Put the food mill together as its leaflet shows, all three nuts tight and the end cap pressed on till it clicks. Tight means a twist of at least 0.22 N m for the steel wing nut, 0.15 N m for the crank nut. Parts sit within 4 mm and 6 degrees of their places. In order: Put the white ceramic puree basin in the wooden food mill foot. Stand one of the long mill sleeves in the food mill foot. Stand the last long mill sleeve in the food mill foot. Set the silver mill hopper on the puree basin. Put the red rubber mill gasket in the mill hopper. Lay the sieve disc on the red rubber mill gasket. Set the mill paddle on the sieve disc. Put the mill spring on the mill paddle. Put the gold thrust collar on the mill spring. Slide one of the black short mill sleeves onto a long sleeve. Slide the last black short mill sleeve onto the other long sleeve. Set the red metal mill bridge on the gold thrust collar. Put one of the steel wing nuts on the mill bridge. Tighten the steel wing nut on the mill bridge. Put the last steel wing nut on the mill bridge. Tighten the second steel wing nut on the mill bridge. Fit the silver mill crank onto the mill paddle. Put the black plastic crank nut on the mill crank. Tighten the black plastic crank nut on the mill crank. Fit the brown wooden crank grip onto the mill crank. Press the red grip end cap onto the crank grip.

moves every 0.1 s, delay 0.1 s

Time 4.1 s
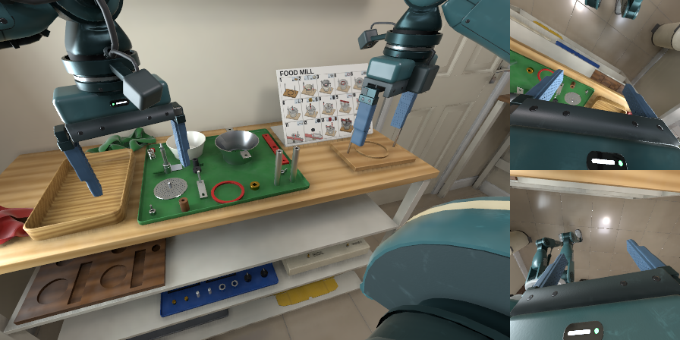C537 R559549346503600504583495556110e611527303 L462552318499600499416499446110e412509261 E466537

hold
R500497500 L500497500
R500491500e500491500 L500491500e500491500
R500482500e500482500 L500482500e500482500
R500476500e500477500 L500476500e500477500
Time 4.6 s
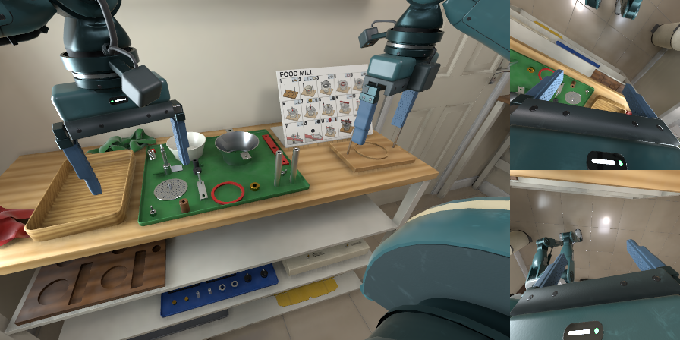C537 R559549346503600504583495556110e611527303 L462551318499600499416499446110e413508261 E466537

R500473500e499476501 L500474500e501476500
R500475500e499477501 L500476500e501477500
R500479500e500479500 L500479500e500479500
R500483500e501481500 L500483500e499481500
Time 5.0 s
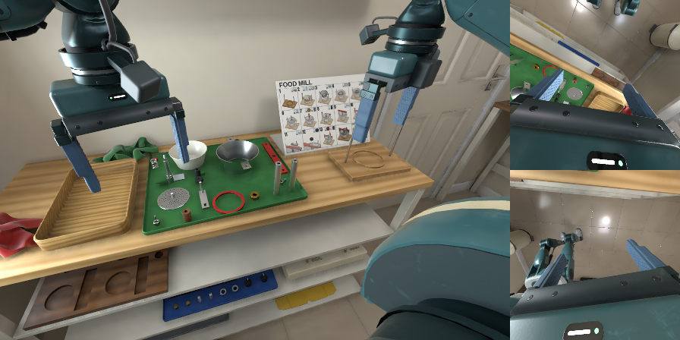C537 R559547346503600504583495556110e611526303 L462550318499600499416499446110e413508261 E466537

R500489500e501486499 L500489500e498485500
hold
hold
hold
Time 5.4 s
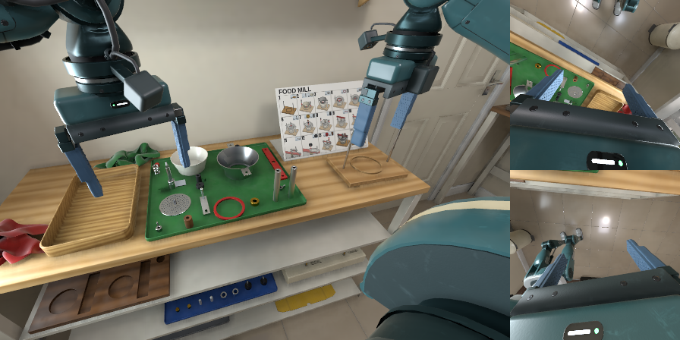C537 R559549346503600504583495556110e612527303 L462552318499600499416499446110e412509261 E466537

hold
R500500500
B501499498
B503496493
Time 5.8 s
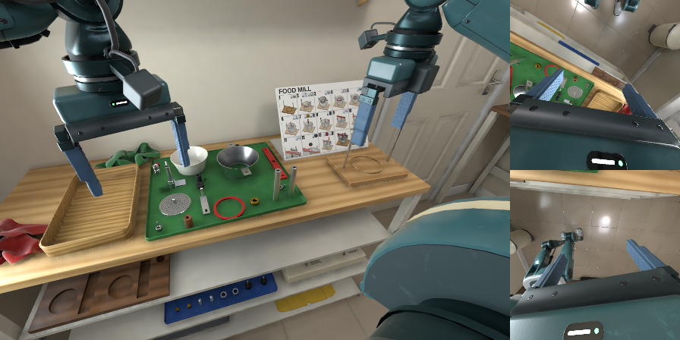C537 R559549346503600504583495556110e612527303 L462552318499600499416499446110e412508261 E466537

B506492486
B510488478
B513484470
B516480463
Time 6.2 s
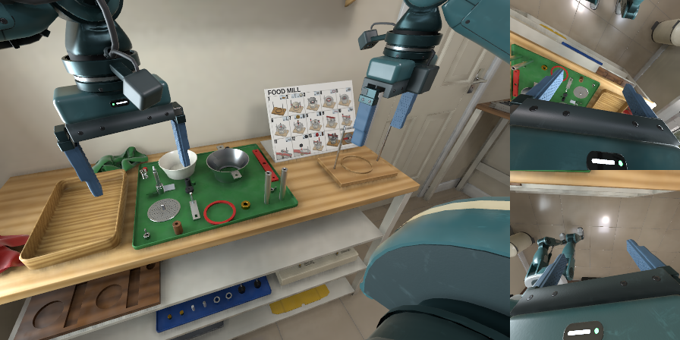C537 R559549346504600504583495556110e612527303 L462552318499600500416499446110e413508261 E466537

B519476456
B521473450
B523470445
B525467440
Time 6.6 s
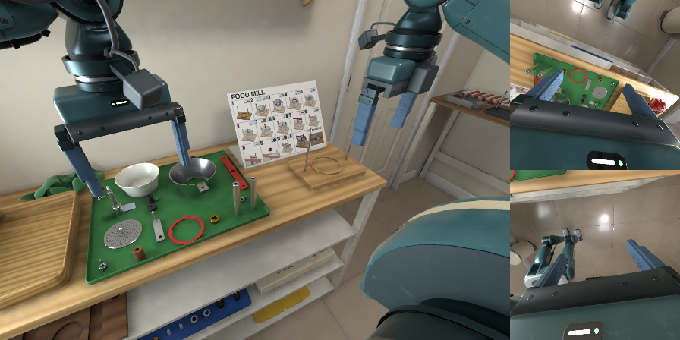C537 R559549346503600504583495556110e612527303 L462552318499600499416499446110e413508261 E466537

B527465436
B528463432
B529461430
B530459427
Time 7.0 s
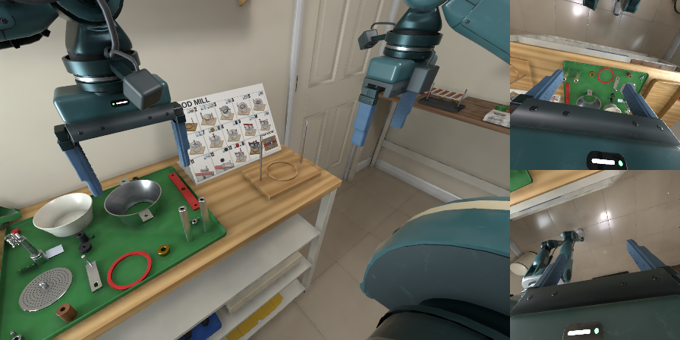C537 R559549346503600504583495556110e612527303 L462552318499600499416499446110e413508261 E466537

B530459426
B530459426
B530460427
B529460429
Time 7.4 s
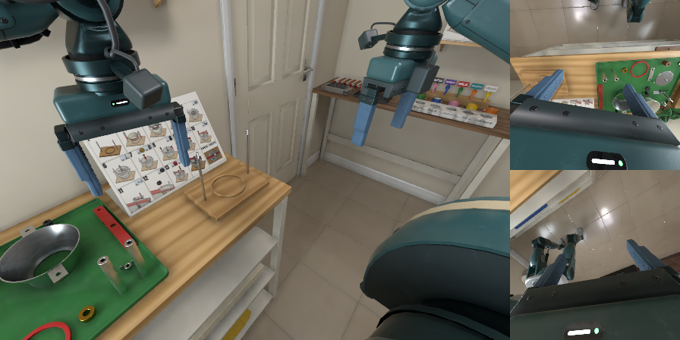C537 R559549346503600504583495556110e612527303 L462552318499600499416499446110e413508261 E466537

B528462431
B528463433
B526465437
B524468441
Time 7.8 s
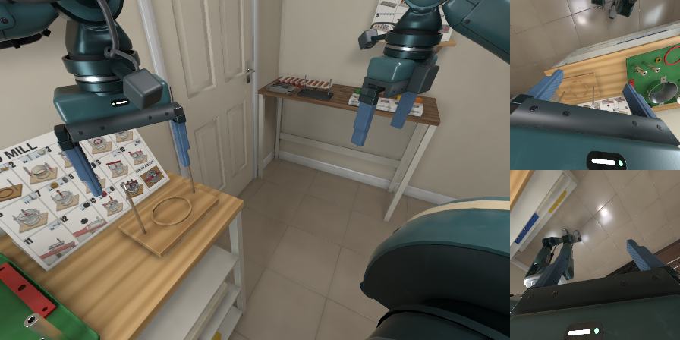C537 R559549346503600504583495556110e612527303 L462552318499600499416499446110e413508261 E466537

B522471447
B520475453
B518478459
B515482465
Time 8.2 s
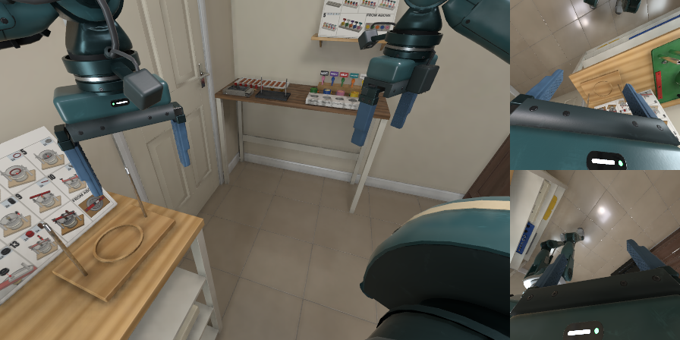C537 R559549346503600504583495556110e611527303 L462552318499600499416499446110e412508261 E466537

B512485472
B508489480
B505494489
hold
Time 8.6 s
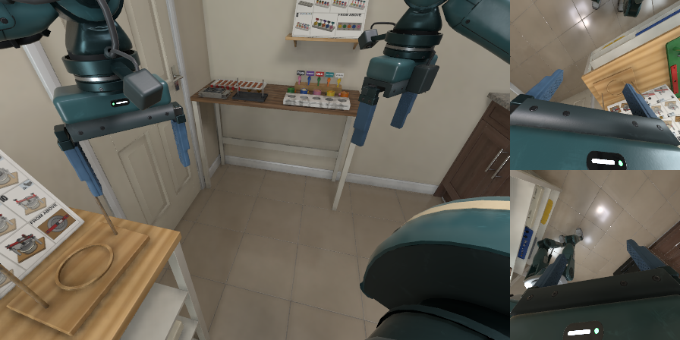C537 R559549346503600504583495556110e611527303 L462552318499600499416499446110e412508261 E466537

R499499499
hold
hold
hold
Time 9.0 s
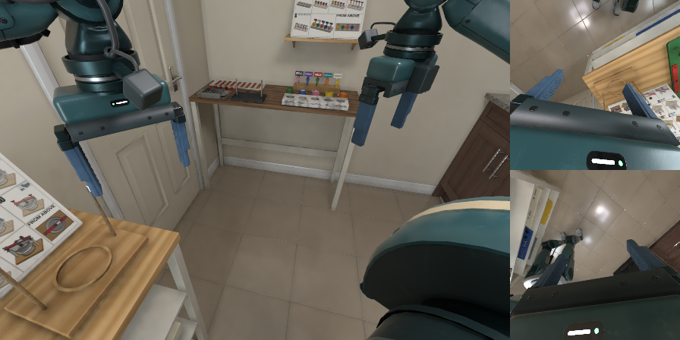C537 R559549346503600504583495556110e611527303 L462552318499600499416499446110e412508261 E466537

hold
hold
E502500
E517501
E542503
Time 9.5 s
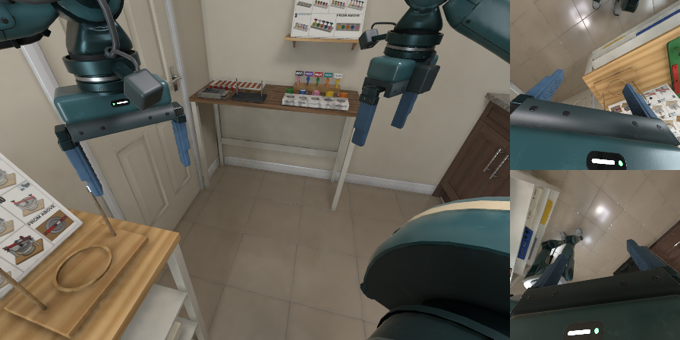C537 R561549345503600504584495554110e613527301 L464552318499600499415499447110e413508262 E467537

E575505
E606507
E631509
E649510
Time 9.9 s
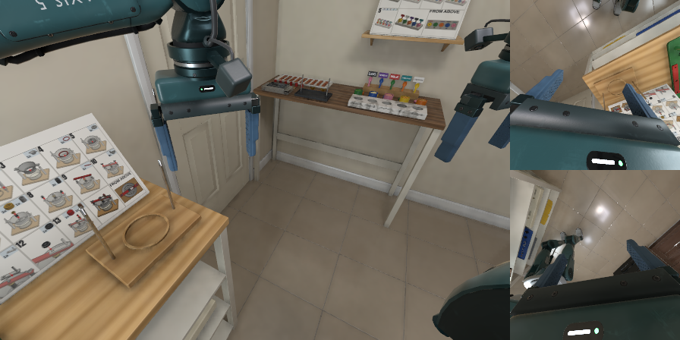C539 R601549313505600502598495518110e632527253 L501552326499600500401499484110e433508294 E490538

E656511
E654511
E641510
E619508
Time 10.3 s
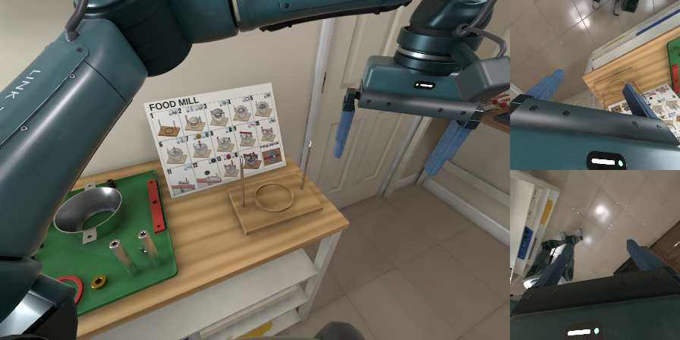C541 R632548235505600499589495454110e620526168 L561551306499600500412499547110e487507322 E527541

E588506
E554504
hold
hold
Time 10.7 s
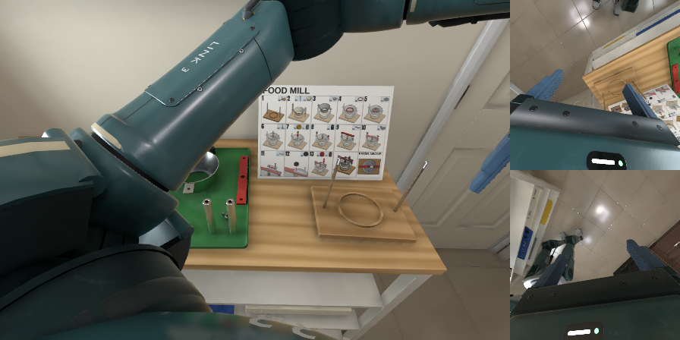C542 R628547195504600497571495430110e596525135 L581550284499600501430499572110e516506322 E545542

hold
hold
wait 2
L488503507500495499460
L475507514499490499460
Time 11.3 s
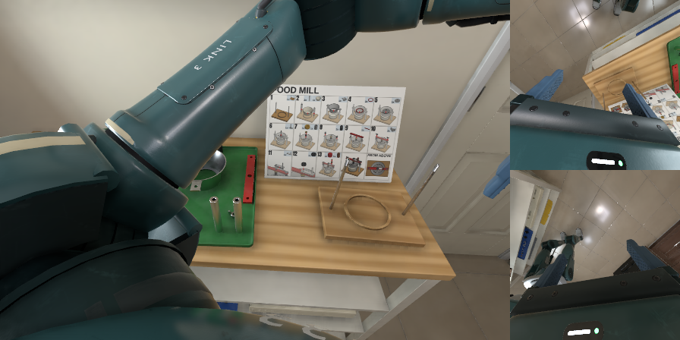C542 R627547194504600497570495429110e595525134 L581550284499600501431499572110e515506324 E546542

L463510522498485499460
L457512526498482498460
L454513527498481498460
L453513527499481498460e447505528
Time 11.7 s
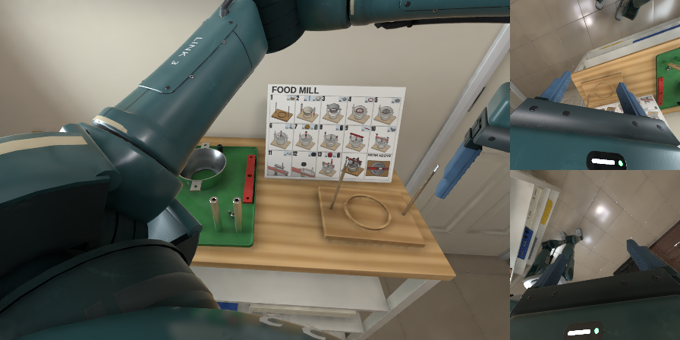C542 R627547194504600497570495429110e595525134 L566555294503600499416503554075e497509338 E546542

L453513528499481498460e445506523
L453513528499481498464e443509519
L453513529499481498500
L452512529499480498500
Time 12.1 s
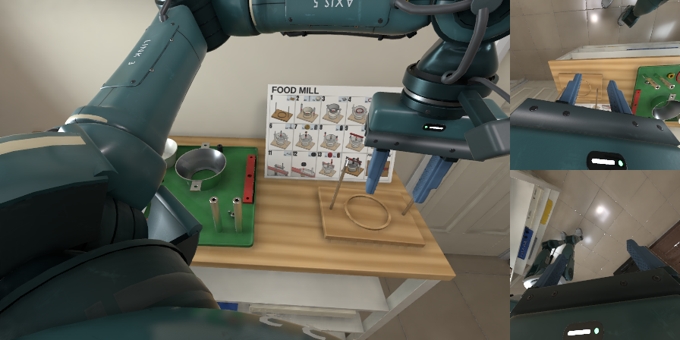C542 R627547194504600497570495429110e595525134 L546560306507600498404507528039e472513347 E546542

L452512529499480499500
L453513529500481499500
L454514528500481498500
L454514528500481498500
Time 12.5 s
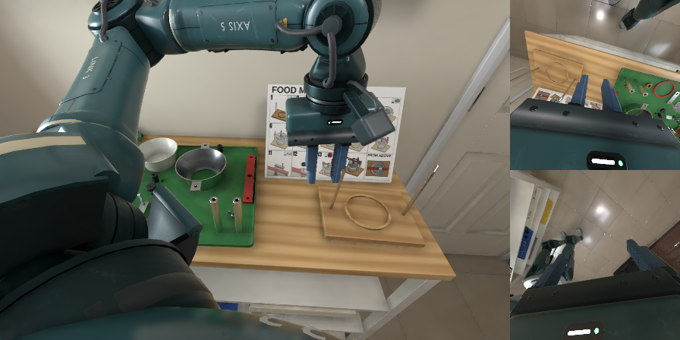C542 R627547194504600497570495429110e595525134 L525566319511599500401511499025e445522347 E546542

L454513529501481498500
L454513529501481498500
L453513529501481498500
L452513529501480498500
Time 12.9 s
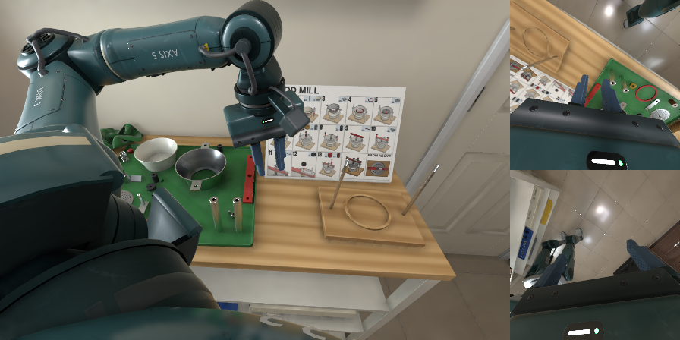C542 R627547194504600497570495429110e595525134 L506572332514599504405515471025e420534337 E546542

L452513529502480498500
L453513529502481499500e464525461
L453513530502481499500
L454512530502481498500
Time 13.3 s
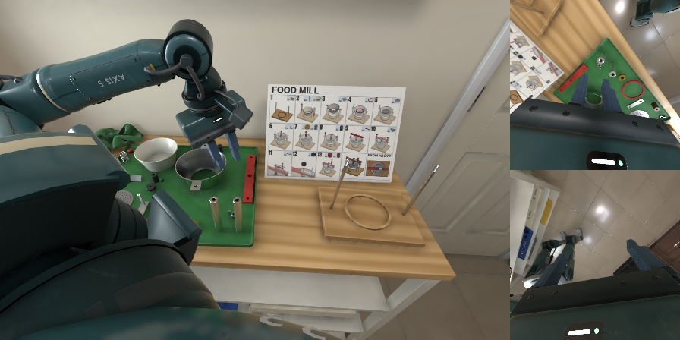C542 R627547194504600497570495429110e596526135 L485577345515598510418518446025e403544320 E546542

L453512529502481498500
L452512529502481499500e484515467
L452512529502480499500e488513471
L454512530502480499500e490511475
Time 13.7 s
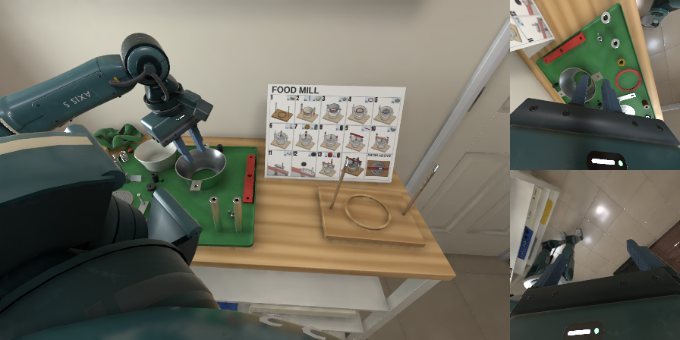C542 R627547194504600497570495429110e596526135 L464582358514598517437522425025e395551305 E546542

L453512530503481499500e493507479
L452513529503481499500e496506484
L452514529503481499500e496504486
L452514530503480499500e498503491
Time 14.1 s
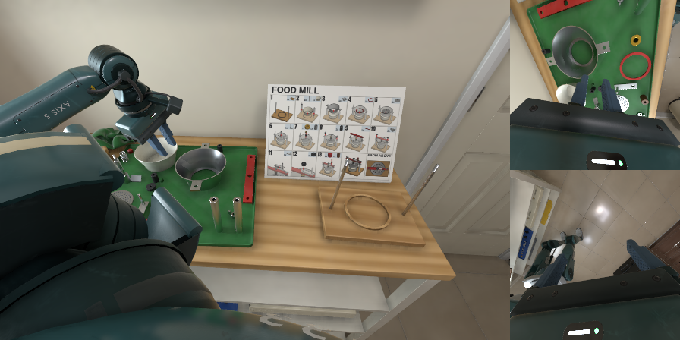C542 R627547194504600497570495429110e596526135 L443588371511597524462526411025e392553298 E546542

L452513529503480500500e499503495
Re498497499 L453513529503481500500e500502499
L457516528503485500500e501501503
L464519526502490500500e502499507
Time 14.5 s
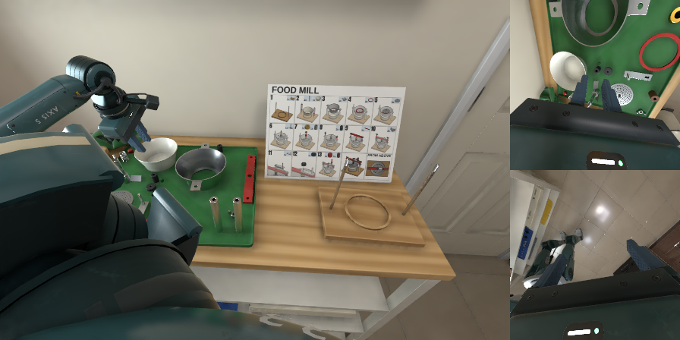C542 R627547194504600497570495429110e595525134 L422594384504596529488529405025e392554297 E546542

L480522520501495501500e503501508
L494522513501498501500
L500513507
L501504503
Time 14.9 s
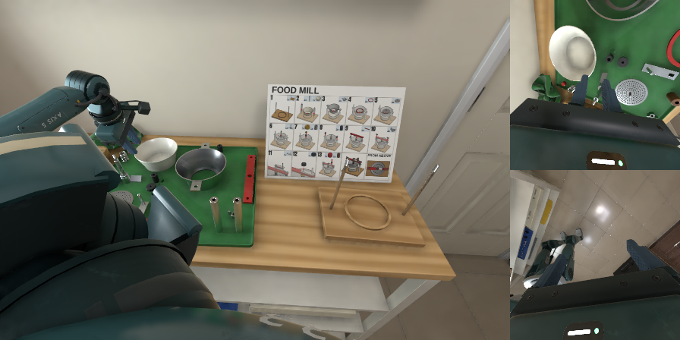C542 R627547194504600497570495429110e595525134 L414603391501595530495530405025e393555300 E546542

hold
L501500500
hold
hold
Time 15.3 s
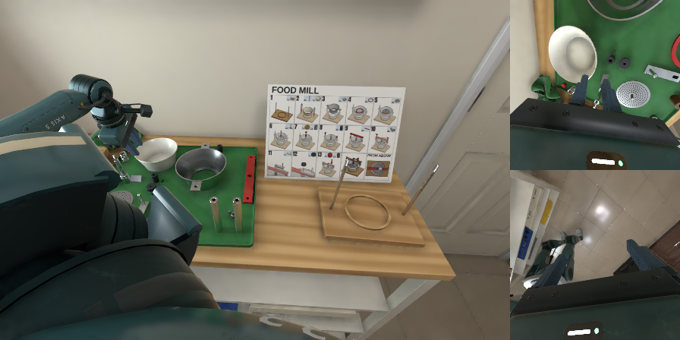C542 R627547194504600497570495429110e595525134 L414604391501595531495531405025e393554300 E546542

L501510503
L502520506
L502528508e504504509
L503532509
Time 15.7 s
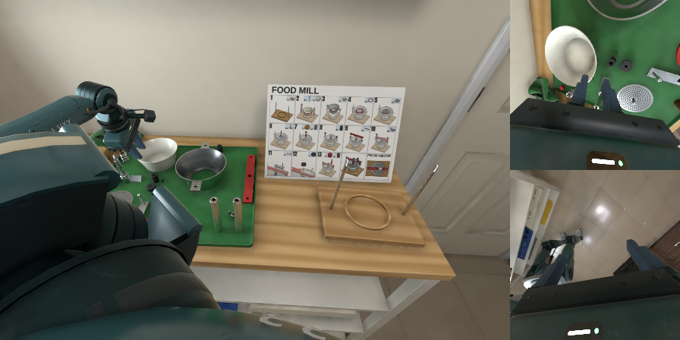C542 R627547194504600497570495429110e595525134 L415611393501595531495531405025e394555302 E546542

L502532510
L501530510
L501525508e506503512
L500518506
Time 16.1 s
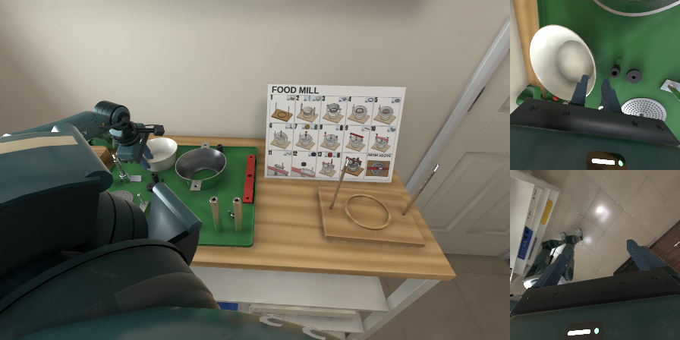C542 R627547194504600497570495429110e595525134 L416624397501595530495530405025e397555307 E546542

L500510504
hold
hold
L500499499500500500474
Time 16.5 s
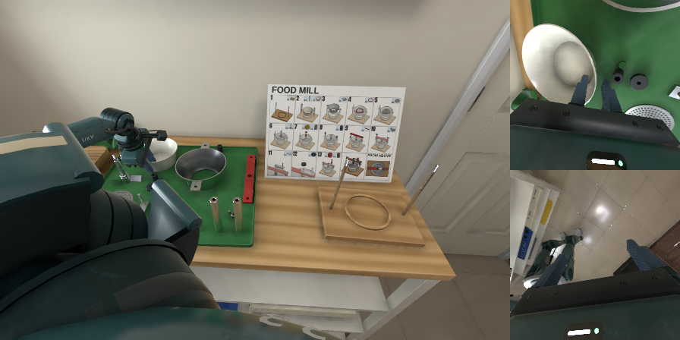C542 R627547194504600497570495429110e595525134 L416626399501595531495531405025e397556308 E546542

hold
hold
hold
hold
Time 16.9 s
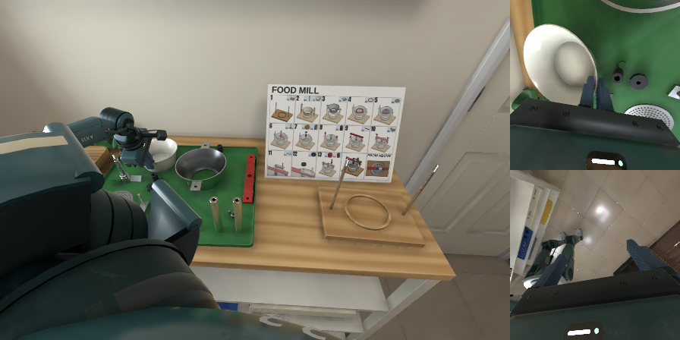C542 R627547194504600497570495429110e595525134 L416626398501595531495531405005e397556308 E546542

hold
hold
L499501500500500500500
hold
hold
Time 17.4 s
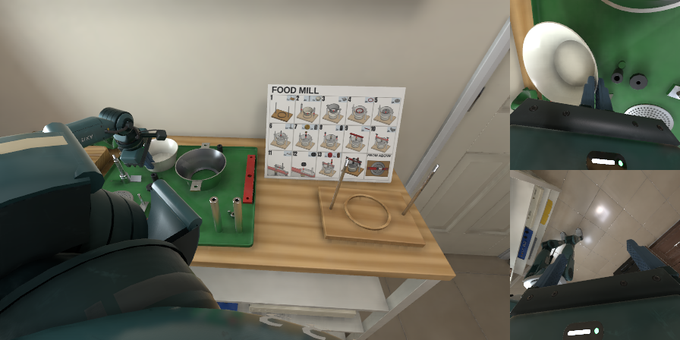C542 R627547194504600497570495429110e595525134 L415626398502595531495531405004e397556308 E546542

L500486500
L502471499
L512458497e496498493
L523456492e497499494
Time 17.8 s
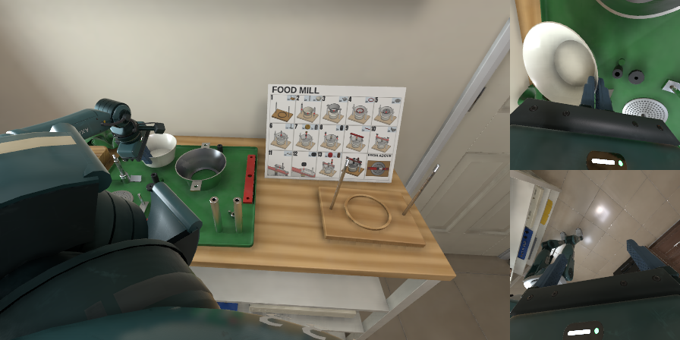C542 R627547194505600497570495429110e595525134 L417616397501595530495530405004e396554306 E546542

L536463488e498497497
L546473484e500496502
L551478482501501500500e502496506
L552479482e504495510
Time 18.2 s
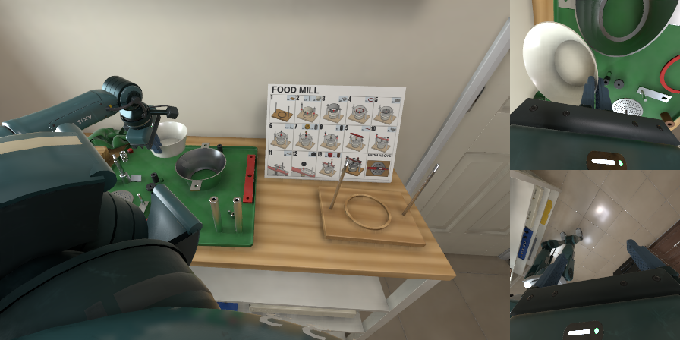C542 R627547194504600497570495429110e595525134 L435603390501595530494530405004e396553307 E546542

L551479482501501499500e506496513
L551478482500502499500e508495517
L551478481e510491521
L551478481e512487524
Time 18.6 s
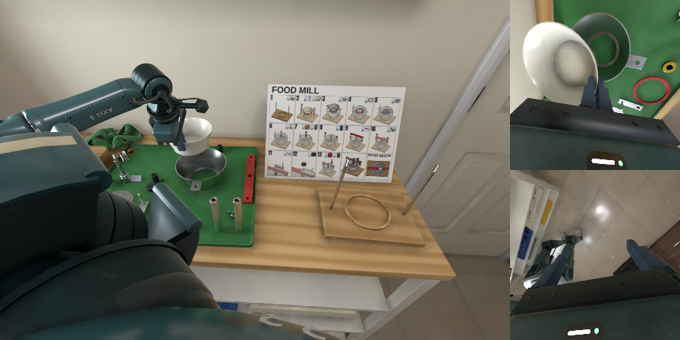C542 R627547194505600497570495429110e595525134 L456595382502595530493530405004e400550314 E546542

L551480482e516487527
L551480483501501500500
L551479483
L551480483500501499500
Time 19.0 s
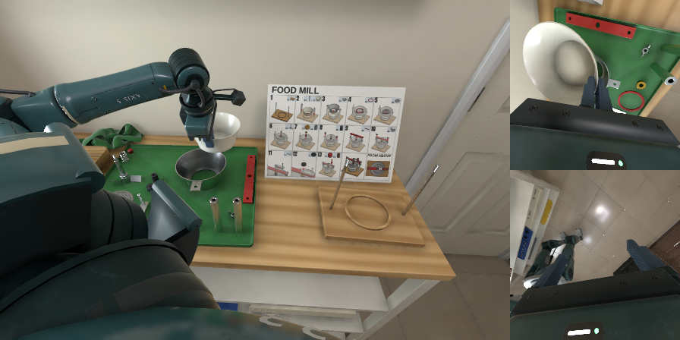C542 R627547194504600497570495429110e595525134 L478586374502595530492531405004e409542327 E546542

L551479483500501499500
L551480482
L551480481501502500500
L550481481
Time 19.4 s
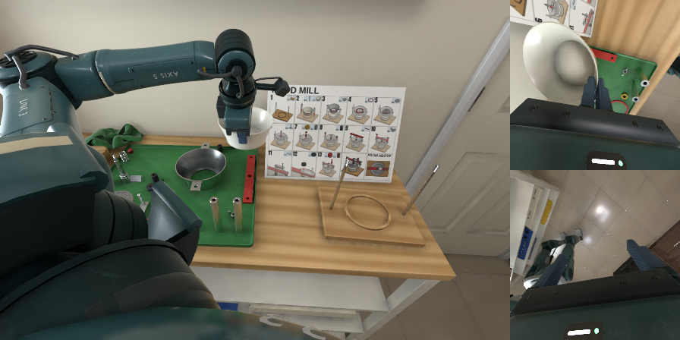C542 R627547194504600497570495429110e595525134 L500578367502595530491530405004e425531340 E546542

L550483482e545471519
L551484482
L552485482501501499500
L552488481
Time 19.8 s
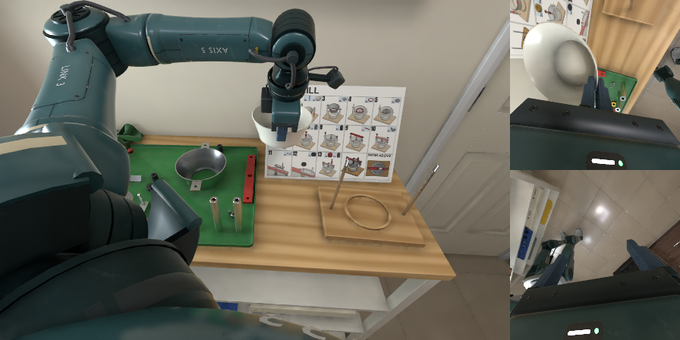C542 R627547194505600497570495429110e595525134 L522571359502595530490530405004e446520347 E546542

L552489481
L552490481501501500500
L553492480e554485496
L553495480501501499500e554488492
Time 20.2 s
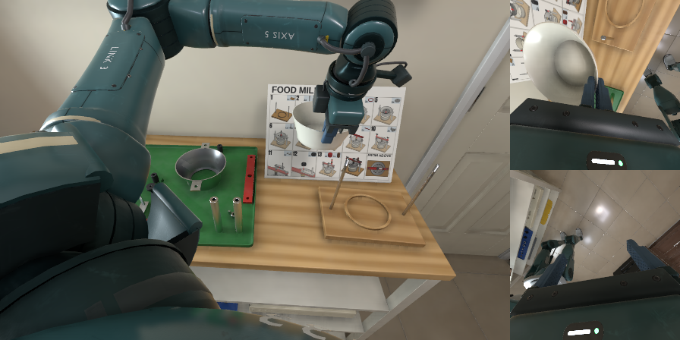C542 R627547194504600497570495429110e595525134 L544568350502595530489530405004e470513347 E546542

L554499481501501499500e554493489
L554505481e553499487
L549515483501501499500e549505486
L542525485
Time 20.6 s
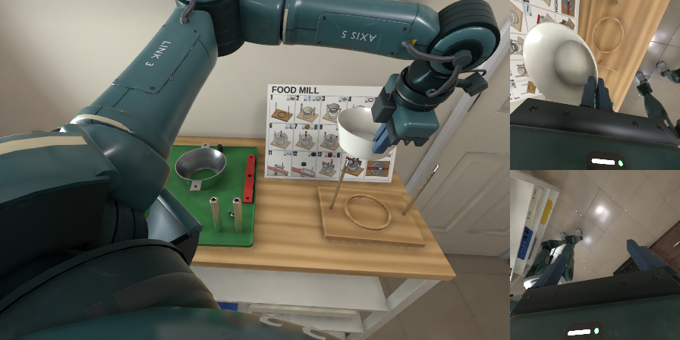C542 R627547194504600497570495429110e595526134 L567570342503595530488530405004e493512342 E546542

L532533488
L524537491
L516540495500501500500
L511543498
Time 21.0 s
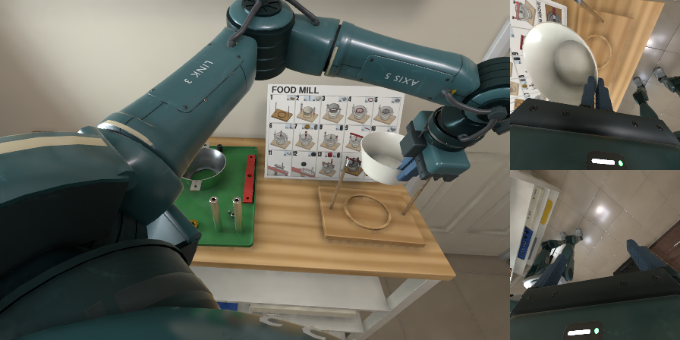C542 R627547194504600497570495429110e595526134 L578586337503595530487530405004e505520338 E546542

L505545500
L502544500501500499500
L500538500
L499529500
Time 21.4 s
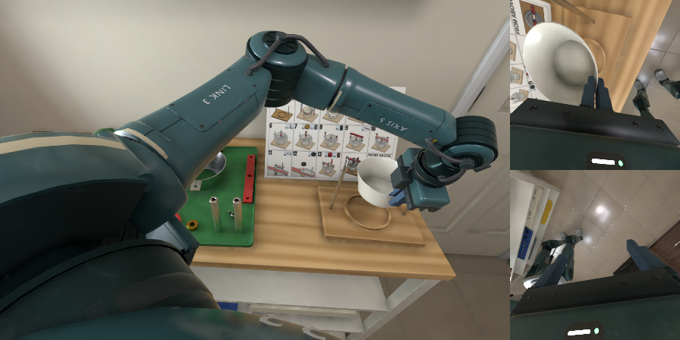C542 R627547194504600497570495429110e595526134 L580604337504595530487530405004e509530337 E546542

L499515500
L500504500
hold
hold
L500499500501500500500
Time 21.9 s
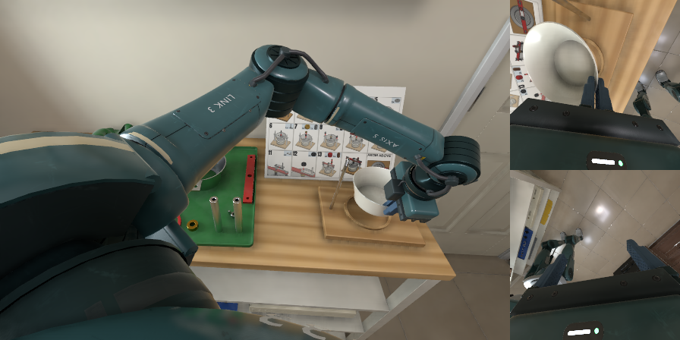C542 R627547194504600497570495429110e595526134 L580609337504595530487530406004e509533337 E546542

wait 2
L498507503502500500500
L496517504
L496524503
L498524502501500499500
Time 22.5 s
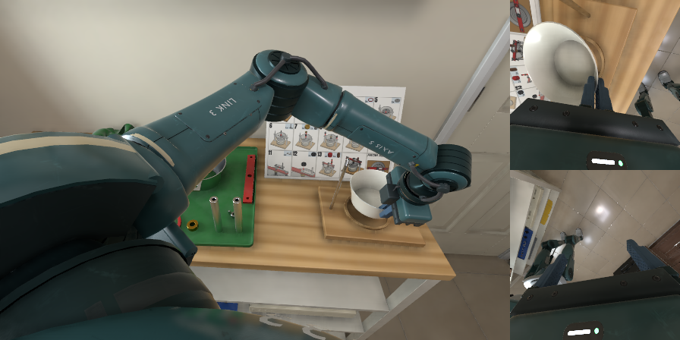C542 R627547194504600497570495429110e595526134 L579615338504595531487532406004e509536338 E546542

L500517500
L500510499
L500506499
L500506500
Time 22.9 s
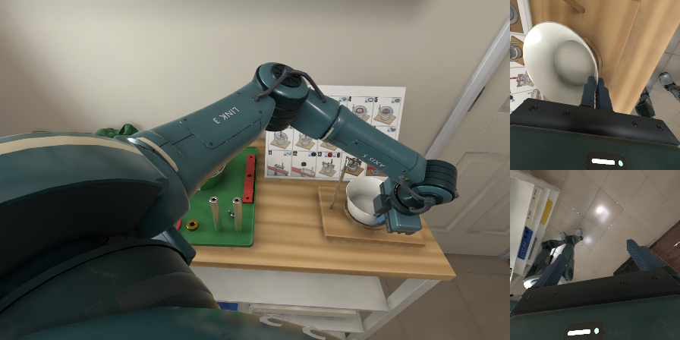C542 R627547194504600497570495429110e595526134 L579621338505595532487532406004e510539337 E546542

L500503500
hold
hold
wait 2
L500501500500500500519
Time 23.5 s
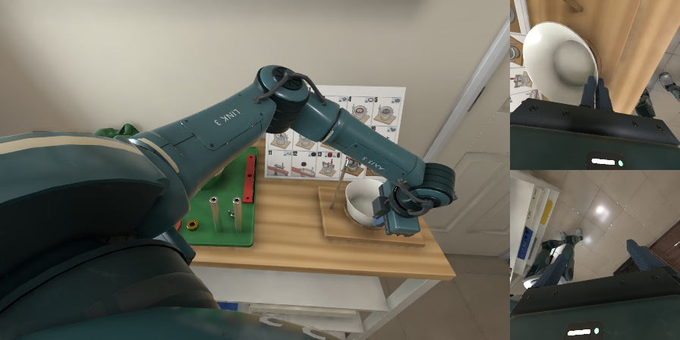C542 R627547194504600497570495429110e595526134 L579622338505595532487532406004e510540337 E546542

hold
hold
hold
hold
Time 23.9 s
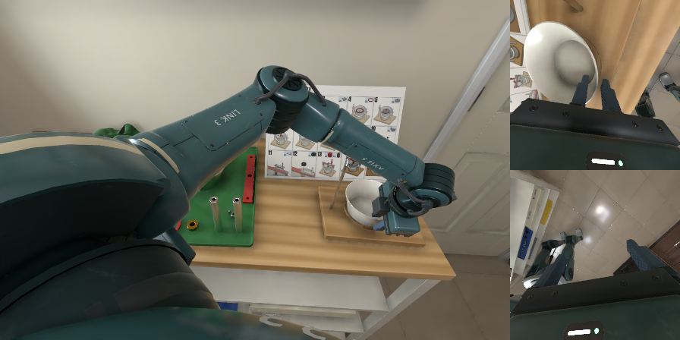C542 R627547194504600497570495429110e595526134 L579622338505595532487532406023e510540337 E546542

hold
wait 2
L499488496
L497475492e499482501
L490465490
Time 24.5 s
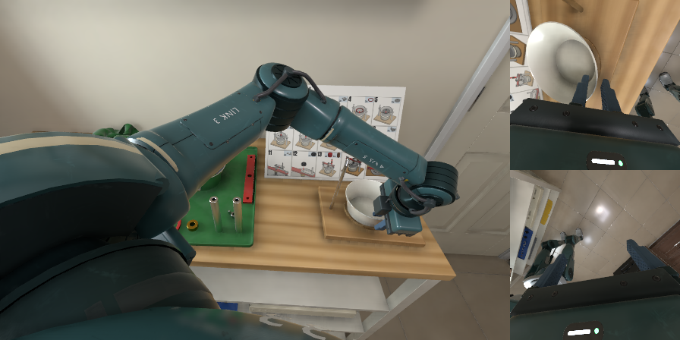C542 R627547194504600497570495429110e595526134 L578617336505595532487532406023e509536337 E546542

L480463490499500500512
L467472495497502497500
L456483501495503494500
L450490504494504493500
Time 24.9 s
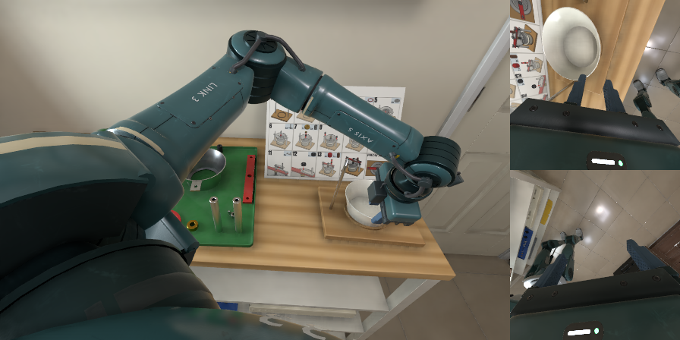C542 R627547194504600497570495429110e595526135 L565605334510595528486529405035e495528345 E546542

L450491504493504493500
L450491504493504494500
L450491503493504494500
L451491503493504493500
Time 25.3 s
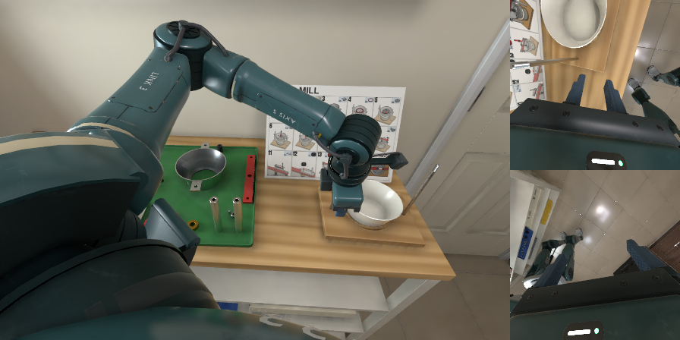C542 R627547194504600497570495429110e595526134 L544601336521596518483522404035e465528351 E546542

L451491503493504493500
L451490504493504494500
L451490504493504494500
L450491503493505494500
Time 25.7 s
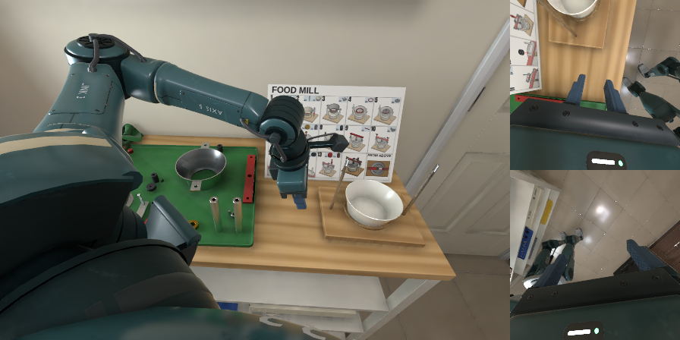C542 R627547194504600497570495429110e595526134 L523597337532595506479514403035e432533344 E546542

L449491503493505494500
L449490503493504494500
L449490503493504494500e449527446
L450491503493504494500e459527446
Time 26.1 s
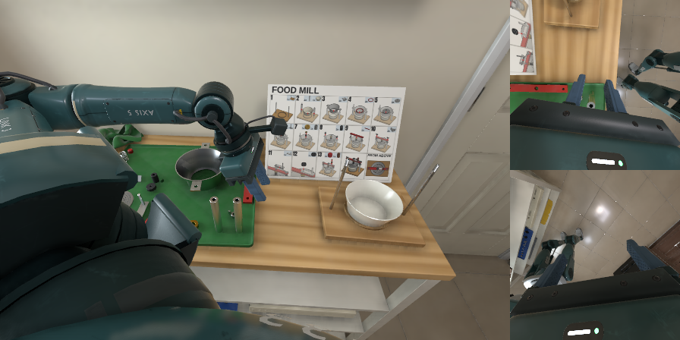C542 R627547194504600497570495429110e596526135 L502593338541591495474506404035e405543323 E546542

L452492503493504494500e469525449
L454498504494503496500e478518456
L461504504495503497500e486514466
L476514503e493506481
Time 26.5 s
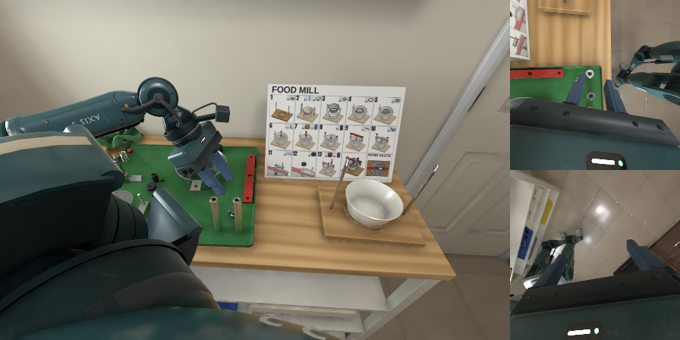C542 R627547194504600497570495429110e596526135 L483591340548587485469501405035e395552304 E546542

L492519502e497502493
L499514501
L500505500
hold
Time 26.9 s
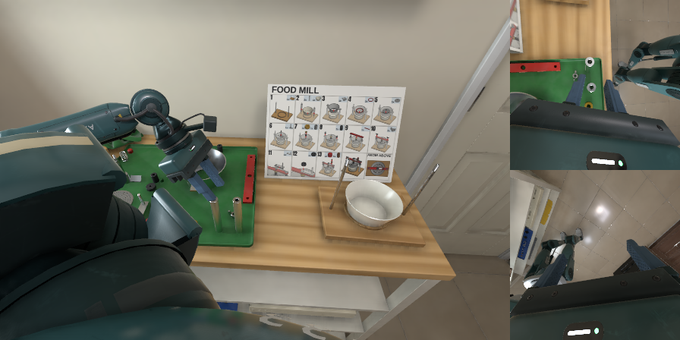C542 R627547194504600497570495429110e596526135 L481597340547587484469500405035e394552302 E546542

hold
hold
L498510502
L496520503
L497527503
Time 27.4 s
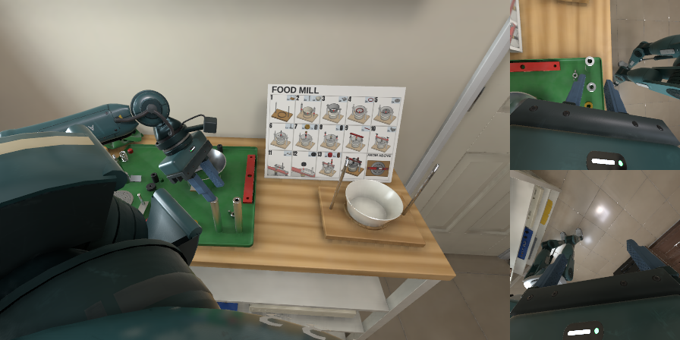C542 R627547194504600497570495429110e596526135 L480600340547587484469500405035e394552302 E546542

L498528501e500500500
Re498497499 L499525501e501502501
L500519501e501501502
L500511501e500500501
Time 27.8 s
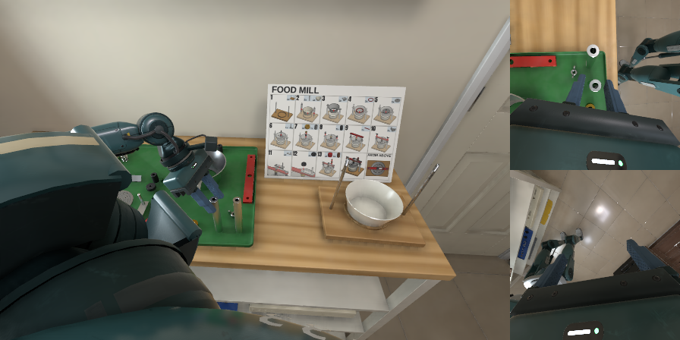C542 R627547194504600497570495429110e595525134 L480611341547587484469499405035e394552303 E546542

L500504500
hold
hold
L500500500500500500464
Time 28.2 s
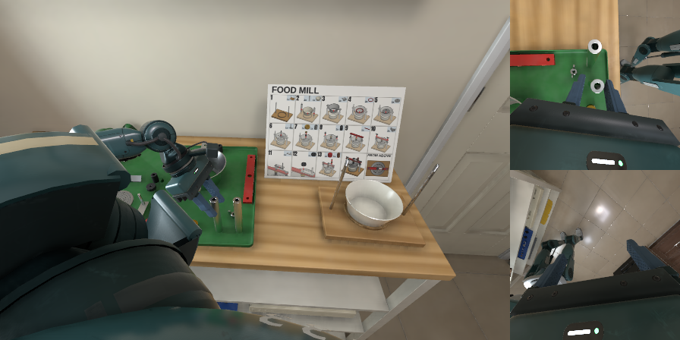C542 R627547194504600497570495429110e595525134 L480613341547587484469500405035e394552303 E546542

hold
hold
hold
hold
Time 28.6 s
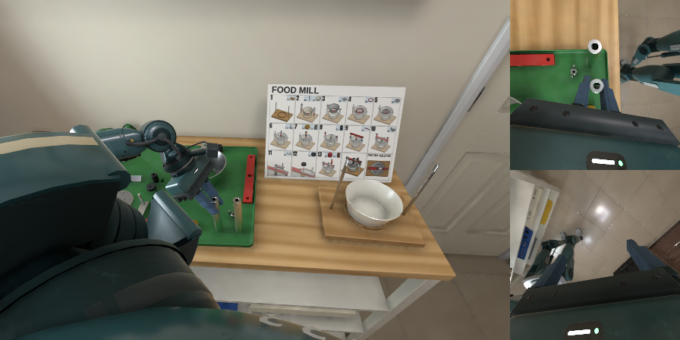C542 R627547194504600497570495429110e595525134 L480613341547587484469499405018e394552303 E546542

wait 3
L500485500
L501469500
L503456501e500502500
L506449504e503503507
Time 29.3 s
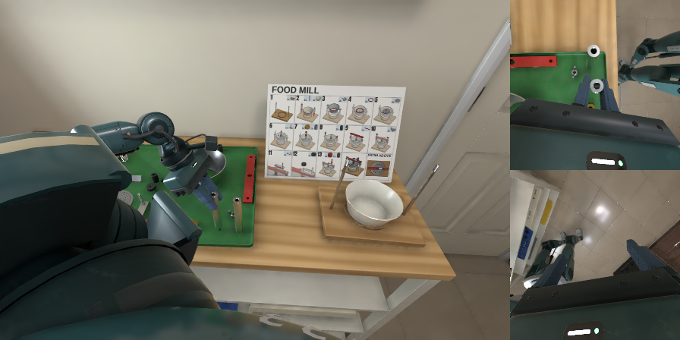C542 R627547194504600497570495429110e595525134 L480604341547587484469499405018e394552302 E546542

L513449510
L522452516500501500500
L528455520
L530456521500501500500
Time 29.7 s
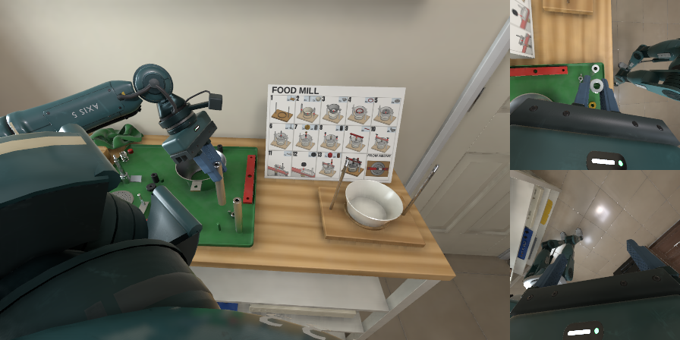C542 R627547194504600497570495429110e595525134 L487583346547587484468500405018e400548315 E546542

L531457520
L534459519500501499500
L539463517
L543468514
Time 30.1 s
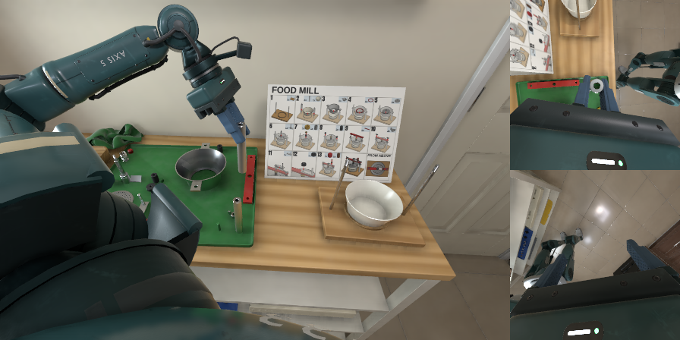C542 R627547194504600497570495429110e595525134 L501565355547587483467499406018e413538331 E546542

L548473510500501500500
L551478507
L553484504e543473521
L554488502501500499500
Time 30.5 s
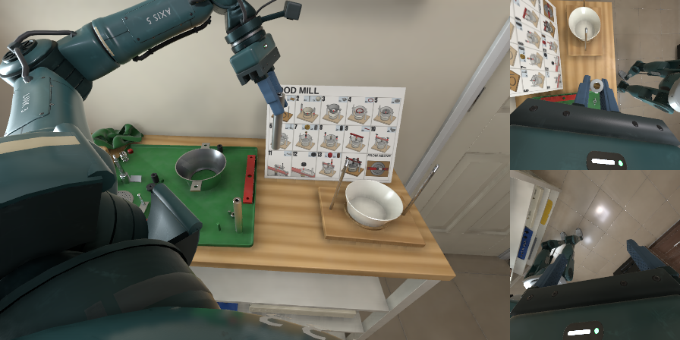C542 R627547194504600497570495429110e595525134 L522554358546587482466499406018e431527343 E546542

L555491500501501499500
L556495498
L557498498
L557500497
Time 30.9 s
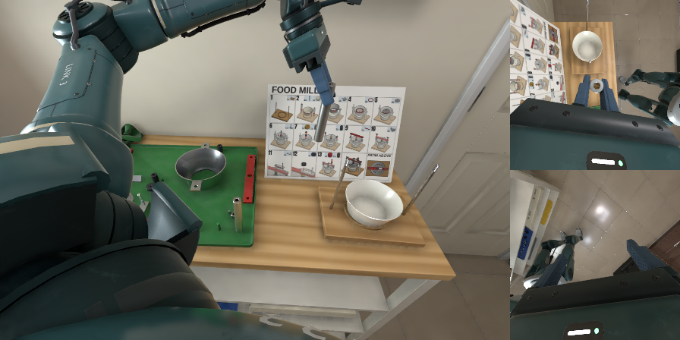C542 R627547194505600497570495429110e595525134 L546550358546587481464499407018e452519348 E546542

L556500497501501500500
L556499497
L557500497500501499500
L557500497
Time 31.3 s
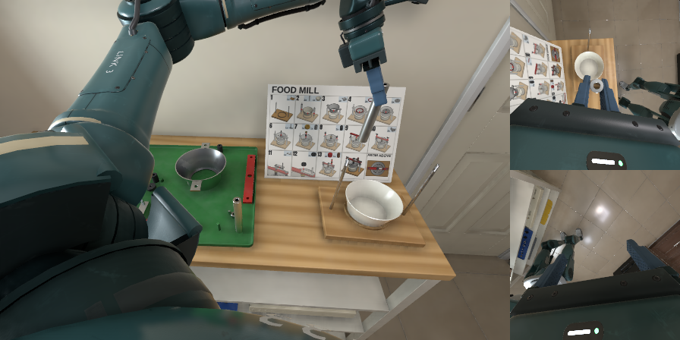C542 R627547194504600497570495429110e595525134 L570550356546587481463499407018e475516347 E546542

L556500497e558496485
L556501497501501500500e560498478
L553504497
L547510498
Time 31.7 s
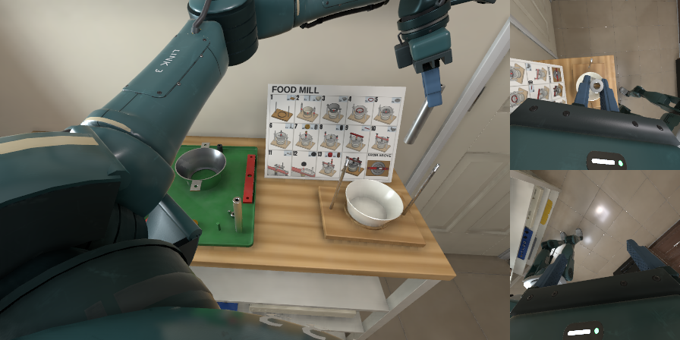C542 R627547194505600497570495429110e595525134 L595550354545587480462499408018e502516338 E546542

L529518500
L511522501
L500515503
hold
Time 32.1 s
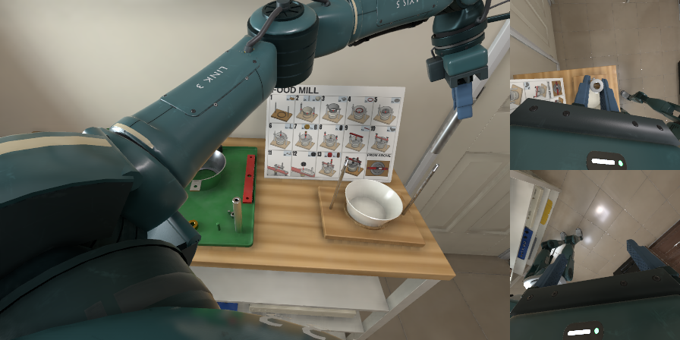C542 R627547194504600497570495429110e595526134 L605558353546587481462499408018e510520334 E546542

hold
L500500500
hold
hold
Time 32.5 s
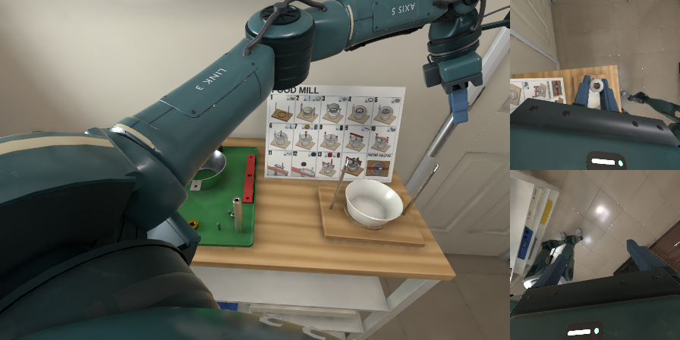C542 R627547194504600497570495429110e595526135 L605558354546587481462500408018e510520335 E546542

hold
hold
L503501496
L506502492500500499500
L508503489
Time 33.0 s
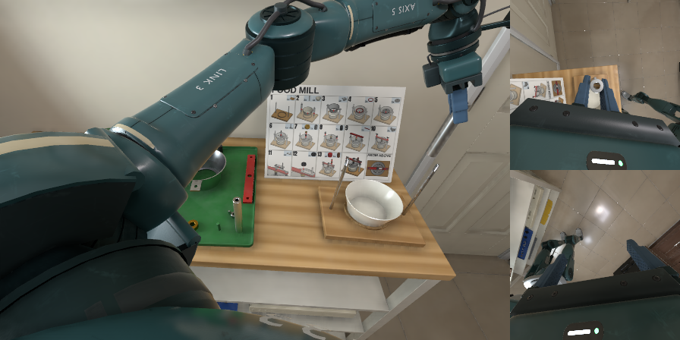C542 R627547194504600497570495429110e596526134 L606559352546587481462499408018e510520334 E546542

L507503490
L505504494
L502505498
L500505500
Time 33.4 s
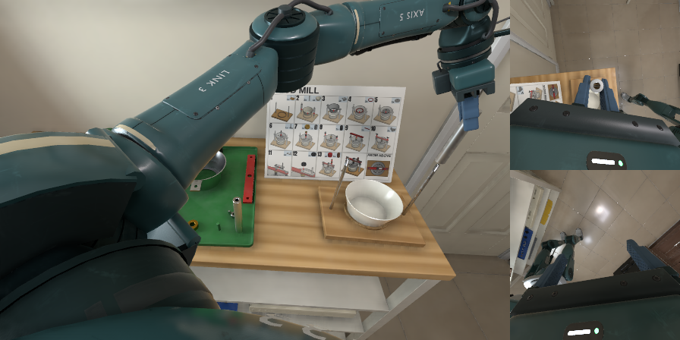C542 R627547194504600497570495429110e595526135 L608560349546587481462500408018e511521334 E546542

L499506500
L499506501
L500506501
L500504500
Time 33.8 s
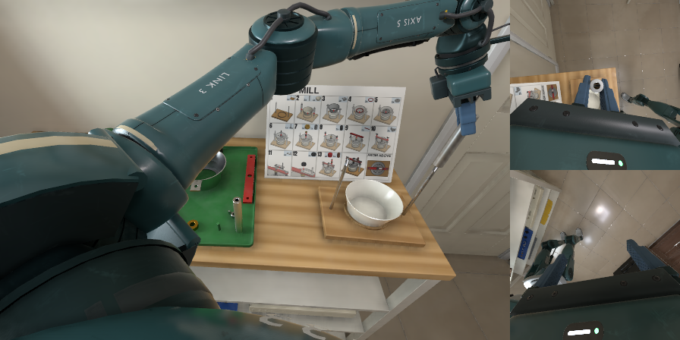C542 R627547194504600497570495429110e595526134 L608563349546586481462500408018e511522334 E546542

hold
hold
hold
hold
L500511500
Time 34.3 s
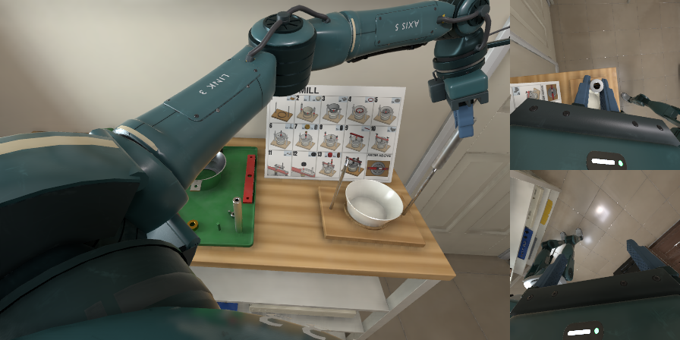C542 R627547194504600497570495429110e595526134 L608564349546586481462500408018e511523335 E546542

L500523500
L499533500
L499537500
L500539500
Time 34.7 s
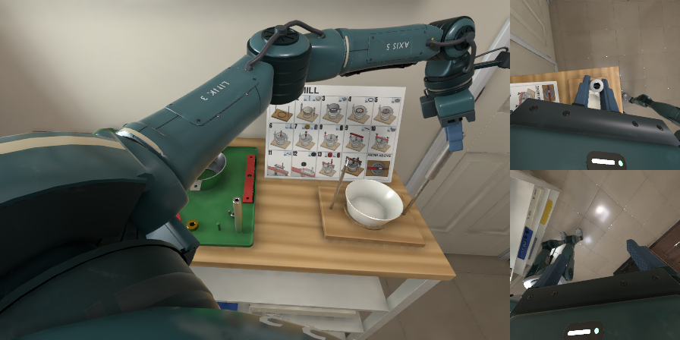C542 R627547194504600497570495429110e595526134 L608576349547586481462500407018e509529337 E546542

L500540500
L500540500
L500540500
L500539500
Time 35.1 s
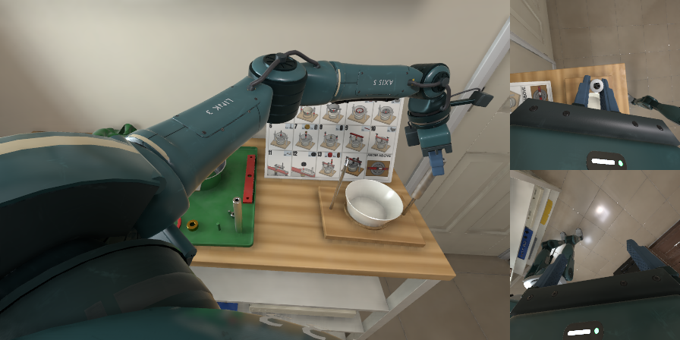C542 R627547194504600497570495429110e595526134 L608594349546586481462500408018e510537337 E546542

L501538500
L500532500
L500524500
L500513500
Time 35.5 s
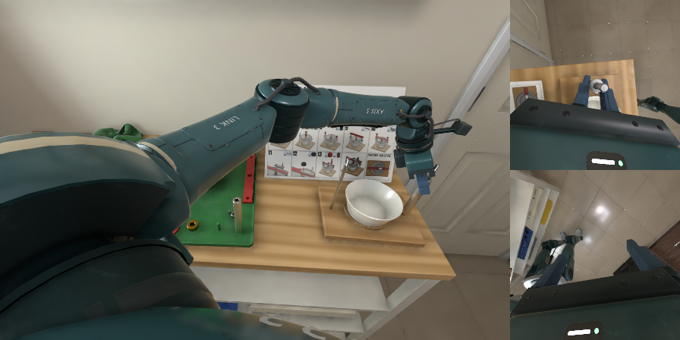C542 R627547194504600497570495429110e595526134 L608608349546586481462500408018e511545336 E546542

hold
hold
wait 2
L500501500500500500514
hold
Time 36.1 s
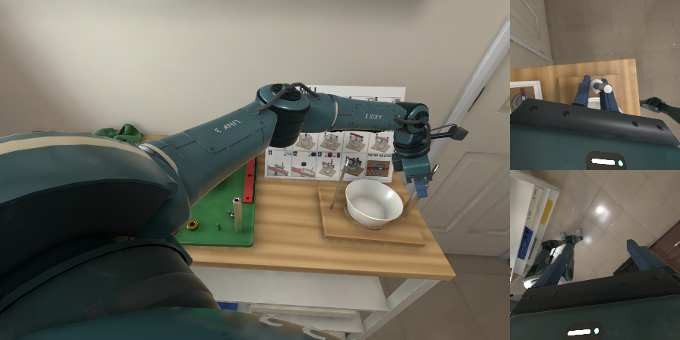C542 R627547194504600497570495429110e596526135 L608608349547586481462500408018e511546336 E546542

hold
hold
hold
hold
L500486500
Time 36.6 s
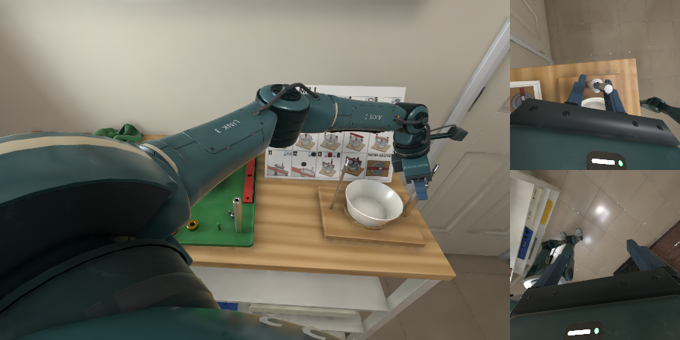C542 R627547194504600497570495429110e595526135 L608609349547586481462500408032e511546336 E546542

L500471500
L499457501e496474505
L499450501e497471503
L496447501e493469503
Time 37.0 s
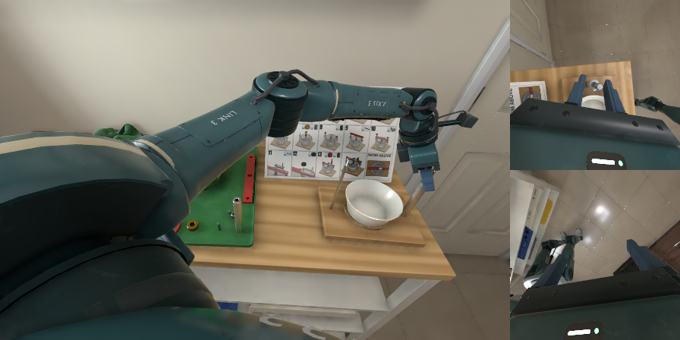C542 R627547194504600497570495429110e595526134 L608595350547586481462500407032e510536337 E546542

L489451499e486473507
L472467498e468478517
L456484496500499500504
L447496496
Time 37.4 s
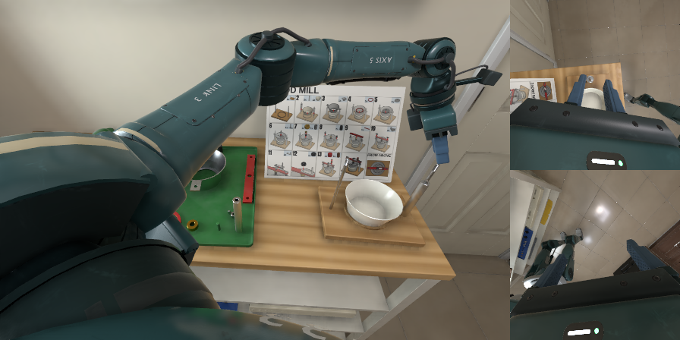C542 R627547194504600497570495429110e595526135 L600578349547586481462500407032e496526344 E546542

L446500495
L446503494499499501500
L446505494
L446506495
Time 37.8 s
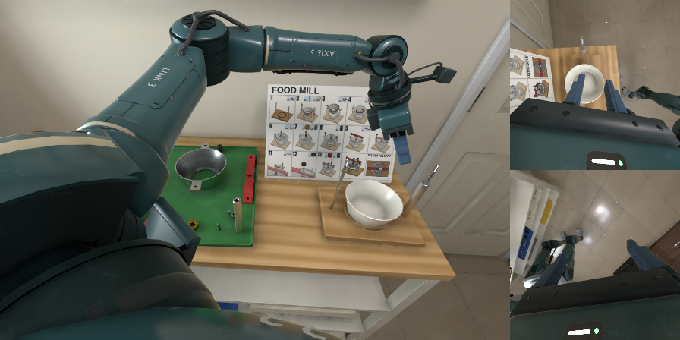C542 R627547194504600497570495429110e595526134 L577578347547586482464500407036e472525350 E546542

L446506495500499500500
L445507495
L446508495
L446508496499500501500e448508489
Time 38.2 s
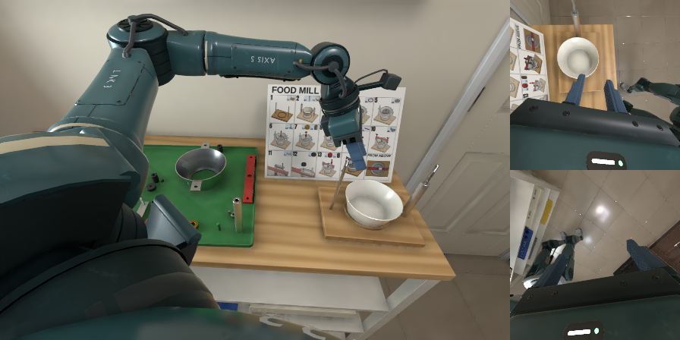C542 R627547194504600497570495429110e596526134 L554580345548586483465501406036e449528349 E546542

L446508496499499501500
L446508495
L446509495
L446509496500499501500
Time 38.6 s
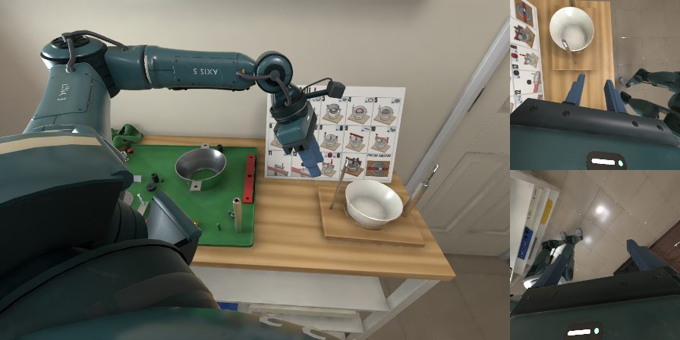C542 R627547194504600497570495429110e596526134 L531583343548586483466500406036e426533341 E546542

L446509496
L446509495
L446510495499499500500e458523456
L451514496e465522457
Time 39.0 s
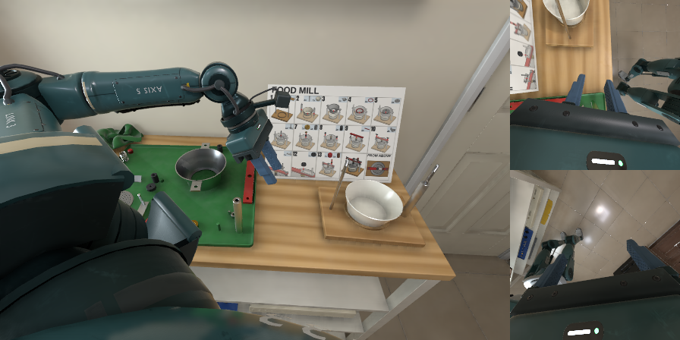C542 R627547194504600497570495429110e596526134 L508586341548586484468500405036e406542325 E546542

L459519497e474518462
L476523498500500501500
L491524499
L498516500
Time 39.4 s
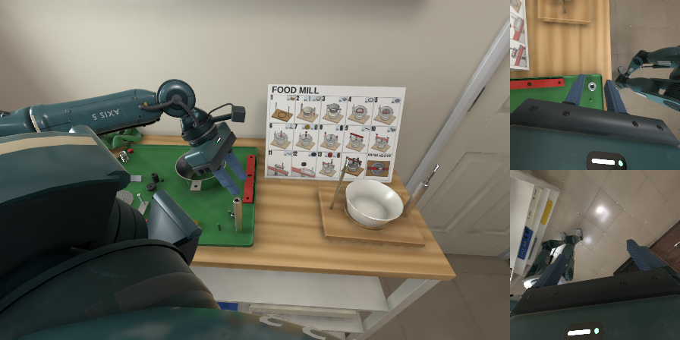C542 R627547194504600497570495429110e596526135 L494594340548586484469500405036e399547314 E546542

hold
L500500500
hold
hold
L500509500
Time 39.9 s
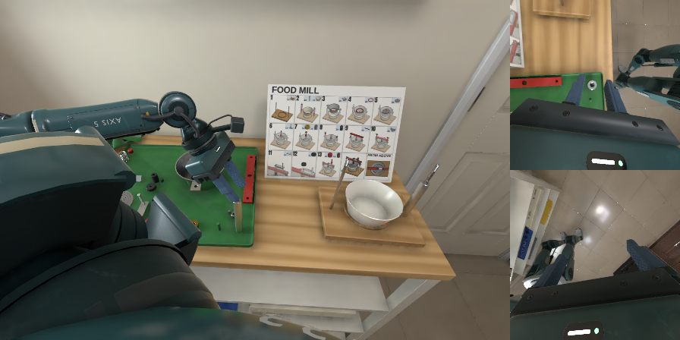C542 R627547194504600497570495429110e596526135 L494597340548586484469500405036e399546314 E546542

L500519501
L500527501
L500528501500500501500
L500525501
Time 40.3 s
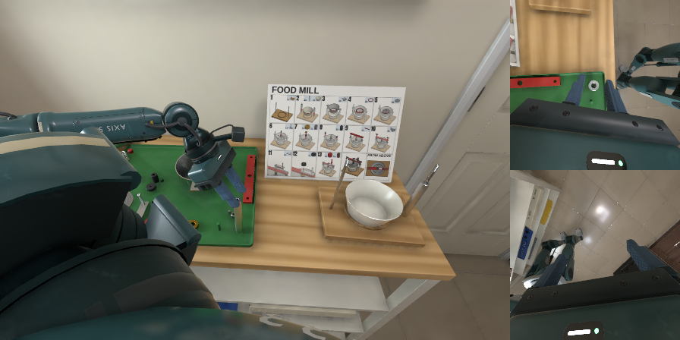C542 R627547194504600497570495429110e596526135 L494606340548586484469499405036e400545316 E546542

L500519501
L499511500
L499504500501500500500
Le498504497
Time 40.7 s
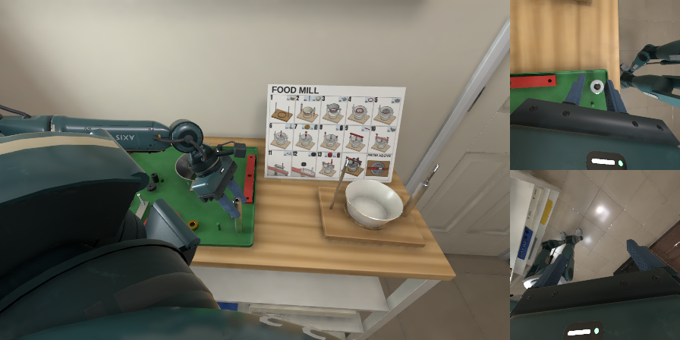C542 R627547194504600497570495429110e596526135 L494613340547587484468499405036e401544317 E546542

Re498497499
hold
L500499500500500500464
hold
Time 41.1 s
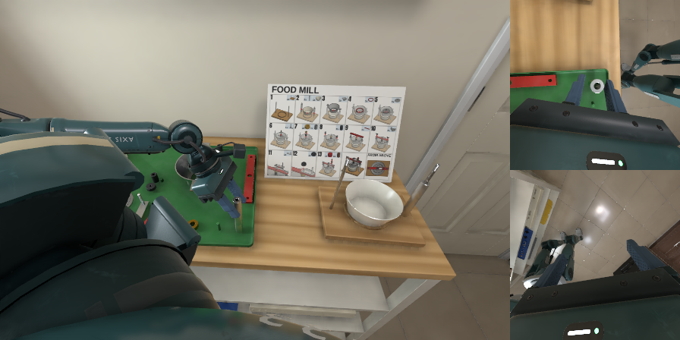C542 R627547194504600497570495429110e595525134 L493612341547587484469500405036e400545317 E546542

hold
hold
hold
hold
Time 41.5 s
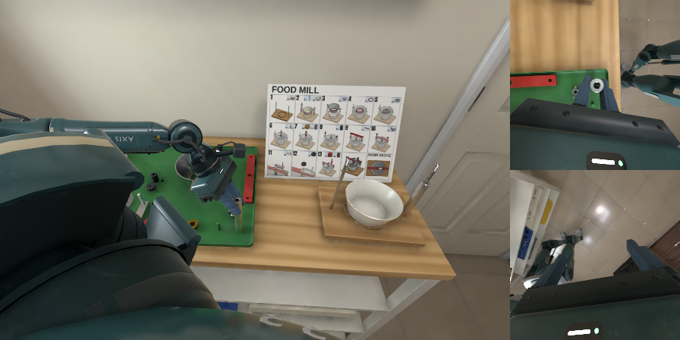C542 R627547194504600497570495429110e595525134 L493612340547587484469500405018e400545317 E546542

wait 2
L501488500
L501474500
L502460501
L506453501
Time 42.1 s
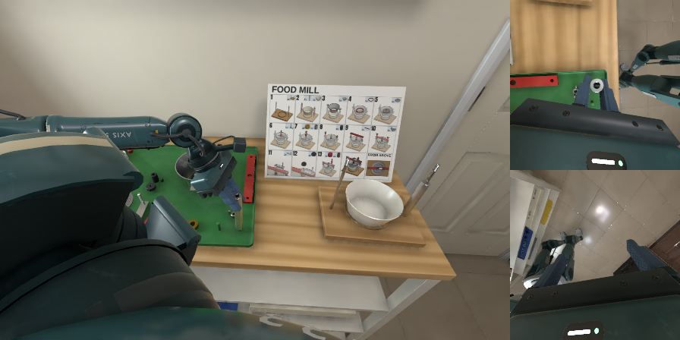C542 R627547194504600497570495429110e595525134 L494605340546587484469500405018e400545315 E546542

L518455504
L530461508
L538467511500501500500
L541469512
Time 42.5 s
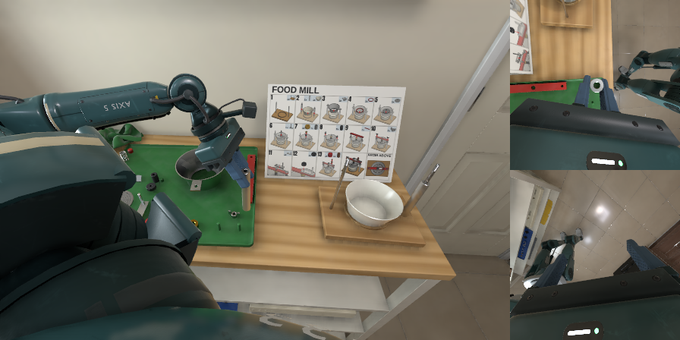C542 R627547194504600497570495429110e595525134 L503587343547587484468500405018e407541326 E546542

L541471512500501499500
L541472512500501499500
L542472512500501500500e540477527
L542471513500501500500e540475523
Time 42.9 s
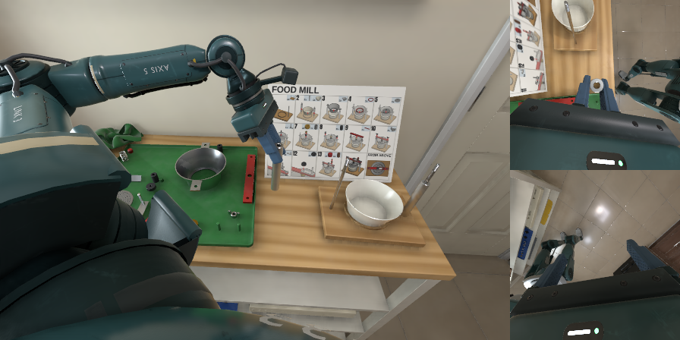C542 R627547194504600497570495429110e595525134 L521574348547587483467499406018e424533340 E546542

L541471513e541476519
L541471512500501499500e539479515
L541471512
L541472512501501499500
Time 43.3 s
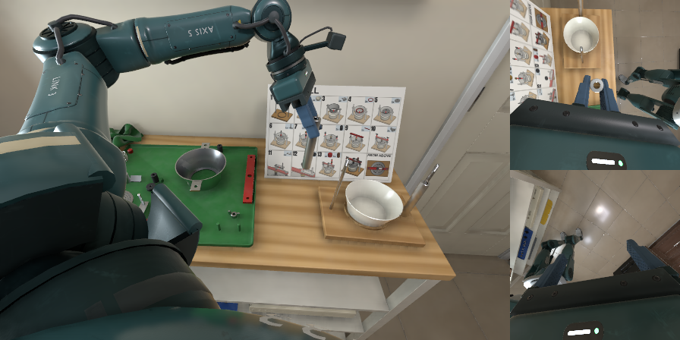C542 R627547194504600497570495429110e595525134 L539562353546587482465499406018e442523346 E546542

L540477511501501500500
L536485510
L522502507
L508515503
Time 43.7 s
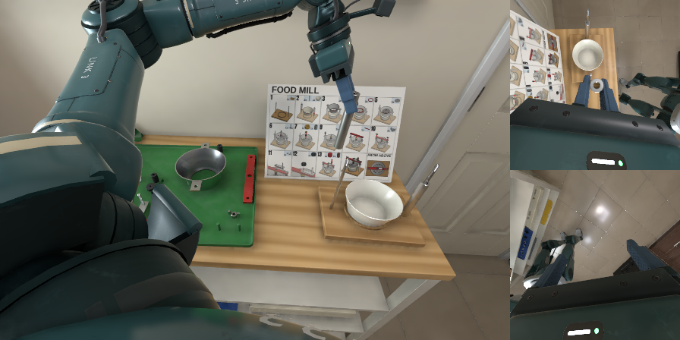C542 R627547194504600497570495429110e595525134 L554554357546587482464500407018e457519349 E546542

L500513501
L499505500
hold
hold
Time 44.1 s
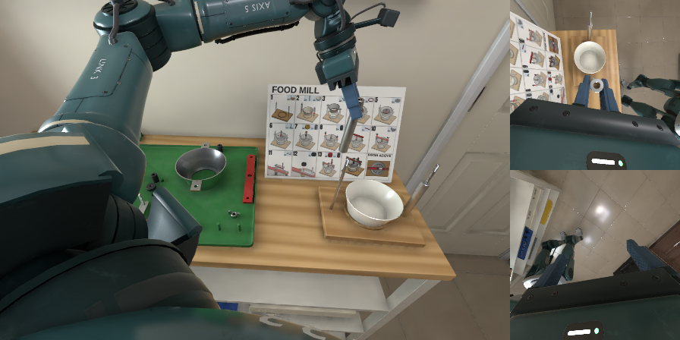C542 R627547194504600497570495429110e595525134 L555558358546587482464500407018e457520349 E546542

hold
hold
hold
L506502495
L511505490500500499500
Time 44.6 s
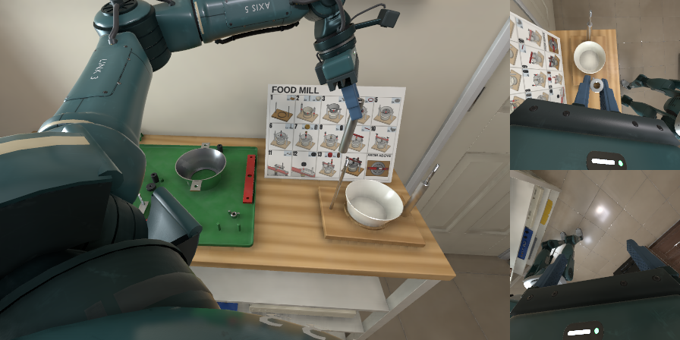C542 R627547194504600497570495429110e595525134 L555558358546587482464500407018e457520349 E546542

L509506492
L503505497
L500505500
L499506501
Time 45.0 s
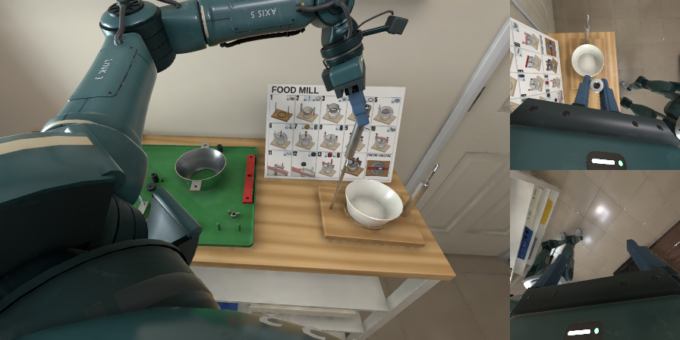C542 R627547194504600497570495429110e595525134 L558561355547587482464500407018e458521349 E546542

L500506501
L500506500e501499500
Le500499500
hold
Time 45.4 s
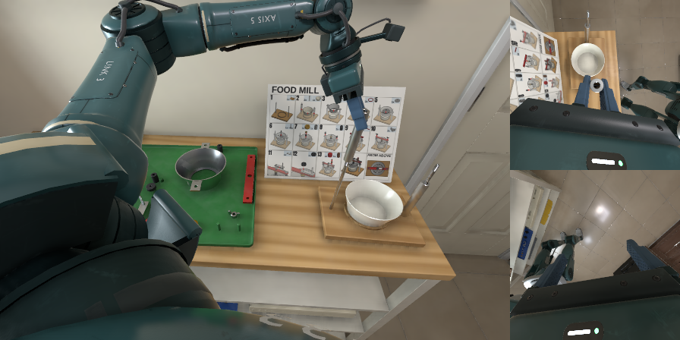C542 R627547194504600497570495429110e595525134 L558563355547587482464500407018e458521349 E546542

hold
hold
hold
L500511500
L500523500
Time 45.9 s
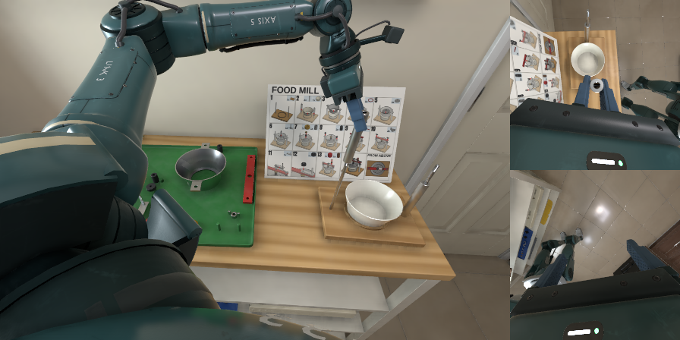C542 R627547194504600497570495429110e595525134 L558565355547586482464500407018e458522350 E546542

L500533500
L500537499
L500539499e502511502
L500539500e503511502
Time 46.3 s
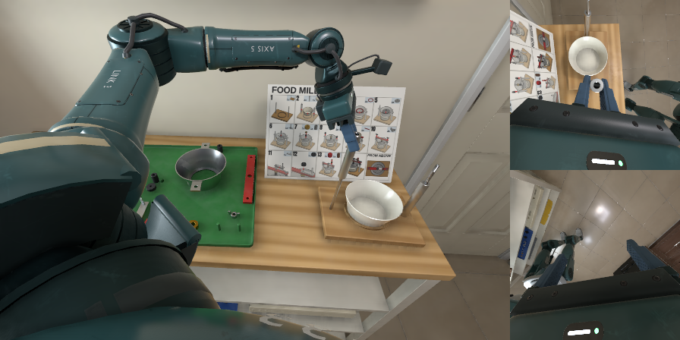C542 R627547194504600497570495429110e595525134 L559580355547587482464500407018e458527350 E546542

L500539500e504513502
L499540500e504515502
L500539500e506515502
L501537500e505512501
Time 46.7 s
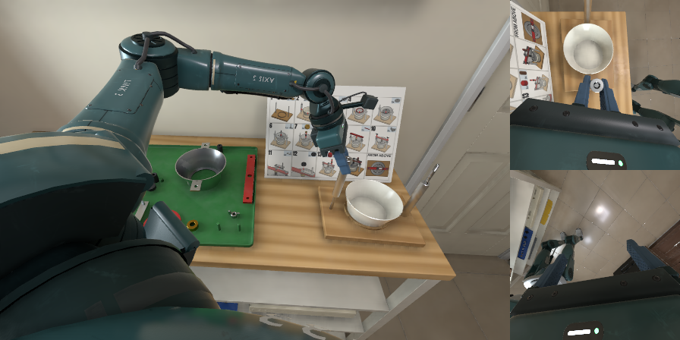C542 R627547194504600497570495429110e595525134 L559598355547587482464500407018e459533351 E546542

L500532500
L500525500
L500513500
L500504500
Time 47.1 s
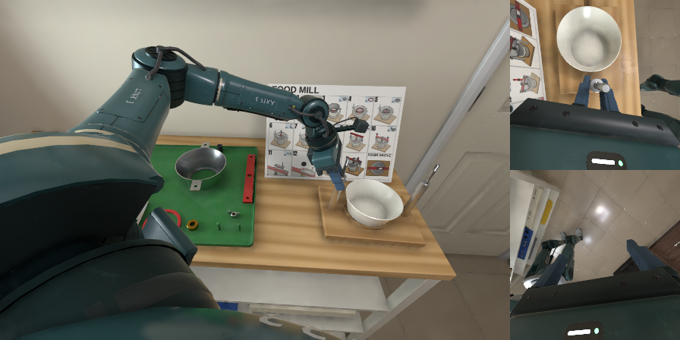C542 R627547194504600497570495429110e595525134 L559608355547586482464500407018e461537351 E546542

hold
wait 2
L500500500500500500514
hold
hold
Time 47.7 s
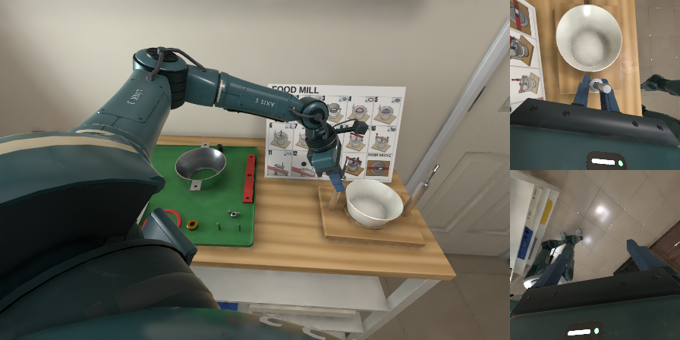C542 R627547194504600497570495429110e595525134 L559608355547586482464500407029e461537351 E546542

hold
hold
hold
L500487500
L500473500
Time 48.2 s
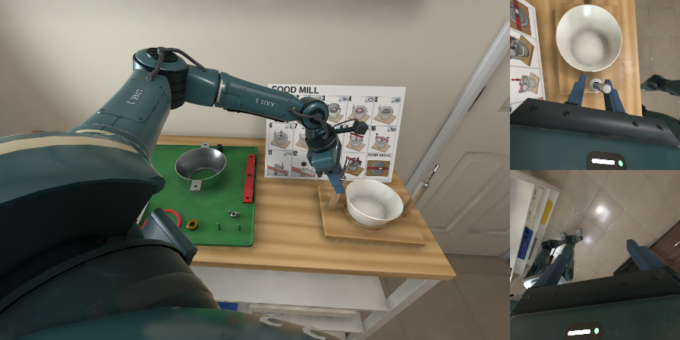C542 R627547194504600497570495429110e595525134 L559606355547586482464500407032e461536351 E546542

L499459500
L498451500
L495447501
L488453501e486481496
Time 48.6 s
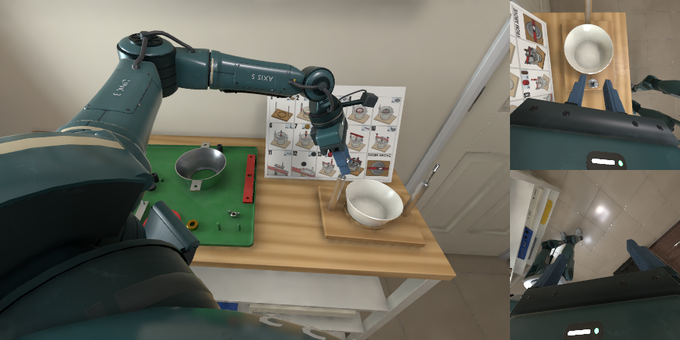C542 R627547194504600497570495429110e595525134 L558586355547586482464500407032e457529351 E546542

L471474503503501502500e475489495
L456497505506502504500e463501493
L448510507507502505500e457506490
L447514507508502505494
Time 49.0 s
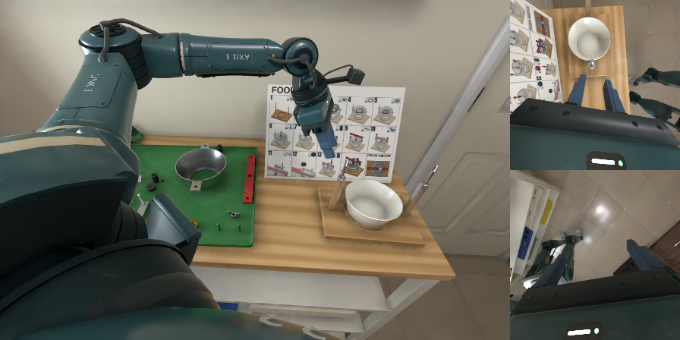C542 R627547194504600497570495429110e595525134 L541582357543589488462506408032e443528348 E546542

L447514507508502505500
L447514507508502505500
L446514508508502504500
L447514507508502504500
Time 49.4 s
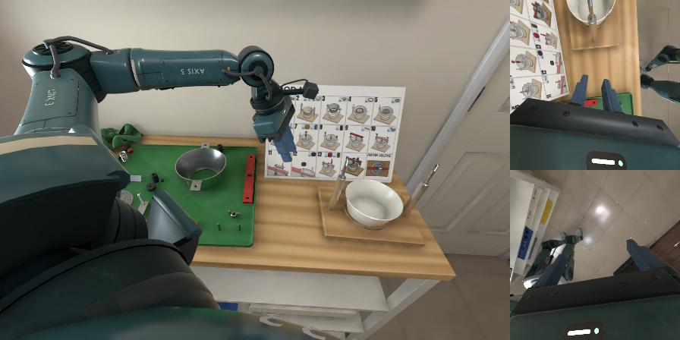C542 R627547194504600497570495429110e595525134 L518587361537593498459515410026e424534340 E546542

L447514507509502505500
L447514507509501505500
L447513507508501504500
L448513508508502504500e468519463
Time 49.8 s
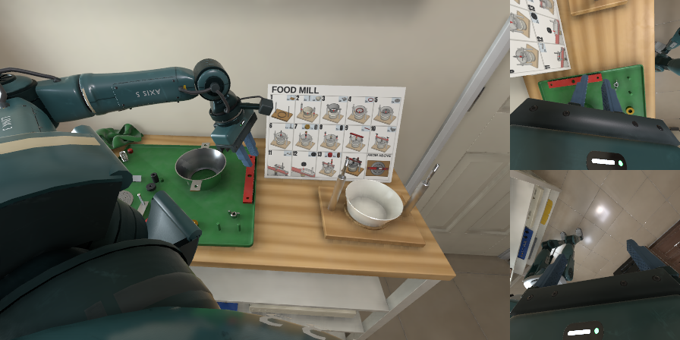C542 R627547194504600497570495429110e595525134 L495593364532594510456524413026e408541326 E546542

L448513507509502504500
L448513507509502504500
L447513507509502504500
L447513507509501503500e481512456
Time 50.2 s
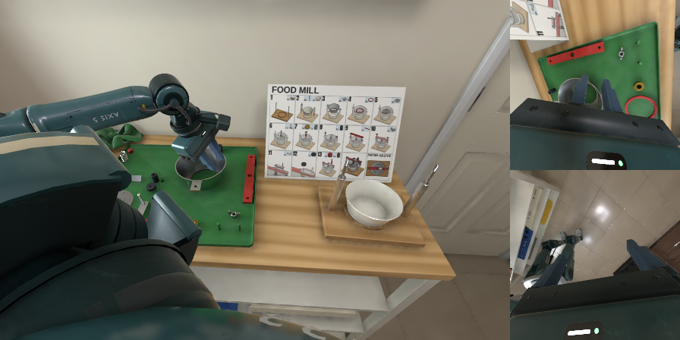C542 R627547194504600497570495429110e595526134 L473598367528594521452533419026e396548309 E546542

L448513507509501503500e484512456
L449513507508502503500e488510459
L454517508507501503500e492507467
L463520509506501502500e496504478
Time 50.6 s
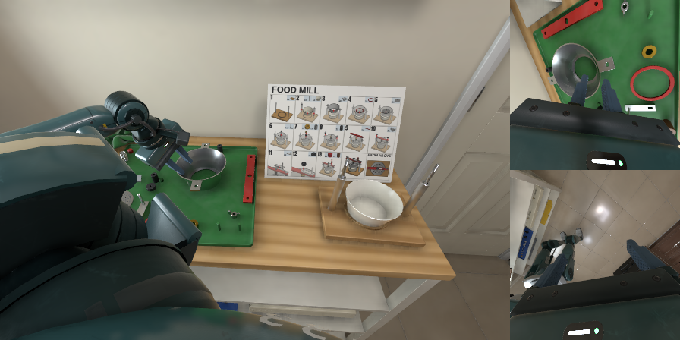C542 R627547194504600497570495429110e596526135 L451604371525591532449540424026e391553292 E546542

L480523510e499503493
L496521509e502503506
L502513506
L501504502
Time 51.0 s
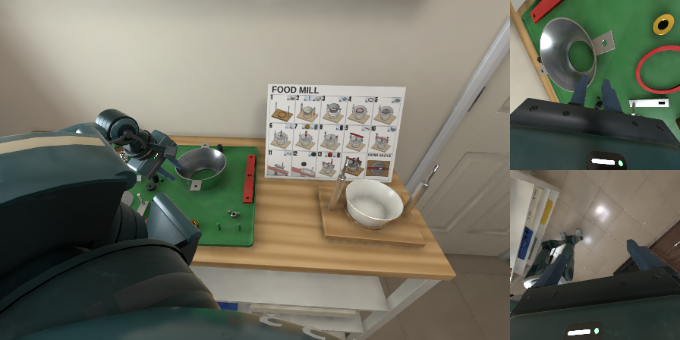C543 R627547194504600497570495429110e595526134 L446612374524591534448542426026e391554291 E546542

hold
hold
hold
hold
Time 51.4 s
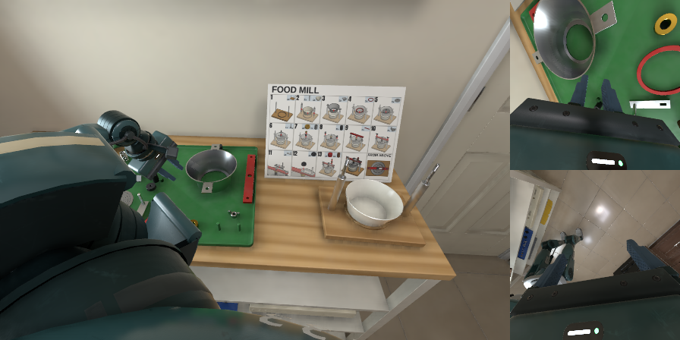C542 R627547194504600497570495429110e596526135 L446612374524591534448542426026e391554291 E546542

hold
L508492494
L516487489500500501500
L516496493
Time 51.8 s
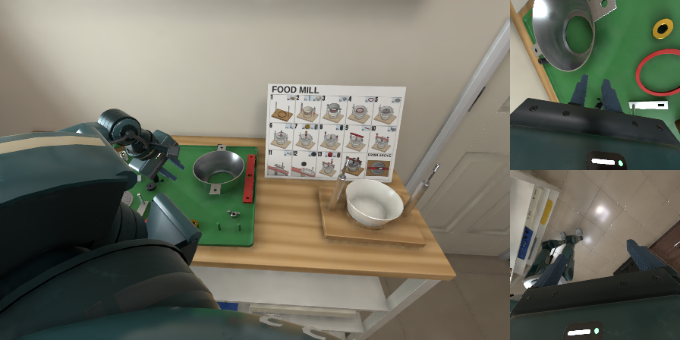C542 R627547194504600497570495429110e596526134 L450610372524591534448542426026e390553291 E546542

L511508501
L505510504e502503506
L502504502
hold
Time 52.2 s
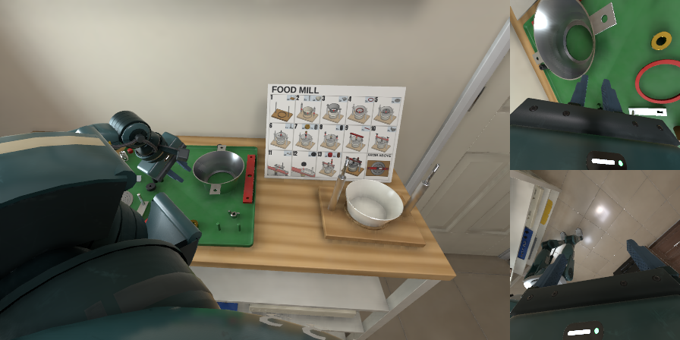C543 R627547194504600497570495429110e596526134 L453612372523591534448542426026e391553293 E546542

hold
hold
L506496496
L513493493
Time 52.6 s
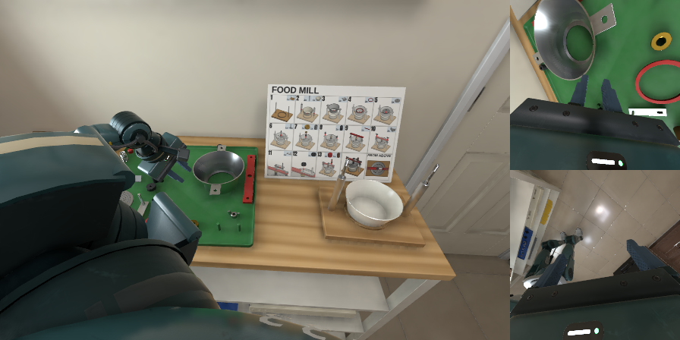C542 R627547194504600497570495429110e596526134 L454612372523591534448542425026e391553294 E546542

L520493491501500499500
L521496492e502502506
L515504497
L508509502
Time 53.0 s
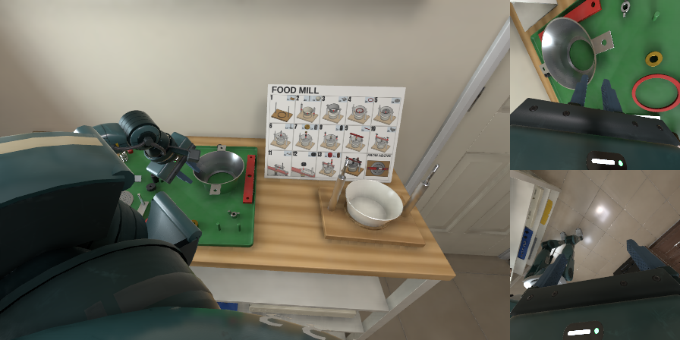C542 R627547194504600497570495429110e595526135 L461610369524590535448543426026e392553297 E546542

L503507503
hold
L500500500
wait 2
L502508503
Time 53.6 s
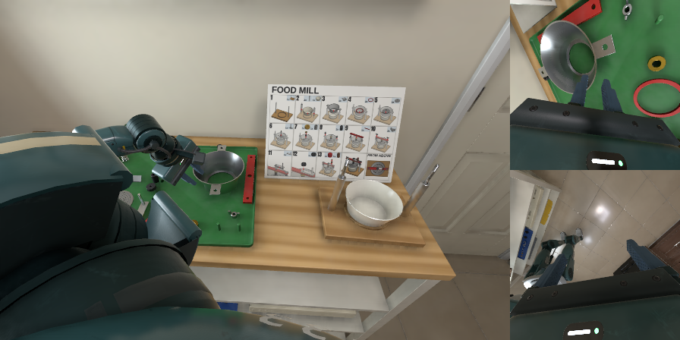C542 R627547194504600497570495429110e596526134 L462612370524590535448543426026e392553298 E546542

L504515506
L505520509
L505522509e506500515
L504519508e507500515
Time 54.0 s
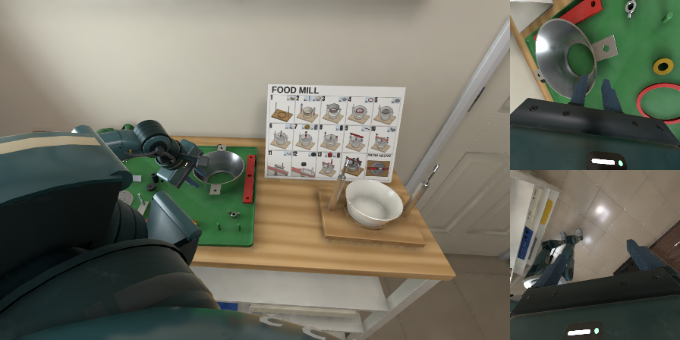C542 R627547194504600497570495429110e595526134 L464619372524591535448542426026e394552304 E546542

L503513506500500501500e505494514
L501507502e503496508
hold
hold
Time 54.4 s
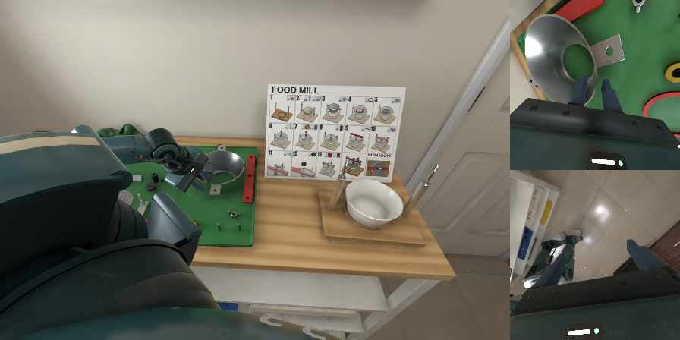C542 R627547194504600497570495429110e595526134 L465624374523591535448542426026e396551307 E546542

hold
L500500500500500500474
hold
hold
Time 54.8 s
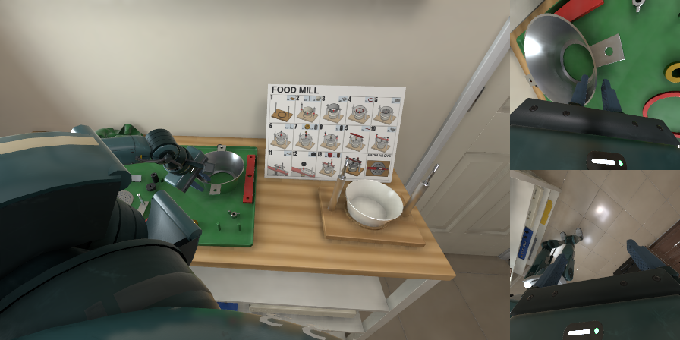C542 R627547194504600497570495429110e596526134 L465624374523591535448542426016e396551307 E546542

hold
hold
hold
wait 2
L500487500
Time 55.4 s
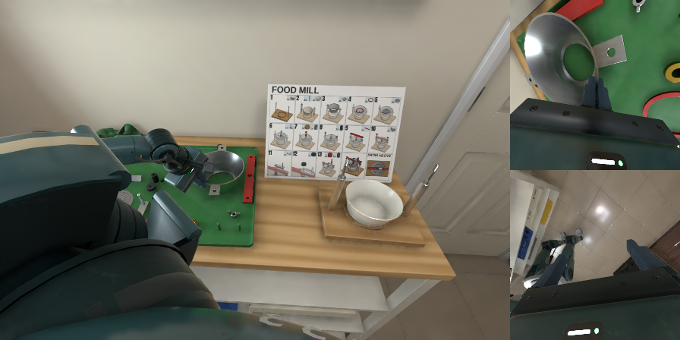C542 R627547194504600497570495429110e596526135 L465624374523591535448542426002e396551307 E546542

L502472500500501500500
L509457501501502499500e498500496
L516451499501505499500e501499502
L528453498501512499500e506496513
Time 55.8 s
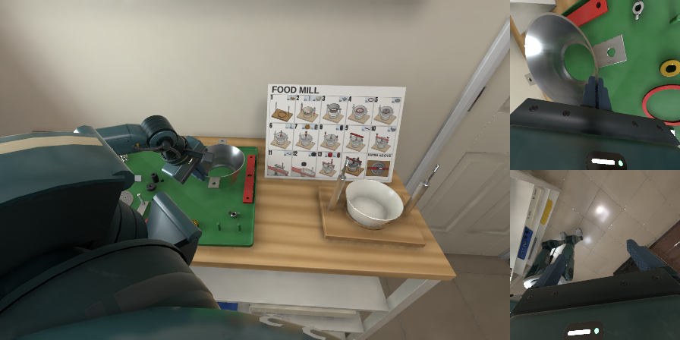C542 R627547194504600497570495429110e596526135 L467611374524591534446541426002e395550306 E546542

L538459498500520499500e511494523
L543462497501524499500e516492529
L544463497501524499500e518489531
L544464496501524499500
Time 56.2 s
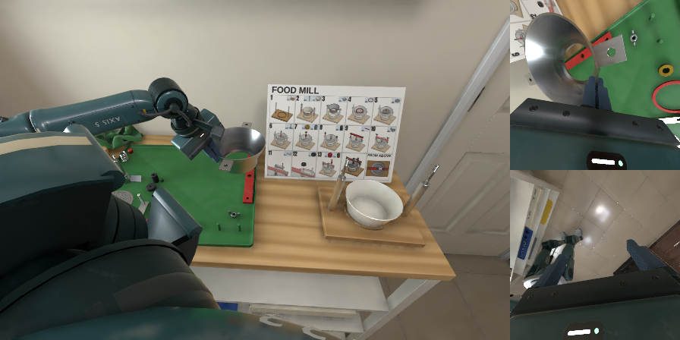C543 R627547194504600497570495429110e596526134 L483594372533591525427541445002e401547318 E546542

L545465497501524499500
L546468496501524499500
L547469496500524499500
L549473495500524499500
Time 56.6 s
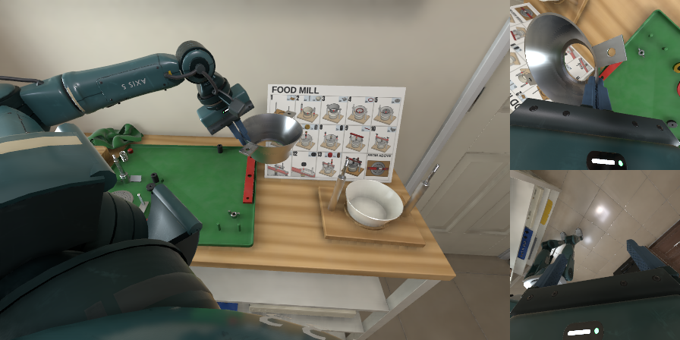C542 R627547194504600497570495429110e596526134 L503580370540591511412541475002e414538332 E546542

L551477495501524499500
L552483494501524499500
L553486495500524499500e547477523
L554490496500524499500e551479520
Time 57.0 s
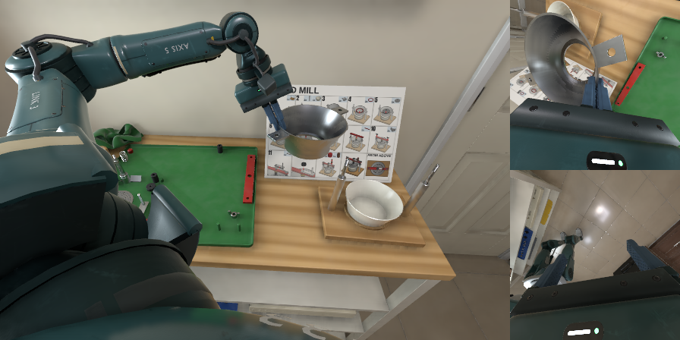C542 R627547194504600497570495429110e596526134 L525571366541591496409541508002e433528344 E546542

L553493496500523499500e553483516
L553497495500523499500
L553498495500524499500
L552501495500524499500
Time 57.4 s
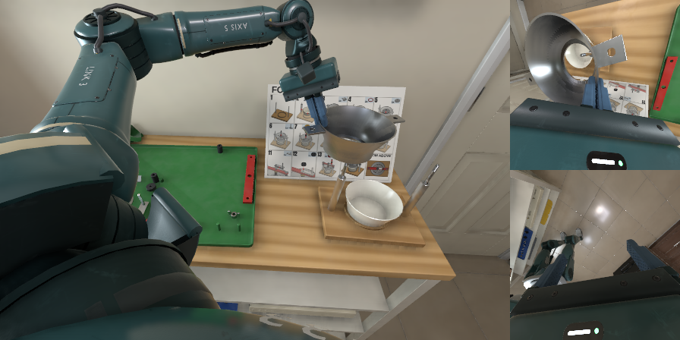C542 R627547194505600497570495429110e596526134 L548569364537591481418542540002e459523350 E546542

L550505496501522499500
L540516497501514499500
L527527498500505499500
L513530500
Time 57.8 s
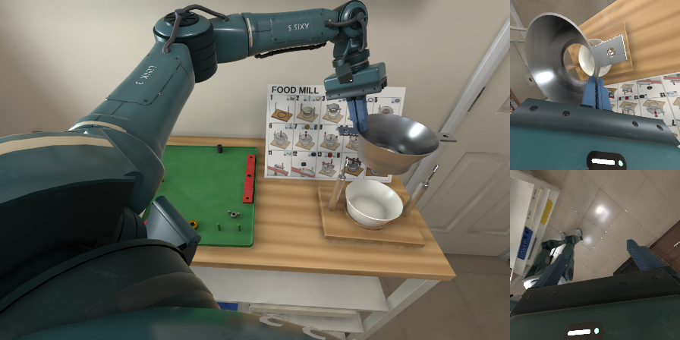C542 R627547194504600497570495429110e595526135 L567574361531591472432541560002e479526349 E546542

L504525501
L500514500
L499504500
hold
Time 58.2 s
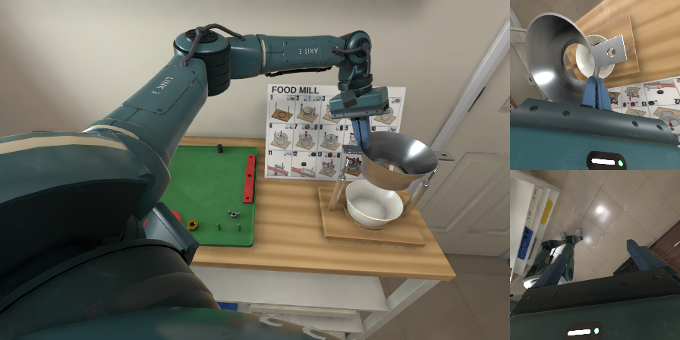C542 R627547194504600497570495429110e596526134 L570583361531591473432542560002e481530349 E546542

hold
hold
L500499500499500499500
hold
hold
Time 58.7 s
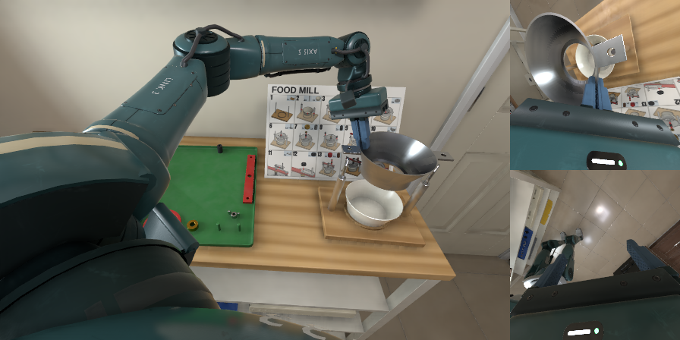C542 R627547194504600497570495429110e596526134 L570583361532591472432542560002e481530349 E546542

L501503499500499499500
L502508498500498499500
L502510499
L501510500
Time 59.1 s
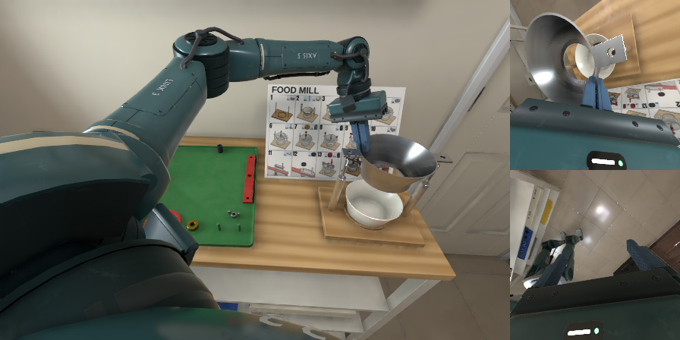C542 R627547194504600497570495429110e596526134 L570586361532591473431542559002e480531350 E546542

L500508500
L500506500e501499500
L500505500
L500504500
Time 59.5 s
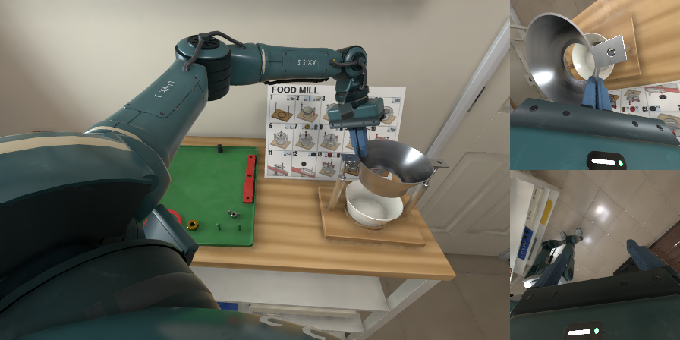C542 R627547194504600497570495429110e596526135 L570589361532591473431542559002e481531349 E546542

L500504500
hold
hold
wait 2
L500506499
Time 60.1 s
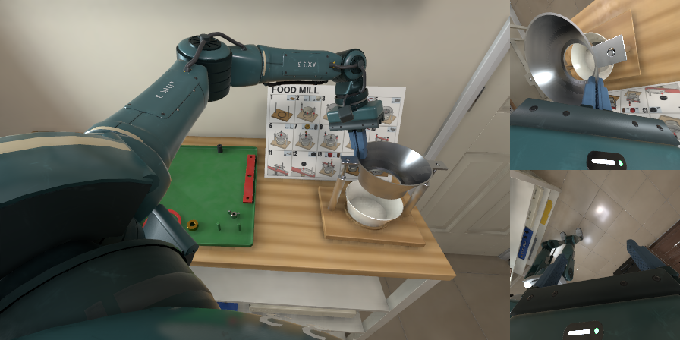C542 R627547194504600497570495429110e596526135 L570590361532591473431542559002e481532350 E546542

L500515499
L499523500
L500526500
L500522500
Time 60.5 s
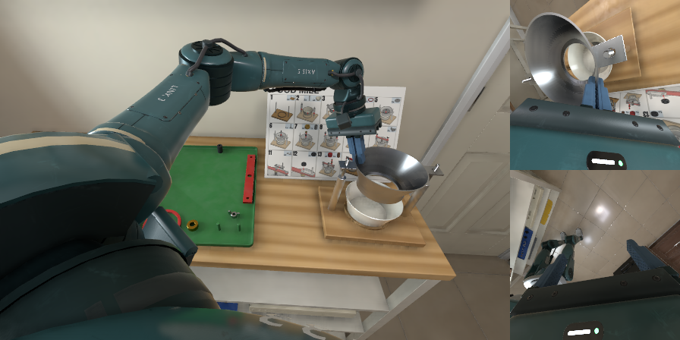C542 R627547194504600497570495429110e596526135 L570597361532591473431542559002e482536350 E546542

L500515500
L500507499
hold
hold
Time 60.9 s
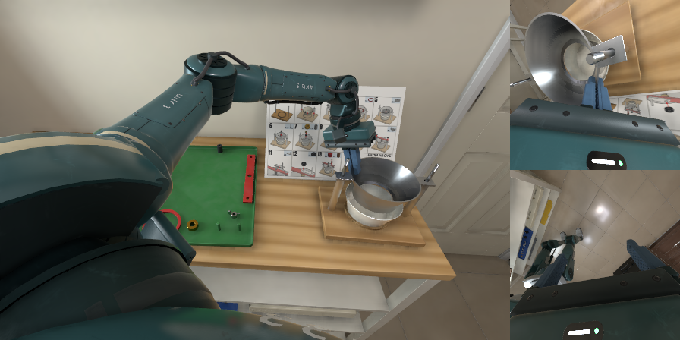C542 R627547194504600497570495429110e596526134 L570603361532591473431542559002e482538349 E546542

hold
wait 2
L500500500500500500522
hold
L499500500
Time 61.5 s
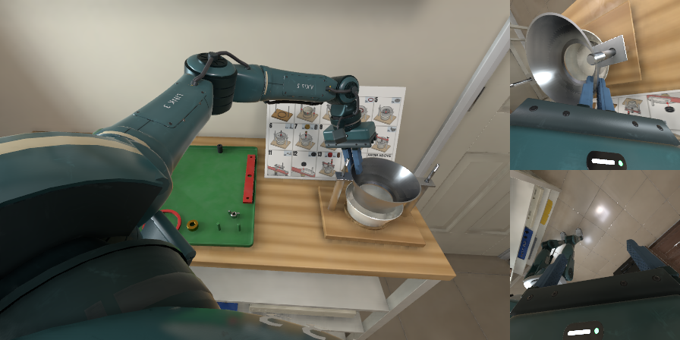C542 R627547194504600497570495429110e596526135 L571603361532591473431542559017e482538350 E546542

hold
hold
hold
L496489504
L489477507
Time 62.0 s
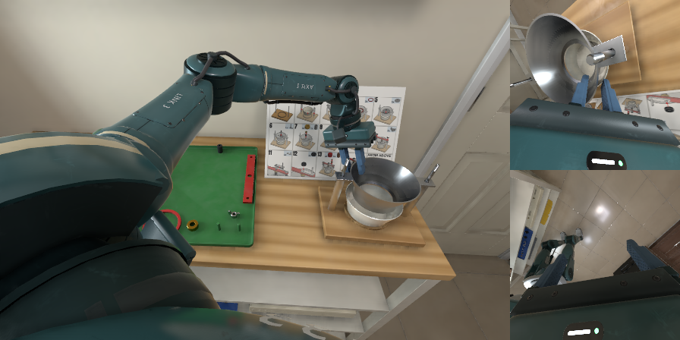C542 R627547194504600497570495429110e596526135 L570603361532591473431542559024e481538350 E546542

L478470508500499500500
L468473505501498501528
L458487500502493502500
L451502495502488504500e448492500
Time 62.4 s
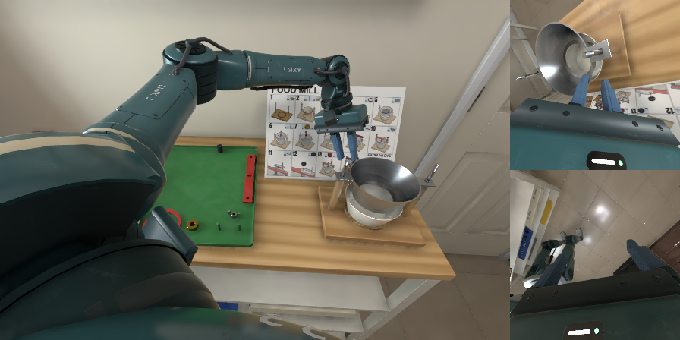C542 R627547194504600497570495429110e596526135 L560591364533591475429541557032e467532351 E546542

L448510493502486505500e447494496
L448511492503485505500e447496492
L448511491502485505500
L447511490502486505500
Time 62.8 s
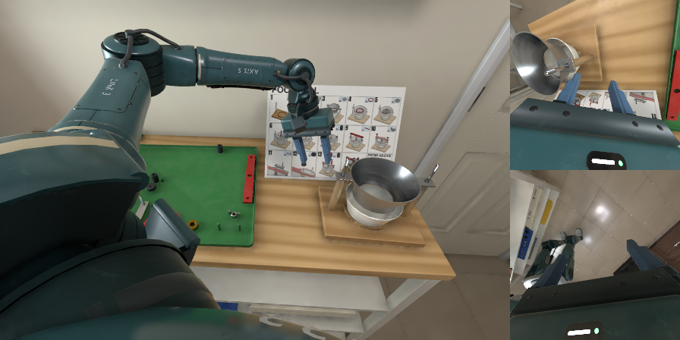C542 R627547194504600497570495429110e596526135 L537596362531594486416534542052e444531348 E546542

L447511491501486506500
L448511491501485506500
L447511490501485506500
L447511490501486506500
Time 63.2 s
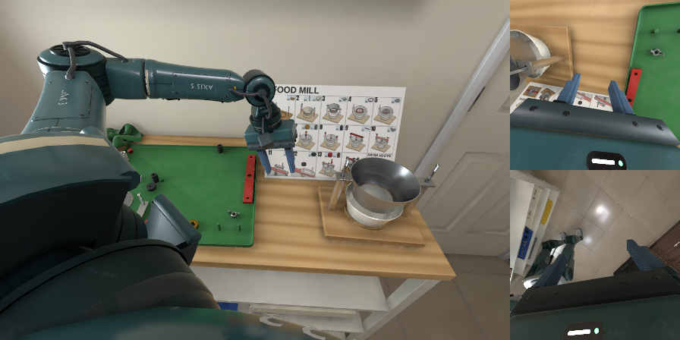C542 R627547194504600497570495429110e596526135 L515600358526597495406526523052e424535340 E546542

L447511490500486506500
L447511491500485506500
L447511491500485506500
L448511490500485506500e469515463
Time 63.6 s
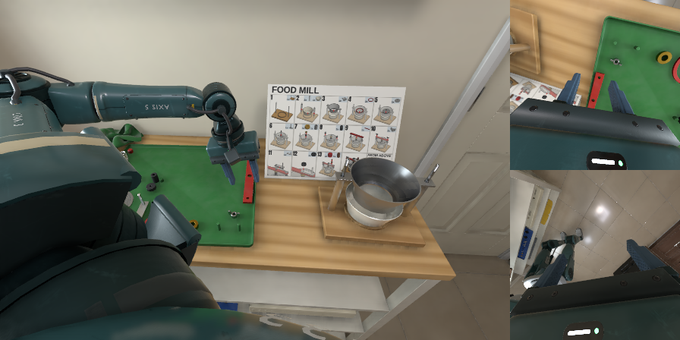C542 R627547194504600497570495429110e596526135 L492605355518598500402518502052e408541326 E546542

Re498497499 L448511489499485506500e472515461
L449511490499486506500e475513460
L447511490498486506500e478509459
L447511489498485506500e481505459
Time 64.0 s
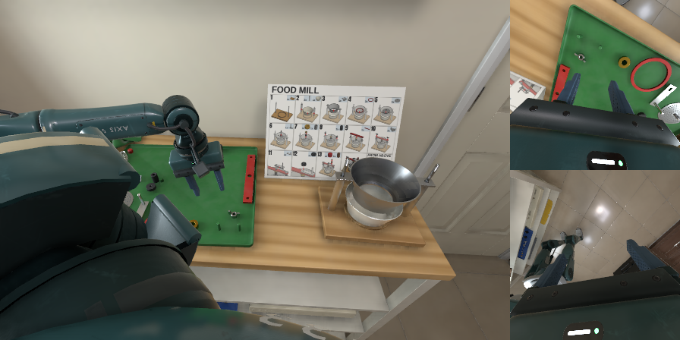C542 R627547194504600497570495429110e595525134 L469610351510600503402510480052e396547309 E546542

L447511489498485506500e483504458
L449511489498486506500e487503461
L454515491498489505500e490501466
L461520493499492503500e495500475
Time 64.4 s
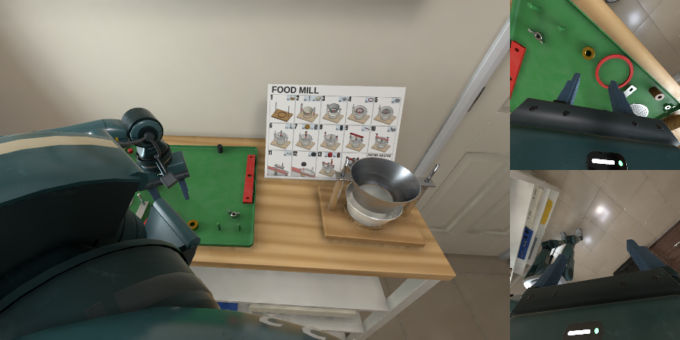C542 R627547194504600497570495429110e595525134 L446615347501600501409501460052e390548292 E546542

L477523495e498500487
L491523498500499501500e499501497
L499514500
hold
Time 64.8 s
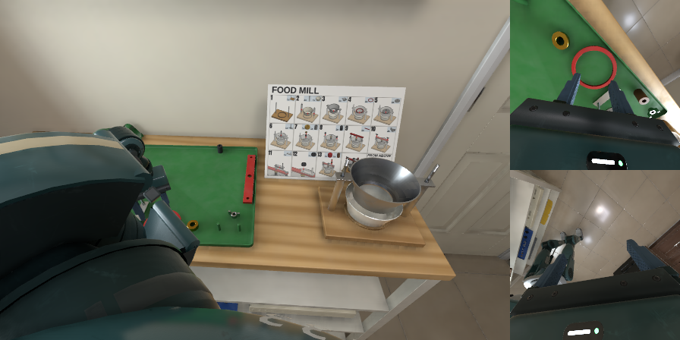C542 R627547194504600497570495429110e595525134 L438625345499600500411499455052e389549289 E546542

L500500500
hold
L500500500
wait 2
L502511500
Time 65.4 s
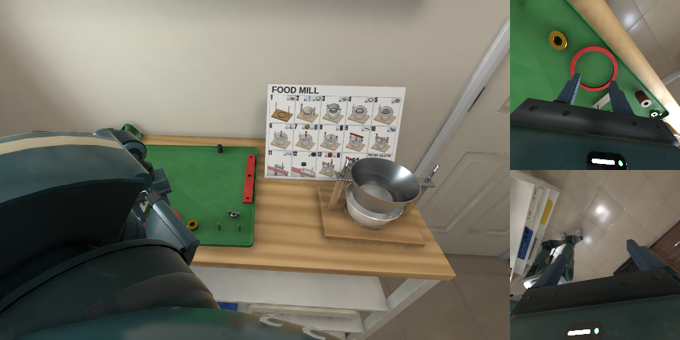C542 R627547194504600497570495429110e595525134 L438625345499600500411499455052e389549289 E546542

L503523500499499500500
L502526500e503505510
L501522500e502506506
L501513500
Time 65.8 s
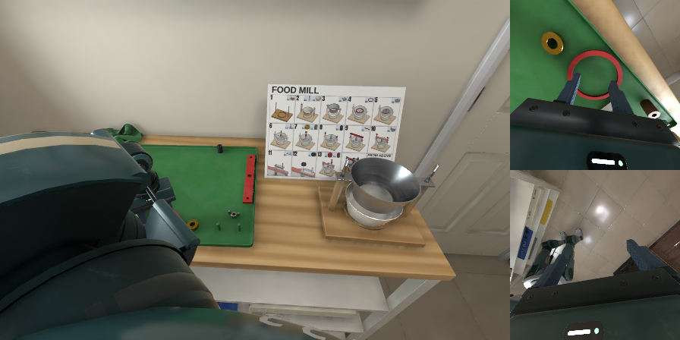C542 R627547194504600497570495429110e595525134 L439634345499600499411499454052e390550293 E546542

L500505500500500499516
hold
hold
hold
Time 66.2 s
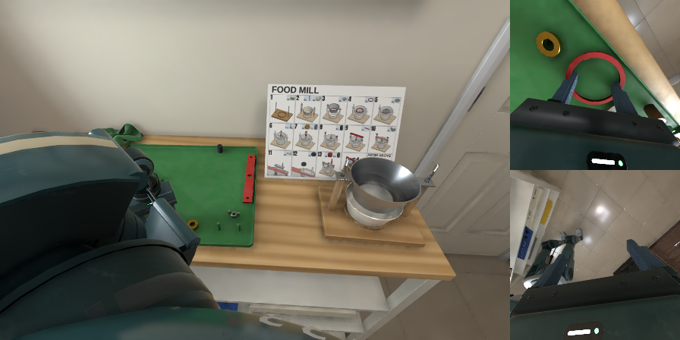C542 R627547194504600497570495429110e595525134 L439636345500600499411499454065e391550293 E546542

hold
hold
L500486500
L501471500
L507460501e498496494
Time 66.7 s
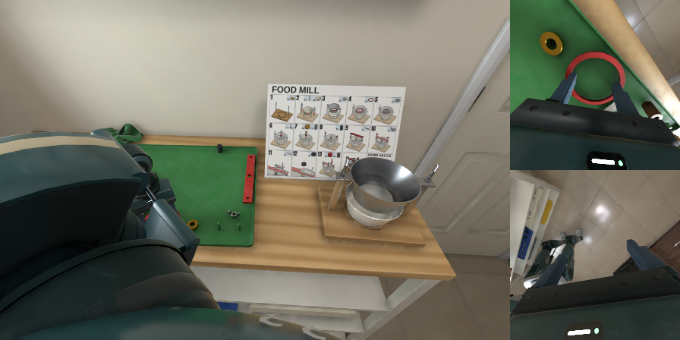C542 R627547194504600497570495429110e595525134 L439630345500600499411500454065e390549291 E546542

L516456501e500499501
L530462503500499500500e504499517
L543471503e510499534
L550477503500498501500e515497545
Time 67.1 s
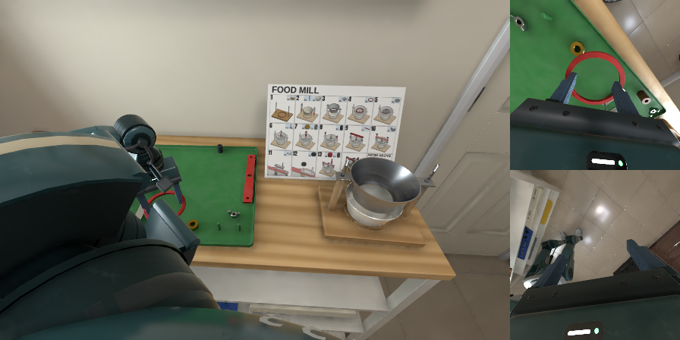C542 R627547194504600497570495429110e595525134 L451614346500600499412499453065e392548298 E546542

L551479503500497500500e519493548
L551480503e523492548
L551480502500498500500
L551481502500498500500
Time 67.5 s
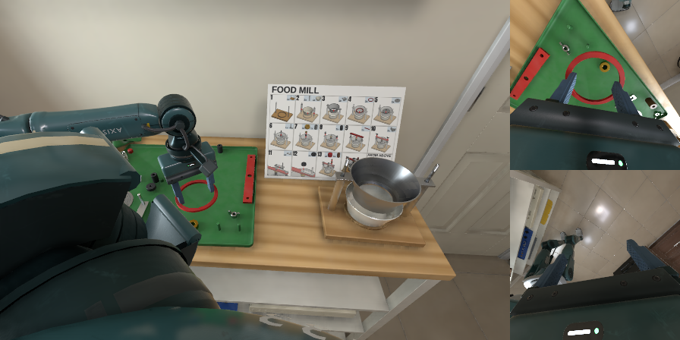C542 R627547194504600497570495429110e595525134 L472605347499600500413499450065e402545319 E546542

L551481502500498500500
L551480503500498499500
L552480503500498499500
L552480503500498499500
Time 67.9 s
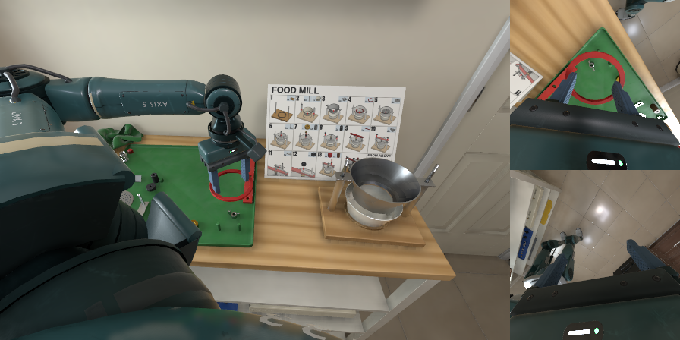C542 R627547194504600497570495429110e595525134 L495597348499600499415499447065e419536337 E546542

L552480504500498500500
L552481504500497500500e549477523
L552483503
L552483503500498499500
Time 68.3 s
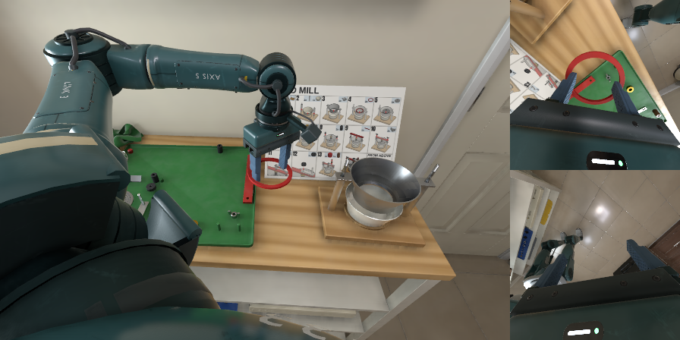C542 R627547194505600497570495429110e595525134 L517588349499600499417499444065e441527347 E546542

L552485503500498499500
L552486504500498499500
L552487503500498500500
L553489503500498500500
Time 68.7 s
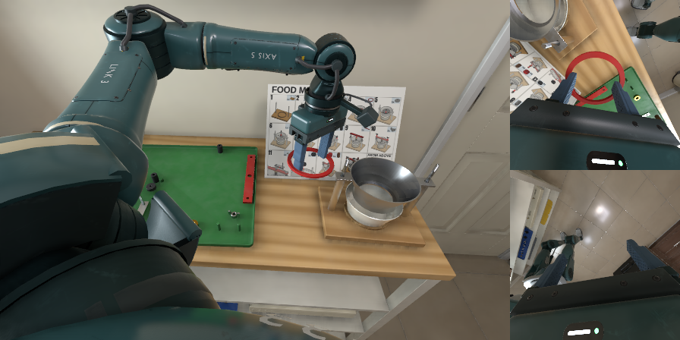C542 R627547194505600497570495429110e595525134 L540582350499600499419498442065e464522350 E546542

L554493504501498499500
L555496504501498499500
L555498504501498499500e554497487
L554502504500498499500
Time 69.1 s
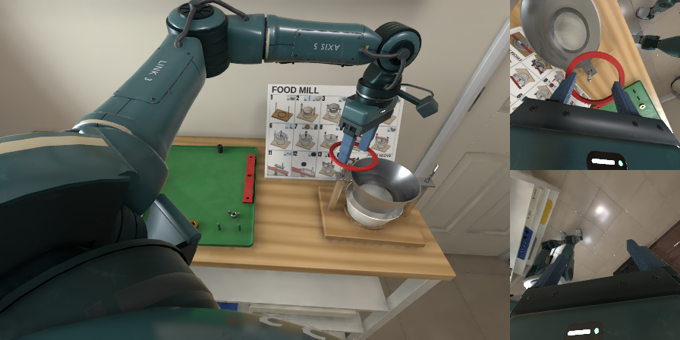C542 R627547194505600497570495429110e595525134 L563580351499600499421499439065e487521346 E546542

L551506505500498499500
L541518504
L528529504501499500500
L514532503
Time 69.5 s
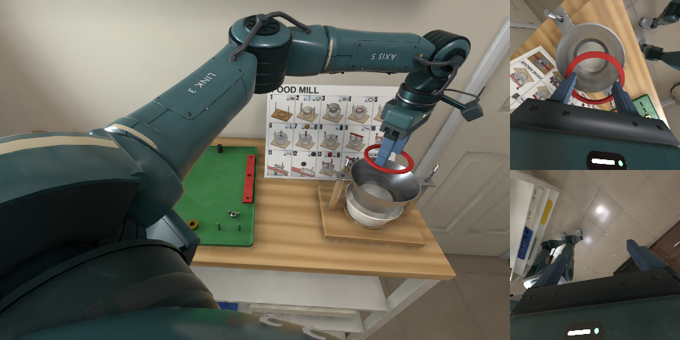C542 R627547194504600497570495429110e595525135 L581587352499600498422498437065e506526338 E546542

L504528502
L500516501
L499505501
hold
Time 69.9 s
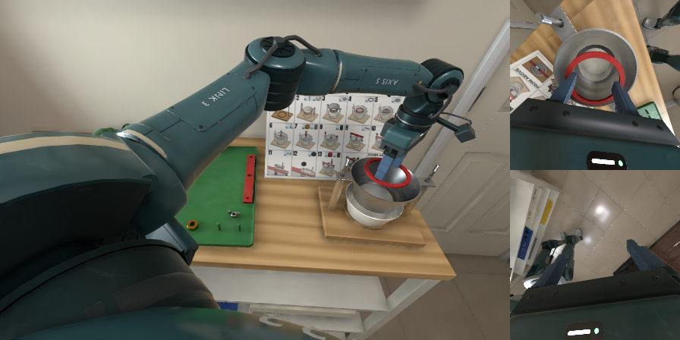C542 R627547194504600497570495429110e595525134 L582594353499600499422499437065e508530338 E546542

hold
hold
L500500500
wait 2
L500509499
L500518499
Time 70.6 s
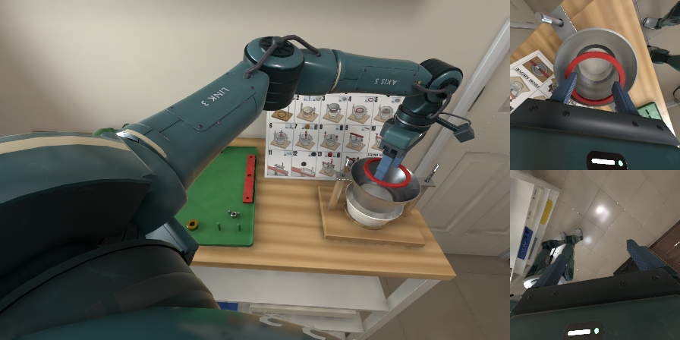C542 R627547194504600497570495429110e595525135 L582595353499600499422499437065e508531338 E546542

L500524499
L501526500
L500528500
L500527500
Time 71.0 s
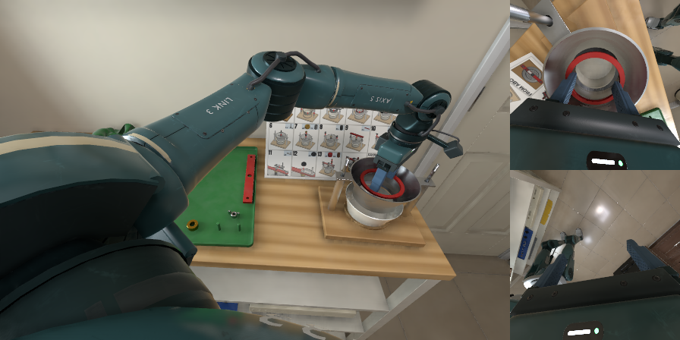C542 R627547194504600497570495429110e595525134 L582606353499600499422499437065e509536338 E546542

L500520500
L500513500
L500509500
L500508500
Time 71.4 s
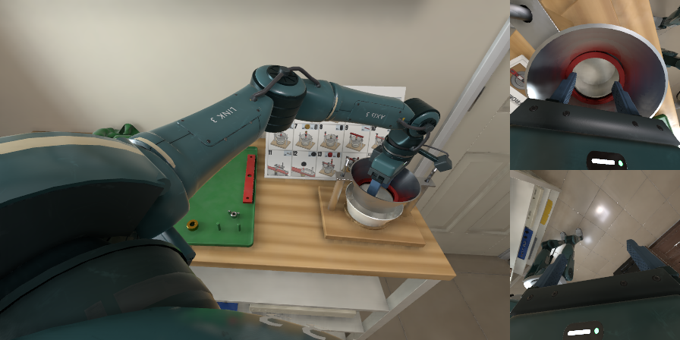C542 R627547194504600497570495429110e595525135 L582613353499600499422499437065e509540337 E546542

hold
L500501500
hold
hold
L500501500
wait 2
L500501500500500500490
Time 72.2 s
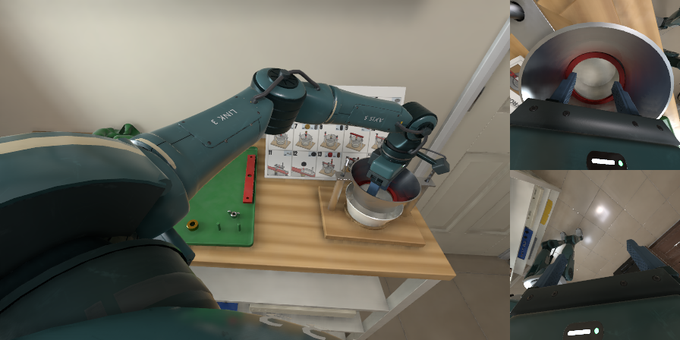C542 R627547194504600497570495429110e595525135 L582614353500600499422499437065e509540338 E546542

L500501500500500500490
L500501500500500500490
hold
hold
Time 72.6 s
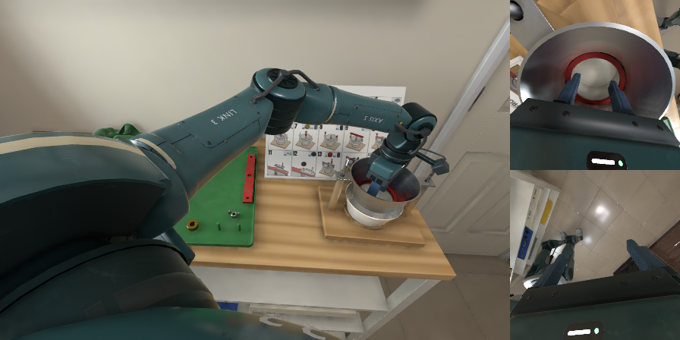C542 R627547194504600497570495429110e595525134 L582615353500600499422499437052e509541338 E546542

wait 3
L500486500500500500505
L500471500
L500456500
L499450500500500501497
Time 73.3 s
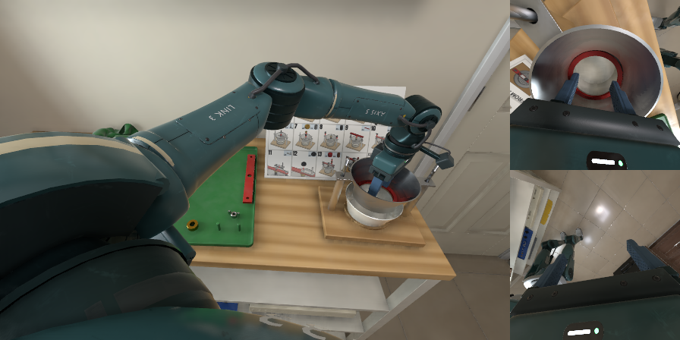C542 R627547194504600497570495429110e595525134 L582606353500600499422500437057e508535338 E546542

L492447501
L482451501500500500471e479469508
L466465502e464476516
L454481503e452485519
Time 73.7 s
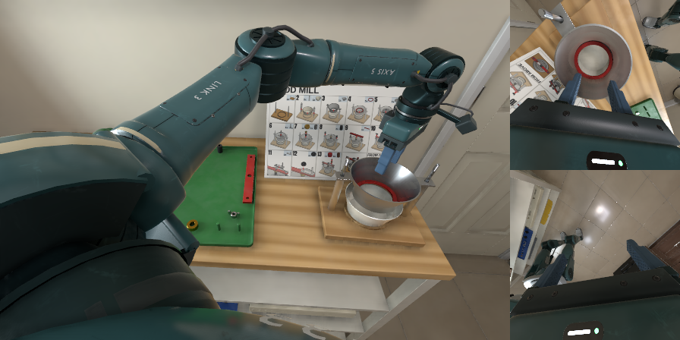C542 R627547194504600497570495429110e595525134 L577585353500600500422500437040e498523342 E546542

L448493504
L445499504
L445501503
L444502503499499501500
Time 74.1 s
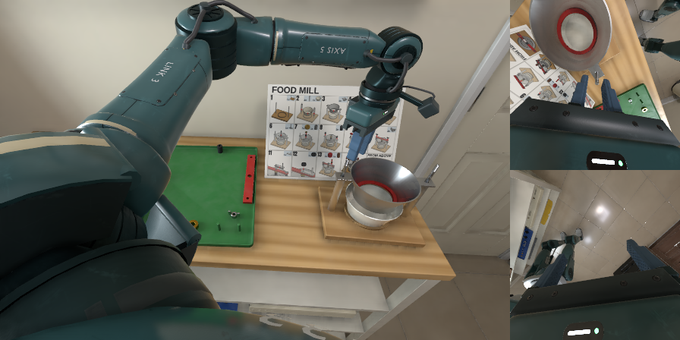C542 R627547194504600497570495429110e595526134 L554582355500600500422500437025e475522349 E546542

L445504503
L445506504
L445507504
L445508504500499500500
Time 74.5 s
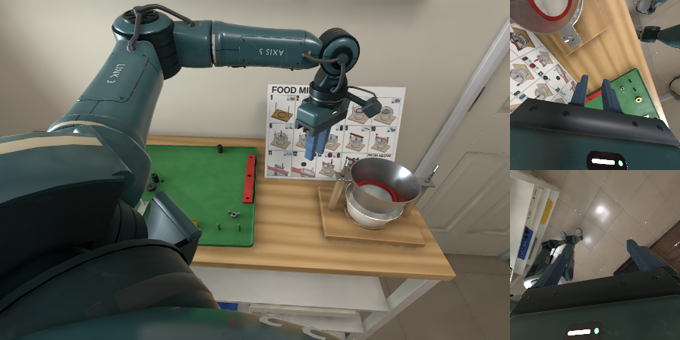C542 R627547194504600497570495429110e595526134 L531584356500600499423499437025e452525349 E546542

L446508504
L447509503
L447510503
L446511503
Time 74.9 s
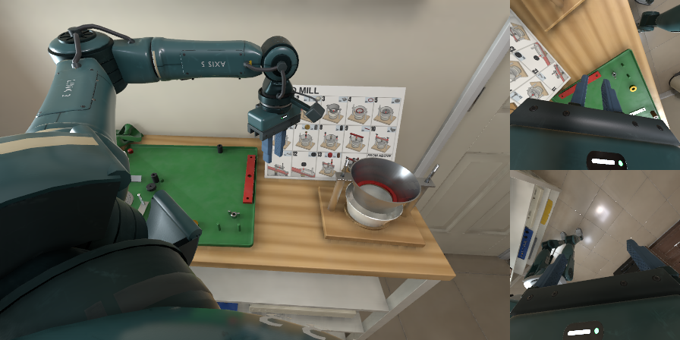C542 R627547194504600497570495429110e595526134 L508587358500600500423500436025e429532343 E546542

L446511503500499501500
L446511503
L447512504
L447513504e466522464
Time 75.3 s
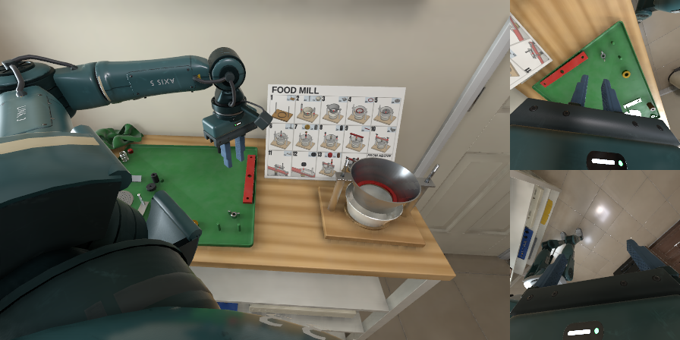C542 R627547194504600497570495429110e595526134 L484592359500600500424500435025e411540330 E546542

Re499498500 L447514503
L448514503
L447514503500499501500
L447513503
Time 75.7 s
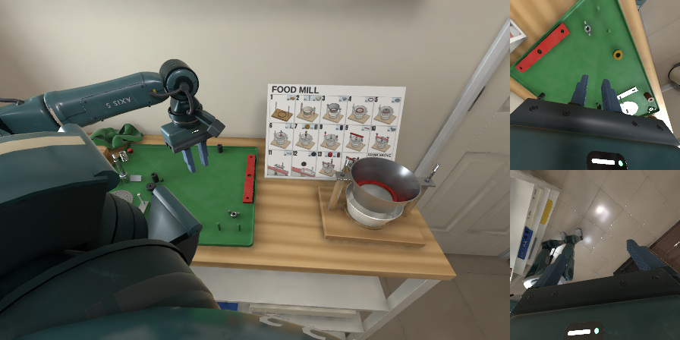C542 R627547194504600497570495429110e595525134 L462598361500600500424500435025e399548314 E546542

L447513504
L446513505e488508469
L446513505500499500500e490509470
L447513504e493507475
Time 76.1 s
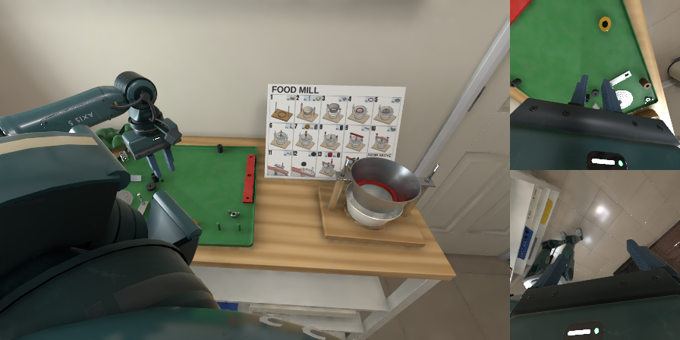C542 R627547194504600497570495429110e595525134 L439603363500600499424499435025e393552300 E546542

L447513504e494504478
L447513503e496503483
L447514503500499501500e497502486
L449515504e498501490
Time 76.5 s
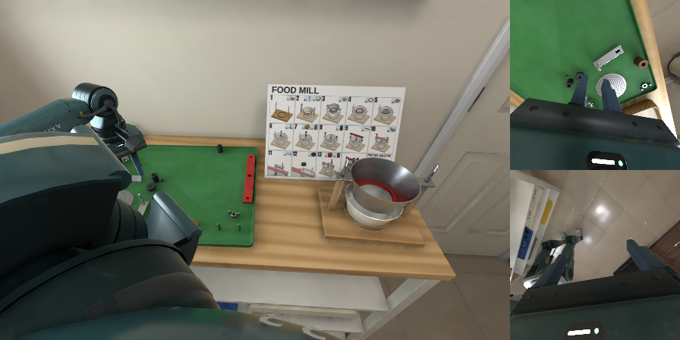C542 R627547194504600497570495429110e595525134 L416609365500600499425500434025e391554292 E546542

L453518503e499502494
L461522501e500504496
L477524501e501505499
L492523501e501504500
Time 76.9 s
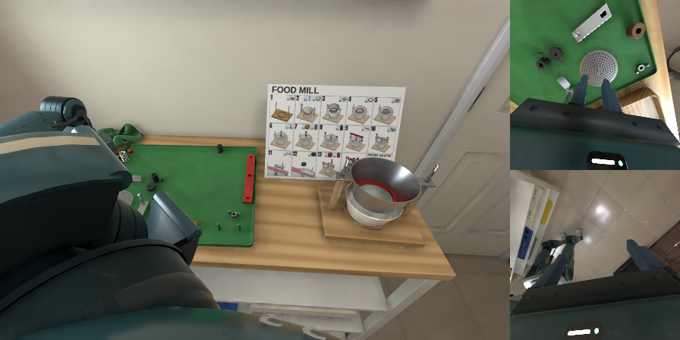C542 R627547194504600497570495429110e595525134 L397618366500600499425499434025e391555290 E546542

L500514501e501503501
L501505500
hold
hold
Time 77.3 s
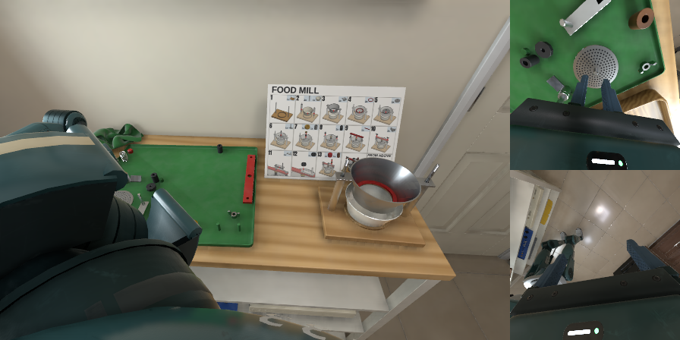C542 R627547194504600497570495429110e595525134 L397623366499600499425499434025e391556290 E546542

hold
L501512499
L502524498500499500500
L502528498e503510502
L501523499
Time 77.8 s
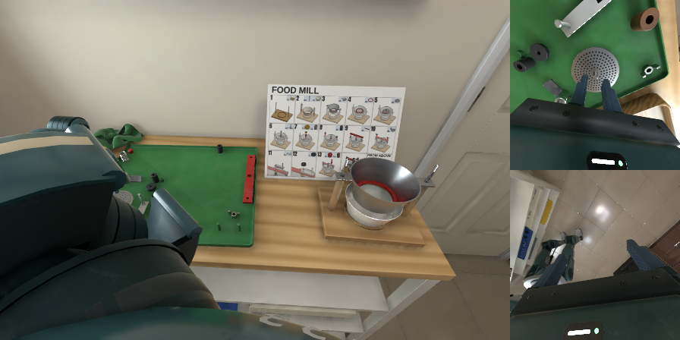C542 R627547194504600497570495429110e595525134 L397629365499600499426499433025e392558291 E546542

L500514499
hold
hold
L500499500500500500474
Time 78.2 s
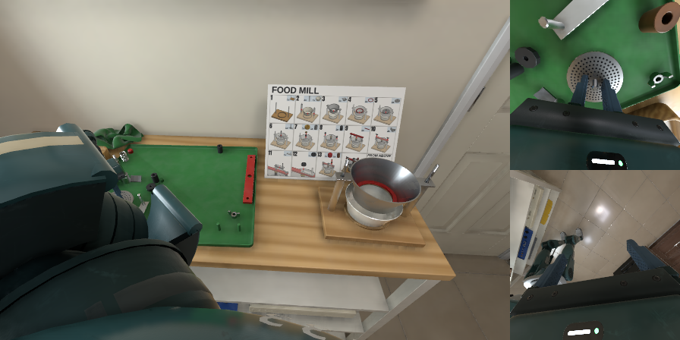C542 R627547194504600497570495429110e595525134 L397634365499600499426499433025e392560291 E546542

L500500500
hold
hold
hold
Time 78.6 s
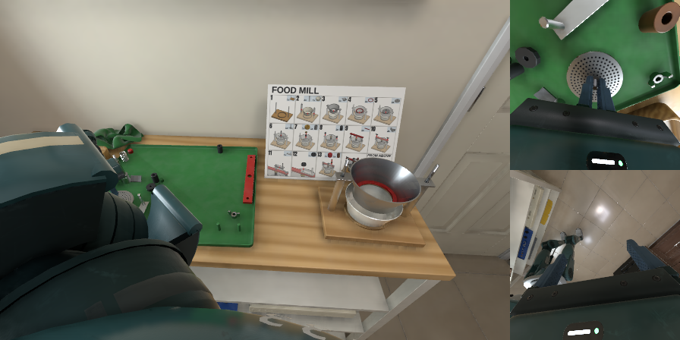C542 R627547194504600497570495429110e595525134 L397634365499600499426499433009e392559291 E546542

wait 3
L500486501
L501471501
L508459500e496489495
L518456499e497491497
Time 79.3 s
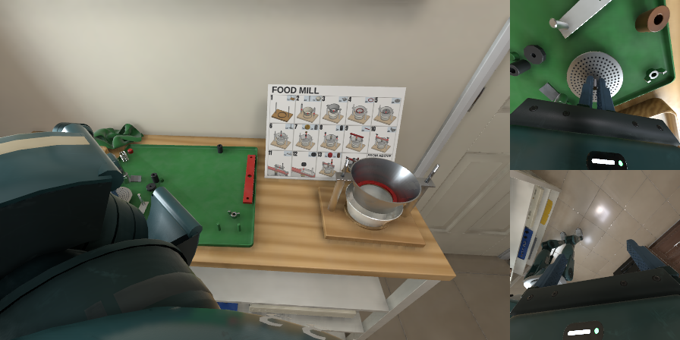C542 R627547194504600497570495429110e595525134 L398626365499600499426499433009e391556290 E546542

L533464499e499494501
L546475498500499500500e501497507
L552481498500498500500e502498511
L553483497e503498515
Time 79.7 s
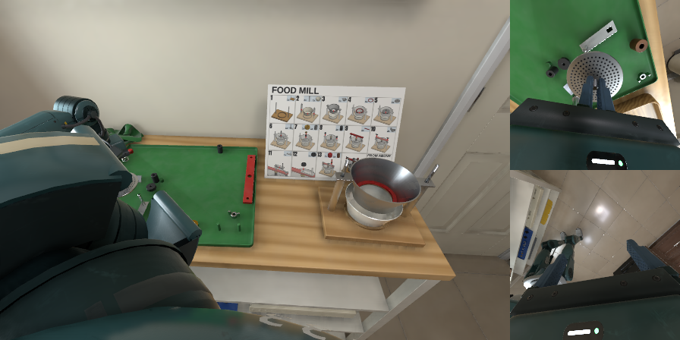C542 R627547194504600497570495429110e595525134 L413612365499600500427499432009e391554292 E546542

L554484496499498499500e504498518
L554485496e506497522
L554485496500498500500e508495526
L554484496500498500500e510492530
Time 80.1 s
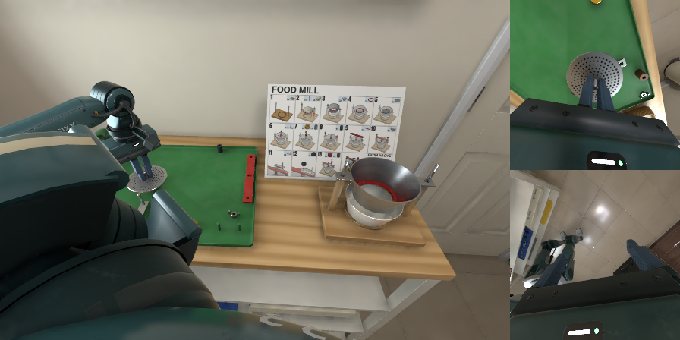C542 R627547194504600497570495429110e595525134 L436606363499600499428499430009e394553301 E546542

L554484497500498499500e513491533
L553484497e516489535
L553484497500498500500e519486537
L554484496500498500500e524485539
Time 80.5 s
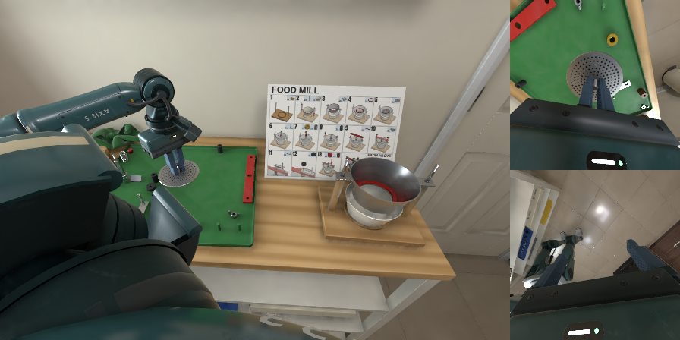C542 R627547194504600497570495429110e595525134 L459599361499600499430499428009e400547316 E546542

L554483497500498499500
L553484497
L553484497500498499500
L553484497
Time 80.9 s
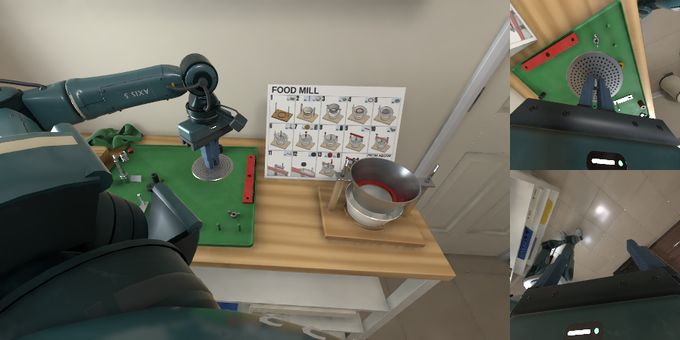C542 R627547194504600497570495429110e595525134 L482592360499600499432499427009e414538332 E546542

L553485497500498500500
L553487497
L554488497500498499500
L555488497500498499500
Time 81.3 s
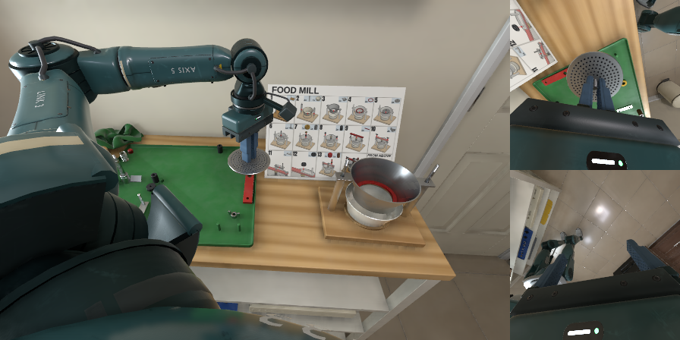C542 R627547194504600497570495429110e595525134 L505586358499600499434498425009e433529344 E546542

L555489498
L555490498500499500500e553482511
L555491497500498499500
L555492497501498499500
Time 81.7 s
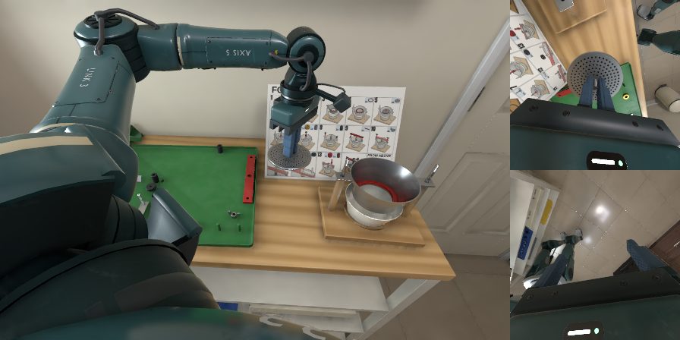C542 R627547194504600497570495429110e595525134 L529582357499600499436498423009e456521349 E546542

L554495497501498499500
L555497497500498500500
L555500497
L555500497500499499500
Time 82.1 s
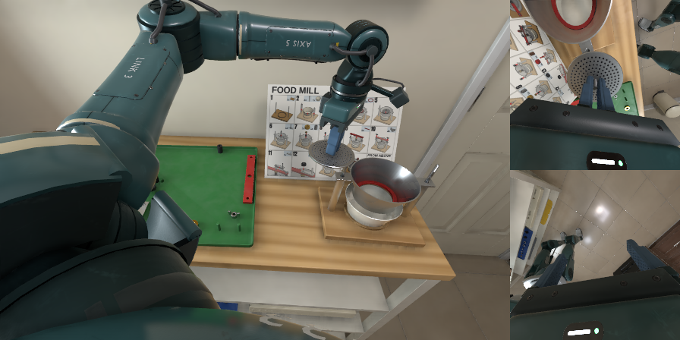C542 R627547194505600497570495429110e595525134 L552580355499600499439498421009e480520348 E546542

L555501497501498499500
L553504498
L543515498
L531526499
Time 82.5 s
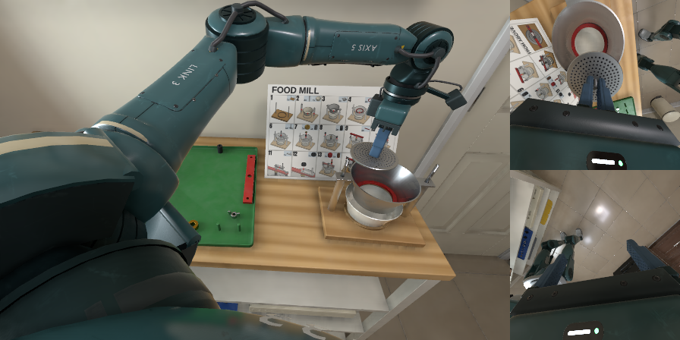C542 R627547194504600497570495429110e595525134 L575581353499600499440498420009e503524340 E546542

L516530501
L504526502
L499516502
L499505501500499500500
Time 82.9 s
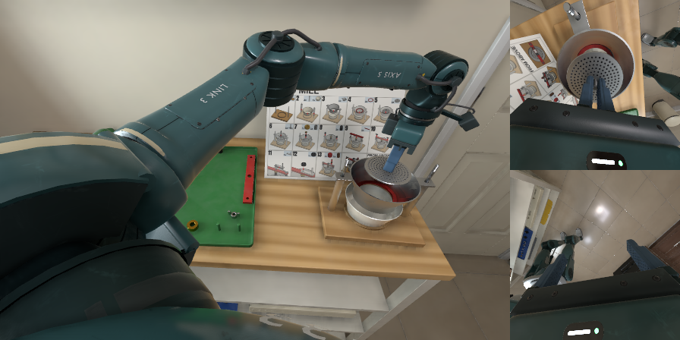C542 R627547194504600497570495429110e595525134 L581593353499600499440499420009e507529338 E546542

hold
hold
hold
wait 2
L501508499
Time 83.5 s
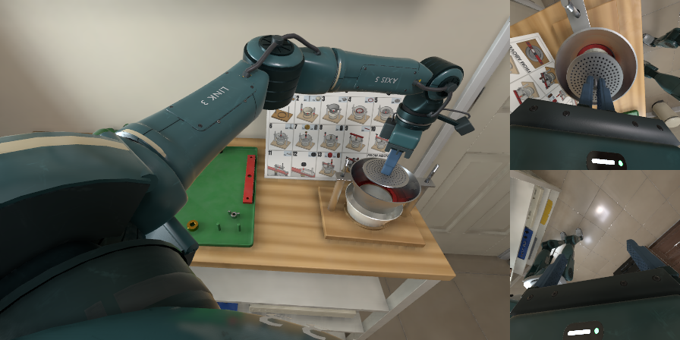C542 R627547194504600497570495429110e595525134 L581593353499600499441499419009e507529338 E546542

L502518497e502504498
L501525497e503509499
L501525499e502511499
L501526500
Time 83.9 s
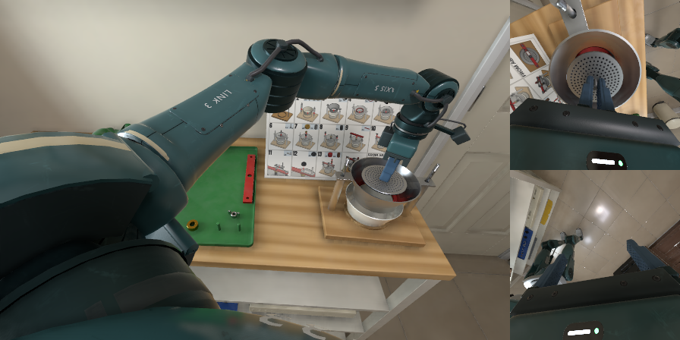C542 R627547194504600497570495429110e595525134 L582601352499600499441499419009e509533338 E546542

L501525500
L501517500
L500510500
L500505500
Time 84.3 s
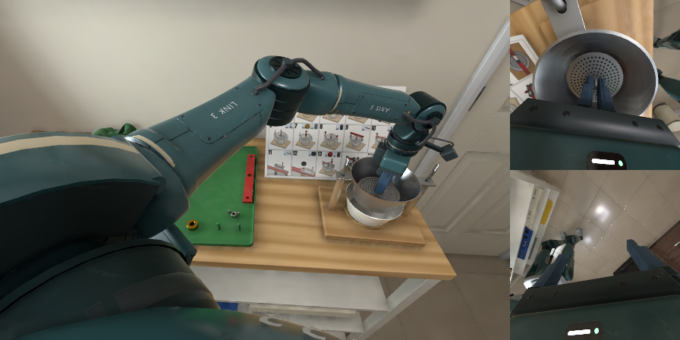C542 R627547194504600497570495429110e595525134 L582610352499600499441499419009e510537337 E546542

L499505500
hold
hold
hold
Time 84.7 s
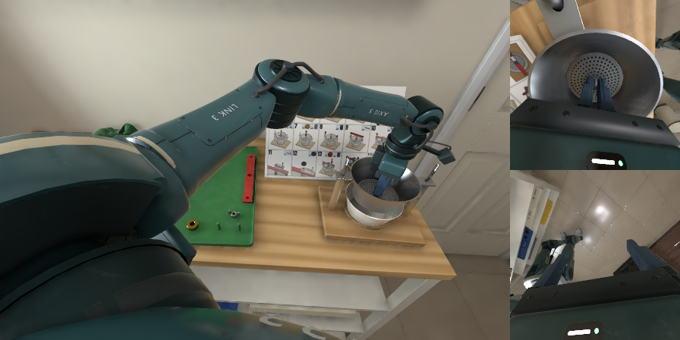C542 R627547194504600497570495429110e595525134 L582611352499600499441499419009e510537337 E546542

hold
hold
L500500500
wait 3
L500500500500500500514
L500500500500500500513
hold
hold
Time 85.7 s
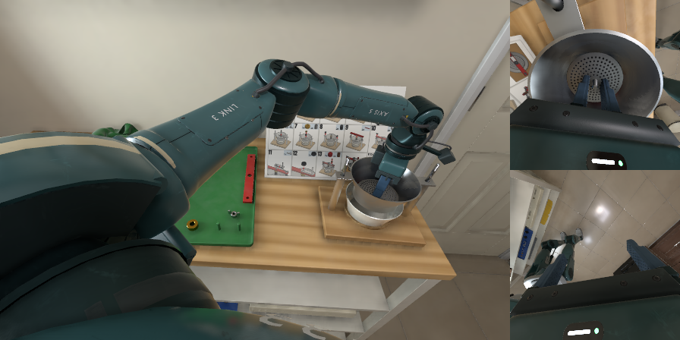C542 R627547194504600497570495429110e595525134 L582611352499600499441499419022e510537337 E546542

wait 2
L500486500
L499471500
L499456500
L496450499
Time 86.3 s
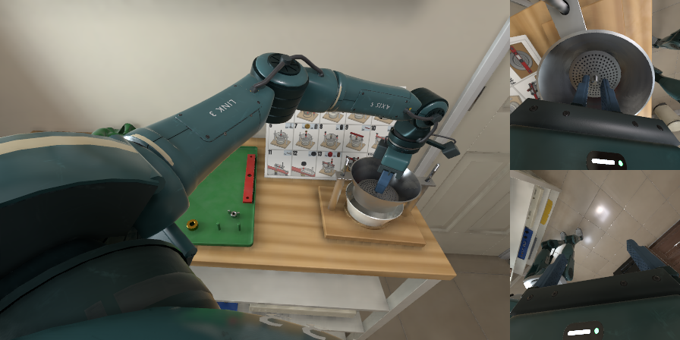C542 R627547194504600497570495429110e595525134 L582603353499600499441499419022e508532338 E546542

L484450502
L470458506500500500507
L457474509
L448489510
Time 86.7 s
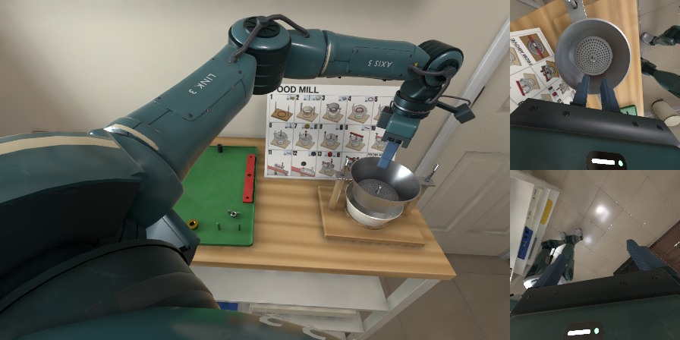C542 R627547194504600497570495429110e595525135 L573583354500600500441500420028e495522343 E546542

L444498511
L443500511499499501500e445496512
L443501511e446499508
L443502512e445502504
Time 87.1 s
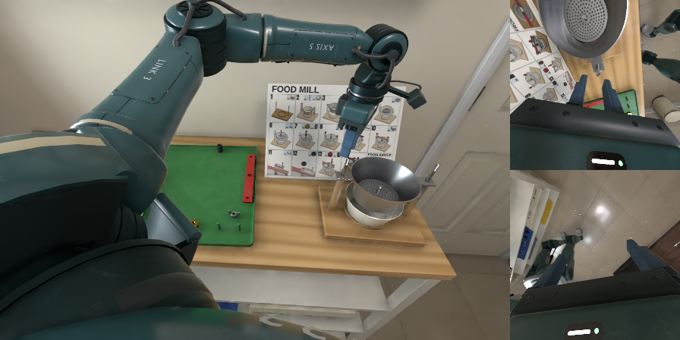C542 R627547194504600497570495429110e595525134 L550582359500600499441499419029e471520349 E546542

L444503512
L445503511500499500500
L444503510
L443504510
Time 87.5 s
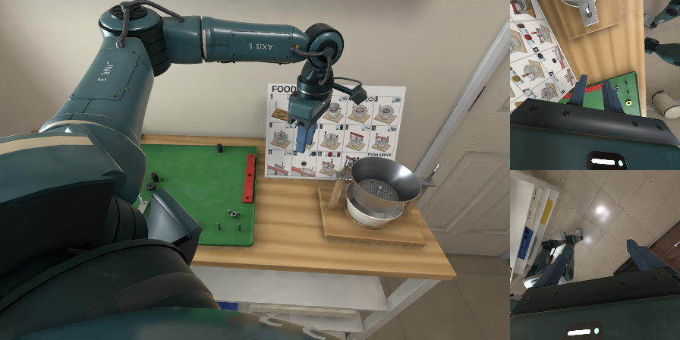C542 R627547194504600497570495429110e595525134 L526583364500600499442500419029e448524348 E546542

L443505511
L444505512500499501500
L444505511
L444505511
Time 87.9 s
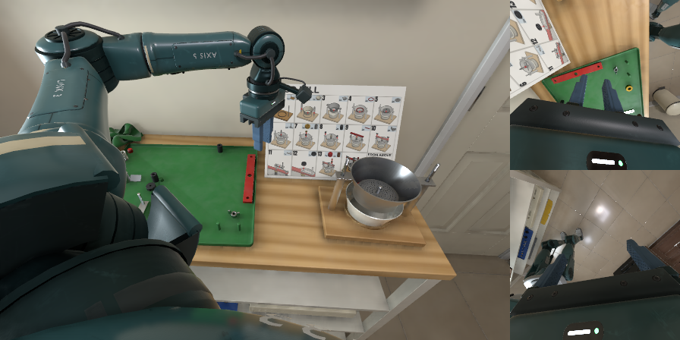C542 R627547194504600497570495429110e595525134 L501585369500600499443500418029e427531341 E546542

L445504511
L445505510
L445505509500499501500
L444505510
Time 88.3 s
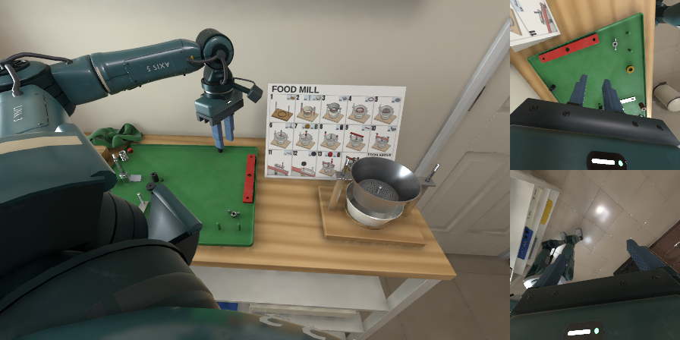C542 R627547194504600497570495429110e595525134 L477587373500600499443499418029e412539331 E546542

L444506510e477519474
L444506510e481519476
L445506511500499500500e485517478
L445506512e488512481
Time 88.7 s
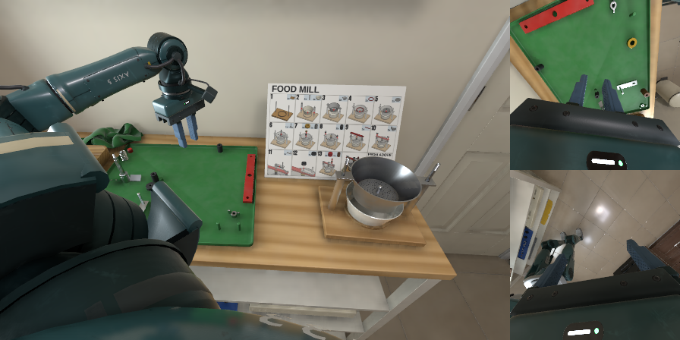C542 R627546194504600497570495429110e595525135 L453589378500600499444499417029e403547320 E546542

L445506511e490510483
L445506510e492508486
L445505510e494506489
L444505510500499501500e496504492
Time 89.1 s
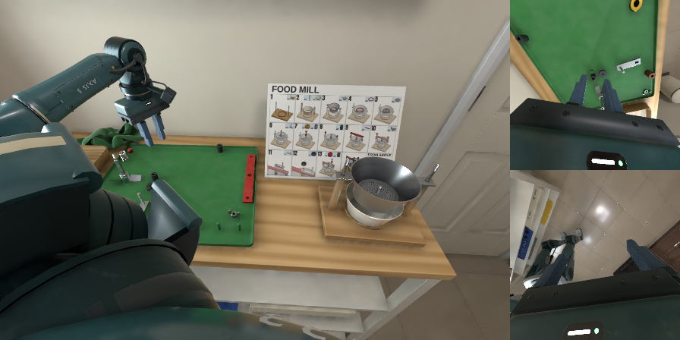C542 R627547194504600497570495429110e595525135 L430591383500600499444499417029e399551313 E546542

L443505511
L445507511
L449510511
L456514510
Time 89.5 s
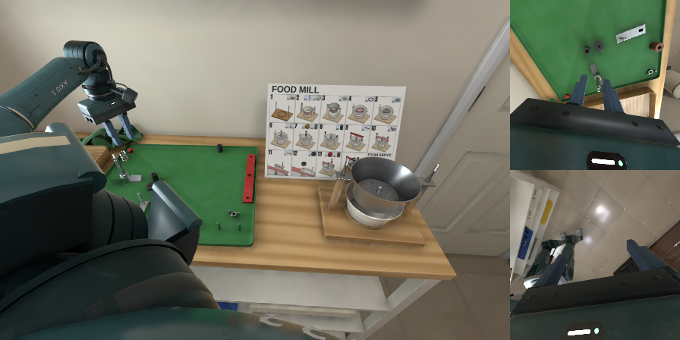C542 R627547194504600497570495429110e595525135 L406594387500600499445499417029e398550312 E546542

L473520506e502502503
L491523502e501507500
L499515501e500504499
L501505501
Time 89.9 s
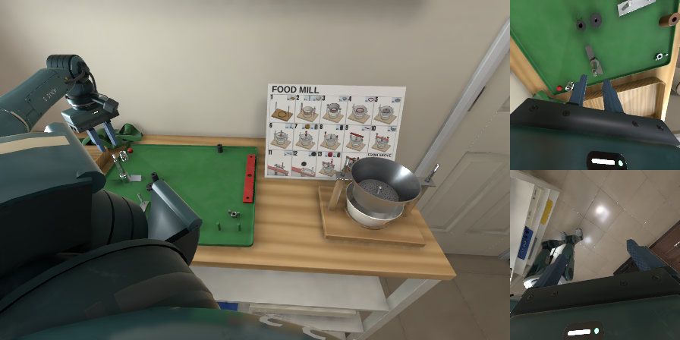C542 R627547194504600497570495429110e596525135 L396603389500600499445499417029e399551313 E546542

hold
hold
L500500500
hold
hold
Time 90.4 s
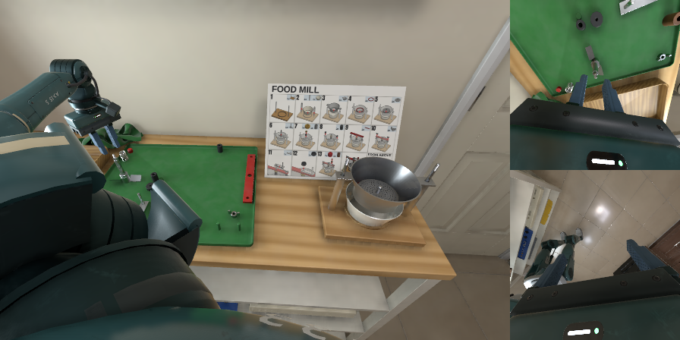C542 R627547194504600497570495429110e595525135 L396603389500600499445499417029e399551313 E546542

L500511500500499500500
L500522500
L500529500
L500531500
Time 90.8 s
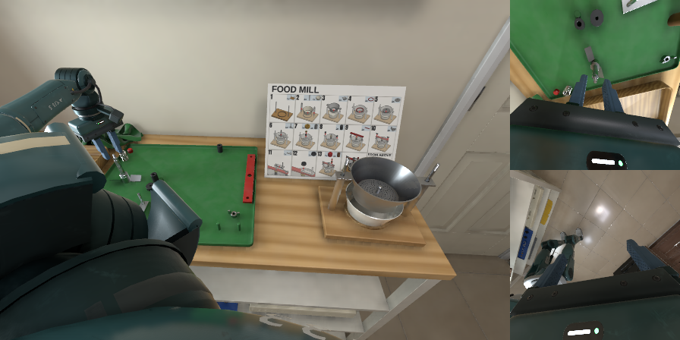C542 R627547194504600497570495429110e596525135 L396611389499600499446499416029e399552313 E546542

L501528500e502507501
L500522500
L500512500
hold
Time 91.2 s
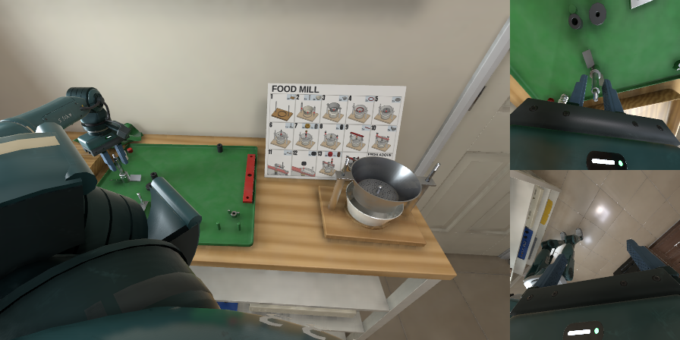C542 R627546194504600497570495429110e596525135 L396620389499600499446499416029e400553313 E546542

hold
L500500499500500500471
hold
L500500500
hold
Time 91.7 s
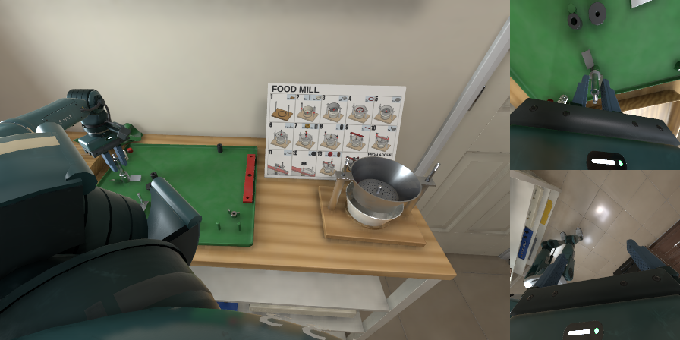C542 R627546194504600497570495429110e596525135 L396620389499600499446499416013e400553313 E546542

hold
hold
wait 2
L501486500
L501471500
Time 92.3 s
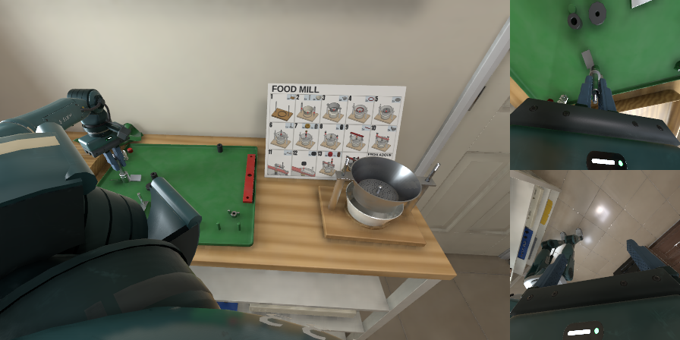C543 R627546194504600497570495429110e596525134 L396618389500600499446499416012e399553313 E546542

L504458499e497494496
L510452498e498496498
Re498497499 L525459496e499499497
L540472492
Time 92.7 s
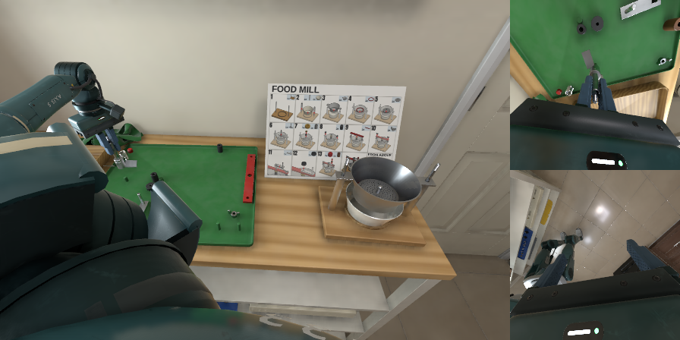C542 R627547194504600497570495429110e595525134 L402600388499600499446499416012e398551312 E546542

L549481491
L552484491
L553485491500501499500e503498506
L552485490e505499509
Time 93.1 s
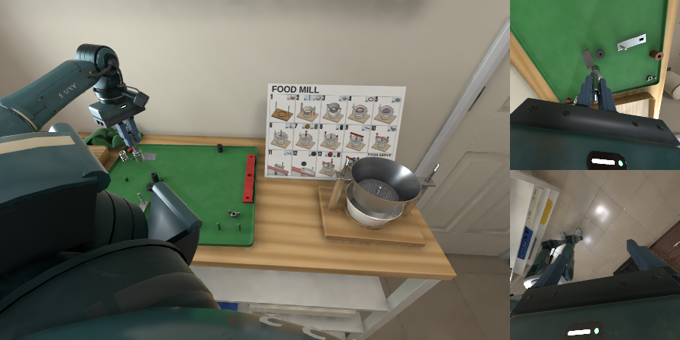C542 R627547194504600497570495429110e595525134 L423593384499600500445499416012e399551312 E546542

L552485490e507496513
L553485491e509493516
L553486491e511490519
L552486490500501500500e512489519
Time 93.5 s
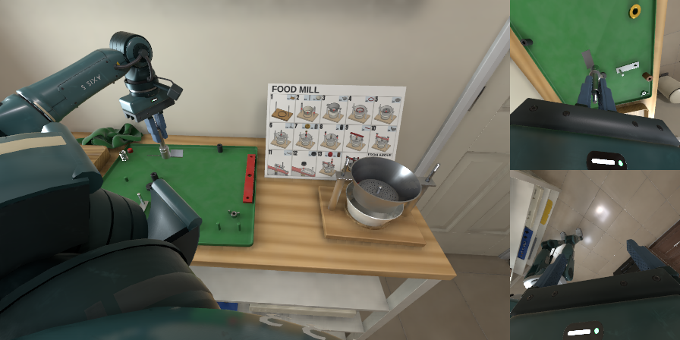C542 R627547194504600497570495429110e595524134 L445587380499600500445499417012e402548319 E546542

L552486490
L553485490500501499500
L552486490
L552485491
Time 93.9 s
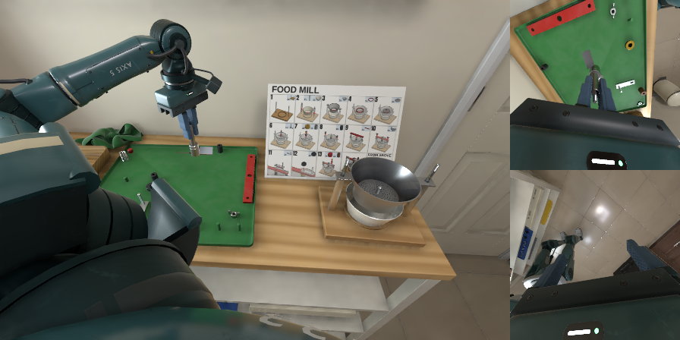C542 R627547194504600497570495429110e595525134 L467581375499600500444499417012e409541328 E546542

L552484491500501500500
L552484490
L552485491
L551486491
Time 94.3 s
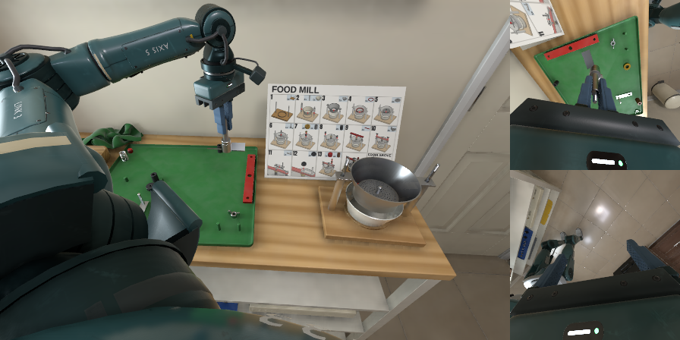C542 R627547194504600497570495429110e595525134 L490575371499600500443499418012e422532339 E546542

L552487491500501499500e537477518
L552488491
L552488491
L552490490500501500500
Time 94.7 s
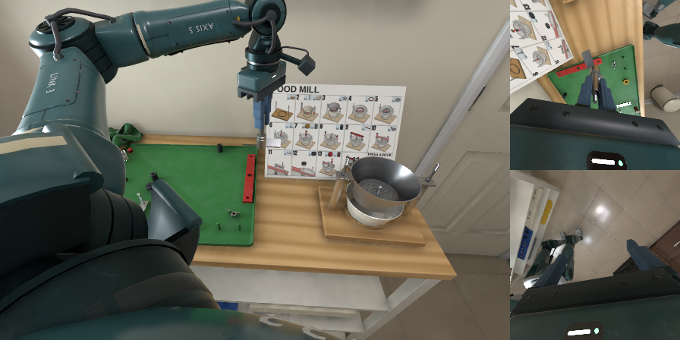C542 R627546194504600497570495429110e595525134 L512569367500600499443499418012e440523346 E546542

L553492491
L553493491
L553494490e549485502
L553495490500501499500
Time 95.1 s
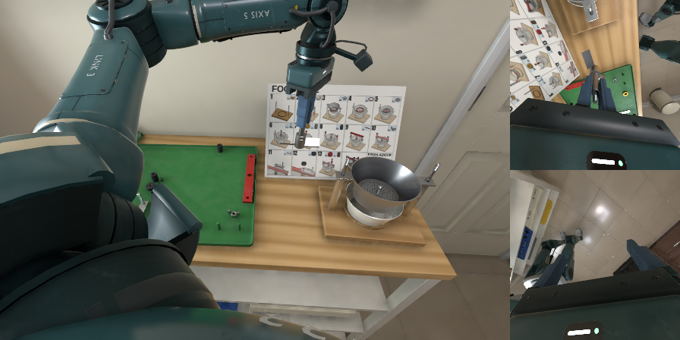C542 R627546194504600497570495429110e595525134 L535567363499600499442499419012e461517348 E546542

L553495490
L553497489
L553498490
L553500490500501500500
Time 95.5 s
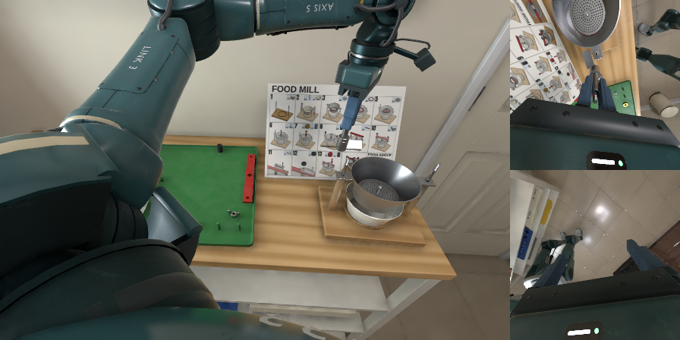C542 R627547194504600497570495429110e595525134 L558565358500600499441499419012e483514345 E546542

L552502490
L549506491
L539516493
L527527496
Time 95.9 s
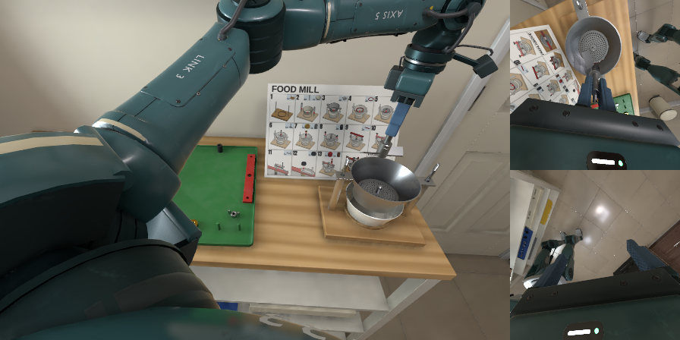C542 R627547194504600497570495429110e595525134 L578569354499600499441498420012e504518337 E546542

L514530499
L504526501
L500514501
L499505500
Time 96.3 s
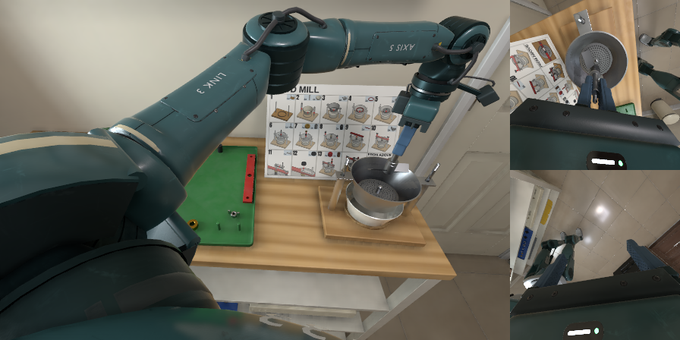C542 R627547194504600497570495429110e595525134 L582580353499600499441499420012e508523336 E546542

hold
hold
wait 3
L500507499
L500515498500501500500
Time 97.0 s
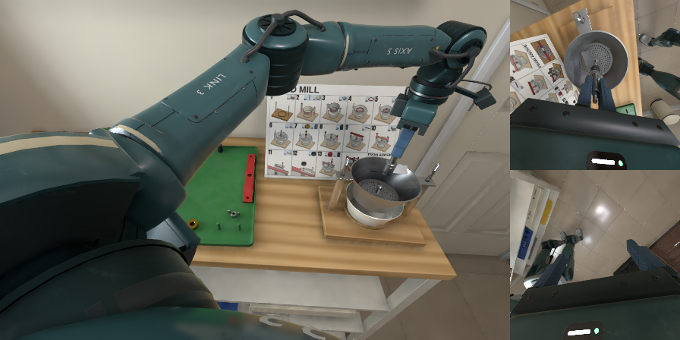C542 R627547194504600497570495429110e595525134 L582580353500600499441499420012e508524337 E546542

L499517499
L499514500
L499512500
L500511500
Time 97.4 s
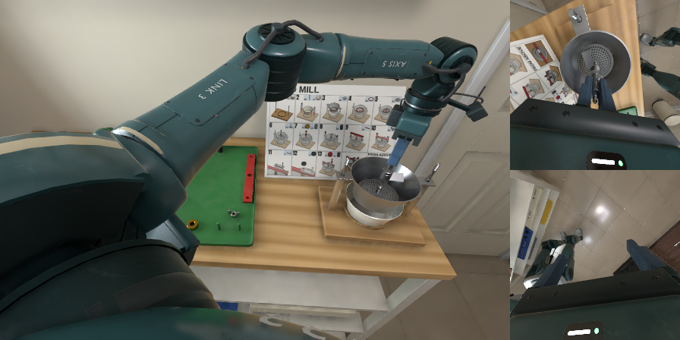C542 R627547194504600497570495429110e595525134 L582587353499600499440499420012e508527338 E546542

L500509500
L500507500
L500506500
L500505500
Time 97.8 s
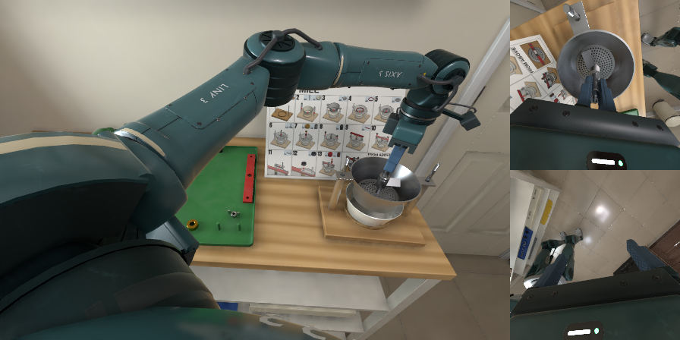C542 R627547194504600497570495429110e595525134 L582591353499600499440499420012e508529338 E546542

hold
hold
L500499500501500500500
hold
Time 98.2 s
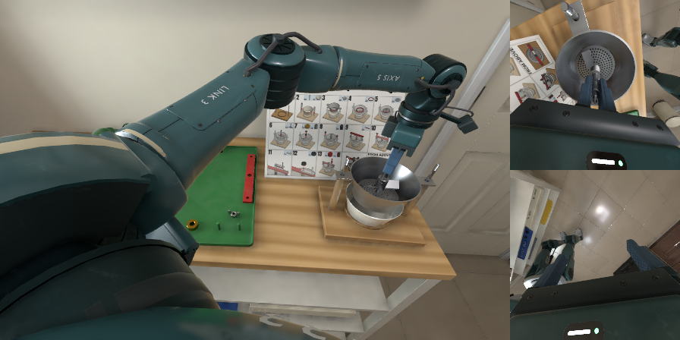C542 R627547194504600497570495429110e595525134 L582592353500600499440499420012e508529338 E546542

hold
hold
L499508501e500500500
L499515501
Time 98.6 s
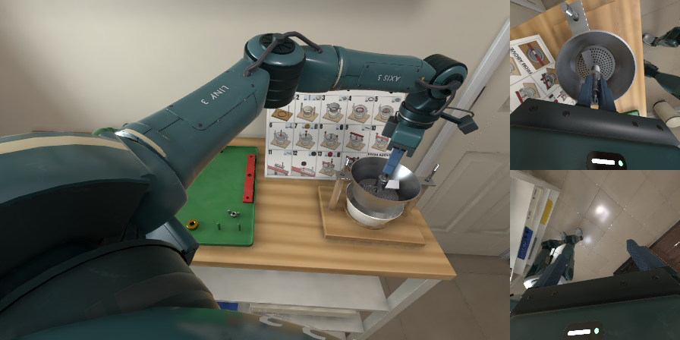C542 R627547194504600497570495429110e595525134 L582592353500600499440499420012e508529338 E546542

L499511500
hold
L499499500
hold
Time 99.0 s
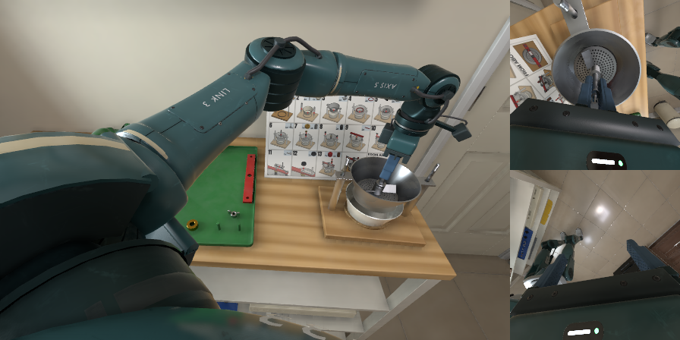C542 R627547194504600497570495429110e595525134 L582596353500600500440499420012e508530338 E546542

hold
hold
L500500500500500500514
L500500500500500500513
hold
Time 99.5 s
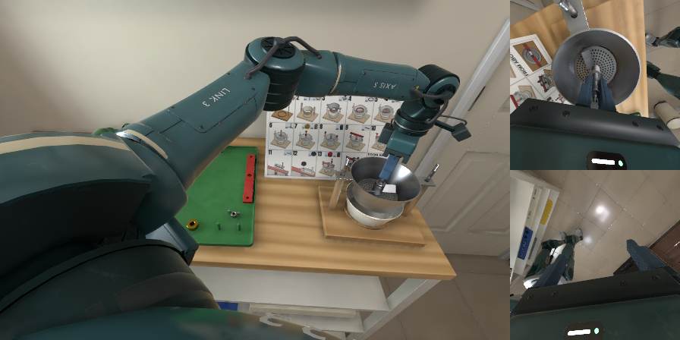C542 R627547194504600497570495429110e595525134 L582596353500600500440500420021e508530338 E546542

hold
hold
hold
L500490500
L500479500
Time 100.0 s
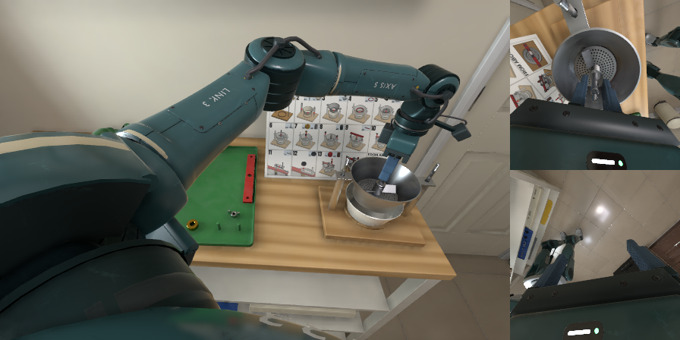C542 R627547194504600497570495429110e595525134 L582595353500600500440499420025e508529338 E546542

L500468500
L500463499
L500468500
L500478500
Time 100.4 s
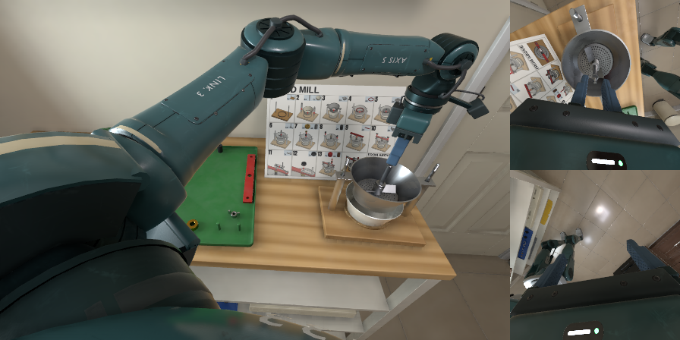C542 R627547194504600497570495429110e595525134 L582581353500600500440500420025e507523337 E546542

L500488500
hold
hold
hold
B500502500
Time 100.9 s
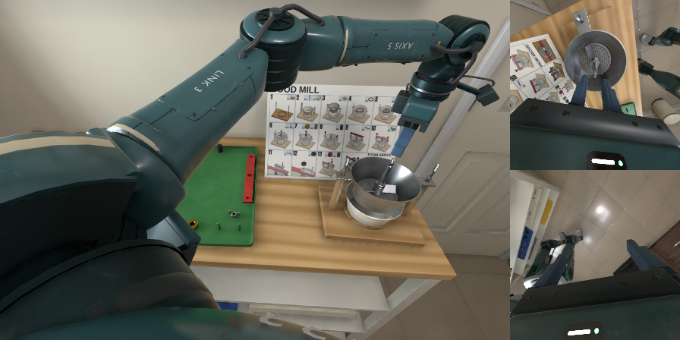C542 R627547194504600497570495429110e595525134 L582578353500600500440499420025e507522337 E546542

B499507500
B498514500
B497521500
L499500501 B497527500
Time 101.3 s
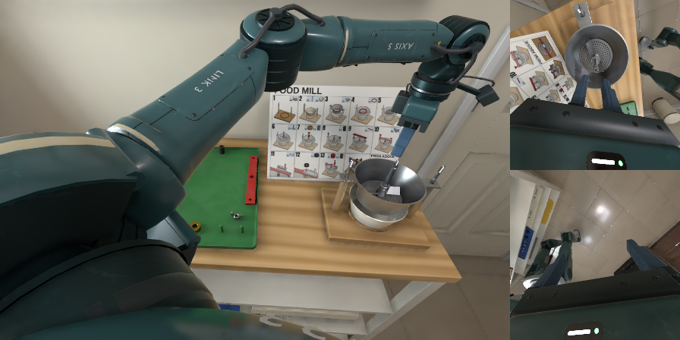C542 R627547194504600497570495429110e595525135 L582578353500600500440499420025e507522337 E546542

B496531500
B496533500
B496533500
B496531500
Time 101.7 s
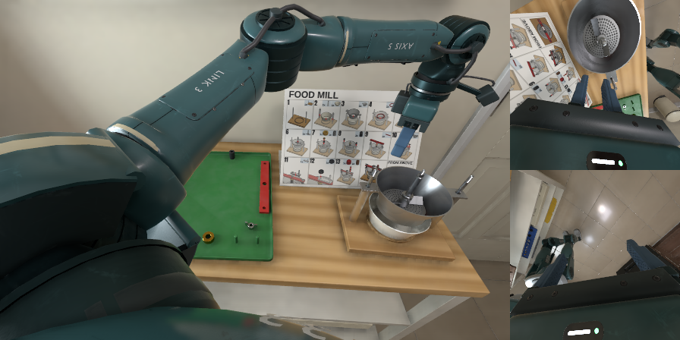C542 R627547194504600497570495429110e595525134 L582578353500600500440499420025e507522337 E546542

B497527500
B498521500
B498515500
B499508500
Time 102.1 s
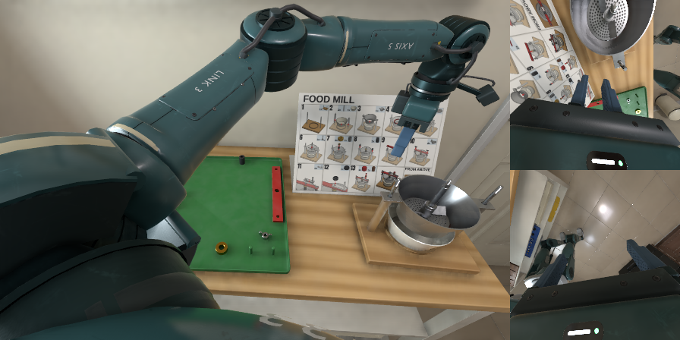C543 R627546194505600497570495429110e595525134 L582578353500600499440499420025e507522336 E546542

hold
hold
hold
hold
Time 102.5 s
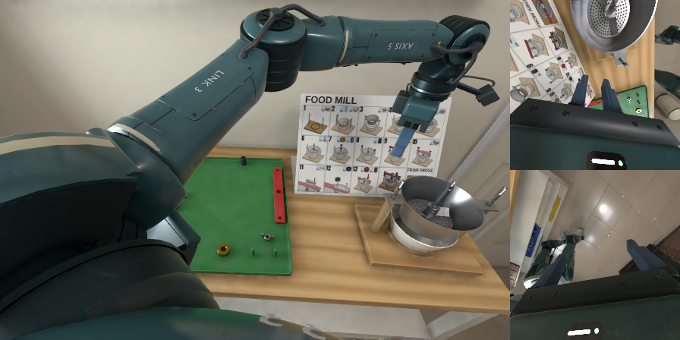C542 R627547194504600497570495429110e595525134 L582578353500600500440499420025e507522337 E546542

hold
hold
hold
L486503503500499500512
L471506507500497500500
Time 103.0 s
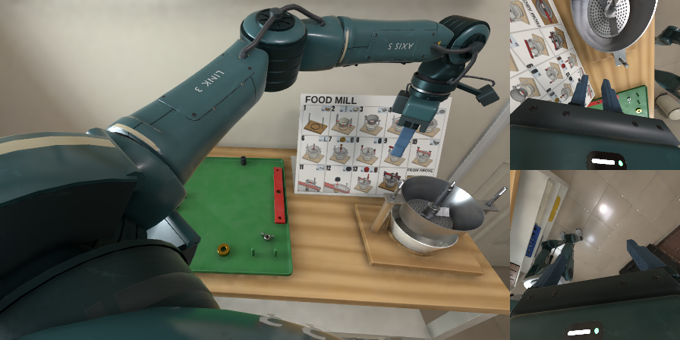C542 R627547194504600497570495429110e595525134 L581578353500600500440499420025e505522338 E546542

L458508511500496500500
L451509512500495500500
L446510513500495500500
L445510513499495500500
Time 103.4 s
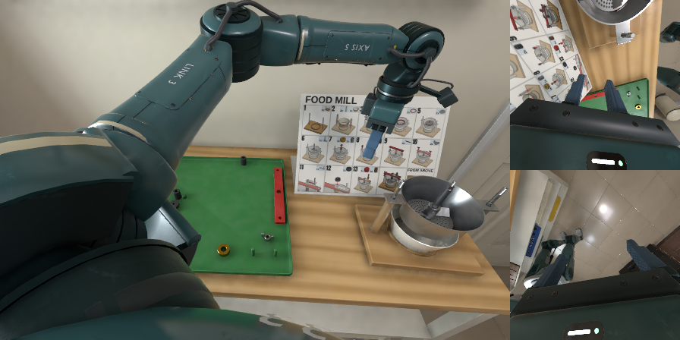C542 R627547194504600497570495429110e595525134 L563582358500600500445500416037e484521347 E546542

L446510513499495500500
L447510513500494501500
L447510513500494501500e452505502
L447511513499495501500e451504498
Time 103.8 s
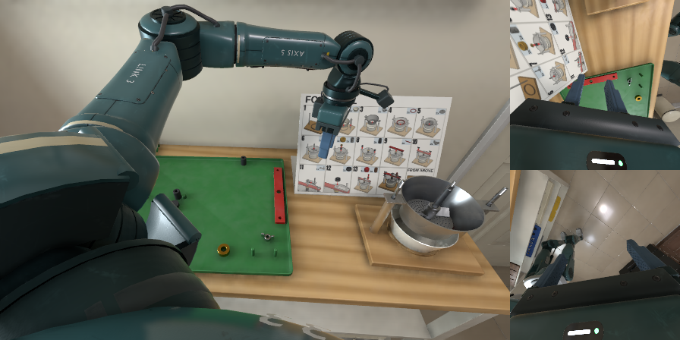C542 R627547194504600497570495429110e595525134 L539586364500600500452500412037e462524350 E546542

L447511513499495500500
L447511514500495500500
L447511514500495501500
L447510513500495501500
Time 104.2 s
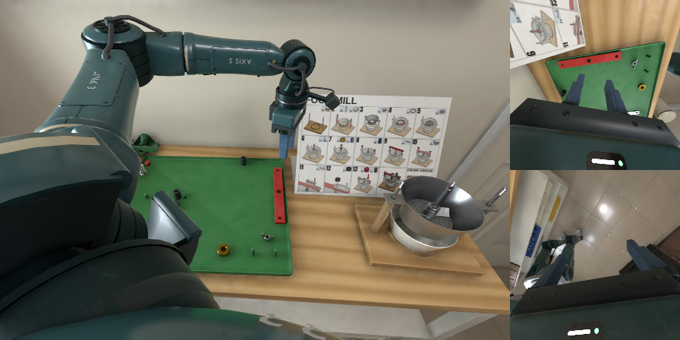C542 R627547194504600497570495429110e595525134 L516591370500600500459500409037e441528347 E546542

L447510513500495500500
L447510513500495500500
L447511513500495501500
L448511513500494501500
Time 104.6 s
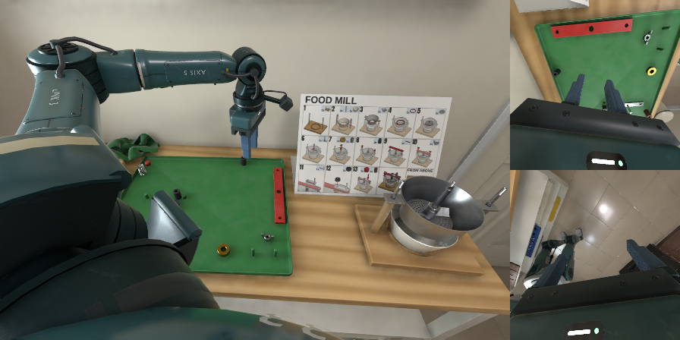C542 R627547194504600497570495429110e595525134 L493595376501600499466500406037e424535340 E546542

L447511513500494500500
L446511513500495500500
L446511513500495501500
L446510514500495501500
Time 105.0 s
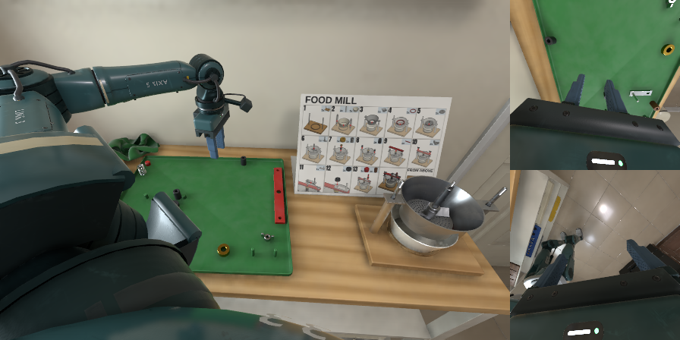C542 R627547194504600497570495429110e595525134 L470600381501600499473500404037e411540330 E546542

L447510514500495500500e483512480
L446510514500495500500
L447510514500495501500
L447511514500494501500
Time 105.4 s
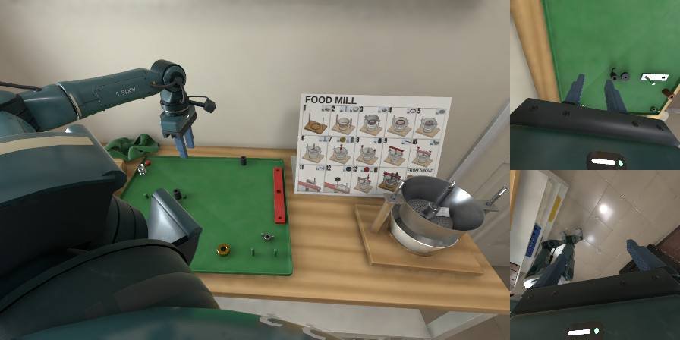C542 R627547194504600497570495429110e595525134 L447604388501600499481499402037e405544323 E546542

L447511513500494500500
L446511513500495500500e496505494
L446510513500495501500e498503496
L447511513501495501500e501502502
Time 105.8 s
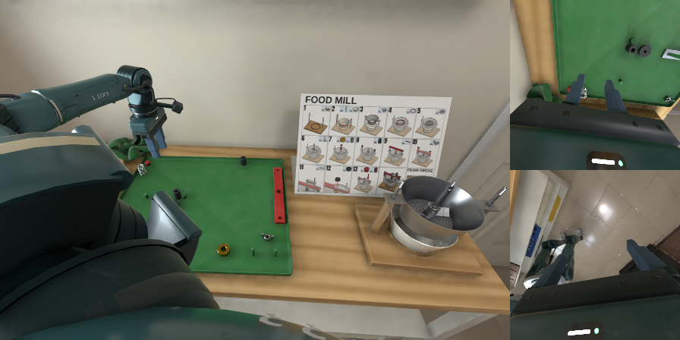C542 R627547194504600497570495429110e595525135 L424609394501600499489499401037e403545320 E546542

L453515511501496500500
L461519509500497500500
L477523506
L492523504
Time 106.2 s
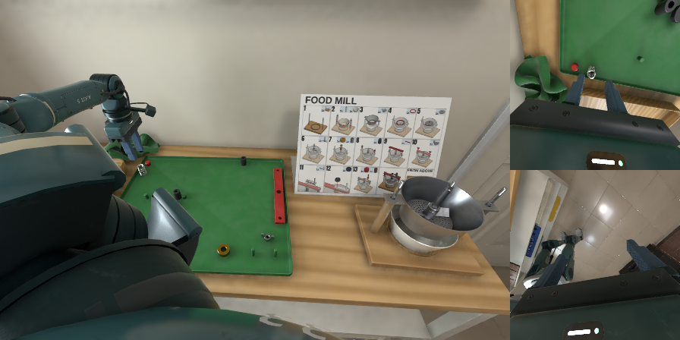C542 R627547194504600497570495429110e595525134 L405616398501600498495499400037e406544324 E546542

L499515502501500501500
hold
hold
hold
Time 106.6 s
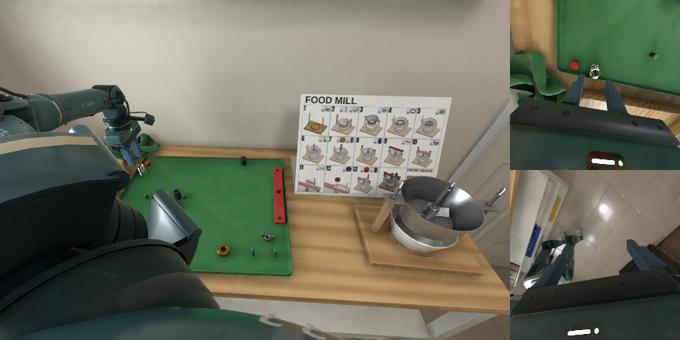C542 R627547194504600497570495429110e595525134 L404622398500600499495499400037e406544325 E546542

hold
L503512500
L504523501
L503526501
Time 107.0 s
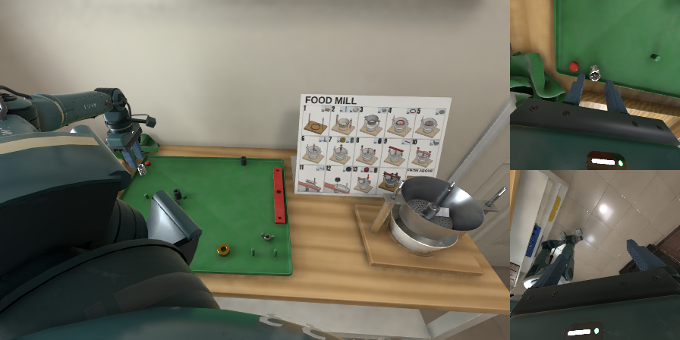C542 R627547194504600497570495429110e595525135 L405627399500600499495499400037e408543327 E546542

L502522501
L500513500
L500505500
hold
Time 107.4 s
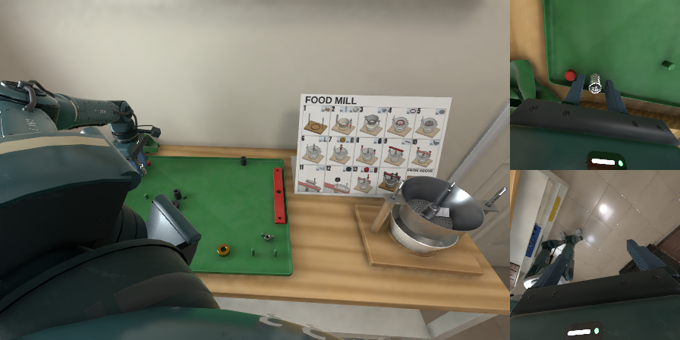C542 R627547194504600497570495429110e595525134 L405633399500600499495499400037e412542330 E546542

hold
L500499500500500499463
hold
L500500500
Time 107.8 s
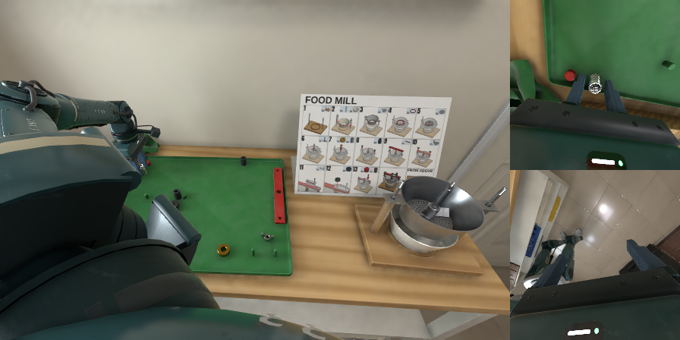C542 R627547194504600497570495429110e595525134 L405633399501600499495499400026e412542330 E546542

hold
hold
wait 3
L501487500
L501473500
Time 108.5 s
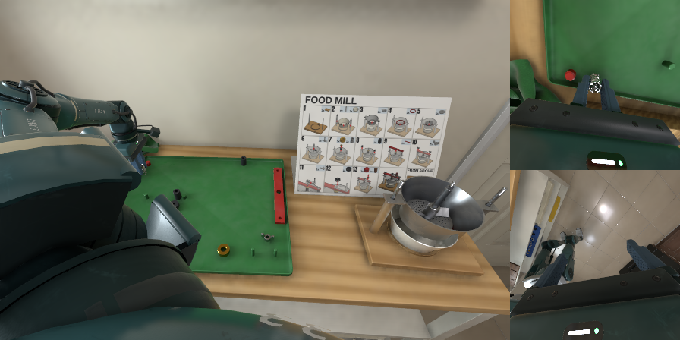C542 R627547194504600497570495429110e595525134 L405632399500600499494499400022e410542329 E546542

L499469499e487499488
L499473500
L500484500
hold
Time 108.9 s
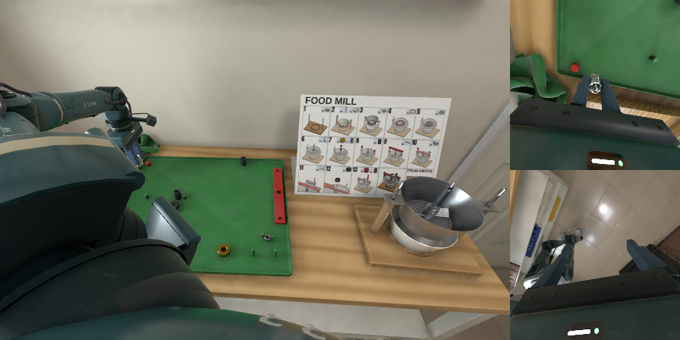C542 R627547194504600497570495429110e595526135 L406620399501600500495500400022e406543325 E546542

hold
hold
hold
B500496500
B500491500
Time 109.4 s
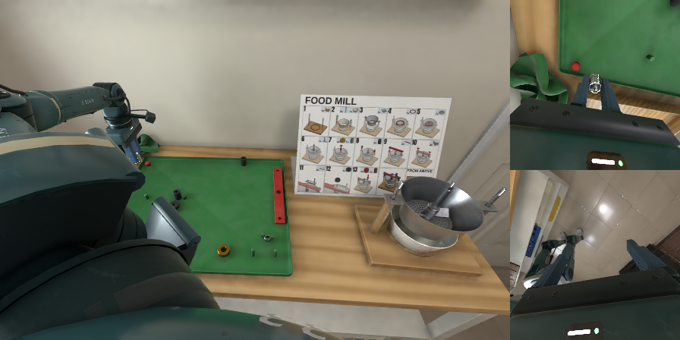C543 R627547194504600497570495429110e596526134 L406620398501600499495499400022e407543325 E546542

B500484500
B501478500
B501473500
B501469500
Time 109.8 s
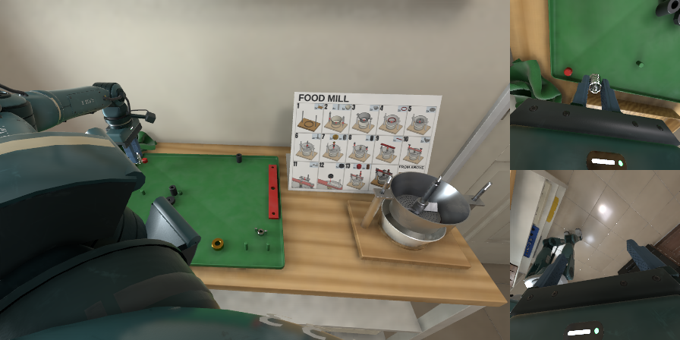C542 R627547194504600497570495429110e596526134 L406620399501600499495499400022e406543325 E546542

B500466500
B501465500
B501466500
B501467500
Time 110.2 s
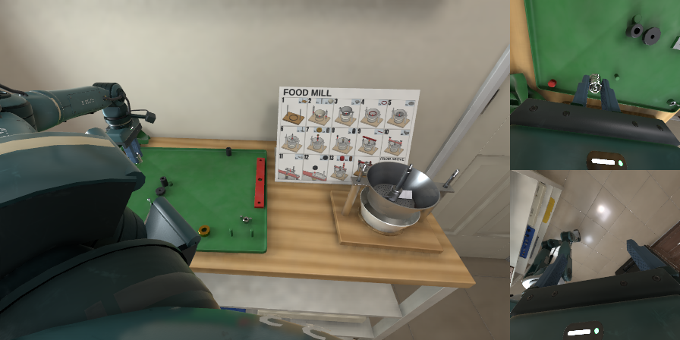C542 R627547194504600497570495429110e595526135 L406620399501600499495499400022e406543325 E546542

B500469500
L499500500 B500473500
B500478500
B501483500
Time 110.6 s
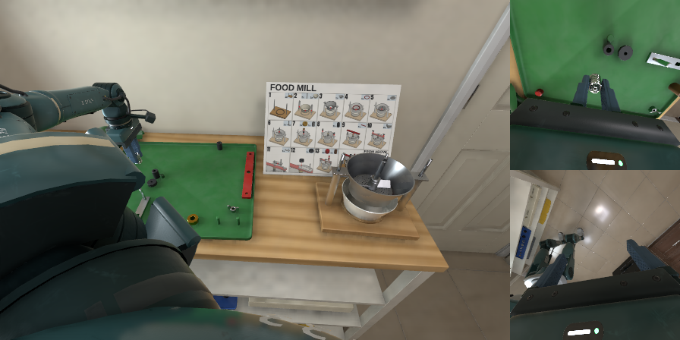C542 R627547194504600497570495429110e595526135 L405620399501600499495499400022e406543325 E546542

B501490500
hold
hold
hold
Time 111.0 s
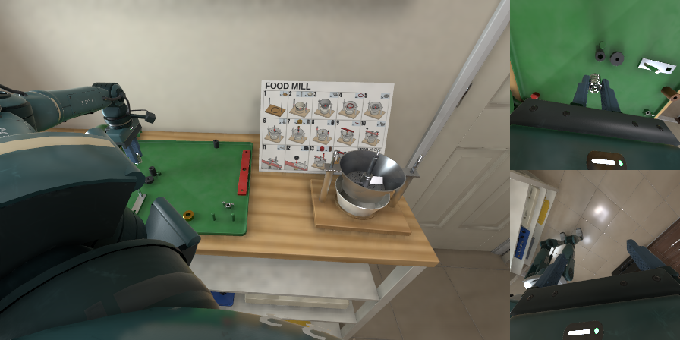C542 R627547194504600497570495429110e596526134 L405620399501600499495499400022e406543325 E546542

hold
hold
hold
hold
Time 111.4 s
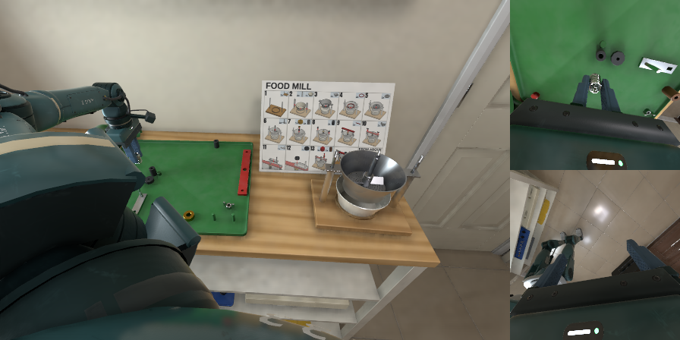C542 R627547194504600497570495429110e595526135 L405620399501600499495499400022e406543325 E546542

L513496497
L527491494
L539487492
L546485490
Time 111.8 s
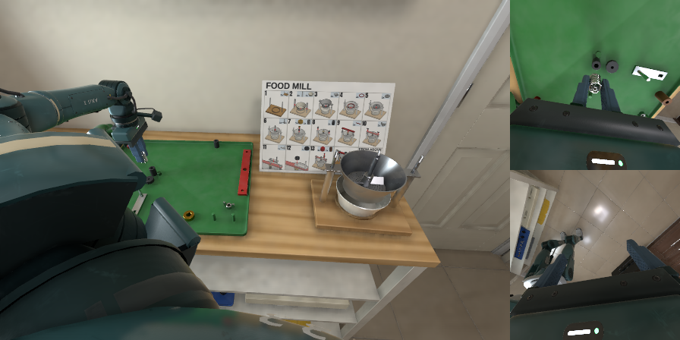C542 R627547194504600497570495429110e595526135 L415617397500600500495500400022e404543323 E546542

L550484489499501500500
L551484489
L551483490
L551483490
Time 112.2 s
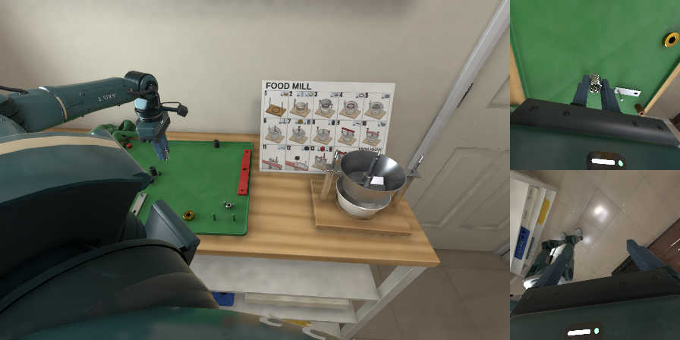C542 R627547194504600497570495429110e595526134 L437610392500600499494499400022e405542323 E546542

L551484489500501499500
L551484489
L551484489
L552484489
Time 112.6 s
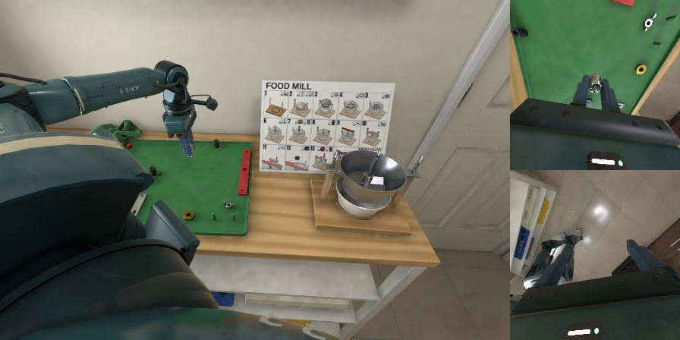C542 R627547194504600497570495429110e596526134 L459603387501600499493499400022e410540329 E546542

L551484489500501500500
L550484489
L551483489
Re500501500 L552483489e530487521
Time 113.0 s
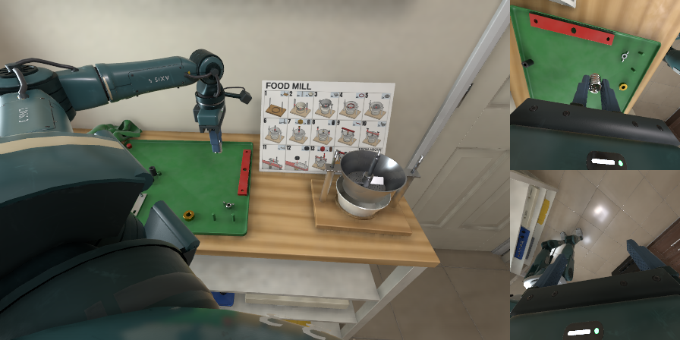C542 R627547194504600497570495429110e596526134 L481596382500600500492500400022e420537337 E546542

L552483489500501500500
L551483490
L550485489
L552484489
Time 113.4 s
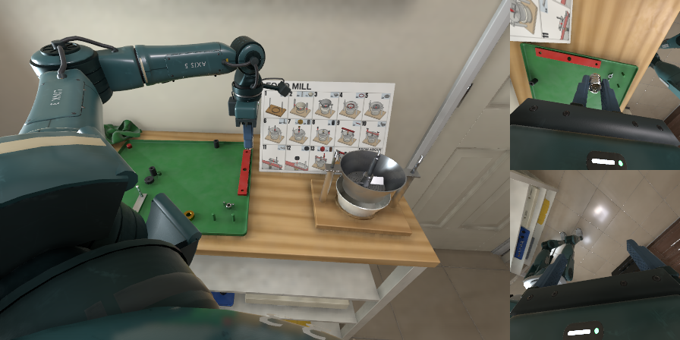C542 R627547194504600497570495429110e596526134 L503589377500600500491500400022e435531345 E546542

L552484489
L552484489500501499500e542485510
L551483490
L551482490500501500500
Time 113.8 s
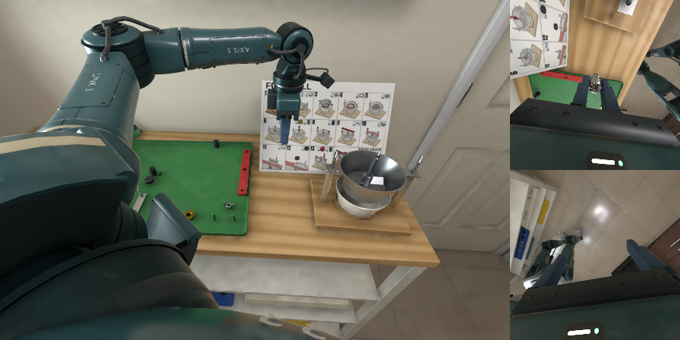C542 R627547194504600497570495429110e596526134 L525582372500600499491499400022e453525350 E546542

L551483489
L550484490
L551484489
L551484489500501499500
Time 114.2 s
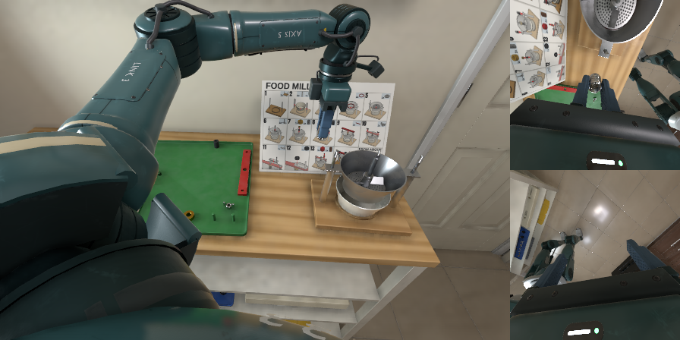C542 R627547194504600497570495429110e596526134 L547574368500600499490499400022e474521349 E546542

L551484489
L551485489
L548490490
L543496491
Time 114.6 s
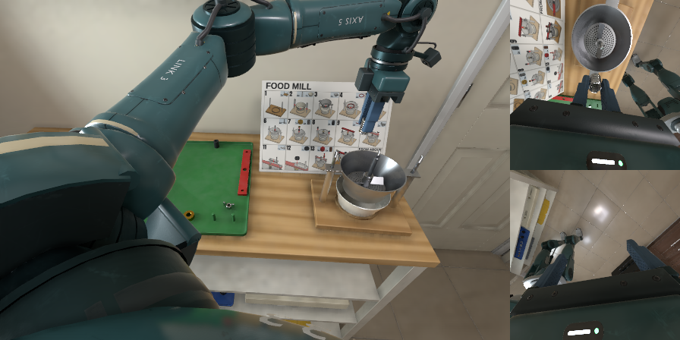C542 R627547194504600497570495429110e596526135 L569568363500600499489499401022e497519342 E546542

L527508495
L511518498
L501516501
hold
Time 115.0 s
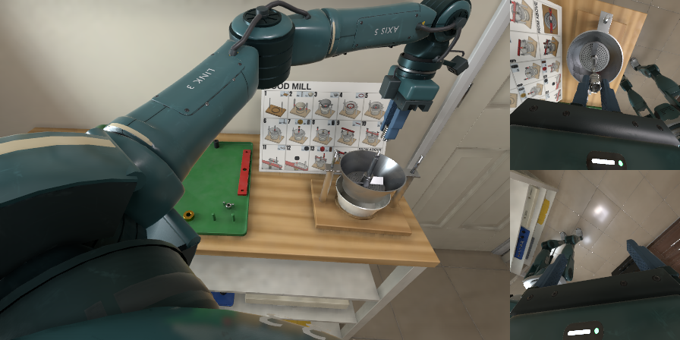C542 R627547194504600497570495429110e596526134 L576573361501600499489499401022e504522339 E546542

hold
hold
hold
hold
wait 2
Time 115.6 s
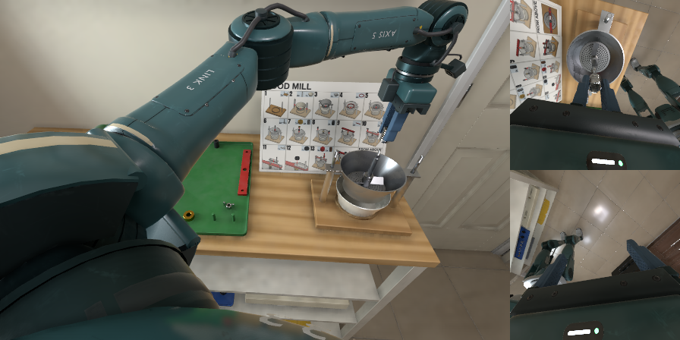C542 R627547194504600497570495429110e596526134 L576573361501600499489499401022e504522339 E546542

L500505501
L500511502
L500515502
L501515501
L500513500
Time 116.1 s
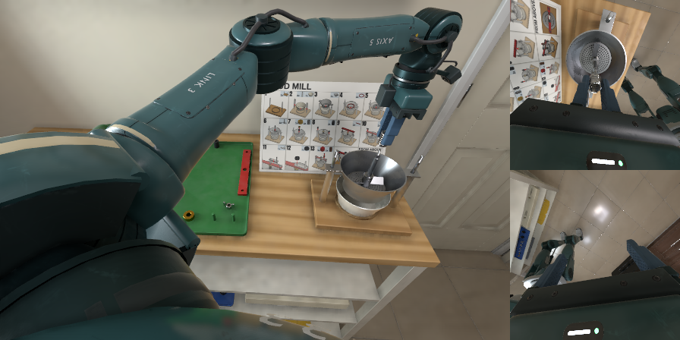C542 R627547194504600497570495429110e596526134 L576578362501600499489499401022e504525340 E546542

L500510500
L499508501
L499509500
L500509500e500500500
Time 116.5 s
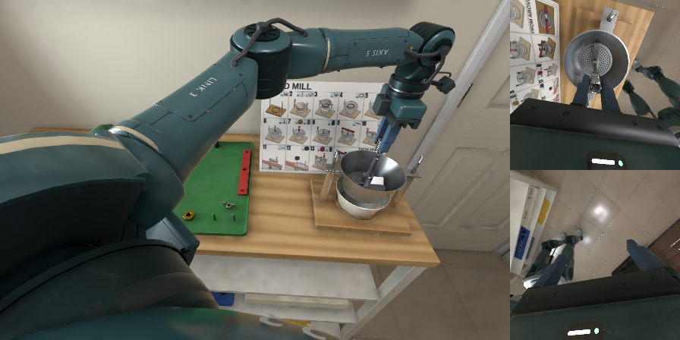C542 R627547194504600497570495429110e596526134 L576583362501600499489499401022e503527340 E546542

L500509500
L500509500
L500513500
hold
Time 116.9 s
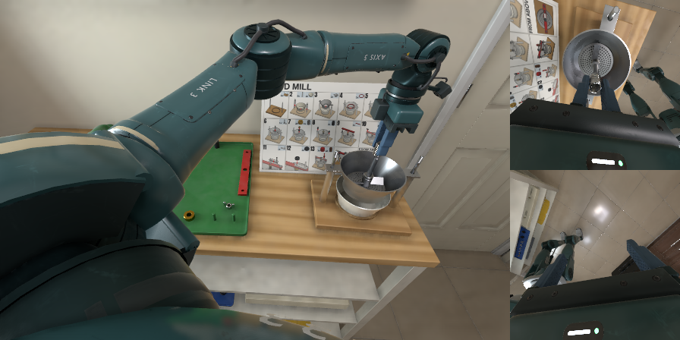C542 R627547194505600497570495429110e596526135 L576584362502600499489500401022e503527341 E546542

hold
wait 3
L500510501
L500507501
L500506500
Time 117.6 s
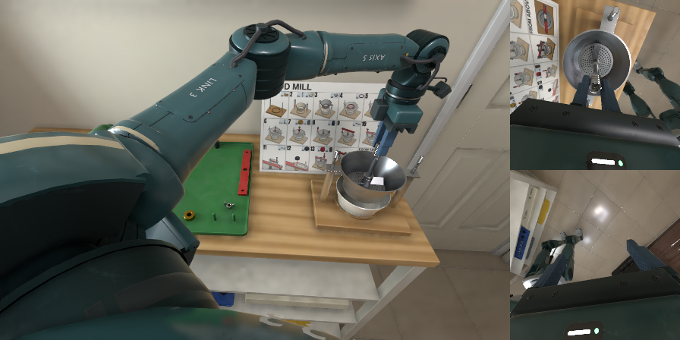C542 R627547194505600498570495429110e596526135 L576584362502600499489499401022e503527341 E546542

hold
hold
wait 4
L501506500
L500505500
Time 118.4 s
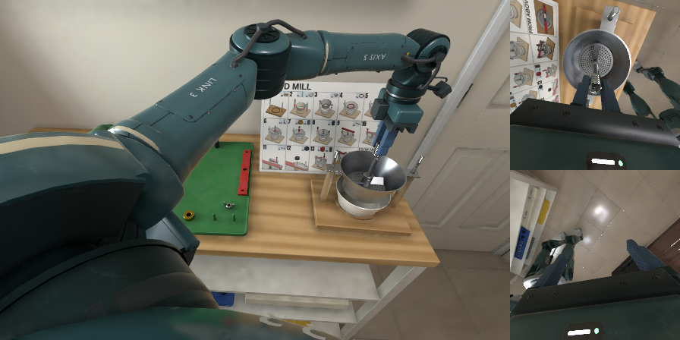C542 R627547194504600497570495429110e596526135 L576584362501600499489499401022e503526341 E546542

L499505499
hold
L499505501
L499505502
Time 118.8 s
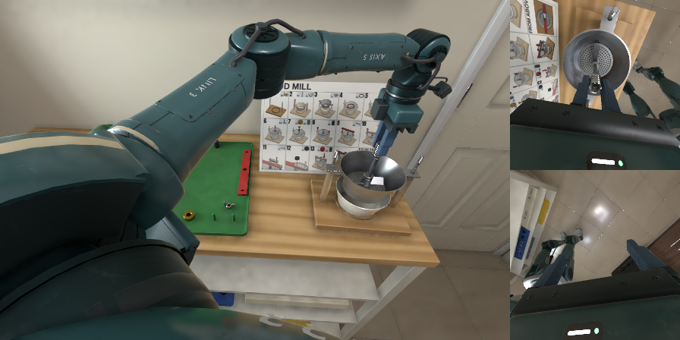C542 R627547194504600497570495429110e596526135 L576584362501600499489500401022e503526341 E546542

L500504502
hold
L501505500
hold
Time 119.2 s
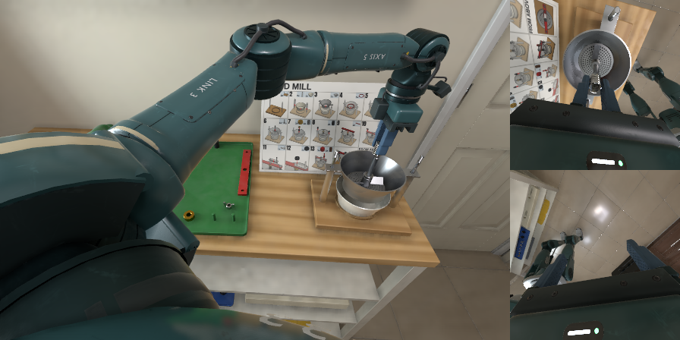C542 R627547194504600497570495429110e596526135 L576584362501600499489499401022e504527340 E546542

L501505499
L501505499
L501505499
L501504498
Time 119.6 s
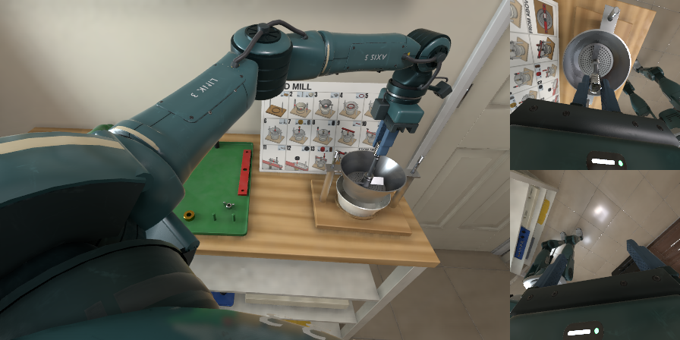C542 R627547194504600497570495429110e596526135 L576584362501600499489499401022e504526340 E546542

hold
L500505499
L499505499
L499504499
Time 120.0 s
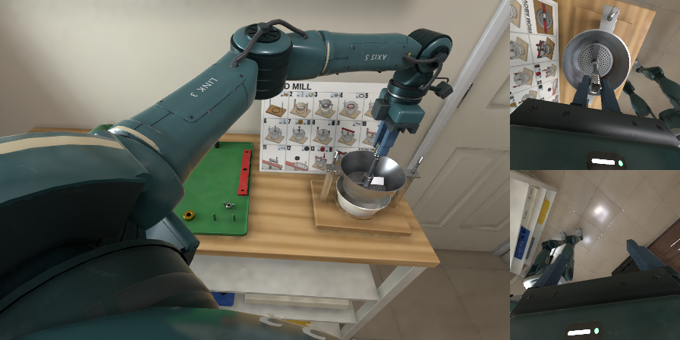C542 R627547194504600497570495429110e596526135 L576584362501600499489500401022e503526341 E546542

L498504500
L498504502
L498504502
hold
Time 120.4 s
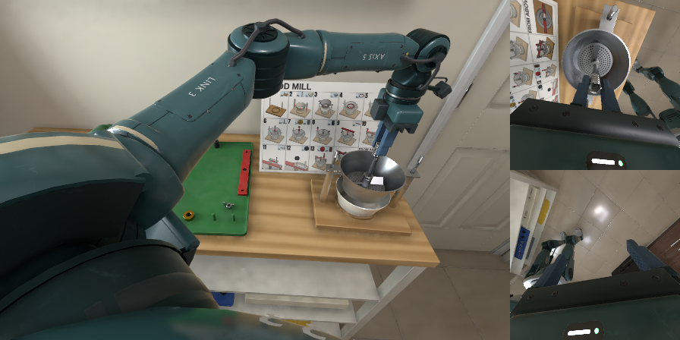C542 R627547194504600497570495429110e596526135 L576584362502600499489499401022e502526341 E546542

L498505502
L497505503
hold
L499505502
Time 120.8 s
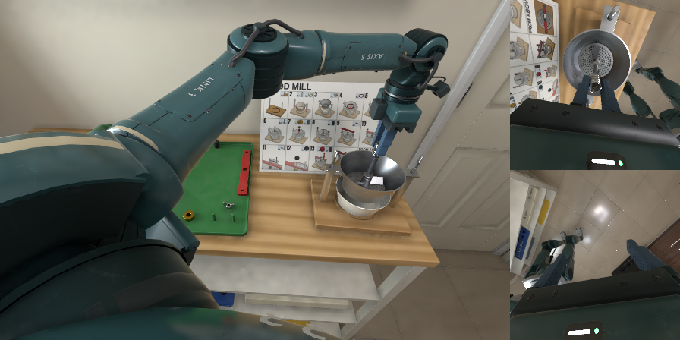C542 R627547194504600497570495429110e596526135 L576584362502600499489499401022e502526341 E546542

L499505503
hold
L500505501
L502505501
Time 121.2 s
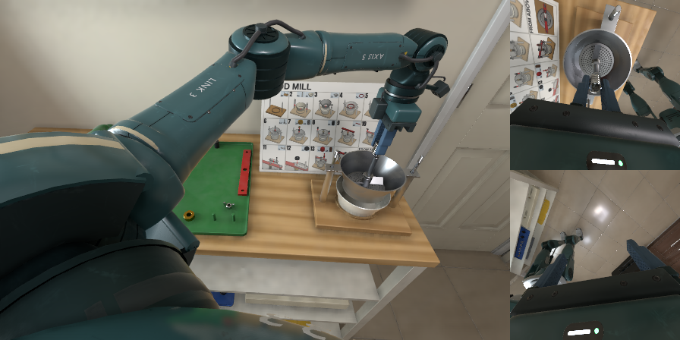C542 R627547194504600497570495429110e596526135 L576584363502600499489499401022e503527341 E546542

L502505501
L502505500
L502505499
L503505498
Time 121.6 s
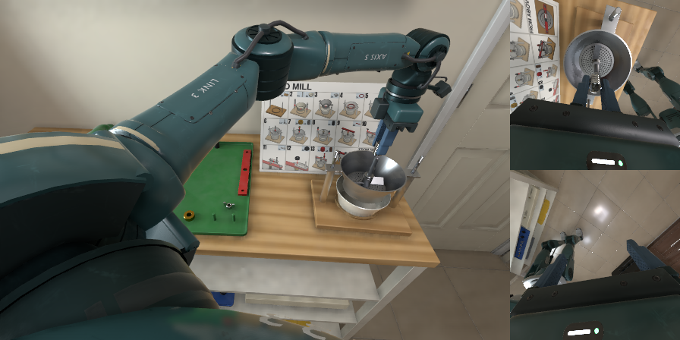C542 R627547194504600497570495429110e596526135 L576584363501600499489499401022e504527340 E546542

L503505498
L502504498
L500500500
L499501500
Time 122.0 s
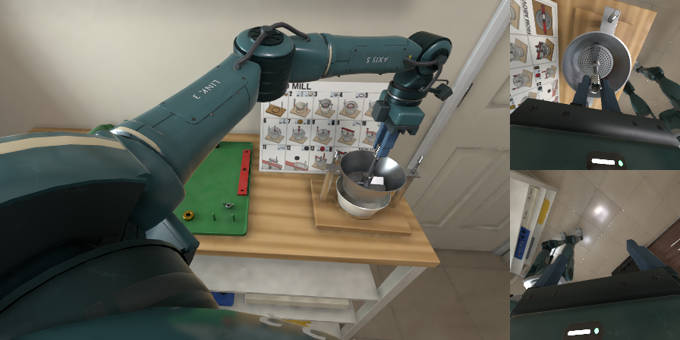C542 R627547194504600497570495429110e596526134 L577585362501600499489499401022e504527340 E546542

L499504501
L500506500
L500506500500500501500
L500507500
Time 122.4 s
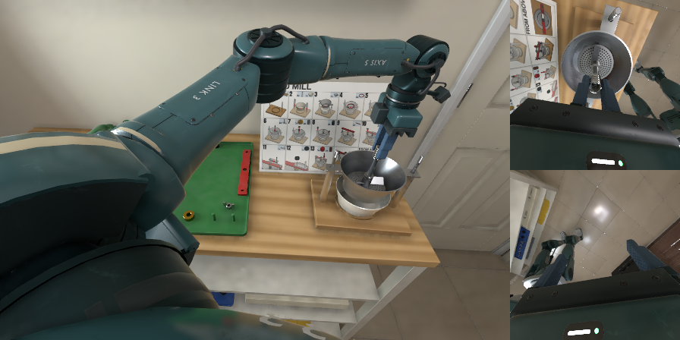C542 R627547194504600497570495429110e596526134 L577587362500600499489499401022e505528340 E546542

L500507500
L500507500
L500507500
L500507500
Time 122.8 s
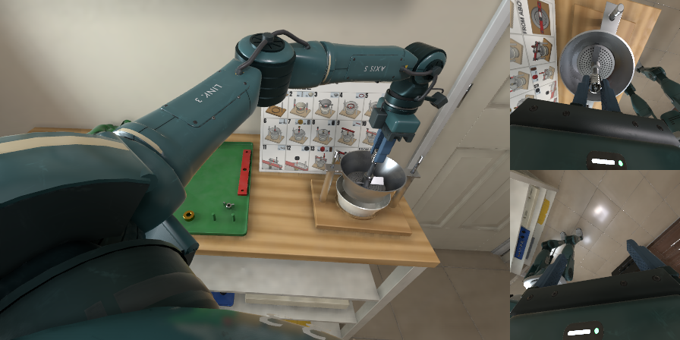C542 R627547194504600497570495429110e596526134 L577590362500600499489499401022e505530340 E546542

L500507500
L500507500
L500507500
L500507500
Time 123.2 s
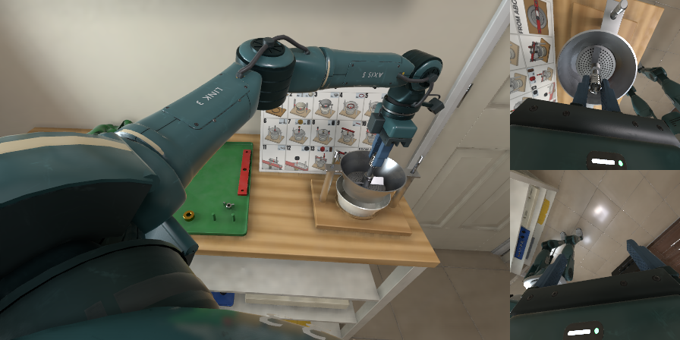C542 R627547194504600497570495429110e596526134 L577593362500600499489499401022e505531340 E546542

L499507500500500501500
L499507501
L500507500
L500507500
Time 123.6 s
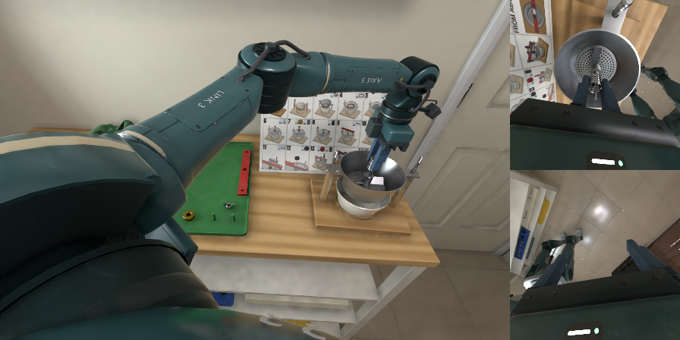C542 R627547194504600497570495429110e596526134 L576596362499600499489499401022e505533340 E546542

L500507500
L500507500
L500507500
L500507500
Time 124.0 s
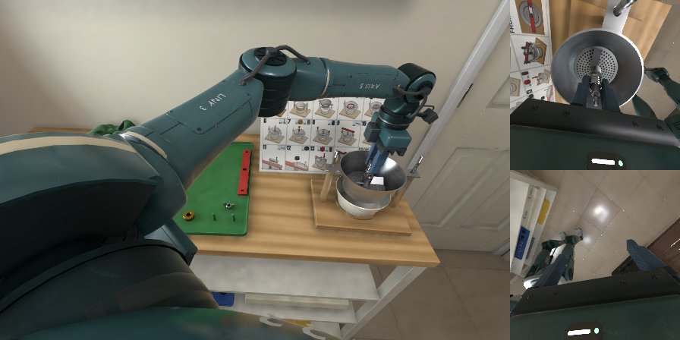C542 R627547194504600497570495429110e596526135 L576599362499600499489499401022e505534340 E546542

L500507500
L499507500
L499508500
L499509500500500501500
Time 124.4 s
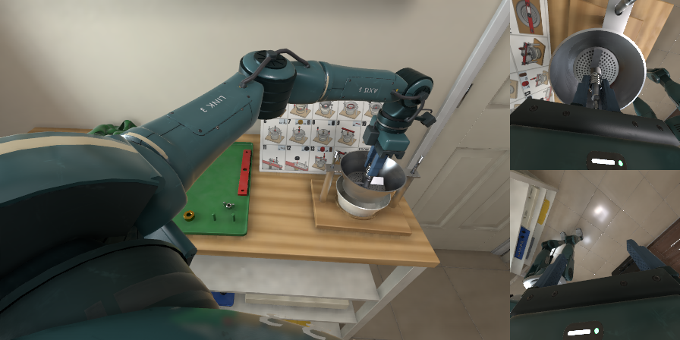C542 R627547194504600497570495429110e596526135 L577601362500600499489499401021e506535340 E546542

L499510501
hold
hold
L499510500
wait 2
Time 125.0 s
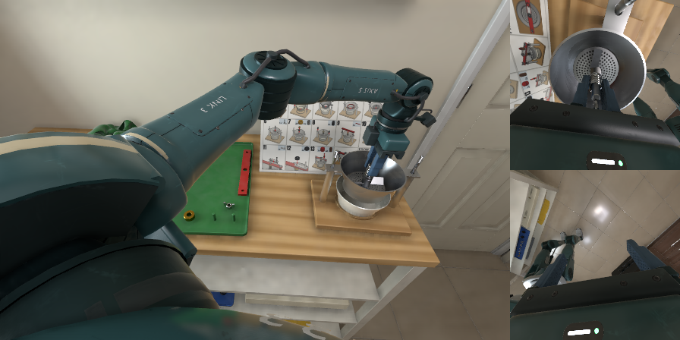C542 R627547194505600497570495429110e596526135 L577601362500600499489499401021e506535340 E546542

L501501501500500500500
hold
hold
hold
hold
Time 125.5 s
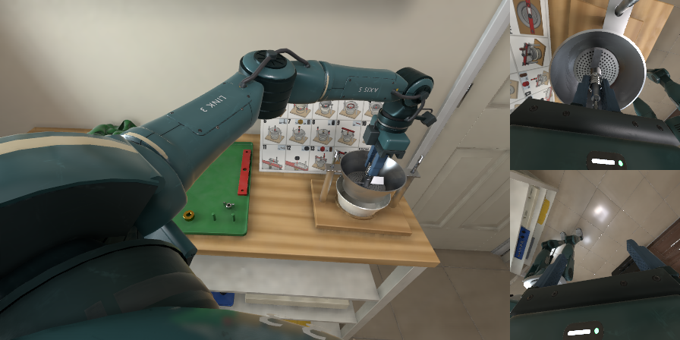C542 R627547194504600497570495429110e596526135 L577601362500600499489499401021e506535340 E546542

L500501500500500500515
L500501500500500500511
hold
hold
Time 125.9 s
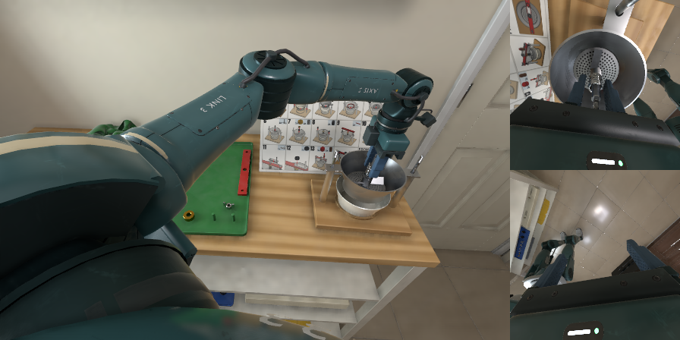C542 R627547194504600497570495429110e596526134 L577601362500600499489499401032e505535340 E546542

hold
hold
L500487500
L500472500
L500458500
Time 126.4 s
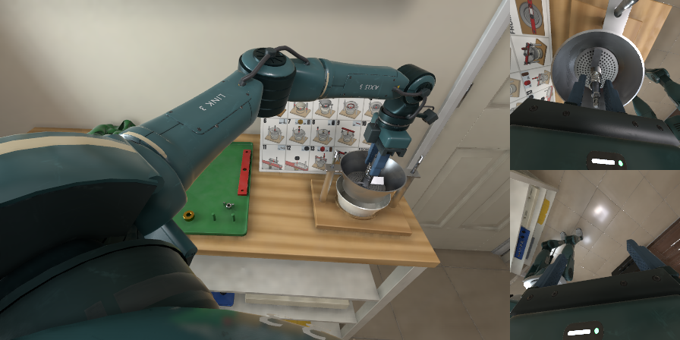C542 R627547194504600497570495429110e596526134 L577595362500600500489499401032e505532340 E546542

L499452500
L489454499
L476462498
L460478497
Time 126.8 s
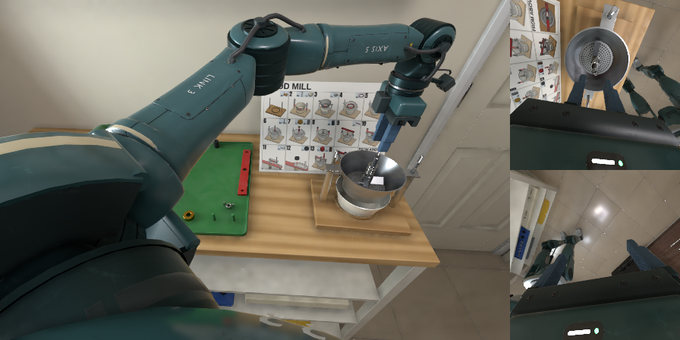C542 R627547194504600497570495429110e595526135 L572576362500600500489500401032e499523342 E546542

L450493496499499500513
L446502496
L446505495
L446508495500499501500
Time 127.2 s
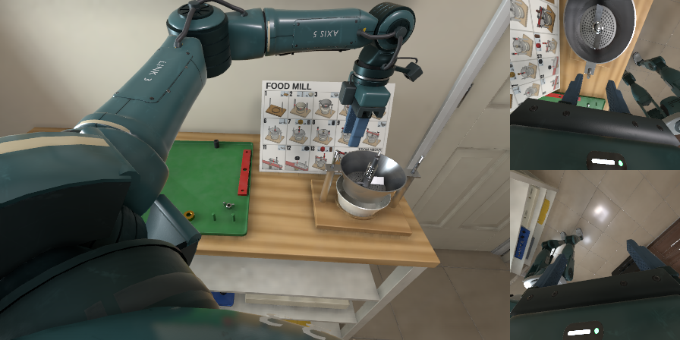C542 R627547194504600497570495429110e596526134 L550575360500600499490499401045e475521349 E546542

L447512495e447503503
L448515496
L449517496499499500500
L449520496
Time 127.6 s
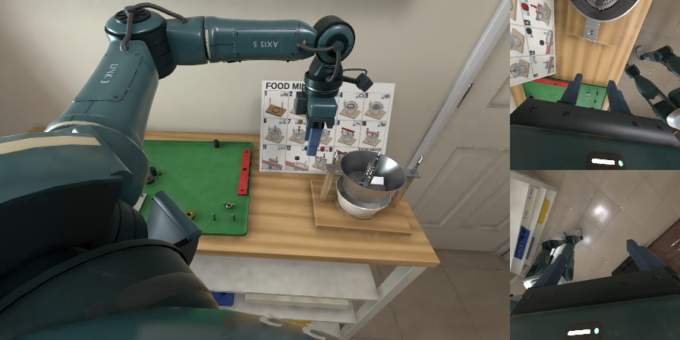C542 R627547194504600497570495429110e596526135 L528581358500600500491500400045e453525349 E546542

L450522495
L451523495
L452523495499499501500
L452523496
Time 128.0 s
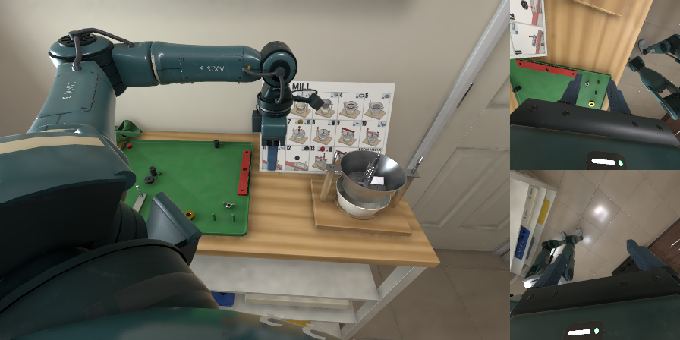C542 R627547194504600497570495429110e596526134 L506590356500600499492499400045e432532344 E546542

L451524496
L451524495500499500500
L451524495
L452524496
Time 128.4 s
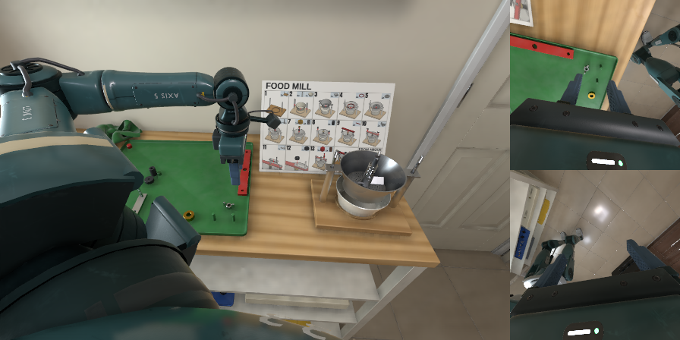C542 R627547194504600497570495429110e596526134 L485601354501600499493499400045e413539332 E546542

L453524496500499501500
L454524496e470512463
L454525496e473511462
L460527497e480507468
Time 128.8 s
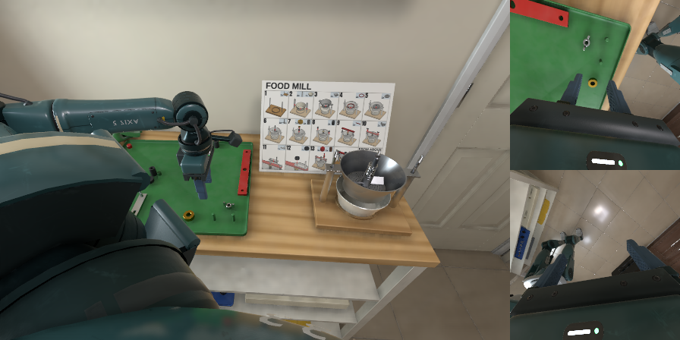C542 R627547194504600497570495429110e596526135 L465611353500600499494499400045e400544316 E546542

L467529497e486502476
L481528498e494501489
L493524499500499500500
L499514500
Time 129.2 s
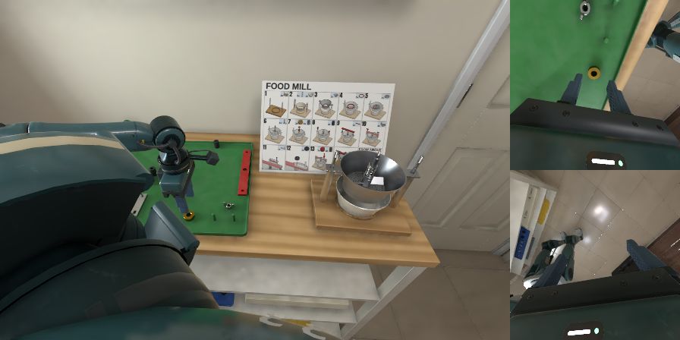C542 R627548194504600497570495429110e596526134 L456623352500600499495499400045e397545311 E546542

hold
hold
hold
hold
L497512501
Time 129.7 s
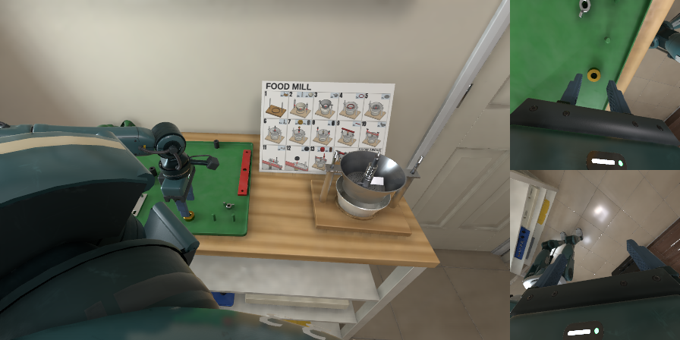C542 R627548194504600497570495429110e596526134 L456624352500600499495499400045e397545311 E546542

L495523501
L496527500
L499524500e507494513
L500514499e506495510
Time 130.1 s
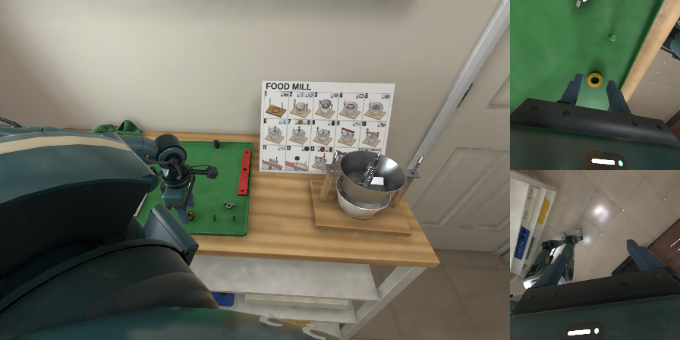C542 R627547194504600497570495429110e596526134 L454635352500600499495499400045e399543315 E546542

L500505499
L500500500
hold
hold
L500500500500500500460
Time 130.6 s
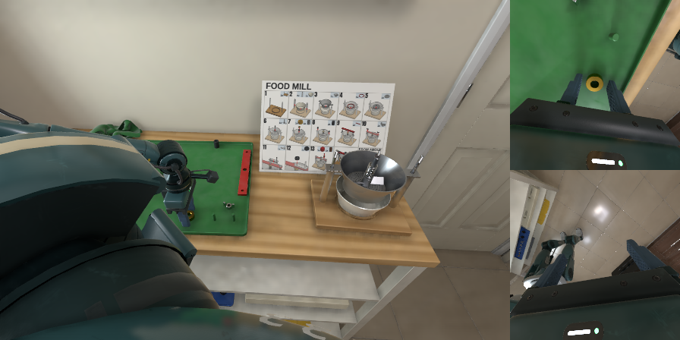C542 R627547194504600497570495429110e596526135 L454636352500600499495499400045e400542316 E546542

L500500500500500500460
L500500500500500500460
hold
hold
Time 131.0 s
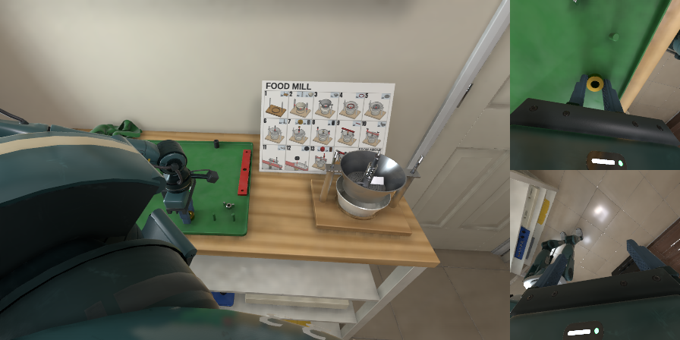C542 R627547194504600497570495429110e596526135 L454636352500600499495499400028e399542316 E546542

hold
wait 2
L500486500
L501473500
L500469500
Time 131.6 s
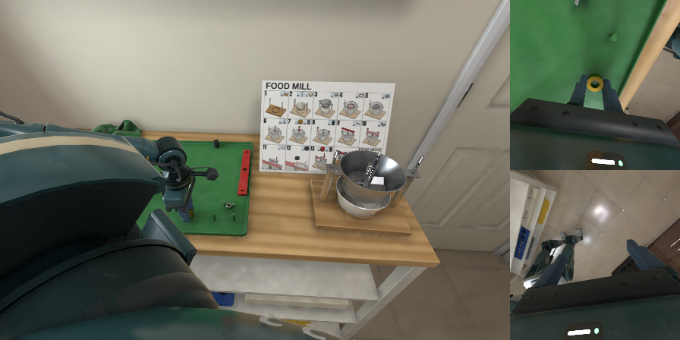C542 R627547194504600497570495429110e596526134 L454630352500600499495499400027e398542313 E546542

L500473499
L500484500
hold
hold
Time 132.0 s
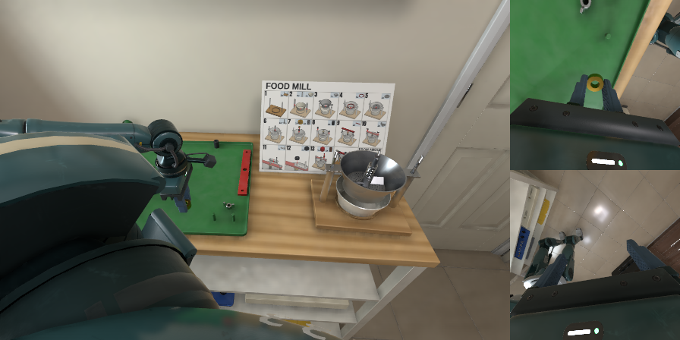C542 R627547194504600497570495429110e596526135 L455623352500600499495499400027e396542310 E546542

L500500500
B501501500
B508505500
B521512500
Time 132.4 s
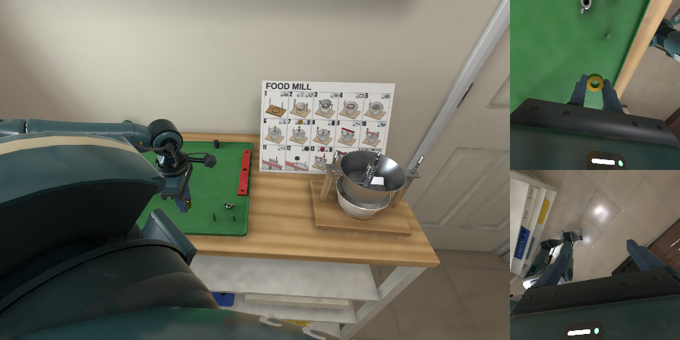C542 R627547194504600498570495429110e596526135 L455622352500600499495499400027e397542311 E546542

B535519501
B543523501
B542523501
B534519500
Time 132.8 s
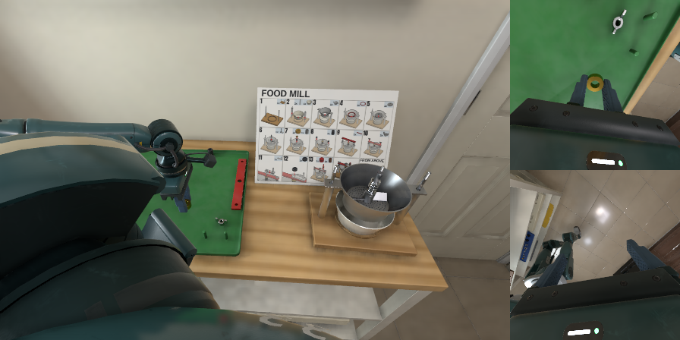C543 R627547194504600497570495429110e595526134 L454623352500600499495499400027e396542310 E546542

B520511500
hold
hold
hold
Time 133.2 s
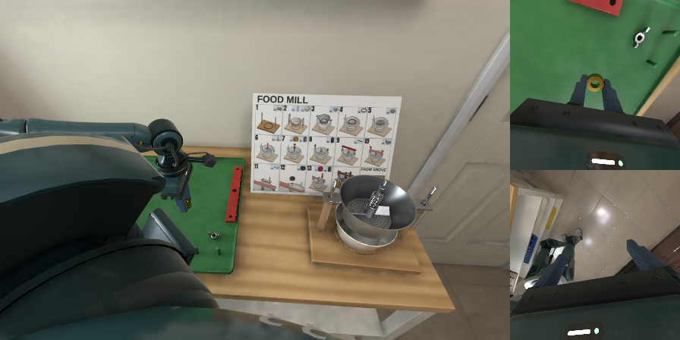C542 R627547194504600497570495429110e596526135 L454623352500600499495499400027e396542311 E546542

hold
hold
hold
hold
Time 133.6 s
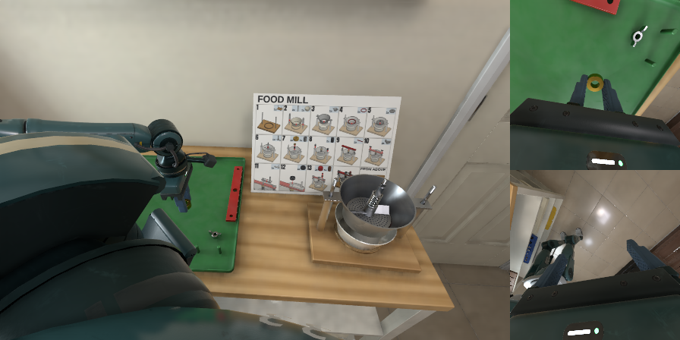C542 R627547194504600497570495429110e596526134 L454623352500600499495499400027e396542310 E546542

hold
hold
L511492498
L522484496
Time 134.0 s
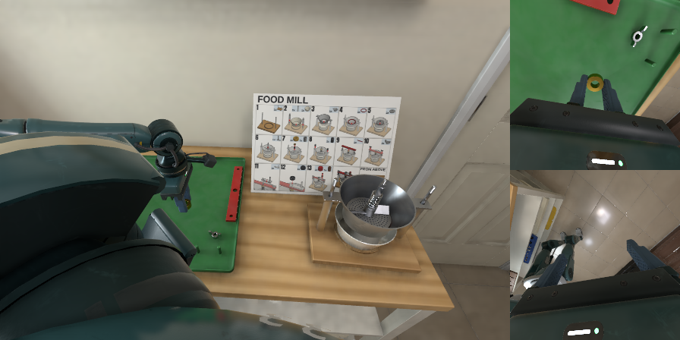C542 R627547194504600497570495429110e596526134 L456622352500600499495499400027e397542311 E546542

L534476496500501500500
L541471496
L544470495
L544470494500501500500
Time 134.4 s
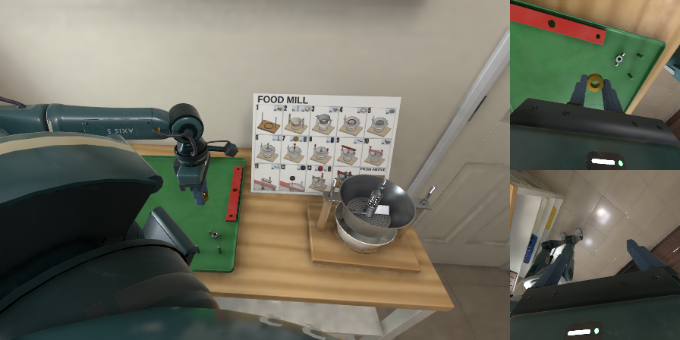C542 R627547194504600497570495429110e596526134 L472610350500600499494499400027e404541322 E546542

L544470494
L543470494
L543470495500501500500
L543470495
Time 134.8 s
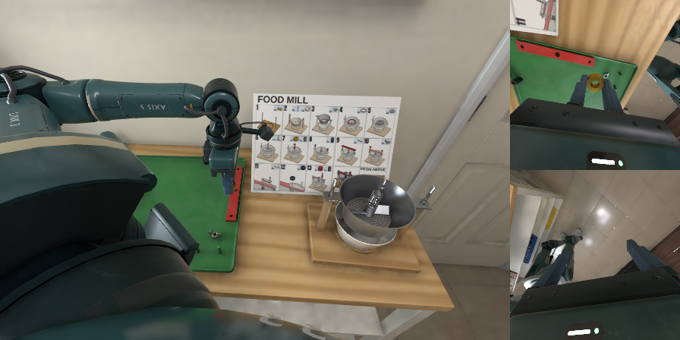C542 R627547194504600497570495429110e596526135 L491597347500600499493499400027e417538335 E546542

L543470494e540486526
L544470494499501499500e542483523
L544471495e543480519
L545472495500501500500e546482517
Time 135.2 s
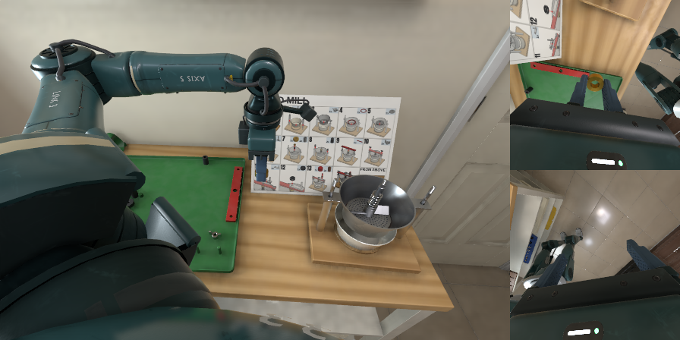C542 R627547194505600497570495429110e596526135 L510584345500600498492498400027e435531345 E546542

L546473495e547483514
L547475494e548483510
L548477494500501499500e548484506
L549479494e549484502
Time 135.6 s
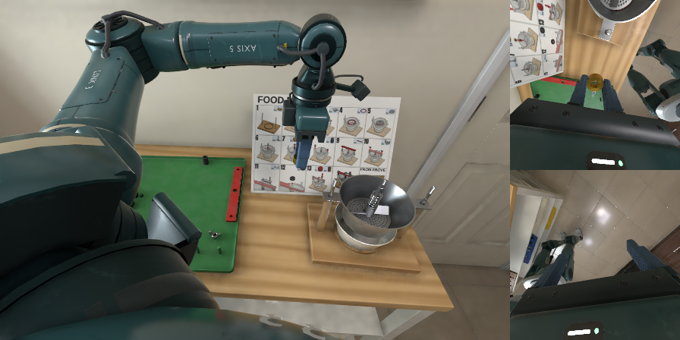C542 R627547194505600497570495429110e596526135 L530573342500600499491499400027e456524350 E546542

L550483494
L551488494501501500500
L552493494
L552499494500501499500
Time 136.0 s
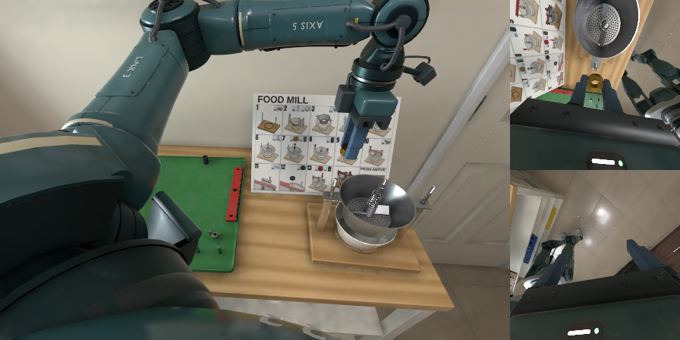C542 R627547194504600497570495429110e596526135 L552567339499600499490499401027e479519348 E546542

L548506494
L542512494
L525518496
L509521499
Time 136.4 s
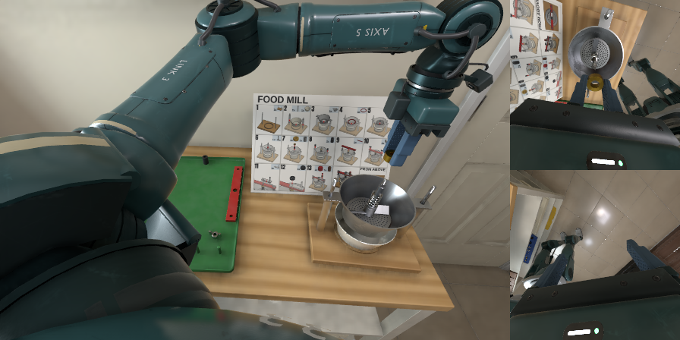C542 R627547194504600497570495429110e596526135 L569572336500600499489498401027e495520343 E546542

L500515501
L499506501
hold
hold
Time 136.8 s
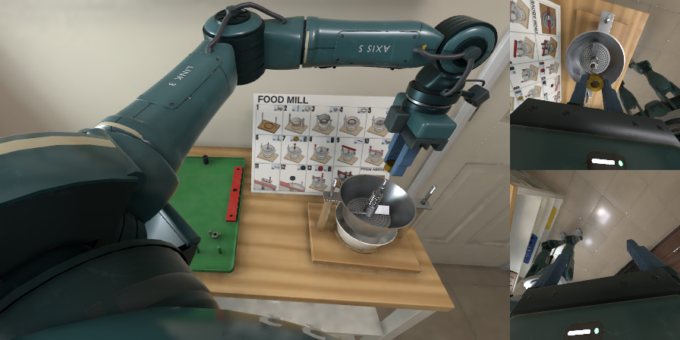C542 R627547194504600497570495429110e596526135 L569576336500600499489499401027e495522344 E546542

hold
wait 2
L500506501
L500511502
L500513502
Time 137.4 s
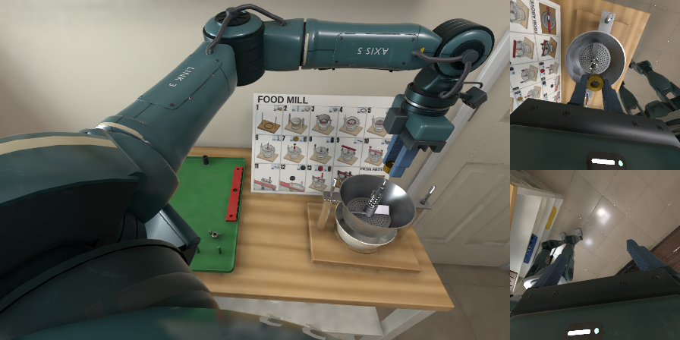C542 R627547194504600497570495429110e596526135 L569578337500600499489499401027e495524344 E546542

L500512501
L500512500
L500512500
L500511500
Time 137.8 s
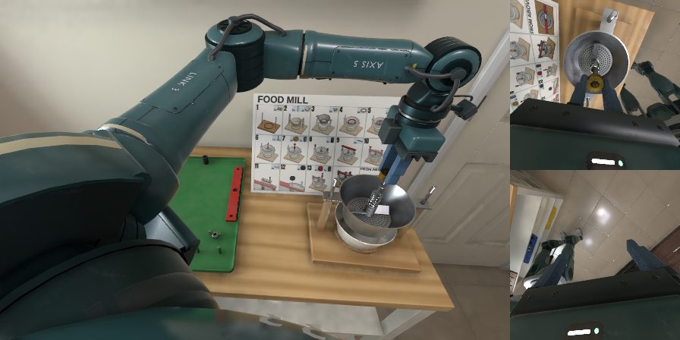C542 R627547194504600497570495429110e596526135 L569583337500600499489499401027e495526344 E546542

L500509500
hold
hold
hold
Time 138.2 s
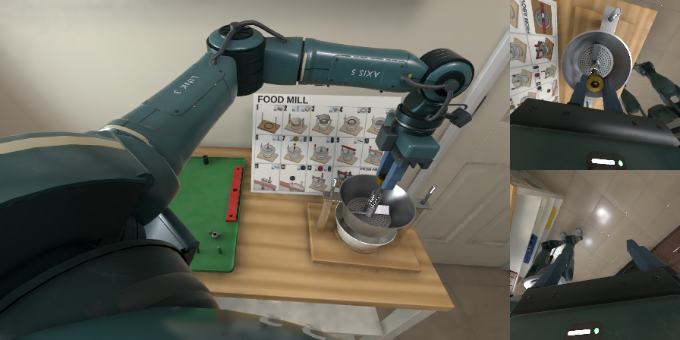C542 R627547194504600497570495429110e596526135 L569586337500600499489499401027e495527345 E546542

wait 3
L500500499
L500501499
L500504500
L500506500
L500506500
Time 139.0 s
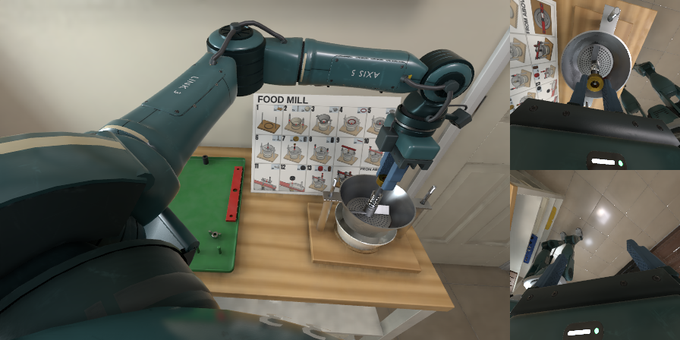C542 R627547194504600497570495429110e596526135 L569587337500600499489499401027e495528345 E546542

L500505500
L500505500
L500505500
L500506500e500500500
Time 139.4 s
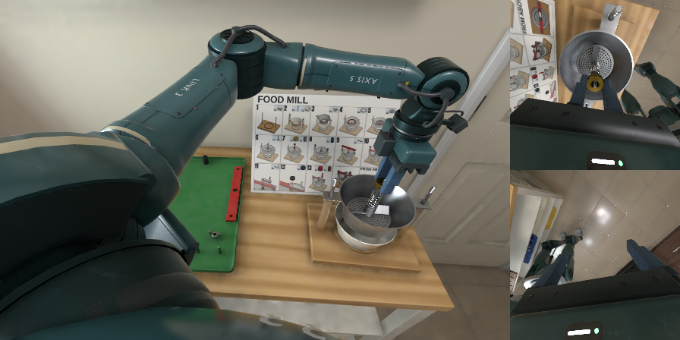C542 R627547194504600497570495429110e596526135 L569589337500600499489499401027e495529345 E546542

L500506500e500500500
L500505500e500501500
L500506500e500501500
L500506500
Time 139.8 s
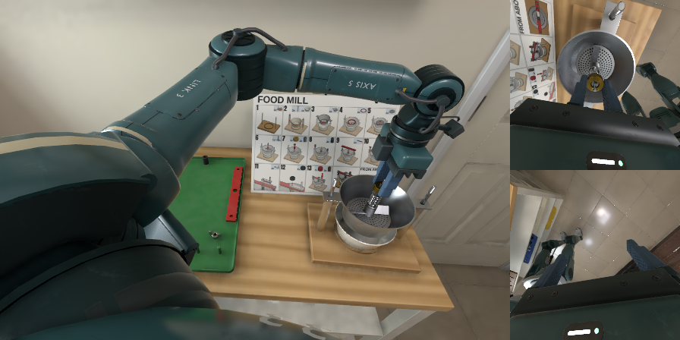C542 R627547194504600497570495429110e596526135 L569592337500600499489499401027e495529345 E546542

L500505500
L500506500
L500506500
L500505500
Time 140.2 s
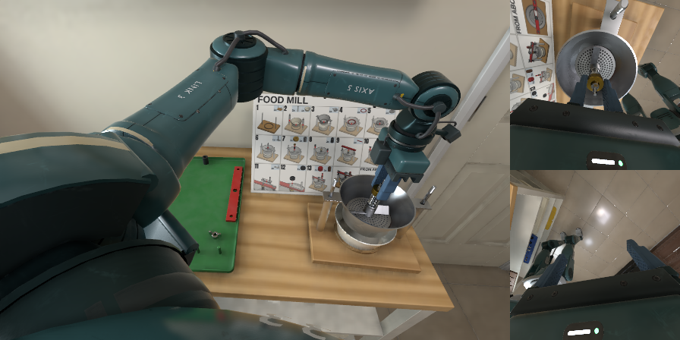C542 R627547194504600497570495429110e596526135 L569595337500600499489499401027e495530345 E546542

L500500500
hold
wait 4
L500500500500500500515
hold
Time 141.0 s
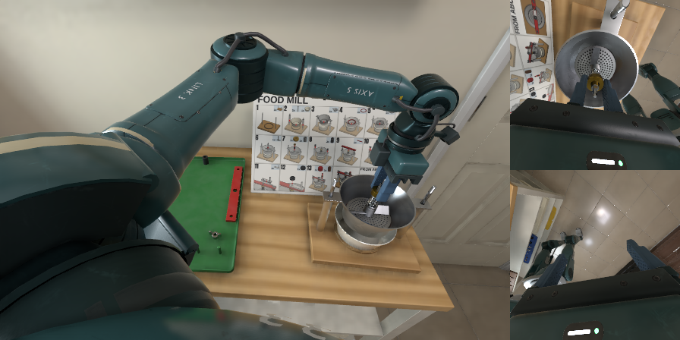C542 R627547194504600497570495429110e596526135 L569595337500600499489499401027e495530345 E546542

hold
hold
hold
hold
L500486500
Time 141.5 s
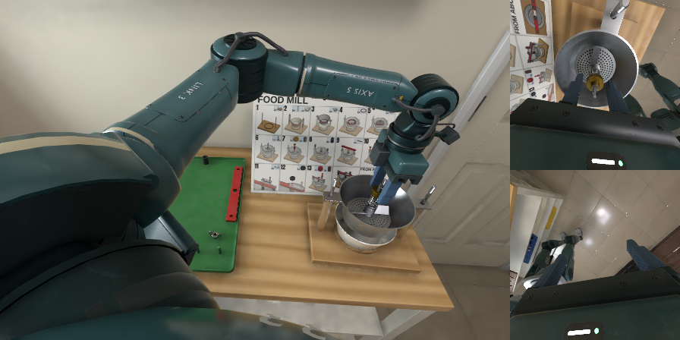C542 R627547194504600497570495429110e596526135 L569595337500600499489499401042e495530345 E546542

L499470501
L494458502
L486456503
L470474506500497500500
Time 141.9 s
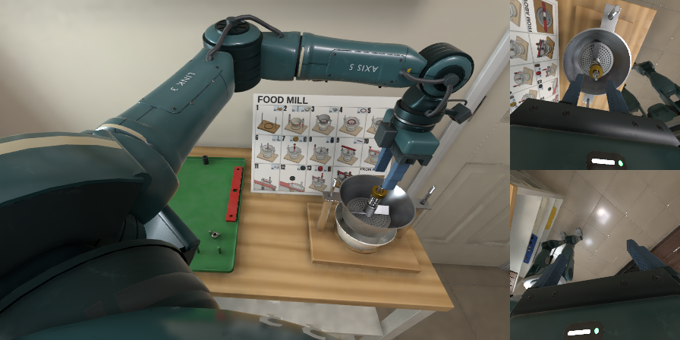C542 R627548194504600497570495429110e596526135 L567579338500600499489499401042e492523345 E546542

L455496509500494501493
L446510512500492501500
L445513513500492500500
L446514512500492500500
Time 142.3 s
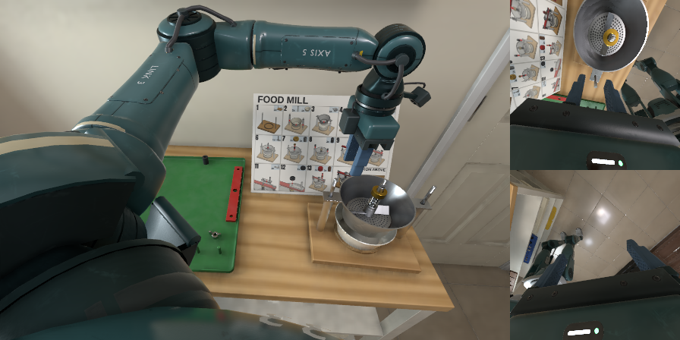C542 R627547194504600497570495429110e596526134 L546580342501600499499499400035e471525350 E546542

L446514511500492501500e448506500
L447514512500491501500
L447513512500491500500
L446513512499492501500
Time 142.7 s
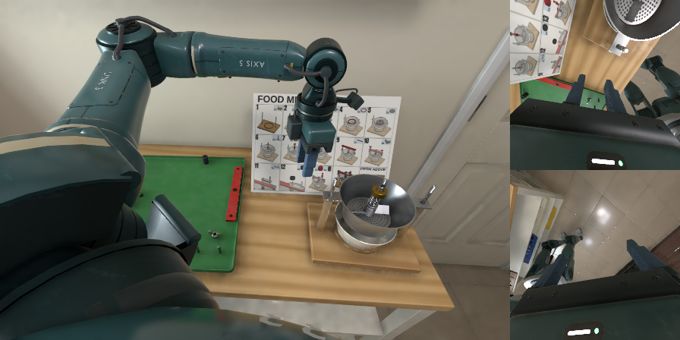C542 R627547194504600497570495429110e596526135 L522586348501600500512500401035e447528349 E546542

L446513512499492501500
L446513513500492501500
L446513513500492500500
L446513512500492500500
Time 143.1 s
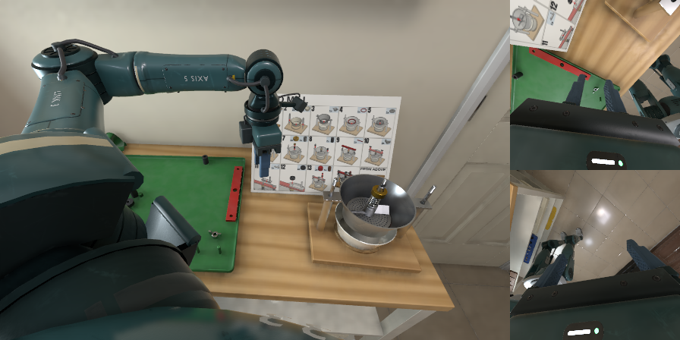C542 R627547194504600497570495429110e596526135 L499591353501600499524499403035e425535341 E546542

L446513512500491501500
L447512512500491501500
L447512511500492501500
L447513511500492500500
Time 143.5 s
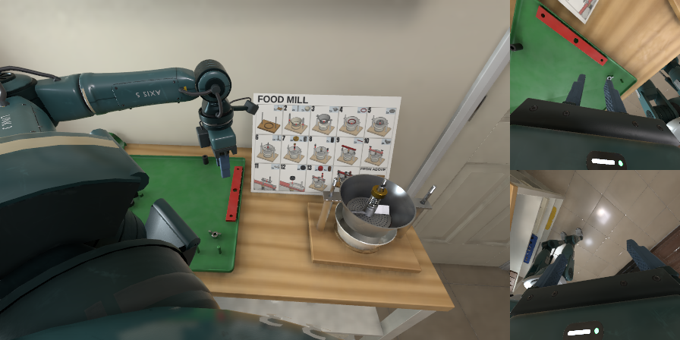C542 R627547194504600497570495429110e596526135 L476597358501600499536499407035e408540327 E546542

L447513512500492500500e473510465
L446512513501492501500e478511467
L447512513500492501500e482509470
L447513513500491500500e485506472
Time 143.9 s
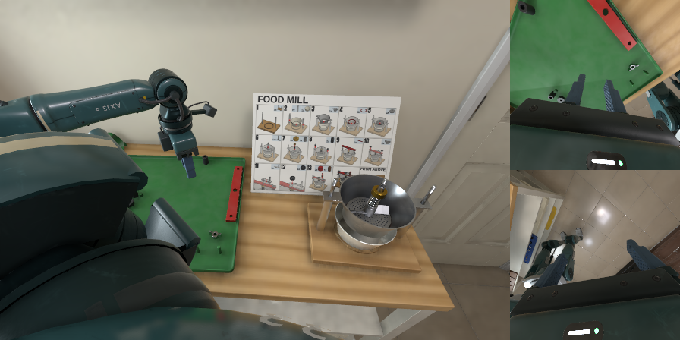C542 R627547194504600497570495429110e596526135 L453602364501600499547499412035e398545312 E546542

L446513513500491500500e488505475
L445513512500492501500e490503478
L446513512500492501500e493502483
L447513512501492501500e495504486
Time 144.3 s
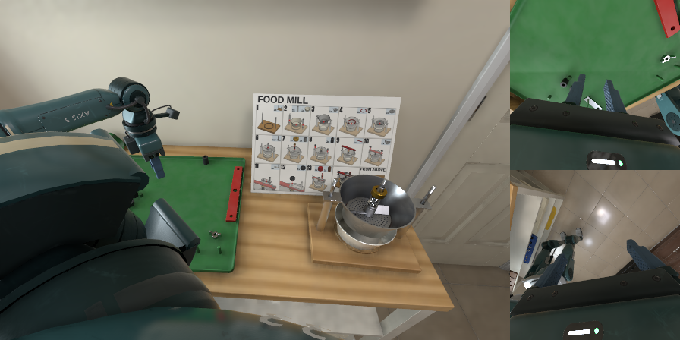C542 R627547194504600497570495429110e596526135 L429608369501600499558499419035e393546303 E546542

L448513512501492500500
L453516511500493500500
L460520509500495501500
L476524506
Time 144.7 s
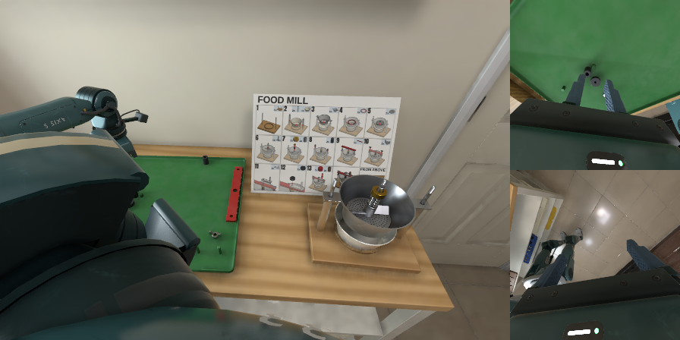C542 R627548194504600497570495429110e596526134 L409615374501600499566499425035e393547301 E546542

L491524502e501505501
L499515500
hold
hold
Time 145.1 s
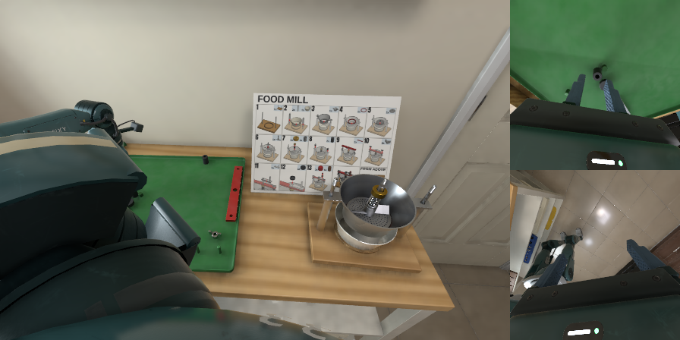C542 R627547194504600497570495429110e596526135 L406622374500600499566500425035e393548302 E546542

L501500500
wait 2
L500500500
hold
L500499500500499500500
L501495497
L501492495500499499500
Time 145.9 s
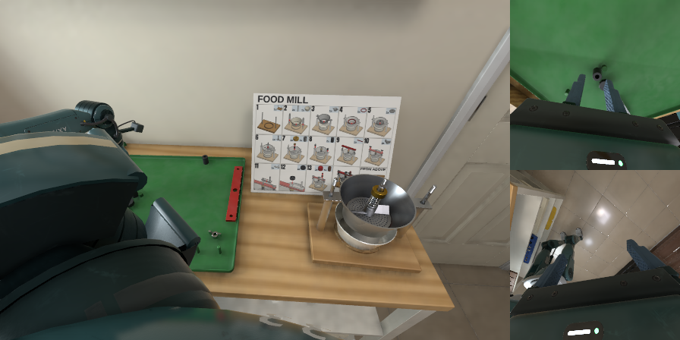C542 R627547194504600497570495429110e596526135 L407621374500600500567500425035e393548301 E546542

L500500496
L500509499
L500509500
hold
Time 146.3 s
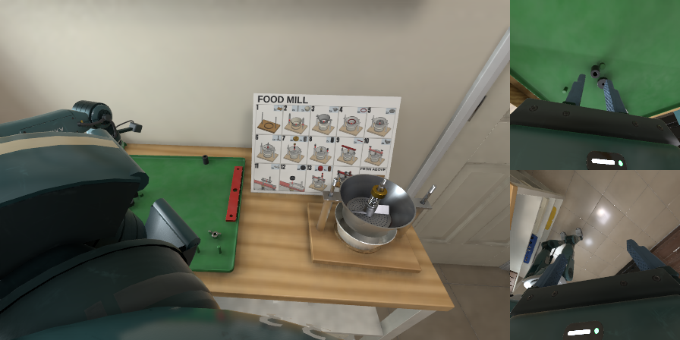C542 R627547194504600497570495429110e596526135 L407622373501600499567499426035e392548300 E546542

hold
hold
hold
L501493501
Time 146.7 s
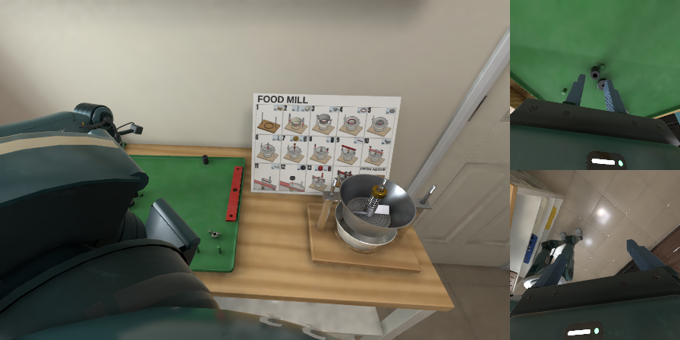C542 R627547194504600497570495429110e596526135 L407622372501600500567499426035e392548300 E546542

L501488501
L500497500
L499509499e501504501
L500509500
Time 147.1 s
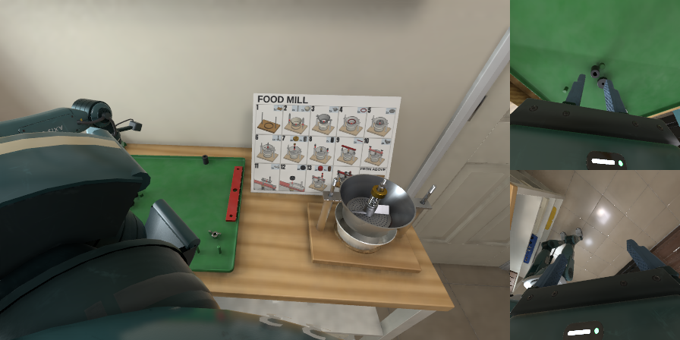C542 R627547194504600497570495429110e596526135 L407622373501600499567499426035e392548300 E546542

hold
L500500500
hold
hold
L500494500
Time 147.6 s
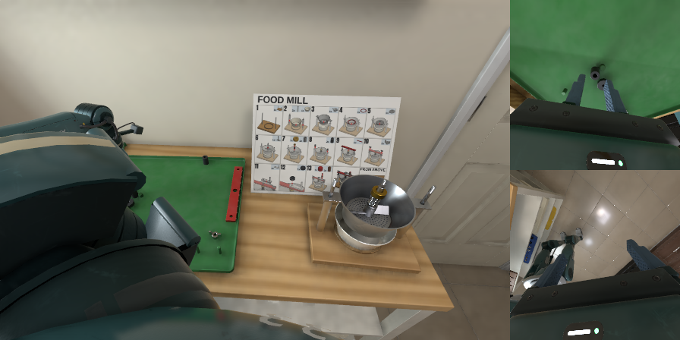C542 R627548194504600497570495429110e596526135 L407623373501600500567499426035e393548300 E546542

L500490499
L500498499
L500509500
L500509501
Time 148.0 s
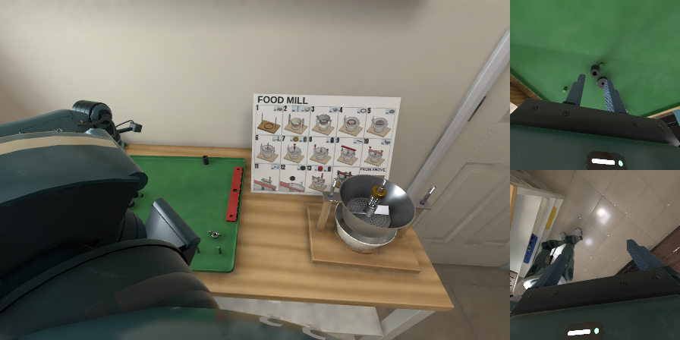C542 R627548194504600497570495429110e596526135 L407622372501600500567499426035e392548300 E546542

hold
hold
L500500499
hold
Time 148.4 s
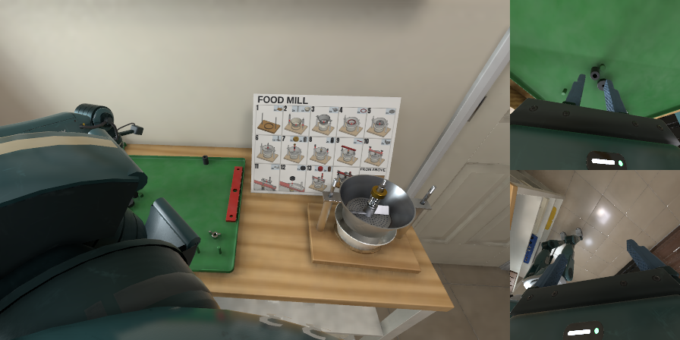C542 R627548194504600497570495429110e596526135 L407623372501600500567499426035e392548300 E546542

hold
hold
L500493500
L500488500
L500496500
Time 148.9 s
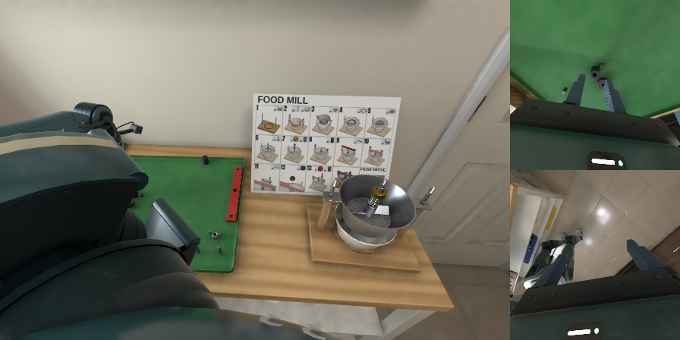C542 R627548194504600497570495429110e596526135 L407620372501600500567499426035e392547300 E546542

L500508500499500500500e501503501
L500509501e502505504
L500504501
hold
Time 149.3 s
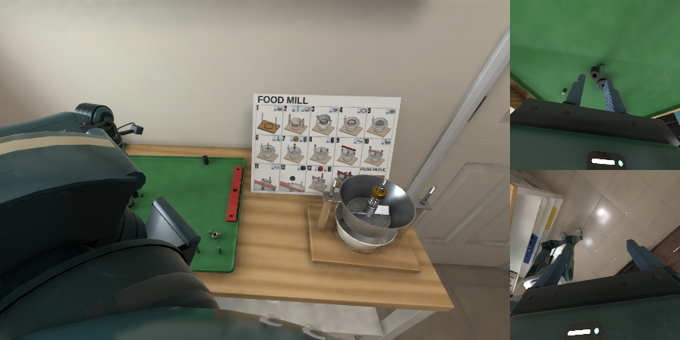C542 R627548194504600497570495429110e596526134 L407623372501600499567498426035e393549301 E546542

L500500499
hold
hold
L500492501
L501487501501500500500
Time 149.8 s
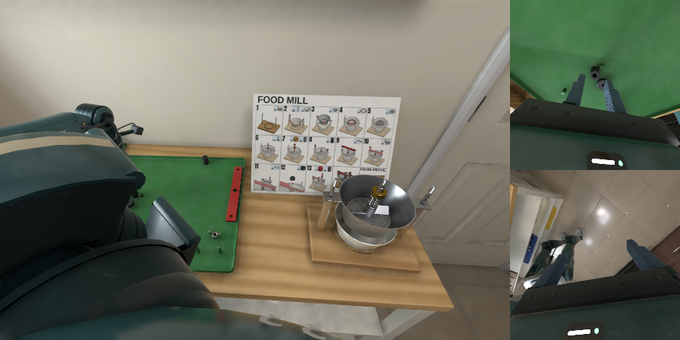C542 R627548194504600497570495429110e596526134 L407623372501600499567499426035e393548300 E546542

L501496500
L500508500
L499509501
L500504500
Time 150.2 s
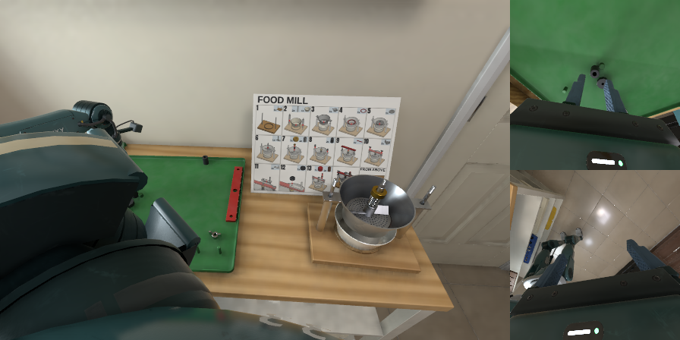C542 R627548194504600497570495429110e596526135 L407622373501600500567499426035e392548300 E546542

hold
hold
hold
L500494500
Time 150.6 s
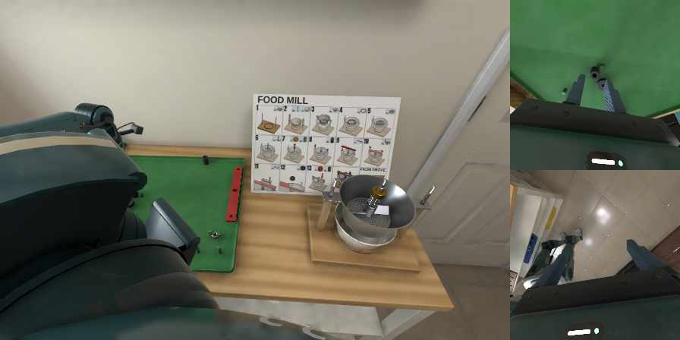C542 R627548194504600497570495429110e596526135 L407623373501600500567499426035e392548300 E546542

L500489500
L501497500
L501509500
L500510500e501504502
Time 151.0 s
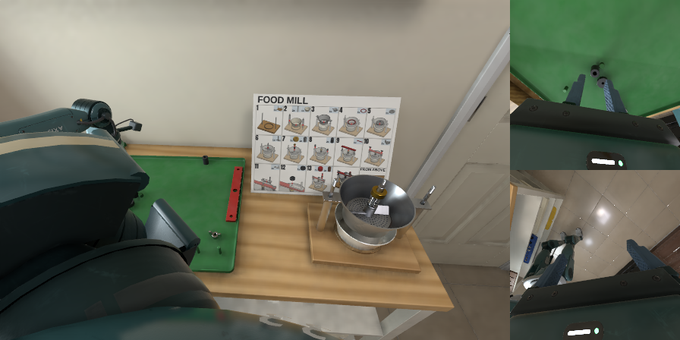C542 R627548194504600497570495429110e596526135 L407621373501600500567499426035e392547300 E546542

Le501504501
hold
hold
hold
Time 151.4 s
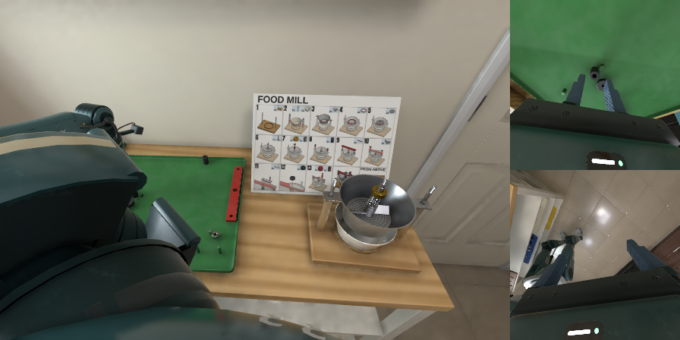C542 R627547194504600497570495429110e596526135 L407623372501600500567499426035e392548300 E546542

L500511500
L500521500500501501500
L500524501
L500520501500500500500e503505506
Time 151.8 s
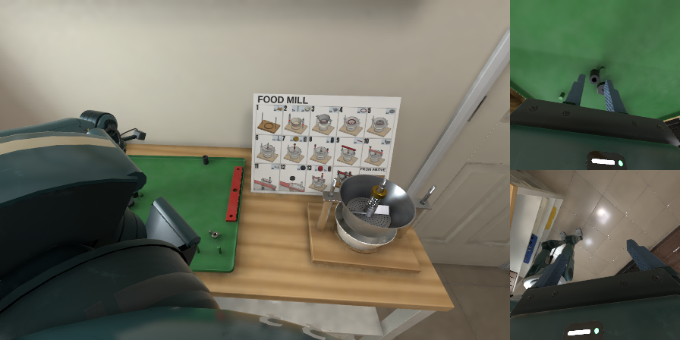C542 R627547194504600497570495429110e596526135 L407630373500600499566500425035e393548302 E546542

L500512500
hold
hold
L500500500500500500464
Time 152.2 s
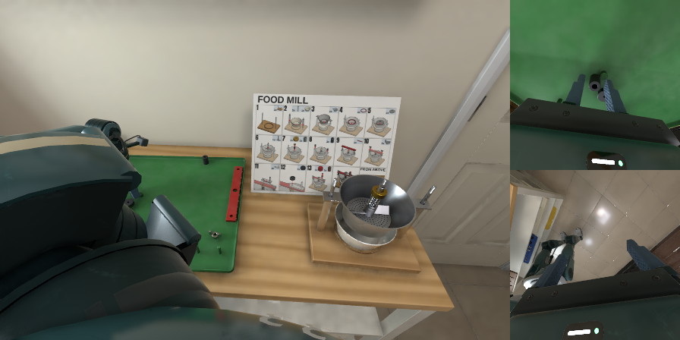C542 R627547194504600497570495429110e596526135 L407633373500600499567499425035e394550303 E546542

L500500500
hold
hold
hold
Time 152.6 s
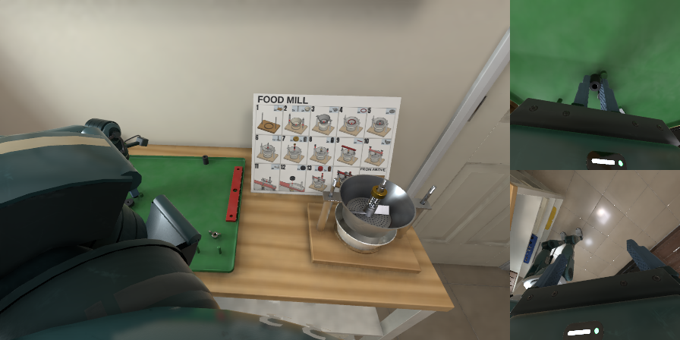C542 R627547194504600497570495429110e596526135 L407633373500600499567499426018e394550303 E546542

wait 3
L500486500
L501471500
L508459497e496495491
L518455495e497497493
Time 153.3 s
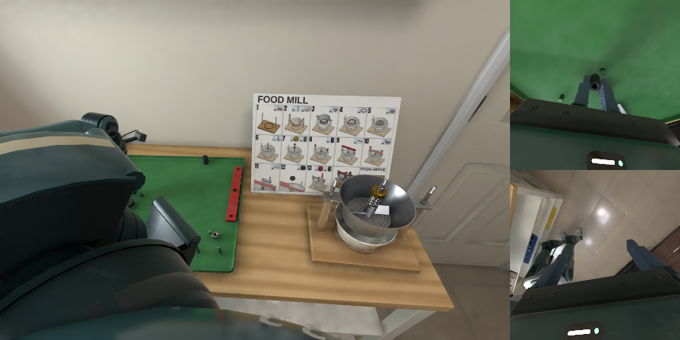C542 R627547194504600497570495429110e596526135 L408625372500600500567499426018e392548300 E546542

L532463492e498496496
L545475489499501500500e500496502
L552481487e503497509
L553482487e504498512
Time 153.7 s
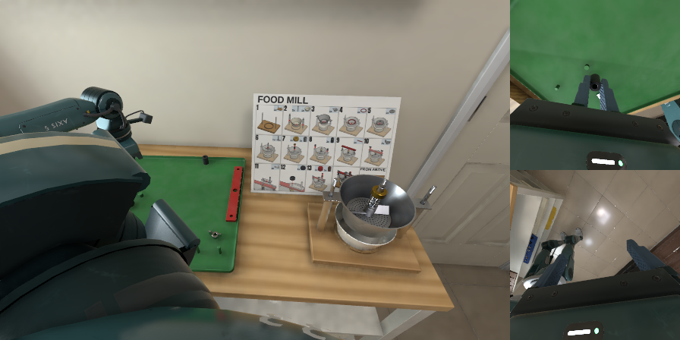C542 R627547194504600497570495429110e596526135 L423610369500600500566500425018e392546301 E546542

L553482487e506498516
L553481487e508497520
L553481487499501500500e511495525
L552482488e514496528
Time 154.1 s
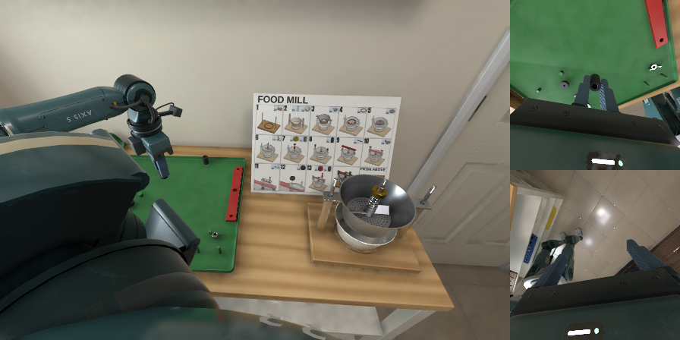C542 R627547194504600497570495429110e596526135 L445602363500600499566500425018e396545309 E546542

L552482489500501499500
L551482489500501499500
L550482488
L551482487500501500500
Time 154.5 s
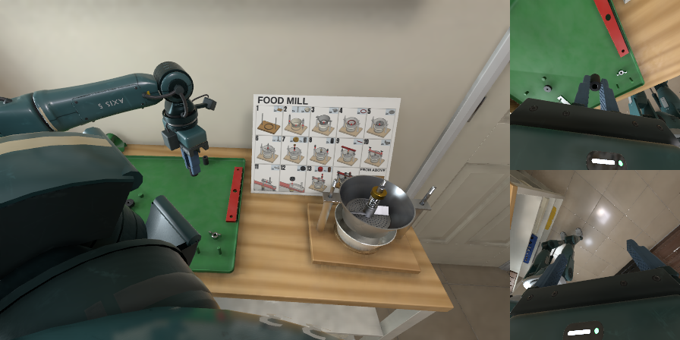C542 R627548194504600497570495429110e596526134 L467595358500600499565499424018e405542323 E546542

L551482487
L551482487
L551482487500501499500
L552482487
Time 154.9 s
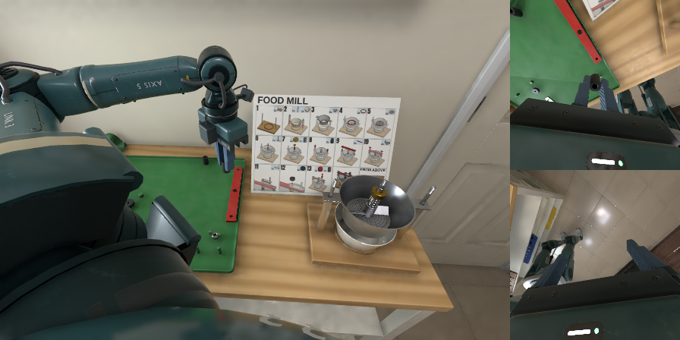C542 R627548194504600497570495429110e596526134 L489587352500600500564500423018e420536337 E546542

L552481488
L551481488499501500500
L551481488e550481518
L552482488e552478513
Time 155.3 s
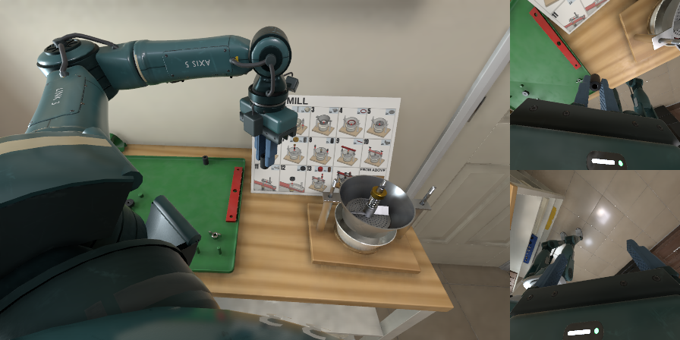C542 R627548194504600497570495429110e596527134 L511579346500600499563499422018e441529347 E546542

L553481488501501499500e552481509
L552482487e553484505
L550486488
L545492489
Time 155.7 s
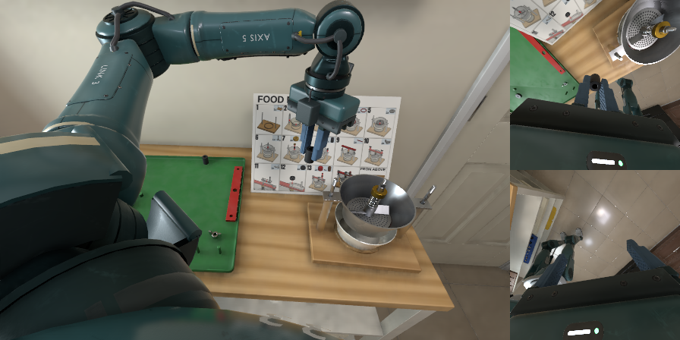C542 R627547194504600497570495429110e596526135 L534571341500600499562500422018e464521350 E546542

L528507493
L511518497
L501516500
hold
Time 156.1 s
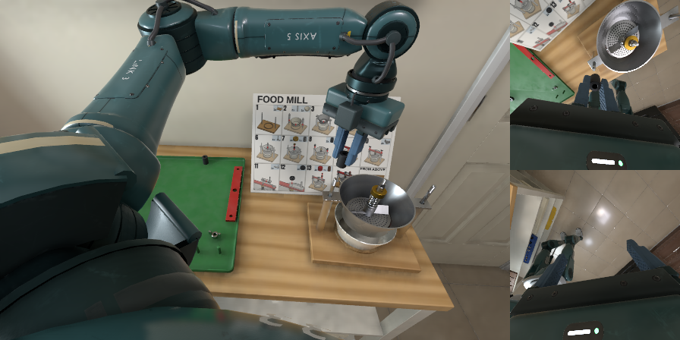C542 R627547194504600497570495429110e596526135 L544574338500600499562499422018e471522350 E546542

hold
hold
hold
hold
hold
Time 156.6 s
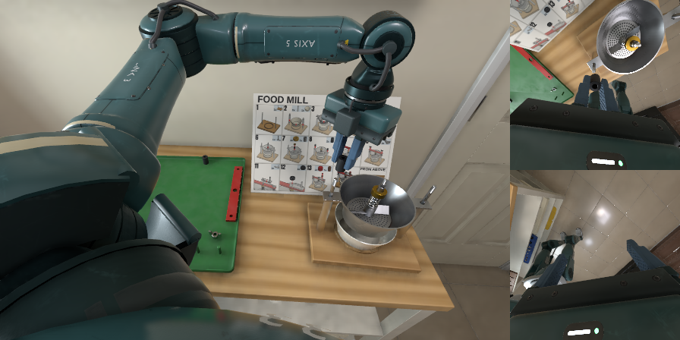C542 R627547194504600497570495429110e596526135 L544575338500600499562499422018e471522350 E546542

L499506501
L499511502
L499515501
L499514500
L499512500
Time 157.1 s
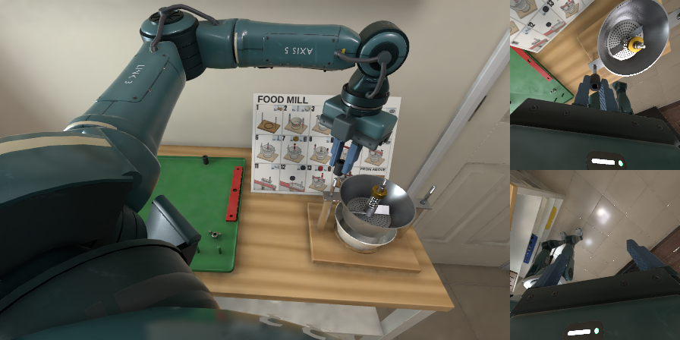C542 R627547194504600497570495429110e596526135 L544579338500600499562499422018e471524350 E546542

L500508500
L500506500
L500506500
hold
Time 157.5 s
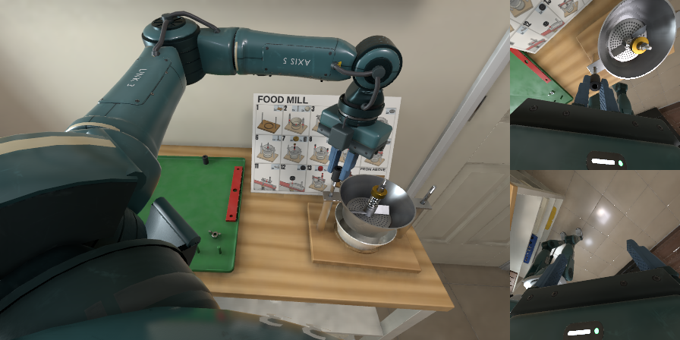C542 R627547194504600497570495429110e596526135 L543583338501600500562499422018e471526350 E546542

hold
hold
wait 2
L500513499
L500525499
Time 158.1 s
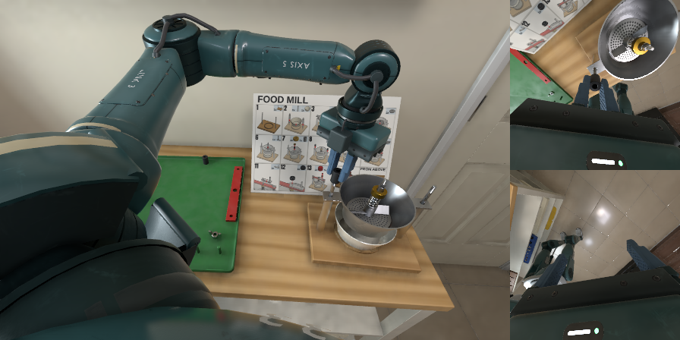C542 R627547194504600497570495429110e596526135 L544584339501600499562499422018e471527350 E546542

L499529500
L499526500
L499516499
hold
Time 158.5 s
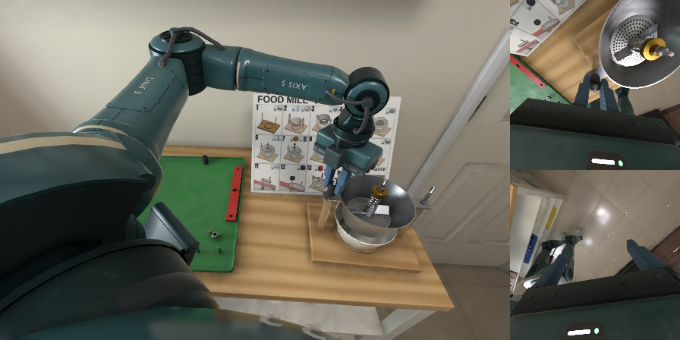C542 R627547194504600497570495429110e596526135 L543595338501600499562499422018e471531351 E546542

hold
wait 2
Re498496499 L500500500500500500500
hold
hold
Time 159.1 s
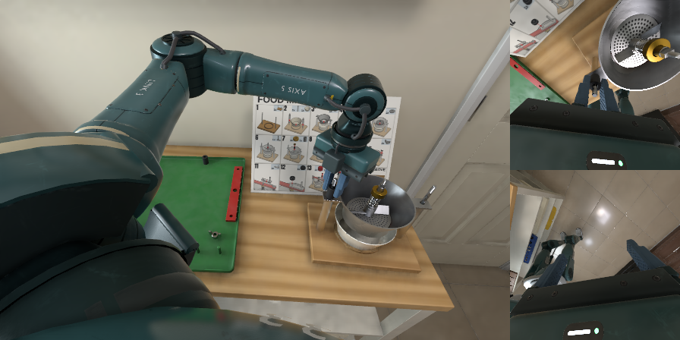C542 R627547194504600497570495429110e595525134 L544596339501600500562499422018e471531351 E546542

hold
L500500500500500500514
hold
hold
hold
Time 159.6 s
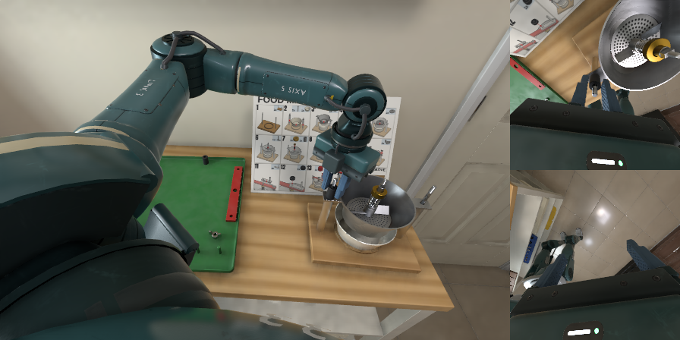C542 R627547194504600497570495429110e595525134 L544596338501600500562499422032e471531351 E546542

hold
hold
L499487500
L498473501499500501500
L496460503
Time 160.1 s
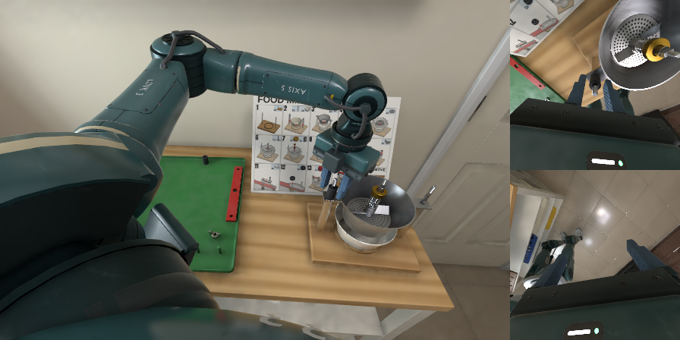C542 R627547194504600497570495429110e595525134 L543592338501600499562499422032e471529351 E546542

L492457507500502500500
L481474517500511500500
L469497526500521500500
L463512531500527500500
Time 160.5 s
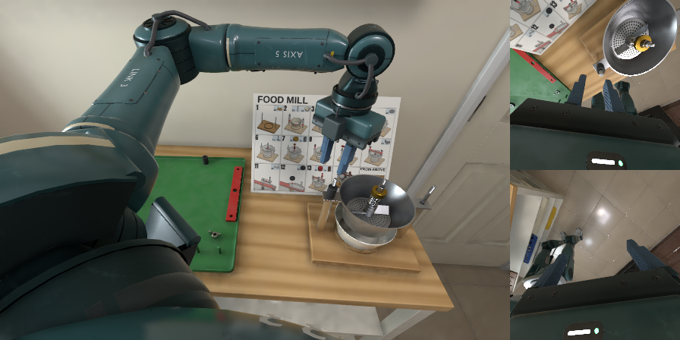C542 R627548194504600497570495429110e595526135 L538579344500600499553499415032e462527351 E546542

L462516532500529500503
L463516531500529500500
L463516530500530500500
L462517530500530500500e468507492
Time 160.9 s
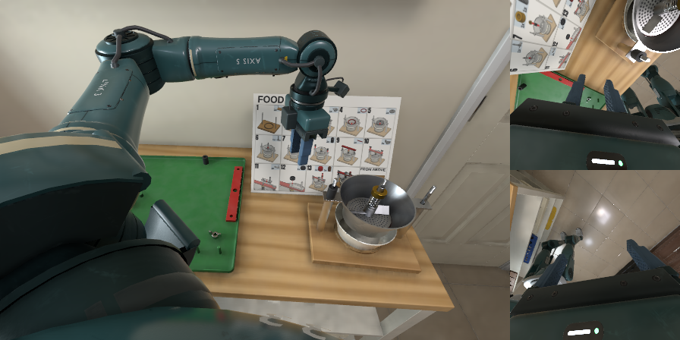C542 R627547194504600497570495429110e595526134 L522585358500600499514499401035e446532349 E546542

L462517531500530500500e470505491
L463516531500530500500
L464516531500530501500
L464516531500530500500
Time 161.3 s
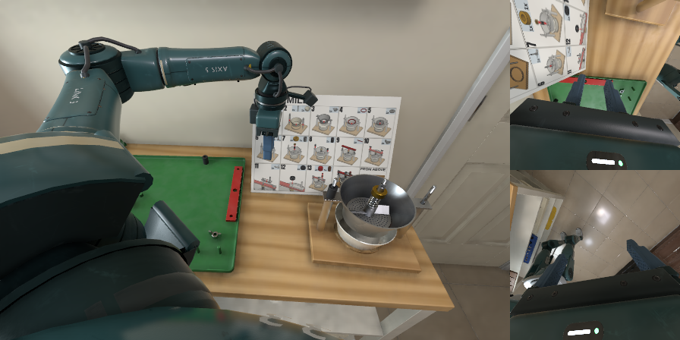C542 R627547194504600497570495429110e595525134 L507592371500600498470498405035e435535345 E546542

L464516532500530500500
L463517532501530500500
L463517531501530500500
L463517530500530500500
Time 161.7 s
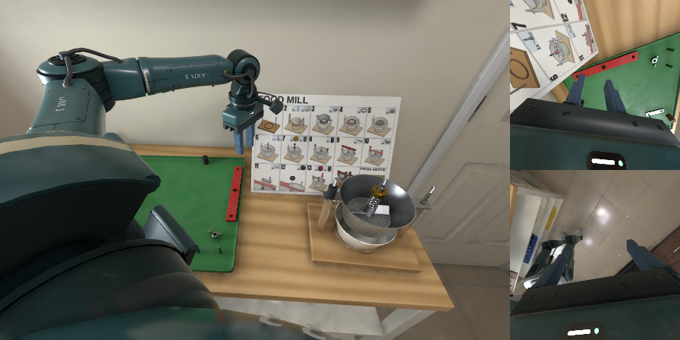C542 R627547194504600497570495429110e595525134 L492599385499600499432499427035e428537342 E546542

L464517531500530500500
L463517531500531500500
L463516531500530500500
L463516531500530500500
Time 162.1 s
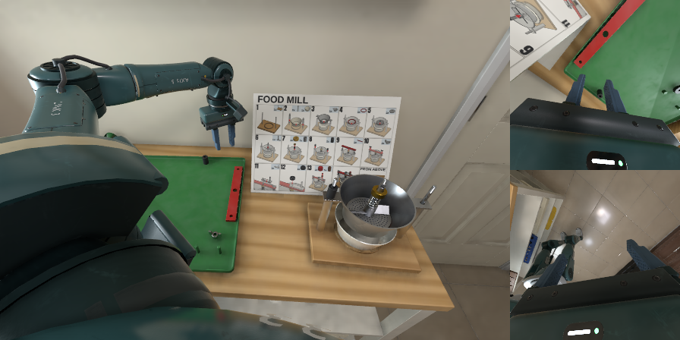C542 R627547194504600497570495429110e595525134 L476607398499600498407498463035e427539341 E546542

L464516531501529500500
L467520528501524500500e509502505
L472524523501517500500
L484525514501510500500
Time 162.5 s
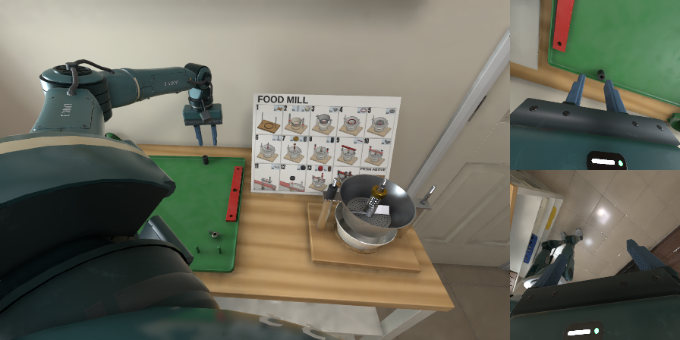C542 R627547194504600497570495429110e595526134 L462615410499600499400499500035e431541344 E546542

L494524504
L499515500
hold
hold
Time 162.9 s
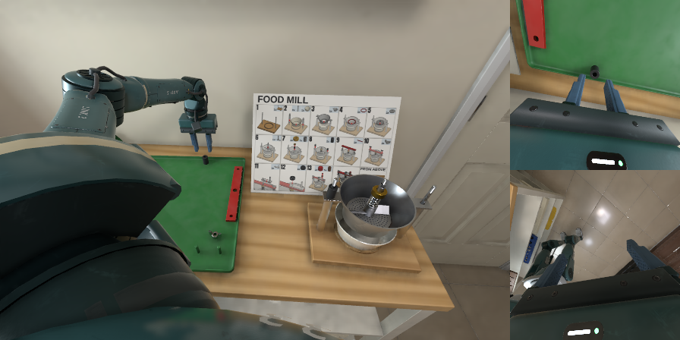C542 R627547194504600497570495429110e595526134 L459623412499600500400499506035e433543345 E546542

L500500500
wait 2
L501511499
L501521498500499500500
L501525498
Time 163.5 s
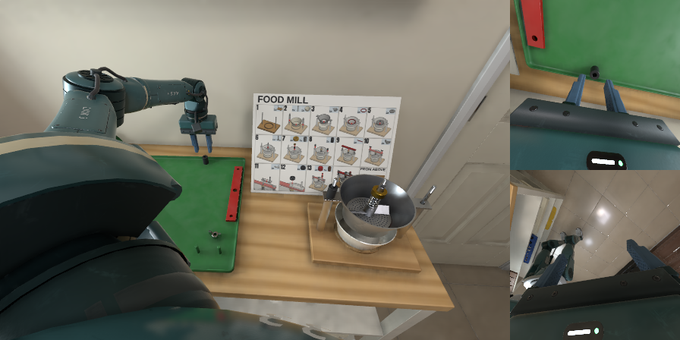C542 R627547194504600497570495429110e595526134 L459626412499600500400499506035e434545345 E546542

L501522499
L500513500
L500504500
hold
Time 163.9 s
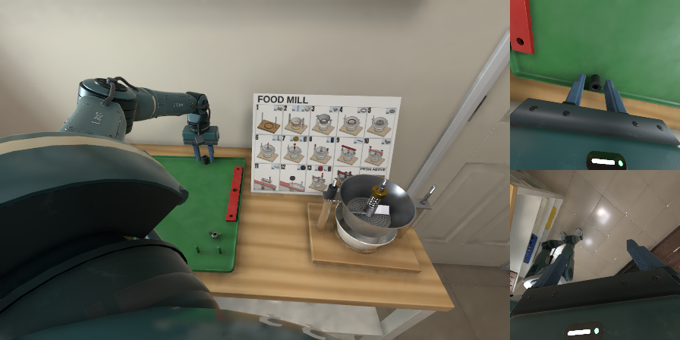C542 R627547194504600497570495429110e595526134 L459633411499600500400499505035e436547346 E546542

L500500500500500500464
L500500500
hold
hold
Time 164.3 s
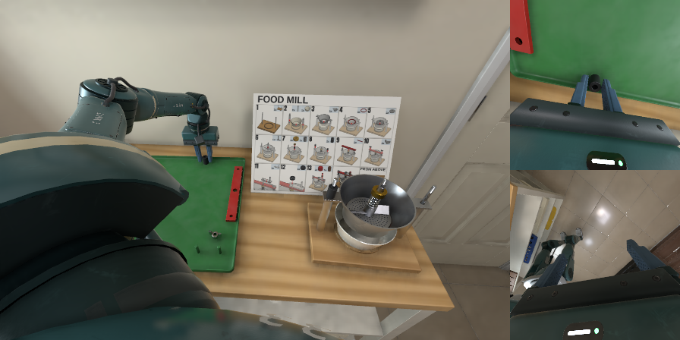C542 R627547194504600497570495429110e595526134 L459633411499600500400499505019e436547346 E546542

hold
hold
L500486500
L500472501
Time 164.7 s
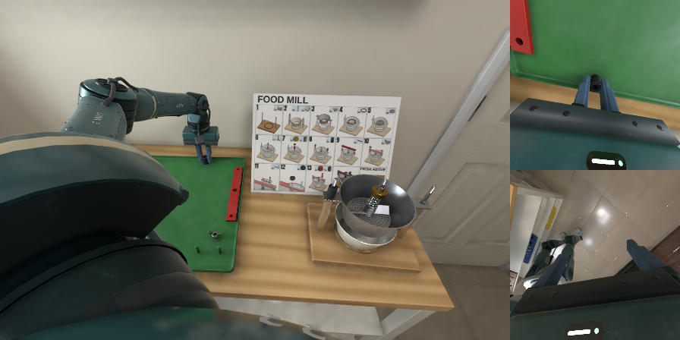C543 R627547194504600497570495429110e595526134 L459631411499600500400499505018e435546345 E546542

L500468500
L501474499
L500485500
L500495500
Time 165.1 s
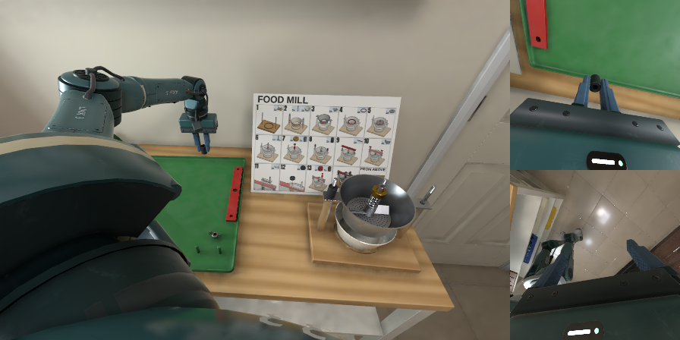C542 R627547194504600497570495429110e595526134 L460620411499600500400499505018e432542344 E546542

hold
hold
B500498500
B499493500
B498487500
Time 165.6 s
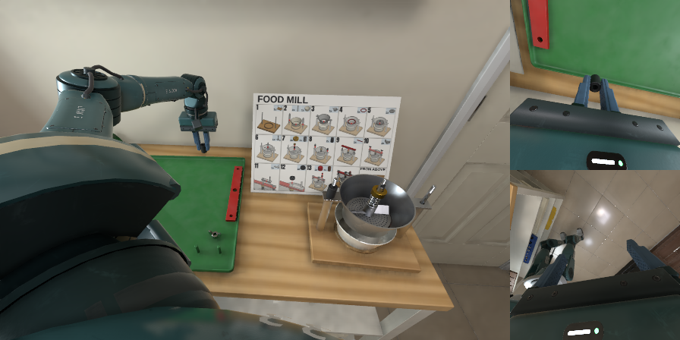C543 R627547194505600497570495429110e596526134 L460621411499600500400499505018e432542344 E546542

B497480500
B496474500
B496469500
B495467500
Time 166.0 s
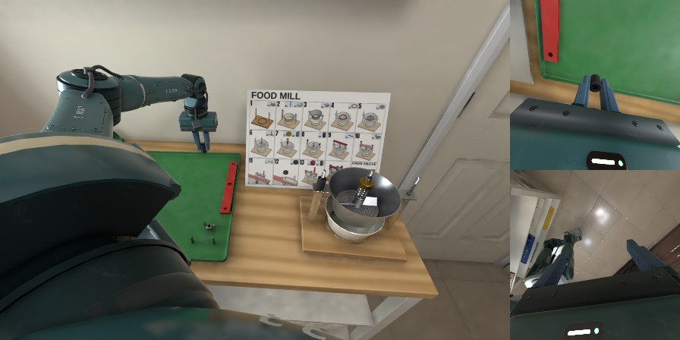C543 R627547194504600497570495429110e596526134 L460620411499600500400499505018e432542344 E546542

B495466500
B495467500
B496470501
B496475501
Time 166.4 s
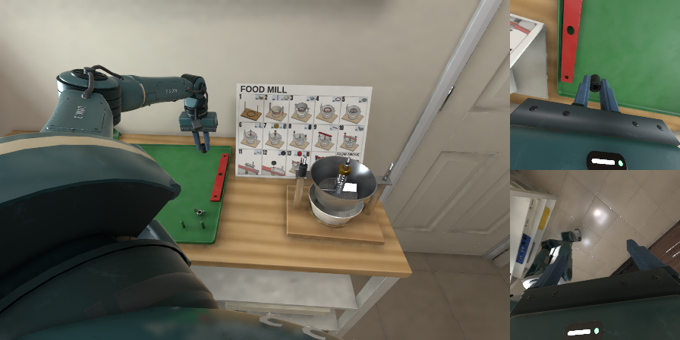C542 R627547194504600497570495429110e595526135 L459620411499600500400499505018e432542344 E546542

B497480500
B498487500
B500494500
hold
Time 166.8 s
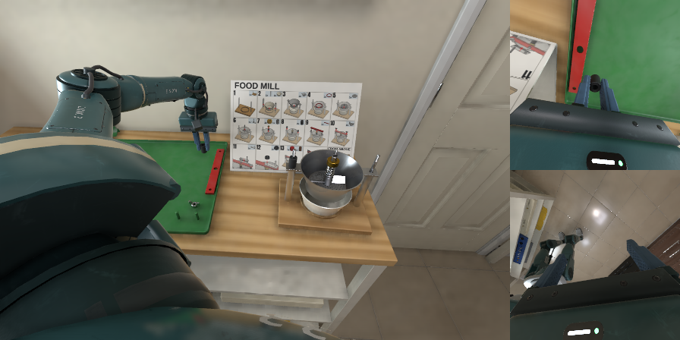C542 R627547194504600498570495429110e595526135 L459620411499600500400499505018e431542344 E546542

hold
hold
hold
hold
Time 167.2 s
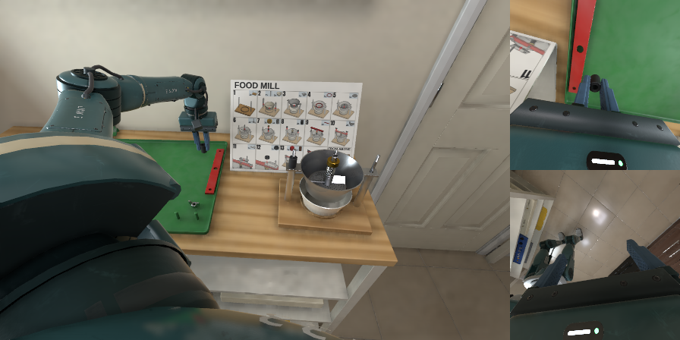C542 R627547194504600497570495429110e595526134 L459620411499600500400499505018e432542344 E546542

hold
hold
hold
L512494495500497500500
L525488489500494500500
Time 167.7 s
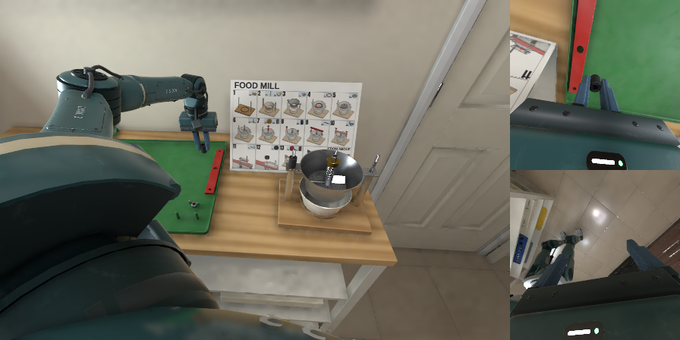C542 R627547194504600497570495429110e595526134 L461620411499600500400499503018e432542344 E546542

L537483484500491500500
L544480481500489500500
L548479479500489500500
L549479479499489500500
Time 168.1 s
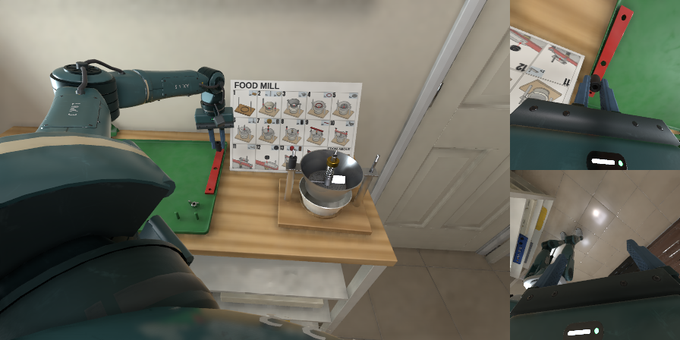C542 R627547194504600497570495429110e595526134 L479612403499600500401499489018e432540344 E546542

L548479479499488500500
L548479479500488500500
L547478479500488500500e519492506
L548478479500488500500e524490508
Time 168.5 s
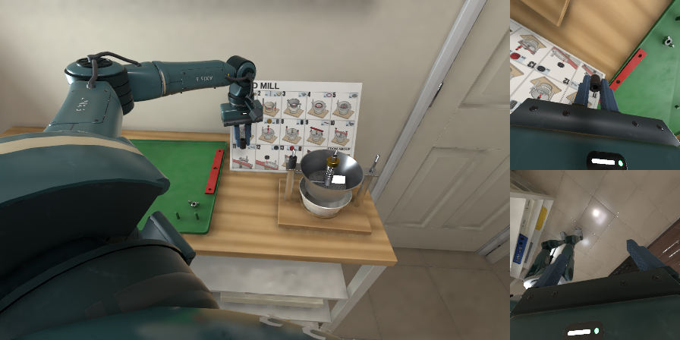C542 R627547194504600497570495429110e595526134 L499602394498600500404498471018e439538347 E546542

L548478479500488499500
L547479478499489499500
L547479479499489500500
L547479479500488500500
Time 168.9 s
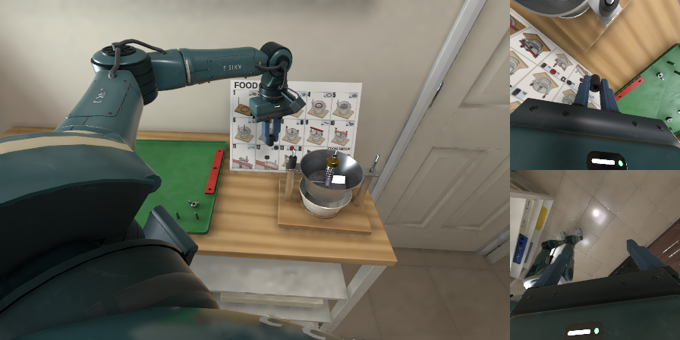C542 R627547194504600497570495429110e596526134 L519593385499600499410499455018e451534350 E546542

L547479480500488500500
L547478479500488500500
L548479479500489500500
L548479480500489499500e541486497
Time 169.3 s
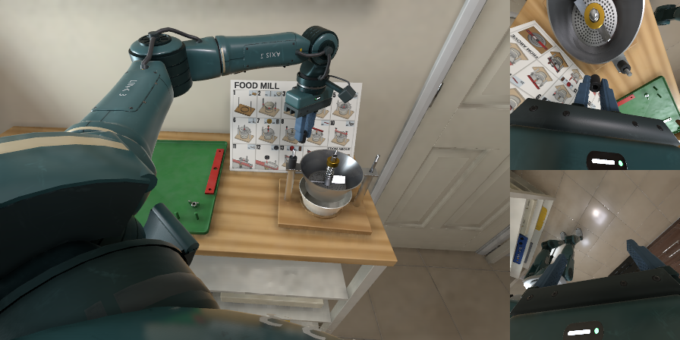C542 R627547194504600497570495429110e595526134 L540584376499600499420498440018e468530351 E546542

L548479479500488499500
L547478479500488500500
L548478479500489500500
L547480480501489500500
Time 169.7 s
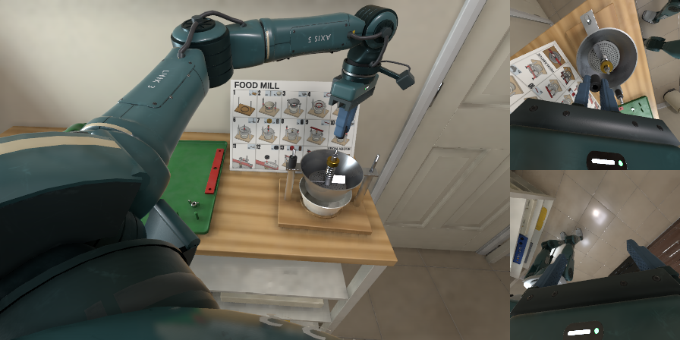C542 R627547194504600497570495429110e595526134 L560574367499600499431498427018e487525347 E546542

L545484480501490500500
L541491482500492500500
L526506489500495499500
L510518496
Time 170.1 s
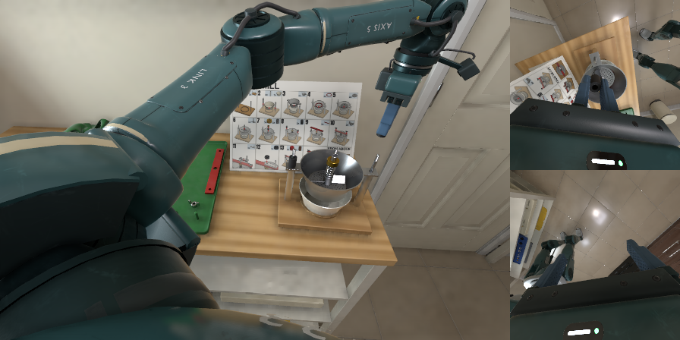C542 R627547194504600497570495429110e595526135 L576571360499600499441498420018e503523340 E546542

L500515500
hold
L500500500
hold
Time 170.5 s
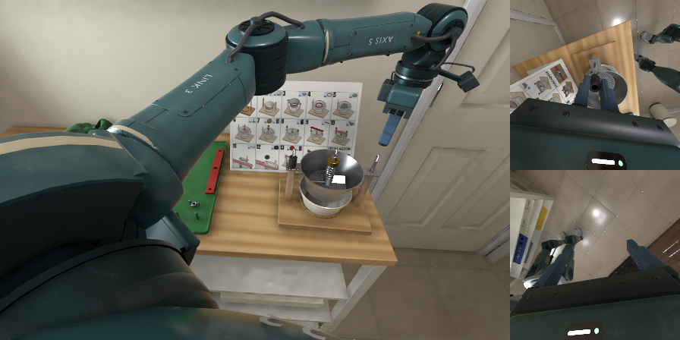C542 R627547194504600497570495429110e595526134 L576575359500600499441499419018e503525340 E546542

hold
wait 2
L500506499
L501512499
L500516500
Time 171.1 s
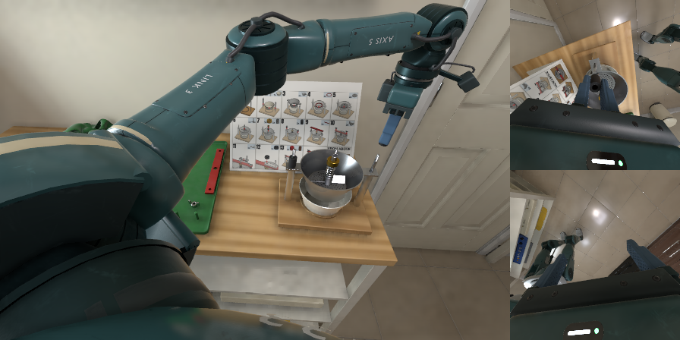C542 R627547194504600497570495429110e595526135 L576576359500600499441499419018e503526341 E546542

L500515500
L500512500
L500508500
L500507501
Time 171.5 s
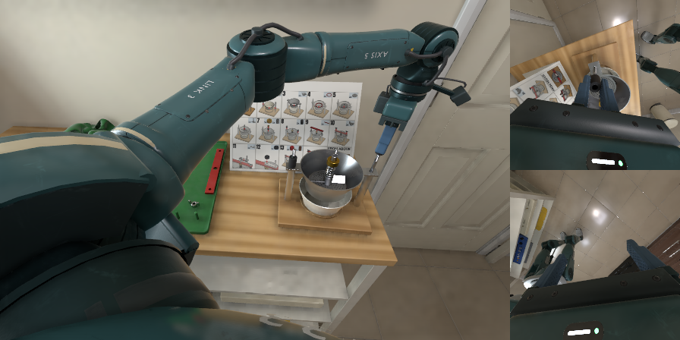C542 R627547194504600497570495429110e595526134 L576582359500600499441499419018e502529341 E546542

L500506501
L500504500
hold
hold
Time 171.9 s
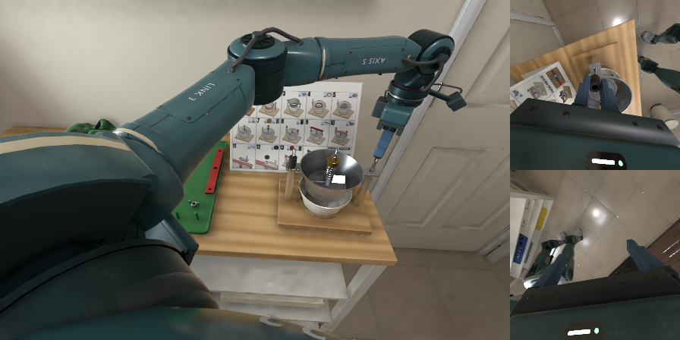C542 R627547194504600497570495429110e595526134 L576584359500600499441499419018e502529341 E546542

hold
hold
L500512500
L500524500
L500530499
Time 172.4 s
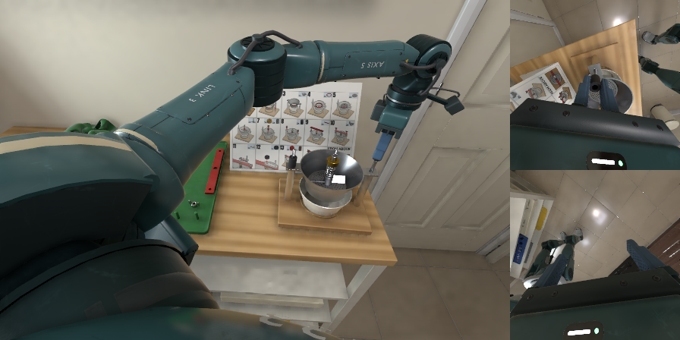C542 R627547194504600497570495429110e596526135 L576589359500600499441499419018e502532342 E546542

L500526499
L500515500
L500505500
hold
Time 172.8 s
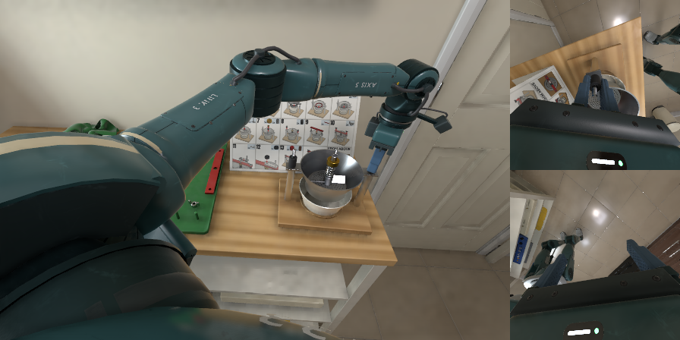C542 R627547194504600497570495429110e596526135 L576596359500600499441499419018e503535342 E546542

hold
hold
L500501500500500500515
L500501500500500500513
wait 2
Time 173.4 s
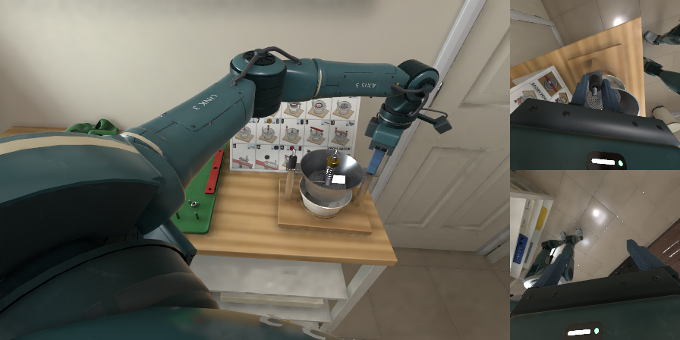C542 R627547194504600497570495429110e595526134 L576596359500600499441499419033e502535342 E546542

hold
hold
hold
hold
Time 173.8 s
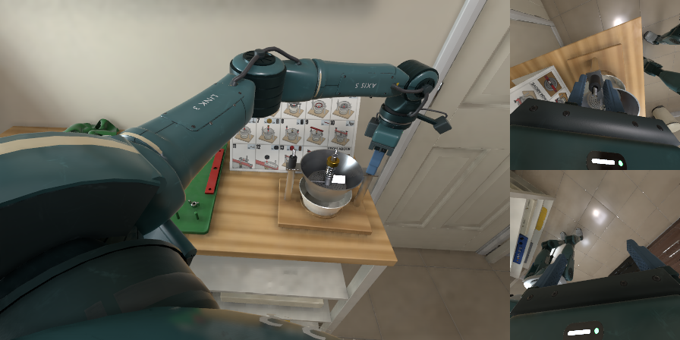C542 R627547194504600497570495429110e595526134 L576596359500600499441499419031e502535342 E546542

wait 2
L500488500
L499474500
L496462500
L489460501
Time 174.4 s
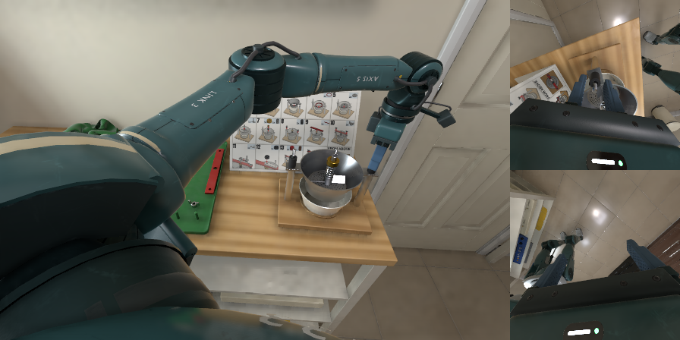C542 R627547194504600497570495429110e595526134 L576589359500600499441499419031e501531342 E546542

L473473504
L458490506
L451500508499500501500
L455504507e457499512
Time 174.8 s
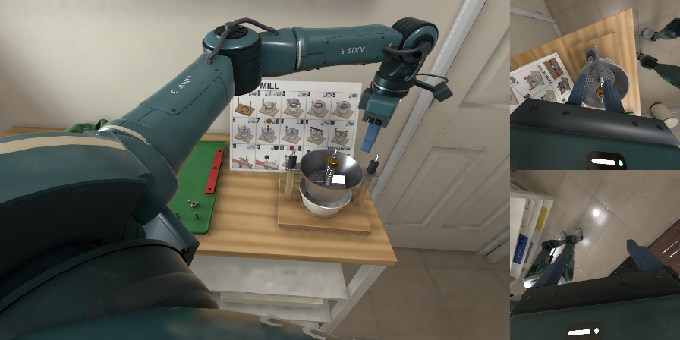C542 R627547194504600497570495429110e596526134 L563580361500600500441500419031e486527348 E546542

L470514503e470502507
L484523501
L494527501
L498523501
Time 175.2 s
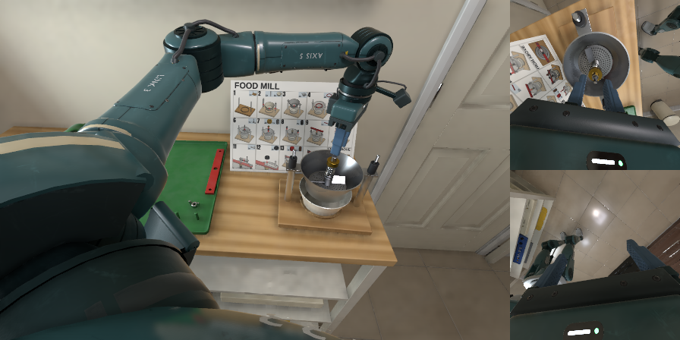C542 R627547194504600497570495429110e595526134 L552587363499600499441499419031e477530350 E546542

L500513500
hold
hold
L500500500500500500468
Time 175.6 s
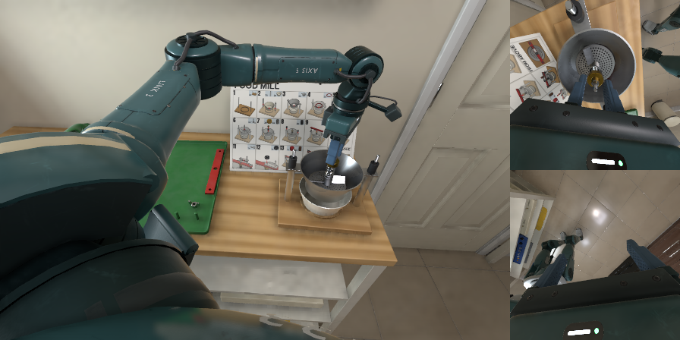C542 R627547194504600497570495429110e595526134 L552591363499600499441498419031e477532350 E546542

hold
hold
hold
hold
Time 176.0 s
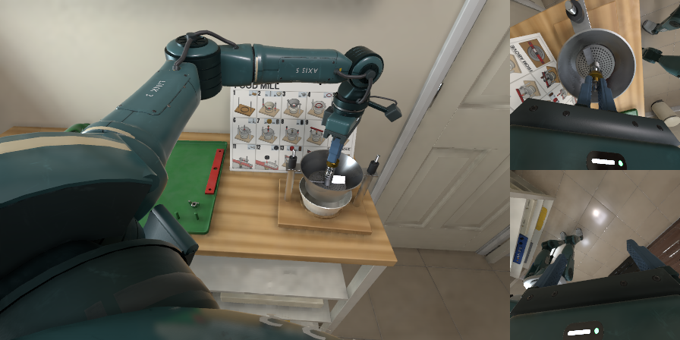C542 R627547194504600497570495429110e595526134 L551591363499600499441498419012e477532350 E546542

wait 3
L500499500
L500498500
L500498499
L500498498
L500498498
hold
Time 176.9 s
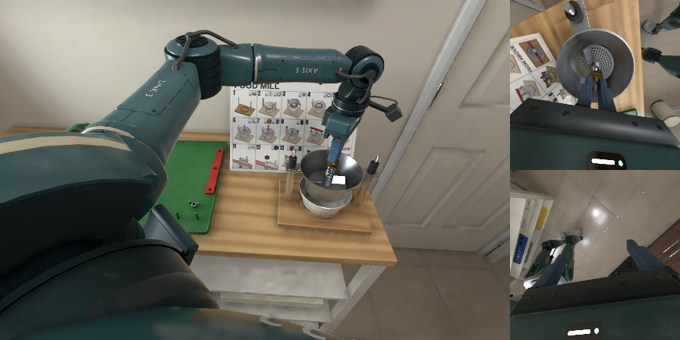C542 R627547194504600497570495429110e595526134 L551591362499600499441498420012e477531350 E546542

L500500500
hold
hold
L500499500500500500515
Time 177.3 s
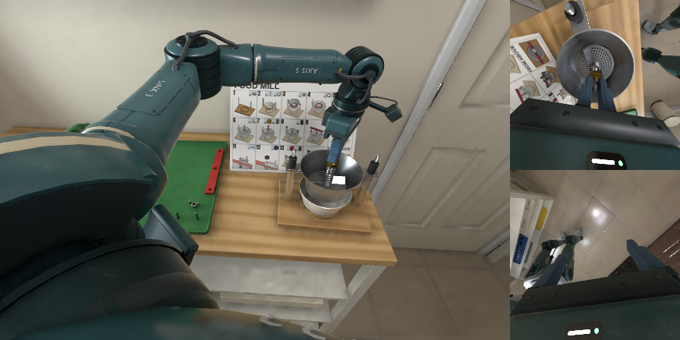C542 R627547194504600497570495429110e595526134 L551591362499600499441498419012e477532350 E546542

L500499500500500500514
hold
hold
hold
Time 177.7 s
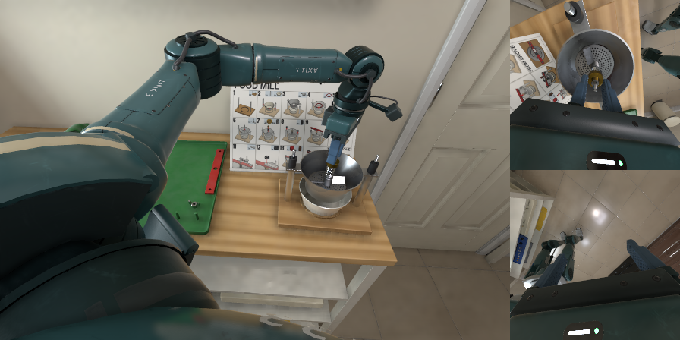C542 R627547194504600497570495429110e595526134 L551591362499600499441498419026e477531350 E546542

hold
L500488500
L499474500
L492463503501501500500
L483462508500503500500
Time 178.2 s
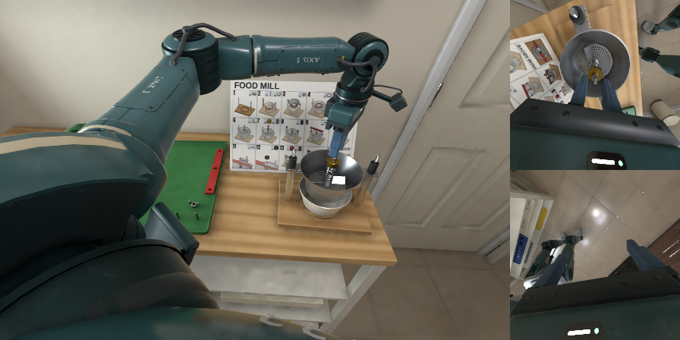C542 R627547194504600497570495429110e595526134 L550582363499600499440499420026e475528350 E546542

L470474515500508500500
L458490520500513500483
L453504522500515500500
L453510522500516501500
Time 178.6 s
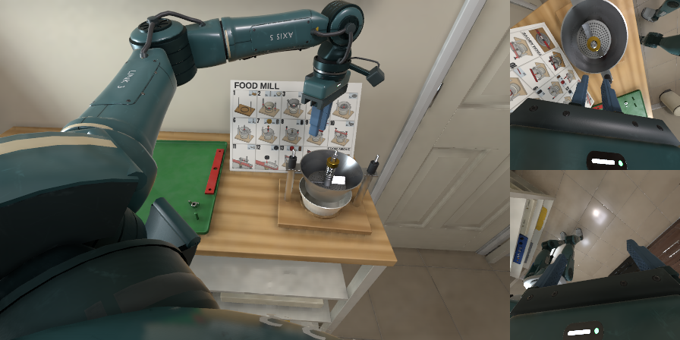C542 R627547194504600497570495429110e595526134 L535575371500600500428499431015e461527351 E546542

L455516522500516501500
L456519522500515500500
L457523520500515500500
L457525520500515500500e471506493
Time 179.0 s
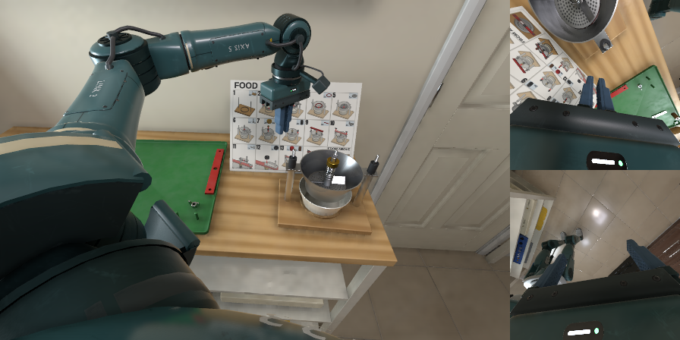C542 R627547194504600497570495429110e595526134 L516583380499600500414499449008e446532349 E546542

L458526519500515501500e473506492
L460526519500516500500
L460528519500516500500
L460528520500515500500
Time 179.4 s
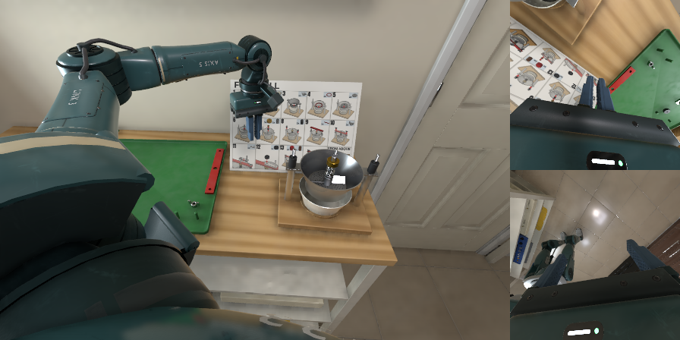C542 R627547194504600497570495429110e596526135 L498595388499600500404499470008e435535345 E546542

L461529520500515500500
L461530520500515500500
L460530519501516500500
L461530518501515500500
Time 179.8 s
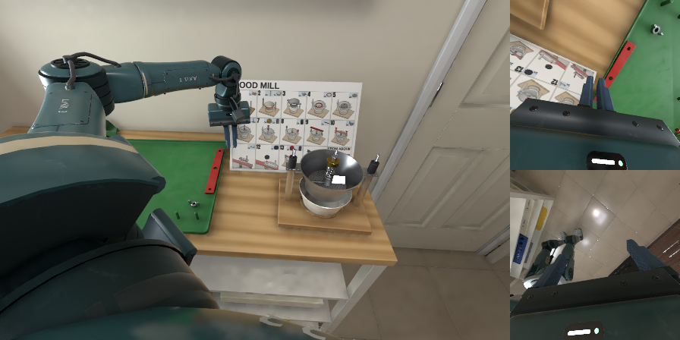C542 R627547194504600497570495429110e596526134 L482607396499600500400499493008e428539342 E546542

L466532515500512500500
L474533512500508501500
L485530508
L494524503501501500500
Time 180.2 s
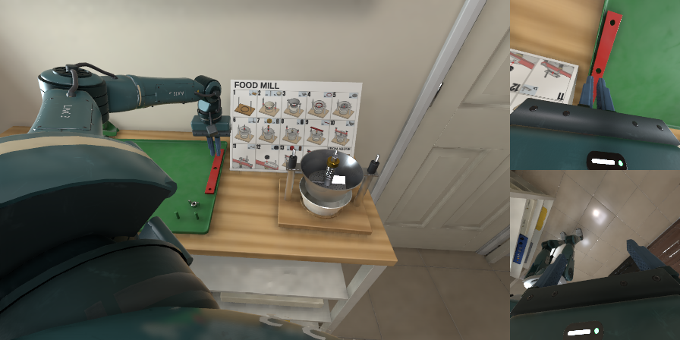C542 R627547194504600497570495429110e596526134 L470621401499600500400499505008e428542342 E546542

L499514500
L500504500
L500499500500500500500
L500499500
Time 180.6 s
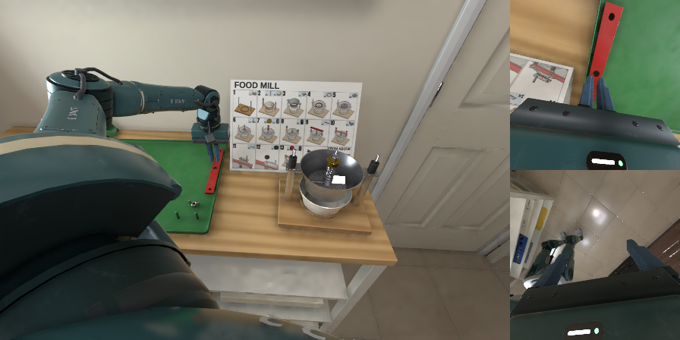C542 R627547194504600497570495429110e596526135 L470625401499600500400499506008e429542343 E546542

hold
hold
L499509501
L498518501500501500500
L498521500
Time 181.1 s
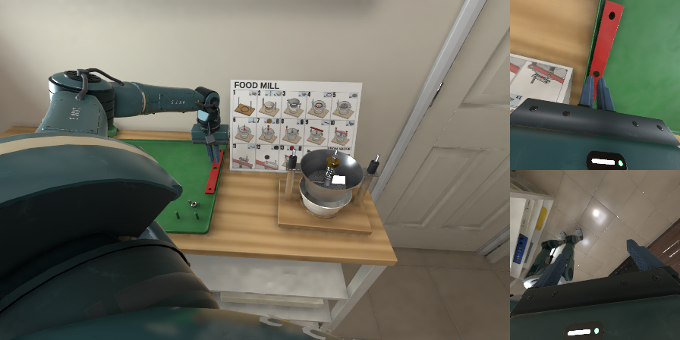C542 R627547194504600497570495429110e596526135 L469628402499600500400499506008e430543343 E546542

L499517500
L499510500
hold
hold
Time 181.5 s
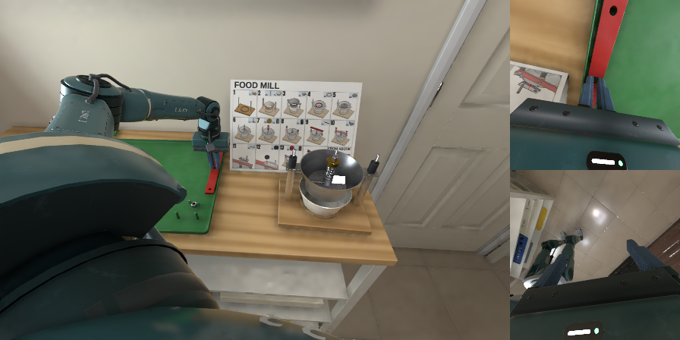C542 R627547194504600497570495429110e596526135 L469633402499600500400499507008e431545344 E546542

L500500500
hold
L500502500
L500505500
L500506500e503499501
L500506500e504497502
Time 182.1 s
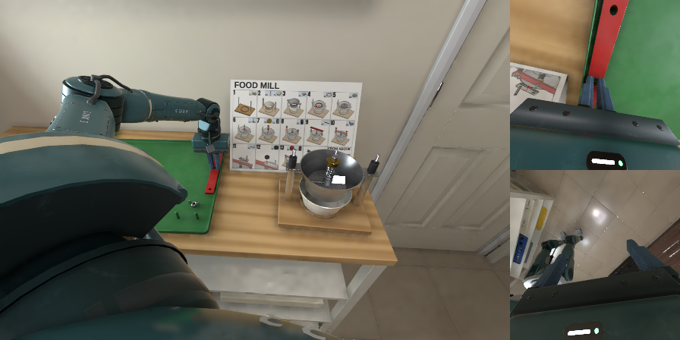C542 R627547194504600497570495429110e595526135 L469634402499600500400499506008e432545344 E546542

L500500500e499500499
Le498503499
hold
hold
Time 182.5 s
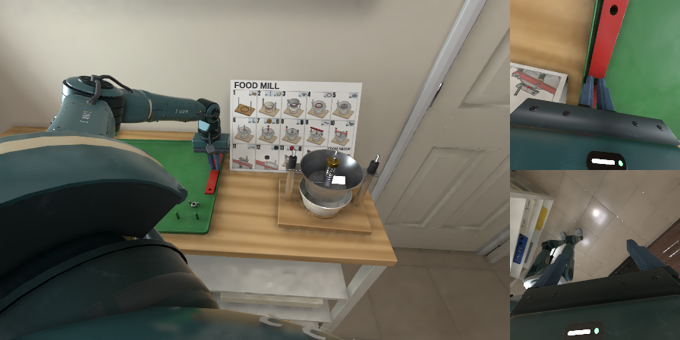C542 R627547194504600497570495429110e596526134 L469634402499600500400499507008e432545344 E546542

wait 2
L500503501
L499505501
L496505501
L493505501
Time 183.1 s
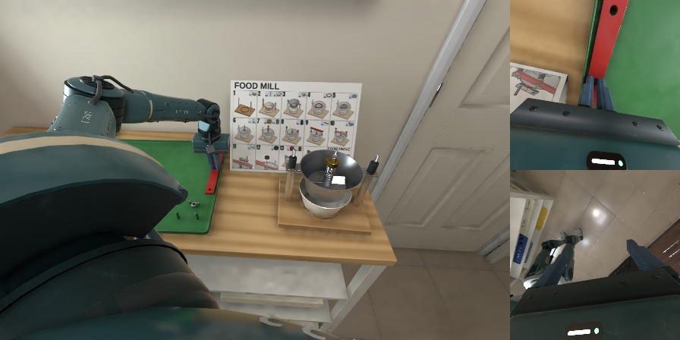C542 R627548194504600498570495429110e595526135 L469634402499600500400499507008e432546344 E546542

L489505501
L489505500
L488505500
L490505500
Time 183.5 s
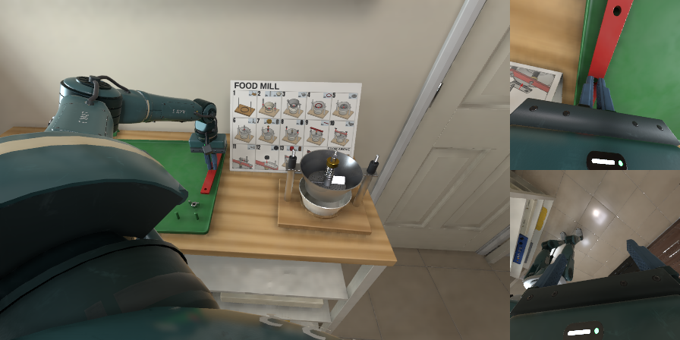C542 R627548194504600497570495429110e596526135 L466634402499600501400499507008e430545343 E546542

L493501500
L496495500
L500487500
L501481500500500500532
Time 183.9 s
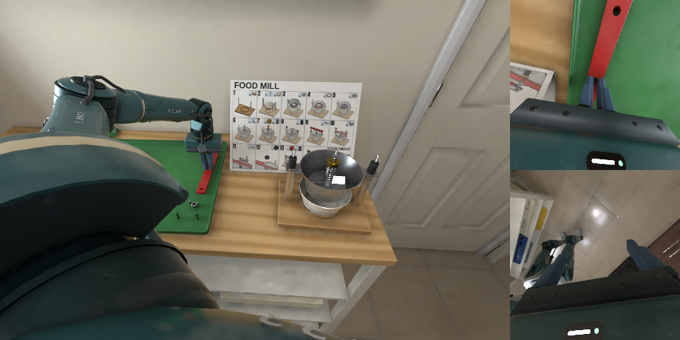C543 R627547194504600497570495429110e596526134 L464633402499600500400499507008e428544342 E546542

L500480500
L501483500
L500490500
L500496500
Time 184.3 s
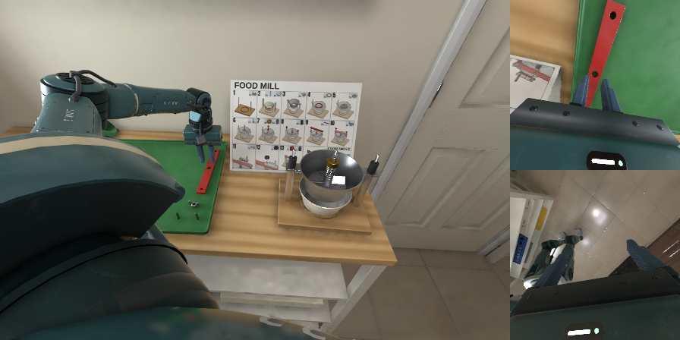C542 R627547194504600497570495429110e596526134 L464625402499600500400499507032e426543341 E546542

hold
hold
hold
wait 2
L500512499500503500500
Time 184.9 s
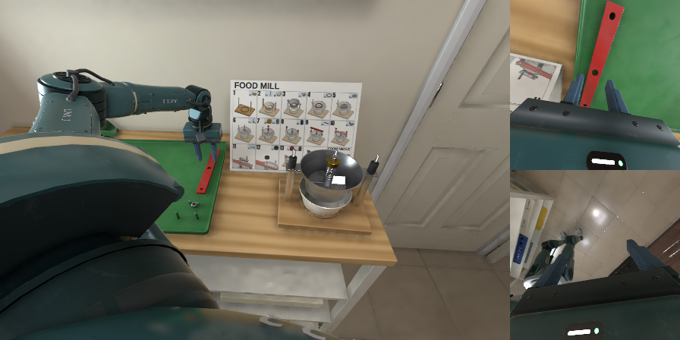C542 R627547194504600497570495429110e596526134 L464625402499600500400499507040e426543341 E546542

L501523499500505500500
L500527499500504500500
L500523499
L500513499
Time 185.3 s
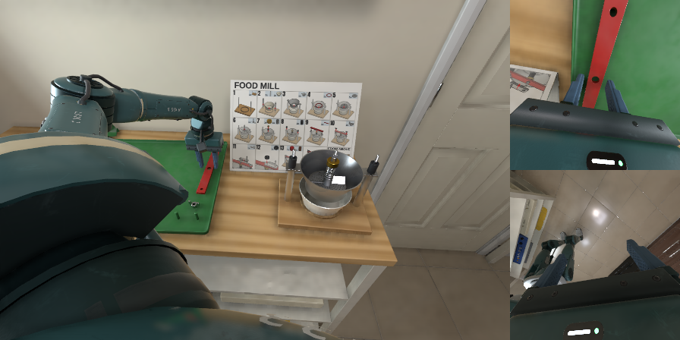C542 R627547194504600497570495429110e596526134 L464635402499600500401499512040e429545342 E546542

L500504500
hold
L500500500500500500460
hold
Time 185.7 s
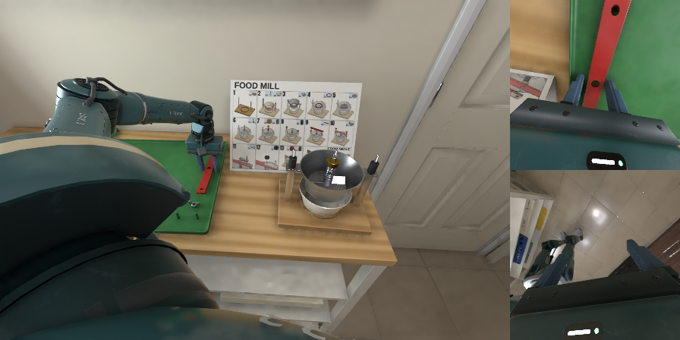C542 R627547194504600497570495429110e596526134 L464636402499600500401499512035e430546343 E546542

hold
hold
hold
hold
L500487500
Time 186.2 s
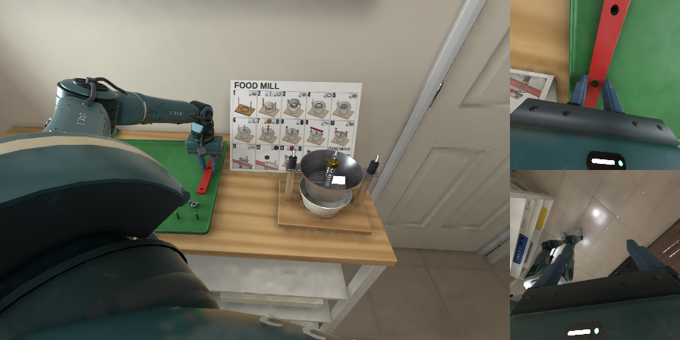C542 R627547194504600497570495429110e596526134 L464636402499600500401499512027e430546343 E546542

L500472500
L503458498
L508452495500498500500
L517452492499491500500
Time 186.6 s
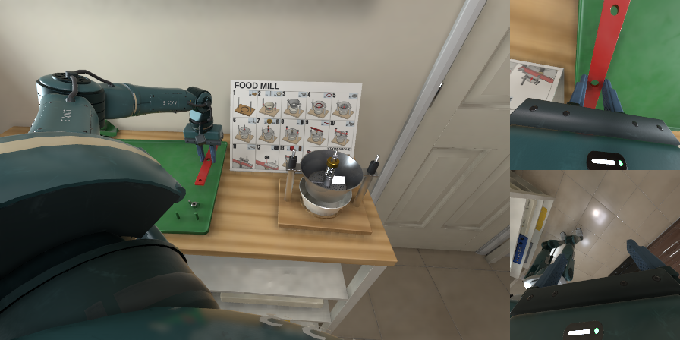C542 R627547194504600497570495429110e596526134 L465620401499600501401499511027e424542340 E546542

L525456488499484500500
L531459486500480500500
L534460485500478500500
L534460485500478500500
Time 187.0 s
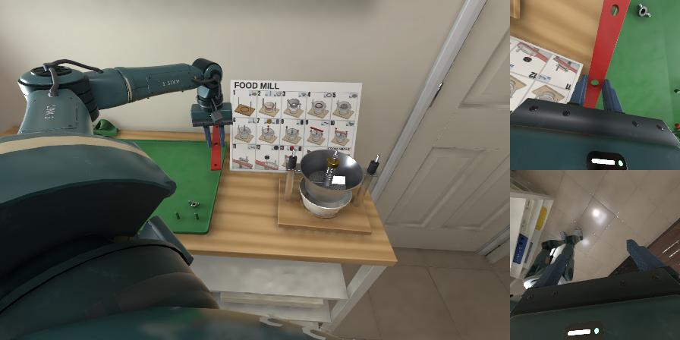C542 R627547194504600497570495429110e596526134 L477602395499600500401499483027e424539340 E546542

L534460485499478500500
L534462485499478499500
L537464484500478499500e518489509
L539466483500478500500e521487509
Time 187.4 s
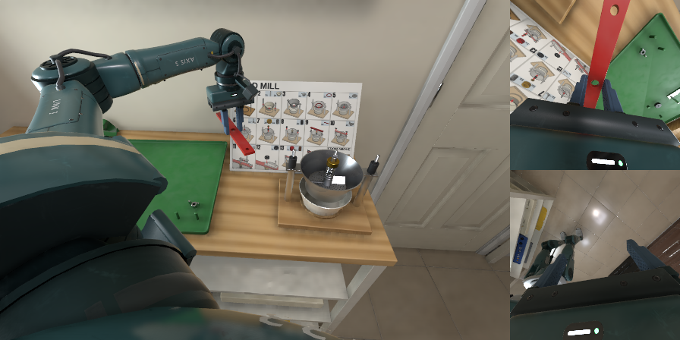C542 R627548194504600497570495429110e596526134 L492586389500600500412500452027e430536343 E546542

L541469481500478500500
L543474480500478500500
L545478480500478500500
L546484480499478500500
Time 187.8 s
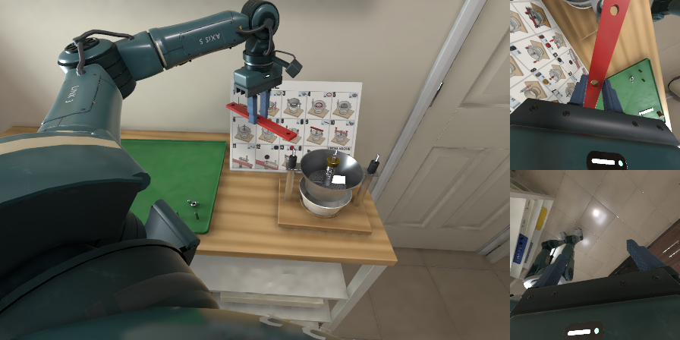C542 R627547194504600497570495429110e596526135 L510574381499600500432499426027e442531348 E546542

L547488480500478500500
L548493479500478500500
L549496478500478499500
L549498478500478499500e539491502
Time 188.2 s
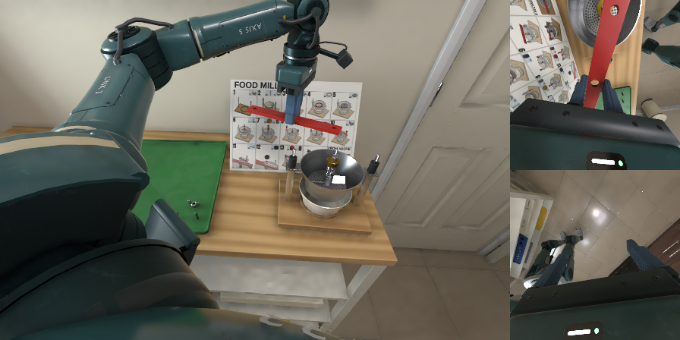C542 R627547194504600497570495429110e596526135 L530570372499600499460499408027e459528351 E546542

L548500478500479500500
L545504480500481500500
L539510482500485499500
L524517489500492499500
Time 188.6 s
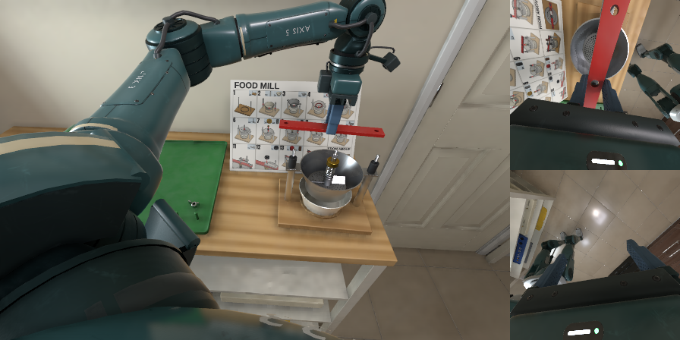C542 R627547194504600497570495429110e596526135 L548572363500600499486499401027e475527350 E546542

L509521496
L501514500
L499505500
hold
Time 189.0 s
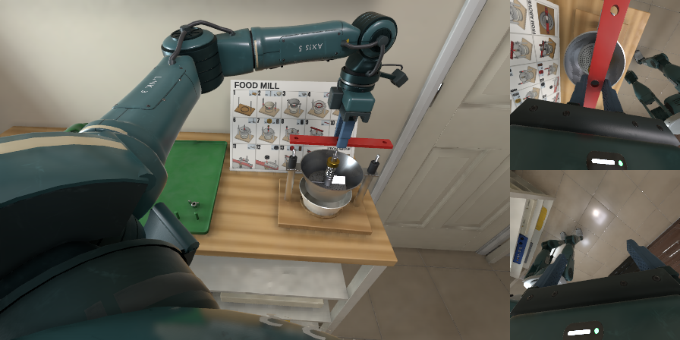C543 R627547194504600497570495429110e596526134 L551578362500600499488499401027e477529350 E546542

hold
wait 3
L500500500
L500501501
L499502501
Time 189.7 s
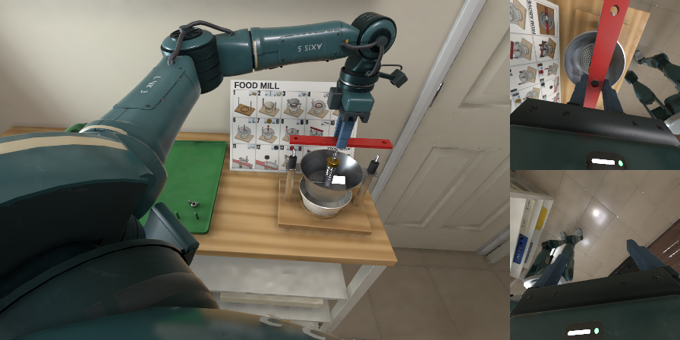C542 R627547194504600497570495429110e596526135 L551578362500600499488499401027e477529350 E546542

L499504500
L500505500
L500505500
L500505500
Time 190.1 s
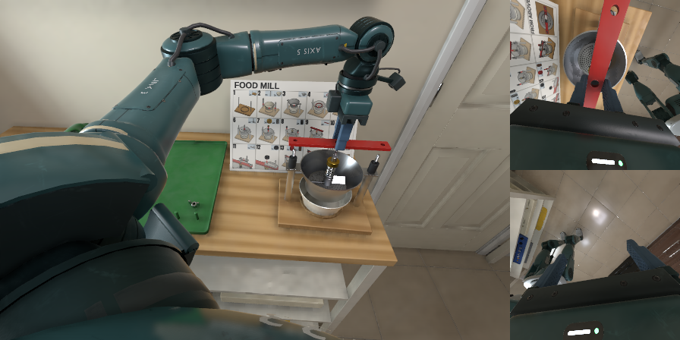C542 R627547194504600497570495429110e596526135 L551580362500600499488499401027e477530350 E546542

L500506500
L500506500
L500505500
L500505500
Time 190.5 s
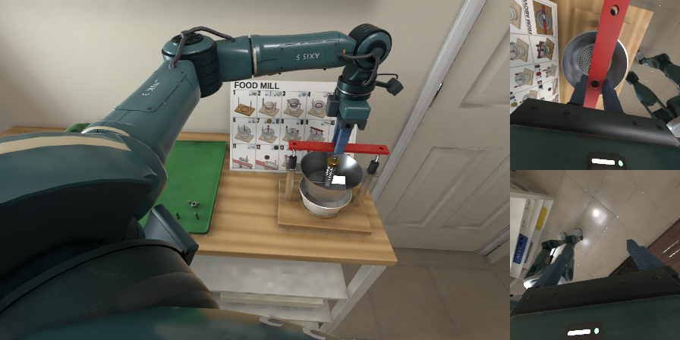C542 R627547194504600497570495429110e596526135 L551583362500600499488499401027e477531350 E546542

L500505500
L500505500
L500505500
L500506500
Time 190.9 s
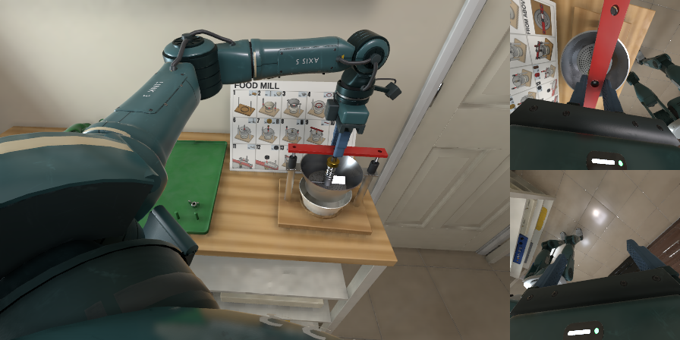C542 R627547194504600497570495429110e596526135 L551585362500600499488499401027e476532350 E546542

L500506499
L499505499
L500505500
L500505500500500500500
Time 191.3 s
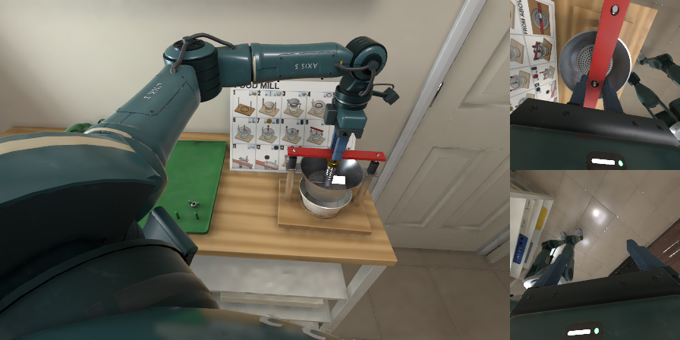C542 R627547194504600497570495429110e596526135 L551588362500600499488499401027e476533351 E546542

L500505500
L500505500
L500506500
L500506500
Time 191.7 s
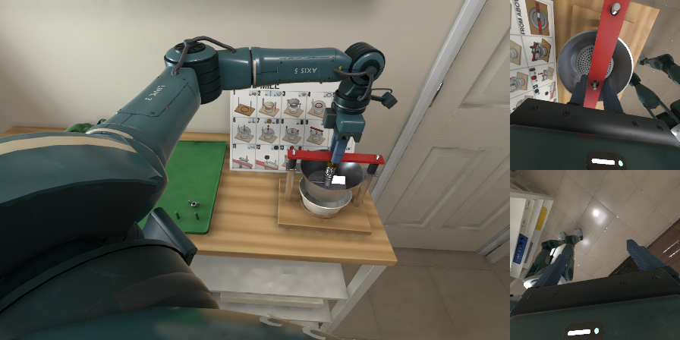C542 R627547194504600497570495429110e596526135 L551590362500600499488499401027e476534351 E546542

L500506500
hold
L500500500
hold
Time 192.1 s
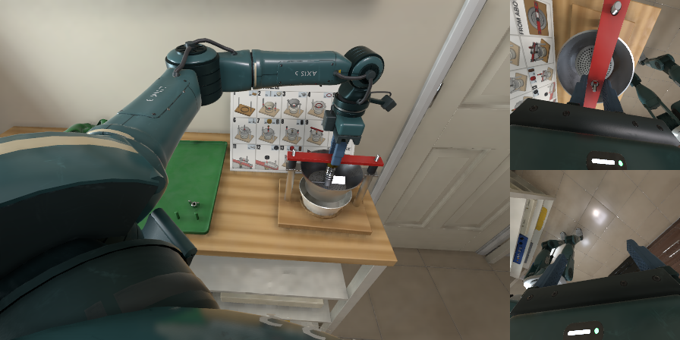C542 R627547194504600497570495429110e596526135 L551591362500600499488499401027e477535351 E546542

hold
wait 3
L500500500500500500515
L499500500500500500512
hold
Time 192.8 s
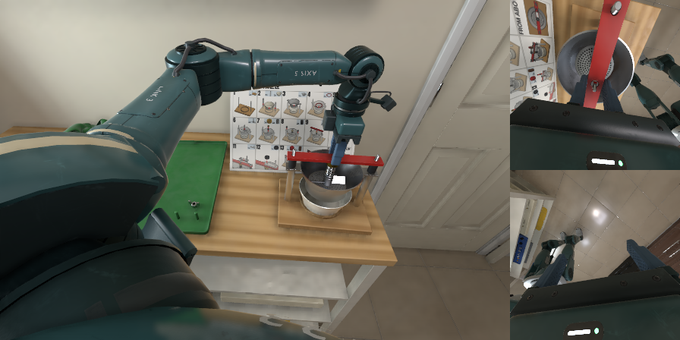C542 R627547194504600497570495429110e596526135 L551591362500600499488499401032e476535351 E546542

L500500500
hold
hold
hold
L500487500
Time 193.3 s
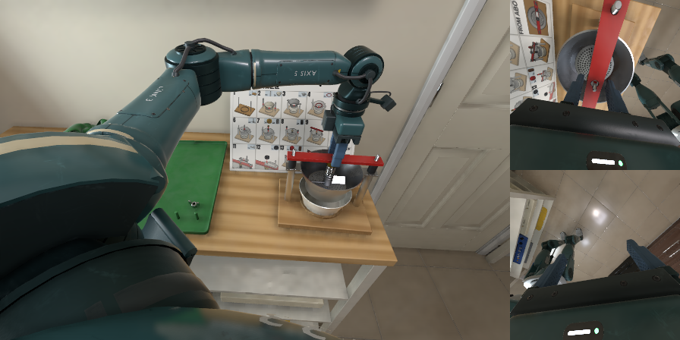C542 R627547194504600497570495429110e596526135 L551591362500600499488499401039e476535351 E546542

L498473500
L489464499
L476466498500498500500
L462482499500493500500
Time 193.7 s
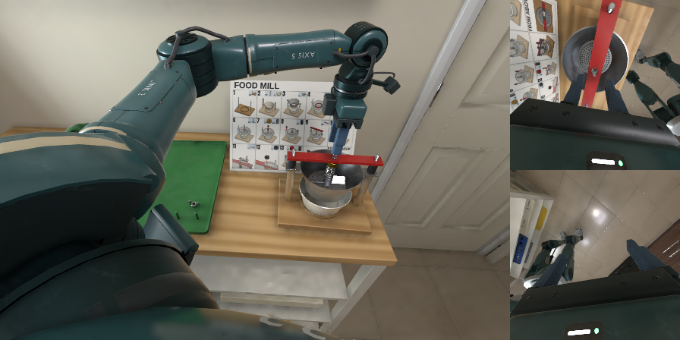C542 R627547194504600497570495429110e596526135 L546578362501600499489499401039e471530351 E546542

L452501498500488500493
L447511497500485501500
L446512497499485501500
L446512497499485500500
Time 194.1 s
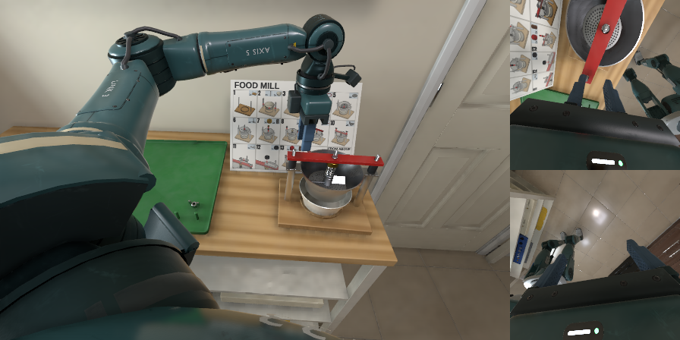C542 R627547194504600497570495429110e596526135 L524580361500600499509499400032e450532350 E546542

L446511497500485500500
L446512497500486501500
L446512497499486501500
L446512496499485500500
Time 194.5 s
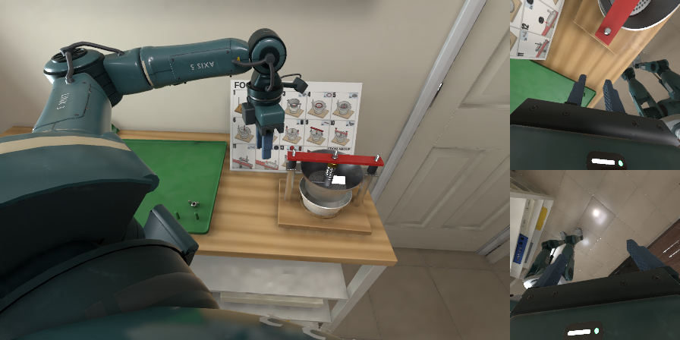C542 R627547194504600497570495429110e596526135 L500585360501600499530499405032e428536342 E546542

L447511496500485500500
L447511497500486501500
L447511498500486501500
L447512498500485500500e464506460
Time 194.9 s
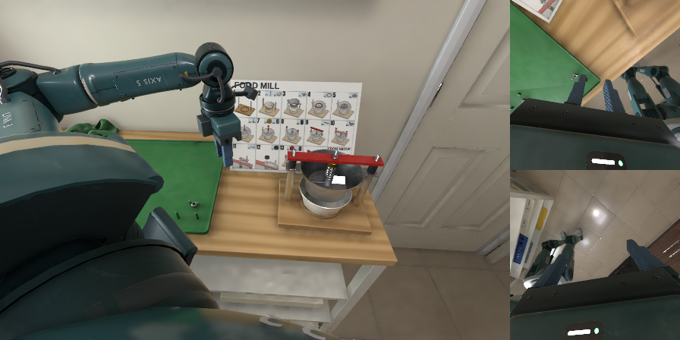C542 R627547194504600497570495429110e596526135 L477590358501600500550499413032e409538328 E546542

L446512497500485500500e468508458
L446511497500486500500e472508457
L447510497499486500500e476506458
L447511497500485501500
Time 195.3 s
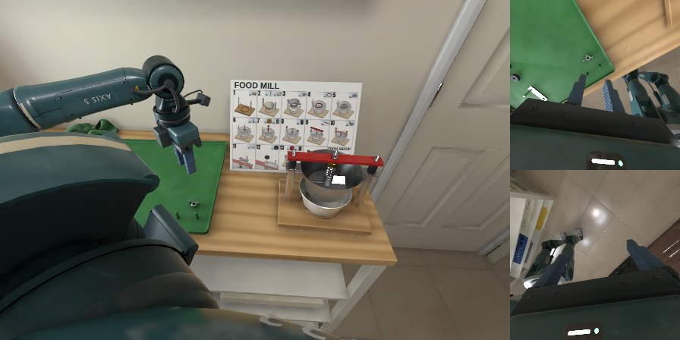C542 R627547194504600497570495429110e596526135 L454595357502600500567499426032e396542309 E546542

L447511496500485501500
L447510497500486500500
L447511497500486500500e490505464
L446511497500485501500
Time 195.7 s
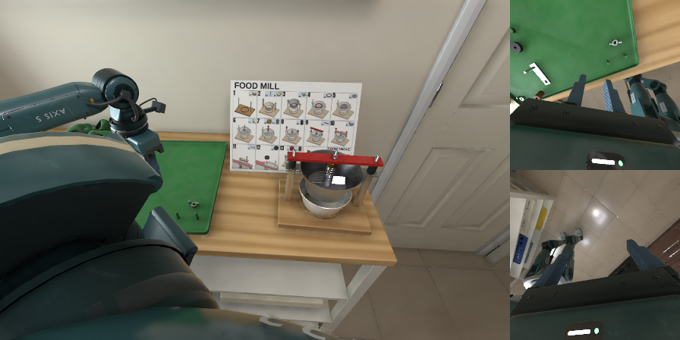C542 R627547194504600497570495429110e596526135 L431600355501600500582499443032e390543293 E546542

L447510497500485501500
L446510497500486500500e496500474
L446511496500486500500e498504479
L447511497500485500500e499504485
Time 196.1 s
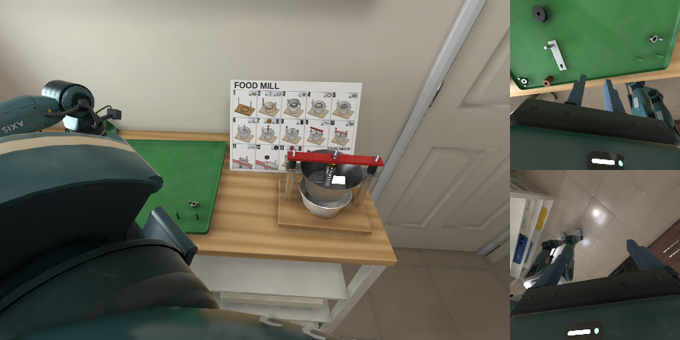C542 R627547194504600497570495429110e596526135 L407604354502600500592499462032e388544281 E546542

L448511498500485501500e499502488
L447511498500486501500e500504493
L446511497500486501500
L447511497500486500500
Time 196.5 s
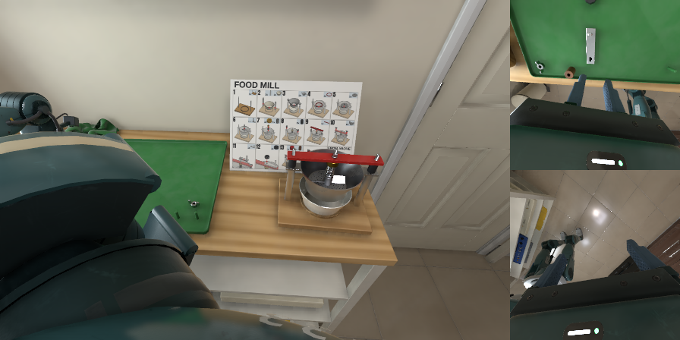C542 R627547194504600497570495429110e596526135 L384609353501600500598499483032e387545278 E546542

L447511497500485500500
L447511497500485501500e501507508
L447512497500486501500
L452516498501489501500
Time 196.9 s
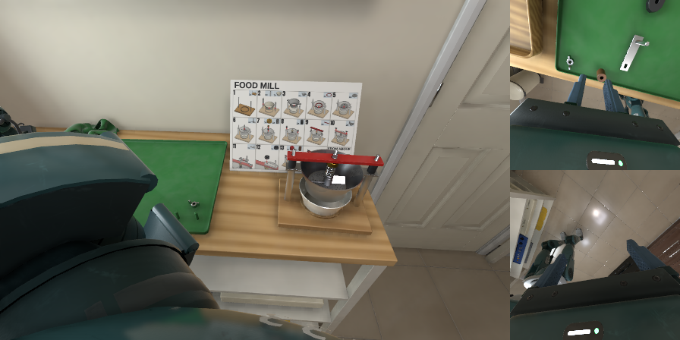C542 R627547194504600497570495429110e596526135 L361614351501600500600499505032e388547281 E546542

L460520499501492501500
L476523499
L492522500
L500514501
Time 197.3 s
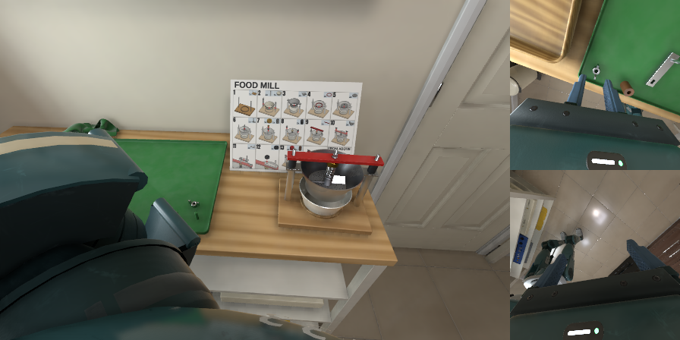C542 R627547194504600497570495429110e596526135 L350623350501600501599499512032e389551287 E546542

L500505501
hold
hold
hold
L502512501499500500500
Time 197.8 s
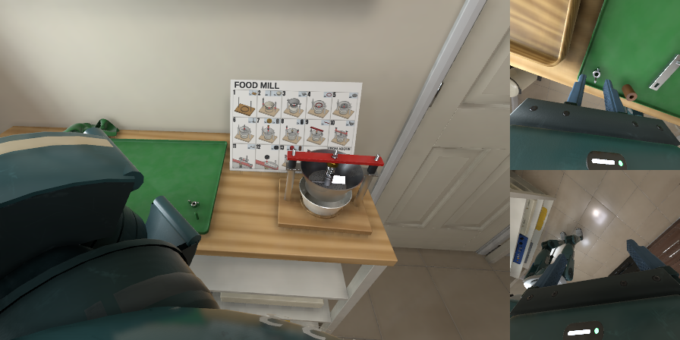C542 R627547194504600497570495429110e596526135 L350624350501600501599499512032e389551288 E546542

L503523501
L502526501e504515507
L500523500e505516505
L500514500e503509504
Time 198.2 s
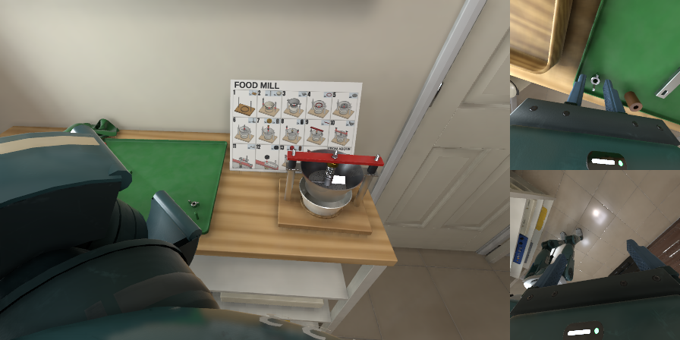C542 R627547194504600497570495429110e596526135 L351634350501600500599499512032e391557290 E546542

hold
hold
hold
L500500500500500500467
hold
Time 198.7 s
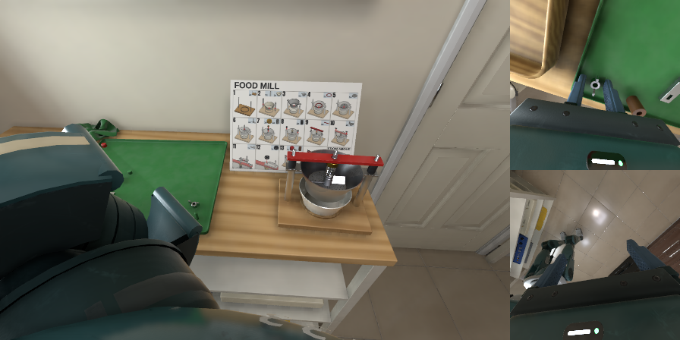C542 R627547194504600497570495429110e596526135 L351636350501600500599499512031e392558291 E546542

hold
hold
hold
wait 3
L500486500
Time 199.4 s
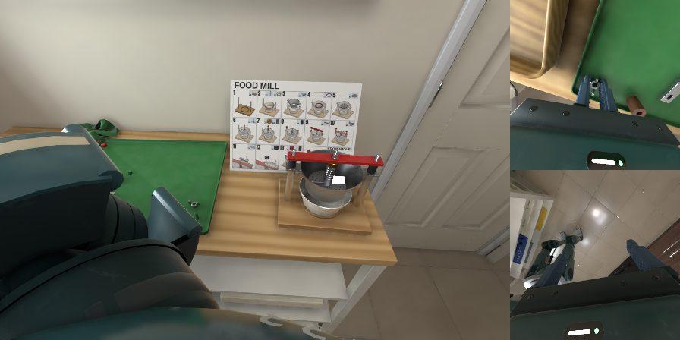C542 R627547194504600497570495429110e596526135 L351636350501600500599499511015e392558291 E546542

L502471500
L509460500
L518457501500499499500e494480483
L534467502500496499500e495486481
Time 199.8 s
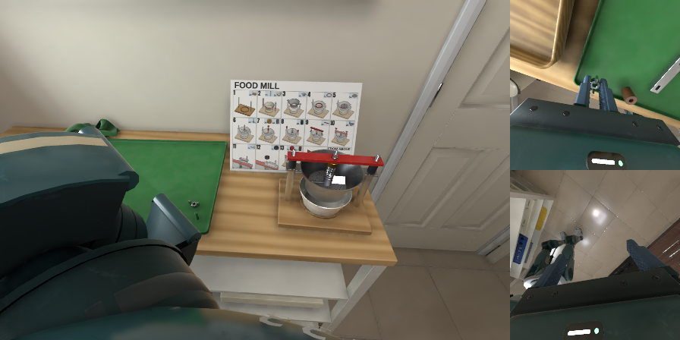C542 R627547194504600497570495429110e596526135 L353623351500600500599500512015e389550285 E546542

L548480502500493500500e496492482
L554486502499491500500e498494485
L555487502499490499500e499496491
L554488503500490499500e500498495
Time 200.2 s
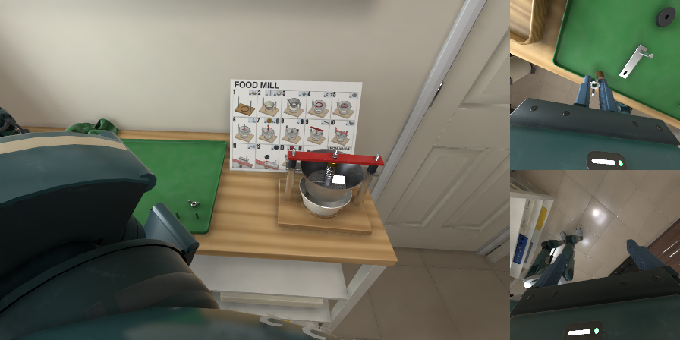C542 R627547194504600497570495429110e596526135 L373613351500600500598500522015e388546278 E546542

L554488503500490499500
L555488503500490499500
L555489502500490499500
L555489502500490500500e501502512
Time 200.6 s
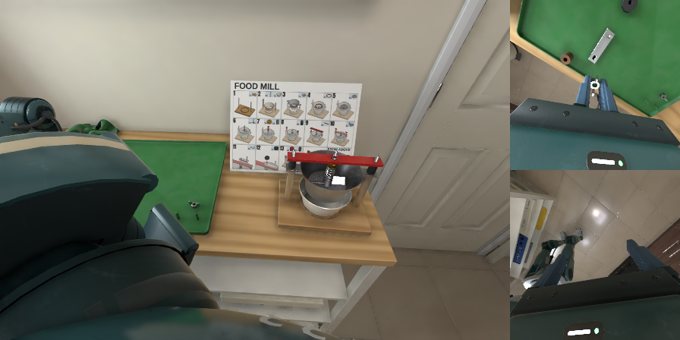C542 R627548194504600497570495429110e596526134 L397608352500600500593499536015e388545279 E546542

L554488502500491500500
L554488502500491499500
L554489502499490499500
L554489503499490499500e505499530
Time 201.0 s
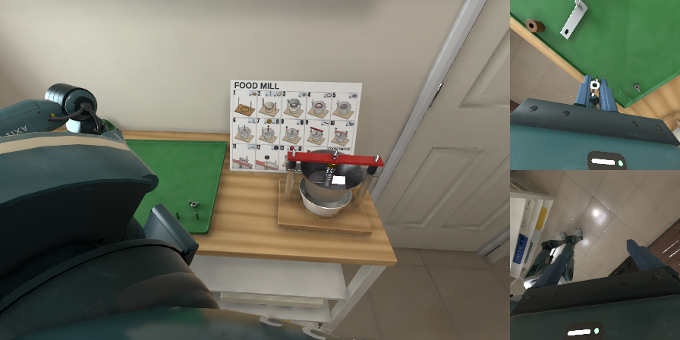C542 R627547194504600497570495429110e596526135 L420603352500600500587499549015e389545287 E546542

L554488503500490500500e508501534
L553488503500490500500e510500536
L553488502500491500500e513496539
L554488502500491499500e517497541
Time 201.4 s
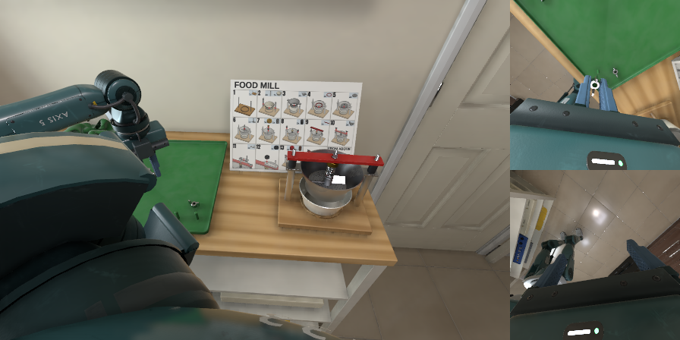C542 R627547194504600497570495429110e596526135 L443598353500600500579500561015e393544303 E546542

L554488503500490499500
L553488503500490500500
L553488502500490500500
L554488502500490499500
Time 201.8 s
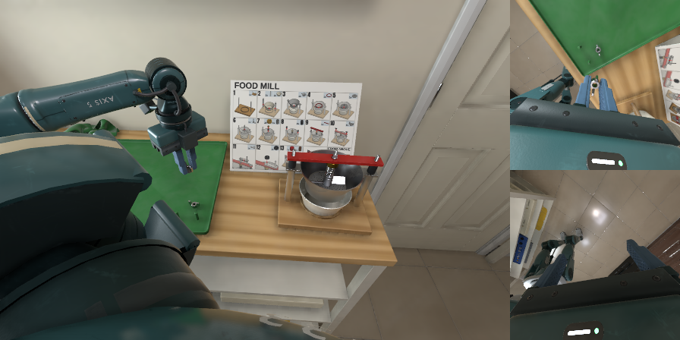C542 R627547194504600497570495429110e596526135 L466593354500600500570500572015e404541321 E546542

L553488502500490499500
L553488503500491499500
L553488503500491500500
L553488502500490500500
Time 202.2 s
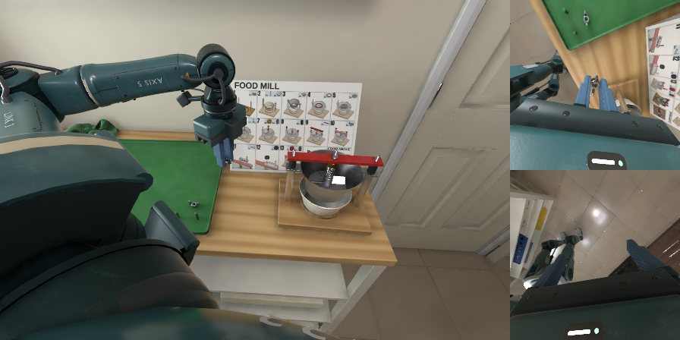C542 R627547194504600497570495429110e596526135 L490588354500600500559500581015e421536338 E546542

L554488501500490499500
L555488502500490499500e550488523
L555488503500491500500e551486519
L554488503500491500500e551486514
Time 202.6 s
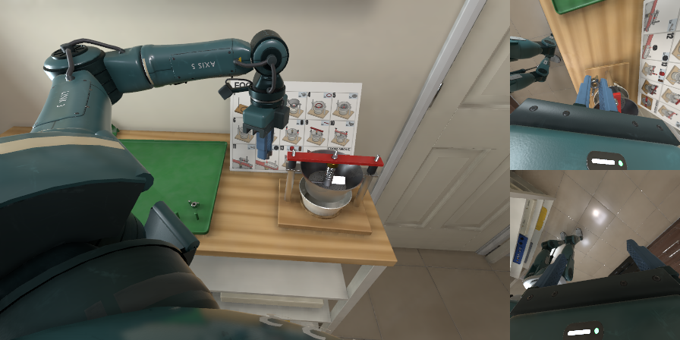C542 R627547194504600497570495429110e596526135 L513583355500600500546500589015e442531348 E546542

L553488502501491500500e551489510
L554488502501490499500
L554488503500490499500
L554489503500491500500
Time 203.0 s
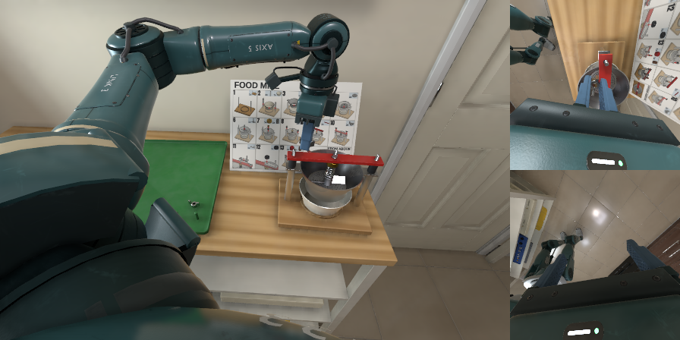C542 R627547194504600497570495429110e596526135 L537577356500600500533500594015e465527351 E546542

L554488503501491500500
L554488502501490499500
L553488502501491499500
L550492501500492499500
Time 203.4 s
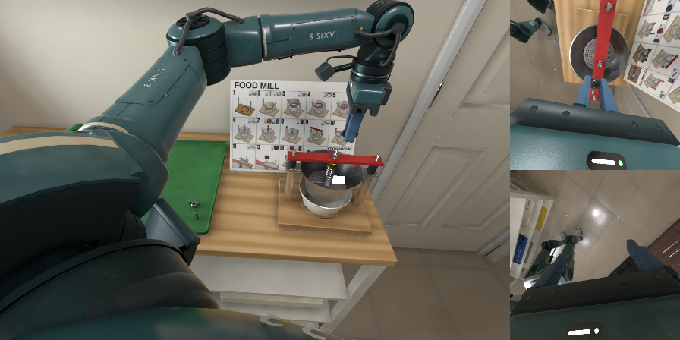C542 R627547194505600497570495429110e596526135 L560572357500600500519500598015e489524346 E546542

L545498501500494500500
L528511502501497500500
L510520502
L500516502
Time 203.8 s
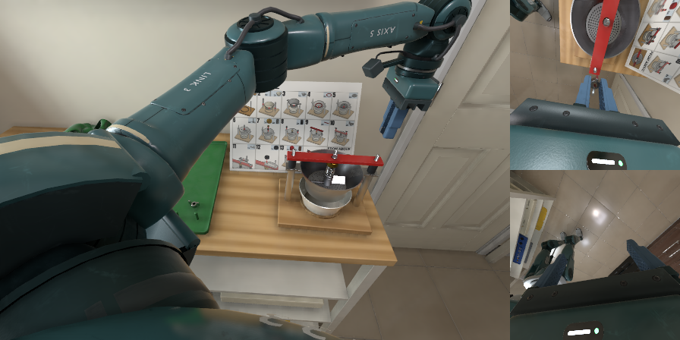C542 R627547194504600497570495429110e595526135 L576574357499600500512500599015e503526340 E546542

hold
hold
hold
hold
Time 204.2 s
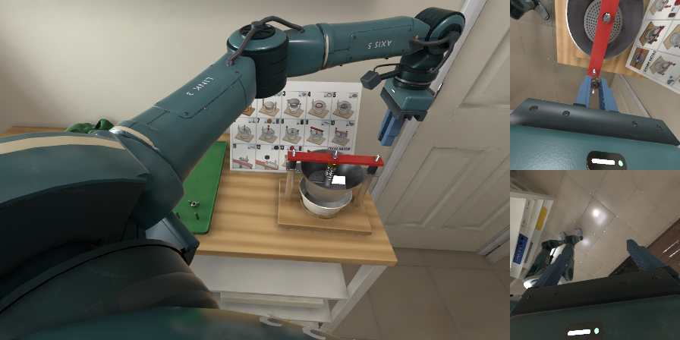C542 R627547194504600497570495429110e596526135 L576576357500600501513499599015e503526340 E546542

hold
hold
hold
L500507500
L499513499
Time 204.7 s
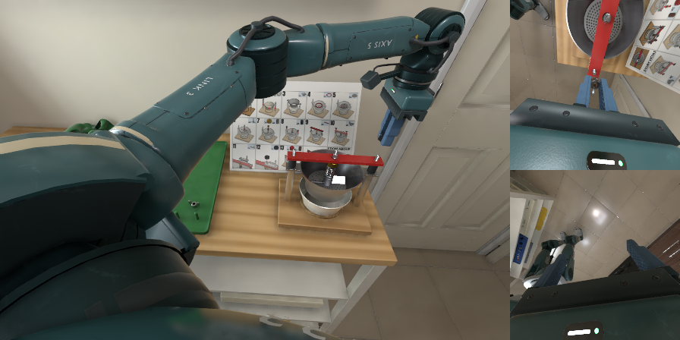C542 R627547194504600497570495429110e596526135 L576577357500600501513499599015e503527341 E546542

L499514499
L499510499
L500510500
L500510500
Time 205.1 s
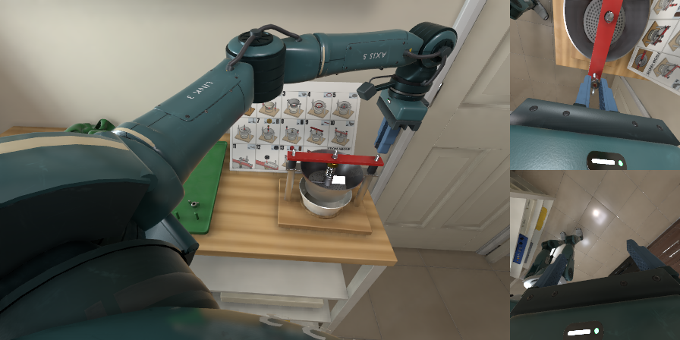C542 R627547194504600497570495429110e596526135 L575582357500600501513499599015e502529341 E546542

hold
hold
hold
L500500500
hold
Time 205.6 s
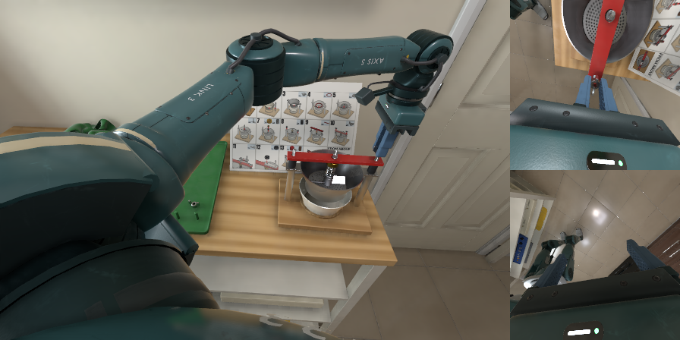C542 R627547194504600497570495429110e596526135 L575584356500600501513499599015e502530341 E546542

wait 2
L500500501
L500501501
L501504500
L501506500
L500506500
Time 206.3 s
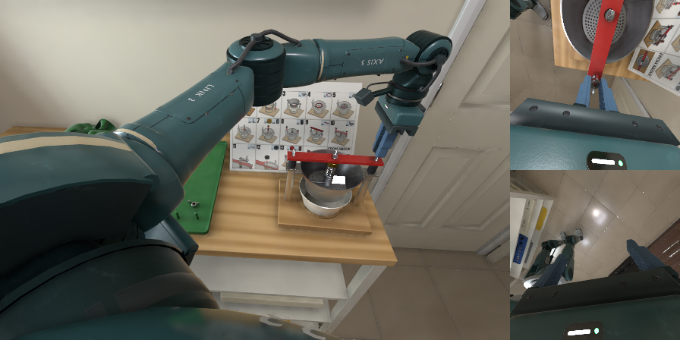C542 R627547194504600497570495429110e596526135 L576585357500600501513500599015e502531341 E546542

L499506501
L500506501
L500507501
L500506501
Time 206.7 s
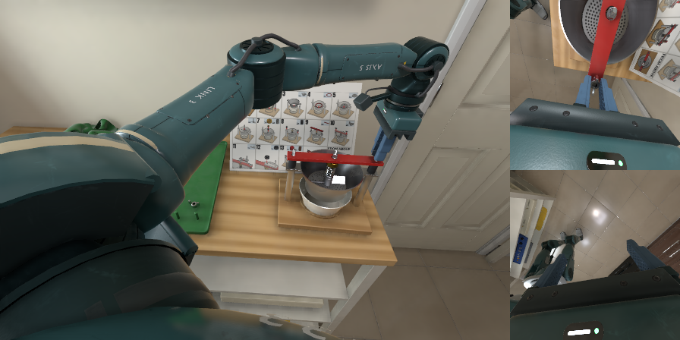C542 R627547194504600497570495429110e596526135 L576588357500600500513500599015e502532342 E546542

L500500501
hold
hold
hold
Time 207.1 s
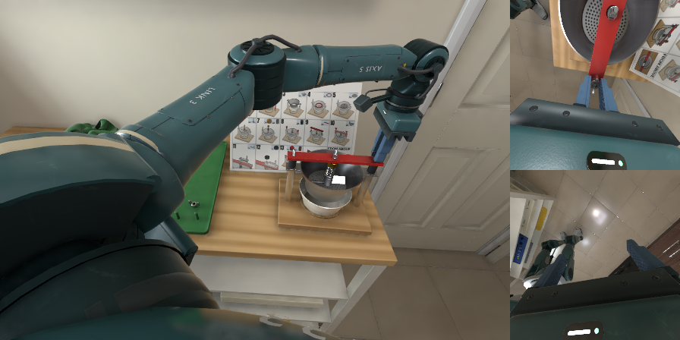C542 R627547194504600497570495429110e596526135 L576588357500600500513500599015e502532342 E546542

hold
hold
L500501502500524500500
L500502502500549500500
L500502502500560500500
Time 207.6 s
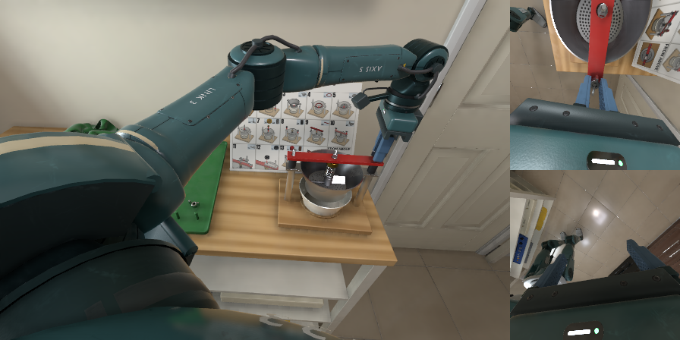C542 R627547194504600497570495429110e596526135 L575588357500600500545500589015e503532342 E546542

L500502502500561500500
L501502502500561500500
L501502502500560500500
L501502501500560500500
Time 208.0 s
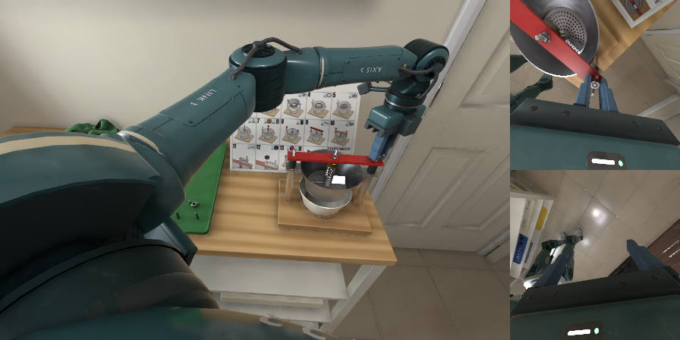C542 R627547194504600497570495429110e596526135 L575588358500600500598500521015e503533342 E546542

L501502501500561500500
L501502501500561500500
L501502500500561500500
L501502500500561500500
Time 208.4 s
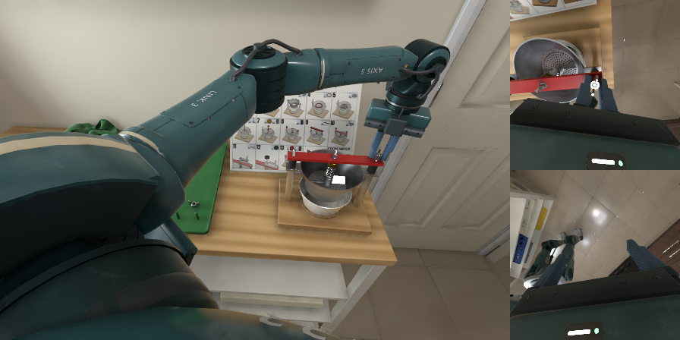C542 R627547194504600497570495429110e596526135 L575588359500600500578500437015e503533341 E546542

L501502500500561499500
L500502500500561499500
L500502500500561500500
L500502500500561500500
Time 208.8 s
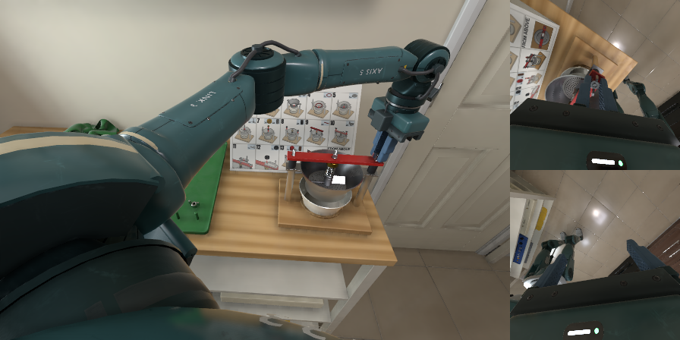C542 R627547194504600497570495429110e596526135 L576588360500600499500499400015e503534342 E546542

L500502500500561500500
L499502500500561500500
L499502500500561500500
L499502500500561500500
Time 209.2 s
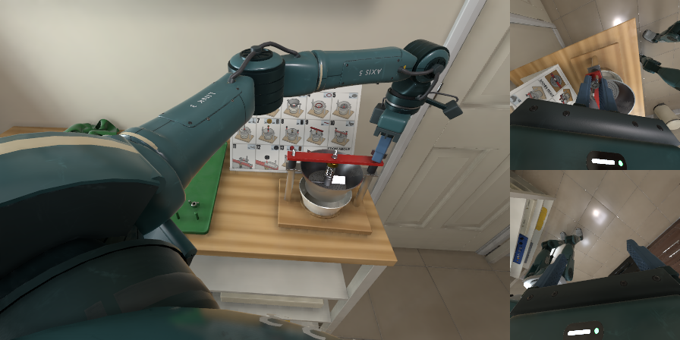C542 R627547194504600497570495429110e596526135 L577588359500600499422499437015e502534342 E546542

L499502500500561500500
L499502501500561500500
L498502501500561500500
L498502501500561499500
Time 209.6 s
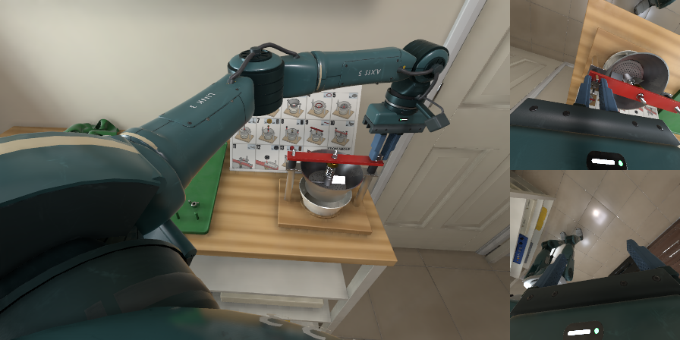C542 R627547194504600497570495429110e596526135 L577588358499600500402500521015e502535342 E546542

L499502501500560500500
L499501502501560500500
L499501502500557500521
L499501502500536500500
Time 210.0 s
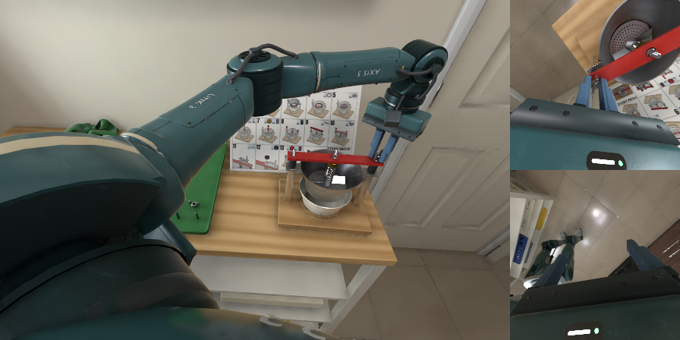C542 R627547194504600497570495429110e596526135 L576588357500600500452500588021e502535342 E546542

L500500500500514500500
hold
L500499499501496500500
L500500500500475500500
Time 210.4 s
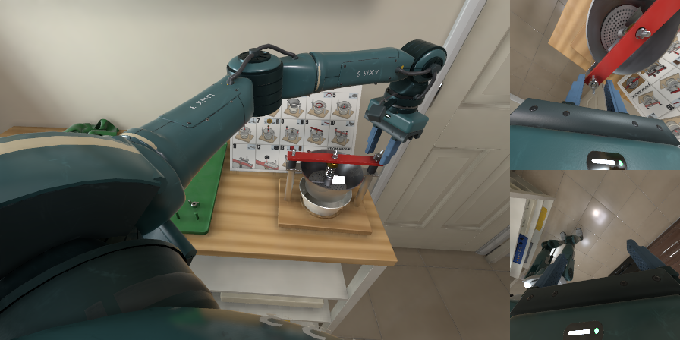C542 R627547194504600497570495429110e596526135 L576588357500600500462499592036e502535342 E546542

L501500501500453500500
L501500500500442500500e500495499
L501500499500440500500
L500499500500440500500
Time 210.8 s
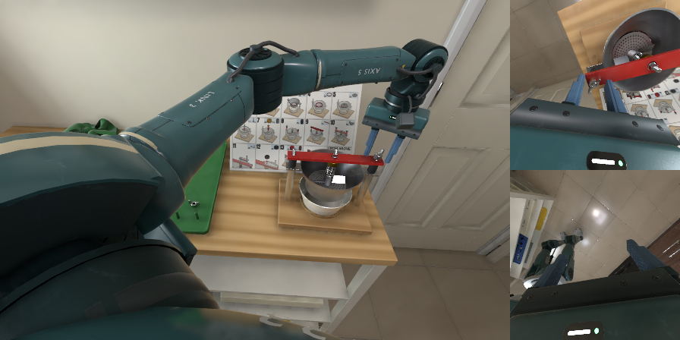C542 R627546194504600497570495429110e596526135 L577587358499600500408499539036e502533342 E546542

L500500500500440500500
L500501500500440500500
L501500500500440499500
L501500500500440499500
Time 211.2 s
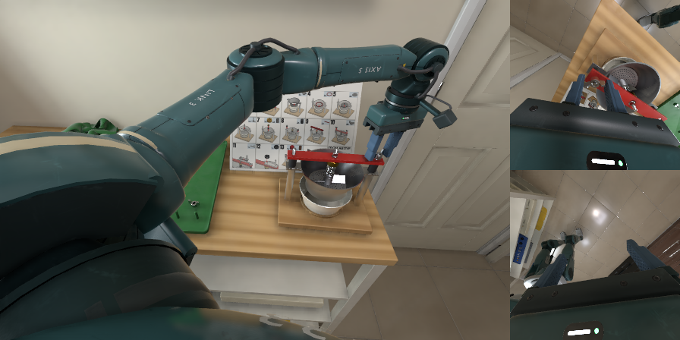C542 R627546194504600497570495429110e596526135 L577587359500600500412500453036e502533342 E546542

L500500500500440500500
L500500500499440500500
L500500500500440500500
L500500500500440500500
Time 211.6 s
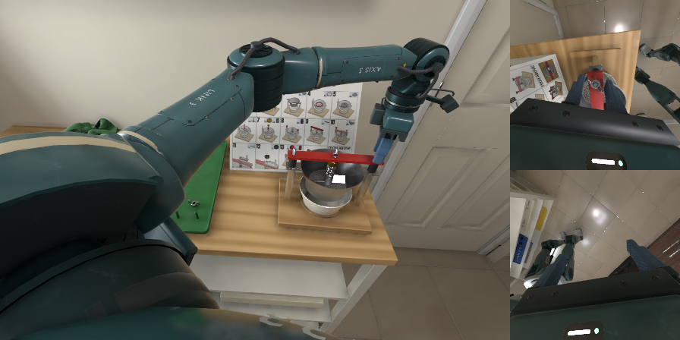C542 R627546194504600497570495429110e596526135 L576587360500600499481499402036e502533342 E546542

L500500500500440500500
L500500500500440500500
L500500500500440500500
L500500500500440500500
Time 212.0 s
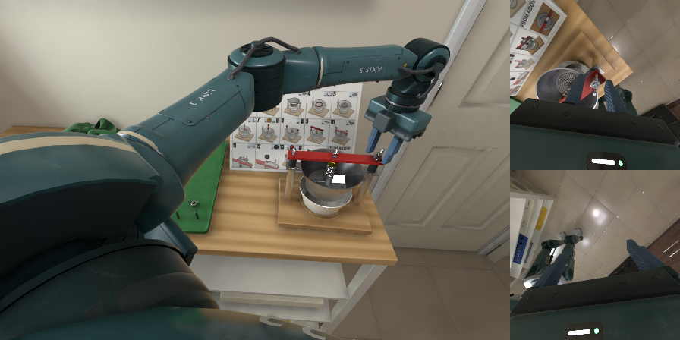C542 R627546194504600497570495429110e596526135 L574587359501600500564499423036e502532342 E546542

L500500501500440500500
L500500500500440500500
L500500500500440500500
L500500500500440500500
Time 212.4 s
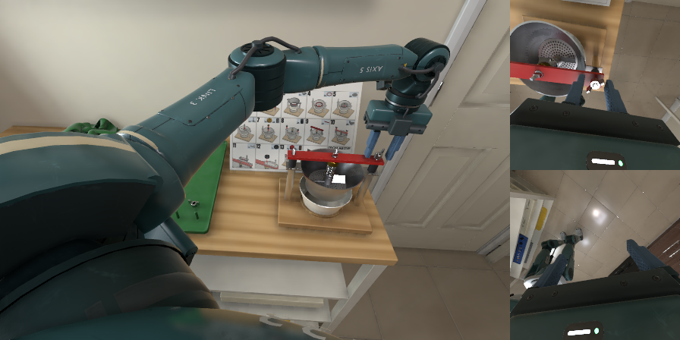C542 R627546194504600497570495429110e596526135 L574587358501600500600499501036e503532341 E546542

L500500500500440500500
L500500500500440500500
L500500500500440500500
L500500500500440500500
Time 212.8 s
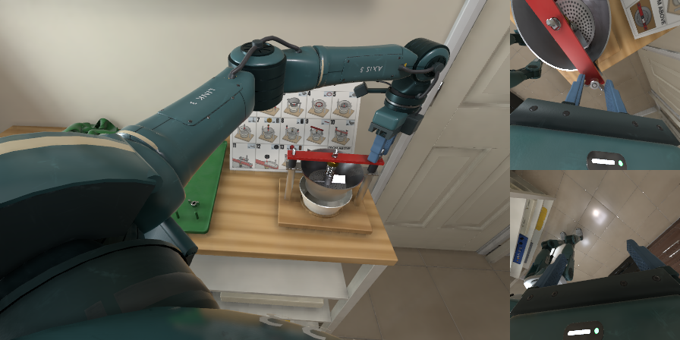C542 R627546194504600497570495429110e596526135 L575587357500600501562499578036e503532341 E546542

L500500500499444500500
L500500500499464500500
L500500500500487500463
hold
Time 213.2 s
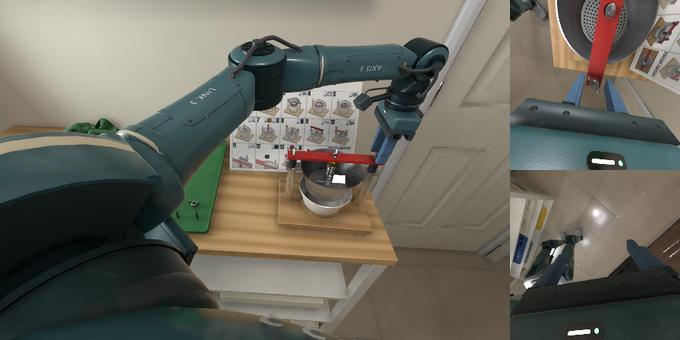C542 R627546194504600497570495429110e596526135 L576587357500600500513500599030e503532341 E546542

hold
hold
L500500501
hold
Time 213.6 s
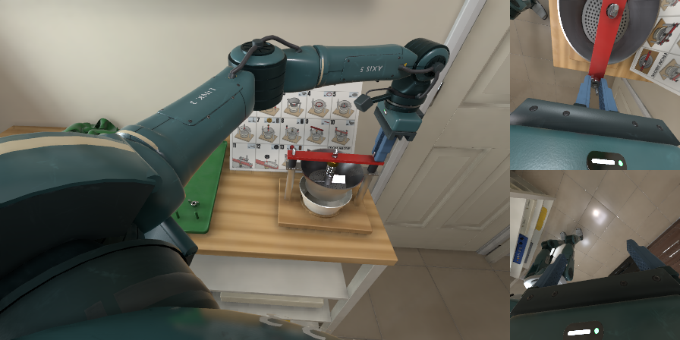C542 R627546194504600497570495429110e596526135 L576587356500600501513499599015e503532342 E546542

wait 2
L500500501500525500500
L500500501500549500500
L500500501500559500500
L500500501500560500500
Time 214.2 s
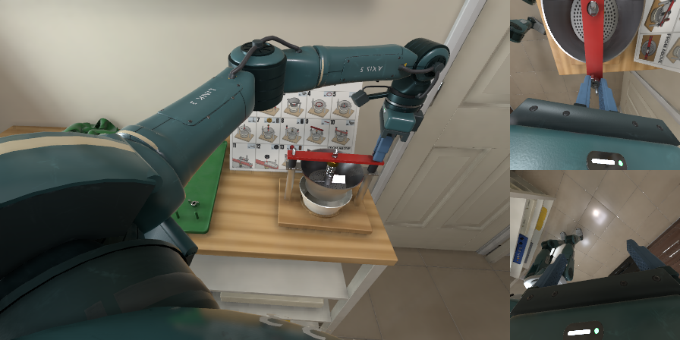C542 R627546194504600497570495429110e596526135 L575587357500600500556499583015e503532342 E546542

L500500501500560500500
L500500501500560500500
L500500501500560500500
L500500501500560500500
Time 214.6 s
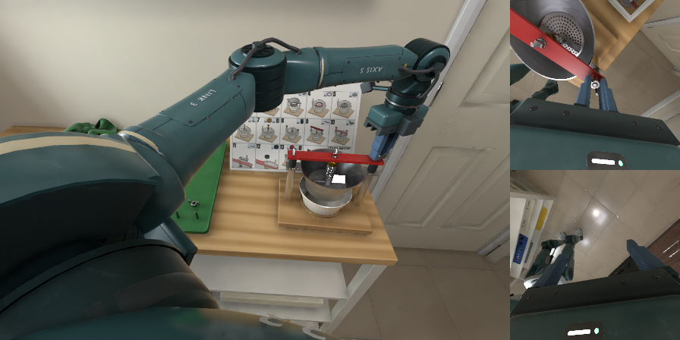C542 R627546194504600497570495429110e596526135 L574587358501600500600499509015e503533341 E546542

L500500501500560500500e499497500
L500500501500561500500
L500500501500560500500
L500500501501560500500
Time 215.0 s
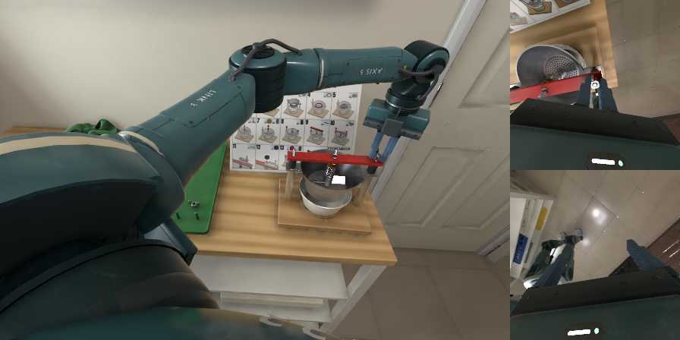C542 R627547194504600497570495429110e596526135 L575588359500600499570499428015e503533342 E546542

L500500501501560499500
L500500501500560500500
L500500501500560500500
L499500501500560500500
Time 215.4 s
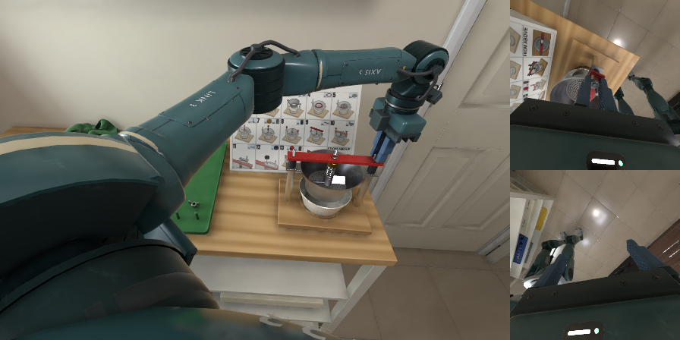C542 R627547194504600497570495429110e596526135 L576588360500600499488499401015e502534342 E546542

L499500501500560500500
L499500501500560500500
L500500501500560500500
L500500501500560500500
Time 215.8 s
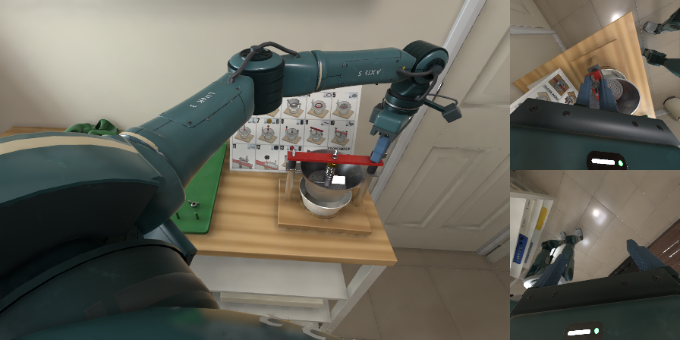C542 R627547194504600497570495429110e596526135 L577588359500600499416499446015e502534342 E546542

L500500501500560499500
L500500501500560499500
L500500501500560500500
L500500501500560500500
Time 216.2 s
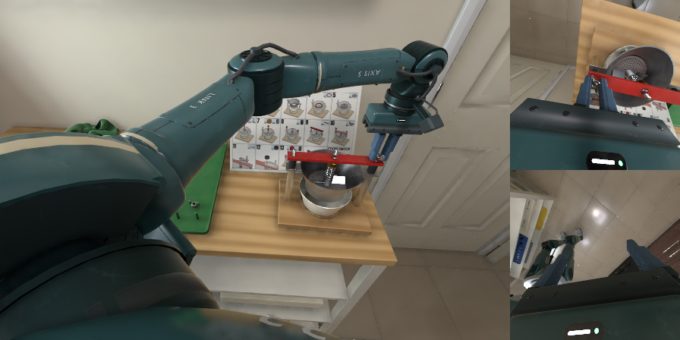C542 R627547194504600497570495429110e596526135 L577588358499600500405500532015e503535342 E546542

L500500501500560499500
L500500501500556499522
L500500501500535500500
L500500501500513500500
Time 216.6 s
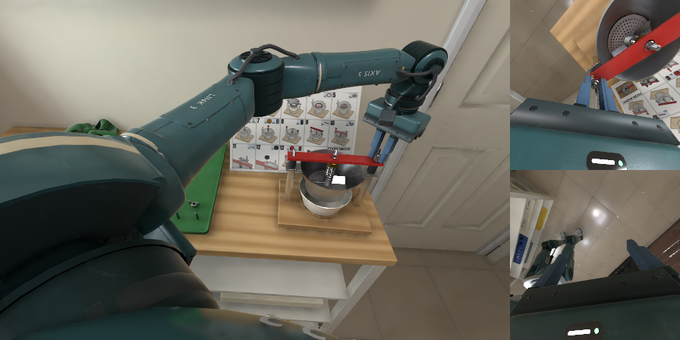C542 R627547194504600497570495429110e596526135 L577588357500600500459500591021e503535342 E546542

hold
hold
L500500500500500500500
L500500500500497500500
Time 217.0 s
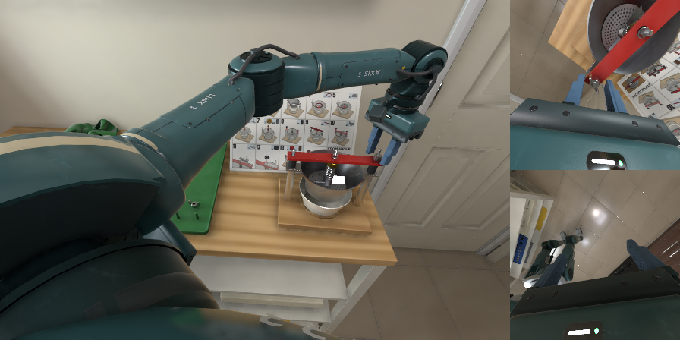C542 R627547194504600497570495429110e596526135 L577588357500600500463500593037e503535342 E546542

L500500500500477500500
L500500500500456500500
L500500500500446500500
L500500500500445500500
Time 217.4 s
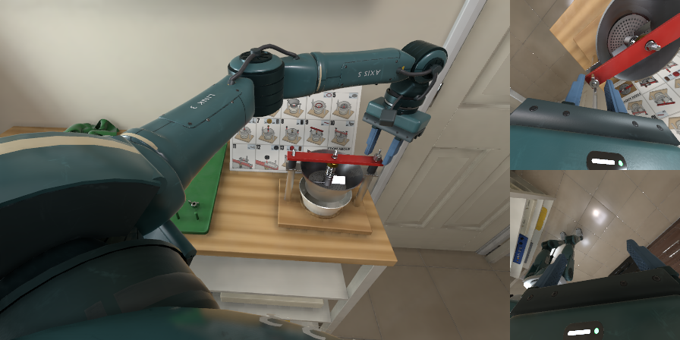C542 R627547194504600497570495429110e596526135 L577588357500600500428500569037e502535342 E546542

L500500500500444500500
L500500500500444500500
L500500500500444500500e499496500
L500500500500444500500
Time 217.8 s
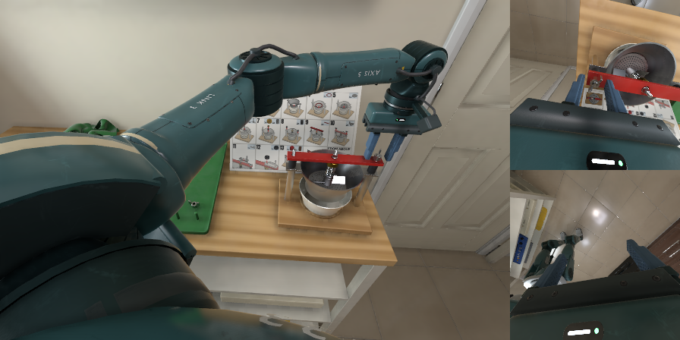C542 R627547194504600497570495429110e596526135 L577588359500600500400500494037e502534342 E546542

L500500500500444500500
L500500500500444500500
L500500500500445499500
L500500500500445499500
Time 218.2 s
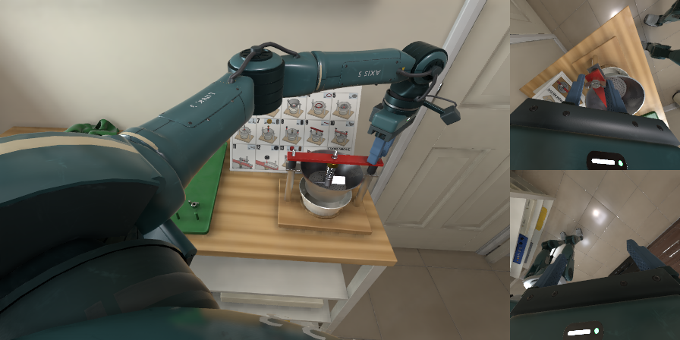C542 R627547194504600497570495429110e596526134 L576589360500600500437499422037e502534342 E546542

L500500500500444500500
L500500500500444500500
L500500500500444500500
L500500500500444500500
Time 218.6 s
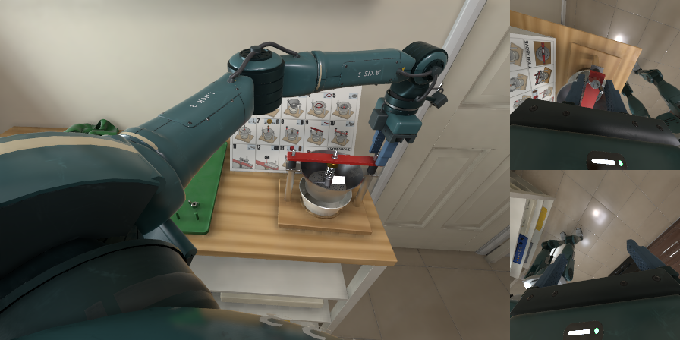C542 R627547194504600497570495429110e596526135 L575589360501600500514500401037e502534342 E546542

L500500500499444500500
L500500500500444500500
L500500500500444500500
L500500500500448500500
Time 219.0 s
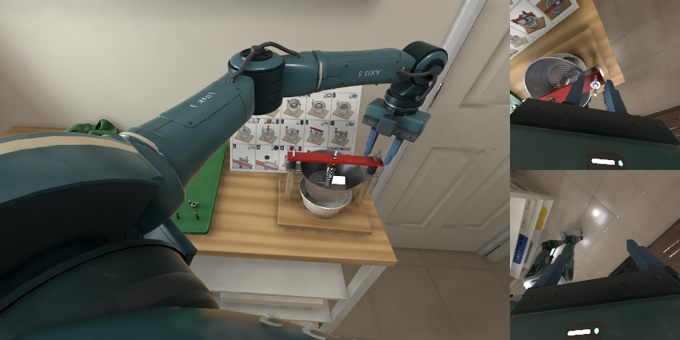C542 R627547194504600497570495429110e596526134 L574589359501600500583499444037e502534342 E546542

L500500500500467500500
L500500500500488500463
hold
hold
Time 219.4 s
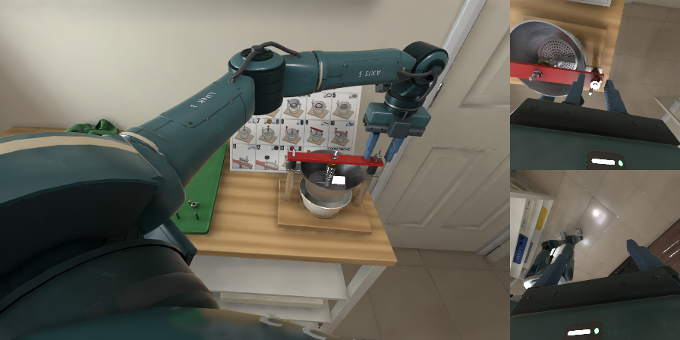C542 R627547194504600497570495429110e596526135 L574589358501600500598499481031e503534342 E546542

hold
hold
hold
hold
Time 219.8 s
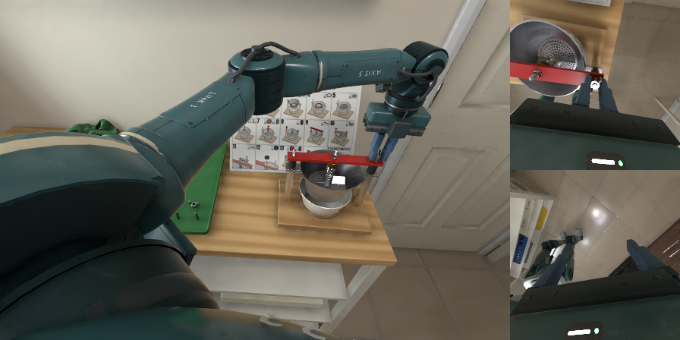C542 R627547194504600497570495429110e596526135 L574589358501600500598499480014e503534342 E546542

hold
L500500500500523500500
L500500500500546500500
L499500500500555500500
L499500500500556500500
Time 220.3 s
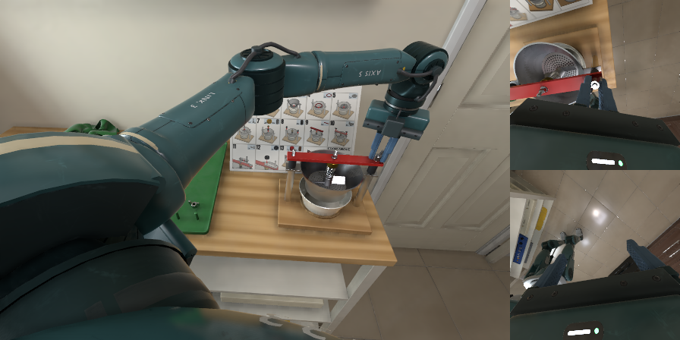C542 R627548194504600497570495429110e596526135 L575589359501600500574499433014e502534342 E546542

L499500500500556500500
L499500500500556500500
L499500501501556500500
L499500501501556500500
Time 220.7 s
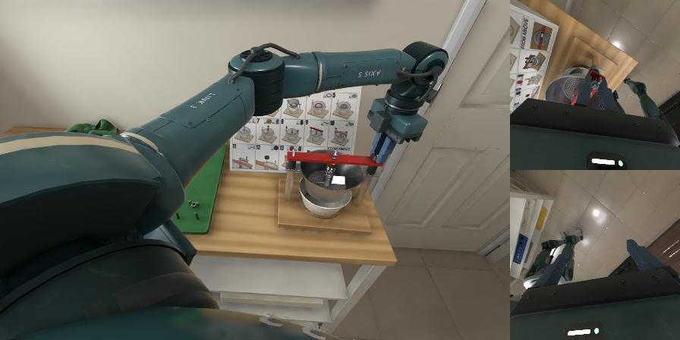C542 R627548194504600497570495429110e596526135 L576589359501600499501499400014e502535342 E546542

L499500501500556500500
L499500501500555500500
L499500501500555500500
L499500502501556500500
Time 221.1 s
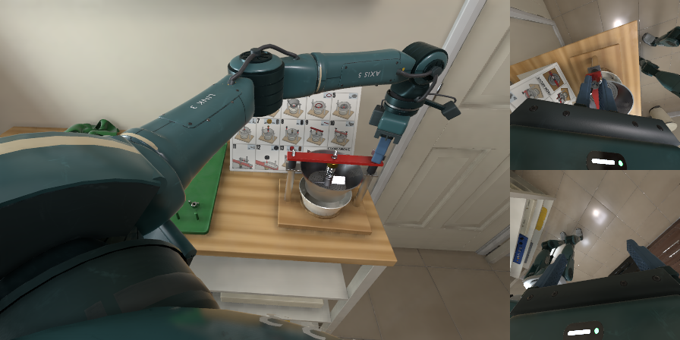C542 R627548194504600497570495429110e596526135 L577589359500600499427499431014e502535342 E546542

L499500502501556500500
L499500502500556500500
L500500502500556500500
L500500502501556499500
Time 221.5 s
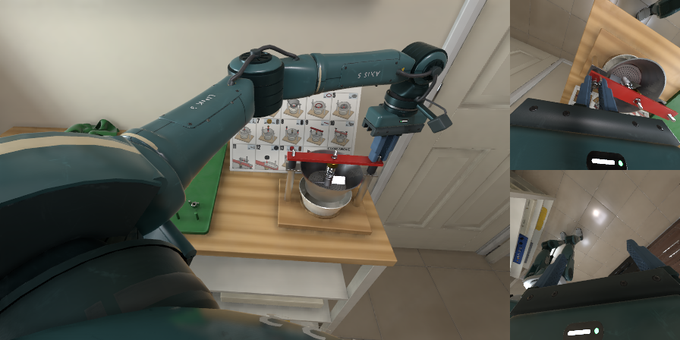C542 R627547194504600497570495429110e596526135 L577589358499600499400499508014e502535342 E546542

L500500502501556499500
L500500502500556500500
L500500502500555500500
L501500502500552500522
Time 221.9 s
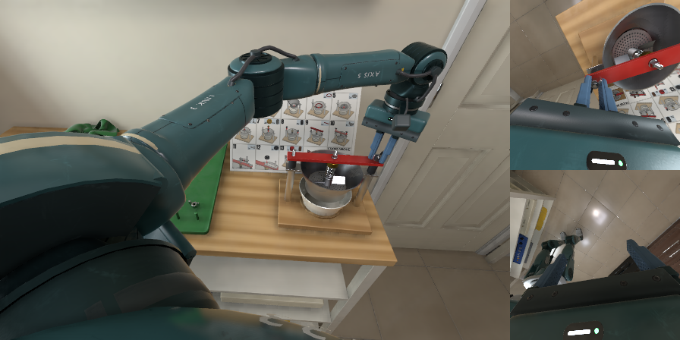C542 R627547194504600497570495429110e596526135 L577589357499600500438500578014e503536342 E546542

L501500501500533499500
L501500501500512499500
L500500500
hold
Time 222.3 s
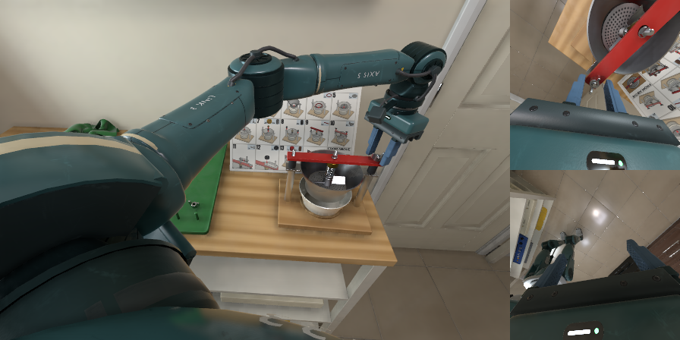C542 R627547194504600497570495429110e596526135 L577589357500600500463500593036e502536342 E546542

hold
L500500500500496500500
L500500500500476500500
L500500500500453500500e500496500
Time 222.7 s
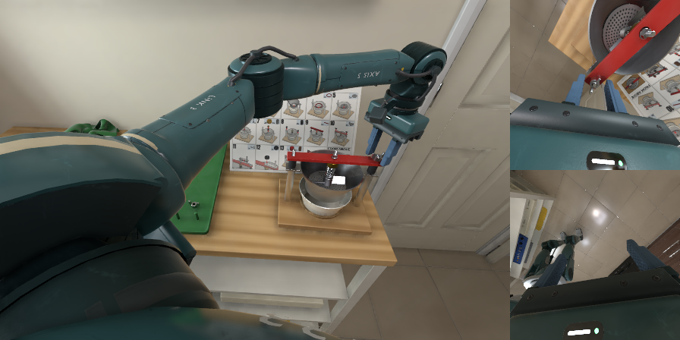C542 R627547194504600497570495429110e596526135 L577589357500600500450500587036e502536342 E546542

L500500500500442500500
L500500500500440500500
L500500500500440500500
L500500500500440500500
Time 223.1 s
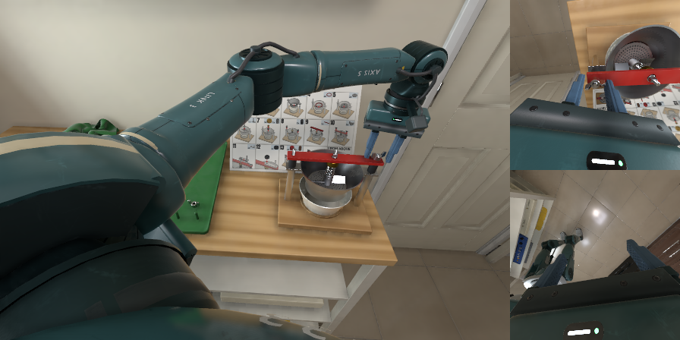C542 R627547194504600497570495429110e596526135 L577588358500600500402500518036e502534342 E546542

L500500500499440500500
L500500500499440500500
L500500500500440500500
L500500500500440500500
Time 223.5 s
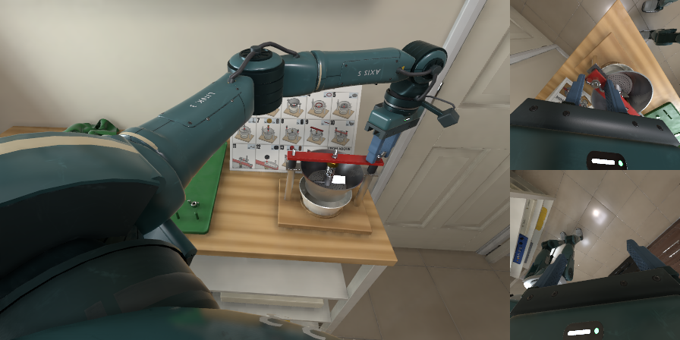C542 R627547194504600497570495429110e596526135 L577588359500600499424499435036e502534342 E546542

L500499500500440500500
L500500501500439500500
L500500500500440500500
L500500500500440500500
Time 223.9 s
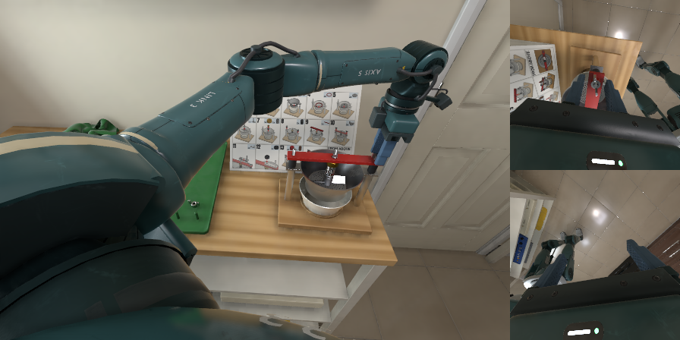C542 R627547194504600497570495429110e596526135 L575588360501600499503499400036e502534342 E546542

L499500500500440500500
L499500500500440500500
L500500500500440500500
L500500500500440500500
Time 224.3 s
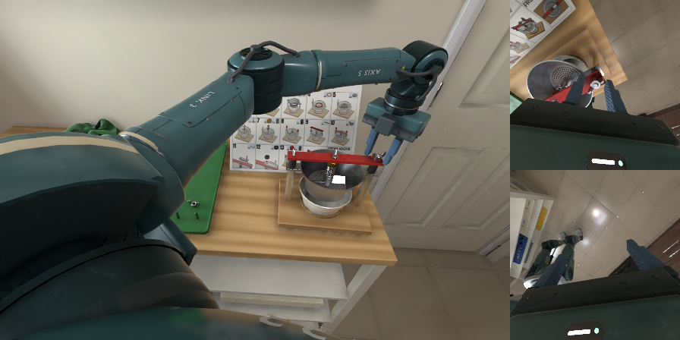C542 R627547194504600497570495429110e596526135 L574588359501600500579499439036e502534342 E546542

L500500500500440500500e501497500
L500500500500440500500
L500500500500440500500
L500501499499440500500
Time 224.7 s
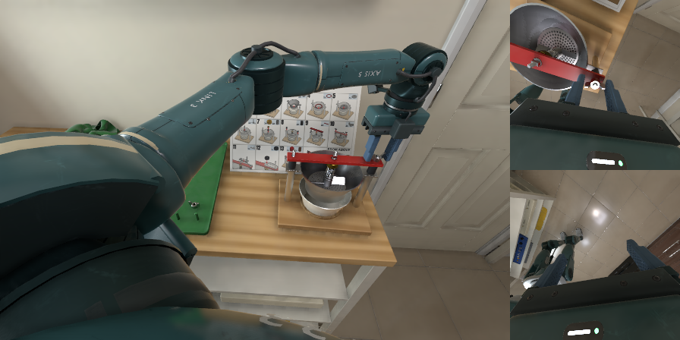C542 R627548194504600497570495429110e596526134 L574589358501600501597499523036e503534342 E546542

L500500500499440500500
L500500500500440500500
L500500500500440500500
L500499500500444500500
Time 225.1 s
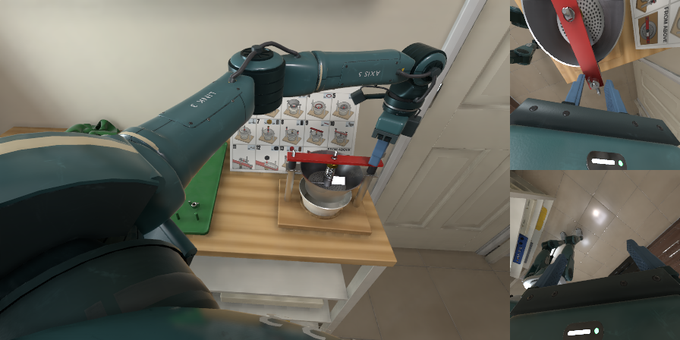C542 R627548194504600497570495429110e596526134 L575589357500600501543499590036e502534342 E546542

L500500500500464500500
L500500500500487500463
hold
hold
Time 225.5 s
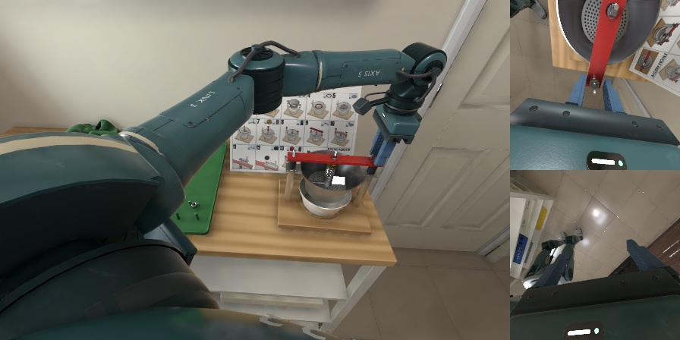C542 R627548194504600497570495429110e596526134 L576589357500600501513499599021e502534342 E546542

hold
L500500501500500500500
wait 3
L500500501500525500500
L500500501500549500500
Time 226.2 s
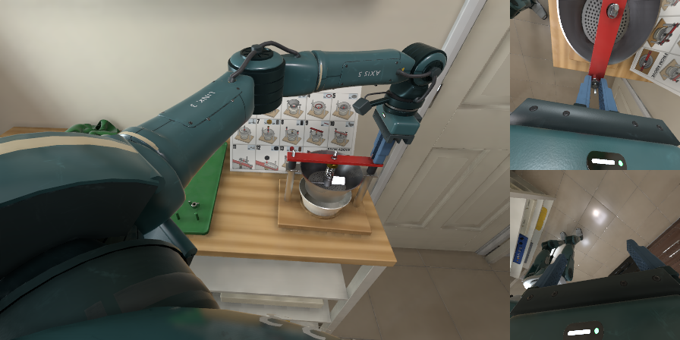C542 R627548194504600497570495429110e596526134 L576589356500600501517499599015e502534342 E546542

L500500501500559500500
L500500501500560500500
L500500501500560500500
L500500501501560500500
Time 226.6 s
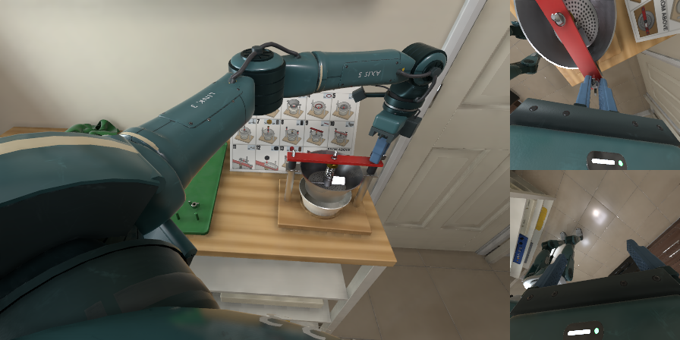C542 R627548194504600497570495429110e596526134 L575589357500600500586500551015e503534342 E546542

L500500501501560500500
L500500500500560500500
L500500500500560500500
L499500500500560500500
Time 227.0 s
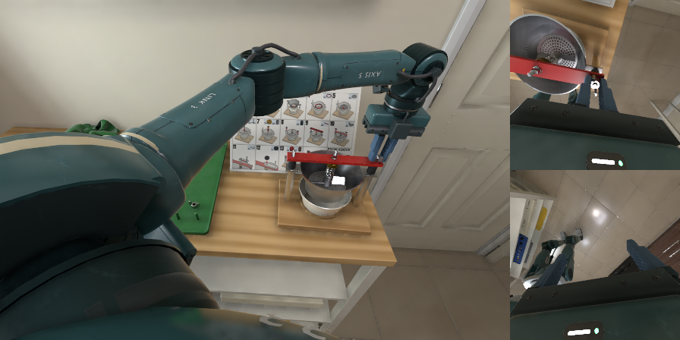C542 R627548194504600497570495429110e596526134 L574589358501600500594499465015e503535342 E546542

L499500500500560500500
L499500501500560500500
L499500501500561500500
L499500501500560500500
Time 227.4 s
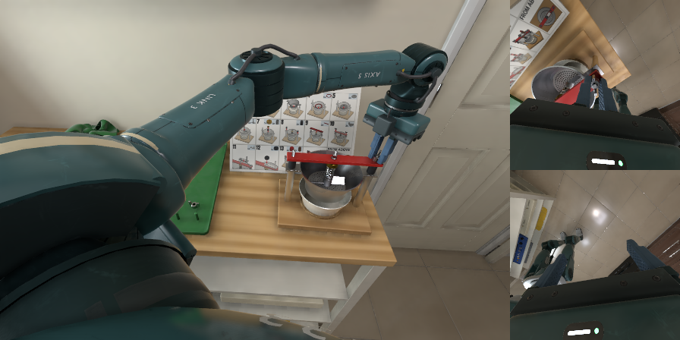C542 R627548194504600497570495429110e595526134 L575589359500600499532499405015e502535342 E546542

L499500501500560500500
L499500501500560500500
L499500501500560500500
L499500501500560500500
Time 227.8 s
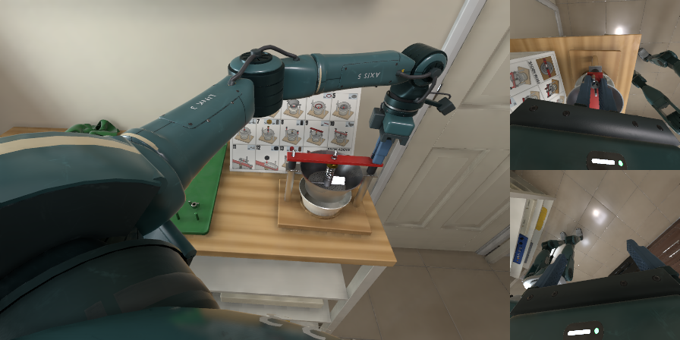C542 R627548194504600497570495429110e595526134 L576589359500600499447499415015e502535342 E546542

L499500501500560500500
L499500502500560500500
L500500502500560499500
L500500502500560499500
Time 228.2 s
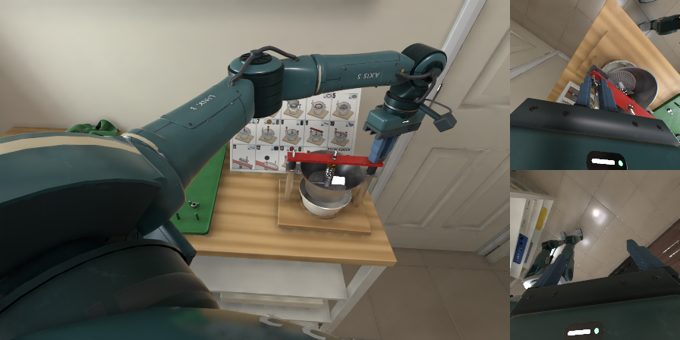C542 R627548194504600497570495429110e596526135 L577589358499600499401499488015e502536342 E546542

L500500502501560500500
L500500502501560500500
L500500502501560499500
L500500502500556499522
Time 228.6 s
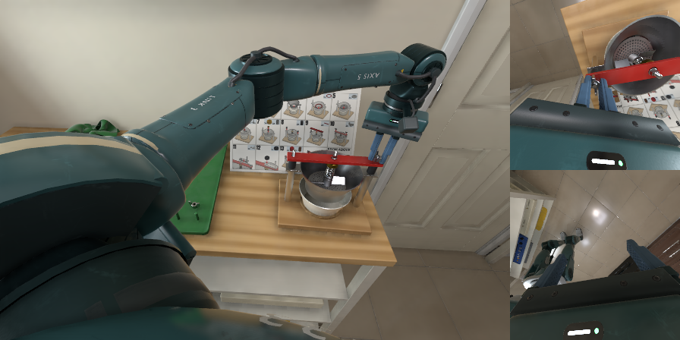C542 R627548194504600497570495429110e596526135 L577589357499600500428500569015e502536342 E546542

L500500502500535500500
L500500500500513500500
hold
L501500499500496500500
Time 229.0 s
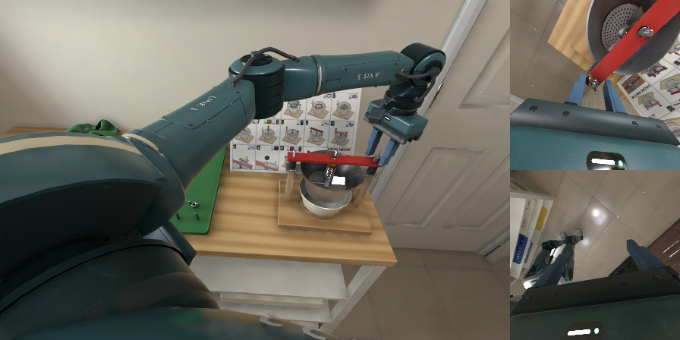C542 R627548194504600497570495429110e596526134 L577589357500600500463500593037e502536342 E546542

L501500500500475500500
L500500500500453500500
L500500500500443500500
L500500500500440500500e500497500
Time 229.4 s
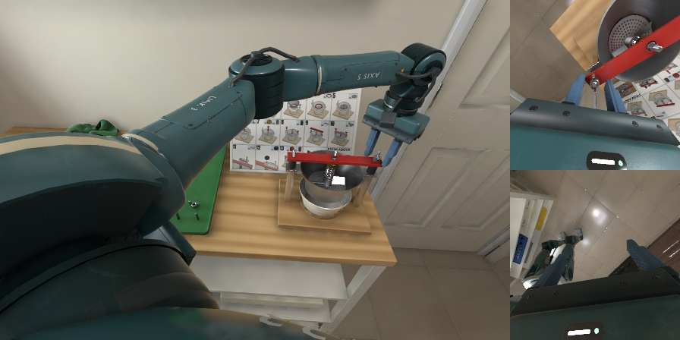C542 R627548194504600497570495429110e596526134 L577589357500600500426500567037e502536342 E546542

L500500500500440500500
L500500500500440500500
L500500500500440500500
L500500500500440500500
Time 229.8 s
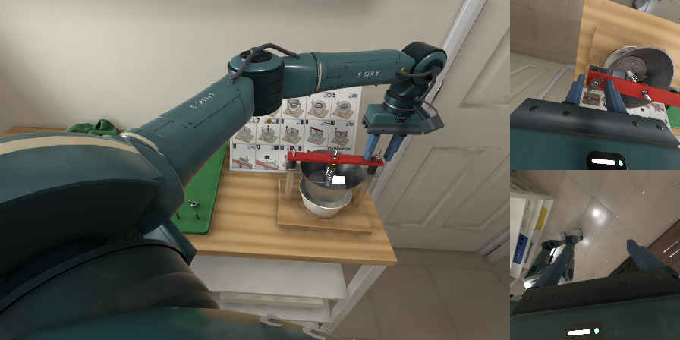C542 R627547194504600497570495429110e596526135 L577589359500600500401500485037e502535342 E546542

L500500500500440500500
L500500500500440500500
L500500500500440500500
L500500500500440500500
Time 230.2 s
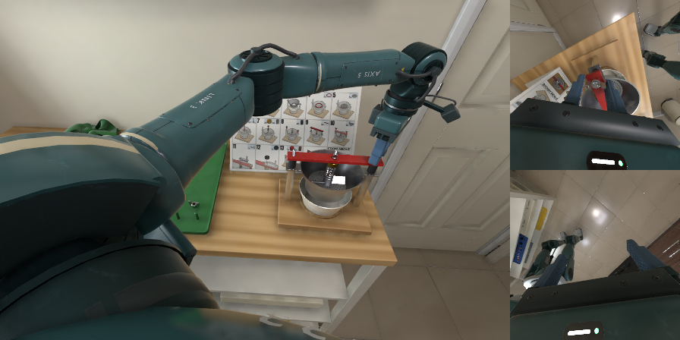C542 R627547194504600497570495429110e596526135 L576589360500600499450499414037e502535342 E546542

L500500500500440500500
L500500500500440500500
L500500500500440500500
L500500500500440500500e500495499
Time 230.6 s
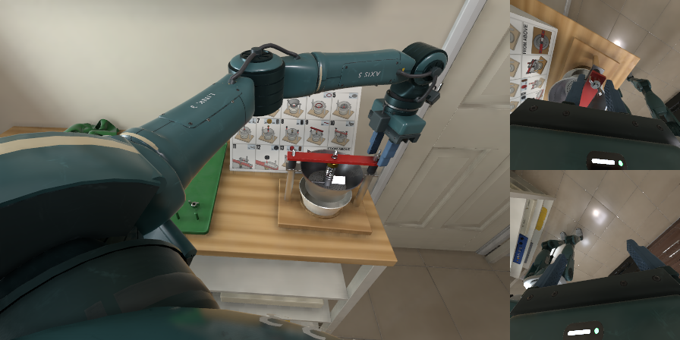C542 R627547194504600497570495429110e596526135 L575589360500600500535499406037e503535342 E546542

L500500500500440500500
L500500500500440500500
L500500500500440500500
L500500500500440500500
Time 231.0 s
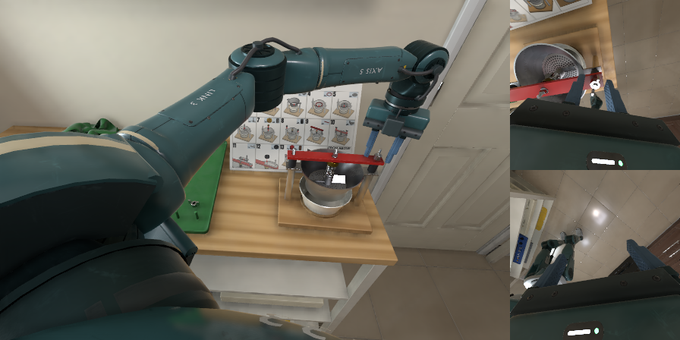C542 R627547194504600497570495429110e596526135 L574588358501600500595499469037e503533341 E546542

L500500500500440500500
L500500500500440500500
L500500500500440500500
L500500500500440500500
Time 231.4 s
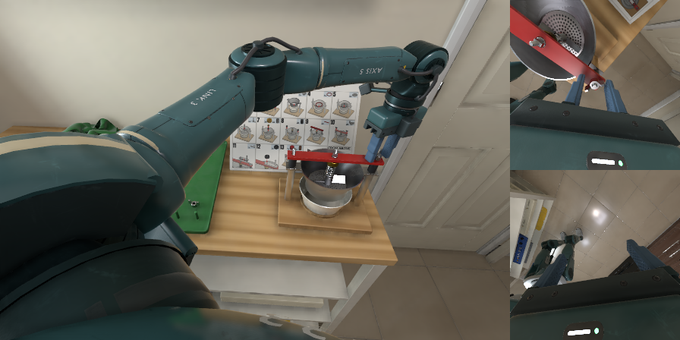C542 R627547194504600497570495429110e596526135 L575588357501600501584499554037e503532341 E546542

L500500500500440500500
L500500500499444500500
L500500500499465500500
L500500500500487500463
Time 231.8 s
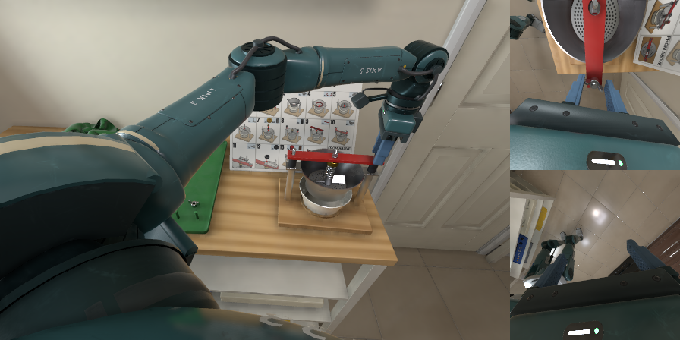C542 R627547194504600497570495429110e596526135 L576588357500600500518500598037e503532341 E546542

hold
hold
hold
hold
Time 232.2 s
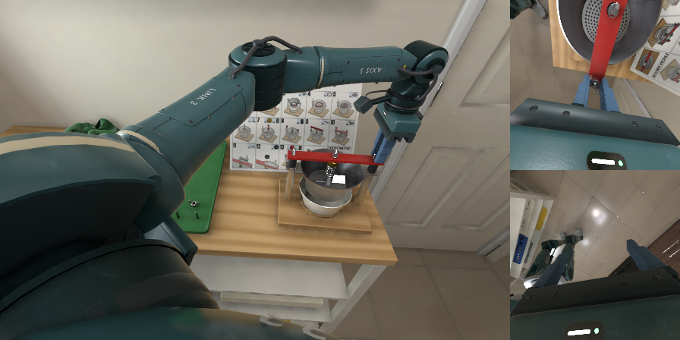C542 R627547194504600497570495429110e596526135 L576588356500600500513500599016e503532342 E546542

hold
hold
hold
L500500501500520500500
L500500501500540500500
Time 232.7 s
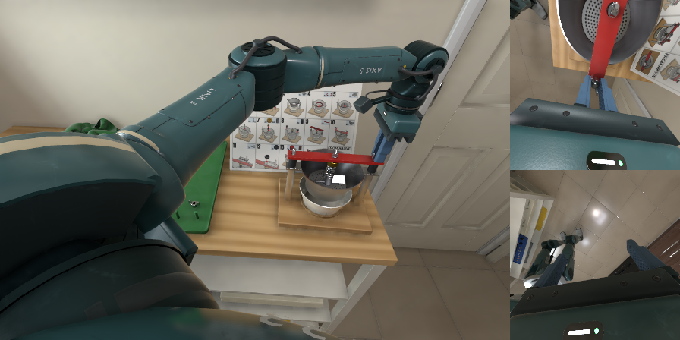C542 R627547194504600497570495429110e596526135 L576588356500600500516500599015e503532342 E546542

L500500501500549500500
L500500501500550500500
L500500501500550500500
L500500501500550500500
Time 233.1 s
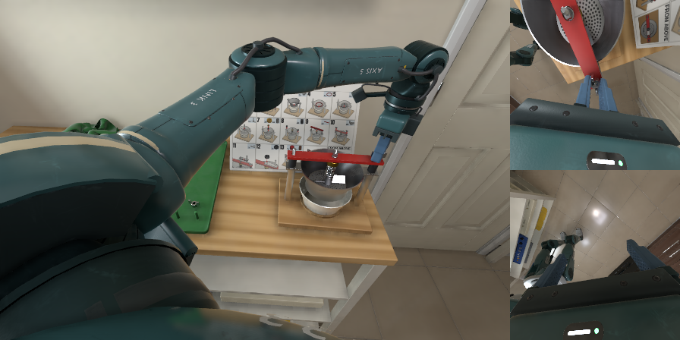C542 R627547194504600497570495429110e596526135 L575588357500600500576500565015e503533341 E546542

L500500501500550500500
L500500501500550500500
L500500501500550500500
L500500501500550500500
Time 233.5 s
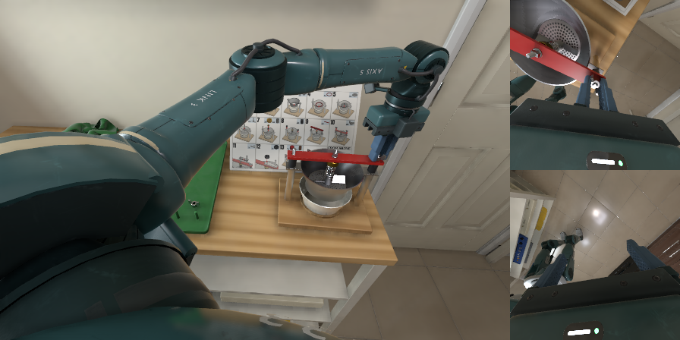C542 R627547194504600497570495429110e596526135 L574588358500600500600500498015e503533341 E546542

L500500501500550500500
L500500501500549499500
L500500501500549499500
L500500501500550500500
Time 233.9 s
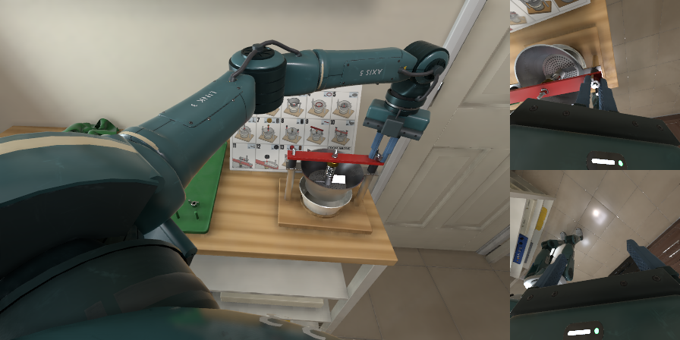C542 R627547194504600497570495429110e596526135 L574588359501600500573499432015e503534342 E546542

L500500501500550500500
L500500501500549500500
L500500501500549500500
L500500501500547499500
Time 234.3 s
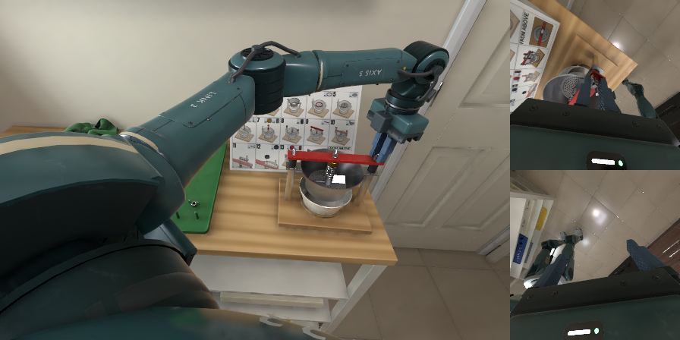C542 R627547194504600497570495429110e596526135 L575588359500600499509499400015e503534342 E546542

L500500501500537499500
L500500501500526500500
L500500501500521500500
L500500501500520500500
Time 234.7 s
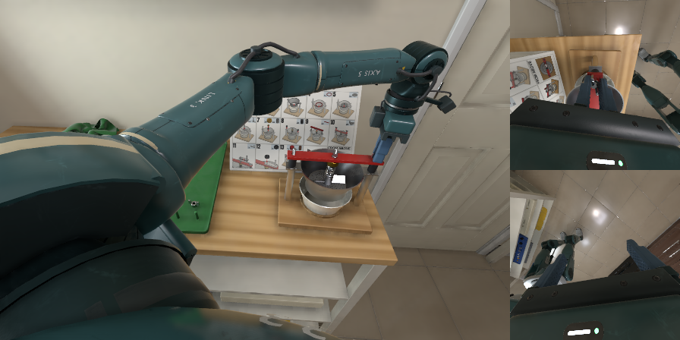C542 R627547194504600497570495429110e596526135 L576588360500600499460499408015e502534342 E546542

L500500501500520500500
L500500501500520500500
L500500501500520500500
L500500501500520500500
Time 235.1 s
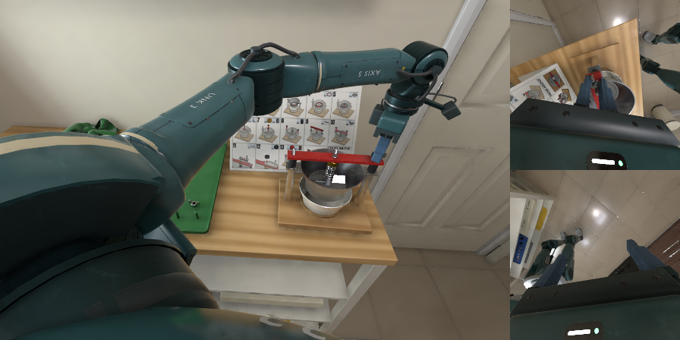C542 R627547194504600497570495429110e596526135 L577588359500600499435499424015e502535342 E546542

L500500501500520500500
L500500501500520500500
L500500501500520500500
L500500501500519499500
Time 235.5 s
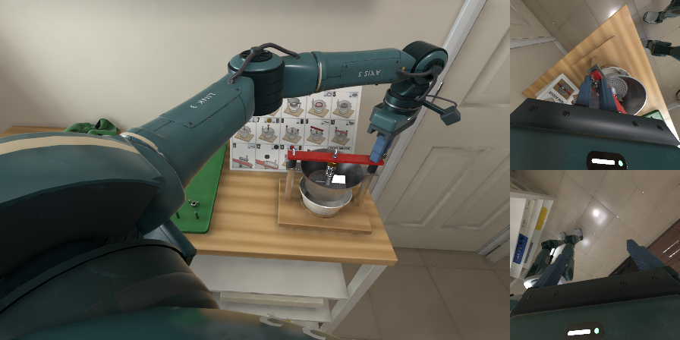C542 R627547194504600497570495429110e596526135 L577588359500600499416499446015e502535342 E546542

L500500501500515499500
L500500501501511500500
L500500501501508500500
L500500500500498500500
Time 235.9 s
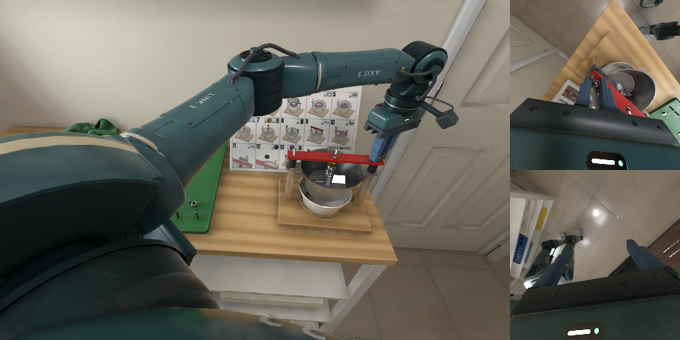C542 R627547194504600497570495429110e596526135 L577588359500600499407499463015e502535342 E546542

hold
hold
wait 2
L500500500500500500523
hold
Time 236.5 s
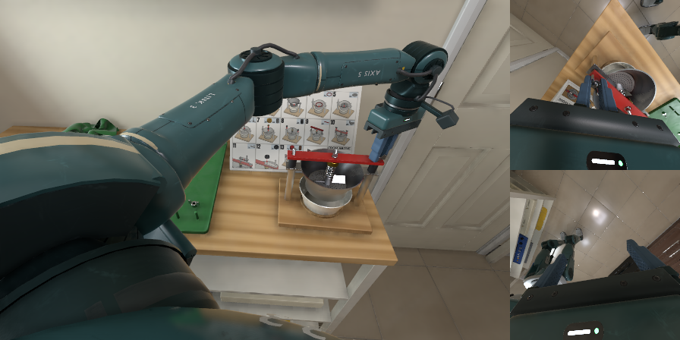C542 R627547194504600497570495429110e596526135 L577588359500600499408499460015e502535342 E546542

hold
hold
hold
hold
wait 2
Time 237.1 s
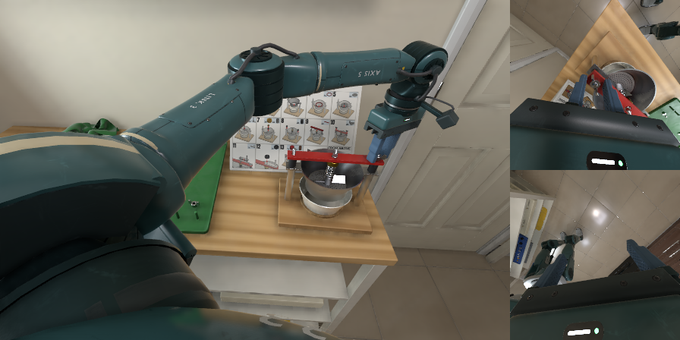C542 R627547194504600497570495429110e596526135 L577588359500600499408499460038e502535342 E546542

hold
hold
L500487500
L497474500
L486466500500498500500
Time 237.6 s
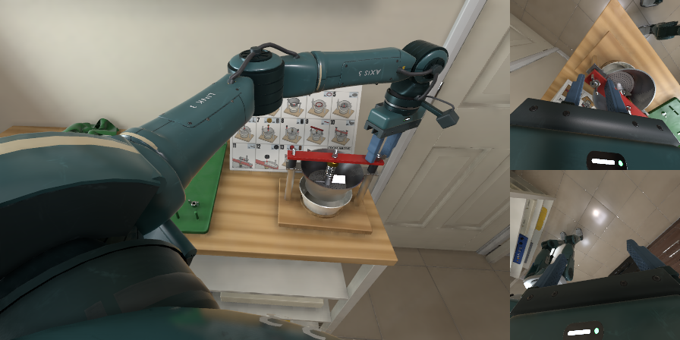C542 R627547194504600497570495429110e596526135 L577585359500600499408499460038e502532342 E546542

L472469500500496500495
L459480501500493500500
L451493501499491500500
L447500501499489500500
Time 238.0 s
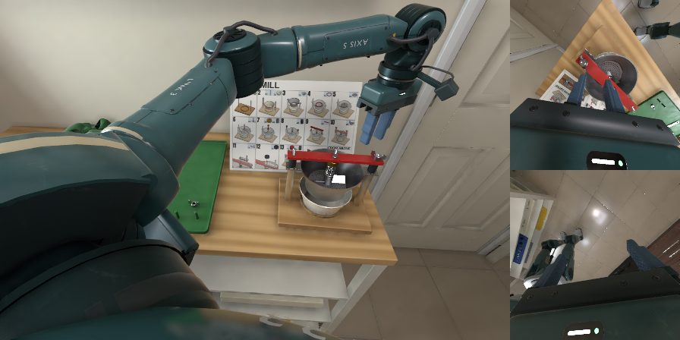C542 R627547194504600497570495429110e596526135 L564574359500600500412500453033e485529348 E546542

L446501501500489500500
L446501501500489501500
L446502502499489501500
L447505501499488500500
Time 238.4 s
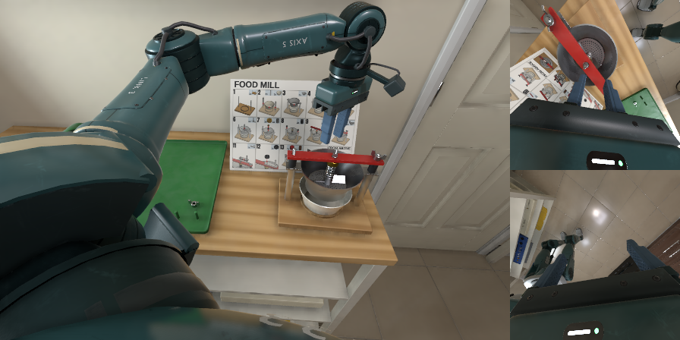C542 R627547194504600497570495429110e596526135 L540574360500600500420500440033e462530351 E546542

L447508501499488500500
L447511501499489501500
L448514501499489501500
L449517502500489501500
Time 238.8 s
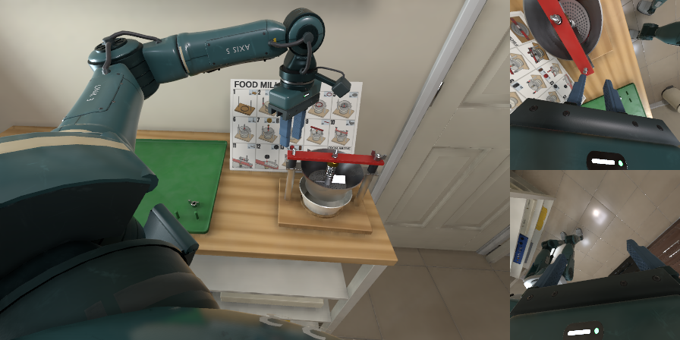C542 R627547194504600497570495429110e596526135 L517578361500600499432499427033e440534347 E546542

L450520502500489501500
L451524501500489501500
L454526501500489500500
L455528501500489500500
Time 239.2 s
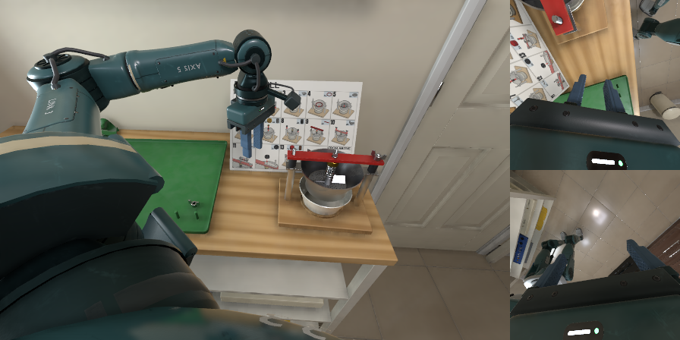C542 R627547194504600497570495429110e596526135 L496587362500600499445499417033e421538338 E546542

L457530501499489500500
L457532502500489500500
L458532502500489500500
L458532501500489501500e477501476
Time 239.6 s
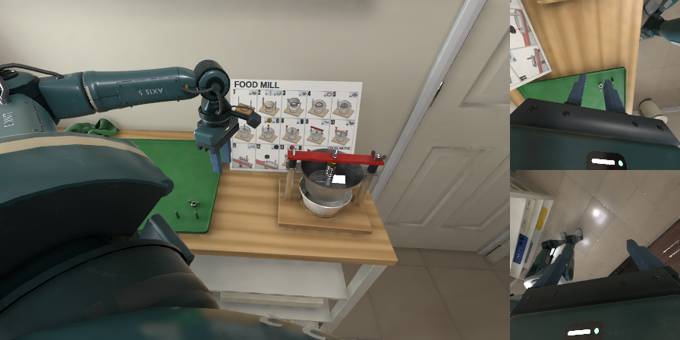C542 R627547194504600497570495429110e596526135 L477601363501600499459499409033e408538327 E546542

L459533501500489501500e481501478
L464534501500491500500e485499482
L471534501500494500500e491498489
L484532500e498499498
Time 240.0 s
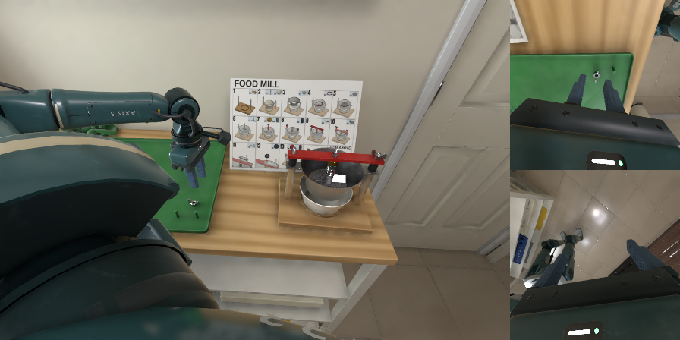C542 R627546194504600497570495429110e596525135 L461615363500600499473499404033e402537319 E546542

L494527499e502500504
L500515499e502500504
Le501500502
hold
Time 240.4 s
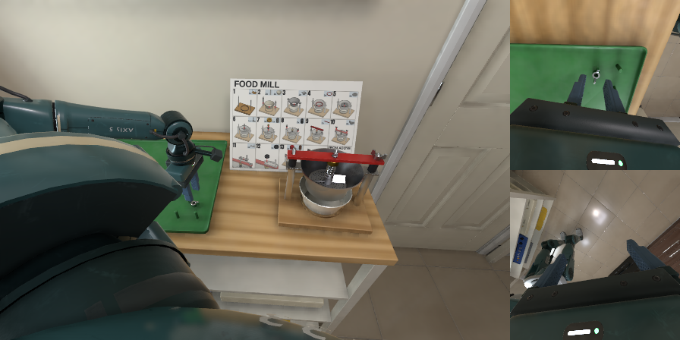C542 R627546194504600497570495429110e596526135 L458624363500600499474499403033e402538320 E546542

hold
hold
L498511499
L497522498
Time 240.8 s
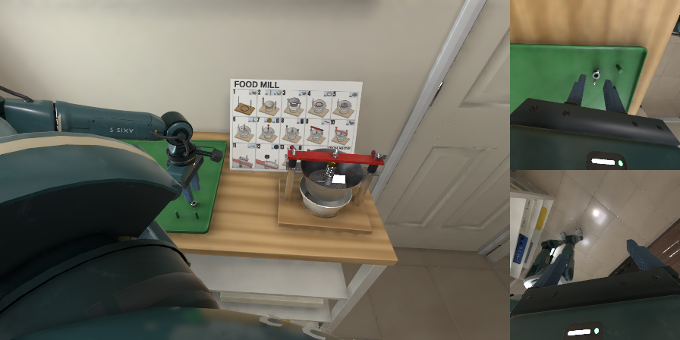C542 R627546194504600497570495429110e596526135 L457626363500600499474499403033e403538321 E546542

L497526498
L499522500
L500513500
L500505500
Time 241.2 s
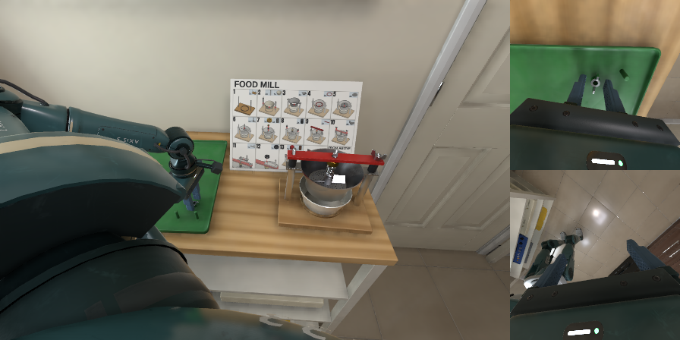C542 R627546194504600497570495429110e596526135 L457635362500600499474499403033e405538324 E546542

hold
hold
L500499500500501500467
hold
hold
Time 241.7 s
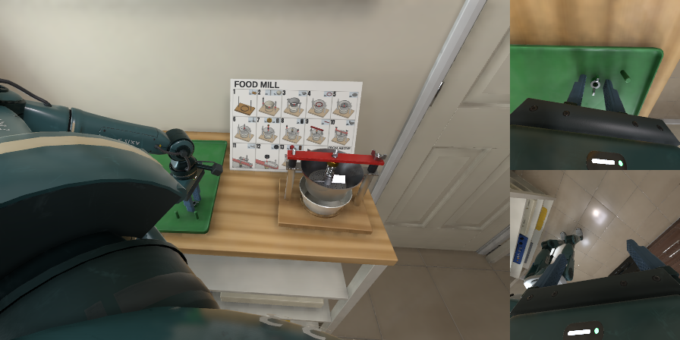C542 R627546194504600497570495429110e596526135 L457635363500600499473499404028e405538324 E546542

hold
hold
hold
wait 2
L500486500
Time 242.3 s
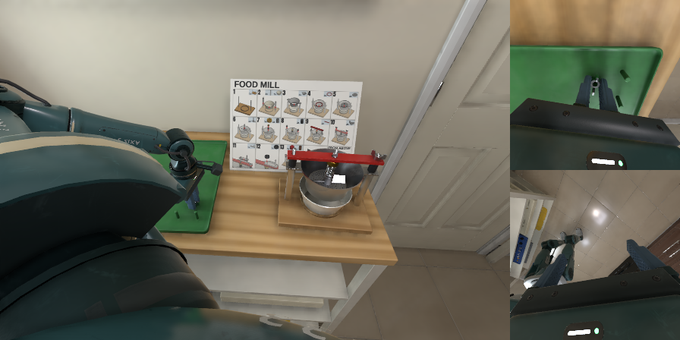C542 R627546194504600497570495429110e596526135 L457635363500600499473499404015e405538324 E546542

L501471500
L506458500500499500500e490499488
L513453501500497500500e494503492
L522458501500487500500
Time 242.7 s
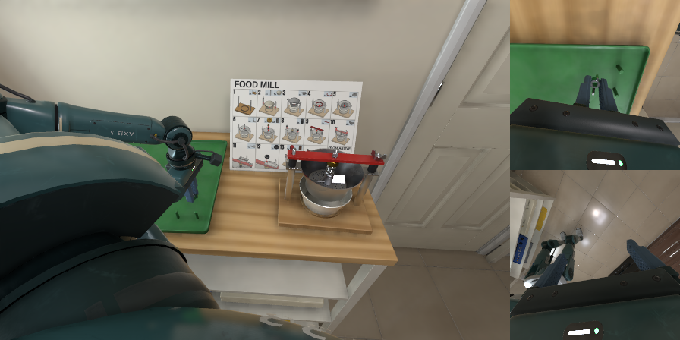C542 R627546194504600497570495429110e596526135 L459621363500600499474499403015e402538319 E546542

L529468501499476500500
L533474501499471500500
L535476501500470500500
L534476501500470500500
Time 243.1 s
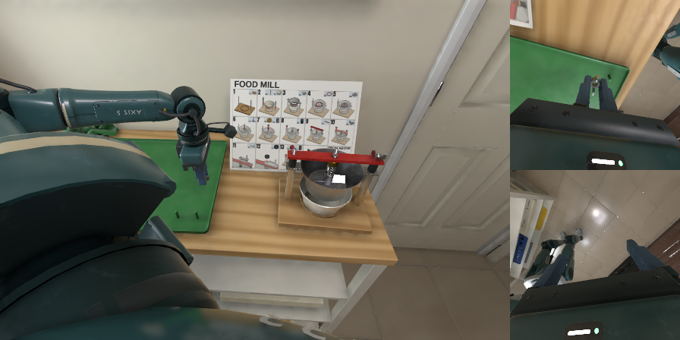C542 R627546194504600497570495429110e596526135 L470607363501600499508499400015e407538326 E546542

L534475502500470500500
L534475502500470500500
L534476502500470500500
L534476502500469500500
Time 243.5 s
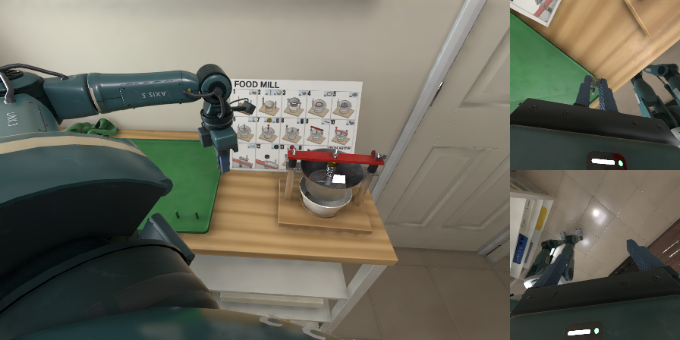C542 R627546194504600497570495429110e596526135 L484597363501600499550499414015e417538335 E546542

L534476502500469500500
L534476502500470500500e529493518
L534476502500470500500e529490516
L534476501500470500500e530489515
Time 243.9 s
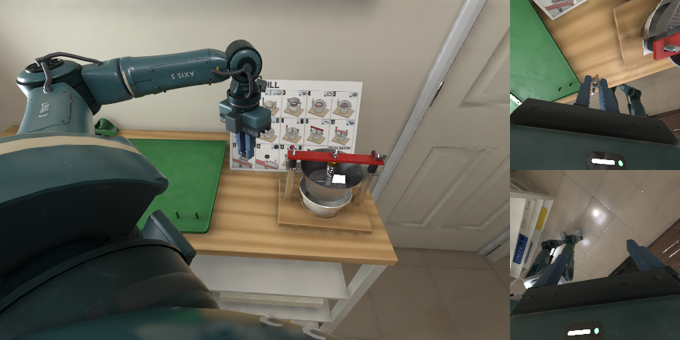C542 R627547194504600497570495429110e596526135 L499587363501600500583499444015e430536343 E546542

L534477501500470500500
L534476502500470500500
L534476502500470500500
L534479501500473500500
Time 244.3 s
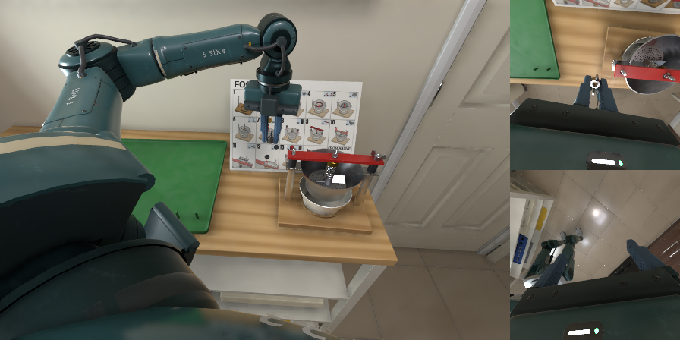C542 R627547194504600497570495429110e596526135 L513576363501600500599499486015e444531348 E546542

L532485501500477500500
L521501501500486499500
L509516501
L501516501
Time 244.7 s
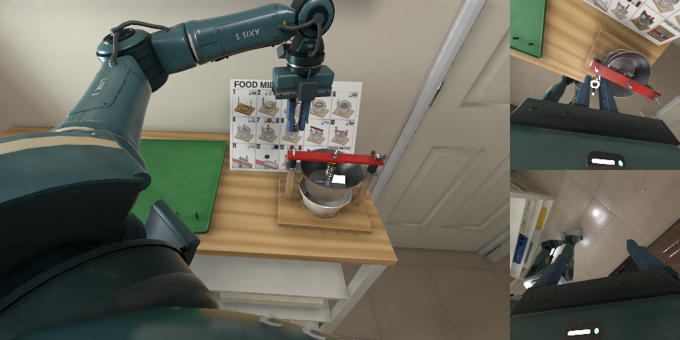C542 R627547194504600497570495429110e596526135 L524573363501600500599499513015e453531350 E546542

hold
hold
hold
hold
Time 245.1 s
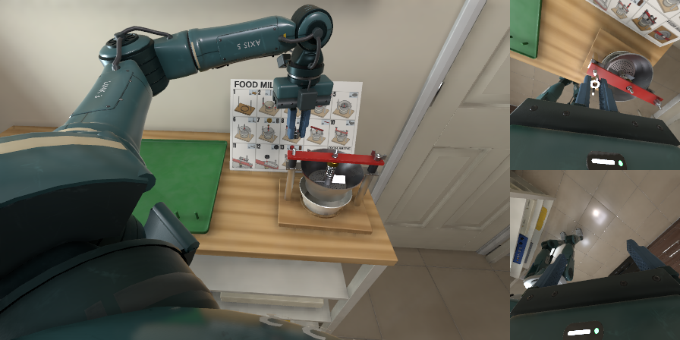C542 R627547194504600497570495429110e596526135 L525576363502600500599498513015e453531350 E546542

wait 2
L501506500
L501511499
L501513499
L500511500
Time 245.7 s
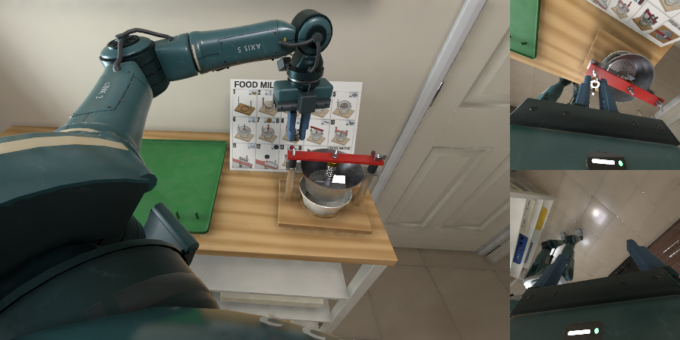C542 R627547194504600497570495429110e596526135 L525579363502600500599498513015e453532350 E546542

L500510500
L500508500
L500505500
hold
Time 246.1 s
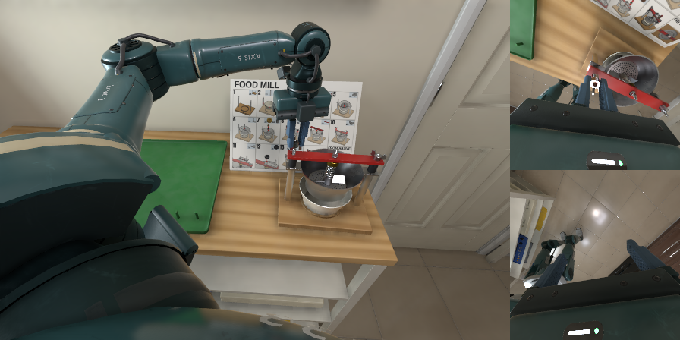C542 R627547194504600497570495429110e596526135 L525583363502600500599498513015e452534350 E546542

hold
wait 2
L500501500
L500504500
L500506500
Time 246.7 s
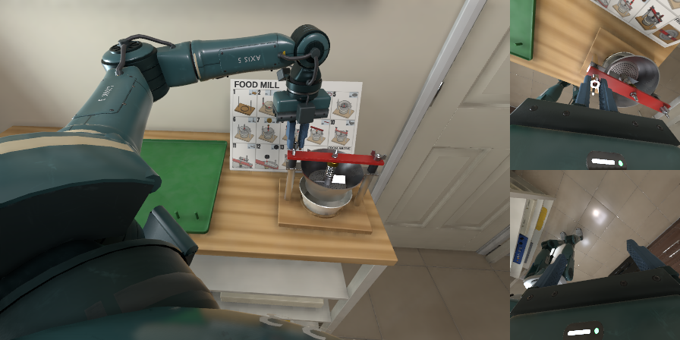C542 R627547194504600497570495429110e596526135 L525584363502600500599498513015e452534350 E546542

L500506500
L500505500
L500505500
L500506500
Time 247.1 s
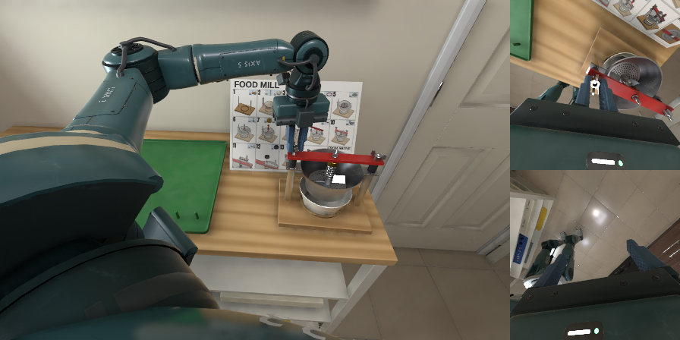C542 R627547194504600497570495429110e596526135 L525586363502600500599498513015e452535350 E546542

L500506500
L500504500
L500500500
hold
hold
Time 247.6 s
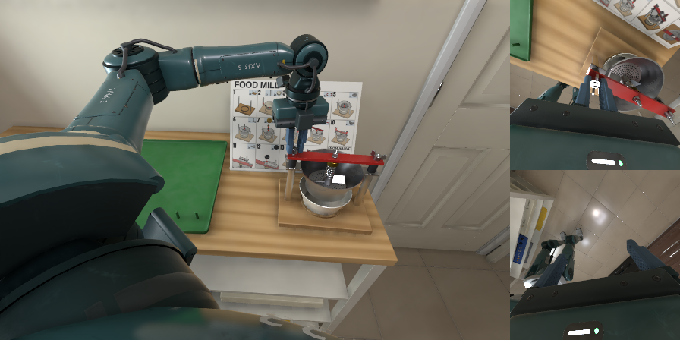C542 R627547194504600497570495429110e596526135 L525587363501600500599499513015e452535350 E546542

hold
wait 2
L501501500500522500500
L501502500500545500500
L500502500500555500500
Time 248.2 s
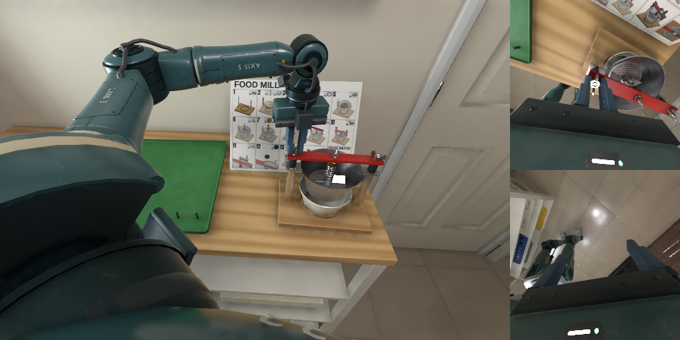C542 R627547194504600497570495429110e596526135 L525587363501600500600499491015e452535351 E546542

L500502500500556500500
L500502500500556500500
L500502500500556500500e501498500
L500502500500556500500
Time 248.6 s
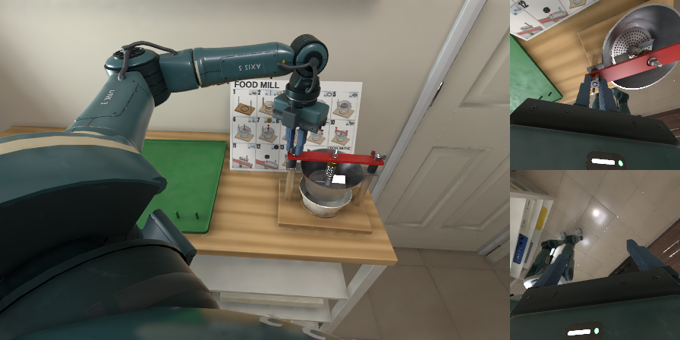C542 R627547194504600497570495429110e596526135 L525587365501600499562499421015e452536351 E546542

L500502500500556500500
L500502500500556500500
L500502500500556500500
L500502500500556500500
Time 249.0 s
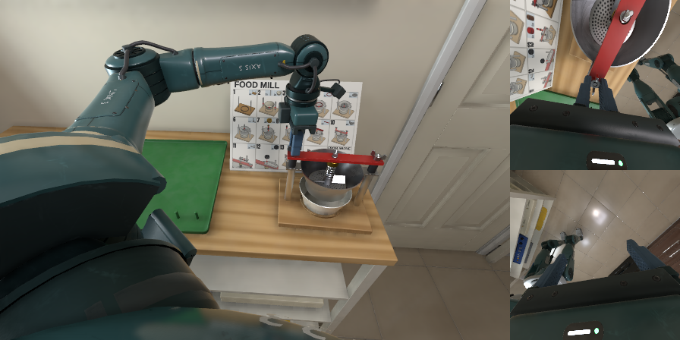C542 R627547194504600497570495429110e596526135 L526587365500600499485499401015e453536351 E546542

L500502500500556500500
L500502500500556501500e501498500
L500502500500556501500
L500502500499556500500
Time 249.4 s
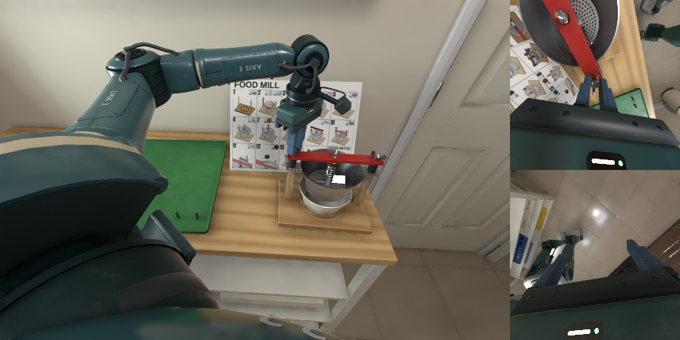C542 R627547194504600497570495429110e596526135 L527587365498600500417499444015e453536351 E546542

L500502500499556500500
L500502500500556500500
L500502500500556500500
L500502500500556501500e502499500
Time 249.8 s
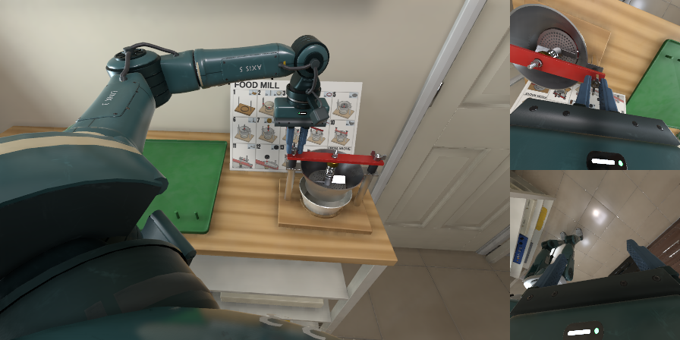C542 R627547194504600497570495429110e596526135 L528587364499600501403499523015e453537351 E546542

L500502500500556501500
L500501500500555500500
L500501500500552501521
L500501500500533501500
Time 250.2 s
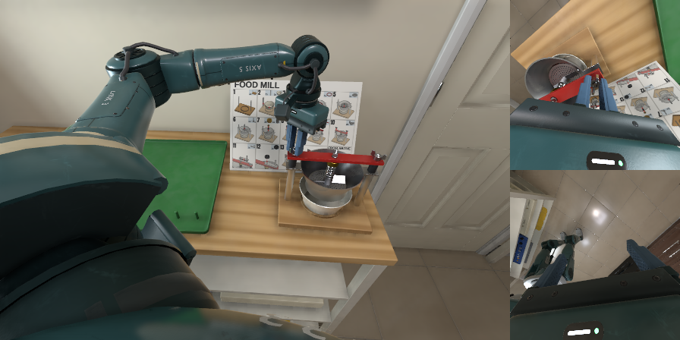C542 R627547194504600497570495429110e596526135 L527587363499600502450498586015e453537351 E546542

L500501500500512500500
hold
L500499500500500500500
hold
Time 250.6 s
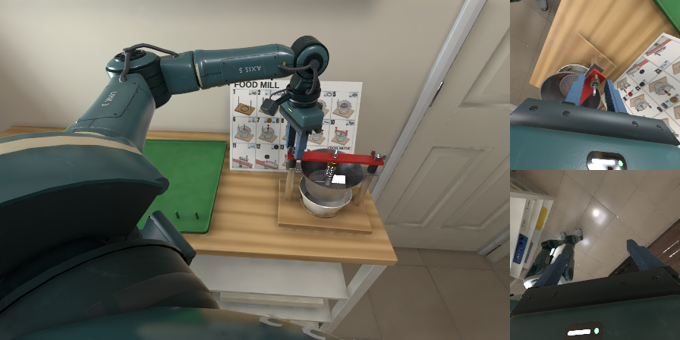C542 R627547194504600497570495429110e596526135 L527587362499600502468498595036e453537351 E546542

L500500500500496500500
L500500500500475500500e501498500
L500500500500453500500
L500500500500442500500
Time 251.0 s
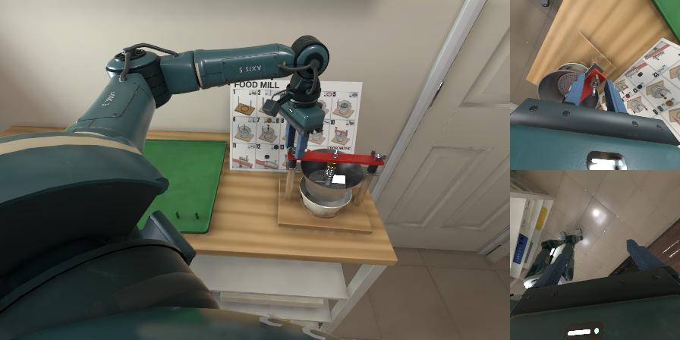C542 R627547194504600497570495429110e596526135 L527587363499600501446498584036e453536351 E546542

L500500500500440500500
L500500500500440500500e501498500
L500500500500440500500
L500500500501440500500
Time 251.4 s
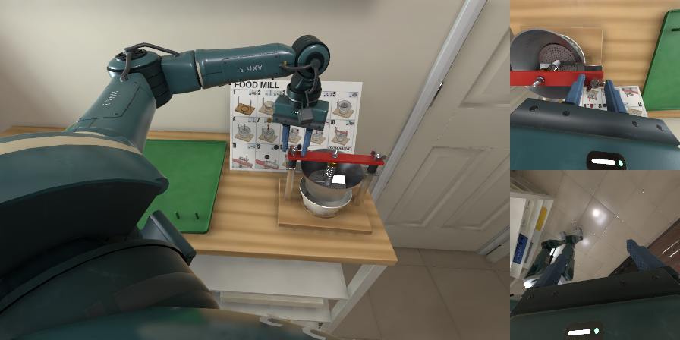C542 R627547194504600497570495429110e596526135 L528587364498600500401498511036e453536351 E546542

L500500500500440500500
L500500500500440500500e500498500
L500500500500440500500
L500500500501440500500
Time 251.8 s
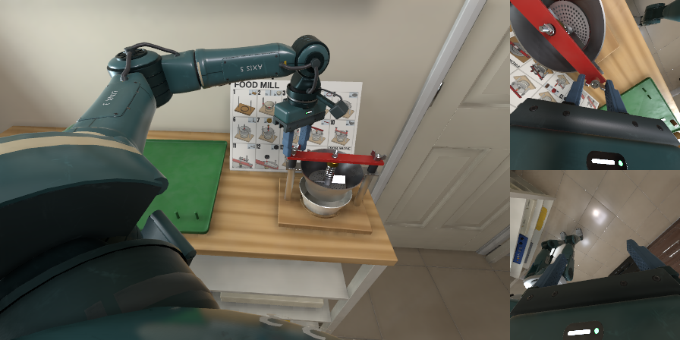C542 R627547194504600497570495429110e596526135 L527588365498600499429498430036e453536351 E546542

L500500500501440500500
L500500500500440500500
L500500500500440500500e497497499
L500500500500440500500
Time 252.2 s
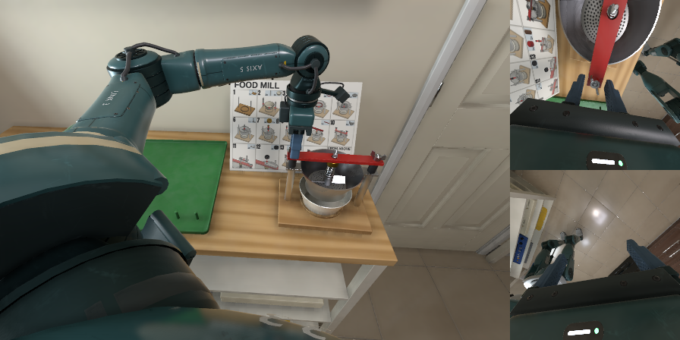C542 R627547194504600497570495429110e596526135 L526588365499600498509498400036e453536351 E546542

L500500500501440500500
L500500500501440500500
L500500500500440500500
L500500500500440500500e500499500
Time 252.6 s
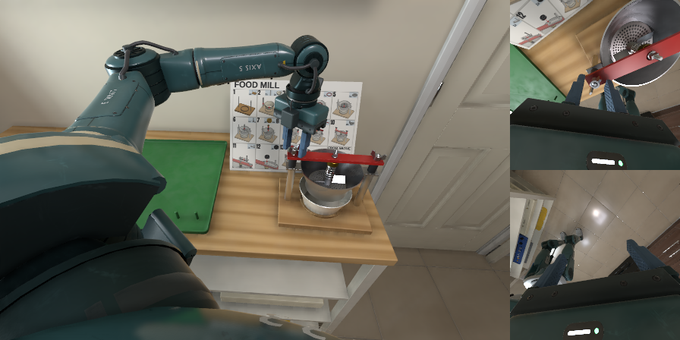C542 R627547194504600497570495429110e596526135 L525587364501600499583499444036e452536351 E546542

L499500500500440500500
L500500500500440500500
L500500500500440500500e501498500
L500500500500440500500
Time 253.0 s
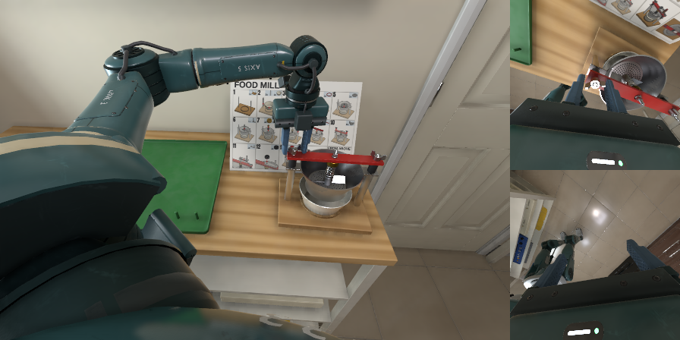C542 R627547194504600497570495429110e596526135 L525587363501600500596499529036e452536350 E546542

L500500500501440500500
L500500500500440500500
L501500500500444500500
L500500500500464500500e502497500
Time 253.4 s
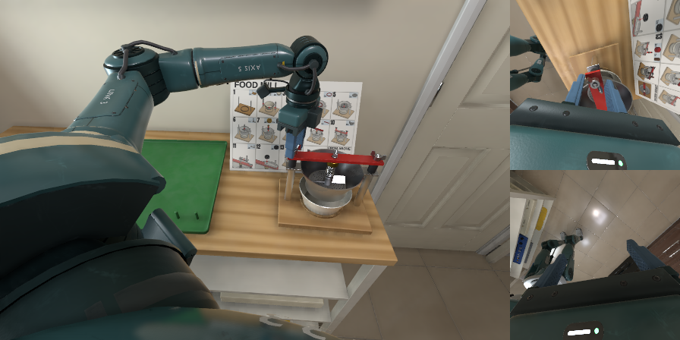C542 R627547194504600497570495429110e596526135 L526587362501600501538499592036e452536351 E546542

L500500500500487500463
L500500500500498500500
hold
hold
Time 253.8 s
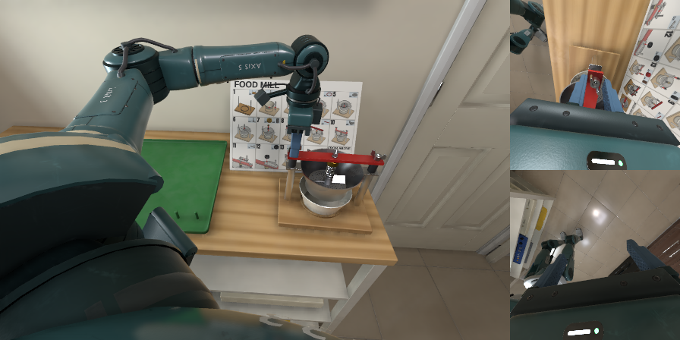C542 R627547194504600497570495429110e596526135 L526587362500600502517498598020e452535351 E546542

hold
hold
hold
hold
L500500500500525500500
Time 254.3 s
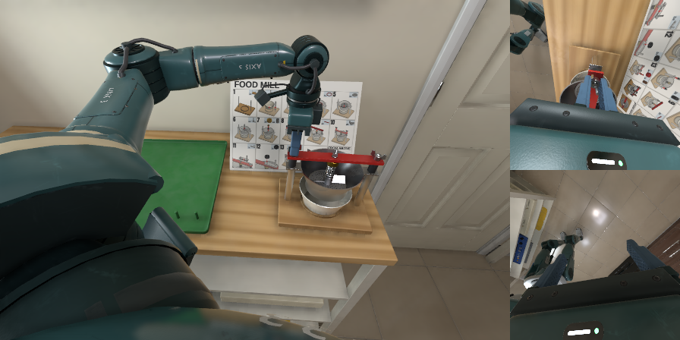C542 R627547194504600497570495429110e596526135 L526587362500600501518499598015e452535351 E546542

L500500500500549500500
L500500500500559500500
L500500500500560500500
L500500500500560500500e501498500
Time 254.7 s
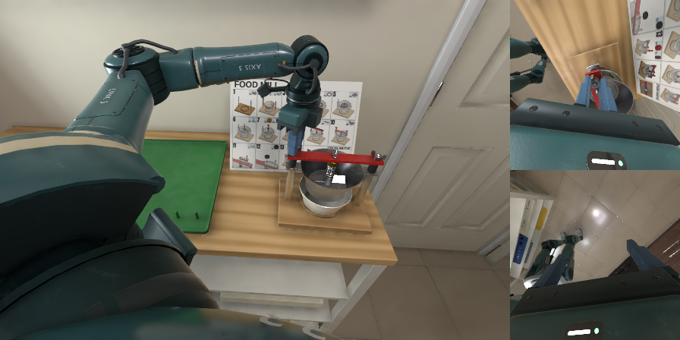C542 R627547194504600497570495429110e596526135 L525587362501600501576499565015e452536351 E546542

L500500500500560500500
L500500500499560500500
L500500500499560500500
L500500500500560500500
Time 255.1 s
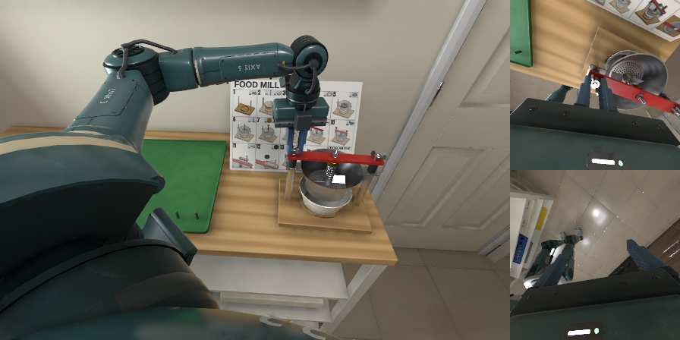C542 R627547194504600497570495429110e596526135 L525587363501600499598499483015e452536351 E546542

L500500500500561500500
L500500500500561500500e501498500
L500500500500560500500
L500500500499560500500
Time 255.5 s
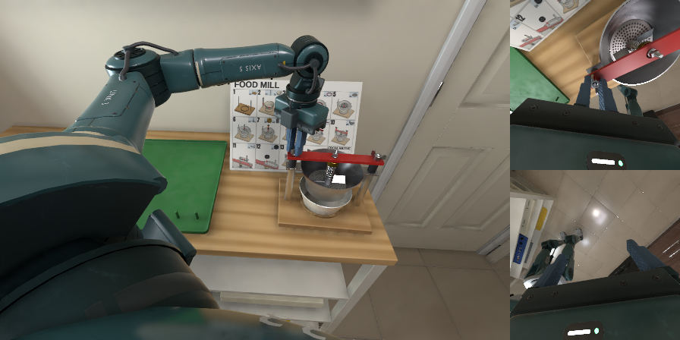C542 R627547194504600497570495429110e596526135 L525588365500600499548499412015e453536351 E546542

L500500500499560500500
L500500500499560500500
L500500500499560500500e501498500
L500500500500560500500
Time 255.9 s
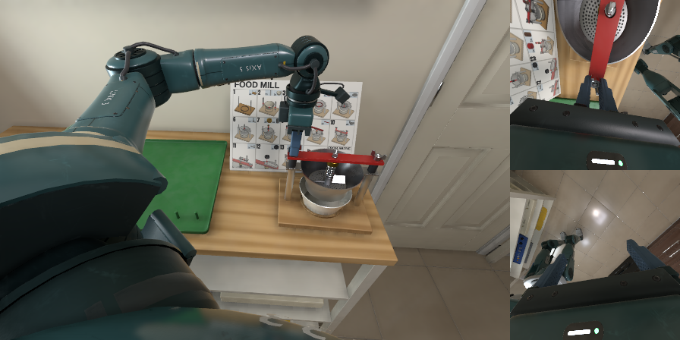C542 R627547194504600497570495429110e596526135 L526588365499600499463499407015e453536351 E546542

L500500500500560500500
L500500500499561500500
L500500500499560500500
L500500500500560500500
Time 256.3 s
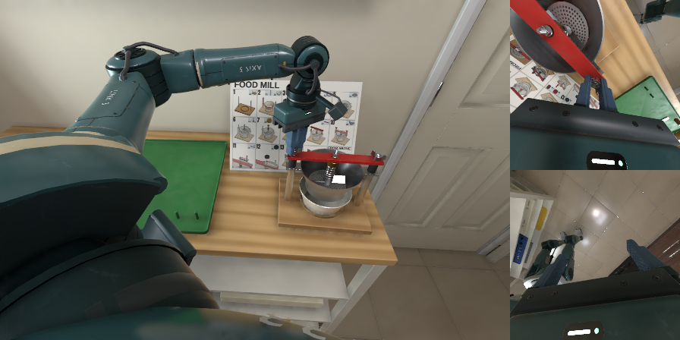C542 R627547194504600497570495429110e596526135 L527588364499600500404499471015e453537351 E546542

L500500500500560500500e501498500
L500500500500560501500
L500500500500560501500
L500500500500560500500
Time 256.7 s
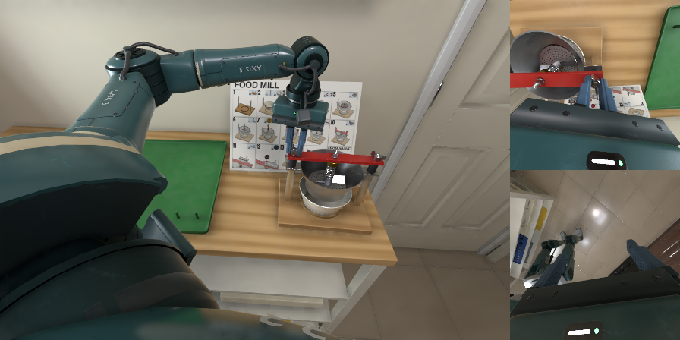C542 R627547194504600497570495429110e596526135 L528588363499600501417498556015e453537351 E546542

L500500500500556500522
L500500500500536501500
hold
L500500500500502500500
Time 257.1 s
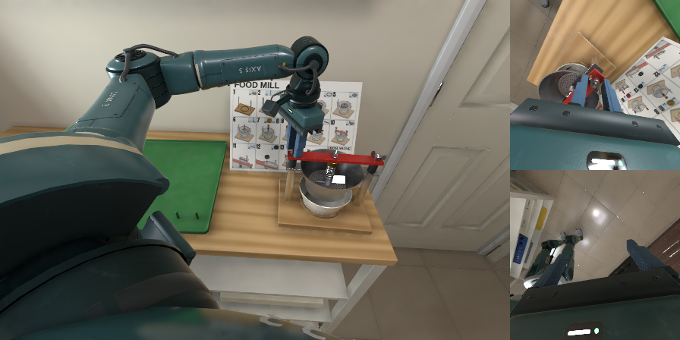C542 R627547194504600497570495429110e596526135 L527588362499600502468498595034e453537351 E546542

L500500500500496500500
L500500500500475500500e501497500
L500500500500452500500
L500500500500442500500
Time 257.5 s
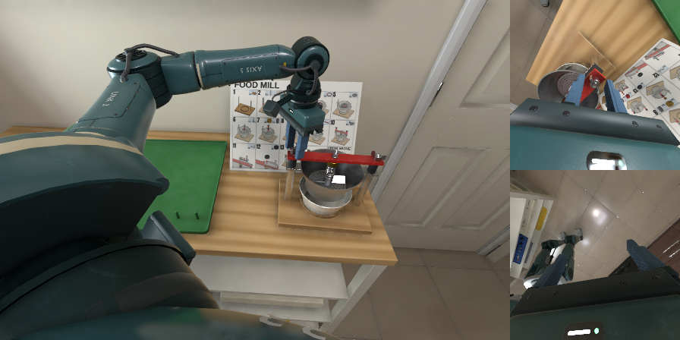C542 R627547194504600497570495429110e596526135 L527588363498600501446498584037e453537351 E546542

L500500500500440500500
L500500500501439500500
L500500500501439500500e498497499
L500500499500440500500
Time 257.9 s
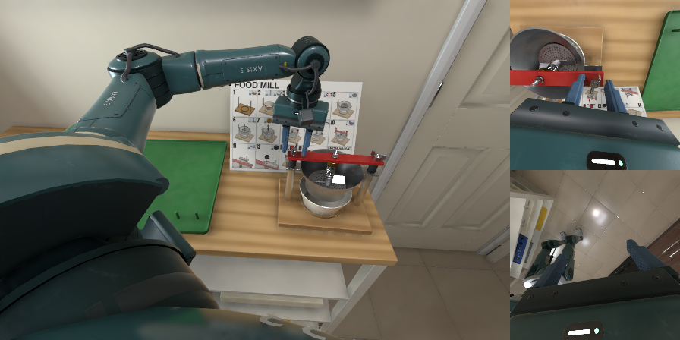C542 R627547194504600497570495429110e596526135 L528588364498600500401498510037e453536351 E546542

L500499500500439500500
L500500500500439500500
L500500500501439500500
L500500500501440500500e499499500
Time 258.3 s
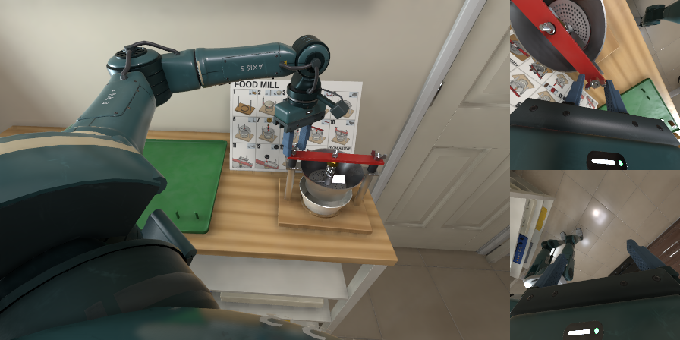C542 R627546194504600497570495429110e596526135 L527587365498600499430498429037e453536351 E546542

L500500500500440500500
L500500500500439499500
L500501500500443500500
L500500500500464500500e498497499
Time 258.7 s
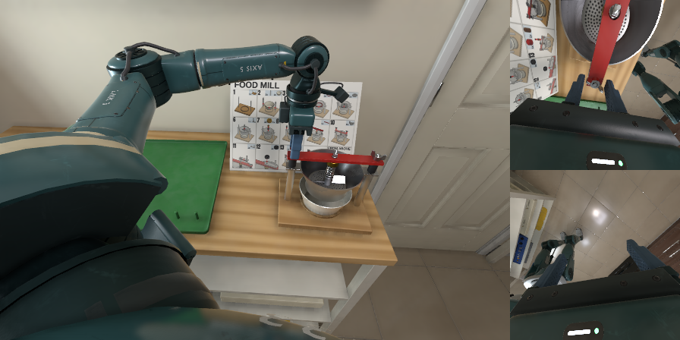C542 R627547194504600497570495429110e596526135 L526588365500600498511498401037e453537351 E546542

L500500500500487500463
hold
hold
L500500500
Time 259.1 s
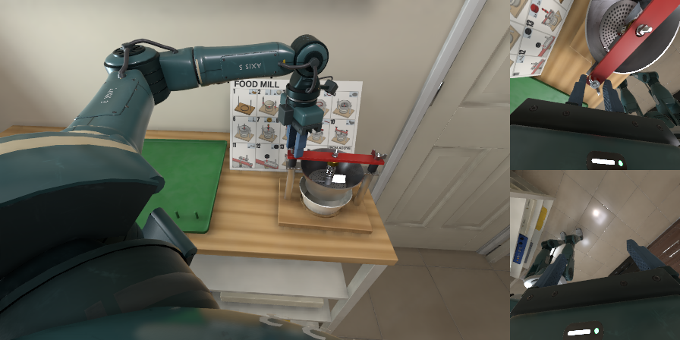C542 R627546194504600497570495429110e596525135 L525587365500600498532498405022e453535351 E546542

hold
hold
hold
hold
L500500500500525500500
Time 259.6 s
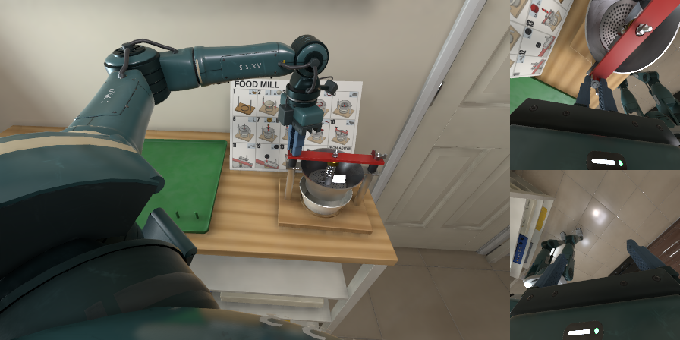C542 R627546194504600497570495429110e596525135 L525587365500600498532498405015e453535351 E546542

L500500500500550500500
L500500500500559500500
L500500500500560500500
L500500500500561500500
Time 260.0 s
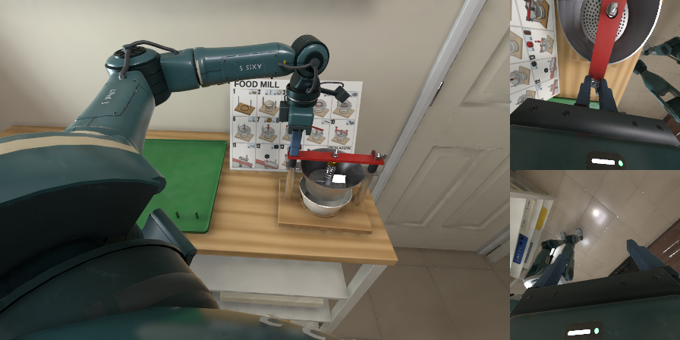C542 R627546194504600497570495429110e596525135 L526587365499600499465498406015e453536351 E546542

L500500500500561500500e500498500
L500500500499561500500
L500500500499561500500
L500500500500560500500
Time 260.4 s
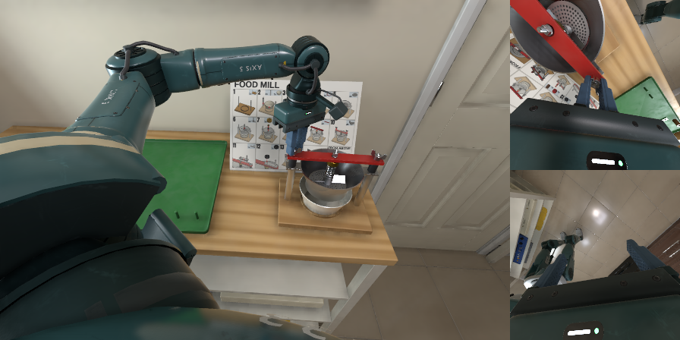C542 R627547194504600497570495429110e596526135 L527588364498600500405498470015e453536351 E546542

L500500500500561500500
L500500500500561500500e500498500
L500500500500561500500
L500500500500561501500
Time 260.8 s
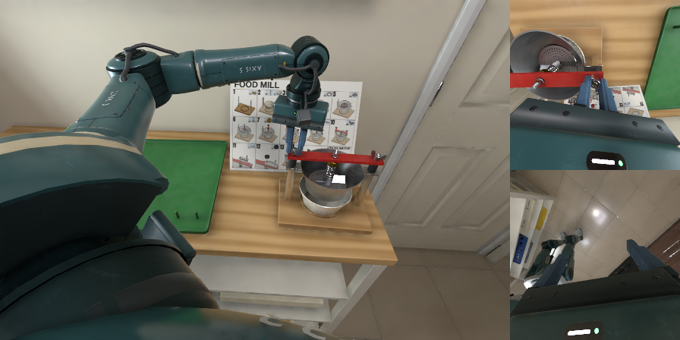C542 R627547194504600497570495429110e596526135 L528588363499600501417498555015e452536351 E546542

L500500500500556501522
L500500500500535500500
L500500500500514500500
hold
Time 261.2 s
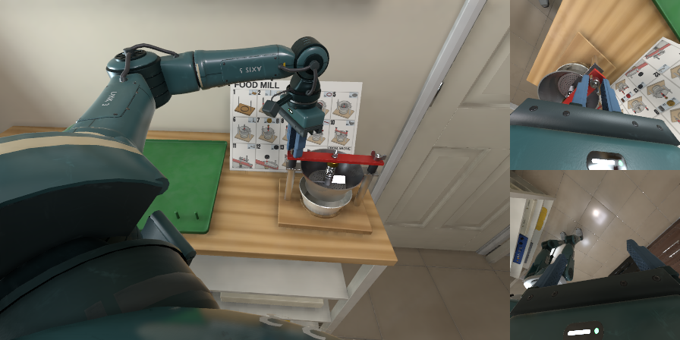C542 R627547194504600497570495429110e596526135 L527588362500600502467498594032e452537351 E546542

hold
hold
L500500500500496500500
L500500500500477500500
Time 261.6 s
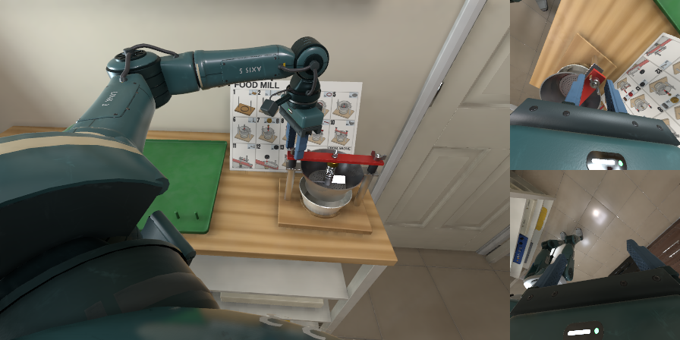C542 R627547194504600497570495429110e596526135 L527588362499600502466498594037e453537351 E546542

L500500500500456500500e502498500
L500500500500446500500
L500500500500444500500
L500501500500444500500
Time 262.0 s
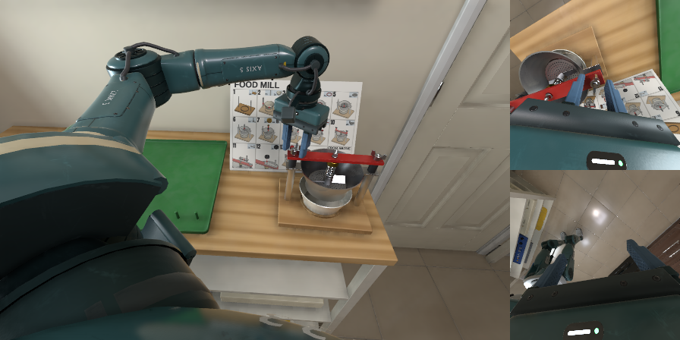C542 R627547194504600497570495429110e596526135 L528588363498600501412498548037e453537351 E546542

L500500500500444500500e501499500
L500500500501444500500
L500500500501444500500
L500500500500444500500
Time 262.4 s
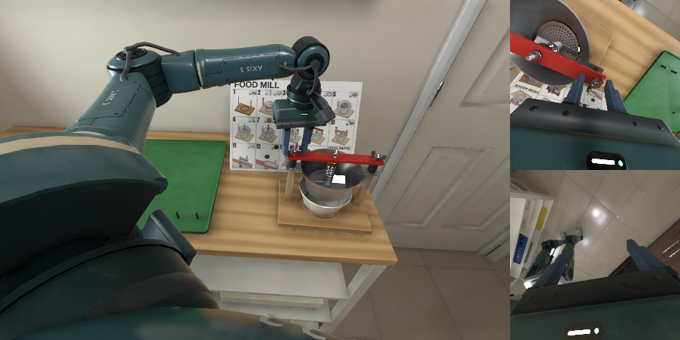C542 R627547194504600497570495429110e596526135 L527588364498600500405498468037e453537351 E546542

L500500500500445500500e500498500
L500500500500444500500
L500499500501444500500
L500500500500444500500
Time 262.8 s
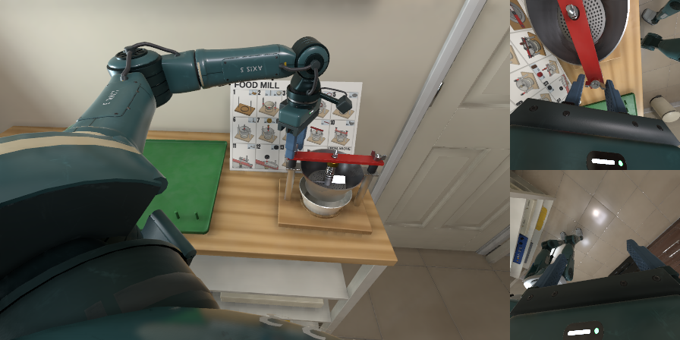C542 R627547194504600497570495429110e596526135 L526588365499600499460498408037e453537351 E546542

L500500500500445500500e498498499
L500500500501444500500
L500500500501444500500
L500500500500444500500
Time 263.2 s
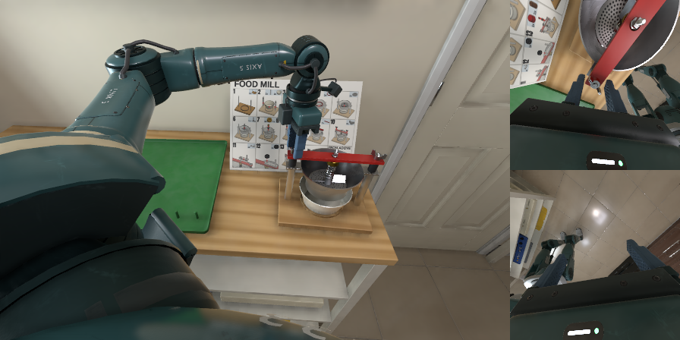C542 R627546194504600497570495429110e596525135 L525587365500600499540499408037e453536351 E546542

L500500500500444500500
L500500500500444500500e500497500
L500500500501448500500
L500500500501467500500
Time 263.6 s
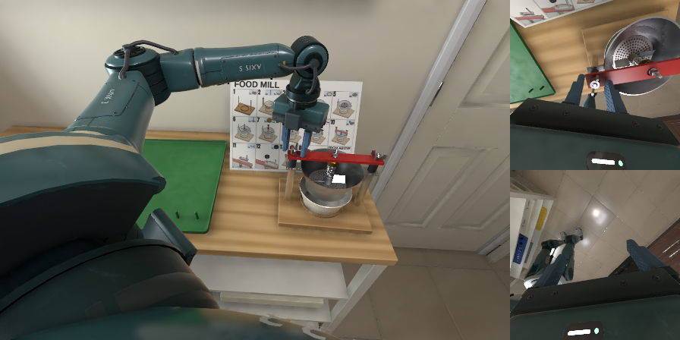C542 R627547194504600497570495429110e596526135 L525588364501600500594499466037e452535351 E546542

L500500500500488500463
hold
hold
hold
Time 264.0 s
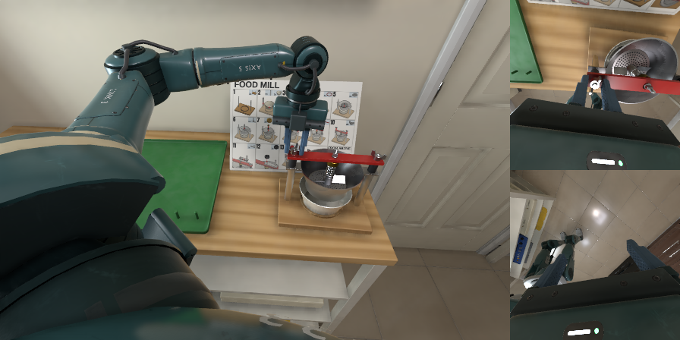C542 R627547194504600497570495429110e596526135 L525588364501600500597499476016e452536350 E546542

hold
hold
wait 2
L500500499500523500500
L500500499500546500500
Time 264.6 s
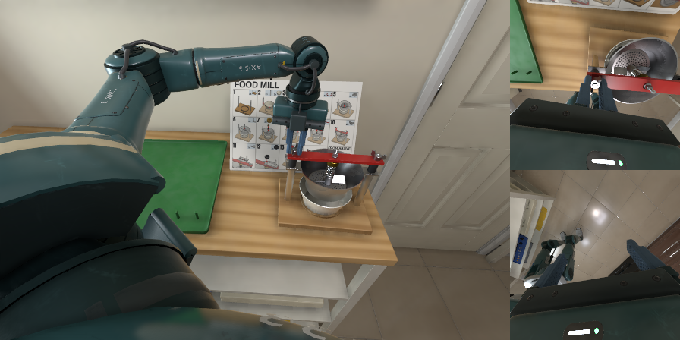C542 R627547194504600497570495429110e596526135 L525588364501600500593499464015e452536350 E546542

L500500499500555500500
L500500499500556500500
L500500500499556500500
L500500500499556500500e501498500
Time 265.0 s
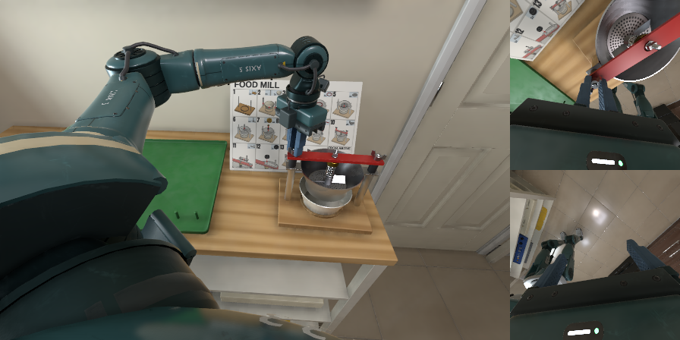C542 R627547194504600497570495429110e596526135 L525588365500600499537499407015e453537351 E546542

L499500500500556500500
L499500500500556500500
L499500500499556500500
L499500500499556500500
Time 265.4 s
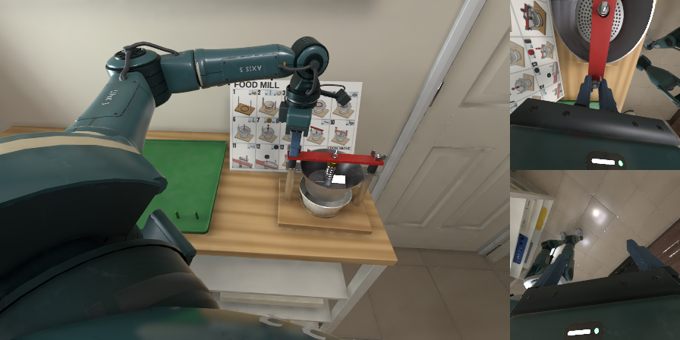C542 R627547194504600497570495429110e596526135 L526588365499600499456499410015e453536351 E546542

L499500500500556500500e501498500
L500500500500556500500
L500500501500556500500
L499500501500556500500
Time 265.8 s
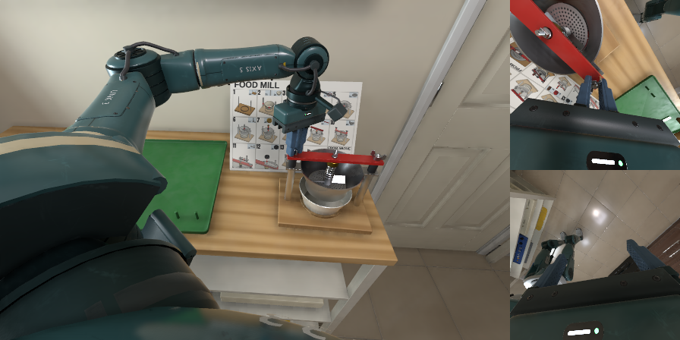C542 R627547194504600497570495429110e596526135 L528588364499600500404498471015e453536351 E546542

L500500501500556500500
L500500501500556501500
L500500501500556500500e501499500
L500500501500556500500
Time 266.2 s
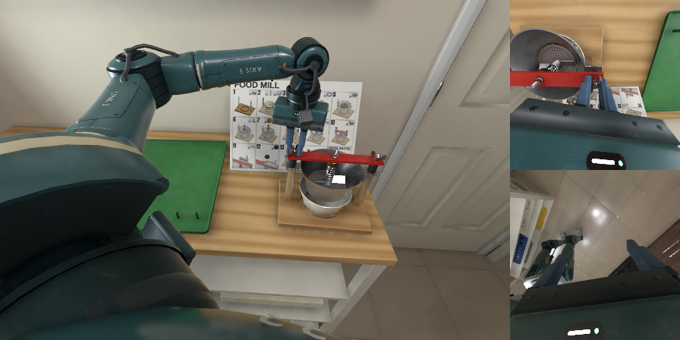C542 R627547194504600497570495429110e596526135 L528588363499600501414498551015e453537351 E546542

L500500501500555500500
L500500500500552500522
L500500500500533500500
L500500500500512500500
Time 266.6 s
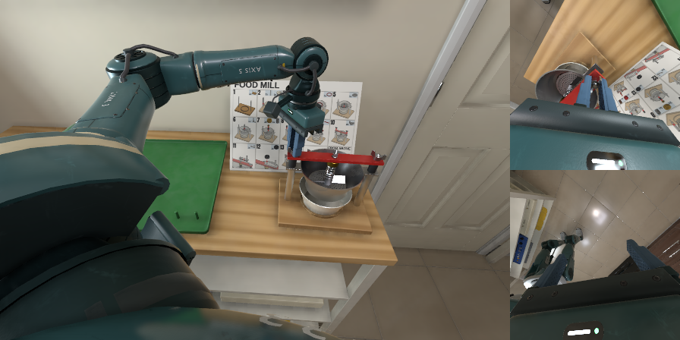C542 R627547194504600497570495429110e596526135 L527588362499600501466498594023e452537350 E546542

hold
hold
hold
L501500500500496500500
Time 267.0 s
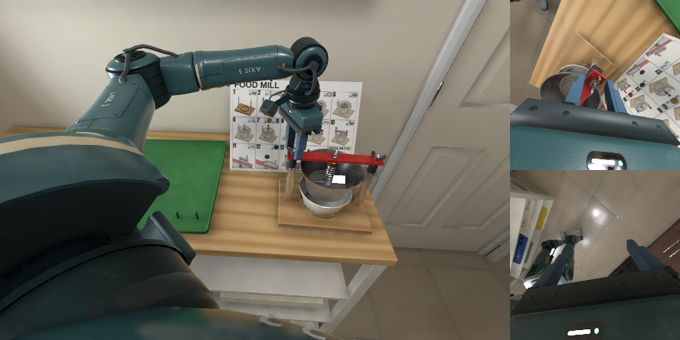C542 R627547194504600497570495429110e596526135 L527588362499600501468498595037e452537351 E546542

L500500500500476500500e501496500
L500500500500453500500
L500500500500442500500
L500501500500440500500
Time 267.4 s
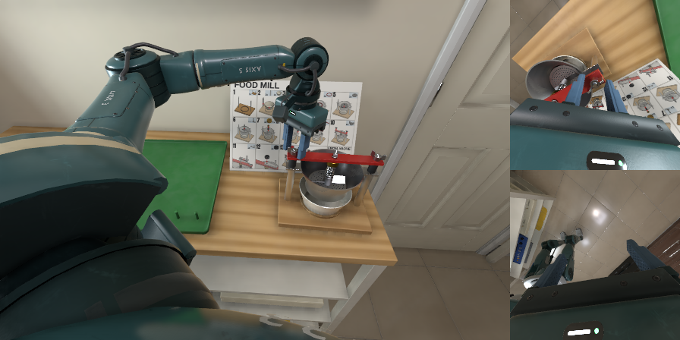C542 R627547194504600497570495429110e596526135 L528588363499600501422498562037e453537351 E546542

L500500500500440500500
L500500500500440500500
L500500500500440500500e502497500
L500500500500440500500
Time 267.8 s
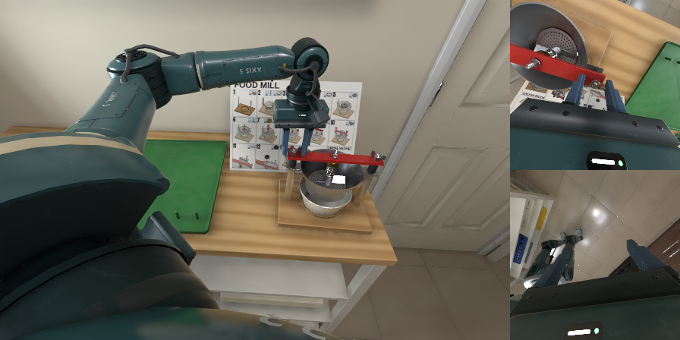C542 R627547194504600497570495429110e596526135 L527589364498600499402498478037e453537351 E546542

L500499500501440500500
L500500500500440500500
L500500500500440500500
L500500500500440500500e501498500
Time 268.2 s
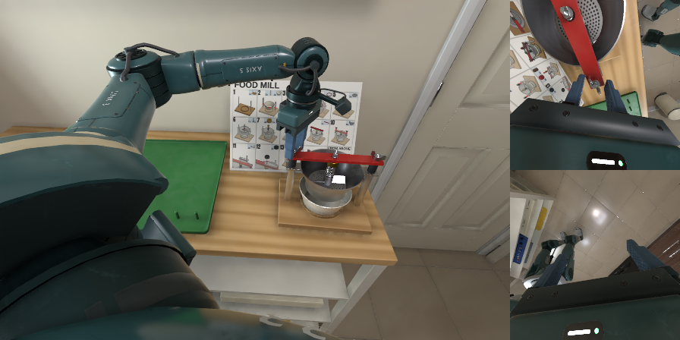C542 R627547194504600497570495429110e596526135 L526588365499600498456498410037e453537351 E546542

L500500500501440500500
L500500500501440500500
L500500500500440500500
L500500500500440500500e498498499
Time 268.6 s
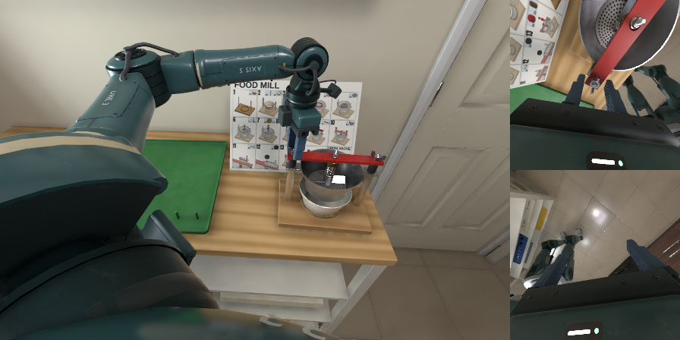C542 R627547194504600497570495429110e596526135 L525588365500600499541499409037e453537351 E546542

L500500500500440500500
L500500500500440500500
L500500500500440500500
L500500500500440500500
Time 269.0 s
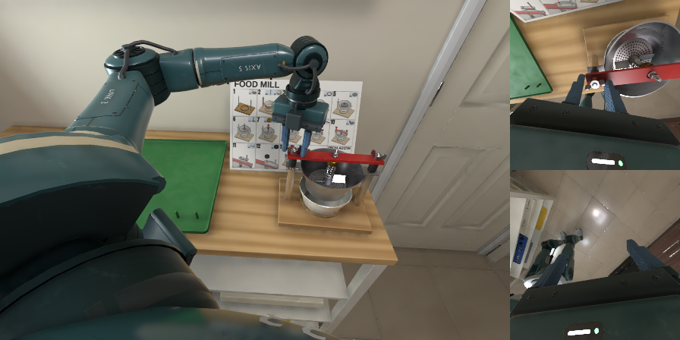C542 R627546194504600497570495429110e596525135 L525588364501600499597499475037e452536350 E546542

L500500500501440500500e500497500
L500500500501440500500
L500500500500440500500
L500501500500440500500
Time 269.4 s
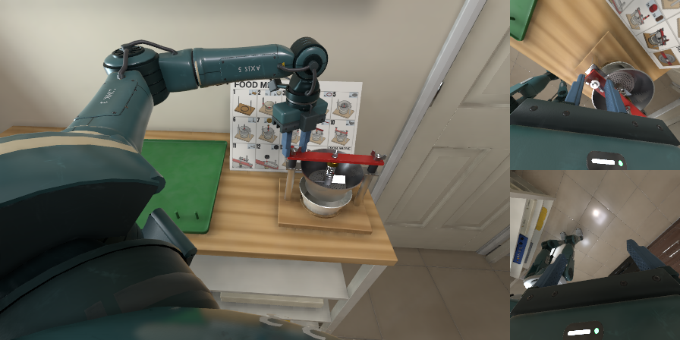C542 R627547194504600497570495429110e596526135 L525588362501600501581499559037e452536351 E546542

L500500500500440500500
L500500500500444500500e501497500
L500500500500465500500
L501499500500487500463
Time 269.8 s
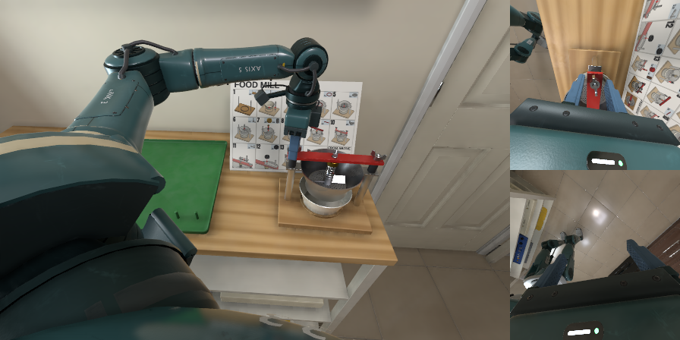C542 R627547194504600497570495429110e596526135 L526588362500600502520498598037e452535350 E546542

L500500500
hold
hold
hold
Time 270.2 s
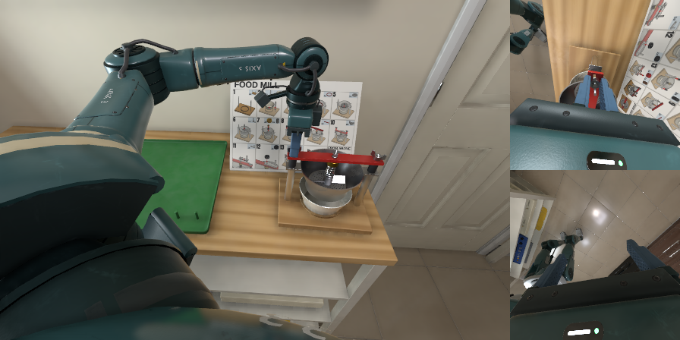C542 R627547194504600497570495429110e596526135 L526588362500600501517499598015e452535351 E546542

hold
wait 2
L500500500500525500500
L500500500500550500500
L500500500500559500500
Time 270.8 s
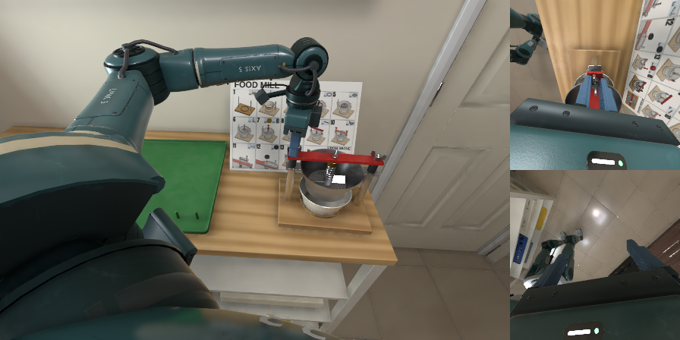C542 R627547194504600497570495429110e596526135 L526588362500600501551499586015e452536350 E546542

L500500500500560500500
L500500500500560500500
L501500500500560500500e501499500
L500500500500560500500
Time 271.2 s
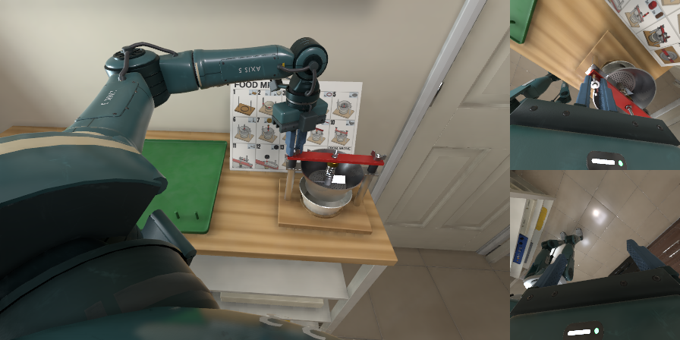C542 R627547194504600497570495429110e596526135 L525588363501600500599499515015e452536350 E546542

L500500500500560500500
L500500500499560500500
L500500500499560500500e501498500
L500501500500560500500
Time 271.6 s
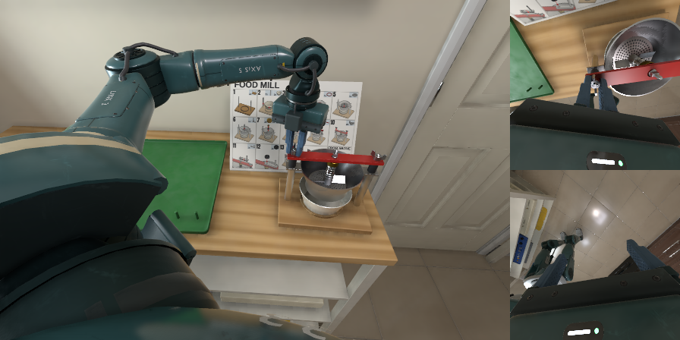C542 R627547194504600497570495429110e596526135 L525588364501600499574499433015e452536351 E546542

L500501500500560500500
L500500500500560500500
L500500500500560500500
L500500500500560500500
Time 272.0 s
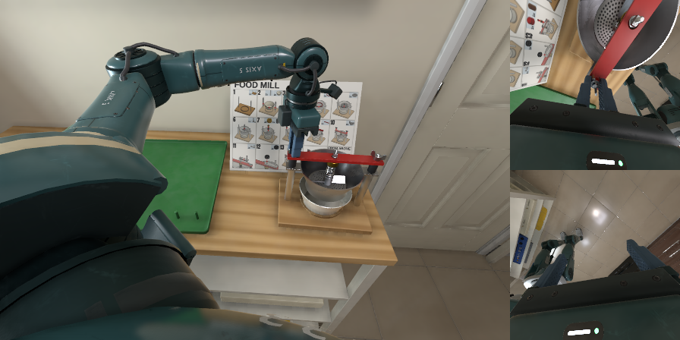C542 R627547194504600497570495429110e596526135 L526588365500600499495499400015e453537351 E546542

L500500500499561500500e502499500
L500500500499560500500
L500500500500560500500
L500500500500560500500
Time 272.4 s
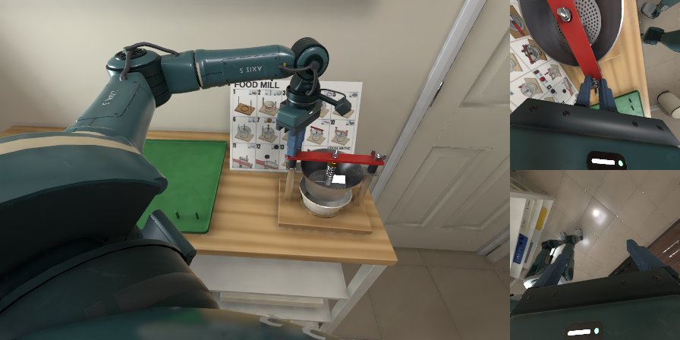C542 R627547194504600497570495429110e596526135 L527588365499600499419498441015e453537351 E546542

L500500500500560500500e501499500
L500500500500560500500
L500500500500561500500
L500500500500560501500
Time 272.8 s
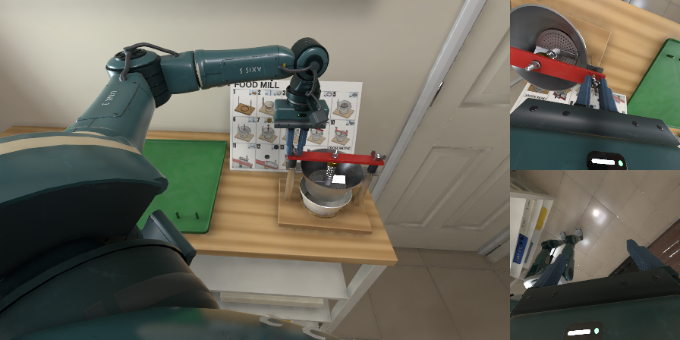C542 R627547194504600497570495429110e596526135 L528588364499600501403498526015e452537351 E546542

L500500500500560501500e501498500
L500500500499560501500
L500500500499556501522
L500500500500536500500
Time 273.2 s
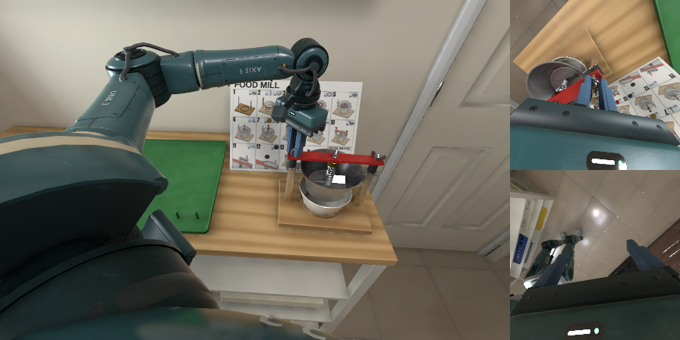C542 R627547194504600497570495429110e596526135 L527588362499600501457499590019e453537351 E546542

hold
L500500500500502500500
L500500500500496500500
L500500500500475500500
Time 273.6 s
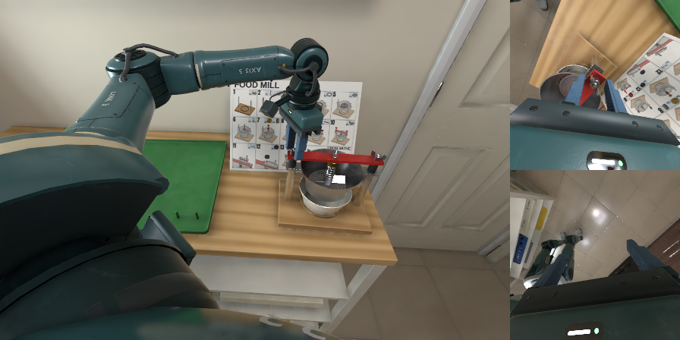C542 R627547194504600497570495429110e596526135 L527588362499600501466499594037e452537351 E546542

L500500500500453500500
L500500500500442500500e501497500
L500500500500440500500
L500500500500440500500
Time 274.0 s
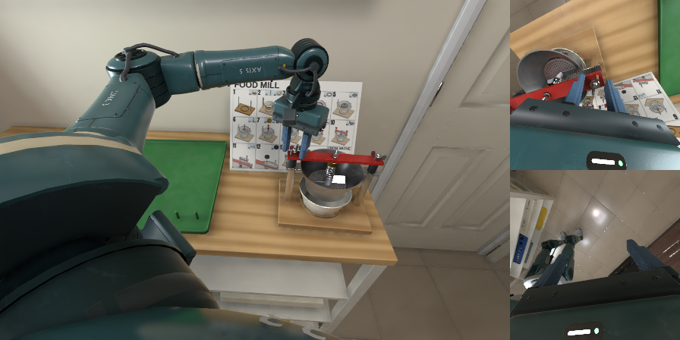C542 R627547194504600497570495429110e596526135 L528588363499600501410498543037e453536351 E546542

L500501500500440500500
L500500500500440500500
L500499500500440500500
L500500500500440500500e501498500
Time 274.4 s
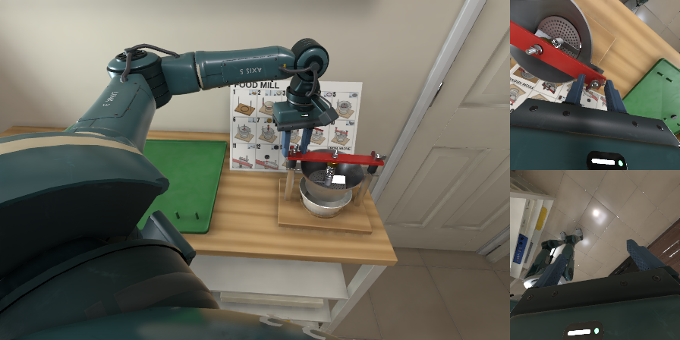C542 R627547194504600497570495429110e596526135 L527588365498600499410498457037e453537351 E546542

L500500500500440500500
L500500500501440500500
L500500500500440500500
L500500500500440500500e498497499
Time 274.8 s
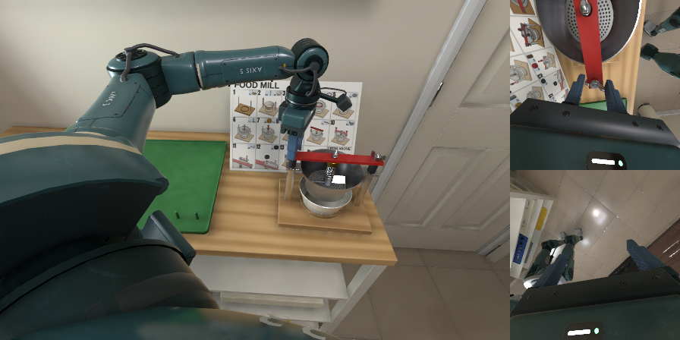C542 R627547194504600497570495429110e596526135 L526589365499600499476498403037e453537351 E546542

L500500500500440500500
L500500500500440500500
L500500500500440500500
L500500500501440500500
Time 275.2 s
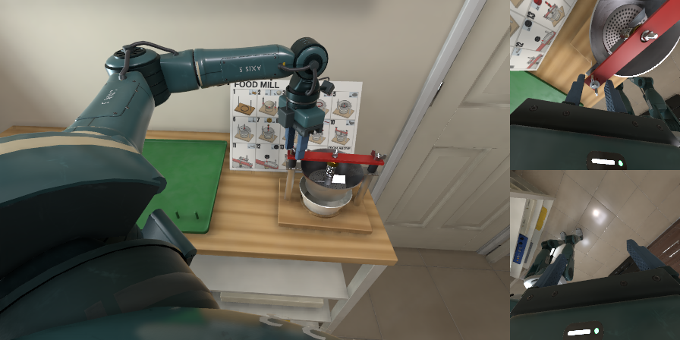C542 R627546194504600497570495429110e596526135 L525588365501600499561498420037e452536351 E546542

L500500500501440500500
L500500500500440500500e500497500
L500500500500440500500
L500500500500440500500
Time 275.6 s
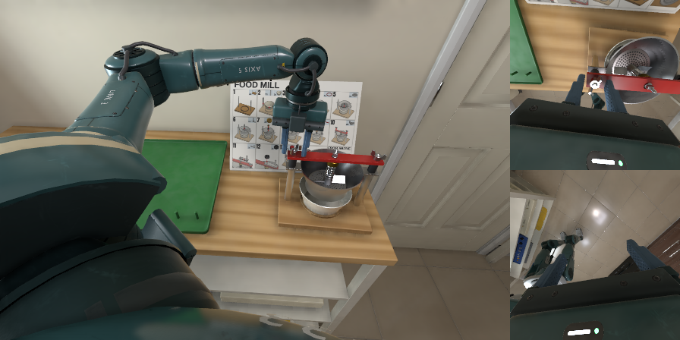C542 R627547194504600497570495429110e596526135 L525589363501600500600499497037e452536350 E546542

L500500500500441500500
L500500500500440500500
L500500500500440500500e501498500
L500500500500440500500
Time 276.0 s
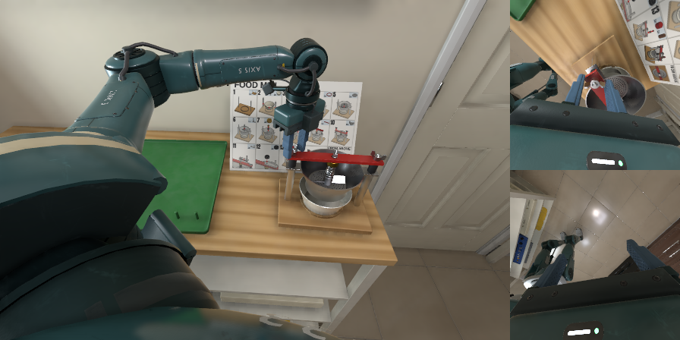C542 R627547194504600497570495429110e596526135 L525589362501600501566499575037e452536350 E546542

L500500500500444500500
L500500500500465500500
L500500500500487500463
hold
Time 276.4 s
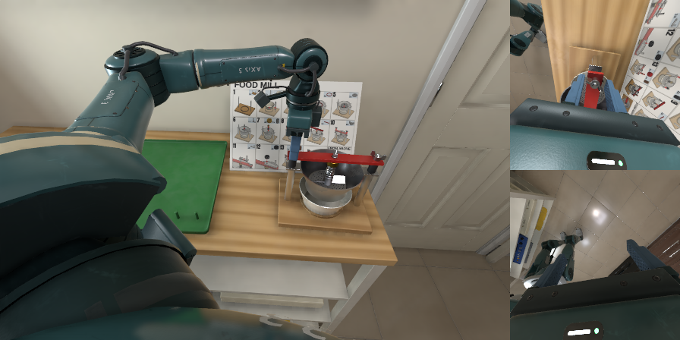C542 R627547194504600497570495429110e596526135 L526589362500600501518499598031e452536351 E546542

hold
hold
hold
hold
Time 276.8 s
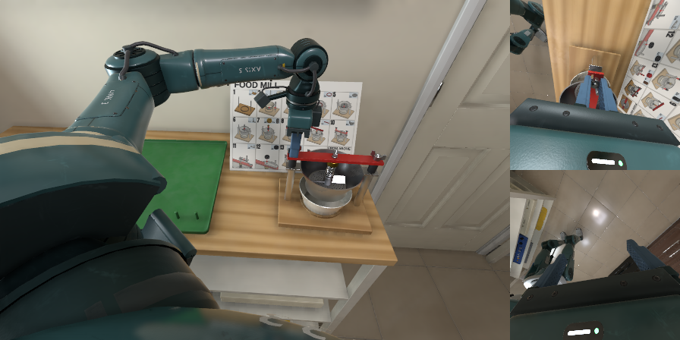C542 R627547194504600497570495429110e596526135 L526589362500600501518499598015e452536351 E546542

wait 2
L500500500500519500500
L500500500500539500500
L500500500500546500500e501499500
L500500500500547500500
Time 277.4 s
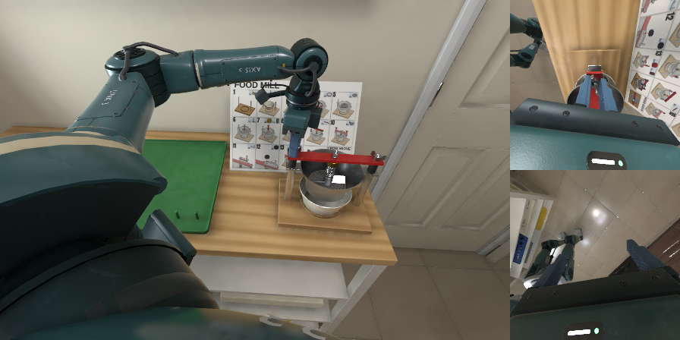C542 R627547194504600497570495429110e596526135 L526589362500600501552499586015e452536351 E546542

L500500500500547500500
L500500500500547500500
L500500500500547500500
L500500500500545500500e501499500
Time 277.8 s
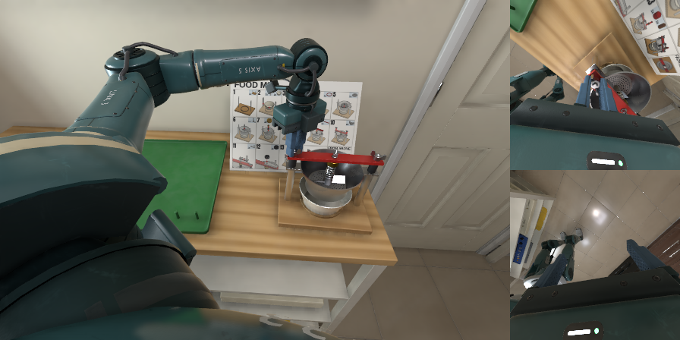C542 R627547194504600497570495429110e596526135 L525589363501600501595499533015e452537350 E546542

L500500500500536500500
L500500500500526500500
L500500500500521500500
L500500500500519500500
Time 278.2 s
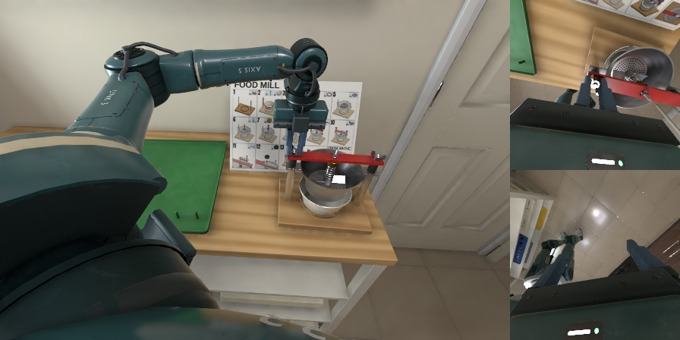C542 R627547194504600497570495429110e596526135 L525589363501600500599499484015e452536350 E546542

L500500500500519500500
L500500500500520500500
L500500500500520500500
L500500500499520500500
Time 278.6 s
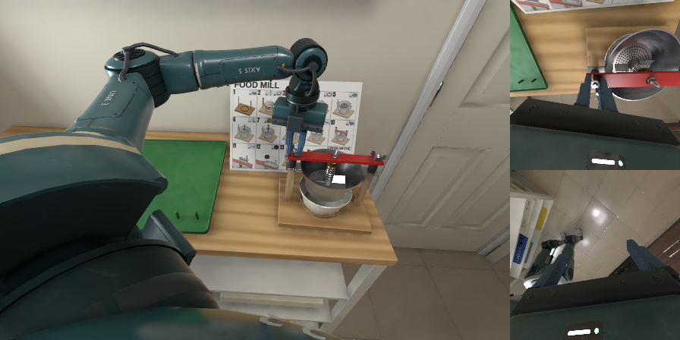C542 R627547194504600497570495429110e596526135 L525589364501600500590499457015e452537350 E546542

L500500500499520500500
L500500500500519500500e501497500
L500500500500520500500
L500500500500519500500
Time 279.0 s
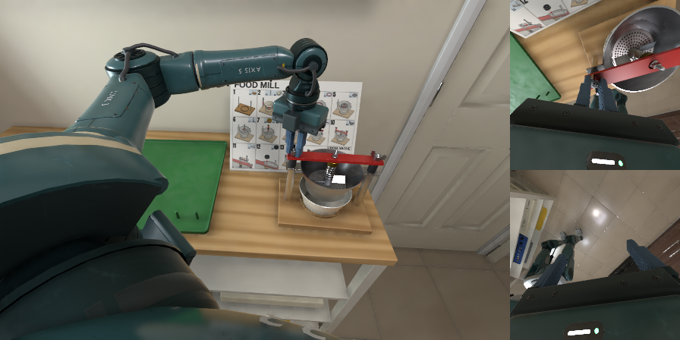C542 R627547194504600497570495429110e596526135 L525589364501600499574499433015e452536350 E546542

L500500500500515500500
L500500500500510500500
L500500500500508500500
L500500500500508500500
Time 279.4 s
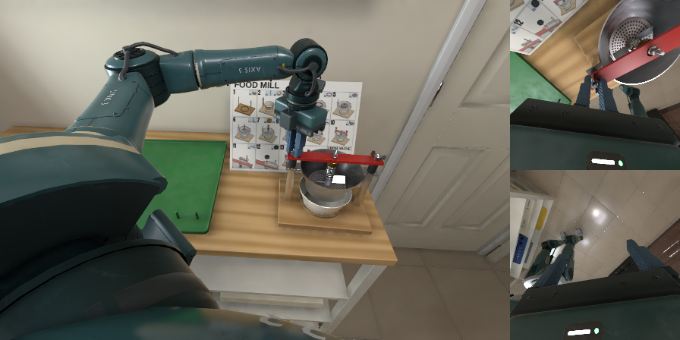C542 R627547194504600497570495429110e596526135 L525589365501600499561499421015e452536351 E546542

L500500500500498500500
hold
hold
hold
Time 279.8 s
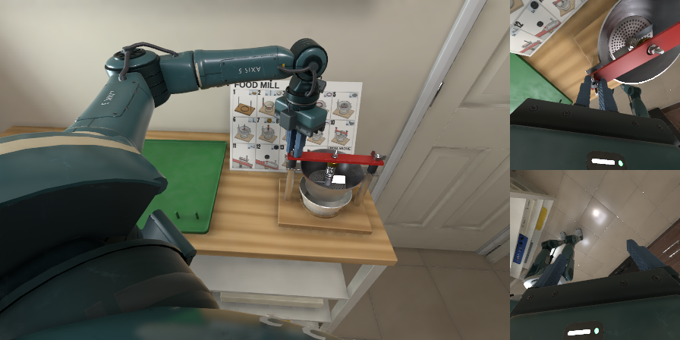C542 R627547194504600497570495429110e596526135 L525589364501600499561499421015e452536351 E546542

hold
L500500500500499500523
hold
hold
hold
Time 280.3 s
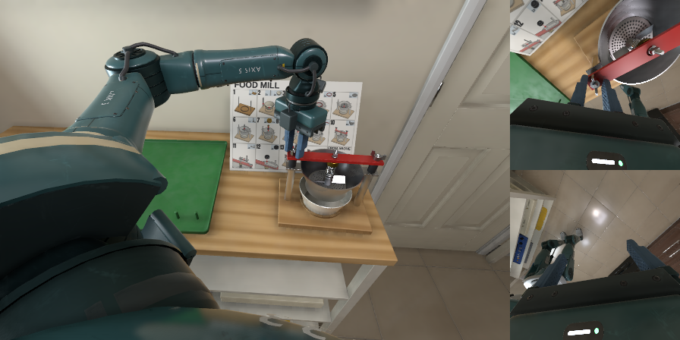C542 R627547194504600497570495429110e596526135 L525589364501600499562499422035e452536351 E546542

hold
hold
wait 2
L500487500
L498474500500501500500
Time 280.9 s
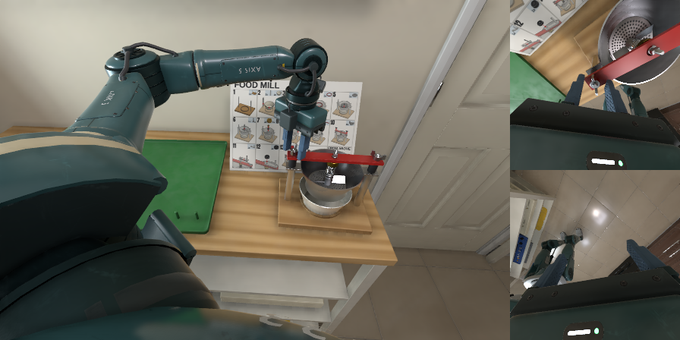C542 R627547194504600497570495429110e596526135 L525587364501600499562499422038e452536350 E546542

L486470500500502500500
L471476501500505500500
L458491502500510500500
L451505503500514500486
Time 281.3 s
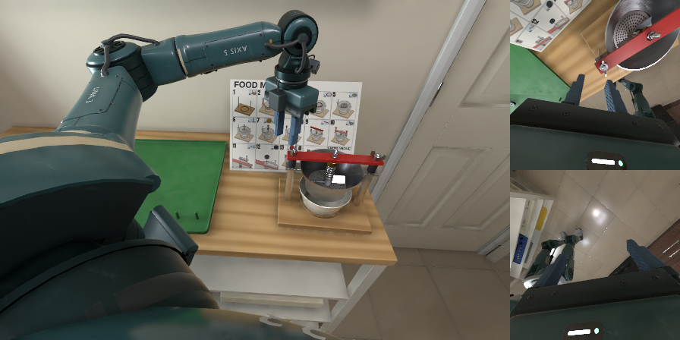C542 R627547194504600497570495429110e596526135 L514577365501600499555499417038e443534348 E546542

L448512503500516500500
L448513502500517501500
L448513502499517501500
L448513502499517500500
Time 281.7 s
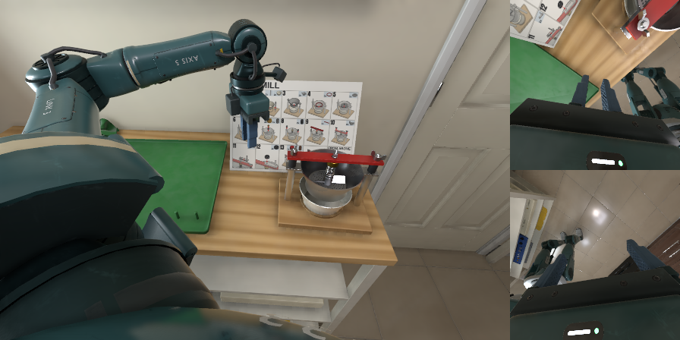C542 R627547194504600497570495429110e596526135 L492583367500600499533499406024e423537339 E546542

L448513502500517500500
L449514502500517500500
L449514503500517500500
L449513503500517501500e471503468
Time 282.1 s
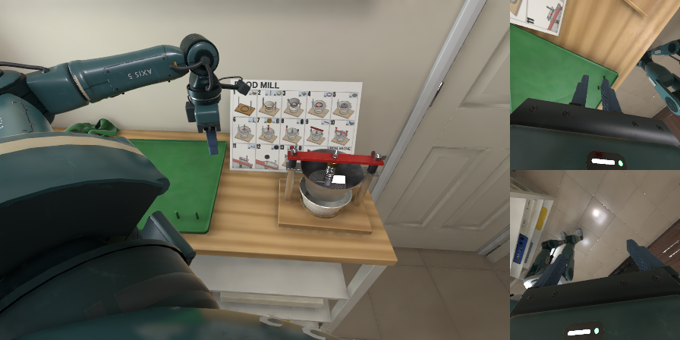C542 R627547194504600497570495429110e596526135 L470589368501600499509499400024e407538326 E546542

L449513502500517501500e474503469
L450513503500517500500e477502469
L450512503500517500500e481501470
L449512502500517501500e484501472
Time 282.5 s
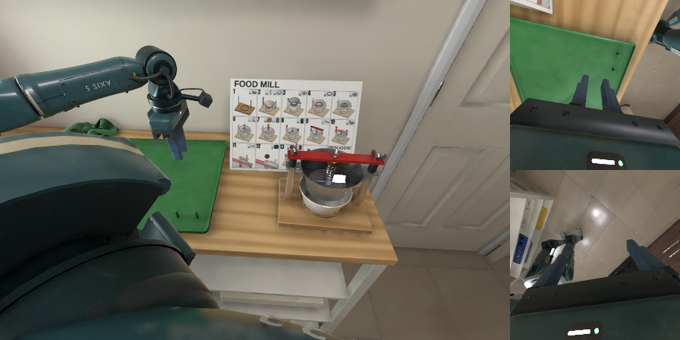C542 R627546194504600497570495429110e596525135 L449594369500600499483499401024e398538313 E546542

Re500500499 L449512502500517500500e486502473
L449513502500517500500e489501476
L448513503500517500500e491500478
L447513502500517501500e493501481
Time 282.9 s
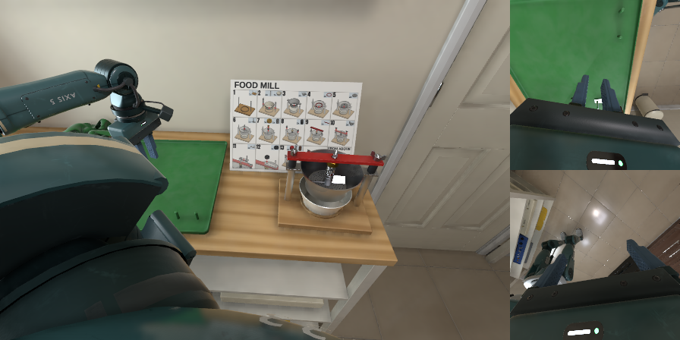C542 R627547194504600497570495429110e596526135 L427600370500600499459499409024e393539302 E546542

L448512502500517500500e494501484
L449512502500517500500e496501487
L449512503501517501500e497501490
L449513503501517501500e499502496
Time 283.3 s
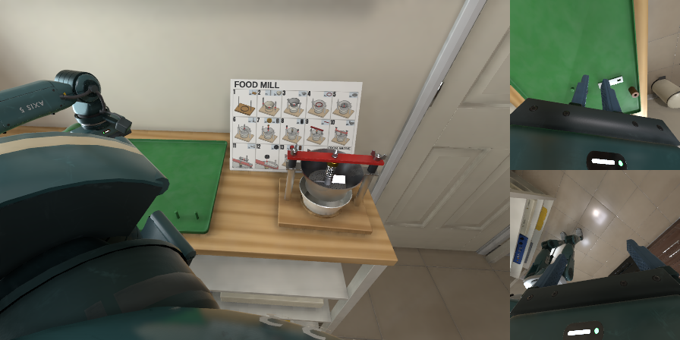C542 R627547194504600497570495429110e596526135 L405605372500600499438499421024e391540297 E546542

L455518502500513500500e500504500
L464522502500509500500e501506503
L480524502500505501500
L493522501
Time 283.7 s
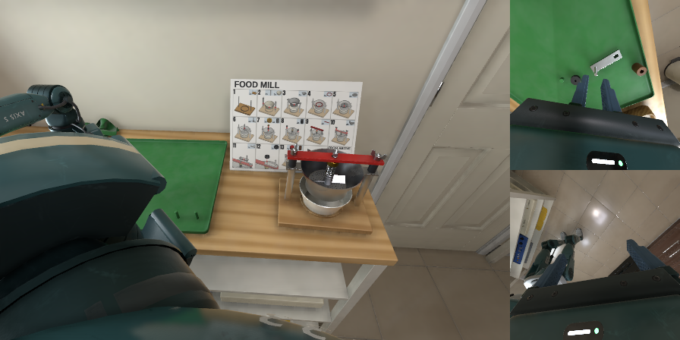C542 R627546194504600497570495429110e596526135 L390614372500600499427499431024e391542298 E546542

L500513500
hold
L500500500
hold
hold
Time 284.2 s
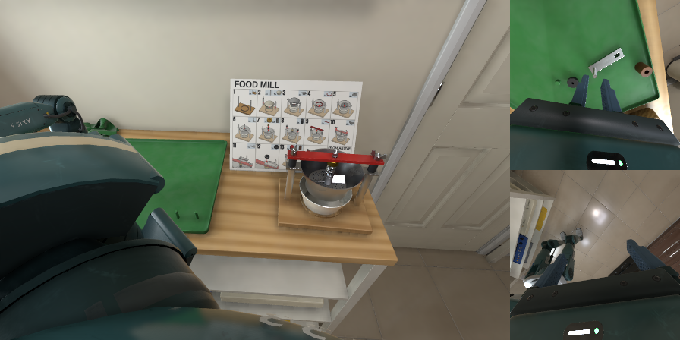C542 R627546194504600497570495429110e596526135 L390617372499600499427499431024e391542298 E546542

hold
L500510500
L500520500
L500526501
L501528501e503510505
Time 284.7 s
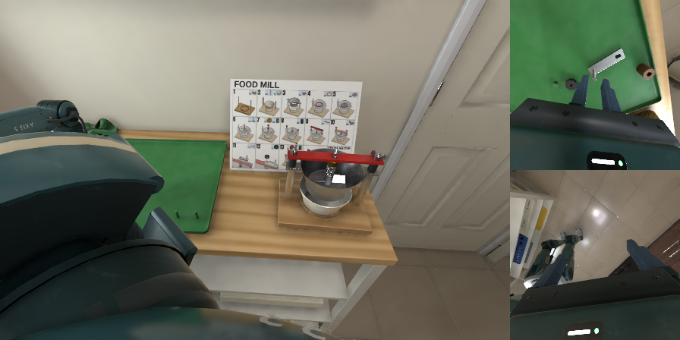C542 R627546194504600497570495429110e596526135 L389623372499600499427499431024e392543300 E546542

L500525501
L500519500
L500510500
hold
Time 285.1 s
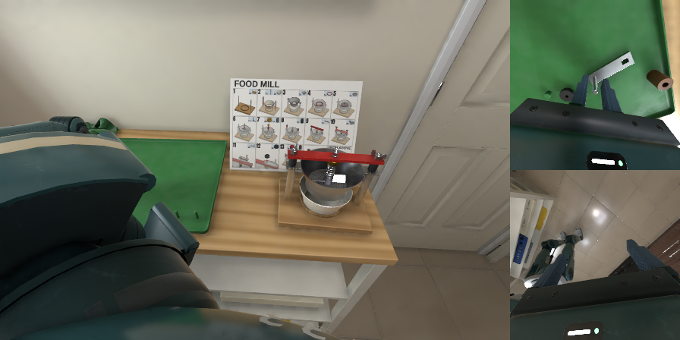C542 R627546194504600497570495429110e596525135 L390632372499600499427499431024e393546302 E546542

hold
L500500500500500500476
hold
hold
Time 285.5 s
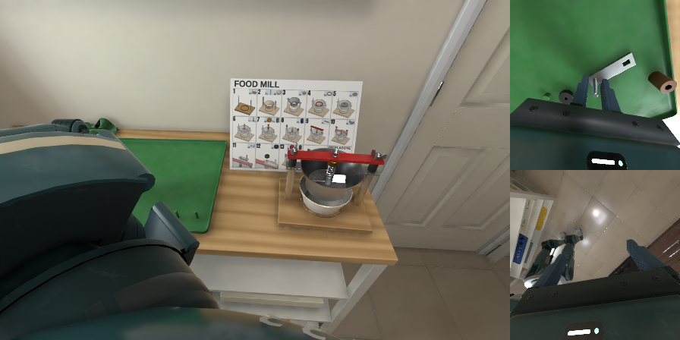C542 R627546194504600497570495429110e596525135 L390632373499600499427499431013e393546303 E546542

hold
hold
hold
L500485500
L501470500
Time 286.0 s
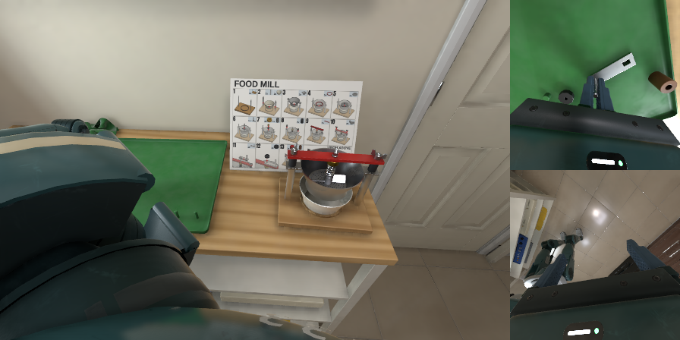C542 R627546194504600497570495429110e596525135 L390632373499600499427499431007e393545302 E546542

L507459499e495490487
L517454499500502500500e496490489
L532461498500507500500e497492493
L546472497500512500500
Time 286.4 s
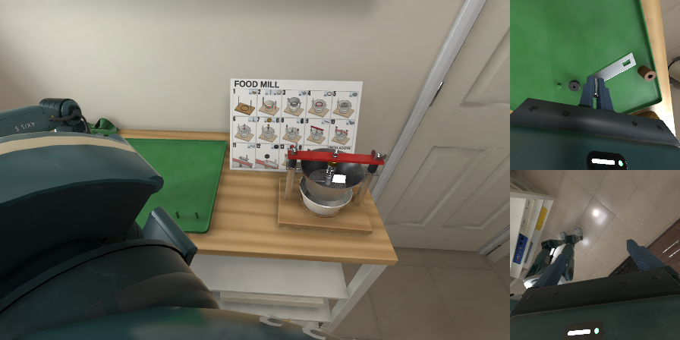C542 R627547194504600497570495429110e596526135 L395615372499600500426499433007e391542297 E546542

L552479496500515500500
L553479497499515499500
L553479497499515499500e503499510
L553479496499515499500e505501514
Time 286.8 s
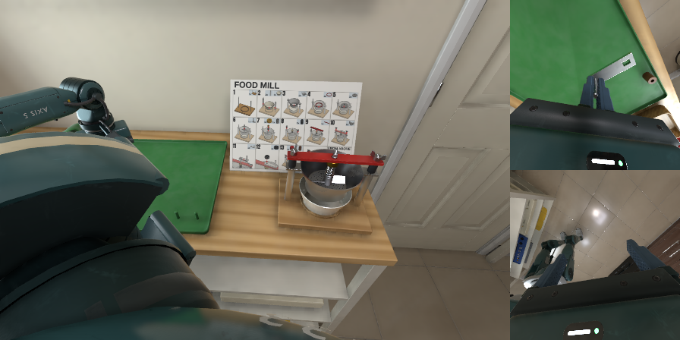C542 R627547194504600497570495429110e596526135 L417605370499600500413499450007e391540299 E546542

L553479496500515500500e506500517
L553479497500515500500e508499521
L553479497500515499500
L553479497499516499500
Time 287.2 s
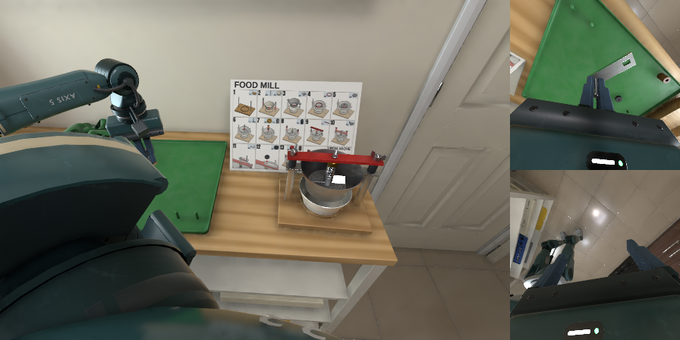C542 R627547194504600497570495429110e596526135 L440595368499600500404499471007e395539308 E546542

L552480496499515500500
L552479496500515500500
L552479497500515500500
L552479498500515500500
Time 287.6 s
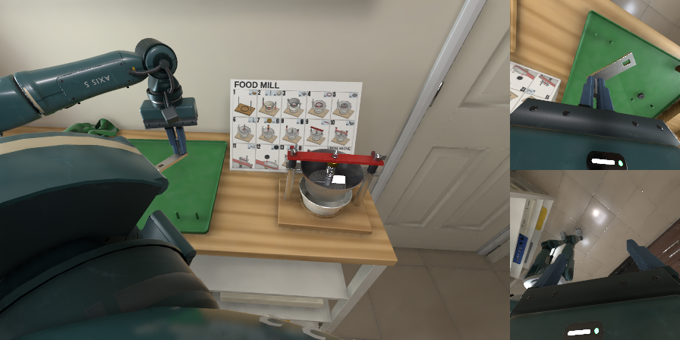C542 R627547194504600497570495429110e596526135 L462586366499600500400499494007e404538322 E546542

L552479498500515499500
L552479497500515499500
L553481497500515500500
L554482497500515500500
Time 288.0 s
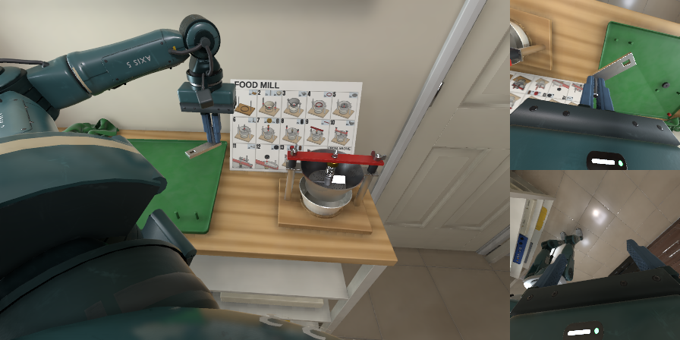C542 R627547194504600497570495429110e596526135 L485577365499600500401499516007e419537336 E546542

L554484497500515500500e545491527
L555485497500515500500
L554486497500515499500
L555489496500515499500
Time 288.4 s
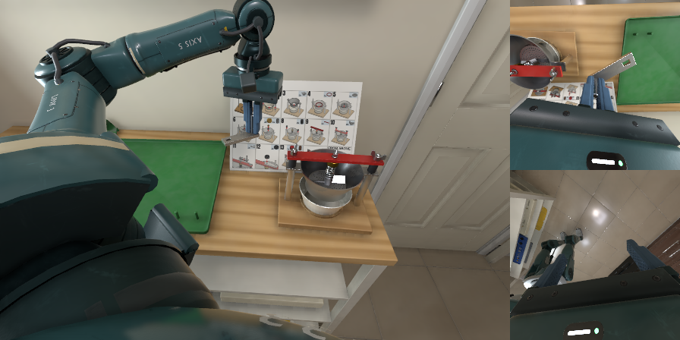C542 R627547194504600497570495429110e596526135 L508570363499600500407499538007e439533347 E546542

L555491497500515500500
L556493497500515500500
L557496497501515499500
L557498496501515499500
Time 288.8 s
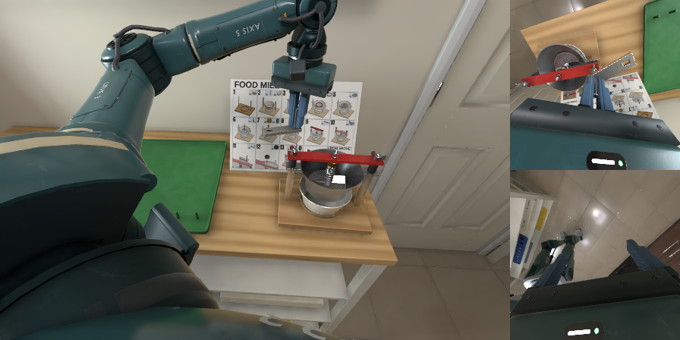C542 R627547194504600497570495429110e596526135 L532567361499600500418499557007e462530351 E546542

L556499496500515500500
L555501497500515500500
L552505497501513499500
L546510498501511499500
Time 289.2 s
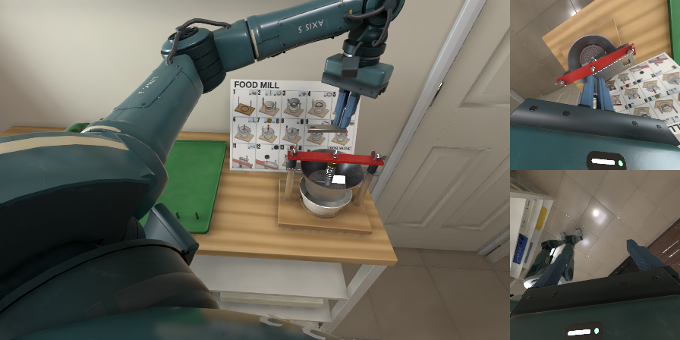C542 R627547194504600497570495429110e596526135 L556567359499600500433499574007e485529348 E546542

L528517499
L511522500
L501516501500500499500
L499507501
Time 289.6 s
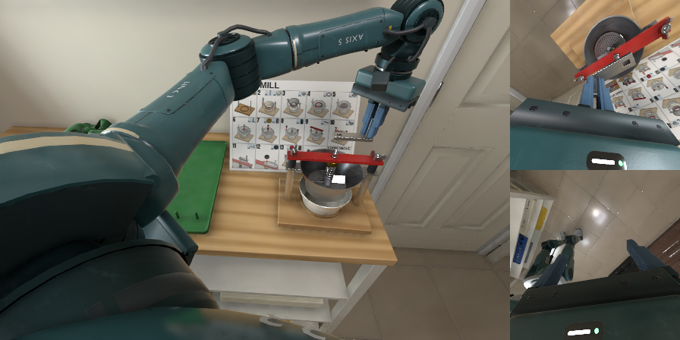C542 R627547194504600497570495429110e596526135 L566574358499600501439499579007e492531346 E546542

hold
hold
hold
hold
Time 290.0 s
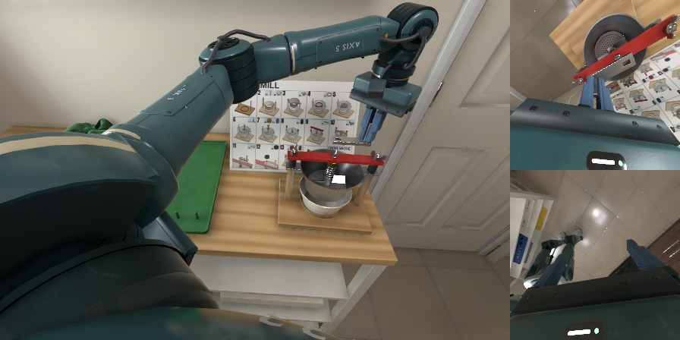C542 R627547194504600497570495429110e596526135 L566575358500600500439499579007e492532346 E546542

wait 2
L502504501
L504508501
L504512501
L502512501
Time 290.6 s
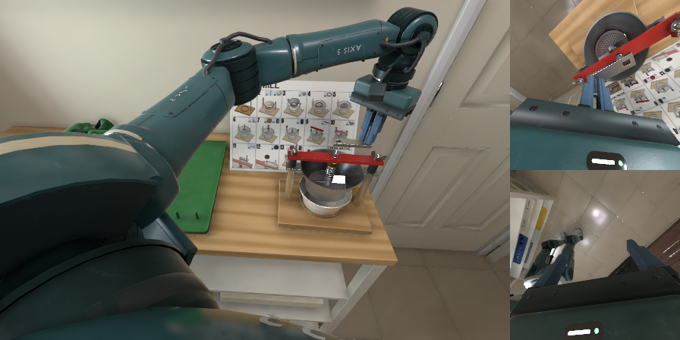C542 R627547194504600497570495429110e596526135 L567578358500600500439500579007e493533346 E546542

L500508500
hold
hold
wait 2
L500501500
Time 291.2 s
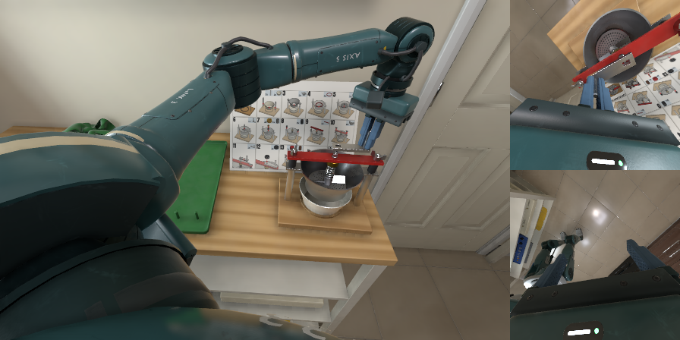C542 R627547194504600497570495429110e596526135 L568580358500600500439499579007e493534346 E546542

L500503500
L500505500
L500506501
L500506501
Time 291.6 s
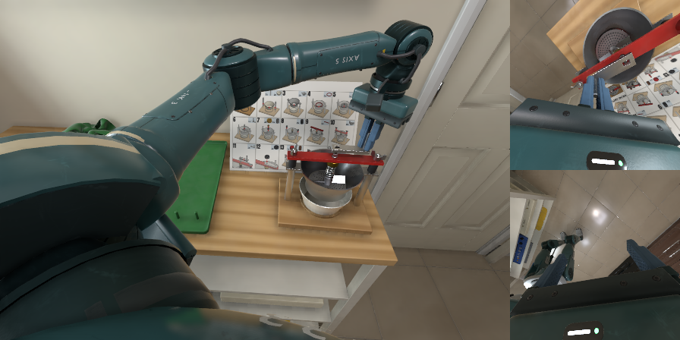C542 R627547194504600497570495429110e596526135 L568582358500600501439499579007e493535346 E546542

L500506500e499499500
L500506500
L500505500
L500505500
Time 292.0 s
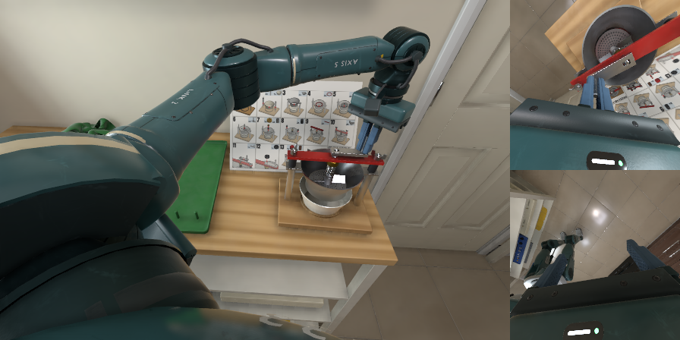C542 R627546194504600497570495429110e596526135 L568584358500600501439499579007e492535346 E546542

L500506500
L500506500
L500505500
L500500500
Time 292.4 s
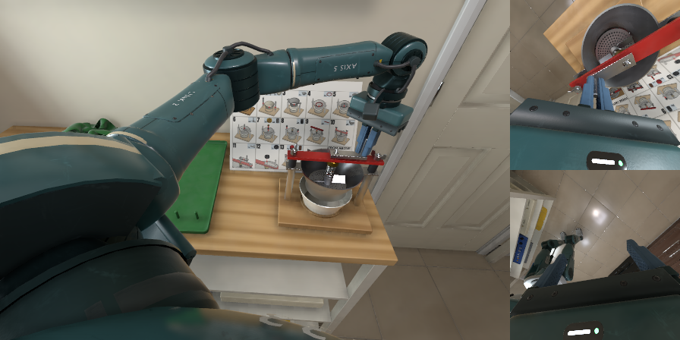C542 R627547194504600497570495429110e596526135 L568585359499600501439499579007e493536346 E546542

hold
hold
hold
hold
hold
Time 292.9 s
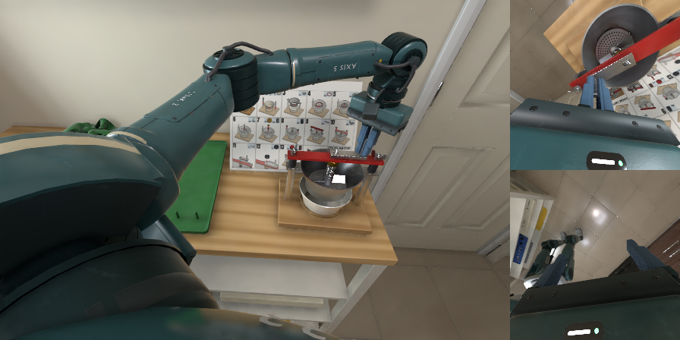C542 R627546194504600497570495429110e596526135 L568585358500600500439499579007e492536346 E546542

L500500500500500500514
hold
hold
hold
hold
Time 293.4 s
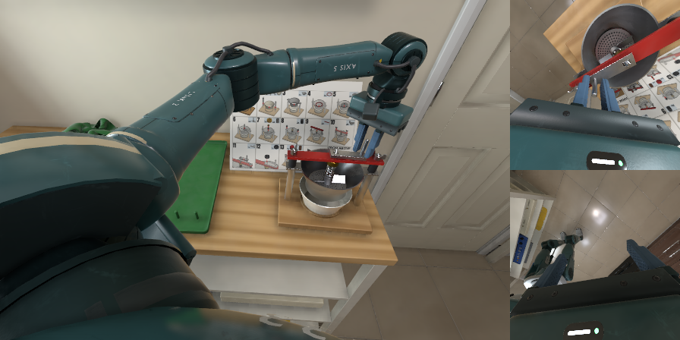C542 R627546194504600497570495429110e596526135 L568585358500600500439499579021e492535346 E546542

hold
L500486500
L499472500
L494460500
L486459501500499500500
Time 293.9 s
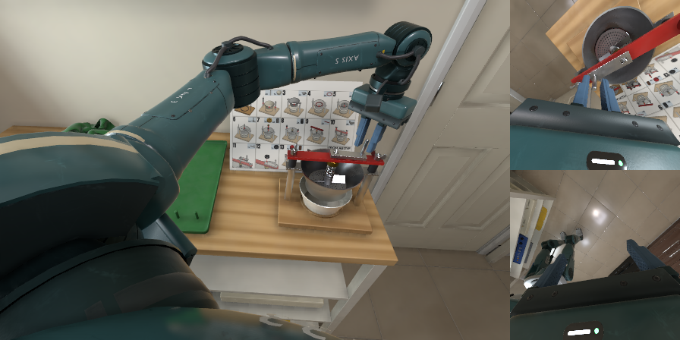C542 R627547194504600497570495429110e596526135 L567578358500600500439499579021e492531346 E546542

L470476504500492500500
L455498507500485501524
L448511509500481501500
L447514508500479500500
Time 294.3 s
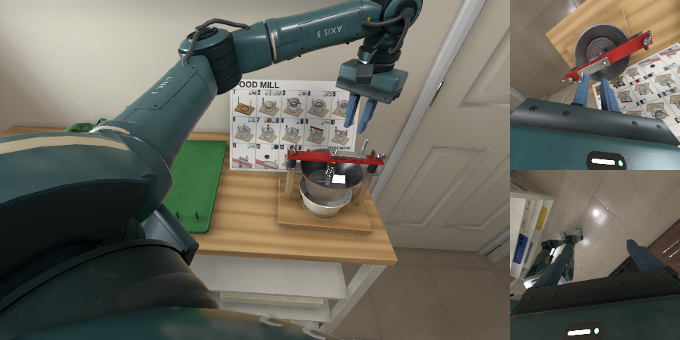C542 R627546194504600497570495429110e596526135 L553570361499600501428499569025e476530350 E546542

L448515507499478500500
L448514508499478500500
L448514509500479501500
L448513509500479501500
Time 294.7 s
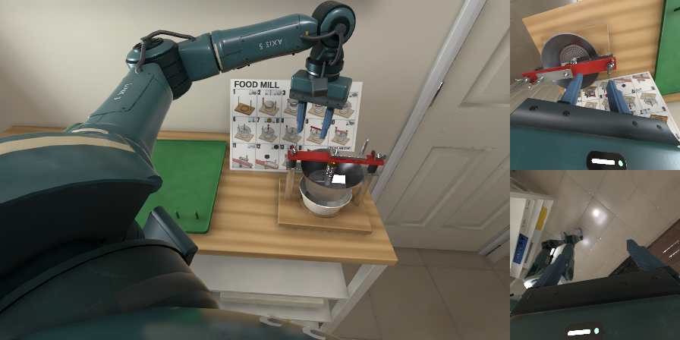C542 R627546194504600497570495429110e596526135 L531576365500600501410499543045e454534351 E546542

L449513508499479500500
L449513508499479500500
L449513508500479500500
L449514508500479501500
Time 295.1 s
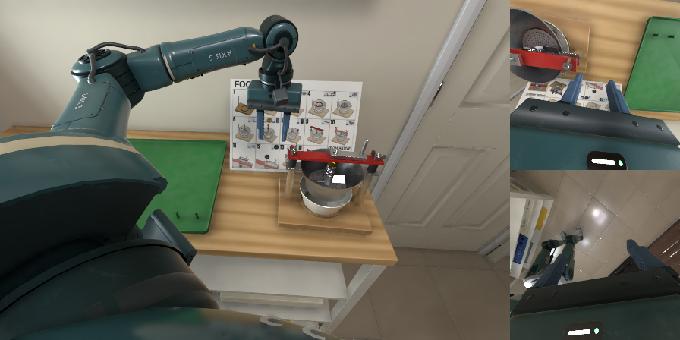C542 R627546194504600497570495429110e596526135 L509582369500600500401500513045e434537345 E546542

L449514508500479501500
L449514508500479500500
L449514508500479500500
L448514507500479500500
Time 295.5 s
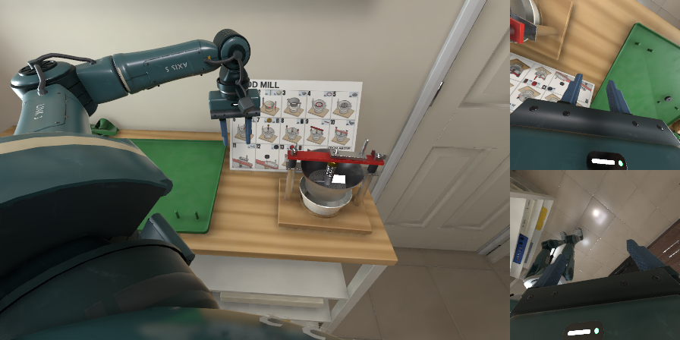C542 R627546194504600497570495429110e596526135 L487588373500600500402500481045e417538335 E546542

L448514507500479500500
L448514508500479501500
L448514508500479501500e477500476
L448514508500479500500e479501476
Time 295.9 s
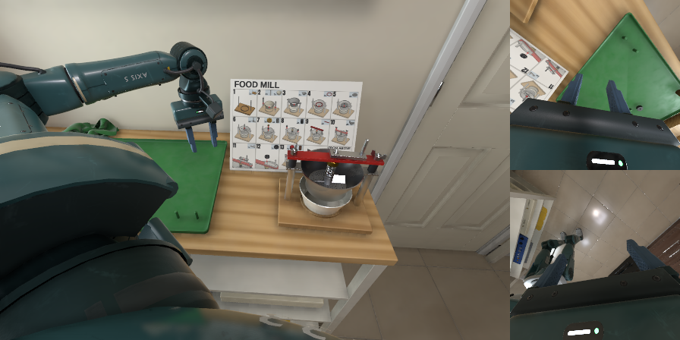C542 R627546194504600497570495429110e596526135 L464594377499600500413499451045e406537324 E546542

L448514508500479500500e482500478
L449514508500479500500e486500481
L449514508500479500500
L448514508500479500500
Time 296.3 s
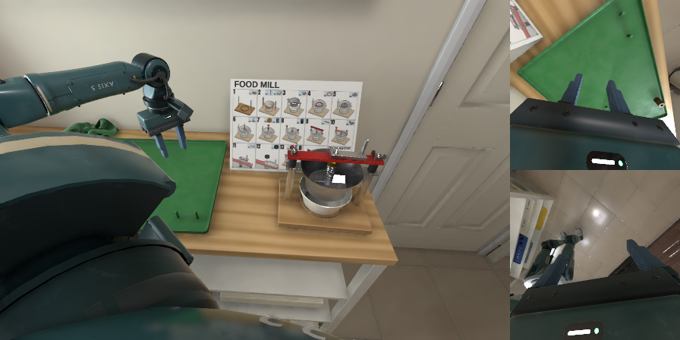C542 R627546194504600497570495429110e596526135 L441600381500600499432499427045e399537316 E546542

L448514509500479501500
L449514509500479501500
L449513509500479500500e496503496
L448513508501479500500
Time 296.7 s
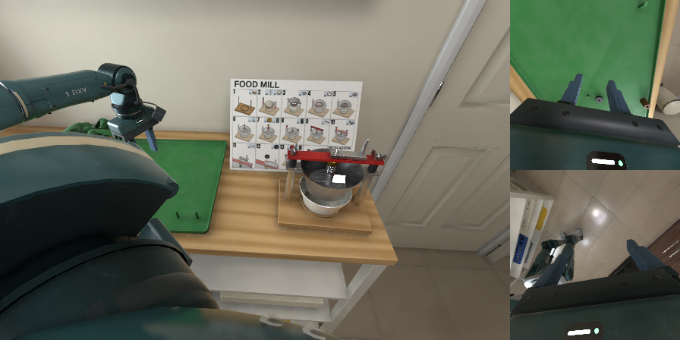C542 R627546194504600497570495429110e596526135 L419606385500600498458498409045e397537313 E546542

L448513508501479500500
L450514507500480501500
L456517507500484501500
L464521506500489501500
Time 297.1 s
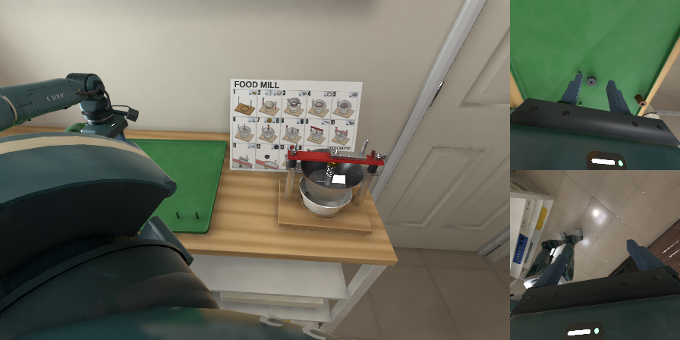C542 R627547194504600497570495429110e596526135 L396612388500600499488499401045e399538315 E546542

L479523504
L493523502501499500500
L499515501
hold
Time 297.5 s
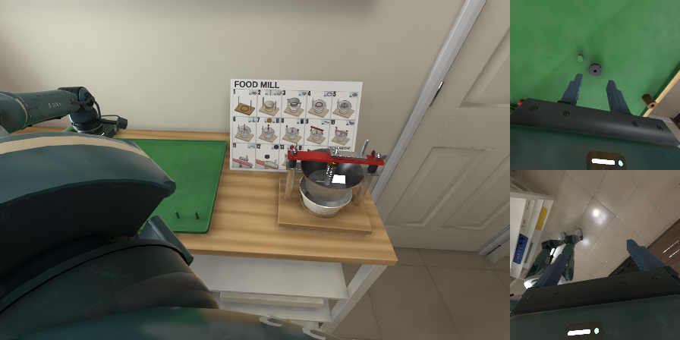C542 R627547194504600497570495429110e596526135 L388622390500600499495499400045e402539319 E546542

hold
hold
hold
L500513499
L501526499e507507510
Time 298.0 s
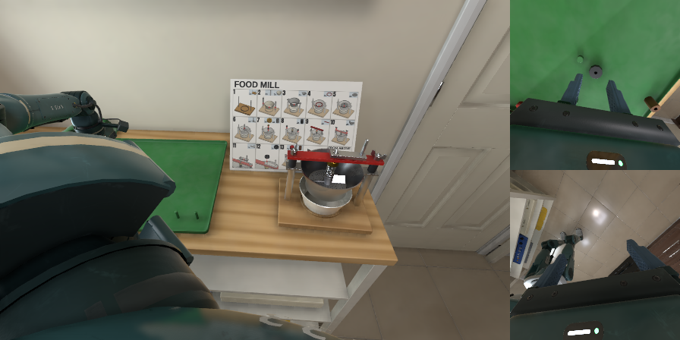C542 R627547194504600497570495429110e596526135 L388622390500600500494500400045e402540320 E546542

L501530500499500500500
L501525501
L500514500
L500504500
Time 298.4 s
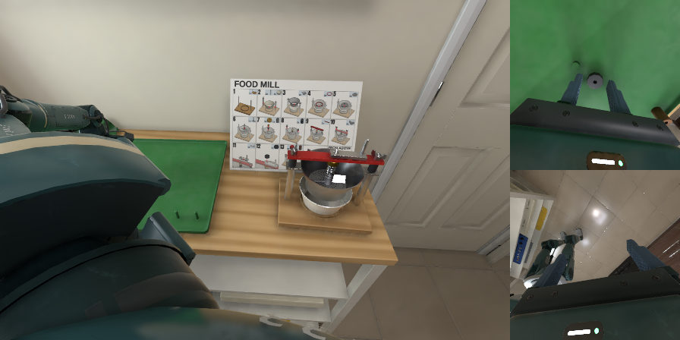C542 R627546194504600497570495429110e596526135 L389634390500600498494498400045e406542325 E546542

hold
hold
L500500500500500500460
L500500500500500500460
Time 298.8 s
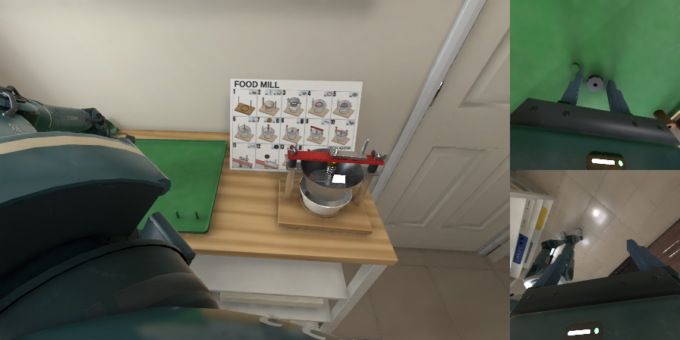C542 R627546194504600497570495429110e596526135 L389634390500600499494499400043e406542325 E546542

L500500500500500500461
hold
hold
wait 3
L500486500
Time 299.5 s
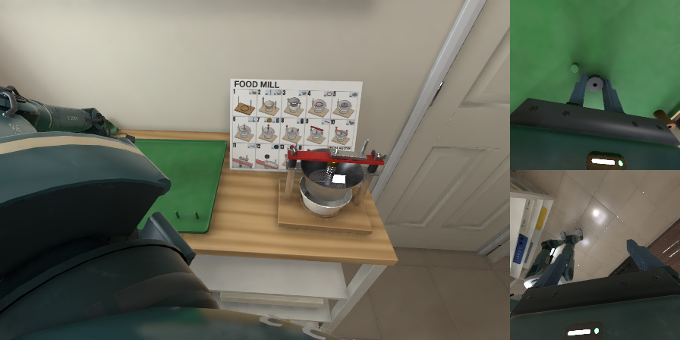C542 R627546194504600497570495429110e596526135 L389634390500600499494499400028e406542325 E546542

L501471500
L507460498
L518456497500498500500
L533462495500491500500
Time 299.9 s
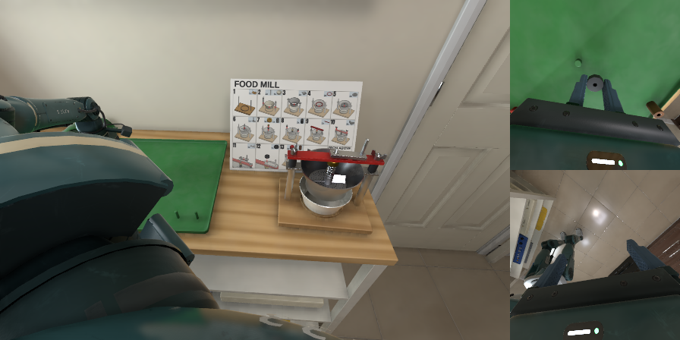C542 R627546194504600497570495429110e596526135 L391621390500600499495499400028e400539317 E546542

L545473492500484500500
L552481491500481500500
L553484491500480500500e497499496
L553484492499480499500e501501501
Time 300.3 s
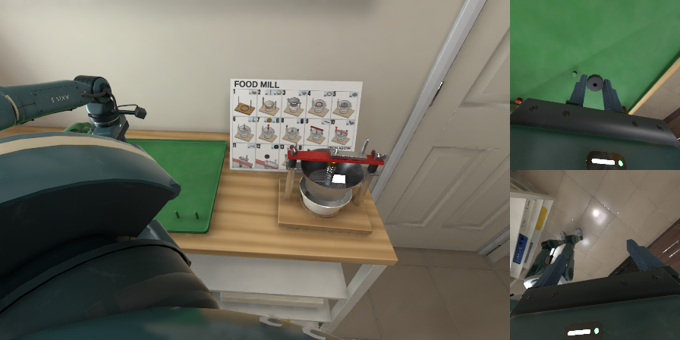C542 R627546194504600497570495429110e596526135 L410610386499600500517500402028e397536312 E546542

L554482492499480499500e503501505
L553483492500480500500
L553483492500480500500
L553484491500480499500
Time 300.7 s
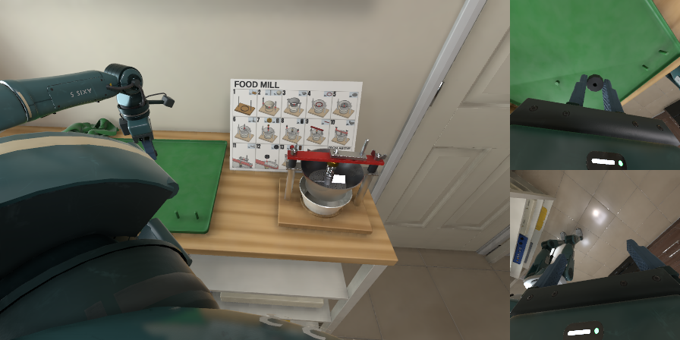C542 R627546194504600497570495429110e596526135 L432603382500600500545500411028e399536316 E546542

L553484491500480499500
L552484492499480500500
L552483492499480500500
L553484491500480500500
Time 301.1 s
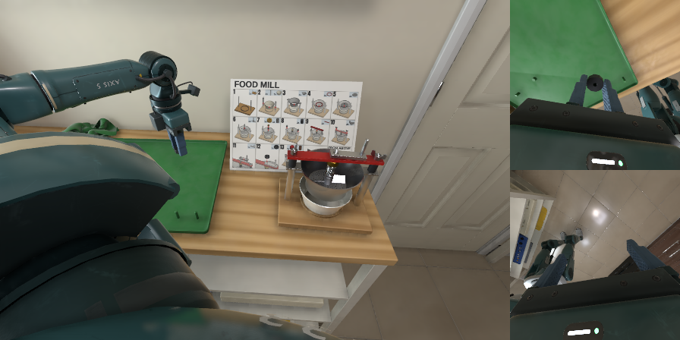C542 R627546194504600497570495429110e596526135 L454596378500600499569499428028e405537324 E546542

L553484491500480500500
L552483492500480499500
L552483492500480499500
L552483492500480500500
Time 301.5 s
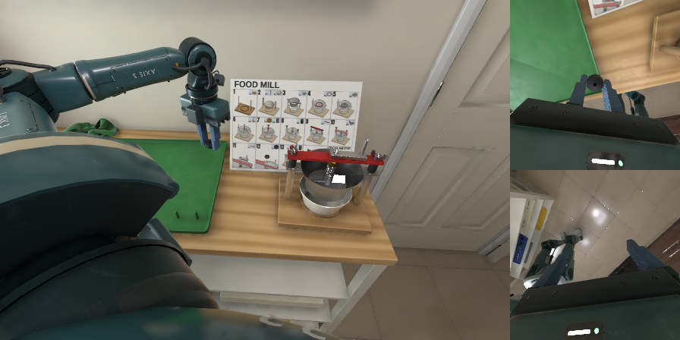C542 R627546194504600497570495429110e596526135 L477588374501600500587499451028e417538335 E546542

L553483492500480500500e538498526
Re500500500 L553483492500480500500e540495524
L553484492500480500500e544494522
L552484492500480500500
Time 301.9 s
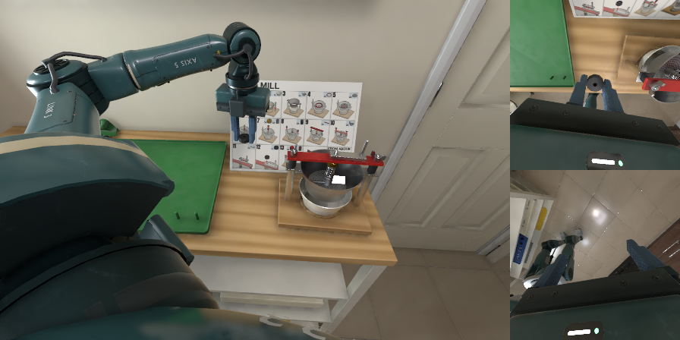C542 R627547194504600497570495429110e596526135 L499581370500600500598500479028e434537345 E546542

L553483492500480499500
L553483492500480499500
L553483492500480500500
L553483492500480500500
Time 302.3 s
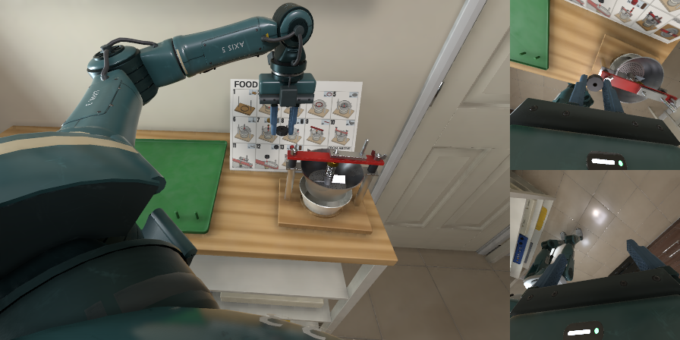C542 R627547194504600497570495429110e596526135 L522574365501600500600499508028e455534351 E546542

L552484492501481500500
L550487492501483500500
L545494493500486499500
L529508495500492499500
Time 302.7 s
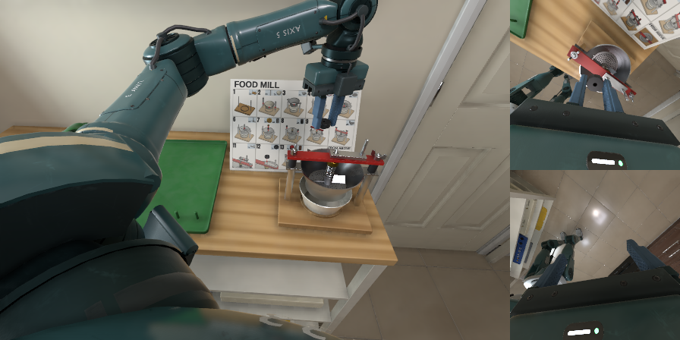C542 R627547194504600497570495429110e596526135 L544568361500600500594500535028e476530350 E546542

L511518498
L501515499
hold
hold
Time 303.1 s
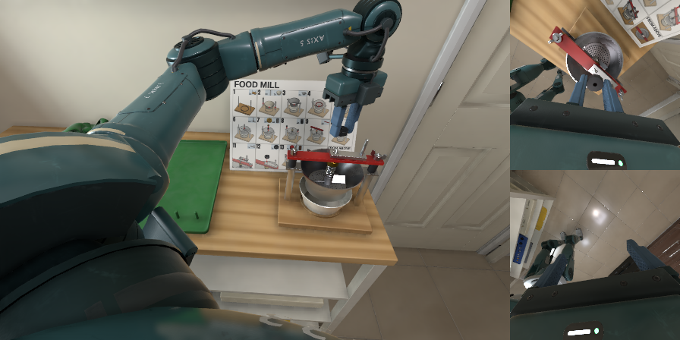C542 R627546194504600497570495429110e596526135 L550573360501600500592499539028e478532350 E546542

L500500500
hold
hold
hold
L501507499
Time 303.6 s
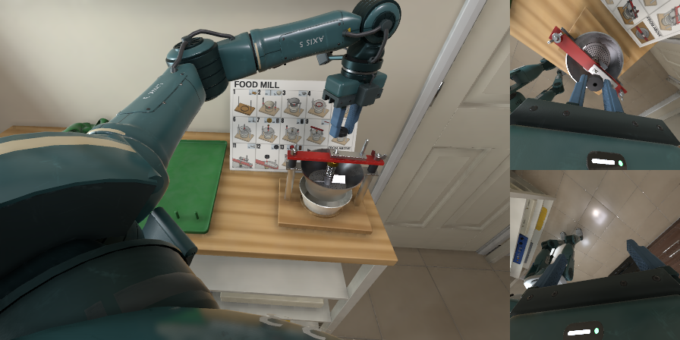C542 R627547194504600497570495429110e596526135 L550573360501600500592499539028e478533350 E546542

L501514499
L500516499
L500513500e497501500
L500511500e499501501
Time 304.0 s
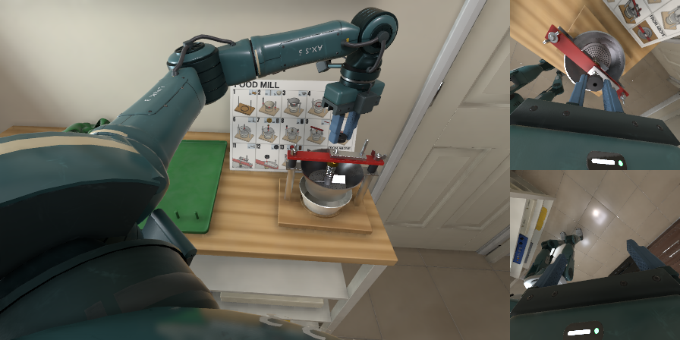C542 R627546194504600497570495429110e596526135 L550578360501600500592499539028e478534350 E546542

L500510500
hold
hold
hold
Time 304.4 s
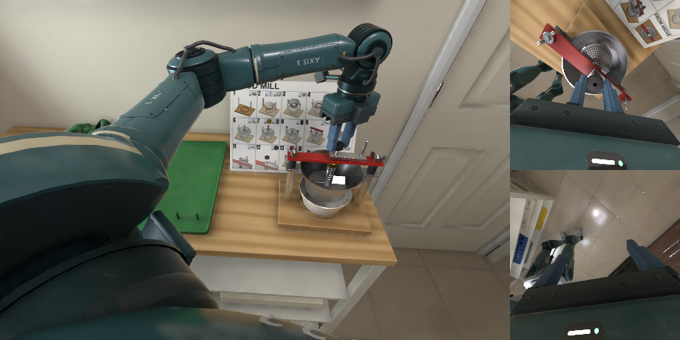C542 R627547194504600497570495429110e596526135 L550582360501600500592499539028e477536350 E546542

L500500500
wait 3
L501500499
L501501499
L501504500
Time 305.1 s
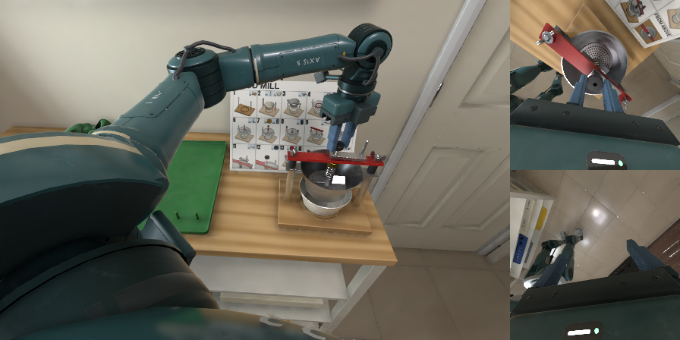C542 R627547194504600497570495429110e596526135 L550582360501600500592499539028e477536351 E546542

L500506500
L500506500
L500506500
L500506500
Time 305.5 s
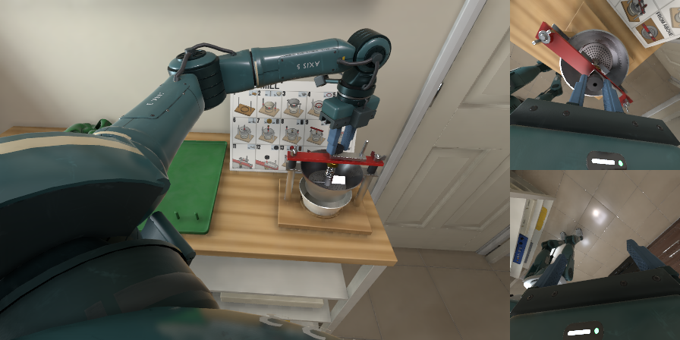C542 R627547194504600497570495429110e596526135 L550585360501600500592499539028e477537351 E546542

L500500500
hold
hold
hold
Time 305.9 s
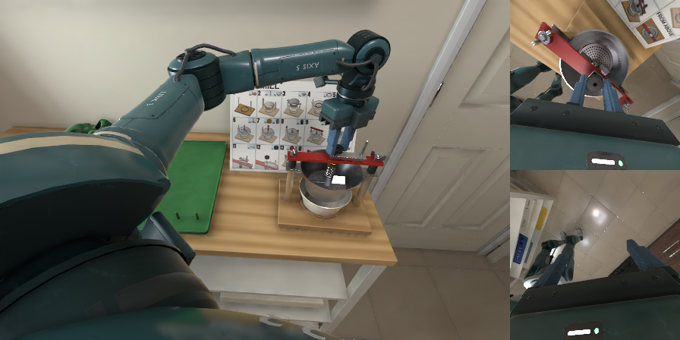C542 R627547194504600497570495429110e596526135 L550585360501600500592499539028e477537351 E546542

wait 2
L500502500
L500504500500504500500
L500504500500524500500
L500504500500547500500
L500504500500558501500
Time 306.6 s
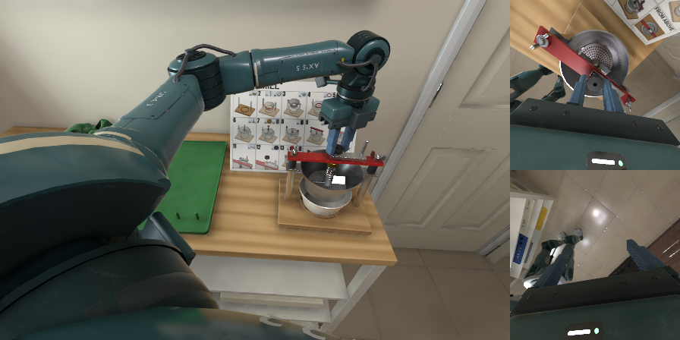C542 R627547194504600497570495429110e596526135 L550585360501600500599499516028e477537351 E546542

L500504500500559501500
L500504500499560500500
L500505500500560500500
L500505500500560500500
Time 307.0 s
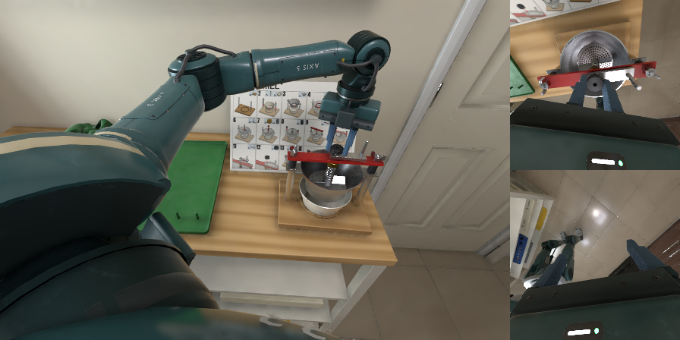C542 R627547194504600497570495429110e596526135 L550585362501600499576499435028e477538351 E546542

L500505500500560501500
L501505500500560501500
L501505500499560501500
L501505500500560501500
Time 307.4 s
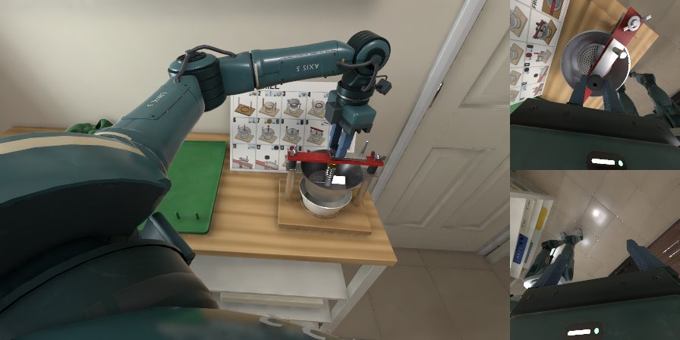C542 R627547194504600497570495429110e596526135 L551585362500600499499499400028e478538351 E546542

L501505500500560500500
L500504500500561500500
L500504500500560500500e499498500
L501504500499560501500e500498500
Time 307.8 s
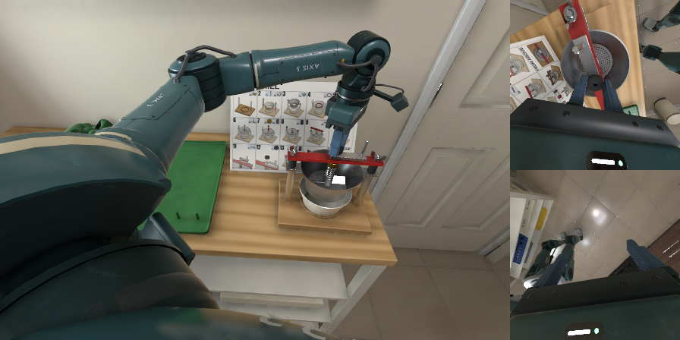C542 R627547194504600497570495429110e596526135 L552585362499600500422500438028e477537351 E546542

L501504500499560501500e499499499
L500504499500560500500
L500504499500560500500
L500504500499560501500
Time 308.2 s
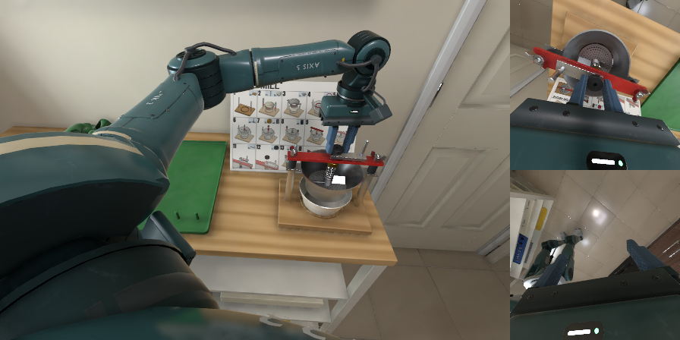C542 R627547194504600497570495429110e596526135 L553585361499600501402499520028e477537351 E546542

L500504500499561501500
L500505499500560500500
L500504499500556500500
L500502500499536501500
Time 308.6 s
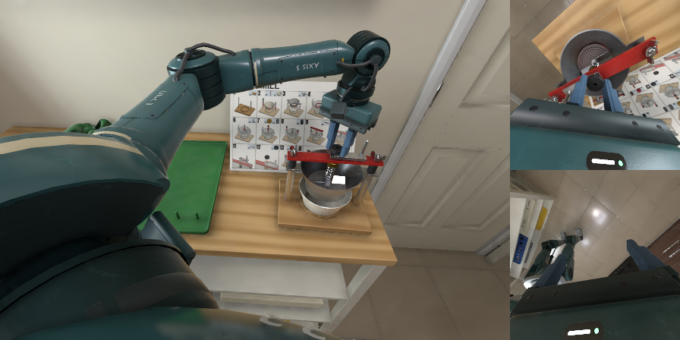C542 R627547194504600497570495429110e596526135 L552585360500600502452499588028e477537351 E546542

L500501500499514501515
L500500500500503500508
hold
hold
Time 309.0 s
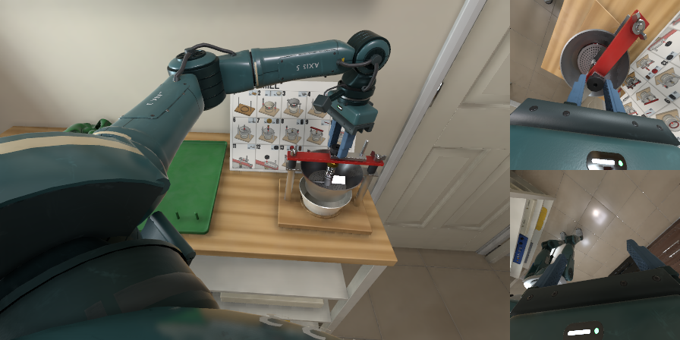C542 R627547194504600497570495429110e596526135 L552585359500600501472499596036e477537351 E546542

L500500500500496500500
L500500500500475500500
L500499500500453500500
L500499500500443500500
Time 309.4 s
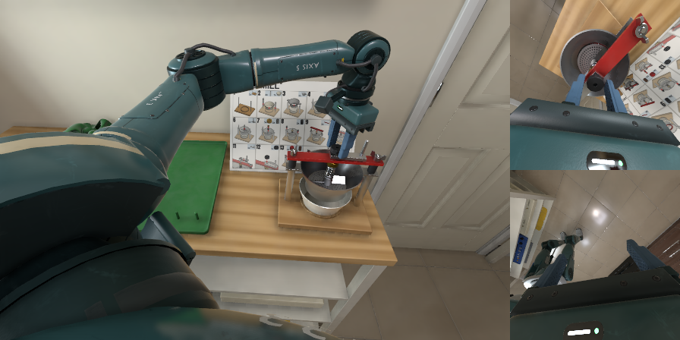C542 R627547194504600497570495429110e596526135 L552585360500600501450499586036e477537351 E546542

L500500500500441500500
L500501500500441500500e500497500
L500500500500441500500
L500499500500441500500
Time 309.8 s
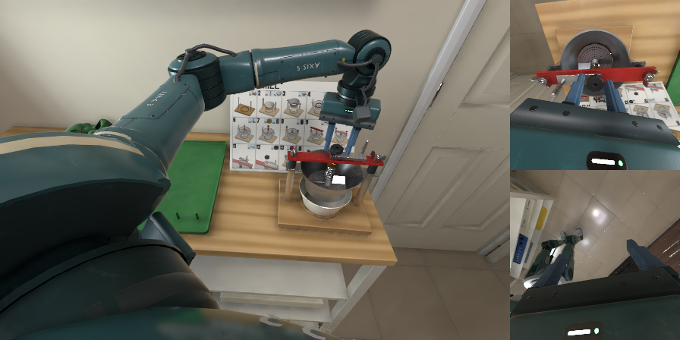C542 R627547194504600497570495429110e596526134 L553585361499600501402498517036e477537350 E546542

L500500500500441500500
L500500500500440500500
L500500500501440500500
L500500500501441500500
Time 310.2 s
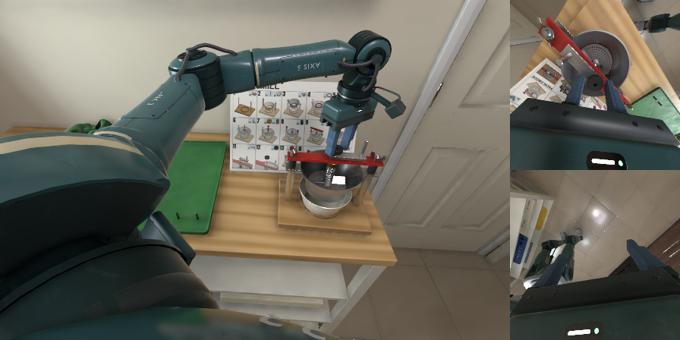C542 R627547194504600497570495429110e596526135 L552585362498600499424498435036e478537350 E546542

L500500499500441499500
L500500500500441499500
L500500500500441500500
L500500500500441500500e501497500
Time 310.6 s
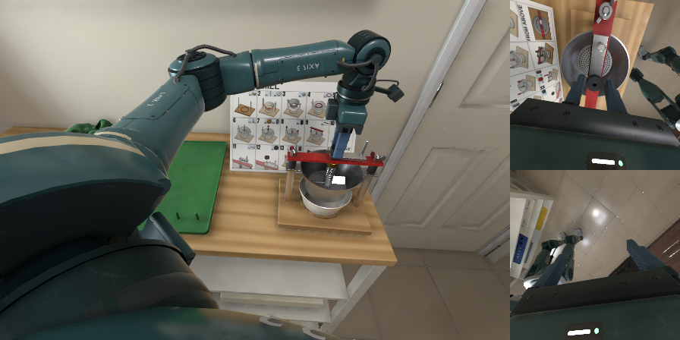C542 R627547194504600497570495429110e596526135 L551585362500600499501499400036e478538350 E546542

L500500500500441500500
L500500500500441500500
L500501500500440500500
L500500500500440500500
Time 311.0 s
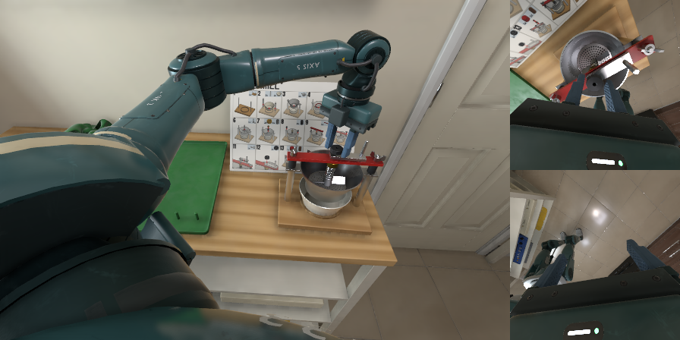C542 R627547194504600497570495429110e596526135 L550585361501600499578499437036e477537351 E546542

L500500500500441500500
L499500500500441500500
L499500500500441501500
L500500500500441501500
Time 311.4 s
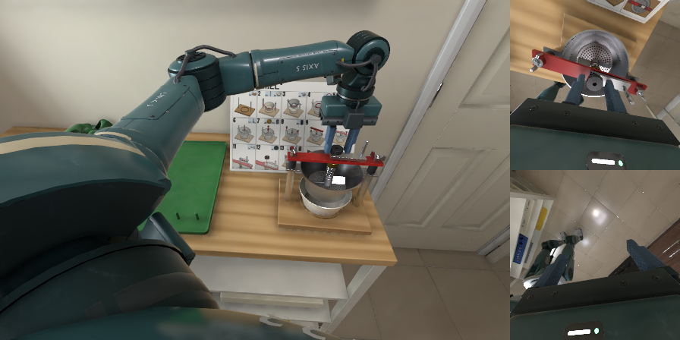C542 R627547194504600497570495429110e596526135 L550585360501600500598499520036e477538351 E546542

L501500500500441500500e500498499
L500500500501441500500
L500500500501445500500
L500500500500465500500
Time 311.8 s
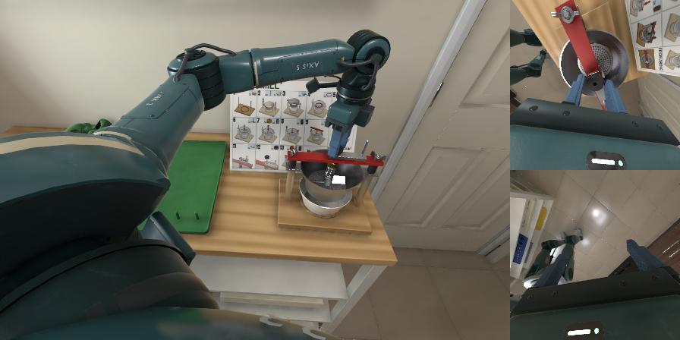C542 R627547194504600497570495429110e596526135 L551585359500600501548499587036e477537351 E546542

L500500500499487500463
hold
L500500500500500500500
hold
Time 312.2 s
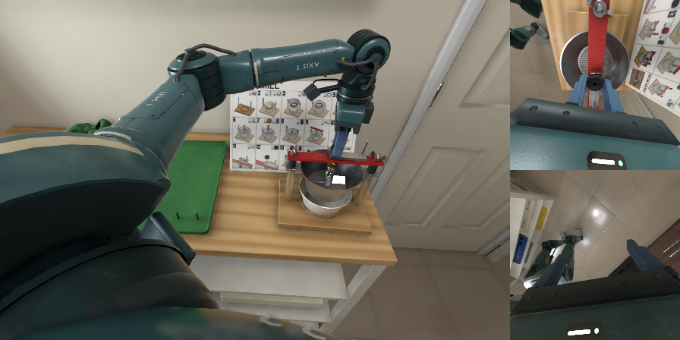C542 R627547194504600497570495429110e596526135 L551585359500600501529499596028e477537351 E546542

hold
hold
R496504514505497499460e496493498 L500503500
R492508529510495498460e494489497 L500505500500504500500
R488511541514493497460e494488498 L500505500500524500500
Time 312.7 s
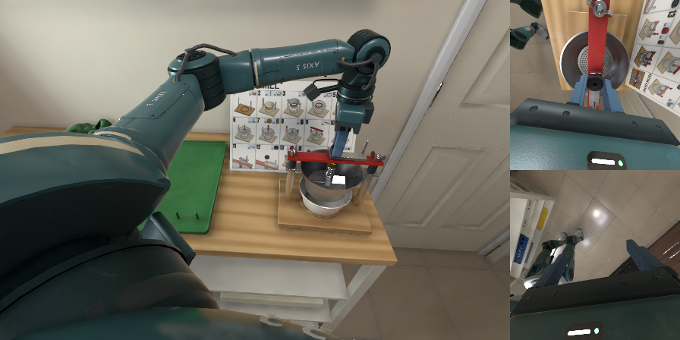C542 R626548198505600502572498431100e595524134 L551585359500600501530499596028e477537351 E546542

R486513550517491497460e499496500 L500505500500546500500
R485515555518489497460e509511505 L500505500500558500500
R485515555519489497460e521536513 L500505500500559500500
R486513551518491499460e528559522 L500505500500555500500
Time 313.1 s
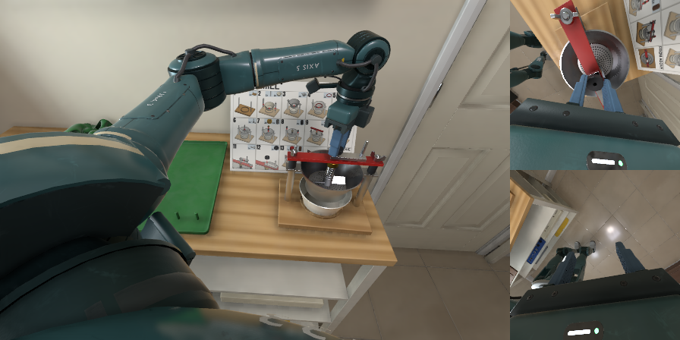C542 R621554219508596526581509442064e598529136 L550585360501600501582499557028e477537351 E546542

R486510547517492500460e524556524 L501505500500550500500
R486510546516492500460 L501505500499549500500
R484512550517490500460 L500505500499554500500
R483513553519490501467 L500505500499558500500
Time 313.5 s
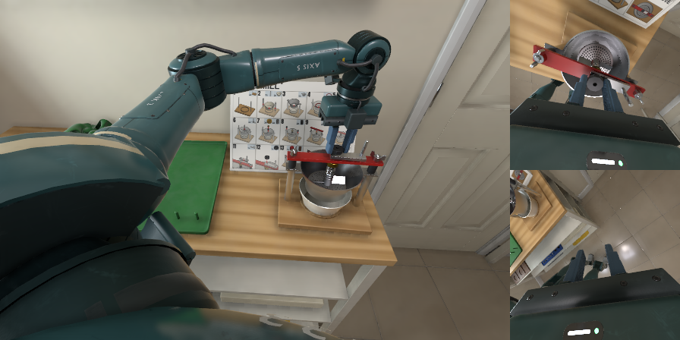C542 R614559239504587550588521457028e607550147 L550585361501600500599499486028e478537351 E546542

R483513554520490502500 L500505500499560500500
R482512554519490502500 L500505500500561500500
R483512554519490503500 L500505500500561500500
R483512554519490504500 L500505500499560500500
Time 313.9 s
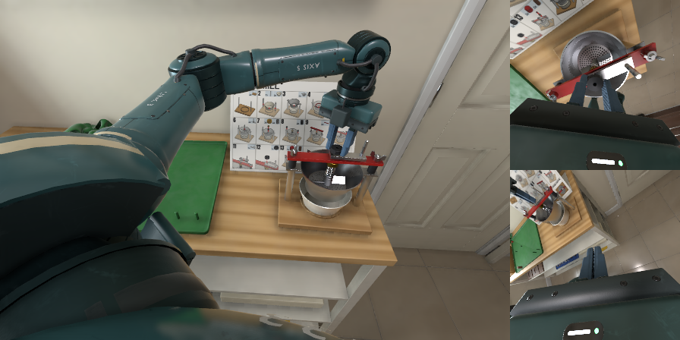C542 R607564263493569572592532478000e609567160 L550585362500600500552500415028e477537351 E546542

R483512552519490505500 L500505500499560501500
R483512551518490505500 L500505500499560501500
R483513550518490506500 L500505499499560501500e500498500
R482513549518490507500 L500505499499560500500
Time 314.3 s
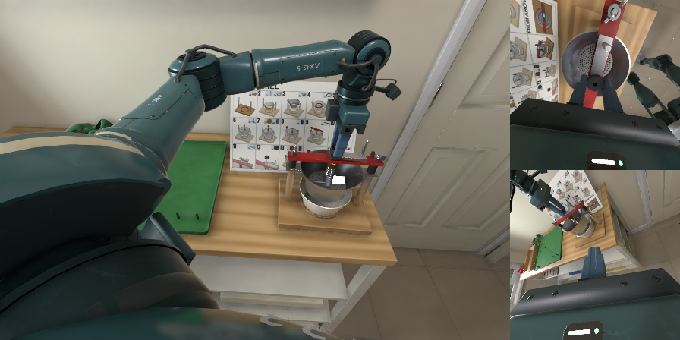C542 R599569285476547585591542503000e605583176 L551585363500600500468500405028e477537351 E546542

R482513549518490507500 L500505499499560501500
R482512549517490508500 L500505500499560501500
R482511549517490509500 L500505500499560501500
R482511548515491509500 L500505499499560501500
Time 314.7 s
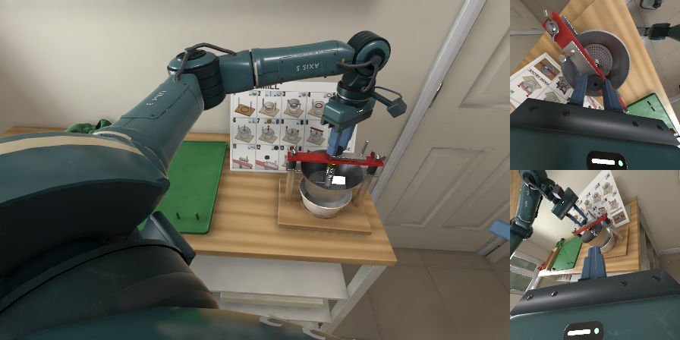C542 R591573307459520589583547528000e596596194 L552585362499600500407499464028e477537351 E546542

R482511545512493507500 L500505499500560501500
R482510542508496505500 L500505500500560501500
R482509540 L500505500499561501500
R482508539501500501500 L500505500500561501500
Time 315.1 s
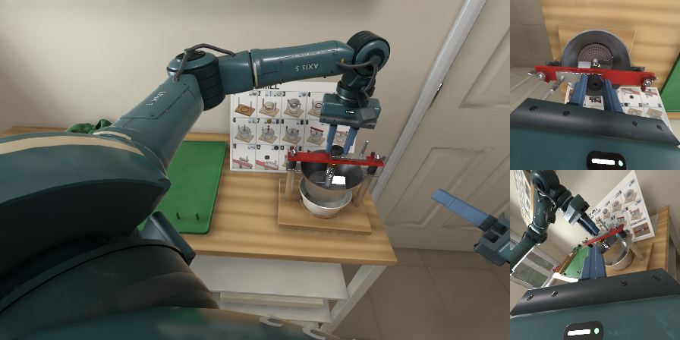C542 R582577326449501586575549544000e587599213 L553585361500600501412499548028e477537351 E546542

R481508539 L500505500500560501500
R480507539 L500504500500549501500
R479504538 L500502500500526501500
R480503535 L500501500500508501515
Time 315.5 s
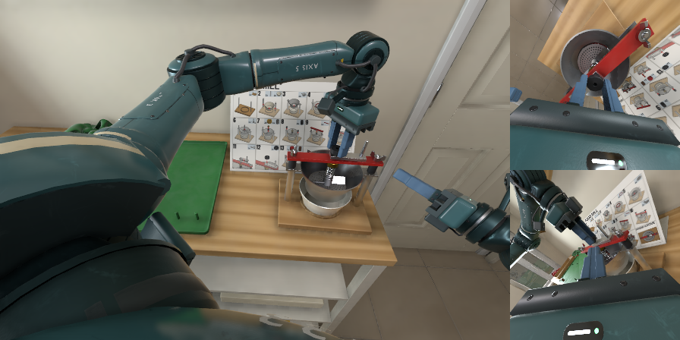C542 R573579342449501586575549544000e581597227 L552585360500600501469499595028e477538351 E546542

R483502530 L500501500500501501509
R486501523 L500501500500489500500
R489501517 L500501500500467500500
R493501511 L500501500500449500500e501498500
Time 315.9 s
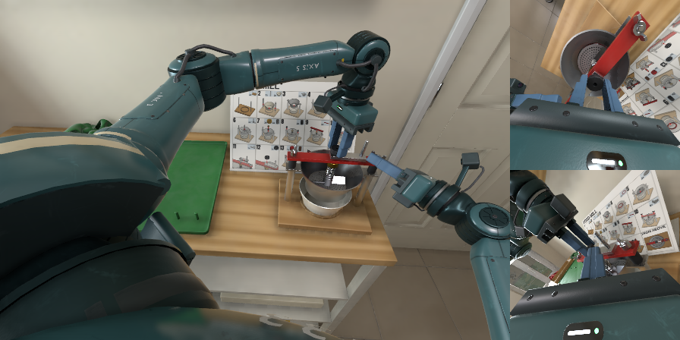C542 R566580354449501586575549544000e577593236 L552585359500600501460499592035e477538351 E546542

R497501505 L500500500500442500500
L500499500500440500500
L500499500500440500500
L500500500500441500500
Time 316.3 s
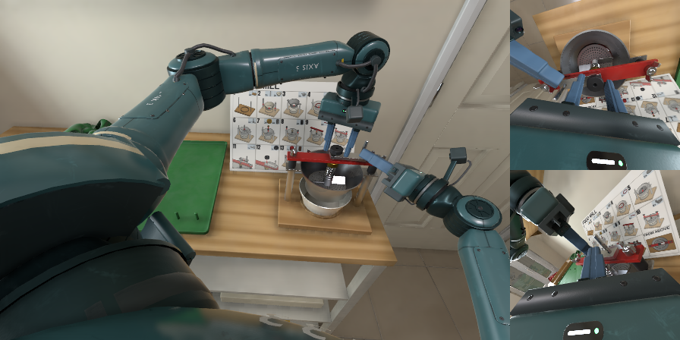C542 R565580356449501586575549544000e576592237 L553585361499600500405499530037e477537351 E546542

L500500500500441500500
L500500500500441500500
L500500500500441500500e501497500
L500500500500440500500
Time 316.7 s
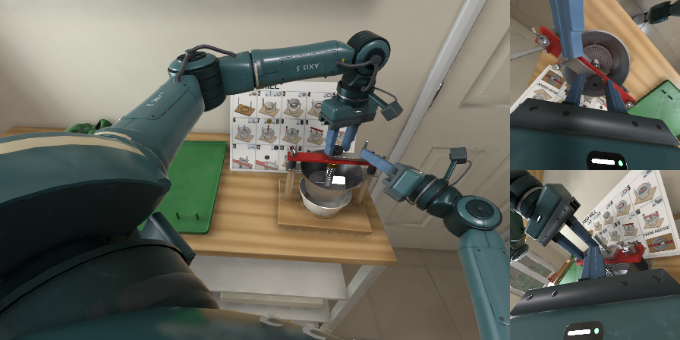C542 R565580356449501586575549544000e576592237 L552585362499600499416499446037e477537351 E546542

L500500500501441500500
L500501500500441500500
L500500500500441500500
L500500500500441500500
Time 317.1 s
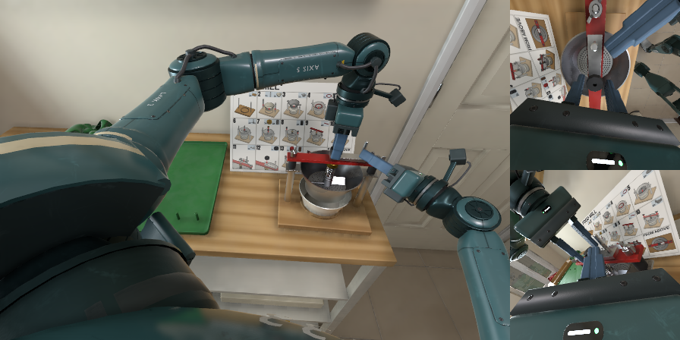C542 R565580356449501586575549544000e576593237 L551586362500600499488499401037e477538351 E546542

L500500500500441500500
L500500500500440500500
Re500501500 L500500500500440500500e500497500
L500500500501441500500
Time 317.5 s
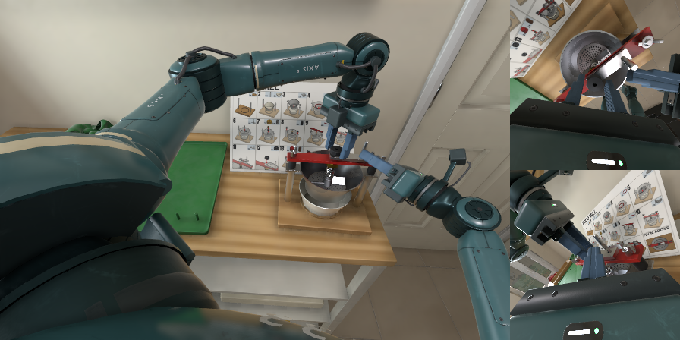C542 R565580356449501586575549544000e576593237 L550586362500600499569499428037e477538351 E546542

L500500500501441500500
L500500500500441500500
L500500500500441500500
L500500500500440500500
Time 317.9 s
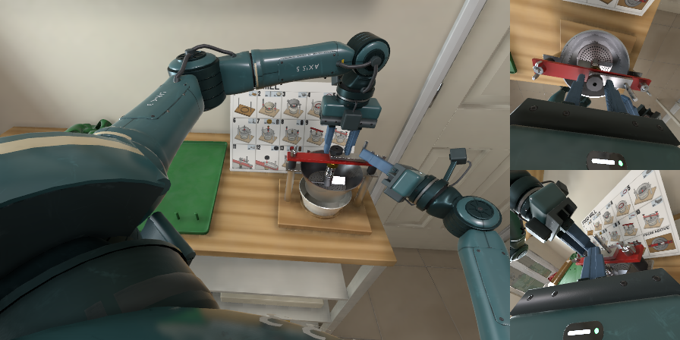C542 R565580356449501586575549544000e576592237 L550585360501600500600499506037e477538351 E546542

L500500500500440500500
L500500500500441500500
L500500500500441500500
Re500501500 L500501500500452500500e499497500
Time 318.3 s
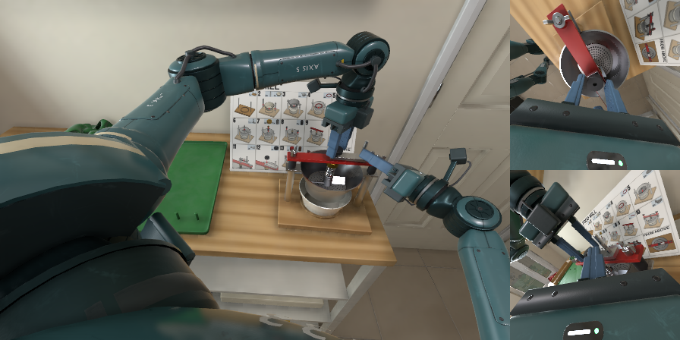C542 R565580356449501586575549544000e576592237 L551585359500600501559499581037e477538351 E546542

L500500500500475500500
L500500500500492500463
L500500500
hold
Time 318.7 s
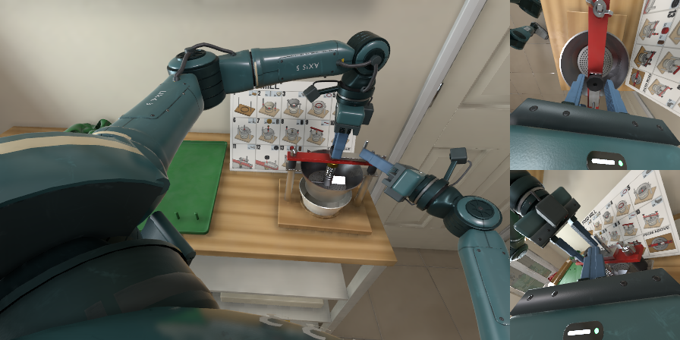C542 R565580356449501586575549544000e576592237 L551585359500600501528499596037e477537351 E546542

hold
hold
hold
hold
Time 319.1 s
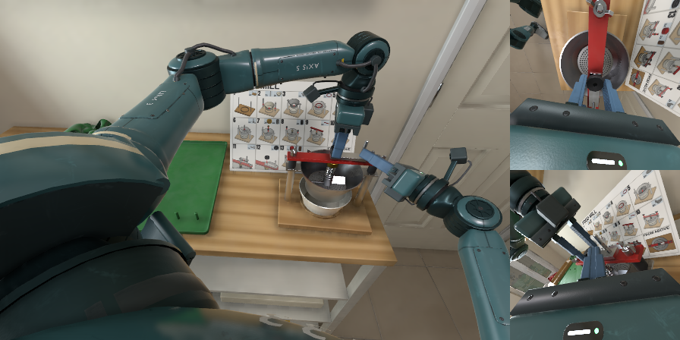C542 R565580356449501586575549544000e576592237 L551585359500600501529499596027e477537351 E546542

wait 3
L500502500
L500504500500504500500
L500504500500525500500
L500505500500547500500
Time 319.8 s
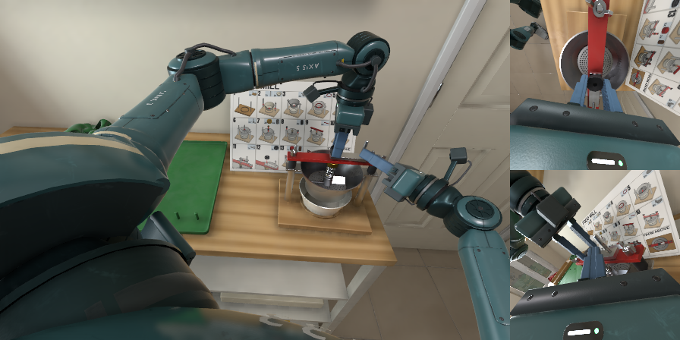C542 R565580356449501586575549544000e576592237 L551585359500600501535499594027e477537351 E546542

L500505500500557500500
L500504500500560500500
L500504500499560500500
L500504500499560500500
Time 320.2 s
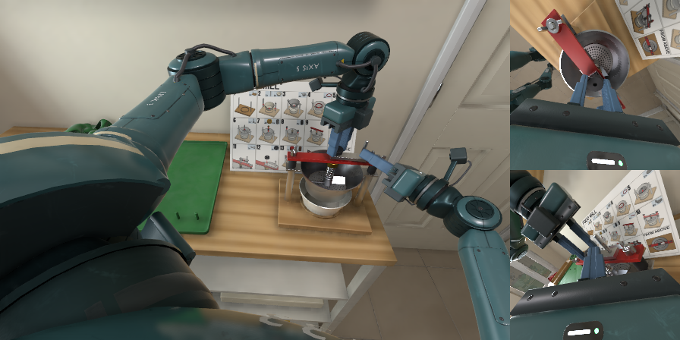C542 R565580356449501586575549544000e576593237 L550585360501600501593499538027e477537351 E546542

L500504500500560500500
L500504500500560500500
L500504500500560500500
L500504500500560501500
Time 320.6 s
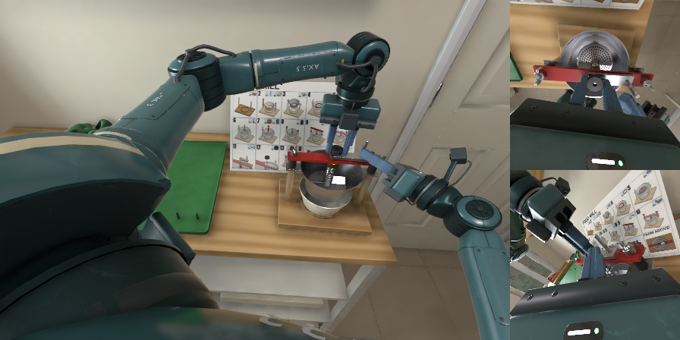C542 R565580356449501586575549544000e576592237 L550585361501600500588499453027e477538351 E546542

L500504500500560501500
L500504500499560501500
L500505500500560501500
Re501500500 L500505500500560501500e500498500
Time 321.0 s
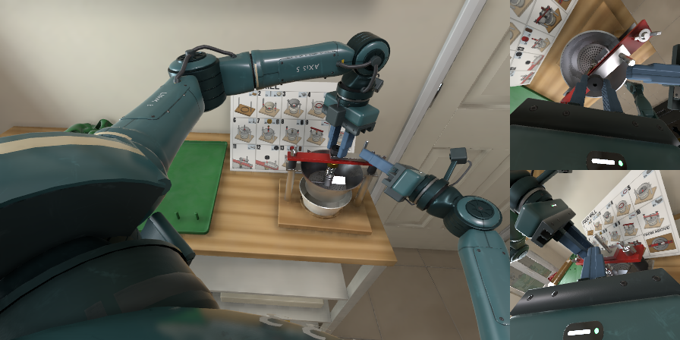C542 R565580356449501586575549544000e576592237 L551585362500600499521499402027e477538351 E546542

L500505500500560501500
L500505500500560501500
L500505500500560501500
L500505500500560501500
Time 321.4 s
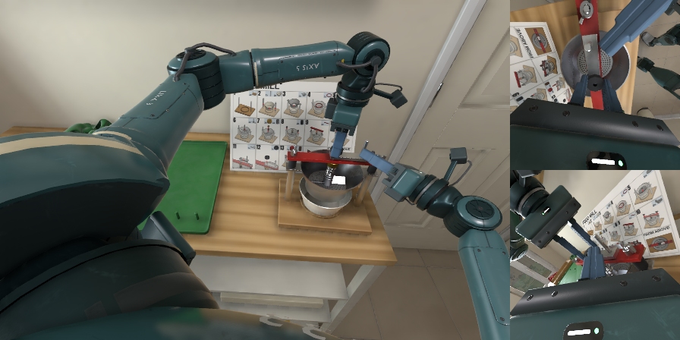C542 R565580356449501586575549544000e576592237 L552585362500600500438500422027e477537351 E546542

L500505500500561501500
L500505500500560501500
L500505500500560501500
L500505500500560501500
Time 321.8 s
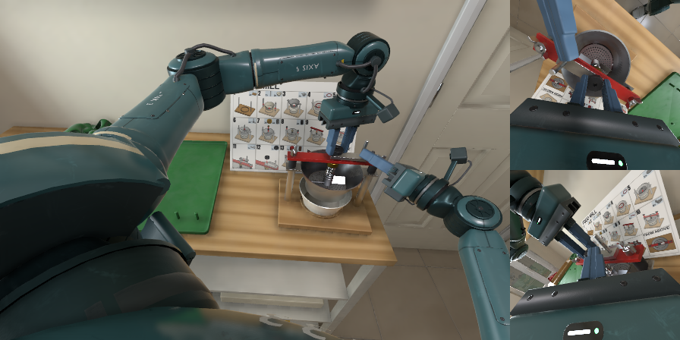C542 R565580356449501586575549544000e576592237 L553585361499600501400499498027e477537351 E546542

L500505500500560501500
L500505500500560501500
L500505500499560500500
L500504500499557500500
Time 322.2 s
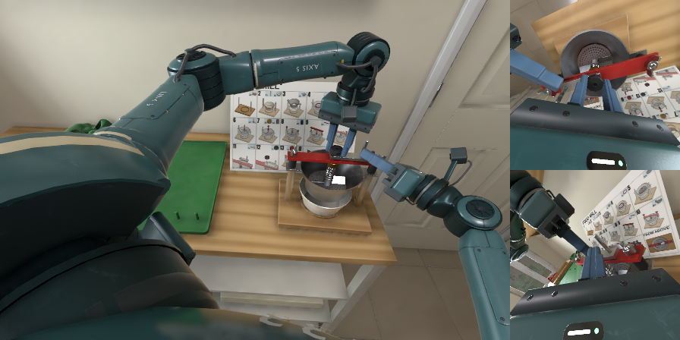C542 R565580356449501586575549544000e576592237 L553585360499600501434499575027e477537351 E546542

L500503500500536500500
L501501500500514500514
L501500500500503500510
L500500500
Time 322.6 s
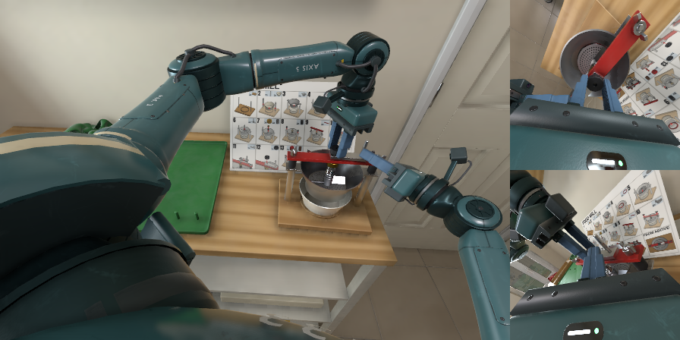C542 R565580356449501586575549544000e576592237 L552585359500600501472499596035e477538351 E546542

hold
L500500500500496500500
L500500500500476500500e501497500
L500500500500454500500
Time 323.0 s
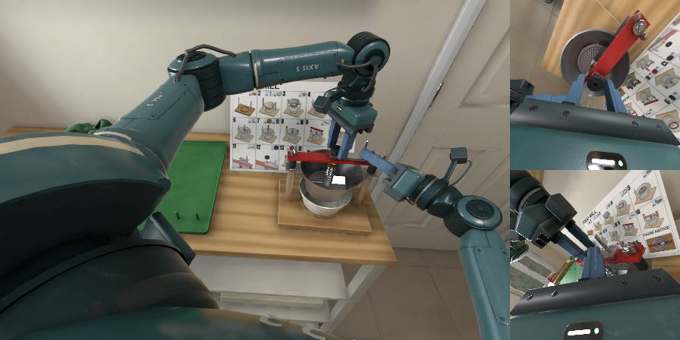C542 R565580356449501586575549544000e576592237 L552585359500600501466499594037e477537351 E546542

L500500500500443500500
L500501500500441500500
L500500500500440500500
L500500500500441500500
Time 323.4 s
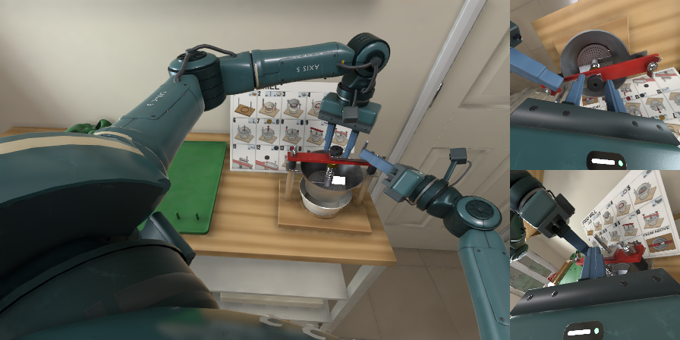C542 R565580356449501586575549544000e576592237 L553586361499600501408499538037e477538351 E546542

L500500500500441500500
Re500501500 L500500500500441500500e499497500
L500500500501441500500
L500500500501440500500
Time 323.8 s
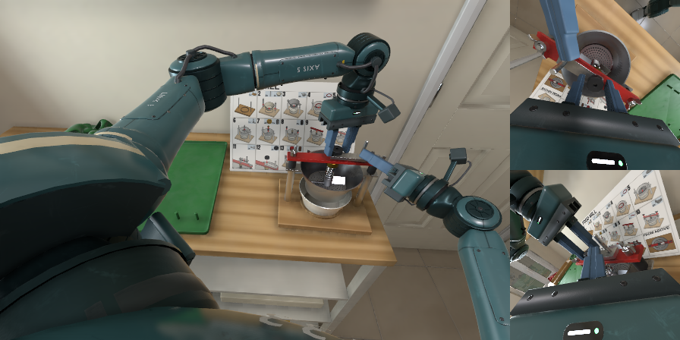C542 R565580356449501586575549544000e576592237 L552586362499600500411499454037e477537350 E546542

L500500499500440500500
L500500500500441500500
L500500500500441500500
L500500500500441500500
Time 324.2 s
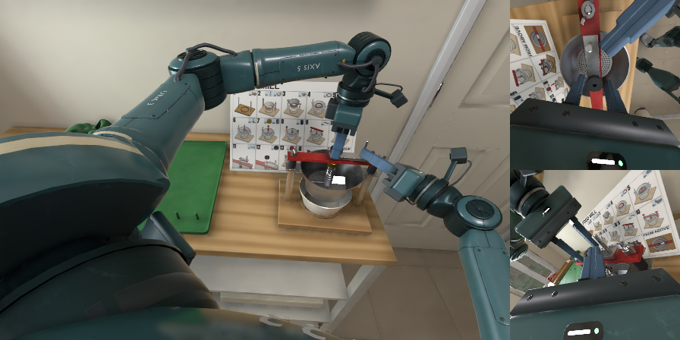C542 R565580356449501586575549544000e576592237 L551585362499600499479499402037e478537350 E546542

L500500500501441500500
L500500500501440500500
L500500500500440500500e500498500
L499500500500441500500
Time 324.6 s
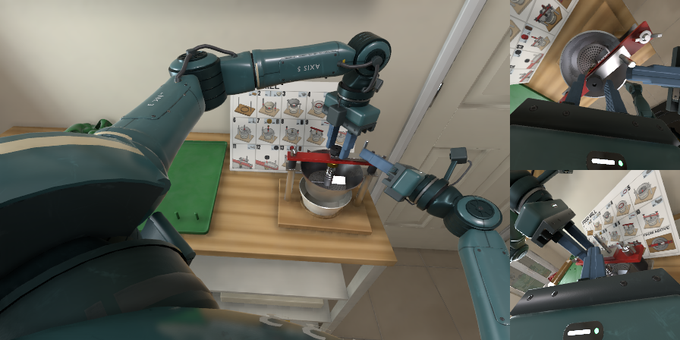C542 R565580356449501586575549544000e576592237 L550585361500600499562500422037e478537350 E546542

L500500500500441500500
L500500500500441500500
L500500500501441500500
L500500500501440500500
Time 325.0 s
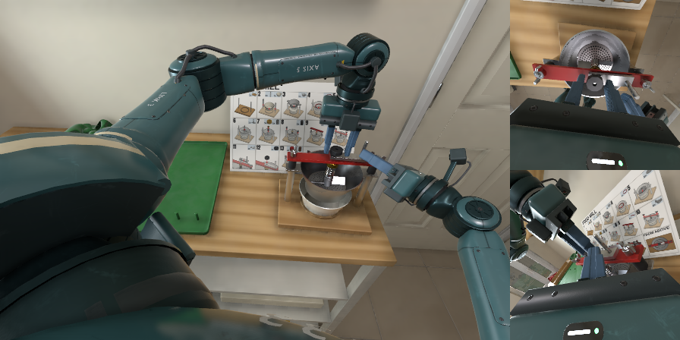C542 R565580356449501586575549544000e576592237 L550586360501600500600499498037e477538351 E546542

L500500500500440500500
L500500500500441500500e500498499
L500500500500441500500
L500500500500445500500
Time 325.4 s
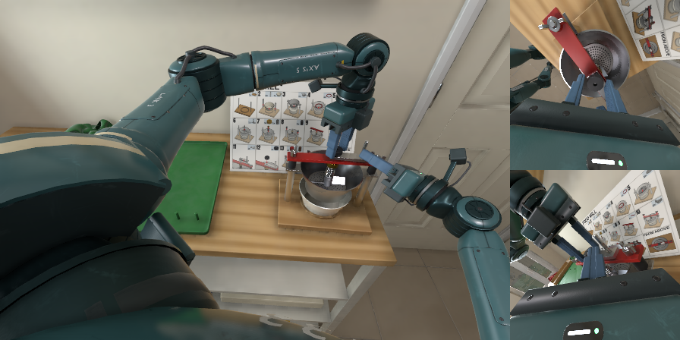C542 R565580356449501586575549544000e576592237 L551585359500600501566499575037e477537351 E546542

L500500500500465500500
L500500500500487500463
L500500500
hold
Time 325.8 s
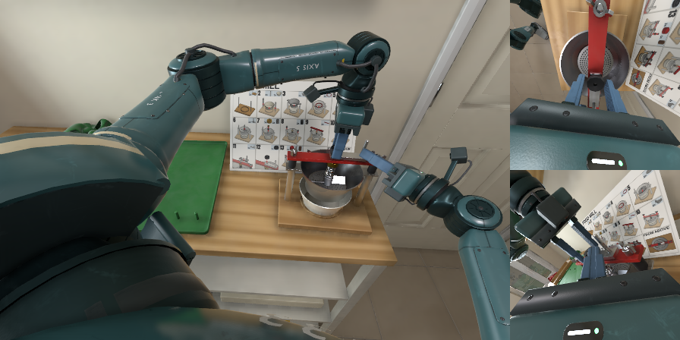C542 R565580356449501586575549544000e576592237 L551585359500600501529499596031e477537351 E546542

hold
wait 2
L500503500
L500504500500504500500
L500505500500524500500
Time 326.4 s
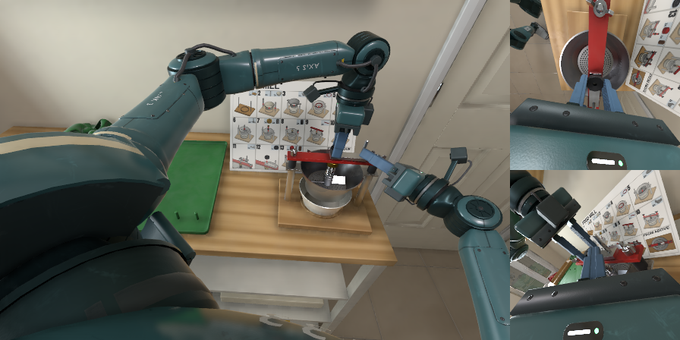C542 R565580356449501586575549544000e576592237 L551585359500600501530499596028e477537351 E546542

L500505501500546500500
L500505501500558500500
L500505500500560500500
L500505500500560500500
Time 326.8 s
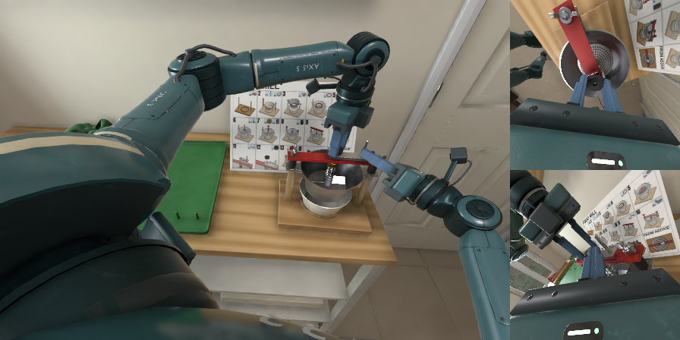C542 R565580356449501586575549544000e576592237 L550585360501600500582499557028e477538351 E546542

L500505500500560500500
L500505500500560500500e500499500
L500505500500560500500e500499500
L500505500500560500500e498499500
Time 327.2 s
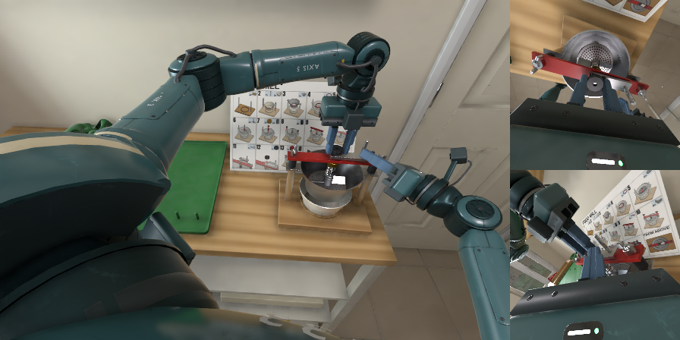C542 R565580356449501586575549544000e576593237 L550586361500600500596500474028e477537351 E546542

L500505500500560500500
L500505500499560500500
L500505500499561500500
L500505500499561500500
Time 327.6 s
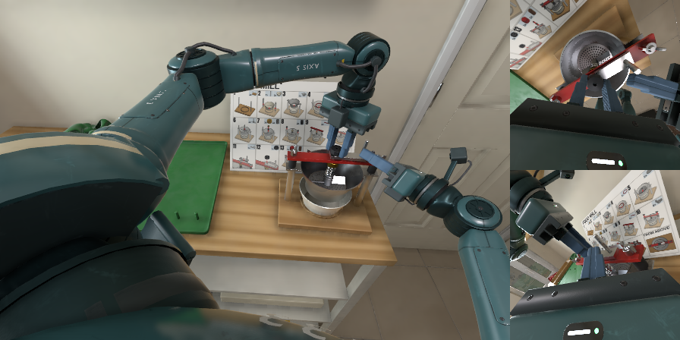C542 R565580356449501586575549544000e576592237 L550585362500600499541499409028e477537351 E546542

L500505500500560500500
L500505500500560501500
L500505500499560501500
L500505500499560501500
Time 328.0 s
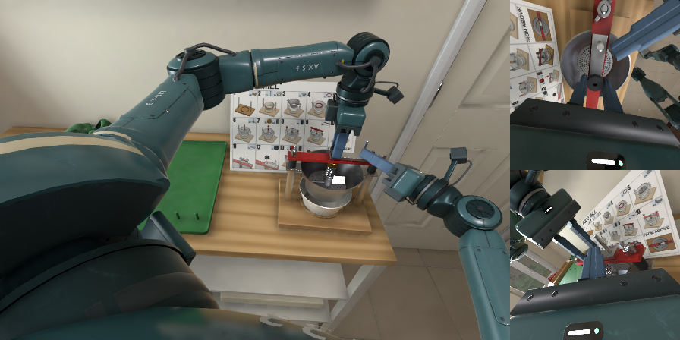C542 R565580356449501586575549544000e576592237 L551585362499600500456500410028e477537351 E546542

L500505499499560501500
L500505499500560501500
L500505499499560501500
L500505500499561501500
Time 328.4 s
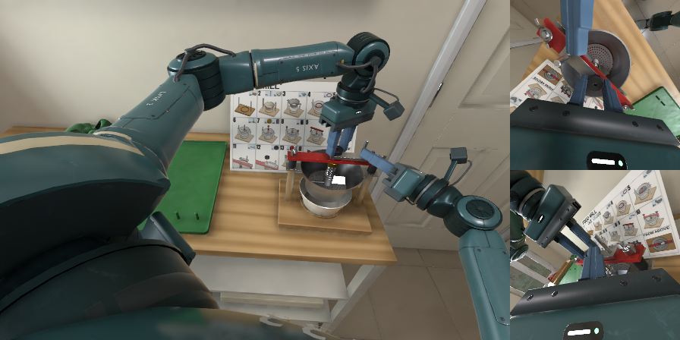C542 R565580356449501586575549544000e576592237 L553585362499600501403500476028e477537351 E546542

L500505499499561501500e501499500
L500505499499560501500e501499500
L500505499500560501500
L500505499500560501500
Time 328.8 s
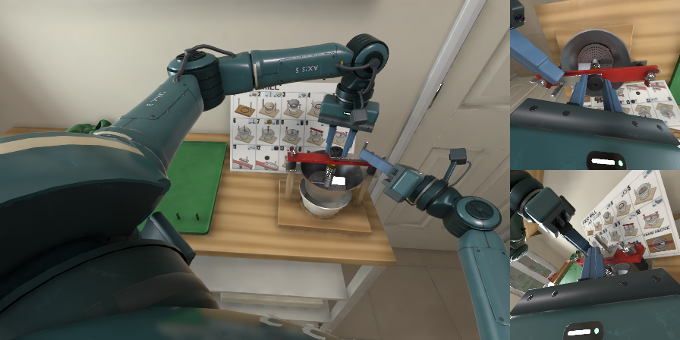C542 R565580356449501586575549544000e576593237 L553586360500600501420499560028e477538351 E546542

L500505500499556501500
L500503500499536501500
L500501500500514501515
L500501500500503501509
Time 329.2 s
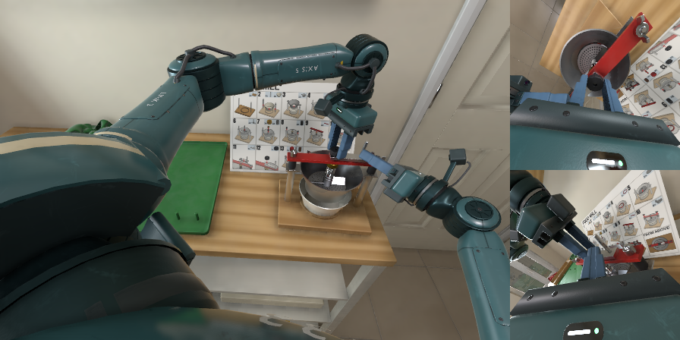C542 R565580356449501586575549544000e576593237 L552586360500600501471499596028e477538351 E546542

hold
hold
hold
hold
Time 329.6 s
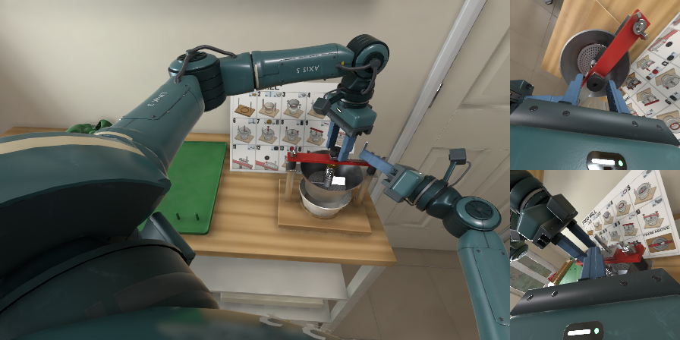C542 R565580356449501586575549544000e576593237 L552587359499600501472499596043e477538351 E546542

hold
hold
L500499500500496500500
L500500500500476500500
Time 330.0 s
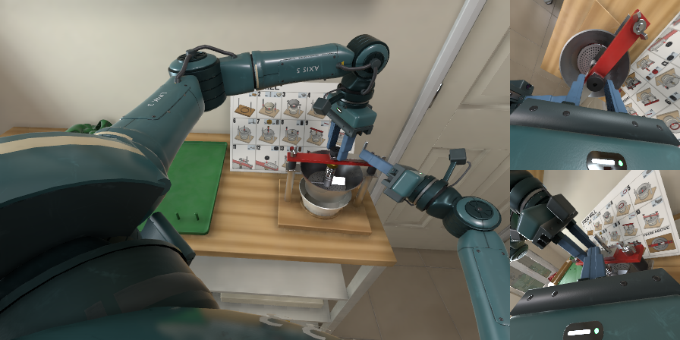C542 R565580356449501586575549544000e576593237 L552586359499600501470499595037e477538351 E546542

L500500500500454499500
L500500500501443500500
L500500500501441500500
Re500501500 L500500499500441500500e499497500
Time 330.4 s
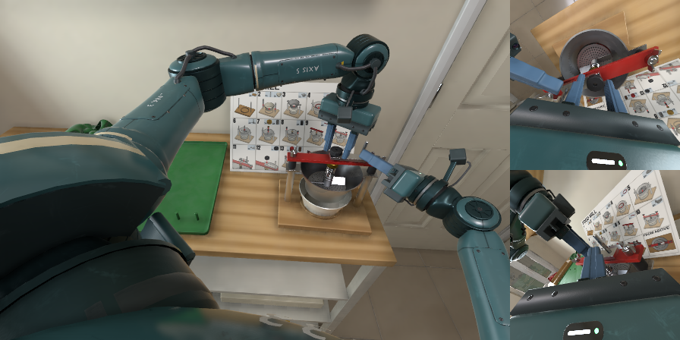C542 R565580356449501586575549544000e576593237 L553586360499600501413498548037e477538351 E546542

L499500500500440500500
L500500500500440500500
L500501500500441500500
L500501500500441500500
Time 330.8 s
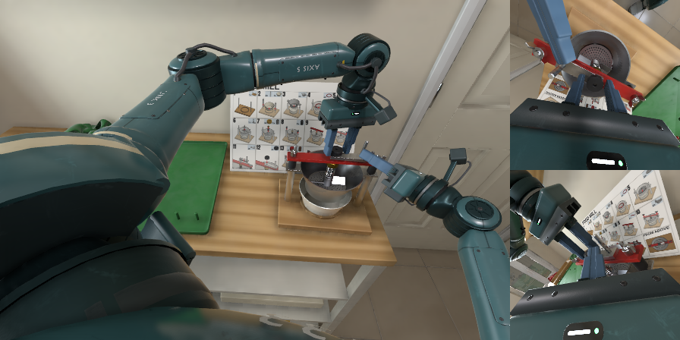C542 R565580356449501586575549544000e576592237 L552586362498600500407498463037e477537350 E546542

L500500500501441500500
L500500500501441500500
L500500500500441499500
L500500500500441499500
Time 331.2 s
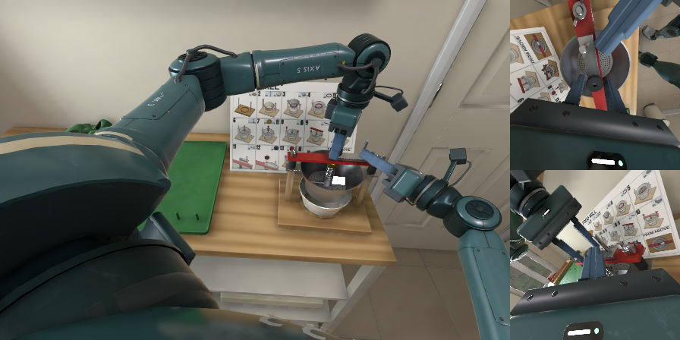C542 R565580356449501586575549544000e576593237 L551586362499600499469499405037e477538351 E546542

Re500501500 L500500500500441500500e499497500
L500500500500440500500
L500499500500440500500
L500500500500441500500
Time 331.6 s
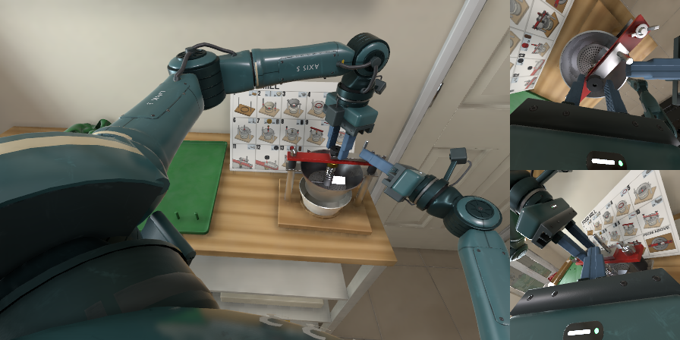C542 R565580356449501586575549544000e576592237 L550586362500600499553499415037e477537351 E546542

L500500500500441500500
L500500500500441500500
L500500500500441500500
L500501500500440500500
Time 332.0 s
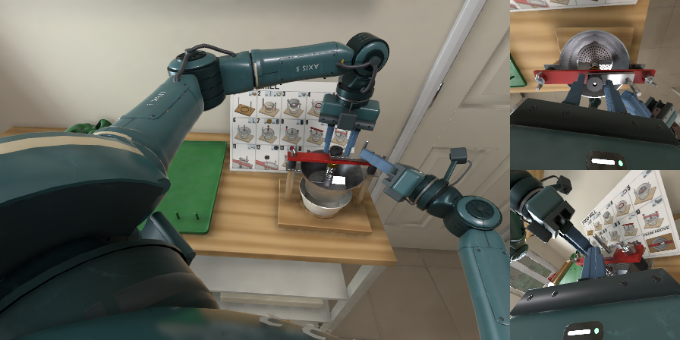C542 R565580356449501586575549544000e576592237 L550586360501600500599499486037e477537351 E546542

L500500500500440500500
Re501500500 L500500500500441501500e500497500
L500500500500441501500
L500500500500441500500
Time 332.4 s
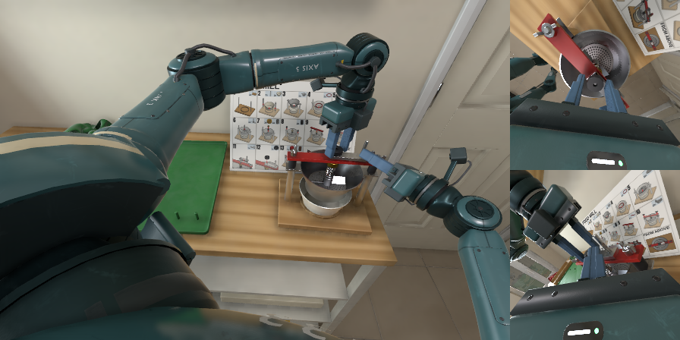C542 R565580356449501586575549544000e576592237 L550586359500600500573499568037e477537351 E546542

L500500500500445500500
L500500500500465500500
L500500500500487500463
hold
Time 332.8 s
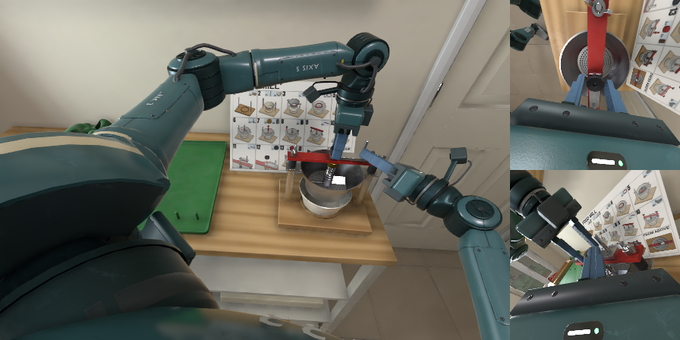C542 R565580356449501586575549544000e576592237 L551586359500600501529499596033e477537351 E546542

hold
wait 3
L500502500
L500504500500504500500
L500505500500523500500
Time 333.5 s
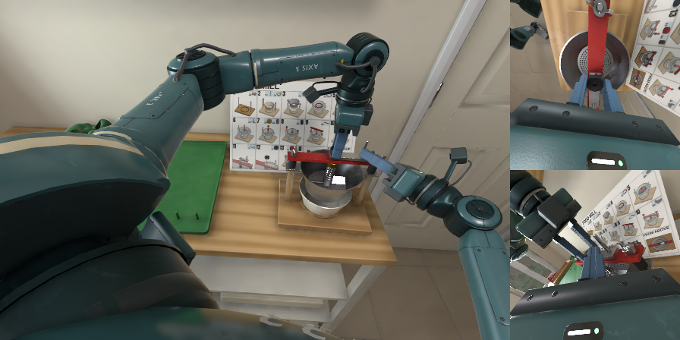C542 R565580356449501586575549544000e576592237 L551586359500600501530499596028e477537351 E546542

L500505500500545500500
L500505500500556500500
L500505500500558500500
L500505500500558500500
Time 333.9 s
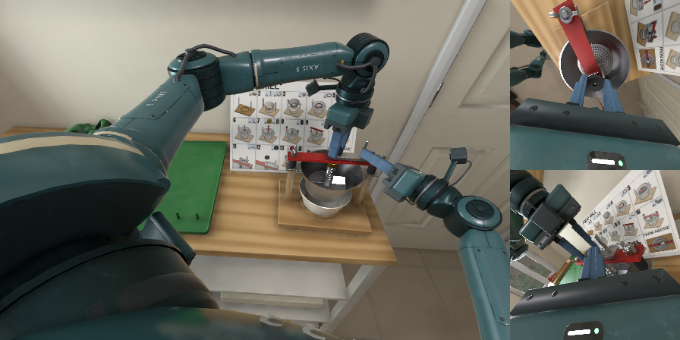C542 R565580356449501586575549544000e576592237 L550586360501600501581499559028e477537351 E546542

L500505500500558500500
L500505500500559500500
L500505500500559500500e500499500
L500505500499558500500e500499500
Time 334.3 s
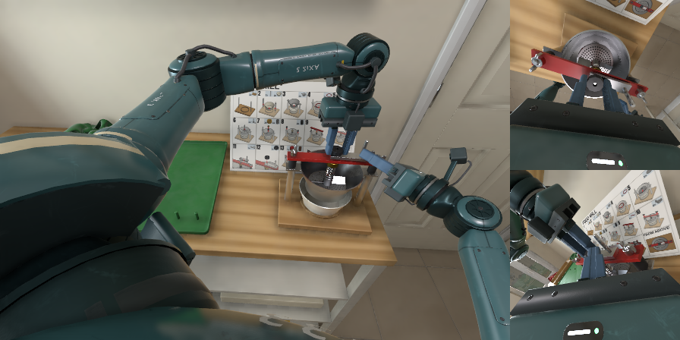C542 R565580356449501586575549544000e576592237 L550586361501600500597499478028e477537351 E546542

L500505500499558500500
L500505500500558500500
L500505500500557500500
L500505500499548500500
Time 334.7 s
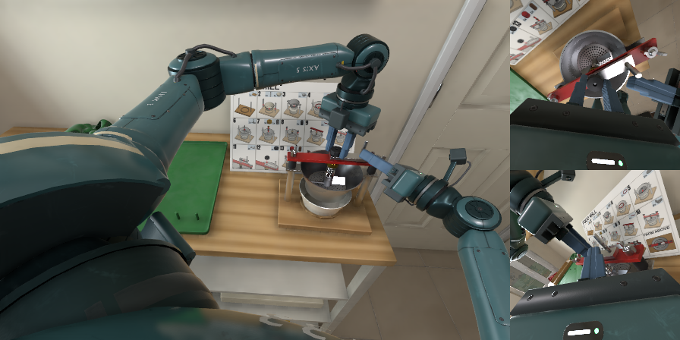C542 R565580356449501586575549544000e576592237 L550586362500600500548500412028e477537351 E546542

L500505500499539500500
L500505500500535500500
L500505500500534501500
L500505500499533501500
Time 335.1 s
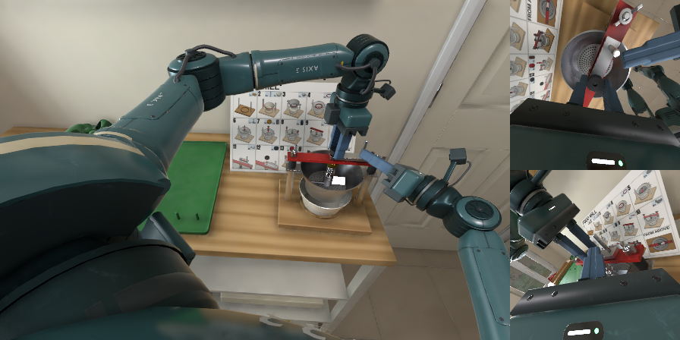C542 R565580356449501586575549544000e576592237 L551586362500600500492500400028e477538351 E546542

L500505500499533500500
L500505500500534500500
L500505500500534501500
L500505500499534501500
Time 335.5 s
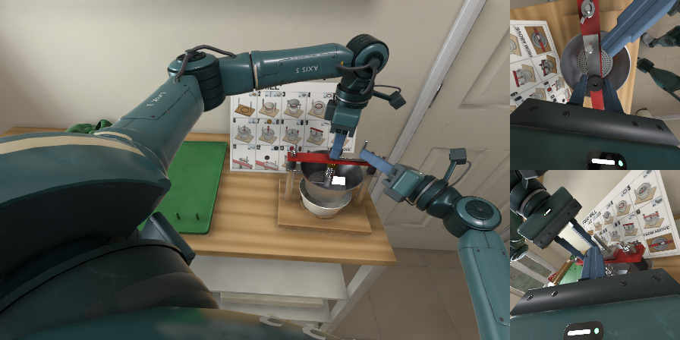C542 R565580356449501586575549544000e576592237 L552586362500600500447500415028e477538351 E546542

L500505500500533501500
L500505500500533501500
L500505500500533501500
L500505500499534501500
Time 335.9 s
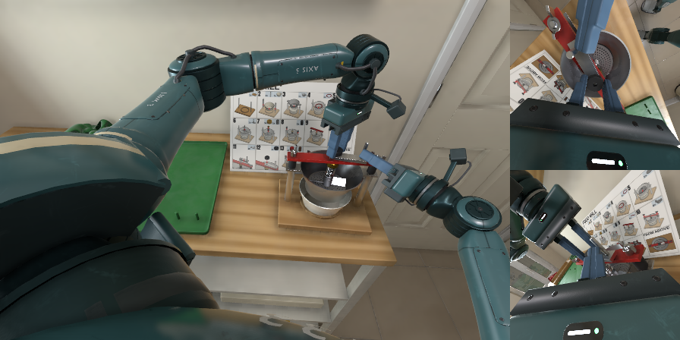C542 R565580356449501586575549544000e576593237 L552586362499600500414499450028e477538351 E546542

L500505500499534501500
L500505499500534501500
L500505499500534500500
Re500501500 L500504500500534501500e500498500
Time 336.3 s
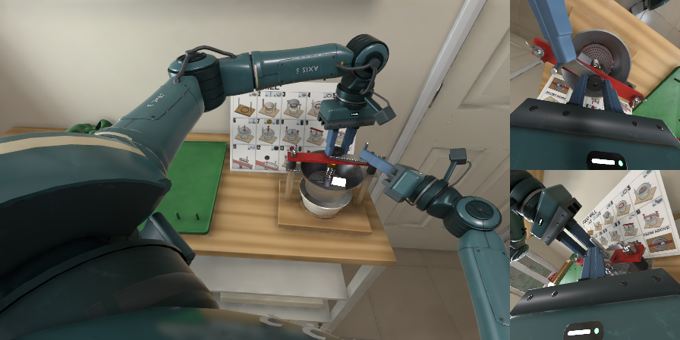C542 R565580356449501586575549544000e576593237 L553586362499600501400499496028e477538351 E546542

L500504500499533501500e501498500
L500504500500533501500
L500505499500534501500
L499505499500534501500
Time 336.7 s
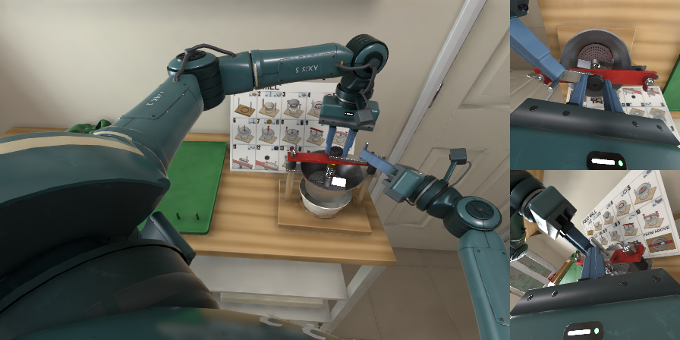C542 R565580356449501586575549544000e576593237 L553586361500600501409499542028e477537351 E546542

L499505499500533501500
L500505499500525501500
L500504499500517501500
L500504500500513501500
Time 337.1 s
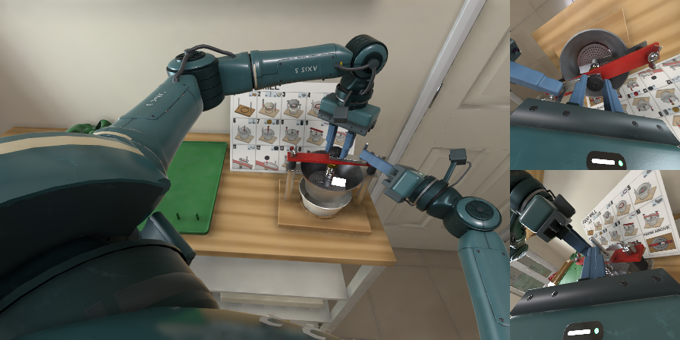C542 R565580356449501586575549544000e576593237 L553586360500600501433499574028e477538351 E546542

L500504500500512501500
L500504499500512501500
L500504499500512501500
L500504499500512501500
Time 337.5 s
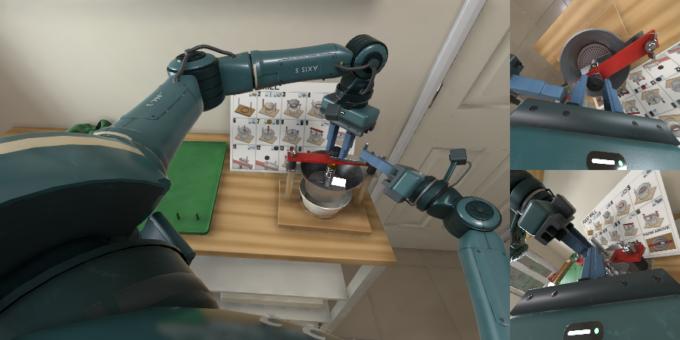C542 R565580356449501586575549544000e576593237 L553586360500600501446499584028e477538351 E546542

L499504499500512501500
L499504499500512501500
L500504499500512501500
L500504499500512501500
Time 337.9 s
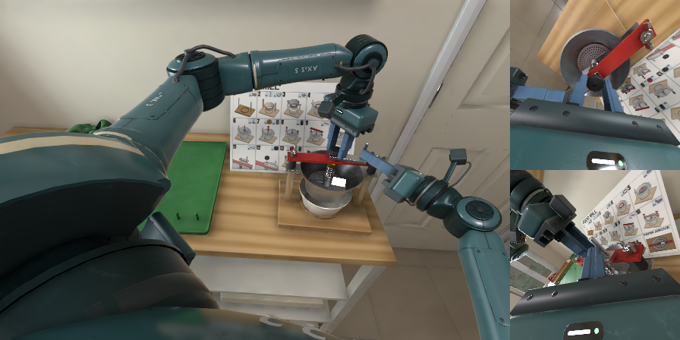C542 R565580356449501586575549544000e576593237 L552586360500600501460499592028e477538351 E546542

L500504499500512501500
L500504499500508501500
L500503499
L500502499
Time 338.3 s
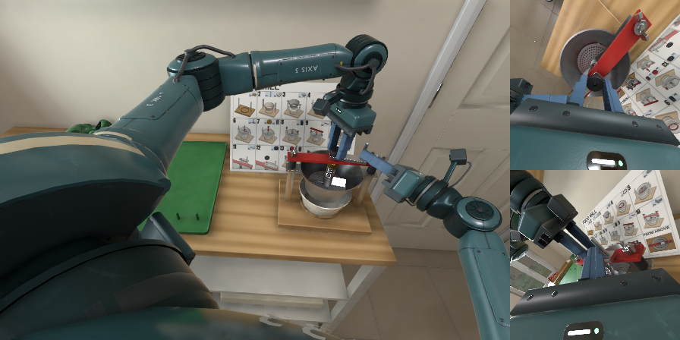C542 R565580356449501586575549544000e576593237 L552586360500600501471499596028e477538351 E546542

hold
L500501499
L500500499500501501514
L500500499500501501508
hold
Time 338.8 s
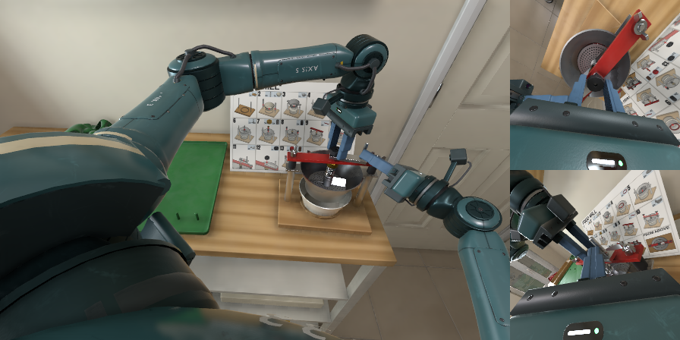C542 R565580356449501586575549544000e576593237 L552586359500600501472499596037e477538351 E546542

hold
L500500500500497500500
L500500501500479500500
L500500501500459500500
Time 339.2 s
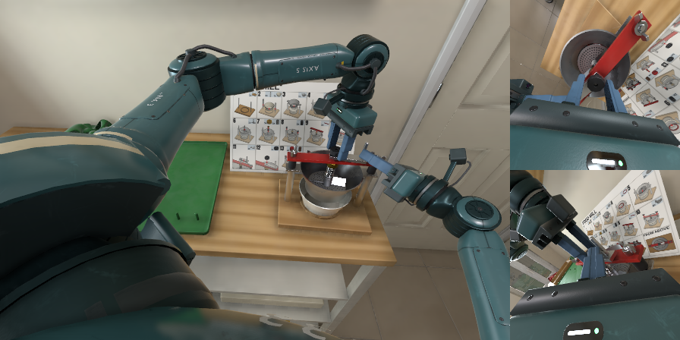C542 R565580356449501586575549544000e576592237 L552586360499600501460499592036e477538351 E546542

L500500500500450500500
L500500500501448500500
Re500501500 L500500500501448500500e499497500
L500500499500448500500
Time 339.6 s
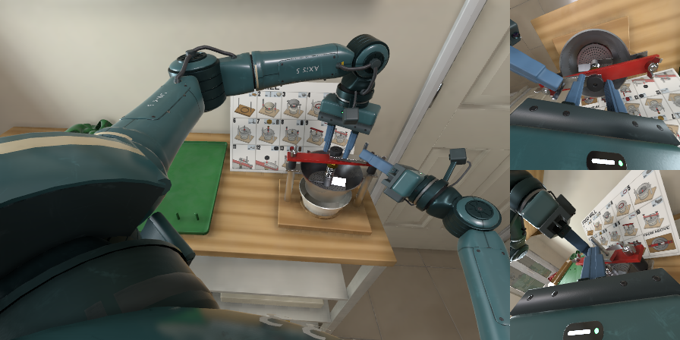C542 R565580356449501586575549544000e576592237 L553586361499600501408498539036e477537351 E546542

L500500500500448500500
L500500500500448500500
L500500500500448499500
L500500500500448499500
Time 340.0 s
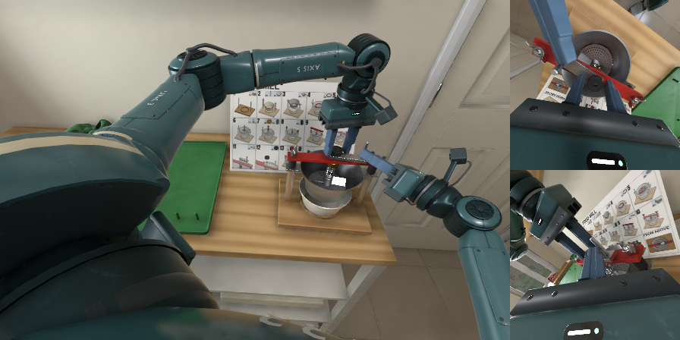C542 R565580356449501586575549544000e576592237 L552586362499600500407499464036e477537351 E546542

L499500500500448500500
L499500500500448500500
L500501500500449500500
Re500501500 L500500500500452500500e500497500
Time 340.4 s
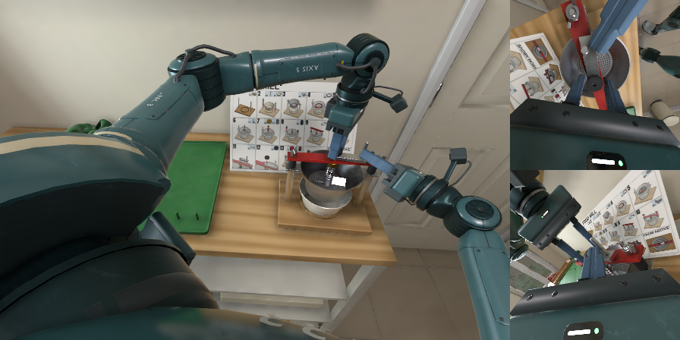C542 R565580356449501586575549544000e576592237 L551586362499600499458499409036e477538351 E546542

L500500500500469500500
L500500500500488500463
L500500500
hold
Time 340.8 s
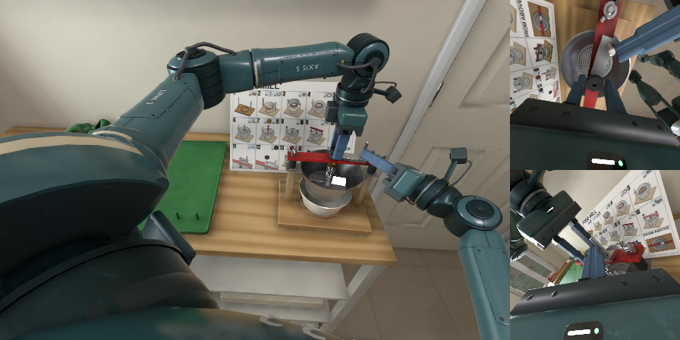C542 R565580356449501586575549544000e576592237 L551586362500600499485499401028e477537351 E546542

hold
hold
hold
hold
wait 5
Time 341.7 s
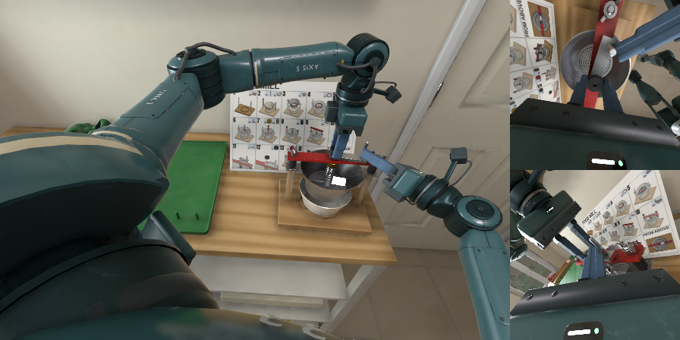C542 R565580356449501586575549543000e576592237 L551586362499600499484499401027e477537350 E546542

hold
L500502499
L500503499500503500500
L500504499500514500500
L500504500500526500500
L500504500500533500500
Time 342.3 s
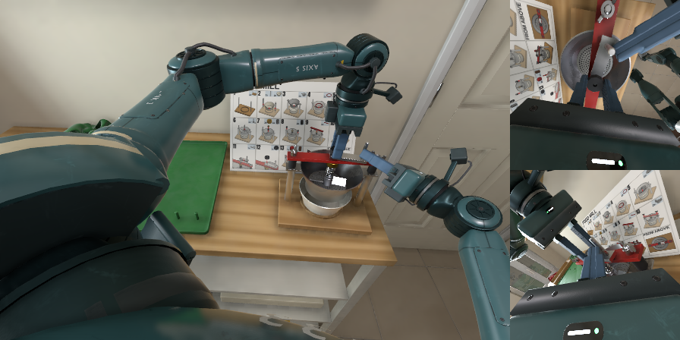C542 R565580356449501586575549544000e576593237 L551586362500600499472499404027e477537351 E546542

L500504500500533500500
L500504500500526500500
L500504500500517500500
L500504500500513500500
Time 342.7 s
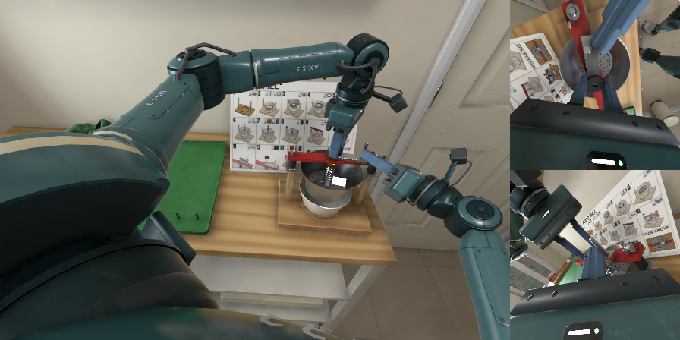C542 R565580356449501586575549544000e576593237 L552586362499600499437499423027e477537351 E546542

L500504499500513500500
L500504499501513500500
L500504499500512500500
L500504500500512500500
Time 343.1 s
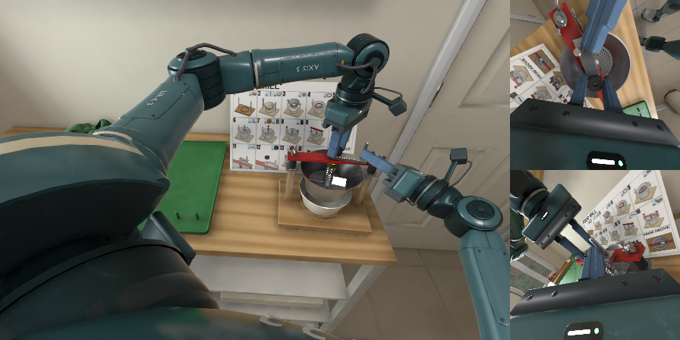C542 R565580356449501586575549544000e576593237 L552586362499600500425499434027e477537351 E546542

L500504500500513500500
L500504499500513500500
L500504499500512500500
L500504499500512500500
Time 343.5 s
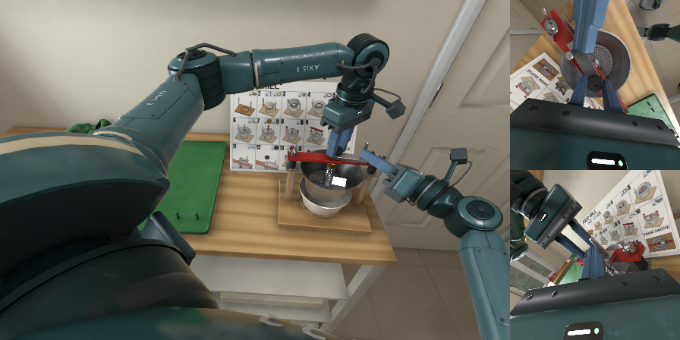C542 R565580356449501586575549544000e576593237 L552586362499600500415499447027e477537351 E546542

L500504499500514500500
L500504499500522500500
L500504499500529500500
R500500501 L500500500500497500500
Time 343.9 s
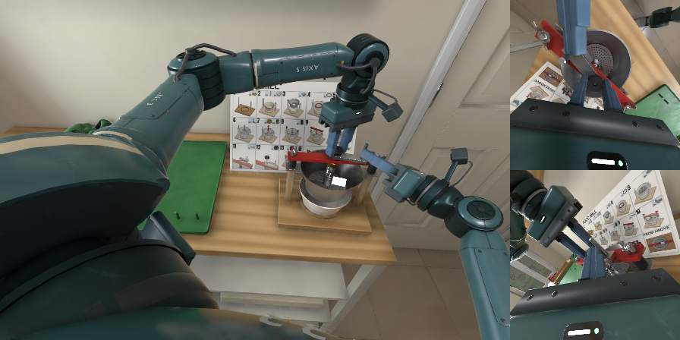C542 R565580356449501586575549544000e576593237 L552586362499600501405499469027e477537351 E546542

R500501501
L500501501
hold
hold
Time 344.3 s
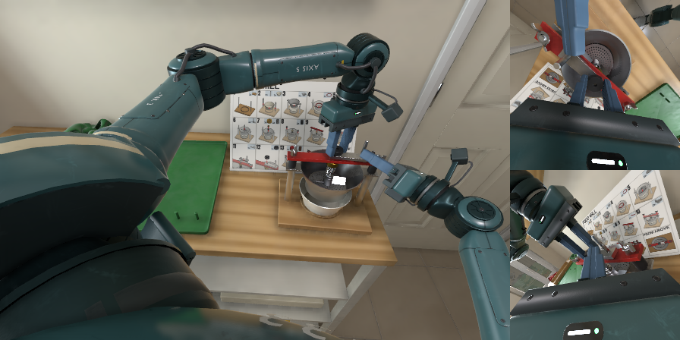C542 R565580356449501586575549544000e576593237 L552586362499600500408499461027e477537351 E546542

L500501501500500500515
L500501501500500500509
hold
L500500500
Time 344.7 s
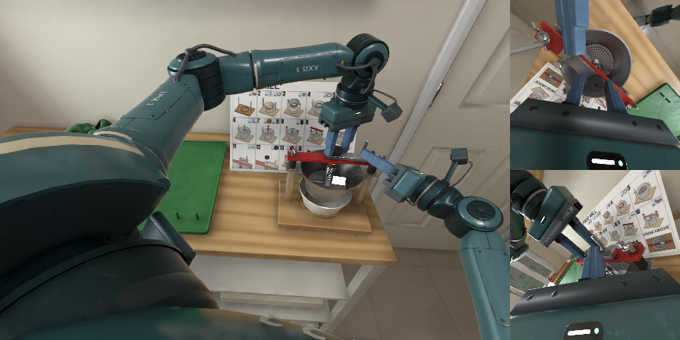C542 R565580356449501586575549544000e576593237 L552586362499600500408499461036e477537351 E546542

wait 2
R503500495 L500486500
R507500490 L497473500500499500500
R512500483 L482469498500495500500
R516499477 L465474497500491500503
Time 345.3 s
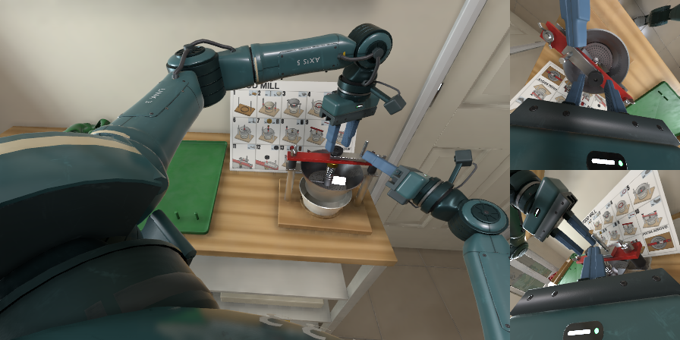C542 R567580353450501586575549543000e578594233 L551579362499600500408499460036e475534351 E546542

R518499470 L453485496500485500500
R520499465 L447495495500481500500
R522498462 L445500494499479500500
R521496462500499500540 L445502494499478501500
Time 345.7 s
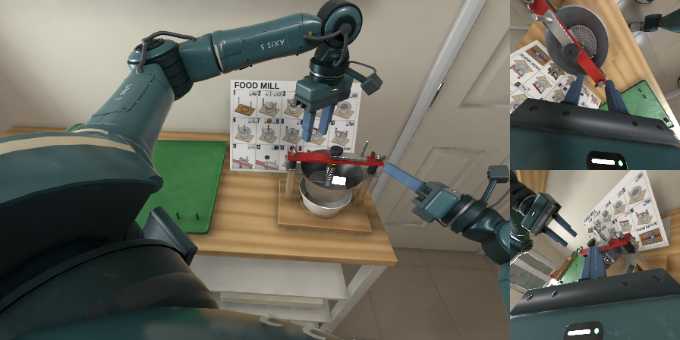C542 R575579339450501586576549543000e583599221 L531573361500600501420500440039e454534351 E546542

R520494461 L444503494499478501500
R519494461500500500500 L444504495500478500500
R519493460497502498500 L444506495500478500500
R519492458493504495500e522494458 L444508494499478501500
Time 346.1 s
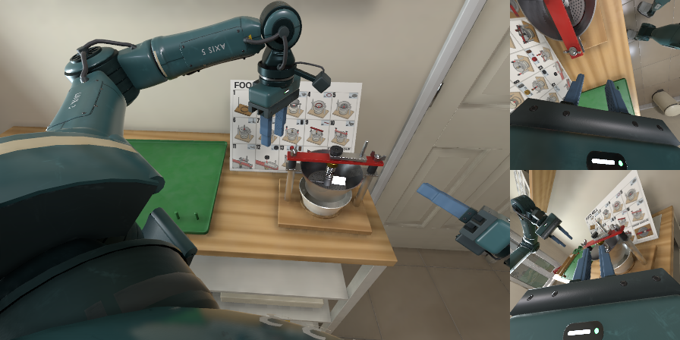C542 R584577322450502587576549543024e588601206 L506575359500600500444500417039e431536344 E546542

R519491456488507493500 L446509494499478501500
R519490453485509492500 L447510495500478500500
R519489452484510491500 L447511495500479500500
R519489451483510492500 L447513495499479500500
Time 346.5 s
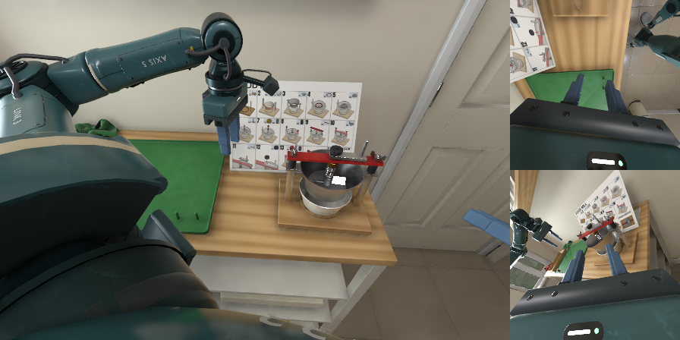C542 R592573303462524589585547524040e599593185 L482579357500600500474500404039e410537329 E546542

R519489451483510493500e512482476 L448514495499478501500e465504458
R520489451482510493500e517465461 L449515496500478501500e469505457
R520490451482510494500 L449516496500479500500e472503455
R520488449482510495500 L449517495500479500500e477500455
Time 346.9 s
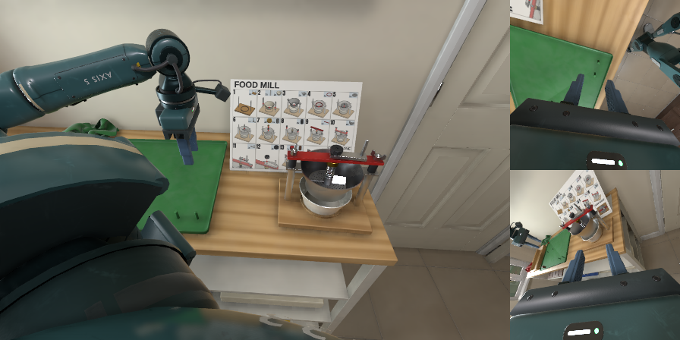C543 R600568281479550584592540499040e607578168 L460585355500600499506499400039e396539310 E546542

R519488449482510496500 L448518494500478501500e481502455
R520487449481510496500 L449516495500478501500e485502458
R519488448481510497500 L449516496500479500500e488502459
R518488448481510498500 L449517495500479500500e492500464
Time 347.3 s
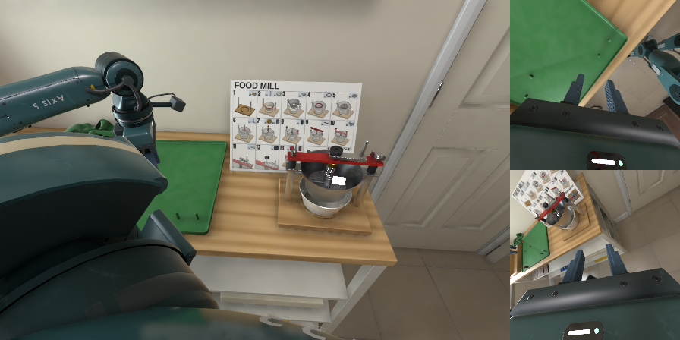C542 R608563259495572570592531475040e608560153 L437592353500600499537499407039e389539292 E546542

R518487447481510499500 L448517496500478500500e495501468
R519486447481510500500 L447517497500478500500e496503470
R519486447480510500500 L448518496500479500500e497503474
R518487447480510501500e490471485 L449518495500479501500e499503479
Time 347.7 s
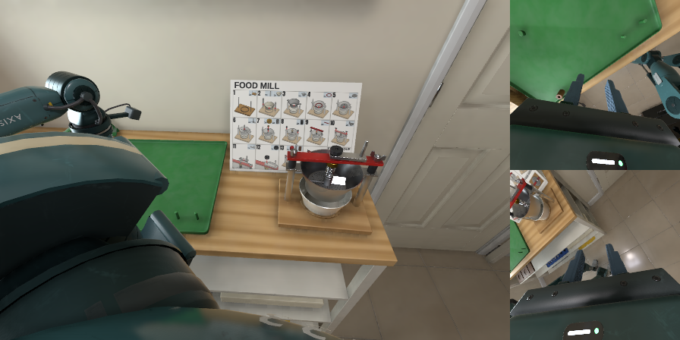C542 R616558236505588547587519454040e605544143 L414600351501600499565498424039e387540279 E546542

R517487446481510502500e492480489 L448516495500478501500e501504483
R515488449482509502500e495490494 L448516496500478501500e501505487
R509493468489505502500e499496498 L449516495500479500500e501506491
R503498488e500498500 L450517495500480500500e502506494
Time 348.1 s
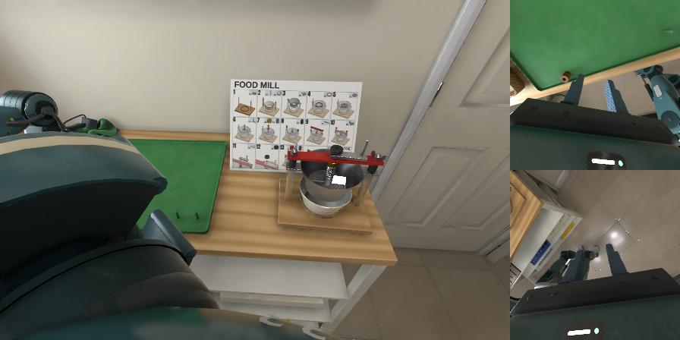C542 R622552214509597522579507439040e602538140 L392607348501600499586499448039e387542274 E546542

R501501498499500501500 L454521496501483501500e501509497
L462524497501488501500
L477526498500494501500
L492524500
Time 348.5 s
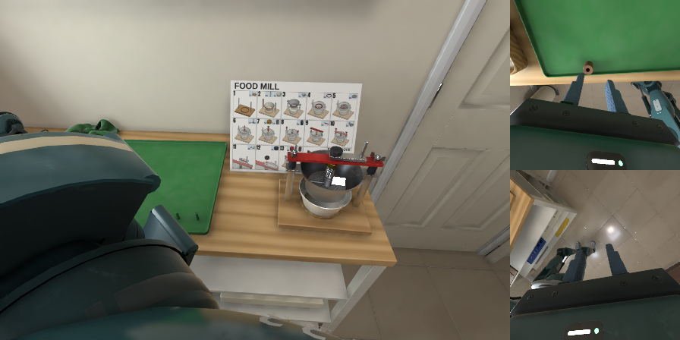C542 R623553213508598520578507438040e602539140 L373617346501600500595499469039e388547274 E546542

L500515501
hold
hold
hold
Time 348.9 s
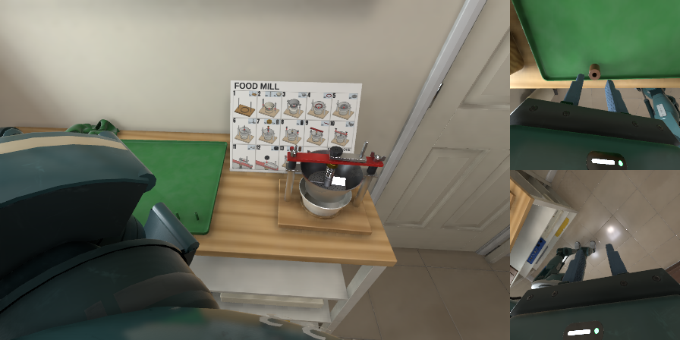C542 R623553213508598520578507438040e602539140 L373623346501600499595499469039e388548275 E546542

hold
L499512502
L499524503e502513505
L500527503
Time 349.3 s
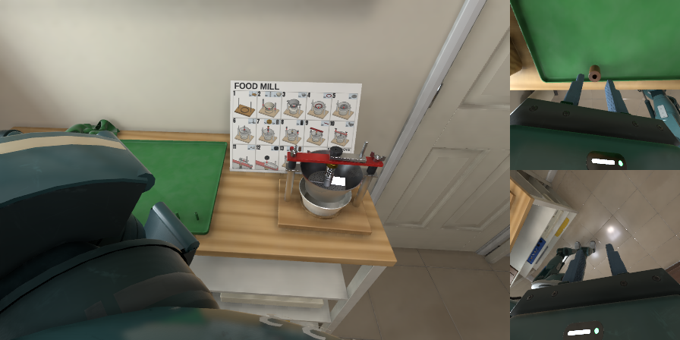C542 R623553213508598520578507438040e602538140 L372627347501600500595499469039e388550276 E546542

L500523501
L500513500
L500504500
hold
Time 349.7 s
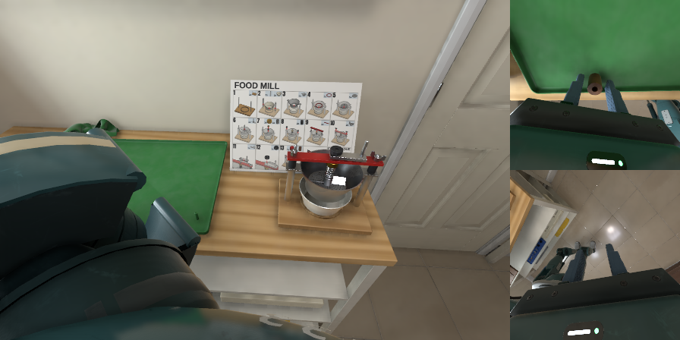C542 R623553213508598520578507438040e602538139 L373633347501600500595499469039e389553278 E546542

L499500499500500500460
hold
L500500500
hold
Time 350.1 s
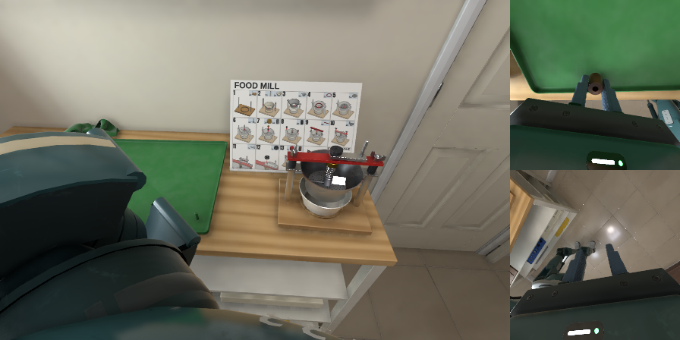C542 R623553213508598520578507438040e602538139 L372633347501600500595499469022e389553277 E546542

hold
hold
L500487500
L501472501
L507460501e498485491
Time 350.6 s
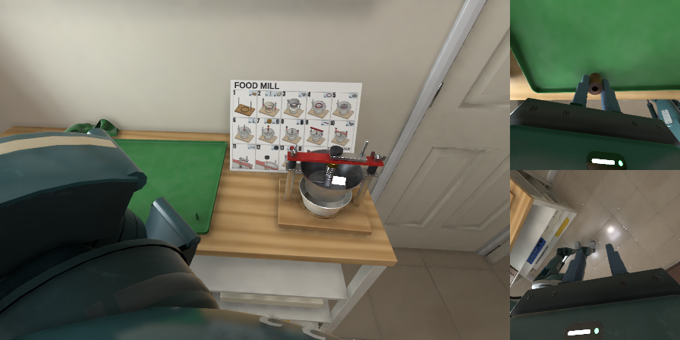C542 R623553213508598520578507438040e602538139 L372630347500600500595499469022e388550276 E546542

L516456502e498485492
L530464503e498485495
Re500500500 L543476503e499490498
L550482504e500495502
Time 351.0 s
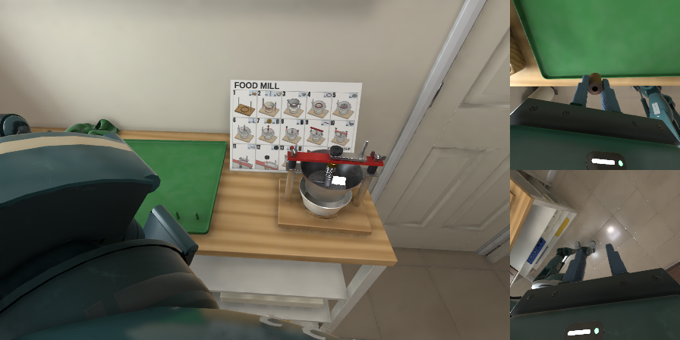C542 R623552213508598520578507438040e602537139 L382613348500600500595500469022e387544274 E546542

R500500500e501502501 L552484504500501499500
Re499498498 L553485504
L552485504
L552484505
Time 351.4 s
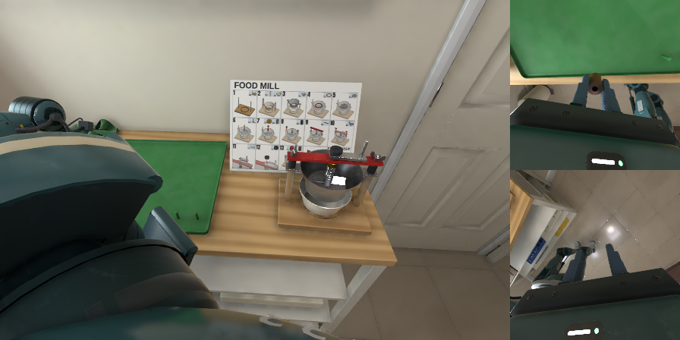C542 R623553213508598520578507438040e602538139 L404606350500600500595500468022e387543278 E546542

L553484504
L553484503500501500500
L552485503e505501530
L552485503500501499500
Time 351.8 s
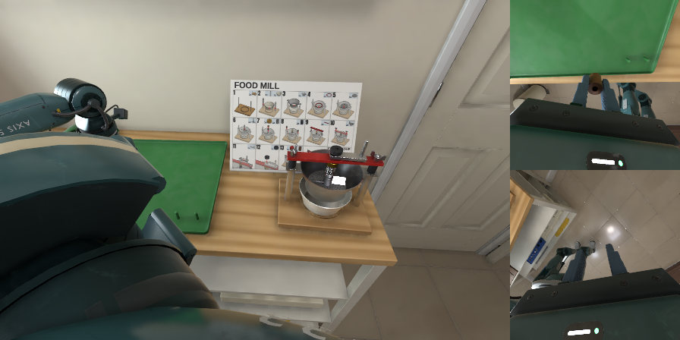C542 R623553213508598520578507438040e602538140 L427599351500600500595500467022e389541289 E546542

L552483504
L551483504
L551483503
L551484503500501500500
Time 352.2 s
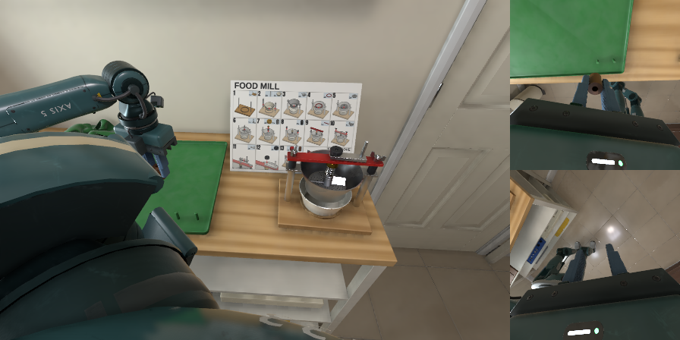C542 R623553213508598520579507438040e602539140 L449593352501600500594499467022e394540306 E546542

L551484503e526499546
L552484504
L552484504
L551485503499501499500
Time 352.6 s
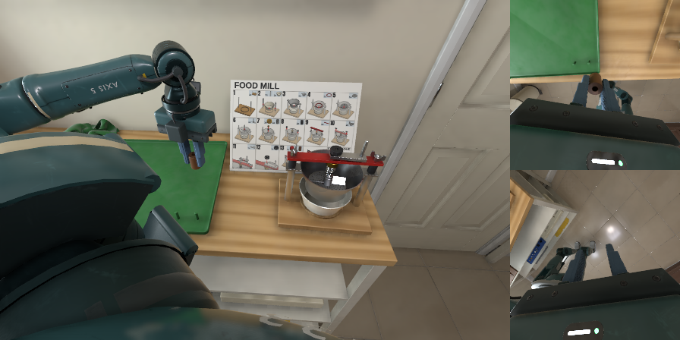C542 R623553213508598520578506438040e602538139 L471585354500600500594500466022e407539325 E546542

L552484503
L552484504500501500500
L551484504
L551484504
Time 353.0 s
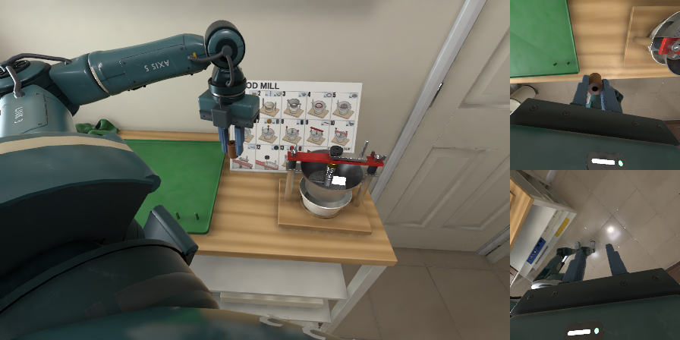C542 R623553213508598520578506438040e602538139 L493578355500600499594499465022e426536341 E546542

L552483504e549489523
L553484503501501499500e551488519
L552484503e549487514
L551484503
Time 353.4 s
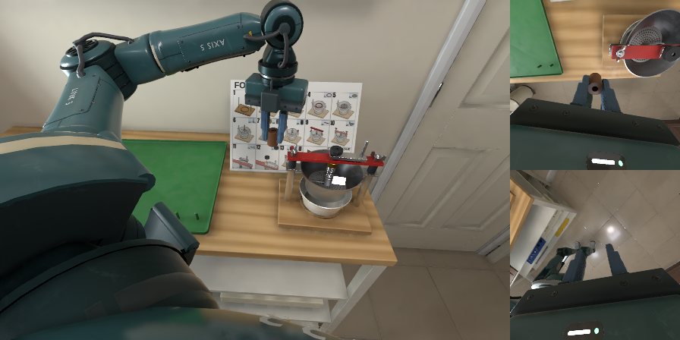C542 R623553213508598520578506438040e602538139 L516571356501600500593499464022e447531349 E546542

L550484504500501500500
L551483504
L552483504
L552483504
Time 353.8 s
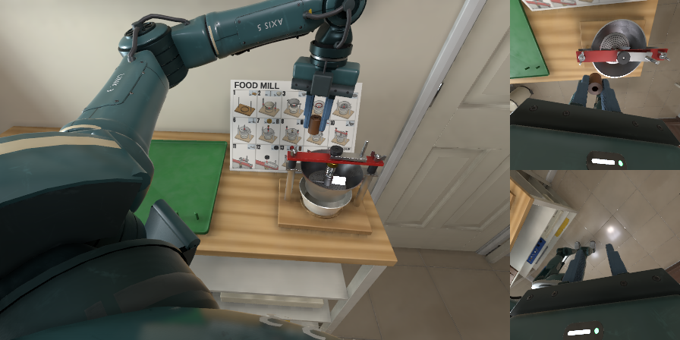C542 R623553213508598520578506438040e602538139 L538564358500600499593500463022e470526350 E546542

L551485504501501499500
L548490504
L543497504
L527509503
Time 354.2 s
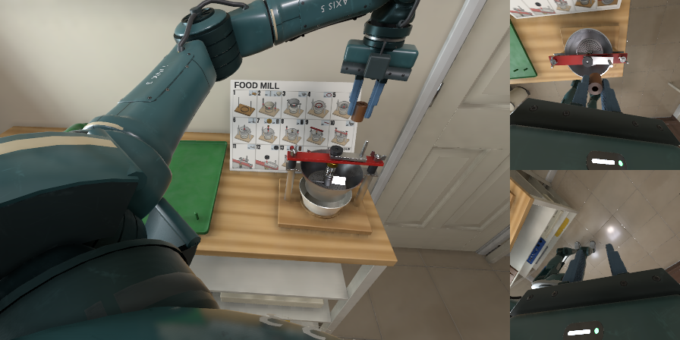C542 R623553213508598520578506438040e602538139 L559559359500600500593499463022e492522345 E546542

L510518502
L500515502
hold
hold
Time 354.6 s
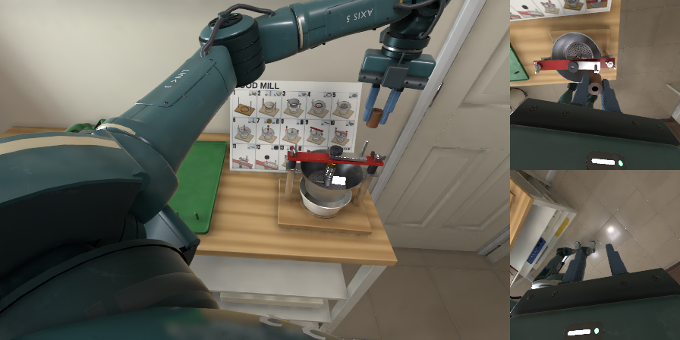C543 R623552213508598520578506438040e602538139 L564564359501600500593499463022e494524345 E546542

hold
hold
hold
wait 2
L501507498
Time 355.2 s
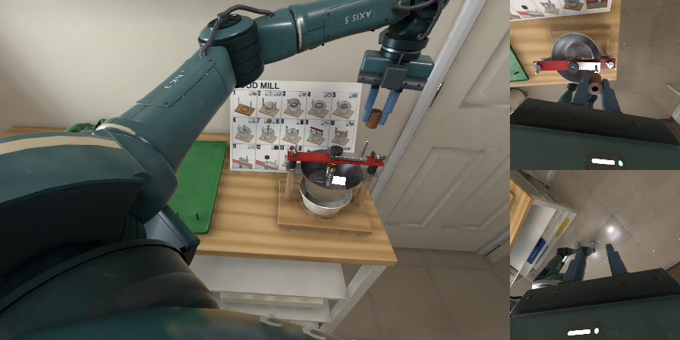C542 R623553213508598520578507438040e602538139 L564564359501600500593499462022e493524345 E546542

L502515497
L501519498
L501518499
L500511500
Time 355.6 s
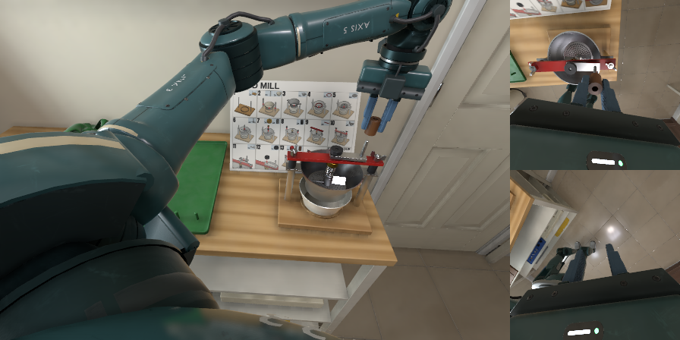C542 R623553213508598520578507438040e602538139 L564570359501600500593499462022e493527345 E546542

L500504500
hold
hold
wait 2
L500502500
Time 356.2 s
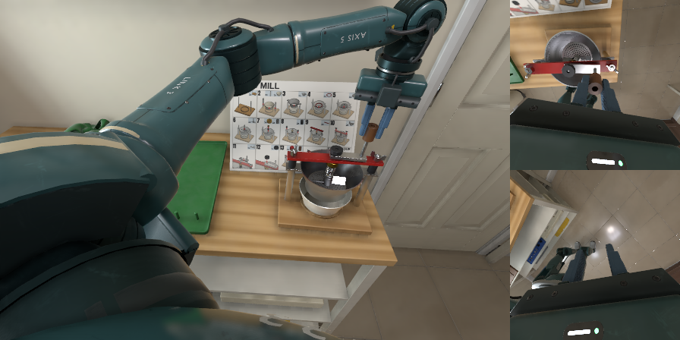C542 R623553213508598520578507438040e602538139 L564572358501600500593499462022e493528346 E546542

L500504500
L500505500
L500505500
L500505500
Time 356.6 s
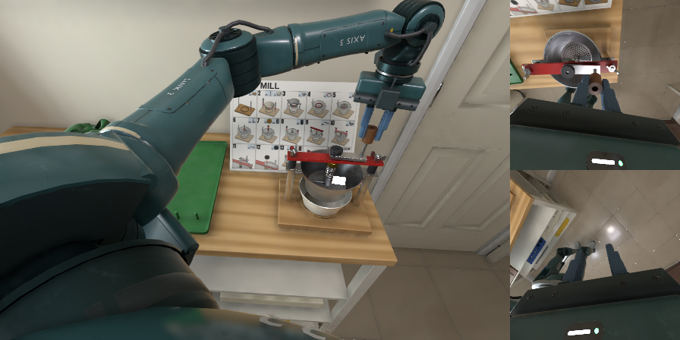C542 R623553213508598520578507438040e602538139 L564574358501600500593499462022e493529346 E546542

L500504500
hold
hold
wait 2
L500510500
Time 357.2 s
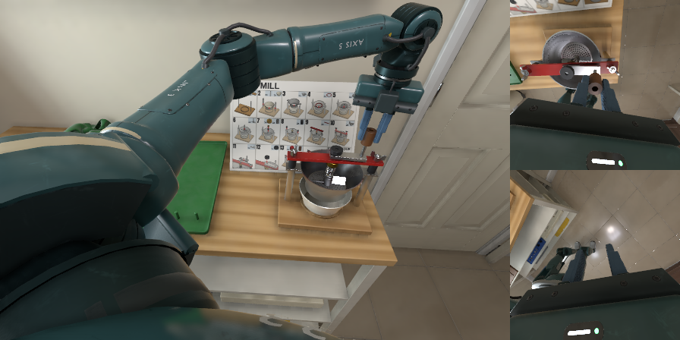C542 R623553213508598520578507438040e602538139 L564575358501600500593499463022e492529346 E546542

L500520501
L500524502
L500520502
L500512501
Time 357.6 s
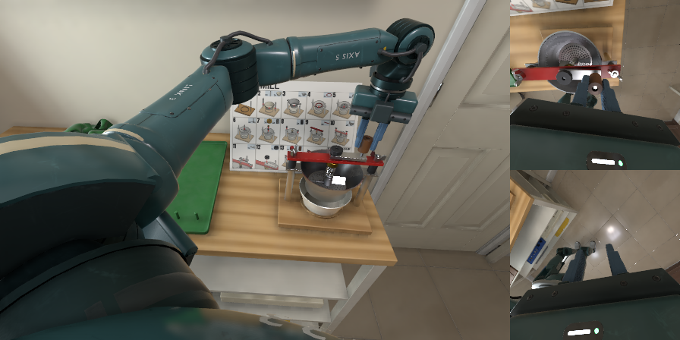C542 R623553213508598520578507438040e602538139 L564582359501600500593499463022e492533346 E546542

hold
hold
hold
hold
L500502500500500500514
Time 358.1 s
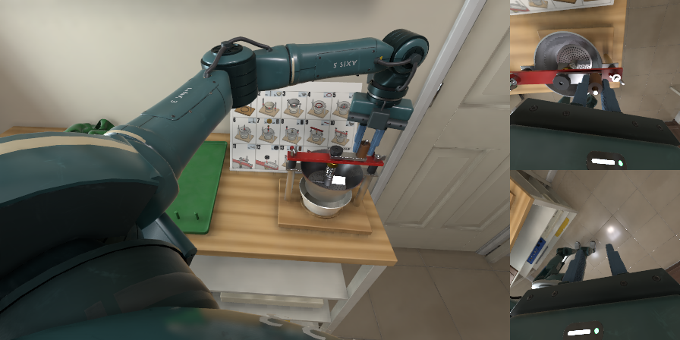C542 R623553213508598520578507438040e602538139 L564584359501600500593499462022e492534347 E546542

hold
hold
L500499500
hold
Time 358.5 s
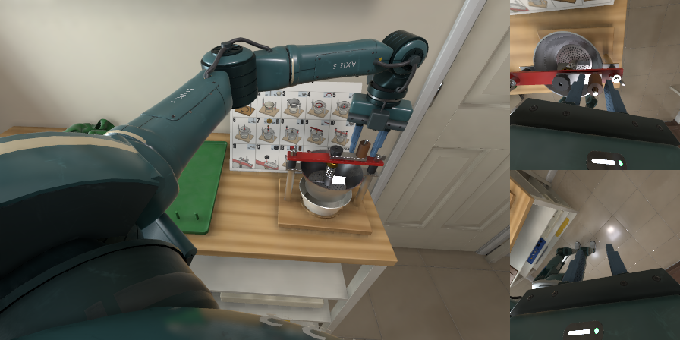C542 R623553213508598520578507438040e602538139 L564585359501600500593499462036e492534347 E546542

hold
hold
L500485500
L500471500
L500467500
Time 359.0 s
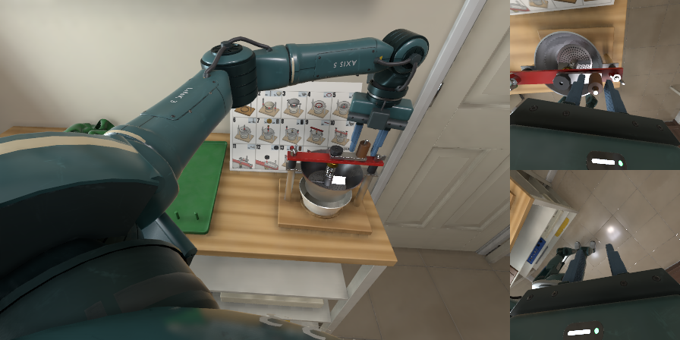C543 R623553213508598520578507438040e602538139 L564580359501600500593499463036e492531346 E546542

L501473499
L501484500
hold
hold
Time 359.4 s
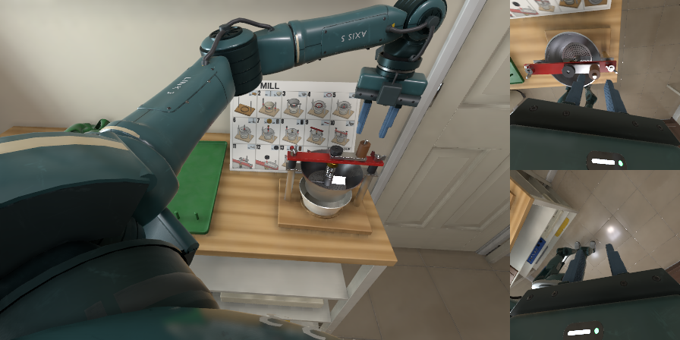C542 R623553213508598520578507438040e602538139 L565571359501600500593499462036e493528345 E546542

hold
B500501500
B498504500
B496508500
B494512500
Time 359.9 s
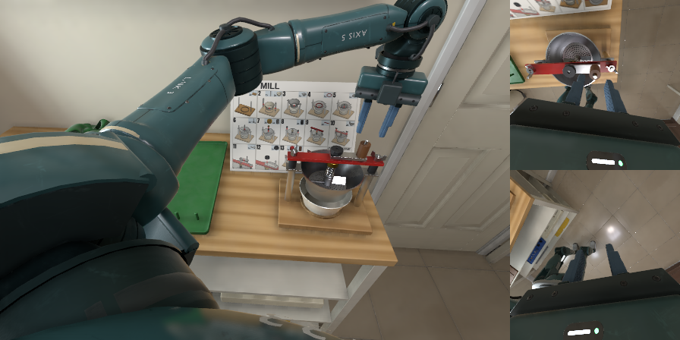C542 R623553213507598520578507438040e601538140 L564571359501600500593499462036e492528346 E546542

B493516500
L499500500 B491520500
B489523500
B488526500
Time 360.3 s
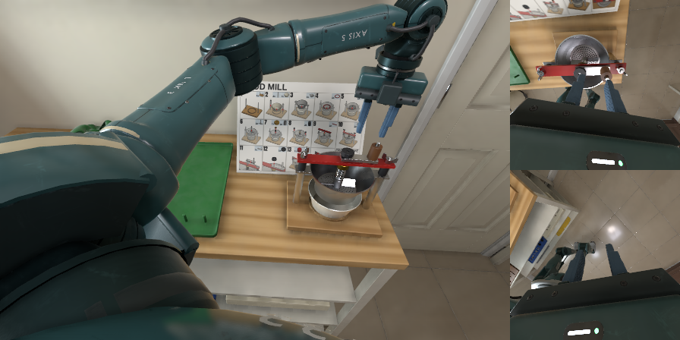C542 R623553213507598520578507438040e600538140 L564571359501600500593499462036e491528346 E546542

B487530500
B485532500
B484534500
B483536500
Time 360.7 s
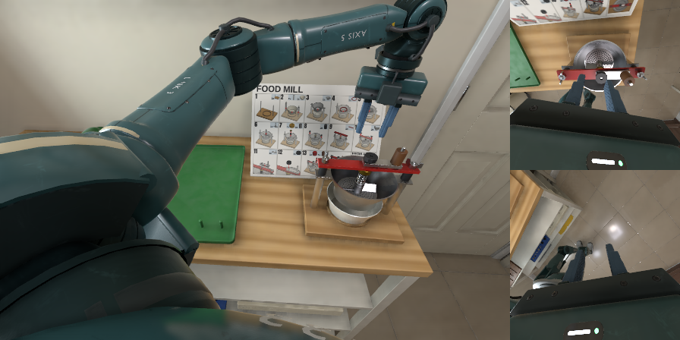C543 R623553213508598520578507438040e600538140 L564571359501600500593499462036e491528346 E546542

B483538500
B483538500
B483538500
B482538500
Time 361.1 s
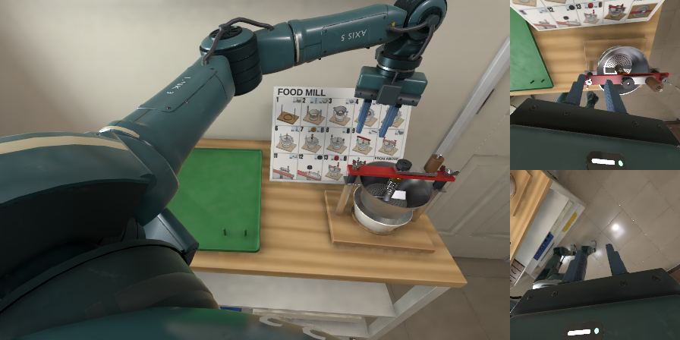C543 R623552213508598520578507438040e600538140 L564571359501600500593499462036e491528346 E546542

B482538500
B483537500
B484536500
B484534500
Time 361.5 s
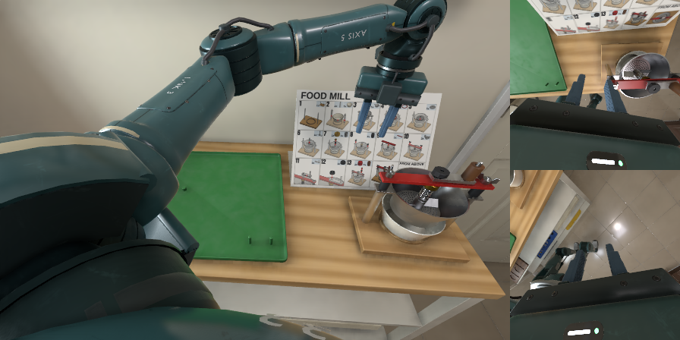C542 R623552213508598520578507438040e600538140 L564571359501600500593499462036e491528346 E546542

B485532500
B486529500
B488527500
B490523500
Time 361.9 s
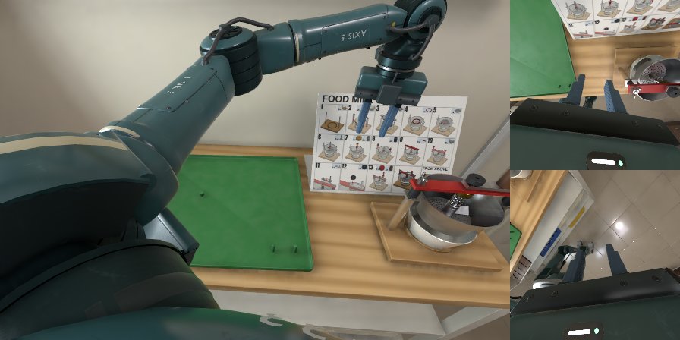C542 R623552213508598520578506438040e601538140 L564571359501600500593499462036e492528346 E546542

B491519500
B493515500
B495512500
B497508500
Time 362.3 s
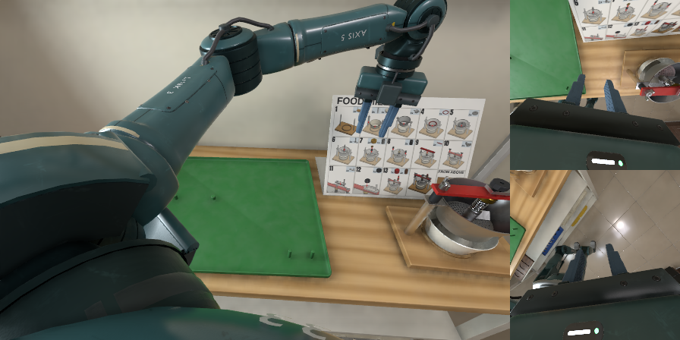C542 R623552213508598520578507438040e601538140 L564571359501600500593499462036e493528346 E546542

hold
hold
hold
hold
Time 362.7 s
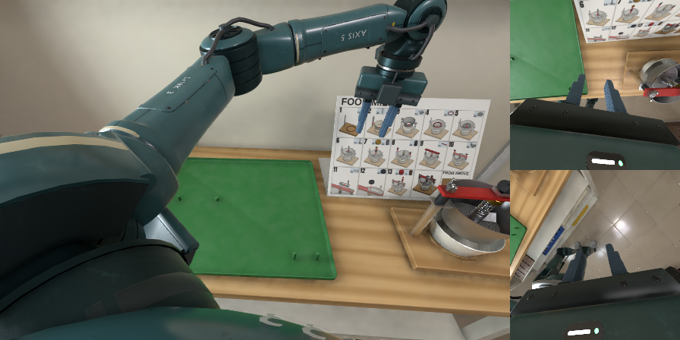C542 R623553213508598520578507438040e602538139 L564571359501600500593499462036e493528346 E546542

hold
L487504505500503500503
L473509509500507500500
L460514514500511500495
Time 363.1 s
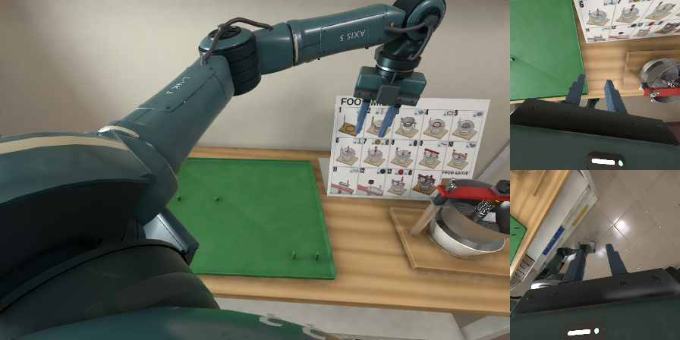C542 R623553213507598520578507438040e602538140 L561572361501600500591499460039e487529348 E546542

L453516517500513500500
L449516518500513500500
L448516517499514500500
L449517517499514500500
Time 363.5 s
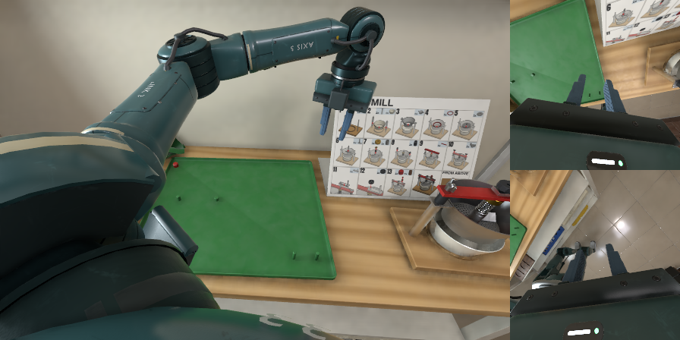C542 R623553213508598520578507438040e602538139 L541579368502600500582499443034e466533351 E546542

L449517518500513501500
L449517518500513501500
L449516518500514500500
L449516518500514500500
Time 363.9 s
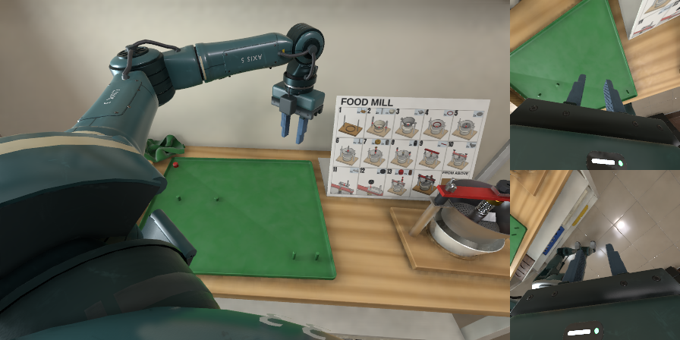C542 R623553213508598520578507438040e602538139 L519586376501600500569499428034e447537350 E546542

L449516518500513500500
L449517517500513501500
L449517517500514501500
L449517517500514500500
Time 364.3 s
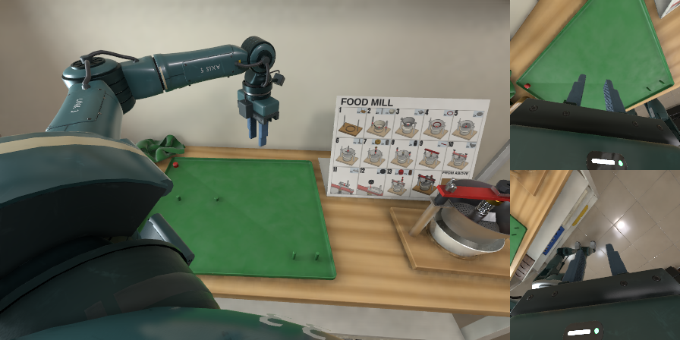C542 R623553213508598520578507438040e602538139 L497593384501600500553499415034e432539344 E546542

L449517517500514500500
L449517516500513500500
L449518517500513500500
L449517517500514500500
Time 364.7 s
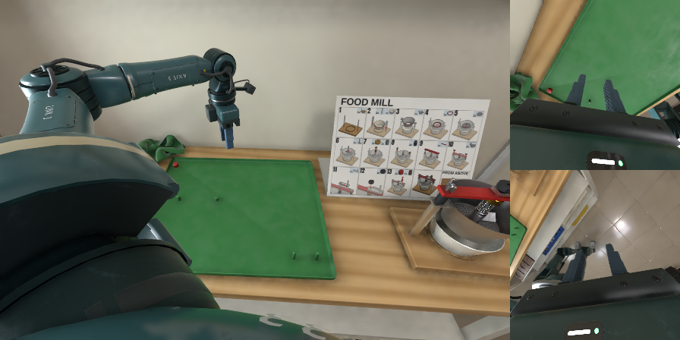C542 R623553213508598520578507438040e602538139 L476601392501600499535499406034e421540338 E546542

L449516517500514501500
L449516518500514501500
L449516518500514500500
L449516518501514500500
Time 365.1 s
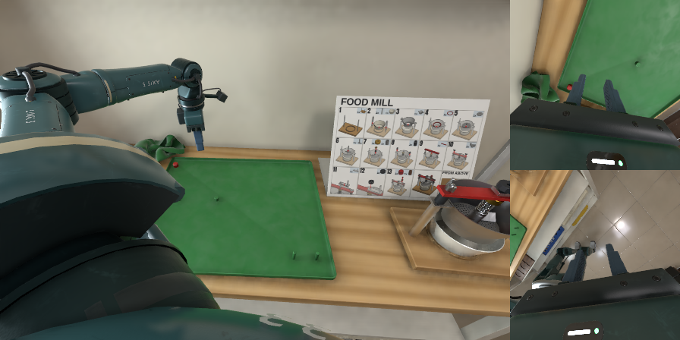C542 R623553213508598520578507438040e602538139 L454608400500600499515499401034e416540334 E546542

L450517518501513500500
L455520516500511500500
L463524513500508500500
L478526508
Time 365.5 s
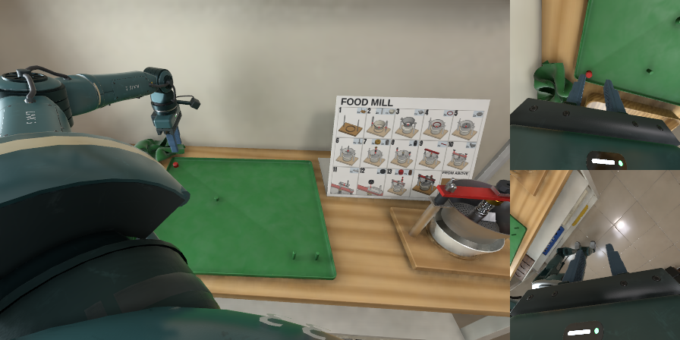C542 R623553213508598520578507438040e602538139 L434616407501600499497499400034e417541335 E546542

L491525504501502501500
L499516501
hold
hold
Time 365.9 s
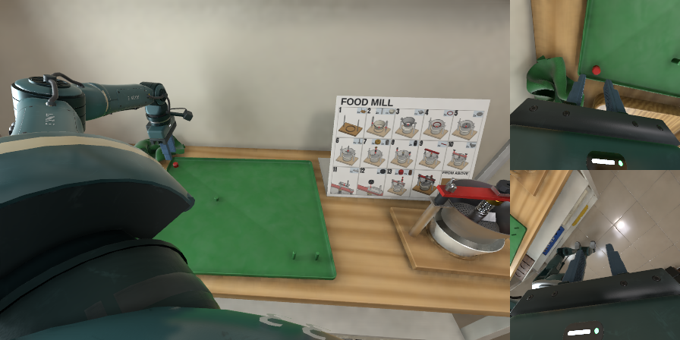C542 R623553213508598520578507438040e602538139 L430624408500600499494499400034e419543337 E546542

hold
hold
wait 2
L503511500
L505523499
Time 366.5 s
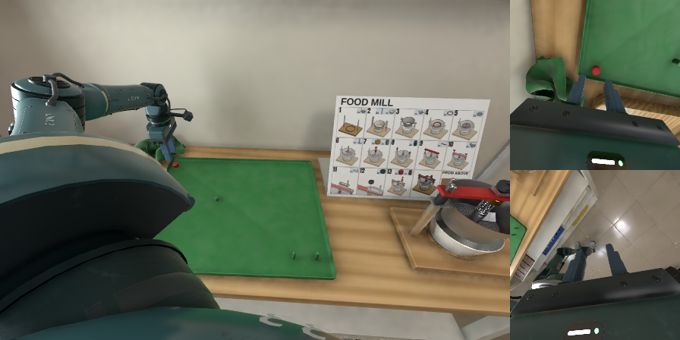C542 R623553213508598520578507438040e602538139 L430625408500600500495500400034e420543337 E546542

L503527499499500500500
L501523500
L500513500
hold
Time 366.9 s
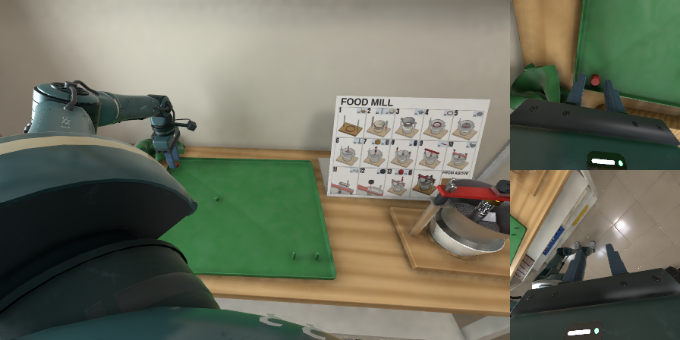C542 R623553213508598520578507438040e602538139 L431635408500600498495498400034e424547339 E546542

L499500500
L500500500500500500466
hold
L500500500
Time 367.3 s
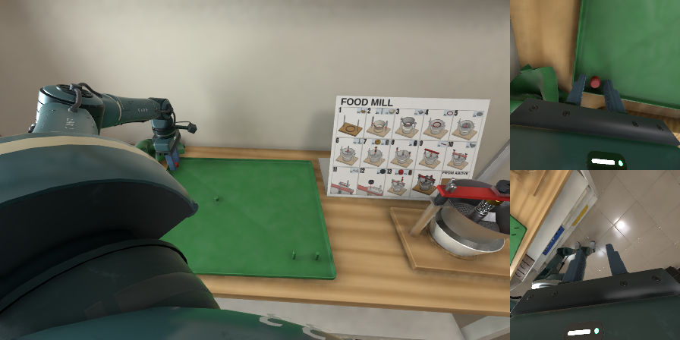C542 R623553213508598520578507438040e602538139 L431635408500600499495499400029e424547339 E546542

hold
hold
hold
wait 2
L500486500
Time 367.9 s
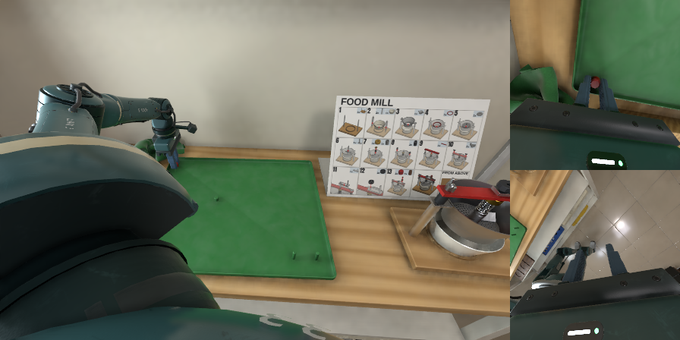C542 R623553213508598520578507438040e602538139 L431635408500600499495499400017e424547339 E546542

L500473500
L500469500
L500474500
L500485500
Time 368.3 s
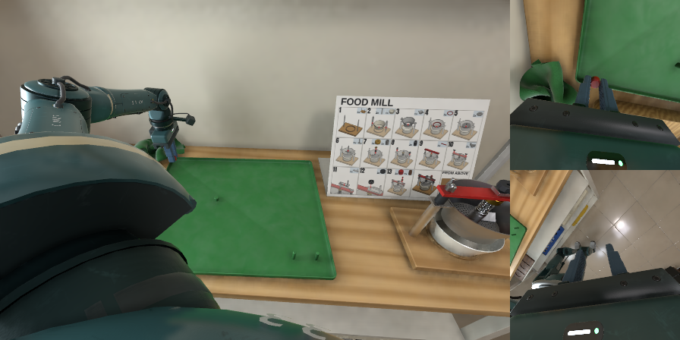C542 R623553213508598520578507438040e602538139 L431625408500600499495499400017e419543337 E546542

hold
hold
L500500500
B500499500
B503496500
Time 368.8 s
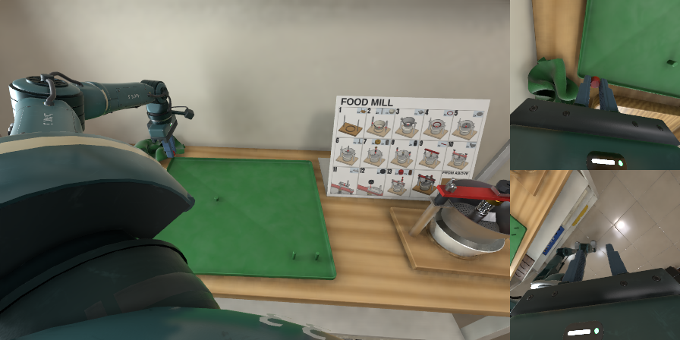C542 R623553213508598520578507438040e602538139 L431623408500600499495499400017e419543336 E546542

B508491500
B514485500
B519479500
B523474500
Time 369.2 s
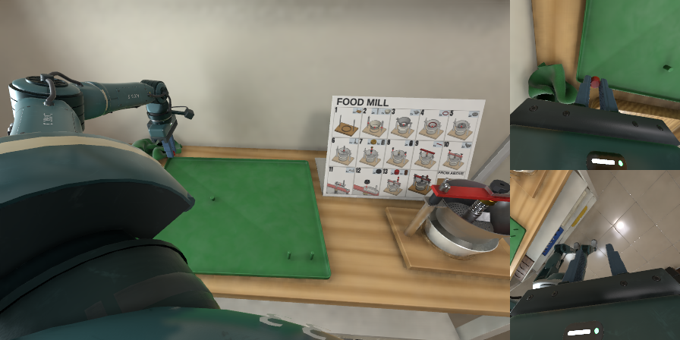C542 R623552213508598520578506438040e604538139 L431623408500600499495499400017e421543336 E546542

B526470500
B529467501
B531465501
B531465500
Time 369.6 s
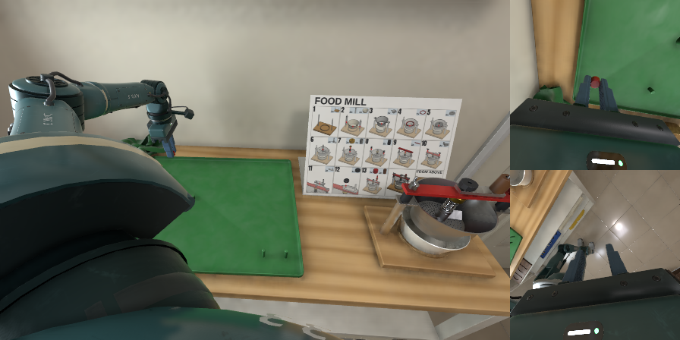C542 R623552213508598520578507438040e605538139 L431622408500600499495499400017e422543336 E546542

B530466500
B528467500
B526470501
B523474500
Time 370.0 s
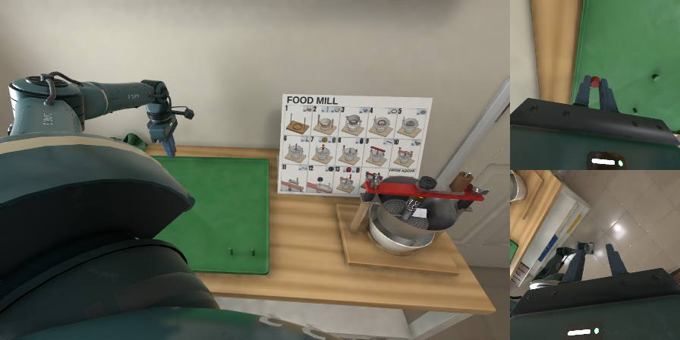C542 R623553213508598520578507438040e604538139 L431623408500600499495499400017e421542336 E546542

B518479500
B513485500
B508491500
hold
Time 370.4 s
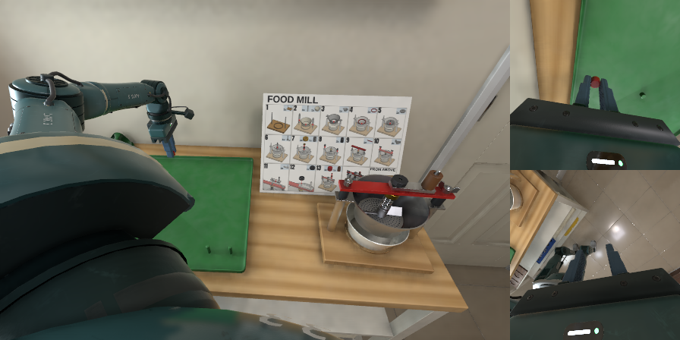C542 R623553213507598520578507438040e602538139 L431622408500600499495499400017e419543337 E546542

hold
hold
L500500500
hold
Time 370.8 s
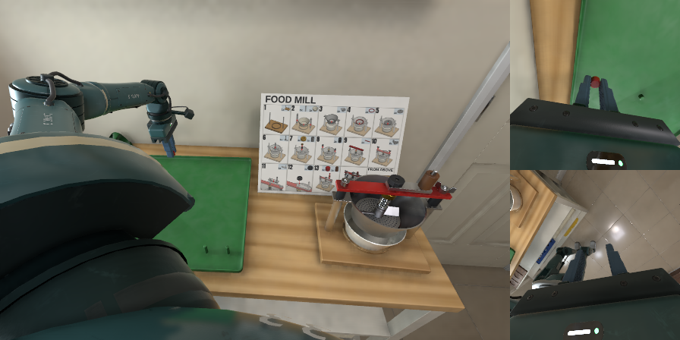C542 R623552213508598520578507438040e602538139 L431623408500600499495499400017e419543337 E546542

hold
hold
L512495494
L525490488
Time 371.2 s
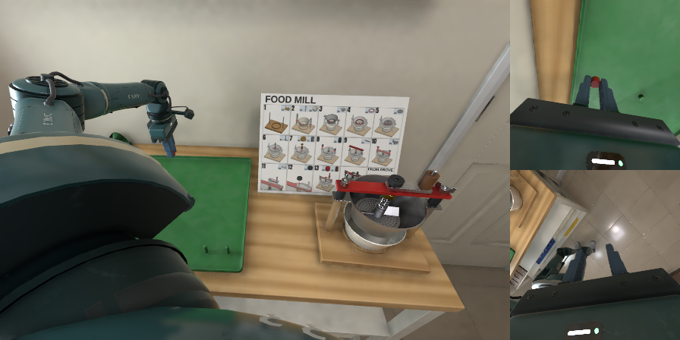C542 R623553213508598520578507438040e602538139 L431622408500600499495499400017e418542336 E546542

L536484483
L543482480500501500500
L546481479
L547480479
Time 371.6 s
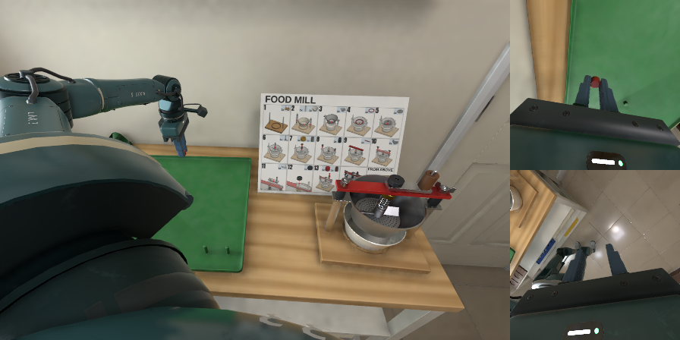C542 R623553213508598520578507438040e602538139 L448615400500600499494499400017e415540334 E546542

L547480478
L547481478499501499500
L547482478
L548482478499501500500
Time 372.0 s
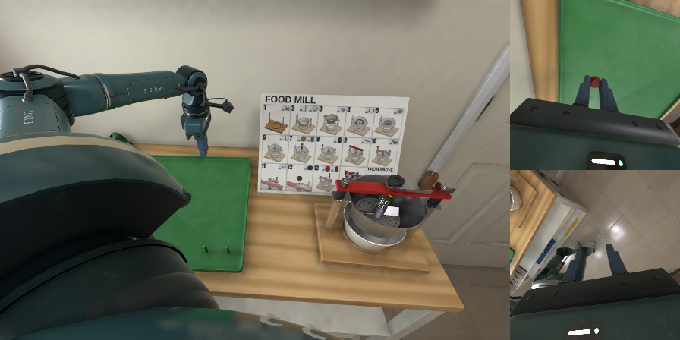C542 R623553213508598520578507438040e602538139 L468607391500600499493499400017e418540336 E546542

L548481479
L548481479
L547481479500501500500
L546481479e525499515
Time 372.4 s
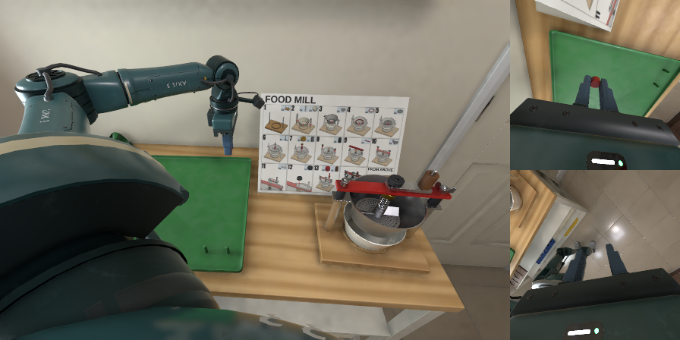C542 R623553213508598520578507438040e602538139 L488599381500600499492499400017e426542341 E546542

L547481479e528497515
L548481478
L548482478499501500500
L548481478
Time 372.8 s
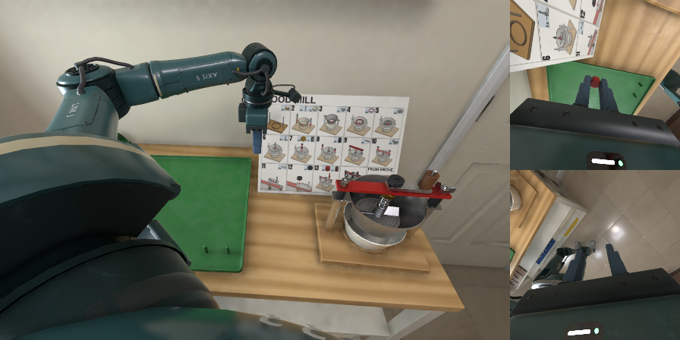C542 R623552213508598520578507438040e602538139 L509591372500600499492499400017e440541348 E546542

L547482479
L547482479500501499500
L547481479
L548481479
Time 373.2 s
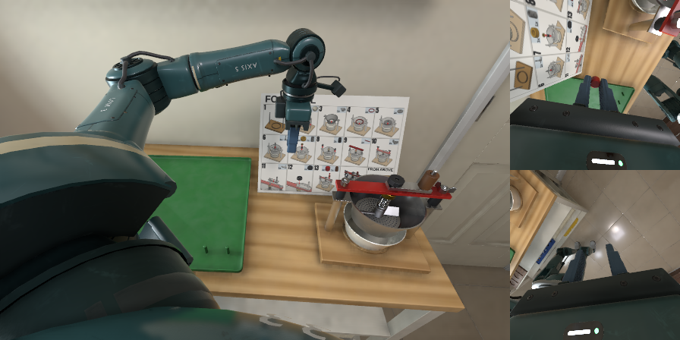C542 R623552213508598520578506438040e602538139 L529583363500600498490498401017e458539351 E546542

L548481479500501500500
L548480479
L547481479e547486494
L547481478e547478490
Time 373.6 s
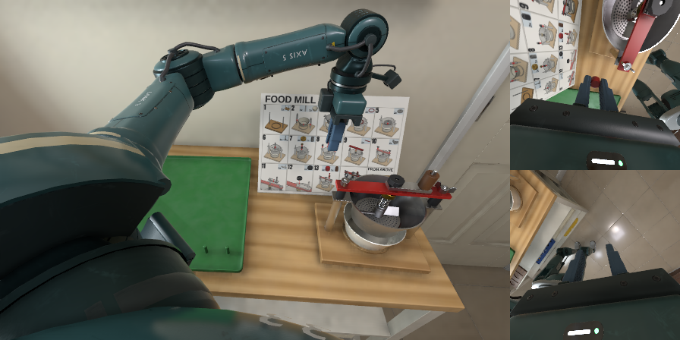C542 R623552213508598520578506438040e602538139 L549574353500600498489498401017e479535350 E546542

L547481478501501500500e545477486
L547481478e547481482
L548481478500501499500
L547482479
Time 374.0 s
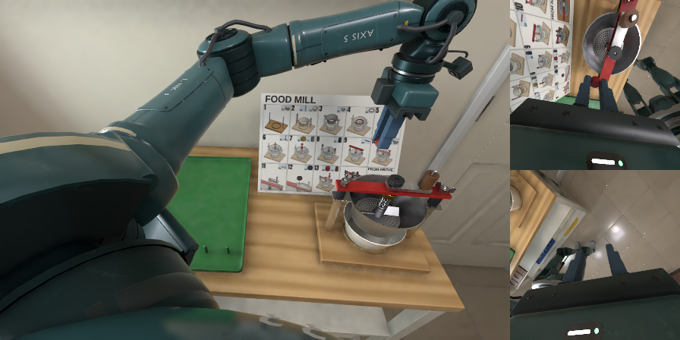C542 R623553213508598520578506438040e602538139 L570566344499600499488499401017e500526342 E546542

L545486479
L540494481
L526508489
L510518497
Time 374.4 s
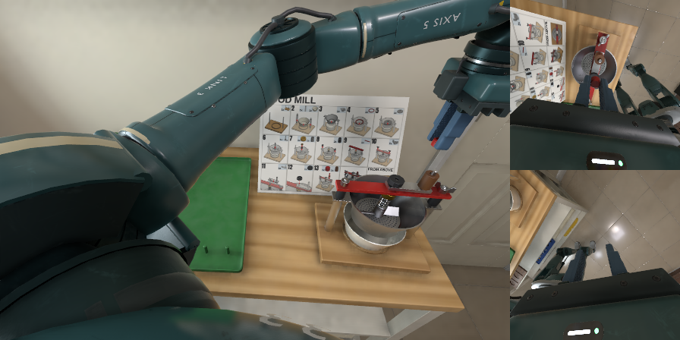C542 R623553213508598520578507438040e602538139 L588562335500600498488498401017e515524331 E546542

L501515501
L499506501500501500500
hold
hold
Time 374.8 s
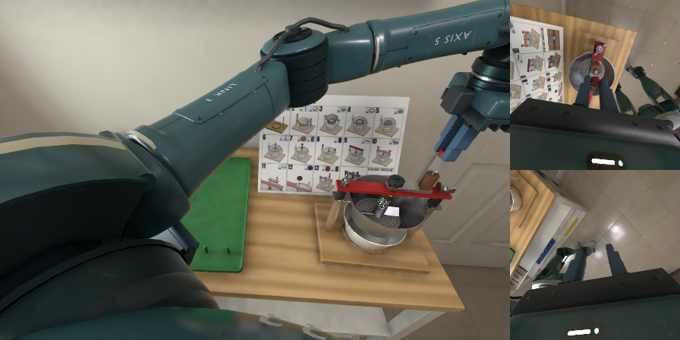C542 R623553213508598520578507438040e602538139 L589567335500600499487499401017e516526331 E546542

L500500500
hold
hold
L502501499
L503503498
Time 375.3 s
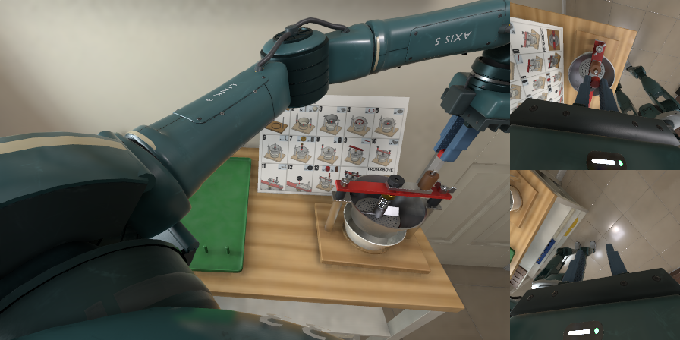C542 R623553213508598520578507438040e602538139 L589567335500600499487499401017e516526331 E546542

L502509499
L501513500
L500515500
L500514500
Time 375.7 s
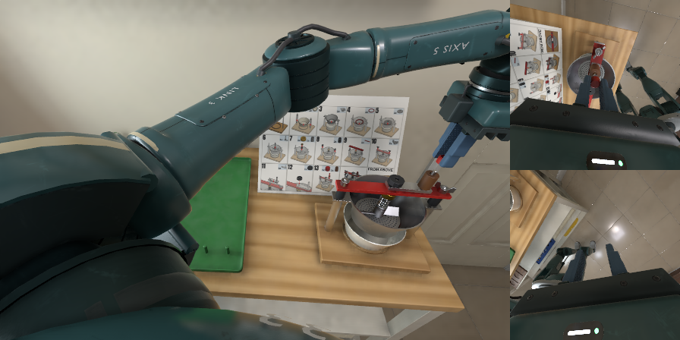C542 R623553213508598520578507438040e602538139 L590571334500600499487499401017e516528331 E546542

L500509500
hold
hold
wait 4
L500502500
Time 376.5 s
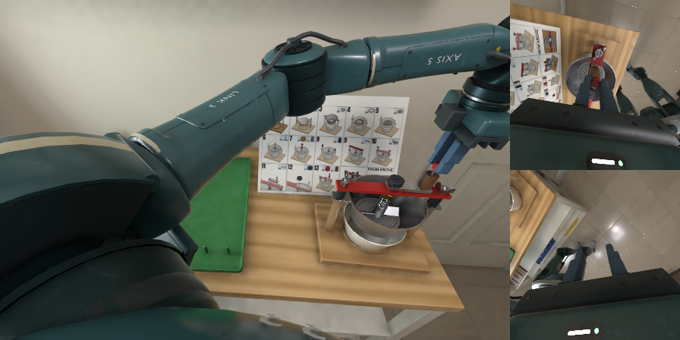C542 R623553213508598520578507438040e602538139 L590574334500600499487499401017e516529332 E546542

L500504500
L499506500
L499506500
L500506500
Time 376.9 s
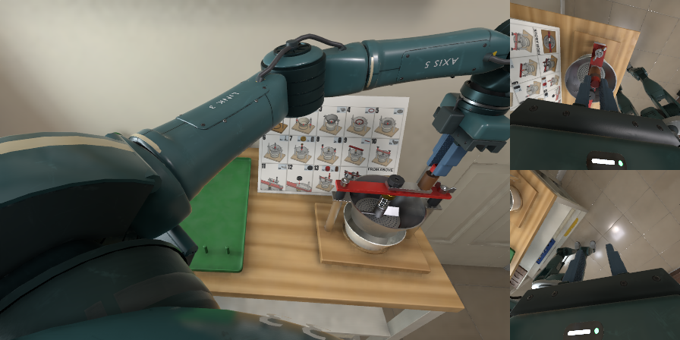C542 R623553213508598520578507438040e602538139 L589576334500600499487499401017e515530332 E546542

L500506500
L500506500
L500507500
L500510500
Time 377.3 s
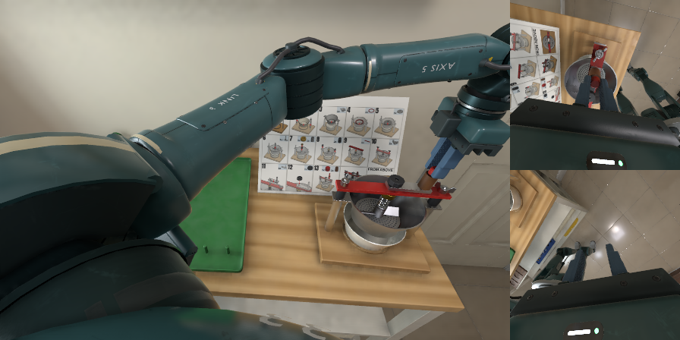C542 R623553213508598520578507438040e602538140 L590577334501600499487499401017e515531333 E546542

L499512501
L501501501500500500500
L500501501
hold
L500501500500500500500
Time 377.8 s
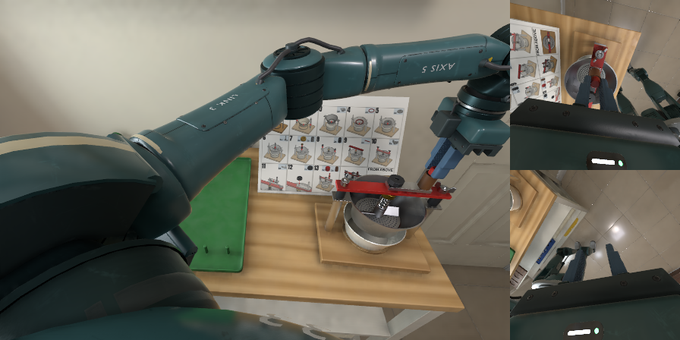C542 R623553213508598520579507438040e602538139 L590577334500600499487499401017e515531333 E546542

L500501500
hold
L500501500500500500514
L499501500500500500513
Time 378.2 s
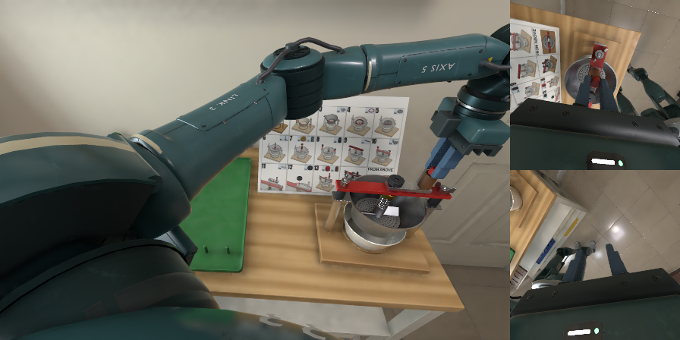C542 R623553213508598520578507438040e602538139 L590577334500600499487499401017e515531333 E546542

hold
hold
hold
hold
L500485500
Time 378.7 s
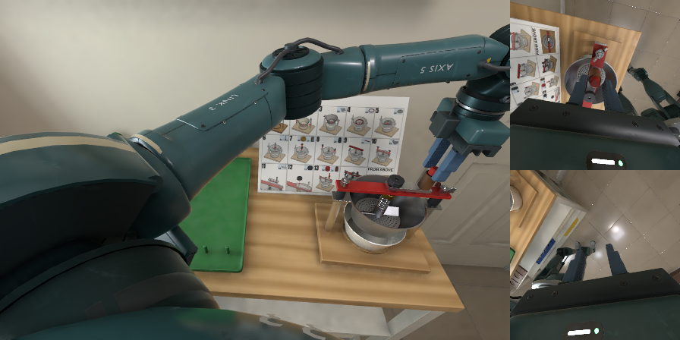C542 R623553213508598520578507438040e602538139 L589577334500600499487499401030e515531333 E546542

L497470499
L483466495
L467472492
L454483490e459487525
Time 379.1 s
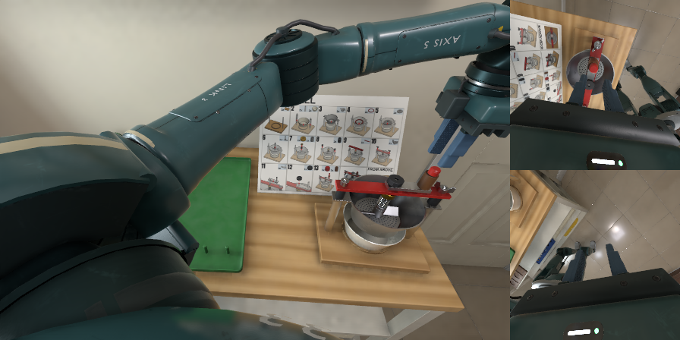C542 R623553213507598520578507438040e602538140 L582565333501600499487499401030e509526337 E546542

L447493487e453490525
L444500485
L447502485
L456501488
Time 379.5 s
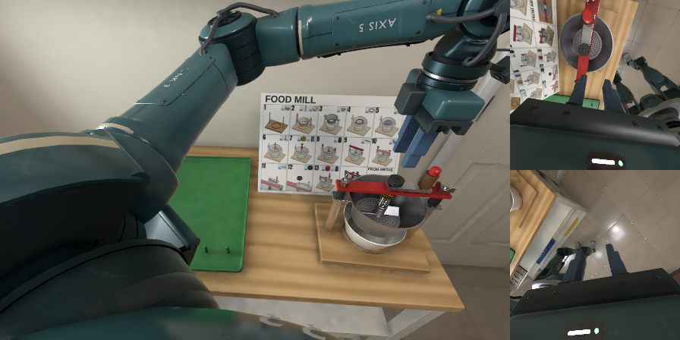C542 R623552213508598520578507438040e602538139 L560563327501600499487499401030e489524346 E546542

L468500492
L483500496
L494500498
hold
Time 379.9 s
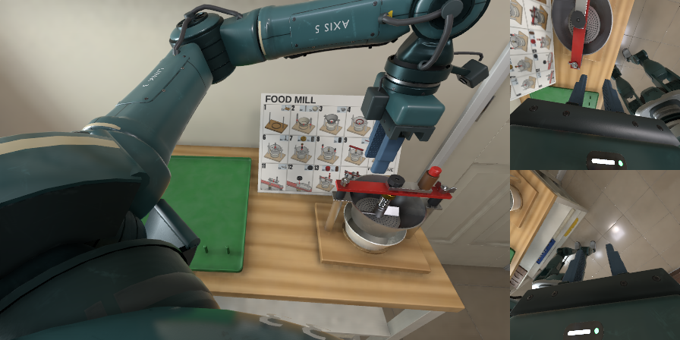C542 R623552213508598520578507438040e602538139 L551563325501600499487499401030e482524348 E546542

hold
hold
hold
hold
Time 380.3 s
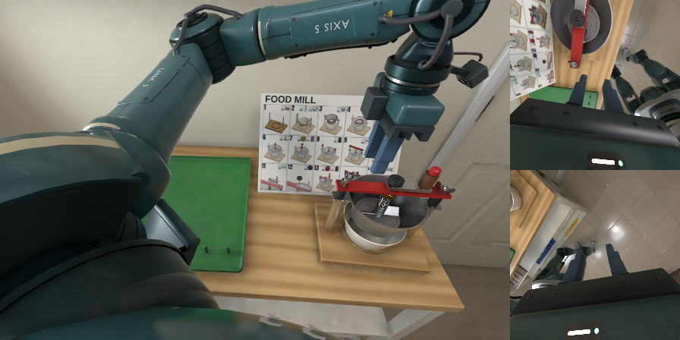C542 R623552213508598520578507438040e602538139 L551563325500600499487499401030e482524348 E546542

hold
hold
hold
hold
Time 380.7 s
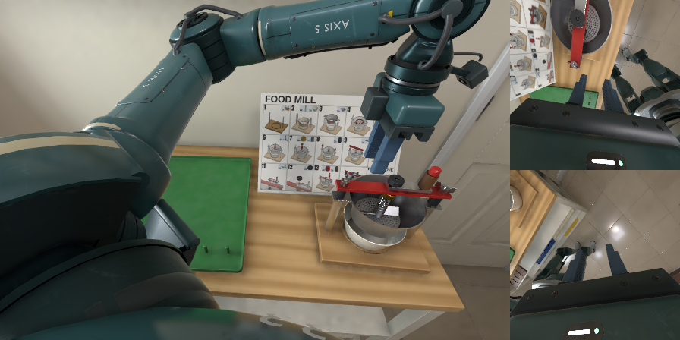C542 R623552213508598520578507438040e602538139 L551563325500600499487499401030e482524348 E546542

done
